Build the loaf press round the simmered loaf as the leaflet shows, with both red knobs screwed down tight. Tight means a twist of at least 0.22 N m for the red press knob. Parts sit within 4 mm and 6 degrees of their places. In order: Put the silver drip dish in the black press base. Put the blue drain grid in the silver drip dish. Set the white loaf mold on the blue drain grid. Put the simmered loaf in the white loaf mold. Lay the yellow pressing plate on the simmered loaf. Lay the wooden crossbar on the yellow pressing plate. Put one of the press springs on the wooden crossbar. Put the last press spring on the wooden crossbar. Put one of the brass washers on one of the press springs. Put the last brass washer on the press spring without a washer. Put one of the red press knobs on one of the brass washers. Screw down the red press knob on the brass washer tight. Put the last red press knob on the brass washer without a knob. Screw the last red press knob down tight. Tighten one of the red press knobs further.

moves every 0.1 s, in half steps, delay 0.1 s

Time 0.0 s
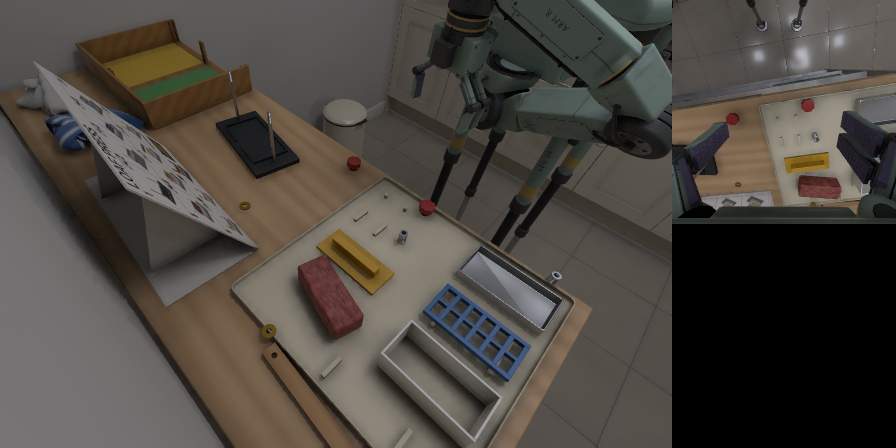C550 R552587399500600500557500418120e626570371

hold
R500494500
R500480500e500482500
R500464500e500464500
R500458500e501456498
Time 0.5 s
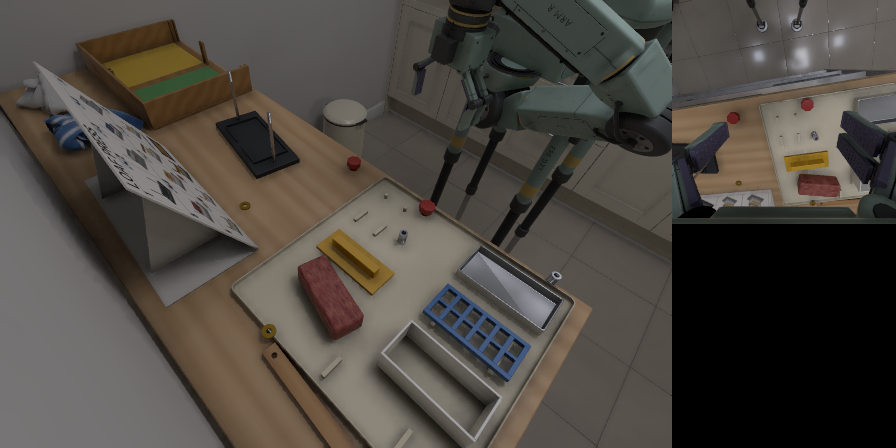C550 R552584399500600500557500418120e626569371

R500464500e501460498
R500476500e501474498
hold
hold
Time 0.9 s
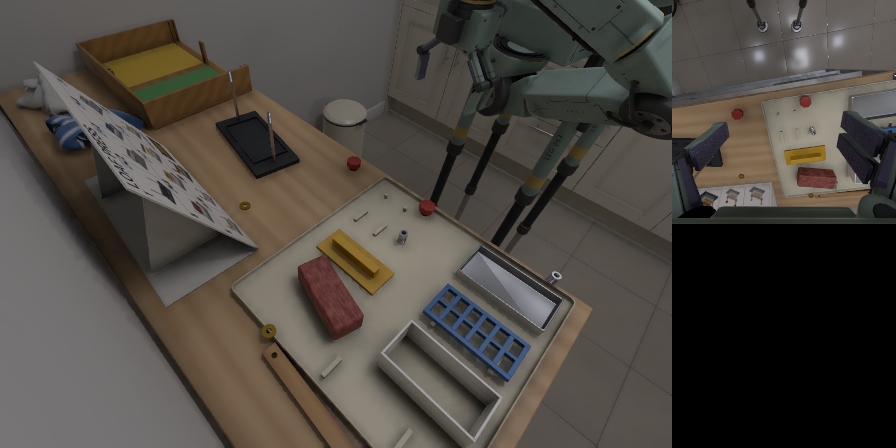C550 R553578399500600500557500418120e626561371

hold
hold
hold
B508501500
B522504500
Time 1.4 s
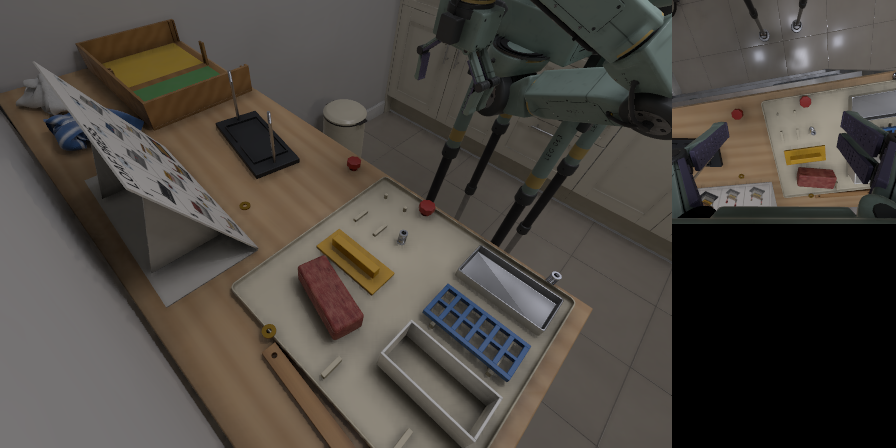C550 R553578399500600500557500418120e626561371

B539506500
B550508500
B554509500
B551509500
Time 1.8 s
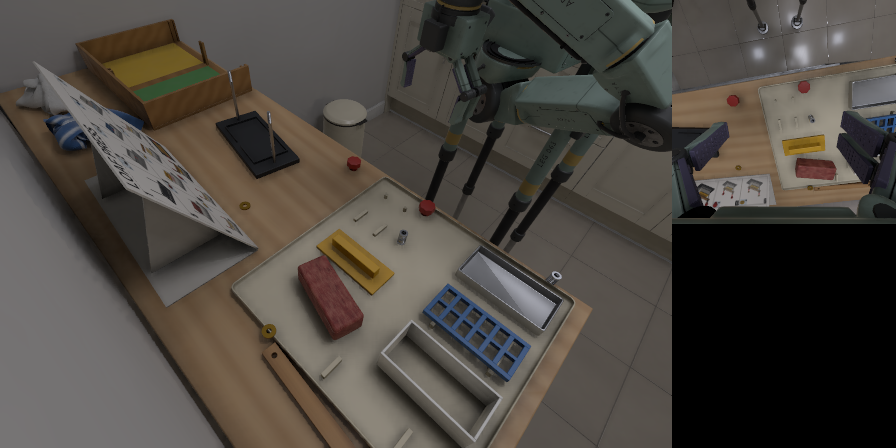C550 R543578390500600500557500418120e616561361

B540507500
B524504500
hold
hold
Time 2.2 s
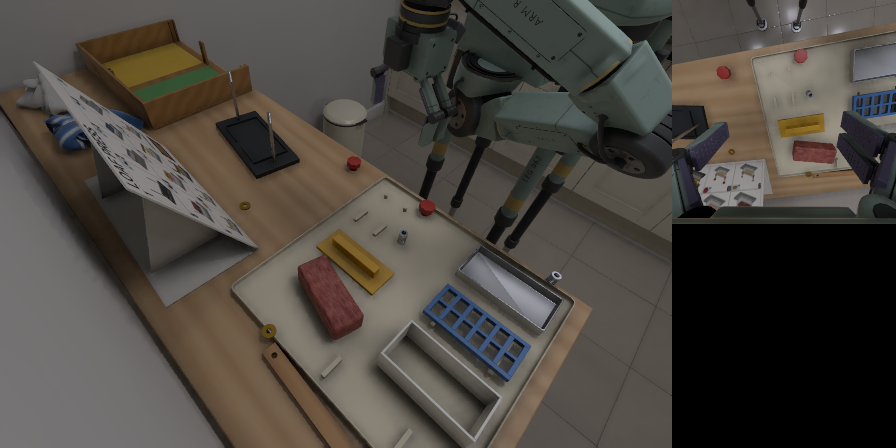C550 R529578377500600500557500418120e603561348

hold
hold
hold
hold
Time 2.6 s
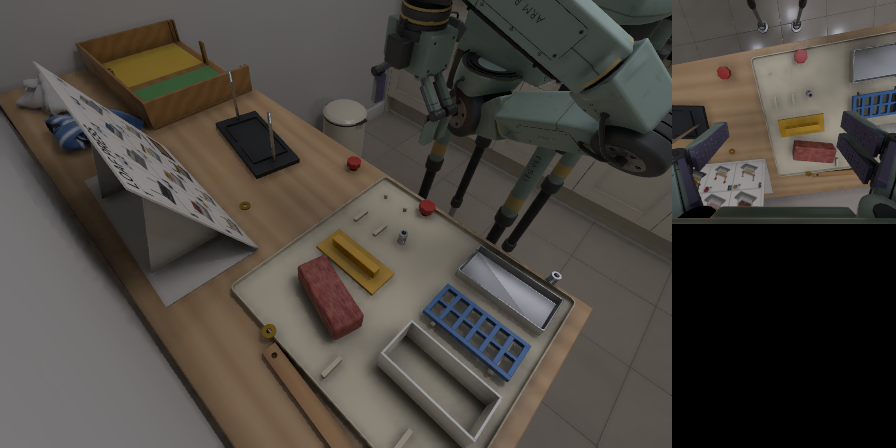C550 R530578377500600500557500418120e604560349

R509506494500492500486
R519516484500482500500
R529524477500474500500e556500518
R536528471500466500500e567502524
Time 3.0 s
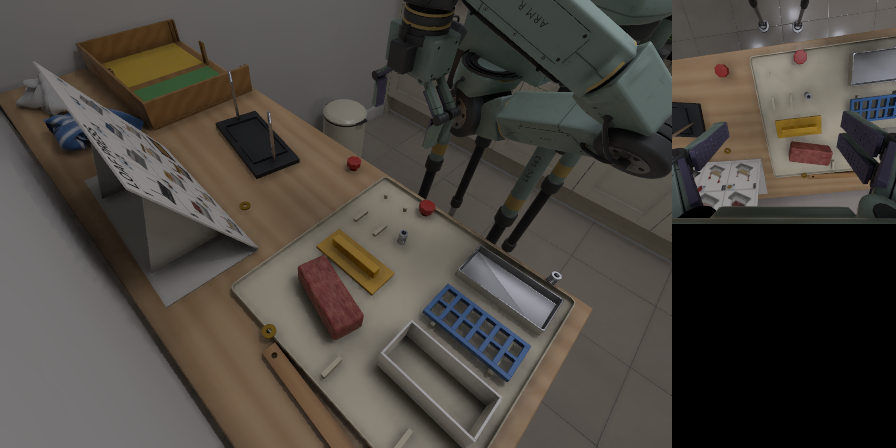C550 R531579377500600500560500420120e606561349

R540530469500464500500e564510521
R542530466500464500500e566508528
R543532465500462500500e567504534
R542530469500462500500e559510531
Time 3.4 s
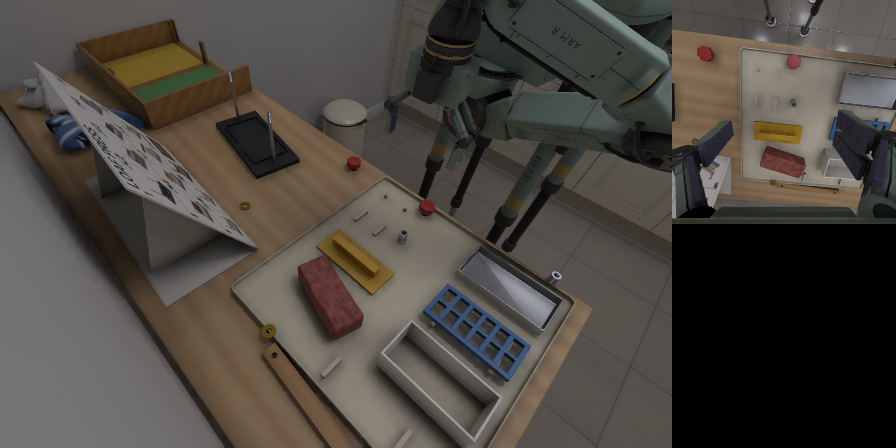C550 R540586369500600500580500440109e621563354

R541532468500462500500e554516527
R542532466498462499500e550516526
R541534468498464499500e547516527
R541534471500464500500
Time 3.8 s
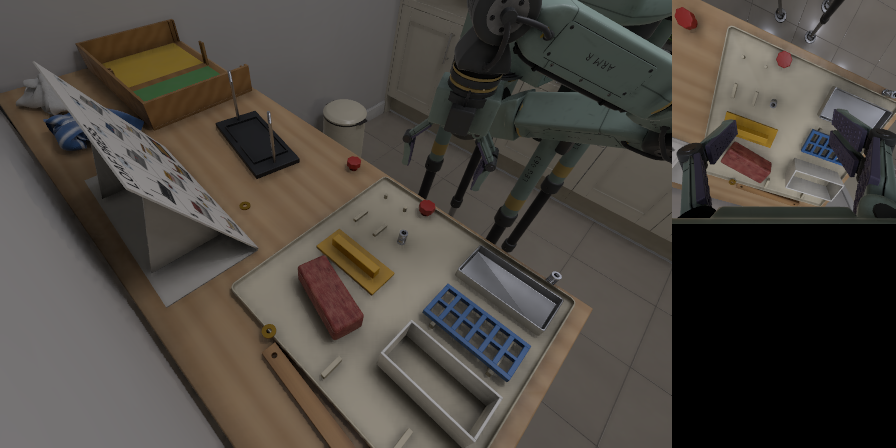C550 R549593362500600500593500464106e632565360

R542534469500462500500
R541530468500462500500
R539530467500464500500
R541532468500462500500
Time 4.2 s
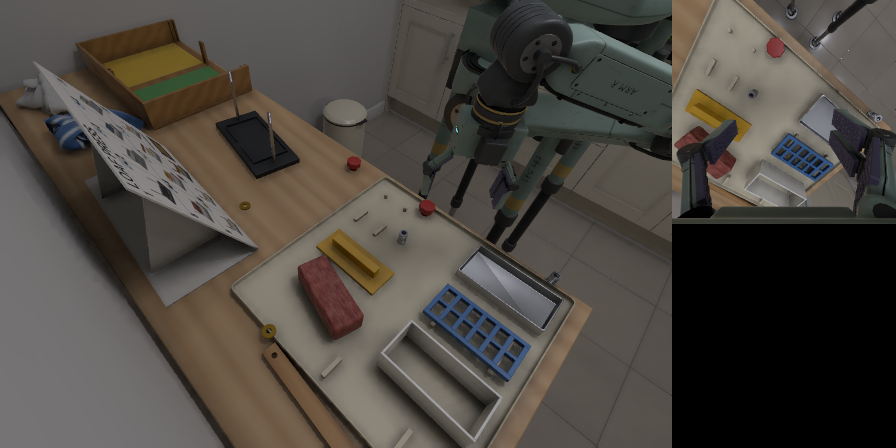C550 R557600356500600500600500491106e642570366

R541532468498462499500e533506534
R542532469498464499500
R541532471498464499500
R542532469500462500500
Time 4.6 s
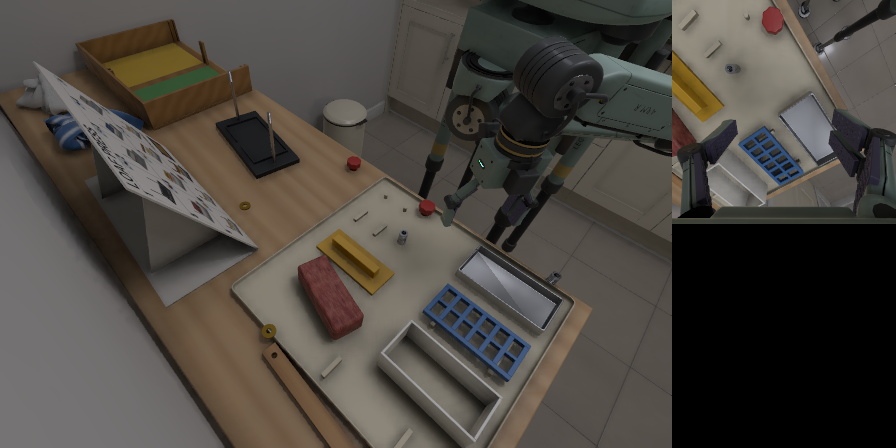C550 R566607349500600500598500518106e649572372

R544532467500462500500
R541532468500464500500
R541532468498464499500
R541534468498462499500
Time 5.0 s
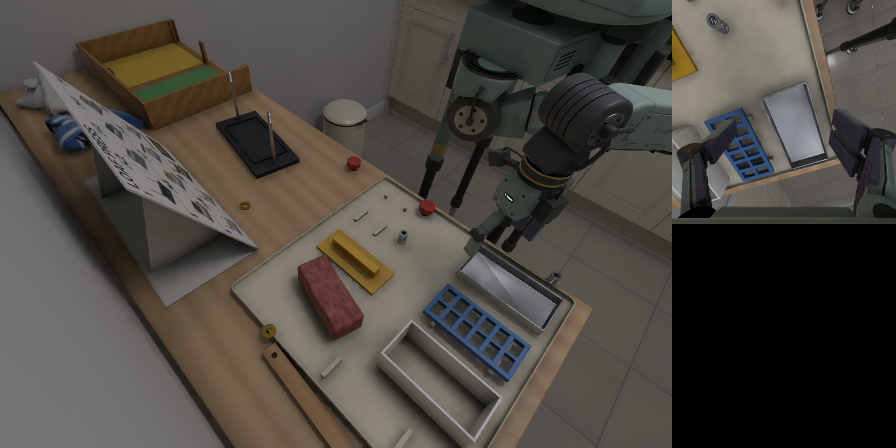C550 R575614342500600500590500544106e654576378

R539538467498462499500
R535542469500466500500e515522513
R525544479500478500500e514536505
R513542489500488500500e511544498
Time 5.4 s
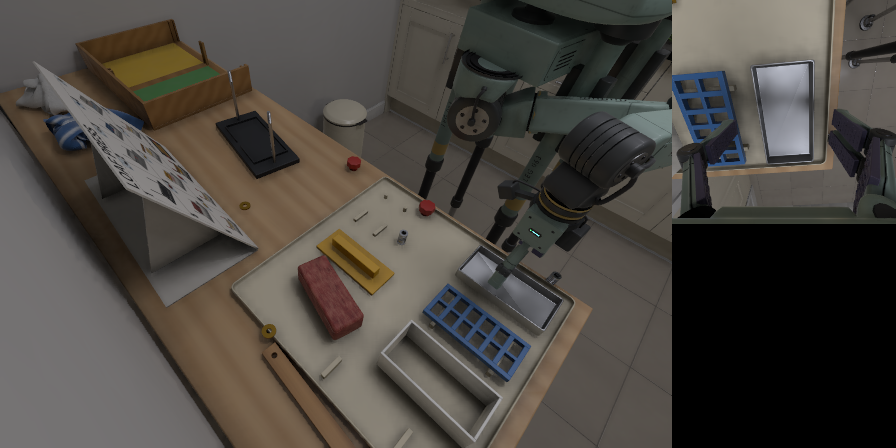C550 R583622335500600500575500566106e658579382

R505526496e505530496
R501510498498498499500e502516497
Re502500501
hold
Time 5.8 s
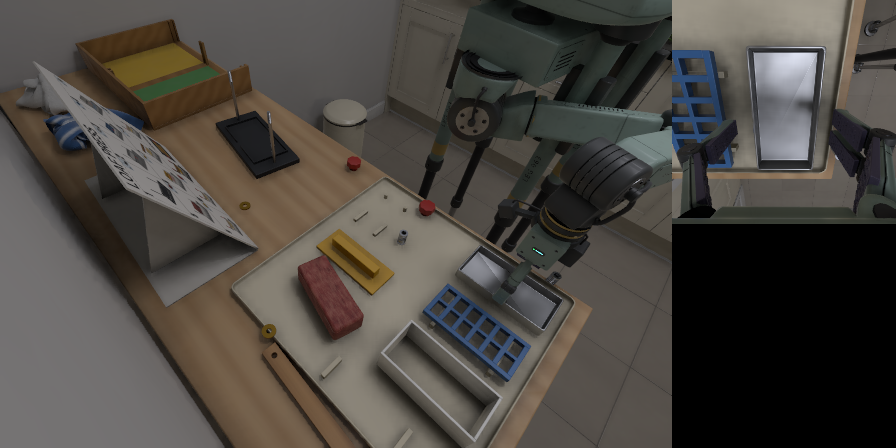C550 R585627334500600500571500571106e659586381

hold
R502508501e502520497
R503518502e504534495
R503524500
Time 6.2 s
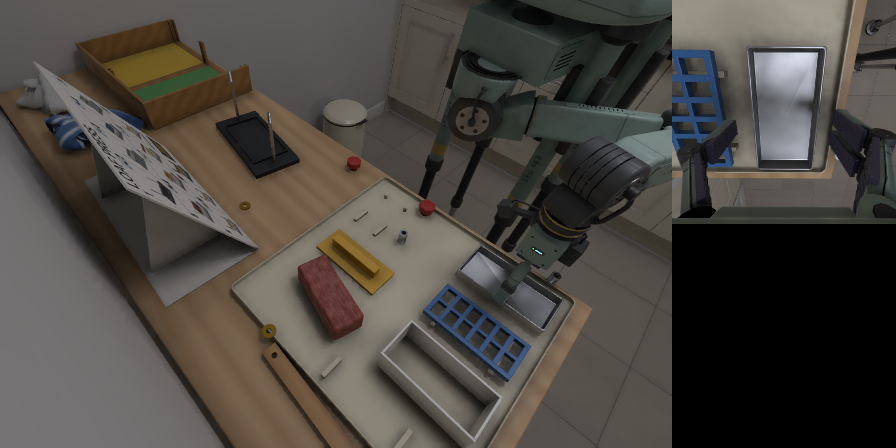C550 R585628334500600500571500571106e659586381

R503522500
R500512500
R500504500
hold
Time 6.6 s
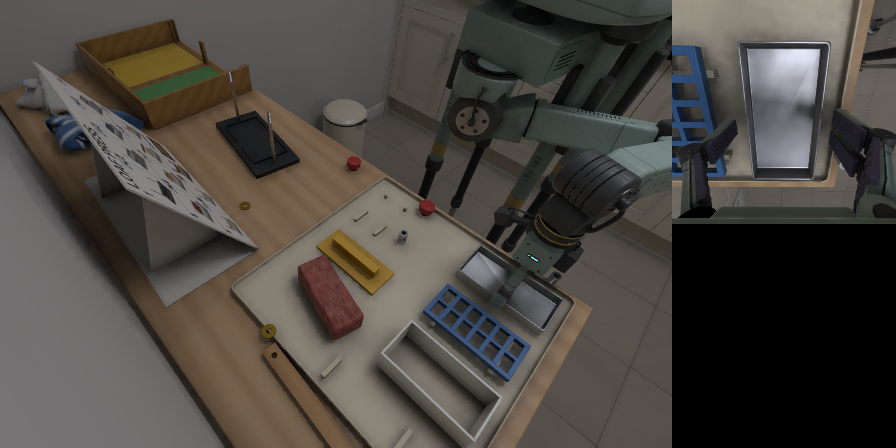C550 R585632334500600500571500571106e660591381

R500500500500502500468
hold
R500500500500500500500
hold
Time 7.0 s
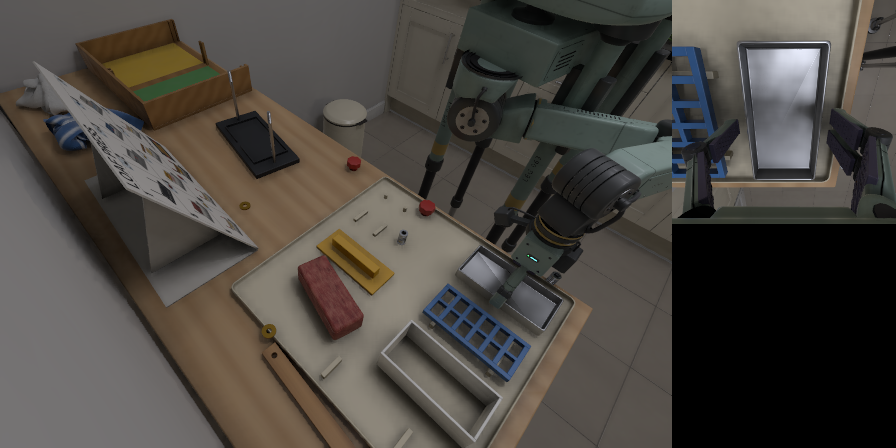C550 R585632334500600500572500570102e660591381

hold
hold
hold
hold
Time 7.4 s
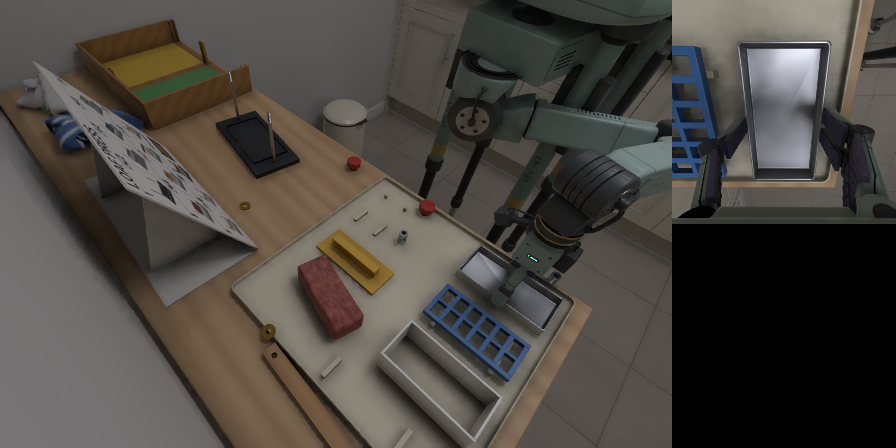C550 R585632334500600500571500570086e660591381

hold
hold
R499474502
R494450505e493454503
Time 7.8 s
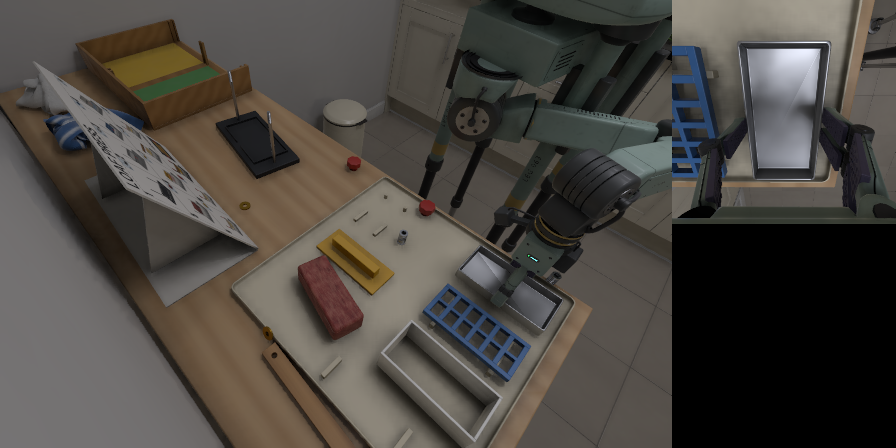C550 R585632334500600500571500570085e660591381

R475446521500502500500e487420508
R455456541e483418507
R435474559500504500500e479444492
R425492569502506501500e475468477
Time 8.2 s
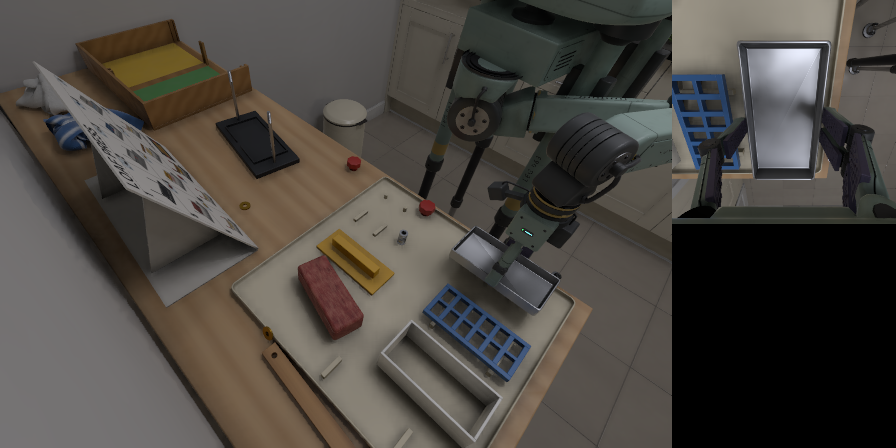C550 R579622340501600499572500570085e658578382

R420498576
R421496578502504501500
R418494579502506501500
R418496579502506501500
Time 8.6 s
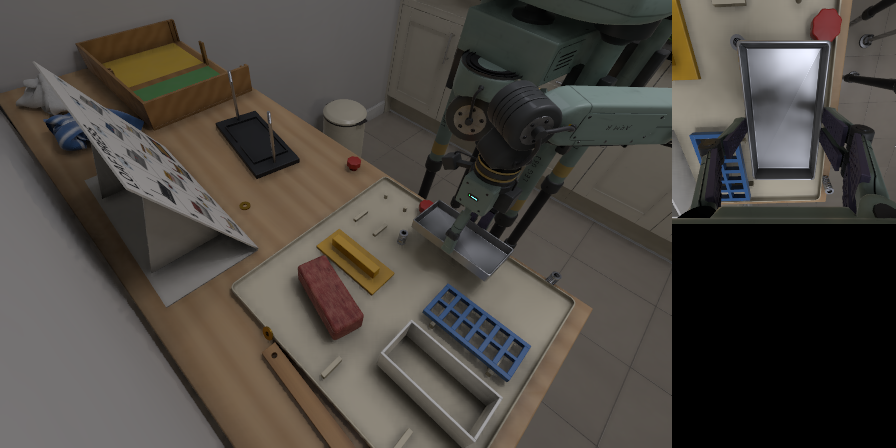C550 R562621356501600499574500567085e651570376

R418498579502506501500e433486436
R422498574e425496430
R420498573502504501500e410508420
R417498573502506501500e394506421
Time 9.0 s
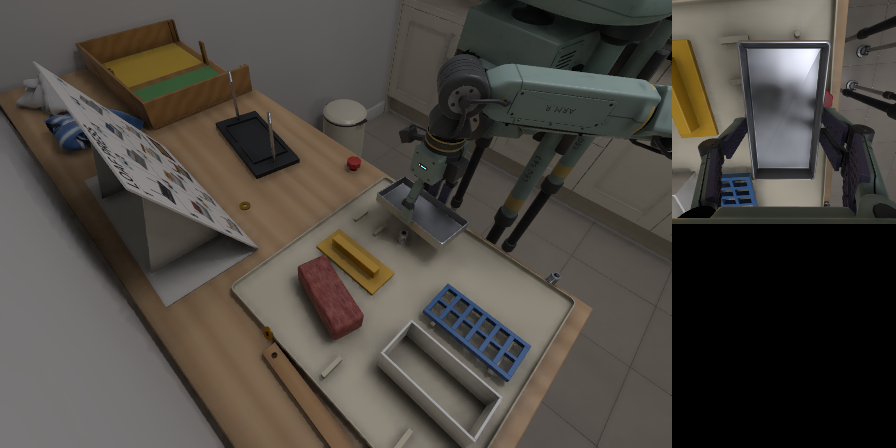C550 R546620372501600500576500565085e637566364

R415500572502506501500e382506427
R419500570502504501500e379502439
R417500573500504503500e365510444
R416500575499506502500e359502459
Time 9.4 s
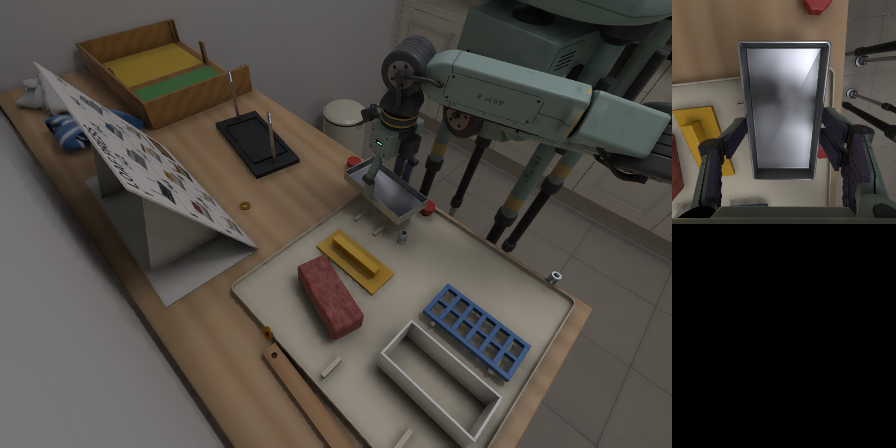C550 R529620387501600500579499562085e613566349

R418500576500506500500e355504471
R416496578502504501500e353502487
R418496576500504503500e356512497
R420498576500506503500e366506511
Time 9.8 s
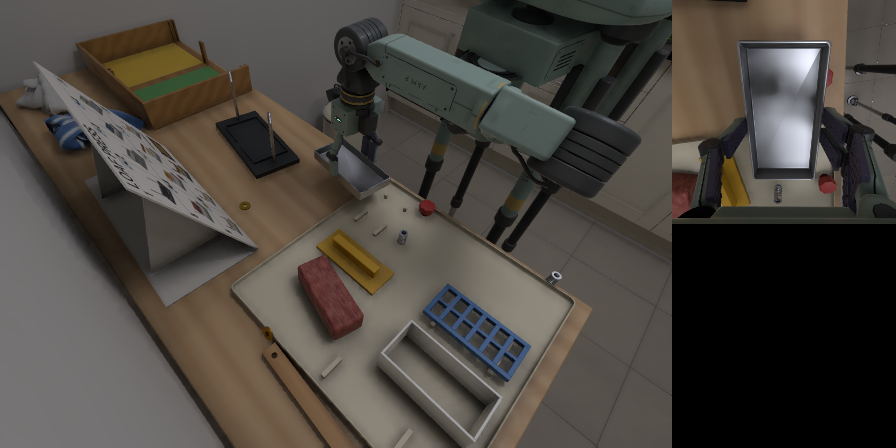C550 R511620403501600500581499559085e582566343

R420498580e366510521
R422498580502504501500e370512532
R429498584e382502543
R431498588e392494553
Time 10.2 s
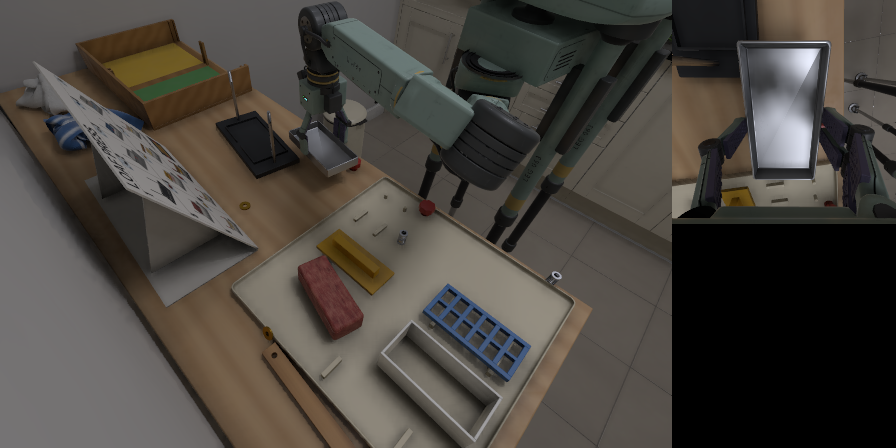C550 R495620420501600500583499556085e553568348

R435498589e392512557
R434498591e395518562
R429500587e407508571
R424502578
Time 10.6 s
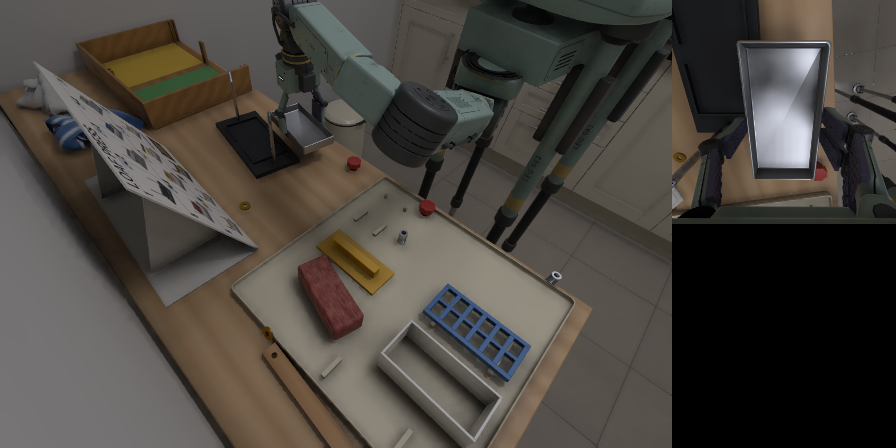C550 R481620439501600500583499556085e530569360

R418510549
R413518518
R415524485
R421524465
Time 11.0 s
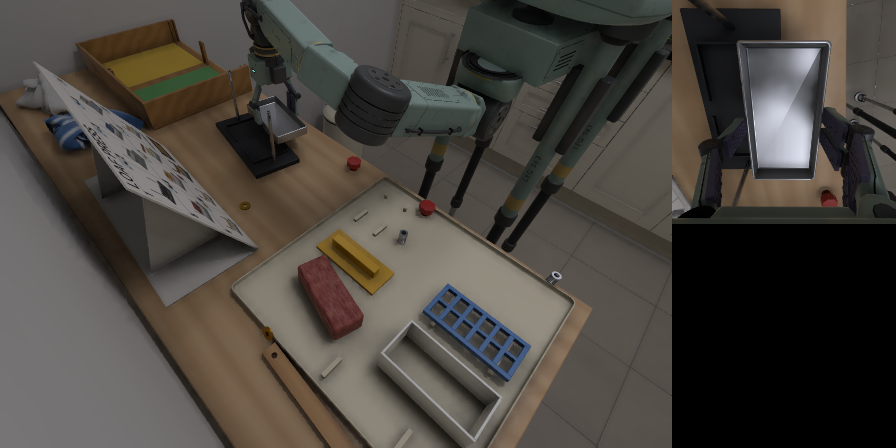C550 R467622448501600500583499556085e517570374

R438520460
R453514466
R475508480
hold
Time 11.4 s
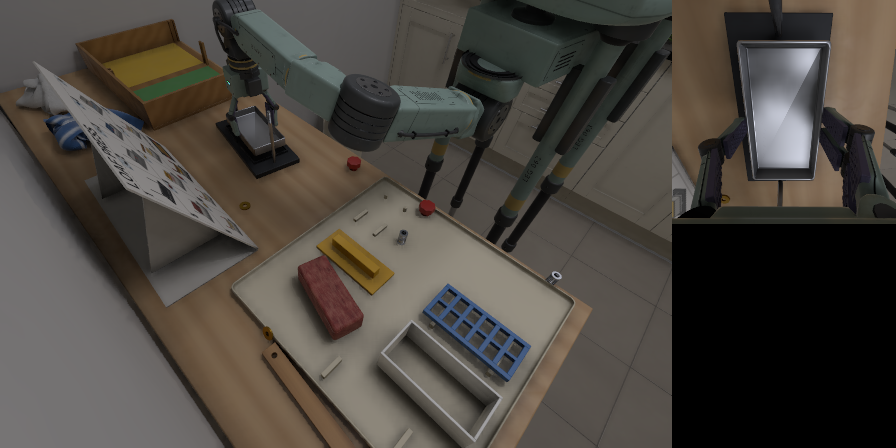C550 R453626441501600501583499556085e514574375

hold
R500498497
hold
R501500498499500504500
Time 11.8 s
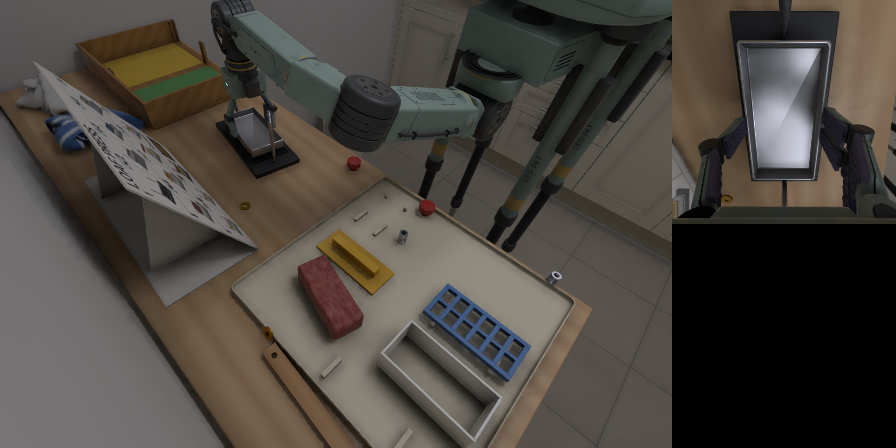C550 R452626441500600500583500556085e514574375

R502500497500500507500
R502502497501500508500
R502504497503500507500
R504504498
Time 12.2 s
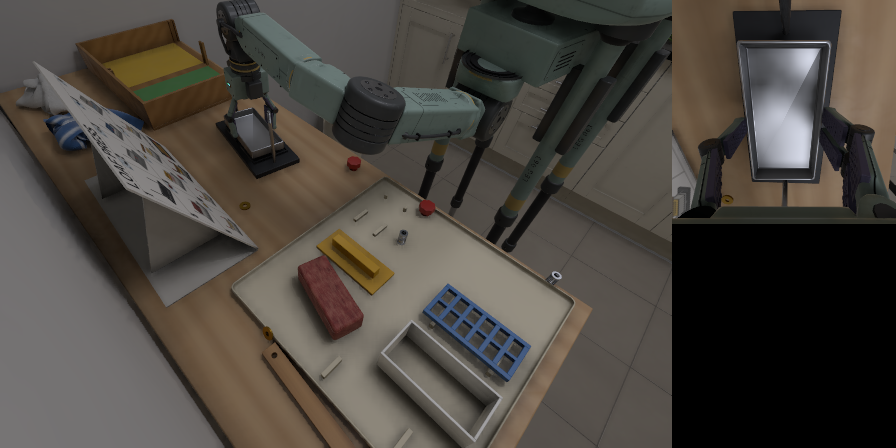C550 R452627440495600501583504556085e515574373

R507502497
R507500497
R507500497
R502502497500500497500
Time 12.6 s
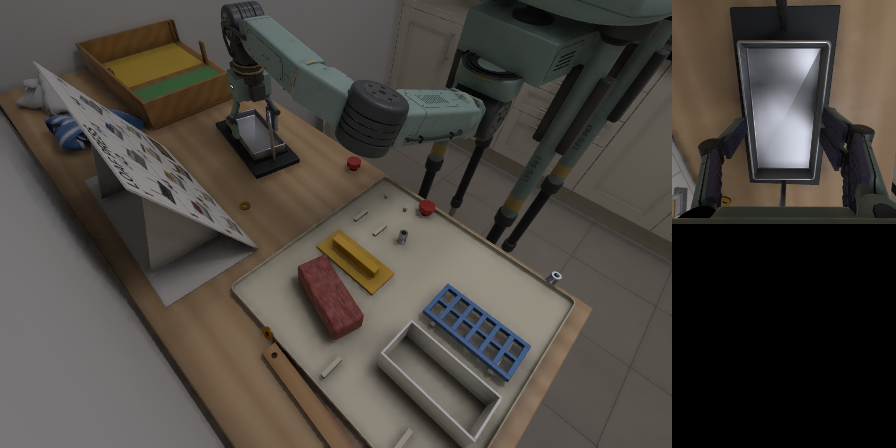C550 R454627440494600501583504556085e516574371

R500504500498500496500
R498506499499500494500
R500506500499500494500
R500506500499500494500
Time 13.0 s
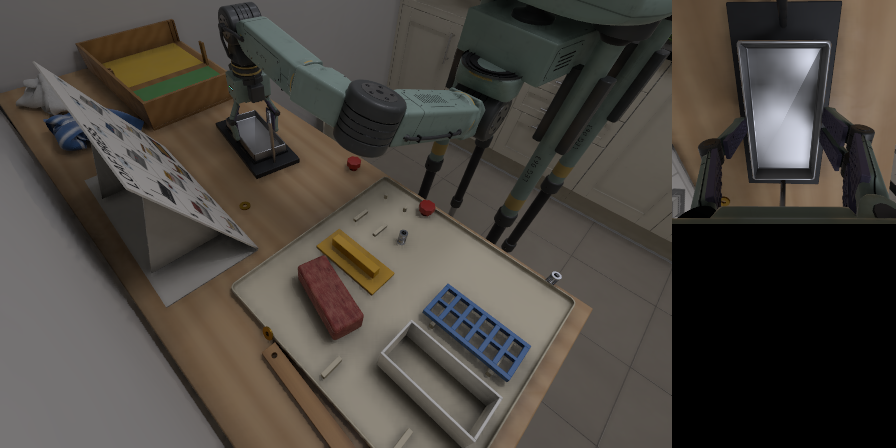C550 R454628440497600501583502556085e516575372

R500506500
R498504499500500497500
R497502500
hold
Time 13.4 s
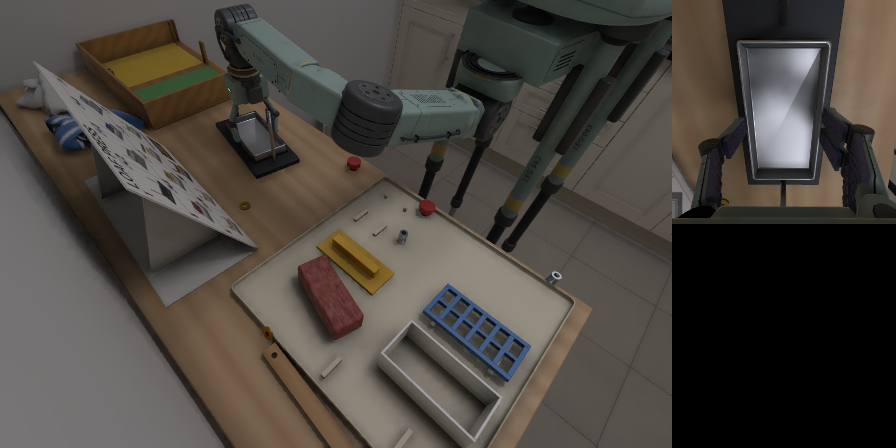C550 R453629440500600500583500556085e515575373

hold
hold
R500500500500500500514
R500500500500500500512
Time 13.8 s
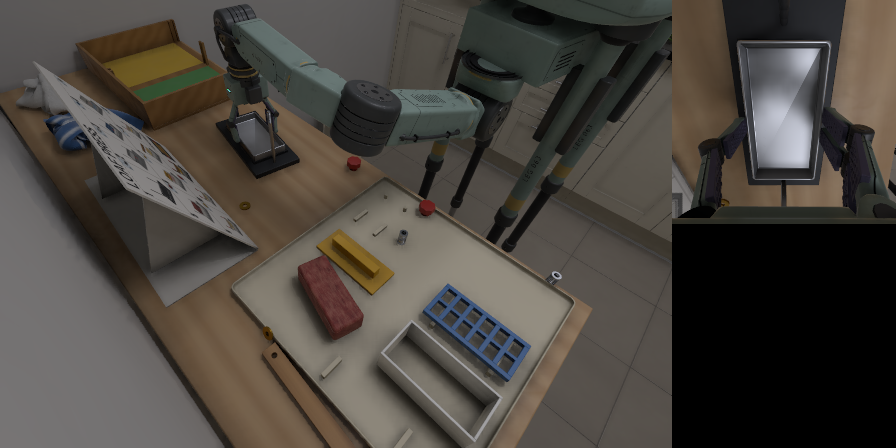C550 R453630440500600500583500556085e514576373

hold
hold
hold
hold
R500486500
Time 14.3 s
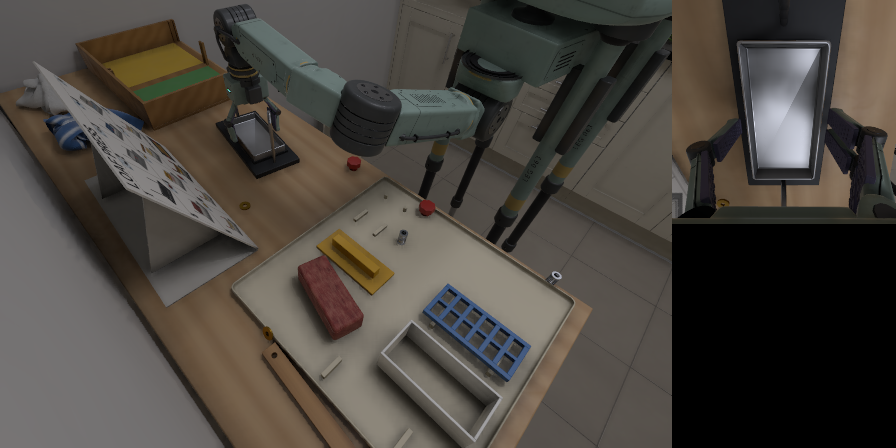C550 R453630440500600500583500556098e514576373

R500464500
R500440500
R498422499
R498414499
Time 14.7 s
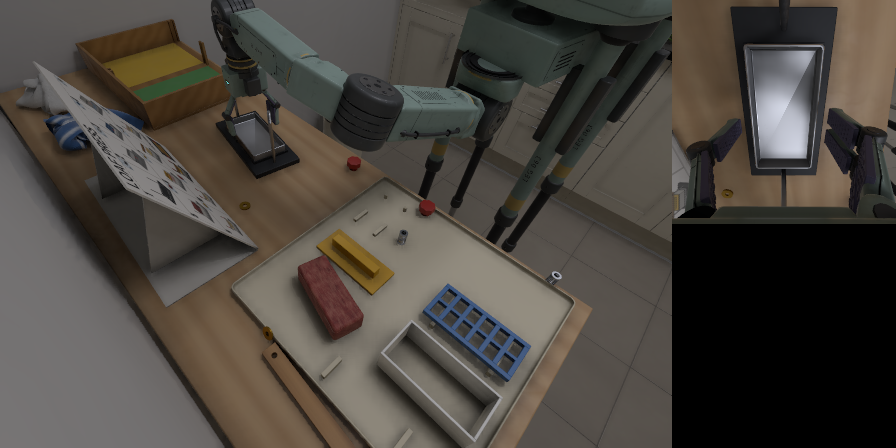C550 R453623440500600500583500556098e515572374

R499408502
R504412501
R509412494499500502500
R526430472
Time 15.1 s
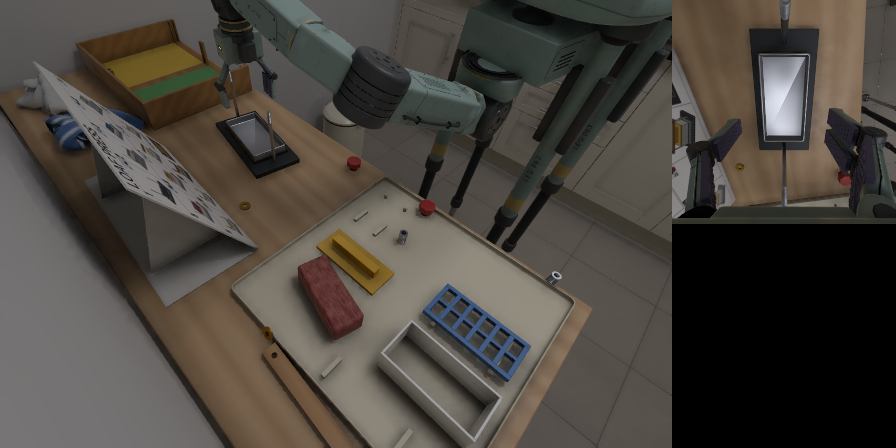C550 R453604440500600500583500556098e516564378

R547462442500498500500
R564488423
R571496416501496498500
R574500415498496499500
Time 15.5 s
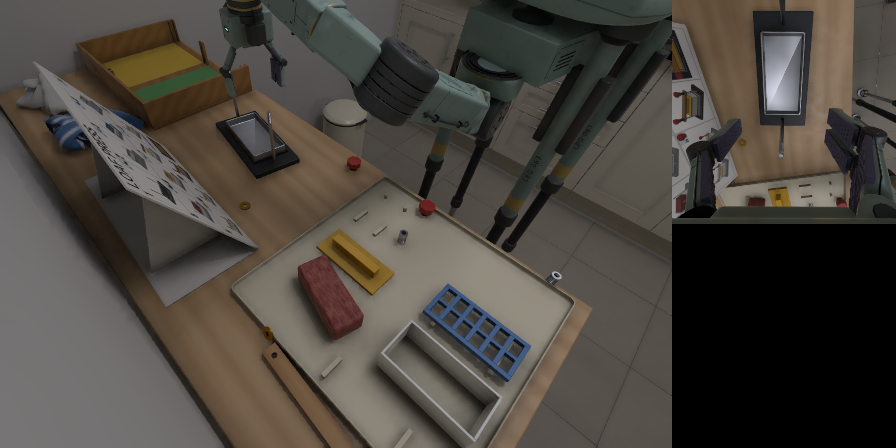C550 R462594429499600500582501557098e526560370

R574504415498496499500
R573508417500496497500
R573508417
R573510417501496498500
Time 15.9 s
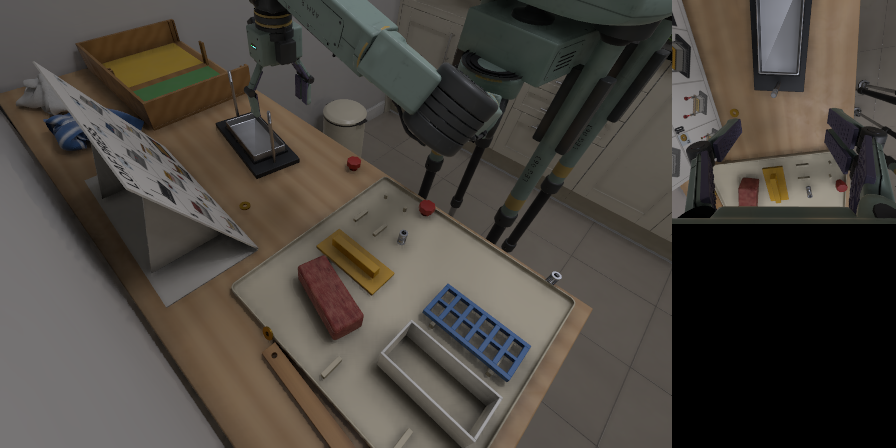C550 R475594414499600500581501559098e543562356

R572510419501496498500
R570512420500496497500e593516464
R572514419e606504473
R574520418498496499500e610510478
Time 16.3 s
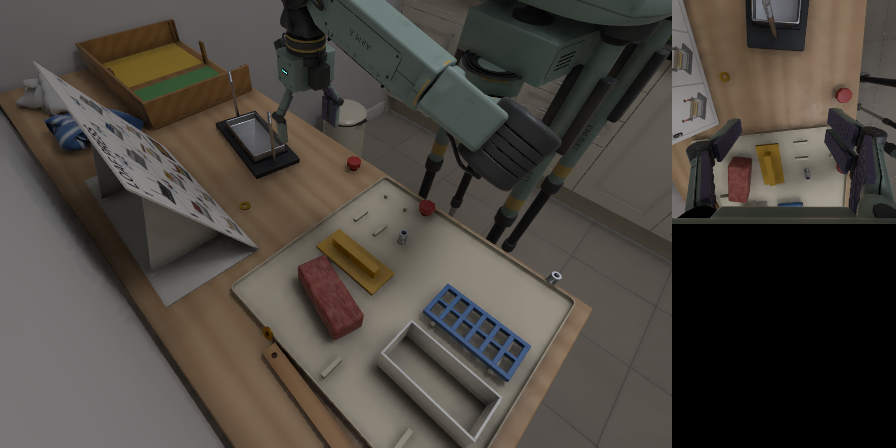C550 R490596397499600500579501561098e562566346

R573522420e614504489
R573524420501496498500e611510494
R571524423500496497500e606506503
R569524422e602506510
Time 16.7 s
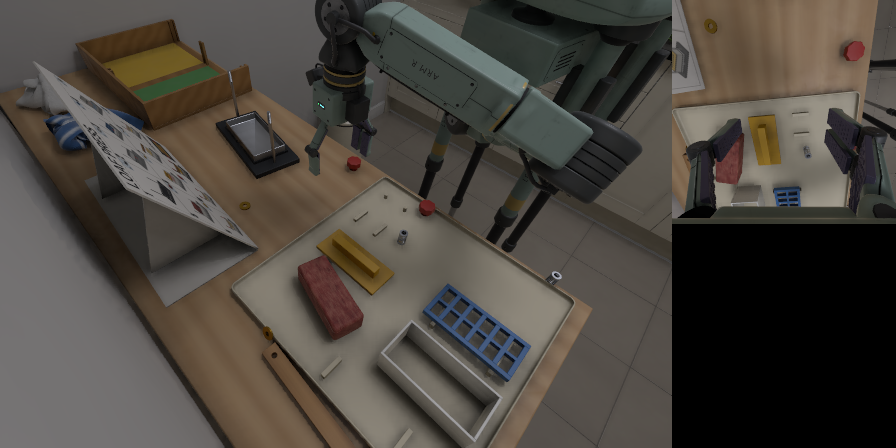C550 R507601377499600500578501563098e586568342

R568524421498496499500e597512513
R569522419500496500500e595504522
R569524419501496498500e588508525
R570522420e580516523
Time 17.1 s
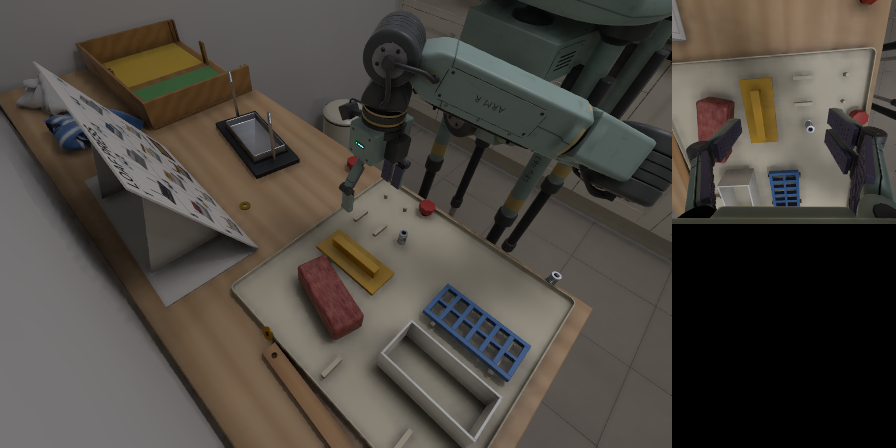C550 R521606361499600500576500565098e607570345

R569522422498496499500e574504531
R570522420e574504534
R572522419498496499500e562510530
R572524419500496500500e557502534
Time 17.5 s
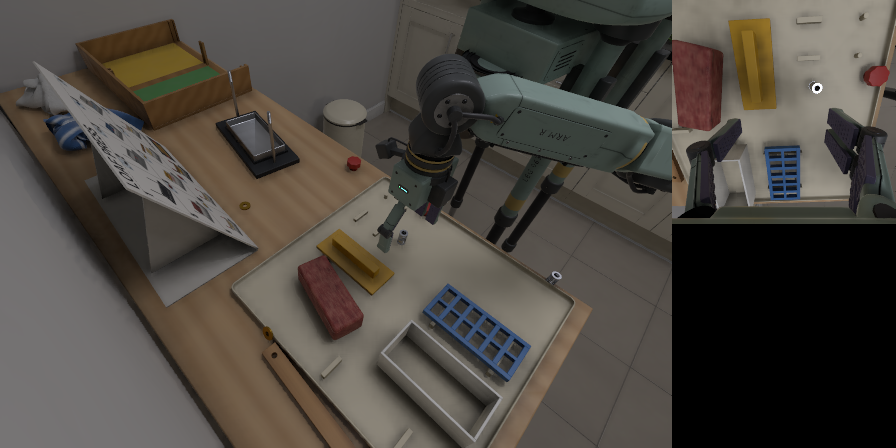C550 R534610346500600500575500567098e623572351

R572524419500496500500e550498534
R569522422498496499500
R569524422498496499500
R563532427
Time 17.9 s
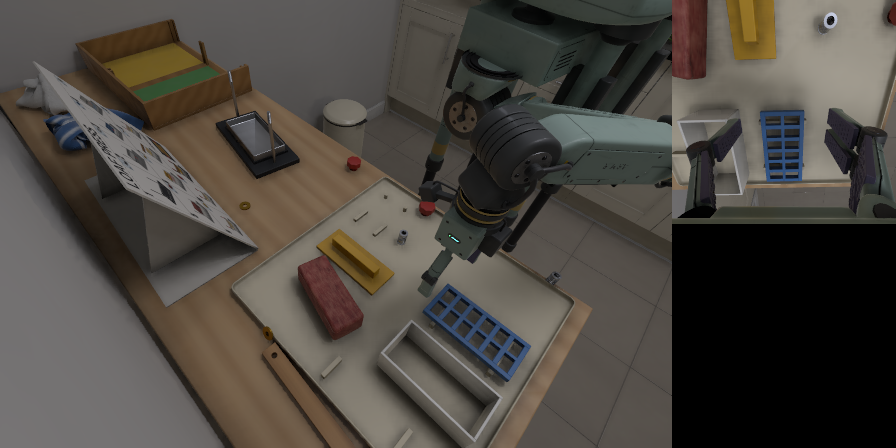C550 R549615329499600501573500568098e634574357

R554542440498498499500
R538552458
R518552479498498499500
R504538491
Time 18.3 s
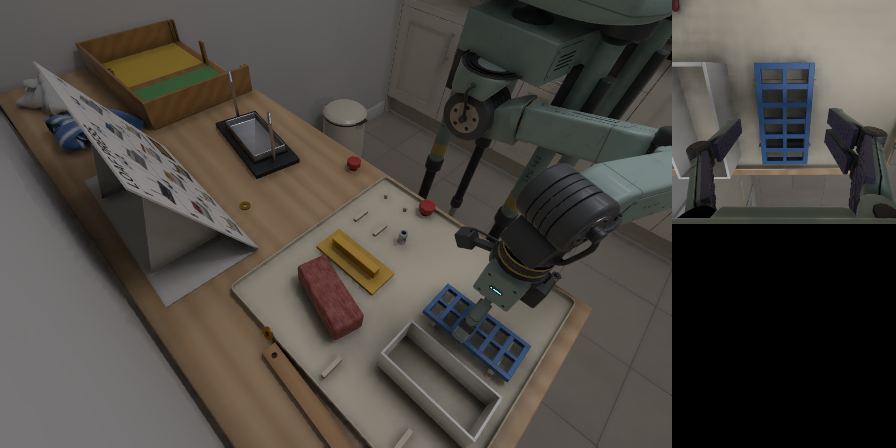C550 R562623315500600501572500570098e639581359

R500518497
hold
hold
R502508501
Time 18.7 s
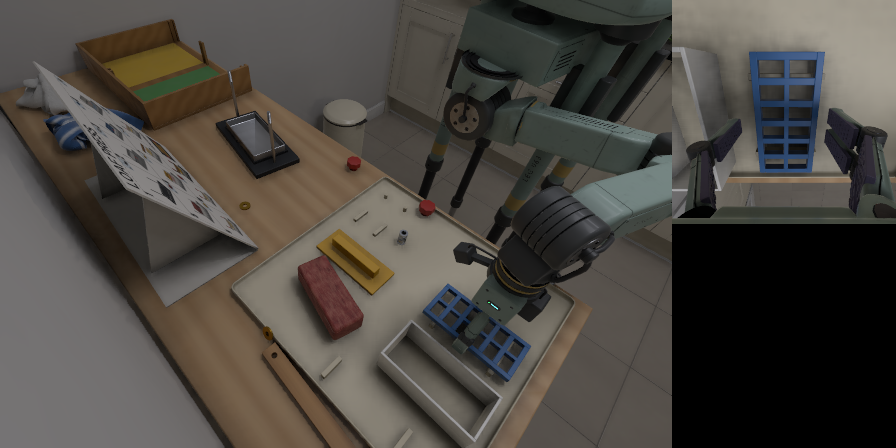C550 R563629313500600500571500570098e639583358

R505514504500500500467
R503512502
R502504501
hold
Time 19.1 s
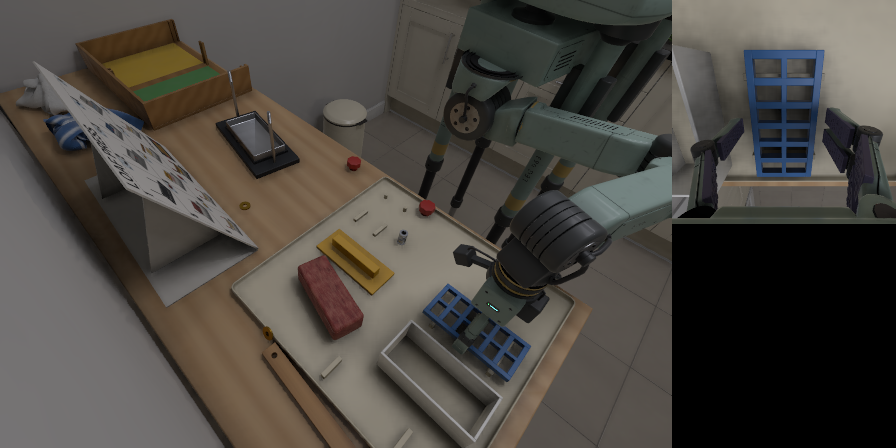C550 R563631313500600500571500570090e640584359

hold
hold
hold
hold
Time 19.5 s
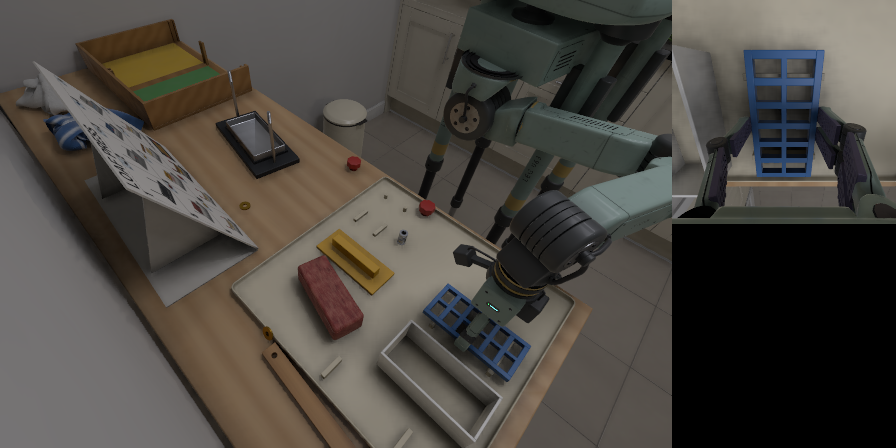C550 R564631313500600500571500570076e640584359

hold
hold
R500476500
R497452500
R489438515
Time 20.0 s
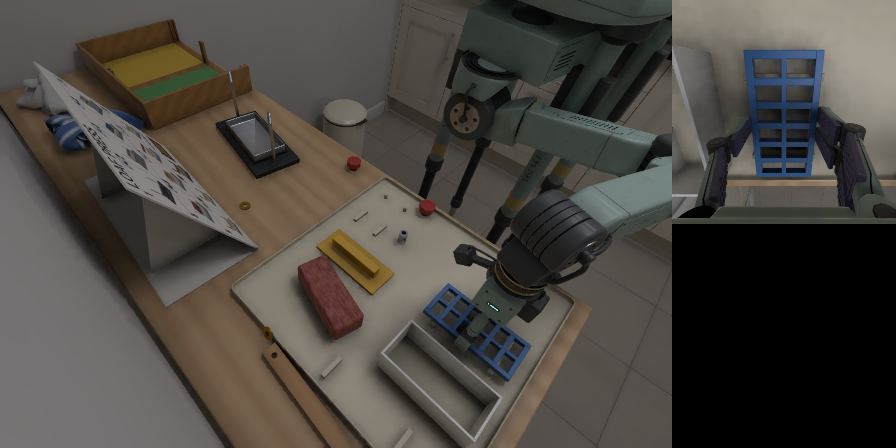C550 R564630313500600500571500570076e640583359

R478440531500502500500
R460460558500504500500
R447486583500504500500
R439500594500506500500
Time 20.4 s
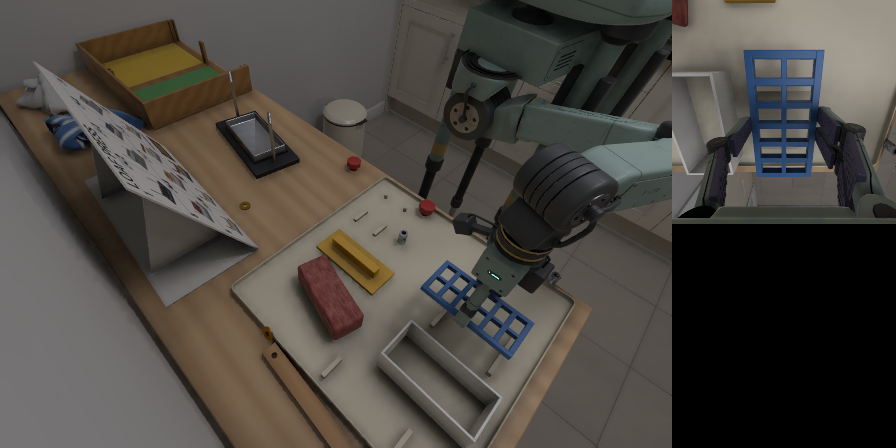C550 R559618319500600500572500569076e638577359

R439502591502506501500
R436504592
R436506592502504501500
R436504595502506501500
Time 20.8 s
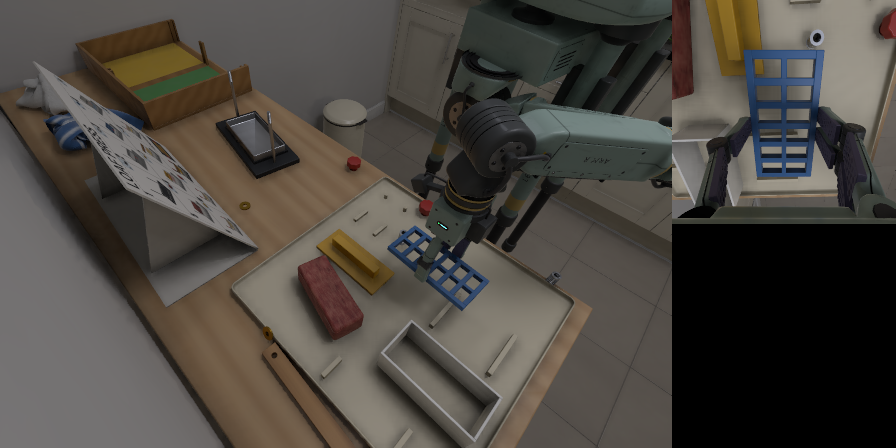C550 R548618336500600499574501567076e634574357

R437500593502506501500e450470481
R436498592502506501500e441466479
R436498592502506501500e430472477
R439500591502506501500e420500464
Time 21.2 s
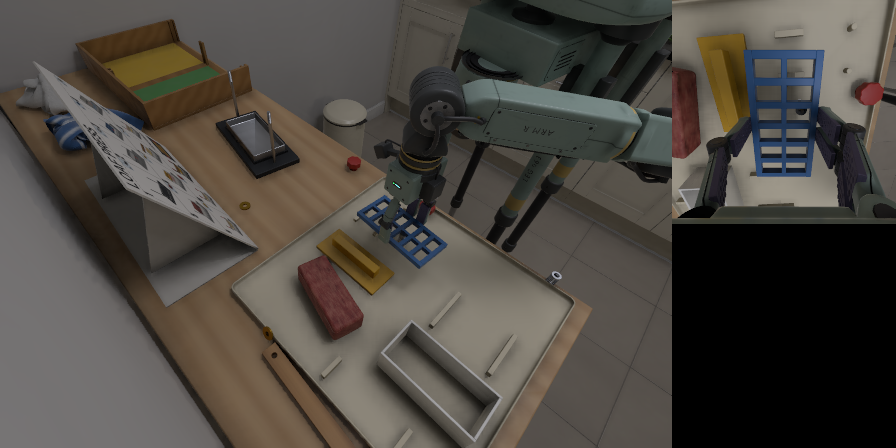C550 R533619359500600499577500564076e623568353

R439500591502506501500e413502464
R437502593e401504465
R435502596502504501500e388502470
R435502593502506501500e384498480
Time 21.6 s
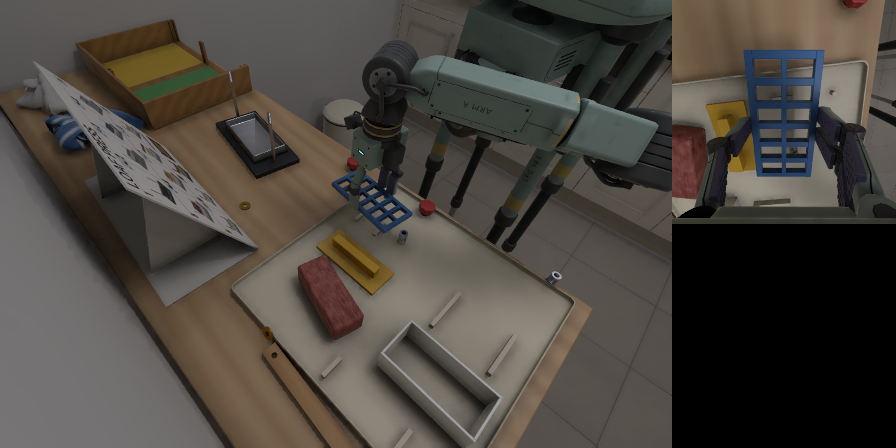C550 R520619378500600499579500561076e604566346

R433502592502506501500e373508484
R437502593502506501500e378500498
R439502594e374504507
R439500594500504500500e373506514
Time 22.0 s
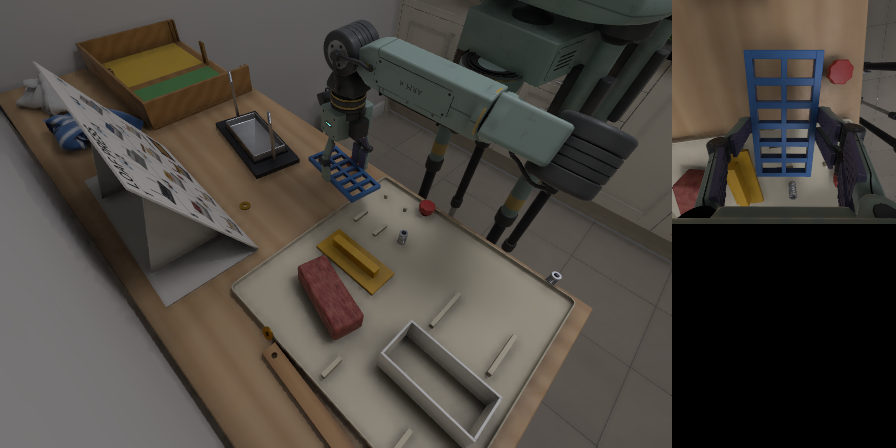C550 R507619398500600500582500558076e578566343

R438500596e375502525
R436502592e375514533
R437500587500500503500e386512541
R435500589
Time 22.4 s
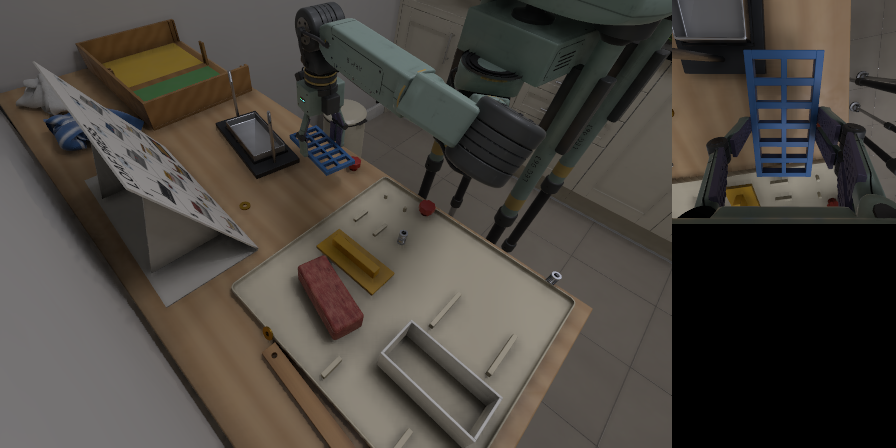C550 R494619418501600499583500556076e552567349

R433496592
R433498589e409492567
R429500584e406522565
R421506561e419534557
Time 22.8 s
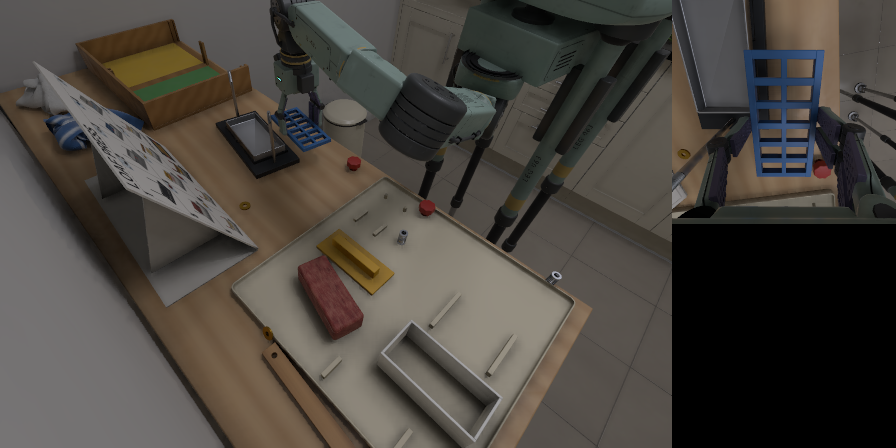C550 R481619437501600499583500556076e530566362

R410512536
R410518499
R420520471
R434518462
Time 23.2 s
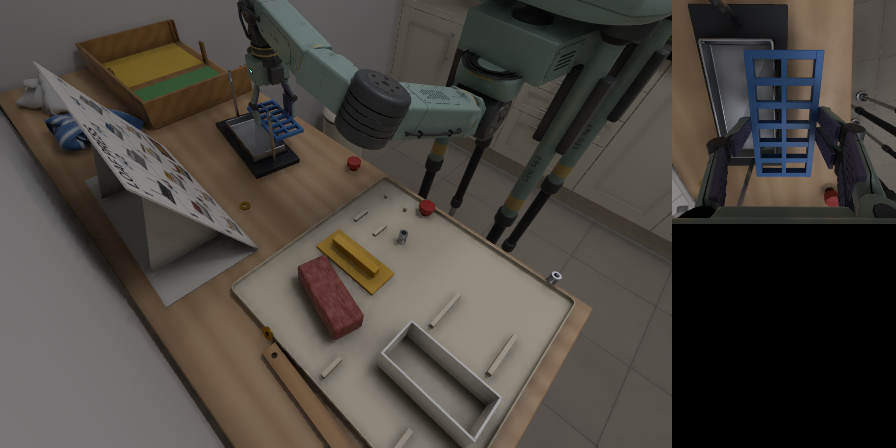C550 R463622445501600500583499556076e516572373

R451514465
R474508478
hold
hold
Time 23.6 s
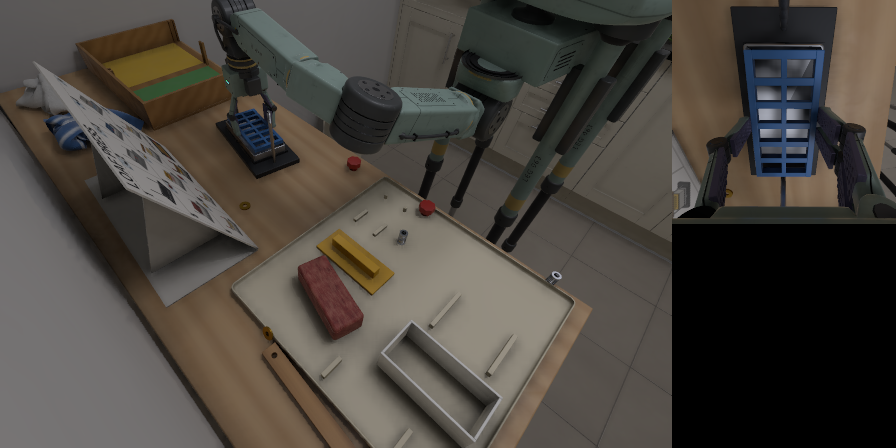C550 R453625439500600500583500556076e514575374

R500498497
R498498499
R495500504500500503500
R493502510503502507500
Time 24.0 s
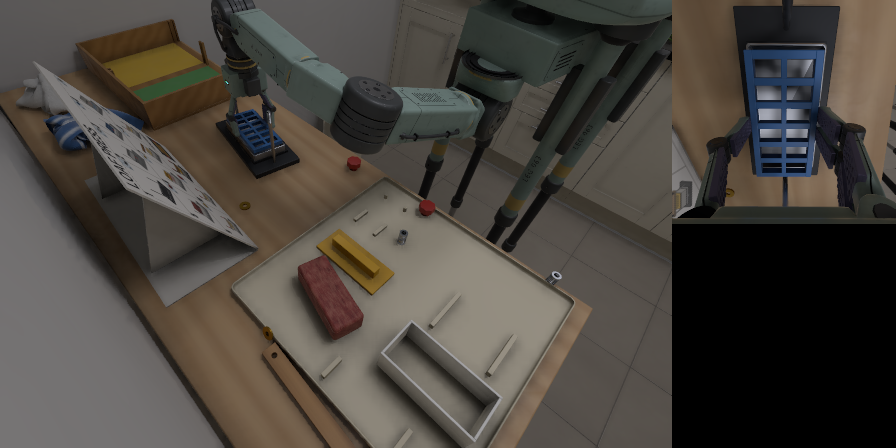C550 R453625439500600500583500556076e514574374

R495504506501502508500
R499506502501500508500
R504504498
R507502497
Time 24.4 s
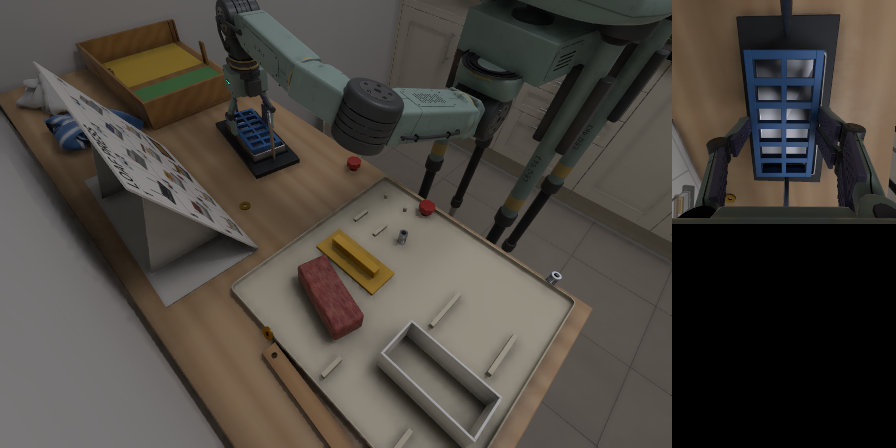C550 R452625440495600501583504556076e515575373

R508500496
R508500496
R504502498500500497500
R501506498499500492500
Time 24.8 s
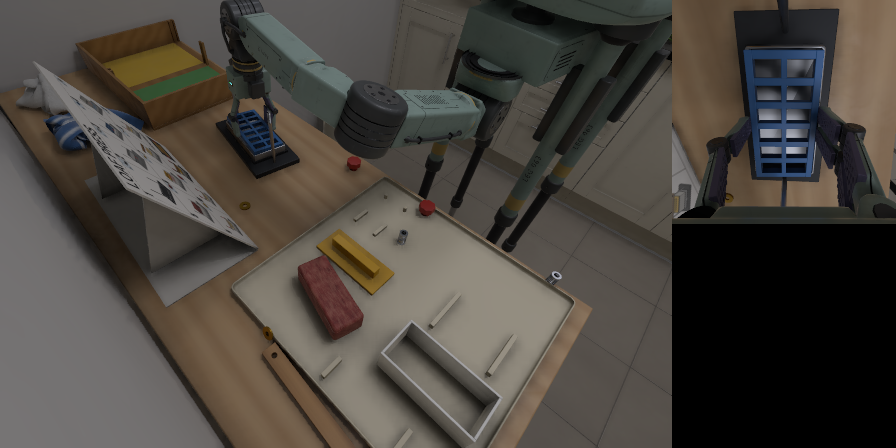C550 R453626440494600501583504556076e516575371

R501508498498500489500
R500506500499500492500
R498504499
R496502499
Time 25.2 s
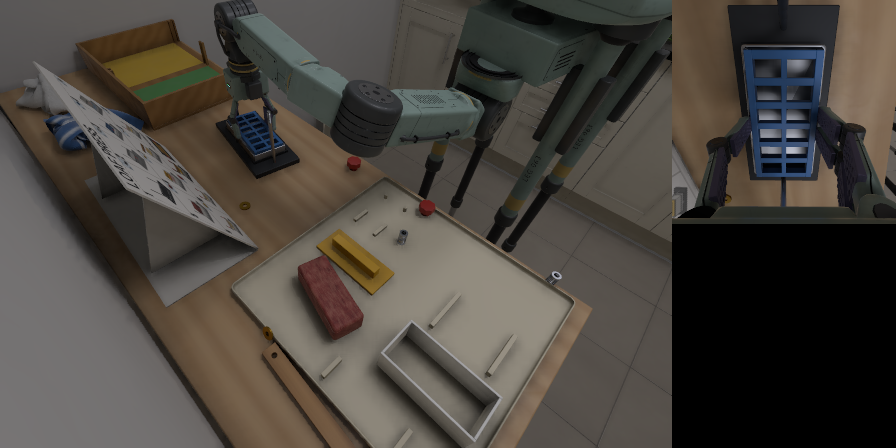C550 R453627440499600501583500556076e514576373

hold
hold
R499500502
hold
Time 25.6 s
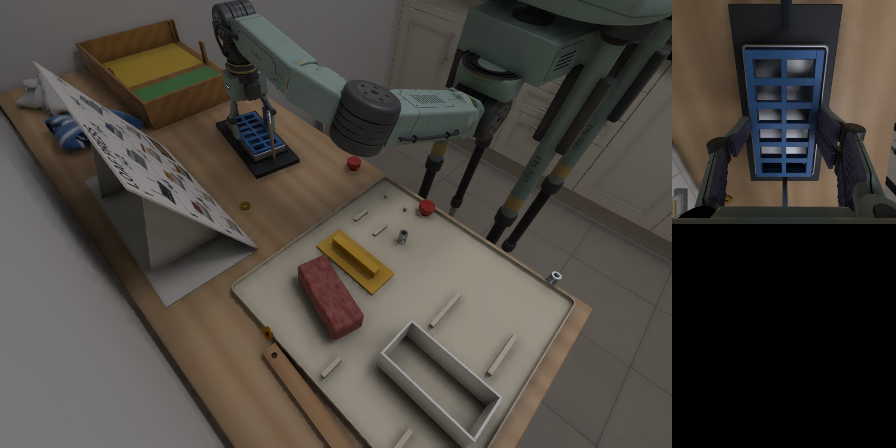C550 R453627440500600500583500556076e514576374

hold
hold
R500500500500500500514
R500500500500500500509
hold
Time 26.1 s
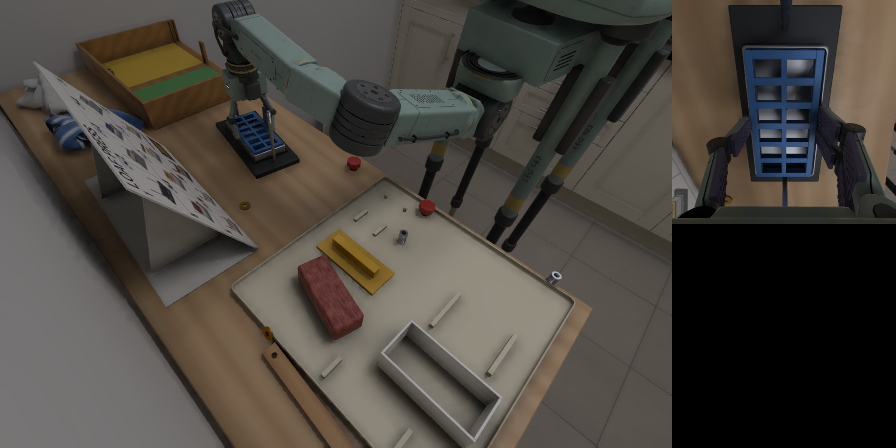C550 R453627440500600500583500556076e514576374

hold
R500486500
R500462500
R500436500
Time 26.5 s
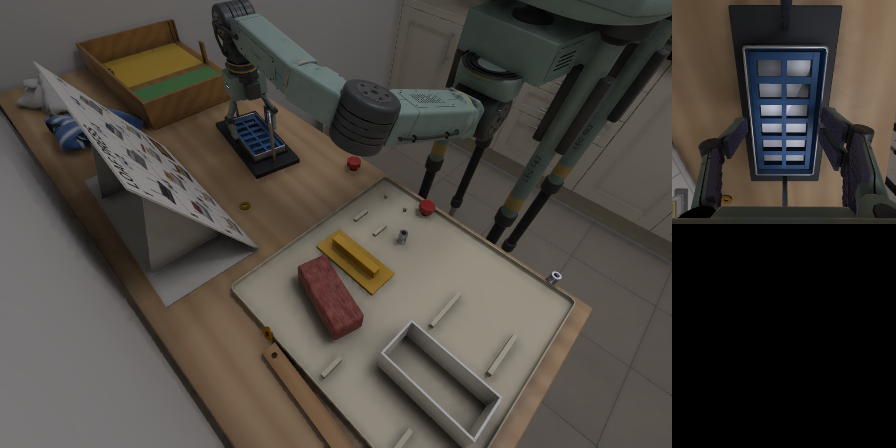C550 R453626440500600500583500556085e514575374

R500416500
R498406499
R498406499498500499500
R505414489
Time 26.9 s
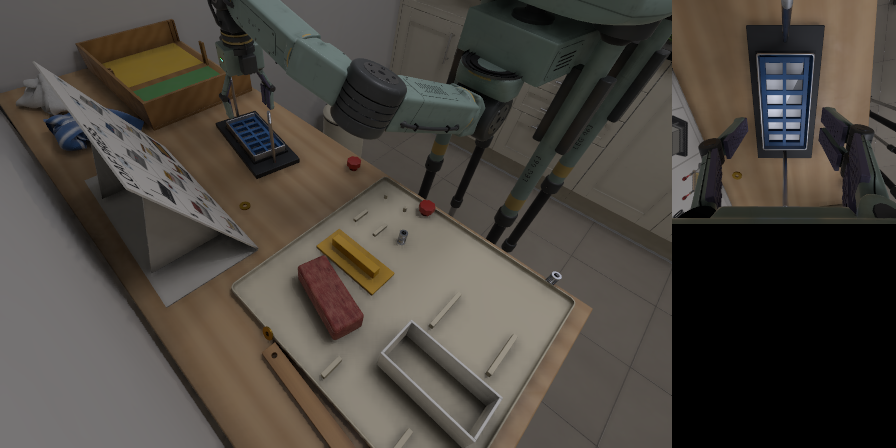C550 R452613440500600500583500556085e515568377

R520428470
R534454443500498500512
R547478418500496500500
R558494404
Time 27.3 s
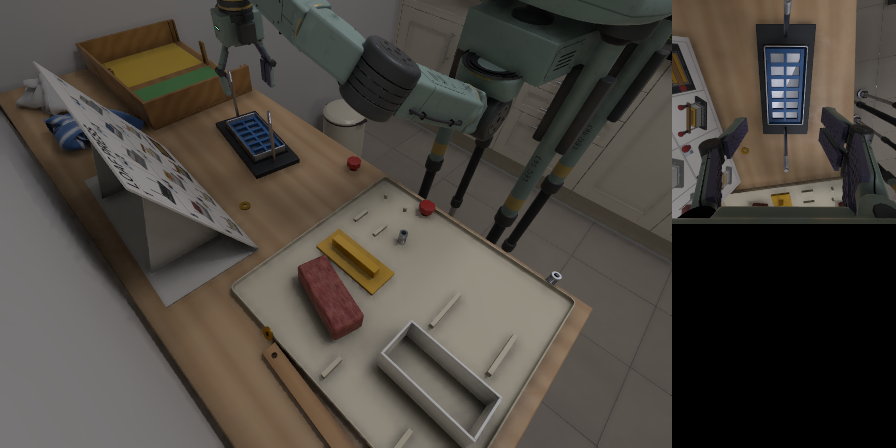C550 R456595434500600500583500556085e520561376

R559498402501496498500
R561500403500496497500
R562504404500496497500
R562506404498496499500
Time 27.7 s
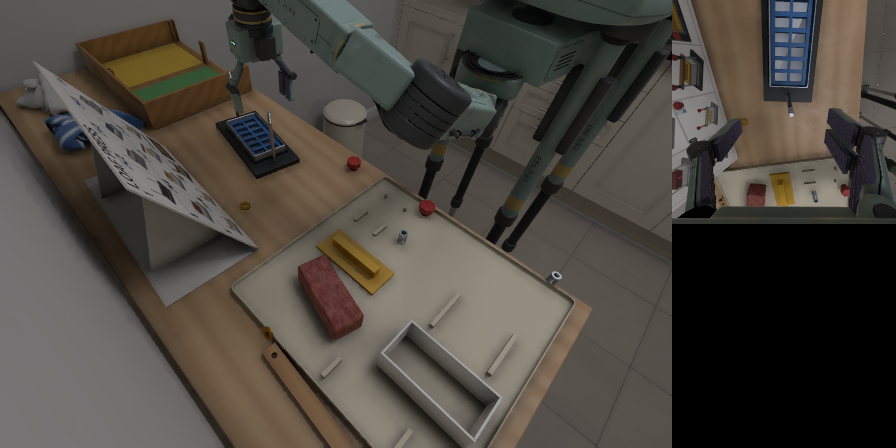C550 R468594413500600500581500559097e535562360

R559506402
R558508404500496497500
R561512403501496498500e593506464
R561514406500496500500e597500472
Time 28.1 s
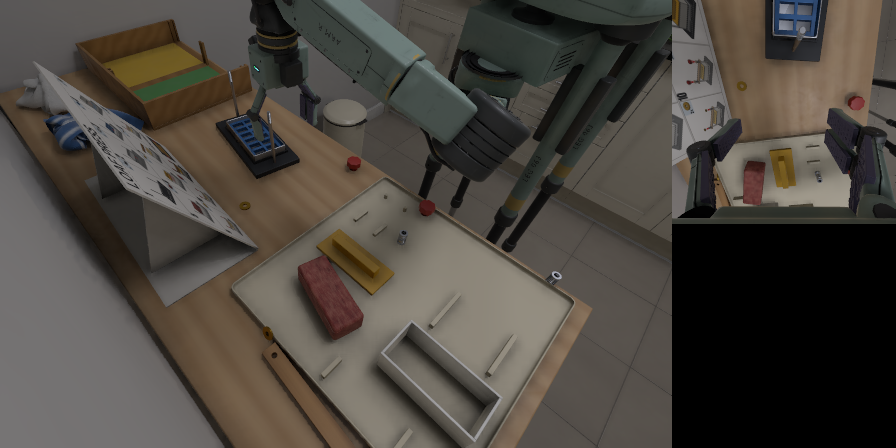C550 R481595393500600500579500561097e553566349

R562514404498496499500e595508475
R558516404e595500485
R556518402500496497500e589502490
R557518401e581516490
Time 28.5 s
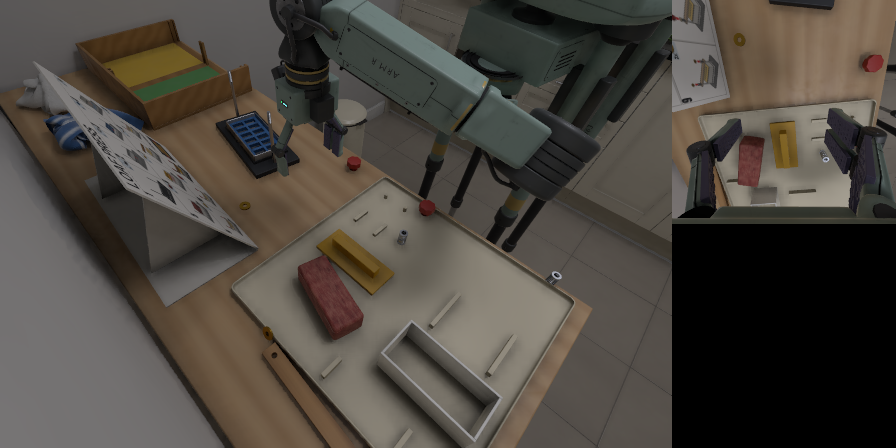C550 R492598376500600500578500563097e573567343

R559520402500496500500e581510497
R558518404500496500500e580496506
R558516404498496499500e570502506
R557518401498496499500
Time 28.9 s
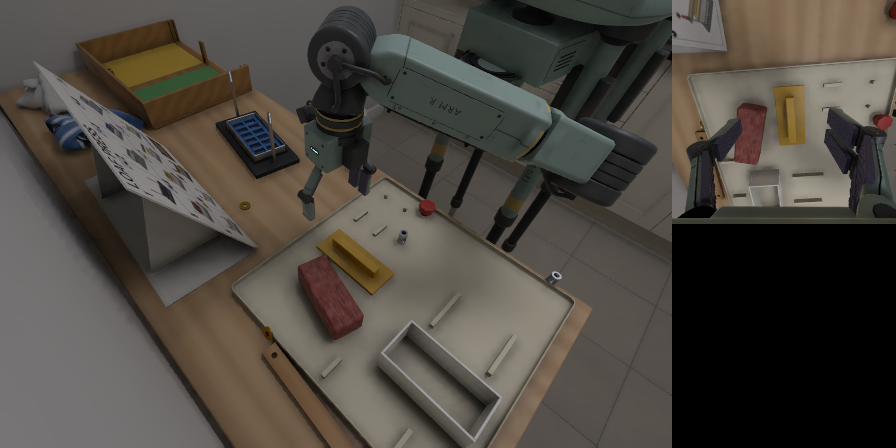C550 R505602352500600501576500565097e591569343

R556520402e557510507
R559520402500496500500e557496514
R561518406e548500512
R561518406498496499500
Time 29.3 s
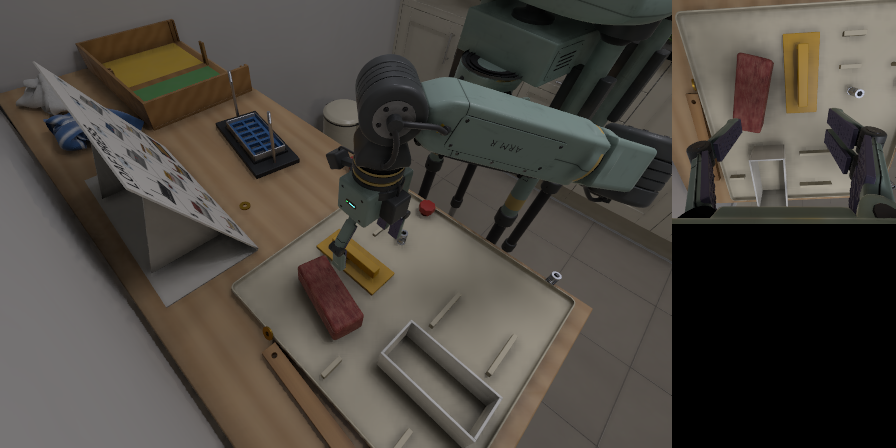C550 R516606334500600501575499566097e603570344

R561520403498496499500
R559520402498496499500
R557516405497496500500
R554520408497496500500
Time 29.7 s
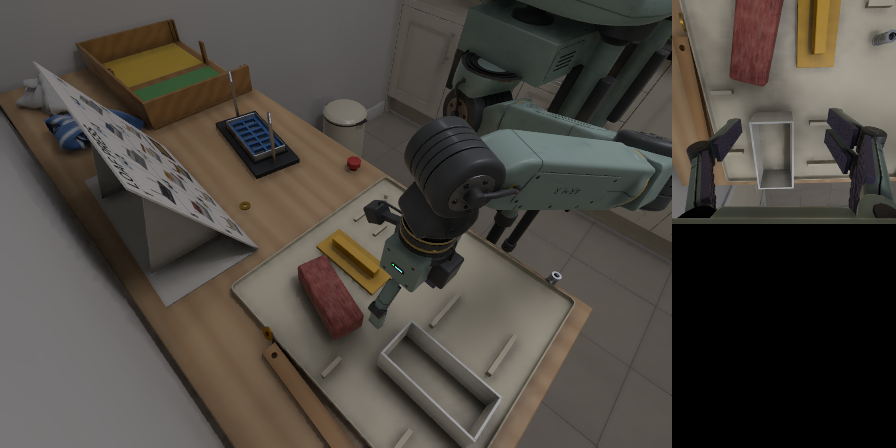C550 R530610311500600501573499568097e609574345

R553530413498496499500e509496504
R545540429e506492505
R525542459497498500500
R510536483
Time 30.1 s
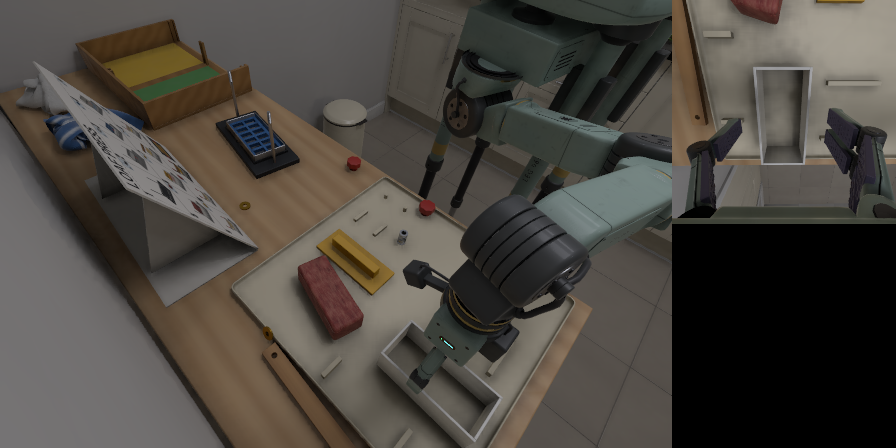C550 R541616293501600501571499570097e611574345

R502518494
hold
hold
hold
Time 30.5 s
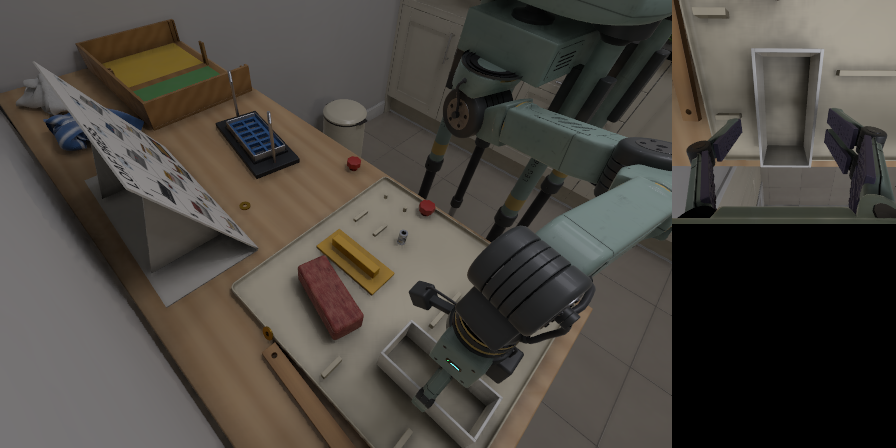C550 R542621291500600500571500571097e613577345

R500508503
R501516506
R502522504
R502522501
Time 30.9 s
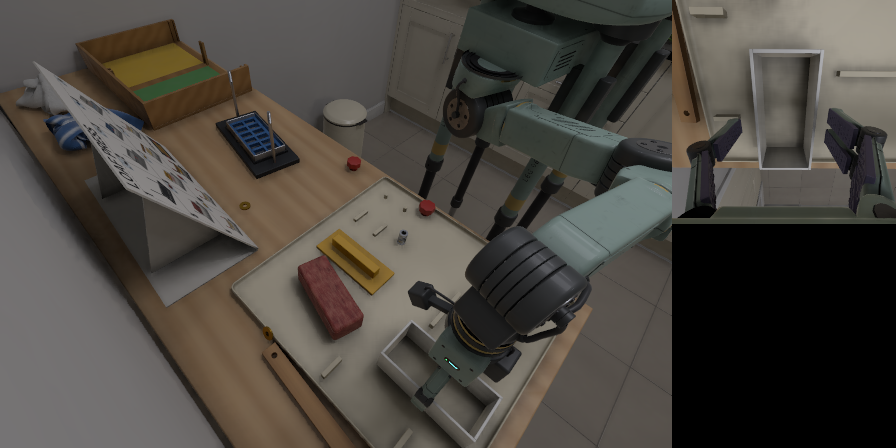C550 R542622291500600499571500571097e613577345

R500522500
R500522500
R500514500
hold
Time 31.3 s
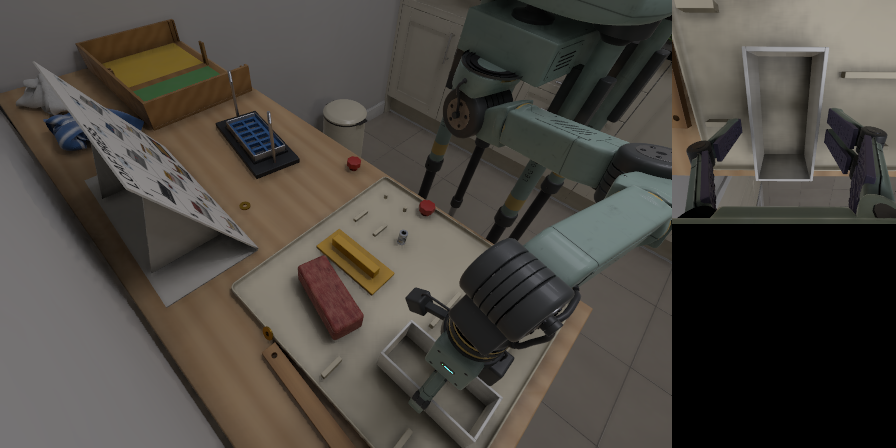C550 R542627292500600500571500571097e614579345

hold
R499500502500500500468
hold
R500500500
hold
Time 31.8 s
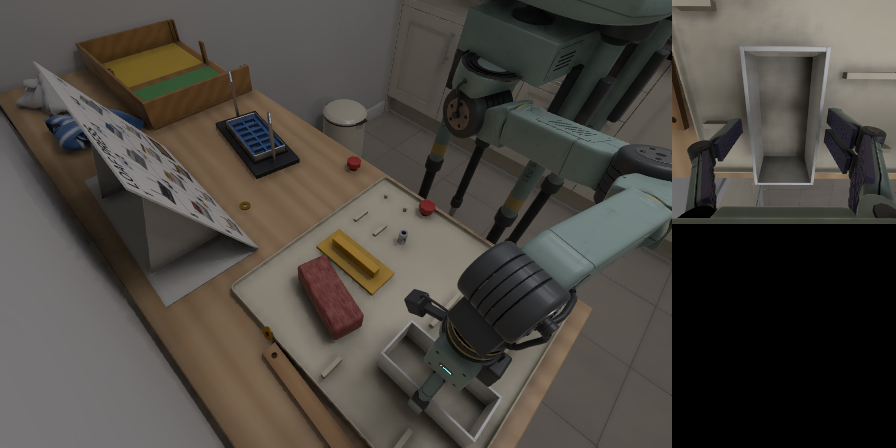C550 R542628292500600500571500571094e614580345

hold
hold
hold
hold
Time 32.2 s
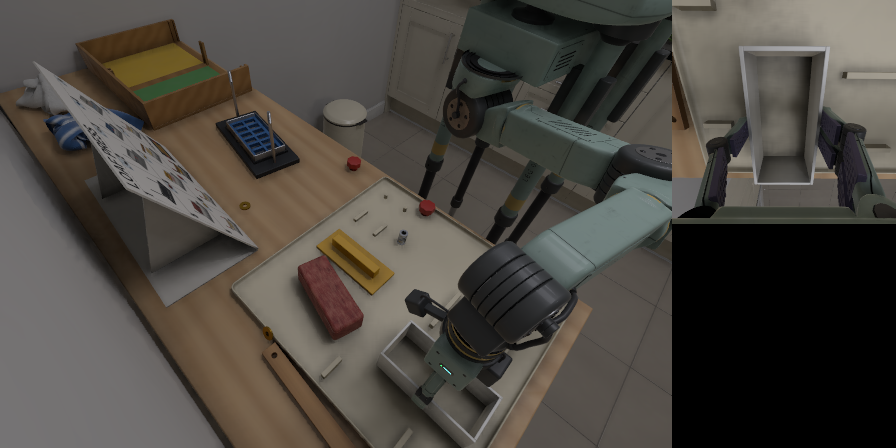C550 R542627292500600500571500571077e614580345

hold
hold
R498476499
R498452503
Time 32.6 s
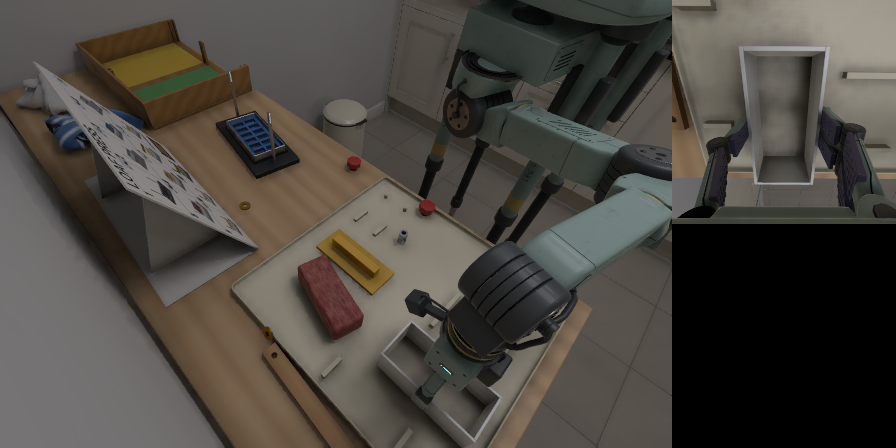C550 R542627292500600500571500571076e614580345

R492438521502502501500
R483444544
R473456572501504498500
R465472593501504498500
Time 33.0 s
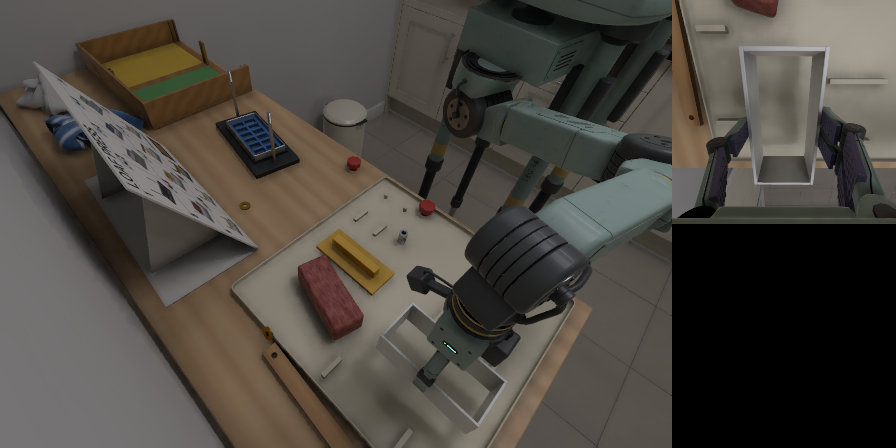C550 R541618294500600500571500570076e614574346

R463486602500504500500
R463492602502504501500
R462494603503506500500
R461496605503506500500
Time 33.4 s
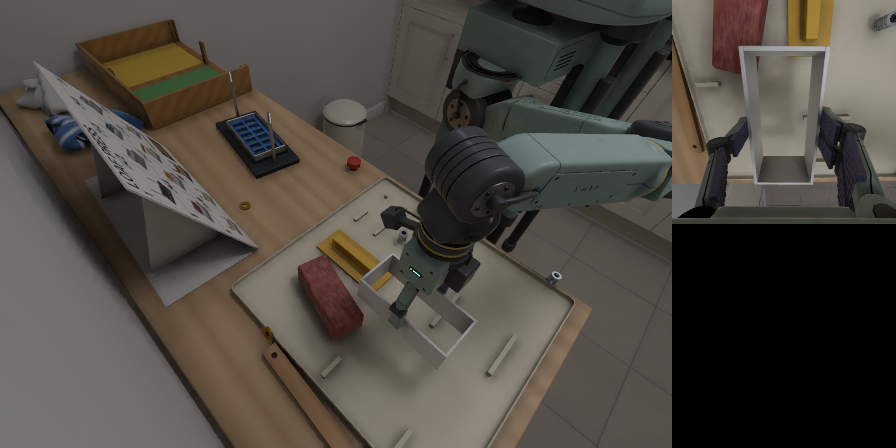C550 R533613316500600499573500568076e616570348

R460498607502506501500
R462500603502504501500
R461500605502504501500
R462500603503504500500
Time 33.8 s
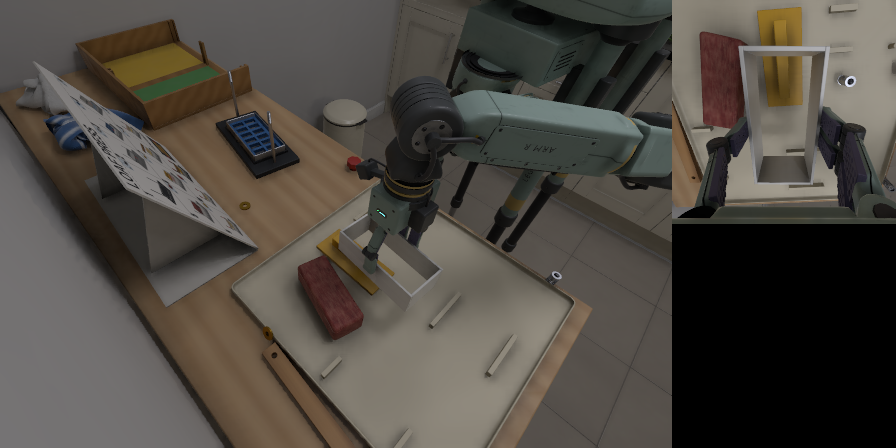C550 R526612336500600499576500565076e613567349

R462500603503506500500
R462502603e452494488
R460500602502504501500e444506482
R460500607502506501500e436498486
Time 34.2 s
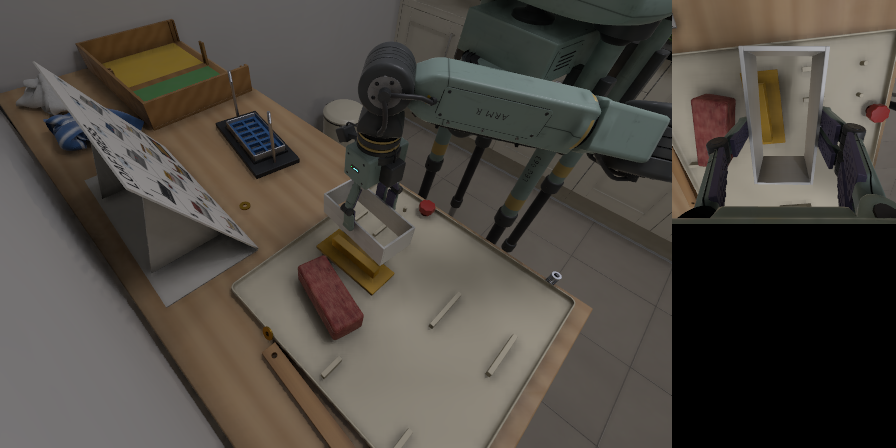C550 R518612360501600500578500563076e606564347

R462500611502506501500e426500486
R464498607502506501500e419504486
R464500605e413500491
R463500602502504501500e402506495
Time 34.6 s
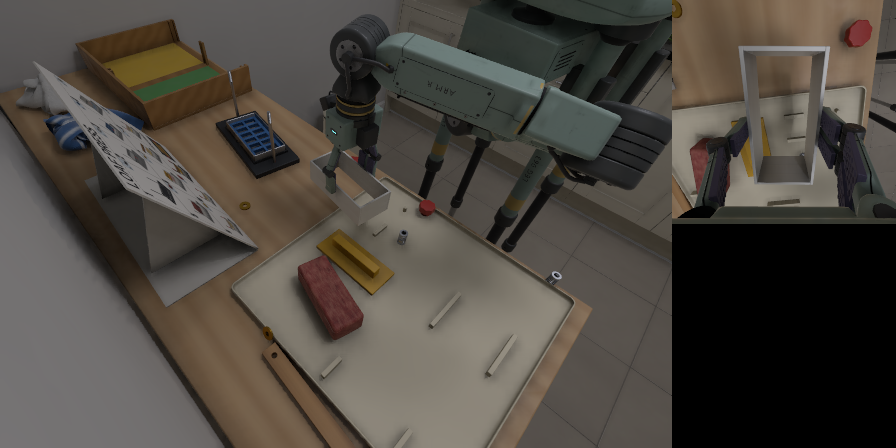C550 R510612383500600500580500560076e591564345

R460500602500504500500e396500504
R457498600500506500500e390504509
R452498596e385504518
R446498594502502501500e388500528
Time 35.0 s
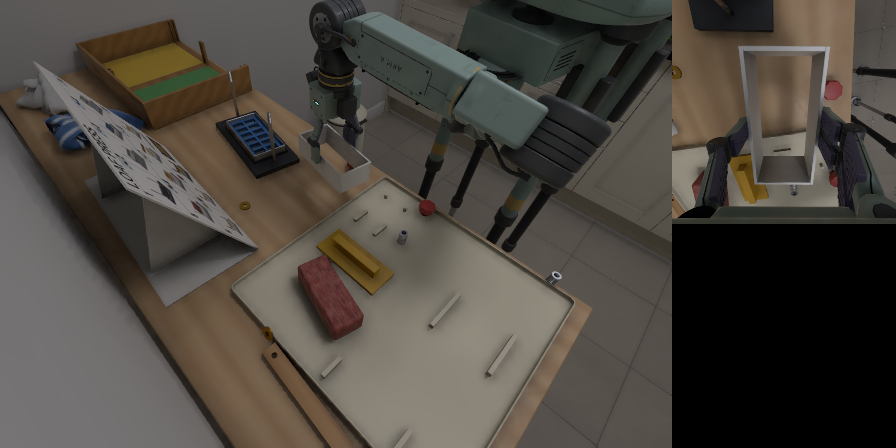C550 R503612401501600500582500558076e569564345

R441496595e383508536
R439496594e387504546
R436500592
R434500588e402504560
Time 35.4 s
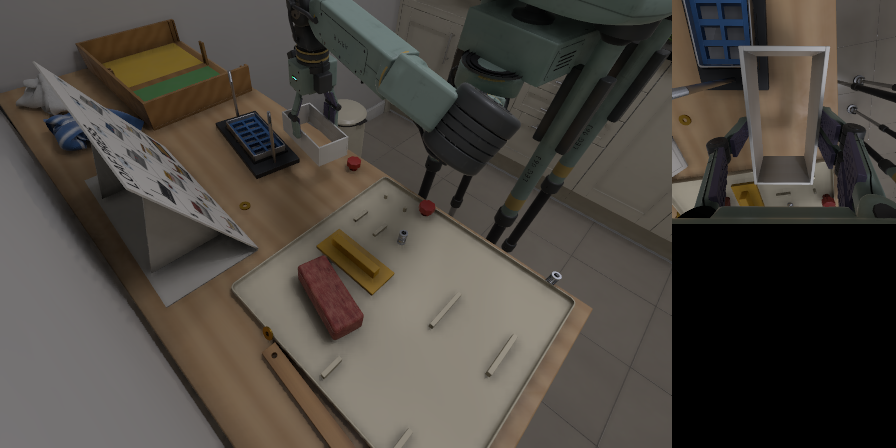C550 R490612424501600500583499556076e544564353

R432500587e400520563
R428504581e410518566
R419510560
R413514531
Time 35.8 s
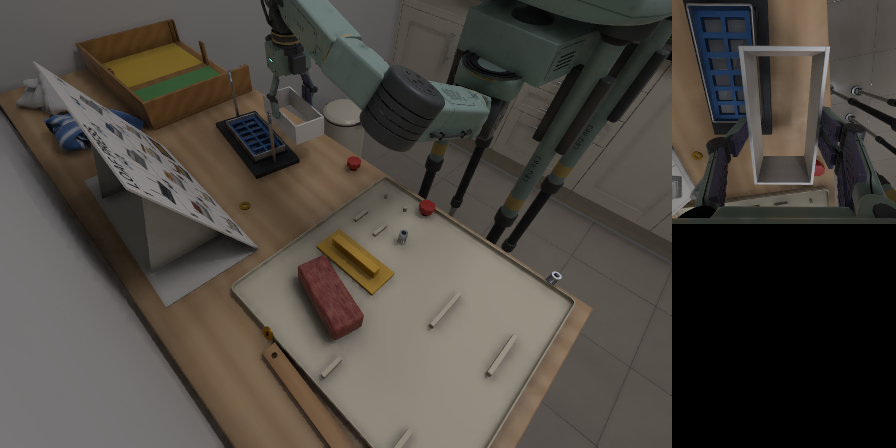C550 R476612442501600500583499556076e524566368

R415516495
R422518471
R438516463
R455512467
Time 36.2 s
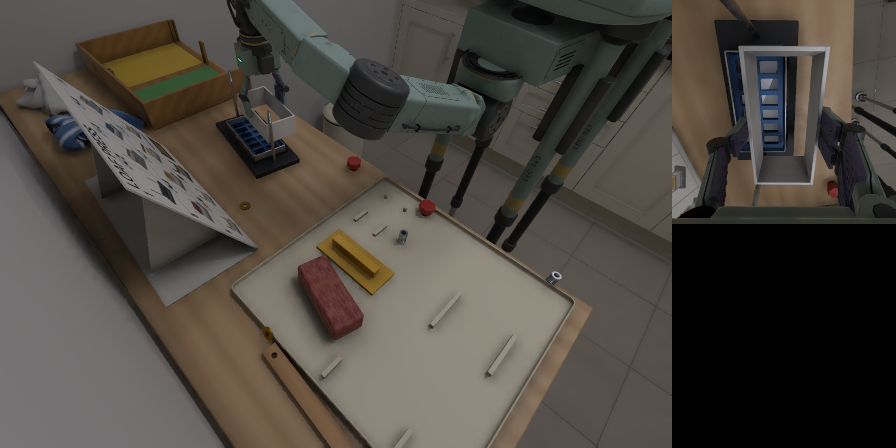C550 R461615445501600500583499556076e515569376

R475506480
R490502490
hold
hold
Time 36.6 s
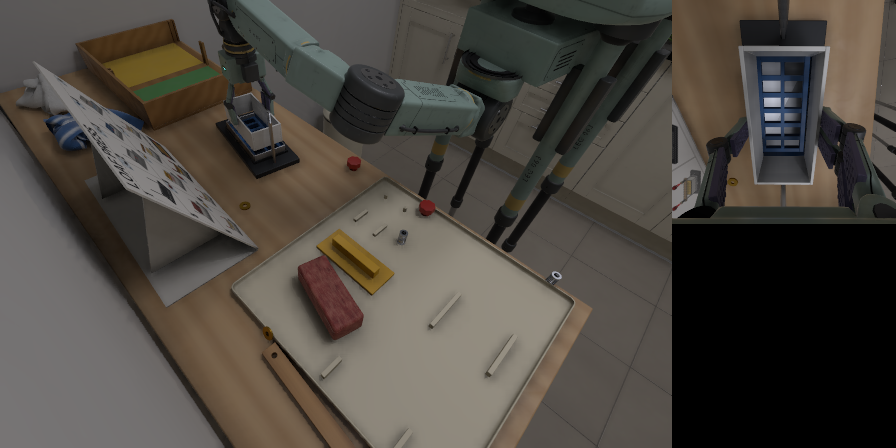C550 R453617440500600500583500556076e514571376

R498500499501500506500
R498500499501500508500
R500504500501500508500
R503508500500500507500
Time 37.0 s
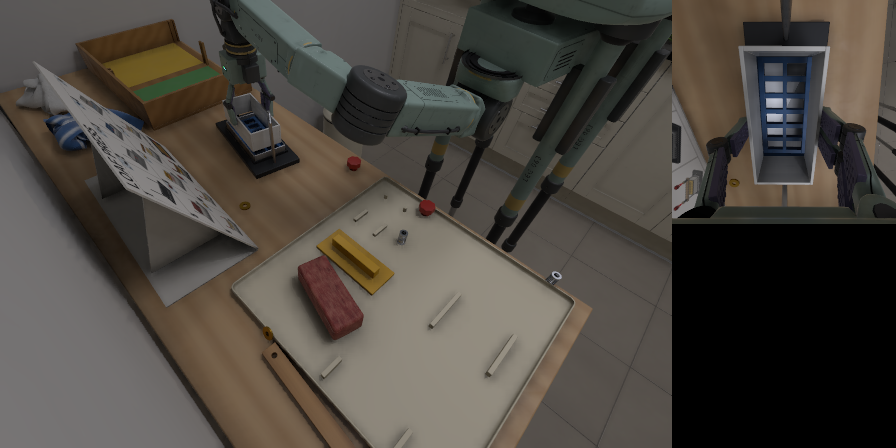C550 R453617440497600501583502556076e515571374

R506506499
R508502496
R510500497
R510500497
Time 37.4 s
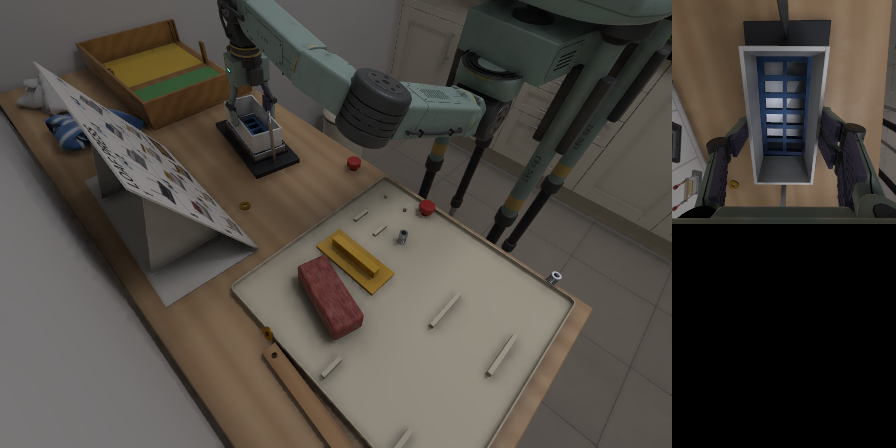C550 R454619440494600500583505556076e517571373

R504502498501500496500
R500504497499500492500
R498506499498500489500
R497506500499500492500
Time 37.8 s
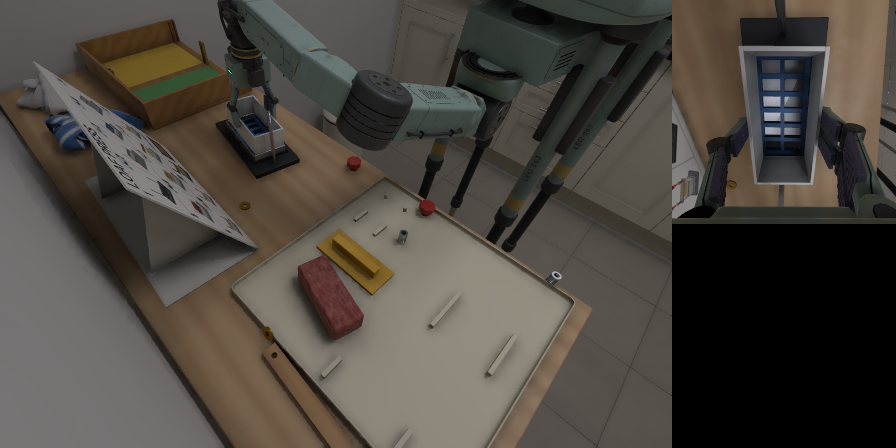C550 R454619440496600501583503556076e517571372

R496506499499500494500
R494506501
R494504501
R497504500
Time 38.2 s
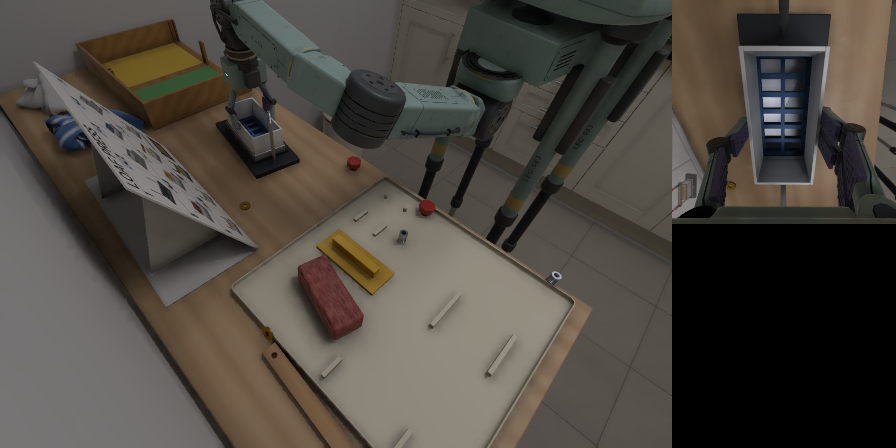C550 R453620439500600501583500556076e515572374

hold
hold
hold
R499500502500500500514
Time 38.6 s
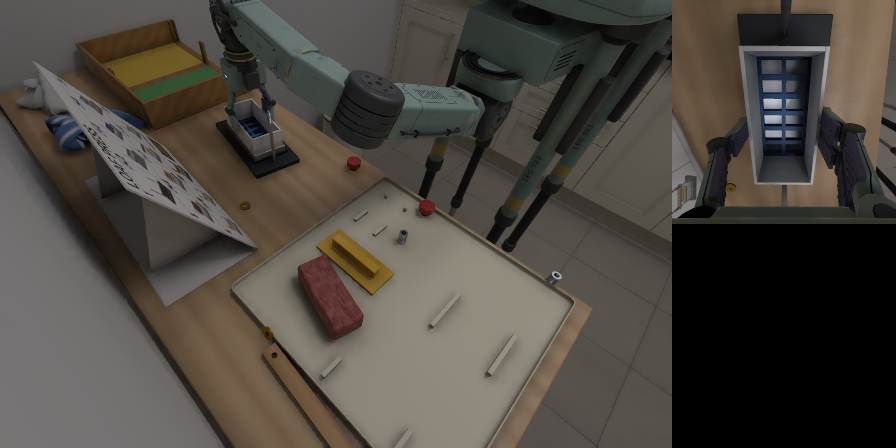C550 R453621440500600500583500556076e515572374

R499500502500500500513
hold
hold
hold
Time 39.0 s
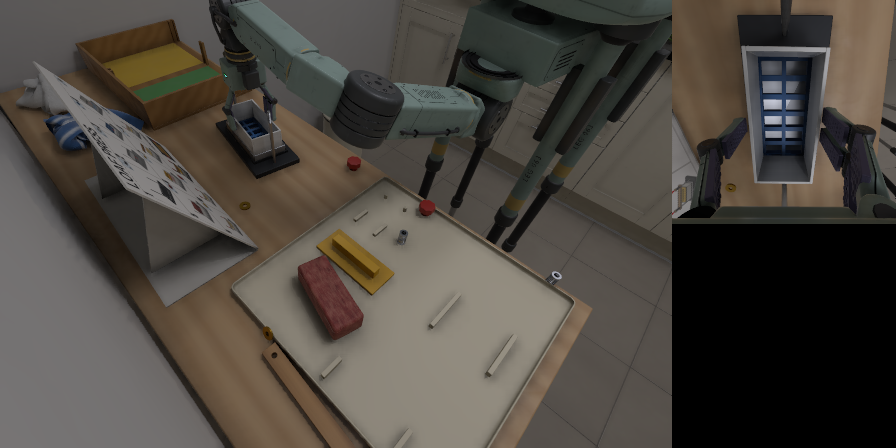C550 R453621440500600500583500556087e515572375

hold
R500496500
R501476498
R501452498
R501428498
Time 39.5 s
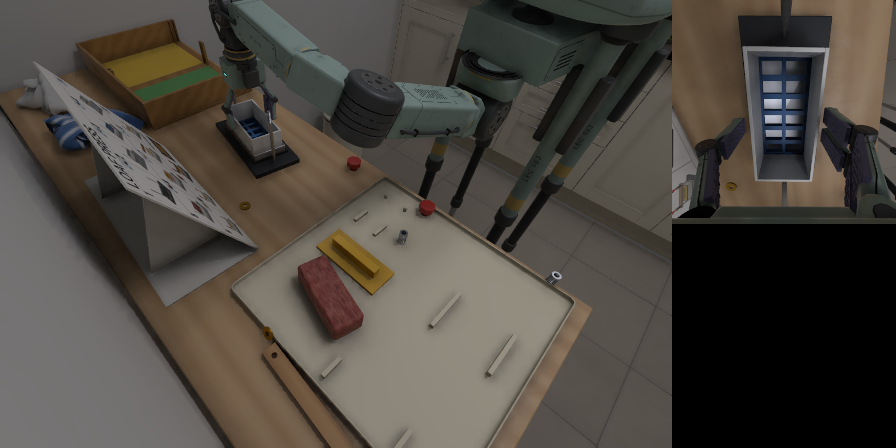C550 R453619440500600501583500556089e515572375

R501414498
R509412491498502499500
R518416479498502499491
R535430451
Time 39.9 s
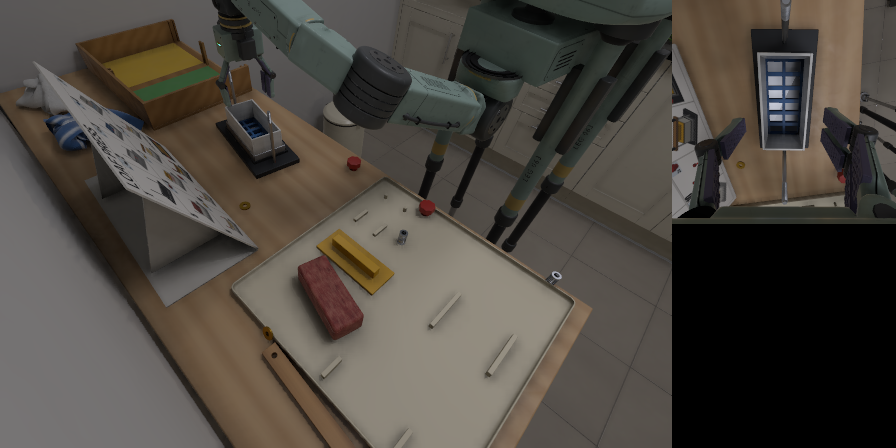C550 R453603439500600500583500556089e516564378

R551454430
R560482417500502500500
R564506413
R560514410
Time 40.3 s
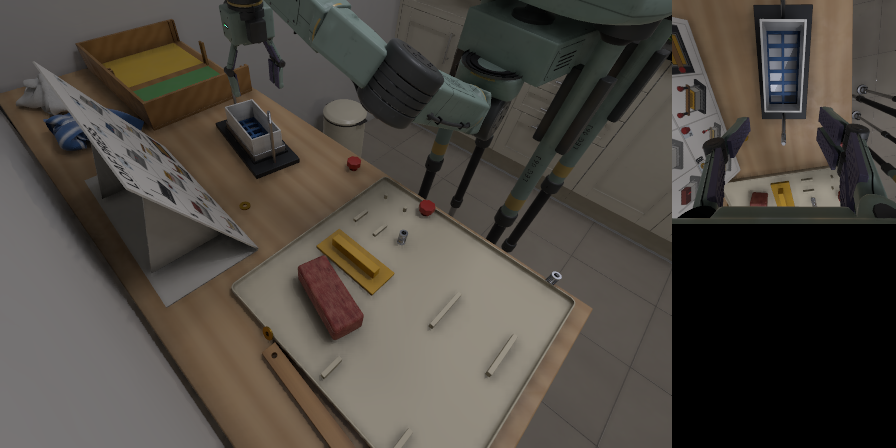C550 R463592426499600500583500555080e527560369

R554510408500502497500
R554506406
R554508406498502499500
R554514406500502500500
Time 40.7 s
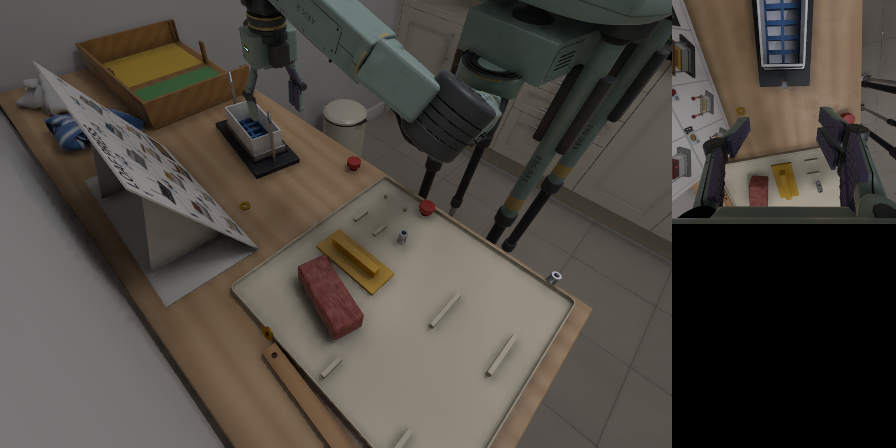C550 R475594407500600500584500554080e542564355

R552522404e591510460
R545528407500502497500e587506469
R542530405e579516473
R538532404498502499500e581508480
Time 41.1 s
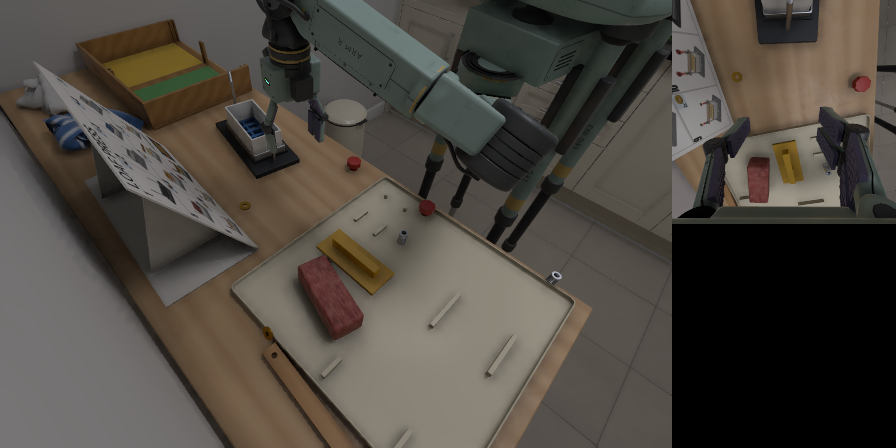C550 R485598387500600500585500553080e560567346

R537532401500502500500e578508485
R535530404500502500500e563522484
R532532402500502500500e559514491
R530532398498502499500e558498498
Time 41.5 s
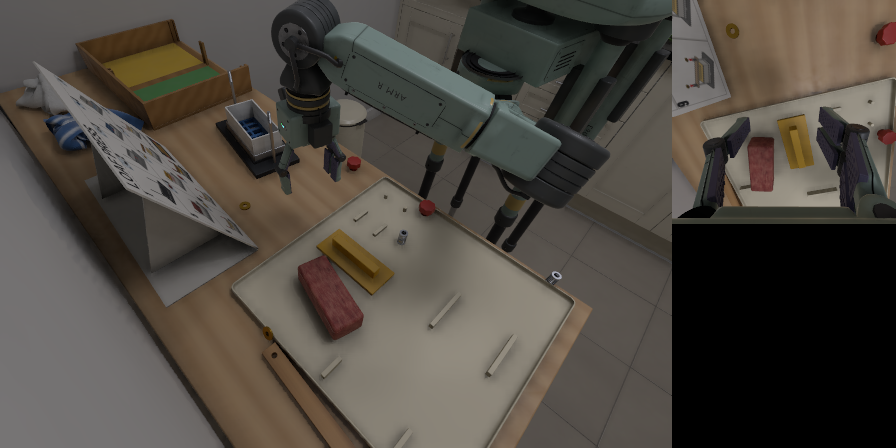C550 R493604366500600500586500551080e576571342

R530528398498502499500e548504498
R525526397
R519528395500502500500
R516534400
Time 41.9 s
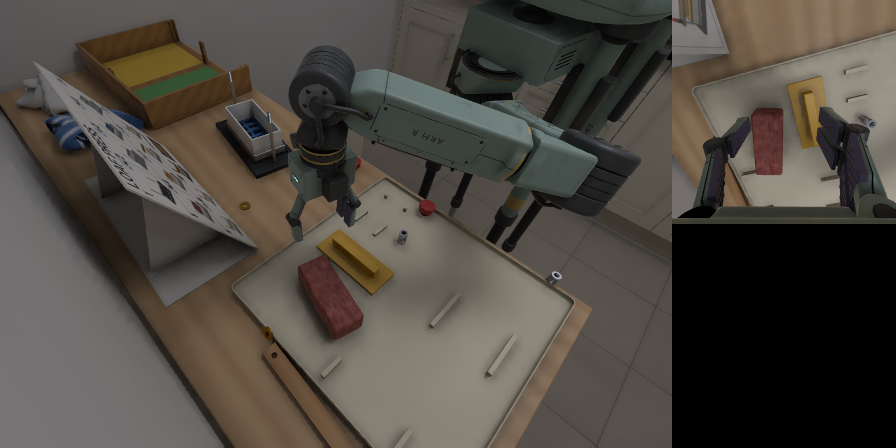C550 R499611345500600501587499550080e586573341

R511538414497502500500e516500502
R507540439e512492504
R505536469e509500501
R501524491
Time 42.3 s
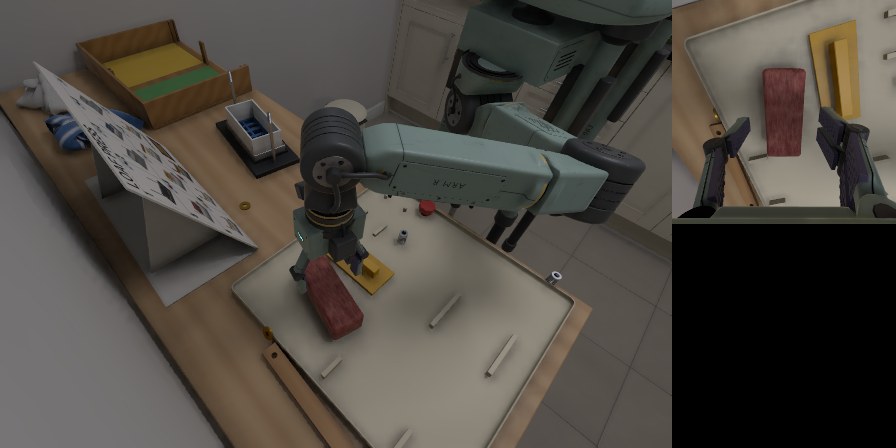C550 R501617328500600501587499549080e589575340

hold
hold
hold
hold
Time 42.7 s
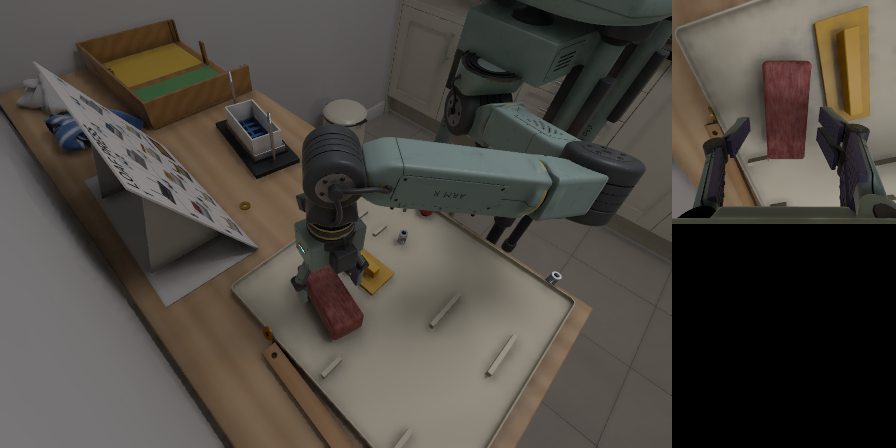C550 R502621326500600500587500549080e589576340

R502510501
R505520504
R505526504
R502522501
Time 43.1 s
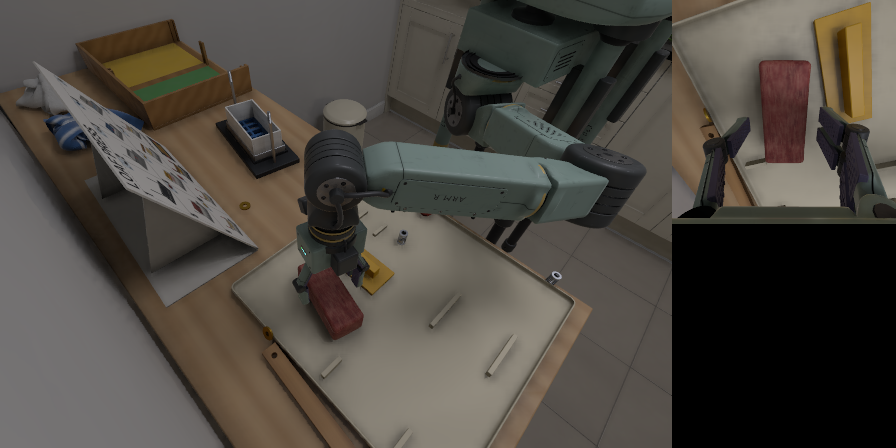C550 R502624326500600500587500549080e590577340

R500514500
hold
hold
R500500500500500500471
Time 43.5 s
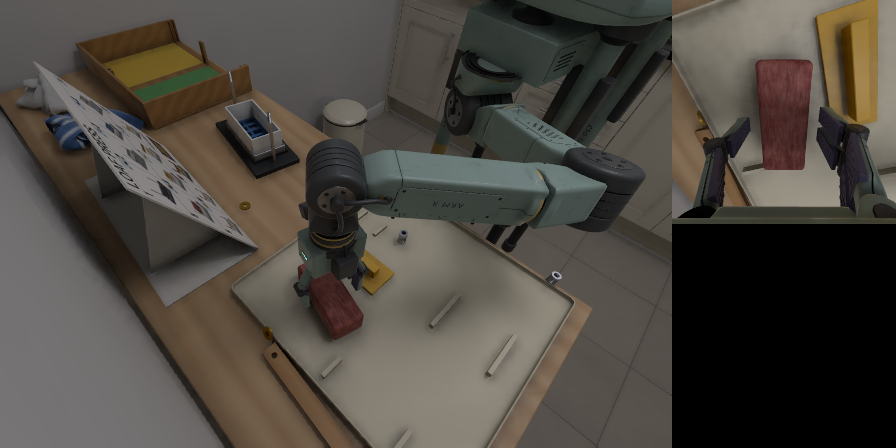C550 R502626326500600500587500549080e591578340

hold
hold
hold
hold
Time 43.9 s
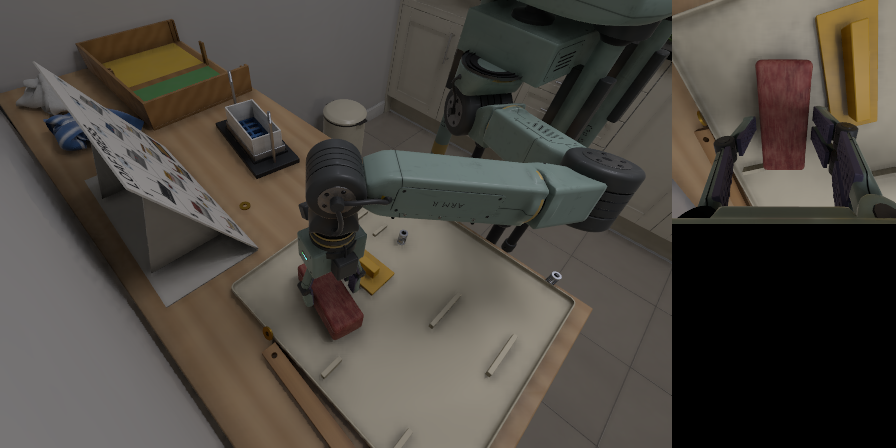C550 R502626326500600500587500549063e591578340

hold
hold
R500500500500500500493
R500500500500500500504
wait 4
R500476500
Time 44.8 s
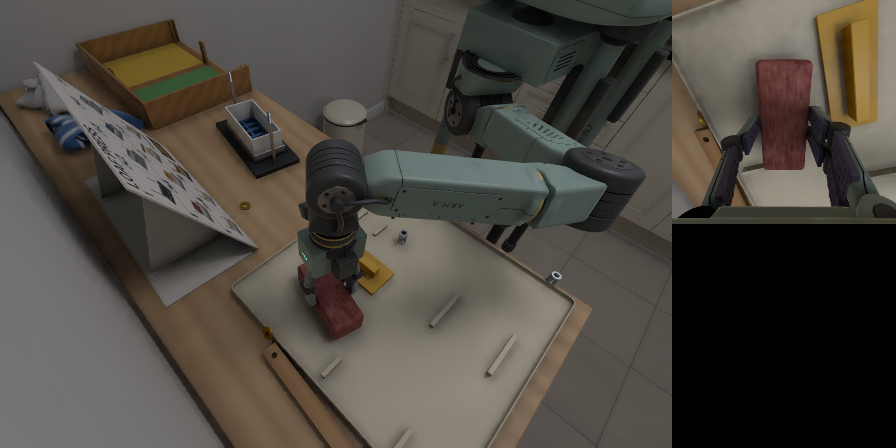C550 R502626326500600500587500549058e591578340

R498452503
R488438521
R479440542500500500500
R468454571500498500500
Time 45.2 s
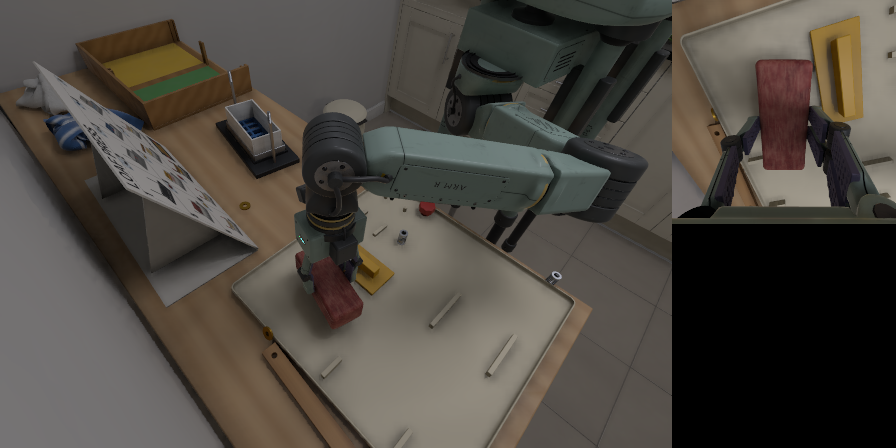C550 R501617329500600500587500549058e589575340

R460470592500496500500
R456478601
R454478600502498501500
R455478599502496501500
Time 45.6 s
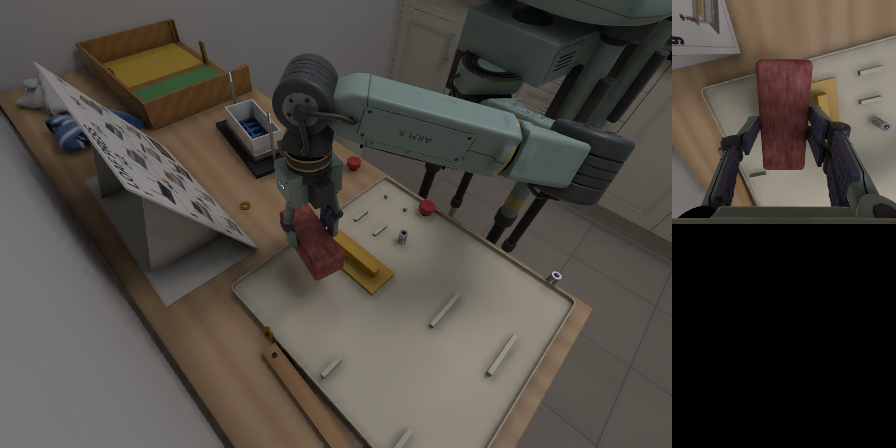C550 R494612346500600500586500551058e582569342

R453478599
R448476596500498500500
R443476595500496500500
R437476593
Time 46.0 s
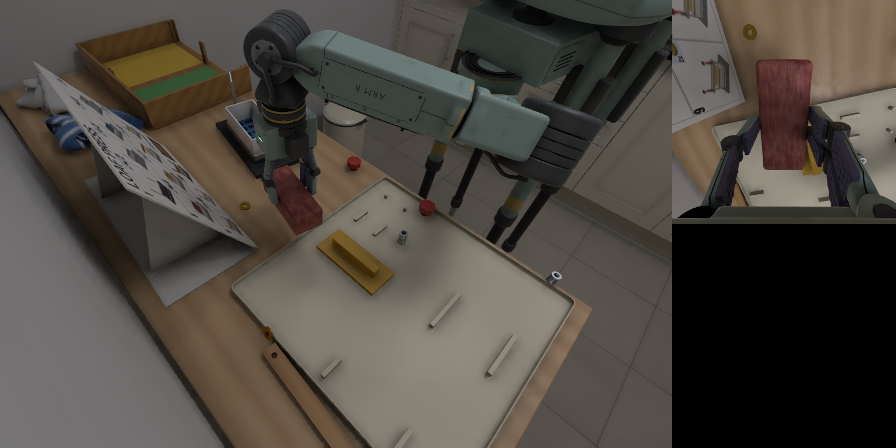C550 R484607366500600500585500552058e570564345

R435476586502498501500e411500524
R428478579502496501500e406508528
R423480575e406502538
R425484576
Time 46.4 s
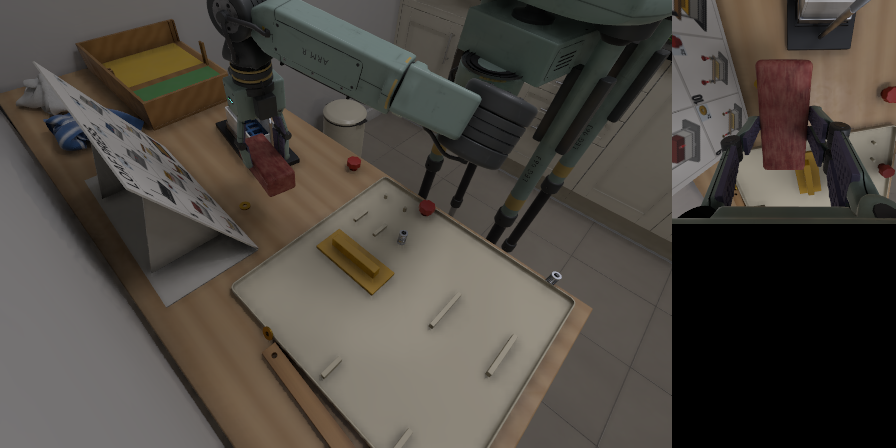C550 R468602387500600501583499555058e551562351

R430488583
R434494588499498502500
R437498590
R436496592
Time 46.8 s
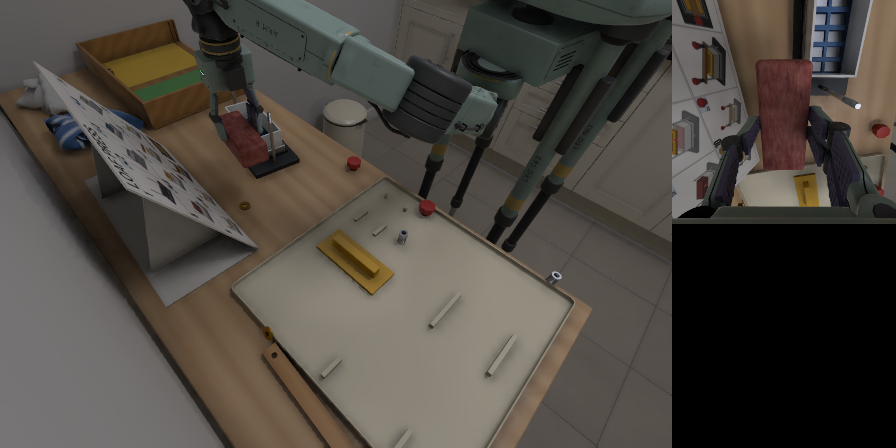C550 R453601405501600500583499556058e533561363

R439496591
R458500595
R485508595
R519512583
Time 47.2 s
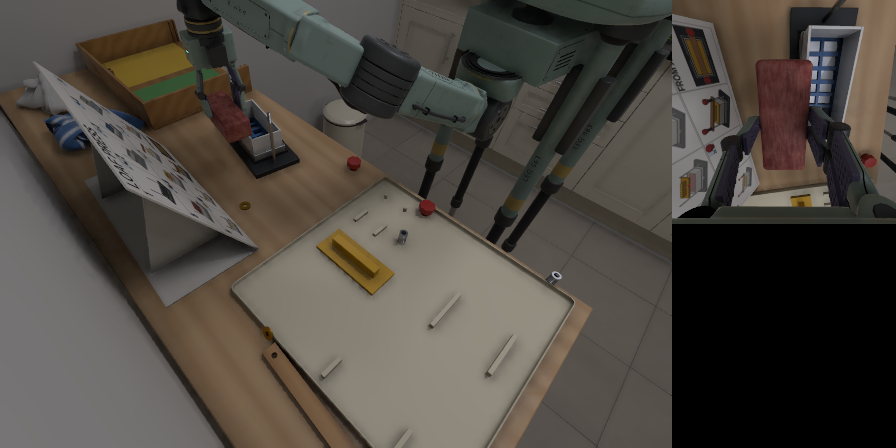C550 R443601425501600500583499556058e519561377

R544516569e501506496
R550514546e500520483
R545512533
R525506516
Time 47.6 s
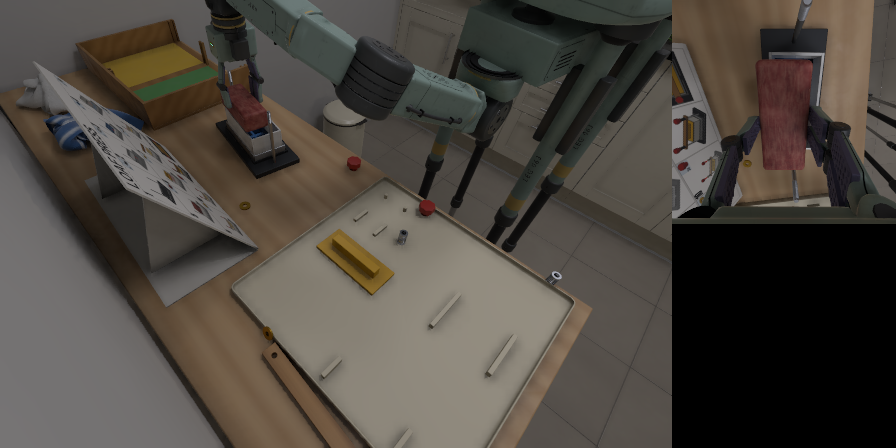C550 R451605438499600500583501556058e517562379

R511500505
hold
hold
R499500502
R499502504
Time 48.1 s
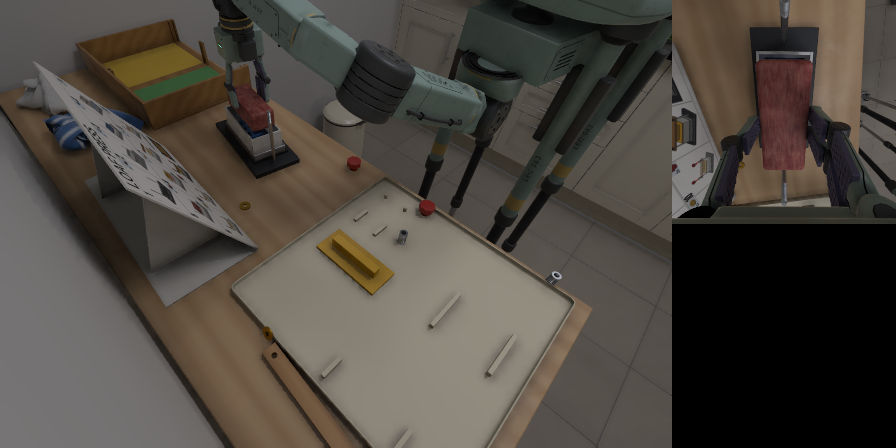C550 R453605439500600500583500556058e517563378

R499500504
R500500503
R500510500
R500522500
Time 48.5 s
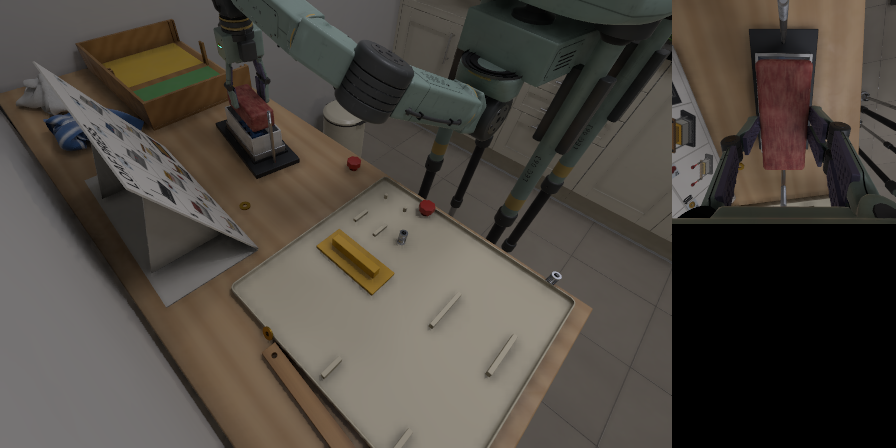C550 R453606440500600500583500556058e517563378

R500530500
R502530501
R502528501
R500524500
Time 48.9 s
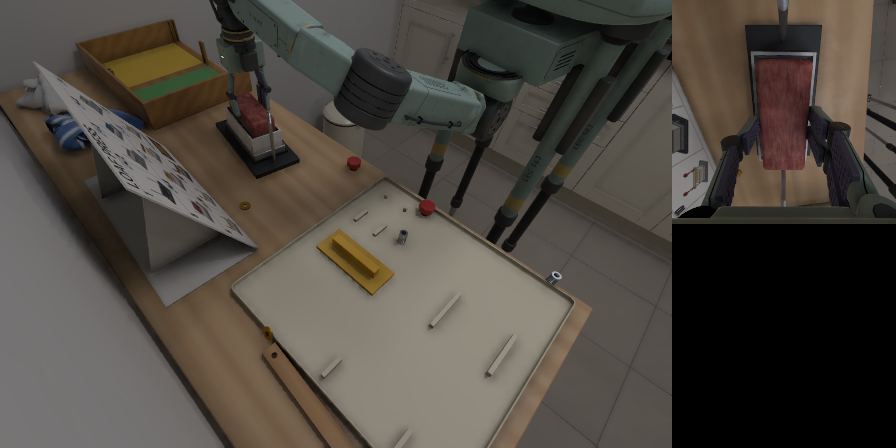C550 R453612440500600500583500556058e516566377

R500514500
R500504500
hold
hold
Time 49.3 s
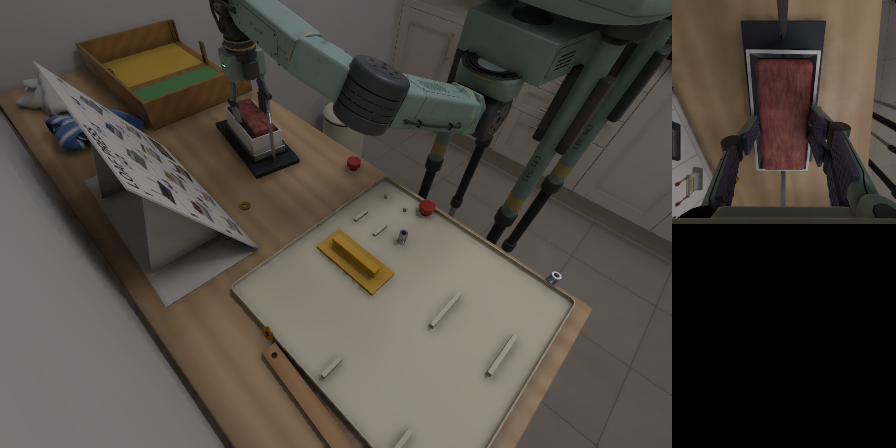C550 R453616440500600500583500556058e516567376

R500500500500502500515
R500500500500500500508
R500500500500500500500
R500500500
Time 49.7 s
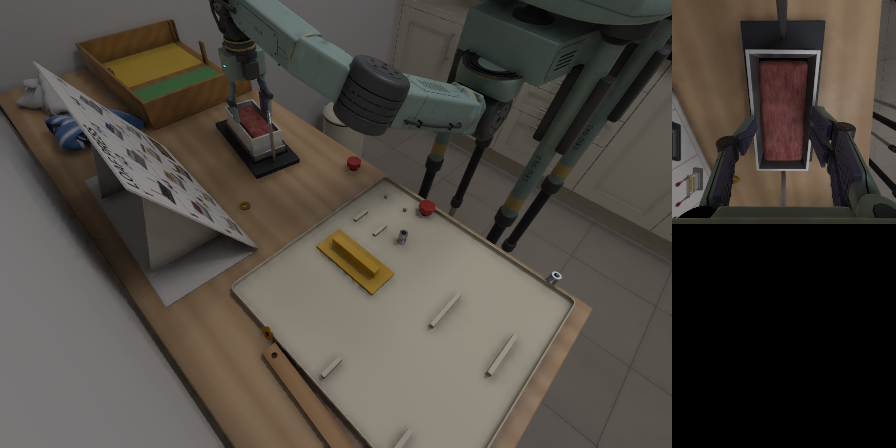C550 R453616440500600500583500556066e516567376

R500488500
R498464499
R500440497
R505424494
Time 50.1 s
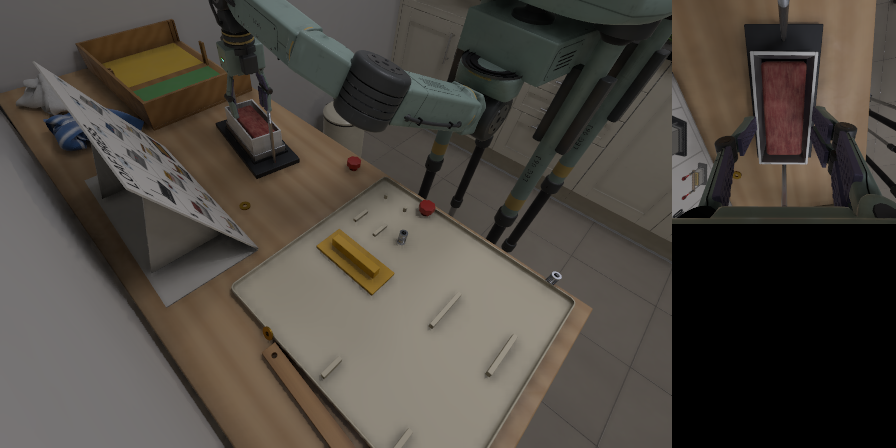C550 R453611440500600500583500556066e516566377

R516426477500498500474
R535438451
R550454425500496500500
R556466412500494500500
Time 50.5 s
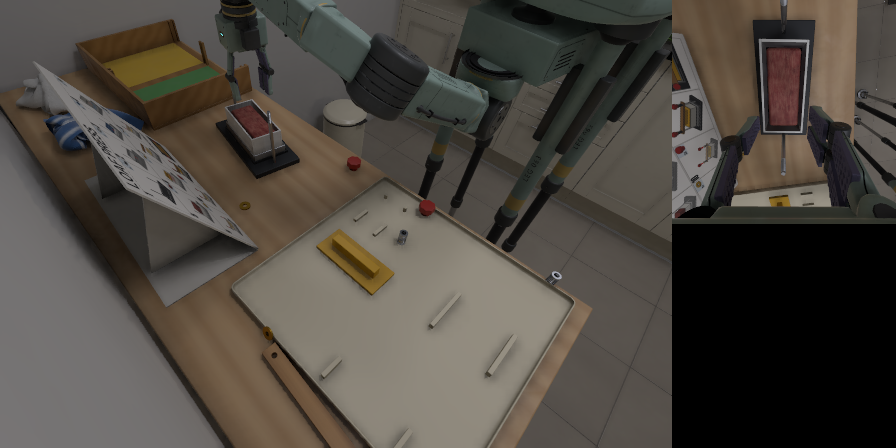C550 R458597433500600500582500557055e521560375

R559480412501494498500
R561492409500494497500
R560504410
R559512412498496499500
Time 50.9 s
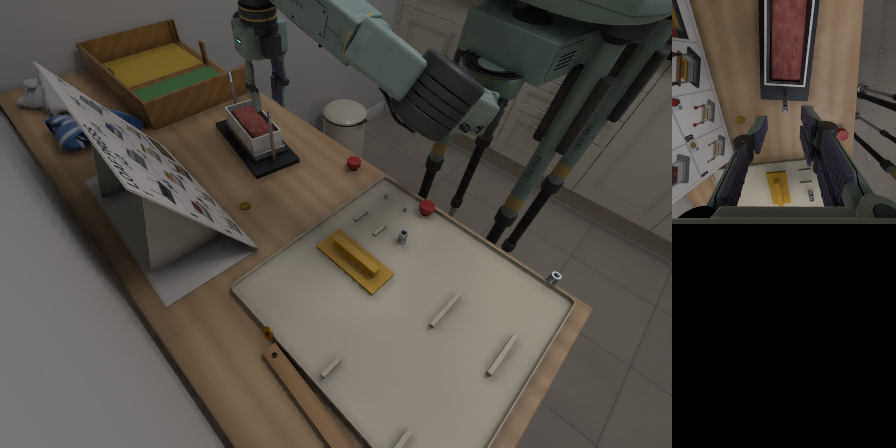C550 R470593414499600500580500560040e536559362

R560522415500494500500
R561530413501494498500
R558534416500494497500
R558536414
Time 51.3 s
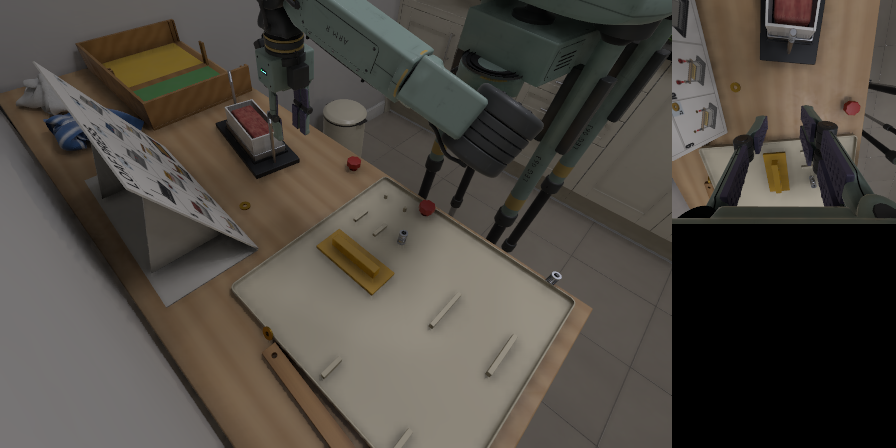C550 R483598396499600501578500563040e553563350

R558536414498496499500
R560538415501494498500e592522475
R557540418501494498500e595510485
R556540417498496499500e590516489
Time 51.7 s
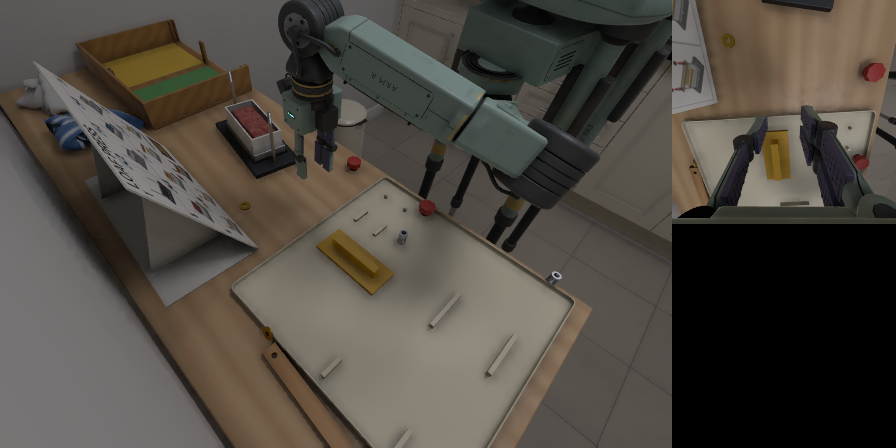C550 R495606378500600501575500566040e571570342

R554538416498496499500e580524492
R556538412498494499500e585508502
R554538416500494500500e584506507
R552540422500496500500
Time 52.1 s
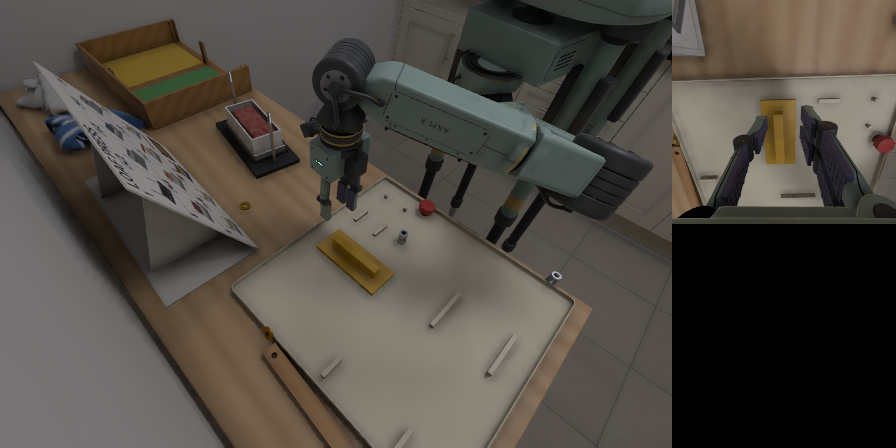C550 R506614360500600500573500568040e590574341

R541544441
R528546461498498499500
R512532484498498499500
R505516494
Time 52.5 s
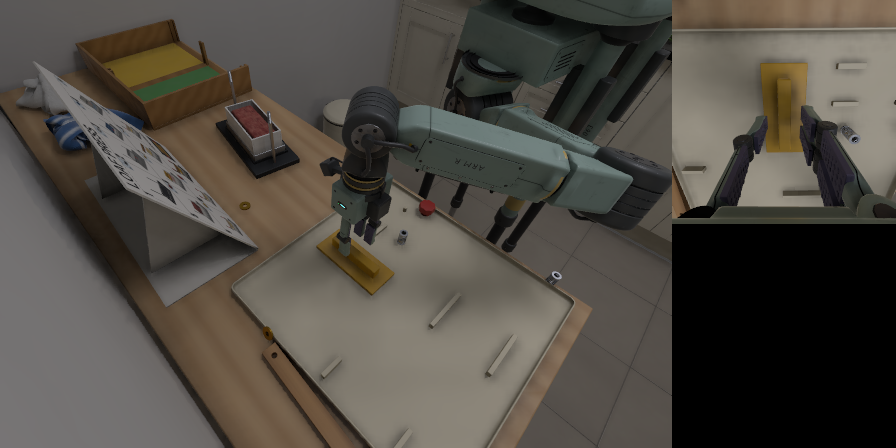C550 R514623349500600501572500570040e602579341

hold
hold
hold
R500508500
R502518501500498500500
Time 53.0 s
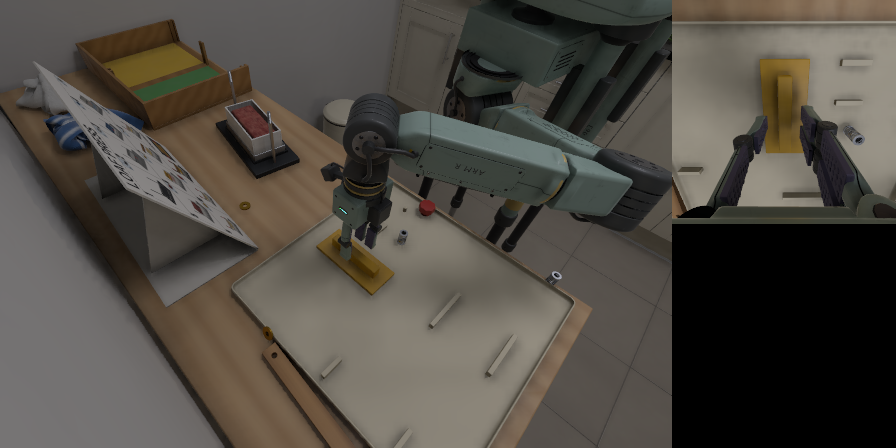C550 R514624348500600500572500570040e602580341

R503522500
R503522500
R500522500
R500520500
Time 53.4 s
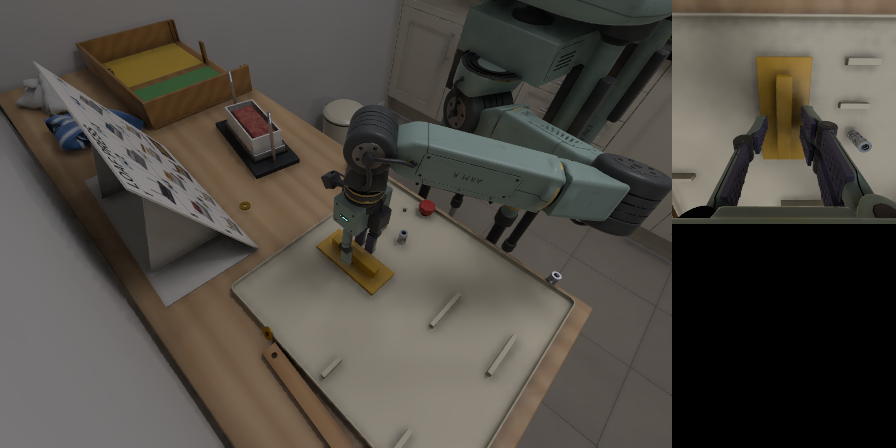C550 R514629348500600500571500570040e603582341

R500512500
hold
hold
R500500500500500500468
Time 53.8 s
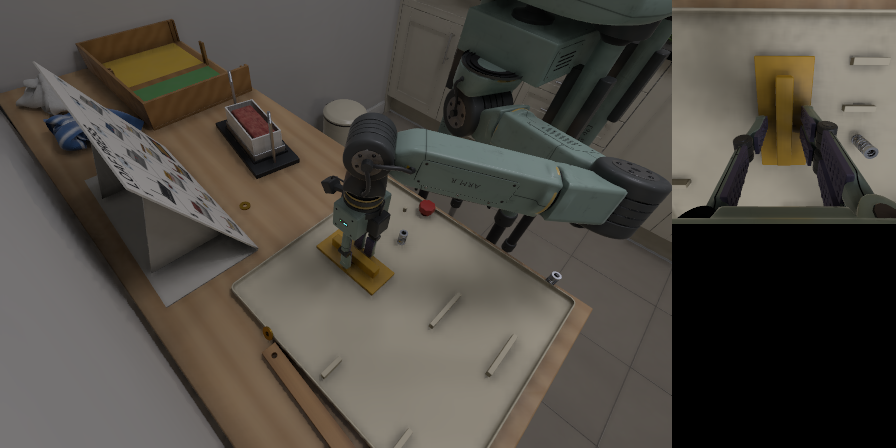C550 R514631348500600500571500570040e603583340

hold
hold
hold
hold
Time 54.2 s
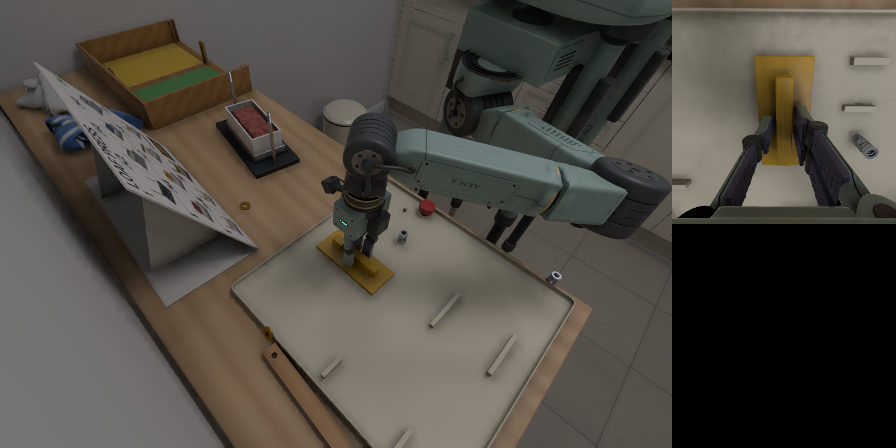C550 R514631348500600500571500570021e603583340

hold
hold
hold
hold
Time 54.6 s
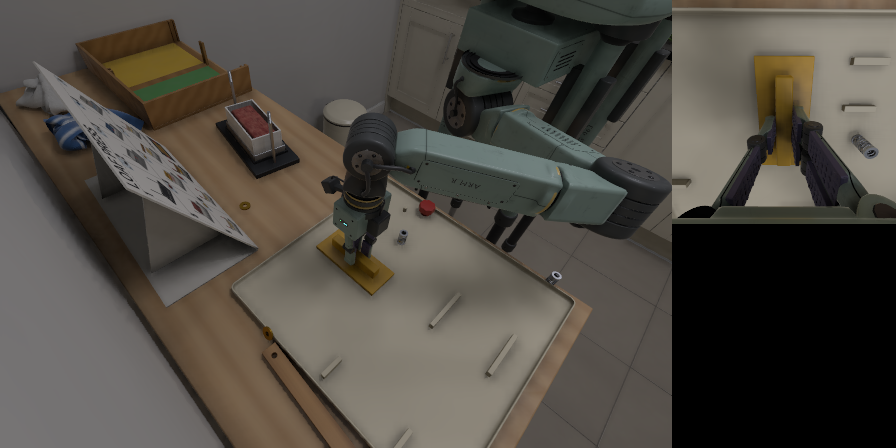C550 R514631348500600500571500570017e604583340

hold
R500476500
R496452505
R486434519499502502500
R472432539
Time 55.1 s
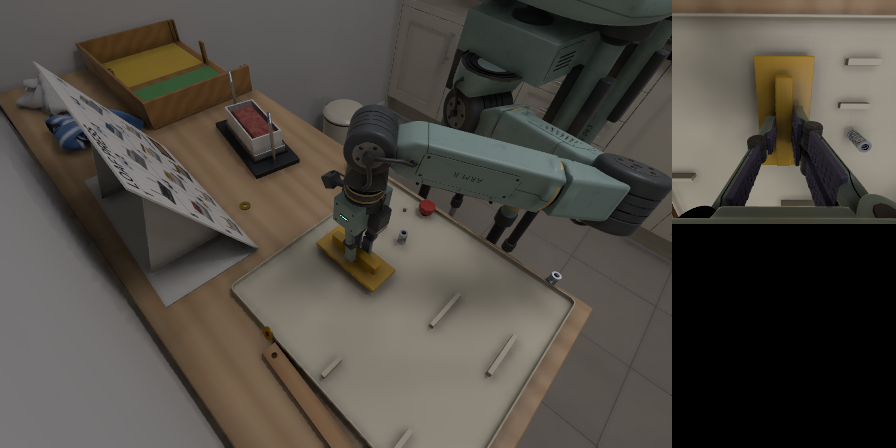C550 R514628348500600500571500570017e603581341

R460438558498504499500
R451442574
R446444582500504500500
R443444582502506501500
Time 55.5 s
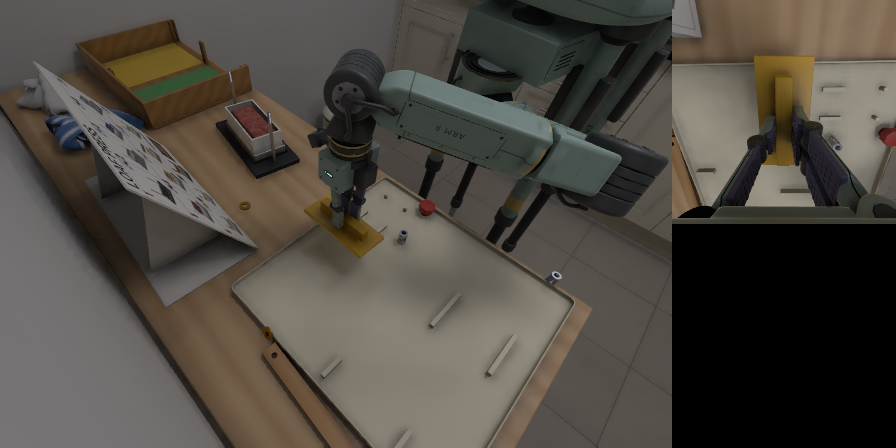C550 R508615358500600499572500569017e593572342

R444444580502506501500
R445444576500504500500
R446448577500504500500
R444454580502506501500
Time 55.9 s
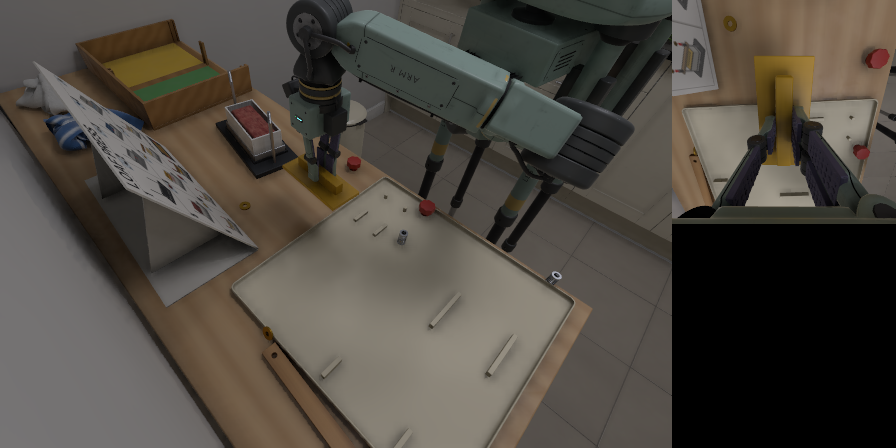C550 R495602377500600499575500566017e577562345

R444460580502506501500e417480526
R443462582e408494527
R442468584499504502500e410490536
R442474586499506502500e414484544
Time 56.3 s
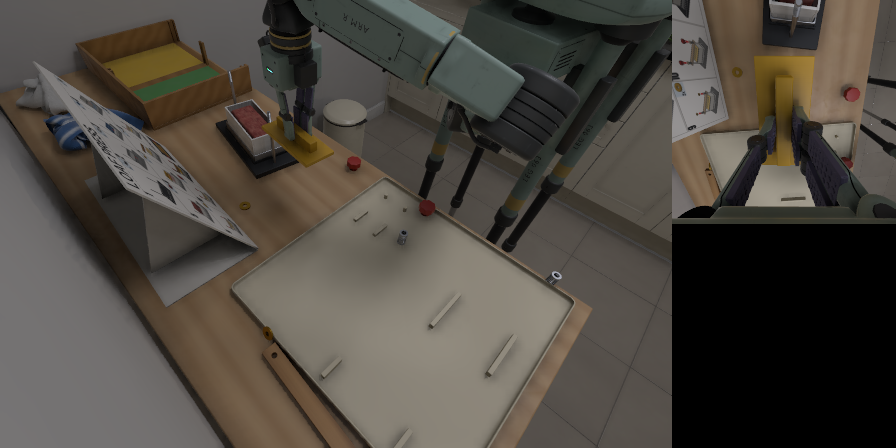C550 R483592394500600500577500564017e558557352

R441476591500506500500e405500545
R439480594502506501500e405504552
R439486591502506501500e417496560
R439486591500506503500e425488569
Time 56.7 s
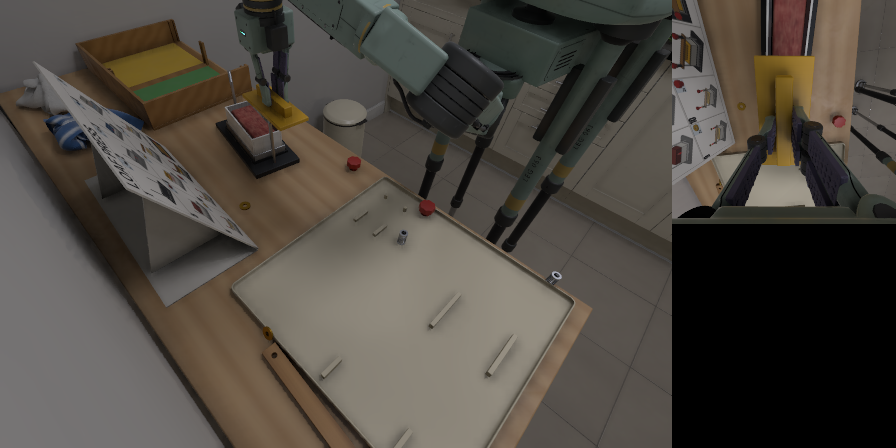C550 R471587413501600500580500560017e539556362

R439486591500506503500
R440490585499504502500
R451512571499504502500
R463536555
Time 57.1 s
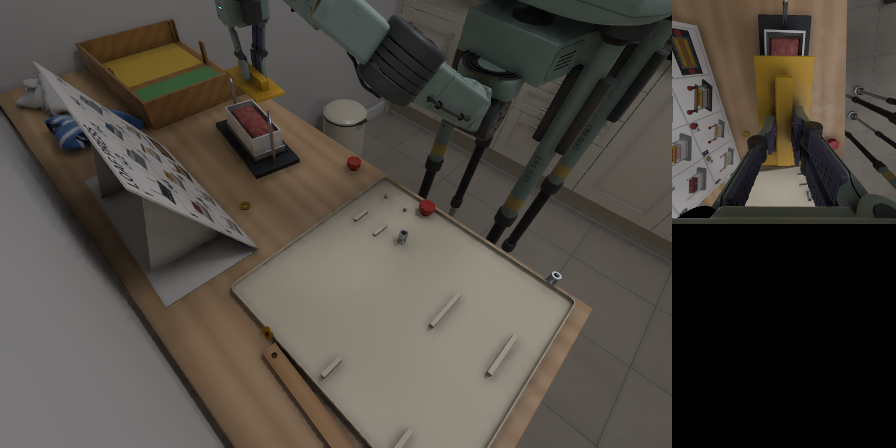C550 R458585432501600500582500557017e523554378

R480562528
R493574510
R500580500502500501500
R500576500
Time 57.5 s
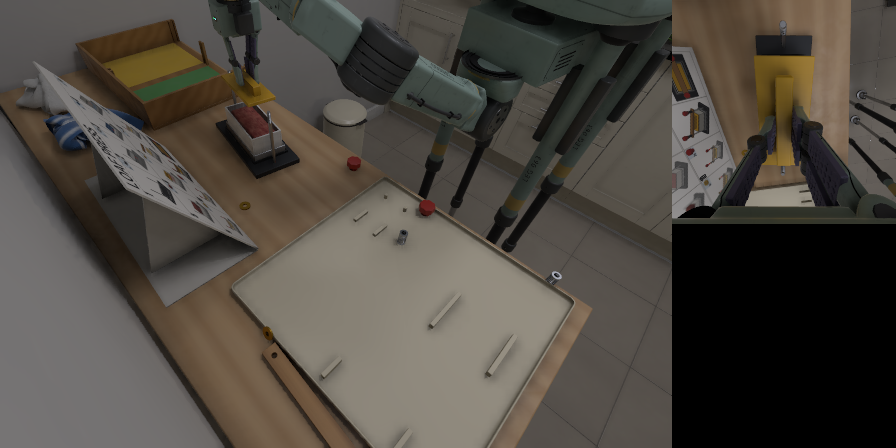C550 R453596440500600499583501556017e517558381

R500566500
R501550498
R501526498
hold
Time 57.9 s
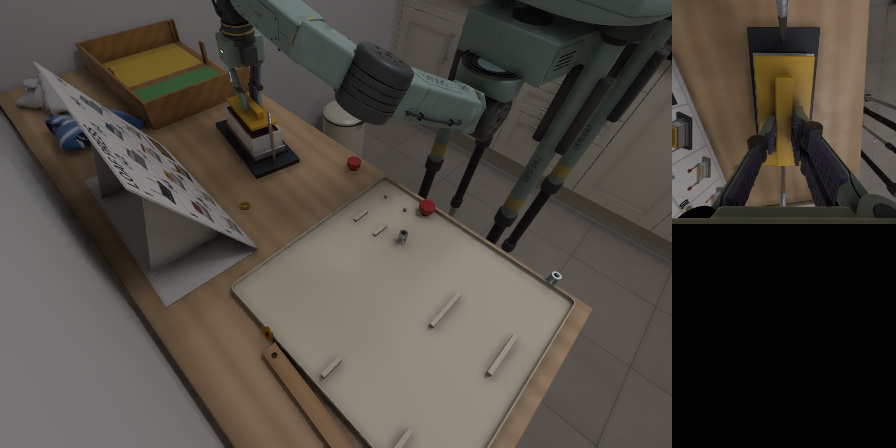C550 R453609440500600500583500556017e517564378

hold
hold
R498500499500502500500
R497500498
hold
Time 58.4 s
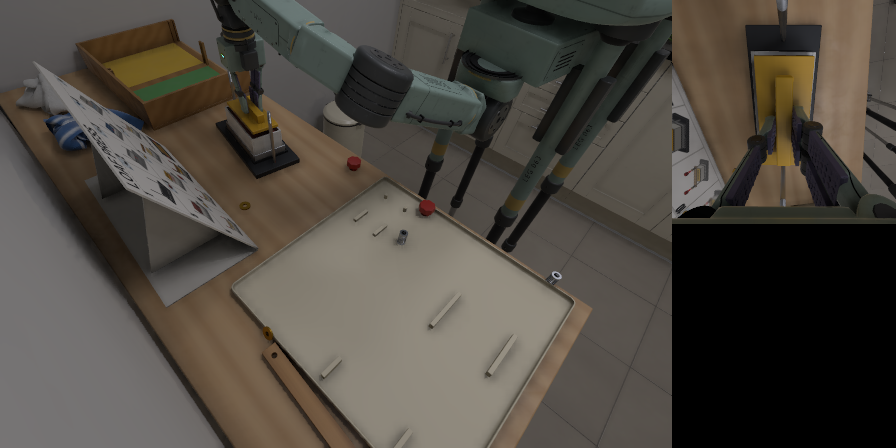C550 R453611440500600500583500556017e517565377

hold
R500506500
R500512500
R500518500
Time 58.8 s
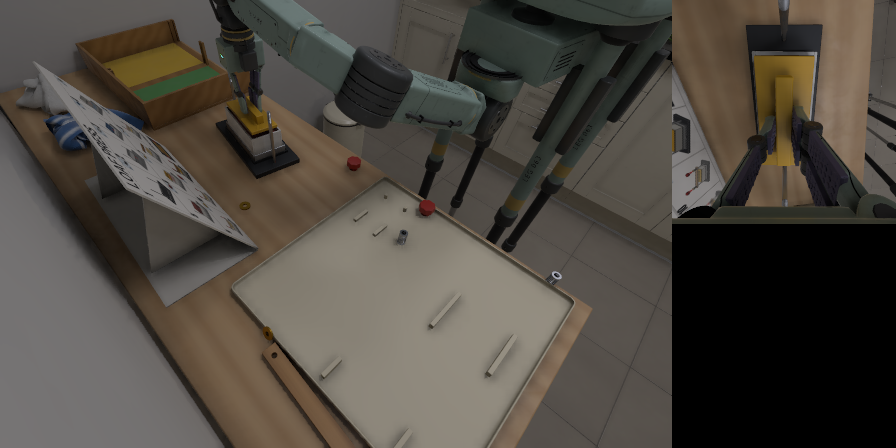C550 R453611440500600500583500555017e516565377

R502516501
R502510501
hold
hold
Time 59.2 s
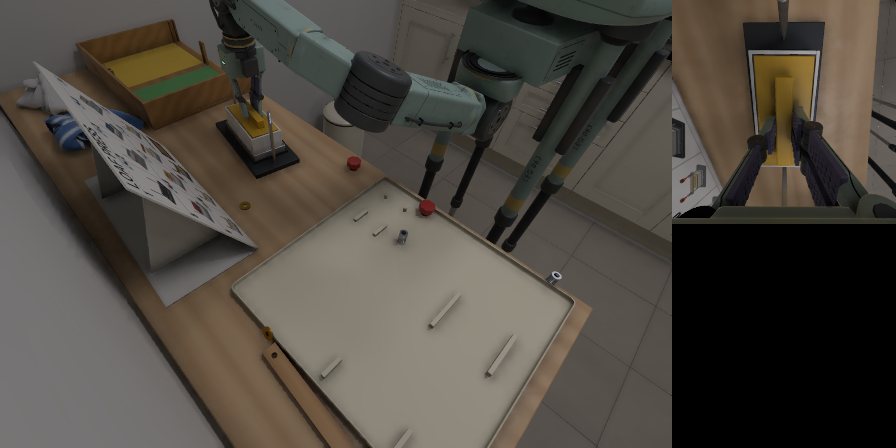C550 R453614440500600500583500556017e516566376

R500502500500500500515
R500502500500500500512
hold
hold
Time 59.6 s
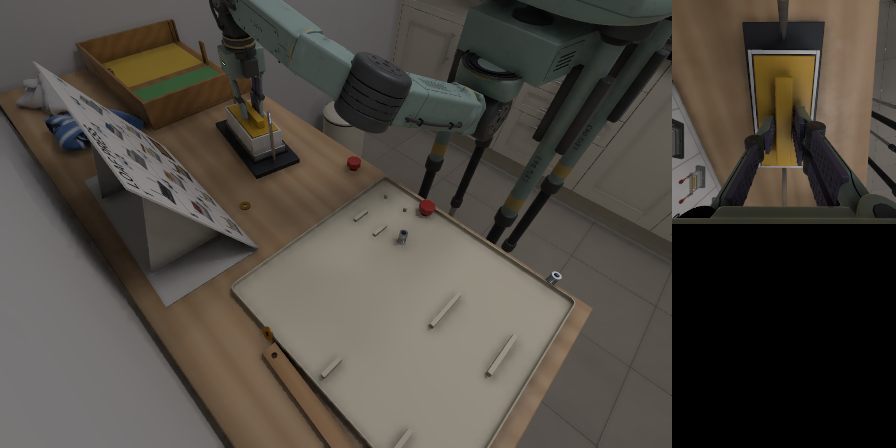C550 R453614440500600500583500556022e516566376

R500496500
R500476500
R501452498
R509432491
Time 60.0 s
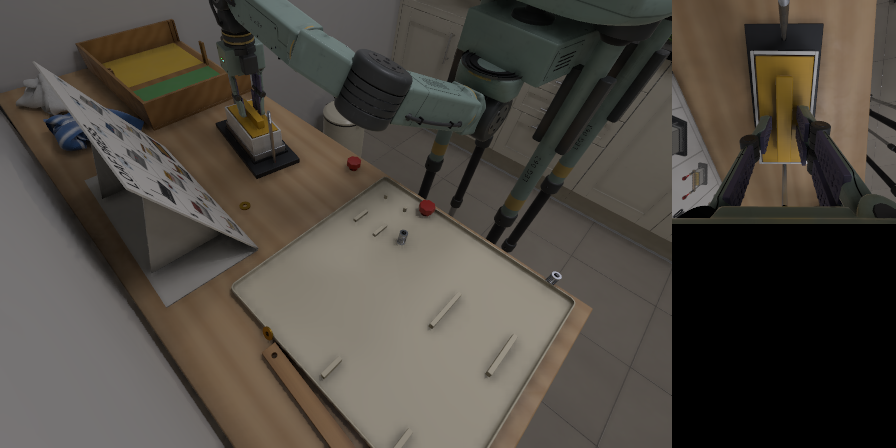C550 R453611440500600500583500556029e516565377

R518426479501500498478
R540432452
R559448429500498500500
R567468418
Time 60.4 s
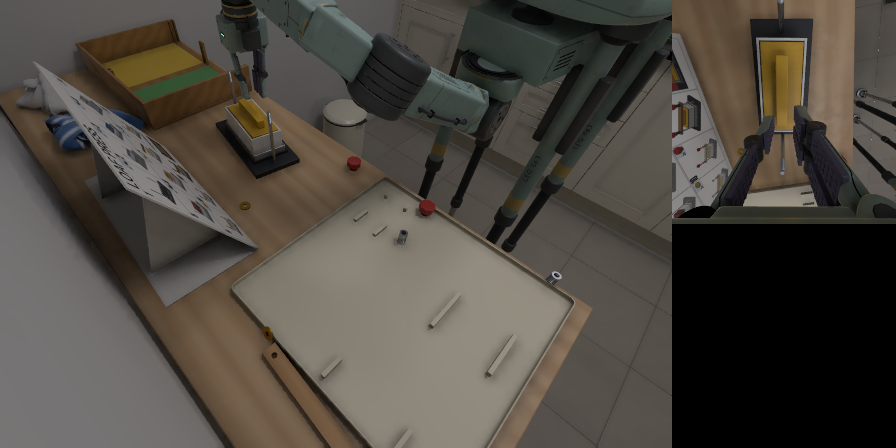C550 R457598435500600501583499556023e521560375

R567484415498498499500
R563496410500496497500
R564504405
R562512404500498497500
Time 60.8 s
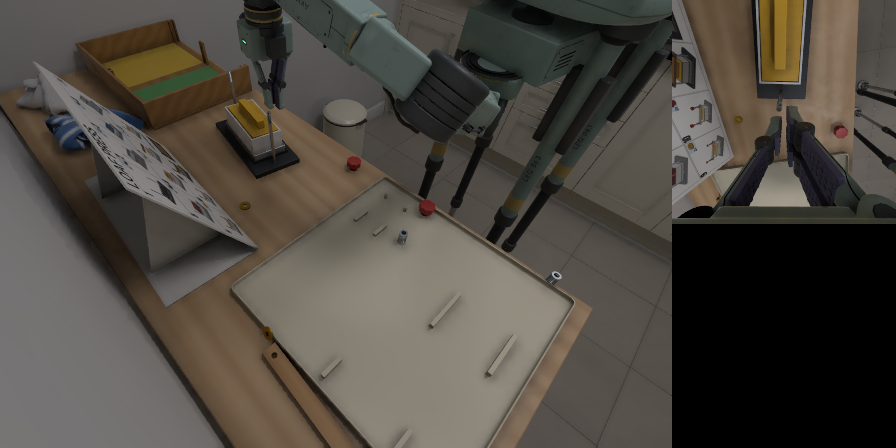C550 R471594417499600500582500557005e538558361

R559518402500498497500
R553522400
R547522401500498500500
R542526402498496499500
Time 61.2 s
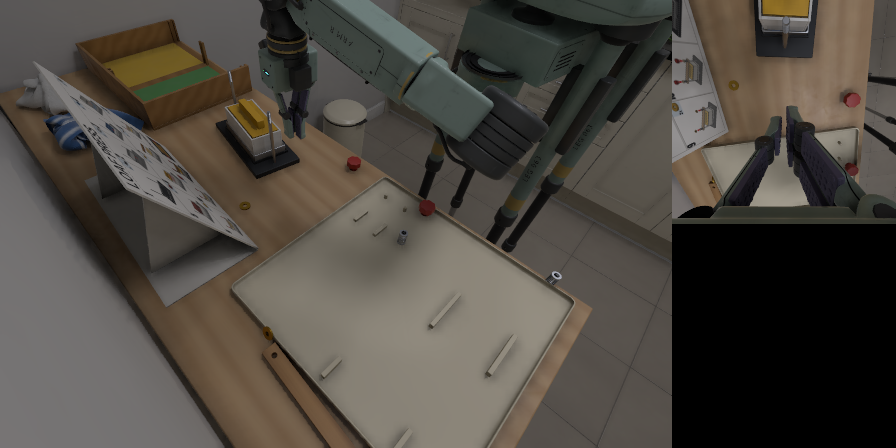C550 R483597397500600501581500558005e555564349

R537528401
R534528399e575508482
R530526398500498500500e571500490
R526526396
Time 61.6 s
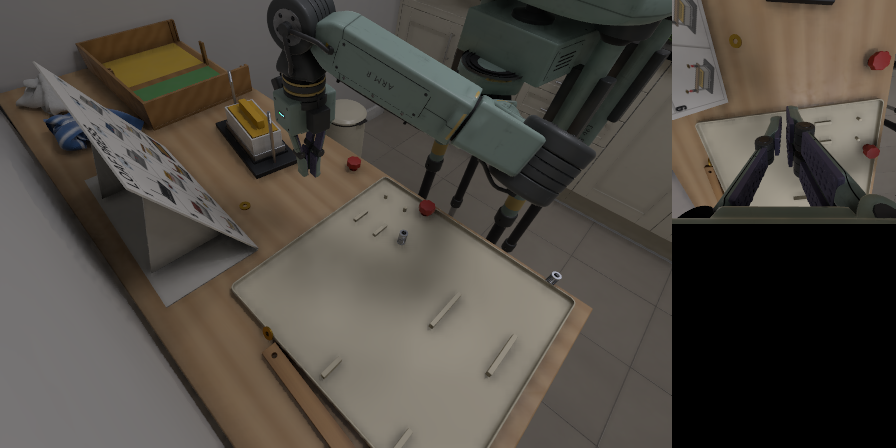C550 R491603373500600500580500560005e570569343

R522528395498498499500
R515524395498496499500e540498499
R513520393e535490503
R512520392e523504499
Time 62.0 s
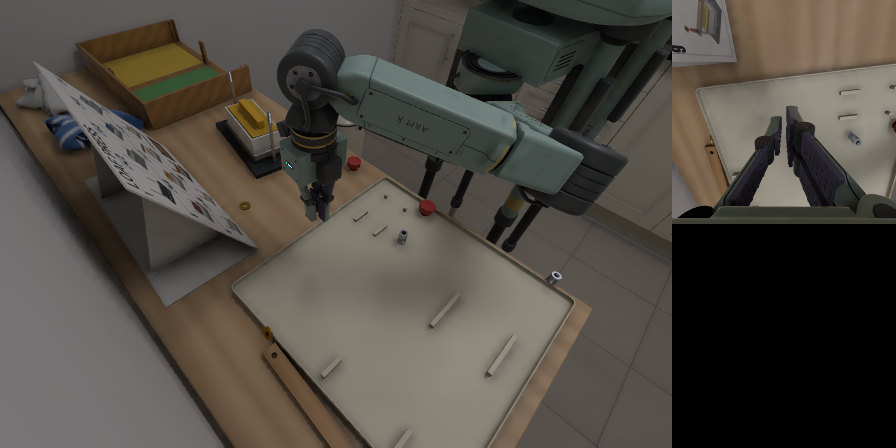C550 R496608350501600501579499562005e581572341

R510526394500498500500
R504528392
R499526396497498500500
R494526396497498500500
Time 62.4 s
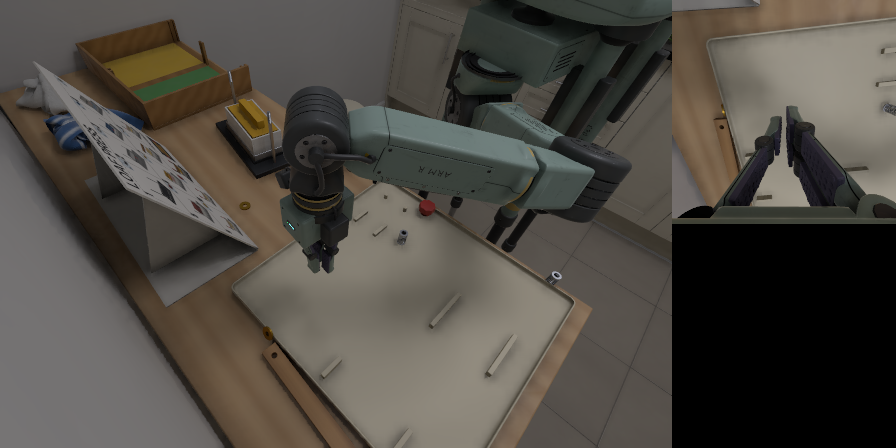C550 R497613328501600501578499562005e584574340

R492526395497496500500
R488526395
R483528394
R481534397497498500500
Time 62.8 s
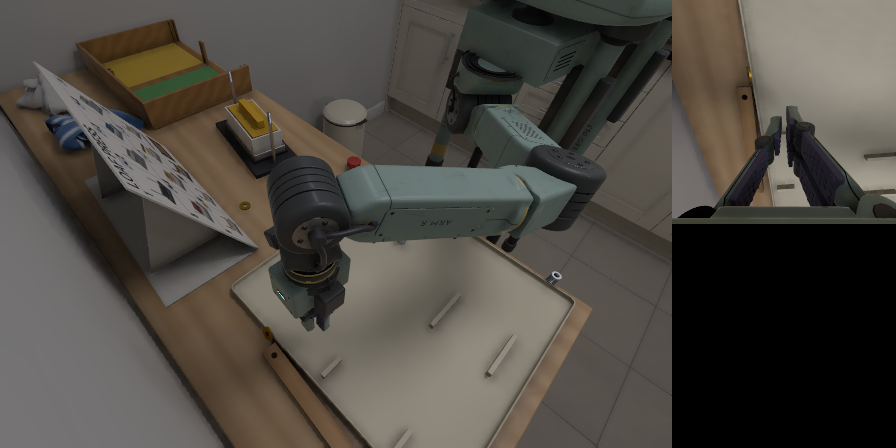C550 R496619306501600501577499564005e577578339

R481538407
R487538436497498500500
R492538467
R495524489
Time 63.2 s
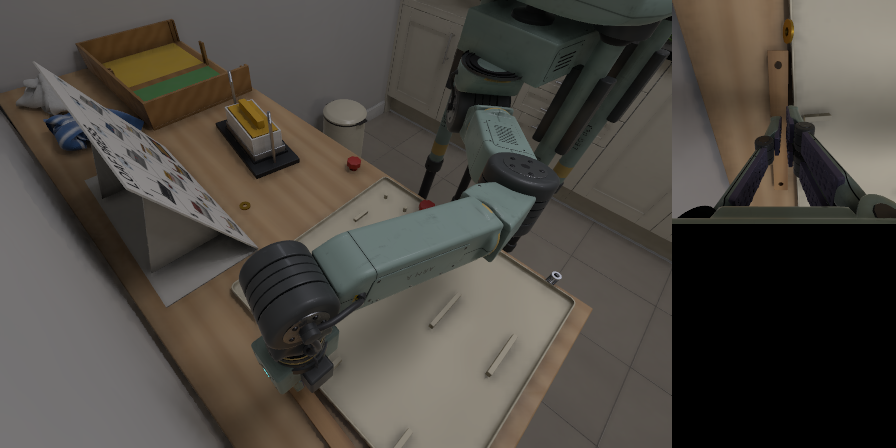C550 R493626290501600501576498565005e565582340

hold
hold
hold
R497508500
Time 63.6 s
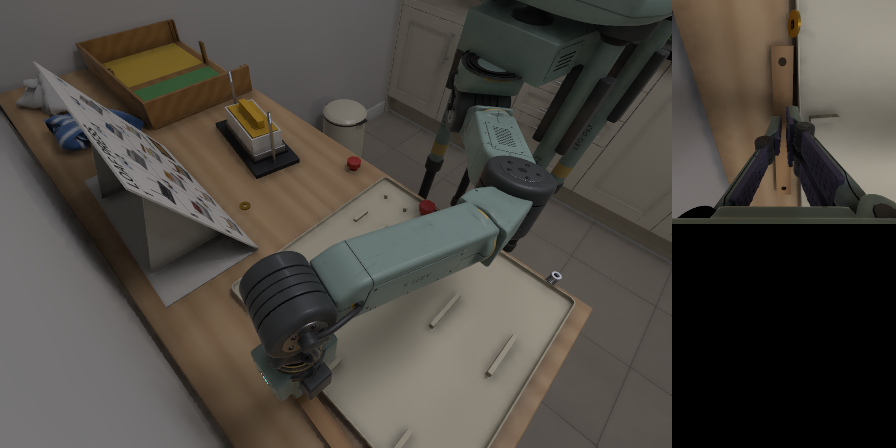C550 R492629289501600500576499565005e565584340

R496518499
R496520499500498503500
R496516499
R498512499
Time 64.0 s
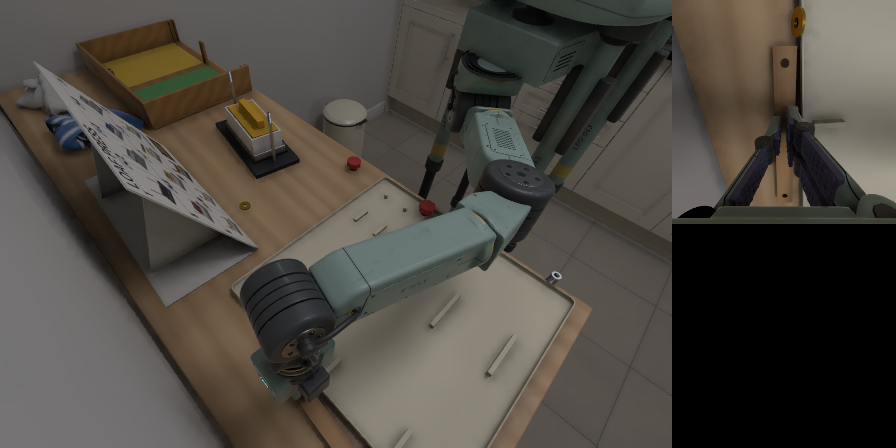C550 R492632289500600500575500566005e565585339

R498510499
R500506500
hold
hold
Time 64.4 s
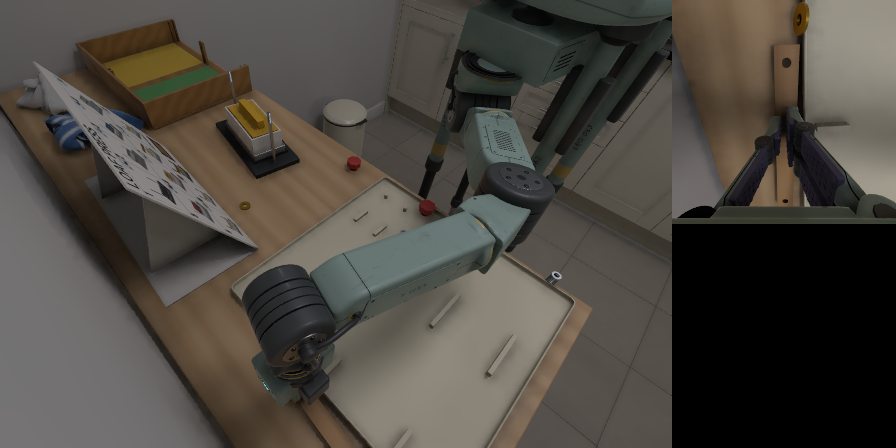C550 R492634288500600500575500566005e565586339

hold
R500502500
hold
R500504500
hold
R498506499
R495504496
R491504491
R490506490
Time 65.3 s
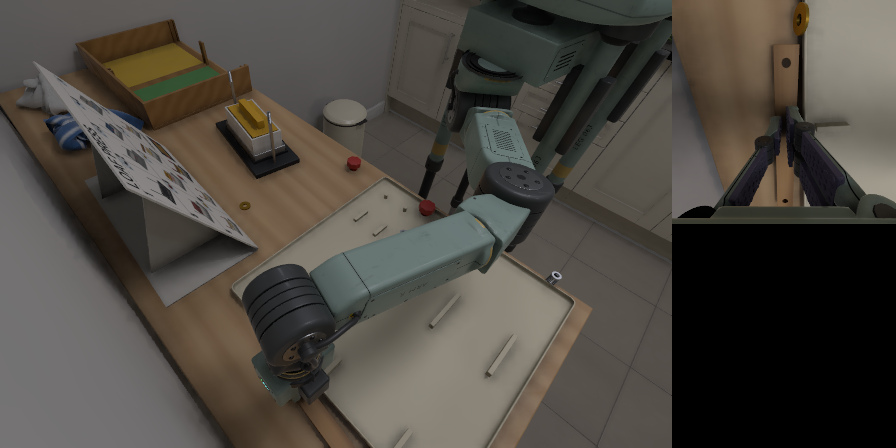C550 R491634288500600500575500566005e565586339

R490504490
R488504489
R490504490
R491506491
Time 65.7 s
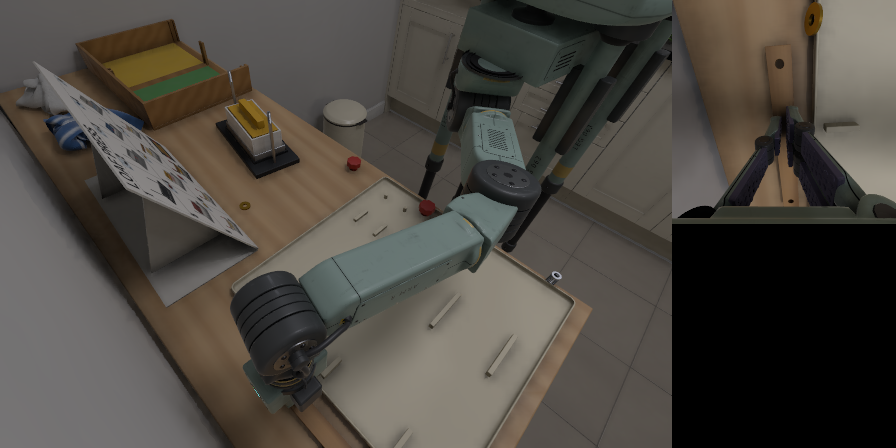C550 R489634287500600500575500566005e560586340

hold
R497504498
hold
hold
R500498500
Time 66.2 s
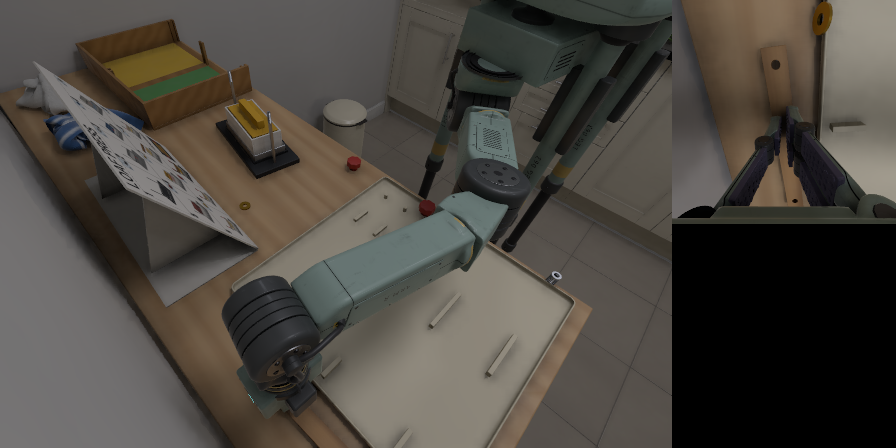C550 R488634285500600500575500566005e558586341

R502494501500500500535
R503488502
R503486502
hold
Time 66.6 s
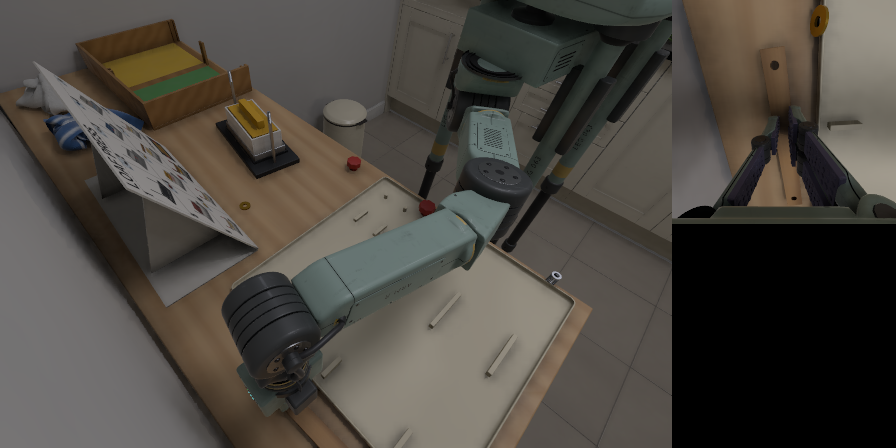C550 R488632286500600500575500566014e558586341

hold
hold
hold
hold
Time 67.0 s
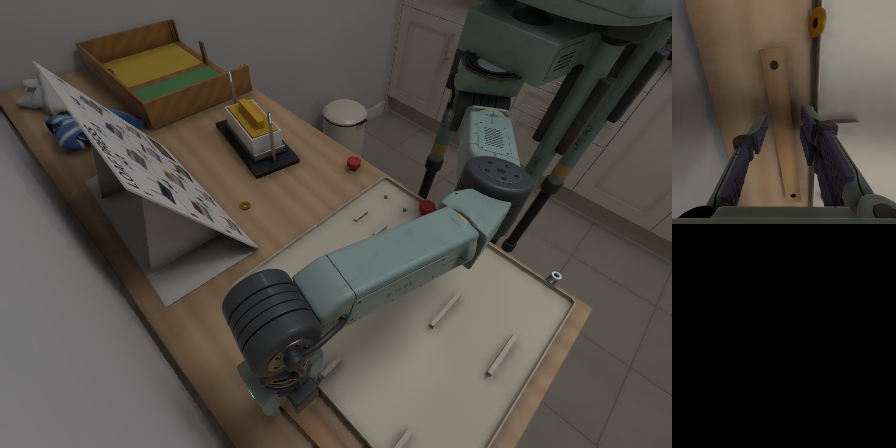C550 R488631286500600500575500566040e558585341

hold
R501498498500494500500
R500498497500488500500
R500500497500484500500
R500508497500484500500
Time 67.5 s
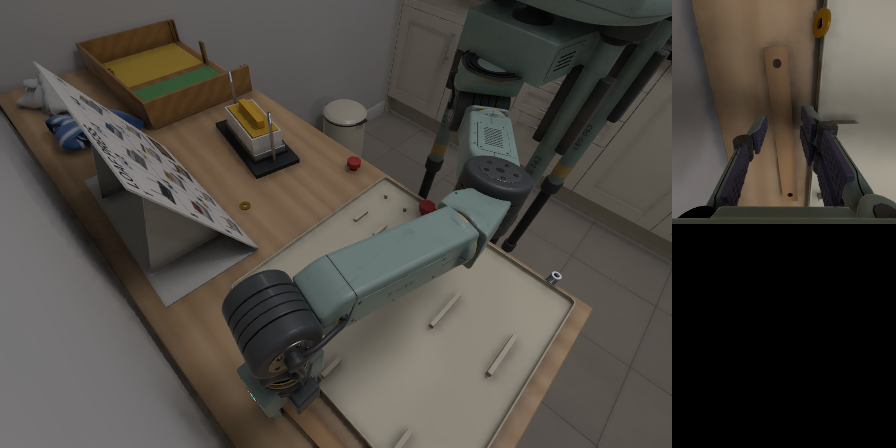C550 R489631285500600500573500569040e558585341

R500518497500488500500
R500522497
R500516500
hold
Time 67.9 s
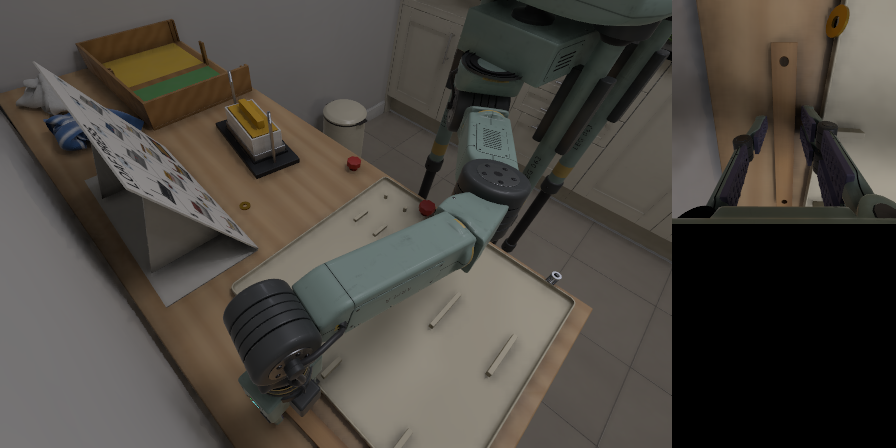C550 R488634285500600500566500575040e558586341

hold
R500500500500500500474
hold
hold
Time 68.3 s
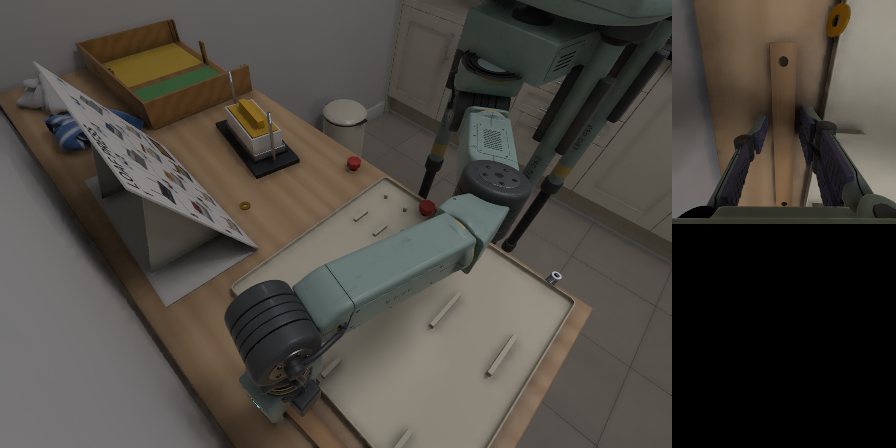C550 R488635285500600500567500575036e558587341

hold
hold
hold
hold
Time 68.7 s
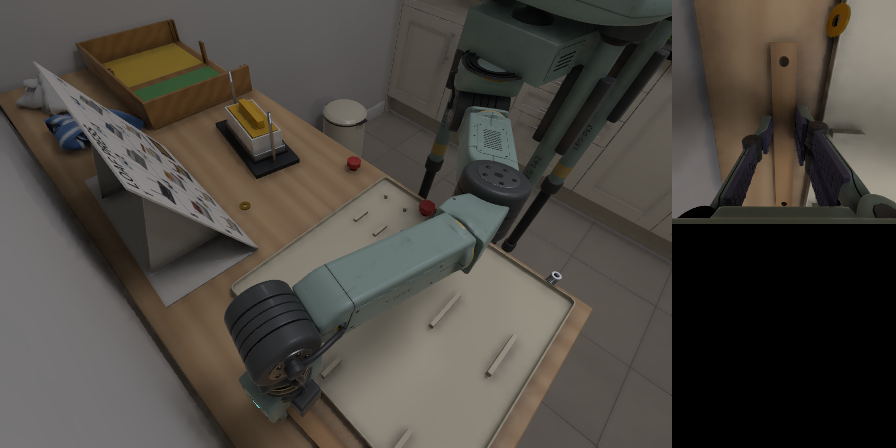C550 R488635285500600500566500575025e558587341

hold
R500476500
R505452504
R515438521
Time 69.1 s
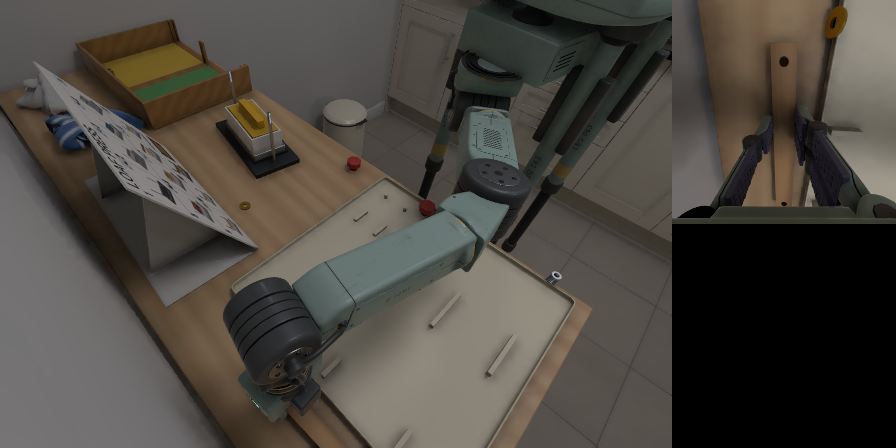C550 R488633285500600500566500575025e558586341

R525438540500502500500
R537450564
R545462585501504498500
R549472595
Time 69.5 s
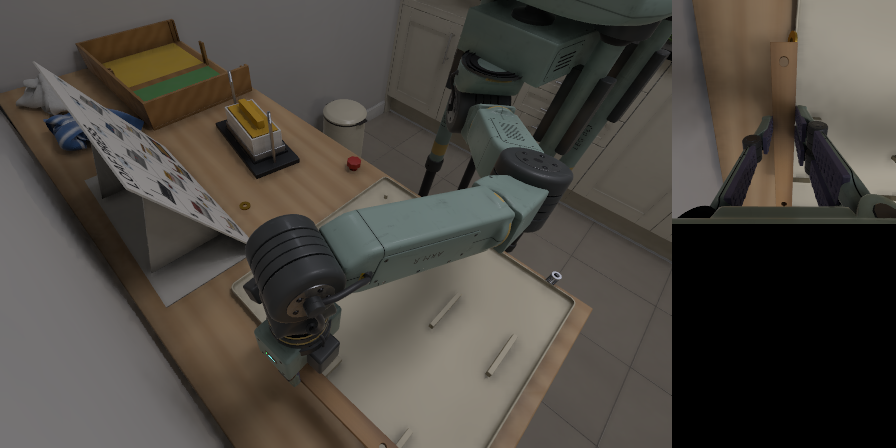C550 R495621295500600499567501574025e568580340

R548474597503504500500
R543472598504504501500
R539470600503504500500
R534470599504504498500
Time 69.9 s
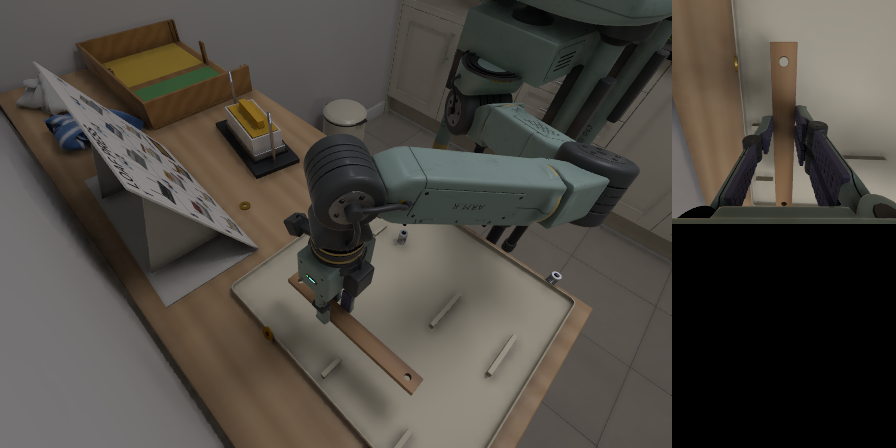C550 R504615315499600499569502572025e587576340

R531470604504504498500
R524470604503504500500
R518470602501504498500
R511472604501504498500
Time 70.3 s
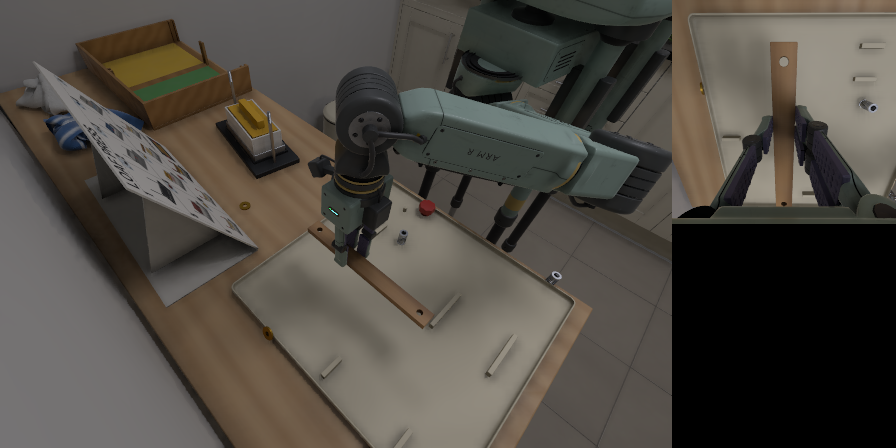C550 R510608336499600499572501570025e597572342

R503472608503504500500
R494470610503506500500
R488470605
R482472606503504500500
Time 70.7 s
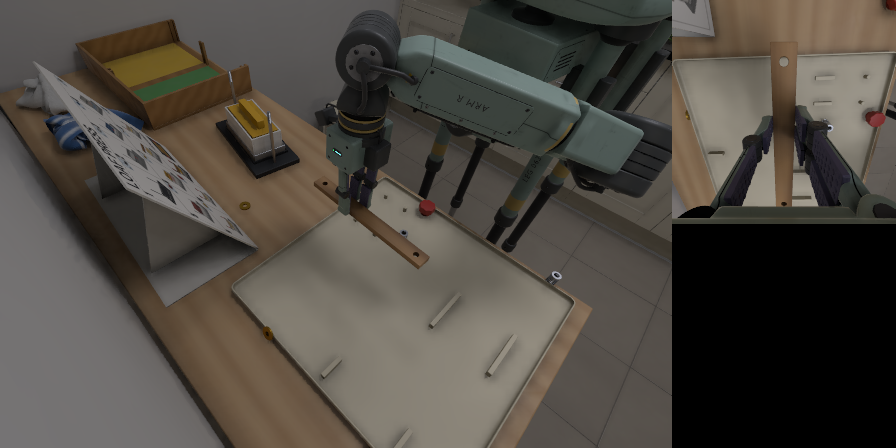C550 R511603355500600499574501568025e597567344

R477472607503504500500
R470472606502504501500
R464474605500504500500e428476507
R456478601502504501500e412490505
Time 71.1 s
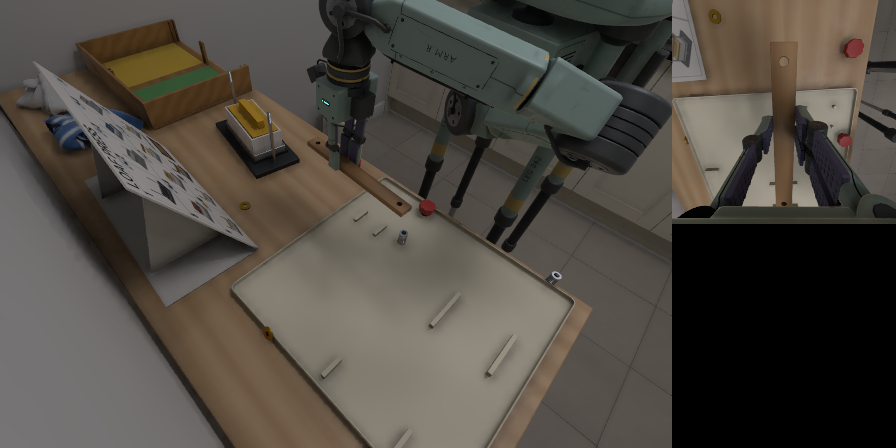C550 R506597380500600499575501566025e589559347

R451484595503506500500e409490510
R447490593e397500512
R444494590500504500500e397498519
R435498589499504502500e390504526
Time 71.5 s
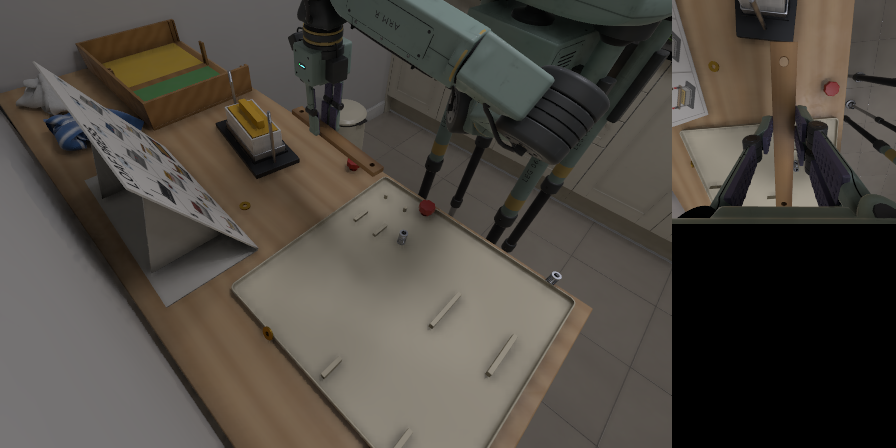C550 R496594400501600500578499563025e569557349

R430498585500504503500e391506534
R429500584502504501500e399502543
R427500583502504501500e405496552
R426498578500504503500e402512553
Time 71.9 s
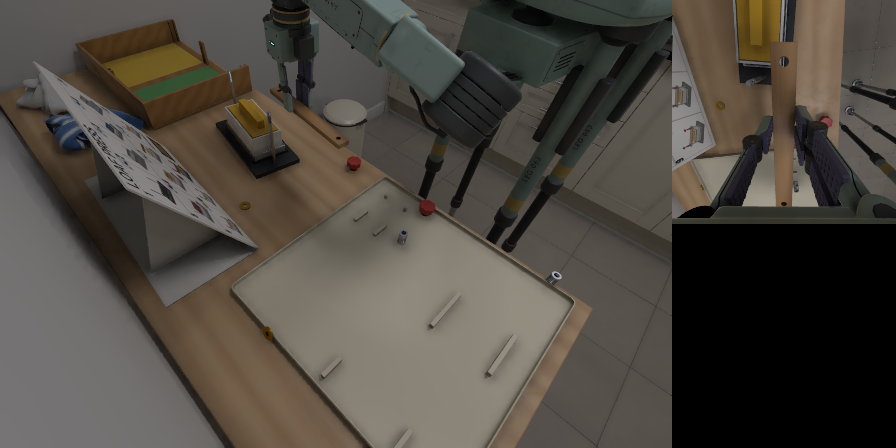C550 R483593416501600500579499561025e546557357

R422498577500504503500e403516558
R417500573502504501500e415508569
R413500573500504503500e424500578
R415500566500504503500
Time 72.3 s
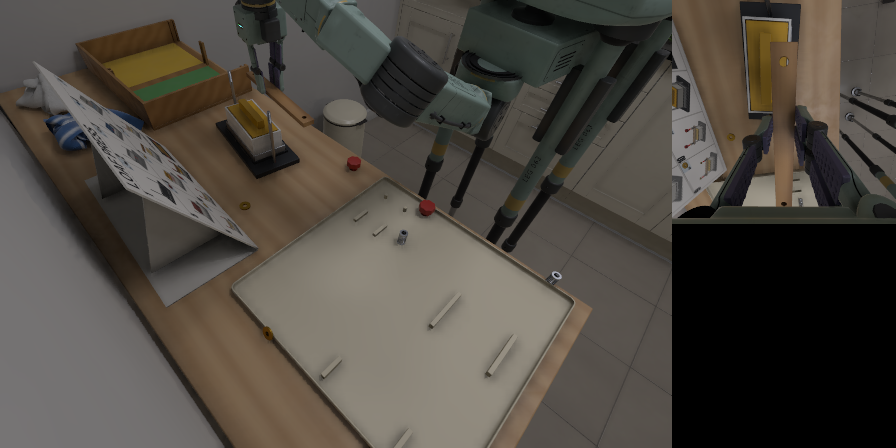C550 R465593435501600500581499558025e526559370

R419502560500504503500
R439508543500504503500
R457510528
R476508512
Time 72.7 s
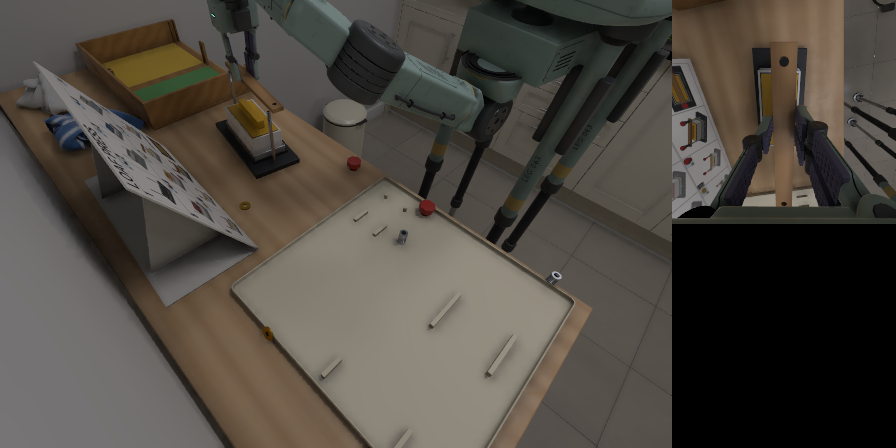C550 R452594446501600500583499556025e514560386

hold
hold
hold
hold
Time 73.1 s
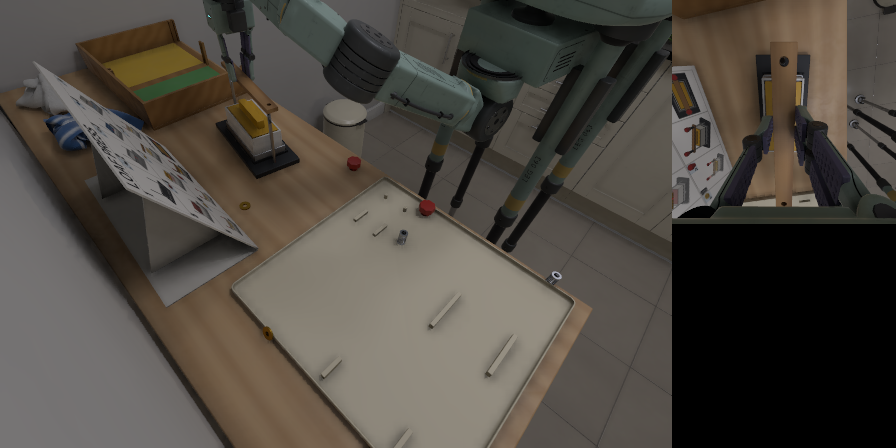C550 R449595447500600501583500556025e512560388

R498504499
R496506499
hold
R498502499
R500506500
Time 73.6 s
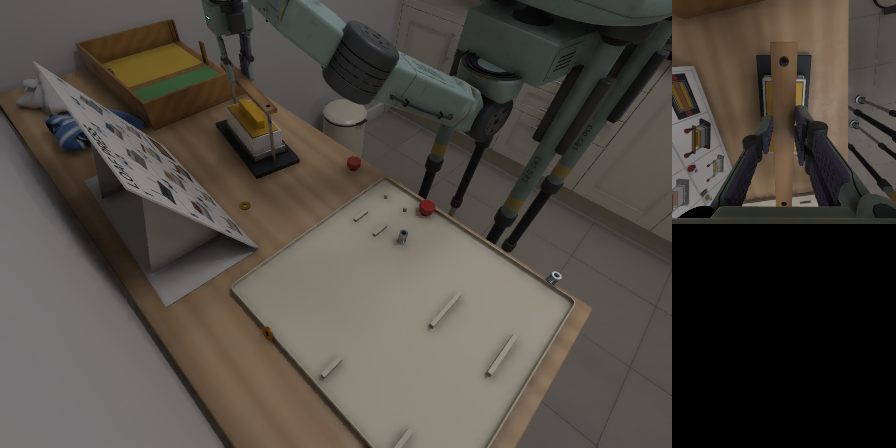C550 R448596447500600501583500556025e512561388

R500510500
R500512500
R501512498
R501512498
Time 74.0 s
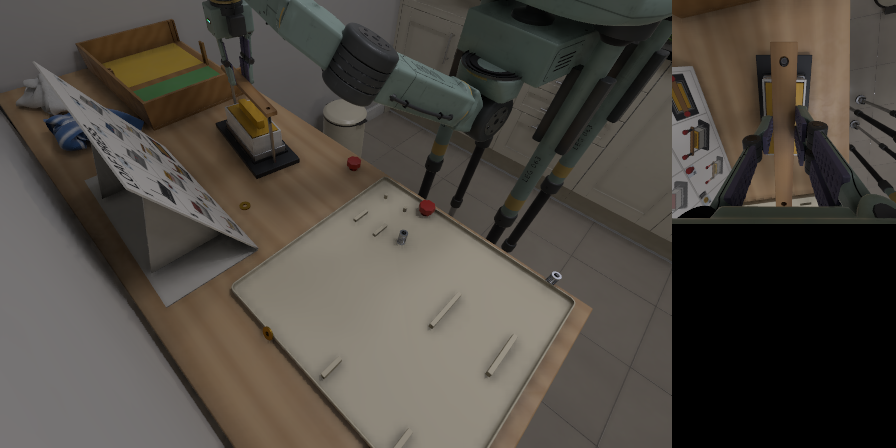C550 R448597447500600501583500556025e512561388

R501512498
R500496500
hold
hold
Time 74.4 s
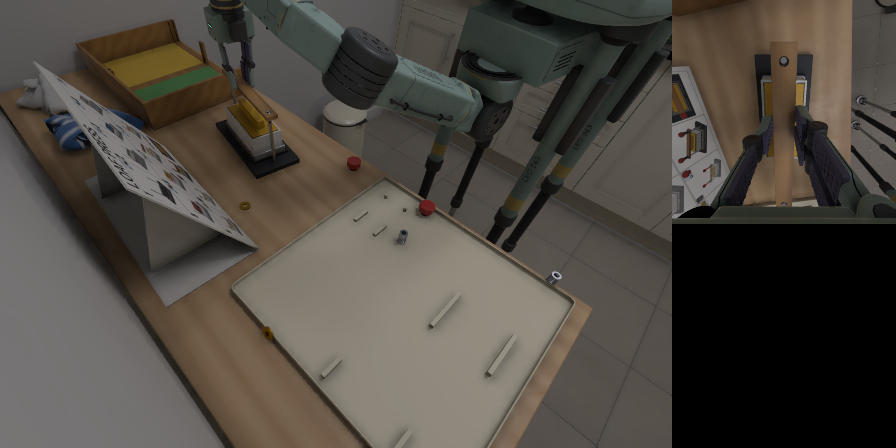C550 R448599447500600501583500556025e512562387

hold
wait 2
R500502500
R500508500
R499524502
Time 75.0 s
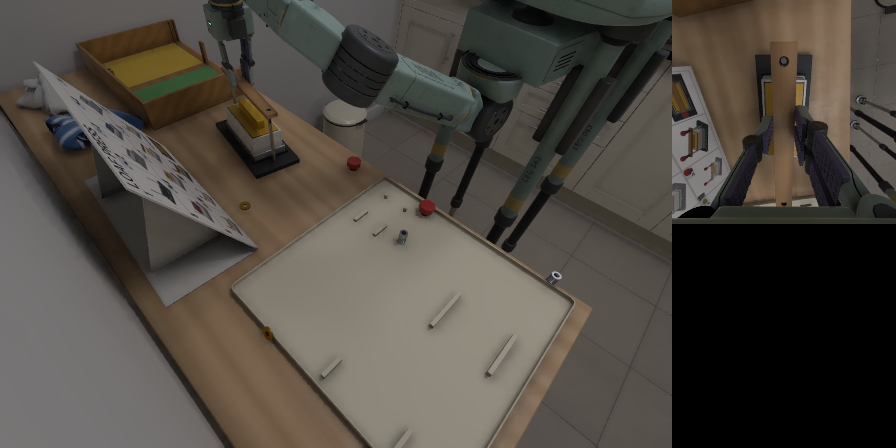C550 R448598447500600501583500556025e512562387

R499534502
R499526502
R499510502
R497502500
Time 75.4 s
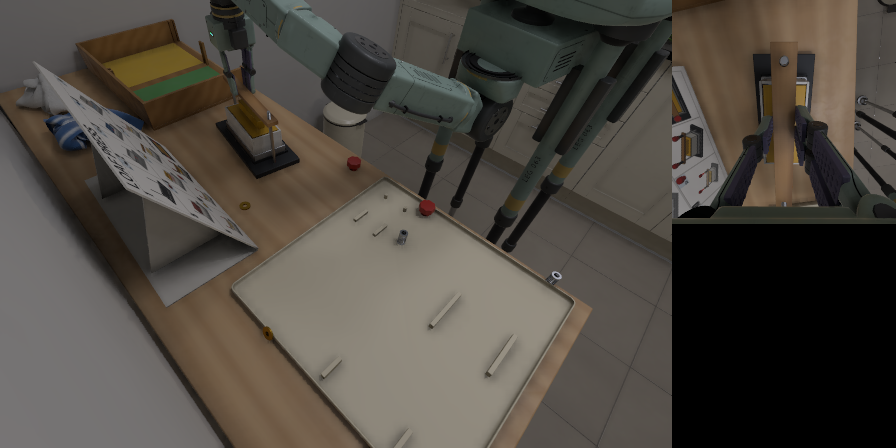C550 R448604447500600500583500556025e511564386

R498502499
R500502497
R500502497
R501502498
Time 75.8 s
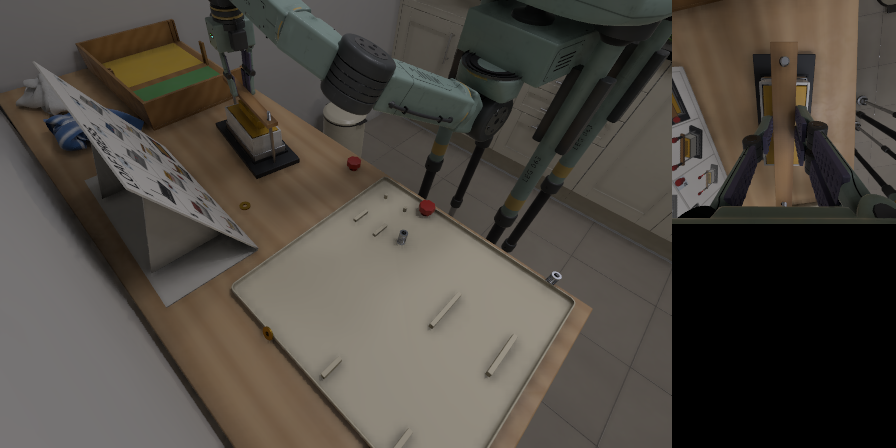C550 R448604447500600501583500556025e511564386

hold
R502502501
R500502503
R500502503
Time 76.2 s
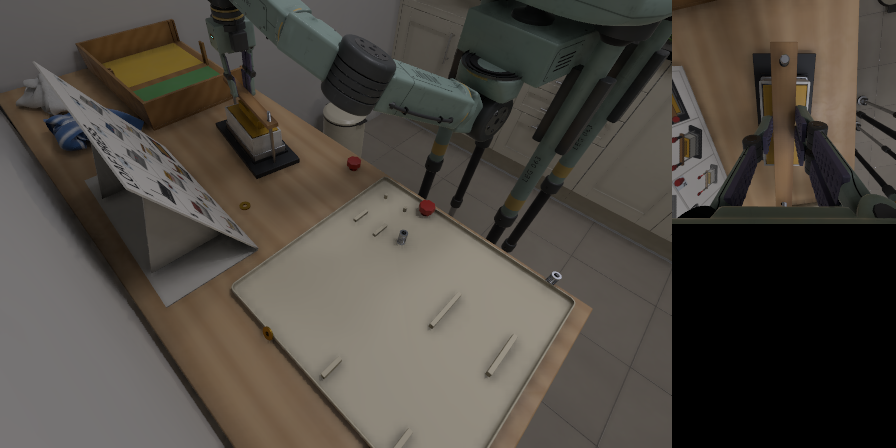C550 R448604447500600501583500556025e511565386

R499502502
R500506500
R501510498
R501514498
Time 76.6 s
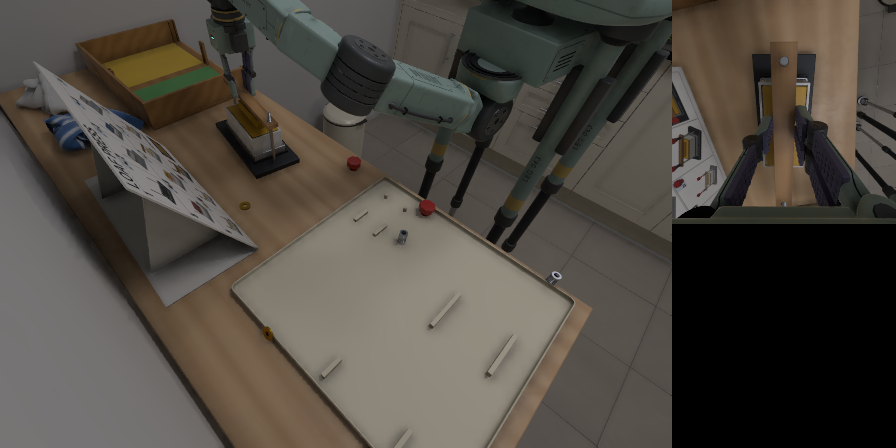C550 R448605448500600501583500556025e511565386

R501516498
R498518499
R498516499
R500510500
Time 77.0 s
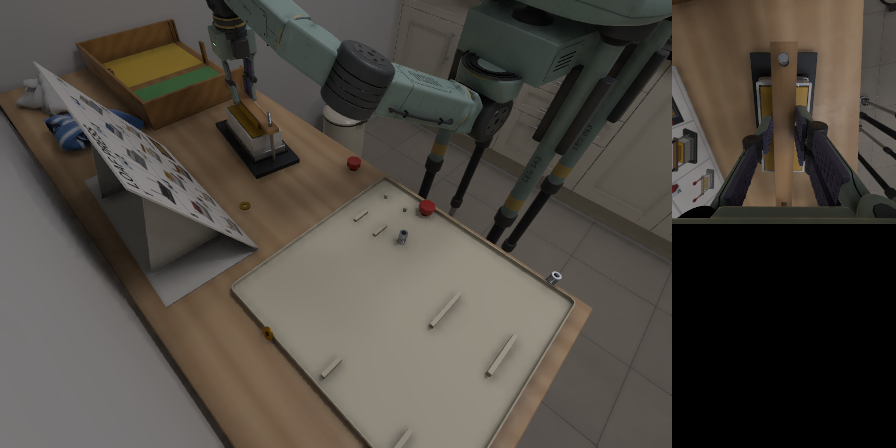C550 R448608447500600501583500556025e511566385

hold
hold
R500500500
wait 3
R500500500500500500514
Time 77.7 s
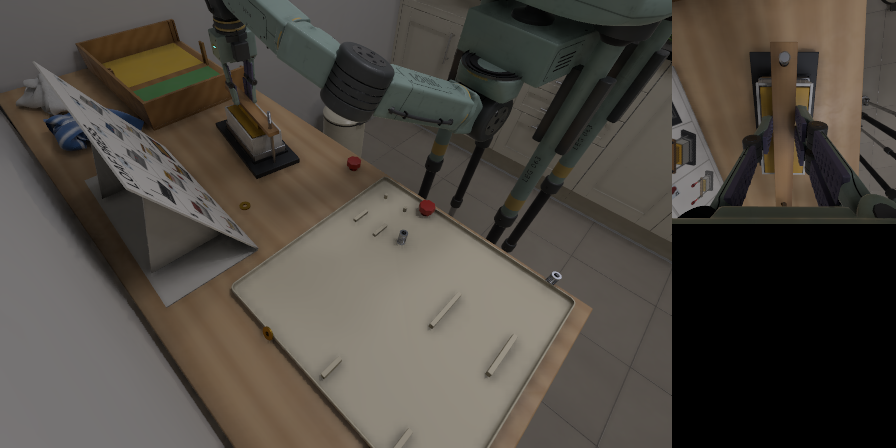C550 R448609447500600500583500556025e511567385

R500500500500500500513
hold
hold
R500492500
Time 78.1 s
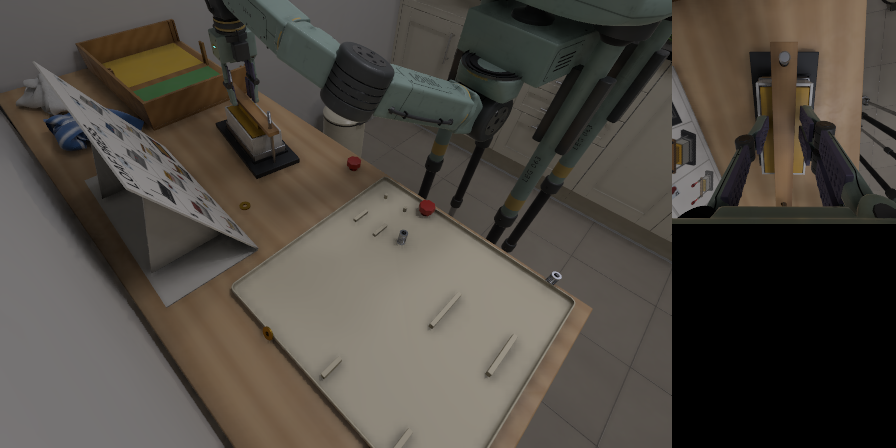C550 R448609447500600500583500556037e511567385

R500472500
R503448500
R506428495
R520432482500500500504
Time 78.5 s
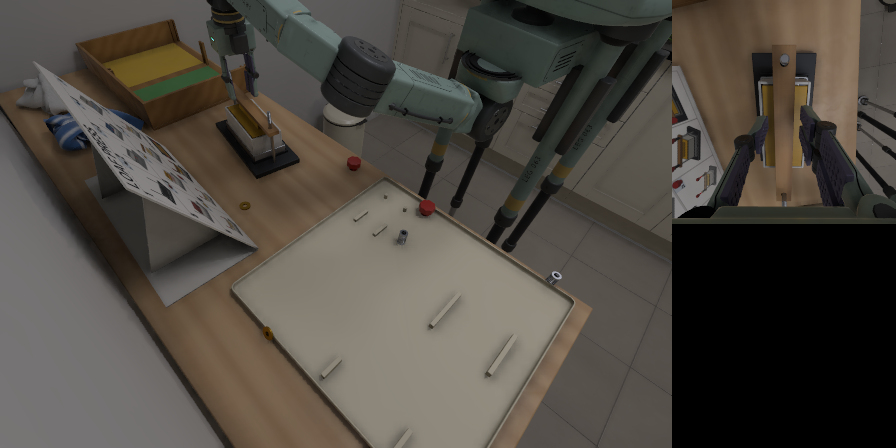C550 R448606447500600500583500556038e511564386

R546454457
R570484435
R580498424500500500497
R582502424
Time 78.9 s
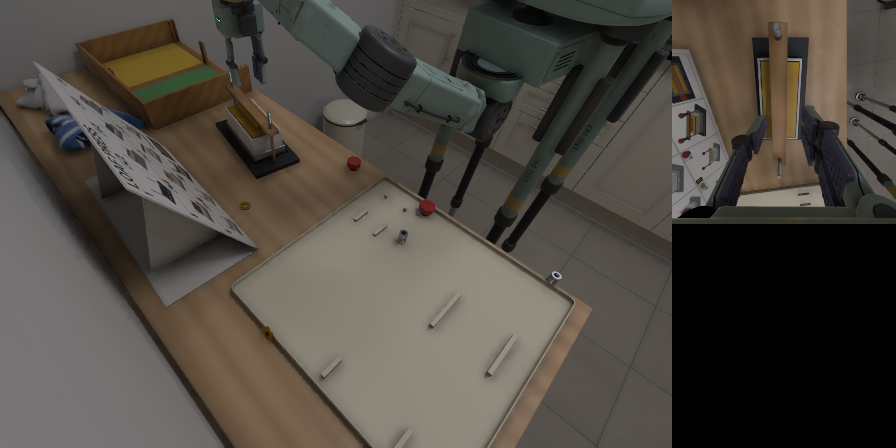C550 R457594439499600500583500556042e519559379

R580504424
R580506420
R582504421
R582508424
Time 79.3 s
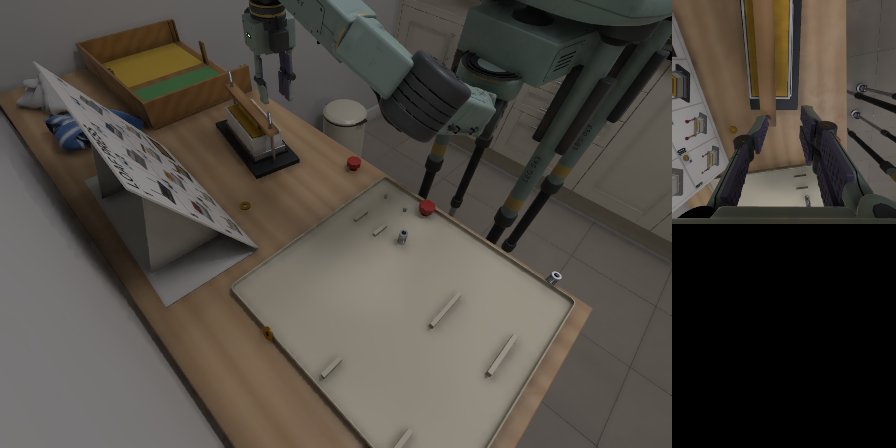C550 R473594423498600501583501556039e535560362

R583516427
R579524429
R577530428
R576532426e603520464
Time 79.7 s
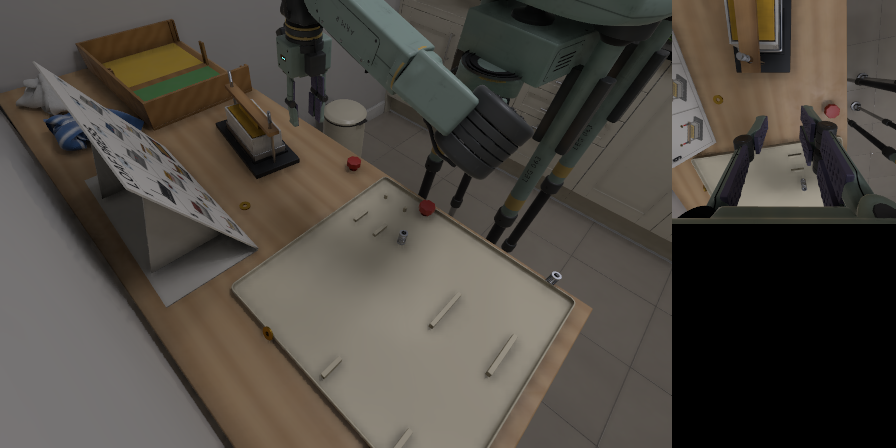C550 R490597407499600501583501556039e553566349

R577532425e614514472
R577532428e622502485
R576534429e623510491
R576536429e625508502
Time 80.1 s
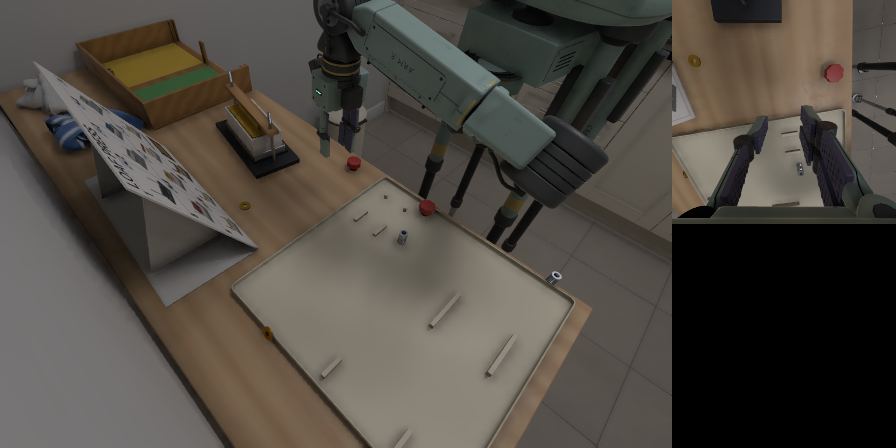C550 R506604392499600501583501556039e577570342

R576538429e621518507
R576536429e614522513
R572532431e608516524
R572534431e609510534
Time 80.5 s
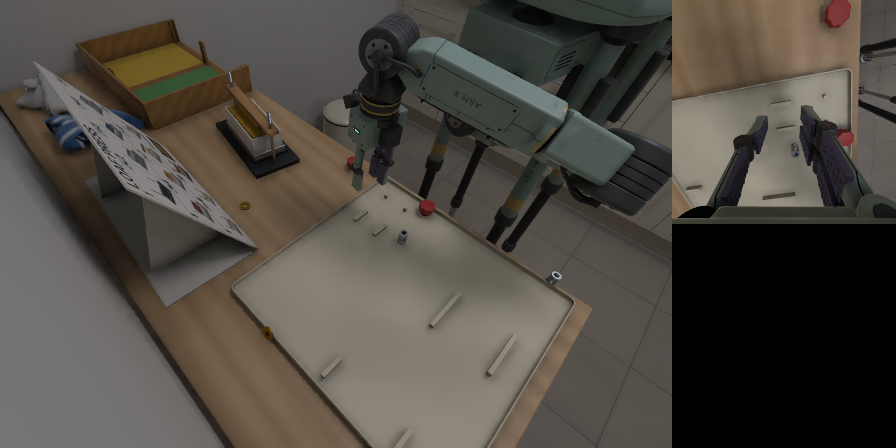C550 R522612377499600501583500556039e603574343

R569536432498500499500e599506540
R561540440e578520532
R541542461e551530518
R521538481e527524507
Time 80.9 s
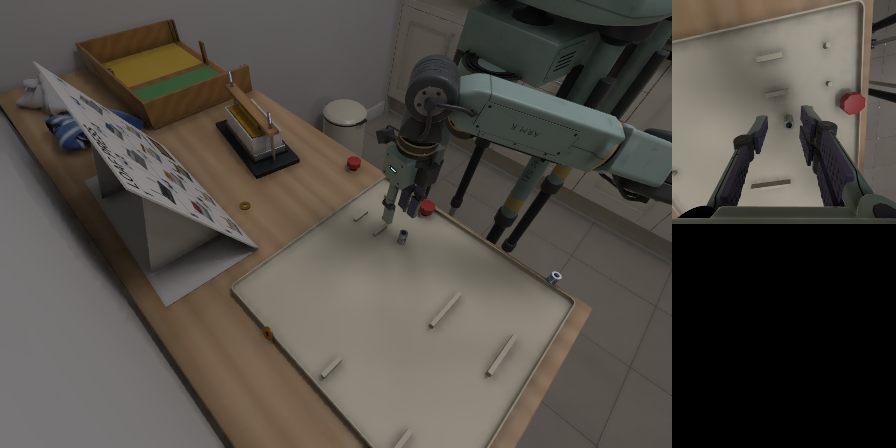C550 R535618364499600500583500556039e624577350

R507522493e509512501
hold
hold
R502512501
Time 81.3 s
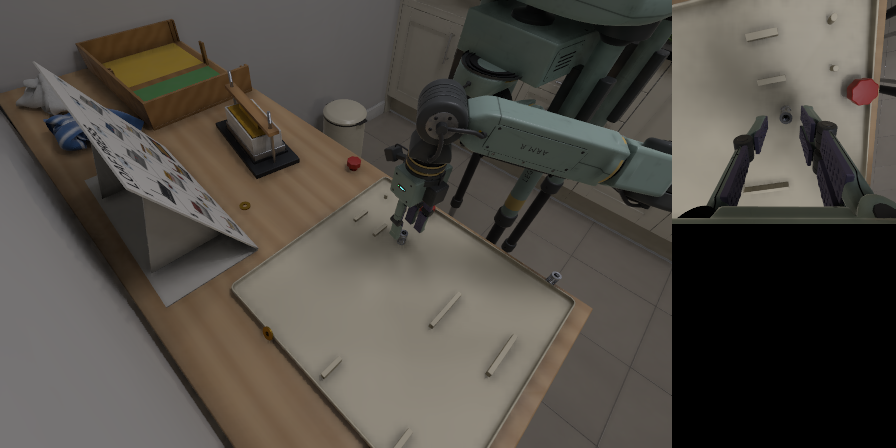C550 R539625360499600500583500556039e627581351

R502524504
R502528504
R500526503
R502516501
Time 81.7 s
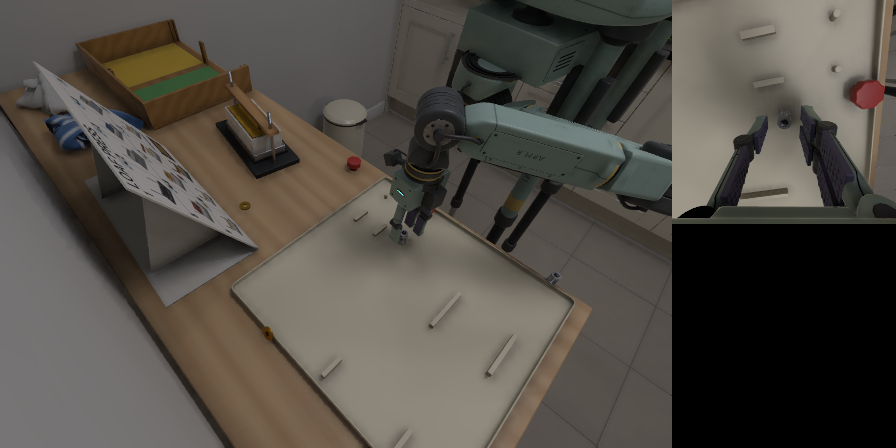C550 R539629361500600500583500556039e628582351

hold
R500500500498500499500
R500500500498500499469
hold
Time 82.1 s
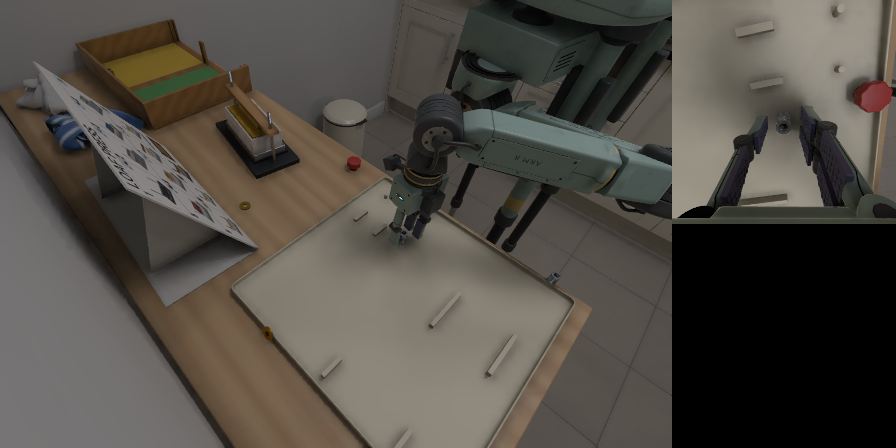C550 R539631361500600500583500556039e628583350

hold
hold
hold
hold
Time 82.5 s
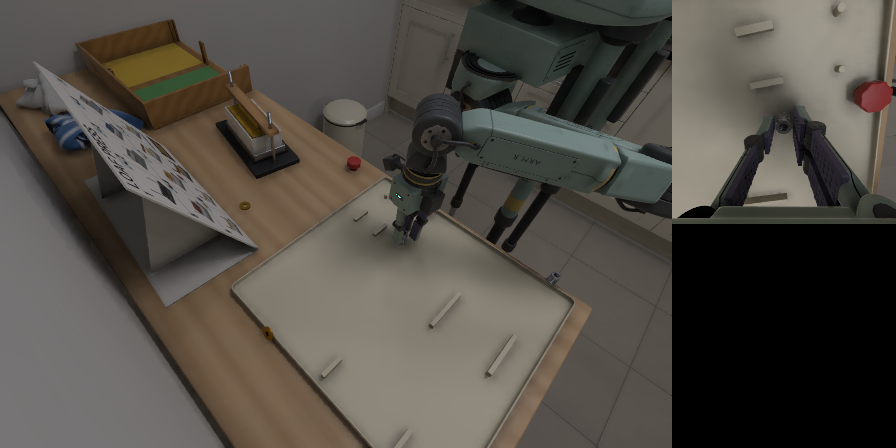C550 R539631361500600499583500556022e628583350

hold
hold
hold
hold
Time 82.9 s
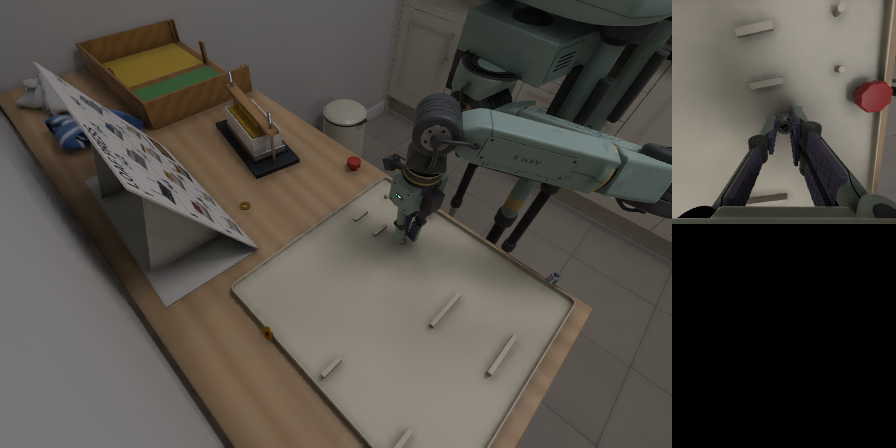C550 R539631361500600499583500556015e628583350

R499476502
R496452505
R484440518
R466440533
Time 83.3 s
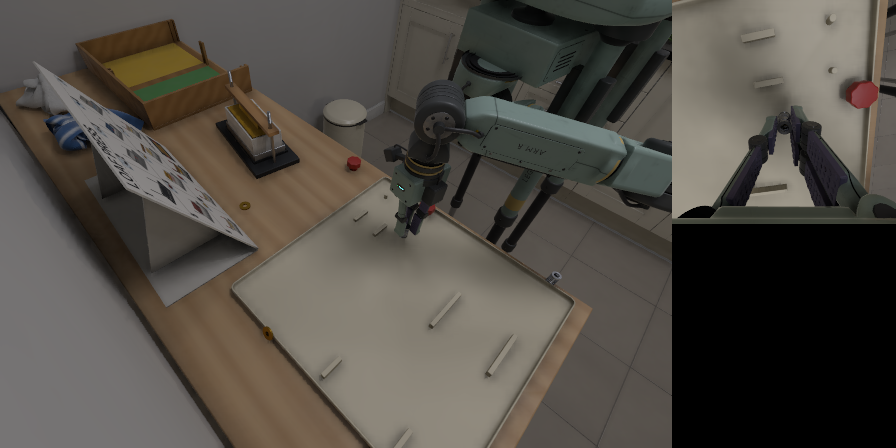C550 R539624362500600499583500556015e627581351

R446446550
R433452562503500500500
R428458569
R429460567e414442497
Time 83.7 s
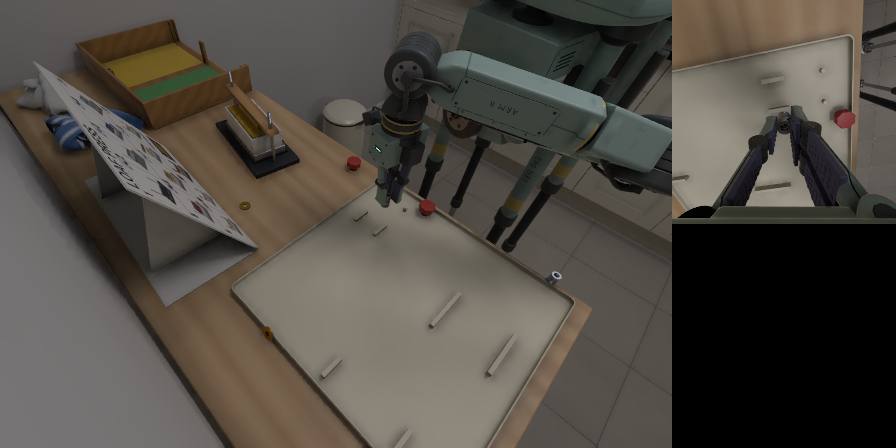C550 R527613373501600500583499556015e614570348

R427458570e403456494
R427456570e393474491
R425454572e383488491
R425452572e383486501
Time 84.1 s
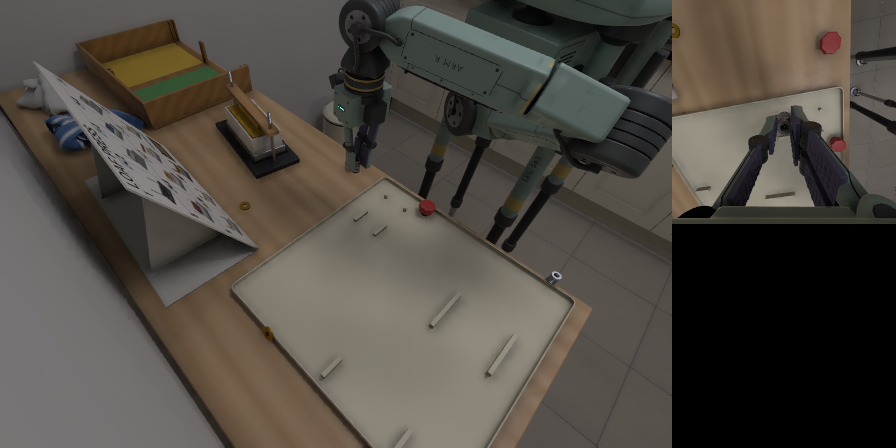C550 R512604388501600500583499556015e593560347

R425456572e380490509
R425462572e384492517
R424468571e390486529
R425472569e392496533
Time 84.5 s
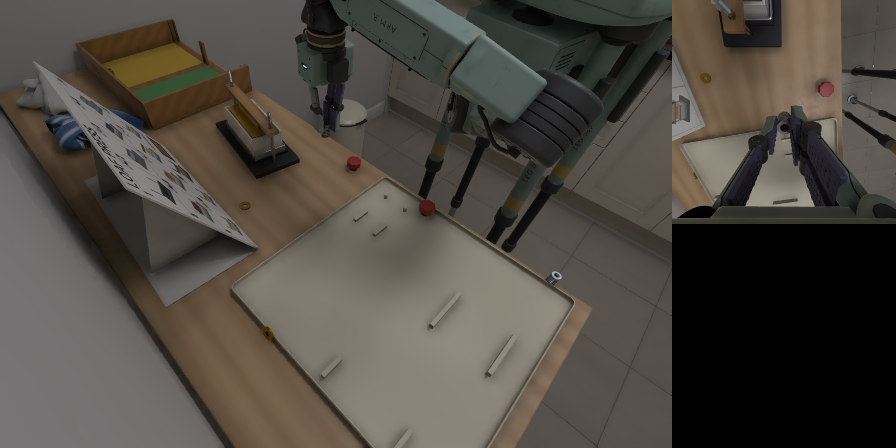C550 R496595403501600500583499556015e568558349

R424476574e393496541
R422482577e399492550
R423490575e401504552
R422494577e402510557
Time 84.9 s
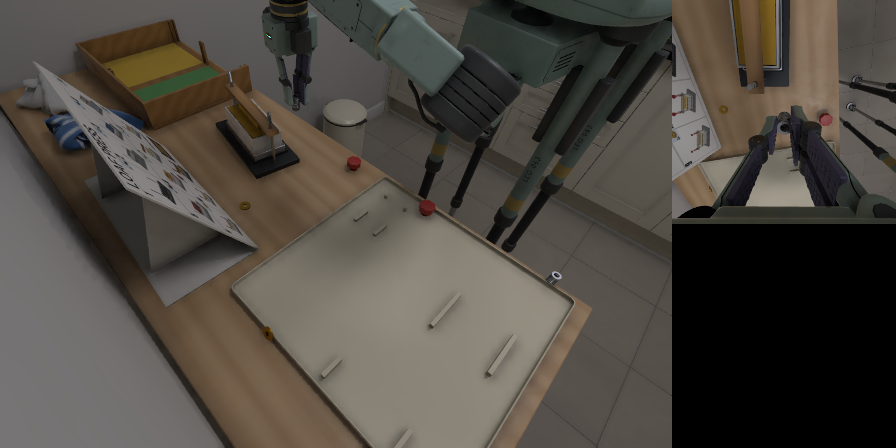C550 R481590419501600500583499556015e546556358

R419502577e411504564
R419504577
R420502576
R421502574
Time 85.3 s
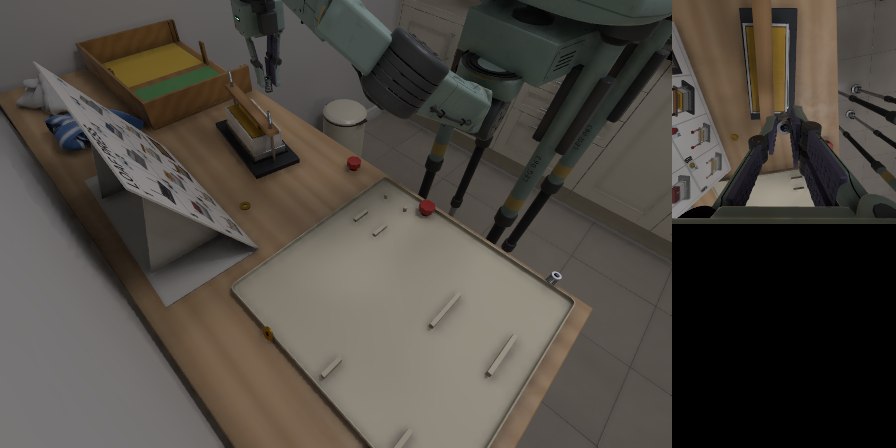C550 R466590433502600500583499556015e526557372

R420502576
R422502574
R423500572
R427502566
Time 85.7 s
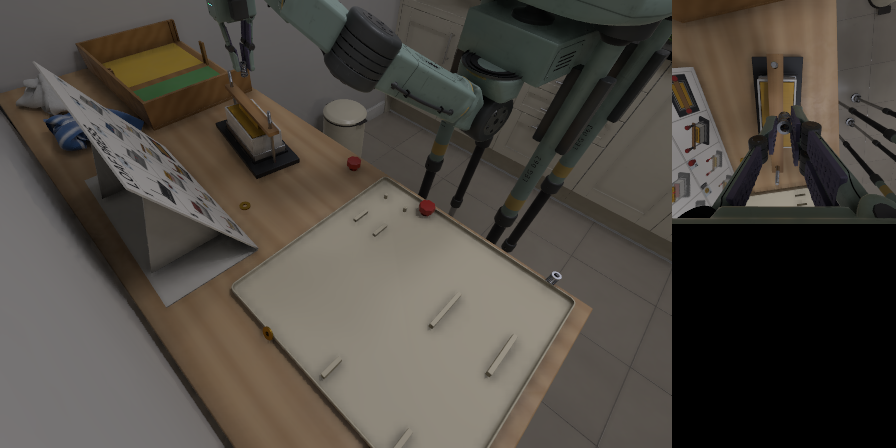C550 R448590451502600500583499556015e512557391

R442508549
R462514529
R480510510
R493506503
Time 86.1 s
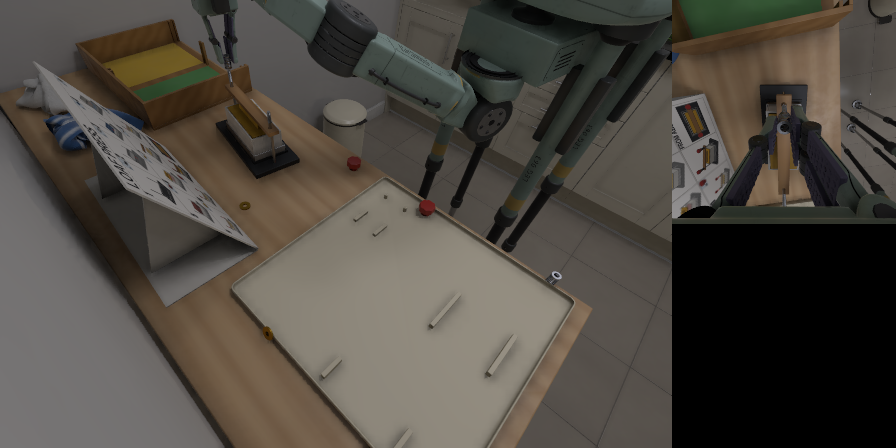C550 R438592461501600500583499556015e505560407

hold
hold
hold
R500502500
R500506503499498502500
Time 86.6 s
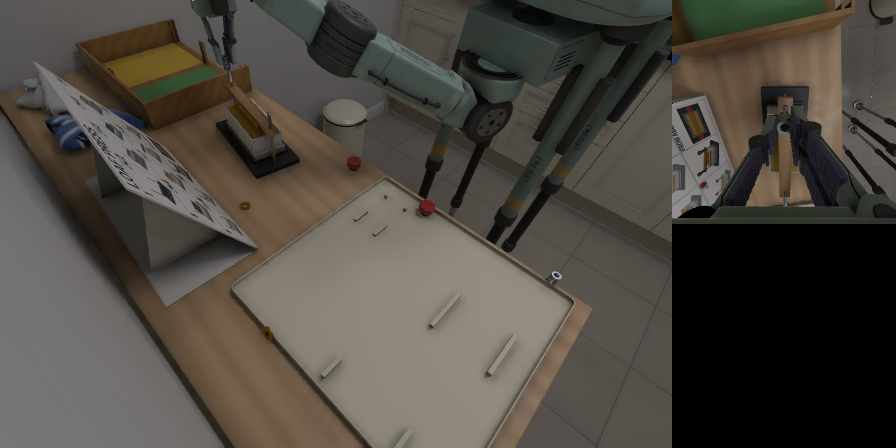C550 R438592461500600500583500556015e505560408

R502508501
R503510500
R501512498
R500512497
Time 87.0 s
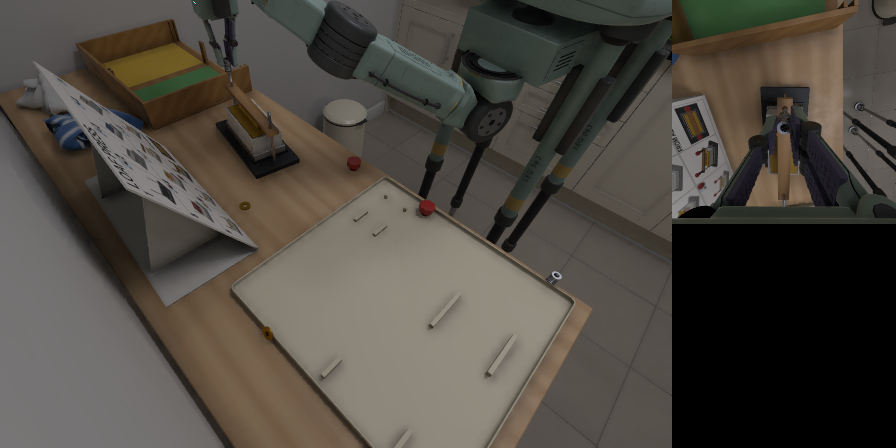C550 R438594462499600500582501557015e505560407

R498512499
R500510500
R500510500
R500510500
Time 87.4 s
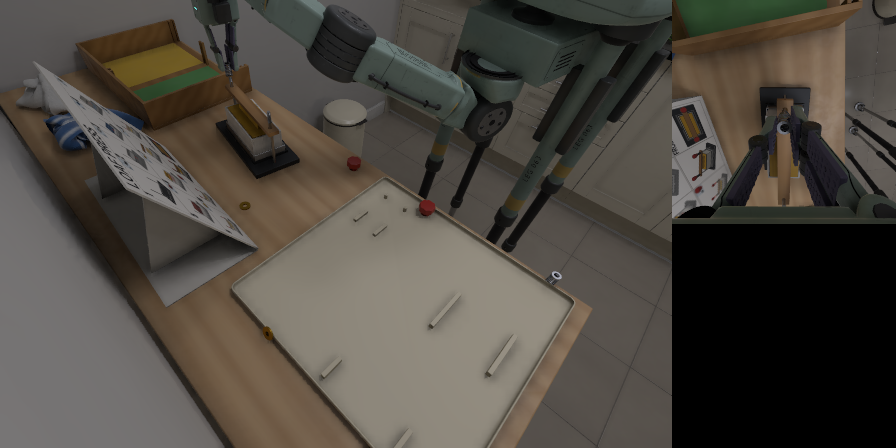C550 R438597461500600500582500557015e504561406

R498510499
R498510499
R498512499
R500512500
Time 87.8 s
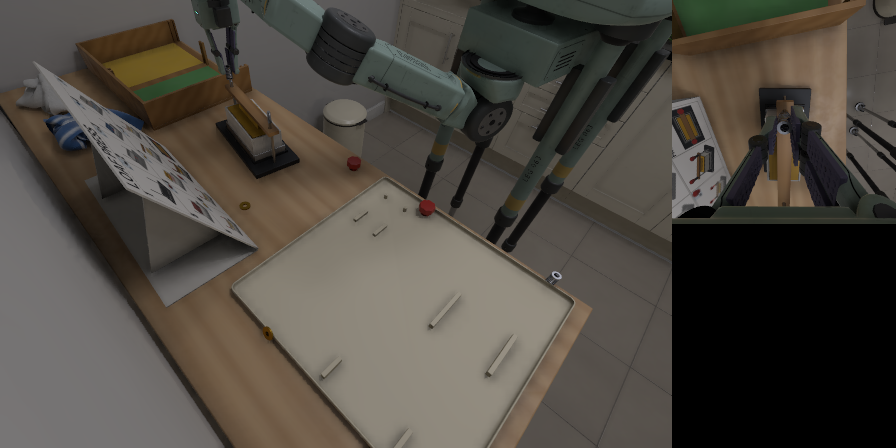C550 R438599461500600500582500557015e504562405

R500512500
R500510500
R500510500
R500500500
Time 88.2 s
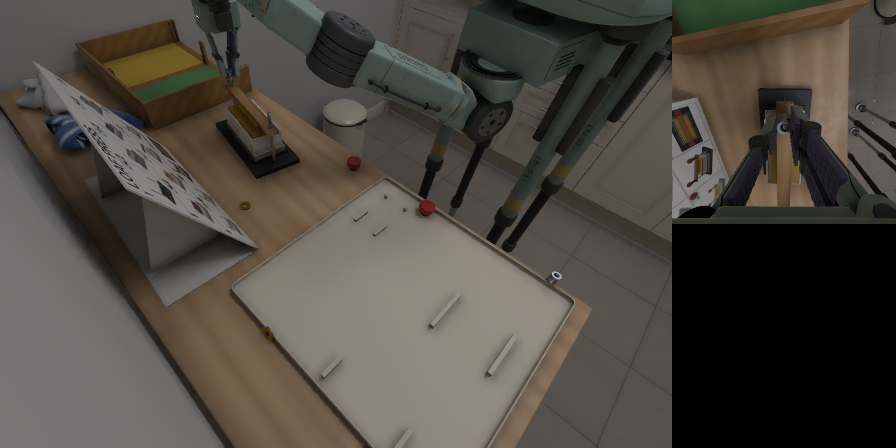C550 R438600461499600500582501557015e504563404

hold
hold
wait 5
R502500501
hold
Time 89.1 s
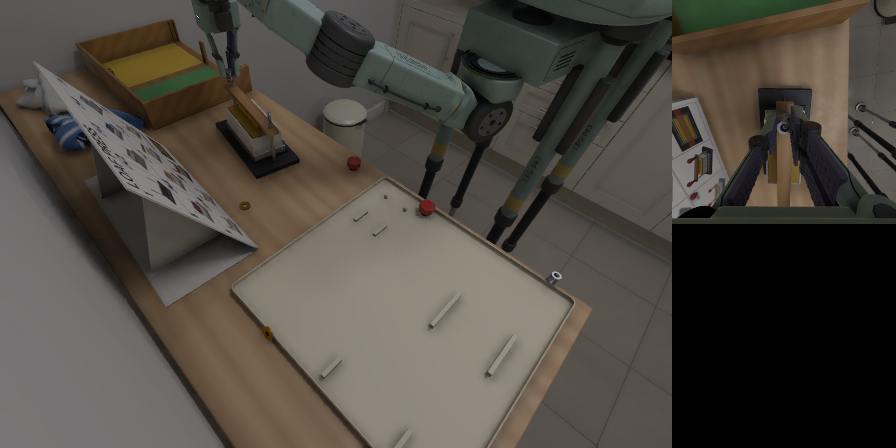C550 R438600461499600500582500557015e504563404

R502502501
R500504500
R500506500
R500508500
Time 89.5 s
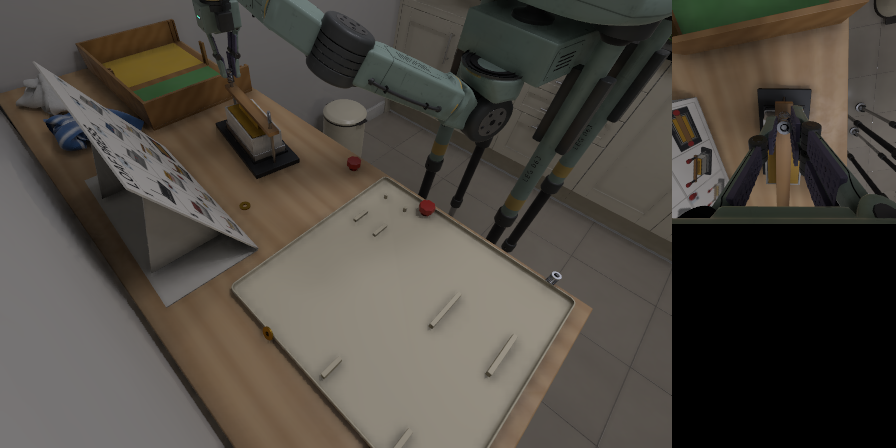C550 R438601462499600500582501557015e504563404

R500508500
R500508500
R500508500
hold
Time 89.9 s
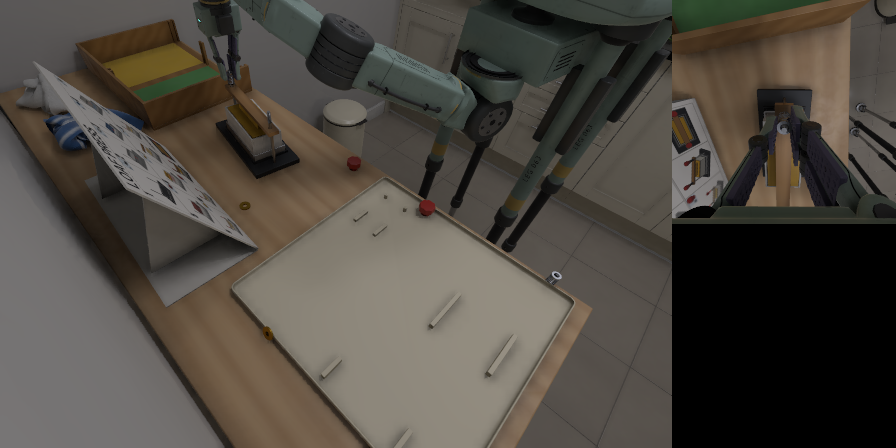C550 R438603462499600500582500557015e504564403

hold
hold
R500500500500500500514
hold
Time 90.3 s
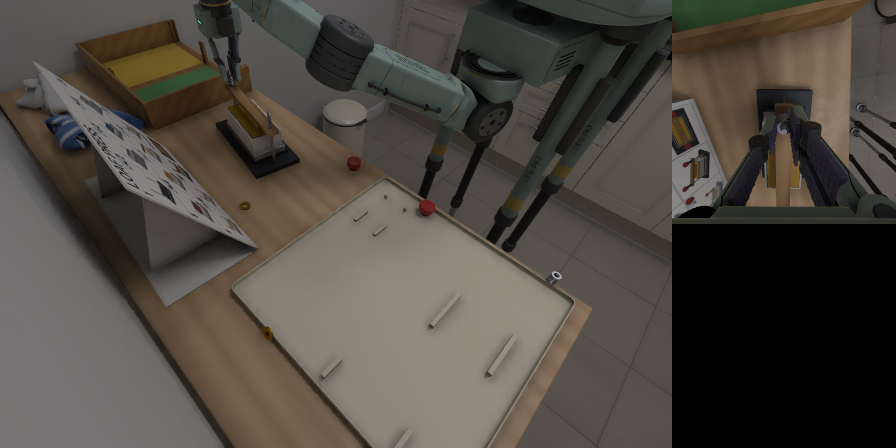C550 R438603462499600500582500557015e504564403

hold
hold
hold
hold
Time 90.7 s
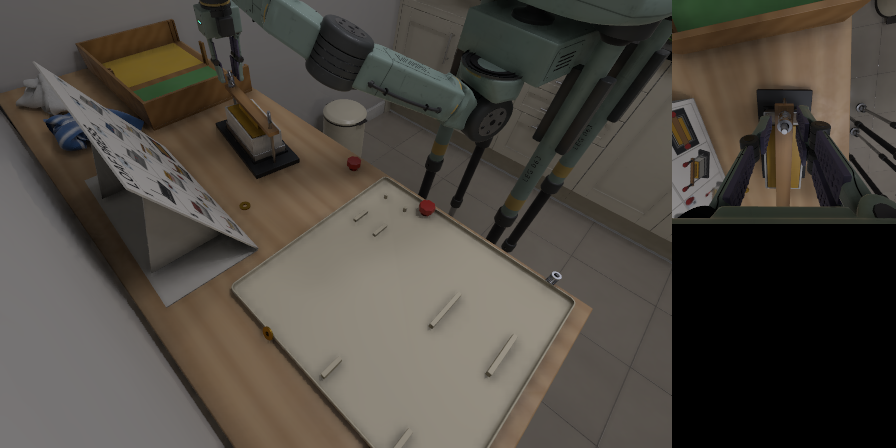C550 R438603462499600500582500557029e504564403

R500490500
R500470500
R502452501
R502450501
R499460502
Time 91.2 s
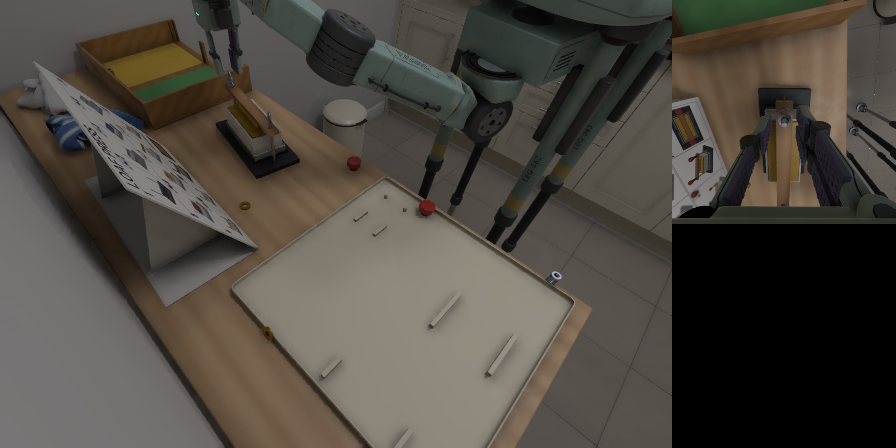C550 R438598462500600500582500557029e504562405

R499480502
R500494500
hold
hold
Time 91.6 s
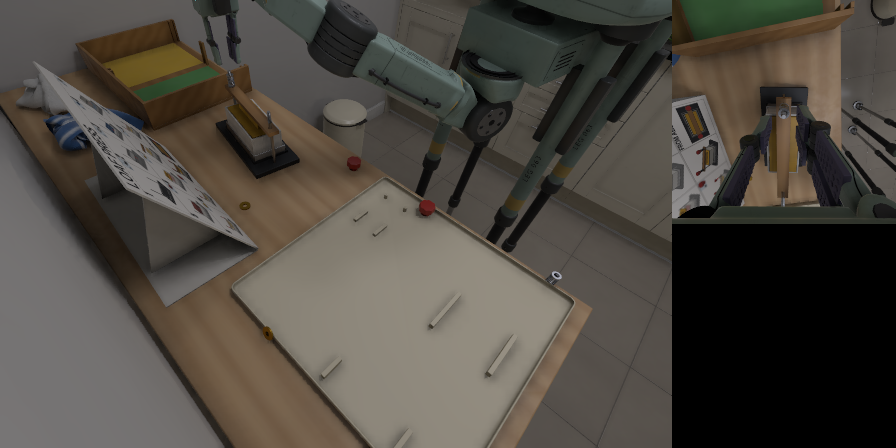C550 R438592462500600500582500557029e505560407

B500499501
B499493507
B498484517
B498475526
B498469533
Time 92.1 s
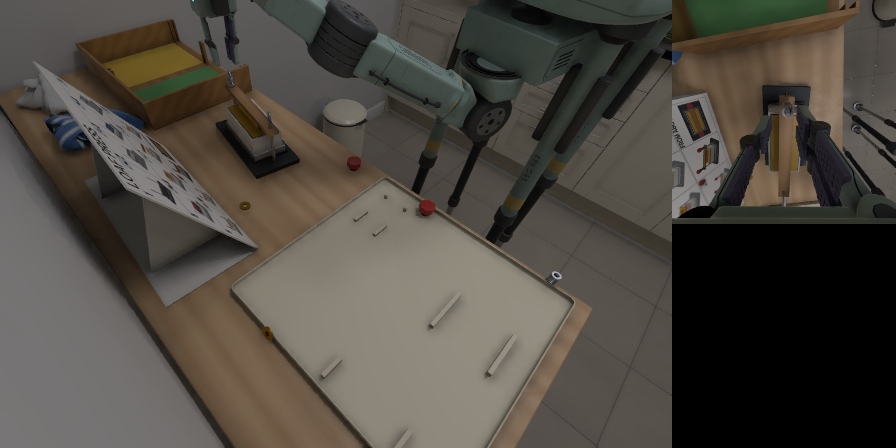C550 R437592460499600500581501559029e505560407

B497465537
B497463539
B497463538
B498468533
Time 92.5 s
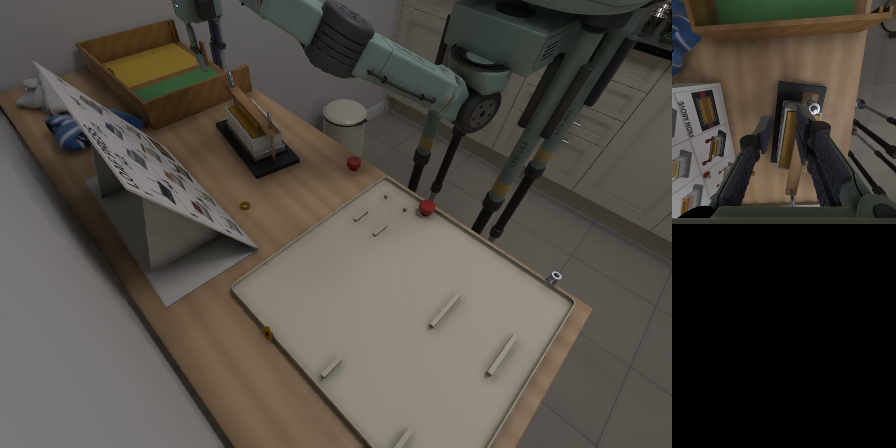C550 R430592452499600500574501567029e503560407

B498474527
B498482519
B499492510
hold
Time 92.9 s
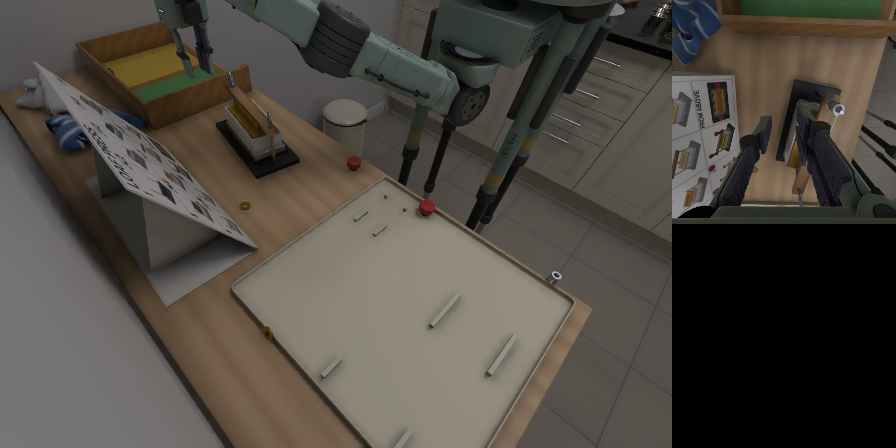C550 R425593446500600500569500573029e502560406

hold
hold
hold
hold
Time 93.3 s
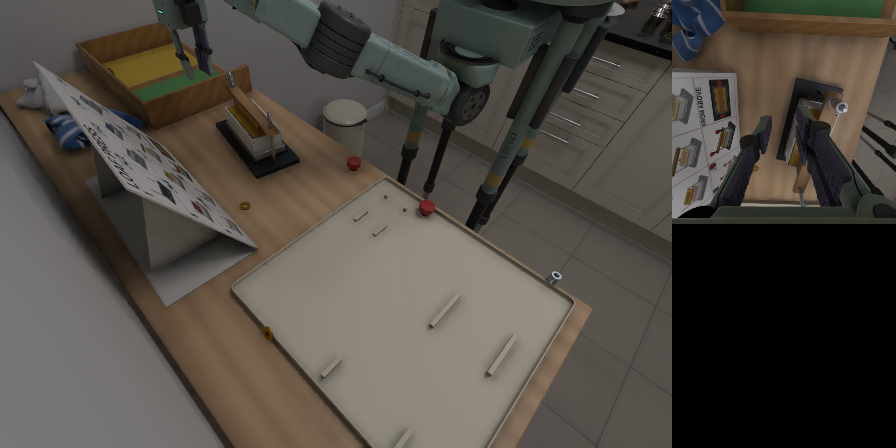C550 R426592445500600500568500573029e502560406

hold
R522502488500500500510
R544502474500502500500
R567500458
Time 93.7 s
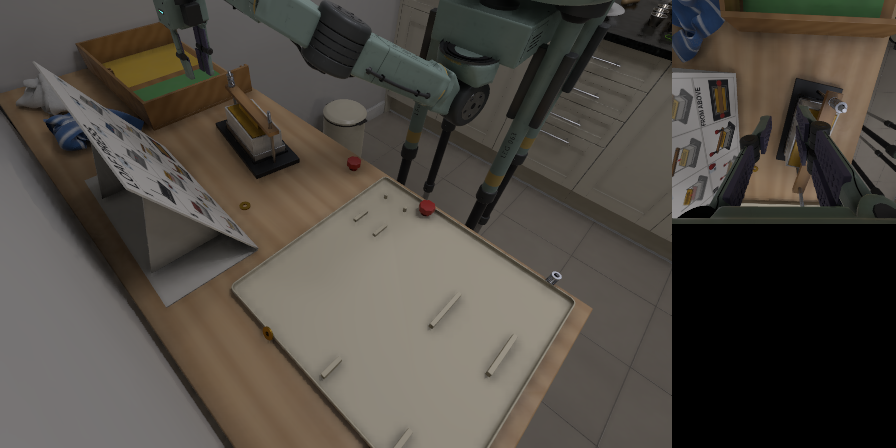C550 R427593445500600500569501573030e503559404

R583500452501502499500
R594504449501504499500
R597504446
R595504447500504497500
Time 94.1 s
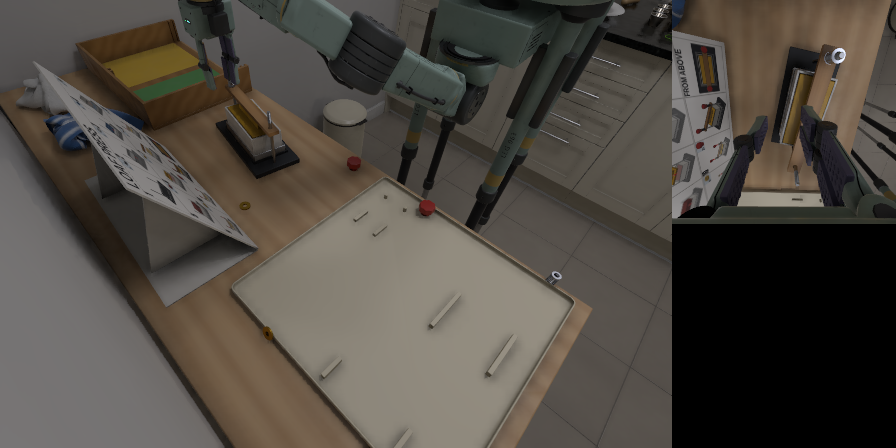C550 R443593435499600500570501571039e516558387

R597506446
R597506446500504497500
R598506445
R598506445500504497500
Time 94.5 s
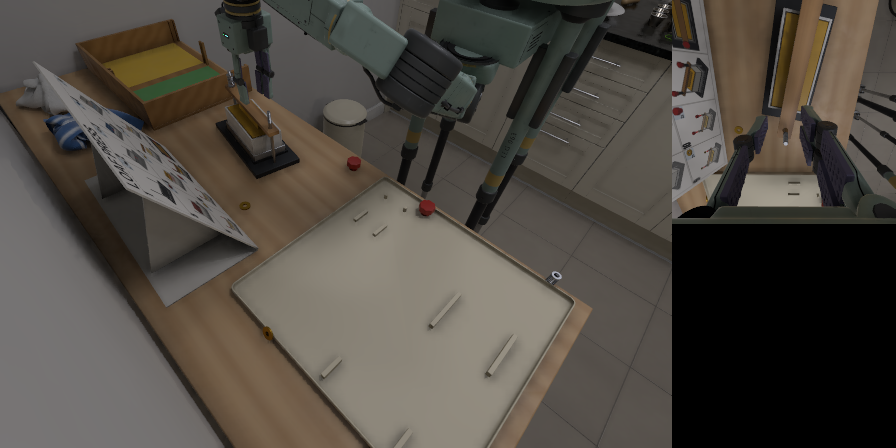C550 R460594425499600500571501570039e534558373

R595506444
R595506444500504497500
R595506447
R594508446500502497500
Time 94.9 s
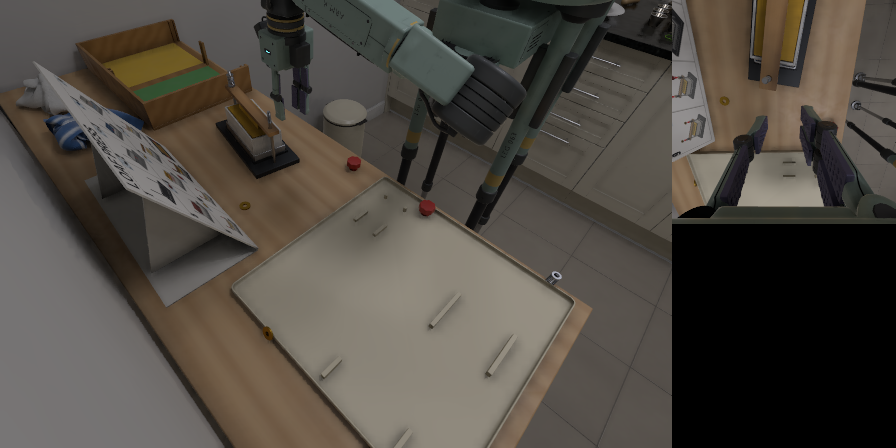C550 R483596412499600500573501568039e554562363

R592510444500504497500
R594514446e617516490
R595518450501504499500e622512501
R594518449e628506514
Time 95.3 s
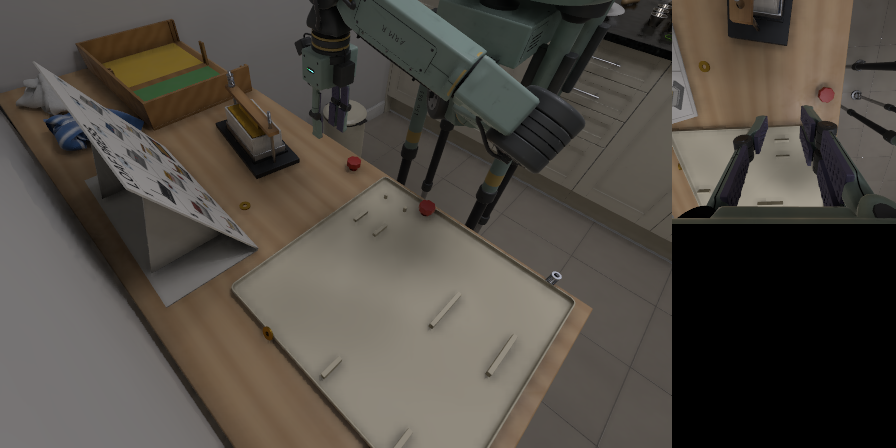C550 R502598400499600500575501566039e576567357

R594518446500504497500e630504526
R592520444e628500538
R592522447e625506547
R595522447501502499500e626506559
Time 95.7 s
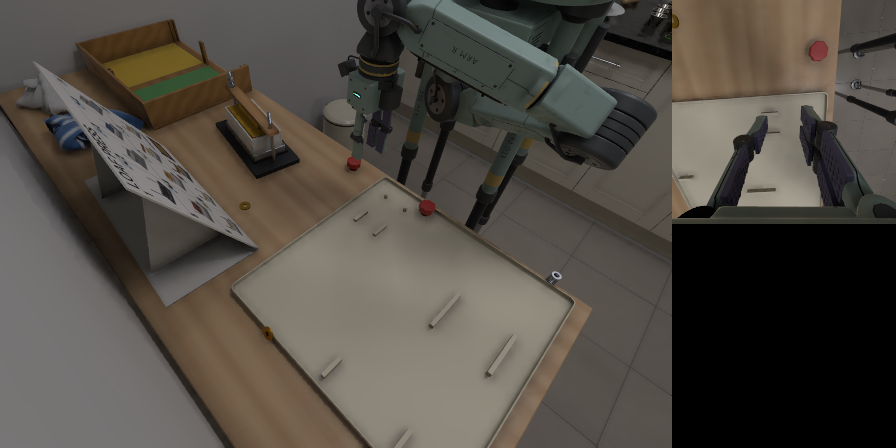C550 R521602389500600500576500565039e603569362

R595522447500504500500e614508567
R597522446499504499500e608508575
R598524447499504499500e597508582
R598522445e586506584
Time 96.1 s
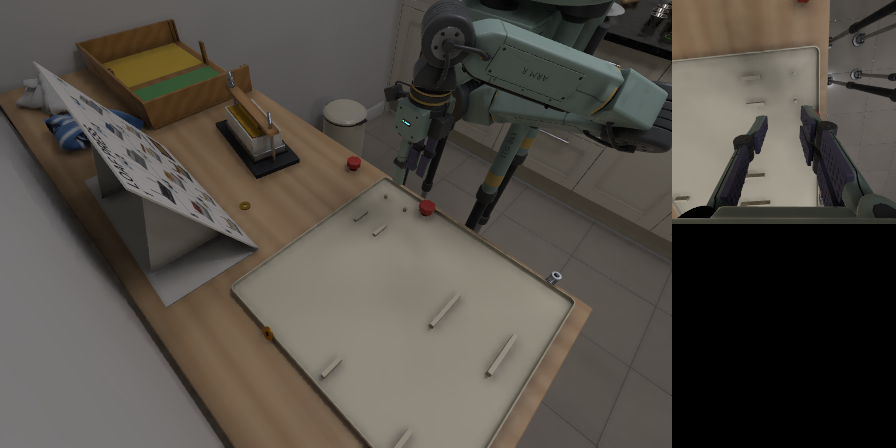C550 R541607378499600500578500563039e628571376

R595520442499504499500e572500583
R592518444e558506574
R591518448499502499500e548504572
R591520448499502499500e540504566
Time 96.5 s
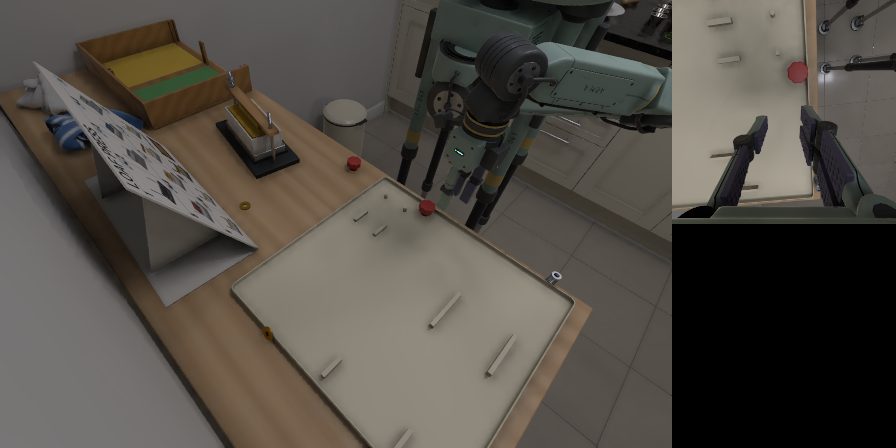C550 R559611367500600500579500561039e645573393

R591520448499504499500e532494566
R591518448e525502552
R594516446499502499500e522520537
R591518446500502500500e517510534
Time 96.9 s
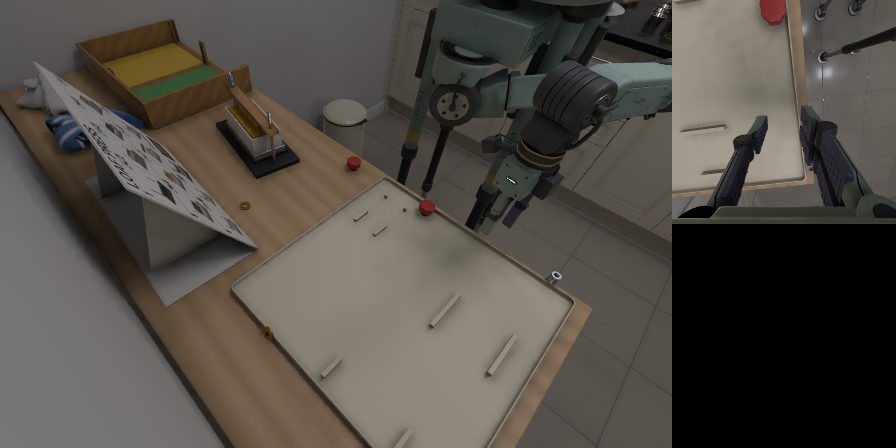C550 R581615355500600500581500559039e653574406

R591520448500504500500e511494536
R588520451499504499500e509500525
R580524455
R557532465
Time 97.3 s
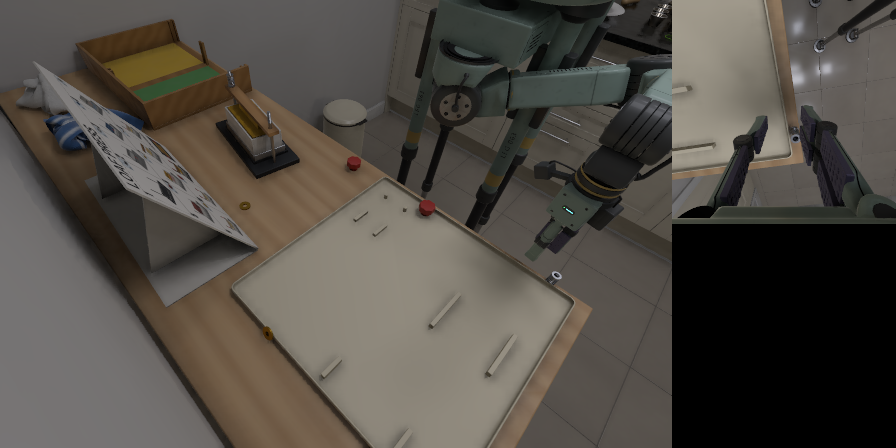C550 R598619345499600501582500557039e656576413

R532536479
R513524491499502499500
R503508497
R499500499499500499500
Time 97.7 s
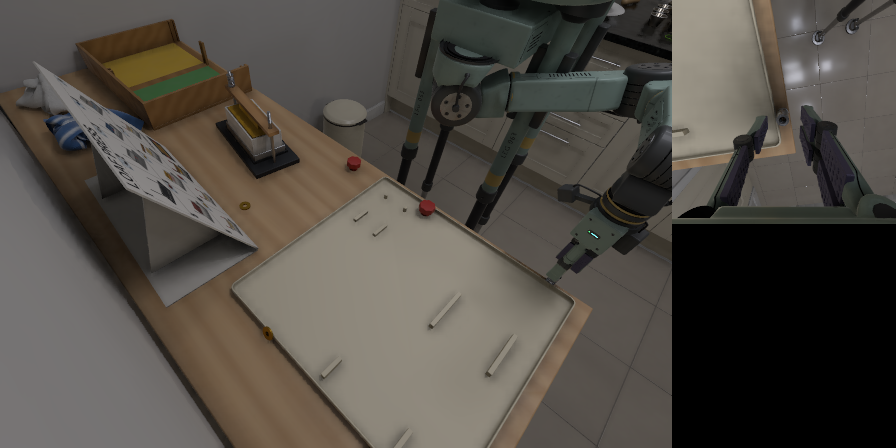C550 R609626339499600501583500557039e658580414

hold
hold
R499510499
R499520499
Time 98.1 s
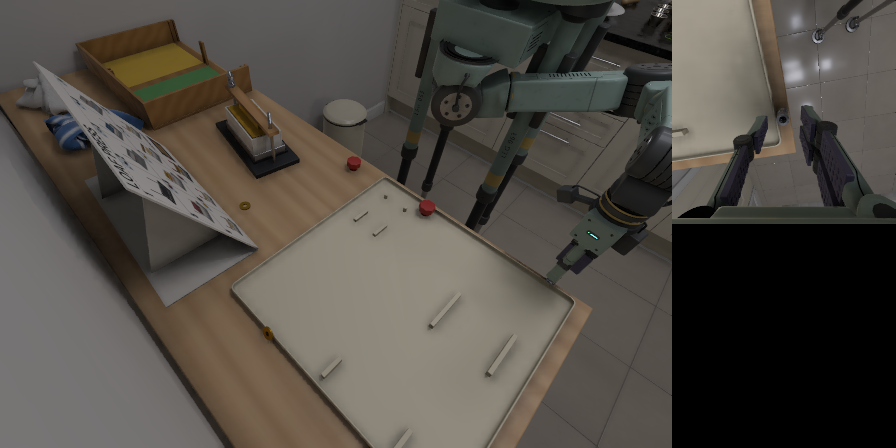C550 R609626339500600500583500556039e658580413

R497526500
R500524500
R500516500
R500506500
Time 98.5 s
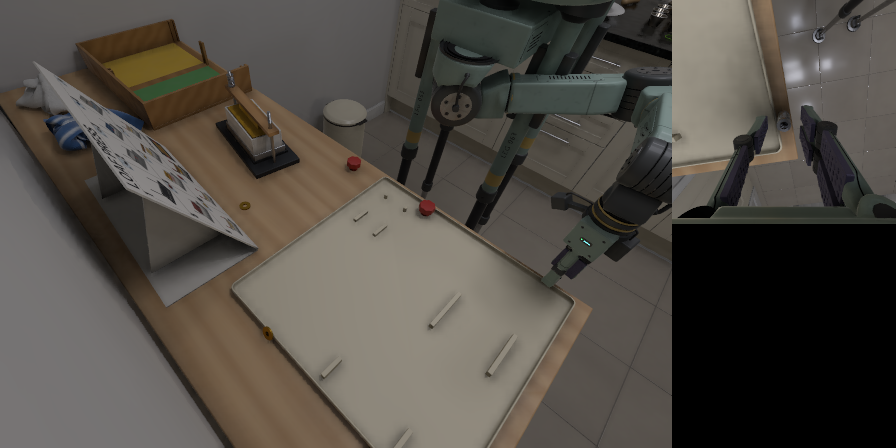C550 R608630339500600500583500556039e658582413

hold
R500500500500500500468
hold
hold
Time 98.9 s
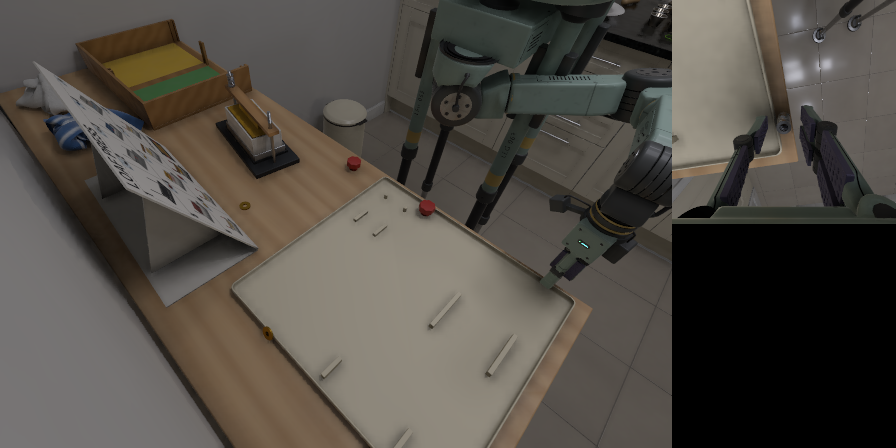C550 R608631339500600500583500556039e658583413

hold
hold
hold
hold
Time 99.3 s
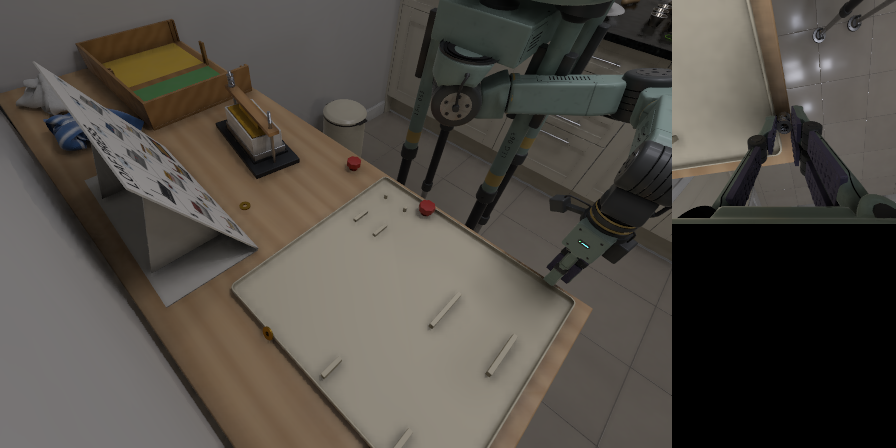C550 R608631339500600500583500556017e658583413

hold
hold
hold
R499474501
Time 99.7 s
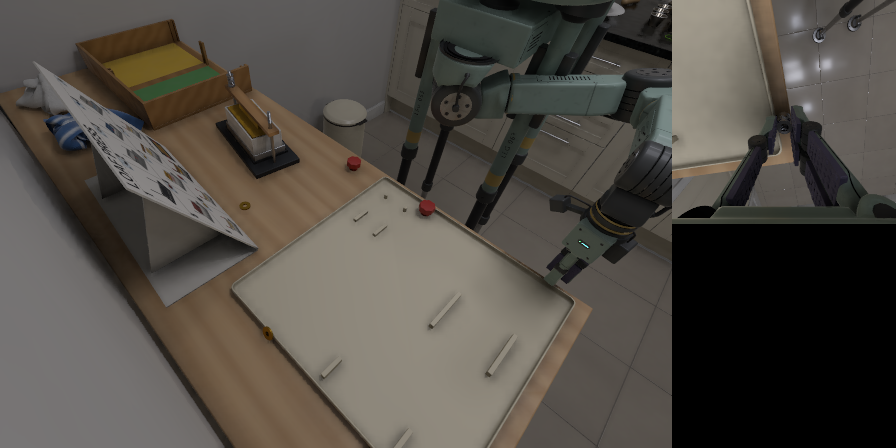C550 R608631339500600500583500556016e658583413

R496450504
R477438513
R455442524
R427456538
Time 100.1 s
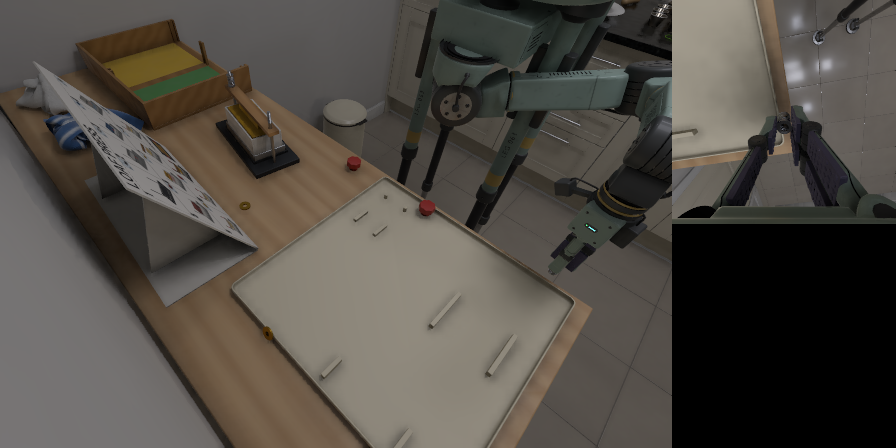C550 R605621341500600500582500557016e657579413

R409472549
R402480553e481464482
R405480550e477460480
R406478551e475468472
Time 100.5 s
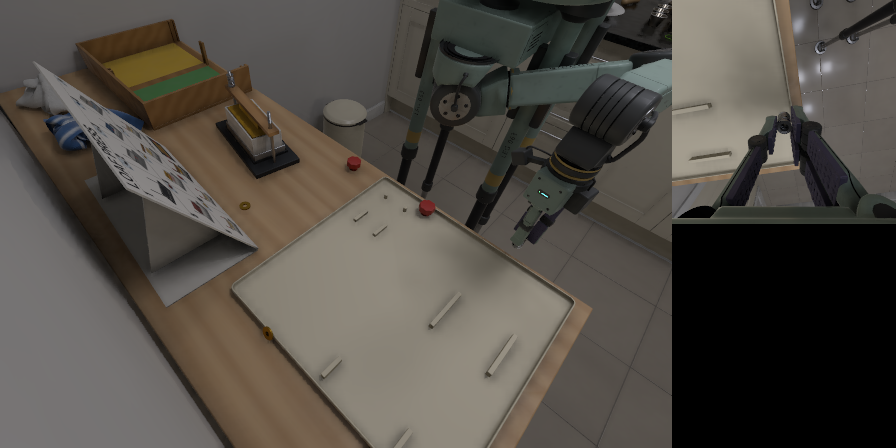C550 R589616350501600499583500556016e654571410

R403476554e474492450
R402476555e469490444
R403476554e464492438
R402476555e453488432
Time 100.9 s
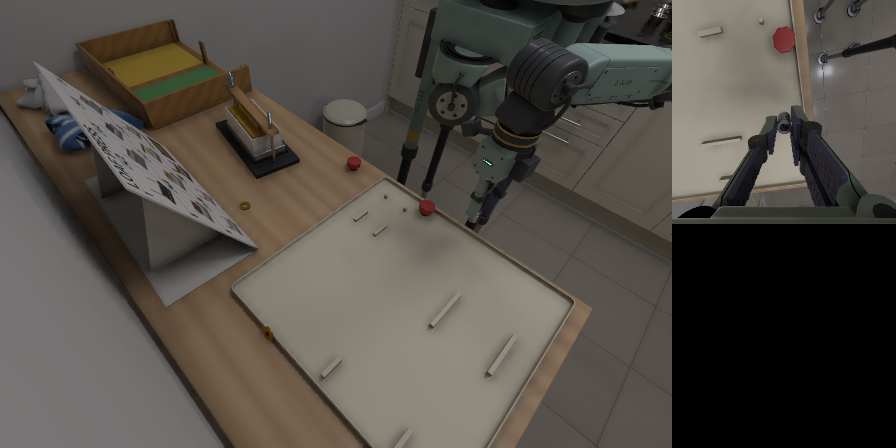C550 R567610362501600499582500557016e648567402

R406476554e446492428
R405474556e434490423
R405474553e424496418
R402476553e411496416
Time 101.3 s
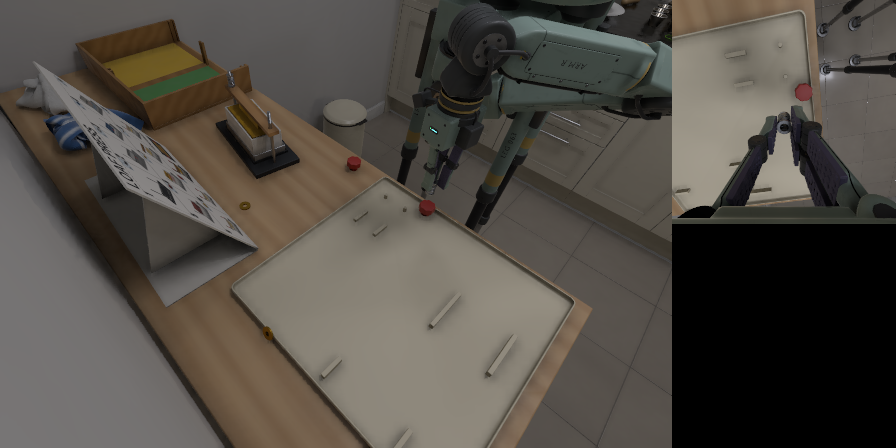C550 R547605374501600499583500556016e636564387

R401476554e402486427
R399476555e397468445
R399476555e388474450
R399476552e378488448
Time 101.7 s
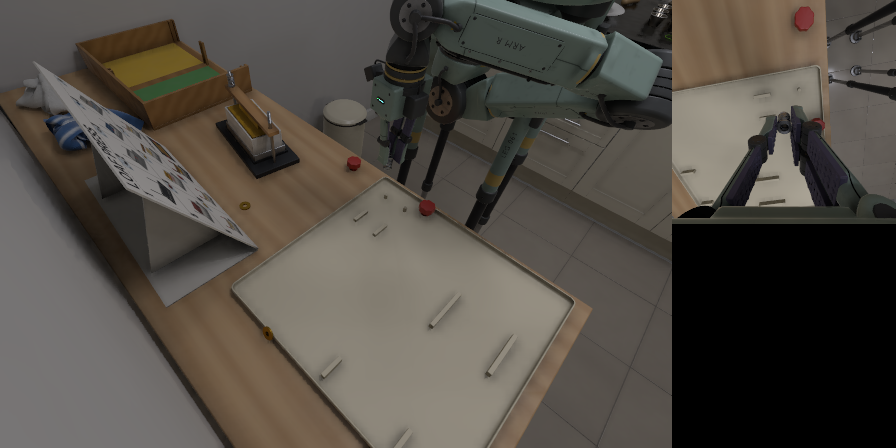C550 R529600384501600500583499556016e616560373

R402478550e378492459
R402478553e376490469
R405478553e374494479
R402478555e366504483
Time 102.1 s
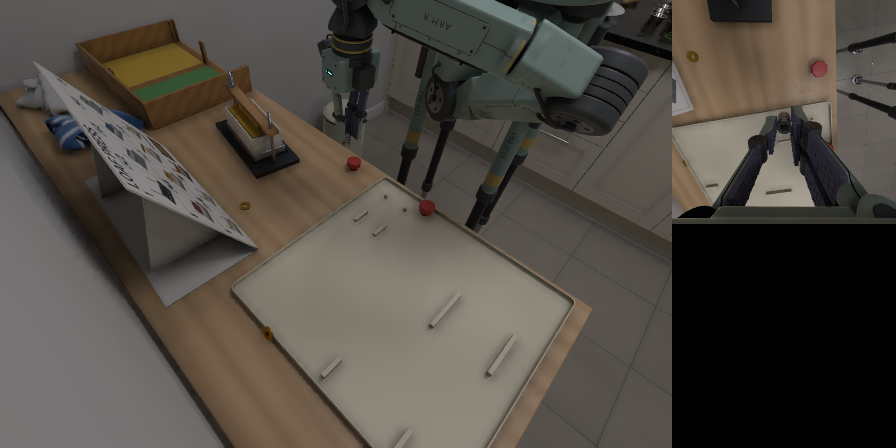C550 R509595395501600500582499557016e590557364

R403484557e374496500
R402486555e378498510
R402486553e380502519
R402490553e389496529
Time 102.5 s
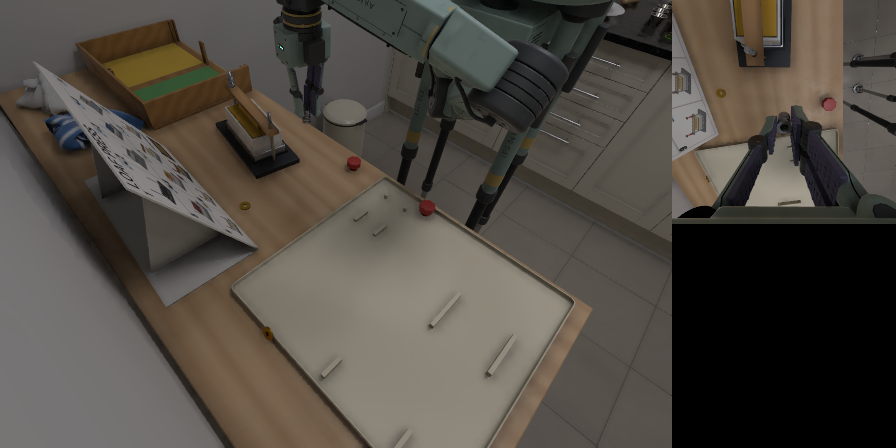C550 R486591409501600500583499556016e563556364

R408496550e406490536
R431504540e425506524
R455512524e443526508
R477512510e467524500
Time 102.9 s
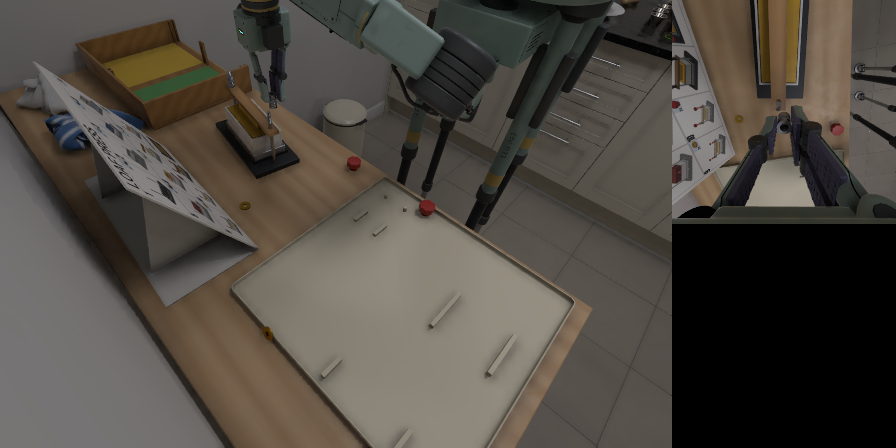C550 R469591419501600500583499556016e542556370

hold
hold
hold
hold
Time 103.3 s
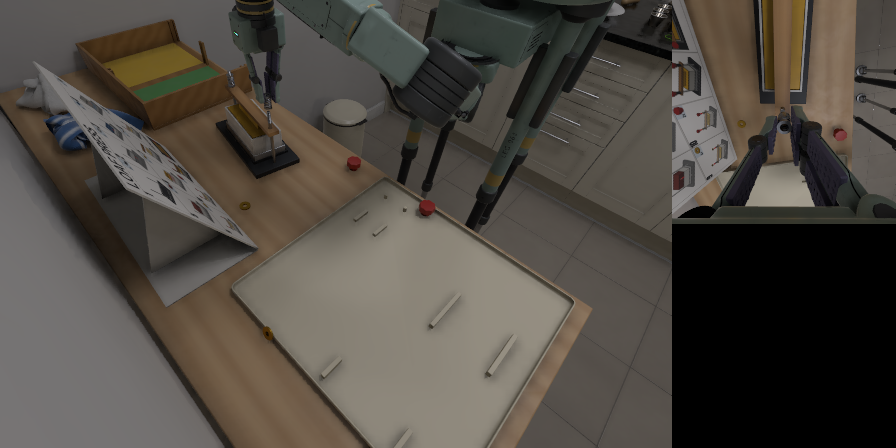C550 R467592420500600500582500557016e538559370

hold
R500502497
R499504496
R497504494
hold
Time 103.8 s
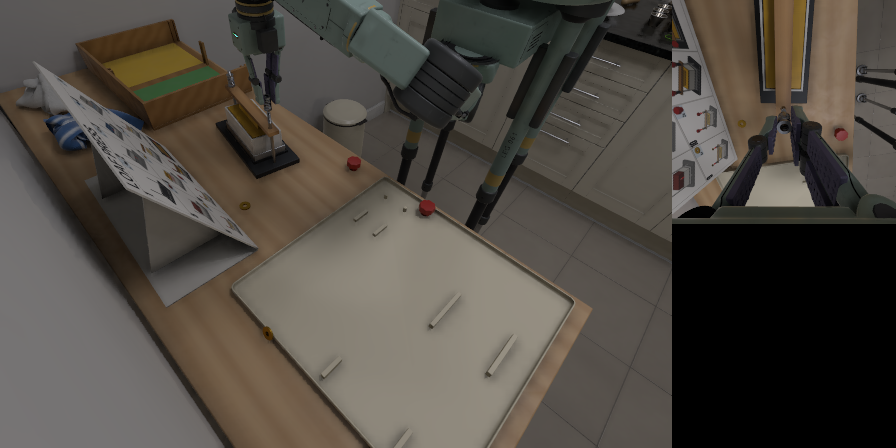C550 R467592419500600500583500556016e538559370

R501502499
R503506497
R503510497
R501512499
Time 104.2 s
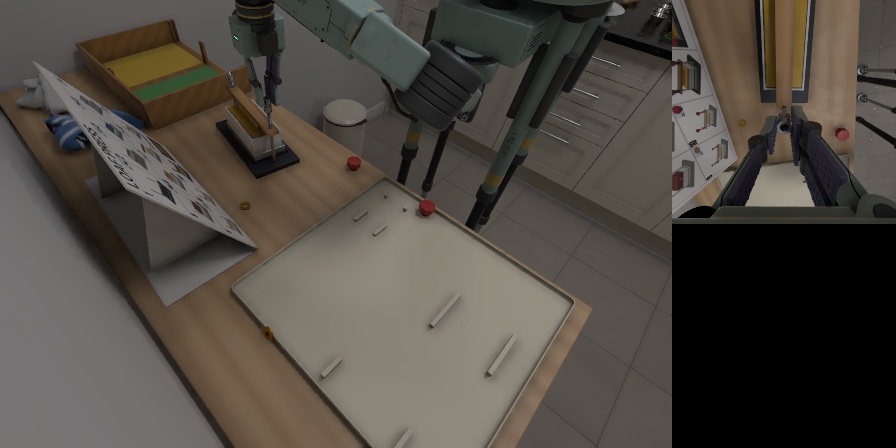C550 R468593418500600500583500557016e538559370

R500512500
R500512500
R500512500
R500512500
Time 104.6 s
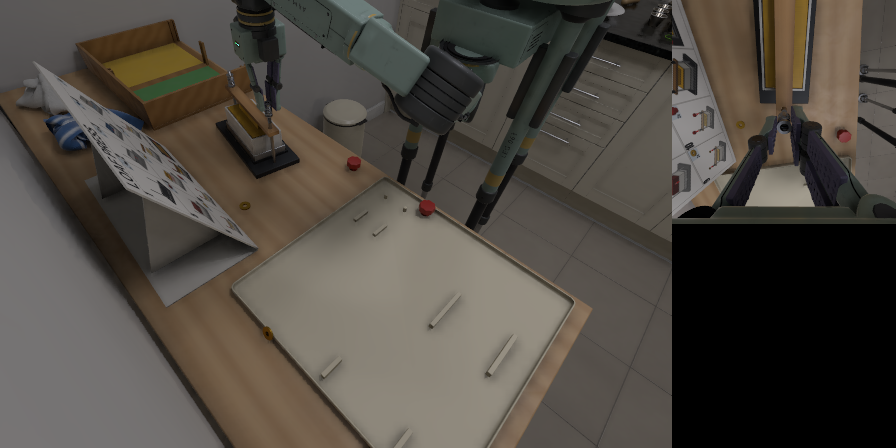C550 R468596418500600500583500557016e539560369

R500510500
R500510500
R500512500
R500512500
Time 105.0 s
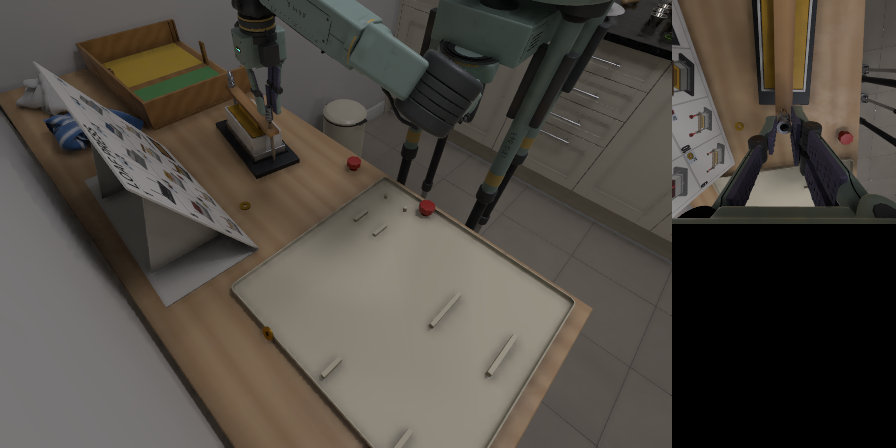C550 R468598418500600500583500556016e539561368

R500512500
R500510500
R500512500
R500512500
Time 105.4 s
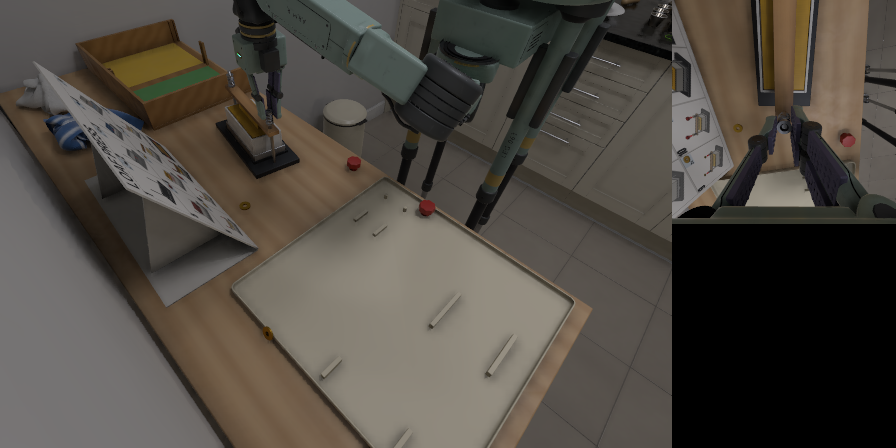C550 R468600418500600500583500556016e539563368

R500512500
R500512500
R500510500
hold
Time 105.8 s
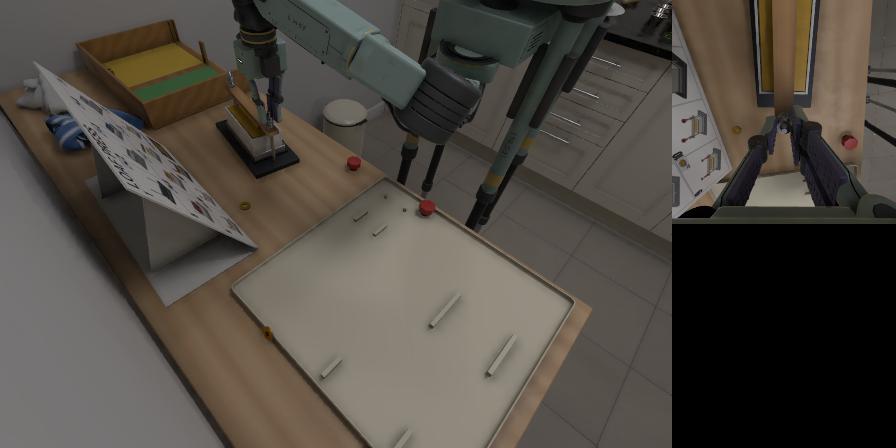C550 R468603418500600500583500556016e539564367

hold
R500500500500500500515
R500500500500500500513
hold
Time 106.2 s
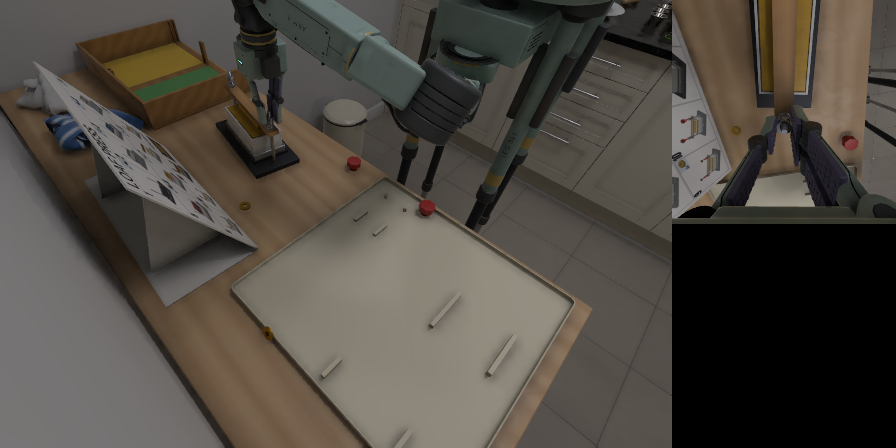C550 R468603418500600500583500556018e539564367

hold
hold
hold
R500496500
R500476500
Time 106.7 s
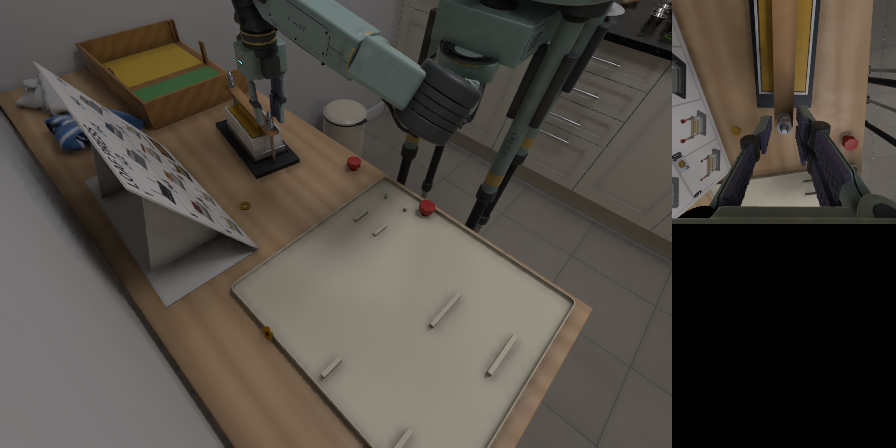C550 R468603418500600500583500556029e539564367

R500456497500504500511
R499452490500514500500
R494464481500524500500
R490482474500532500500
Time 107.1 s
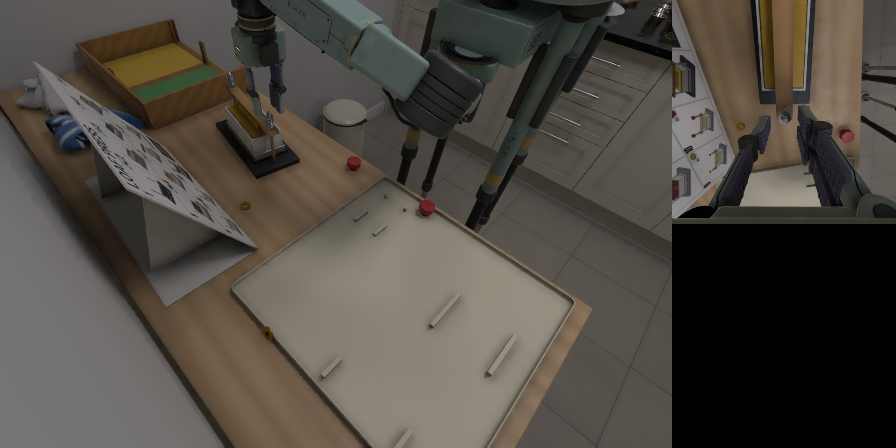C550 R468596417500600500585500553036e539562368

R490494471500536500500
R492502470499538499500
R490504471499538499500
R489504472500538500500
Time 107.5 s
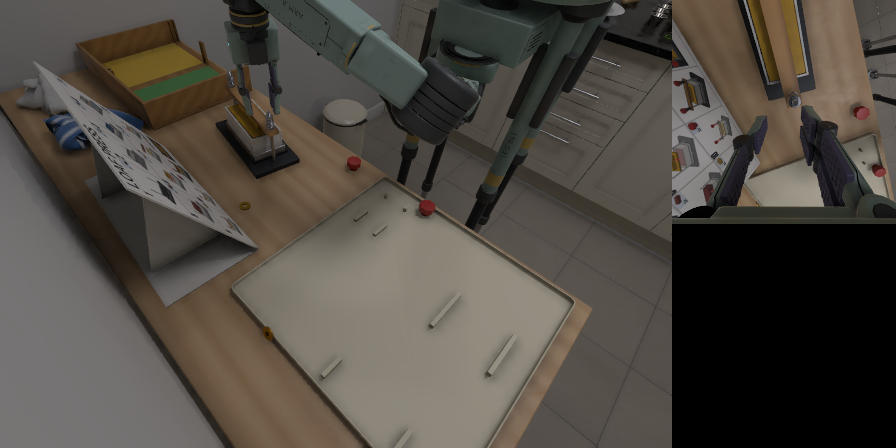C550 R466594411500600500595500530040e538564367

R490504471500538500500
R490502471500536500500e507502496
R487502471499536501500e513490499
R489504470499538501500e507496499
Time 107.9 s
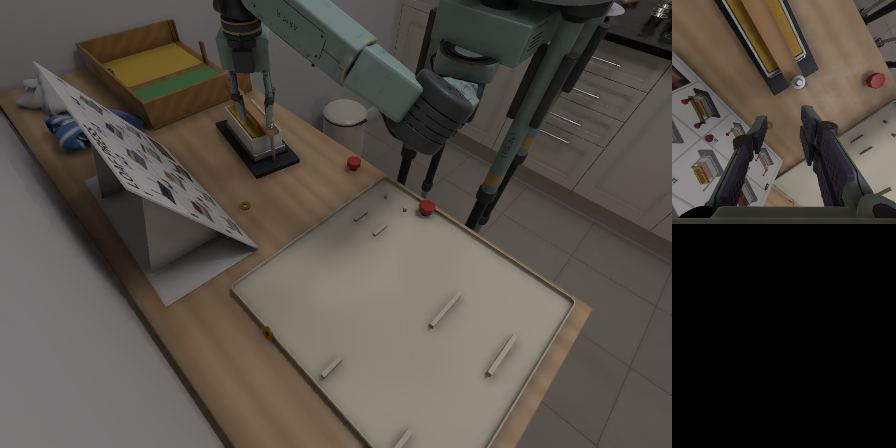C550 R463595406501600500600499503040e537567366

R490510471500538500500e503510495
R490516471500538500500e507508493
R492524470500538500500e512500495
R492534470500538500500e509510492
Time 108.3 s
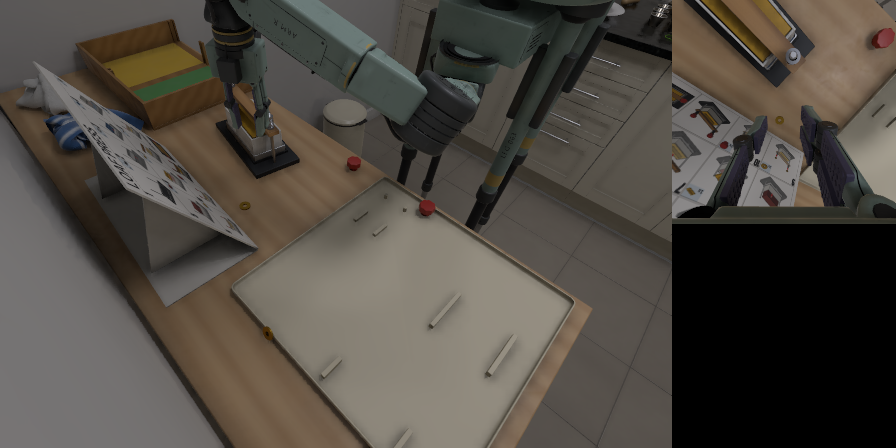C550 R461596399500600500597500475040e538568365

R490544468500536500500
R490554468500538500500e504528486
R490558468500538500500e512514489
R490562471499538501500e513518488
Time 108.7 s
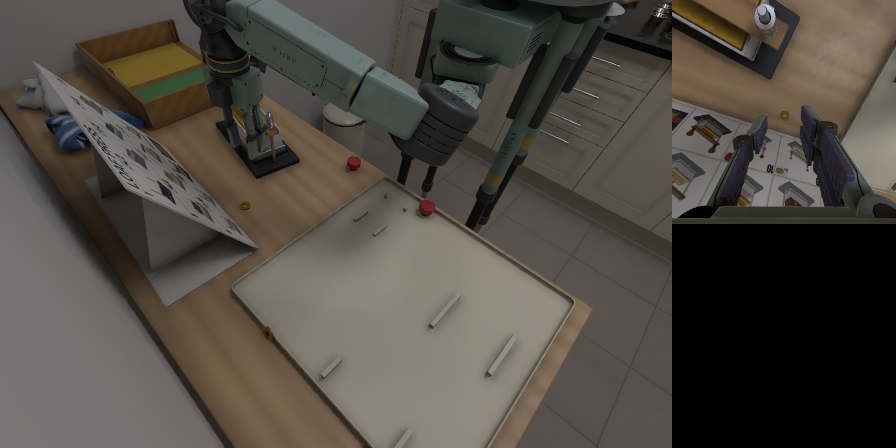C550 R459604394501600500588500453040e540571363

R490568471499536501500e506532486
R490578477500532500500
R491580481500526500500
R494570487500518500500
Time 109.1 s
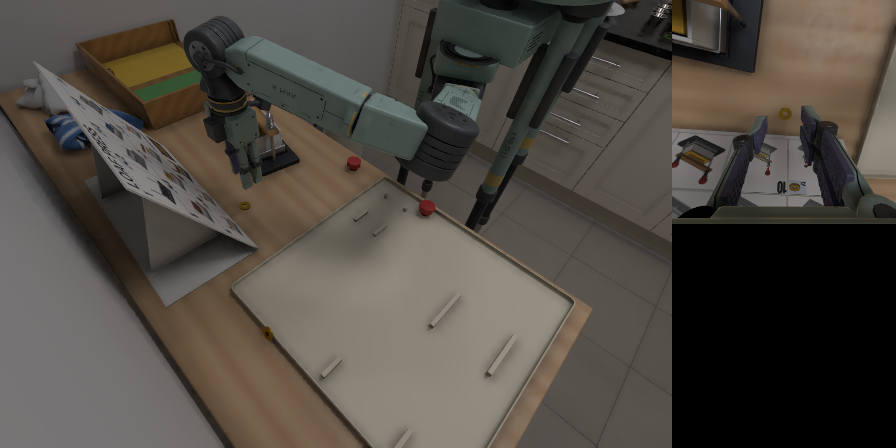C550 R457620387501600500571499429040e541578361

R496552493
R500530497
hold
hold
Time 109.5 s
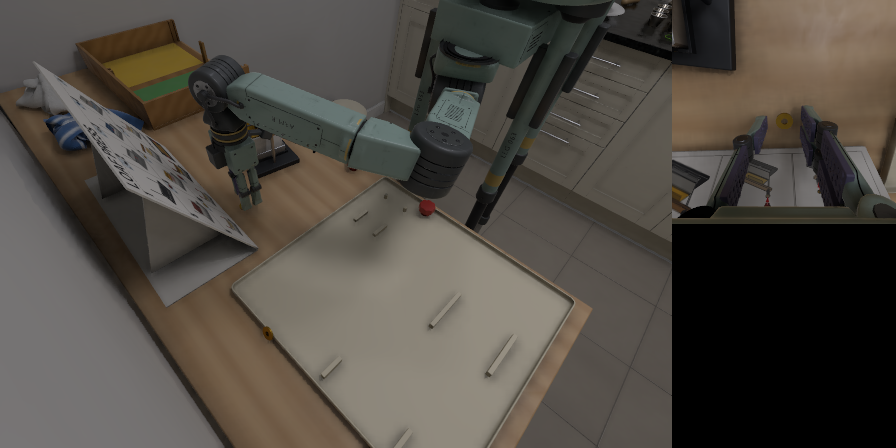C550 R456631385501600500565499424040e541584359

hold
hold
R499510499501500501500
R500520500
R500522500
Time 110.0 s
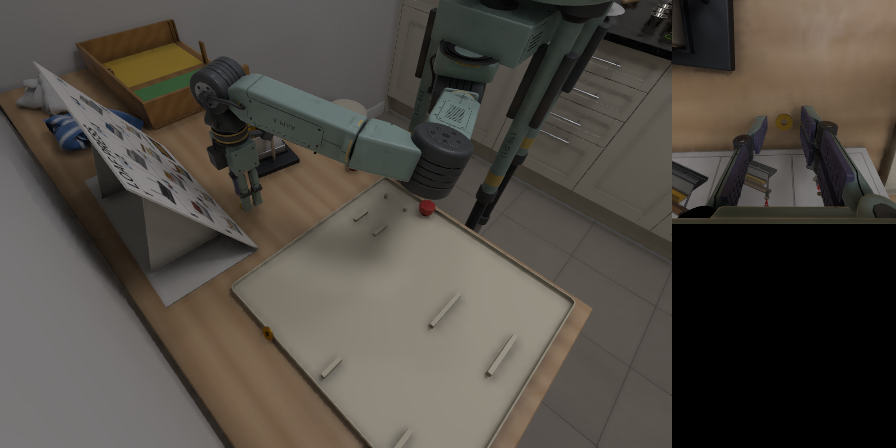C550 R456632385500600500565500424040e541584359

R503514500499500501500
R503510500
R501508499
R500506500
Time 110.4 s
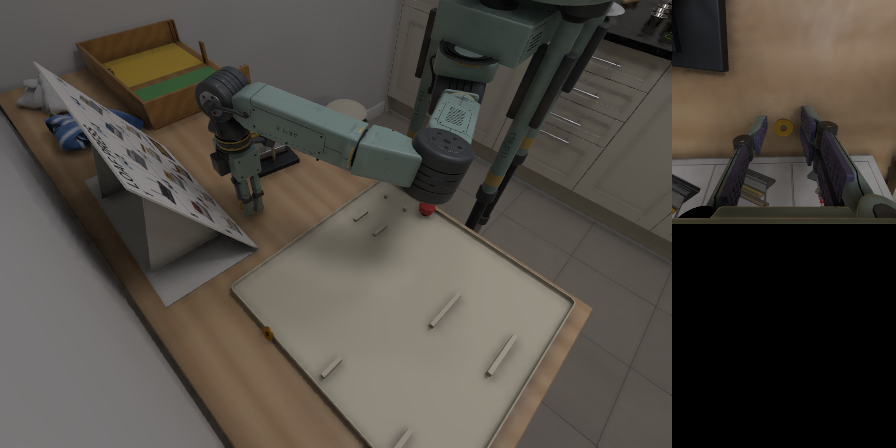C550 R457635385500600500565500424040e542586358

hold
hold
R500506500500500500490
R500506500500500500490
R500506500500500500490
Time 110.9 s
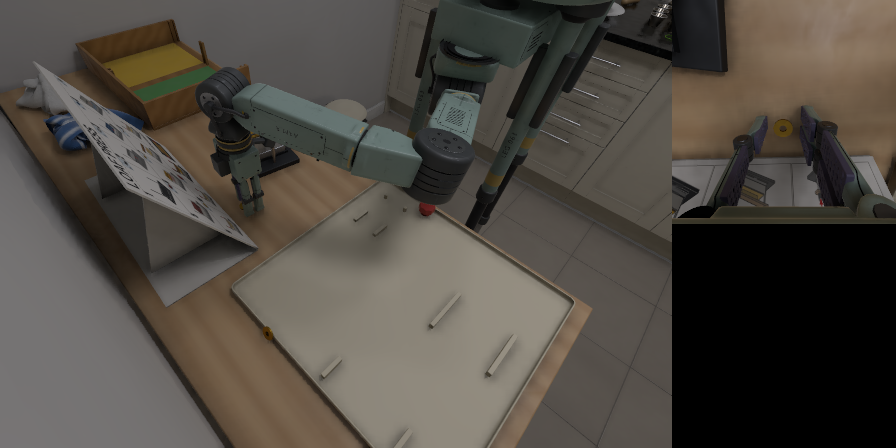C550 R457636385500600499565500424038e542586358

R497506500500500500476
hold
hold
hold
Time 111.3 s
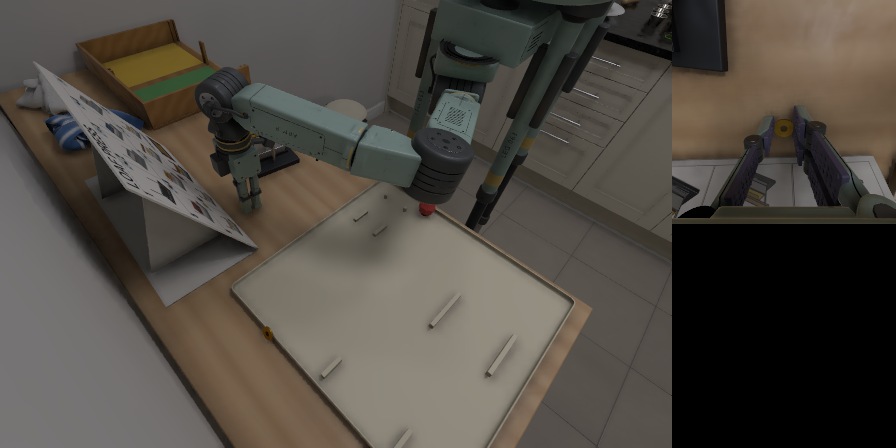C550 R456636385500600500565500424023e542586358

hold
hold
hold
R500482500
R499458499
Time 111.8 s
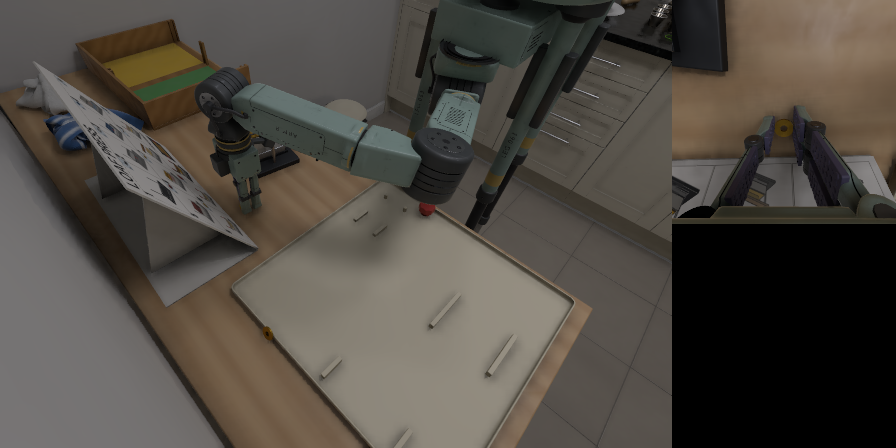C550 R456636385500600500565500424022e542586358

R499434501
R497426505501498499500
R495418518501490499500
R492416534500482500500
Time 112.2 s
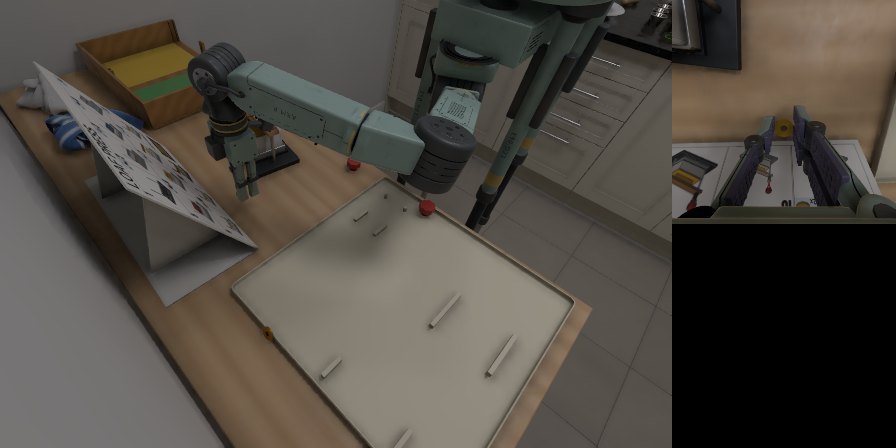C550 R456626385499600500565500424022e541580360

R490412546500474500500
R489414553500470500500
R484420563500466500500
R483434568500466500500
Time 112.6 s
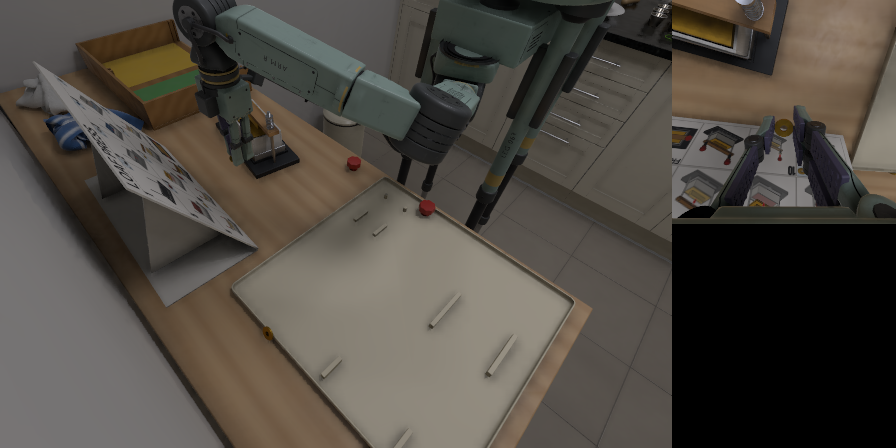C550 R454606394500600500577500437022e536570365

R480452571500464500500
R480470571500464500500
R480484571500462500500
R482492570501462501500
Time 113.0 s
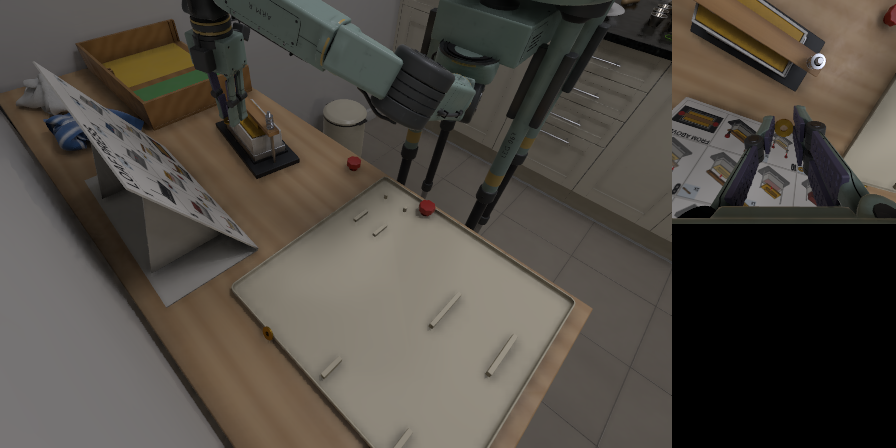C550 R451595409500600500591500459022e529561374

R482498567501464501500
R483500568500464500500
R483500568500464500500e461502532
R482500570501462501500e456510532
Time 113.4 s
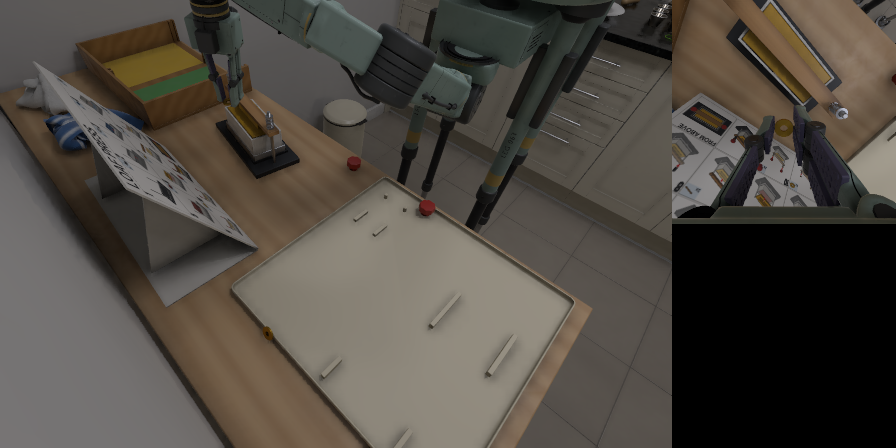C550 R447594421500600500598500481022e523557381

R481502568501464501500
R482502570500464500500
R485500570500464500500
R485498570501462501500e467500541
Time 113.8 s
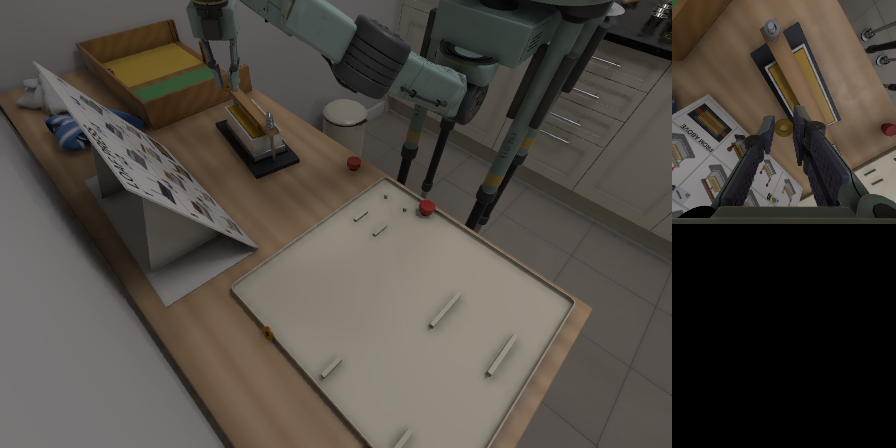C550 R444594436500600500600500508022e515558389

R483500568501462501500e461512540
R481502565500464500500
R482500564500466500500
R484498563501468501500
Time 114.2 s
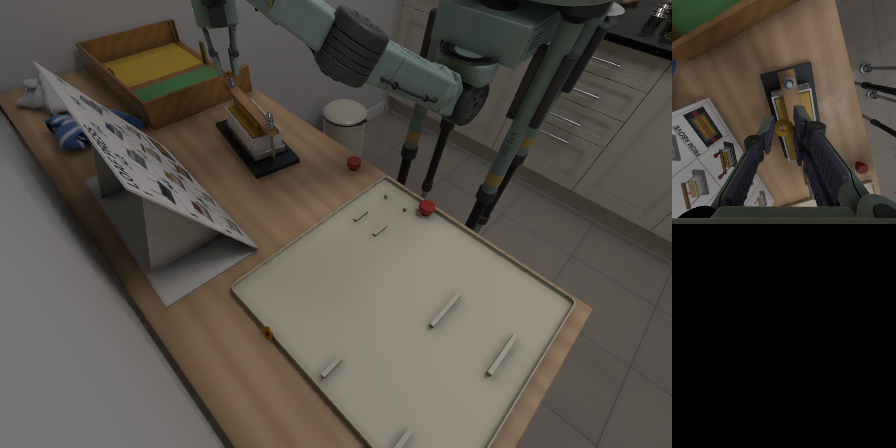C550 R440594452500600500593500538022e507558398

R489504550501474501500
R492512536500482500500
R496510517500490500500
hold
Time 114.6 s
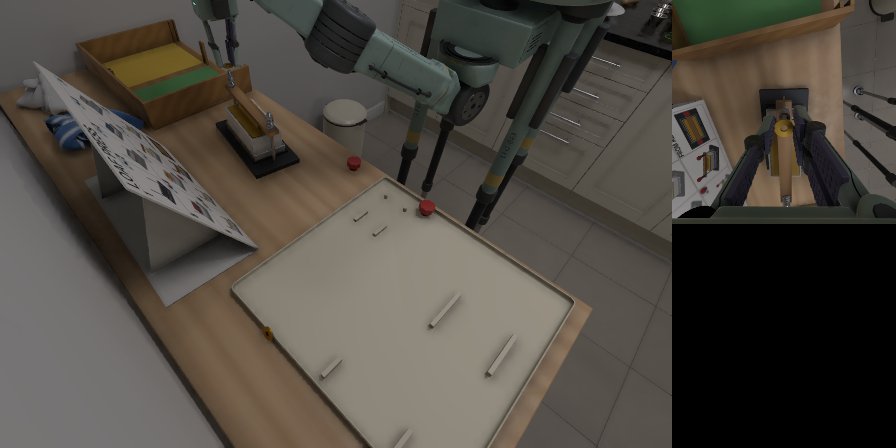C550 R437595463500600500584500555022e503557406

hold
hold
hold
R500504497
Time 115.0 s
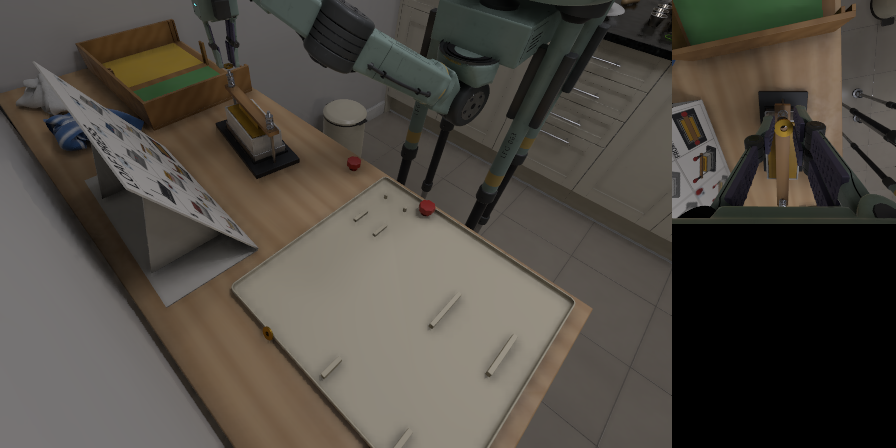C550 R437596464500600500583500556022e503557406

R500508497
R502510496
R502510496
R500510497
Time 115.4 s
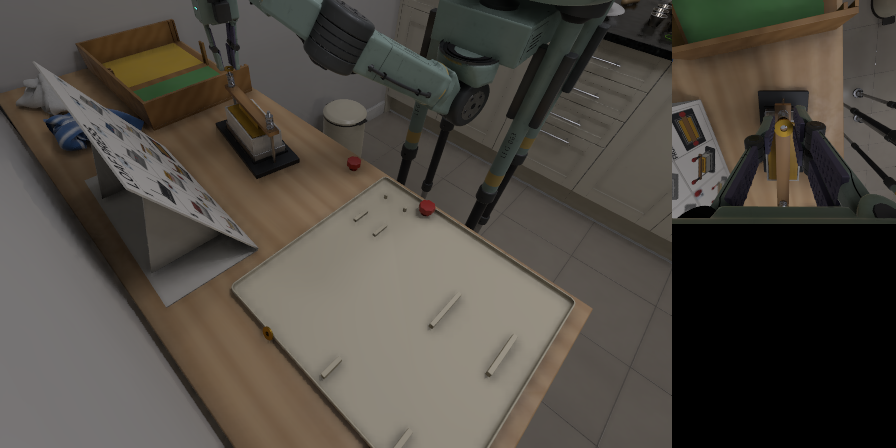C550 R437597463500600500583500556022e503558406

R501510501
R503512500
R503512500
hold
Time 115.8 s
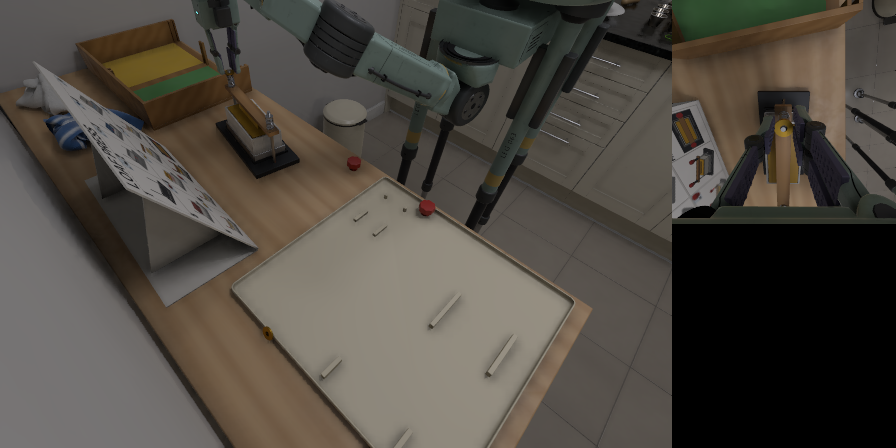C550 R437599463500600500583500556022e503559405

R500496500
R501494499
hold
hold
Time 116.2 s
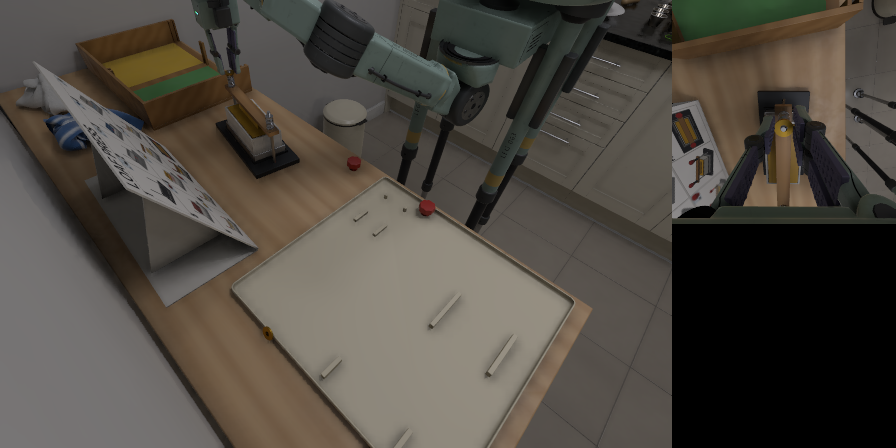C550 R437599463500600500583500556022e503559405

hold
hold
R503500500500500500514
hold
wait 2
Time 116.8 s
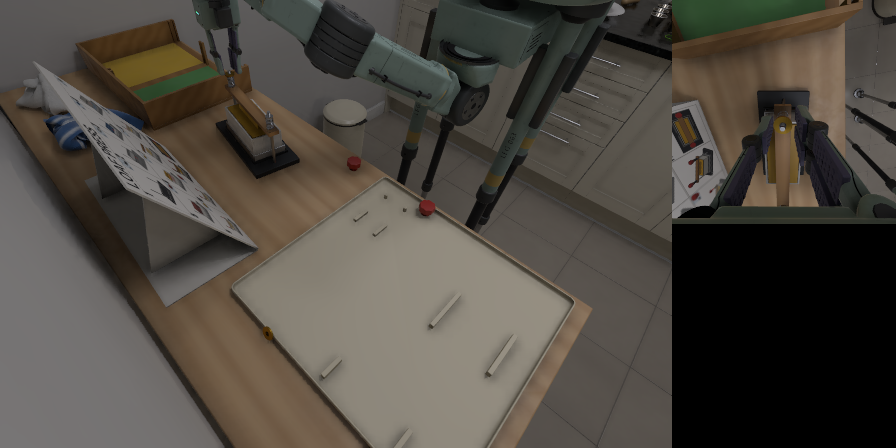C550 R438599463500600500583500556029e504559404

hold
hold
R501492499
R504472496
R518460481499500499504
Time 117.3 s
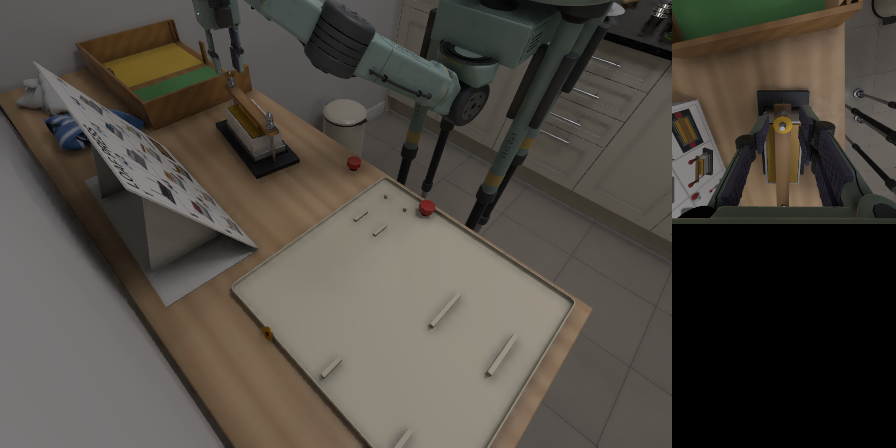C550 R438599463500600500583500556036e504559404

R544472456499498499500e527502455
R563490433500496500500e541514420
R573500419e559510410
R576500416501496499500e569504415
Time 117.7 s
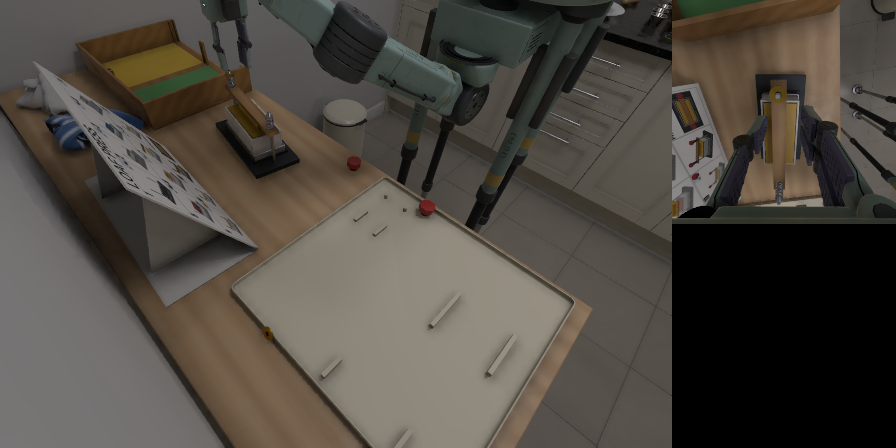C550 R444593457500600500582500557040e509558396

R574502418500496497500
R571504415
R573506411499498499500
R574504409499496499500
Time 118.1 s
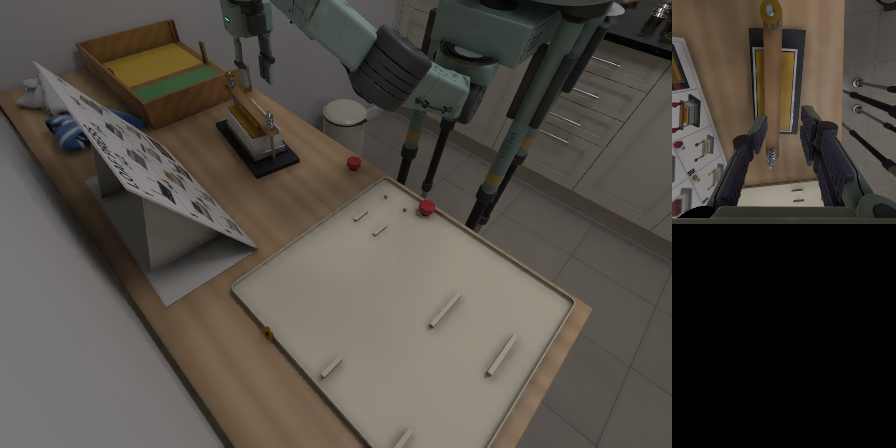C550 R461593437499600500581500559040e524559379

R572504409500496497500e592510444
R569502409500496497500e593508451
R563502411e587514460
R559506410500498497500
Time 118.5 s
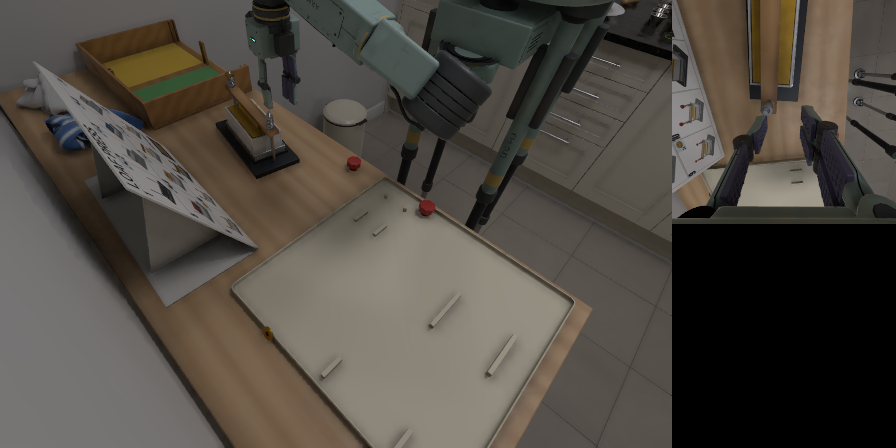C550 R476594418499600500579500561040e544562366

R555514403500496497500
R550520399e582526472
R545526401499496499500e589512482
R538530404e588498494
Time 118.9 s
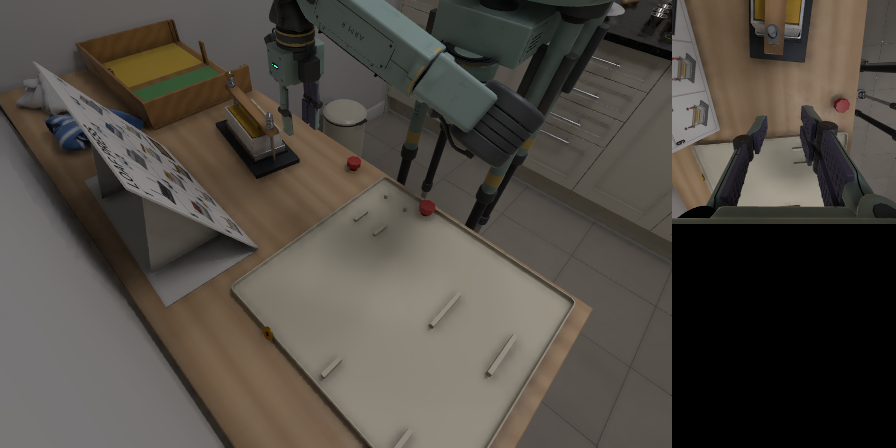C550 R487596398500600500578500563040e561567358

R531532400499496499500e573508494
R524532395e554522492
R519536395500496500500e550510499
R511536399e540500502
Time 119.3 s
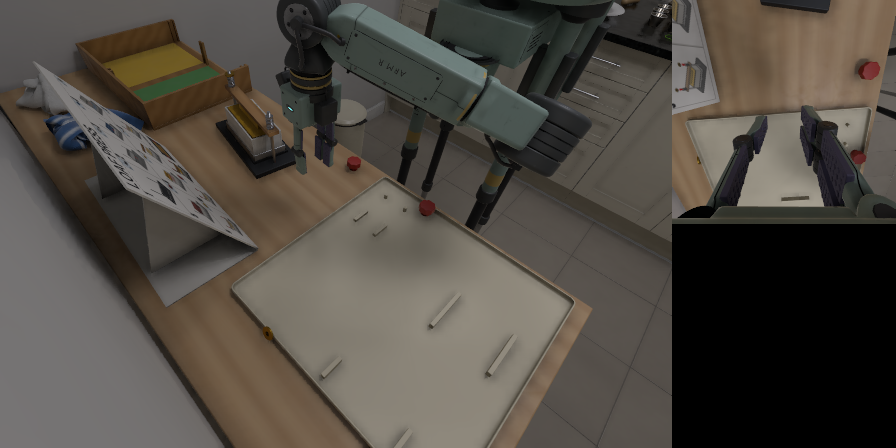C550 R494603377500600500576499564040e577570356

R503532398499496501500
R493532396
R485534396
R476532395497496500500
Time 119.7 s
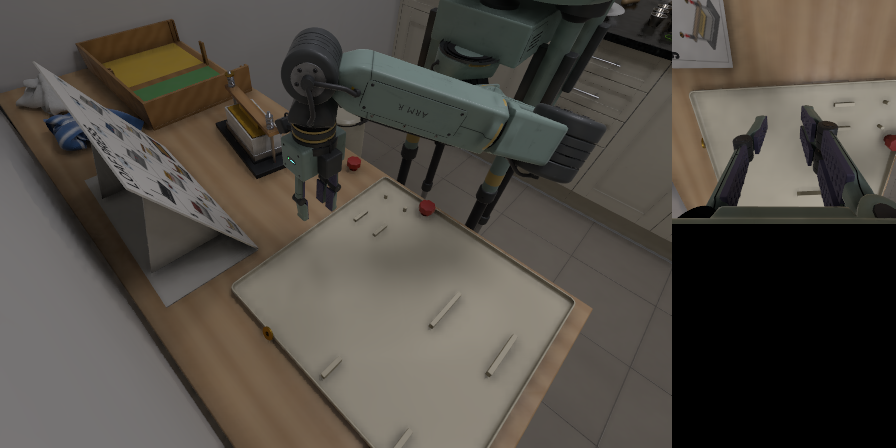C550 R495610355500600501575499566040e582573356

R468530395
R462530400497496500500
R459534403
R457536407499498501500
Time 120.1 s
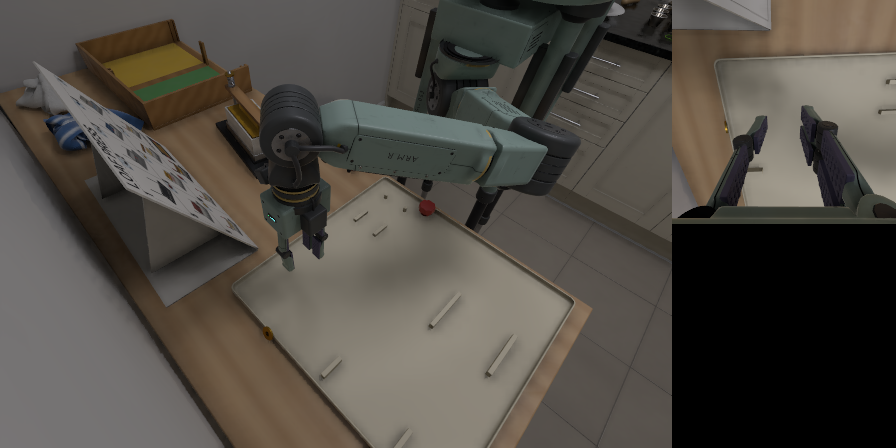C550 R489617334501600501573499568040e574577354

R455532414499496501500
R455526422
R462524440496498501500
R475518460
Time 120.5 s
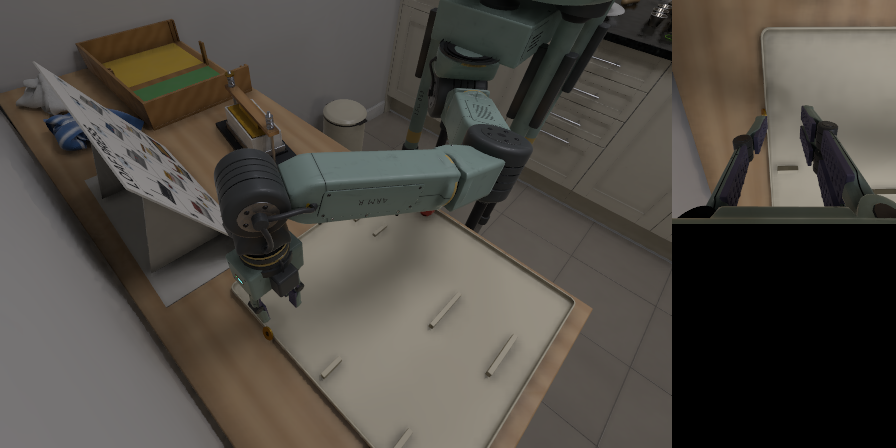C550 R480623315501600502572498569040e558581355

R487508482
hold
hold
hold
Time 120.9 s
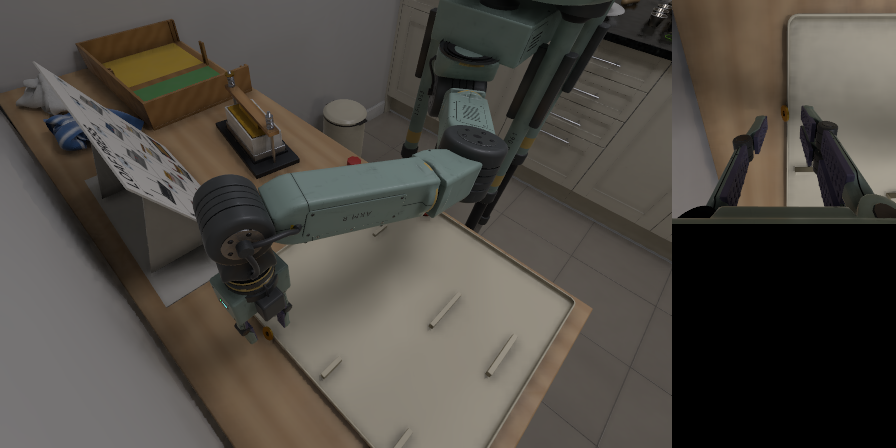C550 R477626310501600500572499570040e553582356

hold
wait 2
R497498500
hold
hold
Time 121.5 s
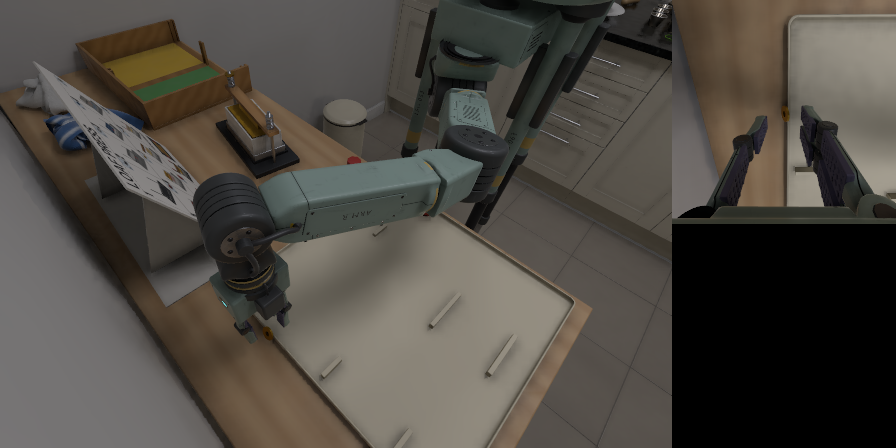C550 R477626310500600500572500570040e553582356

hold
R500478503500500500540
R500454503
R499442501
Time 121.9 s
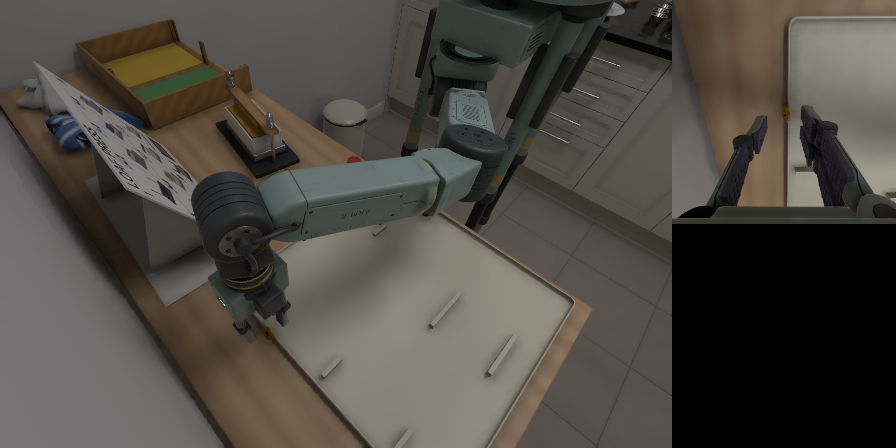C550 R477624310500600500572500570040e552581356

R497452500
R497472500
hold
hold
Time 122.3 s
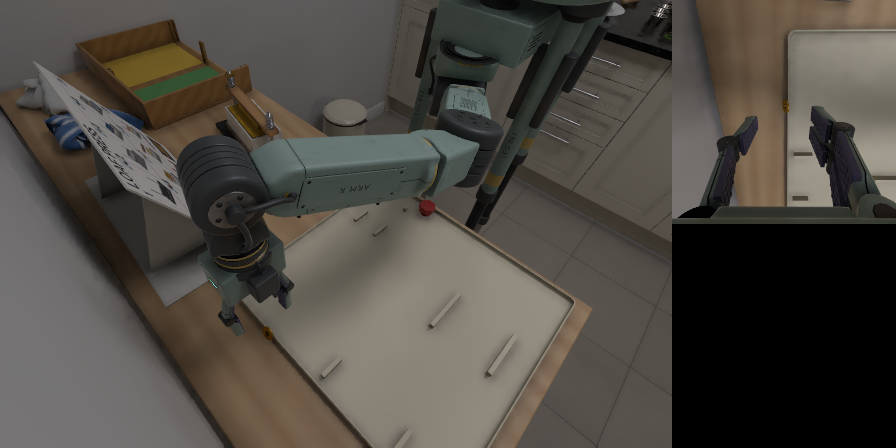C550 R476614310500600500572500570067e549576358

hold
hold
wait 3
R501500499
hold
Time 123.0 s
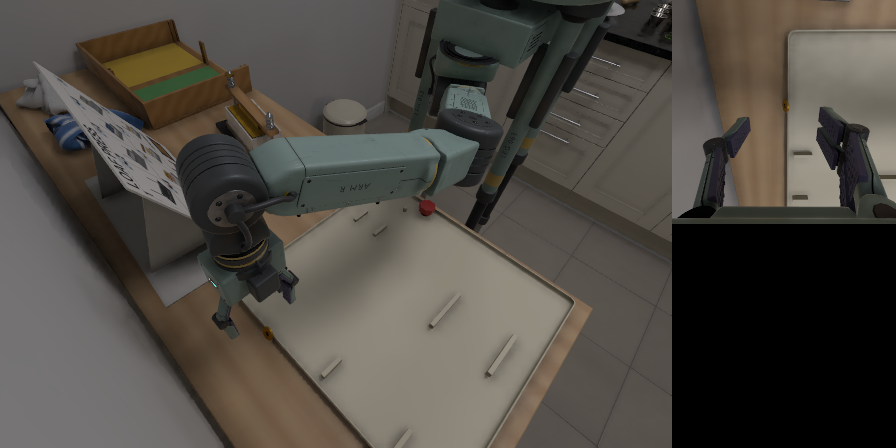C550 R476614310500600500572500570080e549576358

hold
hold
R512516513500500500460
R525532526
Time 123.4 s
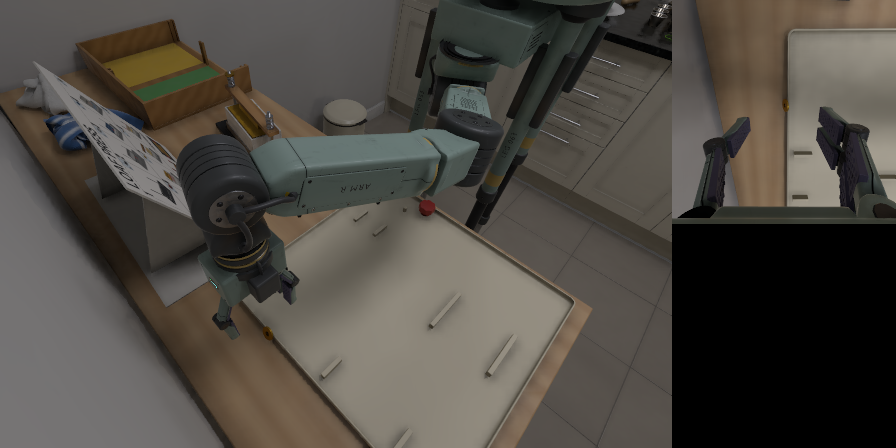C550 R476615310500600500572500570080e549576358

R539544535
R540544536501498501500
R532540527
R519534515
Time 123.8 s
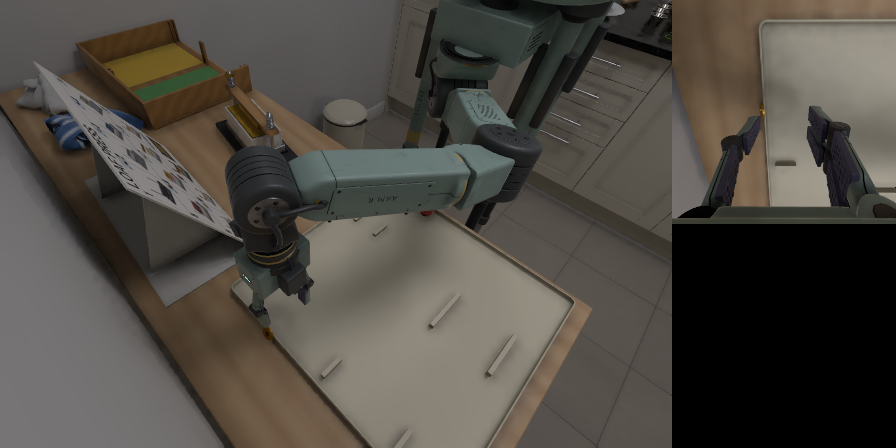C550 R484623317500600499571501570053e564580354

R509532508
R503530503
R497522497
R492514491
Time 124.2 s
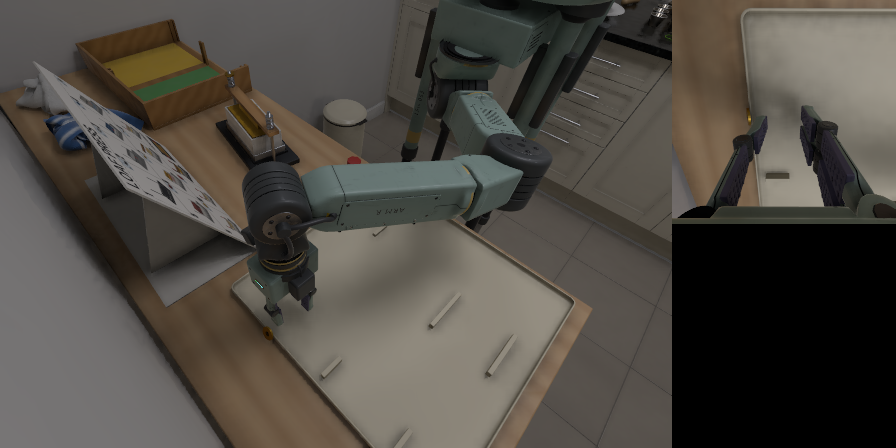C550 R486630319500600500571500570040e568583353

R488508489
R487504488
R487500488
R488498487
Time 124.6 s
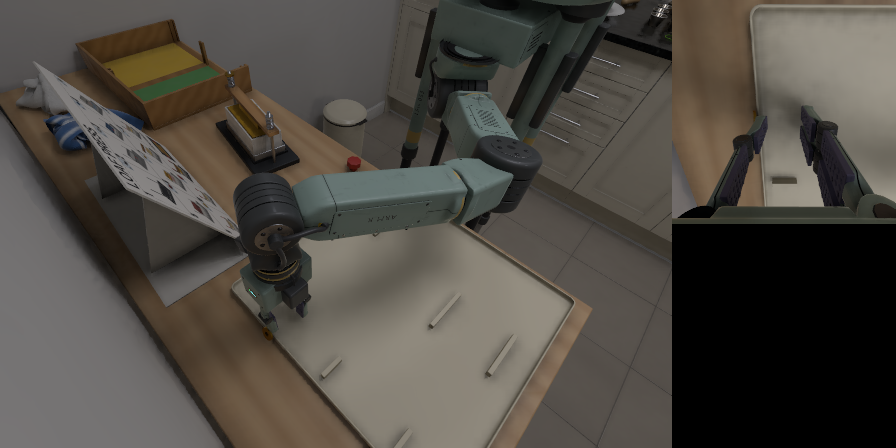C550 R483631316500600500571500570040e565584353

R488500487
R488502487
R489500488500504500500
R492494491500510500500
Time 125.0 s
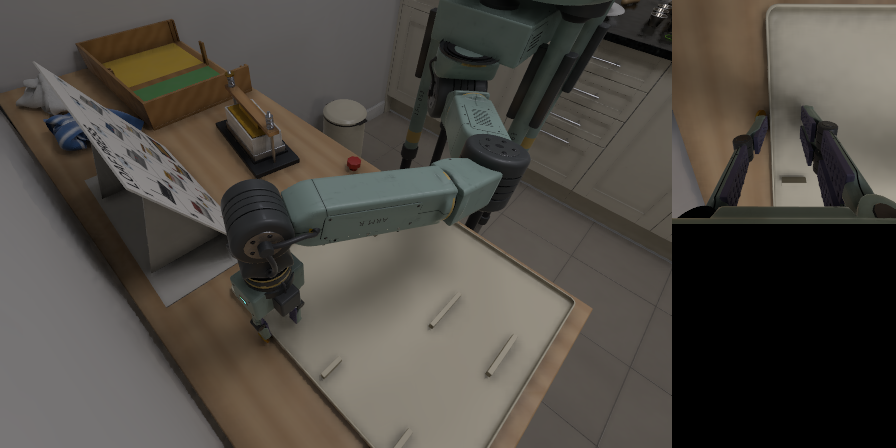C550 R481631314500600500571500570040e561584353

R492486491500518500500
R491480492500526500500
R491484492500532500500
R493492493499536501500
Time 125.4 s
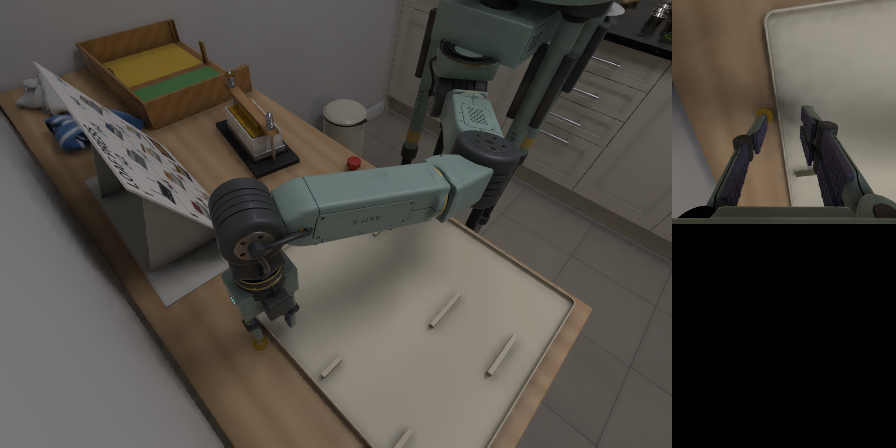C550 R479628312500600501581499558040e557583354

R495498494499538501500
R493500495500538500500
R493500495499538499500
R495500494499536499500
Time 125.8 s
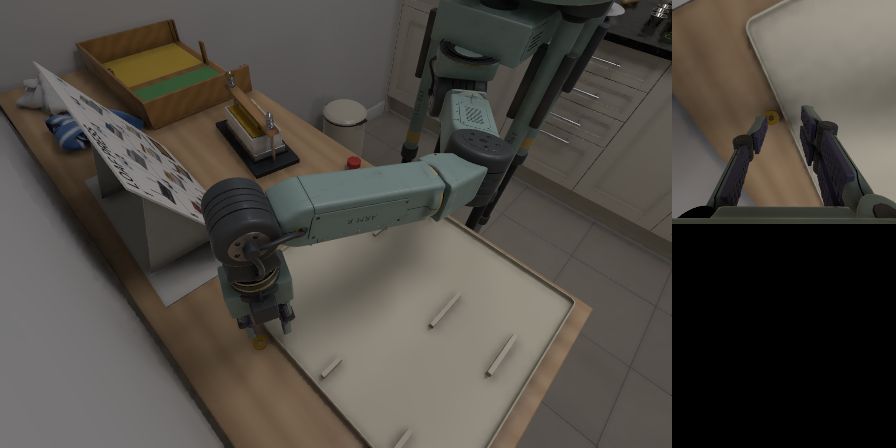C550 R478627311500600501594500534040e555583355

R495498494500536500500
R495500494500536500500
R495500494500538500500
R495502494500538500500
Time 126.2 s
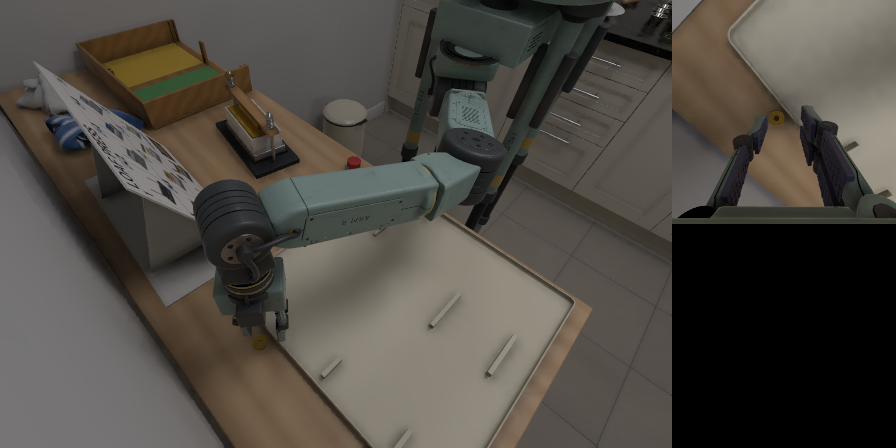C550 R476627309500600500600500508040e552583355

R495502494500538500500
R495500494500536500500
R495500494500536500500
R495500497500536500500
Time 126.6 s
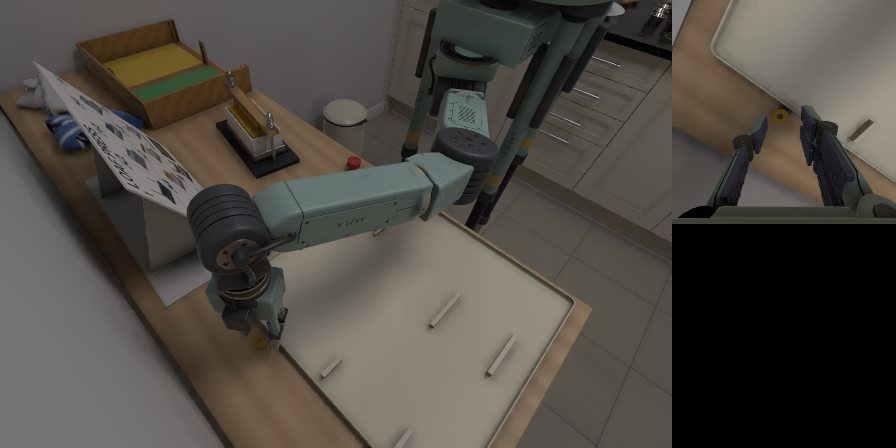C550 R475627308500600500598500480040e550584356

R496502496500536500500
R495502494499536501500
R495502494499538501500
R493500495500538500500
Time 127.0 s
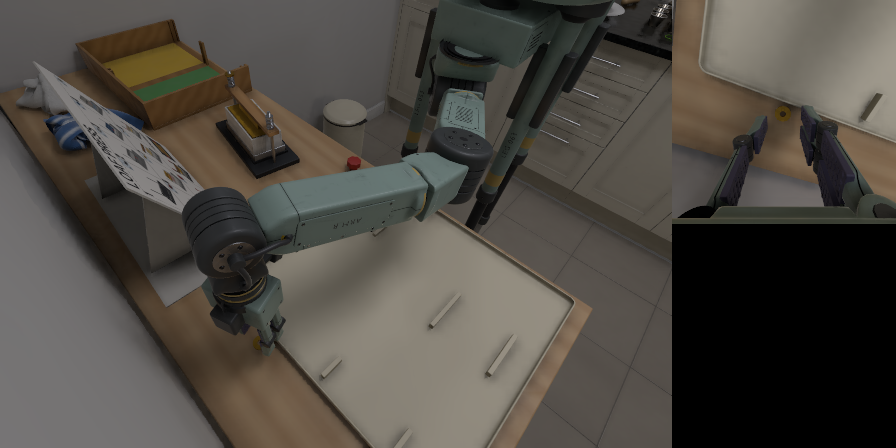C550 R474628307500600500591500458040e548584356

R493500495500536500500
R493500495500534500500
R496500496500528500500
R497500497500520500500
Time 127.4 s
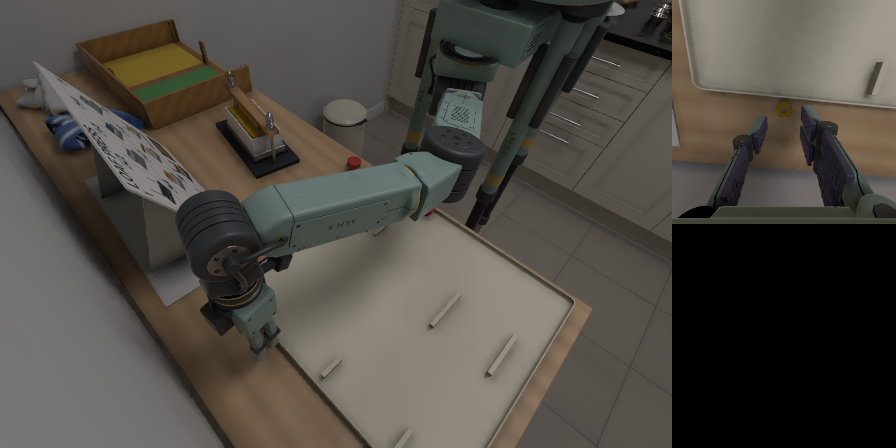C550 R473628306500600500577500436040e546584357

R499500499500510500500
hold
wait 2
R500502500
R500508500
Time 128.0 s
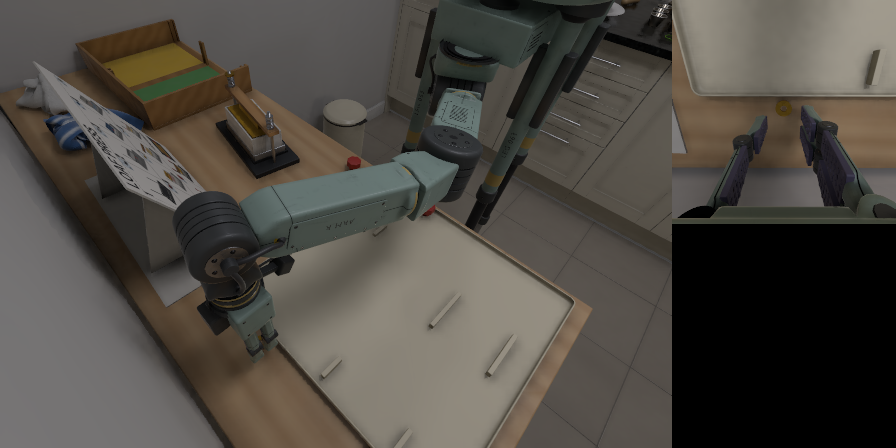C550 R473628306500600500570500429040e545584358

R503512500
R503512500
R501508501
R500508500
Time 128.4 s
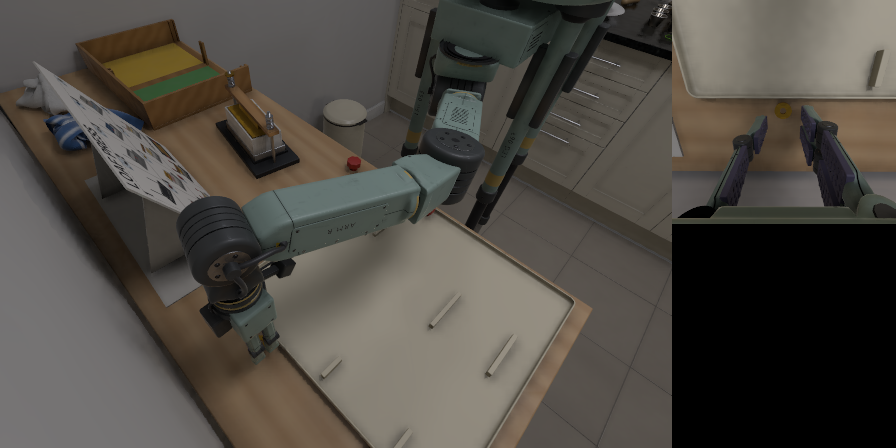C550 R473630306500600500570500429040e546585357

R500510500
R500512500
R500512500
R500510500
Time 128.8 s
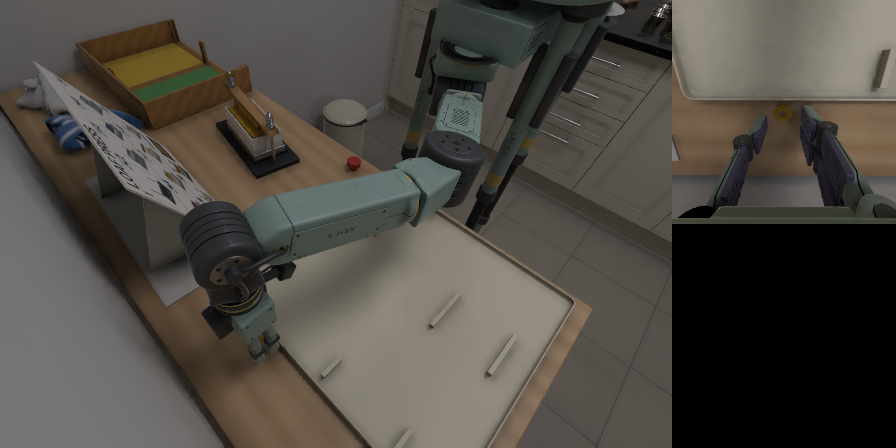C550 R473632306500600500570500429040e546586357

R500510500
R500512500
R501512499
R501512499
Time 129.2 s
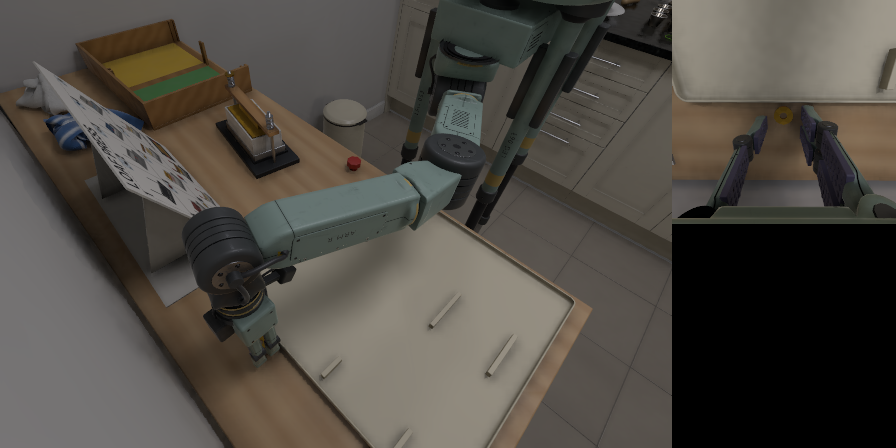C550 R473634306500600500570500429040e547587356

R501508499
hold
R500500500
hold
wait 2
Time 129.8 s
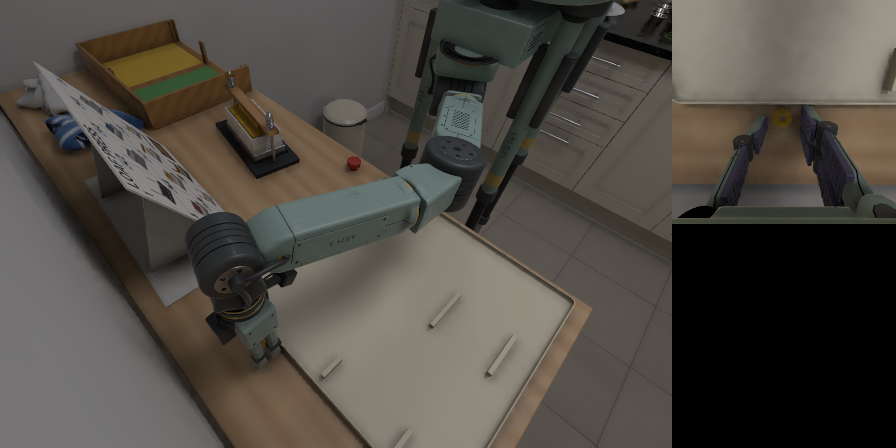C550 R473636306500600500570500429040e547588356

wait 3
R500502500
hold
hold
R500504500
hold
hold
R500504500500500500490
R500504500500500500490
R500504500500500500490
R500504500500500500490
R500504500500500500481
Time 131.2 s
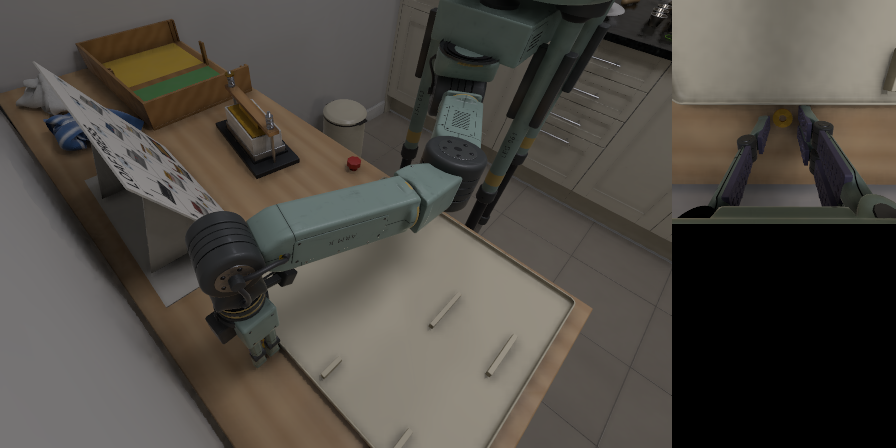C550 R473636306500600500570500429031e547588356

hold
hold
hold
hold
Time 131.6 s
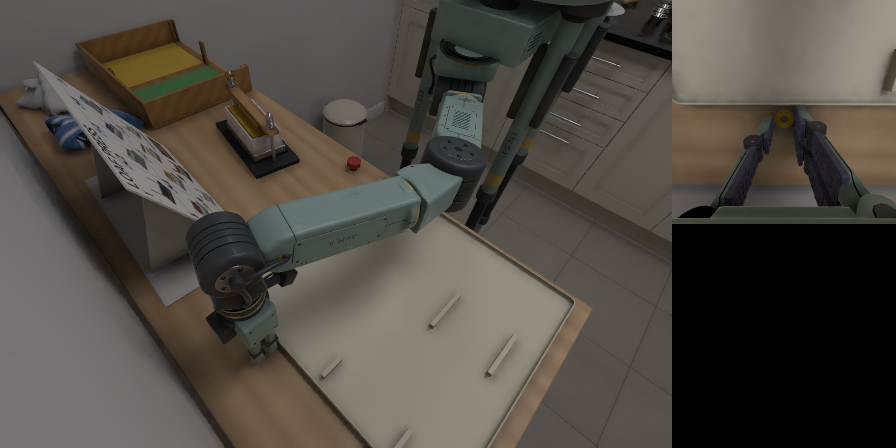C550 R473636306500600500570500429023e548588356

hold
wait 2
R499478499
R501454501500498500500
R512434519500492500500
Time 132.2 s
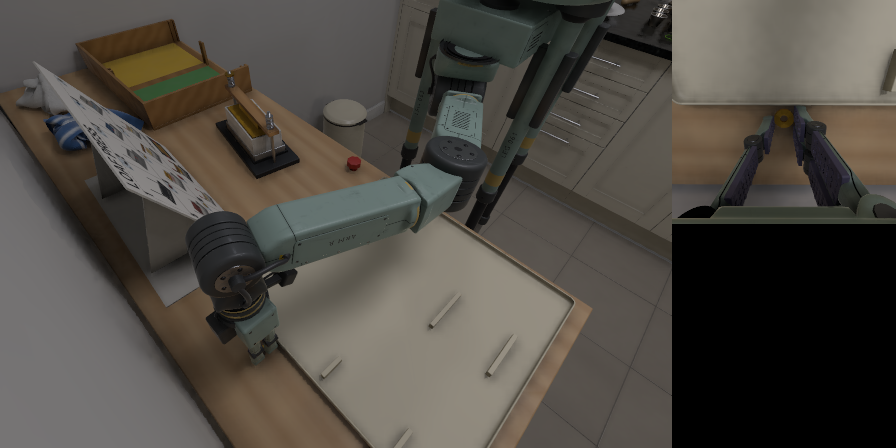C550 R473636306500600500570500429023e547587356

R526436538500486500500
R543448560500476500500
R556462581500468500500
R559470593503466500500
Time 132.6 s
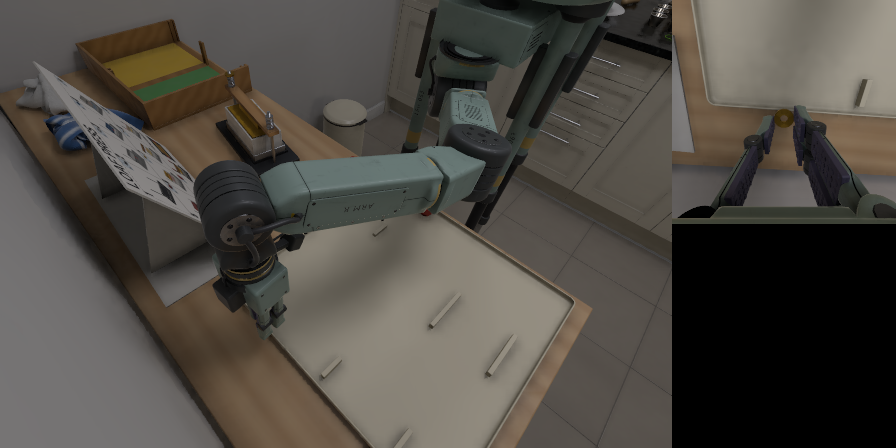C550 R478622313500600499577499437023e557581355

R554472599504464499500
R544472597504466499500
R538470600503464500500
R527470602503464500500
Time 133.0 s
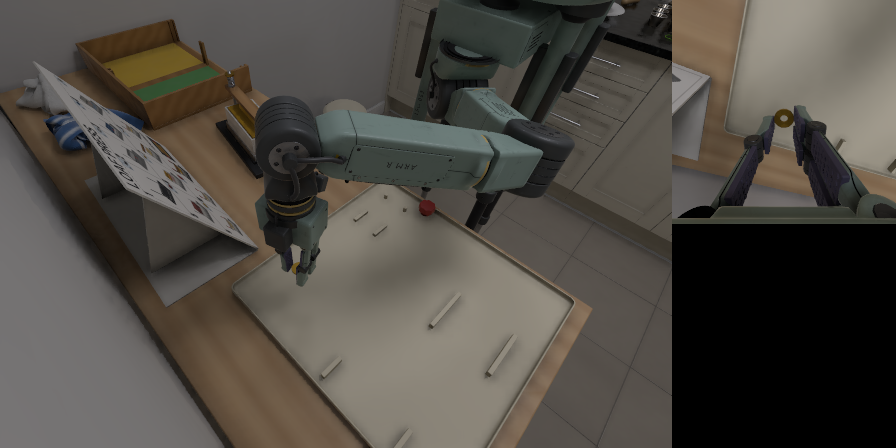C550 R489616333500600498591500458023e575577354

R517468609504464499500
R509470610503466497500
R502468611501466499500
R494468610503464500500
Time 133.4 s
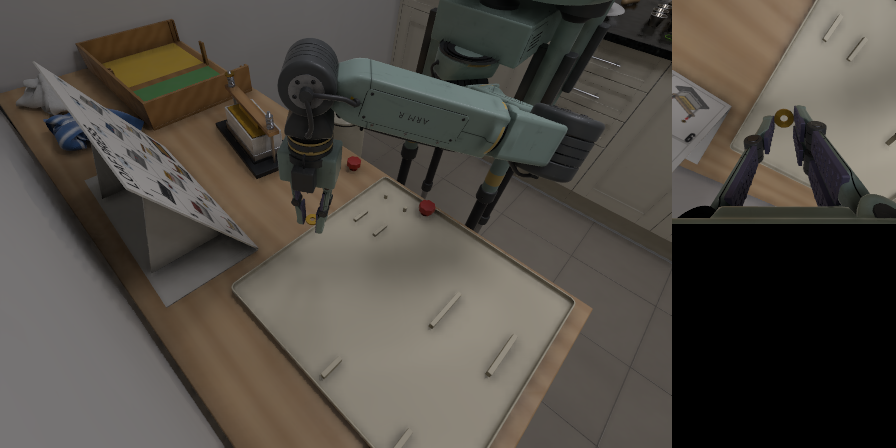C550 R494609355500600499598500482023e582570357

R483468610503464500500
R473468608503464500500
R464468604503466500500e444476510
R456466604501464501500e429482510
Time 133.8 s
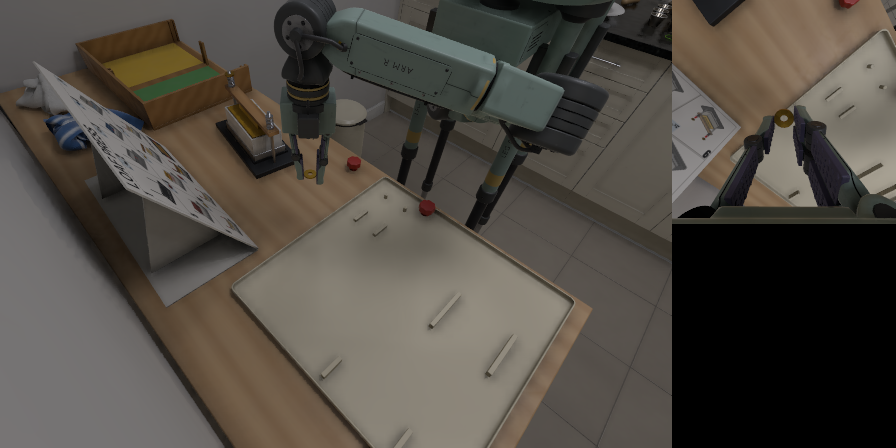C550 R491603377500600499600500507023e578561360

R449468602501464501500e416488511
R442472597500464500500e411484518
R439478594503464500500e403494520
R440488589501466501500e408494526
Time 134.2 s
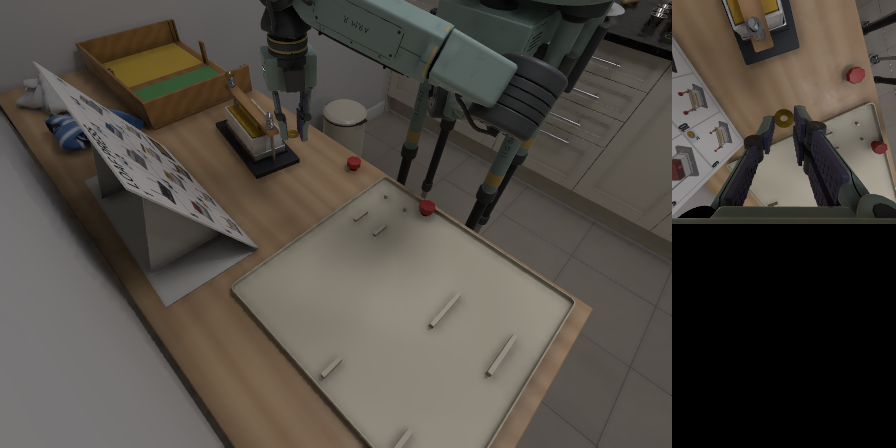C550 R483597396500600499595500530023e561558363

R442496582501468501500e409506525
R451504565500474500500e428506521
R467512541501482501500e458502516
R483510520e483500508
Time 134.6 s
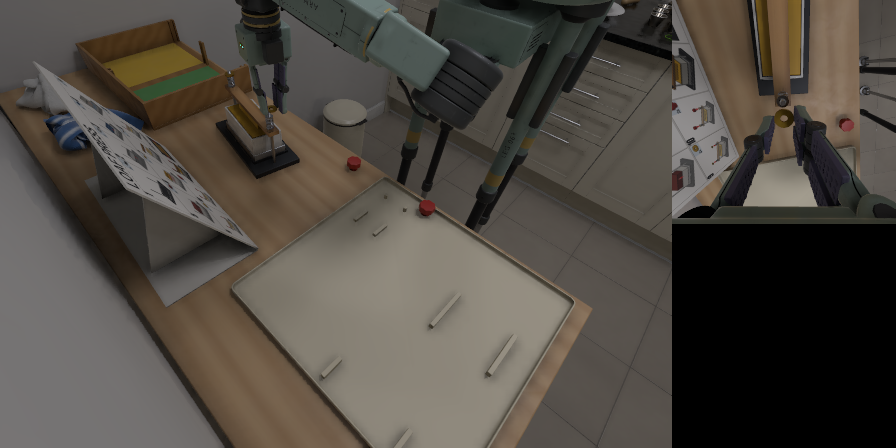C550 R470595415501600499585499553023e543558368

hold
R500500500500500500500
hold
hold
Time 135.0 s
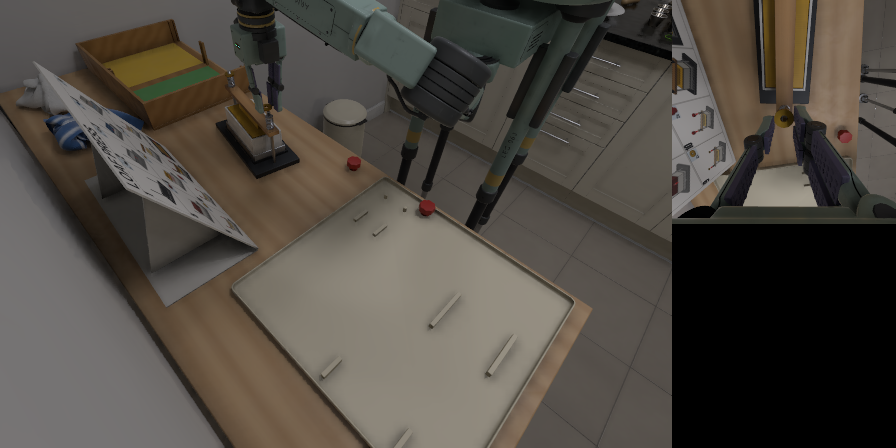C550 R468596418500600500582500557023e540558369

R503502497
R506504495
R505504493
hold
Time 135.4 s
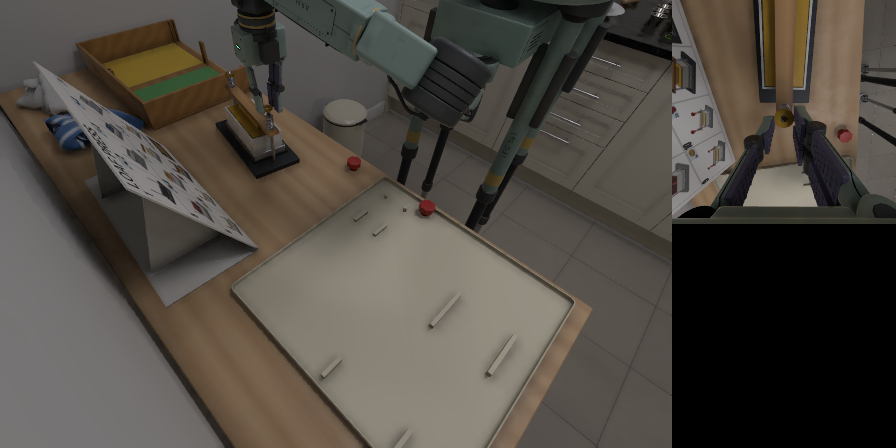C550 R468596417500600500582500557023e541558369

R501504499
R501508499
R501510499
R500510500
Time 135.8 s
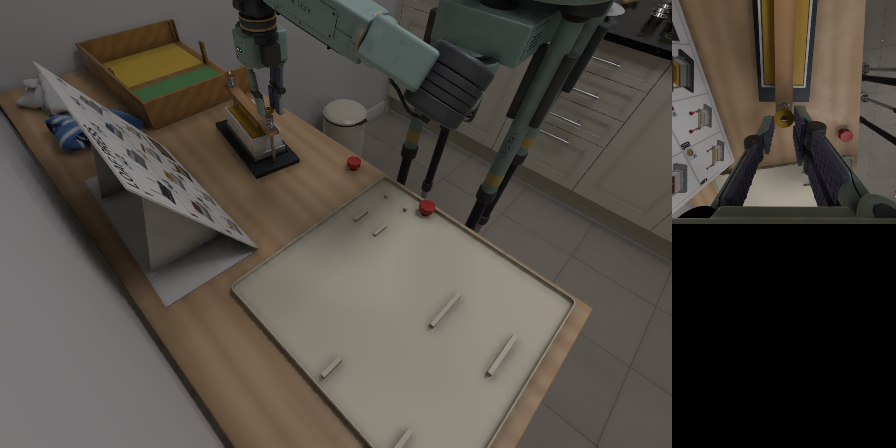C550 R469598417500600500582500557023e541558369

R499498499
hold
hold
hold
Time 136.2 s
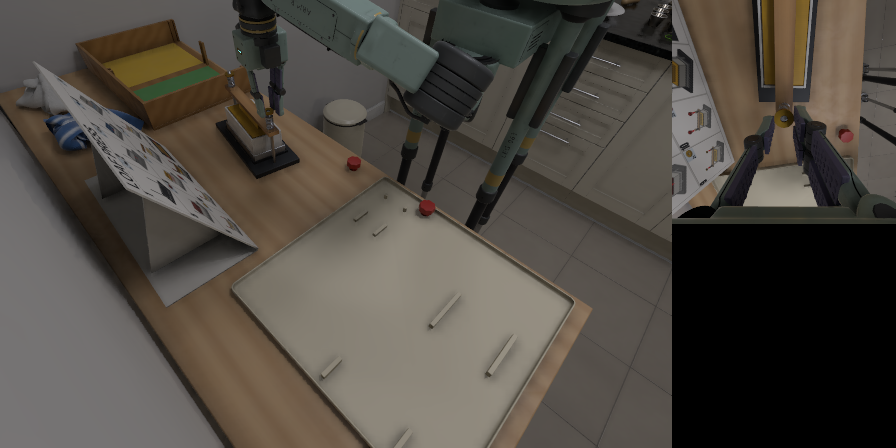C550 R468598417500600500582500557023e541559369

hold
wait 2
R501502499501502501500
R501504499
R500508500500502500500
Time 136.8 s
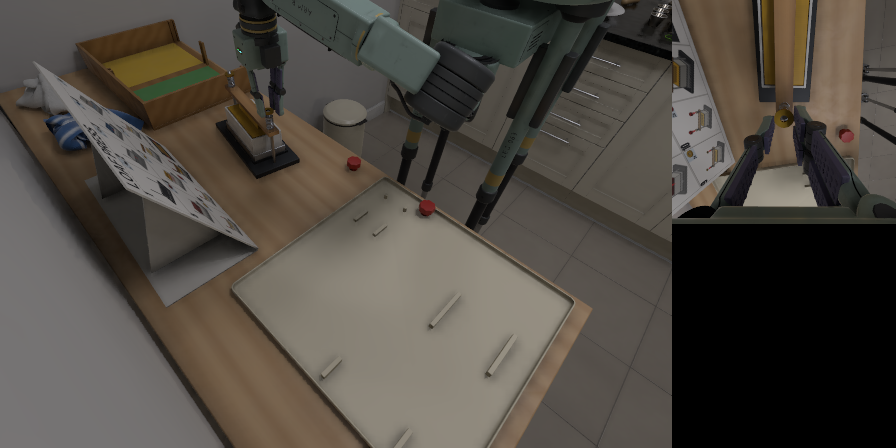C550 R469598417500600501583500556023e542559368

R500510500
R500498500500500500500
hold
hold
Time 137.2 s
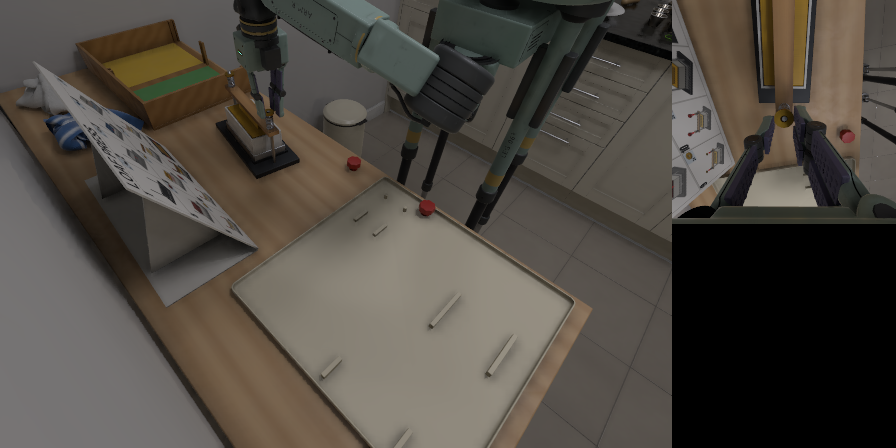C550 R469598417500600501583500556023e542559368

hold
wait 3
R501498501497500500500
R503496503
hold
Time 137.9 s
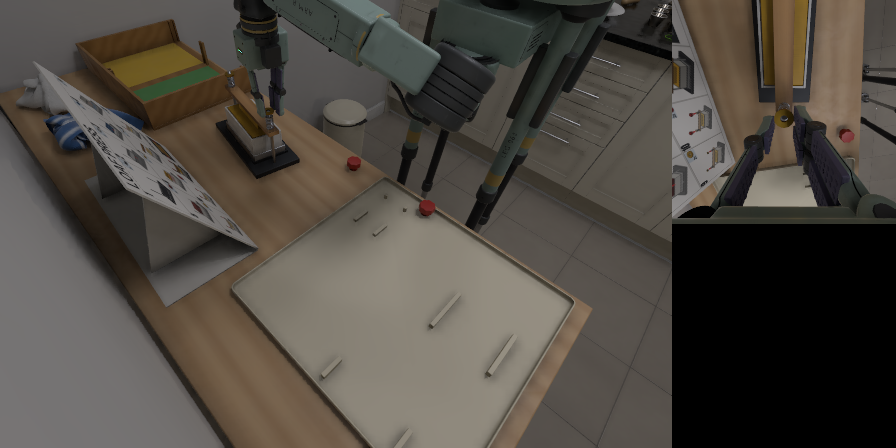C550 R469598417500600500583500556023e542559368

R501500501
R501504499
R501508499
R500510497
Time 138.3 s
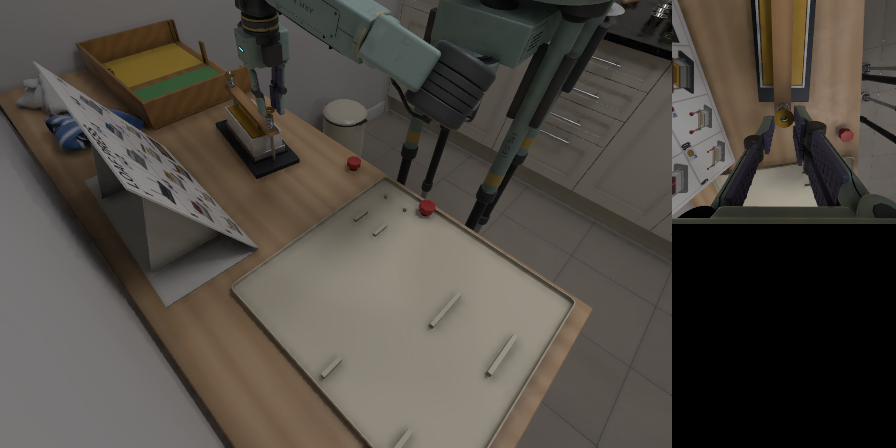C550 R469597417500600500583501556023e542558368

R500500500
hold
hold
hold
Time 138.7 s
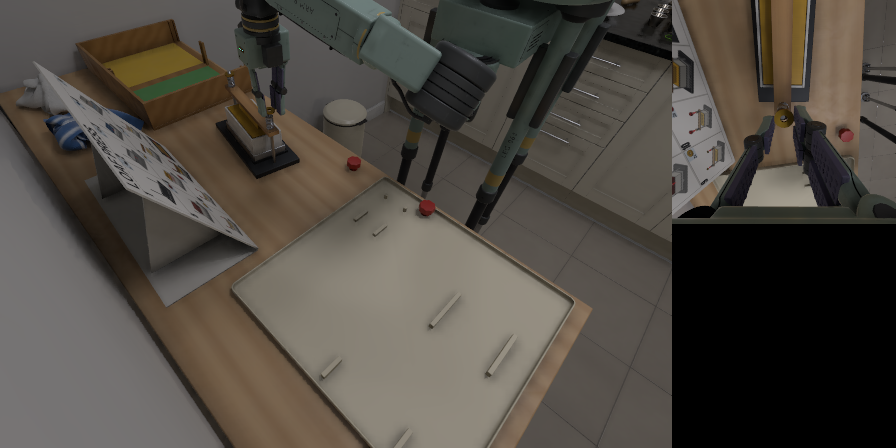C550 R469597417499600500583501556023e542559368

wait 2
R499498499
R497498500
R497498500
R499498501
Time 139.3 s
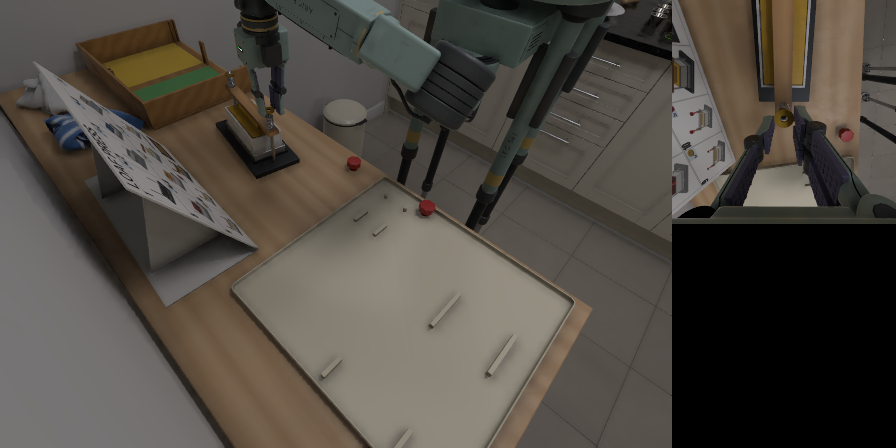C550 R469597417500600500583501556023e542558368

R500500500
R500504500
R500508500
R500508500
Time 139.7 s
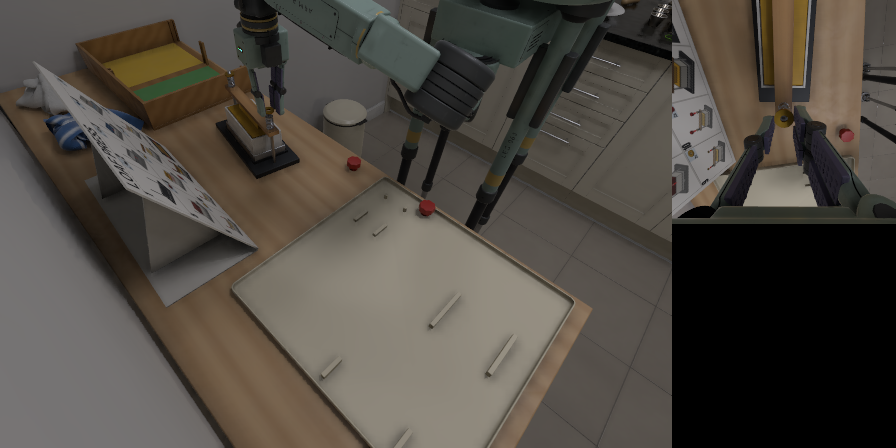C550 R469598417500600500583501556023e542558368

R500510500
R501510499
R501508499
hold
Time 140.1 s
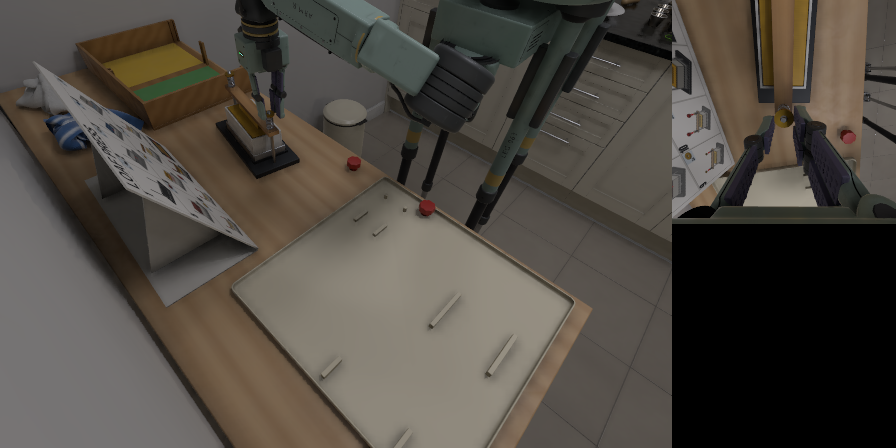C550 R469599417500600500583501556023e542559368

hold
R500500500500498497514
R500500500499498499513
R500500500500500500500
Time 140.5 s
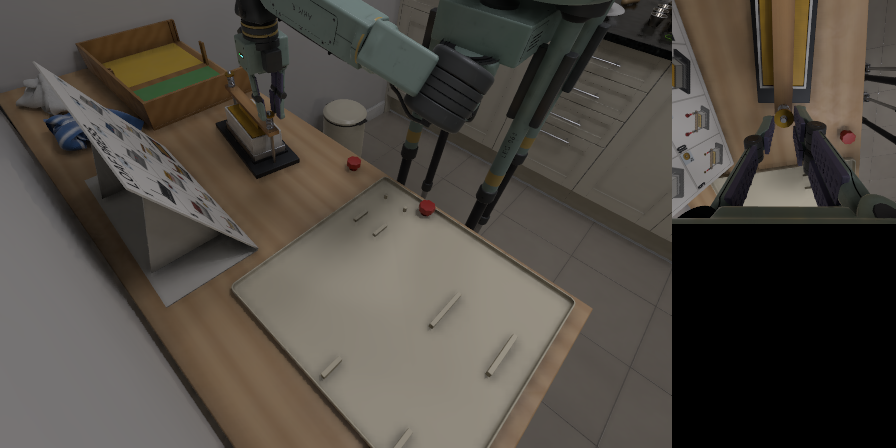C550 R469600417500600500583500556023e542559368

hold
hold
hold
hold
R503482500
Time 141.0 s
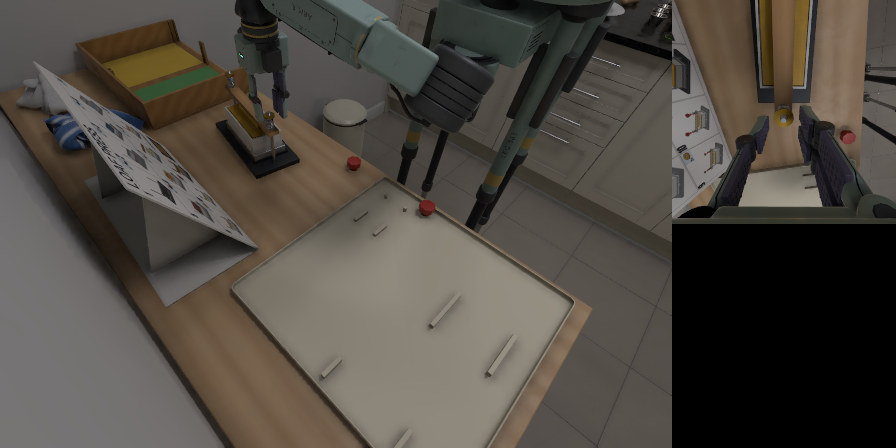C550 R469600417500600500583500556036e542559368

R507462499500496500520
R529462490500486500500
R557480476500474500500
R576496465500466500500
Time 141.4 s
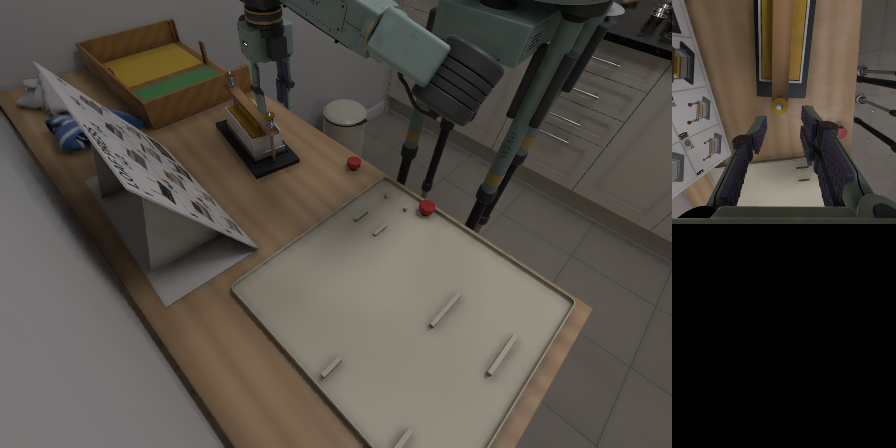C550 R473594416500600500579500562045e544557368

R581504462500464500500
R583514464500464497500
R583522464500462497500
R581526465501464499500
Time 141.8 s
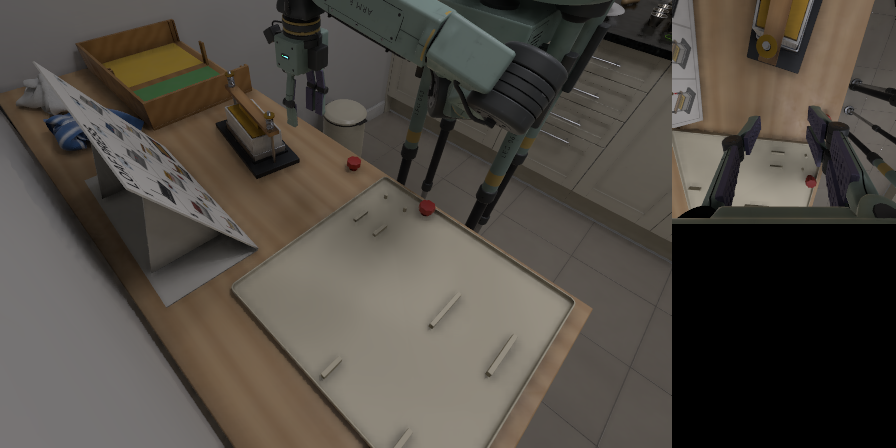C550 R490595408500600500560500580056e563556364

R583528464501464499500
R581530465500464497500
R580532466499462499500
R580532469500464500500
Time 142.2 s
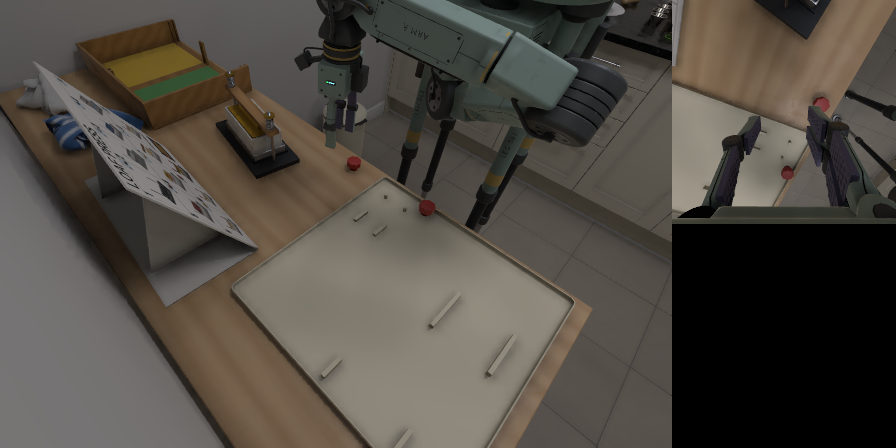C550 R507601400500600500537500593056e584559362

R581532468500464500500
R580532466500464497500
R583532466500462497500
R583532466500464497500
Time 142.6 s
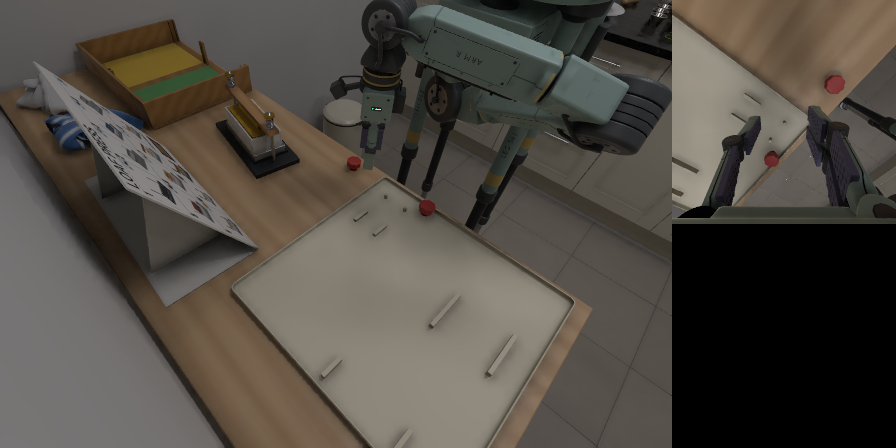C550 R521607394500600500514500599056e605565364

R582532469500464500500
R579532472500464500500
R582532472499464499500
R584534474500464497500e587528567
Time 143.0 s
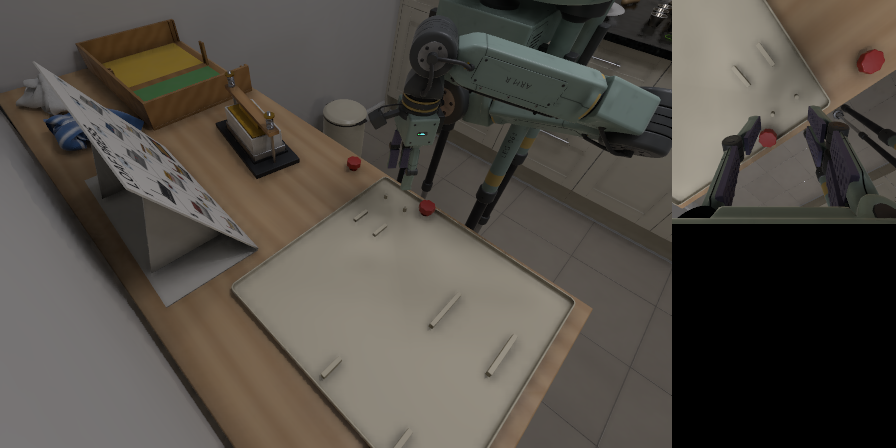C550 R541615387500600500484500599056e626573373

R578536479500466497500e585506583
R556538485499476499500e560498570
R533538492499486499500e533506540
R513528496
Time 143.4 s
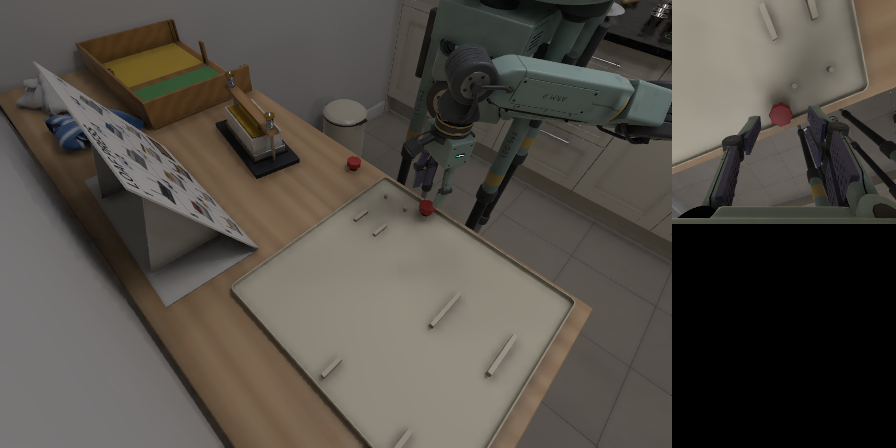C550 R555623383500600500464500593056e643576388

hold
hold
hold
R499510499
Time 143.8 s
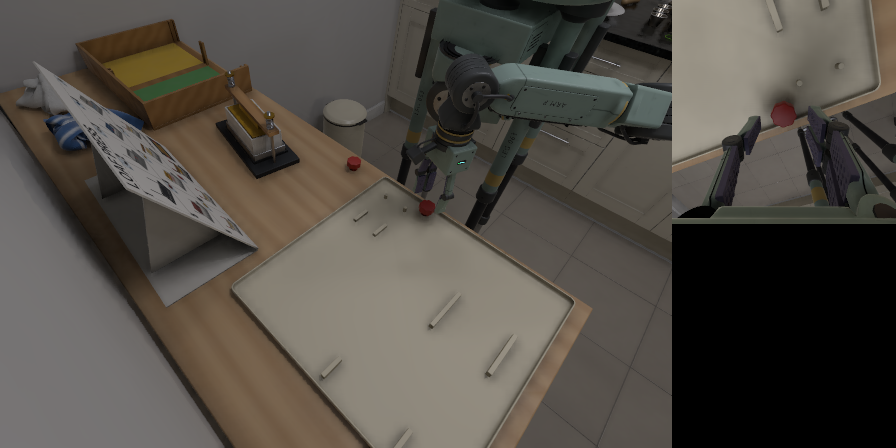C550 R556625382501600500463501593056e644578389

R496520498501500501500
R496524498
R497522500
R500514500
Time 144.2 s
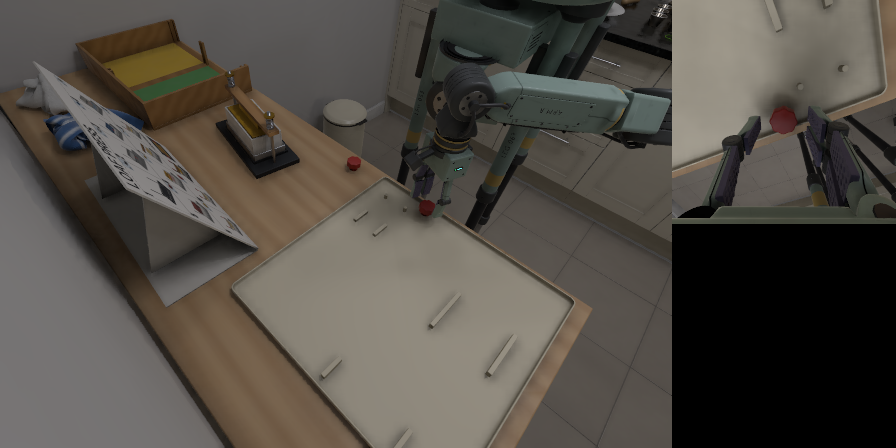C550 R555629382500600500463500593056e644579389

hold
hold
R500500500500500500466
hold
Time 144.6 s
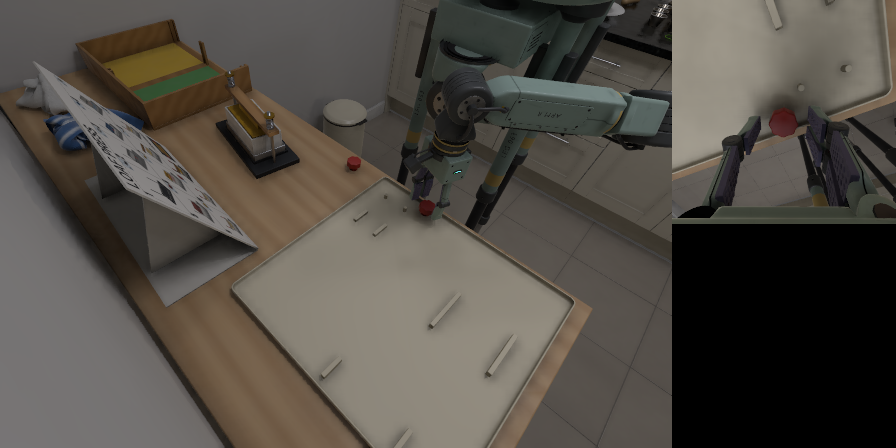C550 R555630382500600500463500593056e645580389

hold
hold
hold
hold
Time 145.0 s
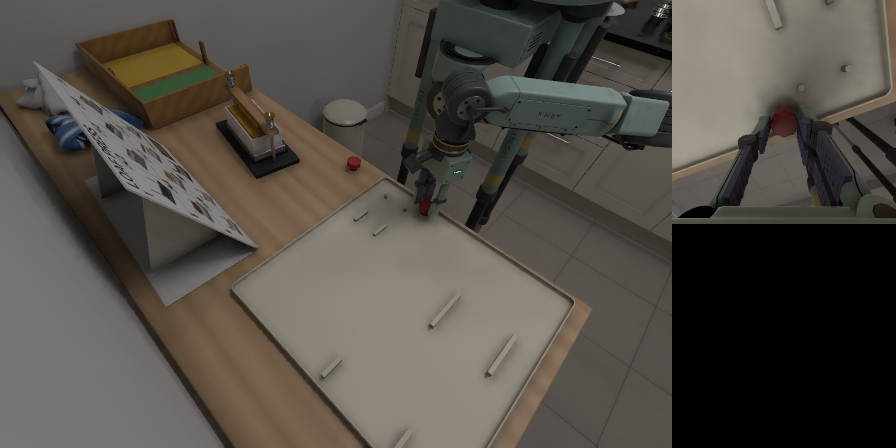C550 R555630382500600500463500593032e645580389

hold
hold
hold
hold
R499476501
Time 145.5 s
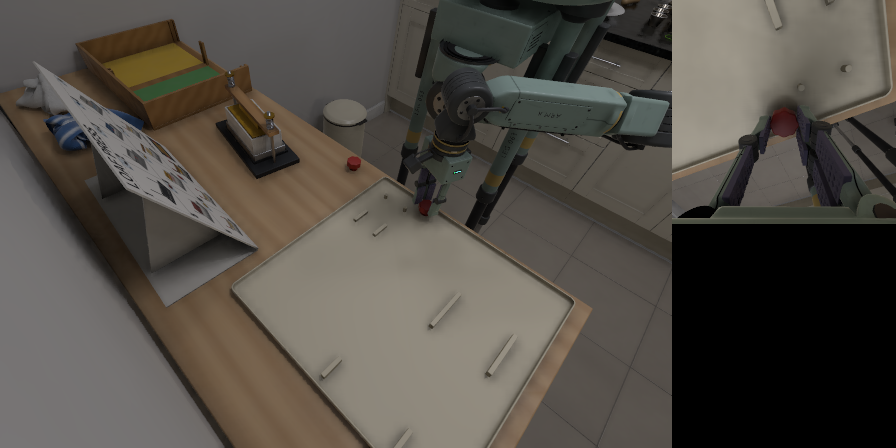C550 R555630382500600500463500593031e645580389

R496452504499498501500
R477440510500494500500
R457444517500488500500
R430448527500482500500
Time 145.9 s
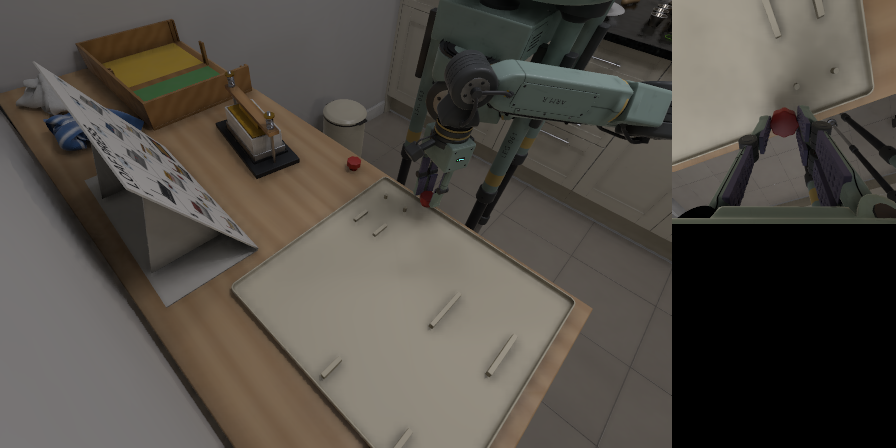C550 R553623383500600500461500592031e643575388

R414456536500478500500e416432451
R405460544501476501500e398462428
R405462547501474501500e386488417
R410462546501474501500e378498421
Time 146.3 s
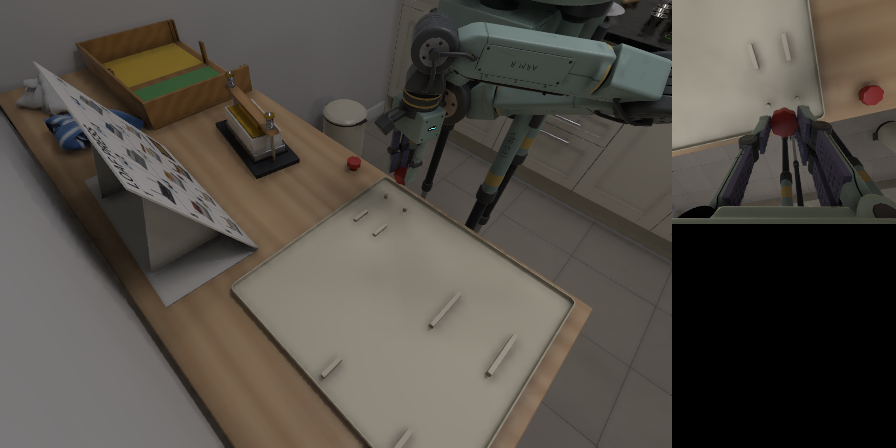C550 R539614389501600499450501586031e625562378

R411460547501476501500e379488442
R411458550500476500500e374484455
R412458555500476500500e367486466
R415460555501476501500e375486477
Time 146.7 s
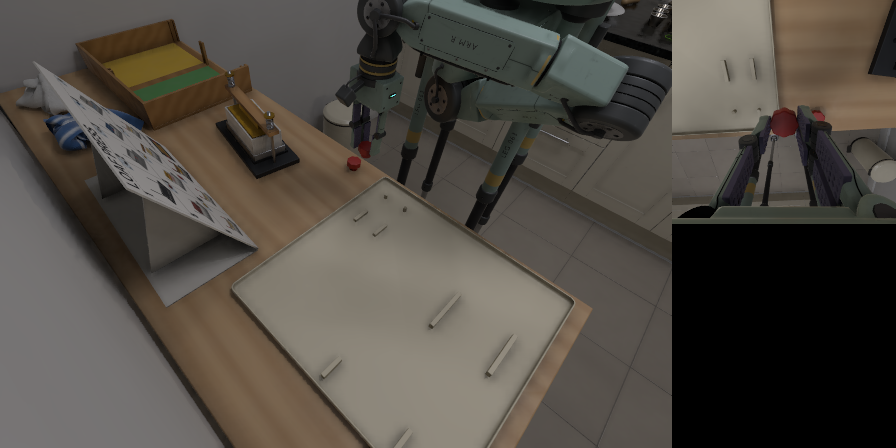C550 R518604400500600500433501574031e599559365

R416458556500474503500e372492486
R420458555499474501500e378492499
R420462558500476500500e380490510
R419470559501476501500e381494517
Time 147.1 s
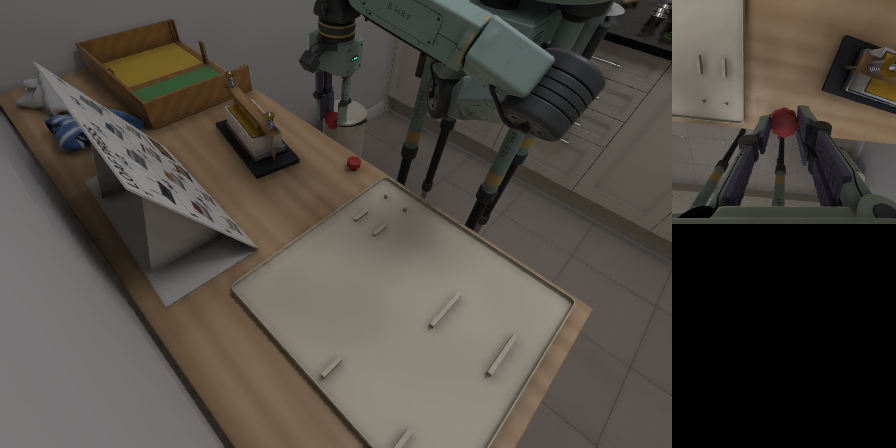C550 R500595412500600500421501561031e572557362

R416480565500474503500e382498525
R416490565500474503500e385504530
R414496566500474500500e396494542
R417500566501474501500e402498547
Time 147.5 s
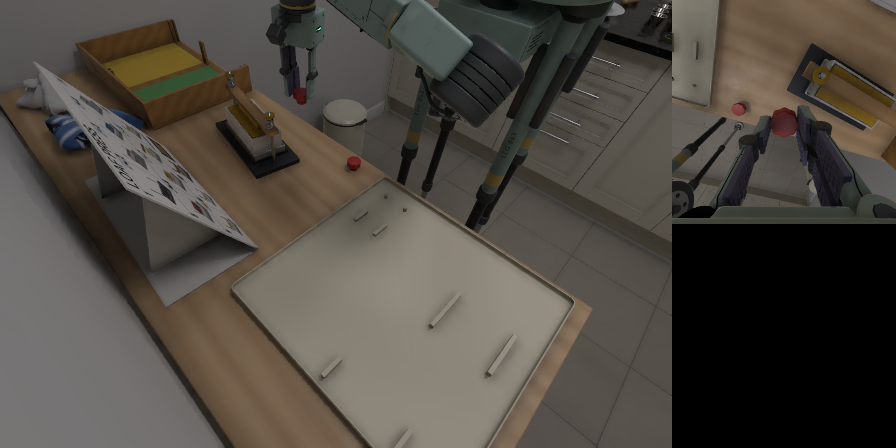C550 R483590426500600500411501545031e547556368

R414500569500474503500e404504551
R415500568500474503500e413498559
R414500569500474503500e416502565
R414500569500474503500e415512568
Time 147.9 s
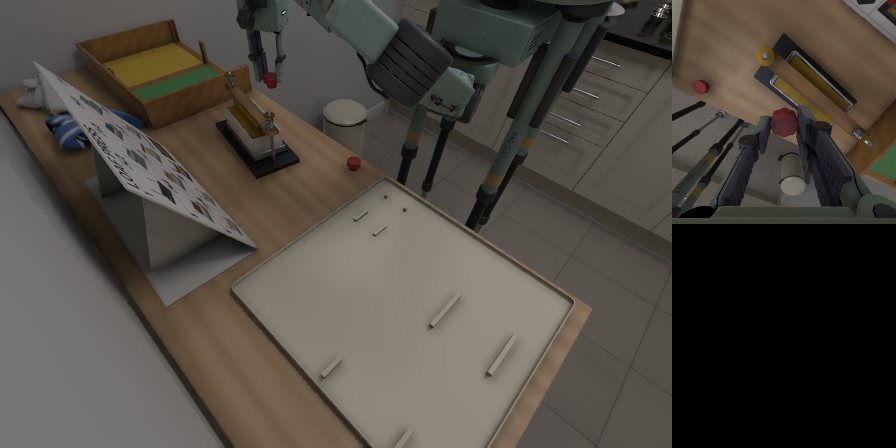C550 R465590440501600500404501527031e526555380

R414504569500474503500e424510574
R417504566500474503500e436502579
R421502562500476503500
R439506546500482503500
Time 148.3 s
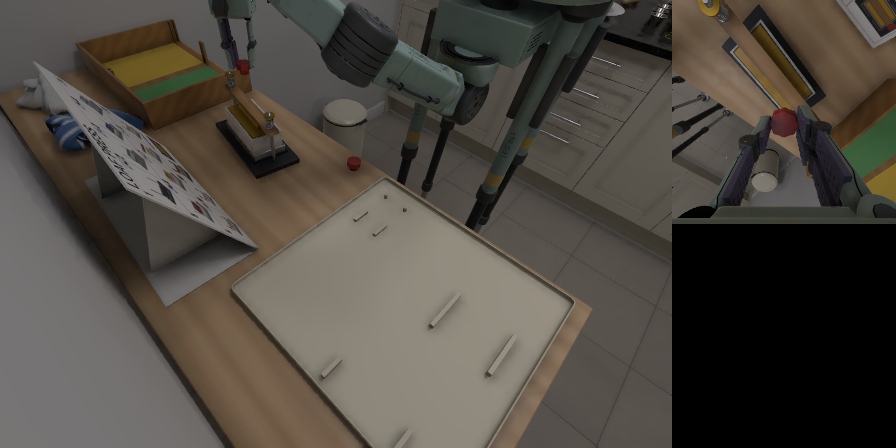C550 R450590453501600500401501511031e510557396

R457512527500488503500
R480510510501494501500
R493506501501498501500
hold
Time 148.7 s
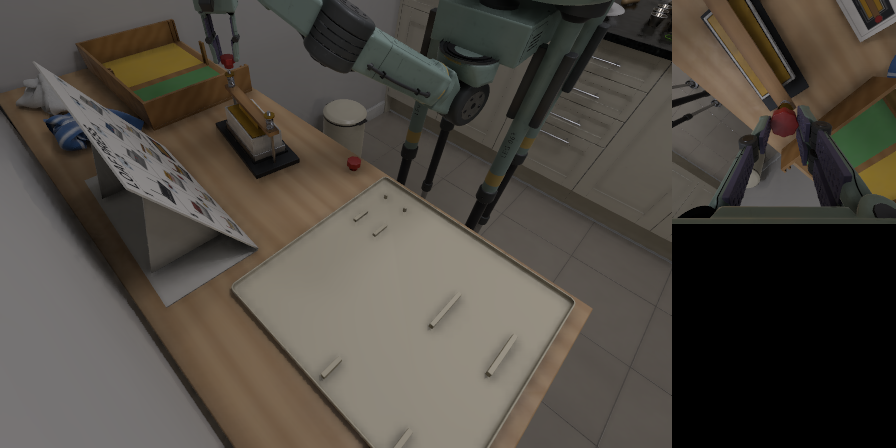C550 R439592463500600499400500499031e503557406

R500500497
hold
hold
hold
R500504497
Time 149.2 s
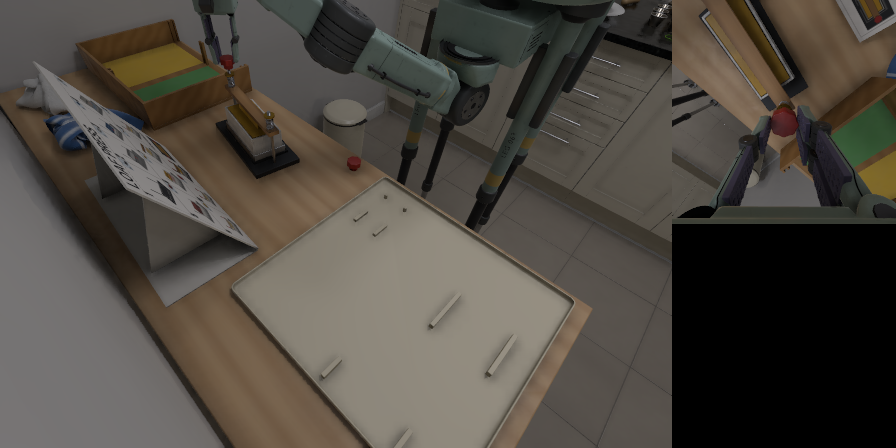C550 R438592462500600500400500499031e504557406

R500508497
R500510497
R500506500
R500502500
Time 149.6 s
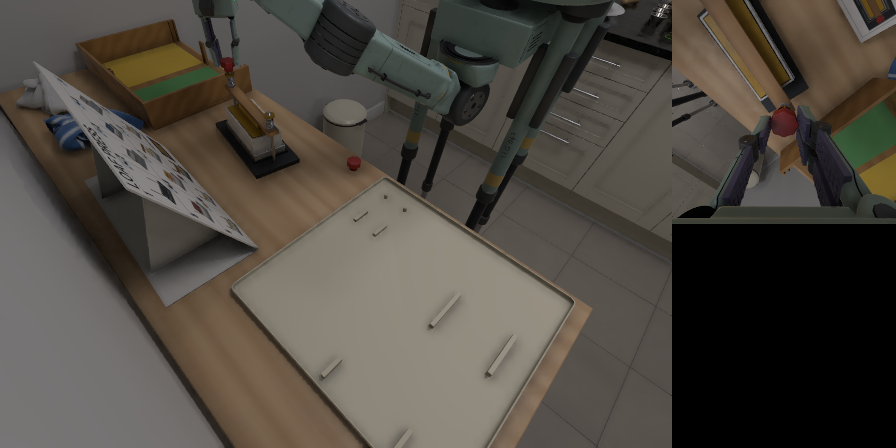C550 R438593462500600500400500499031e504558405

hold
R501502499
R503502497
R503500500
hold
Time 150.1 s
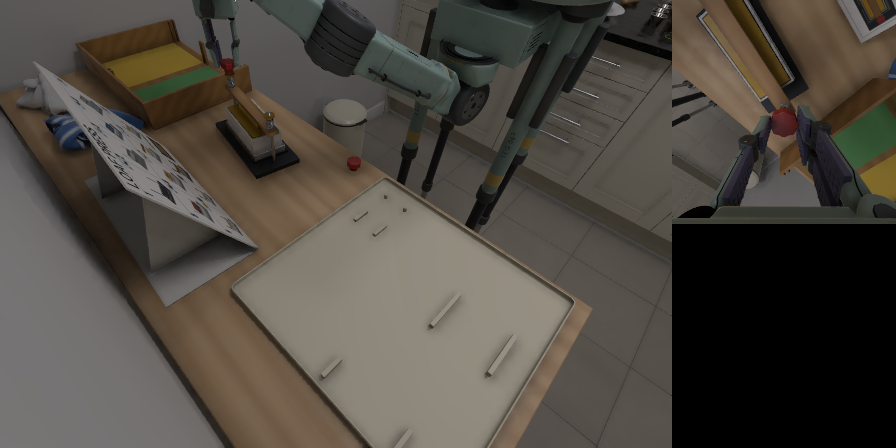C550 R438594462500600500400500499031e504558405

R503500503
hold
R501500501
R500500500
hold
R503502500
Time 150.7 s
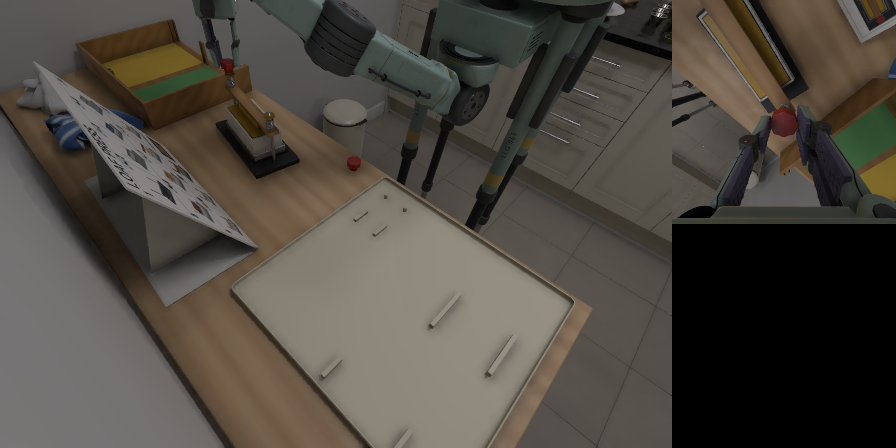C550 R438594462500600500400500498031e504558405

R503504500
R504506502
R503508500
R500500500
R501500501
hold
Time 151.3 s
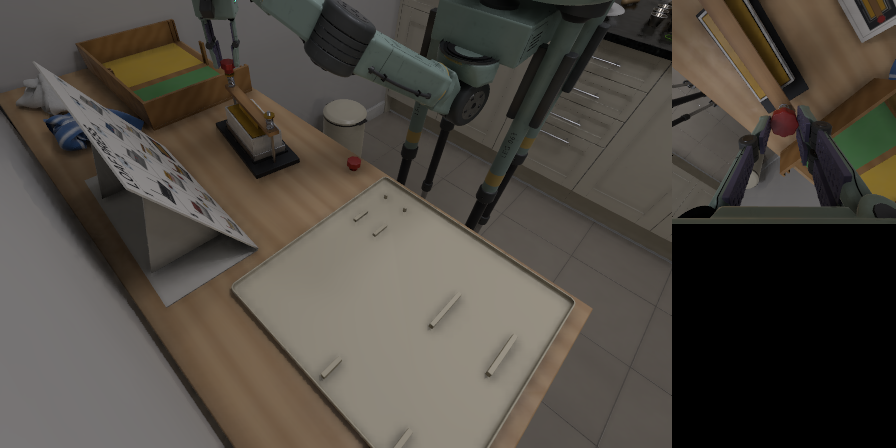C550 R438594462500600500400500498031e504558405

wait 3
R503500500500544500500
R503500500501590499500
R503500500500610500500
R504500502500612500500
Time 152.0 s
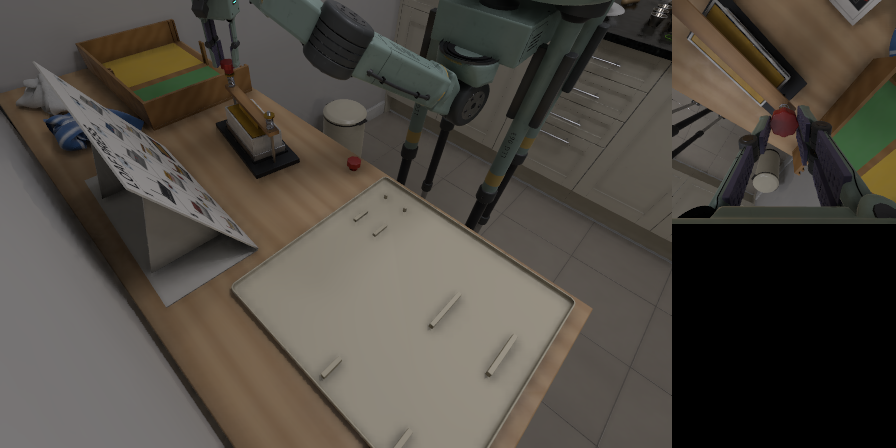C550 R438594462500600500404500528031e503560404

R504500499499610499500
R504500499500614497500
R504500499500614497500
R504500499499612499500
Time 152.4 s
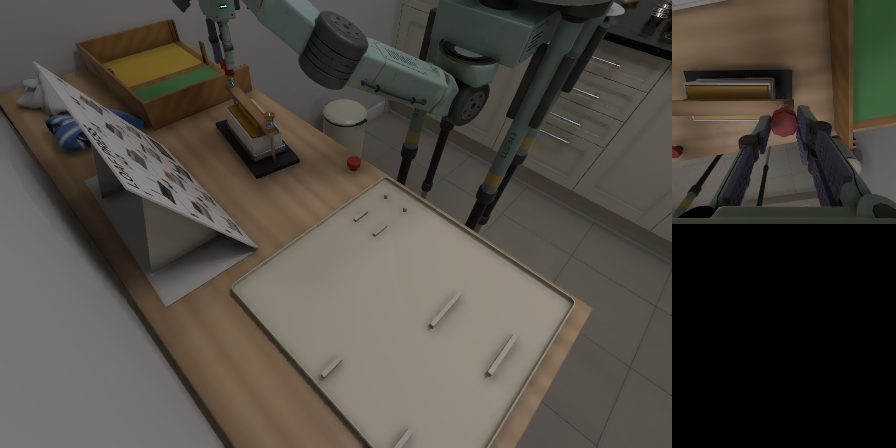C550 R438594462500600500454500589031e501564404

R504500499499612499500
R504500499499612499500
R504500499499612499500e500502500
R504500499499612499500
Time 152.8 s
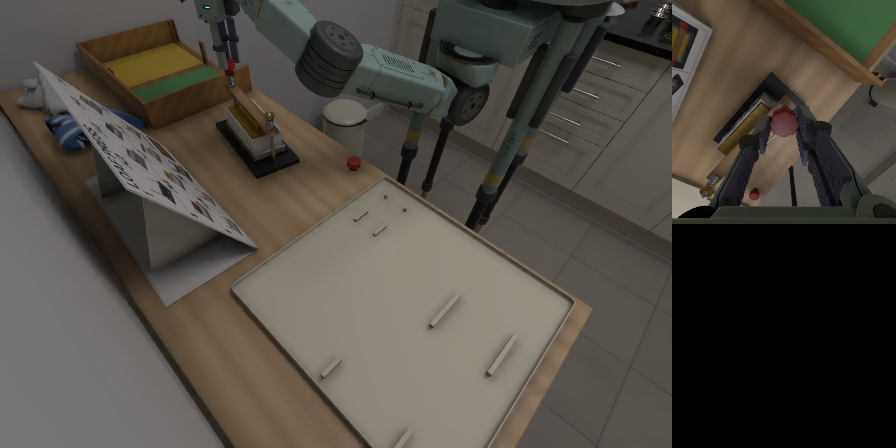C550 R438594462499600500532500595031e499567404

R503500497499614499500
R503500497499612499500e503492500
R503500497499612499500
R503500497499612499500
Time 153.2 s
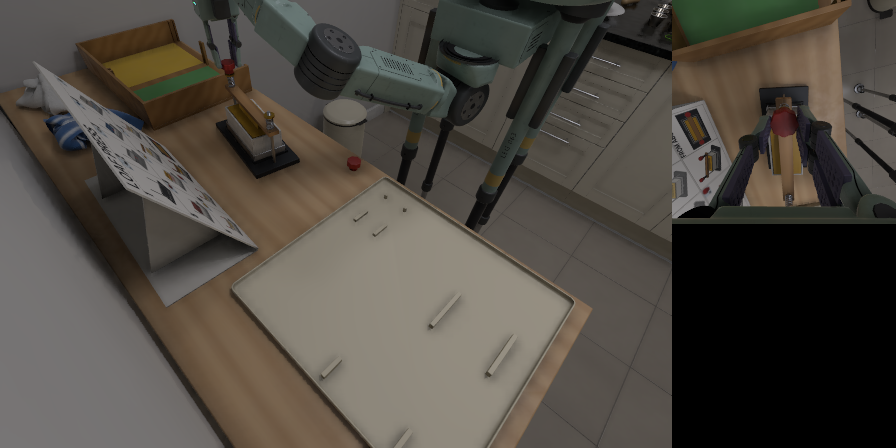C550 R438594462500600501590500543031e499567404

R501500499499614499500e500500503
R501500499500612500500e503492500
R501500499500610500500
R501500499499614501500
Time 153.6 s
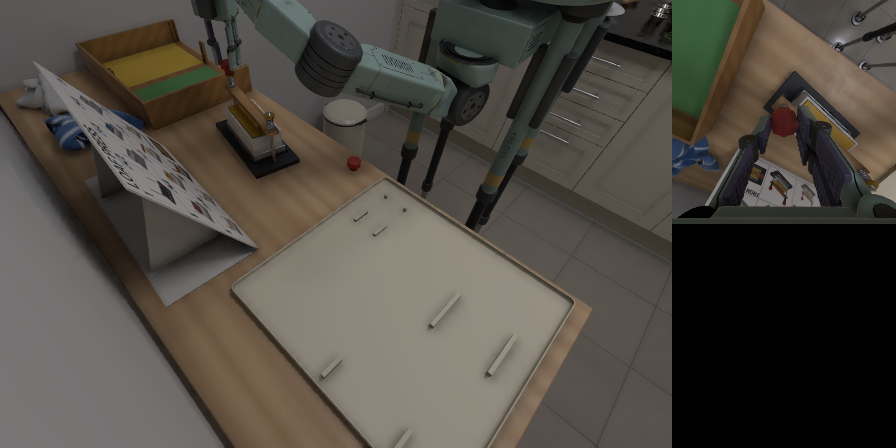C550 R438594462500600500597500474031e499567404

R501500499500612500500e503496500
R501500499500612500500
R501500499500612500500
R501500499500610500500
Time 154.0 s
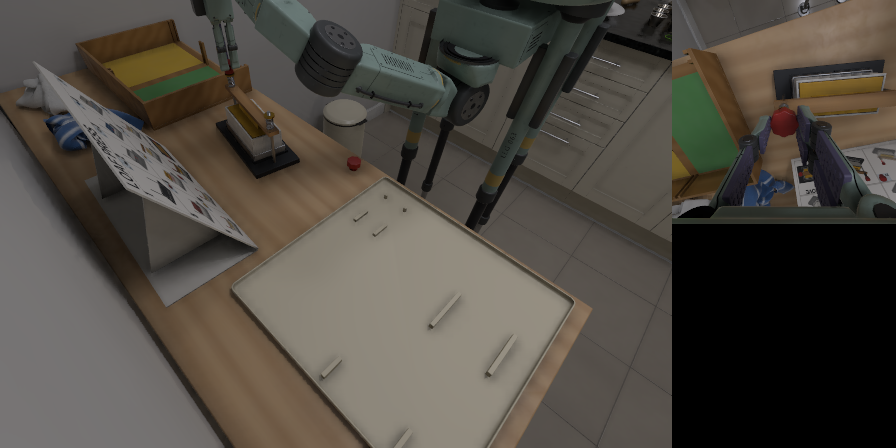C550 R438594462500600500539500408031e499567404

R503500500500612500500e504490499
R503500500500604500500
R503500500500568500500
R501500499500526500500
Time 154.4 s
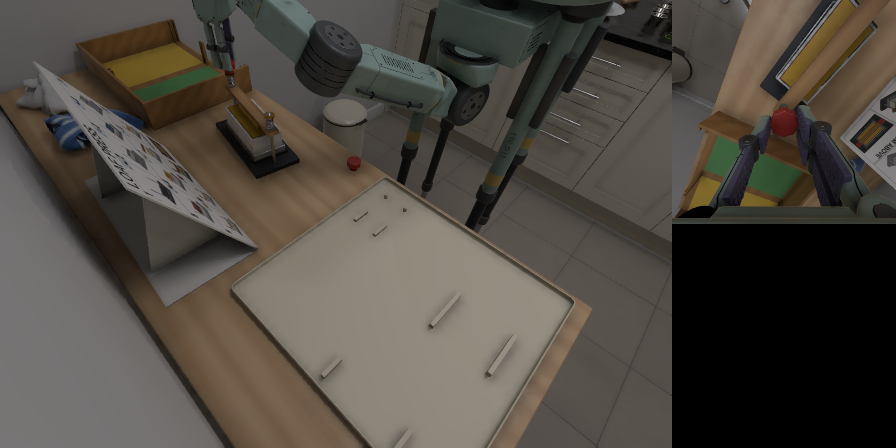C550 R438594462500600500463500407031e499567404

hold
hold
R501498501
R501496501
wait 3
R501500499500500500514
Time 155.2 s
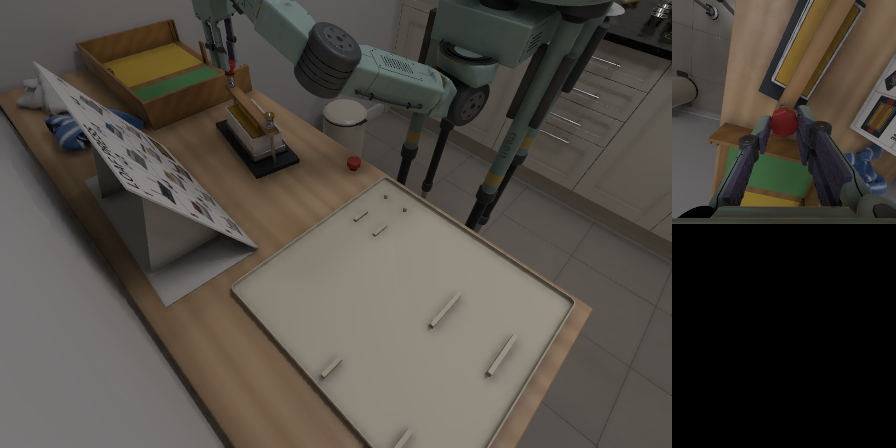C550 R438594462500600500452500412031e499568404

R501504499500492500510
R501506499500456500500
R501504499500416500500
R500500500500394500500
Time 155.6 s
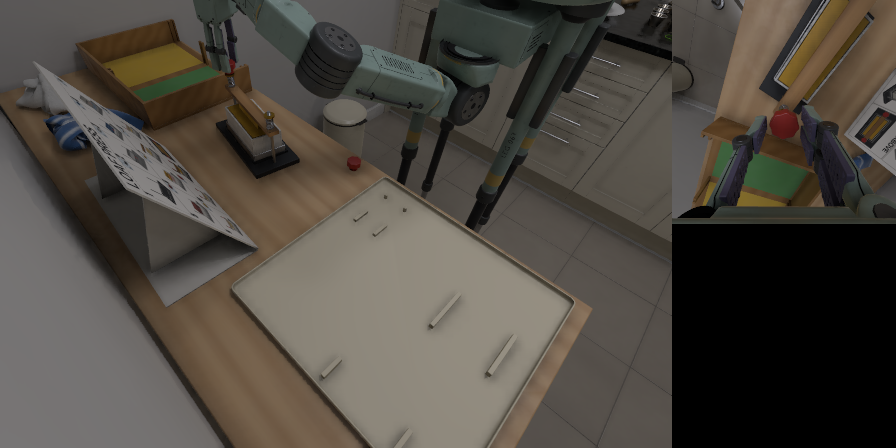C550 R438595462500600500472500404041e499568404

R500498500500390500500
R499502499500390500500
R499500499500390500500
R500500500500388500500
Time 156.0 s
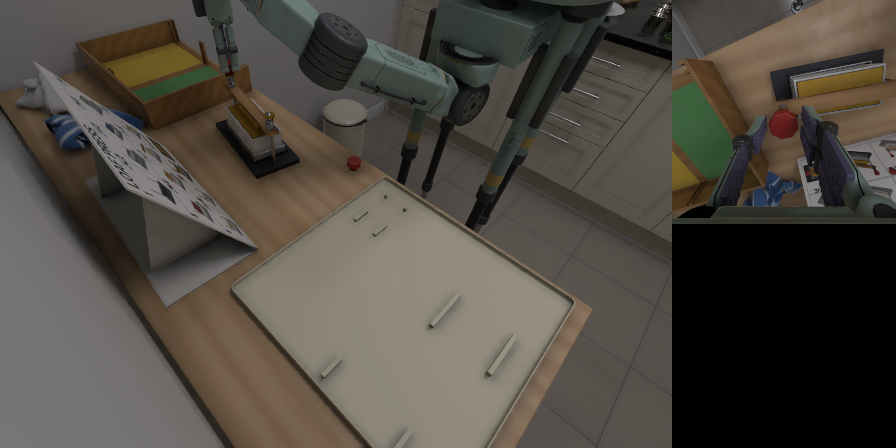C550 R438595462500600499539500408041e501564404

R501498501501390501500e514472501
R500500500501390501500
R500500500500392500500
R500500500500392500500e501498501
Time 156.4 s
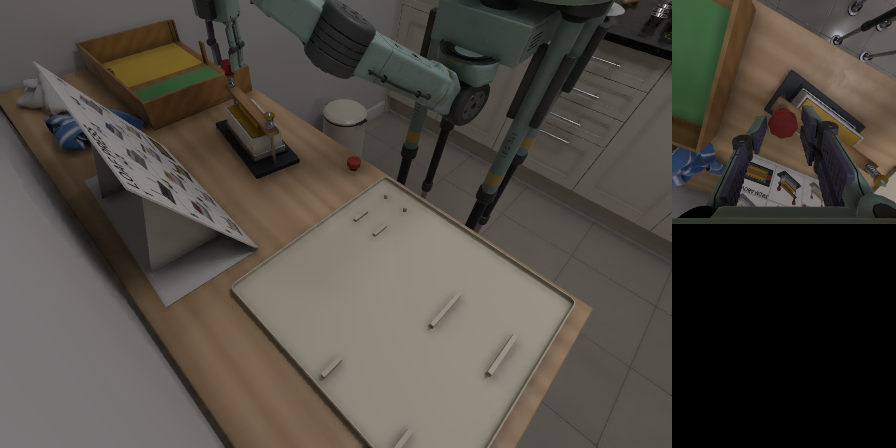C550 R438595462500600500594500465041e504559404

R500498500500390500500
R500502500500388500500e499502499
R500500500500390500500e499502499
R500500500500388500500e499502499
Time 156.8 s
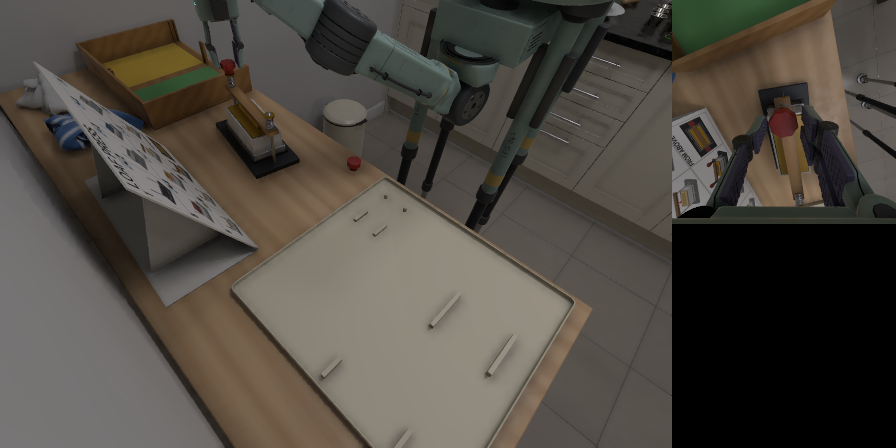C550 R438595462500600500586500552041e504557405

R500500500500390500500e499504499
R500498500500390500500
R500500500500392500500e501498501
R500498500499388501500e500502500
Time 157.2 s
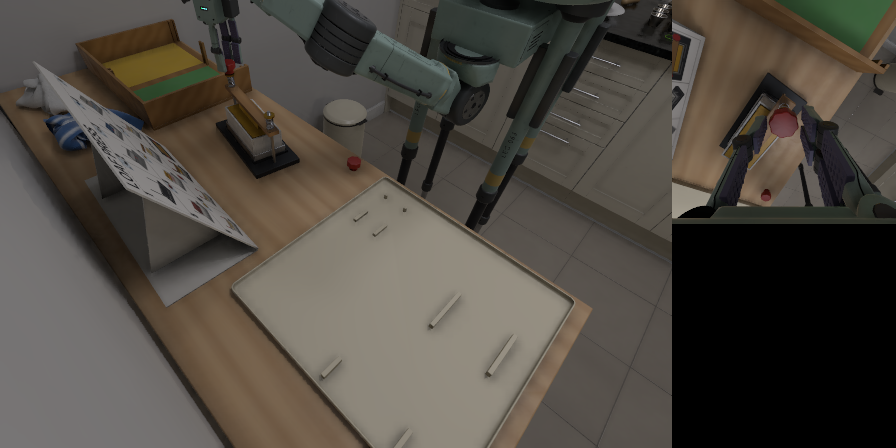C550 R438595462501600500523500597041e504558404

R500500500499390501500
R500500500500390500500e499504499
R500500500500390500500
R500502500500390500500e499504499
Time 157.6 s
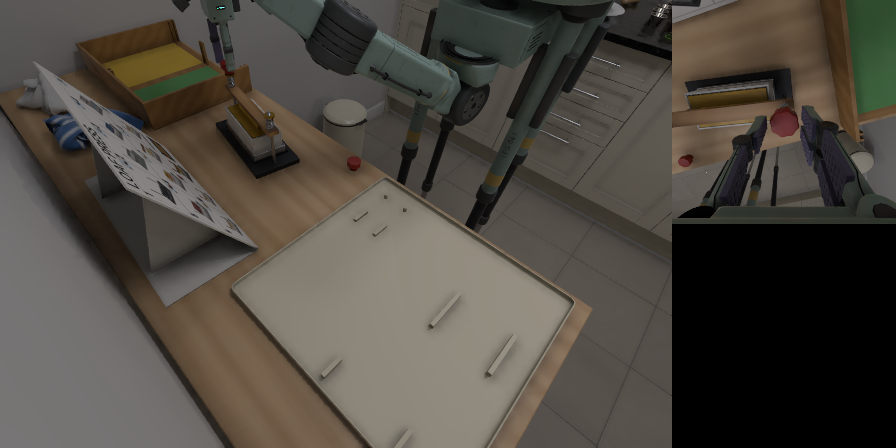C550 R439595462500600500447500585041e504557405

R500498500500388500500e499502499
R500502500500390500500e500500500
R499502499500388500500e499502499
R500500500500388500500
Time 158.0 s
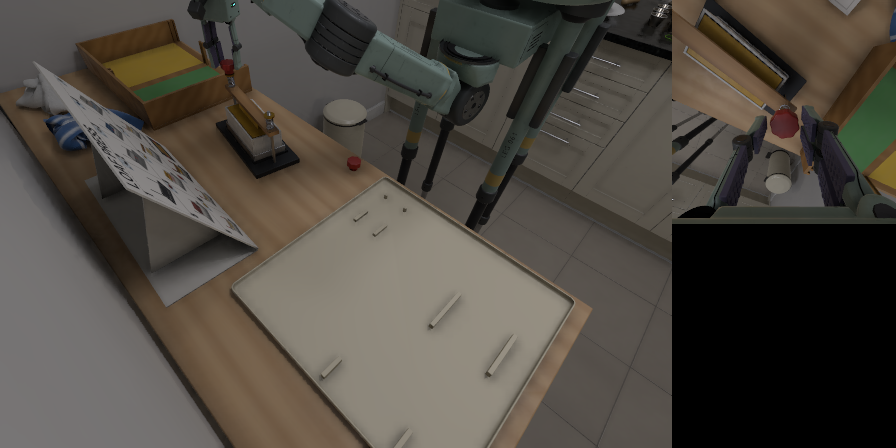C550 R438595462500600500402500521041e504558404

R500500500500396500500
R500500500500434500500
R500500500500474500500
hold
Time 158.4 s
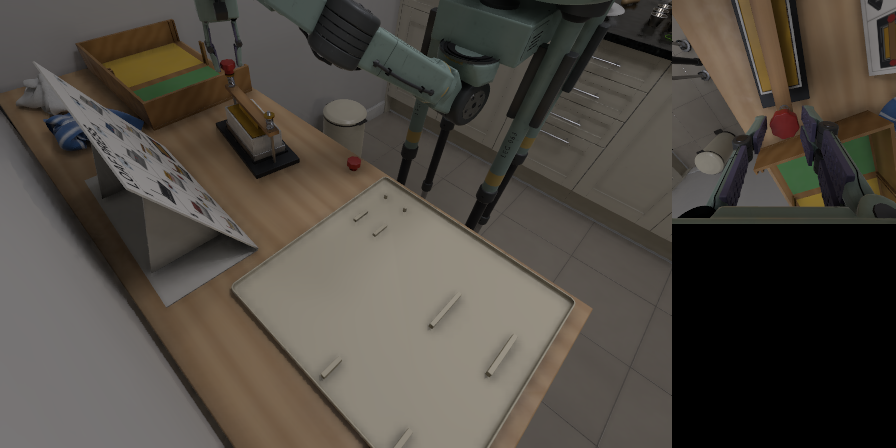C550 R438595462500600500408500462041e505555405

hold
R500500500500502500486
hold
hold
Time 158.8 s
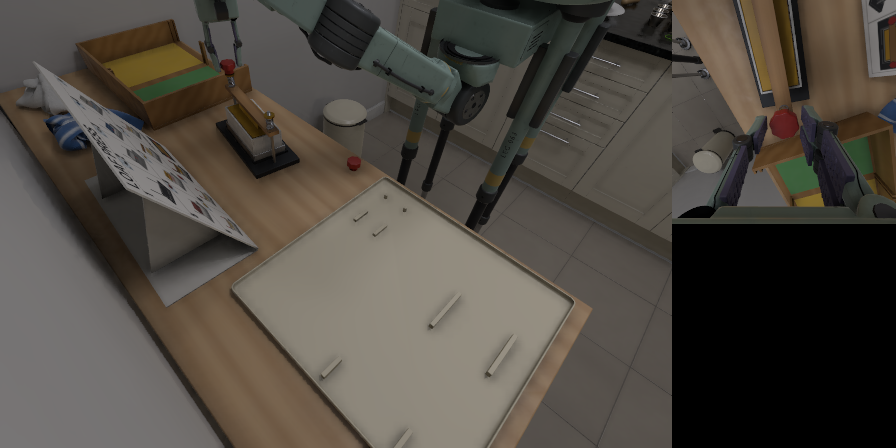C550 R438595462500600500408500462038e505555405

hold
hold
hold
R500500500500506500500
R500500500500544500500e492516497
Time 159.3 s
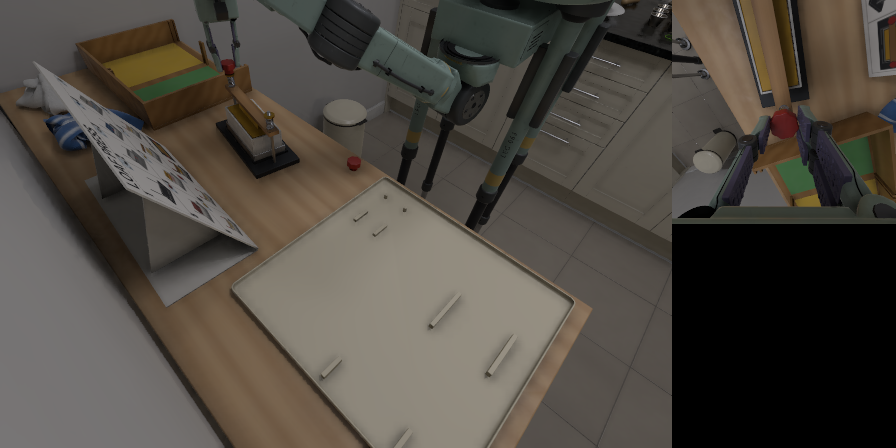C550 R438595462500600500408500462032e505555405

R500500500500586500500
R500500500500606500500
R500500500500610500500
R500500500500608500500
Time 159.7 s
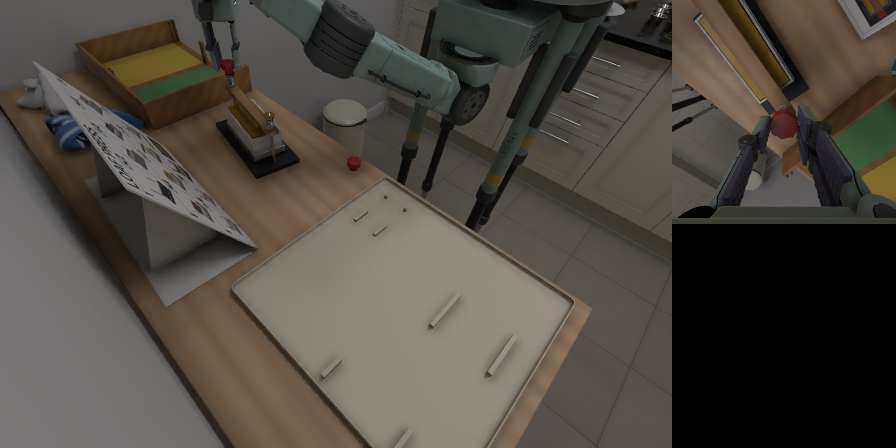C550 R438595462500600500401500512032e503559404

R500500500500610500500
R501498501500610500500
R501498501500610500500
R503498500501610499500
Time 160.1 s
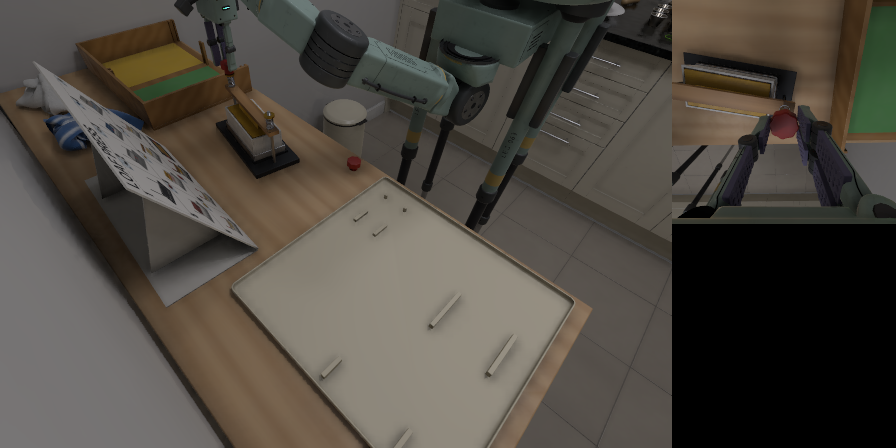C550 R438595462500600500439500579032e501563404

R501498499501610499500e487524501
R501498499500608500500
R503498500500610500500e497506500
R503498500499610499500e504492502
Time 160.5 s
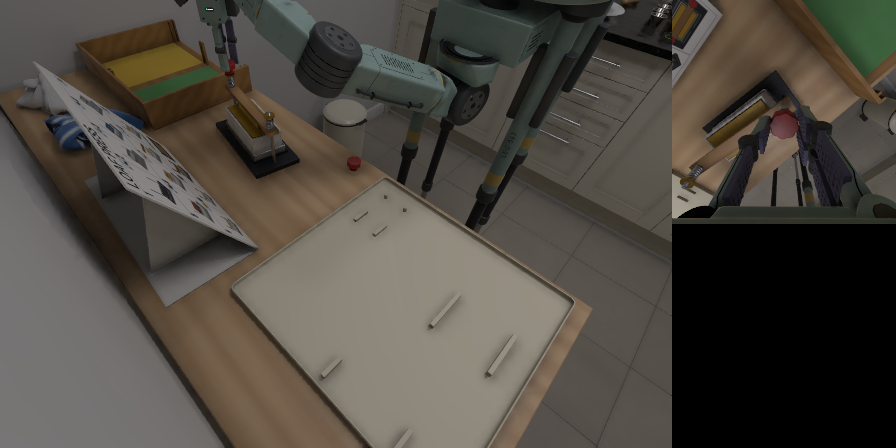C550 R438595462500600500514500599032e499568404

R503500500499610499500
R504500499499612499500
R504500499499610499500e501498499
R501500499499612499500
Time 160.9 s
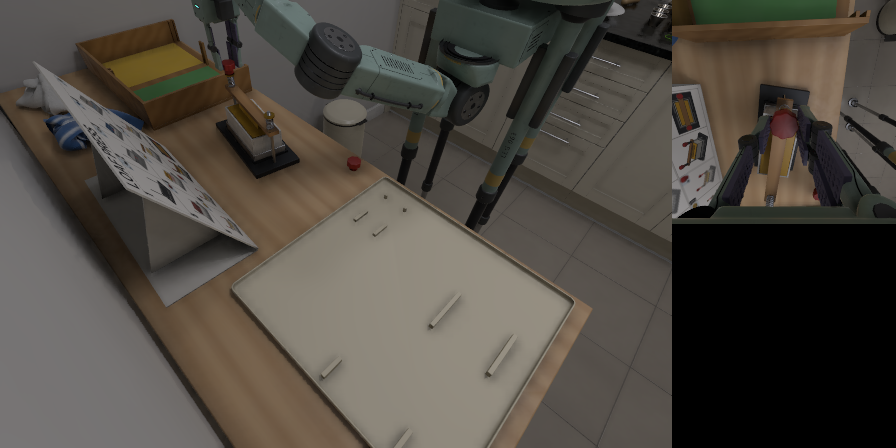C550 R438595462500600500574500567032e499568404

R501500499499612499500
R501500499500610500500e501496499
R503500497500610500500e506488497
R503500497499608499500
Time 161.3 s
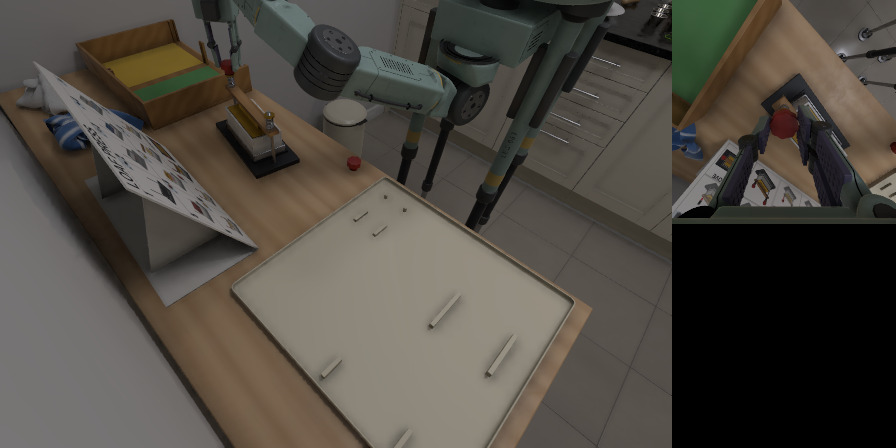C550 R438595462500600500599500483032e499568404

R501500499499608499500
R501500499499610499500e503494500
R501500499499610499500
R501500499499610499500
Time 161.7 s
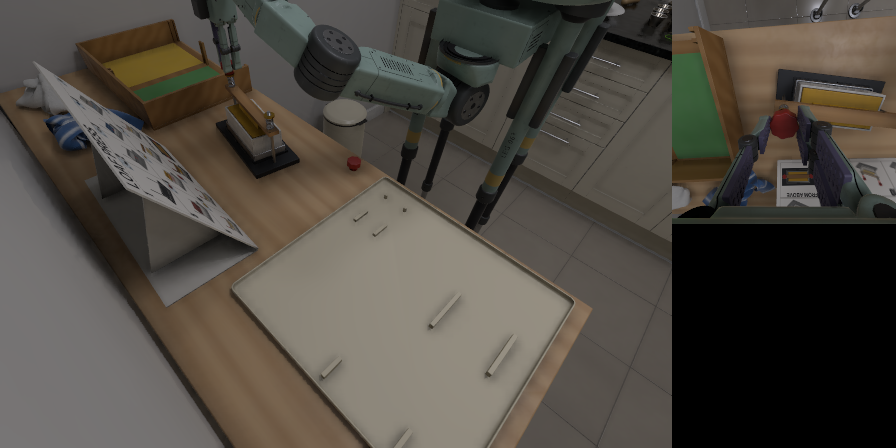C550 R438595462500600500565500424032e499568404

R501500499499610499500
R501500499500608500500e503492500
R501500499500604500500
R501500499500566500500
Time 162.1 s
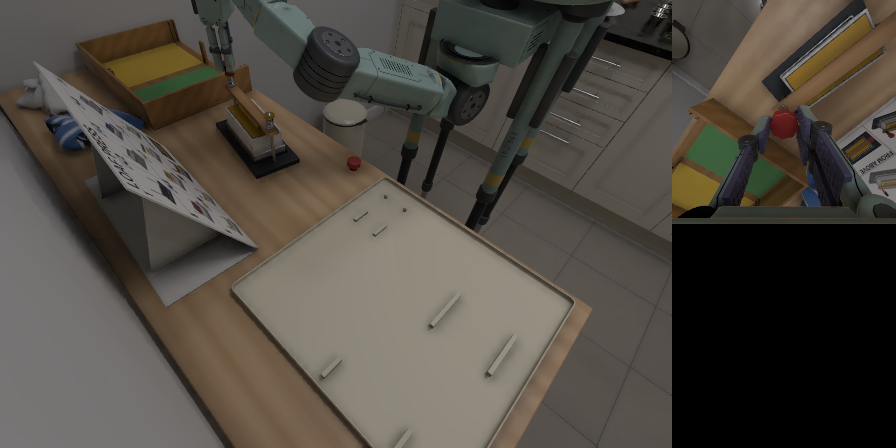C550 R438595462500600500481500402032e499569404

R503500500499524499500
hold
hold
R500500500500500500500
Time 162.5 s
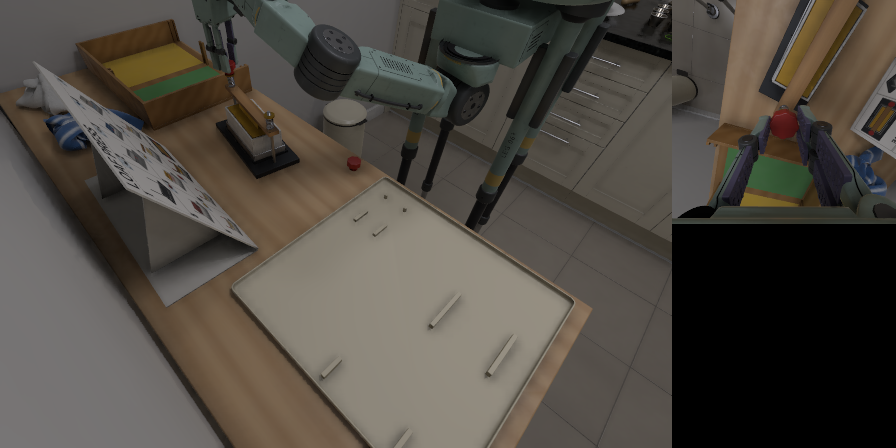C550 R438595462500600500453500412032e499569404

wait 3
R500500500500500500515
R500500500500500500509
hold
hold
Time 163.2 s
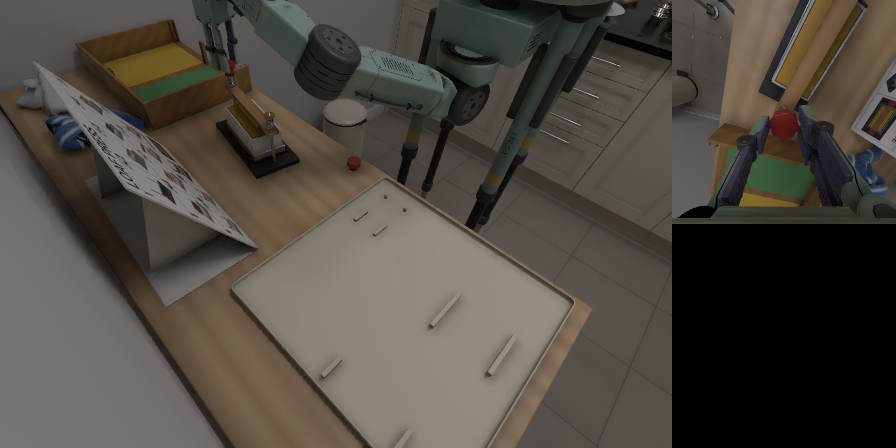C550 R438595462500600500453500412038e499569404

R500498500500496500500
R500498500500464500500
R500500500500422500500
R499500499500396500500
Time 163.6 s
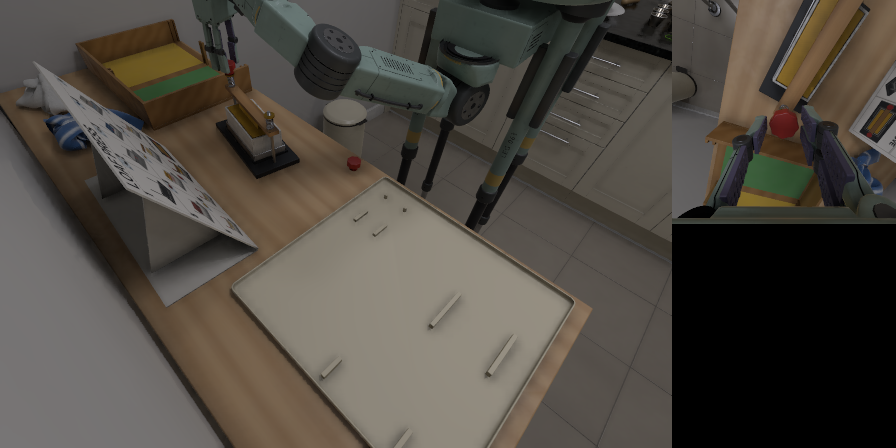C550 R438595462500600500462500408041e499568404

R500500500500392500500
R500500500500392500500
R500500500500390500500
R500498500500390500500
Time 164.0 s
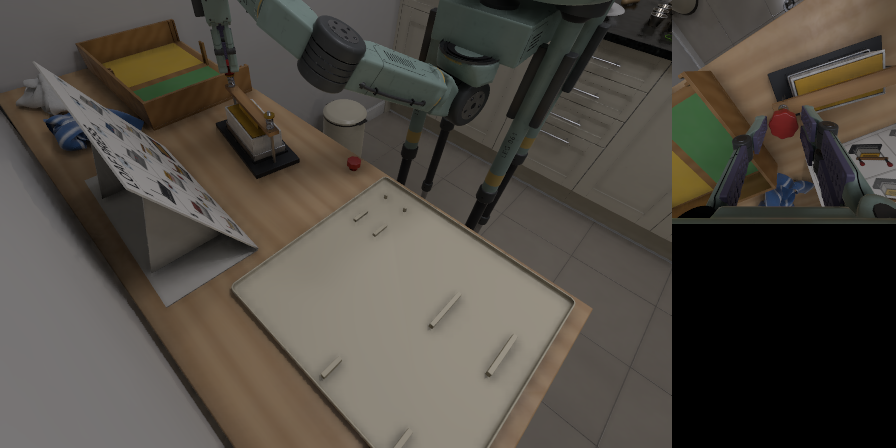C550 R438595462500600500528500404041e501564404

R500498500500390500500
R500500500500390500500
R500500500500390500500
R500500500500392500500
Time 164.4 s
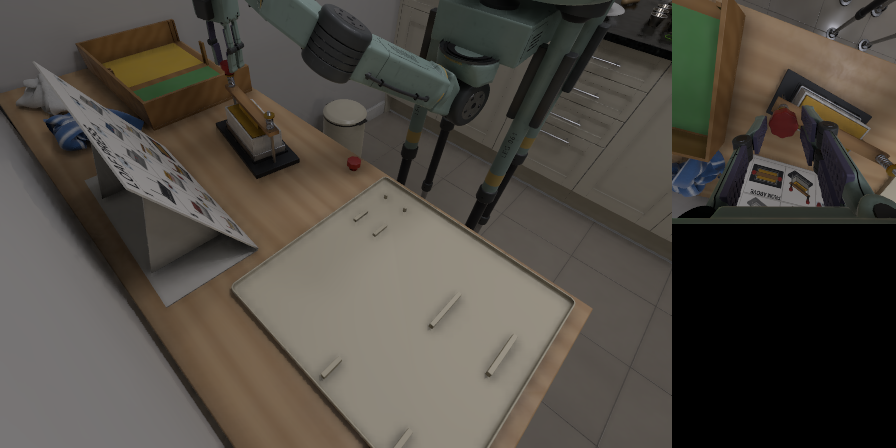C550 R438595462500600500588500453041e503560404

R500500500500392500500e503494500
R500500500500390500500
R497500500500388500500e497506500
R500500500499388501500e499504499
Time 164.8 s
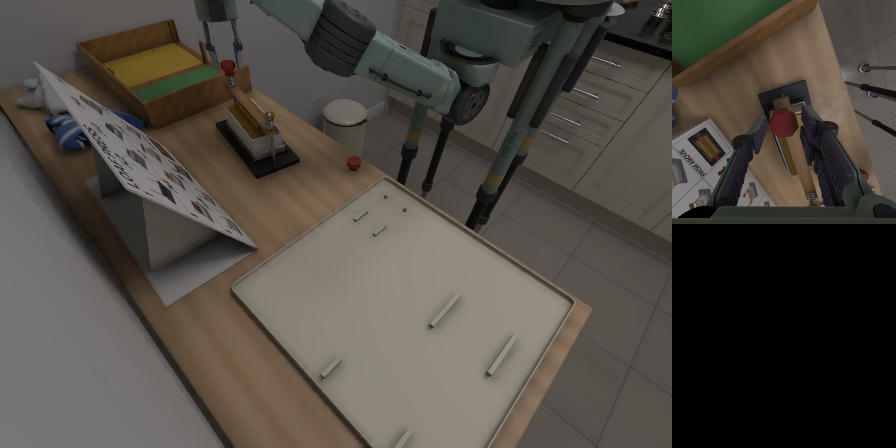C550 R438595462501600500592499538041e504558404

R500502500500388500500
R500500500500392500500e501500499
R500498500500388500500
R500502500500390500500e497508497
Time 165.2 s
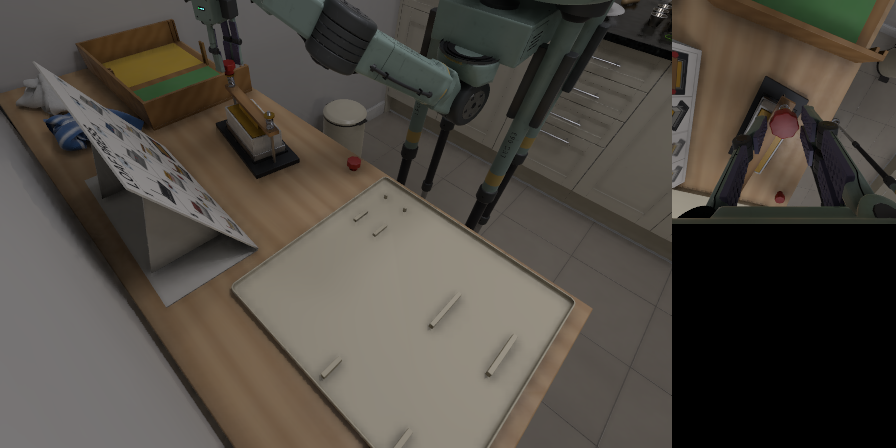C550 R438595462500600500536500593041e504558404

R500500500500388500500e499504499
R500500500500392500500
R500498500500390500500e500500500
R501498499500392500500
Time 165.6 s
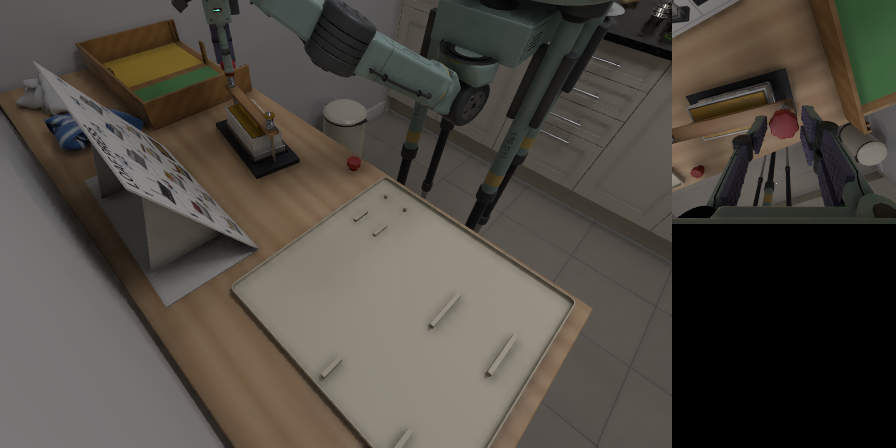C550 R438595462500600500458500591041e504557405

R500502497500392500500e500500500
R500500500500392500500e497502500
R501500501500390500500
R500500500500388500500
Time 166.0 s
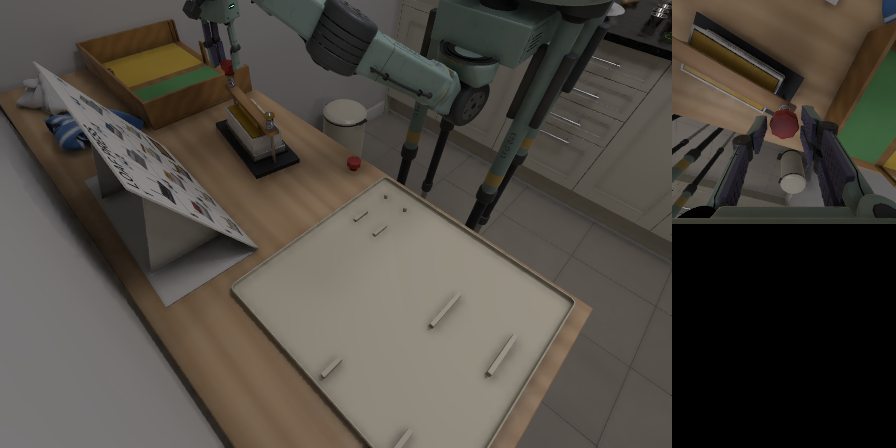C550 R438595461500600500406500535041e504558404

R501500499499392499500
R500500500500428500500
R500500500500468500500
hold
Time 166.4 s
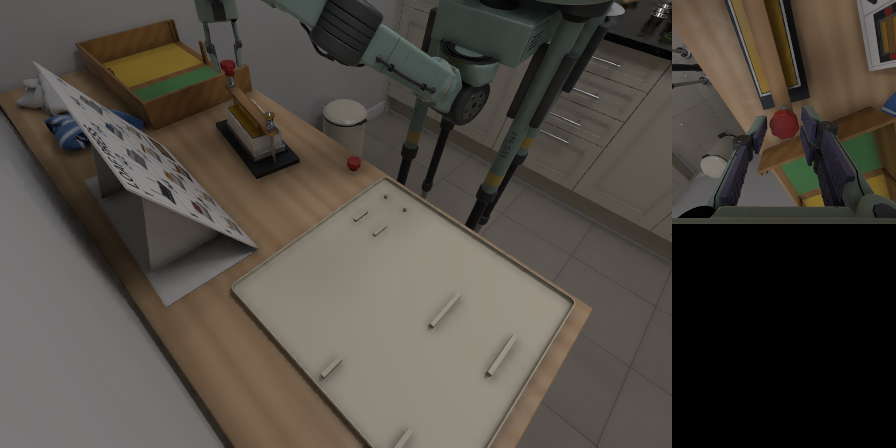C550 R438595462500600500406500465041e506553405

hold
R500500500500502500486
hold
hold
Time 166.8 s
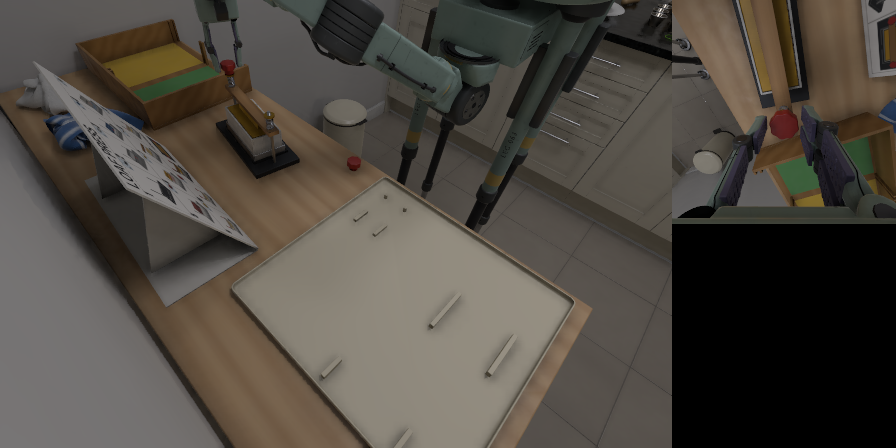C550 R438595461500600500407500462041e506553405

hold
hold
hold
R500500500500502500500
R500500500500536500500e492516497
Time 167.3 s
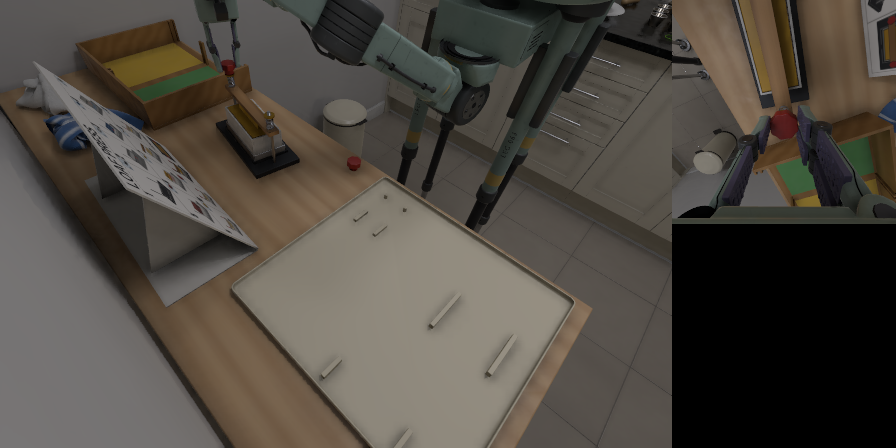C550 R438595461500600500407500462032e506553405

R500500500500578500500
R500500500500604500500
R500500500501608499500
R500500500501608499500
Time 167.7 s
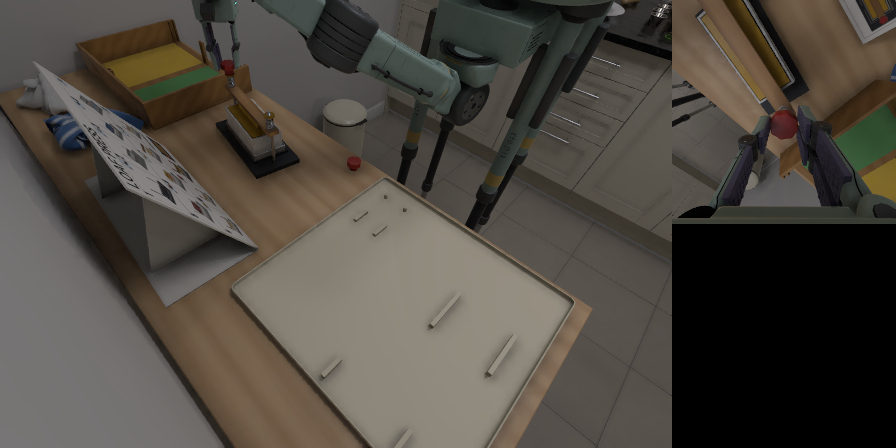C550 R438595461500600499400500498032e504557404

R501502501500608500500
R501500501500610500500
R501500501500608500500
R501500501501608499500
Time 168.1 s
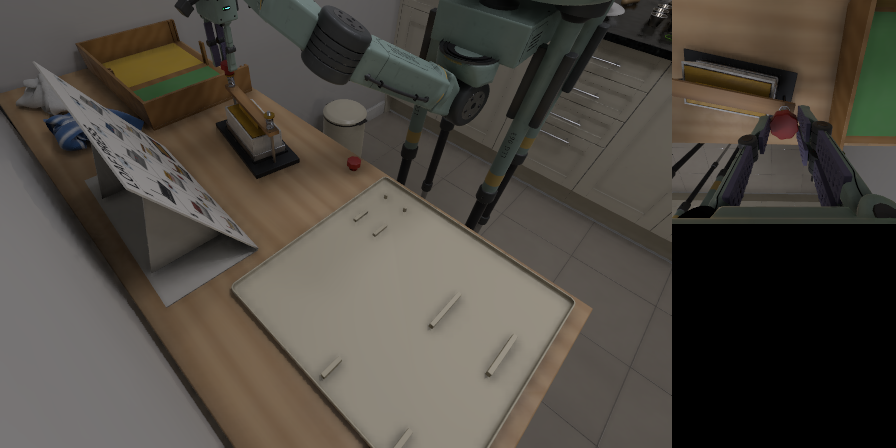C550 R438595461500600500429500570032e502562404

R503500500501610499500
R503500500500610500500
R503500500500612500500
R503500500499612499500
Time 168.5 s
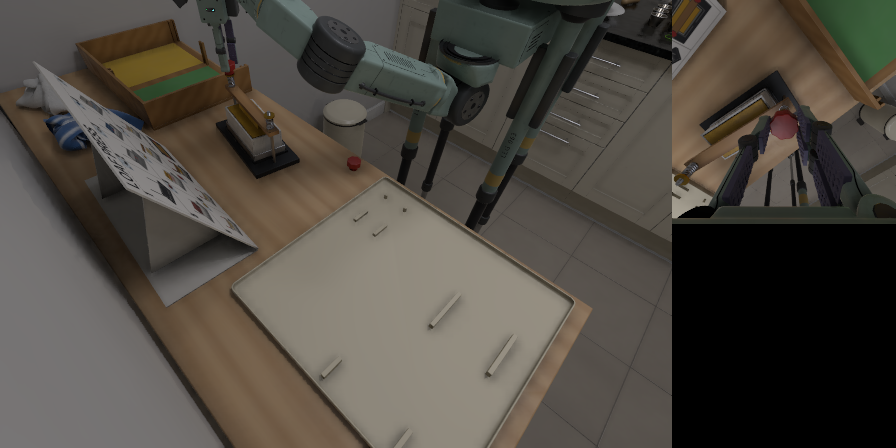C550 R438595462499600500509500600032e500566404

R503500500499608499500e496506501
R501500499499608499500e500500500
R501500499499610499500
R502500496499610499500
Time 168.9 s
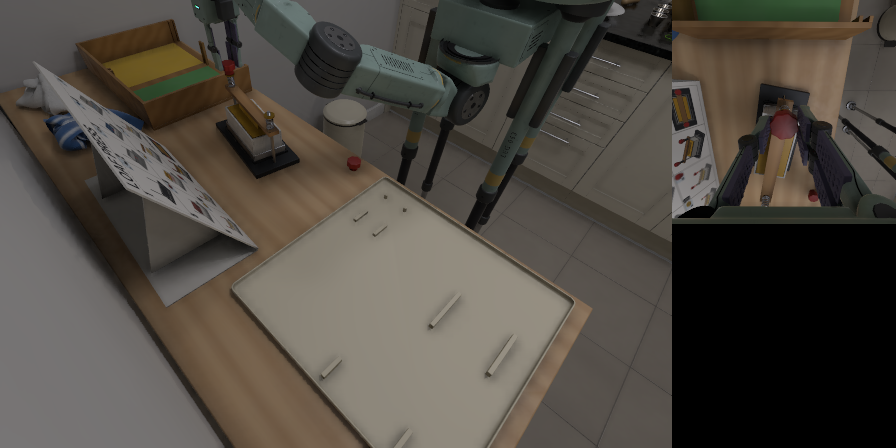C550 R438595462500600500577500563032e499567404

R502500496500610500500e503496497
R502500496500608500500
R502500496499610499500
R500500497499610499500e501498501
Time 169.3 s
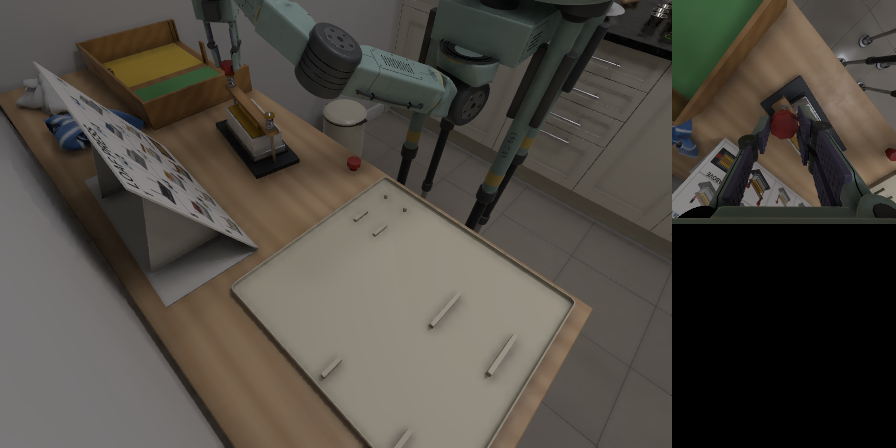C550 R438596462500600501599500489032e499568404

R499500496500610500500e506488500
R499500496499608501500
R499500496499612501500
R497500497500608500500e503492500
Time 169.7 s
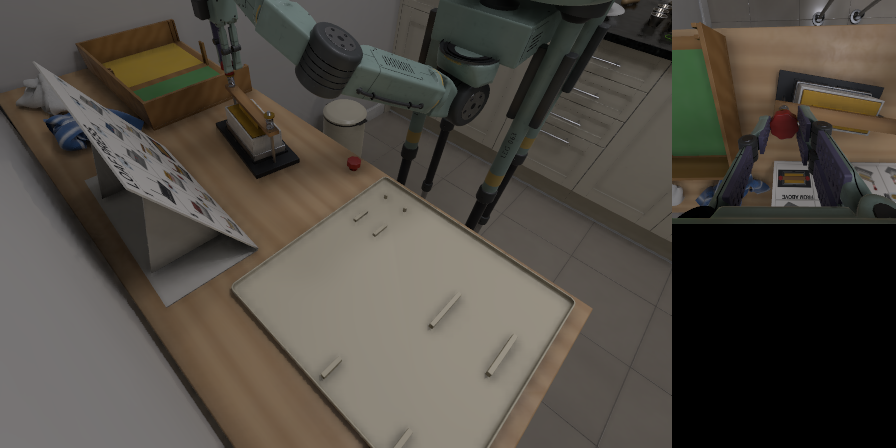C550 R438596462500600500561500421032e499568404

R499500499500608500500
R499500499499610501500
R499500499499606501500
R497500500500574500500
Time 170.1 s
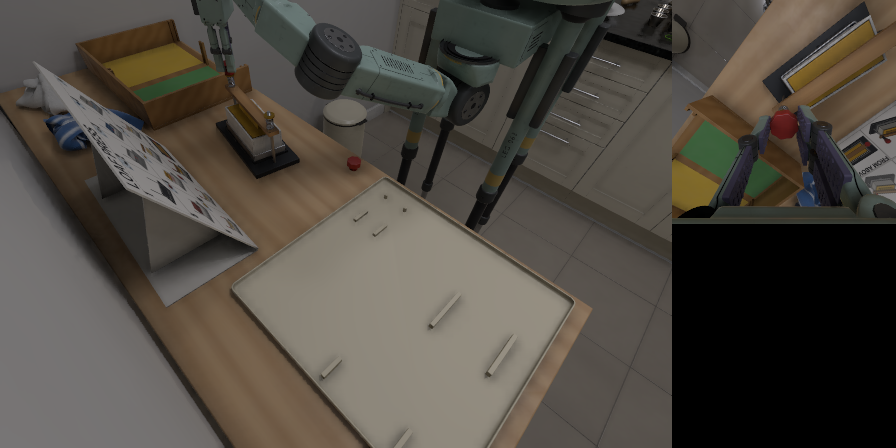C550 R439596462501600500496500400032e499568404

R497500500500534500500
hold
hold
R497500500501498501515
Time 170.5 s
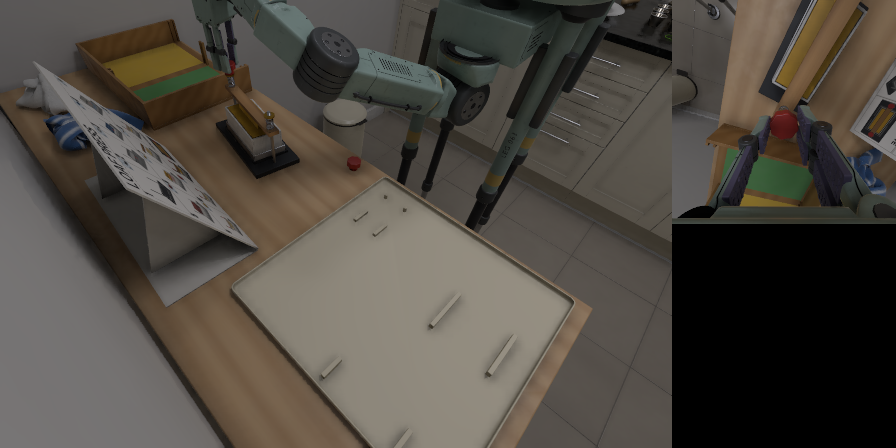C550 R438596462501600500454500411032e498570404

R499500501501498501509
R500502500
hold
R500500500500496500500
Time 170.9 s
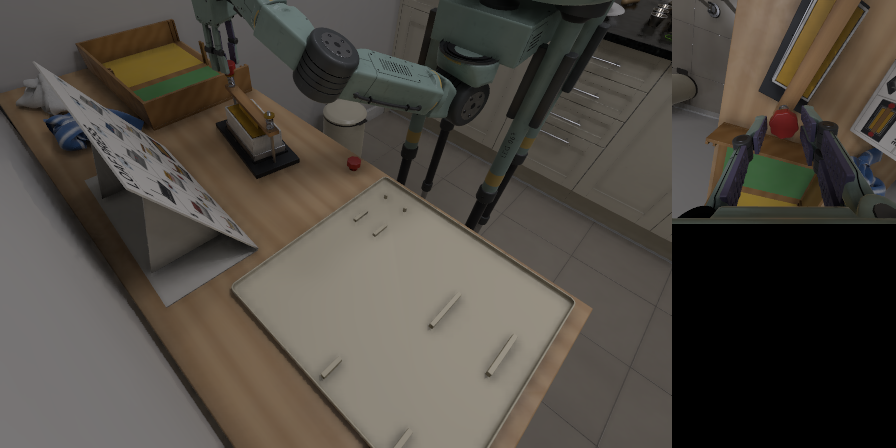C550 R438596462500600500455500411041e498570404

R500500500500464500500
R500500500500422500500
R500500500500396500500
R500500500500392500500
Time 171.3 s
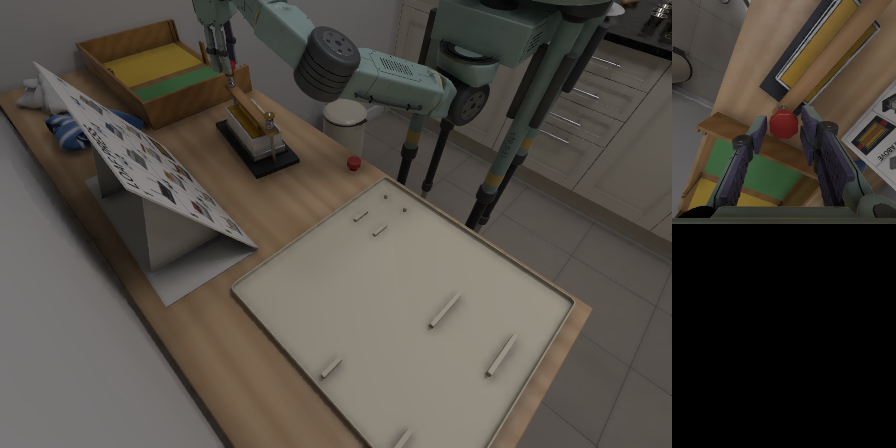C550 R438596462500600500471500404041e499569404

R500500500500392500500
R501500499500392500500
R500500500500388500500
R500498500500390500500
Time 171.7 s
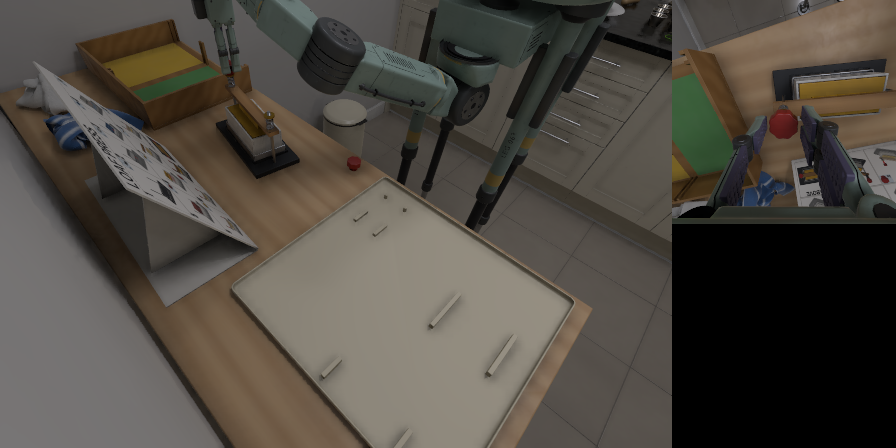C550 R438596462500600500556500417041e501565403

R500498500500392500500
R500500500500390500500
R500500500500390500500
R500500500500390500500
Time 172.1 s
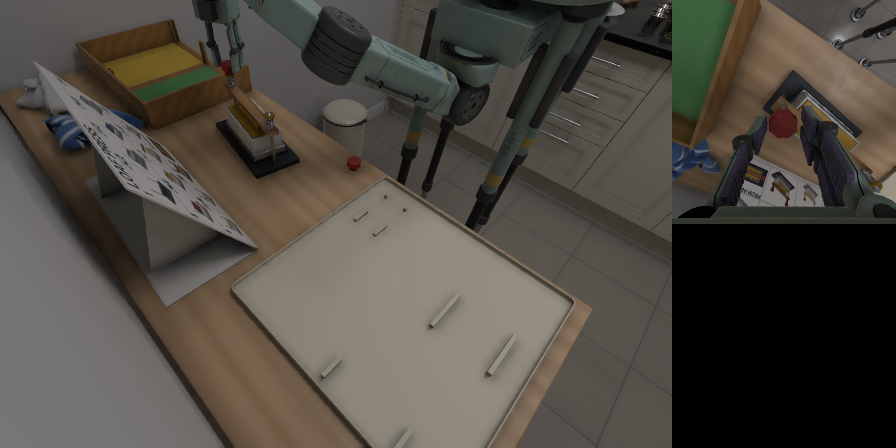C550 R438596462500600500598500482041e503561404

R500498500500388500500e504492502
R500498500500390500500
R499500501500390500500e500502500
R500500500500390500500e499502499
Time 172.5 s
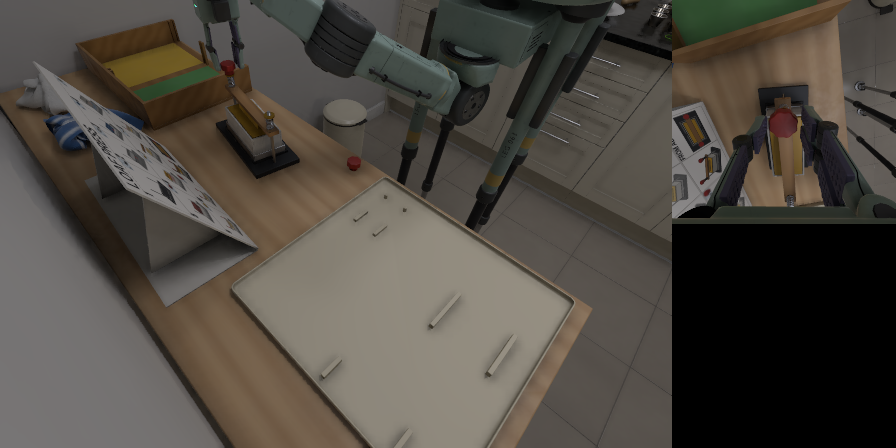C550 R438596462500600500581500558041e504558404

R500502500500390500500e499502499
R500500500500390500500e500502497
R500500500499390501500
R501500499500388500500e499502499
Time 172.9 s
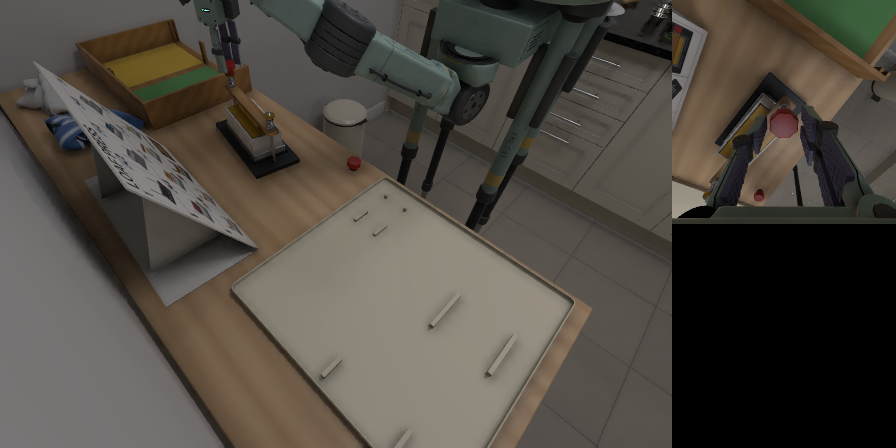C550 R438596462500600500517500599041e504558404

R501500499500390500500e499504499
R499500499500388500500
R499498501500392500500e499500501
R501498501500390500500
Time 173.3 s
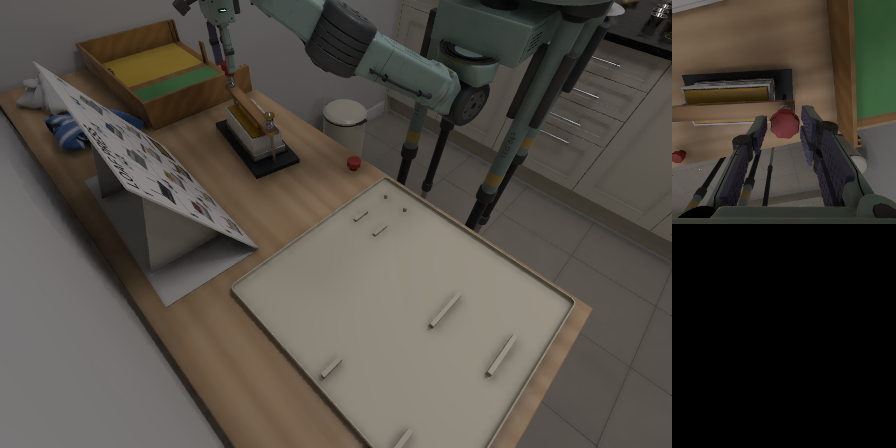C550 R438596461500600500441500580041e504557404

R500502500500392500500e497506500
R499500499500392500500e497504500
R500502500500392500500
R500500500500394500500
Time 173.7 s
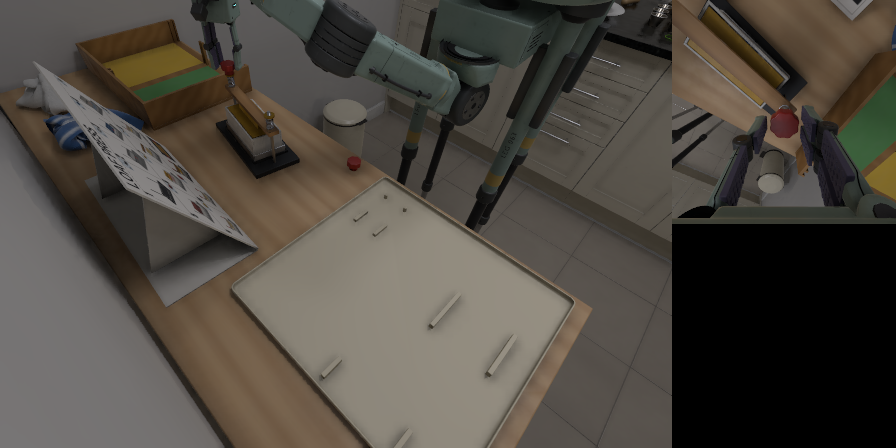C550 R438596462500600500403500523041e504558404

R501500499500428500500
R500500500500468500500
R500500500
hold
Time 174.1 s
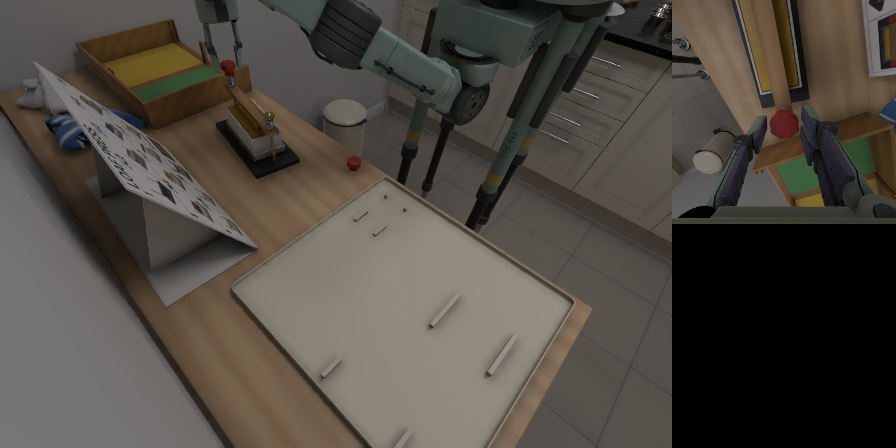C550 R438596461500600500408500462041e506555405

R500500500500500500486
hold
hold
hold
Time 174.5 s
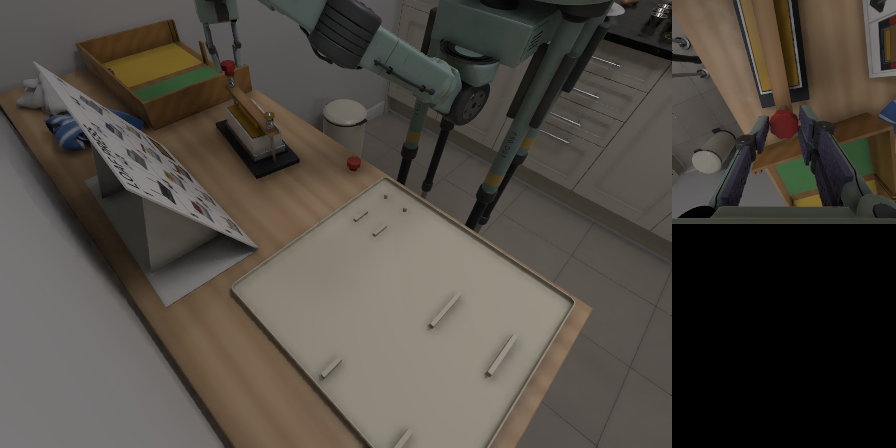C550 R438596462500600500408500461036e506555405

hold
hold
R500500500500504500500
R500500500500536500500
R500500500500578500500
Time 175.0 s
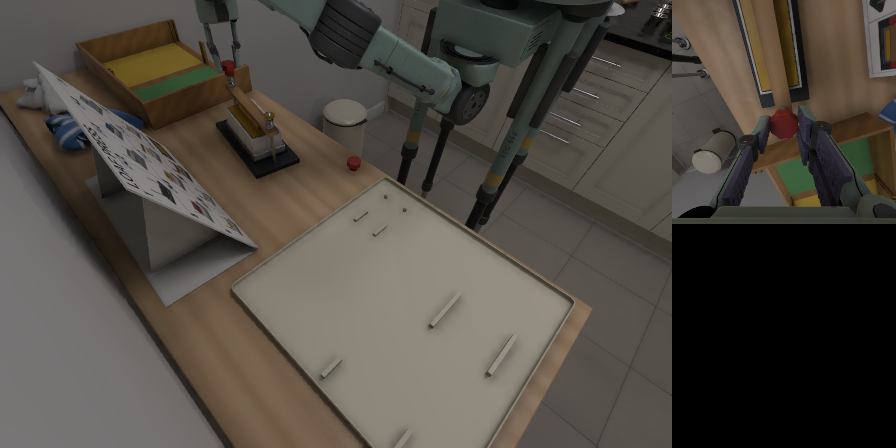C550 R438596462500600500408500462032e506555405

R500500500500602500500
R500500500500608500500
R500500500500610500500e486530496
R500500500500612500500
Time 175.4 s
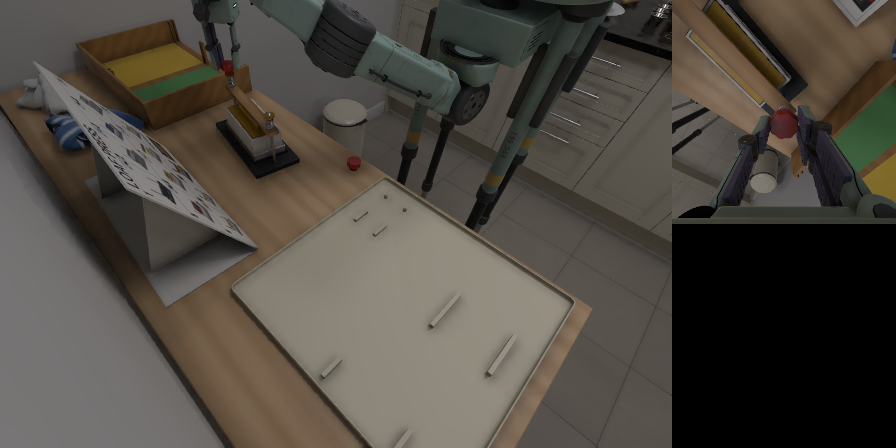C550 R438596462500600500403500526032e504559404

R500500500500610500500
R501500501500610500500
R501500501500612500500
R503500500499612499500
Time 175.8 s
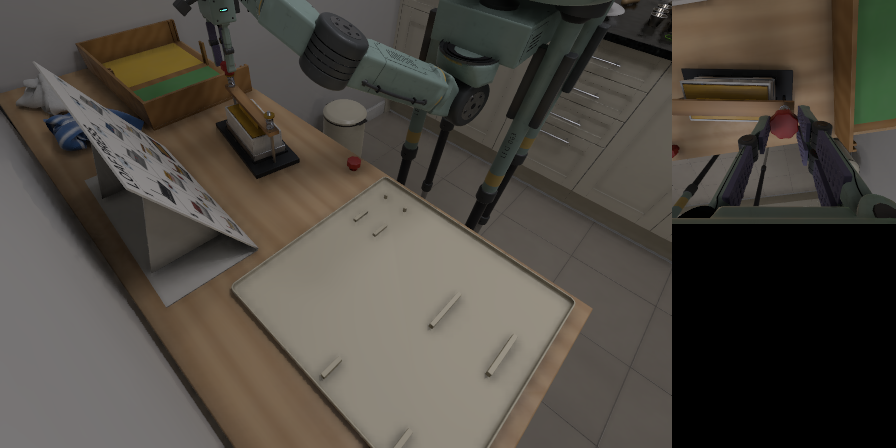C550 R438596462500600500451500587032e501564403

R503500500499610499500
R503500500499608499500
R503500500499608499500e496504501
R503500500499612499500e500498500
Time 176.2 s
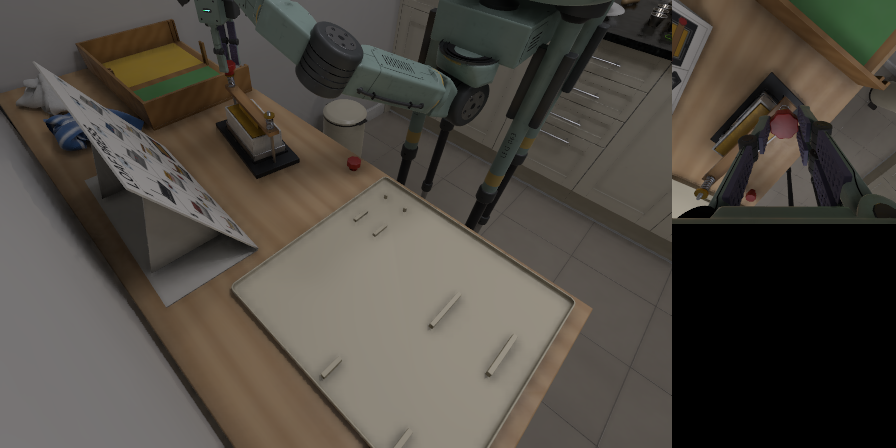C550 R438596462499600500528500596032e499568403

R503500500499612499500
R501500499499612499500
R501500499499612499500e503496500
R501500499500610500500
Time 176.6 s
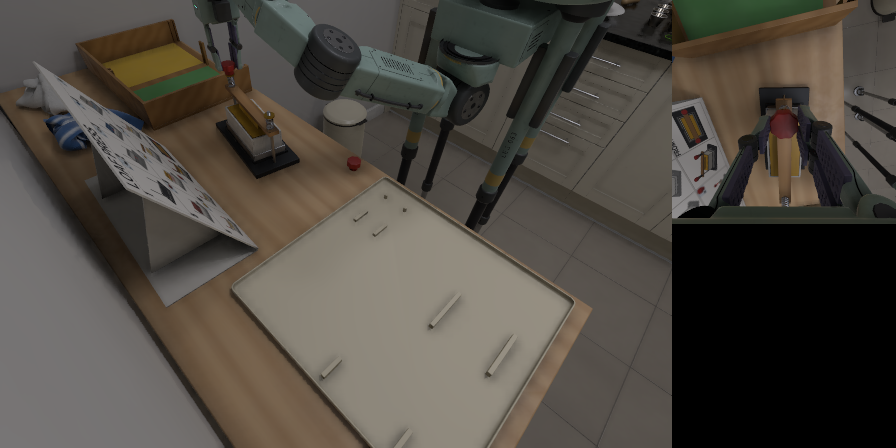C550 R438596462500600500589500546032e499569404

R501500499500610500500
R501500499500610500500e503494500
R501500499499610499500
R501500499499610499500
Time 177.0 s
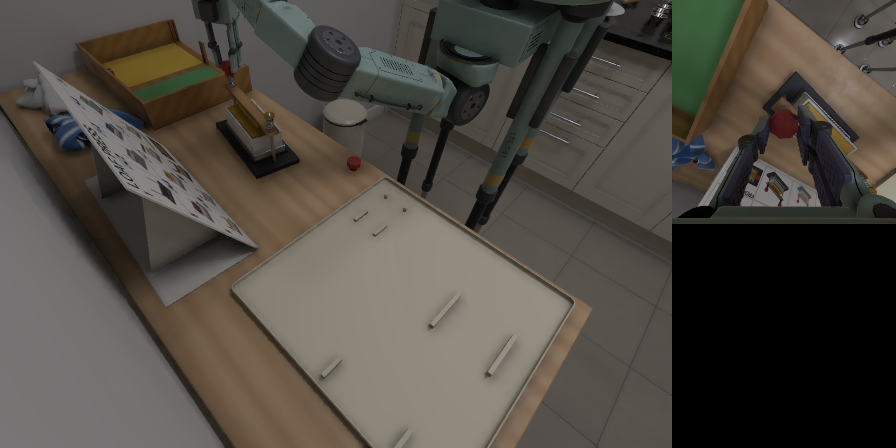C550 R438596462500600500595500469032e499568404

R501500499500612500500e496504501
R501500499500610500500e504488499
R500500497500608500500
R500500497500608500500
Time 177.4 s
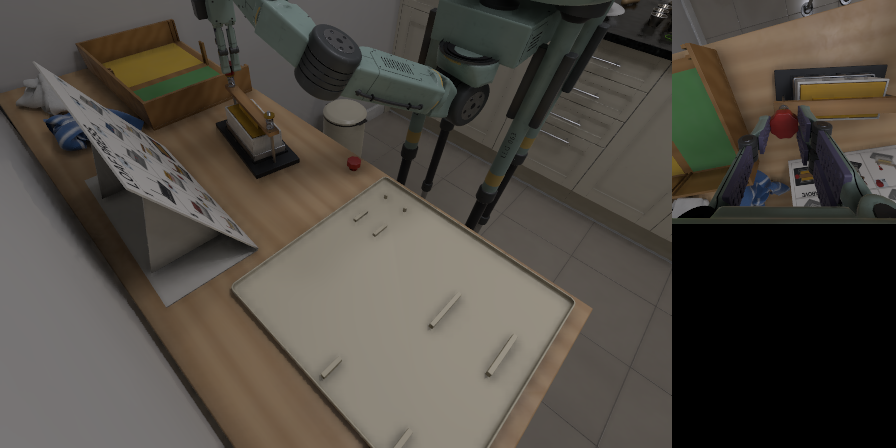C550 R438596462500600500543500410032e499568403

R501500499499612499500
R500500500500608500500
R500500500500576500500
R500500500500532500500
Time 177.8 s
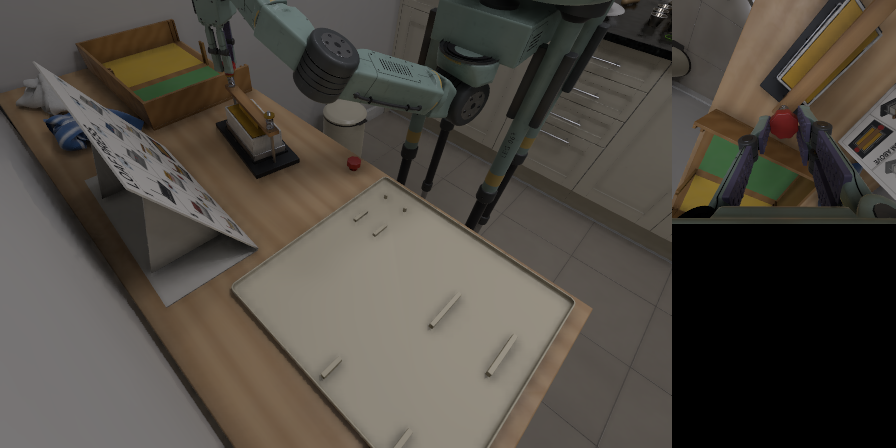C550 R438596462500600500467500406032e498570404

hold
hold
R500500500500500500514
R500500500500500500509
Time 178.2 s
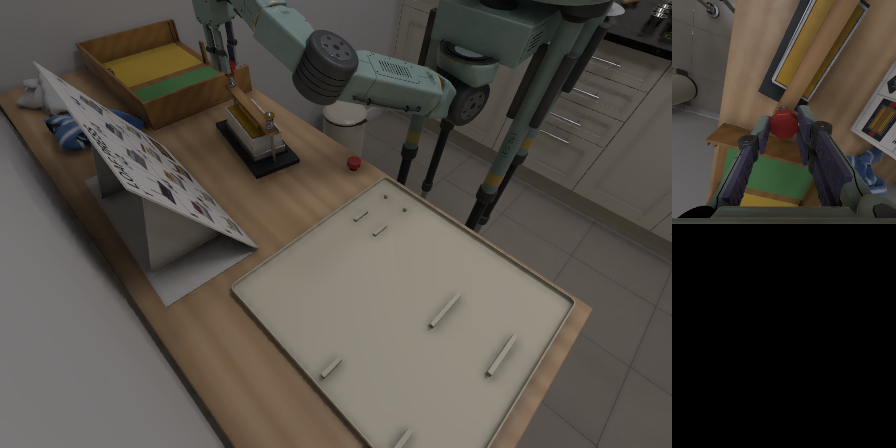C550 R438596462500600500454500411032e498571404

hold
hold
R501500501500496500500
R500500500500464500500
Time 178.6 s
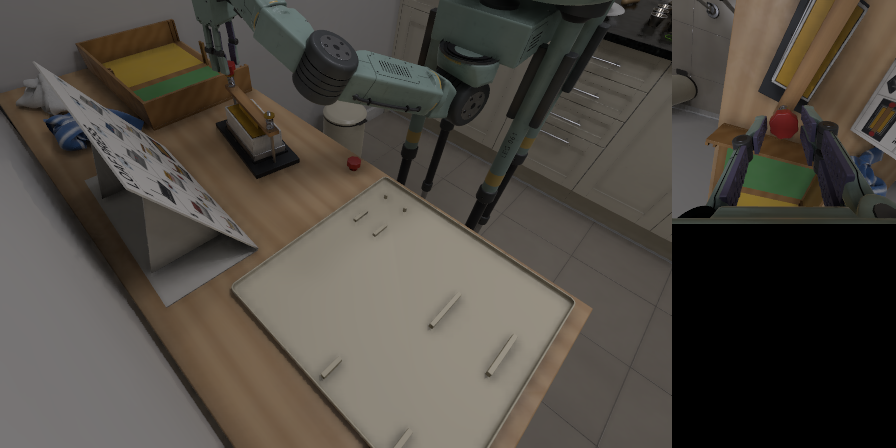C550 R438596462500600500454500411041e498571404

R500500500500422500500
R500500500500398500500
R500498500500392500500
R500500500500390500500
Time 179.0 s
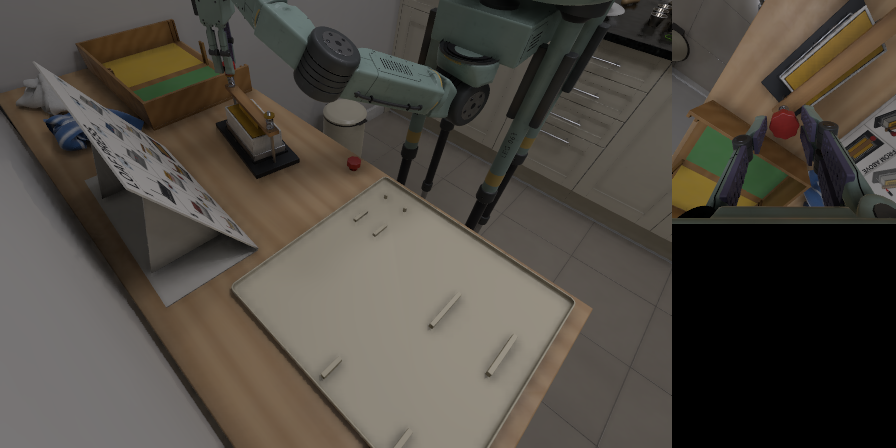C550 R438596462500600500498500400041e499569404

R500500500500392500500
R501500499500390500500
R501498499500390500500
R500500500500390500500
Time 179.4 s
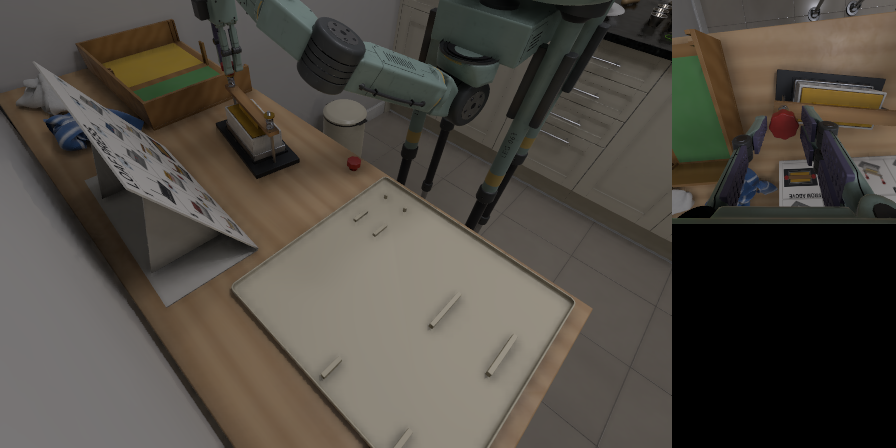C550 R438596462500600500570500429041e500565403

R499500501500392500500
R499500499500392500500
R499498499500390500500
R500500500500392500500
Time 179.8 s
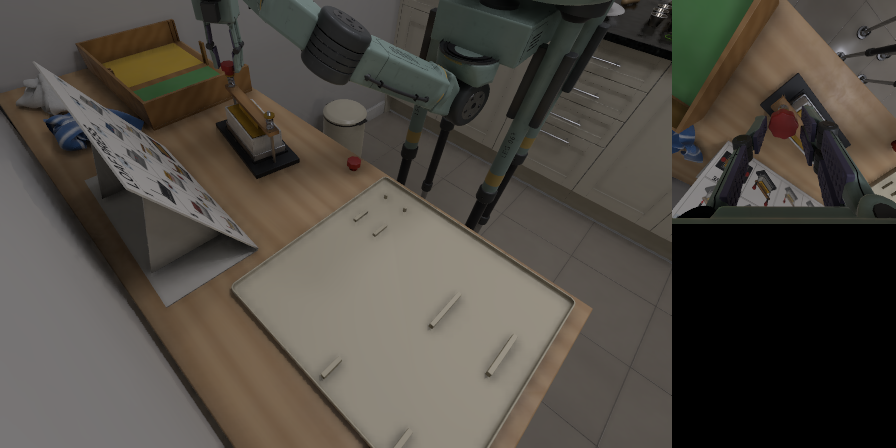C550 R438596462500600500600500501041e503561404

R500500500500390500500e506492500
R500500500500390500500
R500500500500390500500e499502499
R500498500499390501500e497506497
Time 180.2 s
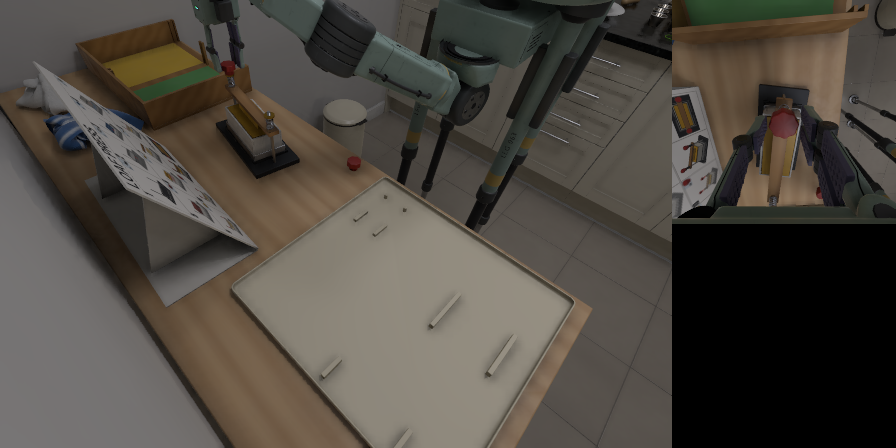C550 R438596462501600500569500572041e504558404

R500502500499390501500
R500502500500392500500e501500499
R501500499500390500500
R500500500500390500500e499506499
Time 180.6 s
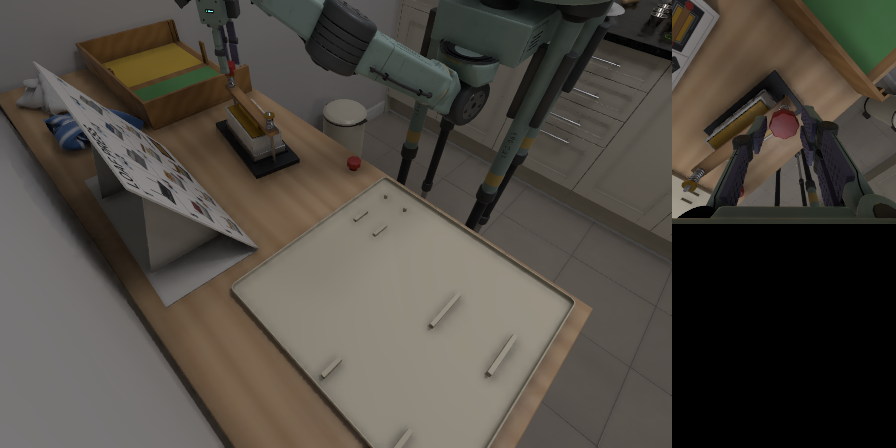C550 R438596462500600500507500600041e504558404

R500498500500392500500e497506500
R500500500500390500500
R500500500500392500500e500500500
R501500501500390500500
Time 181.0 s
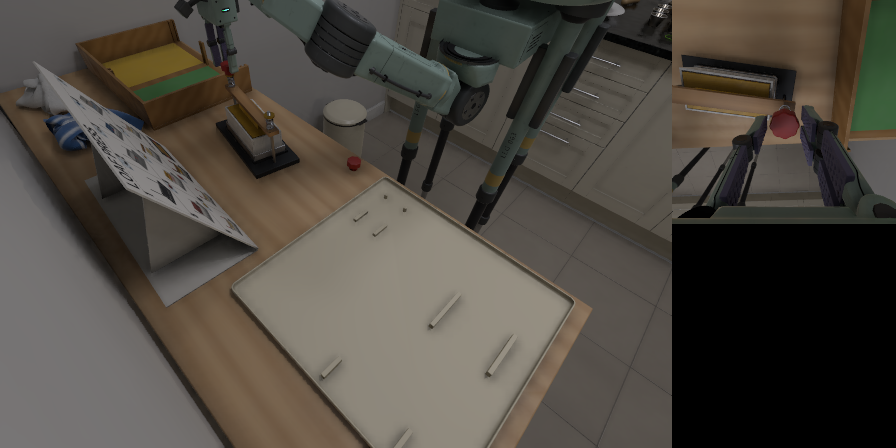C550 R438596462500600500427500568041e504558404

R500502500500390500500e496508498
R499498499500390500500e497504500
R500500500500394500500
R500500500500426500500
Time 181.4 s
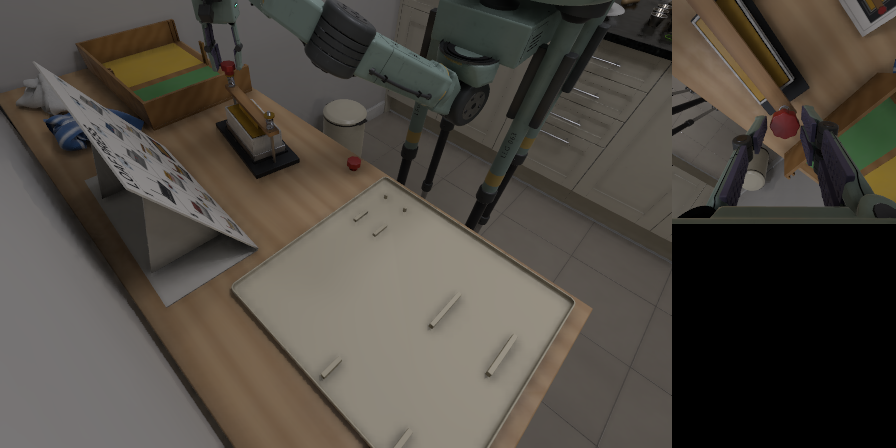C550 R438596462500600500400500495041e504559404

hold
R500500500500494500500
hold
hold
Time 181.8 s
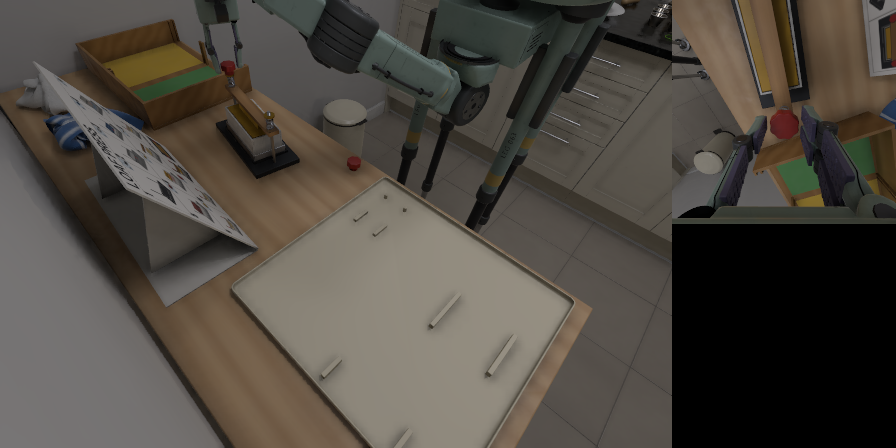C550 R438596462500600500407500462041e505557404

R500500500500502500486
hold
hold
hold
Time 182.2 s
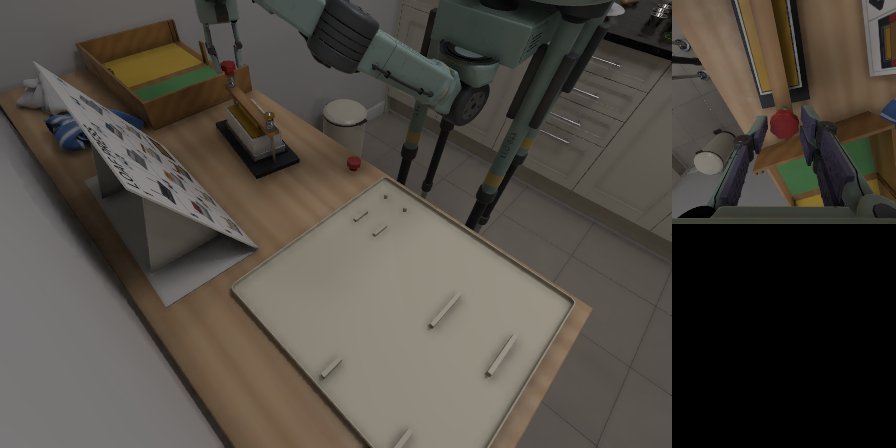C550 R438596462500600500407500463037e505557404

hold
hold
R500500500500502500500
R500500500500536500500
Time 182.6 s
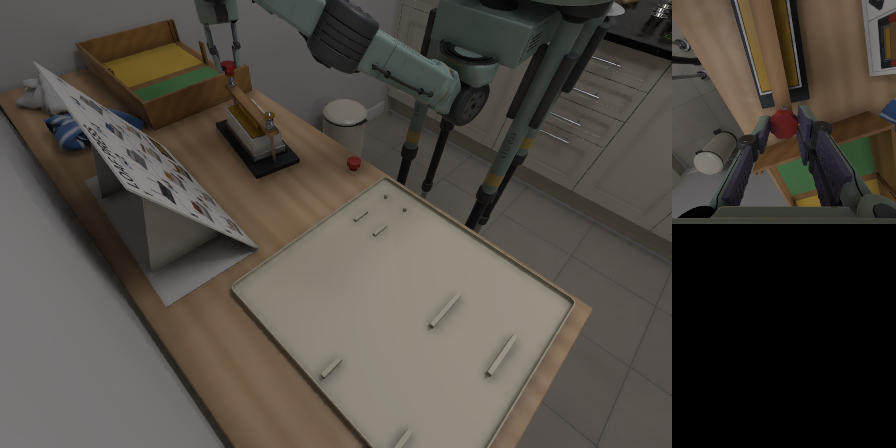C550 R438596462500600500407500463032e505557404

R500500500500578500500
R500500500500604500500
R501500501500608500500
R501500501500612500500
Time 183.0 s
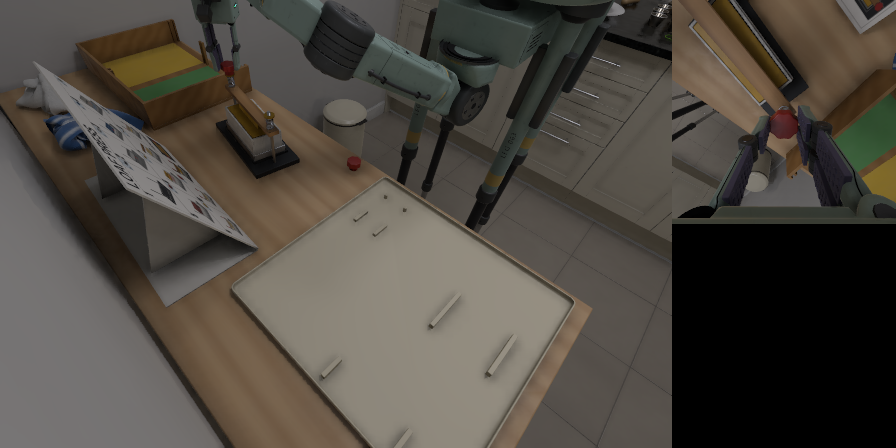C550 R438596462500600500402500518032e503559404

R501500501500612500500e485528498
R501500501501610499500
R503500500501610499500
R503500500500610500500
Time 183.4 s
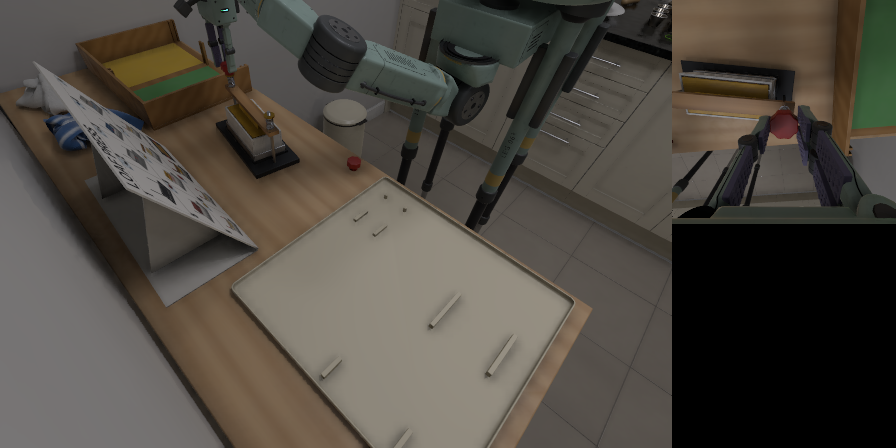C550 R438596462500600500444500583032e501565403

R503500500500612500500
R503500500499610499500
R503500500499608499500e499500501
R503500500499576499500
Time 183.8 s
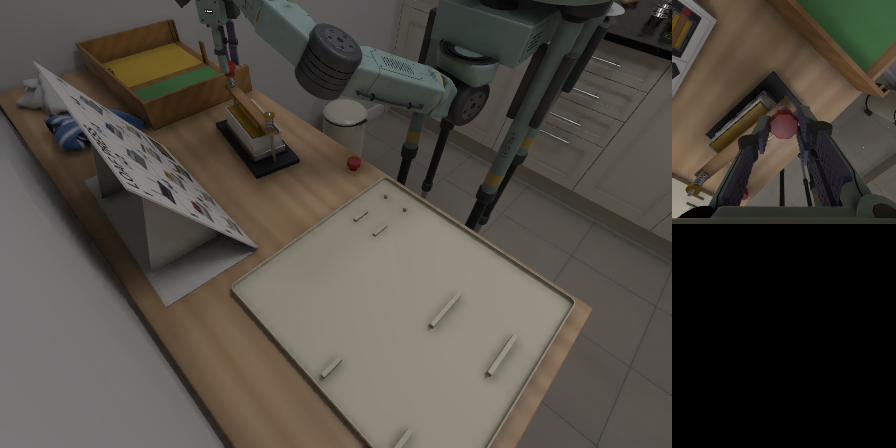C550 R438596462500600500522500598032e499568403

R503500500499532499500
hold
hold
R503500500500498500515
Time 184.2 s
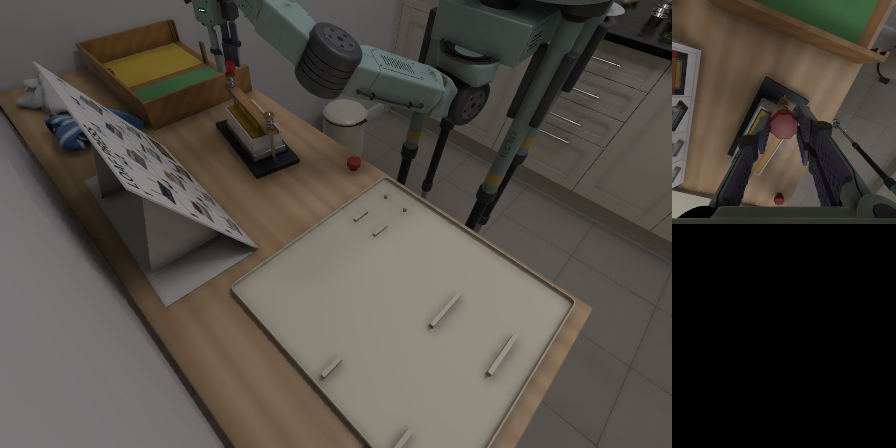C550 R438596462500600500544500590032e499568403

R503500500500498500514
hold
hold
hold
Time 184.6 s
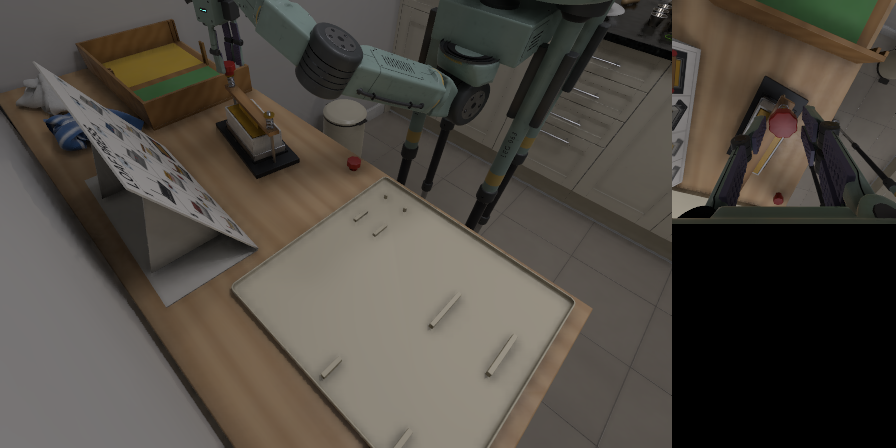C550 R438596462500600500544500590046e499568403

hold
hold
R501480499
R507458496500498500510
R534458483500486500500
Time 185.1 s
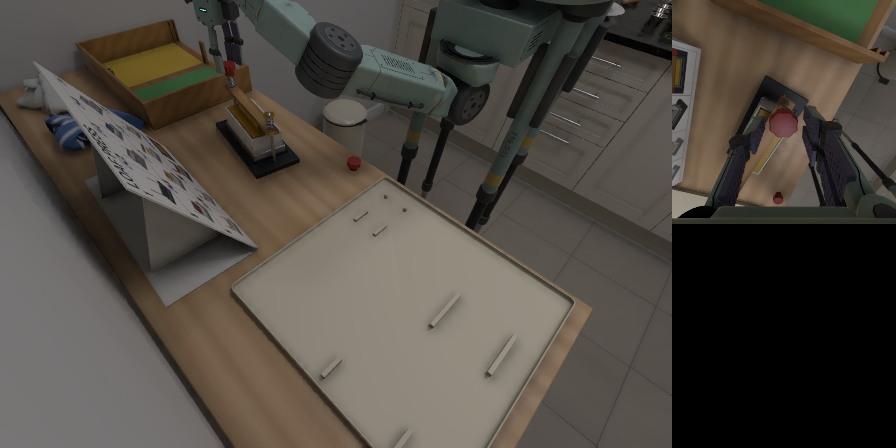C550 R438595462500600500544500590046e499567404

R563476468500472500500
R580492455500464500500
R583496452500462497500
R585500454500460497500
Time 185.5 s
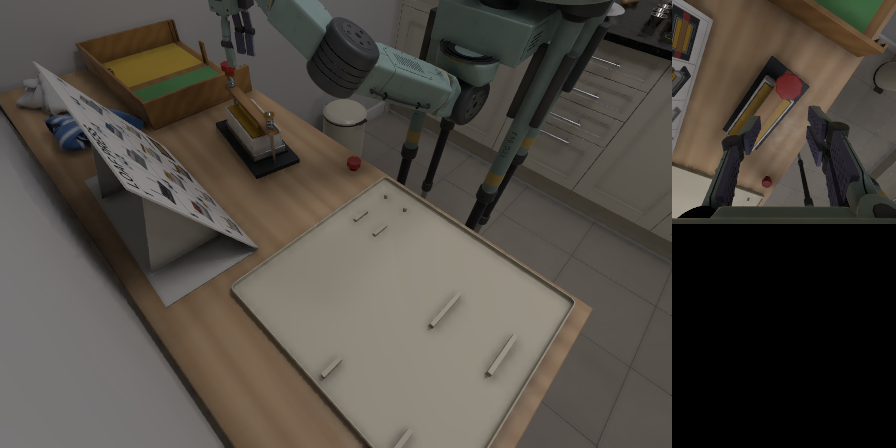C550 R450589456499600500528500596056e507563395

R586502455500460497500
R590504454500460497500
R590504454500460497500
R588510454501460499500
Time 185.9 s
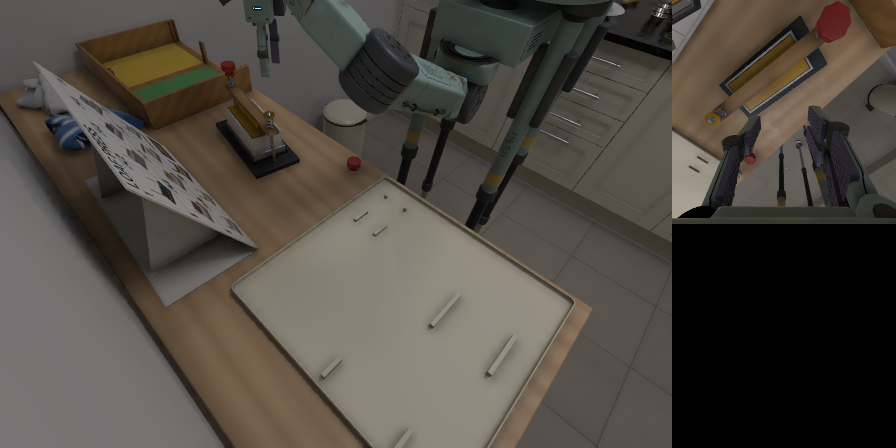C550 R465589447500600500504500600056e520561381

R588516454500462500500
R588532454500460497500
R585550457500462497500
R583564458500462497500
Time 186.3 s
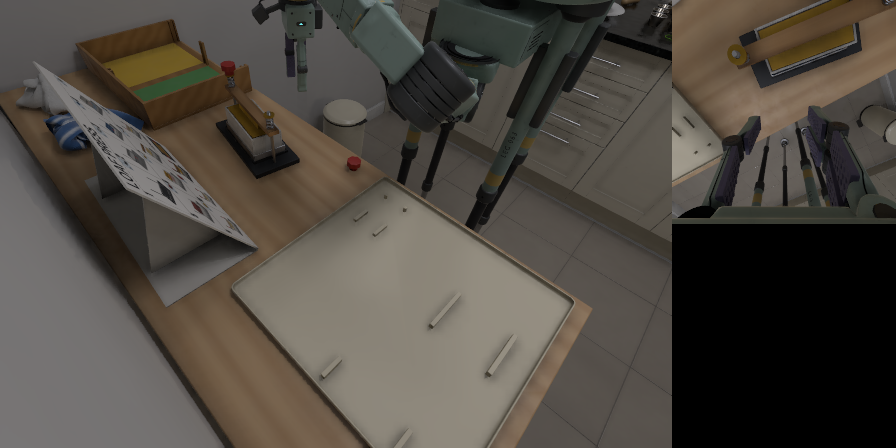C550 R485593436499600500472500596056e538561369

R580572461500464497500
R579574462500466497500e589538461
R576572462501466499500e591544467
R574574460500466500500
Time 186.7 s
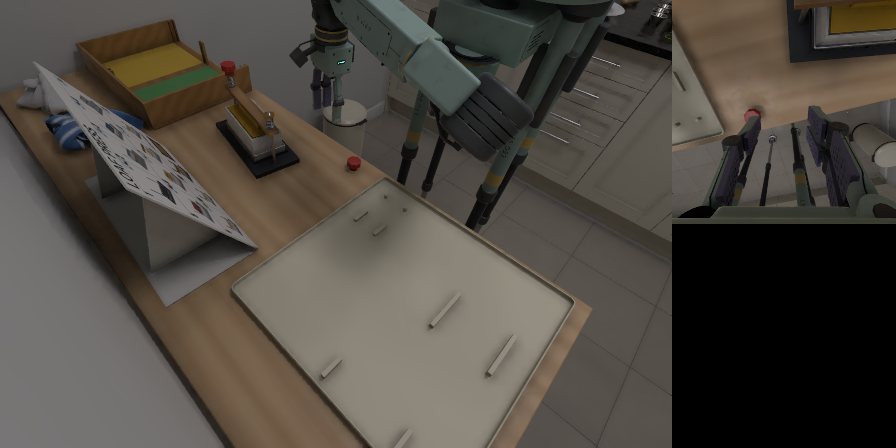C550 R502607428500600500448500586056e557567359

R570574464500470500500
R550564474500478497500
R529556485500486497500
R512534492
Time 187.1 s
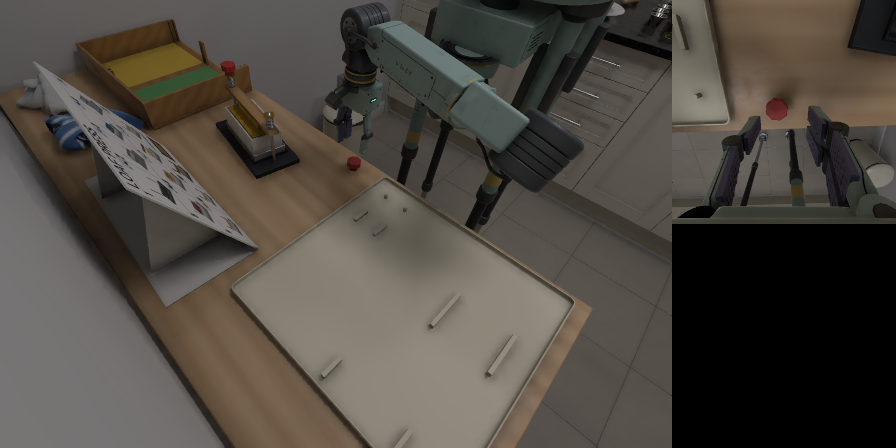C550 R515620421499600500433499574056e576575355

hold
R500500500
hold
hold
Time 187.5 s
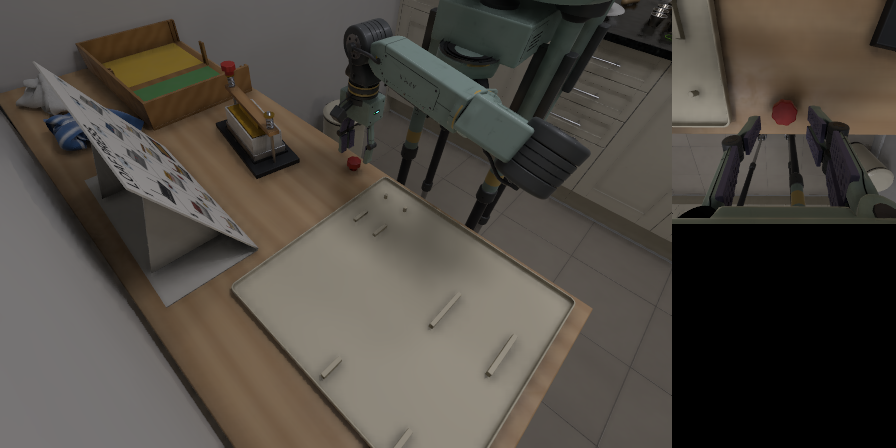C550 R517626420500600500430500571056e579577354

R497510497
R495522494
R496530496
R499530499
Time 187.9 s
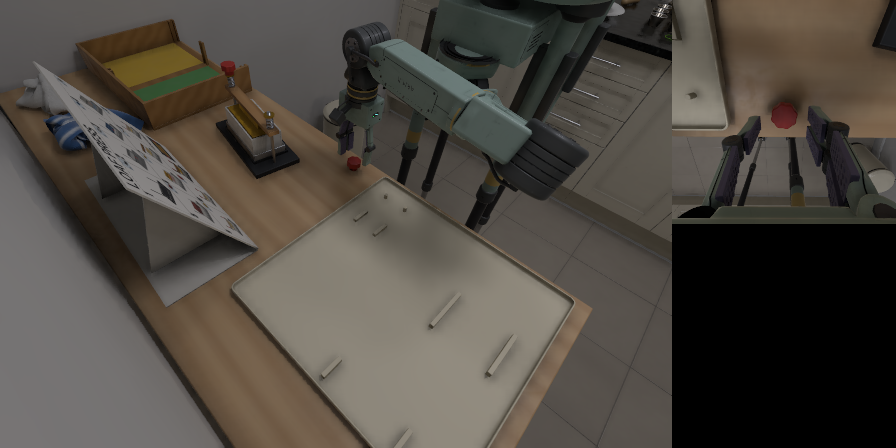C550 R517629419501600500430500571056e578578354

R500520500499500501500
R500508500
hold
R500500500500500500466
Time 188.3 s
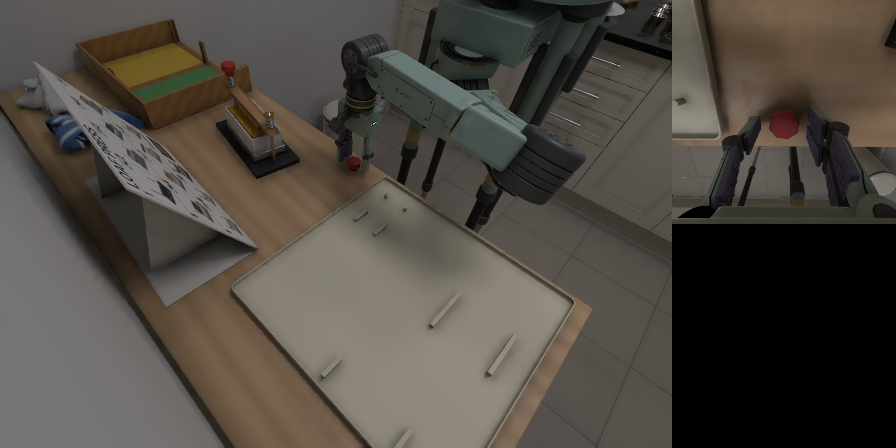C550 R517633419500600500430500571056e578580354

hold
hold
hold
hold
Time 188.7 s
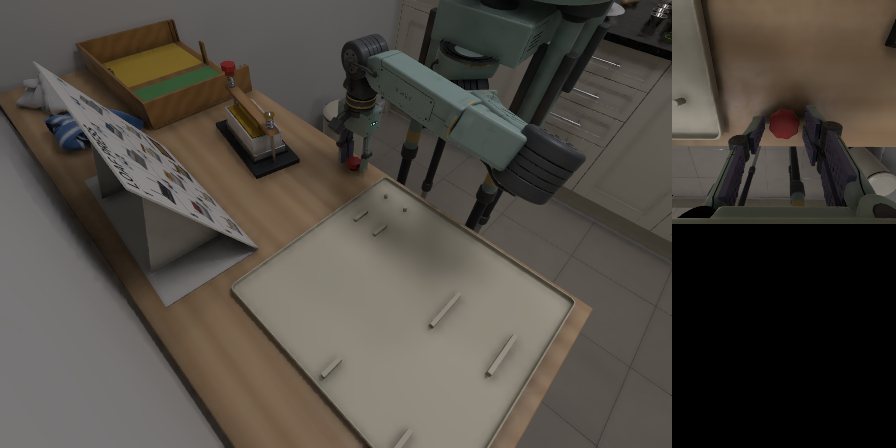C550 R517633419500600500430500571043e578580354

hold
hold
hold
hold
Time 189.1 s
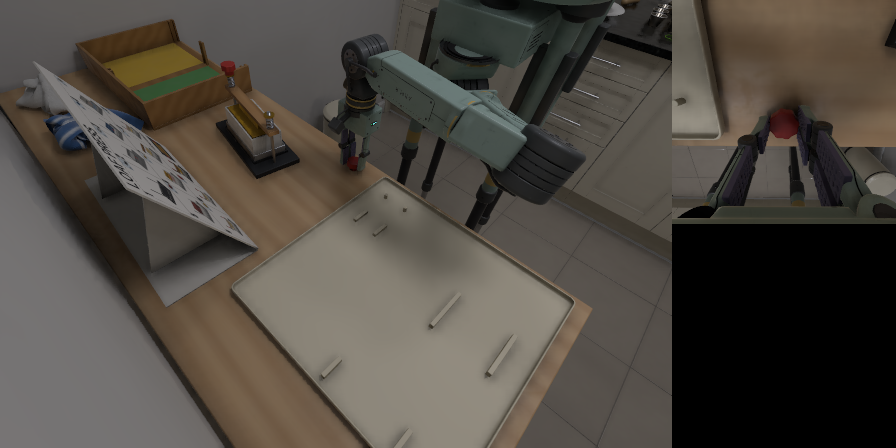C550 R517633419500600500430500571032e578580353

hold
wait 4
R503478500e500500500
R501456501
R494438500500494500500
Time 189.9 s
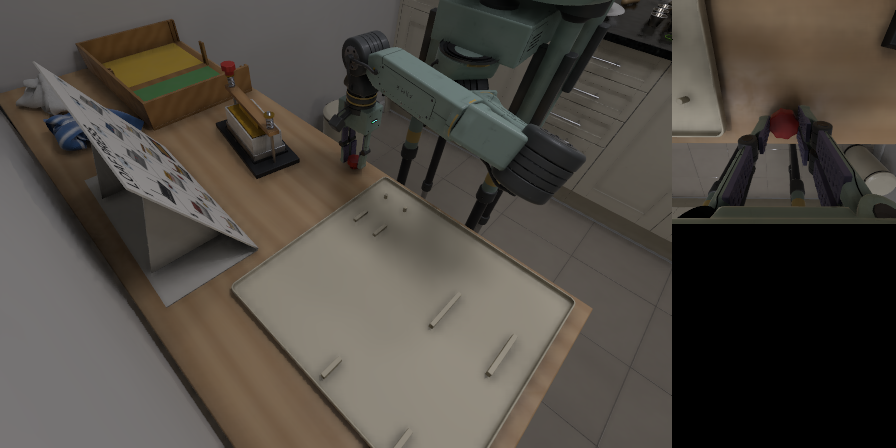C550 R517630419500600500430500571032e578580354

R483430499500488500500
R466422498501478499500
R452420497501470499500
R439416498500466500500
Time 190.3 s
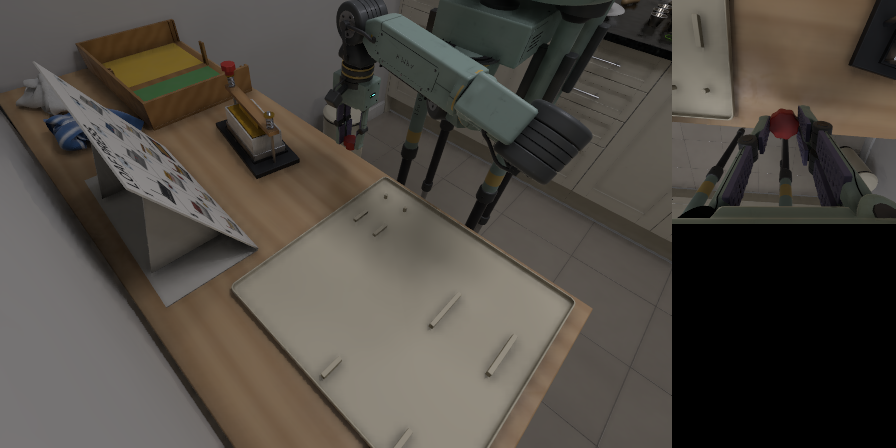C550 R512615419500600500422500562032e577572356

R438418499499464501500
R436420501499464501500e448456523
R441428500501464501500e441480515
R439436498501464501500e449472521
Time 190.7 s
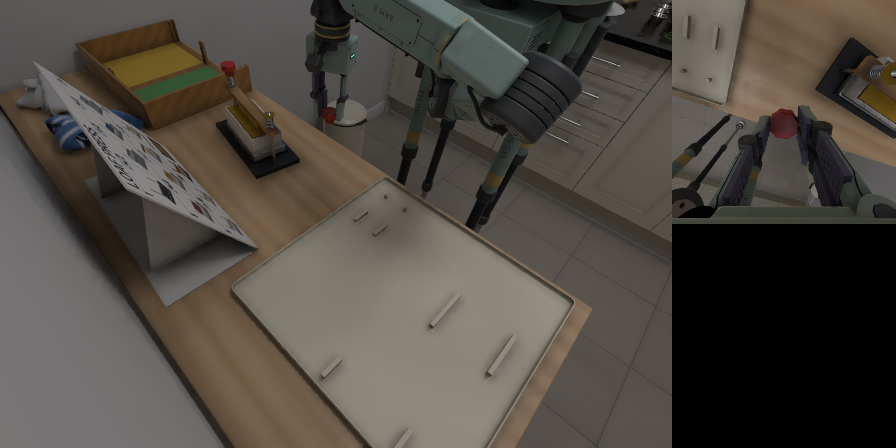C550 R501599419500600500410500543032e568558362

R441444500500464500500e450472526
R439456501499464501500e444484521
R441472500499464501500e440500514
R439484498499464501500e441504512
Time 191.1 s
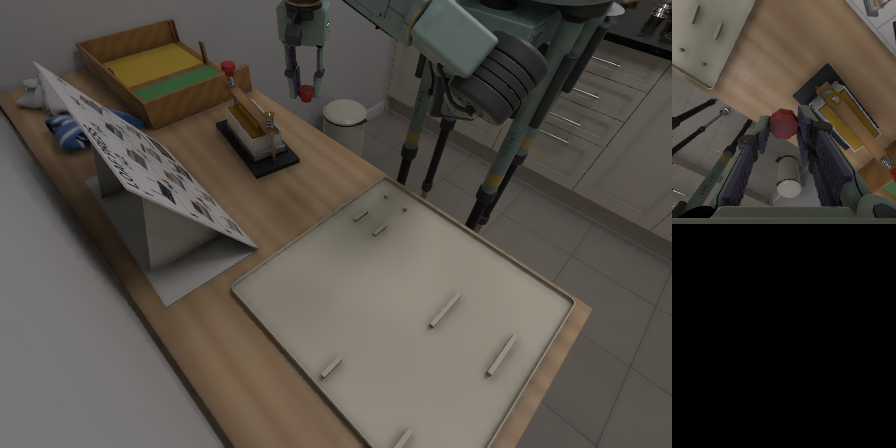C550 R486587419500600500401500515032e556554366

R442494498500466500500e454496517
R441496500500464500500e462486523
R443498500499464501500e459496520
R455512500499472501500e460518506
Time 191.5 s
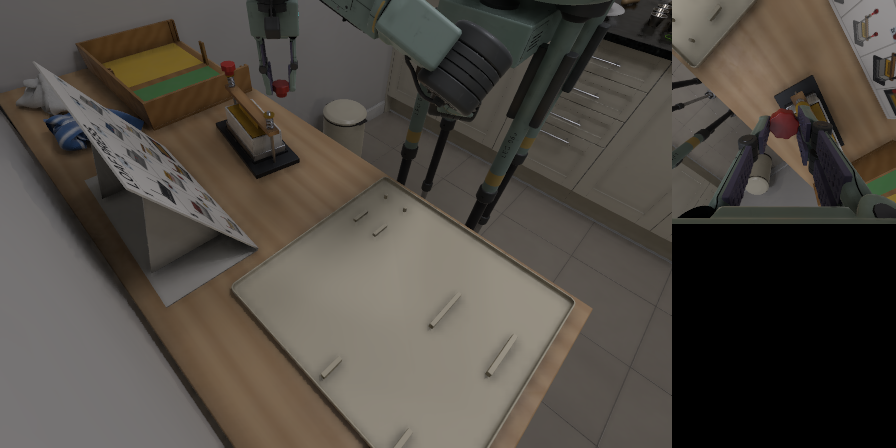C550 R474585419501600500401501489032e546553370

R467530500500480503500e470524497
R482542500501490501500
R494542500500496500500
R500526500
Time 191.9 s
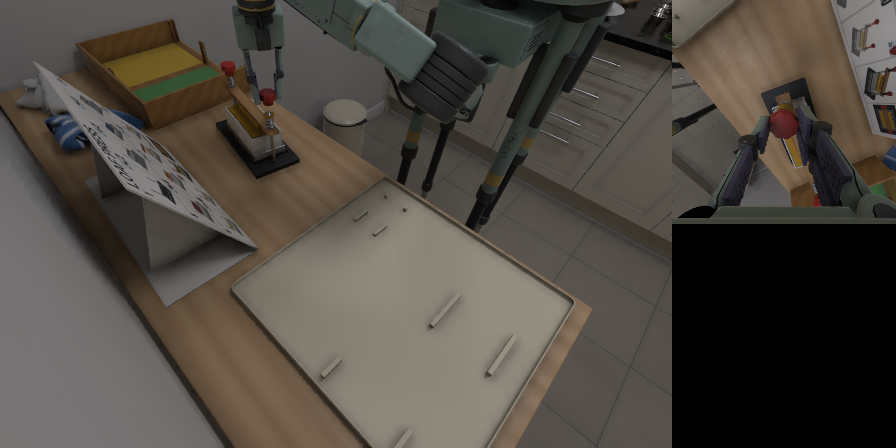C550 R468591419500600500403500476032e539557371

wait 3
R500500500
hold
hold
R499500499
hold
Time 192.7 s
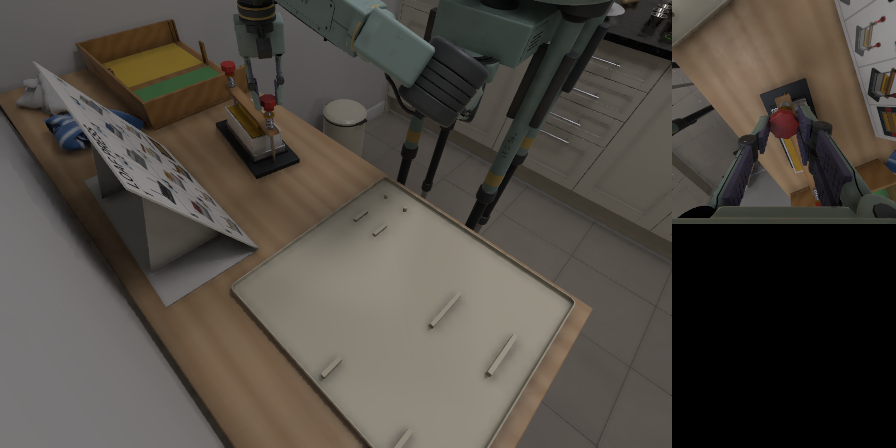C550 R468593419500600500403500476032e540558370

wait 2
R499502501
R499504501
R499506501
R499506501
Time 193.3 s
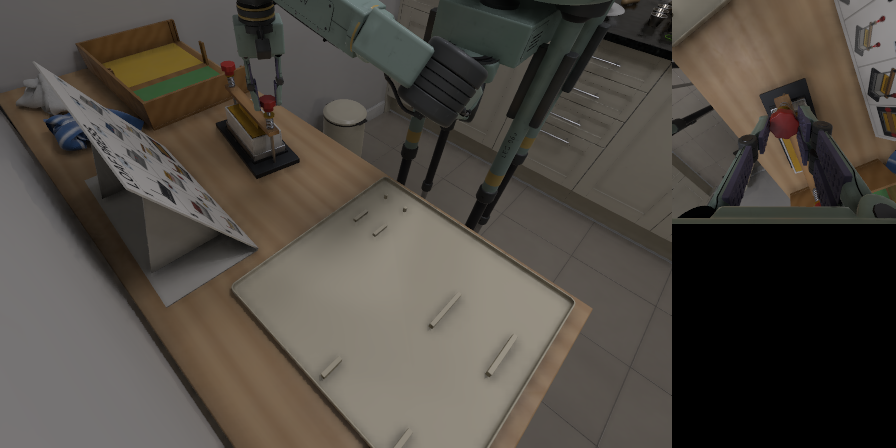C550 R468594419500600500403500476032e539558370

R499504501
R500502500
hold
R501502499
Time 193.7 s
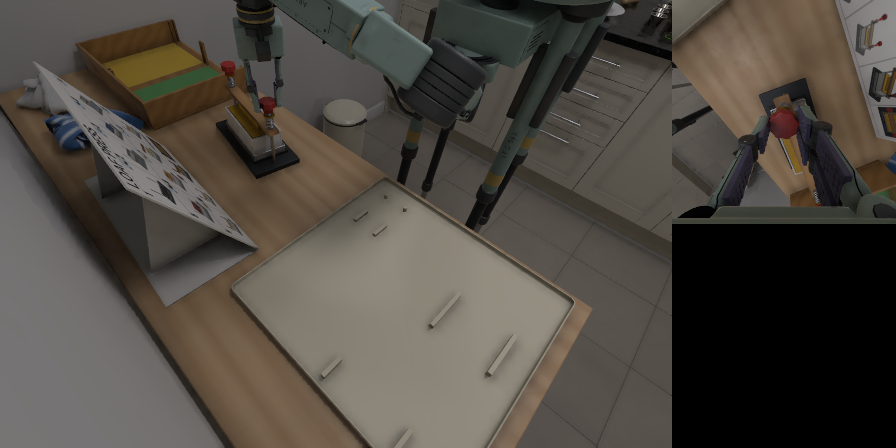C550 R468595419500600500403500476032e539558370

hold
R503500500
R501500501
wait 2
R500502500
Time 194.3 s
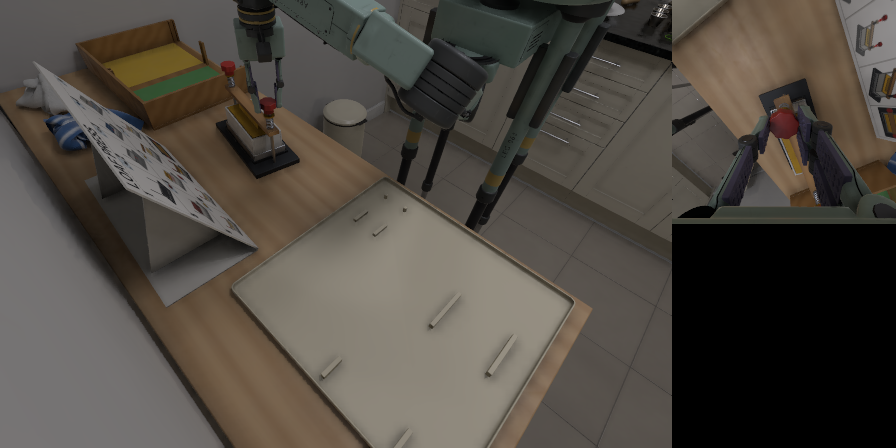C550 R468595419500600500403500476032e540558370

hold
hold
R503502500
R503504500
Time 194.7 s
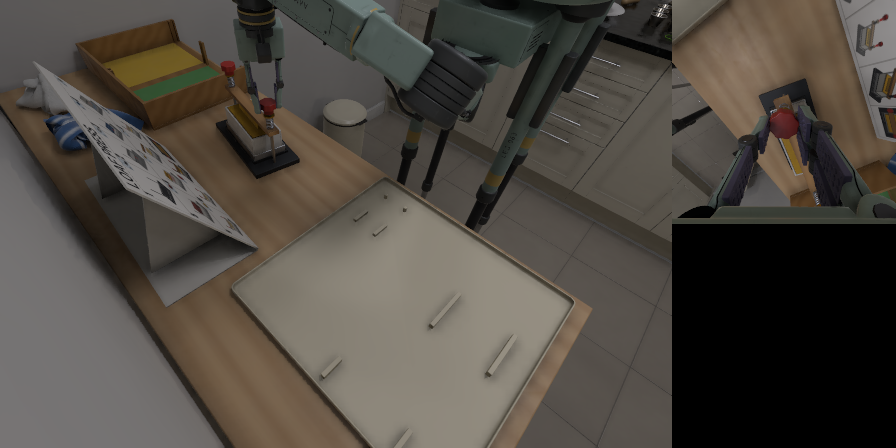C550 R468595419500600500403500476032e539559369

R501506501
R501506501
R501508501
R500500500
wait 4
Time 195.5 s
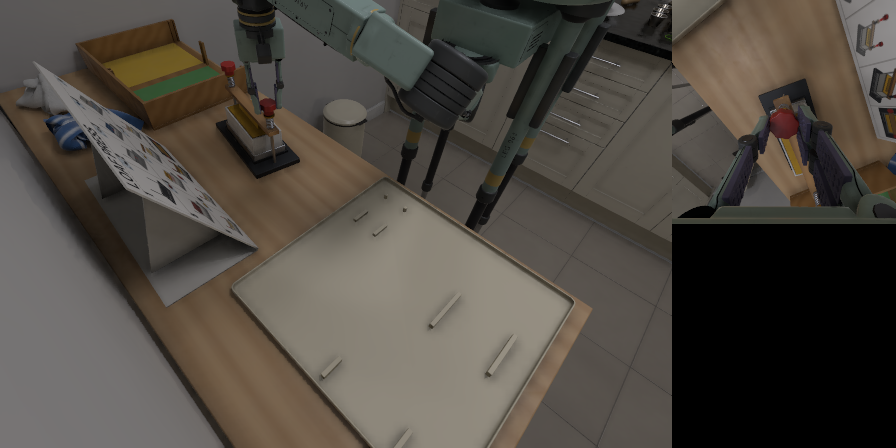C550 R468596419500600500403500476032e540559369

hold
R501498501500544500500
R501498501500590500500
R501498501500612500500
R503498500501614501500e484534491
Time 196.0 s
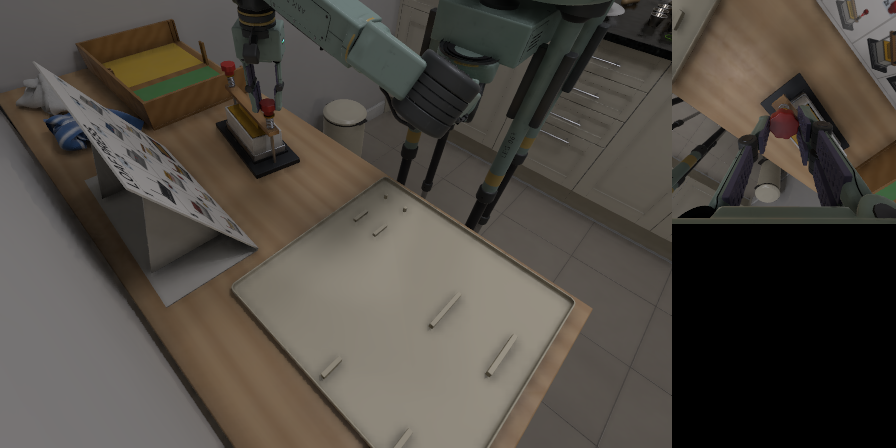C550 R468596419500600500401500516032e538562368

R503498500500614500500e490520495
R503498500500612500500e499506499
R503498500500614500500e499504499
R503498500500614500500e503496500
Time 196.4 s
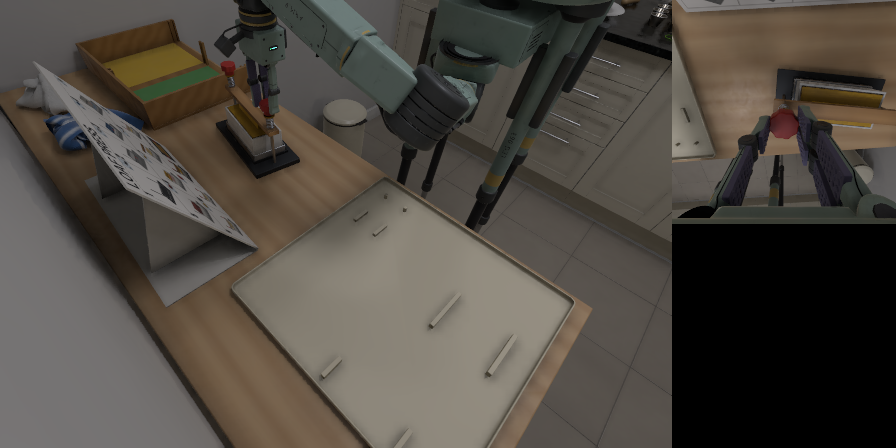C550 R468596418500600500436500577032e535567367

R503498500500612500500e503496500
R501498501500614500500e503496500
R500500500500616500500e497504500
R500500500500614500500e497502500
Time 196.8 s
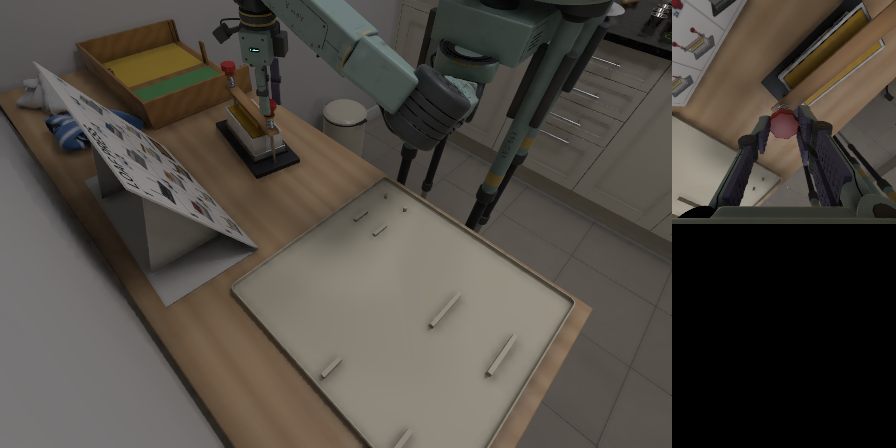C550 R468596418499600500524500597032e536566367

R500500500500612500500e501496501
R500500500500612500500e500500500
R500498500500612500500e503492503
R500498500500612500500
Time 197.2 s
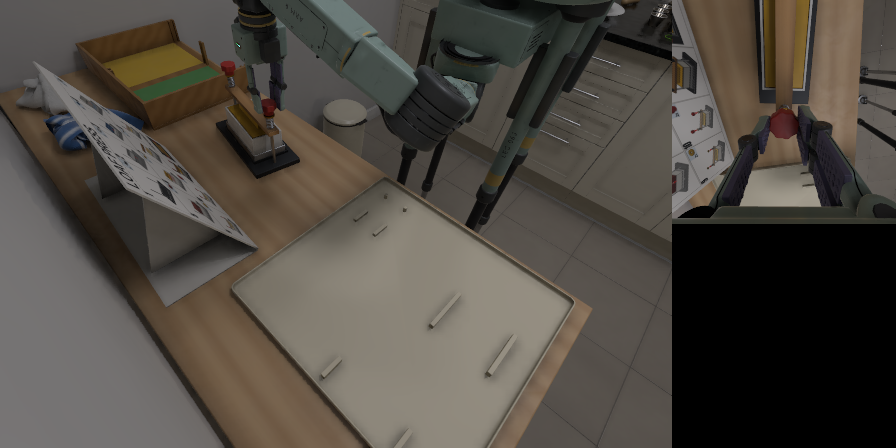C550 R468596418500600500587500549032e536567367

R501500501499612501500e499500501
R501500501499616501500e499500501
R500500503500612500500e501494501
R500500503500612500500e497504500
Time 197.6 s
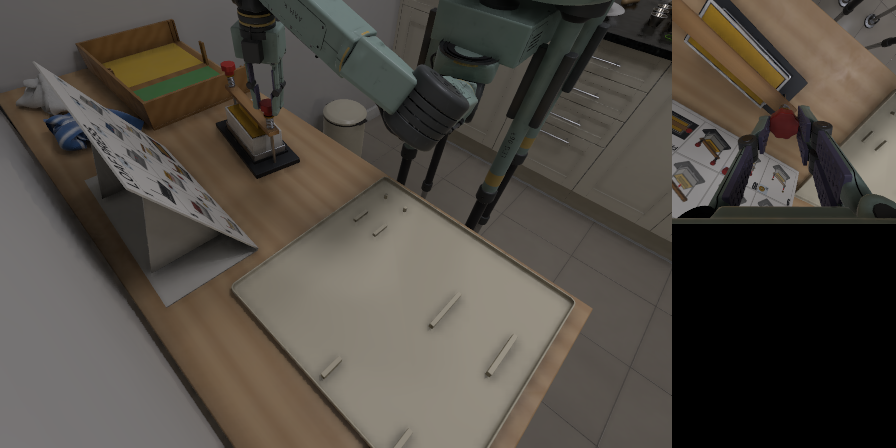C550 R468596418500600500598500479032e535567367

R503500503500612500500e499504499
R503500503500616500500e503498500
R503500503500614500500e500498500
R503500503500612500500e503496500
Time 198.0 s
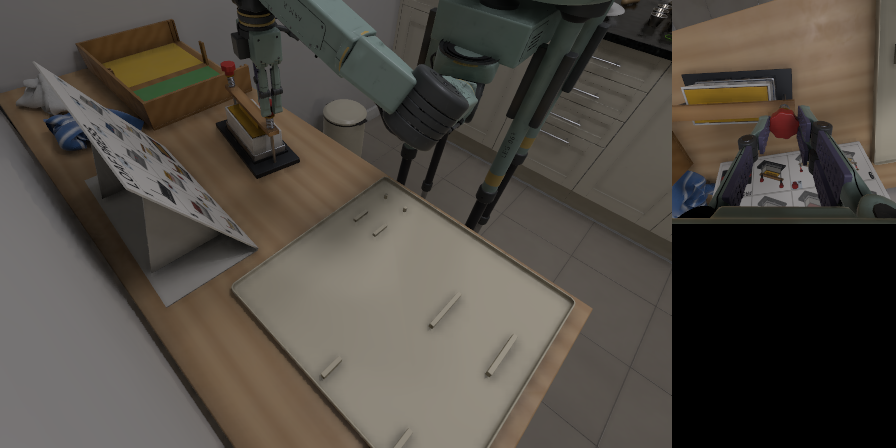C550 R468596418500600500543500410032e535567367

R503500503500614500500e496506498
R503500503500608500500
R503500503500566500500
R503500503500526500500
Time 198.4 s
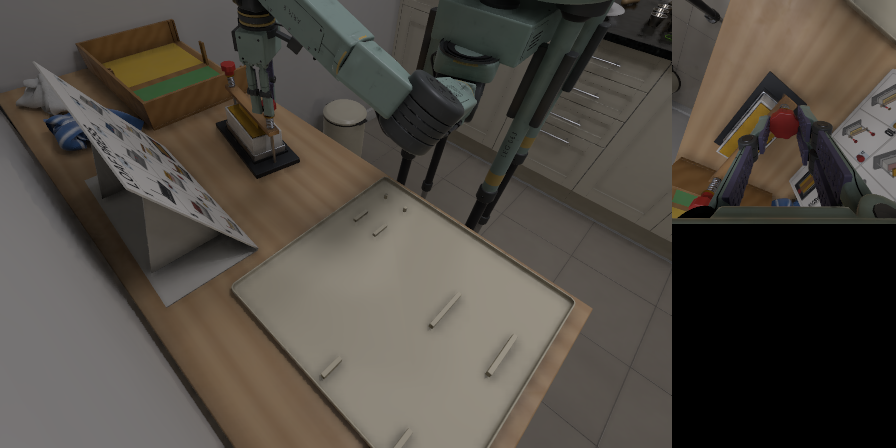C550 R468596418499600500468500405032e534568367

hold
hold
R501496501
R501494499
hold
hold
R501492501
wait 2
R501494499500500500514
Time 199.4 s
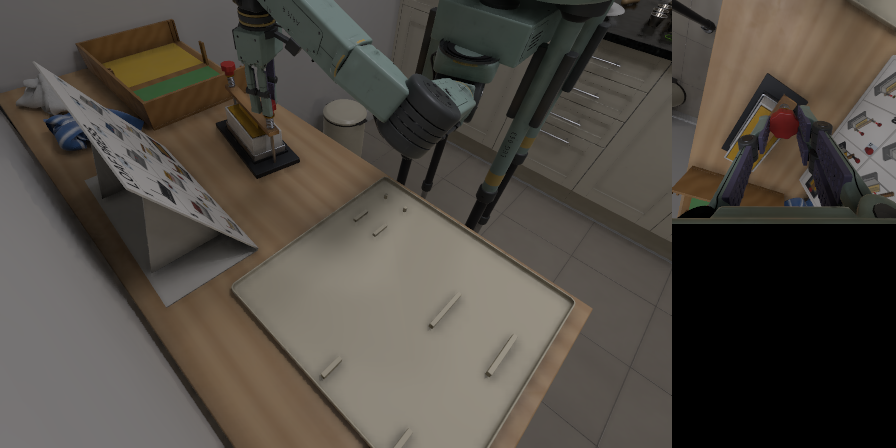C550 R468596418499600500464500407032e533570367

R503496500500492500509
R501500499499456499500
R500504500500416497500
R500502500501394499500
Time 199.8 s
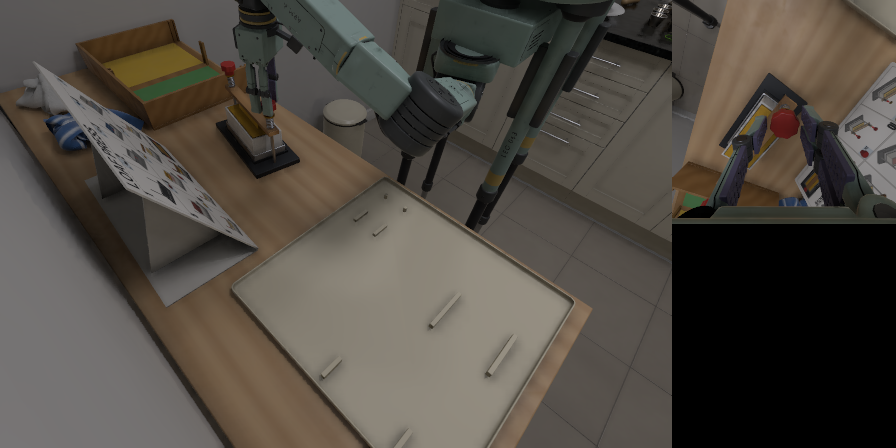C550 R468595418499600500475500403041e534568367

R500500500501390501500e529454509
R500500500500390500500
R500500500500392500500e514478506
R500500500500388500500e505492503
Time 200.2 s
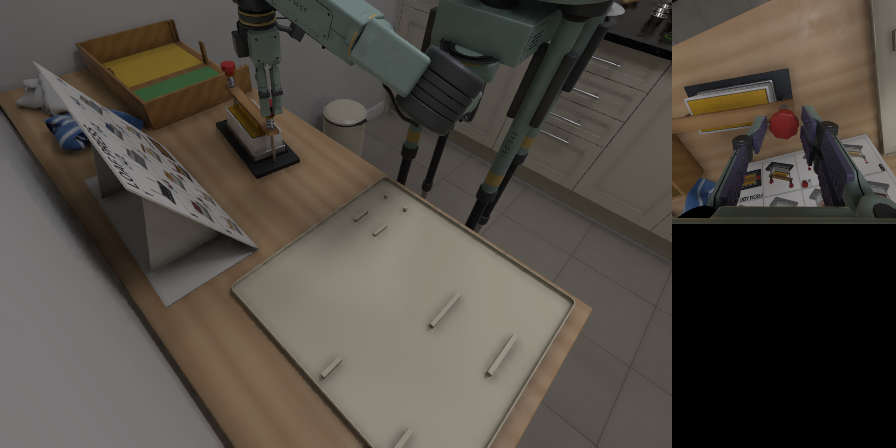C550 R468595418500600500550500413041e539559369

R500500500500390500500e503500500
R500500500500392500500e505492503
R500500500501392501500e503496500
R500500500500390500500e499502499
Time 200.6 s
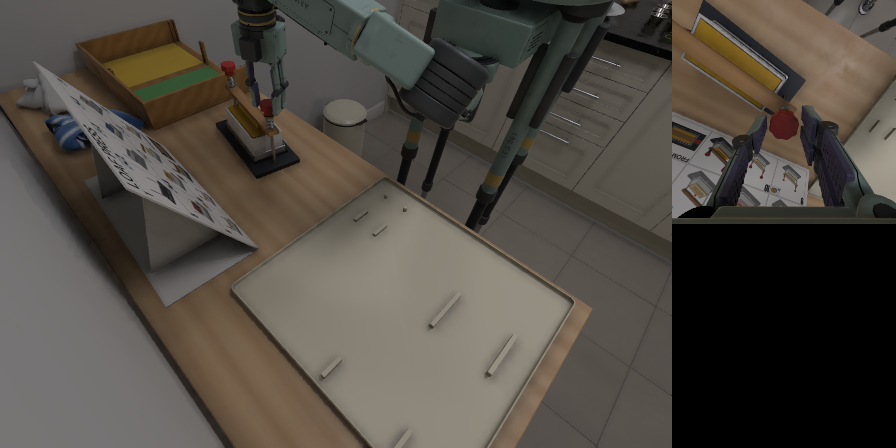C550 R468596419500600500597500475041e540558370

R500500500500392500500e503498500
R500500500500390500500e500502500
R501500499500390500500e501500499
R500500500500392500500e501502499
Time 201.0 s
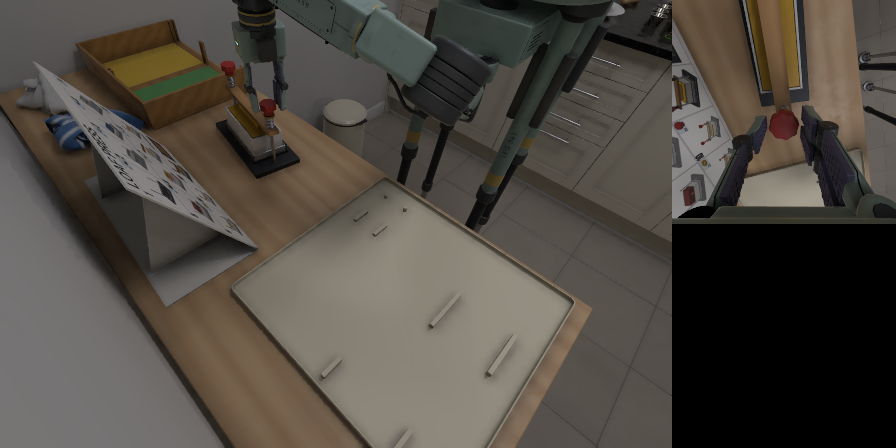C550 R468596418500600500585500553041e540558370

R499500499500390500500e500504497
R500500500500388500500e503498500
R500500500500392500500e500500500
R500500500500390500500e500498500
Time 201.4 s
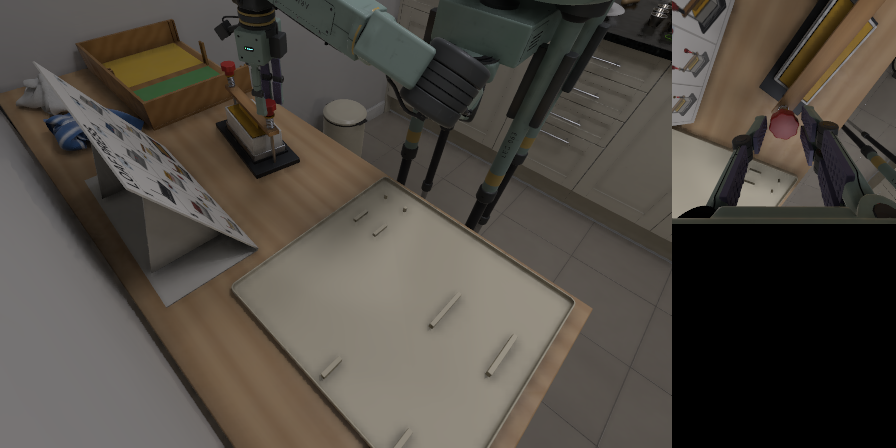C550 R468596418500600500522500598041e540558370

R499500501500390500500e499502499
R500500500500390500500e499502499
R500500500500390500500e501498501
R500500500500390500500e500502500
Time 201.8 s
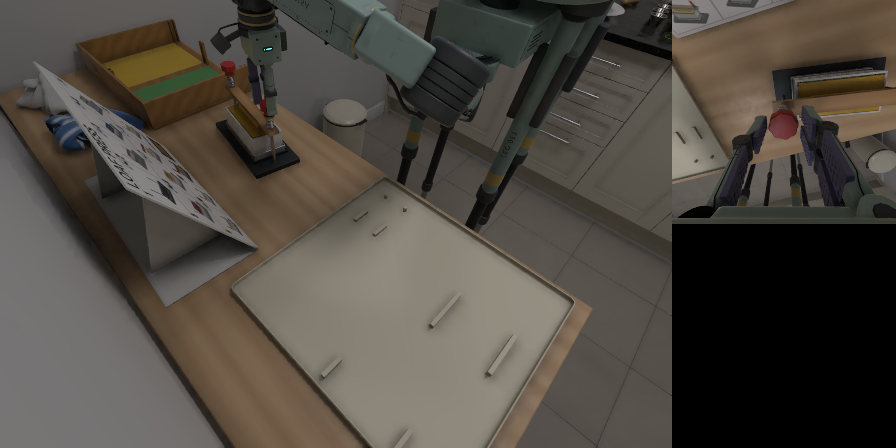C550 R468596418500600500454500589041e540558369

R500500500500392500500e500500500
R500500500500392500500e500500500
R500500500500392500500e500500500
R500500500500390500500e503498500
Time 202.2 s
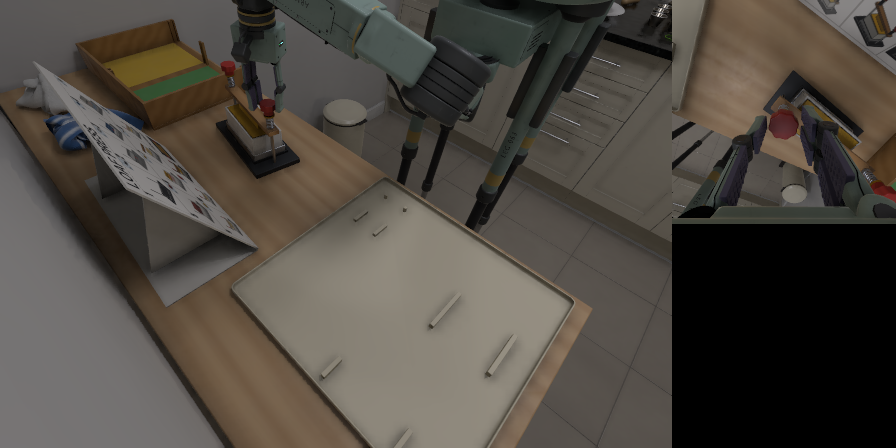C550 R468596418500600500402500520041e540557370

R500500500500398500500
R500500500500432500500
hold
hold
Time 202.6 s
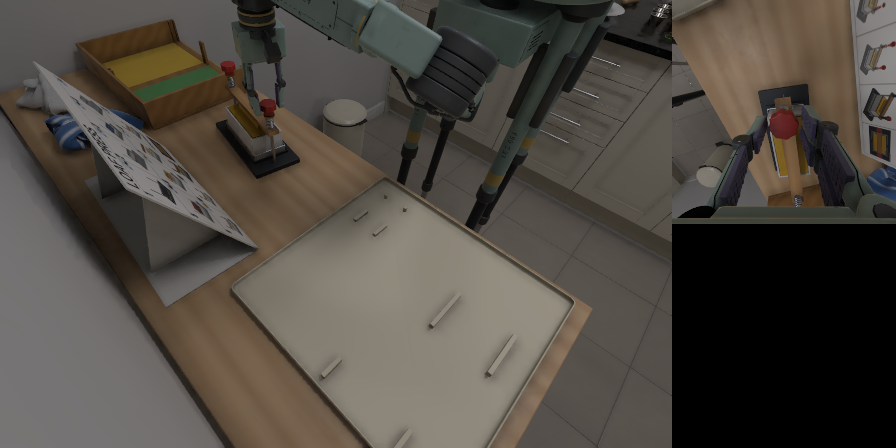C550 R468596418500600500410500457041e542554371

hold
R500498500501500501486
hold
R500500500500500500500
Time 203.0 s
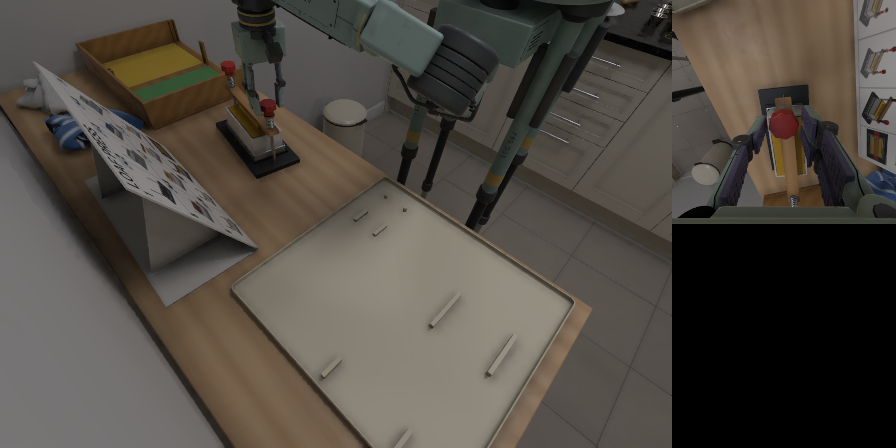C550 R468596418500600500412500453041e542554371

hold
hold
hold
R500500500500524500500
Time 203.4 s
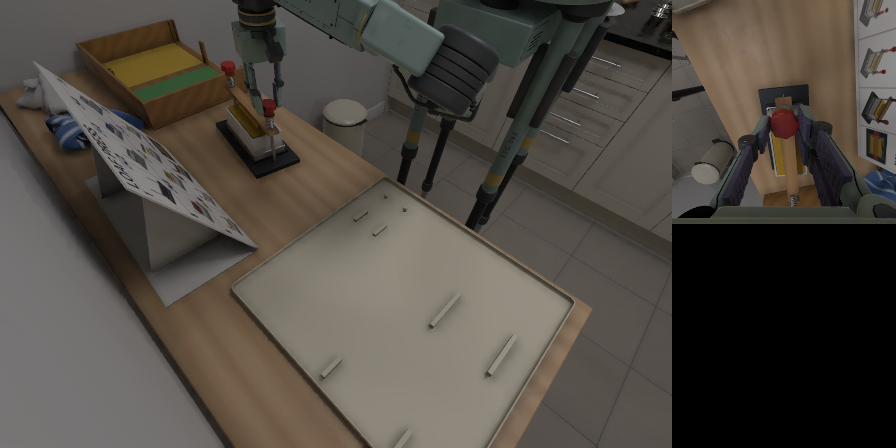C550 R468595418500600500412500453032e542554371

R500500500500566500500e481534488
R500500500500598500500
R500500500500608500500
R500500500500610500500
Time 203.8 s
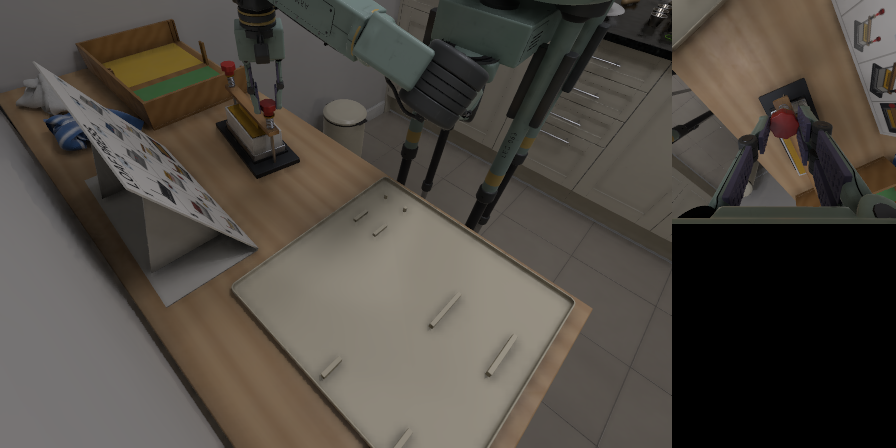C550 R468595418500600500402500481032e539560369

R500500500500608500500
R500500500500610500500e489518497
R499502501500610500500e497504500
R499502501500608500500e500500500
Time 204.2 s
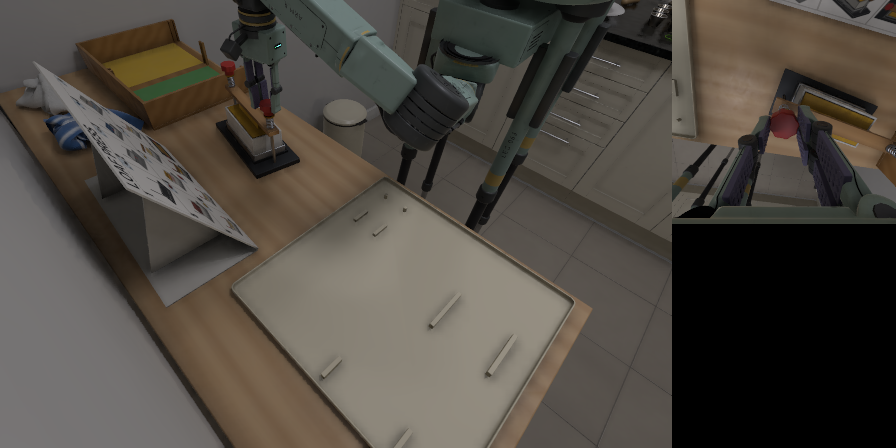C550 R468595418500600500424500565032e535567367

R499502501500608500500e501496501
R499502501500610500500e500500500
R499500501500608500500e500500500
R499500501500610500500e496508498
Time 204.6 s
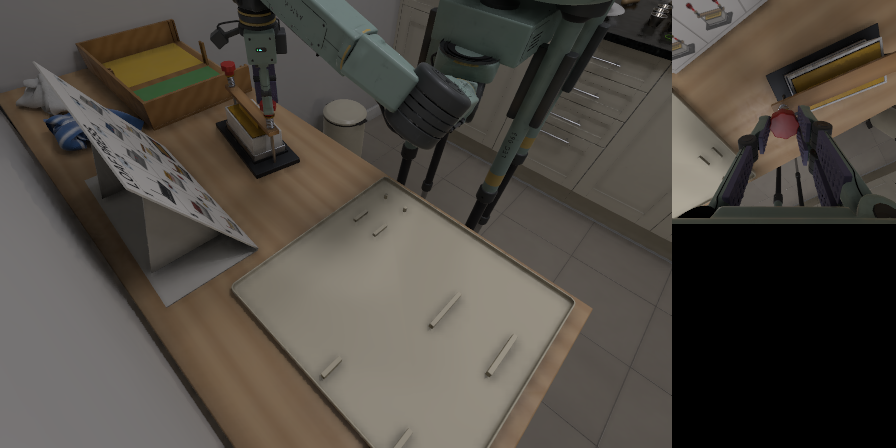C550 R468596418500600500492500600032e536566367

R499500501500612500500e500500500
R499500501500608500500e500500500
R499500501500610500500e504492502
R500500500500610500500
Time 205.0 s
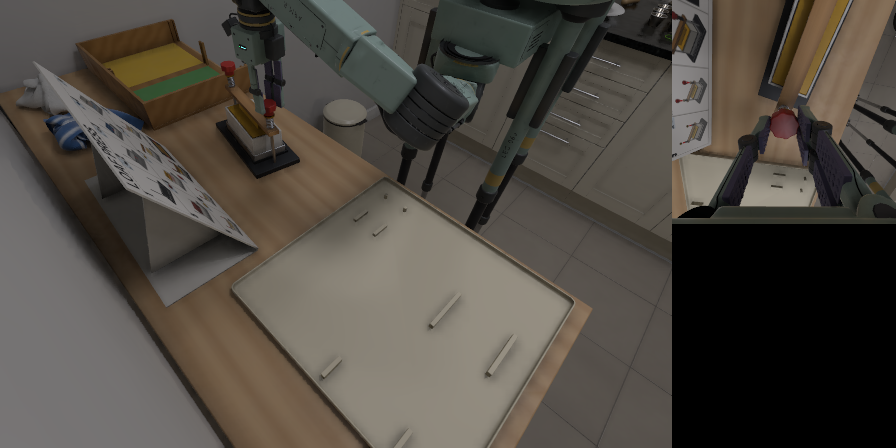C550 R468596418500600500566500575032e535567367

R500502500500608500500e501500499
R501502501500610500500e506494500
R501502501500610500500e506494500
R501502501500608500500e497504500
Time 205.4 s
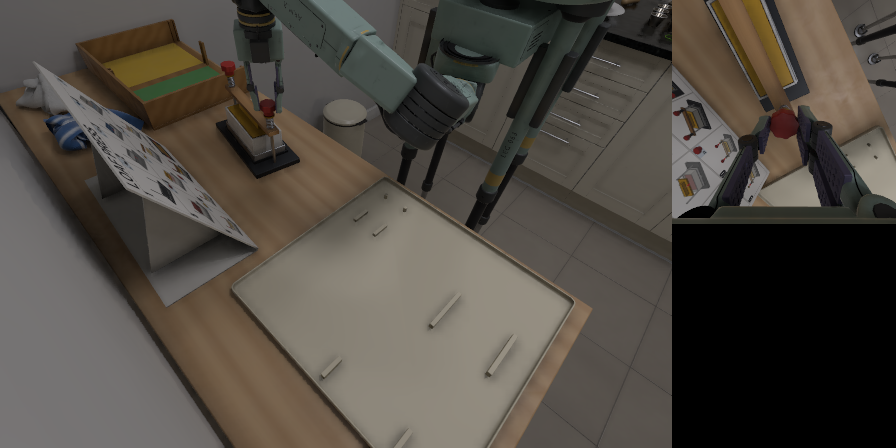C550 R468596418500600500600500505032e535566367

R500502500500608500500e499504499
R500502500501610501500e500504497
R500502500501610501500e501502499
R500502500500610500500e506494500
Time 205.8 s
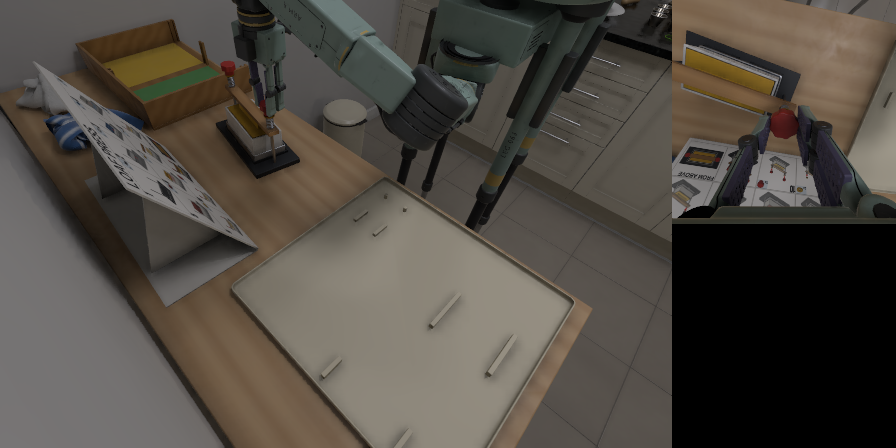C550 R468596418500600500575500433032e535567367

R500502500500608500500e501502499
R500502500500610500500e501502499
R500502500500608500500e497508497
R500502500500588500500
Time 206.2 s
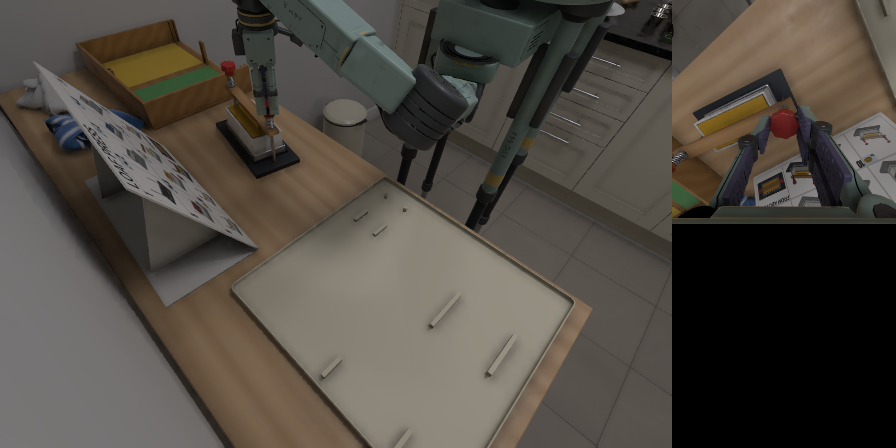C550 R468596418500600500505500400032e535567367

R500502500500544500500
hold
hold
R500502500500498500515
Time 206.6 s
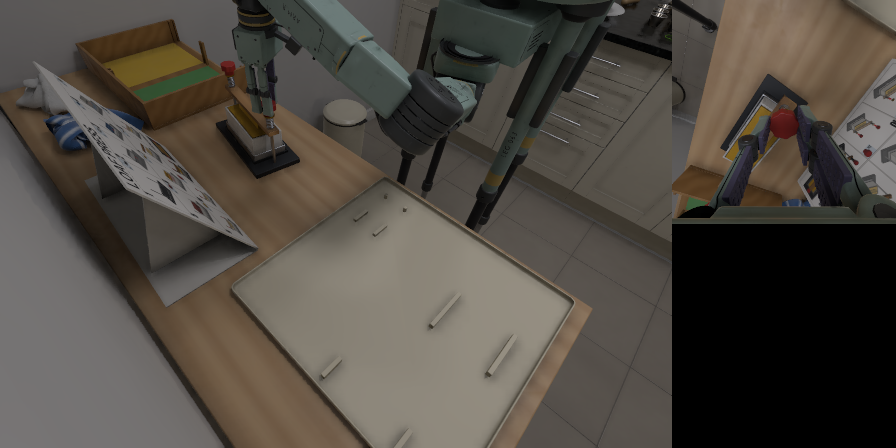C550 R468596418500600500466500406032e534569367

R500502500500498500509
hold
hold
R500498500500492500500
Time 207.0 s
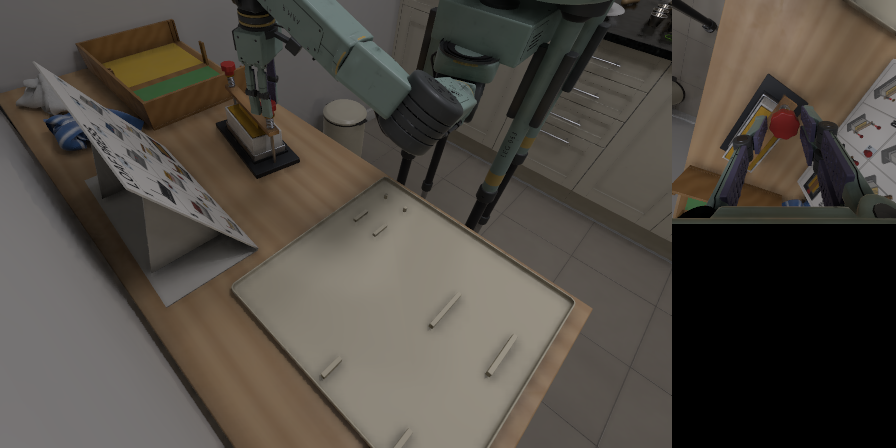C550 R468596418500600500466500406040e534569367

R500498500500456500500
R500498500500416500500
R500498500500396500500
R500500500501392501500e529452512
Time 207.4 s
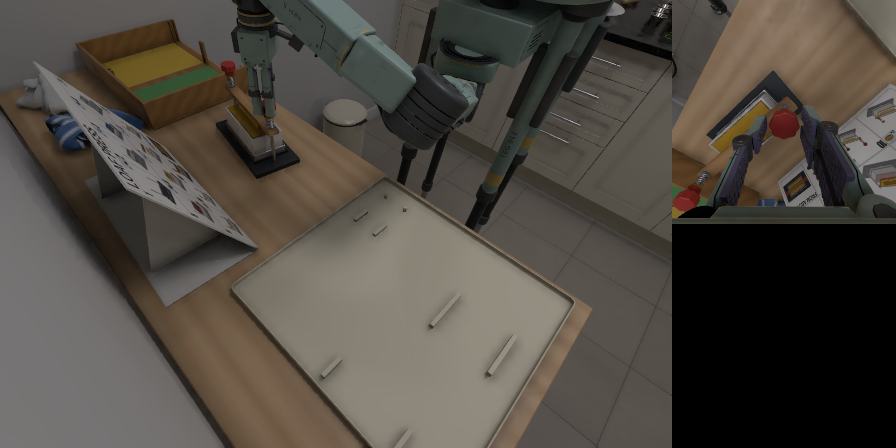C550 R468596418500600500497500400041e536565368

R500500500501392501500e528458510
R501500499500390500500e512480505
R500500500500390500500e500500500
R500500500500392500500e501498501
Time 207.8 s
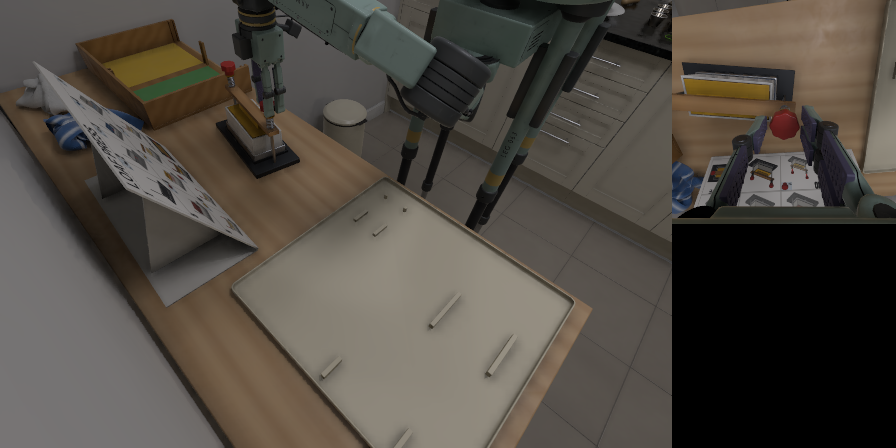C550 R468596418500600500569500428041e540558369

R500500500500392500500e497504500
R500498500500390500500e501500499
R500500500501390501500e501502499
R501500499500392500500e501502499
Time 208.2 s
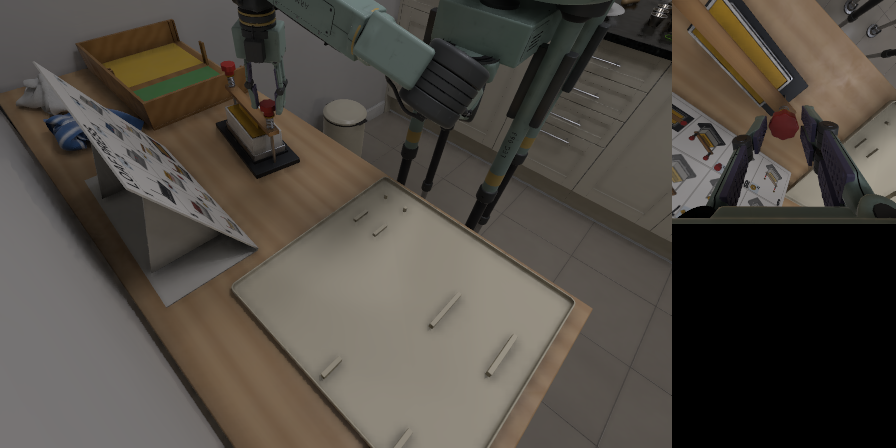C550 R468596419500600500599500489041e540558369

R500500500500392500500e500500500
R500500500500392500500e499502499
R500500500500390500500e501500499
R501500499500392500500e501502499
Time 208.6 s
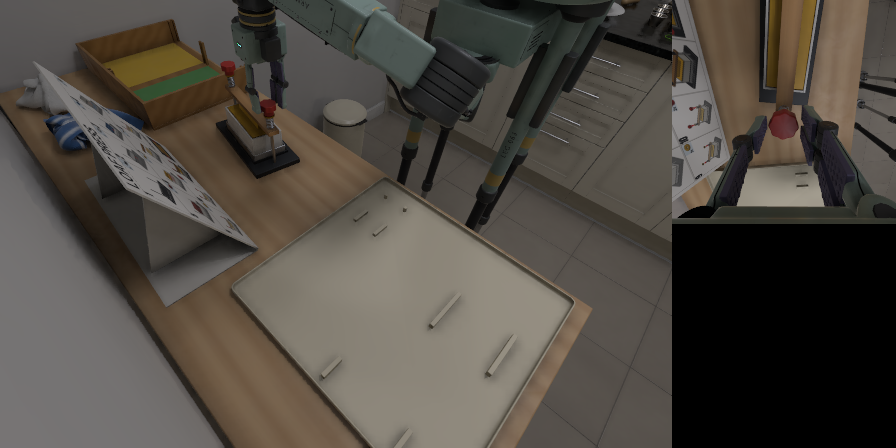C550 R468596418500600500578500563041e540558369

R499500499500390500500e500502500
R499500499500390500500e503498500
R500500500500390500500e499502499
R500500500500392500500e500500500
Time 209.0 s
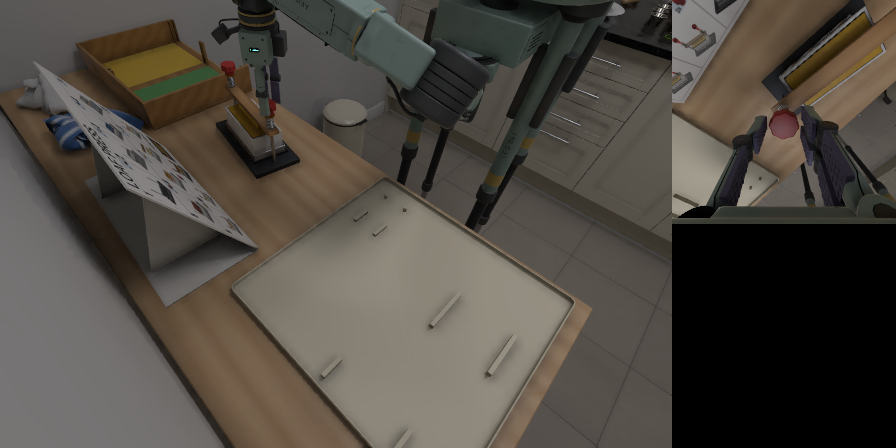C550 R468596418500600500500500600041e540558369

R499500501500392500500e500502500
R500500500500390500500e499502499
R501500501500390500500e501498499
R500500500500388500500e499502499
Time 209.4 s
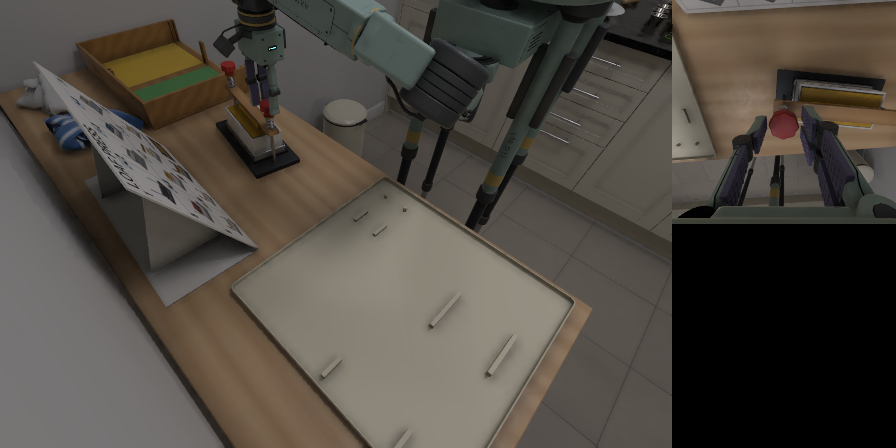C550 R468596418500600500429500571041e540558369

R500500500500392500500e501500501
R499500501501390501500e500502500
R500500500500392500500
R500500500500400500500e515470511
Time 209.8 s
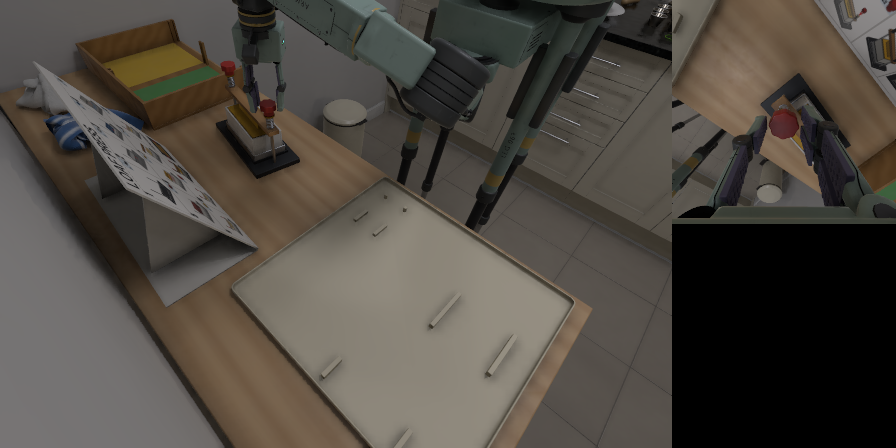C550 R468596418500600500400500498041e540558369

R500500500500434500500
R500500500
hold
hold
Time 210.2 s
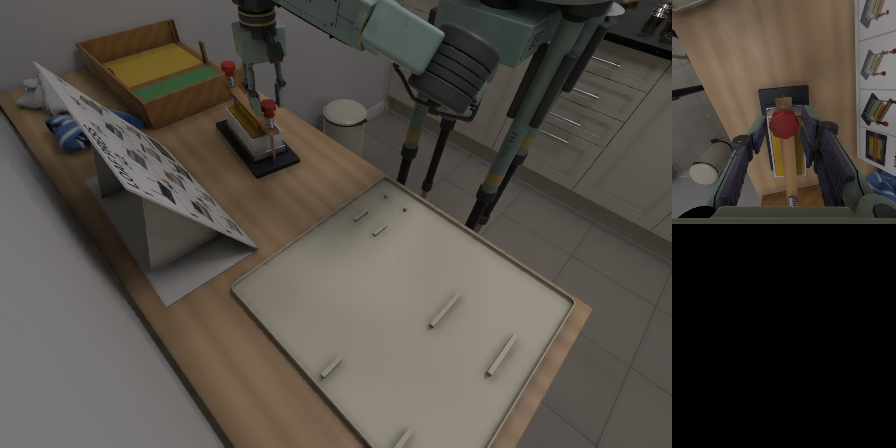C550 R468596418500600500413500451041e542554371

R500500500500500500486
hold
hold
hold
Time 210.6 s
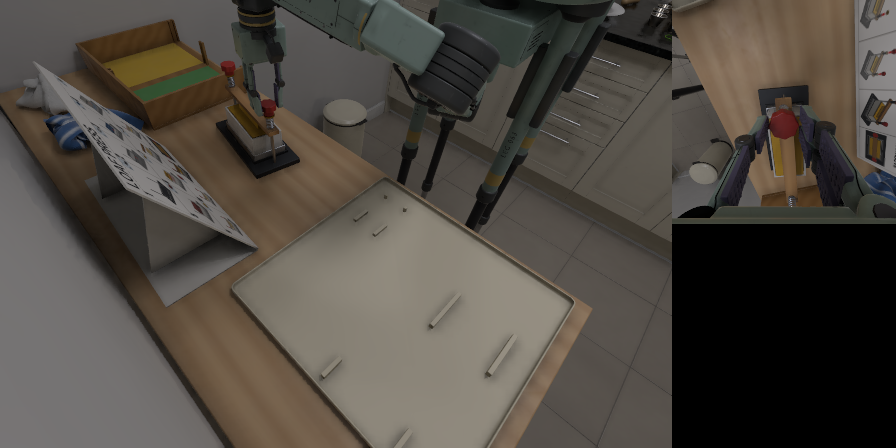C550 R468596418500600500413500451034e542554371

hold
hold
R500500500500508500500
R500500500500544500500
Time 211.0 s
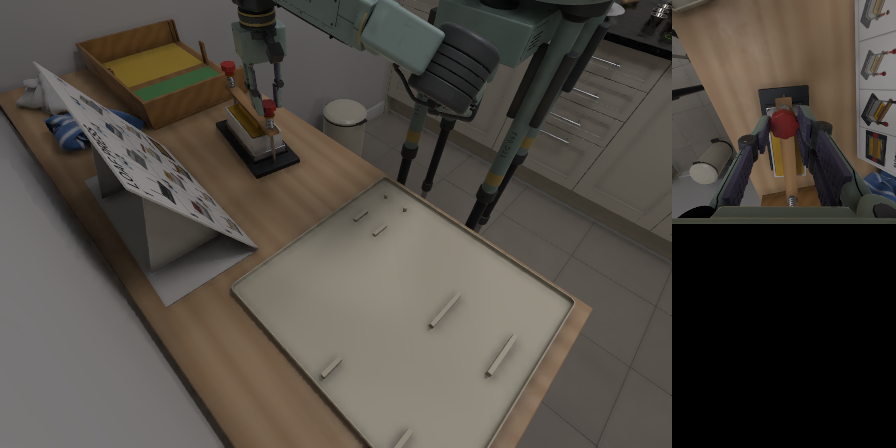C550 R468596418500600500412500452032e542554371

R500500500500584500500
R500500500500606500500
R500500500500608500500e474550486
R500500500500610500500
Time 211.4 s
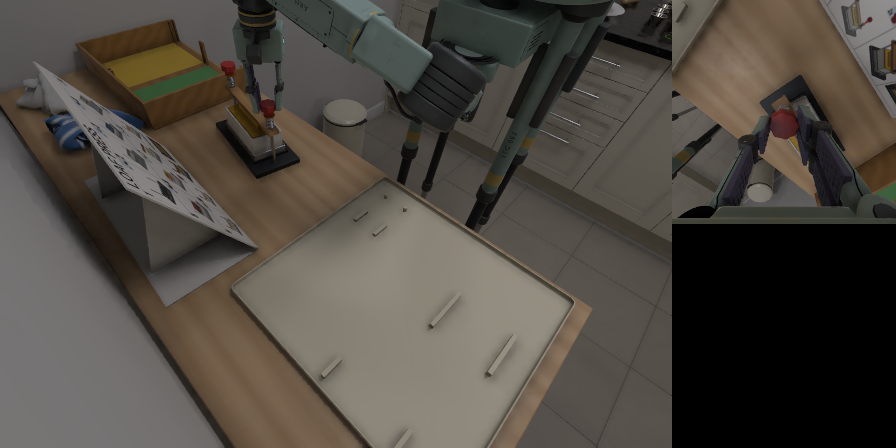C550 R468596418500600500400500499032e539559369

R500500500500610500500
R500500500500610500500e490518495
R500500500500610500500e503496500
R500500500500610500500e503496500
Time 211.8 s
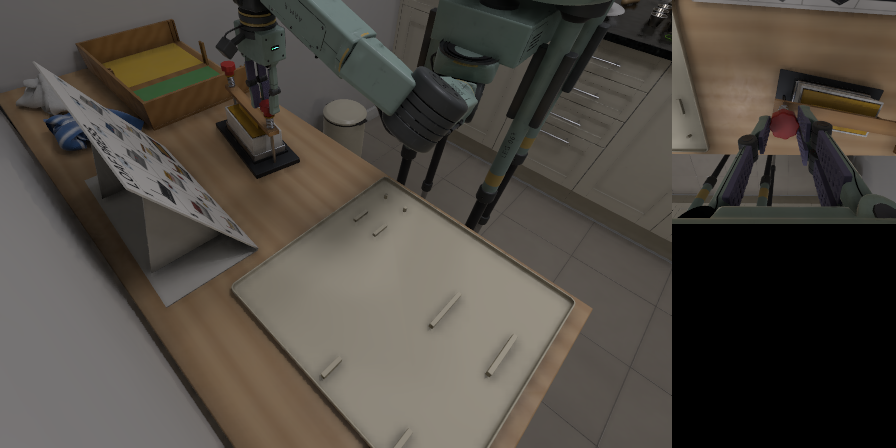C550 R468596418499600500437500578032e535567367

R500500500500610500500e500498500
R500500500500610500500e497502500
R500500500500608500500e501494501
R500500500500610500500e496502501
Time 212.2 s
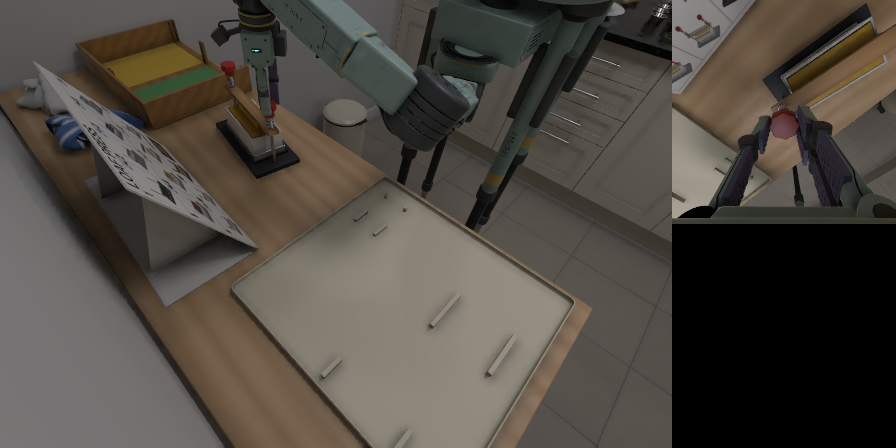C550 R468596418499600500511500599032e535567367

R500500500500608500500e499500501
R500500500500612500500e499500501
R499500501500608500500e501496501
R499500501499610501500e497502500
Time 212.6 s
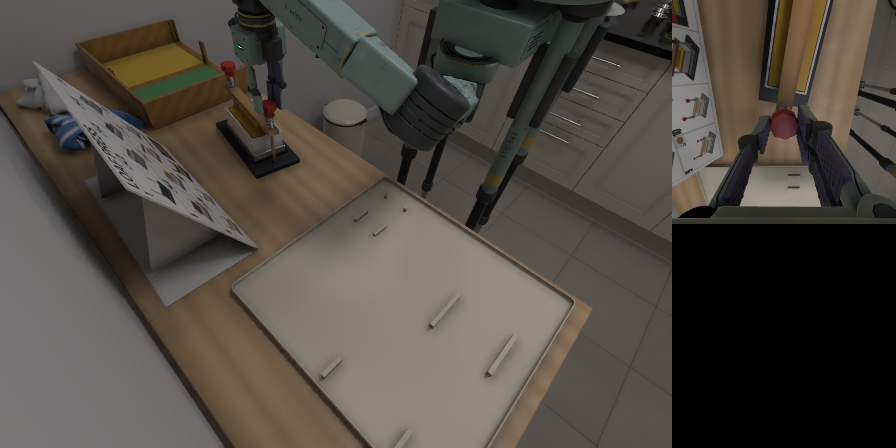C550 R468596418500600501578500562032e535567367

R501500501499610501500e499498501
R500500500499610501500e497504500
R500500500500610500500e500500500
R500500500500610500500e504494502
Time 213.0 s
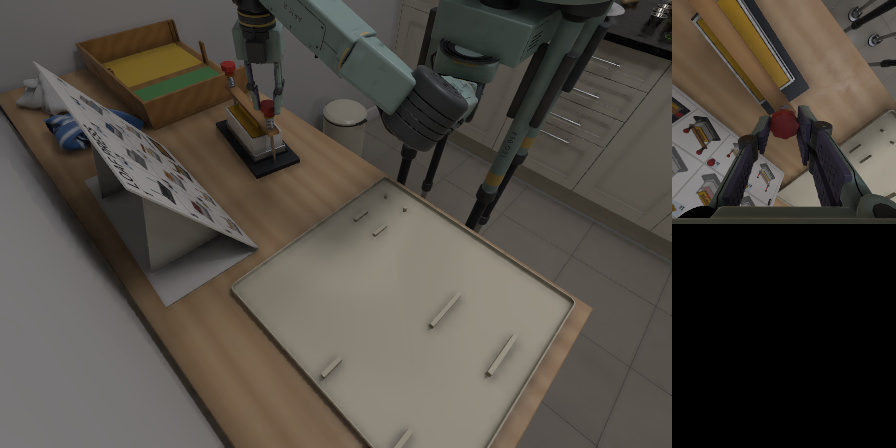C550 R468596418500600500599500487032e535567367

R500500500500608500500e501498501
R499500501500608500500e500502500
R499500501500610500500e499504499
R499500501500610500500e503494500
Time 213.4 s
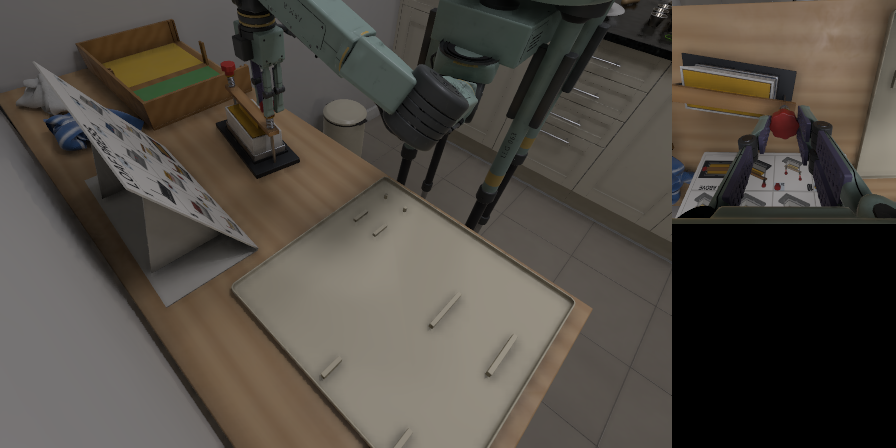C550 R468596418500600500561500421032e535567367

R500500500500610500500e499504499
R500500500500610500500e492516497
R500500500500602500500e497508497
R500500500501566501500
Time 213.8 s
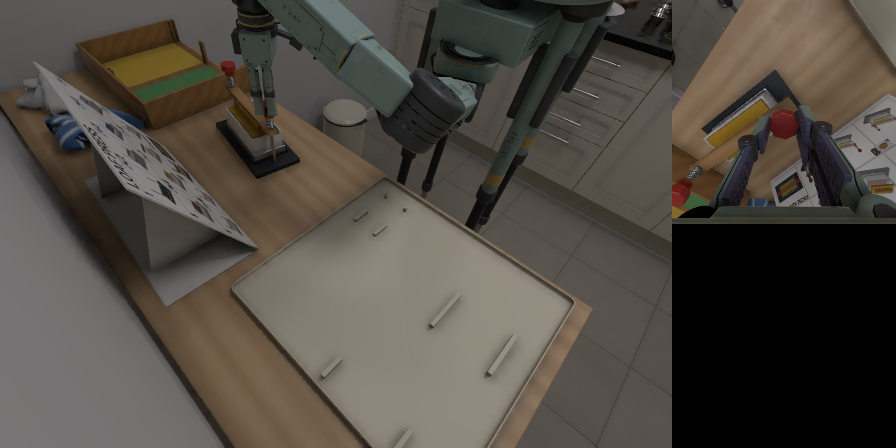C550 R468596418500600500486500401032e534568367

R500500500501526501500
R500500500500506500500
hold
hold
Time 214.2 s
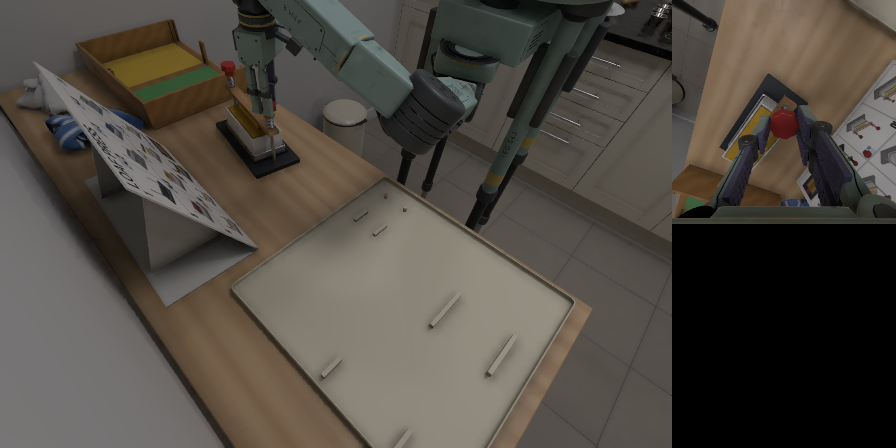C550 R468596418500600500466500406032e534568367

R500500500500500500515
R500500500500500500509
hold
hold
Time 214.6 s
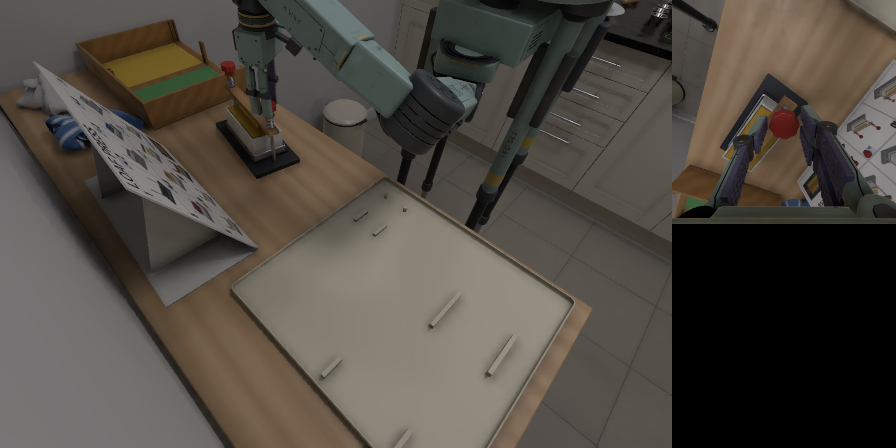C550 R468596418500600500466500406041e534568367

R500500500500492500500
R500500500500456500500e514478504
R500500500500416500500
R500500500500396500500
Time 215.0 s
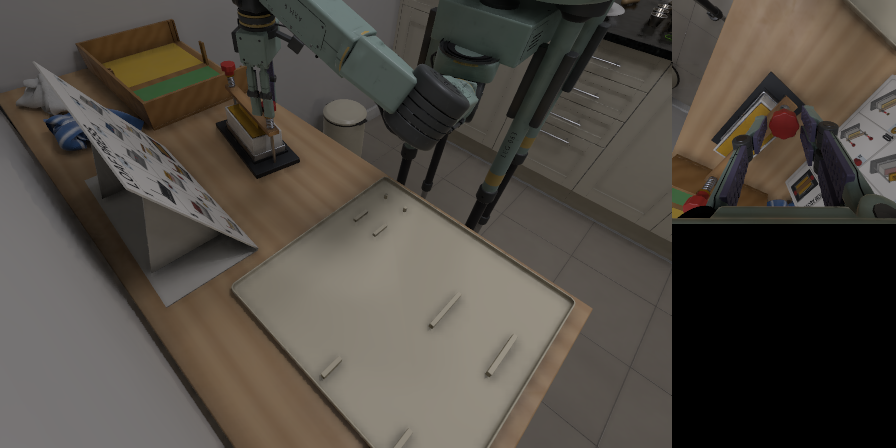C550 R468596418500600500479500402041e535566367

R499500499500388500500
R499500499500390500500e518470508
R500498500501390501500e512482505
R500498500501392501500e503498500
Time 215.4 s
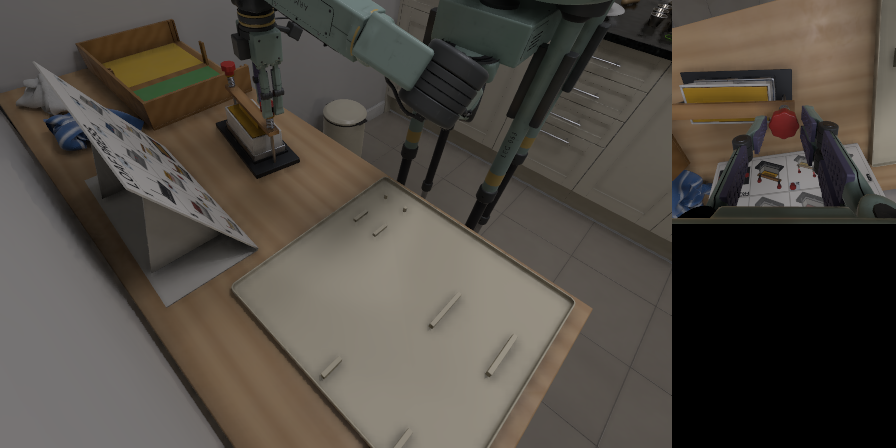C550 R468596418500600500561500421041e540558369

R500500500500392500500e500500500
R500500500500390500500e499502499
R500500500500390500500e499504499
R500500500500390500500e503500500
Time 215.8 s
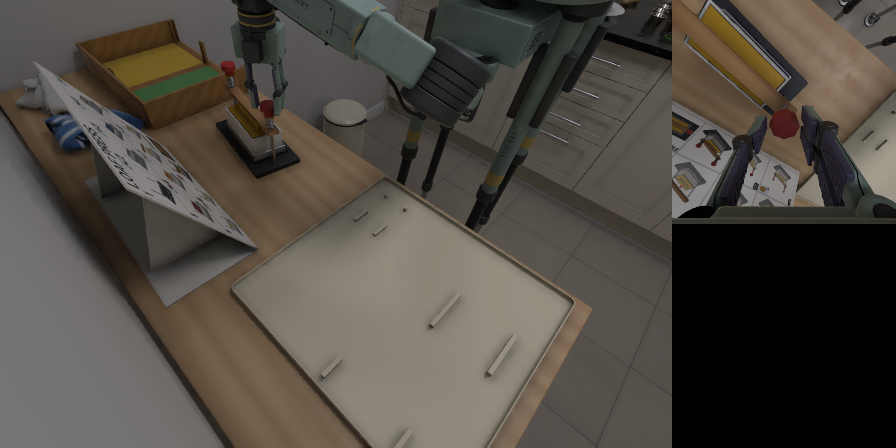C550 R468596418500600500599500489041e540558369

R500500500500392500500e499504499
R500500500500392500500e501500499
R500502500500392500500e501500499
R500500500500390500500e501502499
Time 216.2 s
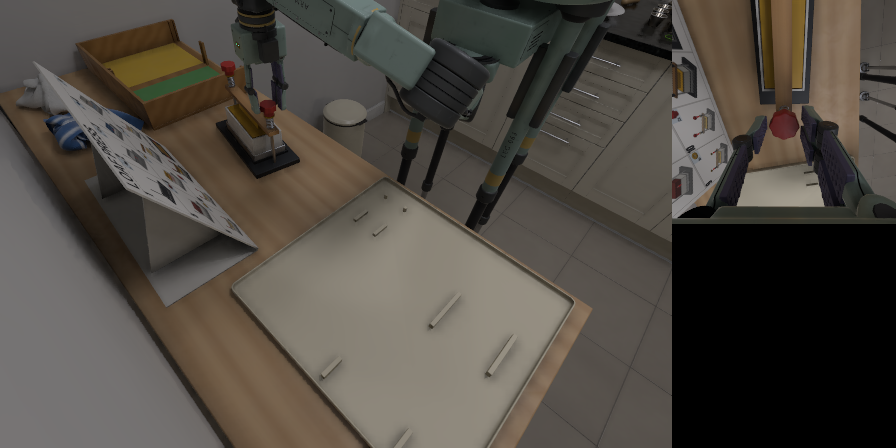C550 R468596418500600500578500562041e540558369

R500500500500390500500e501500499
R500500500500392500500e499504499
R500500500500392500500e501500499
R500500500500390500500e501502499
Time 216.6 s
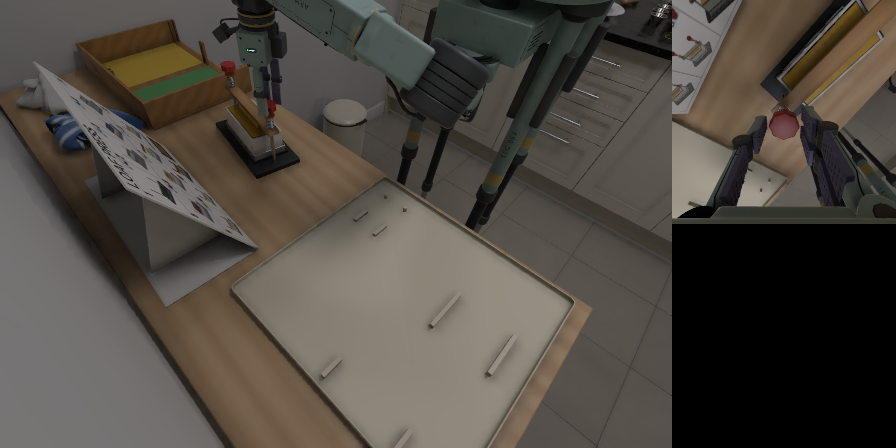C550 R468596418500600500511500599041e540558369

R501500499500388500500e501502499
R501500501500392500500e503498500
R500500500500392500500e499502499
R500500500500392500500e500500500
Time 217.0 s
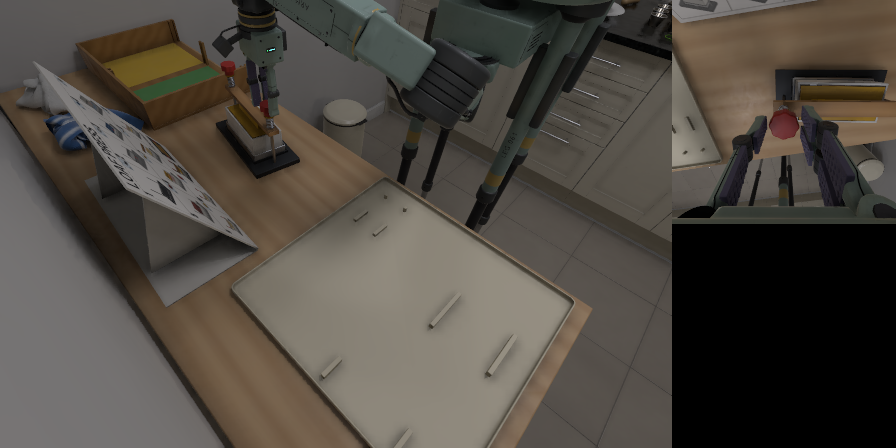C550 R468596418500600500444500583041e540558369

R500500500500390500500e500502500
R500500500500392500500e499502499
R500500500500392500500e500498500
R500500500500390500500
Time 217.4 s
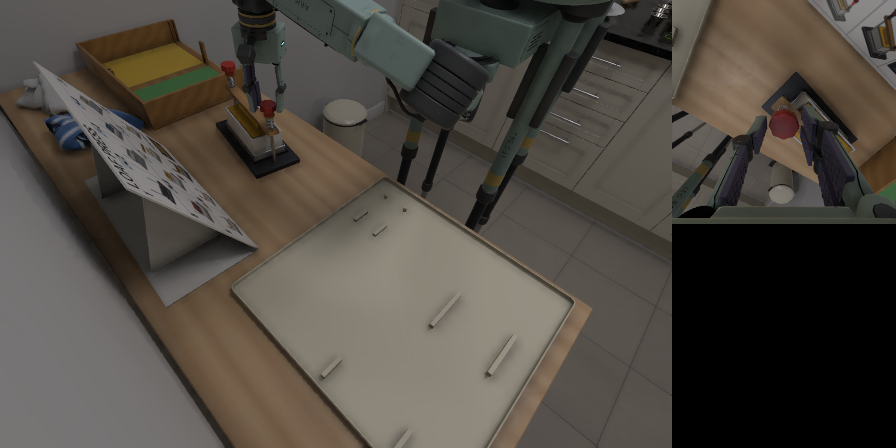C550 R468596418500600500400500508041e540559369

R499500501500398500500e507488505
R499498501501436501500e496506498
R499500499501476501500
R499500499500496500500
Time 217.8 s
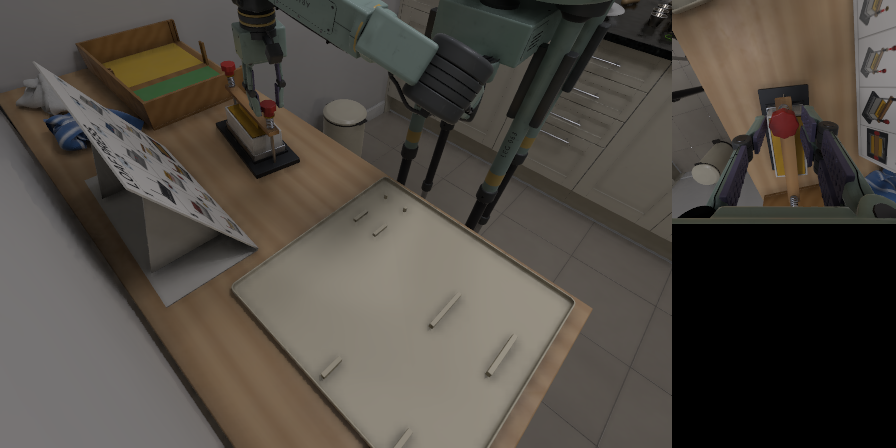C550 R468596418499600500412500452041e541557370

hold
R501500501500500500486
hold
R500500500
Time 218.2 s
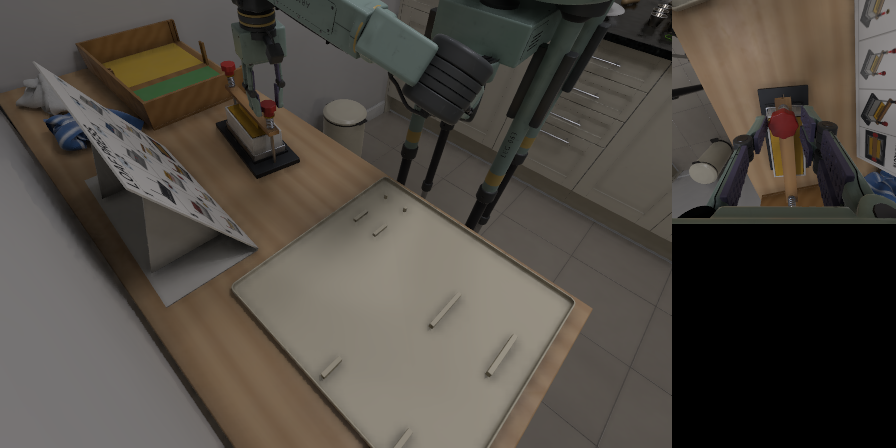C550 R468596418499600500413499451037e541557370

hold
hold
hold
R497500500500508500500
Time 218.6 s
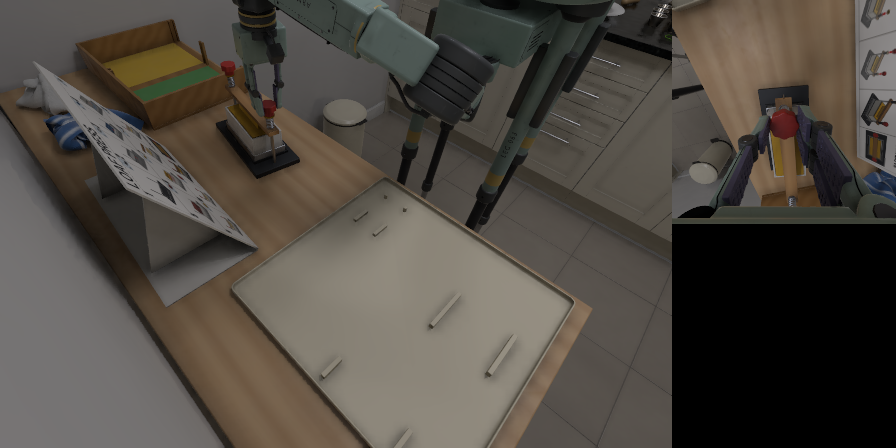C550 R468596418499600500413500451032e541557370

R499500501500544500500
R500500500500584500500
R500500500500606500500e472548487
R500500500500612500500
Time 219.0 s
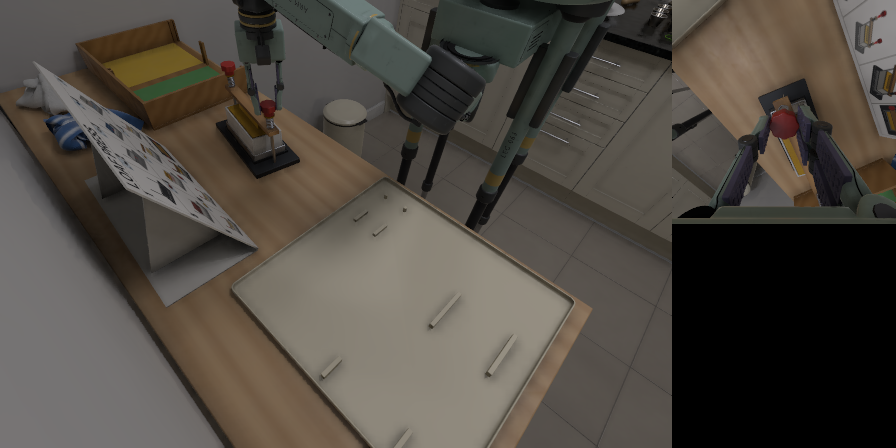C550 R468596418500600500401500489032e539560369

R500500500500612500500e482530495
R499500501500608500500e493512498
R499500501500608500500e501496501
R500500500500612500500
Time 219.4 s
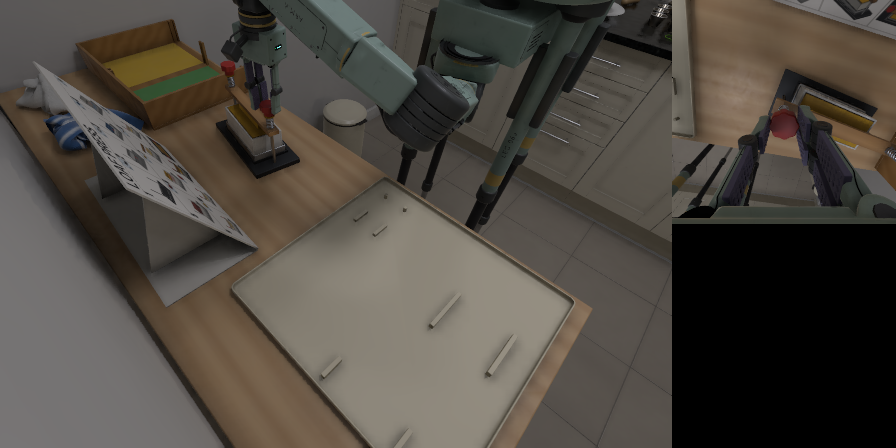C550 R468596418500600500423500564032e535567367

R500500500500610500500e500498500
R500500500500608500500e501494501
R500500500500610500500e504492502
R500500500500610500500e497504500
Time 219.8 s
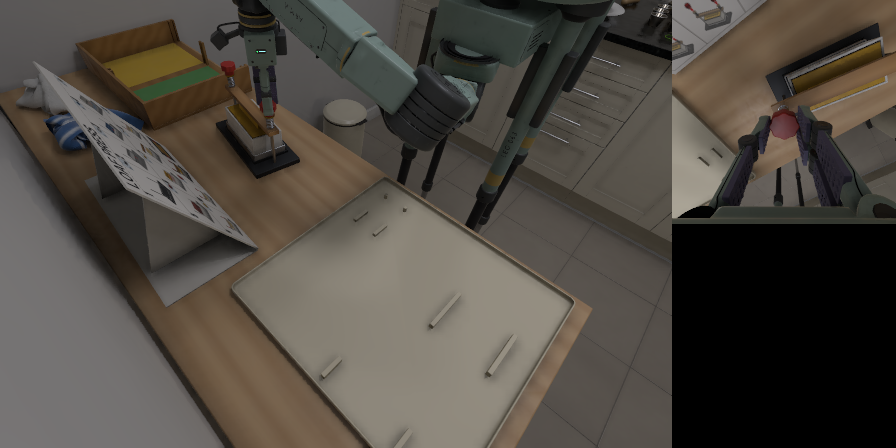C550 R468596418500600500482500598032e536567367

R501500501500612500500e500500500
R501500501500610500500e501494501
R500500500499610501500e499500501
R499500501499610501500e499500501
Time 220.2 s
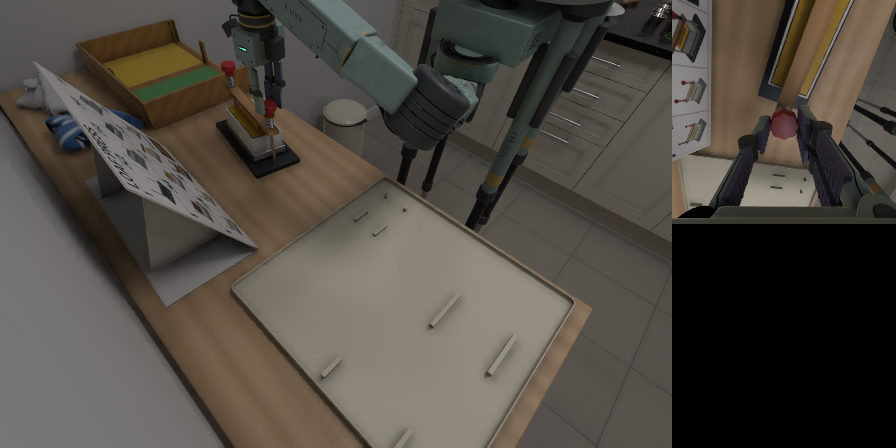C550 R468596418500600500565500576032e536566367

R499500501500612500500e497504500
R500500500500612500500e500500500
R500500500499608501500e500502500
R500500500500610500500e506494500
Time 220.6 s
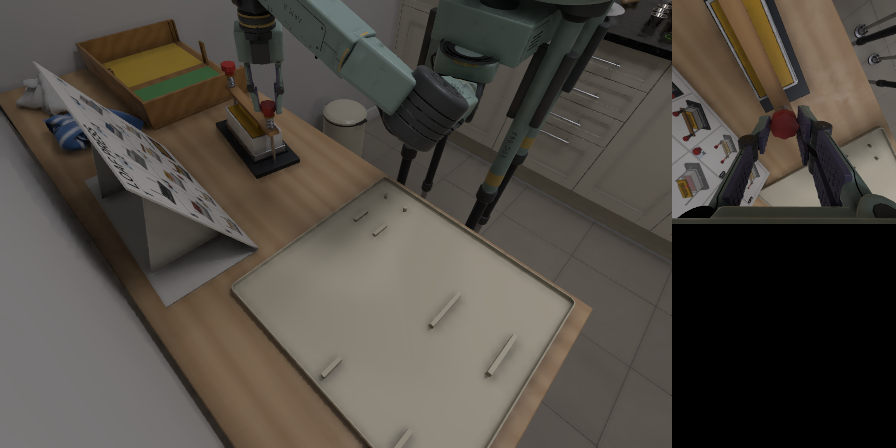C550 R468596418500600500600500505032e535567367

R500500500500608500500e499504499
R500502500500610500500e501500499
R500502500500612500500e501500499
R500502500500610500500e504496499
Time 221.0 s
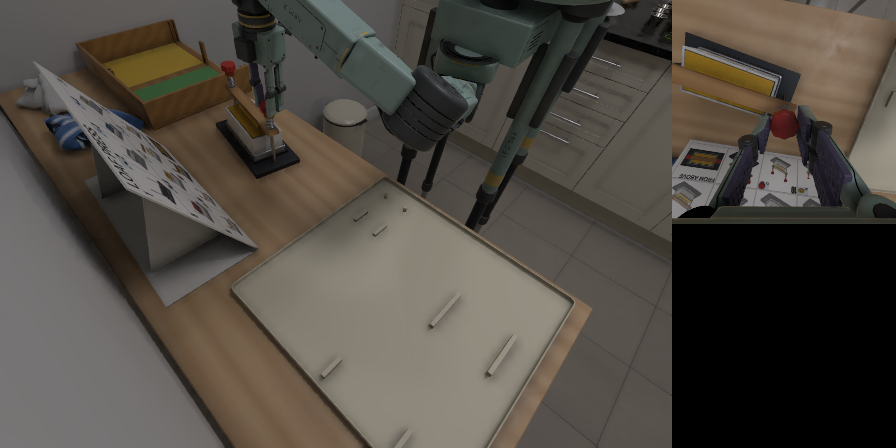C550 R468596418500600500580500440032e535567367

R500502500500610500500e500506497
R500502500500608500500e501502499
R500502500500612500500
R500502500500604500500
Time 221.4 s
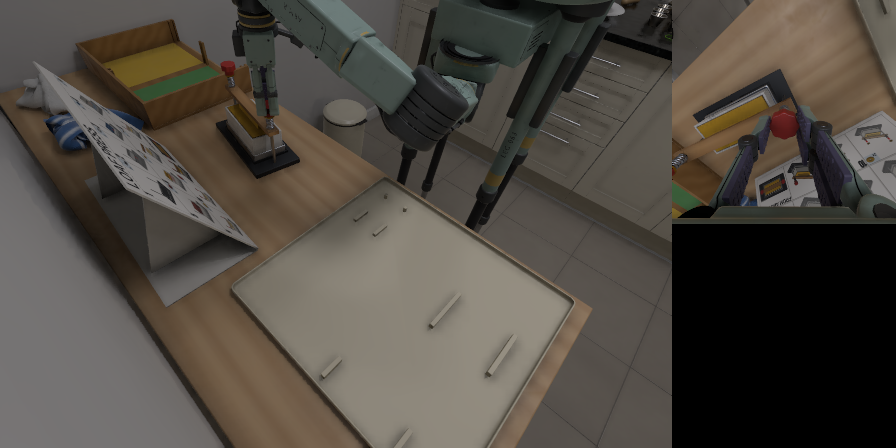C550 R468596418500600500504500400032e535567367

R500502500500568500500
hold
hold
hold
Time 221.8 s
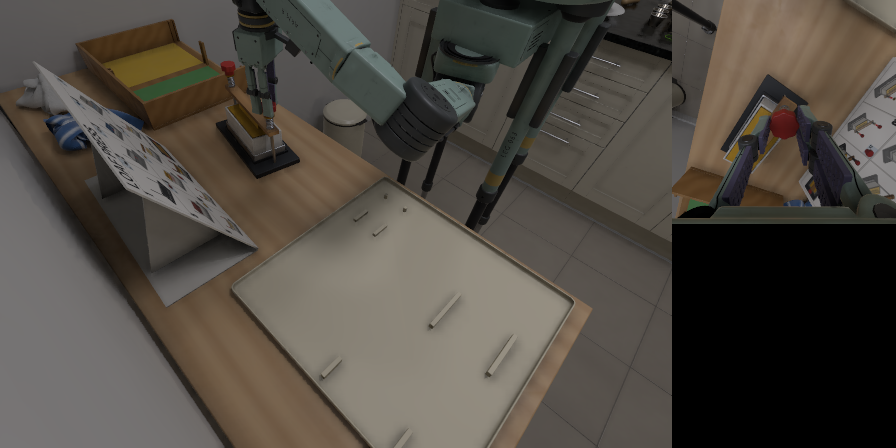C550 R468596418500600500464500407032e532571367

R500500500501500501515
R500500500501500501509
hold
hold
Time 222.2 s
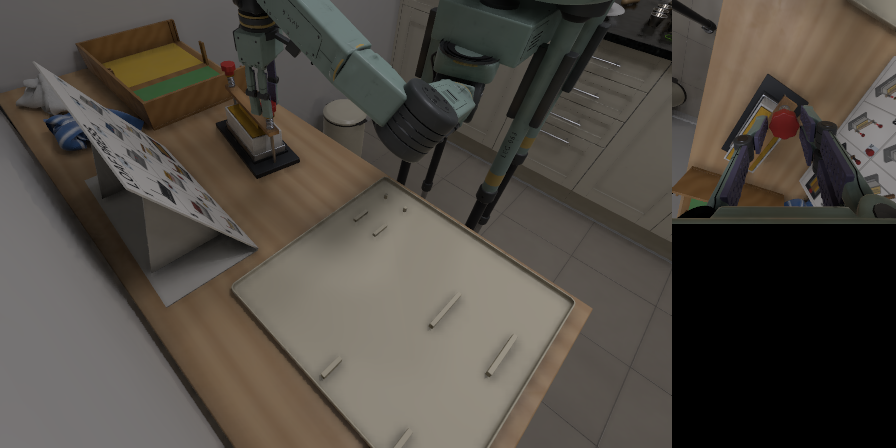C550 R468596418500600500464500407041e533572366

R500498500500476500500e508482503
R500500500500434500500
R500500500500402500500
R500500500500390500500
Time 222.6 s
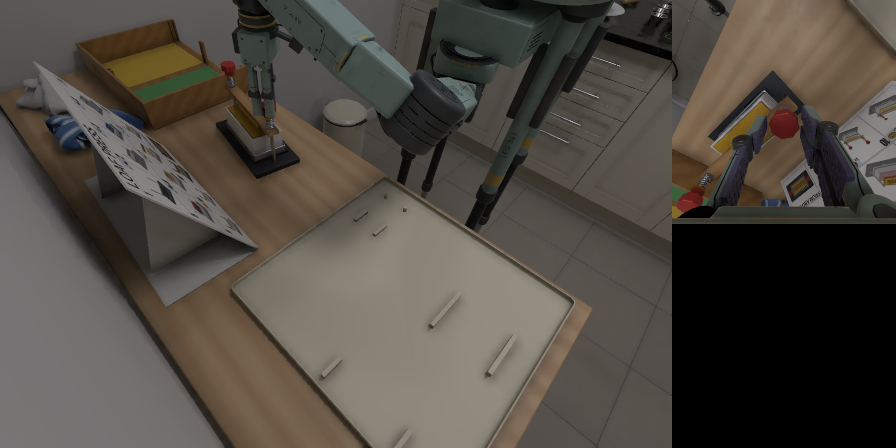C550 R468596418499600500484500401041e535568367

R500498500501392499500
R500498500500390500500
R500500500500392500500e517474507
R500502500500390500500e511484503
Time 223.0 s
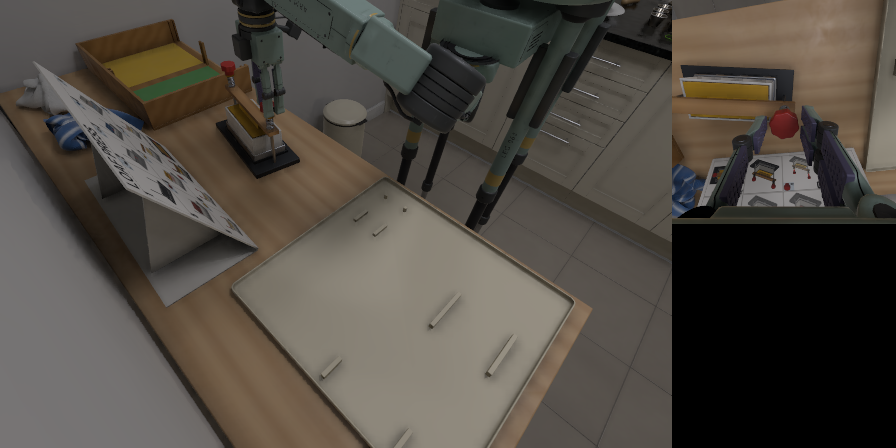C550 R468596418500600500567500426041e539560369

R500502497501392501500e501500499
R499500499500390500500e503502497
R500500500500392500500e500500500
R500498500500390500500e499504499
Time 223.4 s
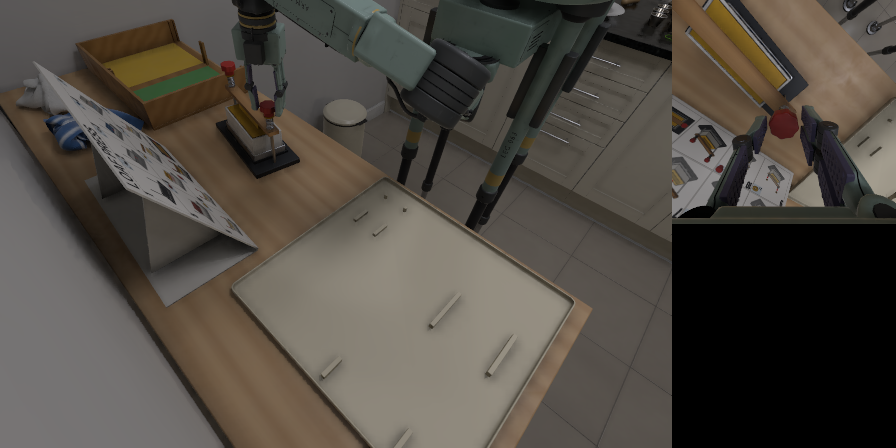C550 R468596418500600500600500495041e540558369

R500500500500388500500e501500499
R500500500500390500500e499504499
R500500500500392500500e501502499
R500500500501392501500e503500500
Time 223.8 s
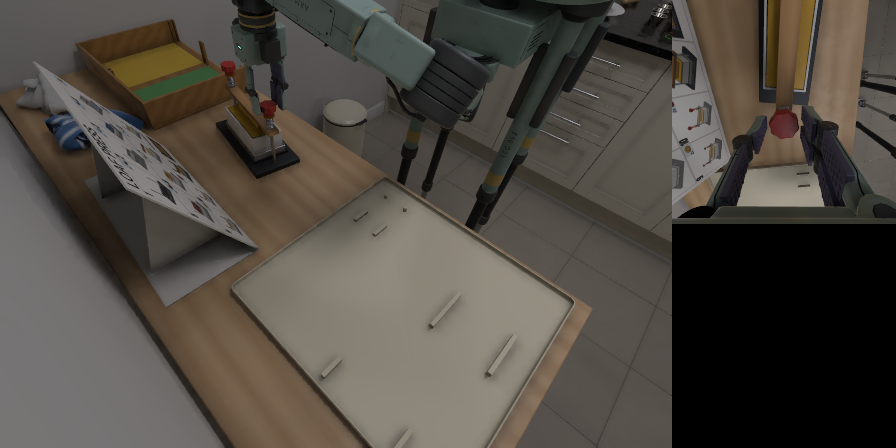C550 R468596418500600500573500569041e540558369

R500500497500390500500e501502499
R501500499500392500500e500498500
R500500500500390500500e499502499
R500500500500392500500e499502499
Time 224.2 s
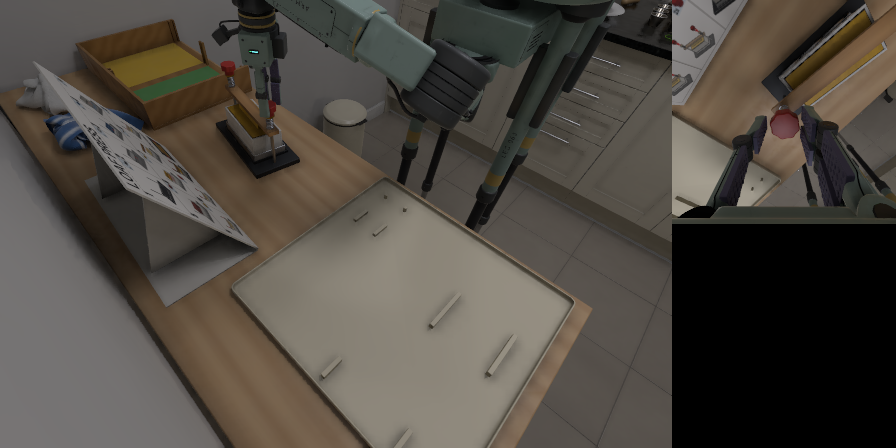C550 R468596418500600500512500599041e540558369

R499500501500390500500e499500501
R500500500500390500500e497502500
R500498500500392500500e501498501
R500500500500392500500e500502500
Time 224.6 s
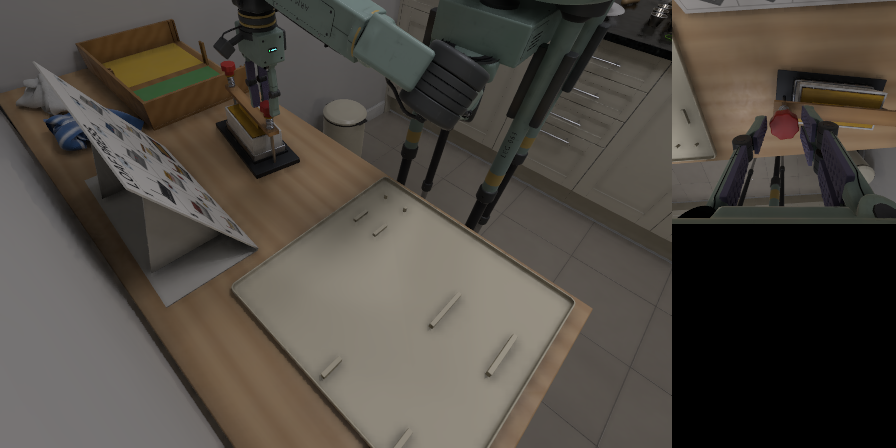C550 R468596418500600500430500572041e540559369

R500500500500390500500e504494502
R500500500501390501500e503498500
R500500500500390500500e508488503
R501502501501388499500e501496501
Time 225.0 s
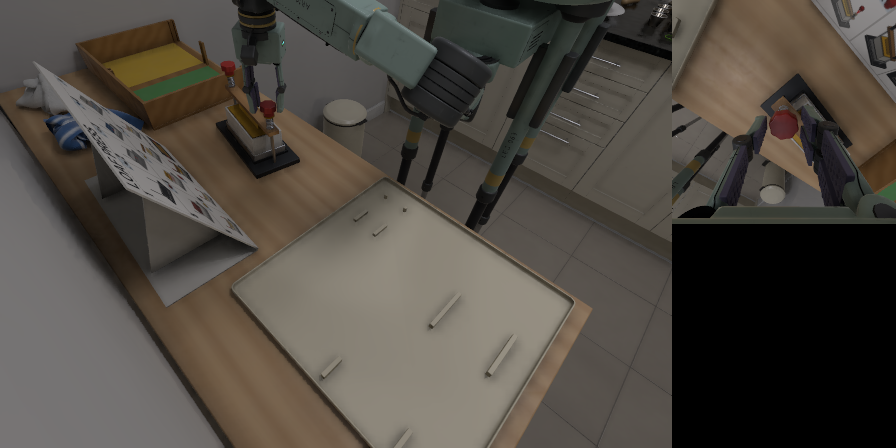C550 R468596418499600500400499501041e541558369

R500500503501412499500
R499500501500456500500e501498501
hold
R500500500
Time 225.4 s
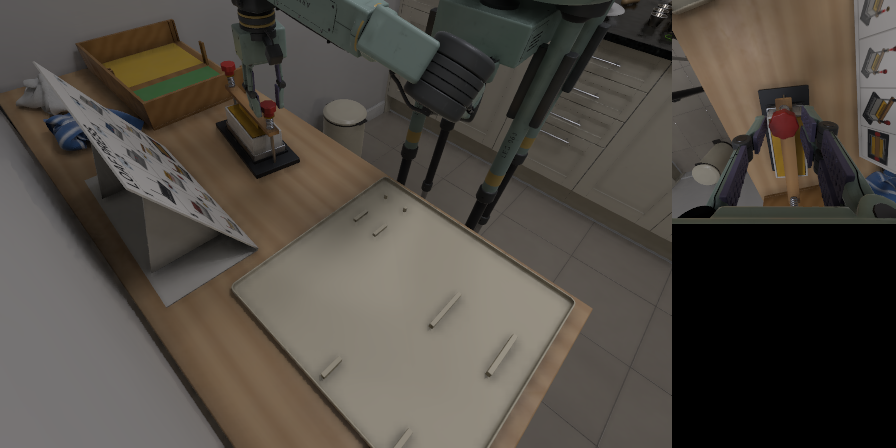C550 R468596418500600500412500453041e541556370

hold
R501500501500500500480
hold
R500500500
hold
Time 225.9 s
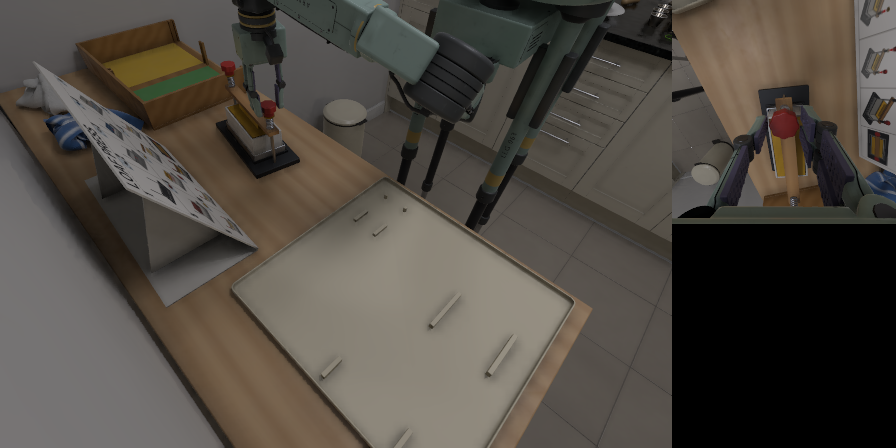C550 R468596418500600500412500453036e541557370

hold
hold
hold
hold
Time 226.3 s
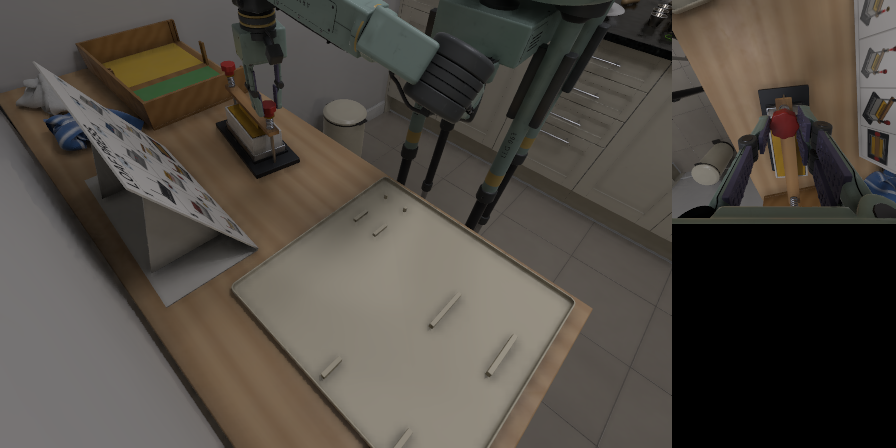C550 R468596418500600500412500453032e541557370

R500500500500524500500
R500500500500568500500
R500500500500602500500
R500500500500610500500e472548487
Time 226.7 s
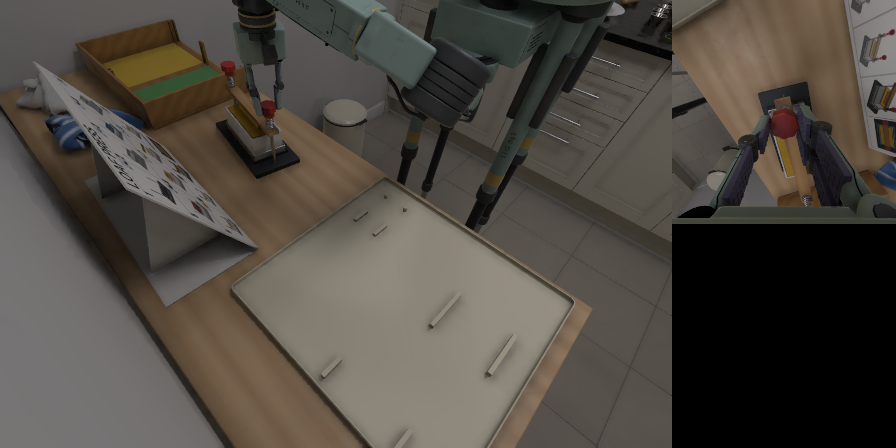C550 R468596418500600500404500474032e540559369

R499500499500610500500
R499500499500612500500e488522495
R499500499500612500500e500500500
R499500499500612500500e503496500
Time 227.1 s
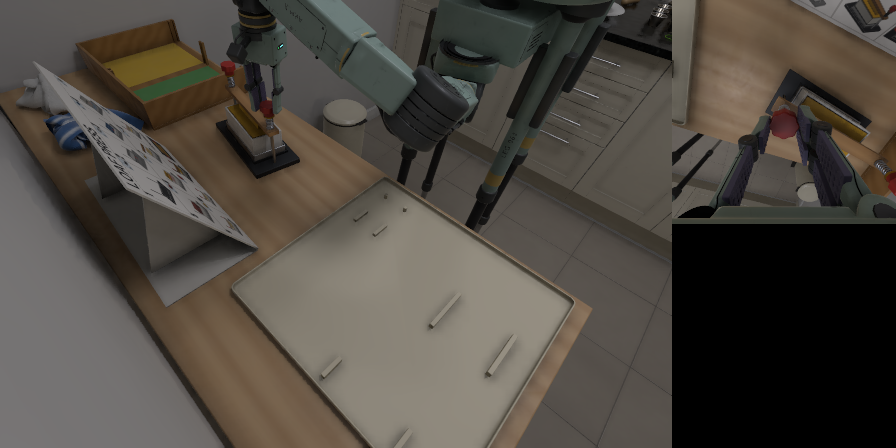C550 R468596418500600500410500543032e535567367

R499500499500612500500e500500500
R499500499500614500500e497504500
R499500499500612500500e501496501
R500500500500612500500e497502500
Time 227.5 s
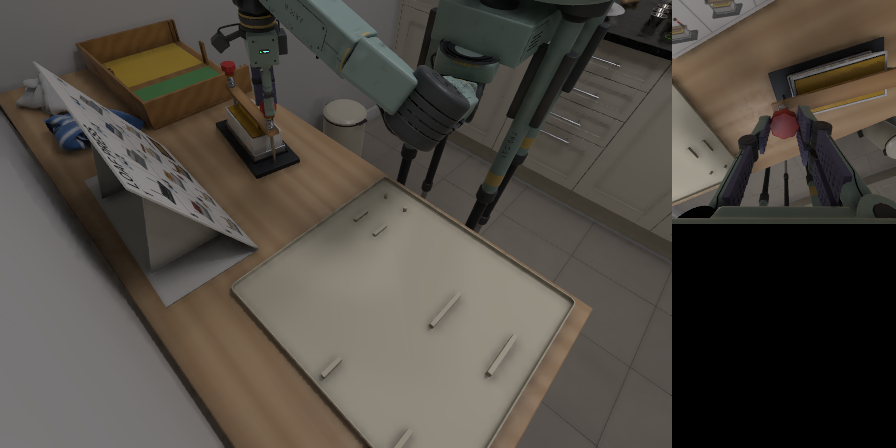C550 R468596418500600500480500598032e535567367

R500500500500614500500e500498500
R500500500500612500500e500502500
R500500500500614500500e503496500
R500500500500616500500e497504500
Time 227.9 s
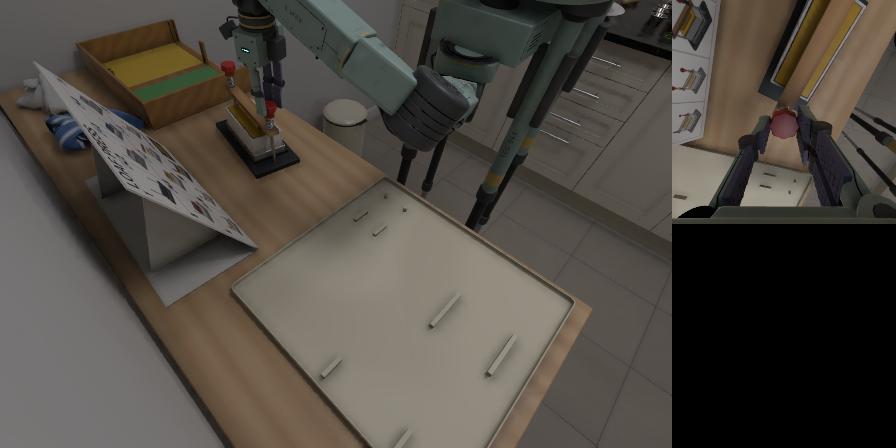C550 R468596418500600500557500582032e535567367

R500500500500614500500e500500500
R500500500500612500500e501498501
R500500500499612501500e503496500
R500500500499614501500e503494500
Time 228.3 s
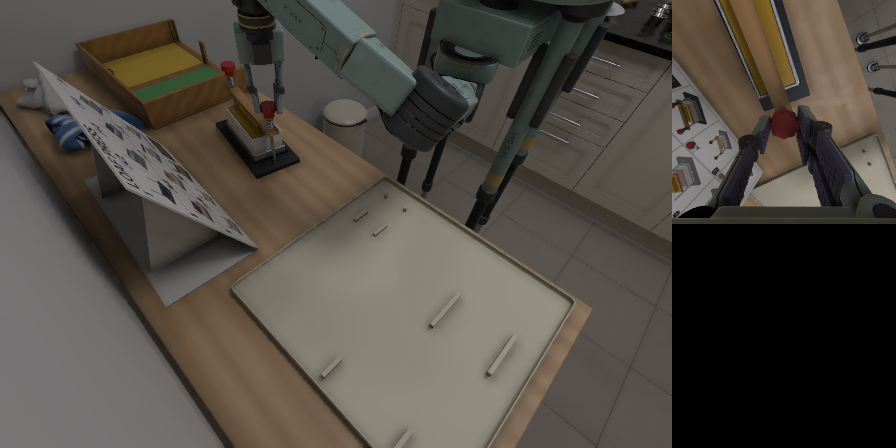C550 R468596418500600500599500514032e535567367

R500500500500602500500e501500499
R500500500500582500500
R500500500500552500500
R500500500500526500500
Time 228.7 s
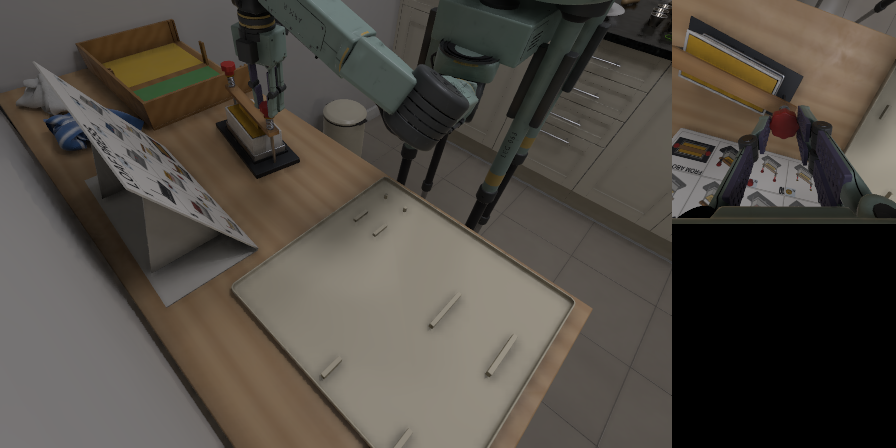C550 R468596418500600500584500446032e535567367

hold
hold
R500500500500518500500e513482502
R500500500500534500500e513480502
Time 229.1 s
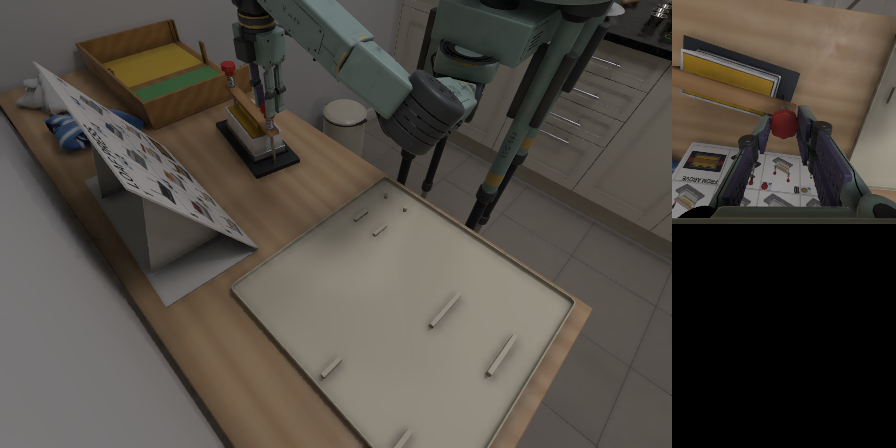C550 R468596418500600500578500437032e534569367

R500500500500542500500
R500500500500542500500
R500500500500542500500e499506499
R500500500500542500500e510486502
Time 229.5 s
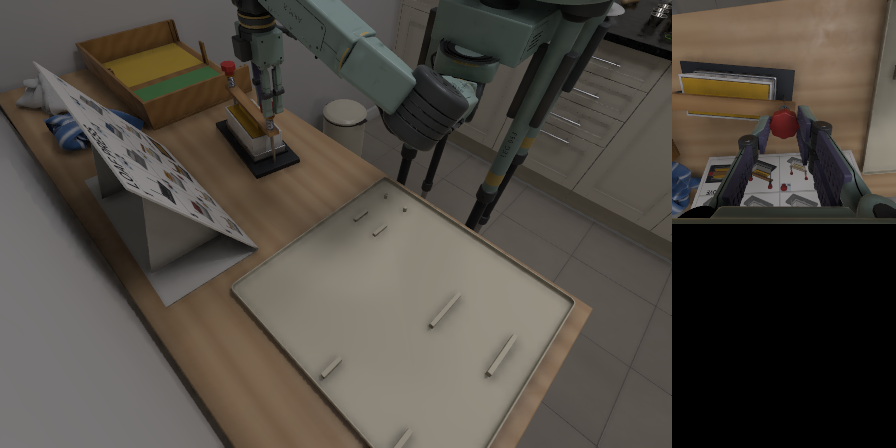C550 R468596418500600500562500422032e535567367

R500500500500542500500
R500500500500542500500
R501500499500542500500
R501500499500542500500e497510497
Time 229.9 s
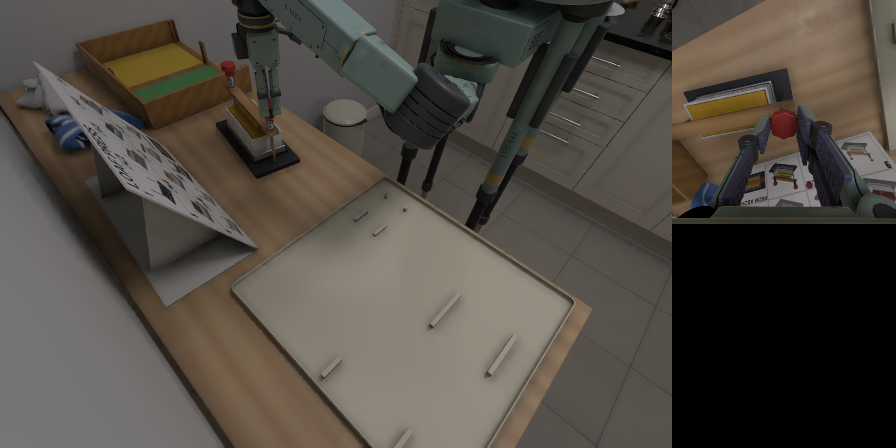C550 R468597418500600500533500406032e535567367

R501500499500542500500e508490500
R501500499500544500500e510486502
R501500499500542500500
R501500499500542500500
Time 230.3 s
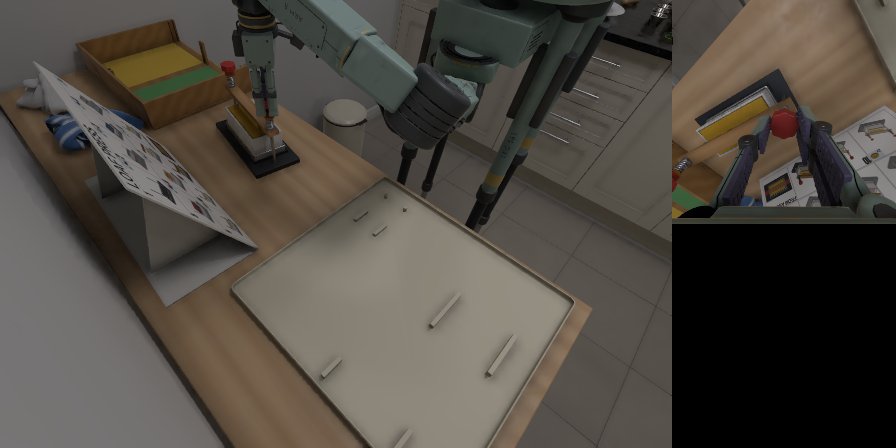C550 R468597418500600500508500400032e536566367

R501500499500542500500
R501500499500542500500
R501500499500542500500
R501500499500540500500
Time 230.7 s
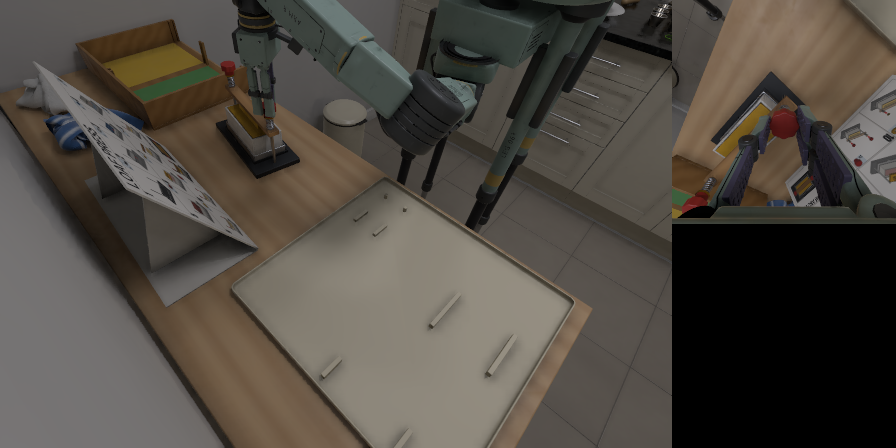C550 R468597418500600500475500403032e534569367

R500502500500528500500
hold
hold
R500502500500504500514
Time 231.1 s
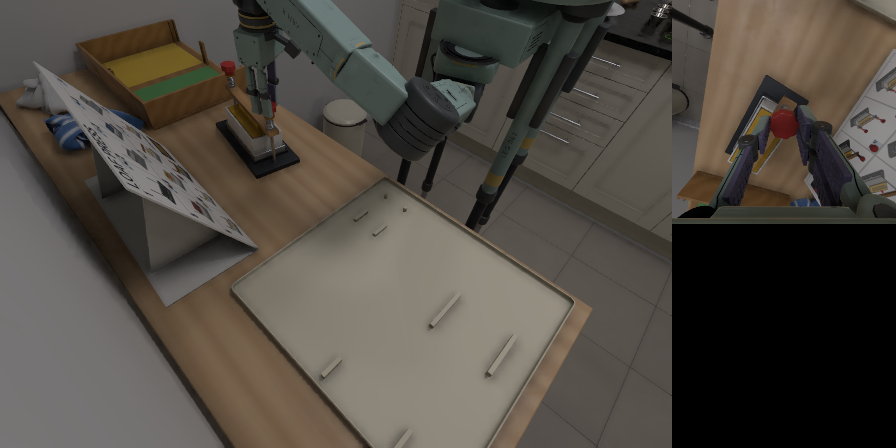C550 R468596418500600500459500409032e533571367

R500500500500504500509
hold
hold
R500500500500494500500
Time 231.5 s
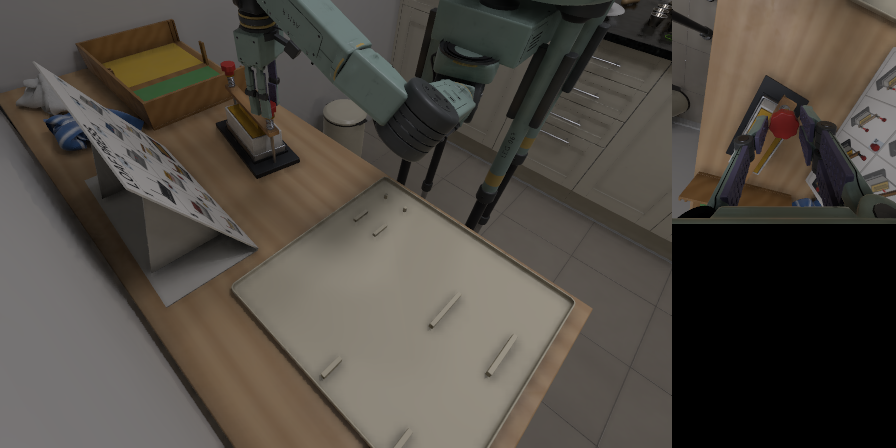C550 R468597418500600500457500410038e533571367

R500500500500458500500
R500500500500420500500
R500498500500402500500e525456507
R500498500500398500500
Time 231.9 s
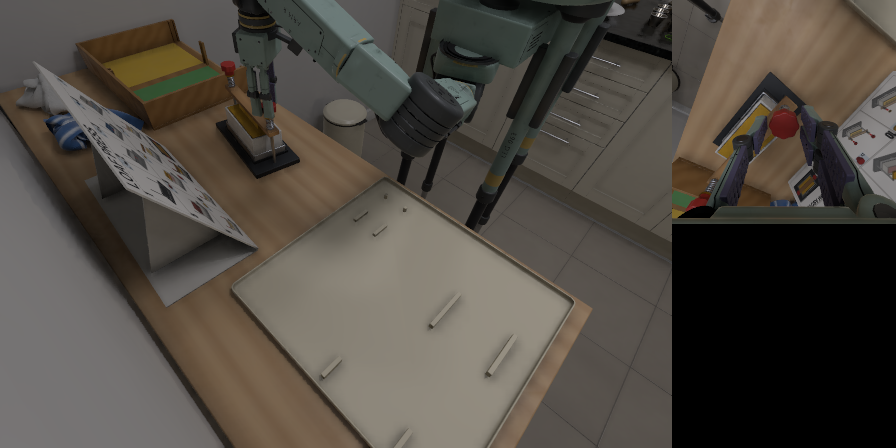C550 R468597418500600500485500401041e535568367

R500500500500398500500
R500500500500396500500
R500500500501396501500e512480505
R500500500501398501500e506494500
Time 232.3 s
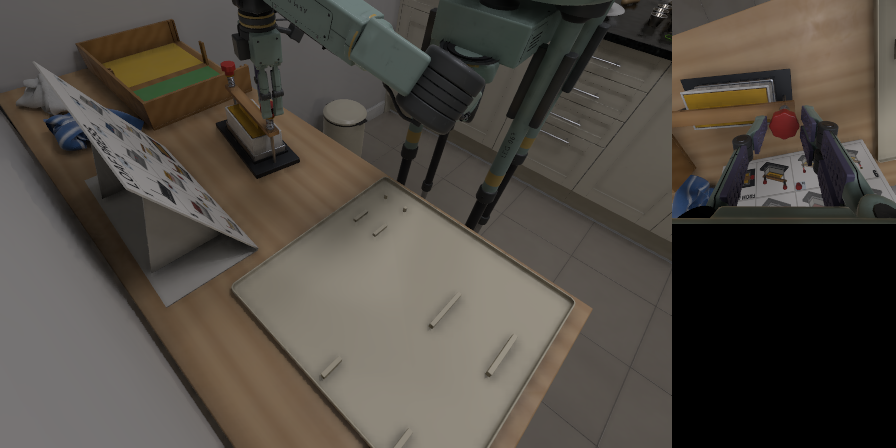C550 R468596418500600499556499417041e539559369

R500500500503398500500e500504497
R500500500501398499500e501496501
R500500500500396500500e500498500
R500500500500398500500e497504500
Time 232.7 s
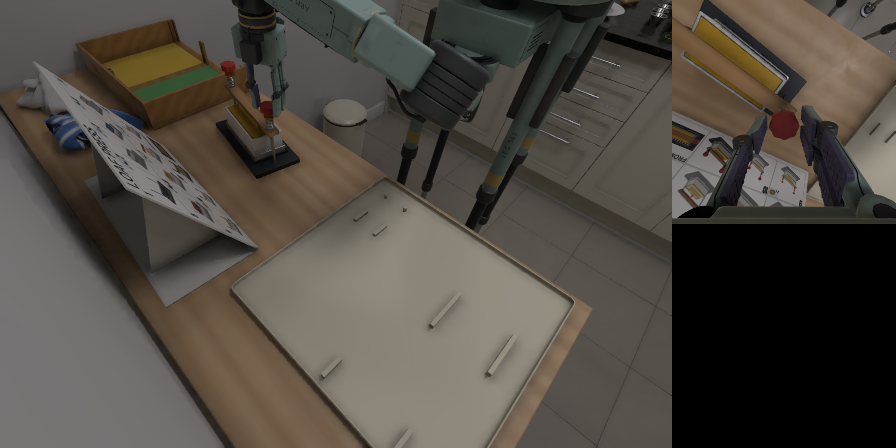C550 R468597418500600501597500477041e540558369

R500500500500398500500e500502500
R499500499500404500500e496508498
R500498500500436500500e493512495
R500500500500478500500
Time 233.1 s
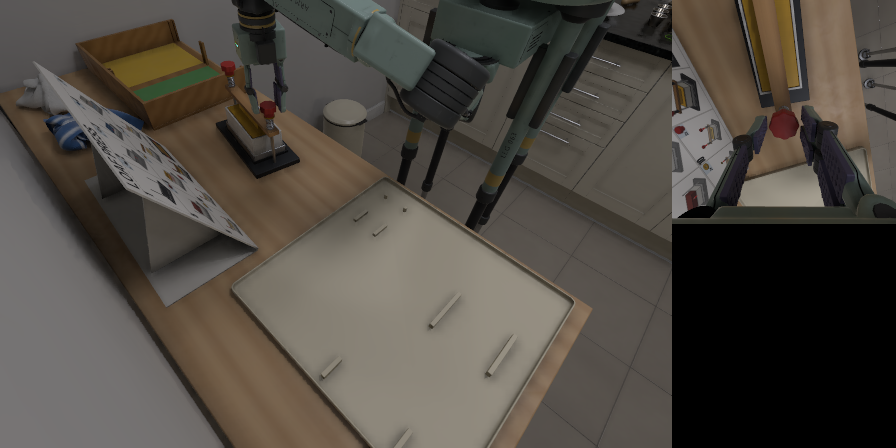C550 R468596418500600500587500549041e540559369

hold
hold
R500500500500500500480
hold
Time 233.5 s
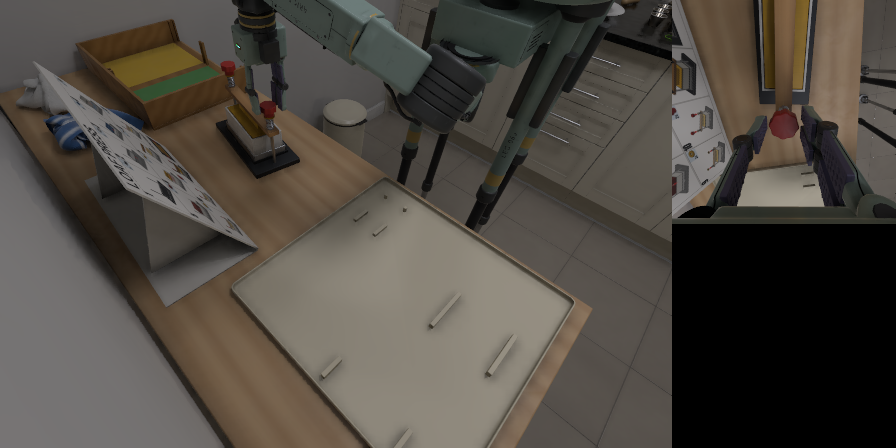C550 R468596418500600500582500557041e539560369

hold
hold
hold
hold
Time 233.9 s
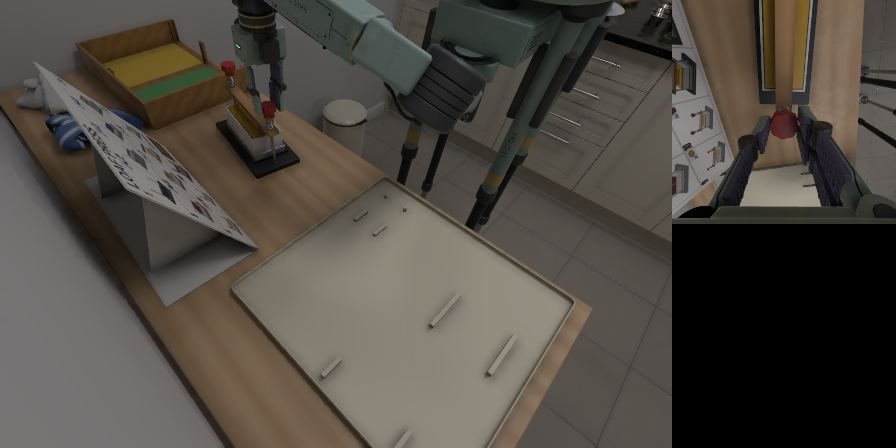C550 R468596418500600500582500557032e539560369

R500500500500504500500
R500500500500518500500
R500500500500534500500
R500500500500544500500
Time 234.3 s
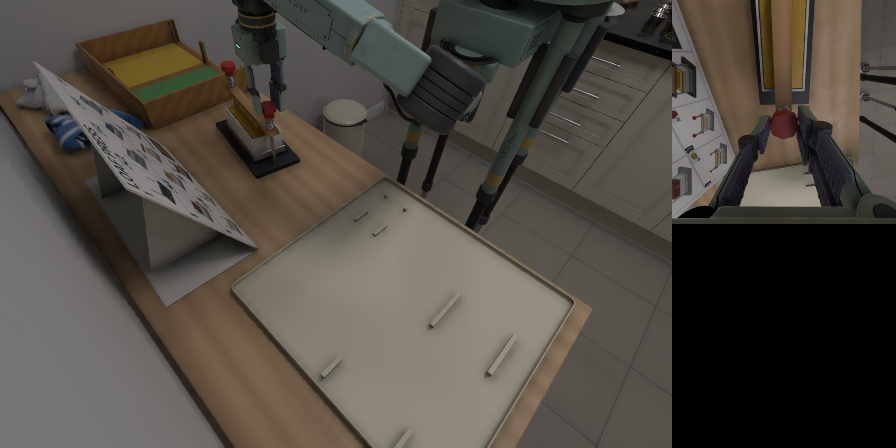C550 R468596418500600500584500554032e539560369

R500500500500544500500
R500500500500536500500
R500500500500486500500
hold
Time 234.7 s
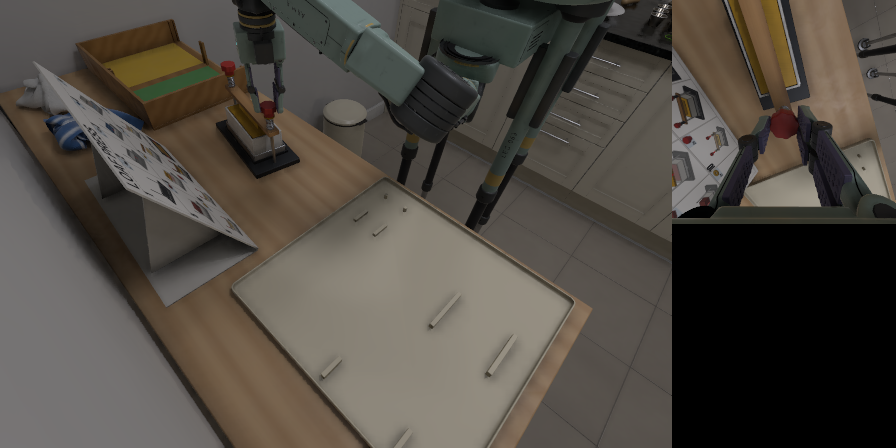C550 R468596418500600500595500530032e537564368

hold
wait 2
R500500500500498500515
R500500500500498500514
hold
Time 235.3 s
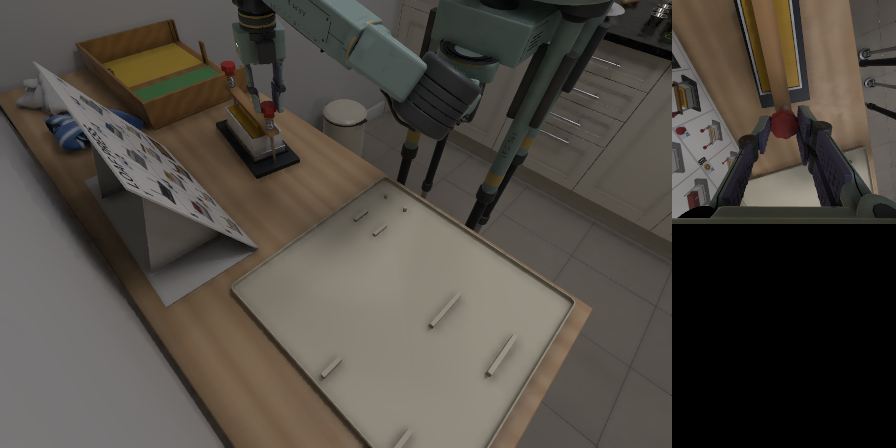C550 R468596418500600500592500540032e538562368

hold
hold
hold
R500500500500484500500
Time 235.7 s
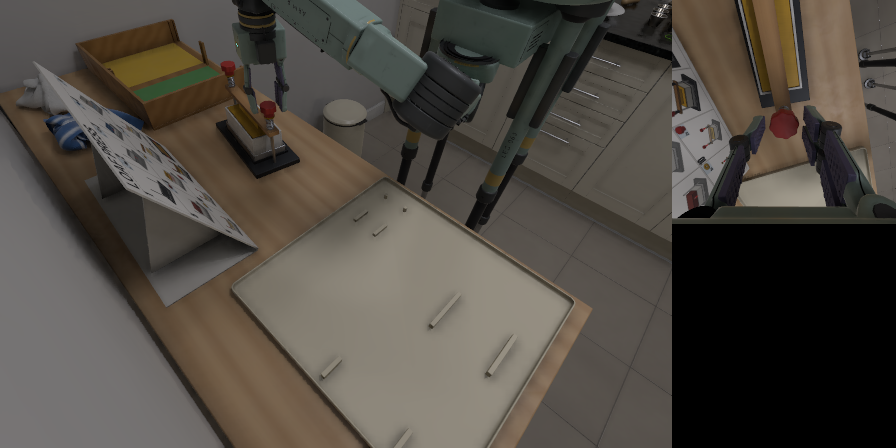C550 R468596418500600500591500541046e538562368

R500500500500450500500
R500500500500422500500
R500500500500412500500e505490503
R500500497500410500500
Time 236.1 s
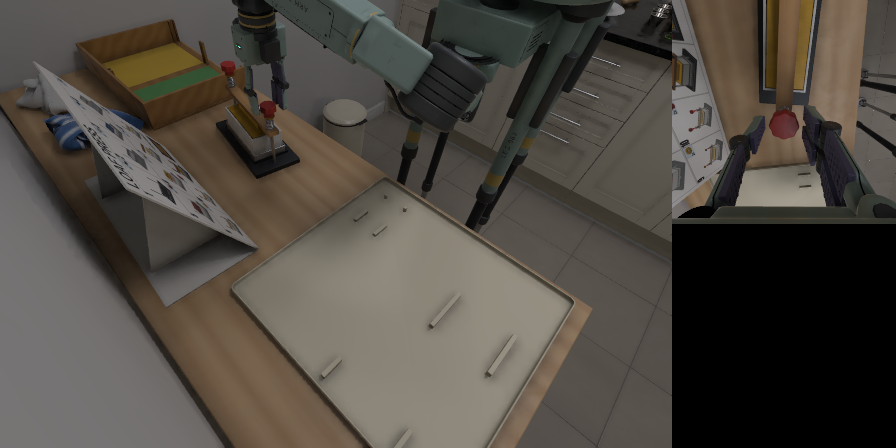C550 R468596418500600500575500567046e540558369

R499500499500412500500e500502500
R500486500500426500506e499500501
R499466501500458500500
R494458508500478500500
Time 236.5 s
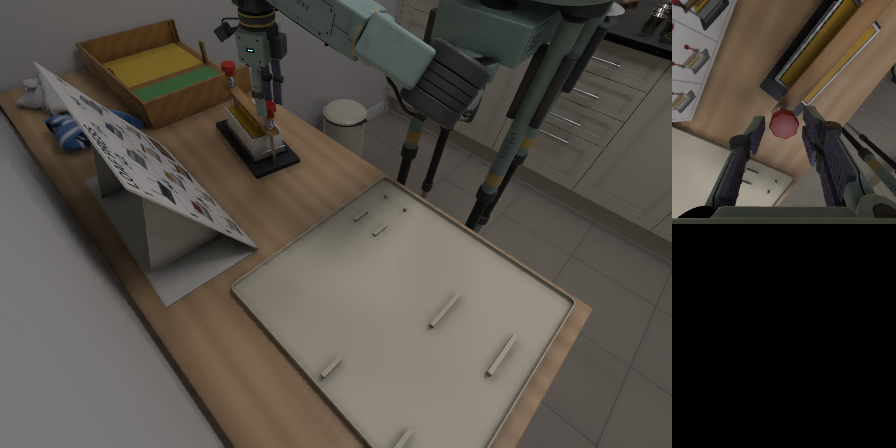C550 R468596418500600500523500597046e540558369

R484470527500478500500e477482523
R474488540500470500500e459496523
R468498542500464500500e455502524
R467500541500464500500e458502525
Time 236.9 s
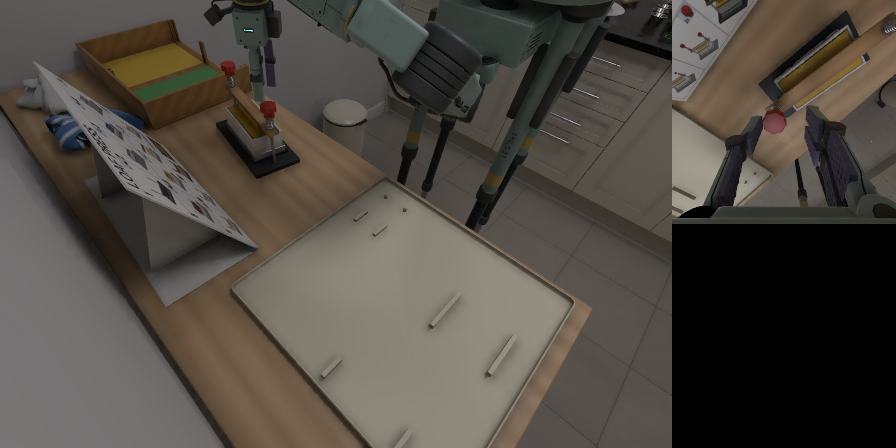C550 R465589422500600500507500600052e536555374

R469500544500462500500e455504527
R471500545500462500500e457504527
R469502544500462500500e463496531
R468500542500462503500e466494533
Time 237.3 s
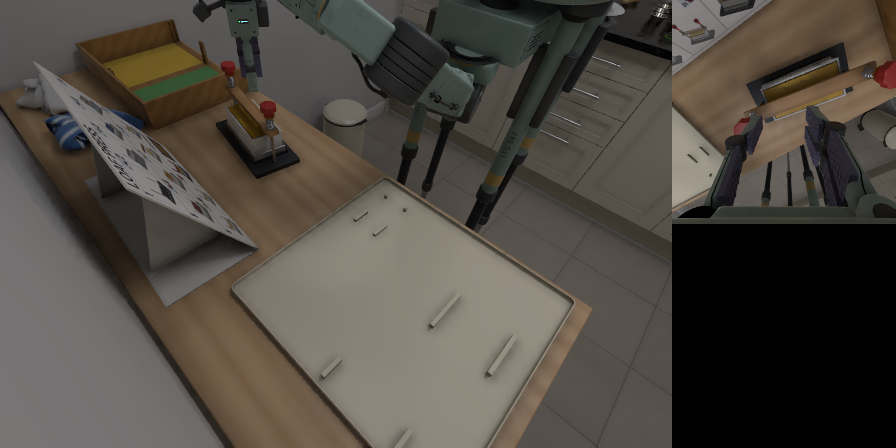C550 R458589432500600500476500597052e526556380

R469500544500462503500e461504532
R471500545500462500500e460508533
R471502545500462500500e463500536
R469502544500462500500e467498538
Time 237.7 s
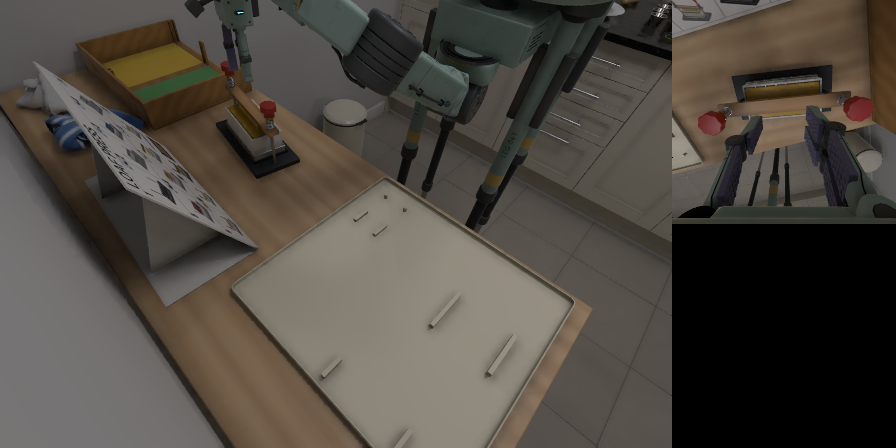C550 R452589440500600500453500588052e518556387

R469500544501464501500e465506536
R471500545501464501500e463512536
R472502544500464500500
R471502542499464501500
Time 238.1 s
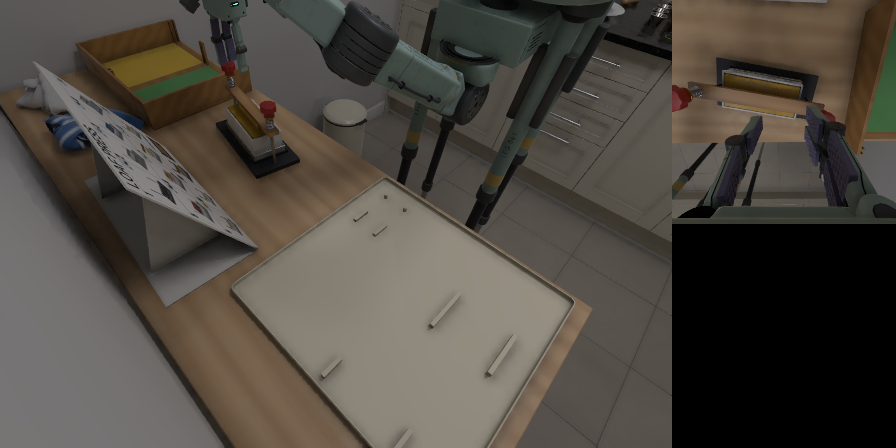C550 R445589451500600500428500570052e510557395

R469500541499464501500
R474500537501466501500
R479500527501474501500
R486500518501484501500
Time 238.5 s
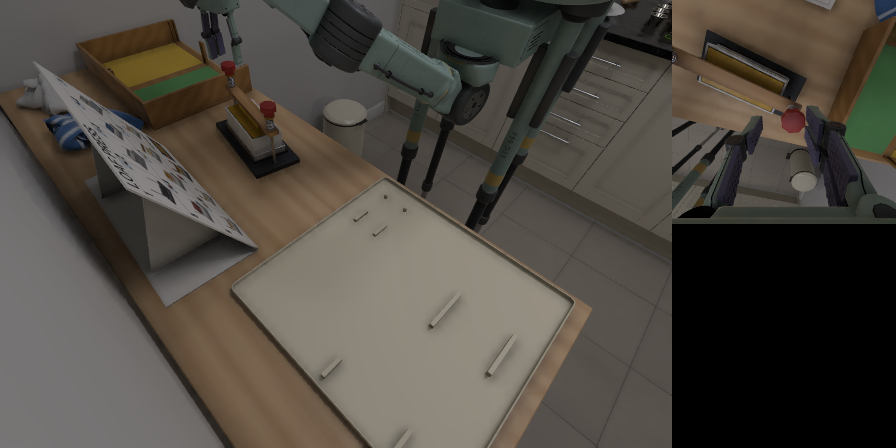C550 R439590459501600500413501549052e505556404

hold
hold
R500500500
hold
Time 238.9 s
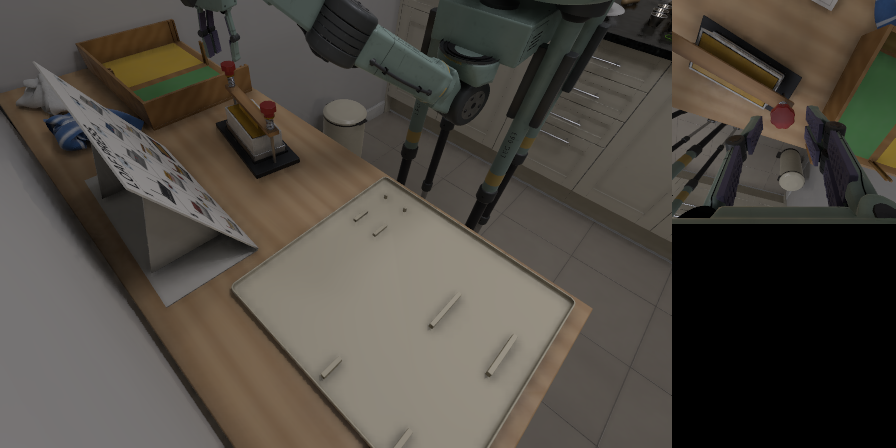C550 R438590462500600500410500543052e504555407

R500506500
R503520497
R503532497
R501532499
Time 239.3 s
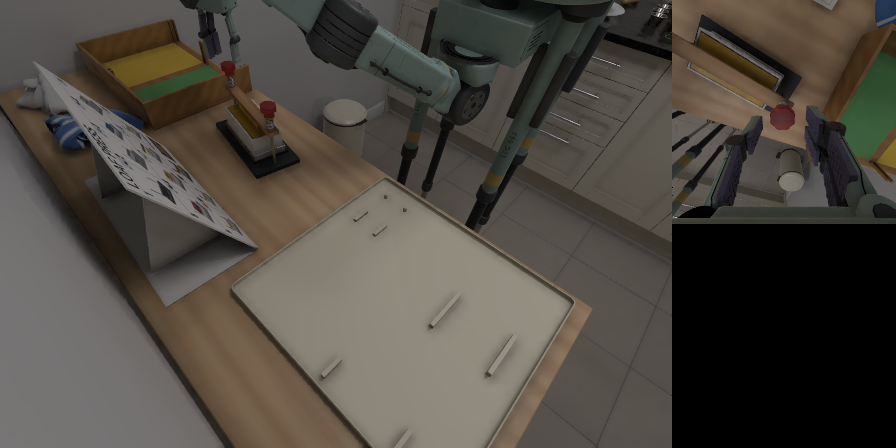C550 R438591461500600500410500543052e504556406

R500526500
hold
hold
hold
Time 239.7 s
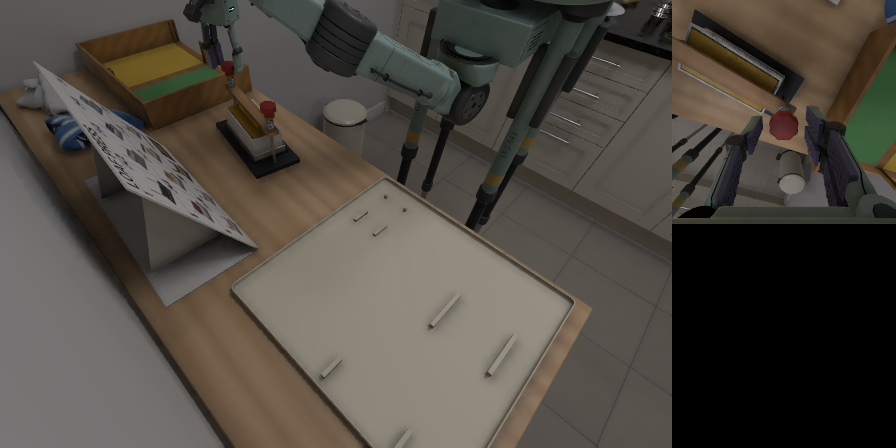C550 R438597461500600500410500543052e504558404

R500500500500500500469
hold
hold
hold
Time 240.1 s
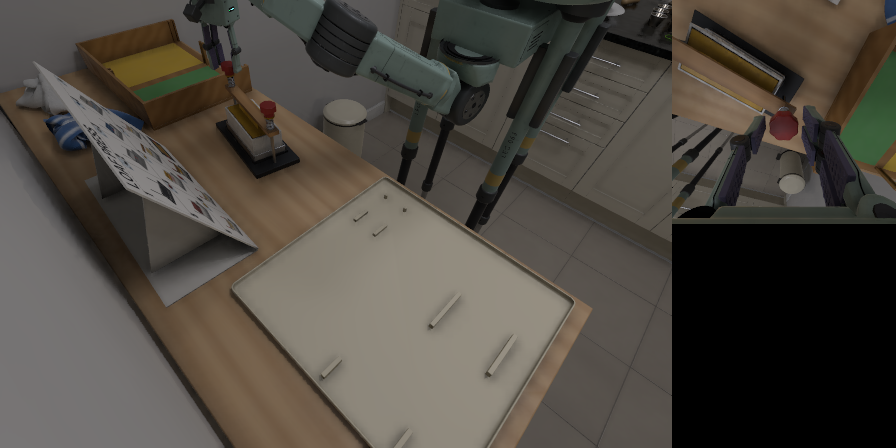C550 R438597461500600500410500543041e504558404

hold
hold
hold
hold
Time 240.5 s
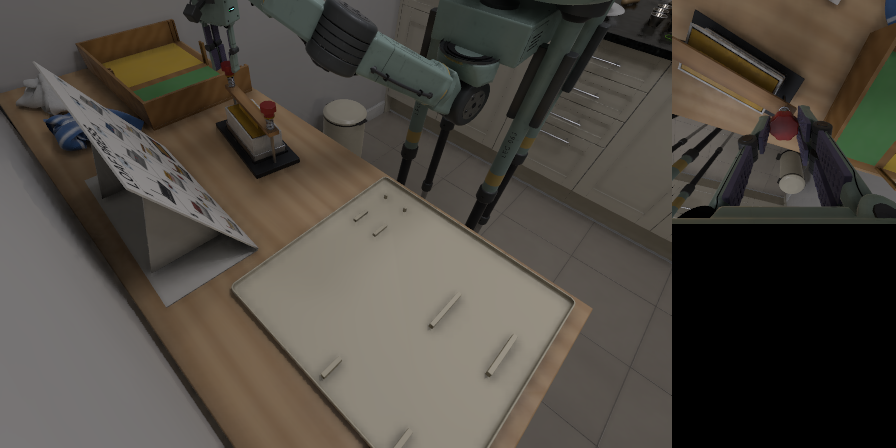C550 R438597461500600500410500543032e504558404

R500500500500518500500
R500500500500556500500
R501500501500586500500
R501500501500598500500
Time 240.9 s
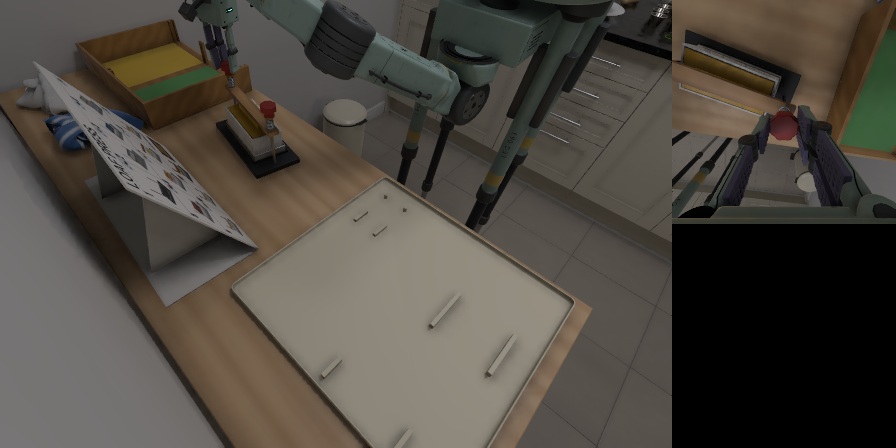C550 R438597461500600500418500558032e504559404

R500500500500602500500
R501500499500602500500
R501500499500602500500
R503500497500602500500
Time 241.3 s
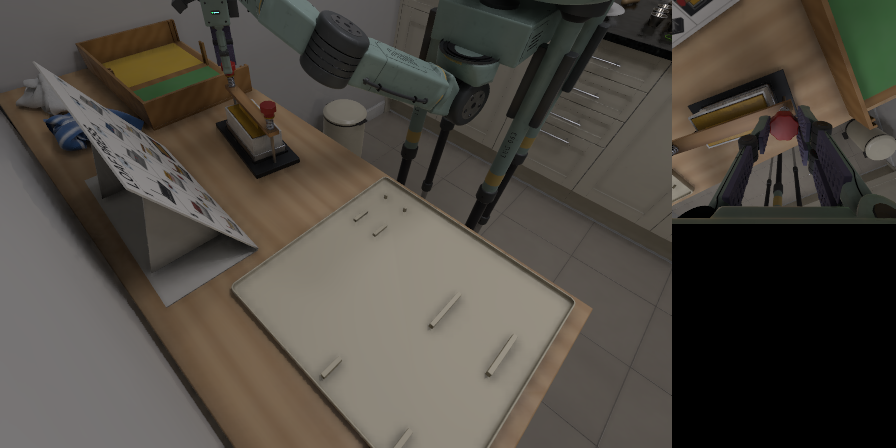C550 R438597462500600500476500597032e502563403

R503500497499602499500
R502500496499602499500
R502500496499590499500
R503500495499562499500
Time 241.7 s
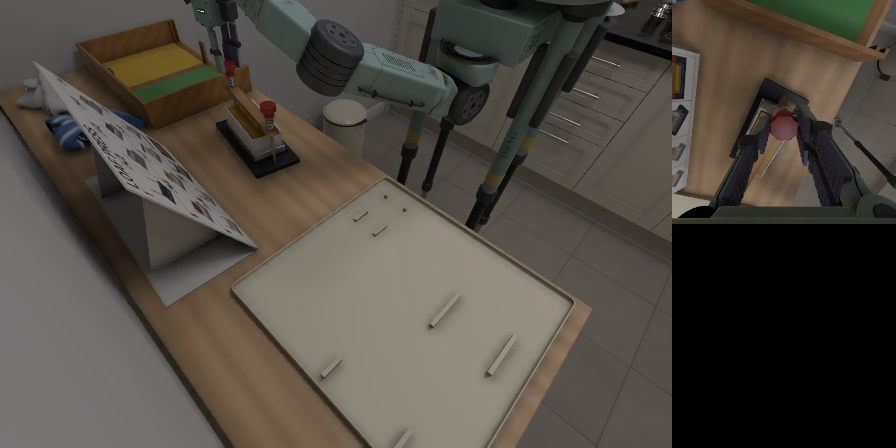C550 R438597462500600500554500584032e500566403

R502500493500544500500e495516497
R502500493499536499500
R502500493499534499500
R502500493499534499500
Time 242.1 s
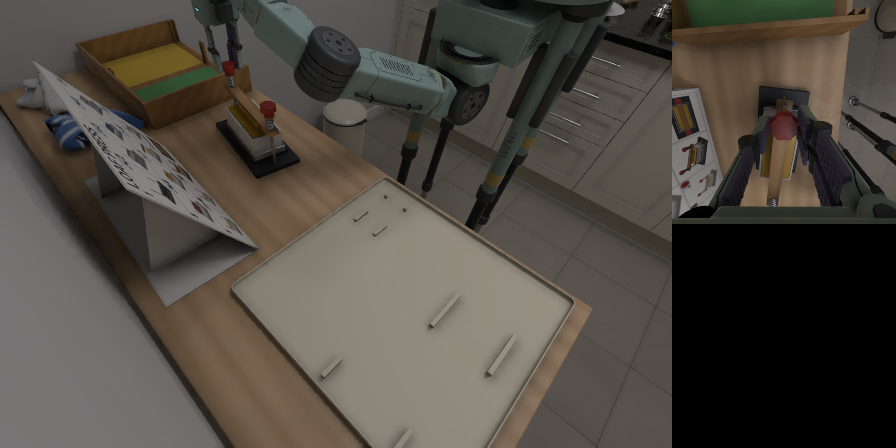C550 R438597462500600501578500563032e499569403

R502500493497532500500e506490497
R502500493497526500500e510478499
R502500493497522500500
R500500492497520500500
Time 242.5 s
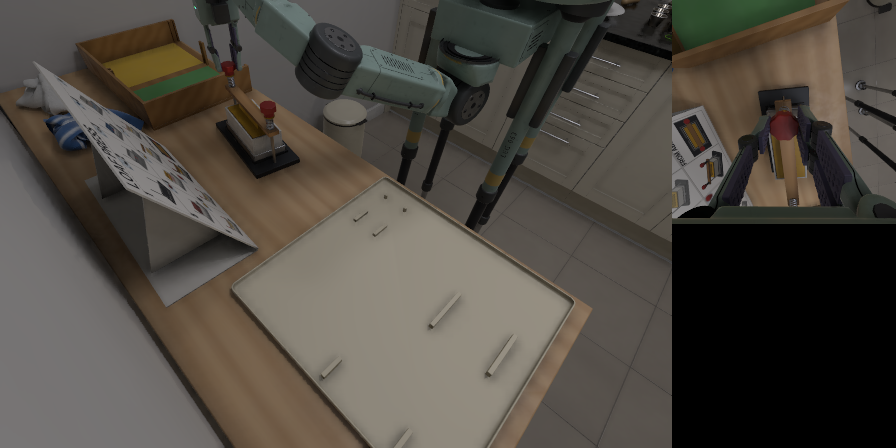C550 R438597462500600501588500547032e499568403

R500500492497520500500
R500500492497520500500
R500500492497516500500
R500500492497510500500
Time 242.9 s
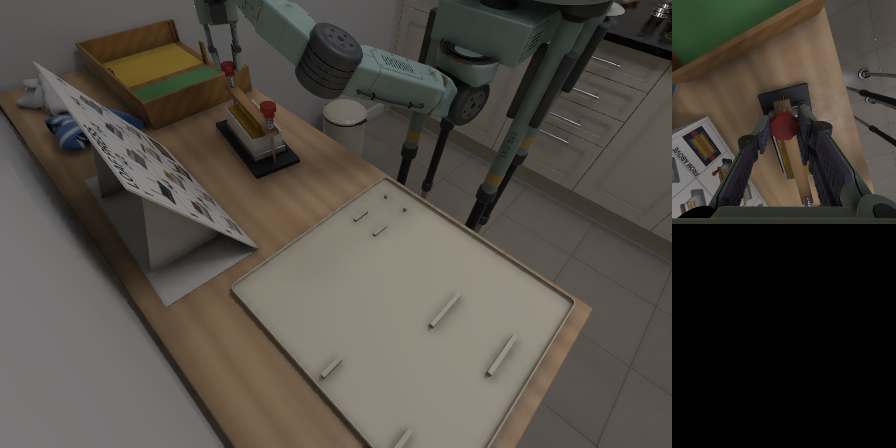C550 R438597462500600501594500533032e499568403

hold
hold
R500500492497516500500
R500500492497534500500
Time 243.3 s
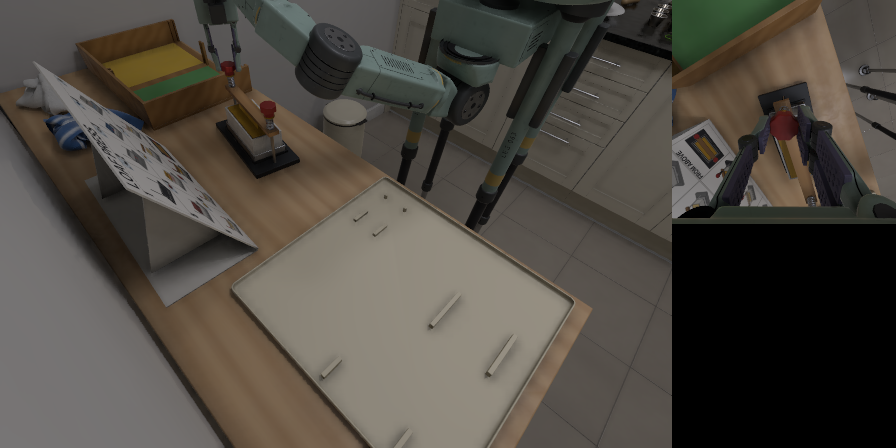C550 R438597462500600501596500530032e499568403

R499500493499542501500
R499500493499544501500
R499500493499542501500
R499500493497544500500
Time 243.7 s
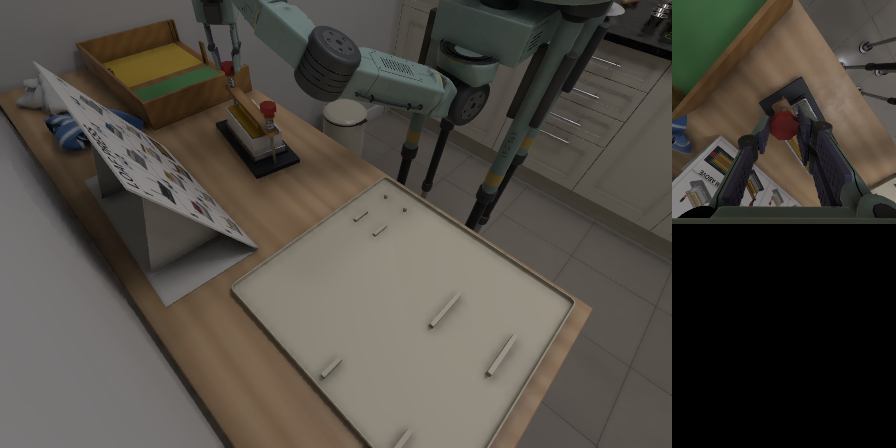C550 R438597462500600501600500505032e499569403

R499500493497544500500e507486499
R499500493499544501500
R499500493499544501500e506488497
R499500496499544501500
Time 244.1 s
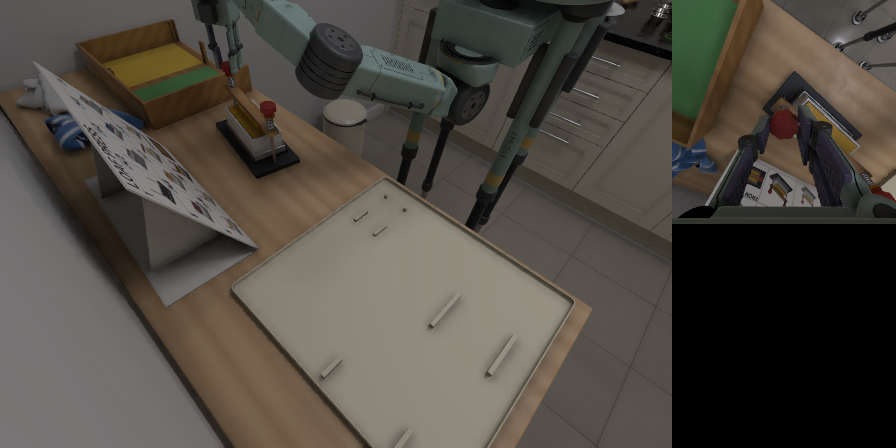C550 R438597462500600500596500471032e499568403

R499500496500546500500
R499500496500544500500
R500500497500534500500
R500500497497522500500
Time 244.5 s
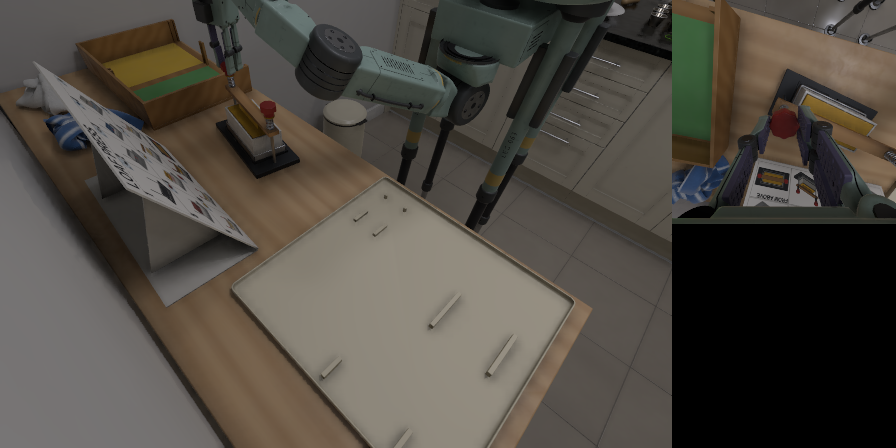C550 R438597462500600501585500447032e499568403

R500500500500500500500
hold
hold
hold
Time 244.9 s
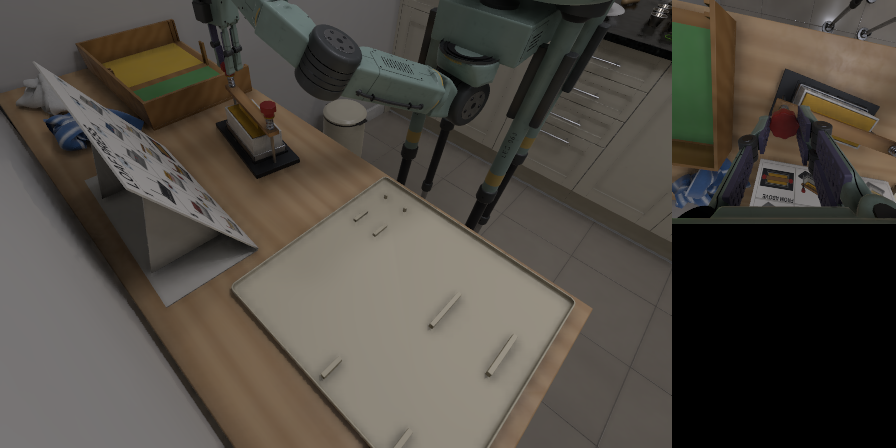C550 R438597462500600501582500442032e499568403

hold
R499500499500496500515
R500500500500498500514
hold
R500500500
hold
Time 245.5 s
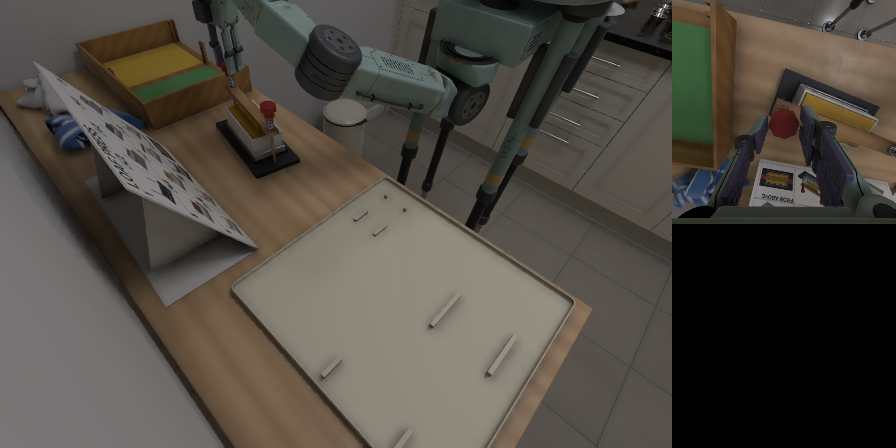C550 R438597461500600501582500443042e499568403

R501486499
R501462499
R510448491
R521446476
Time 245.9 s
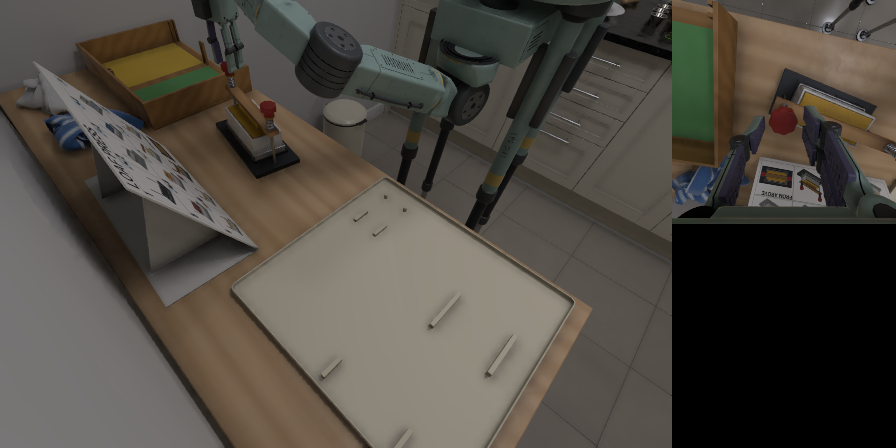C550 R438593461500600501582500443046e499567404

R538460453
R552478432
R558492421
R557498420e564494424
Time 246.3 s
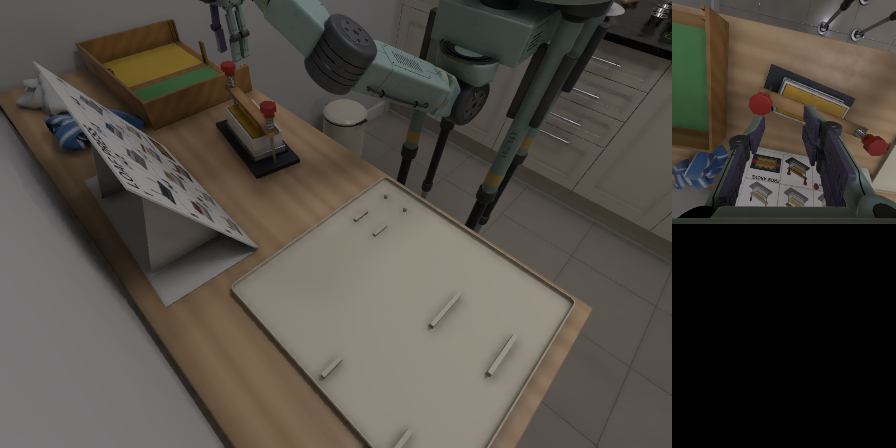C550 R446585452500600501582501443046e506563397

R551498431e564484437
R541498447e551488455
R524500470
R509502486
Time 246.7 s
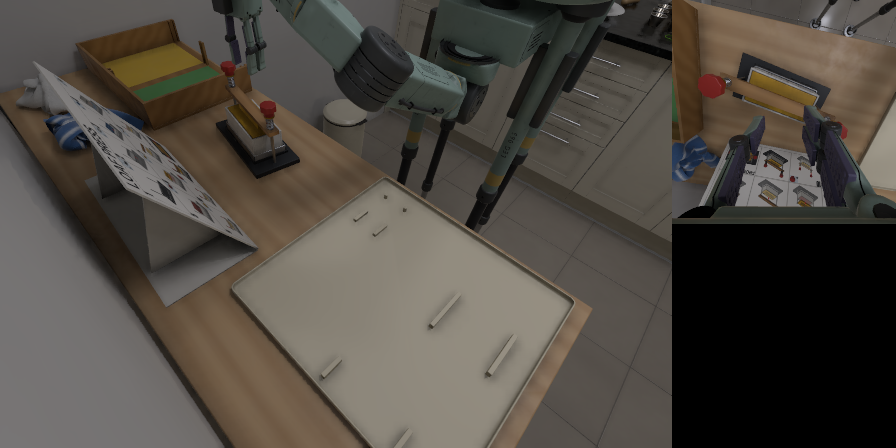C550 R455584439499600501582501443046e518561383

hold
R500500500
hold
R513498499
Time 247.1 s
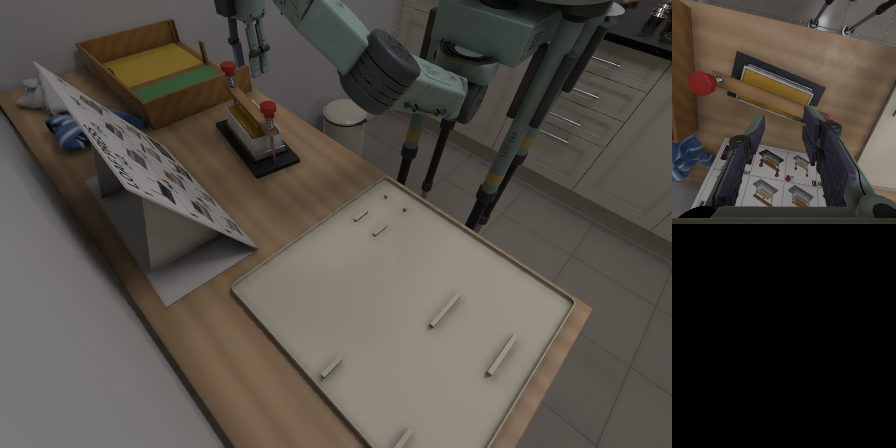C550 R457584436500600501582500443046e519561382

R534496499
R561492496
R582490496
R595490495
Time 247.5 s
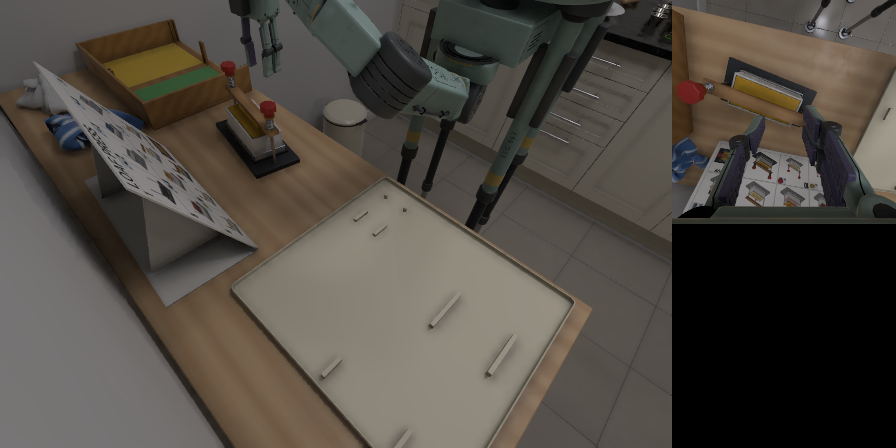C550 R466583436500600500582500443046e523561379

R598490496
R584492498
R561494499
R535496501
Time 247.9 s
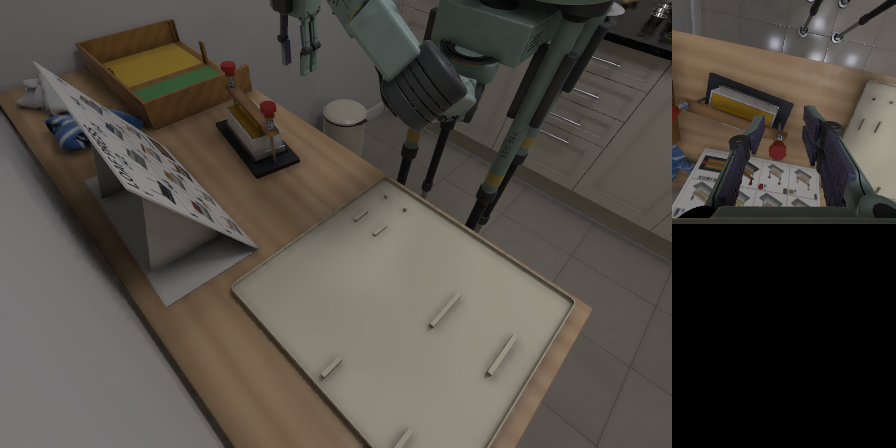C550 R484581435499600500582501443046e534561371

R516498499
hold
R500500500
hold
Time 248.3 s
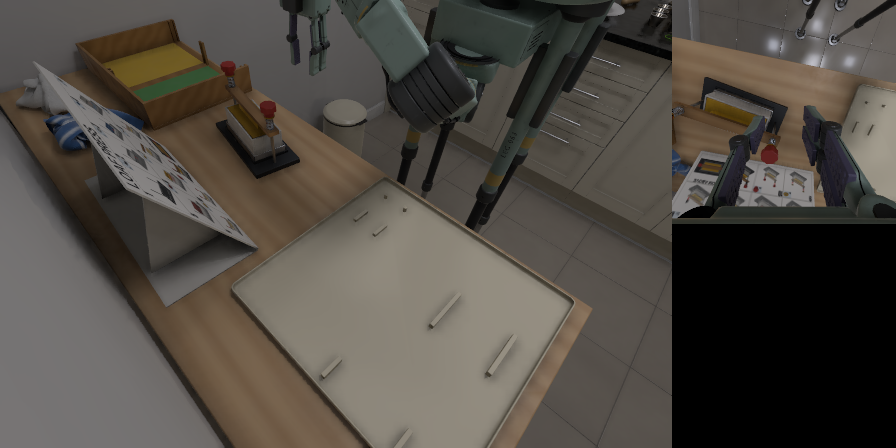C550 R488581435500600501582500443046e536560370

hold
hold
hold
hold
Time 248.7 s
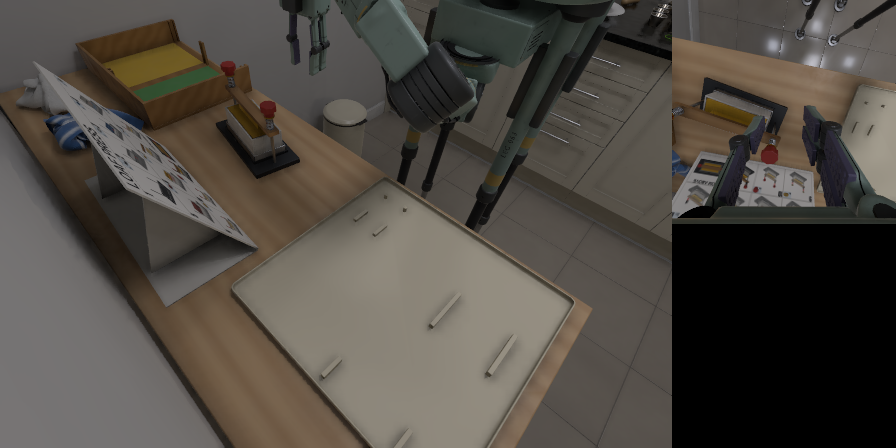C550 R488581435500600501582500443046e536560370

hold
hold
hold
hold
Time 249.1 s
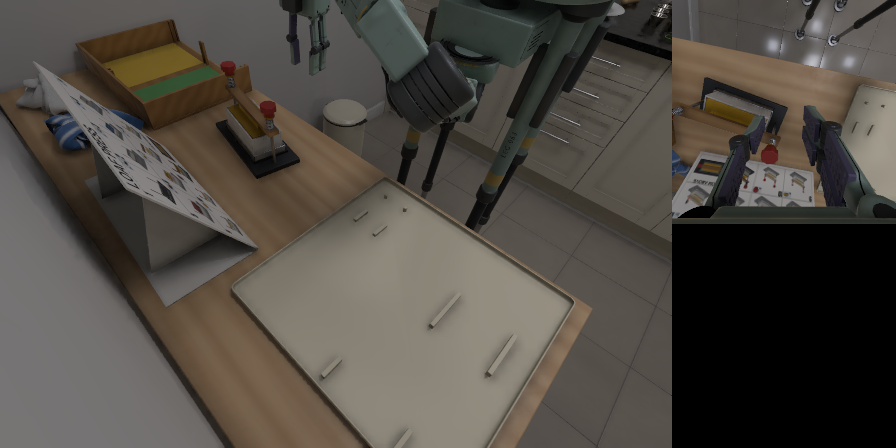C550 R488581435500600501582500443046e536560370

done
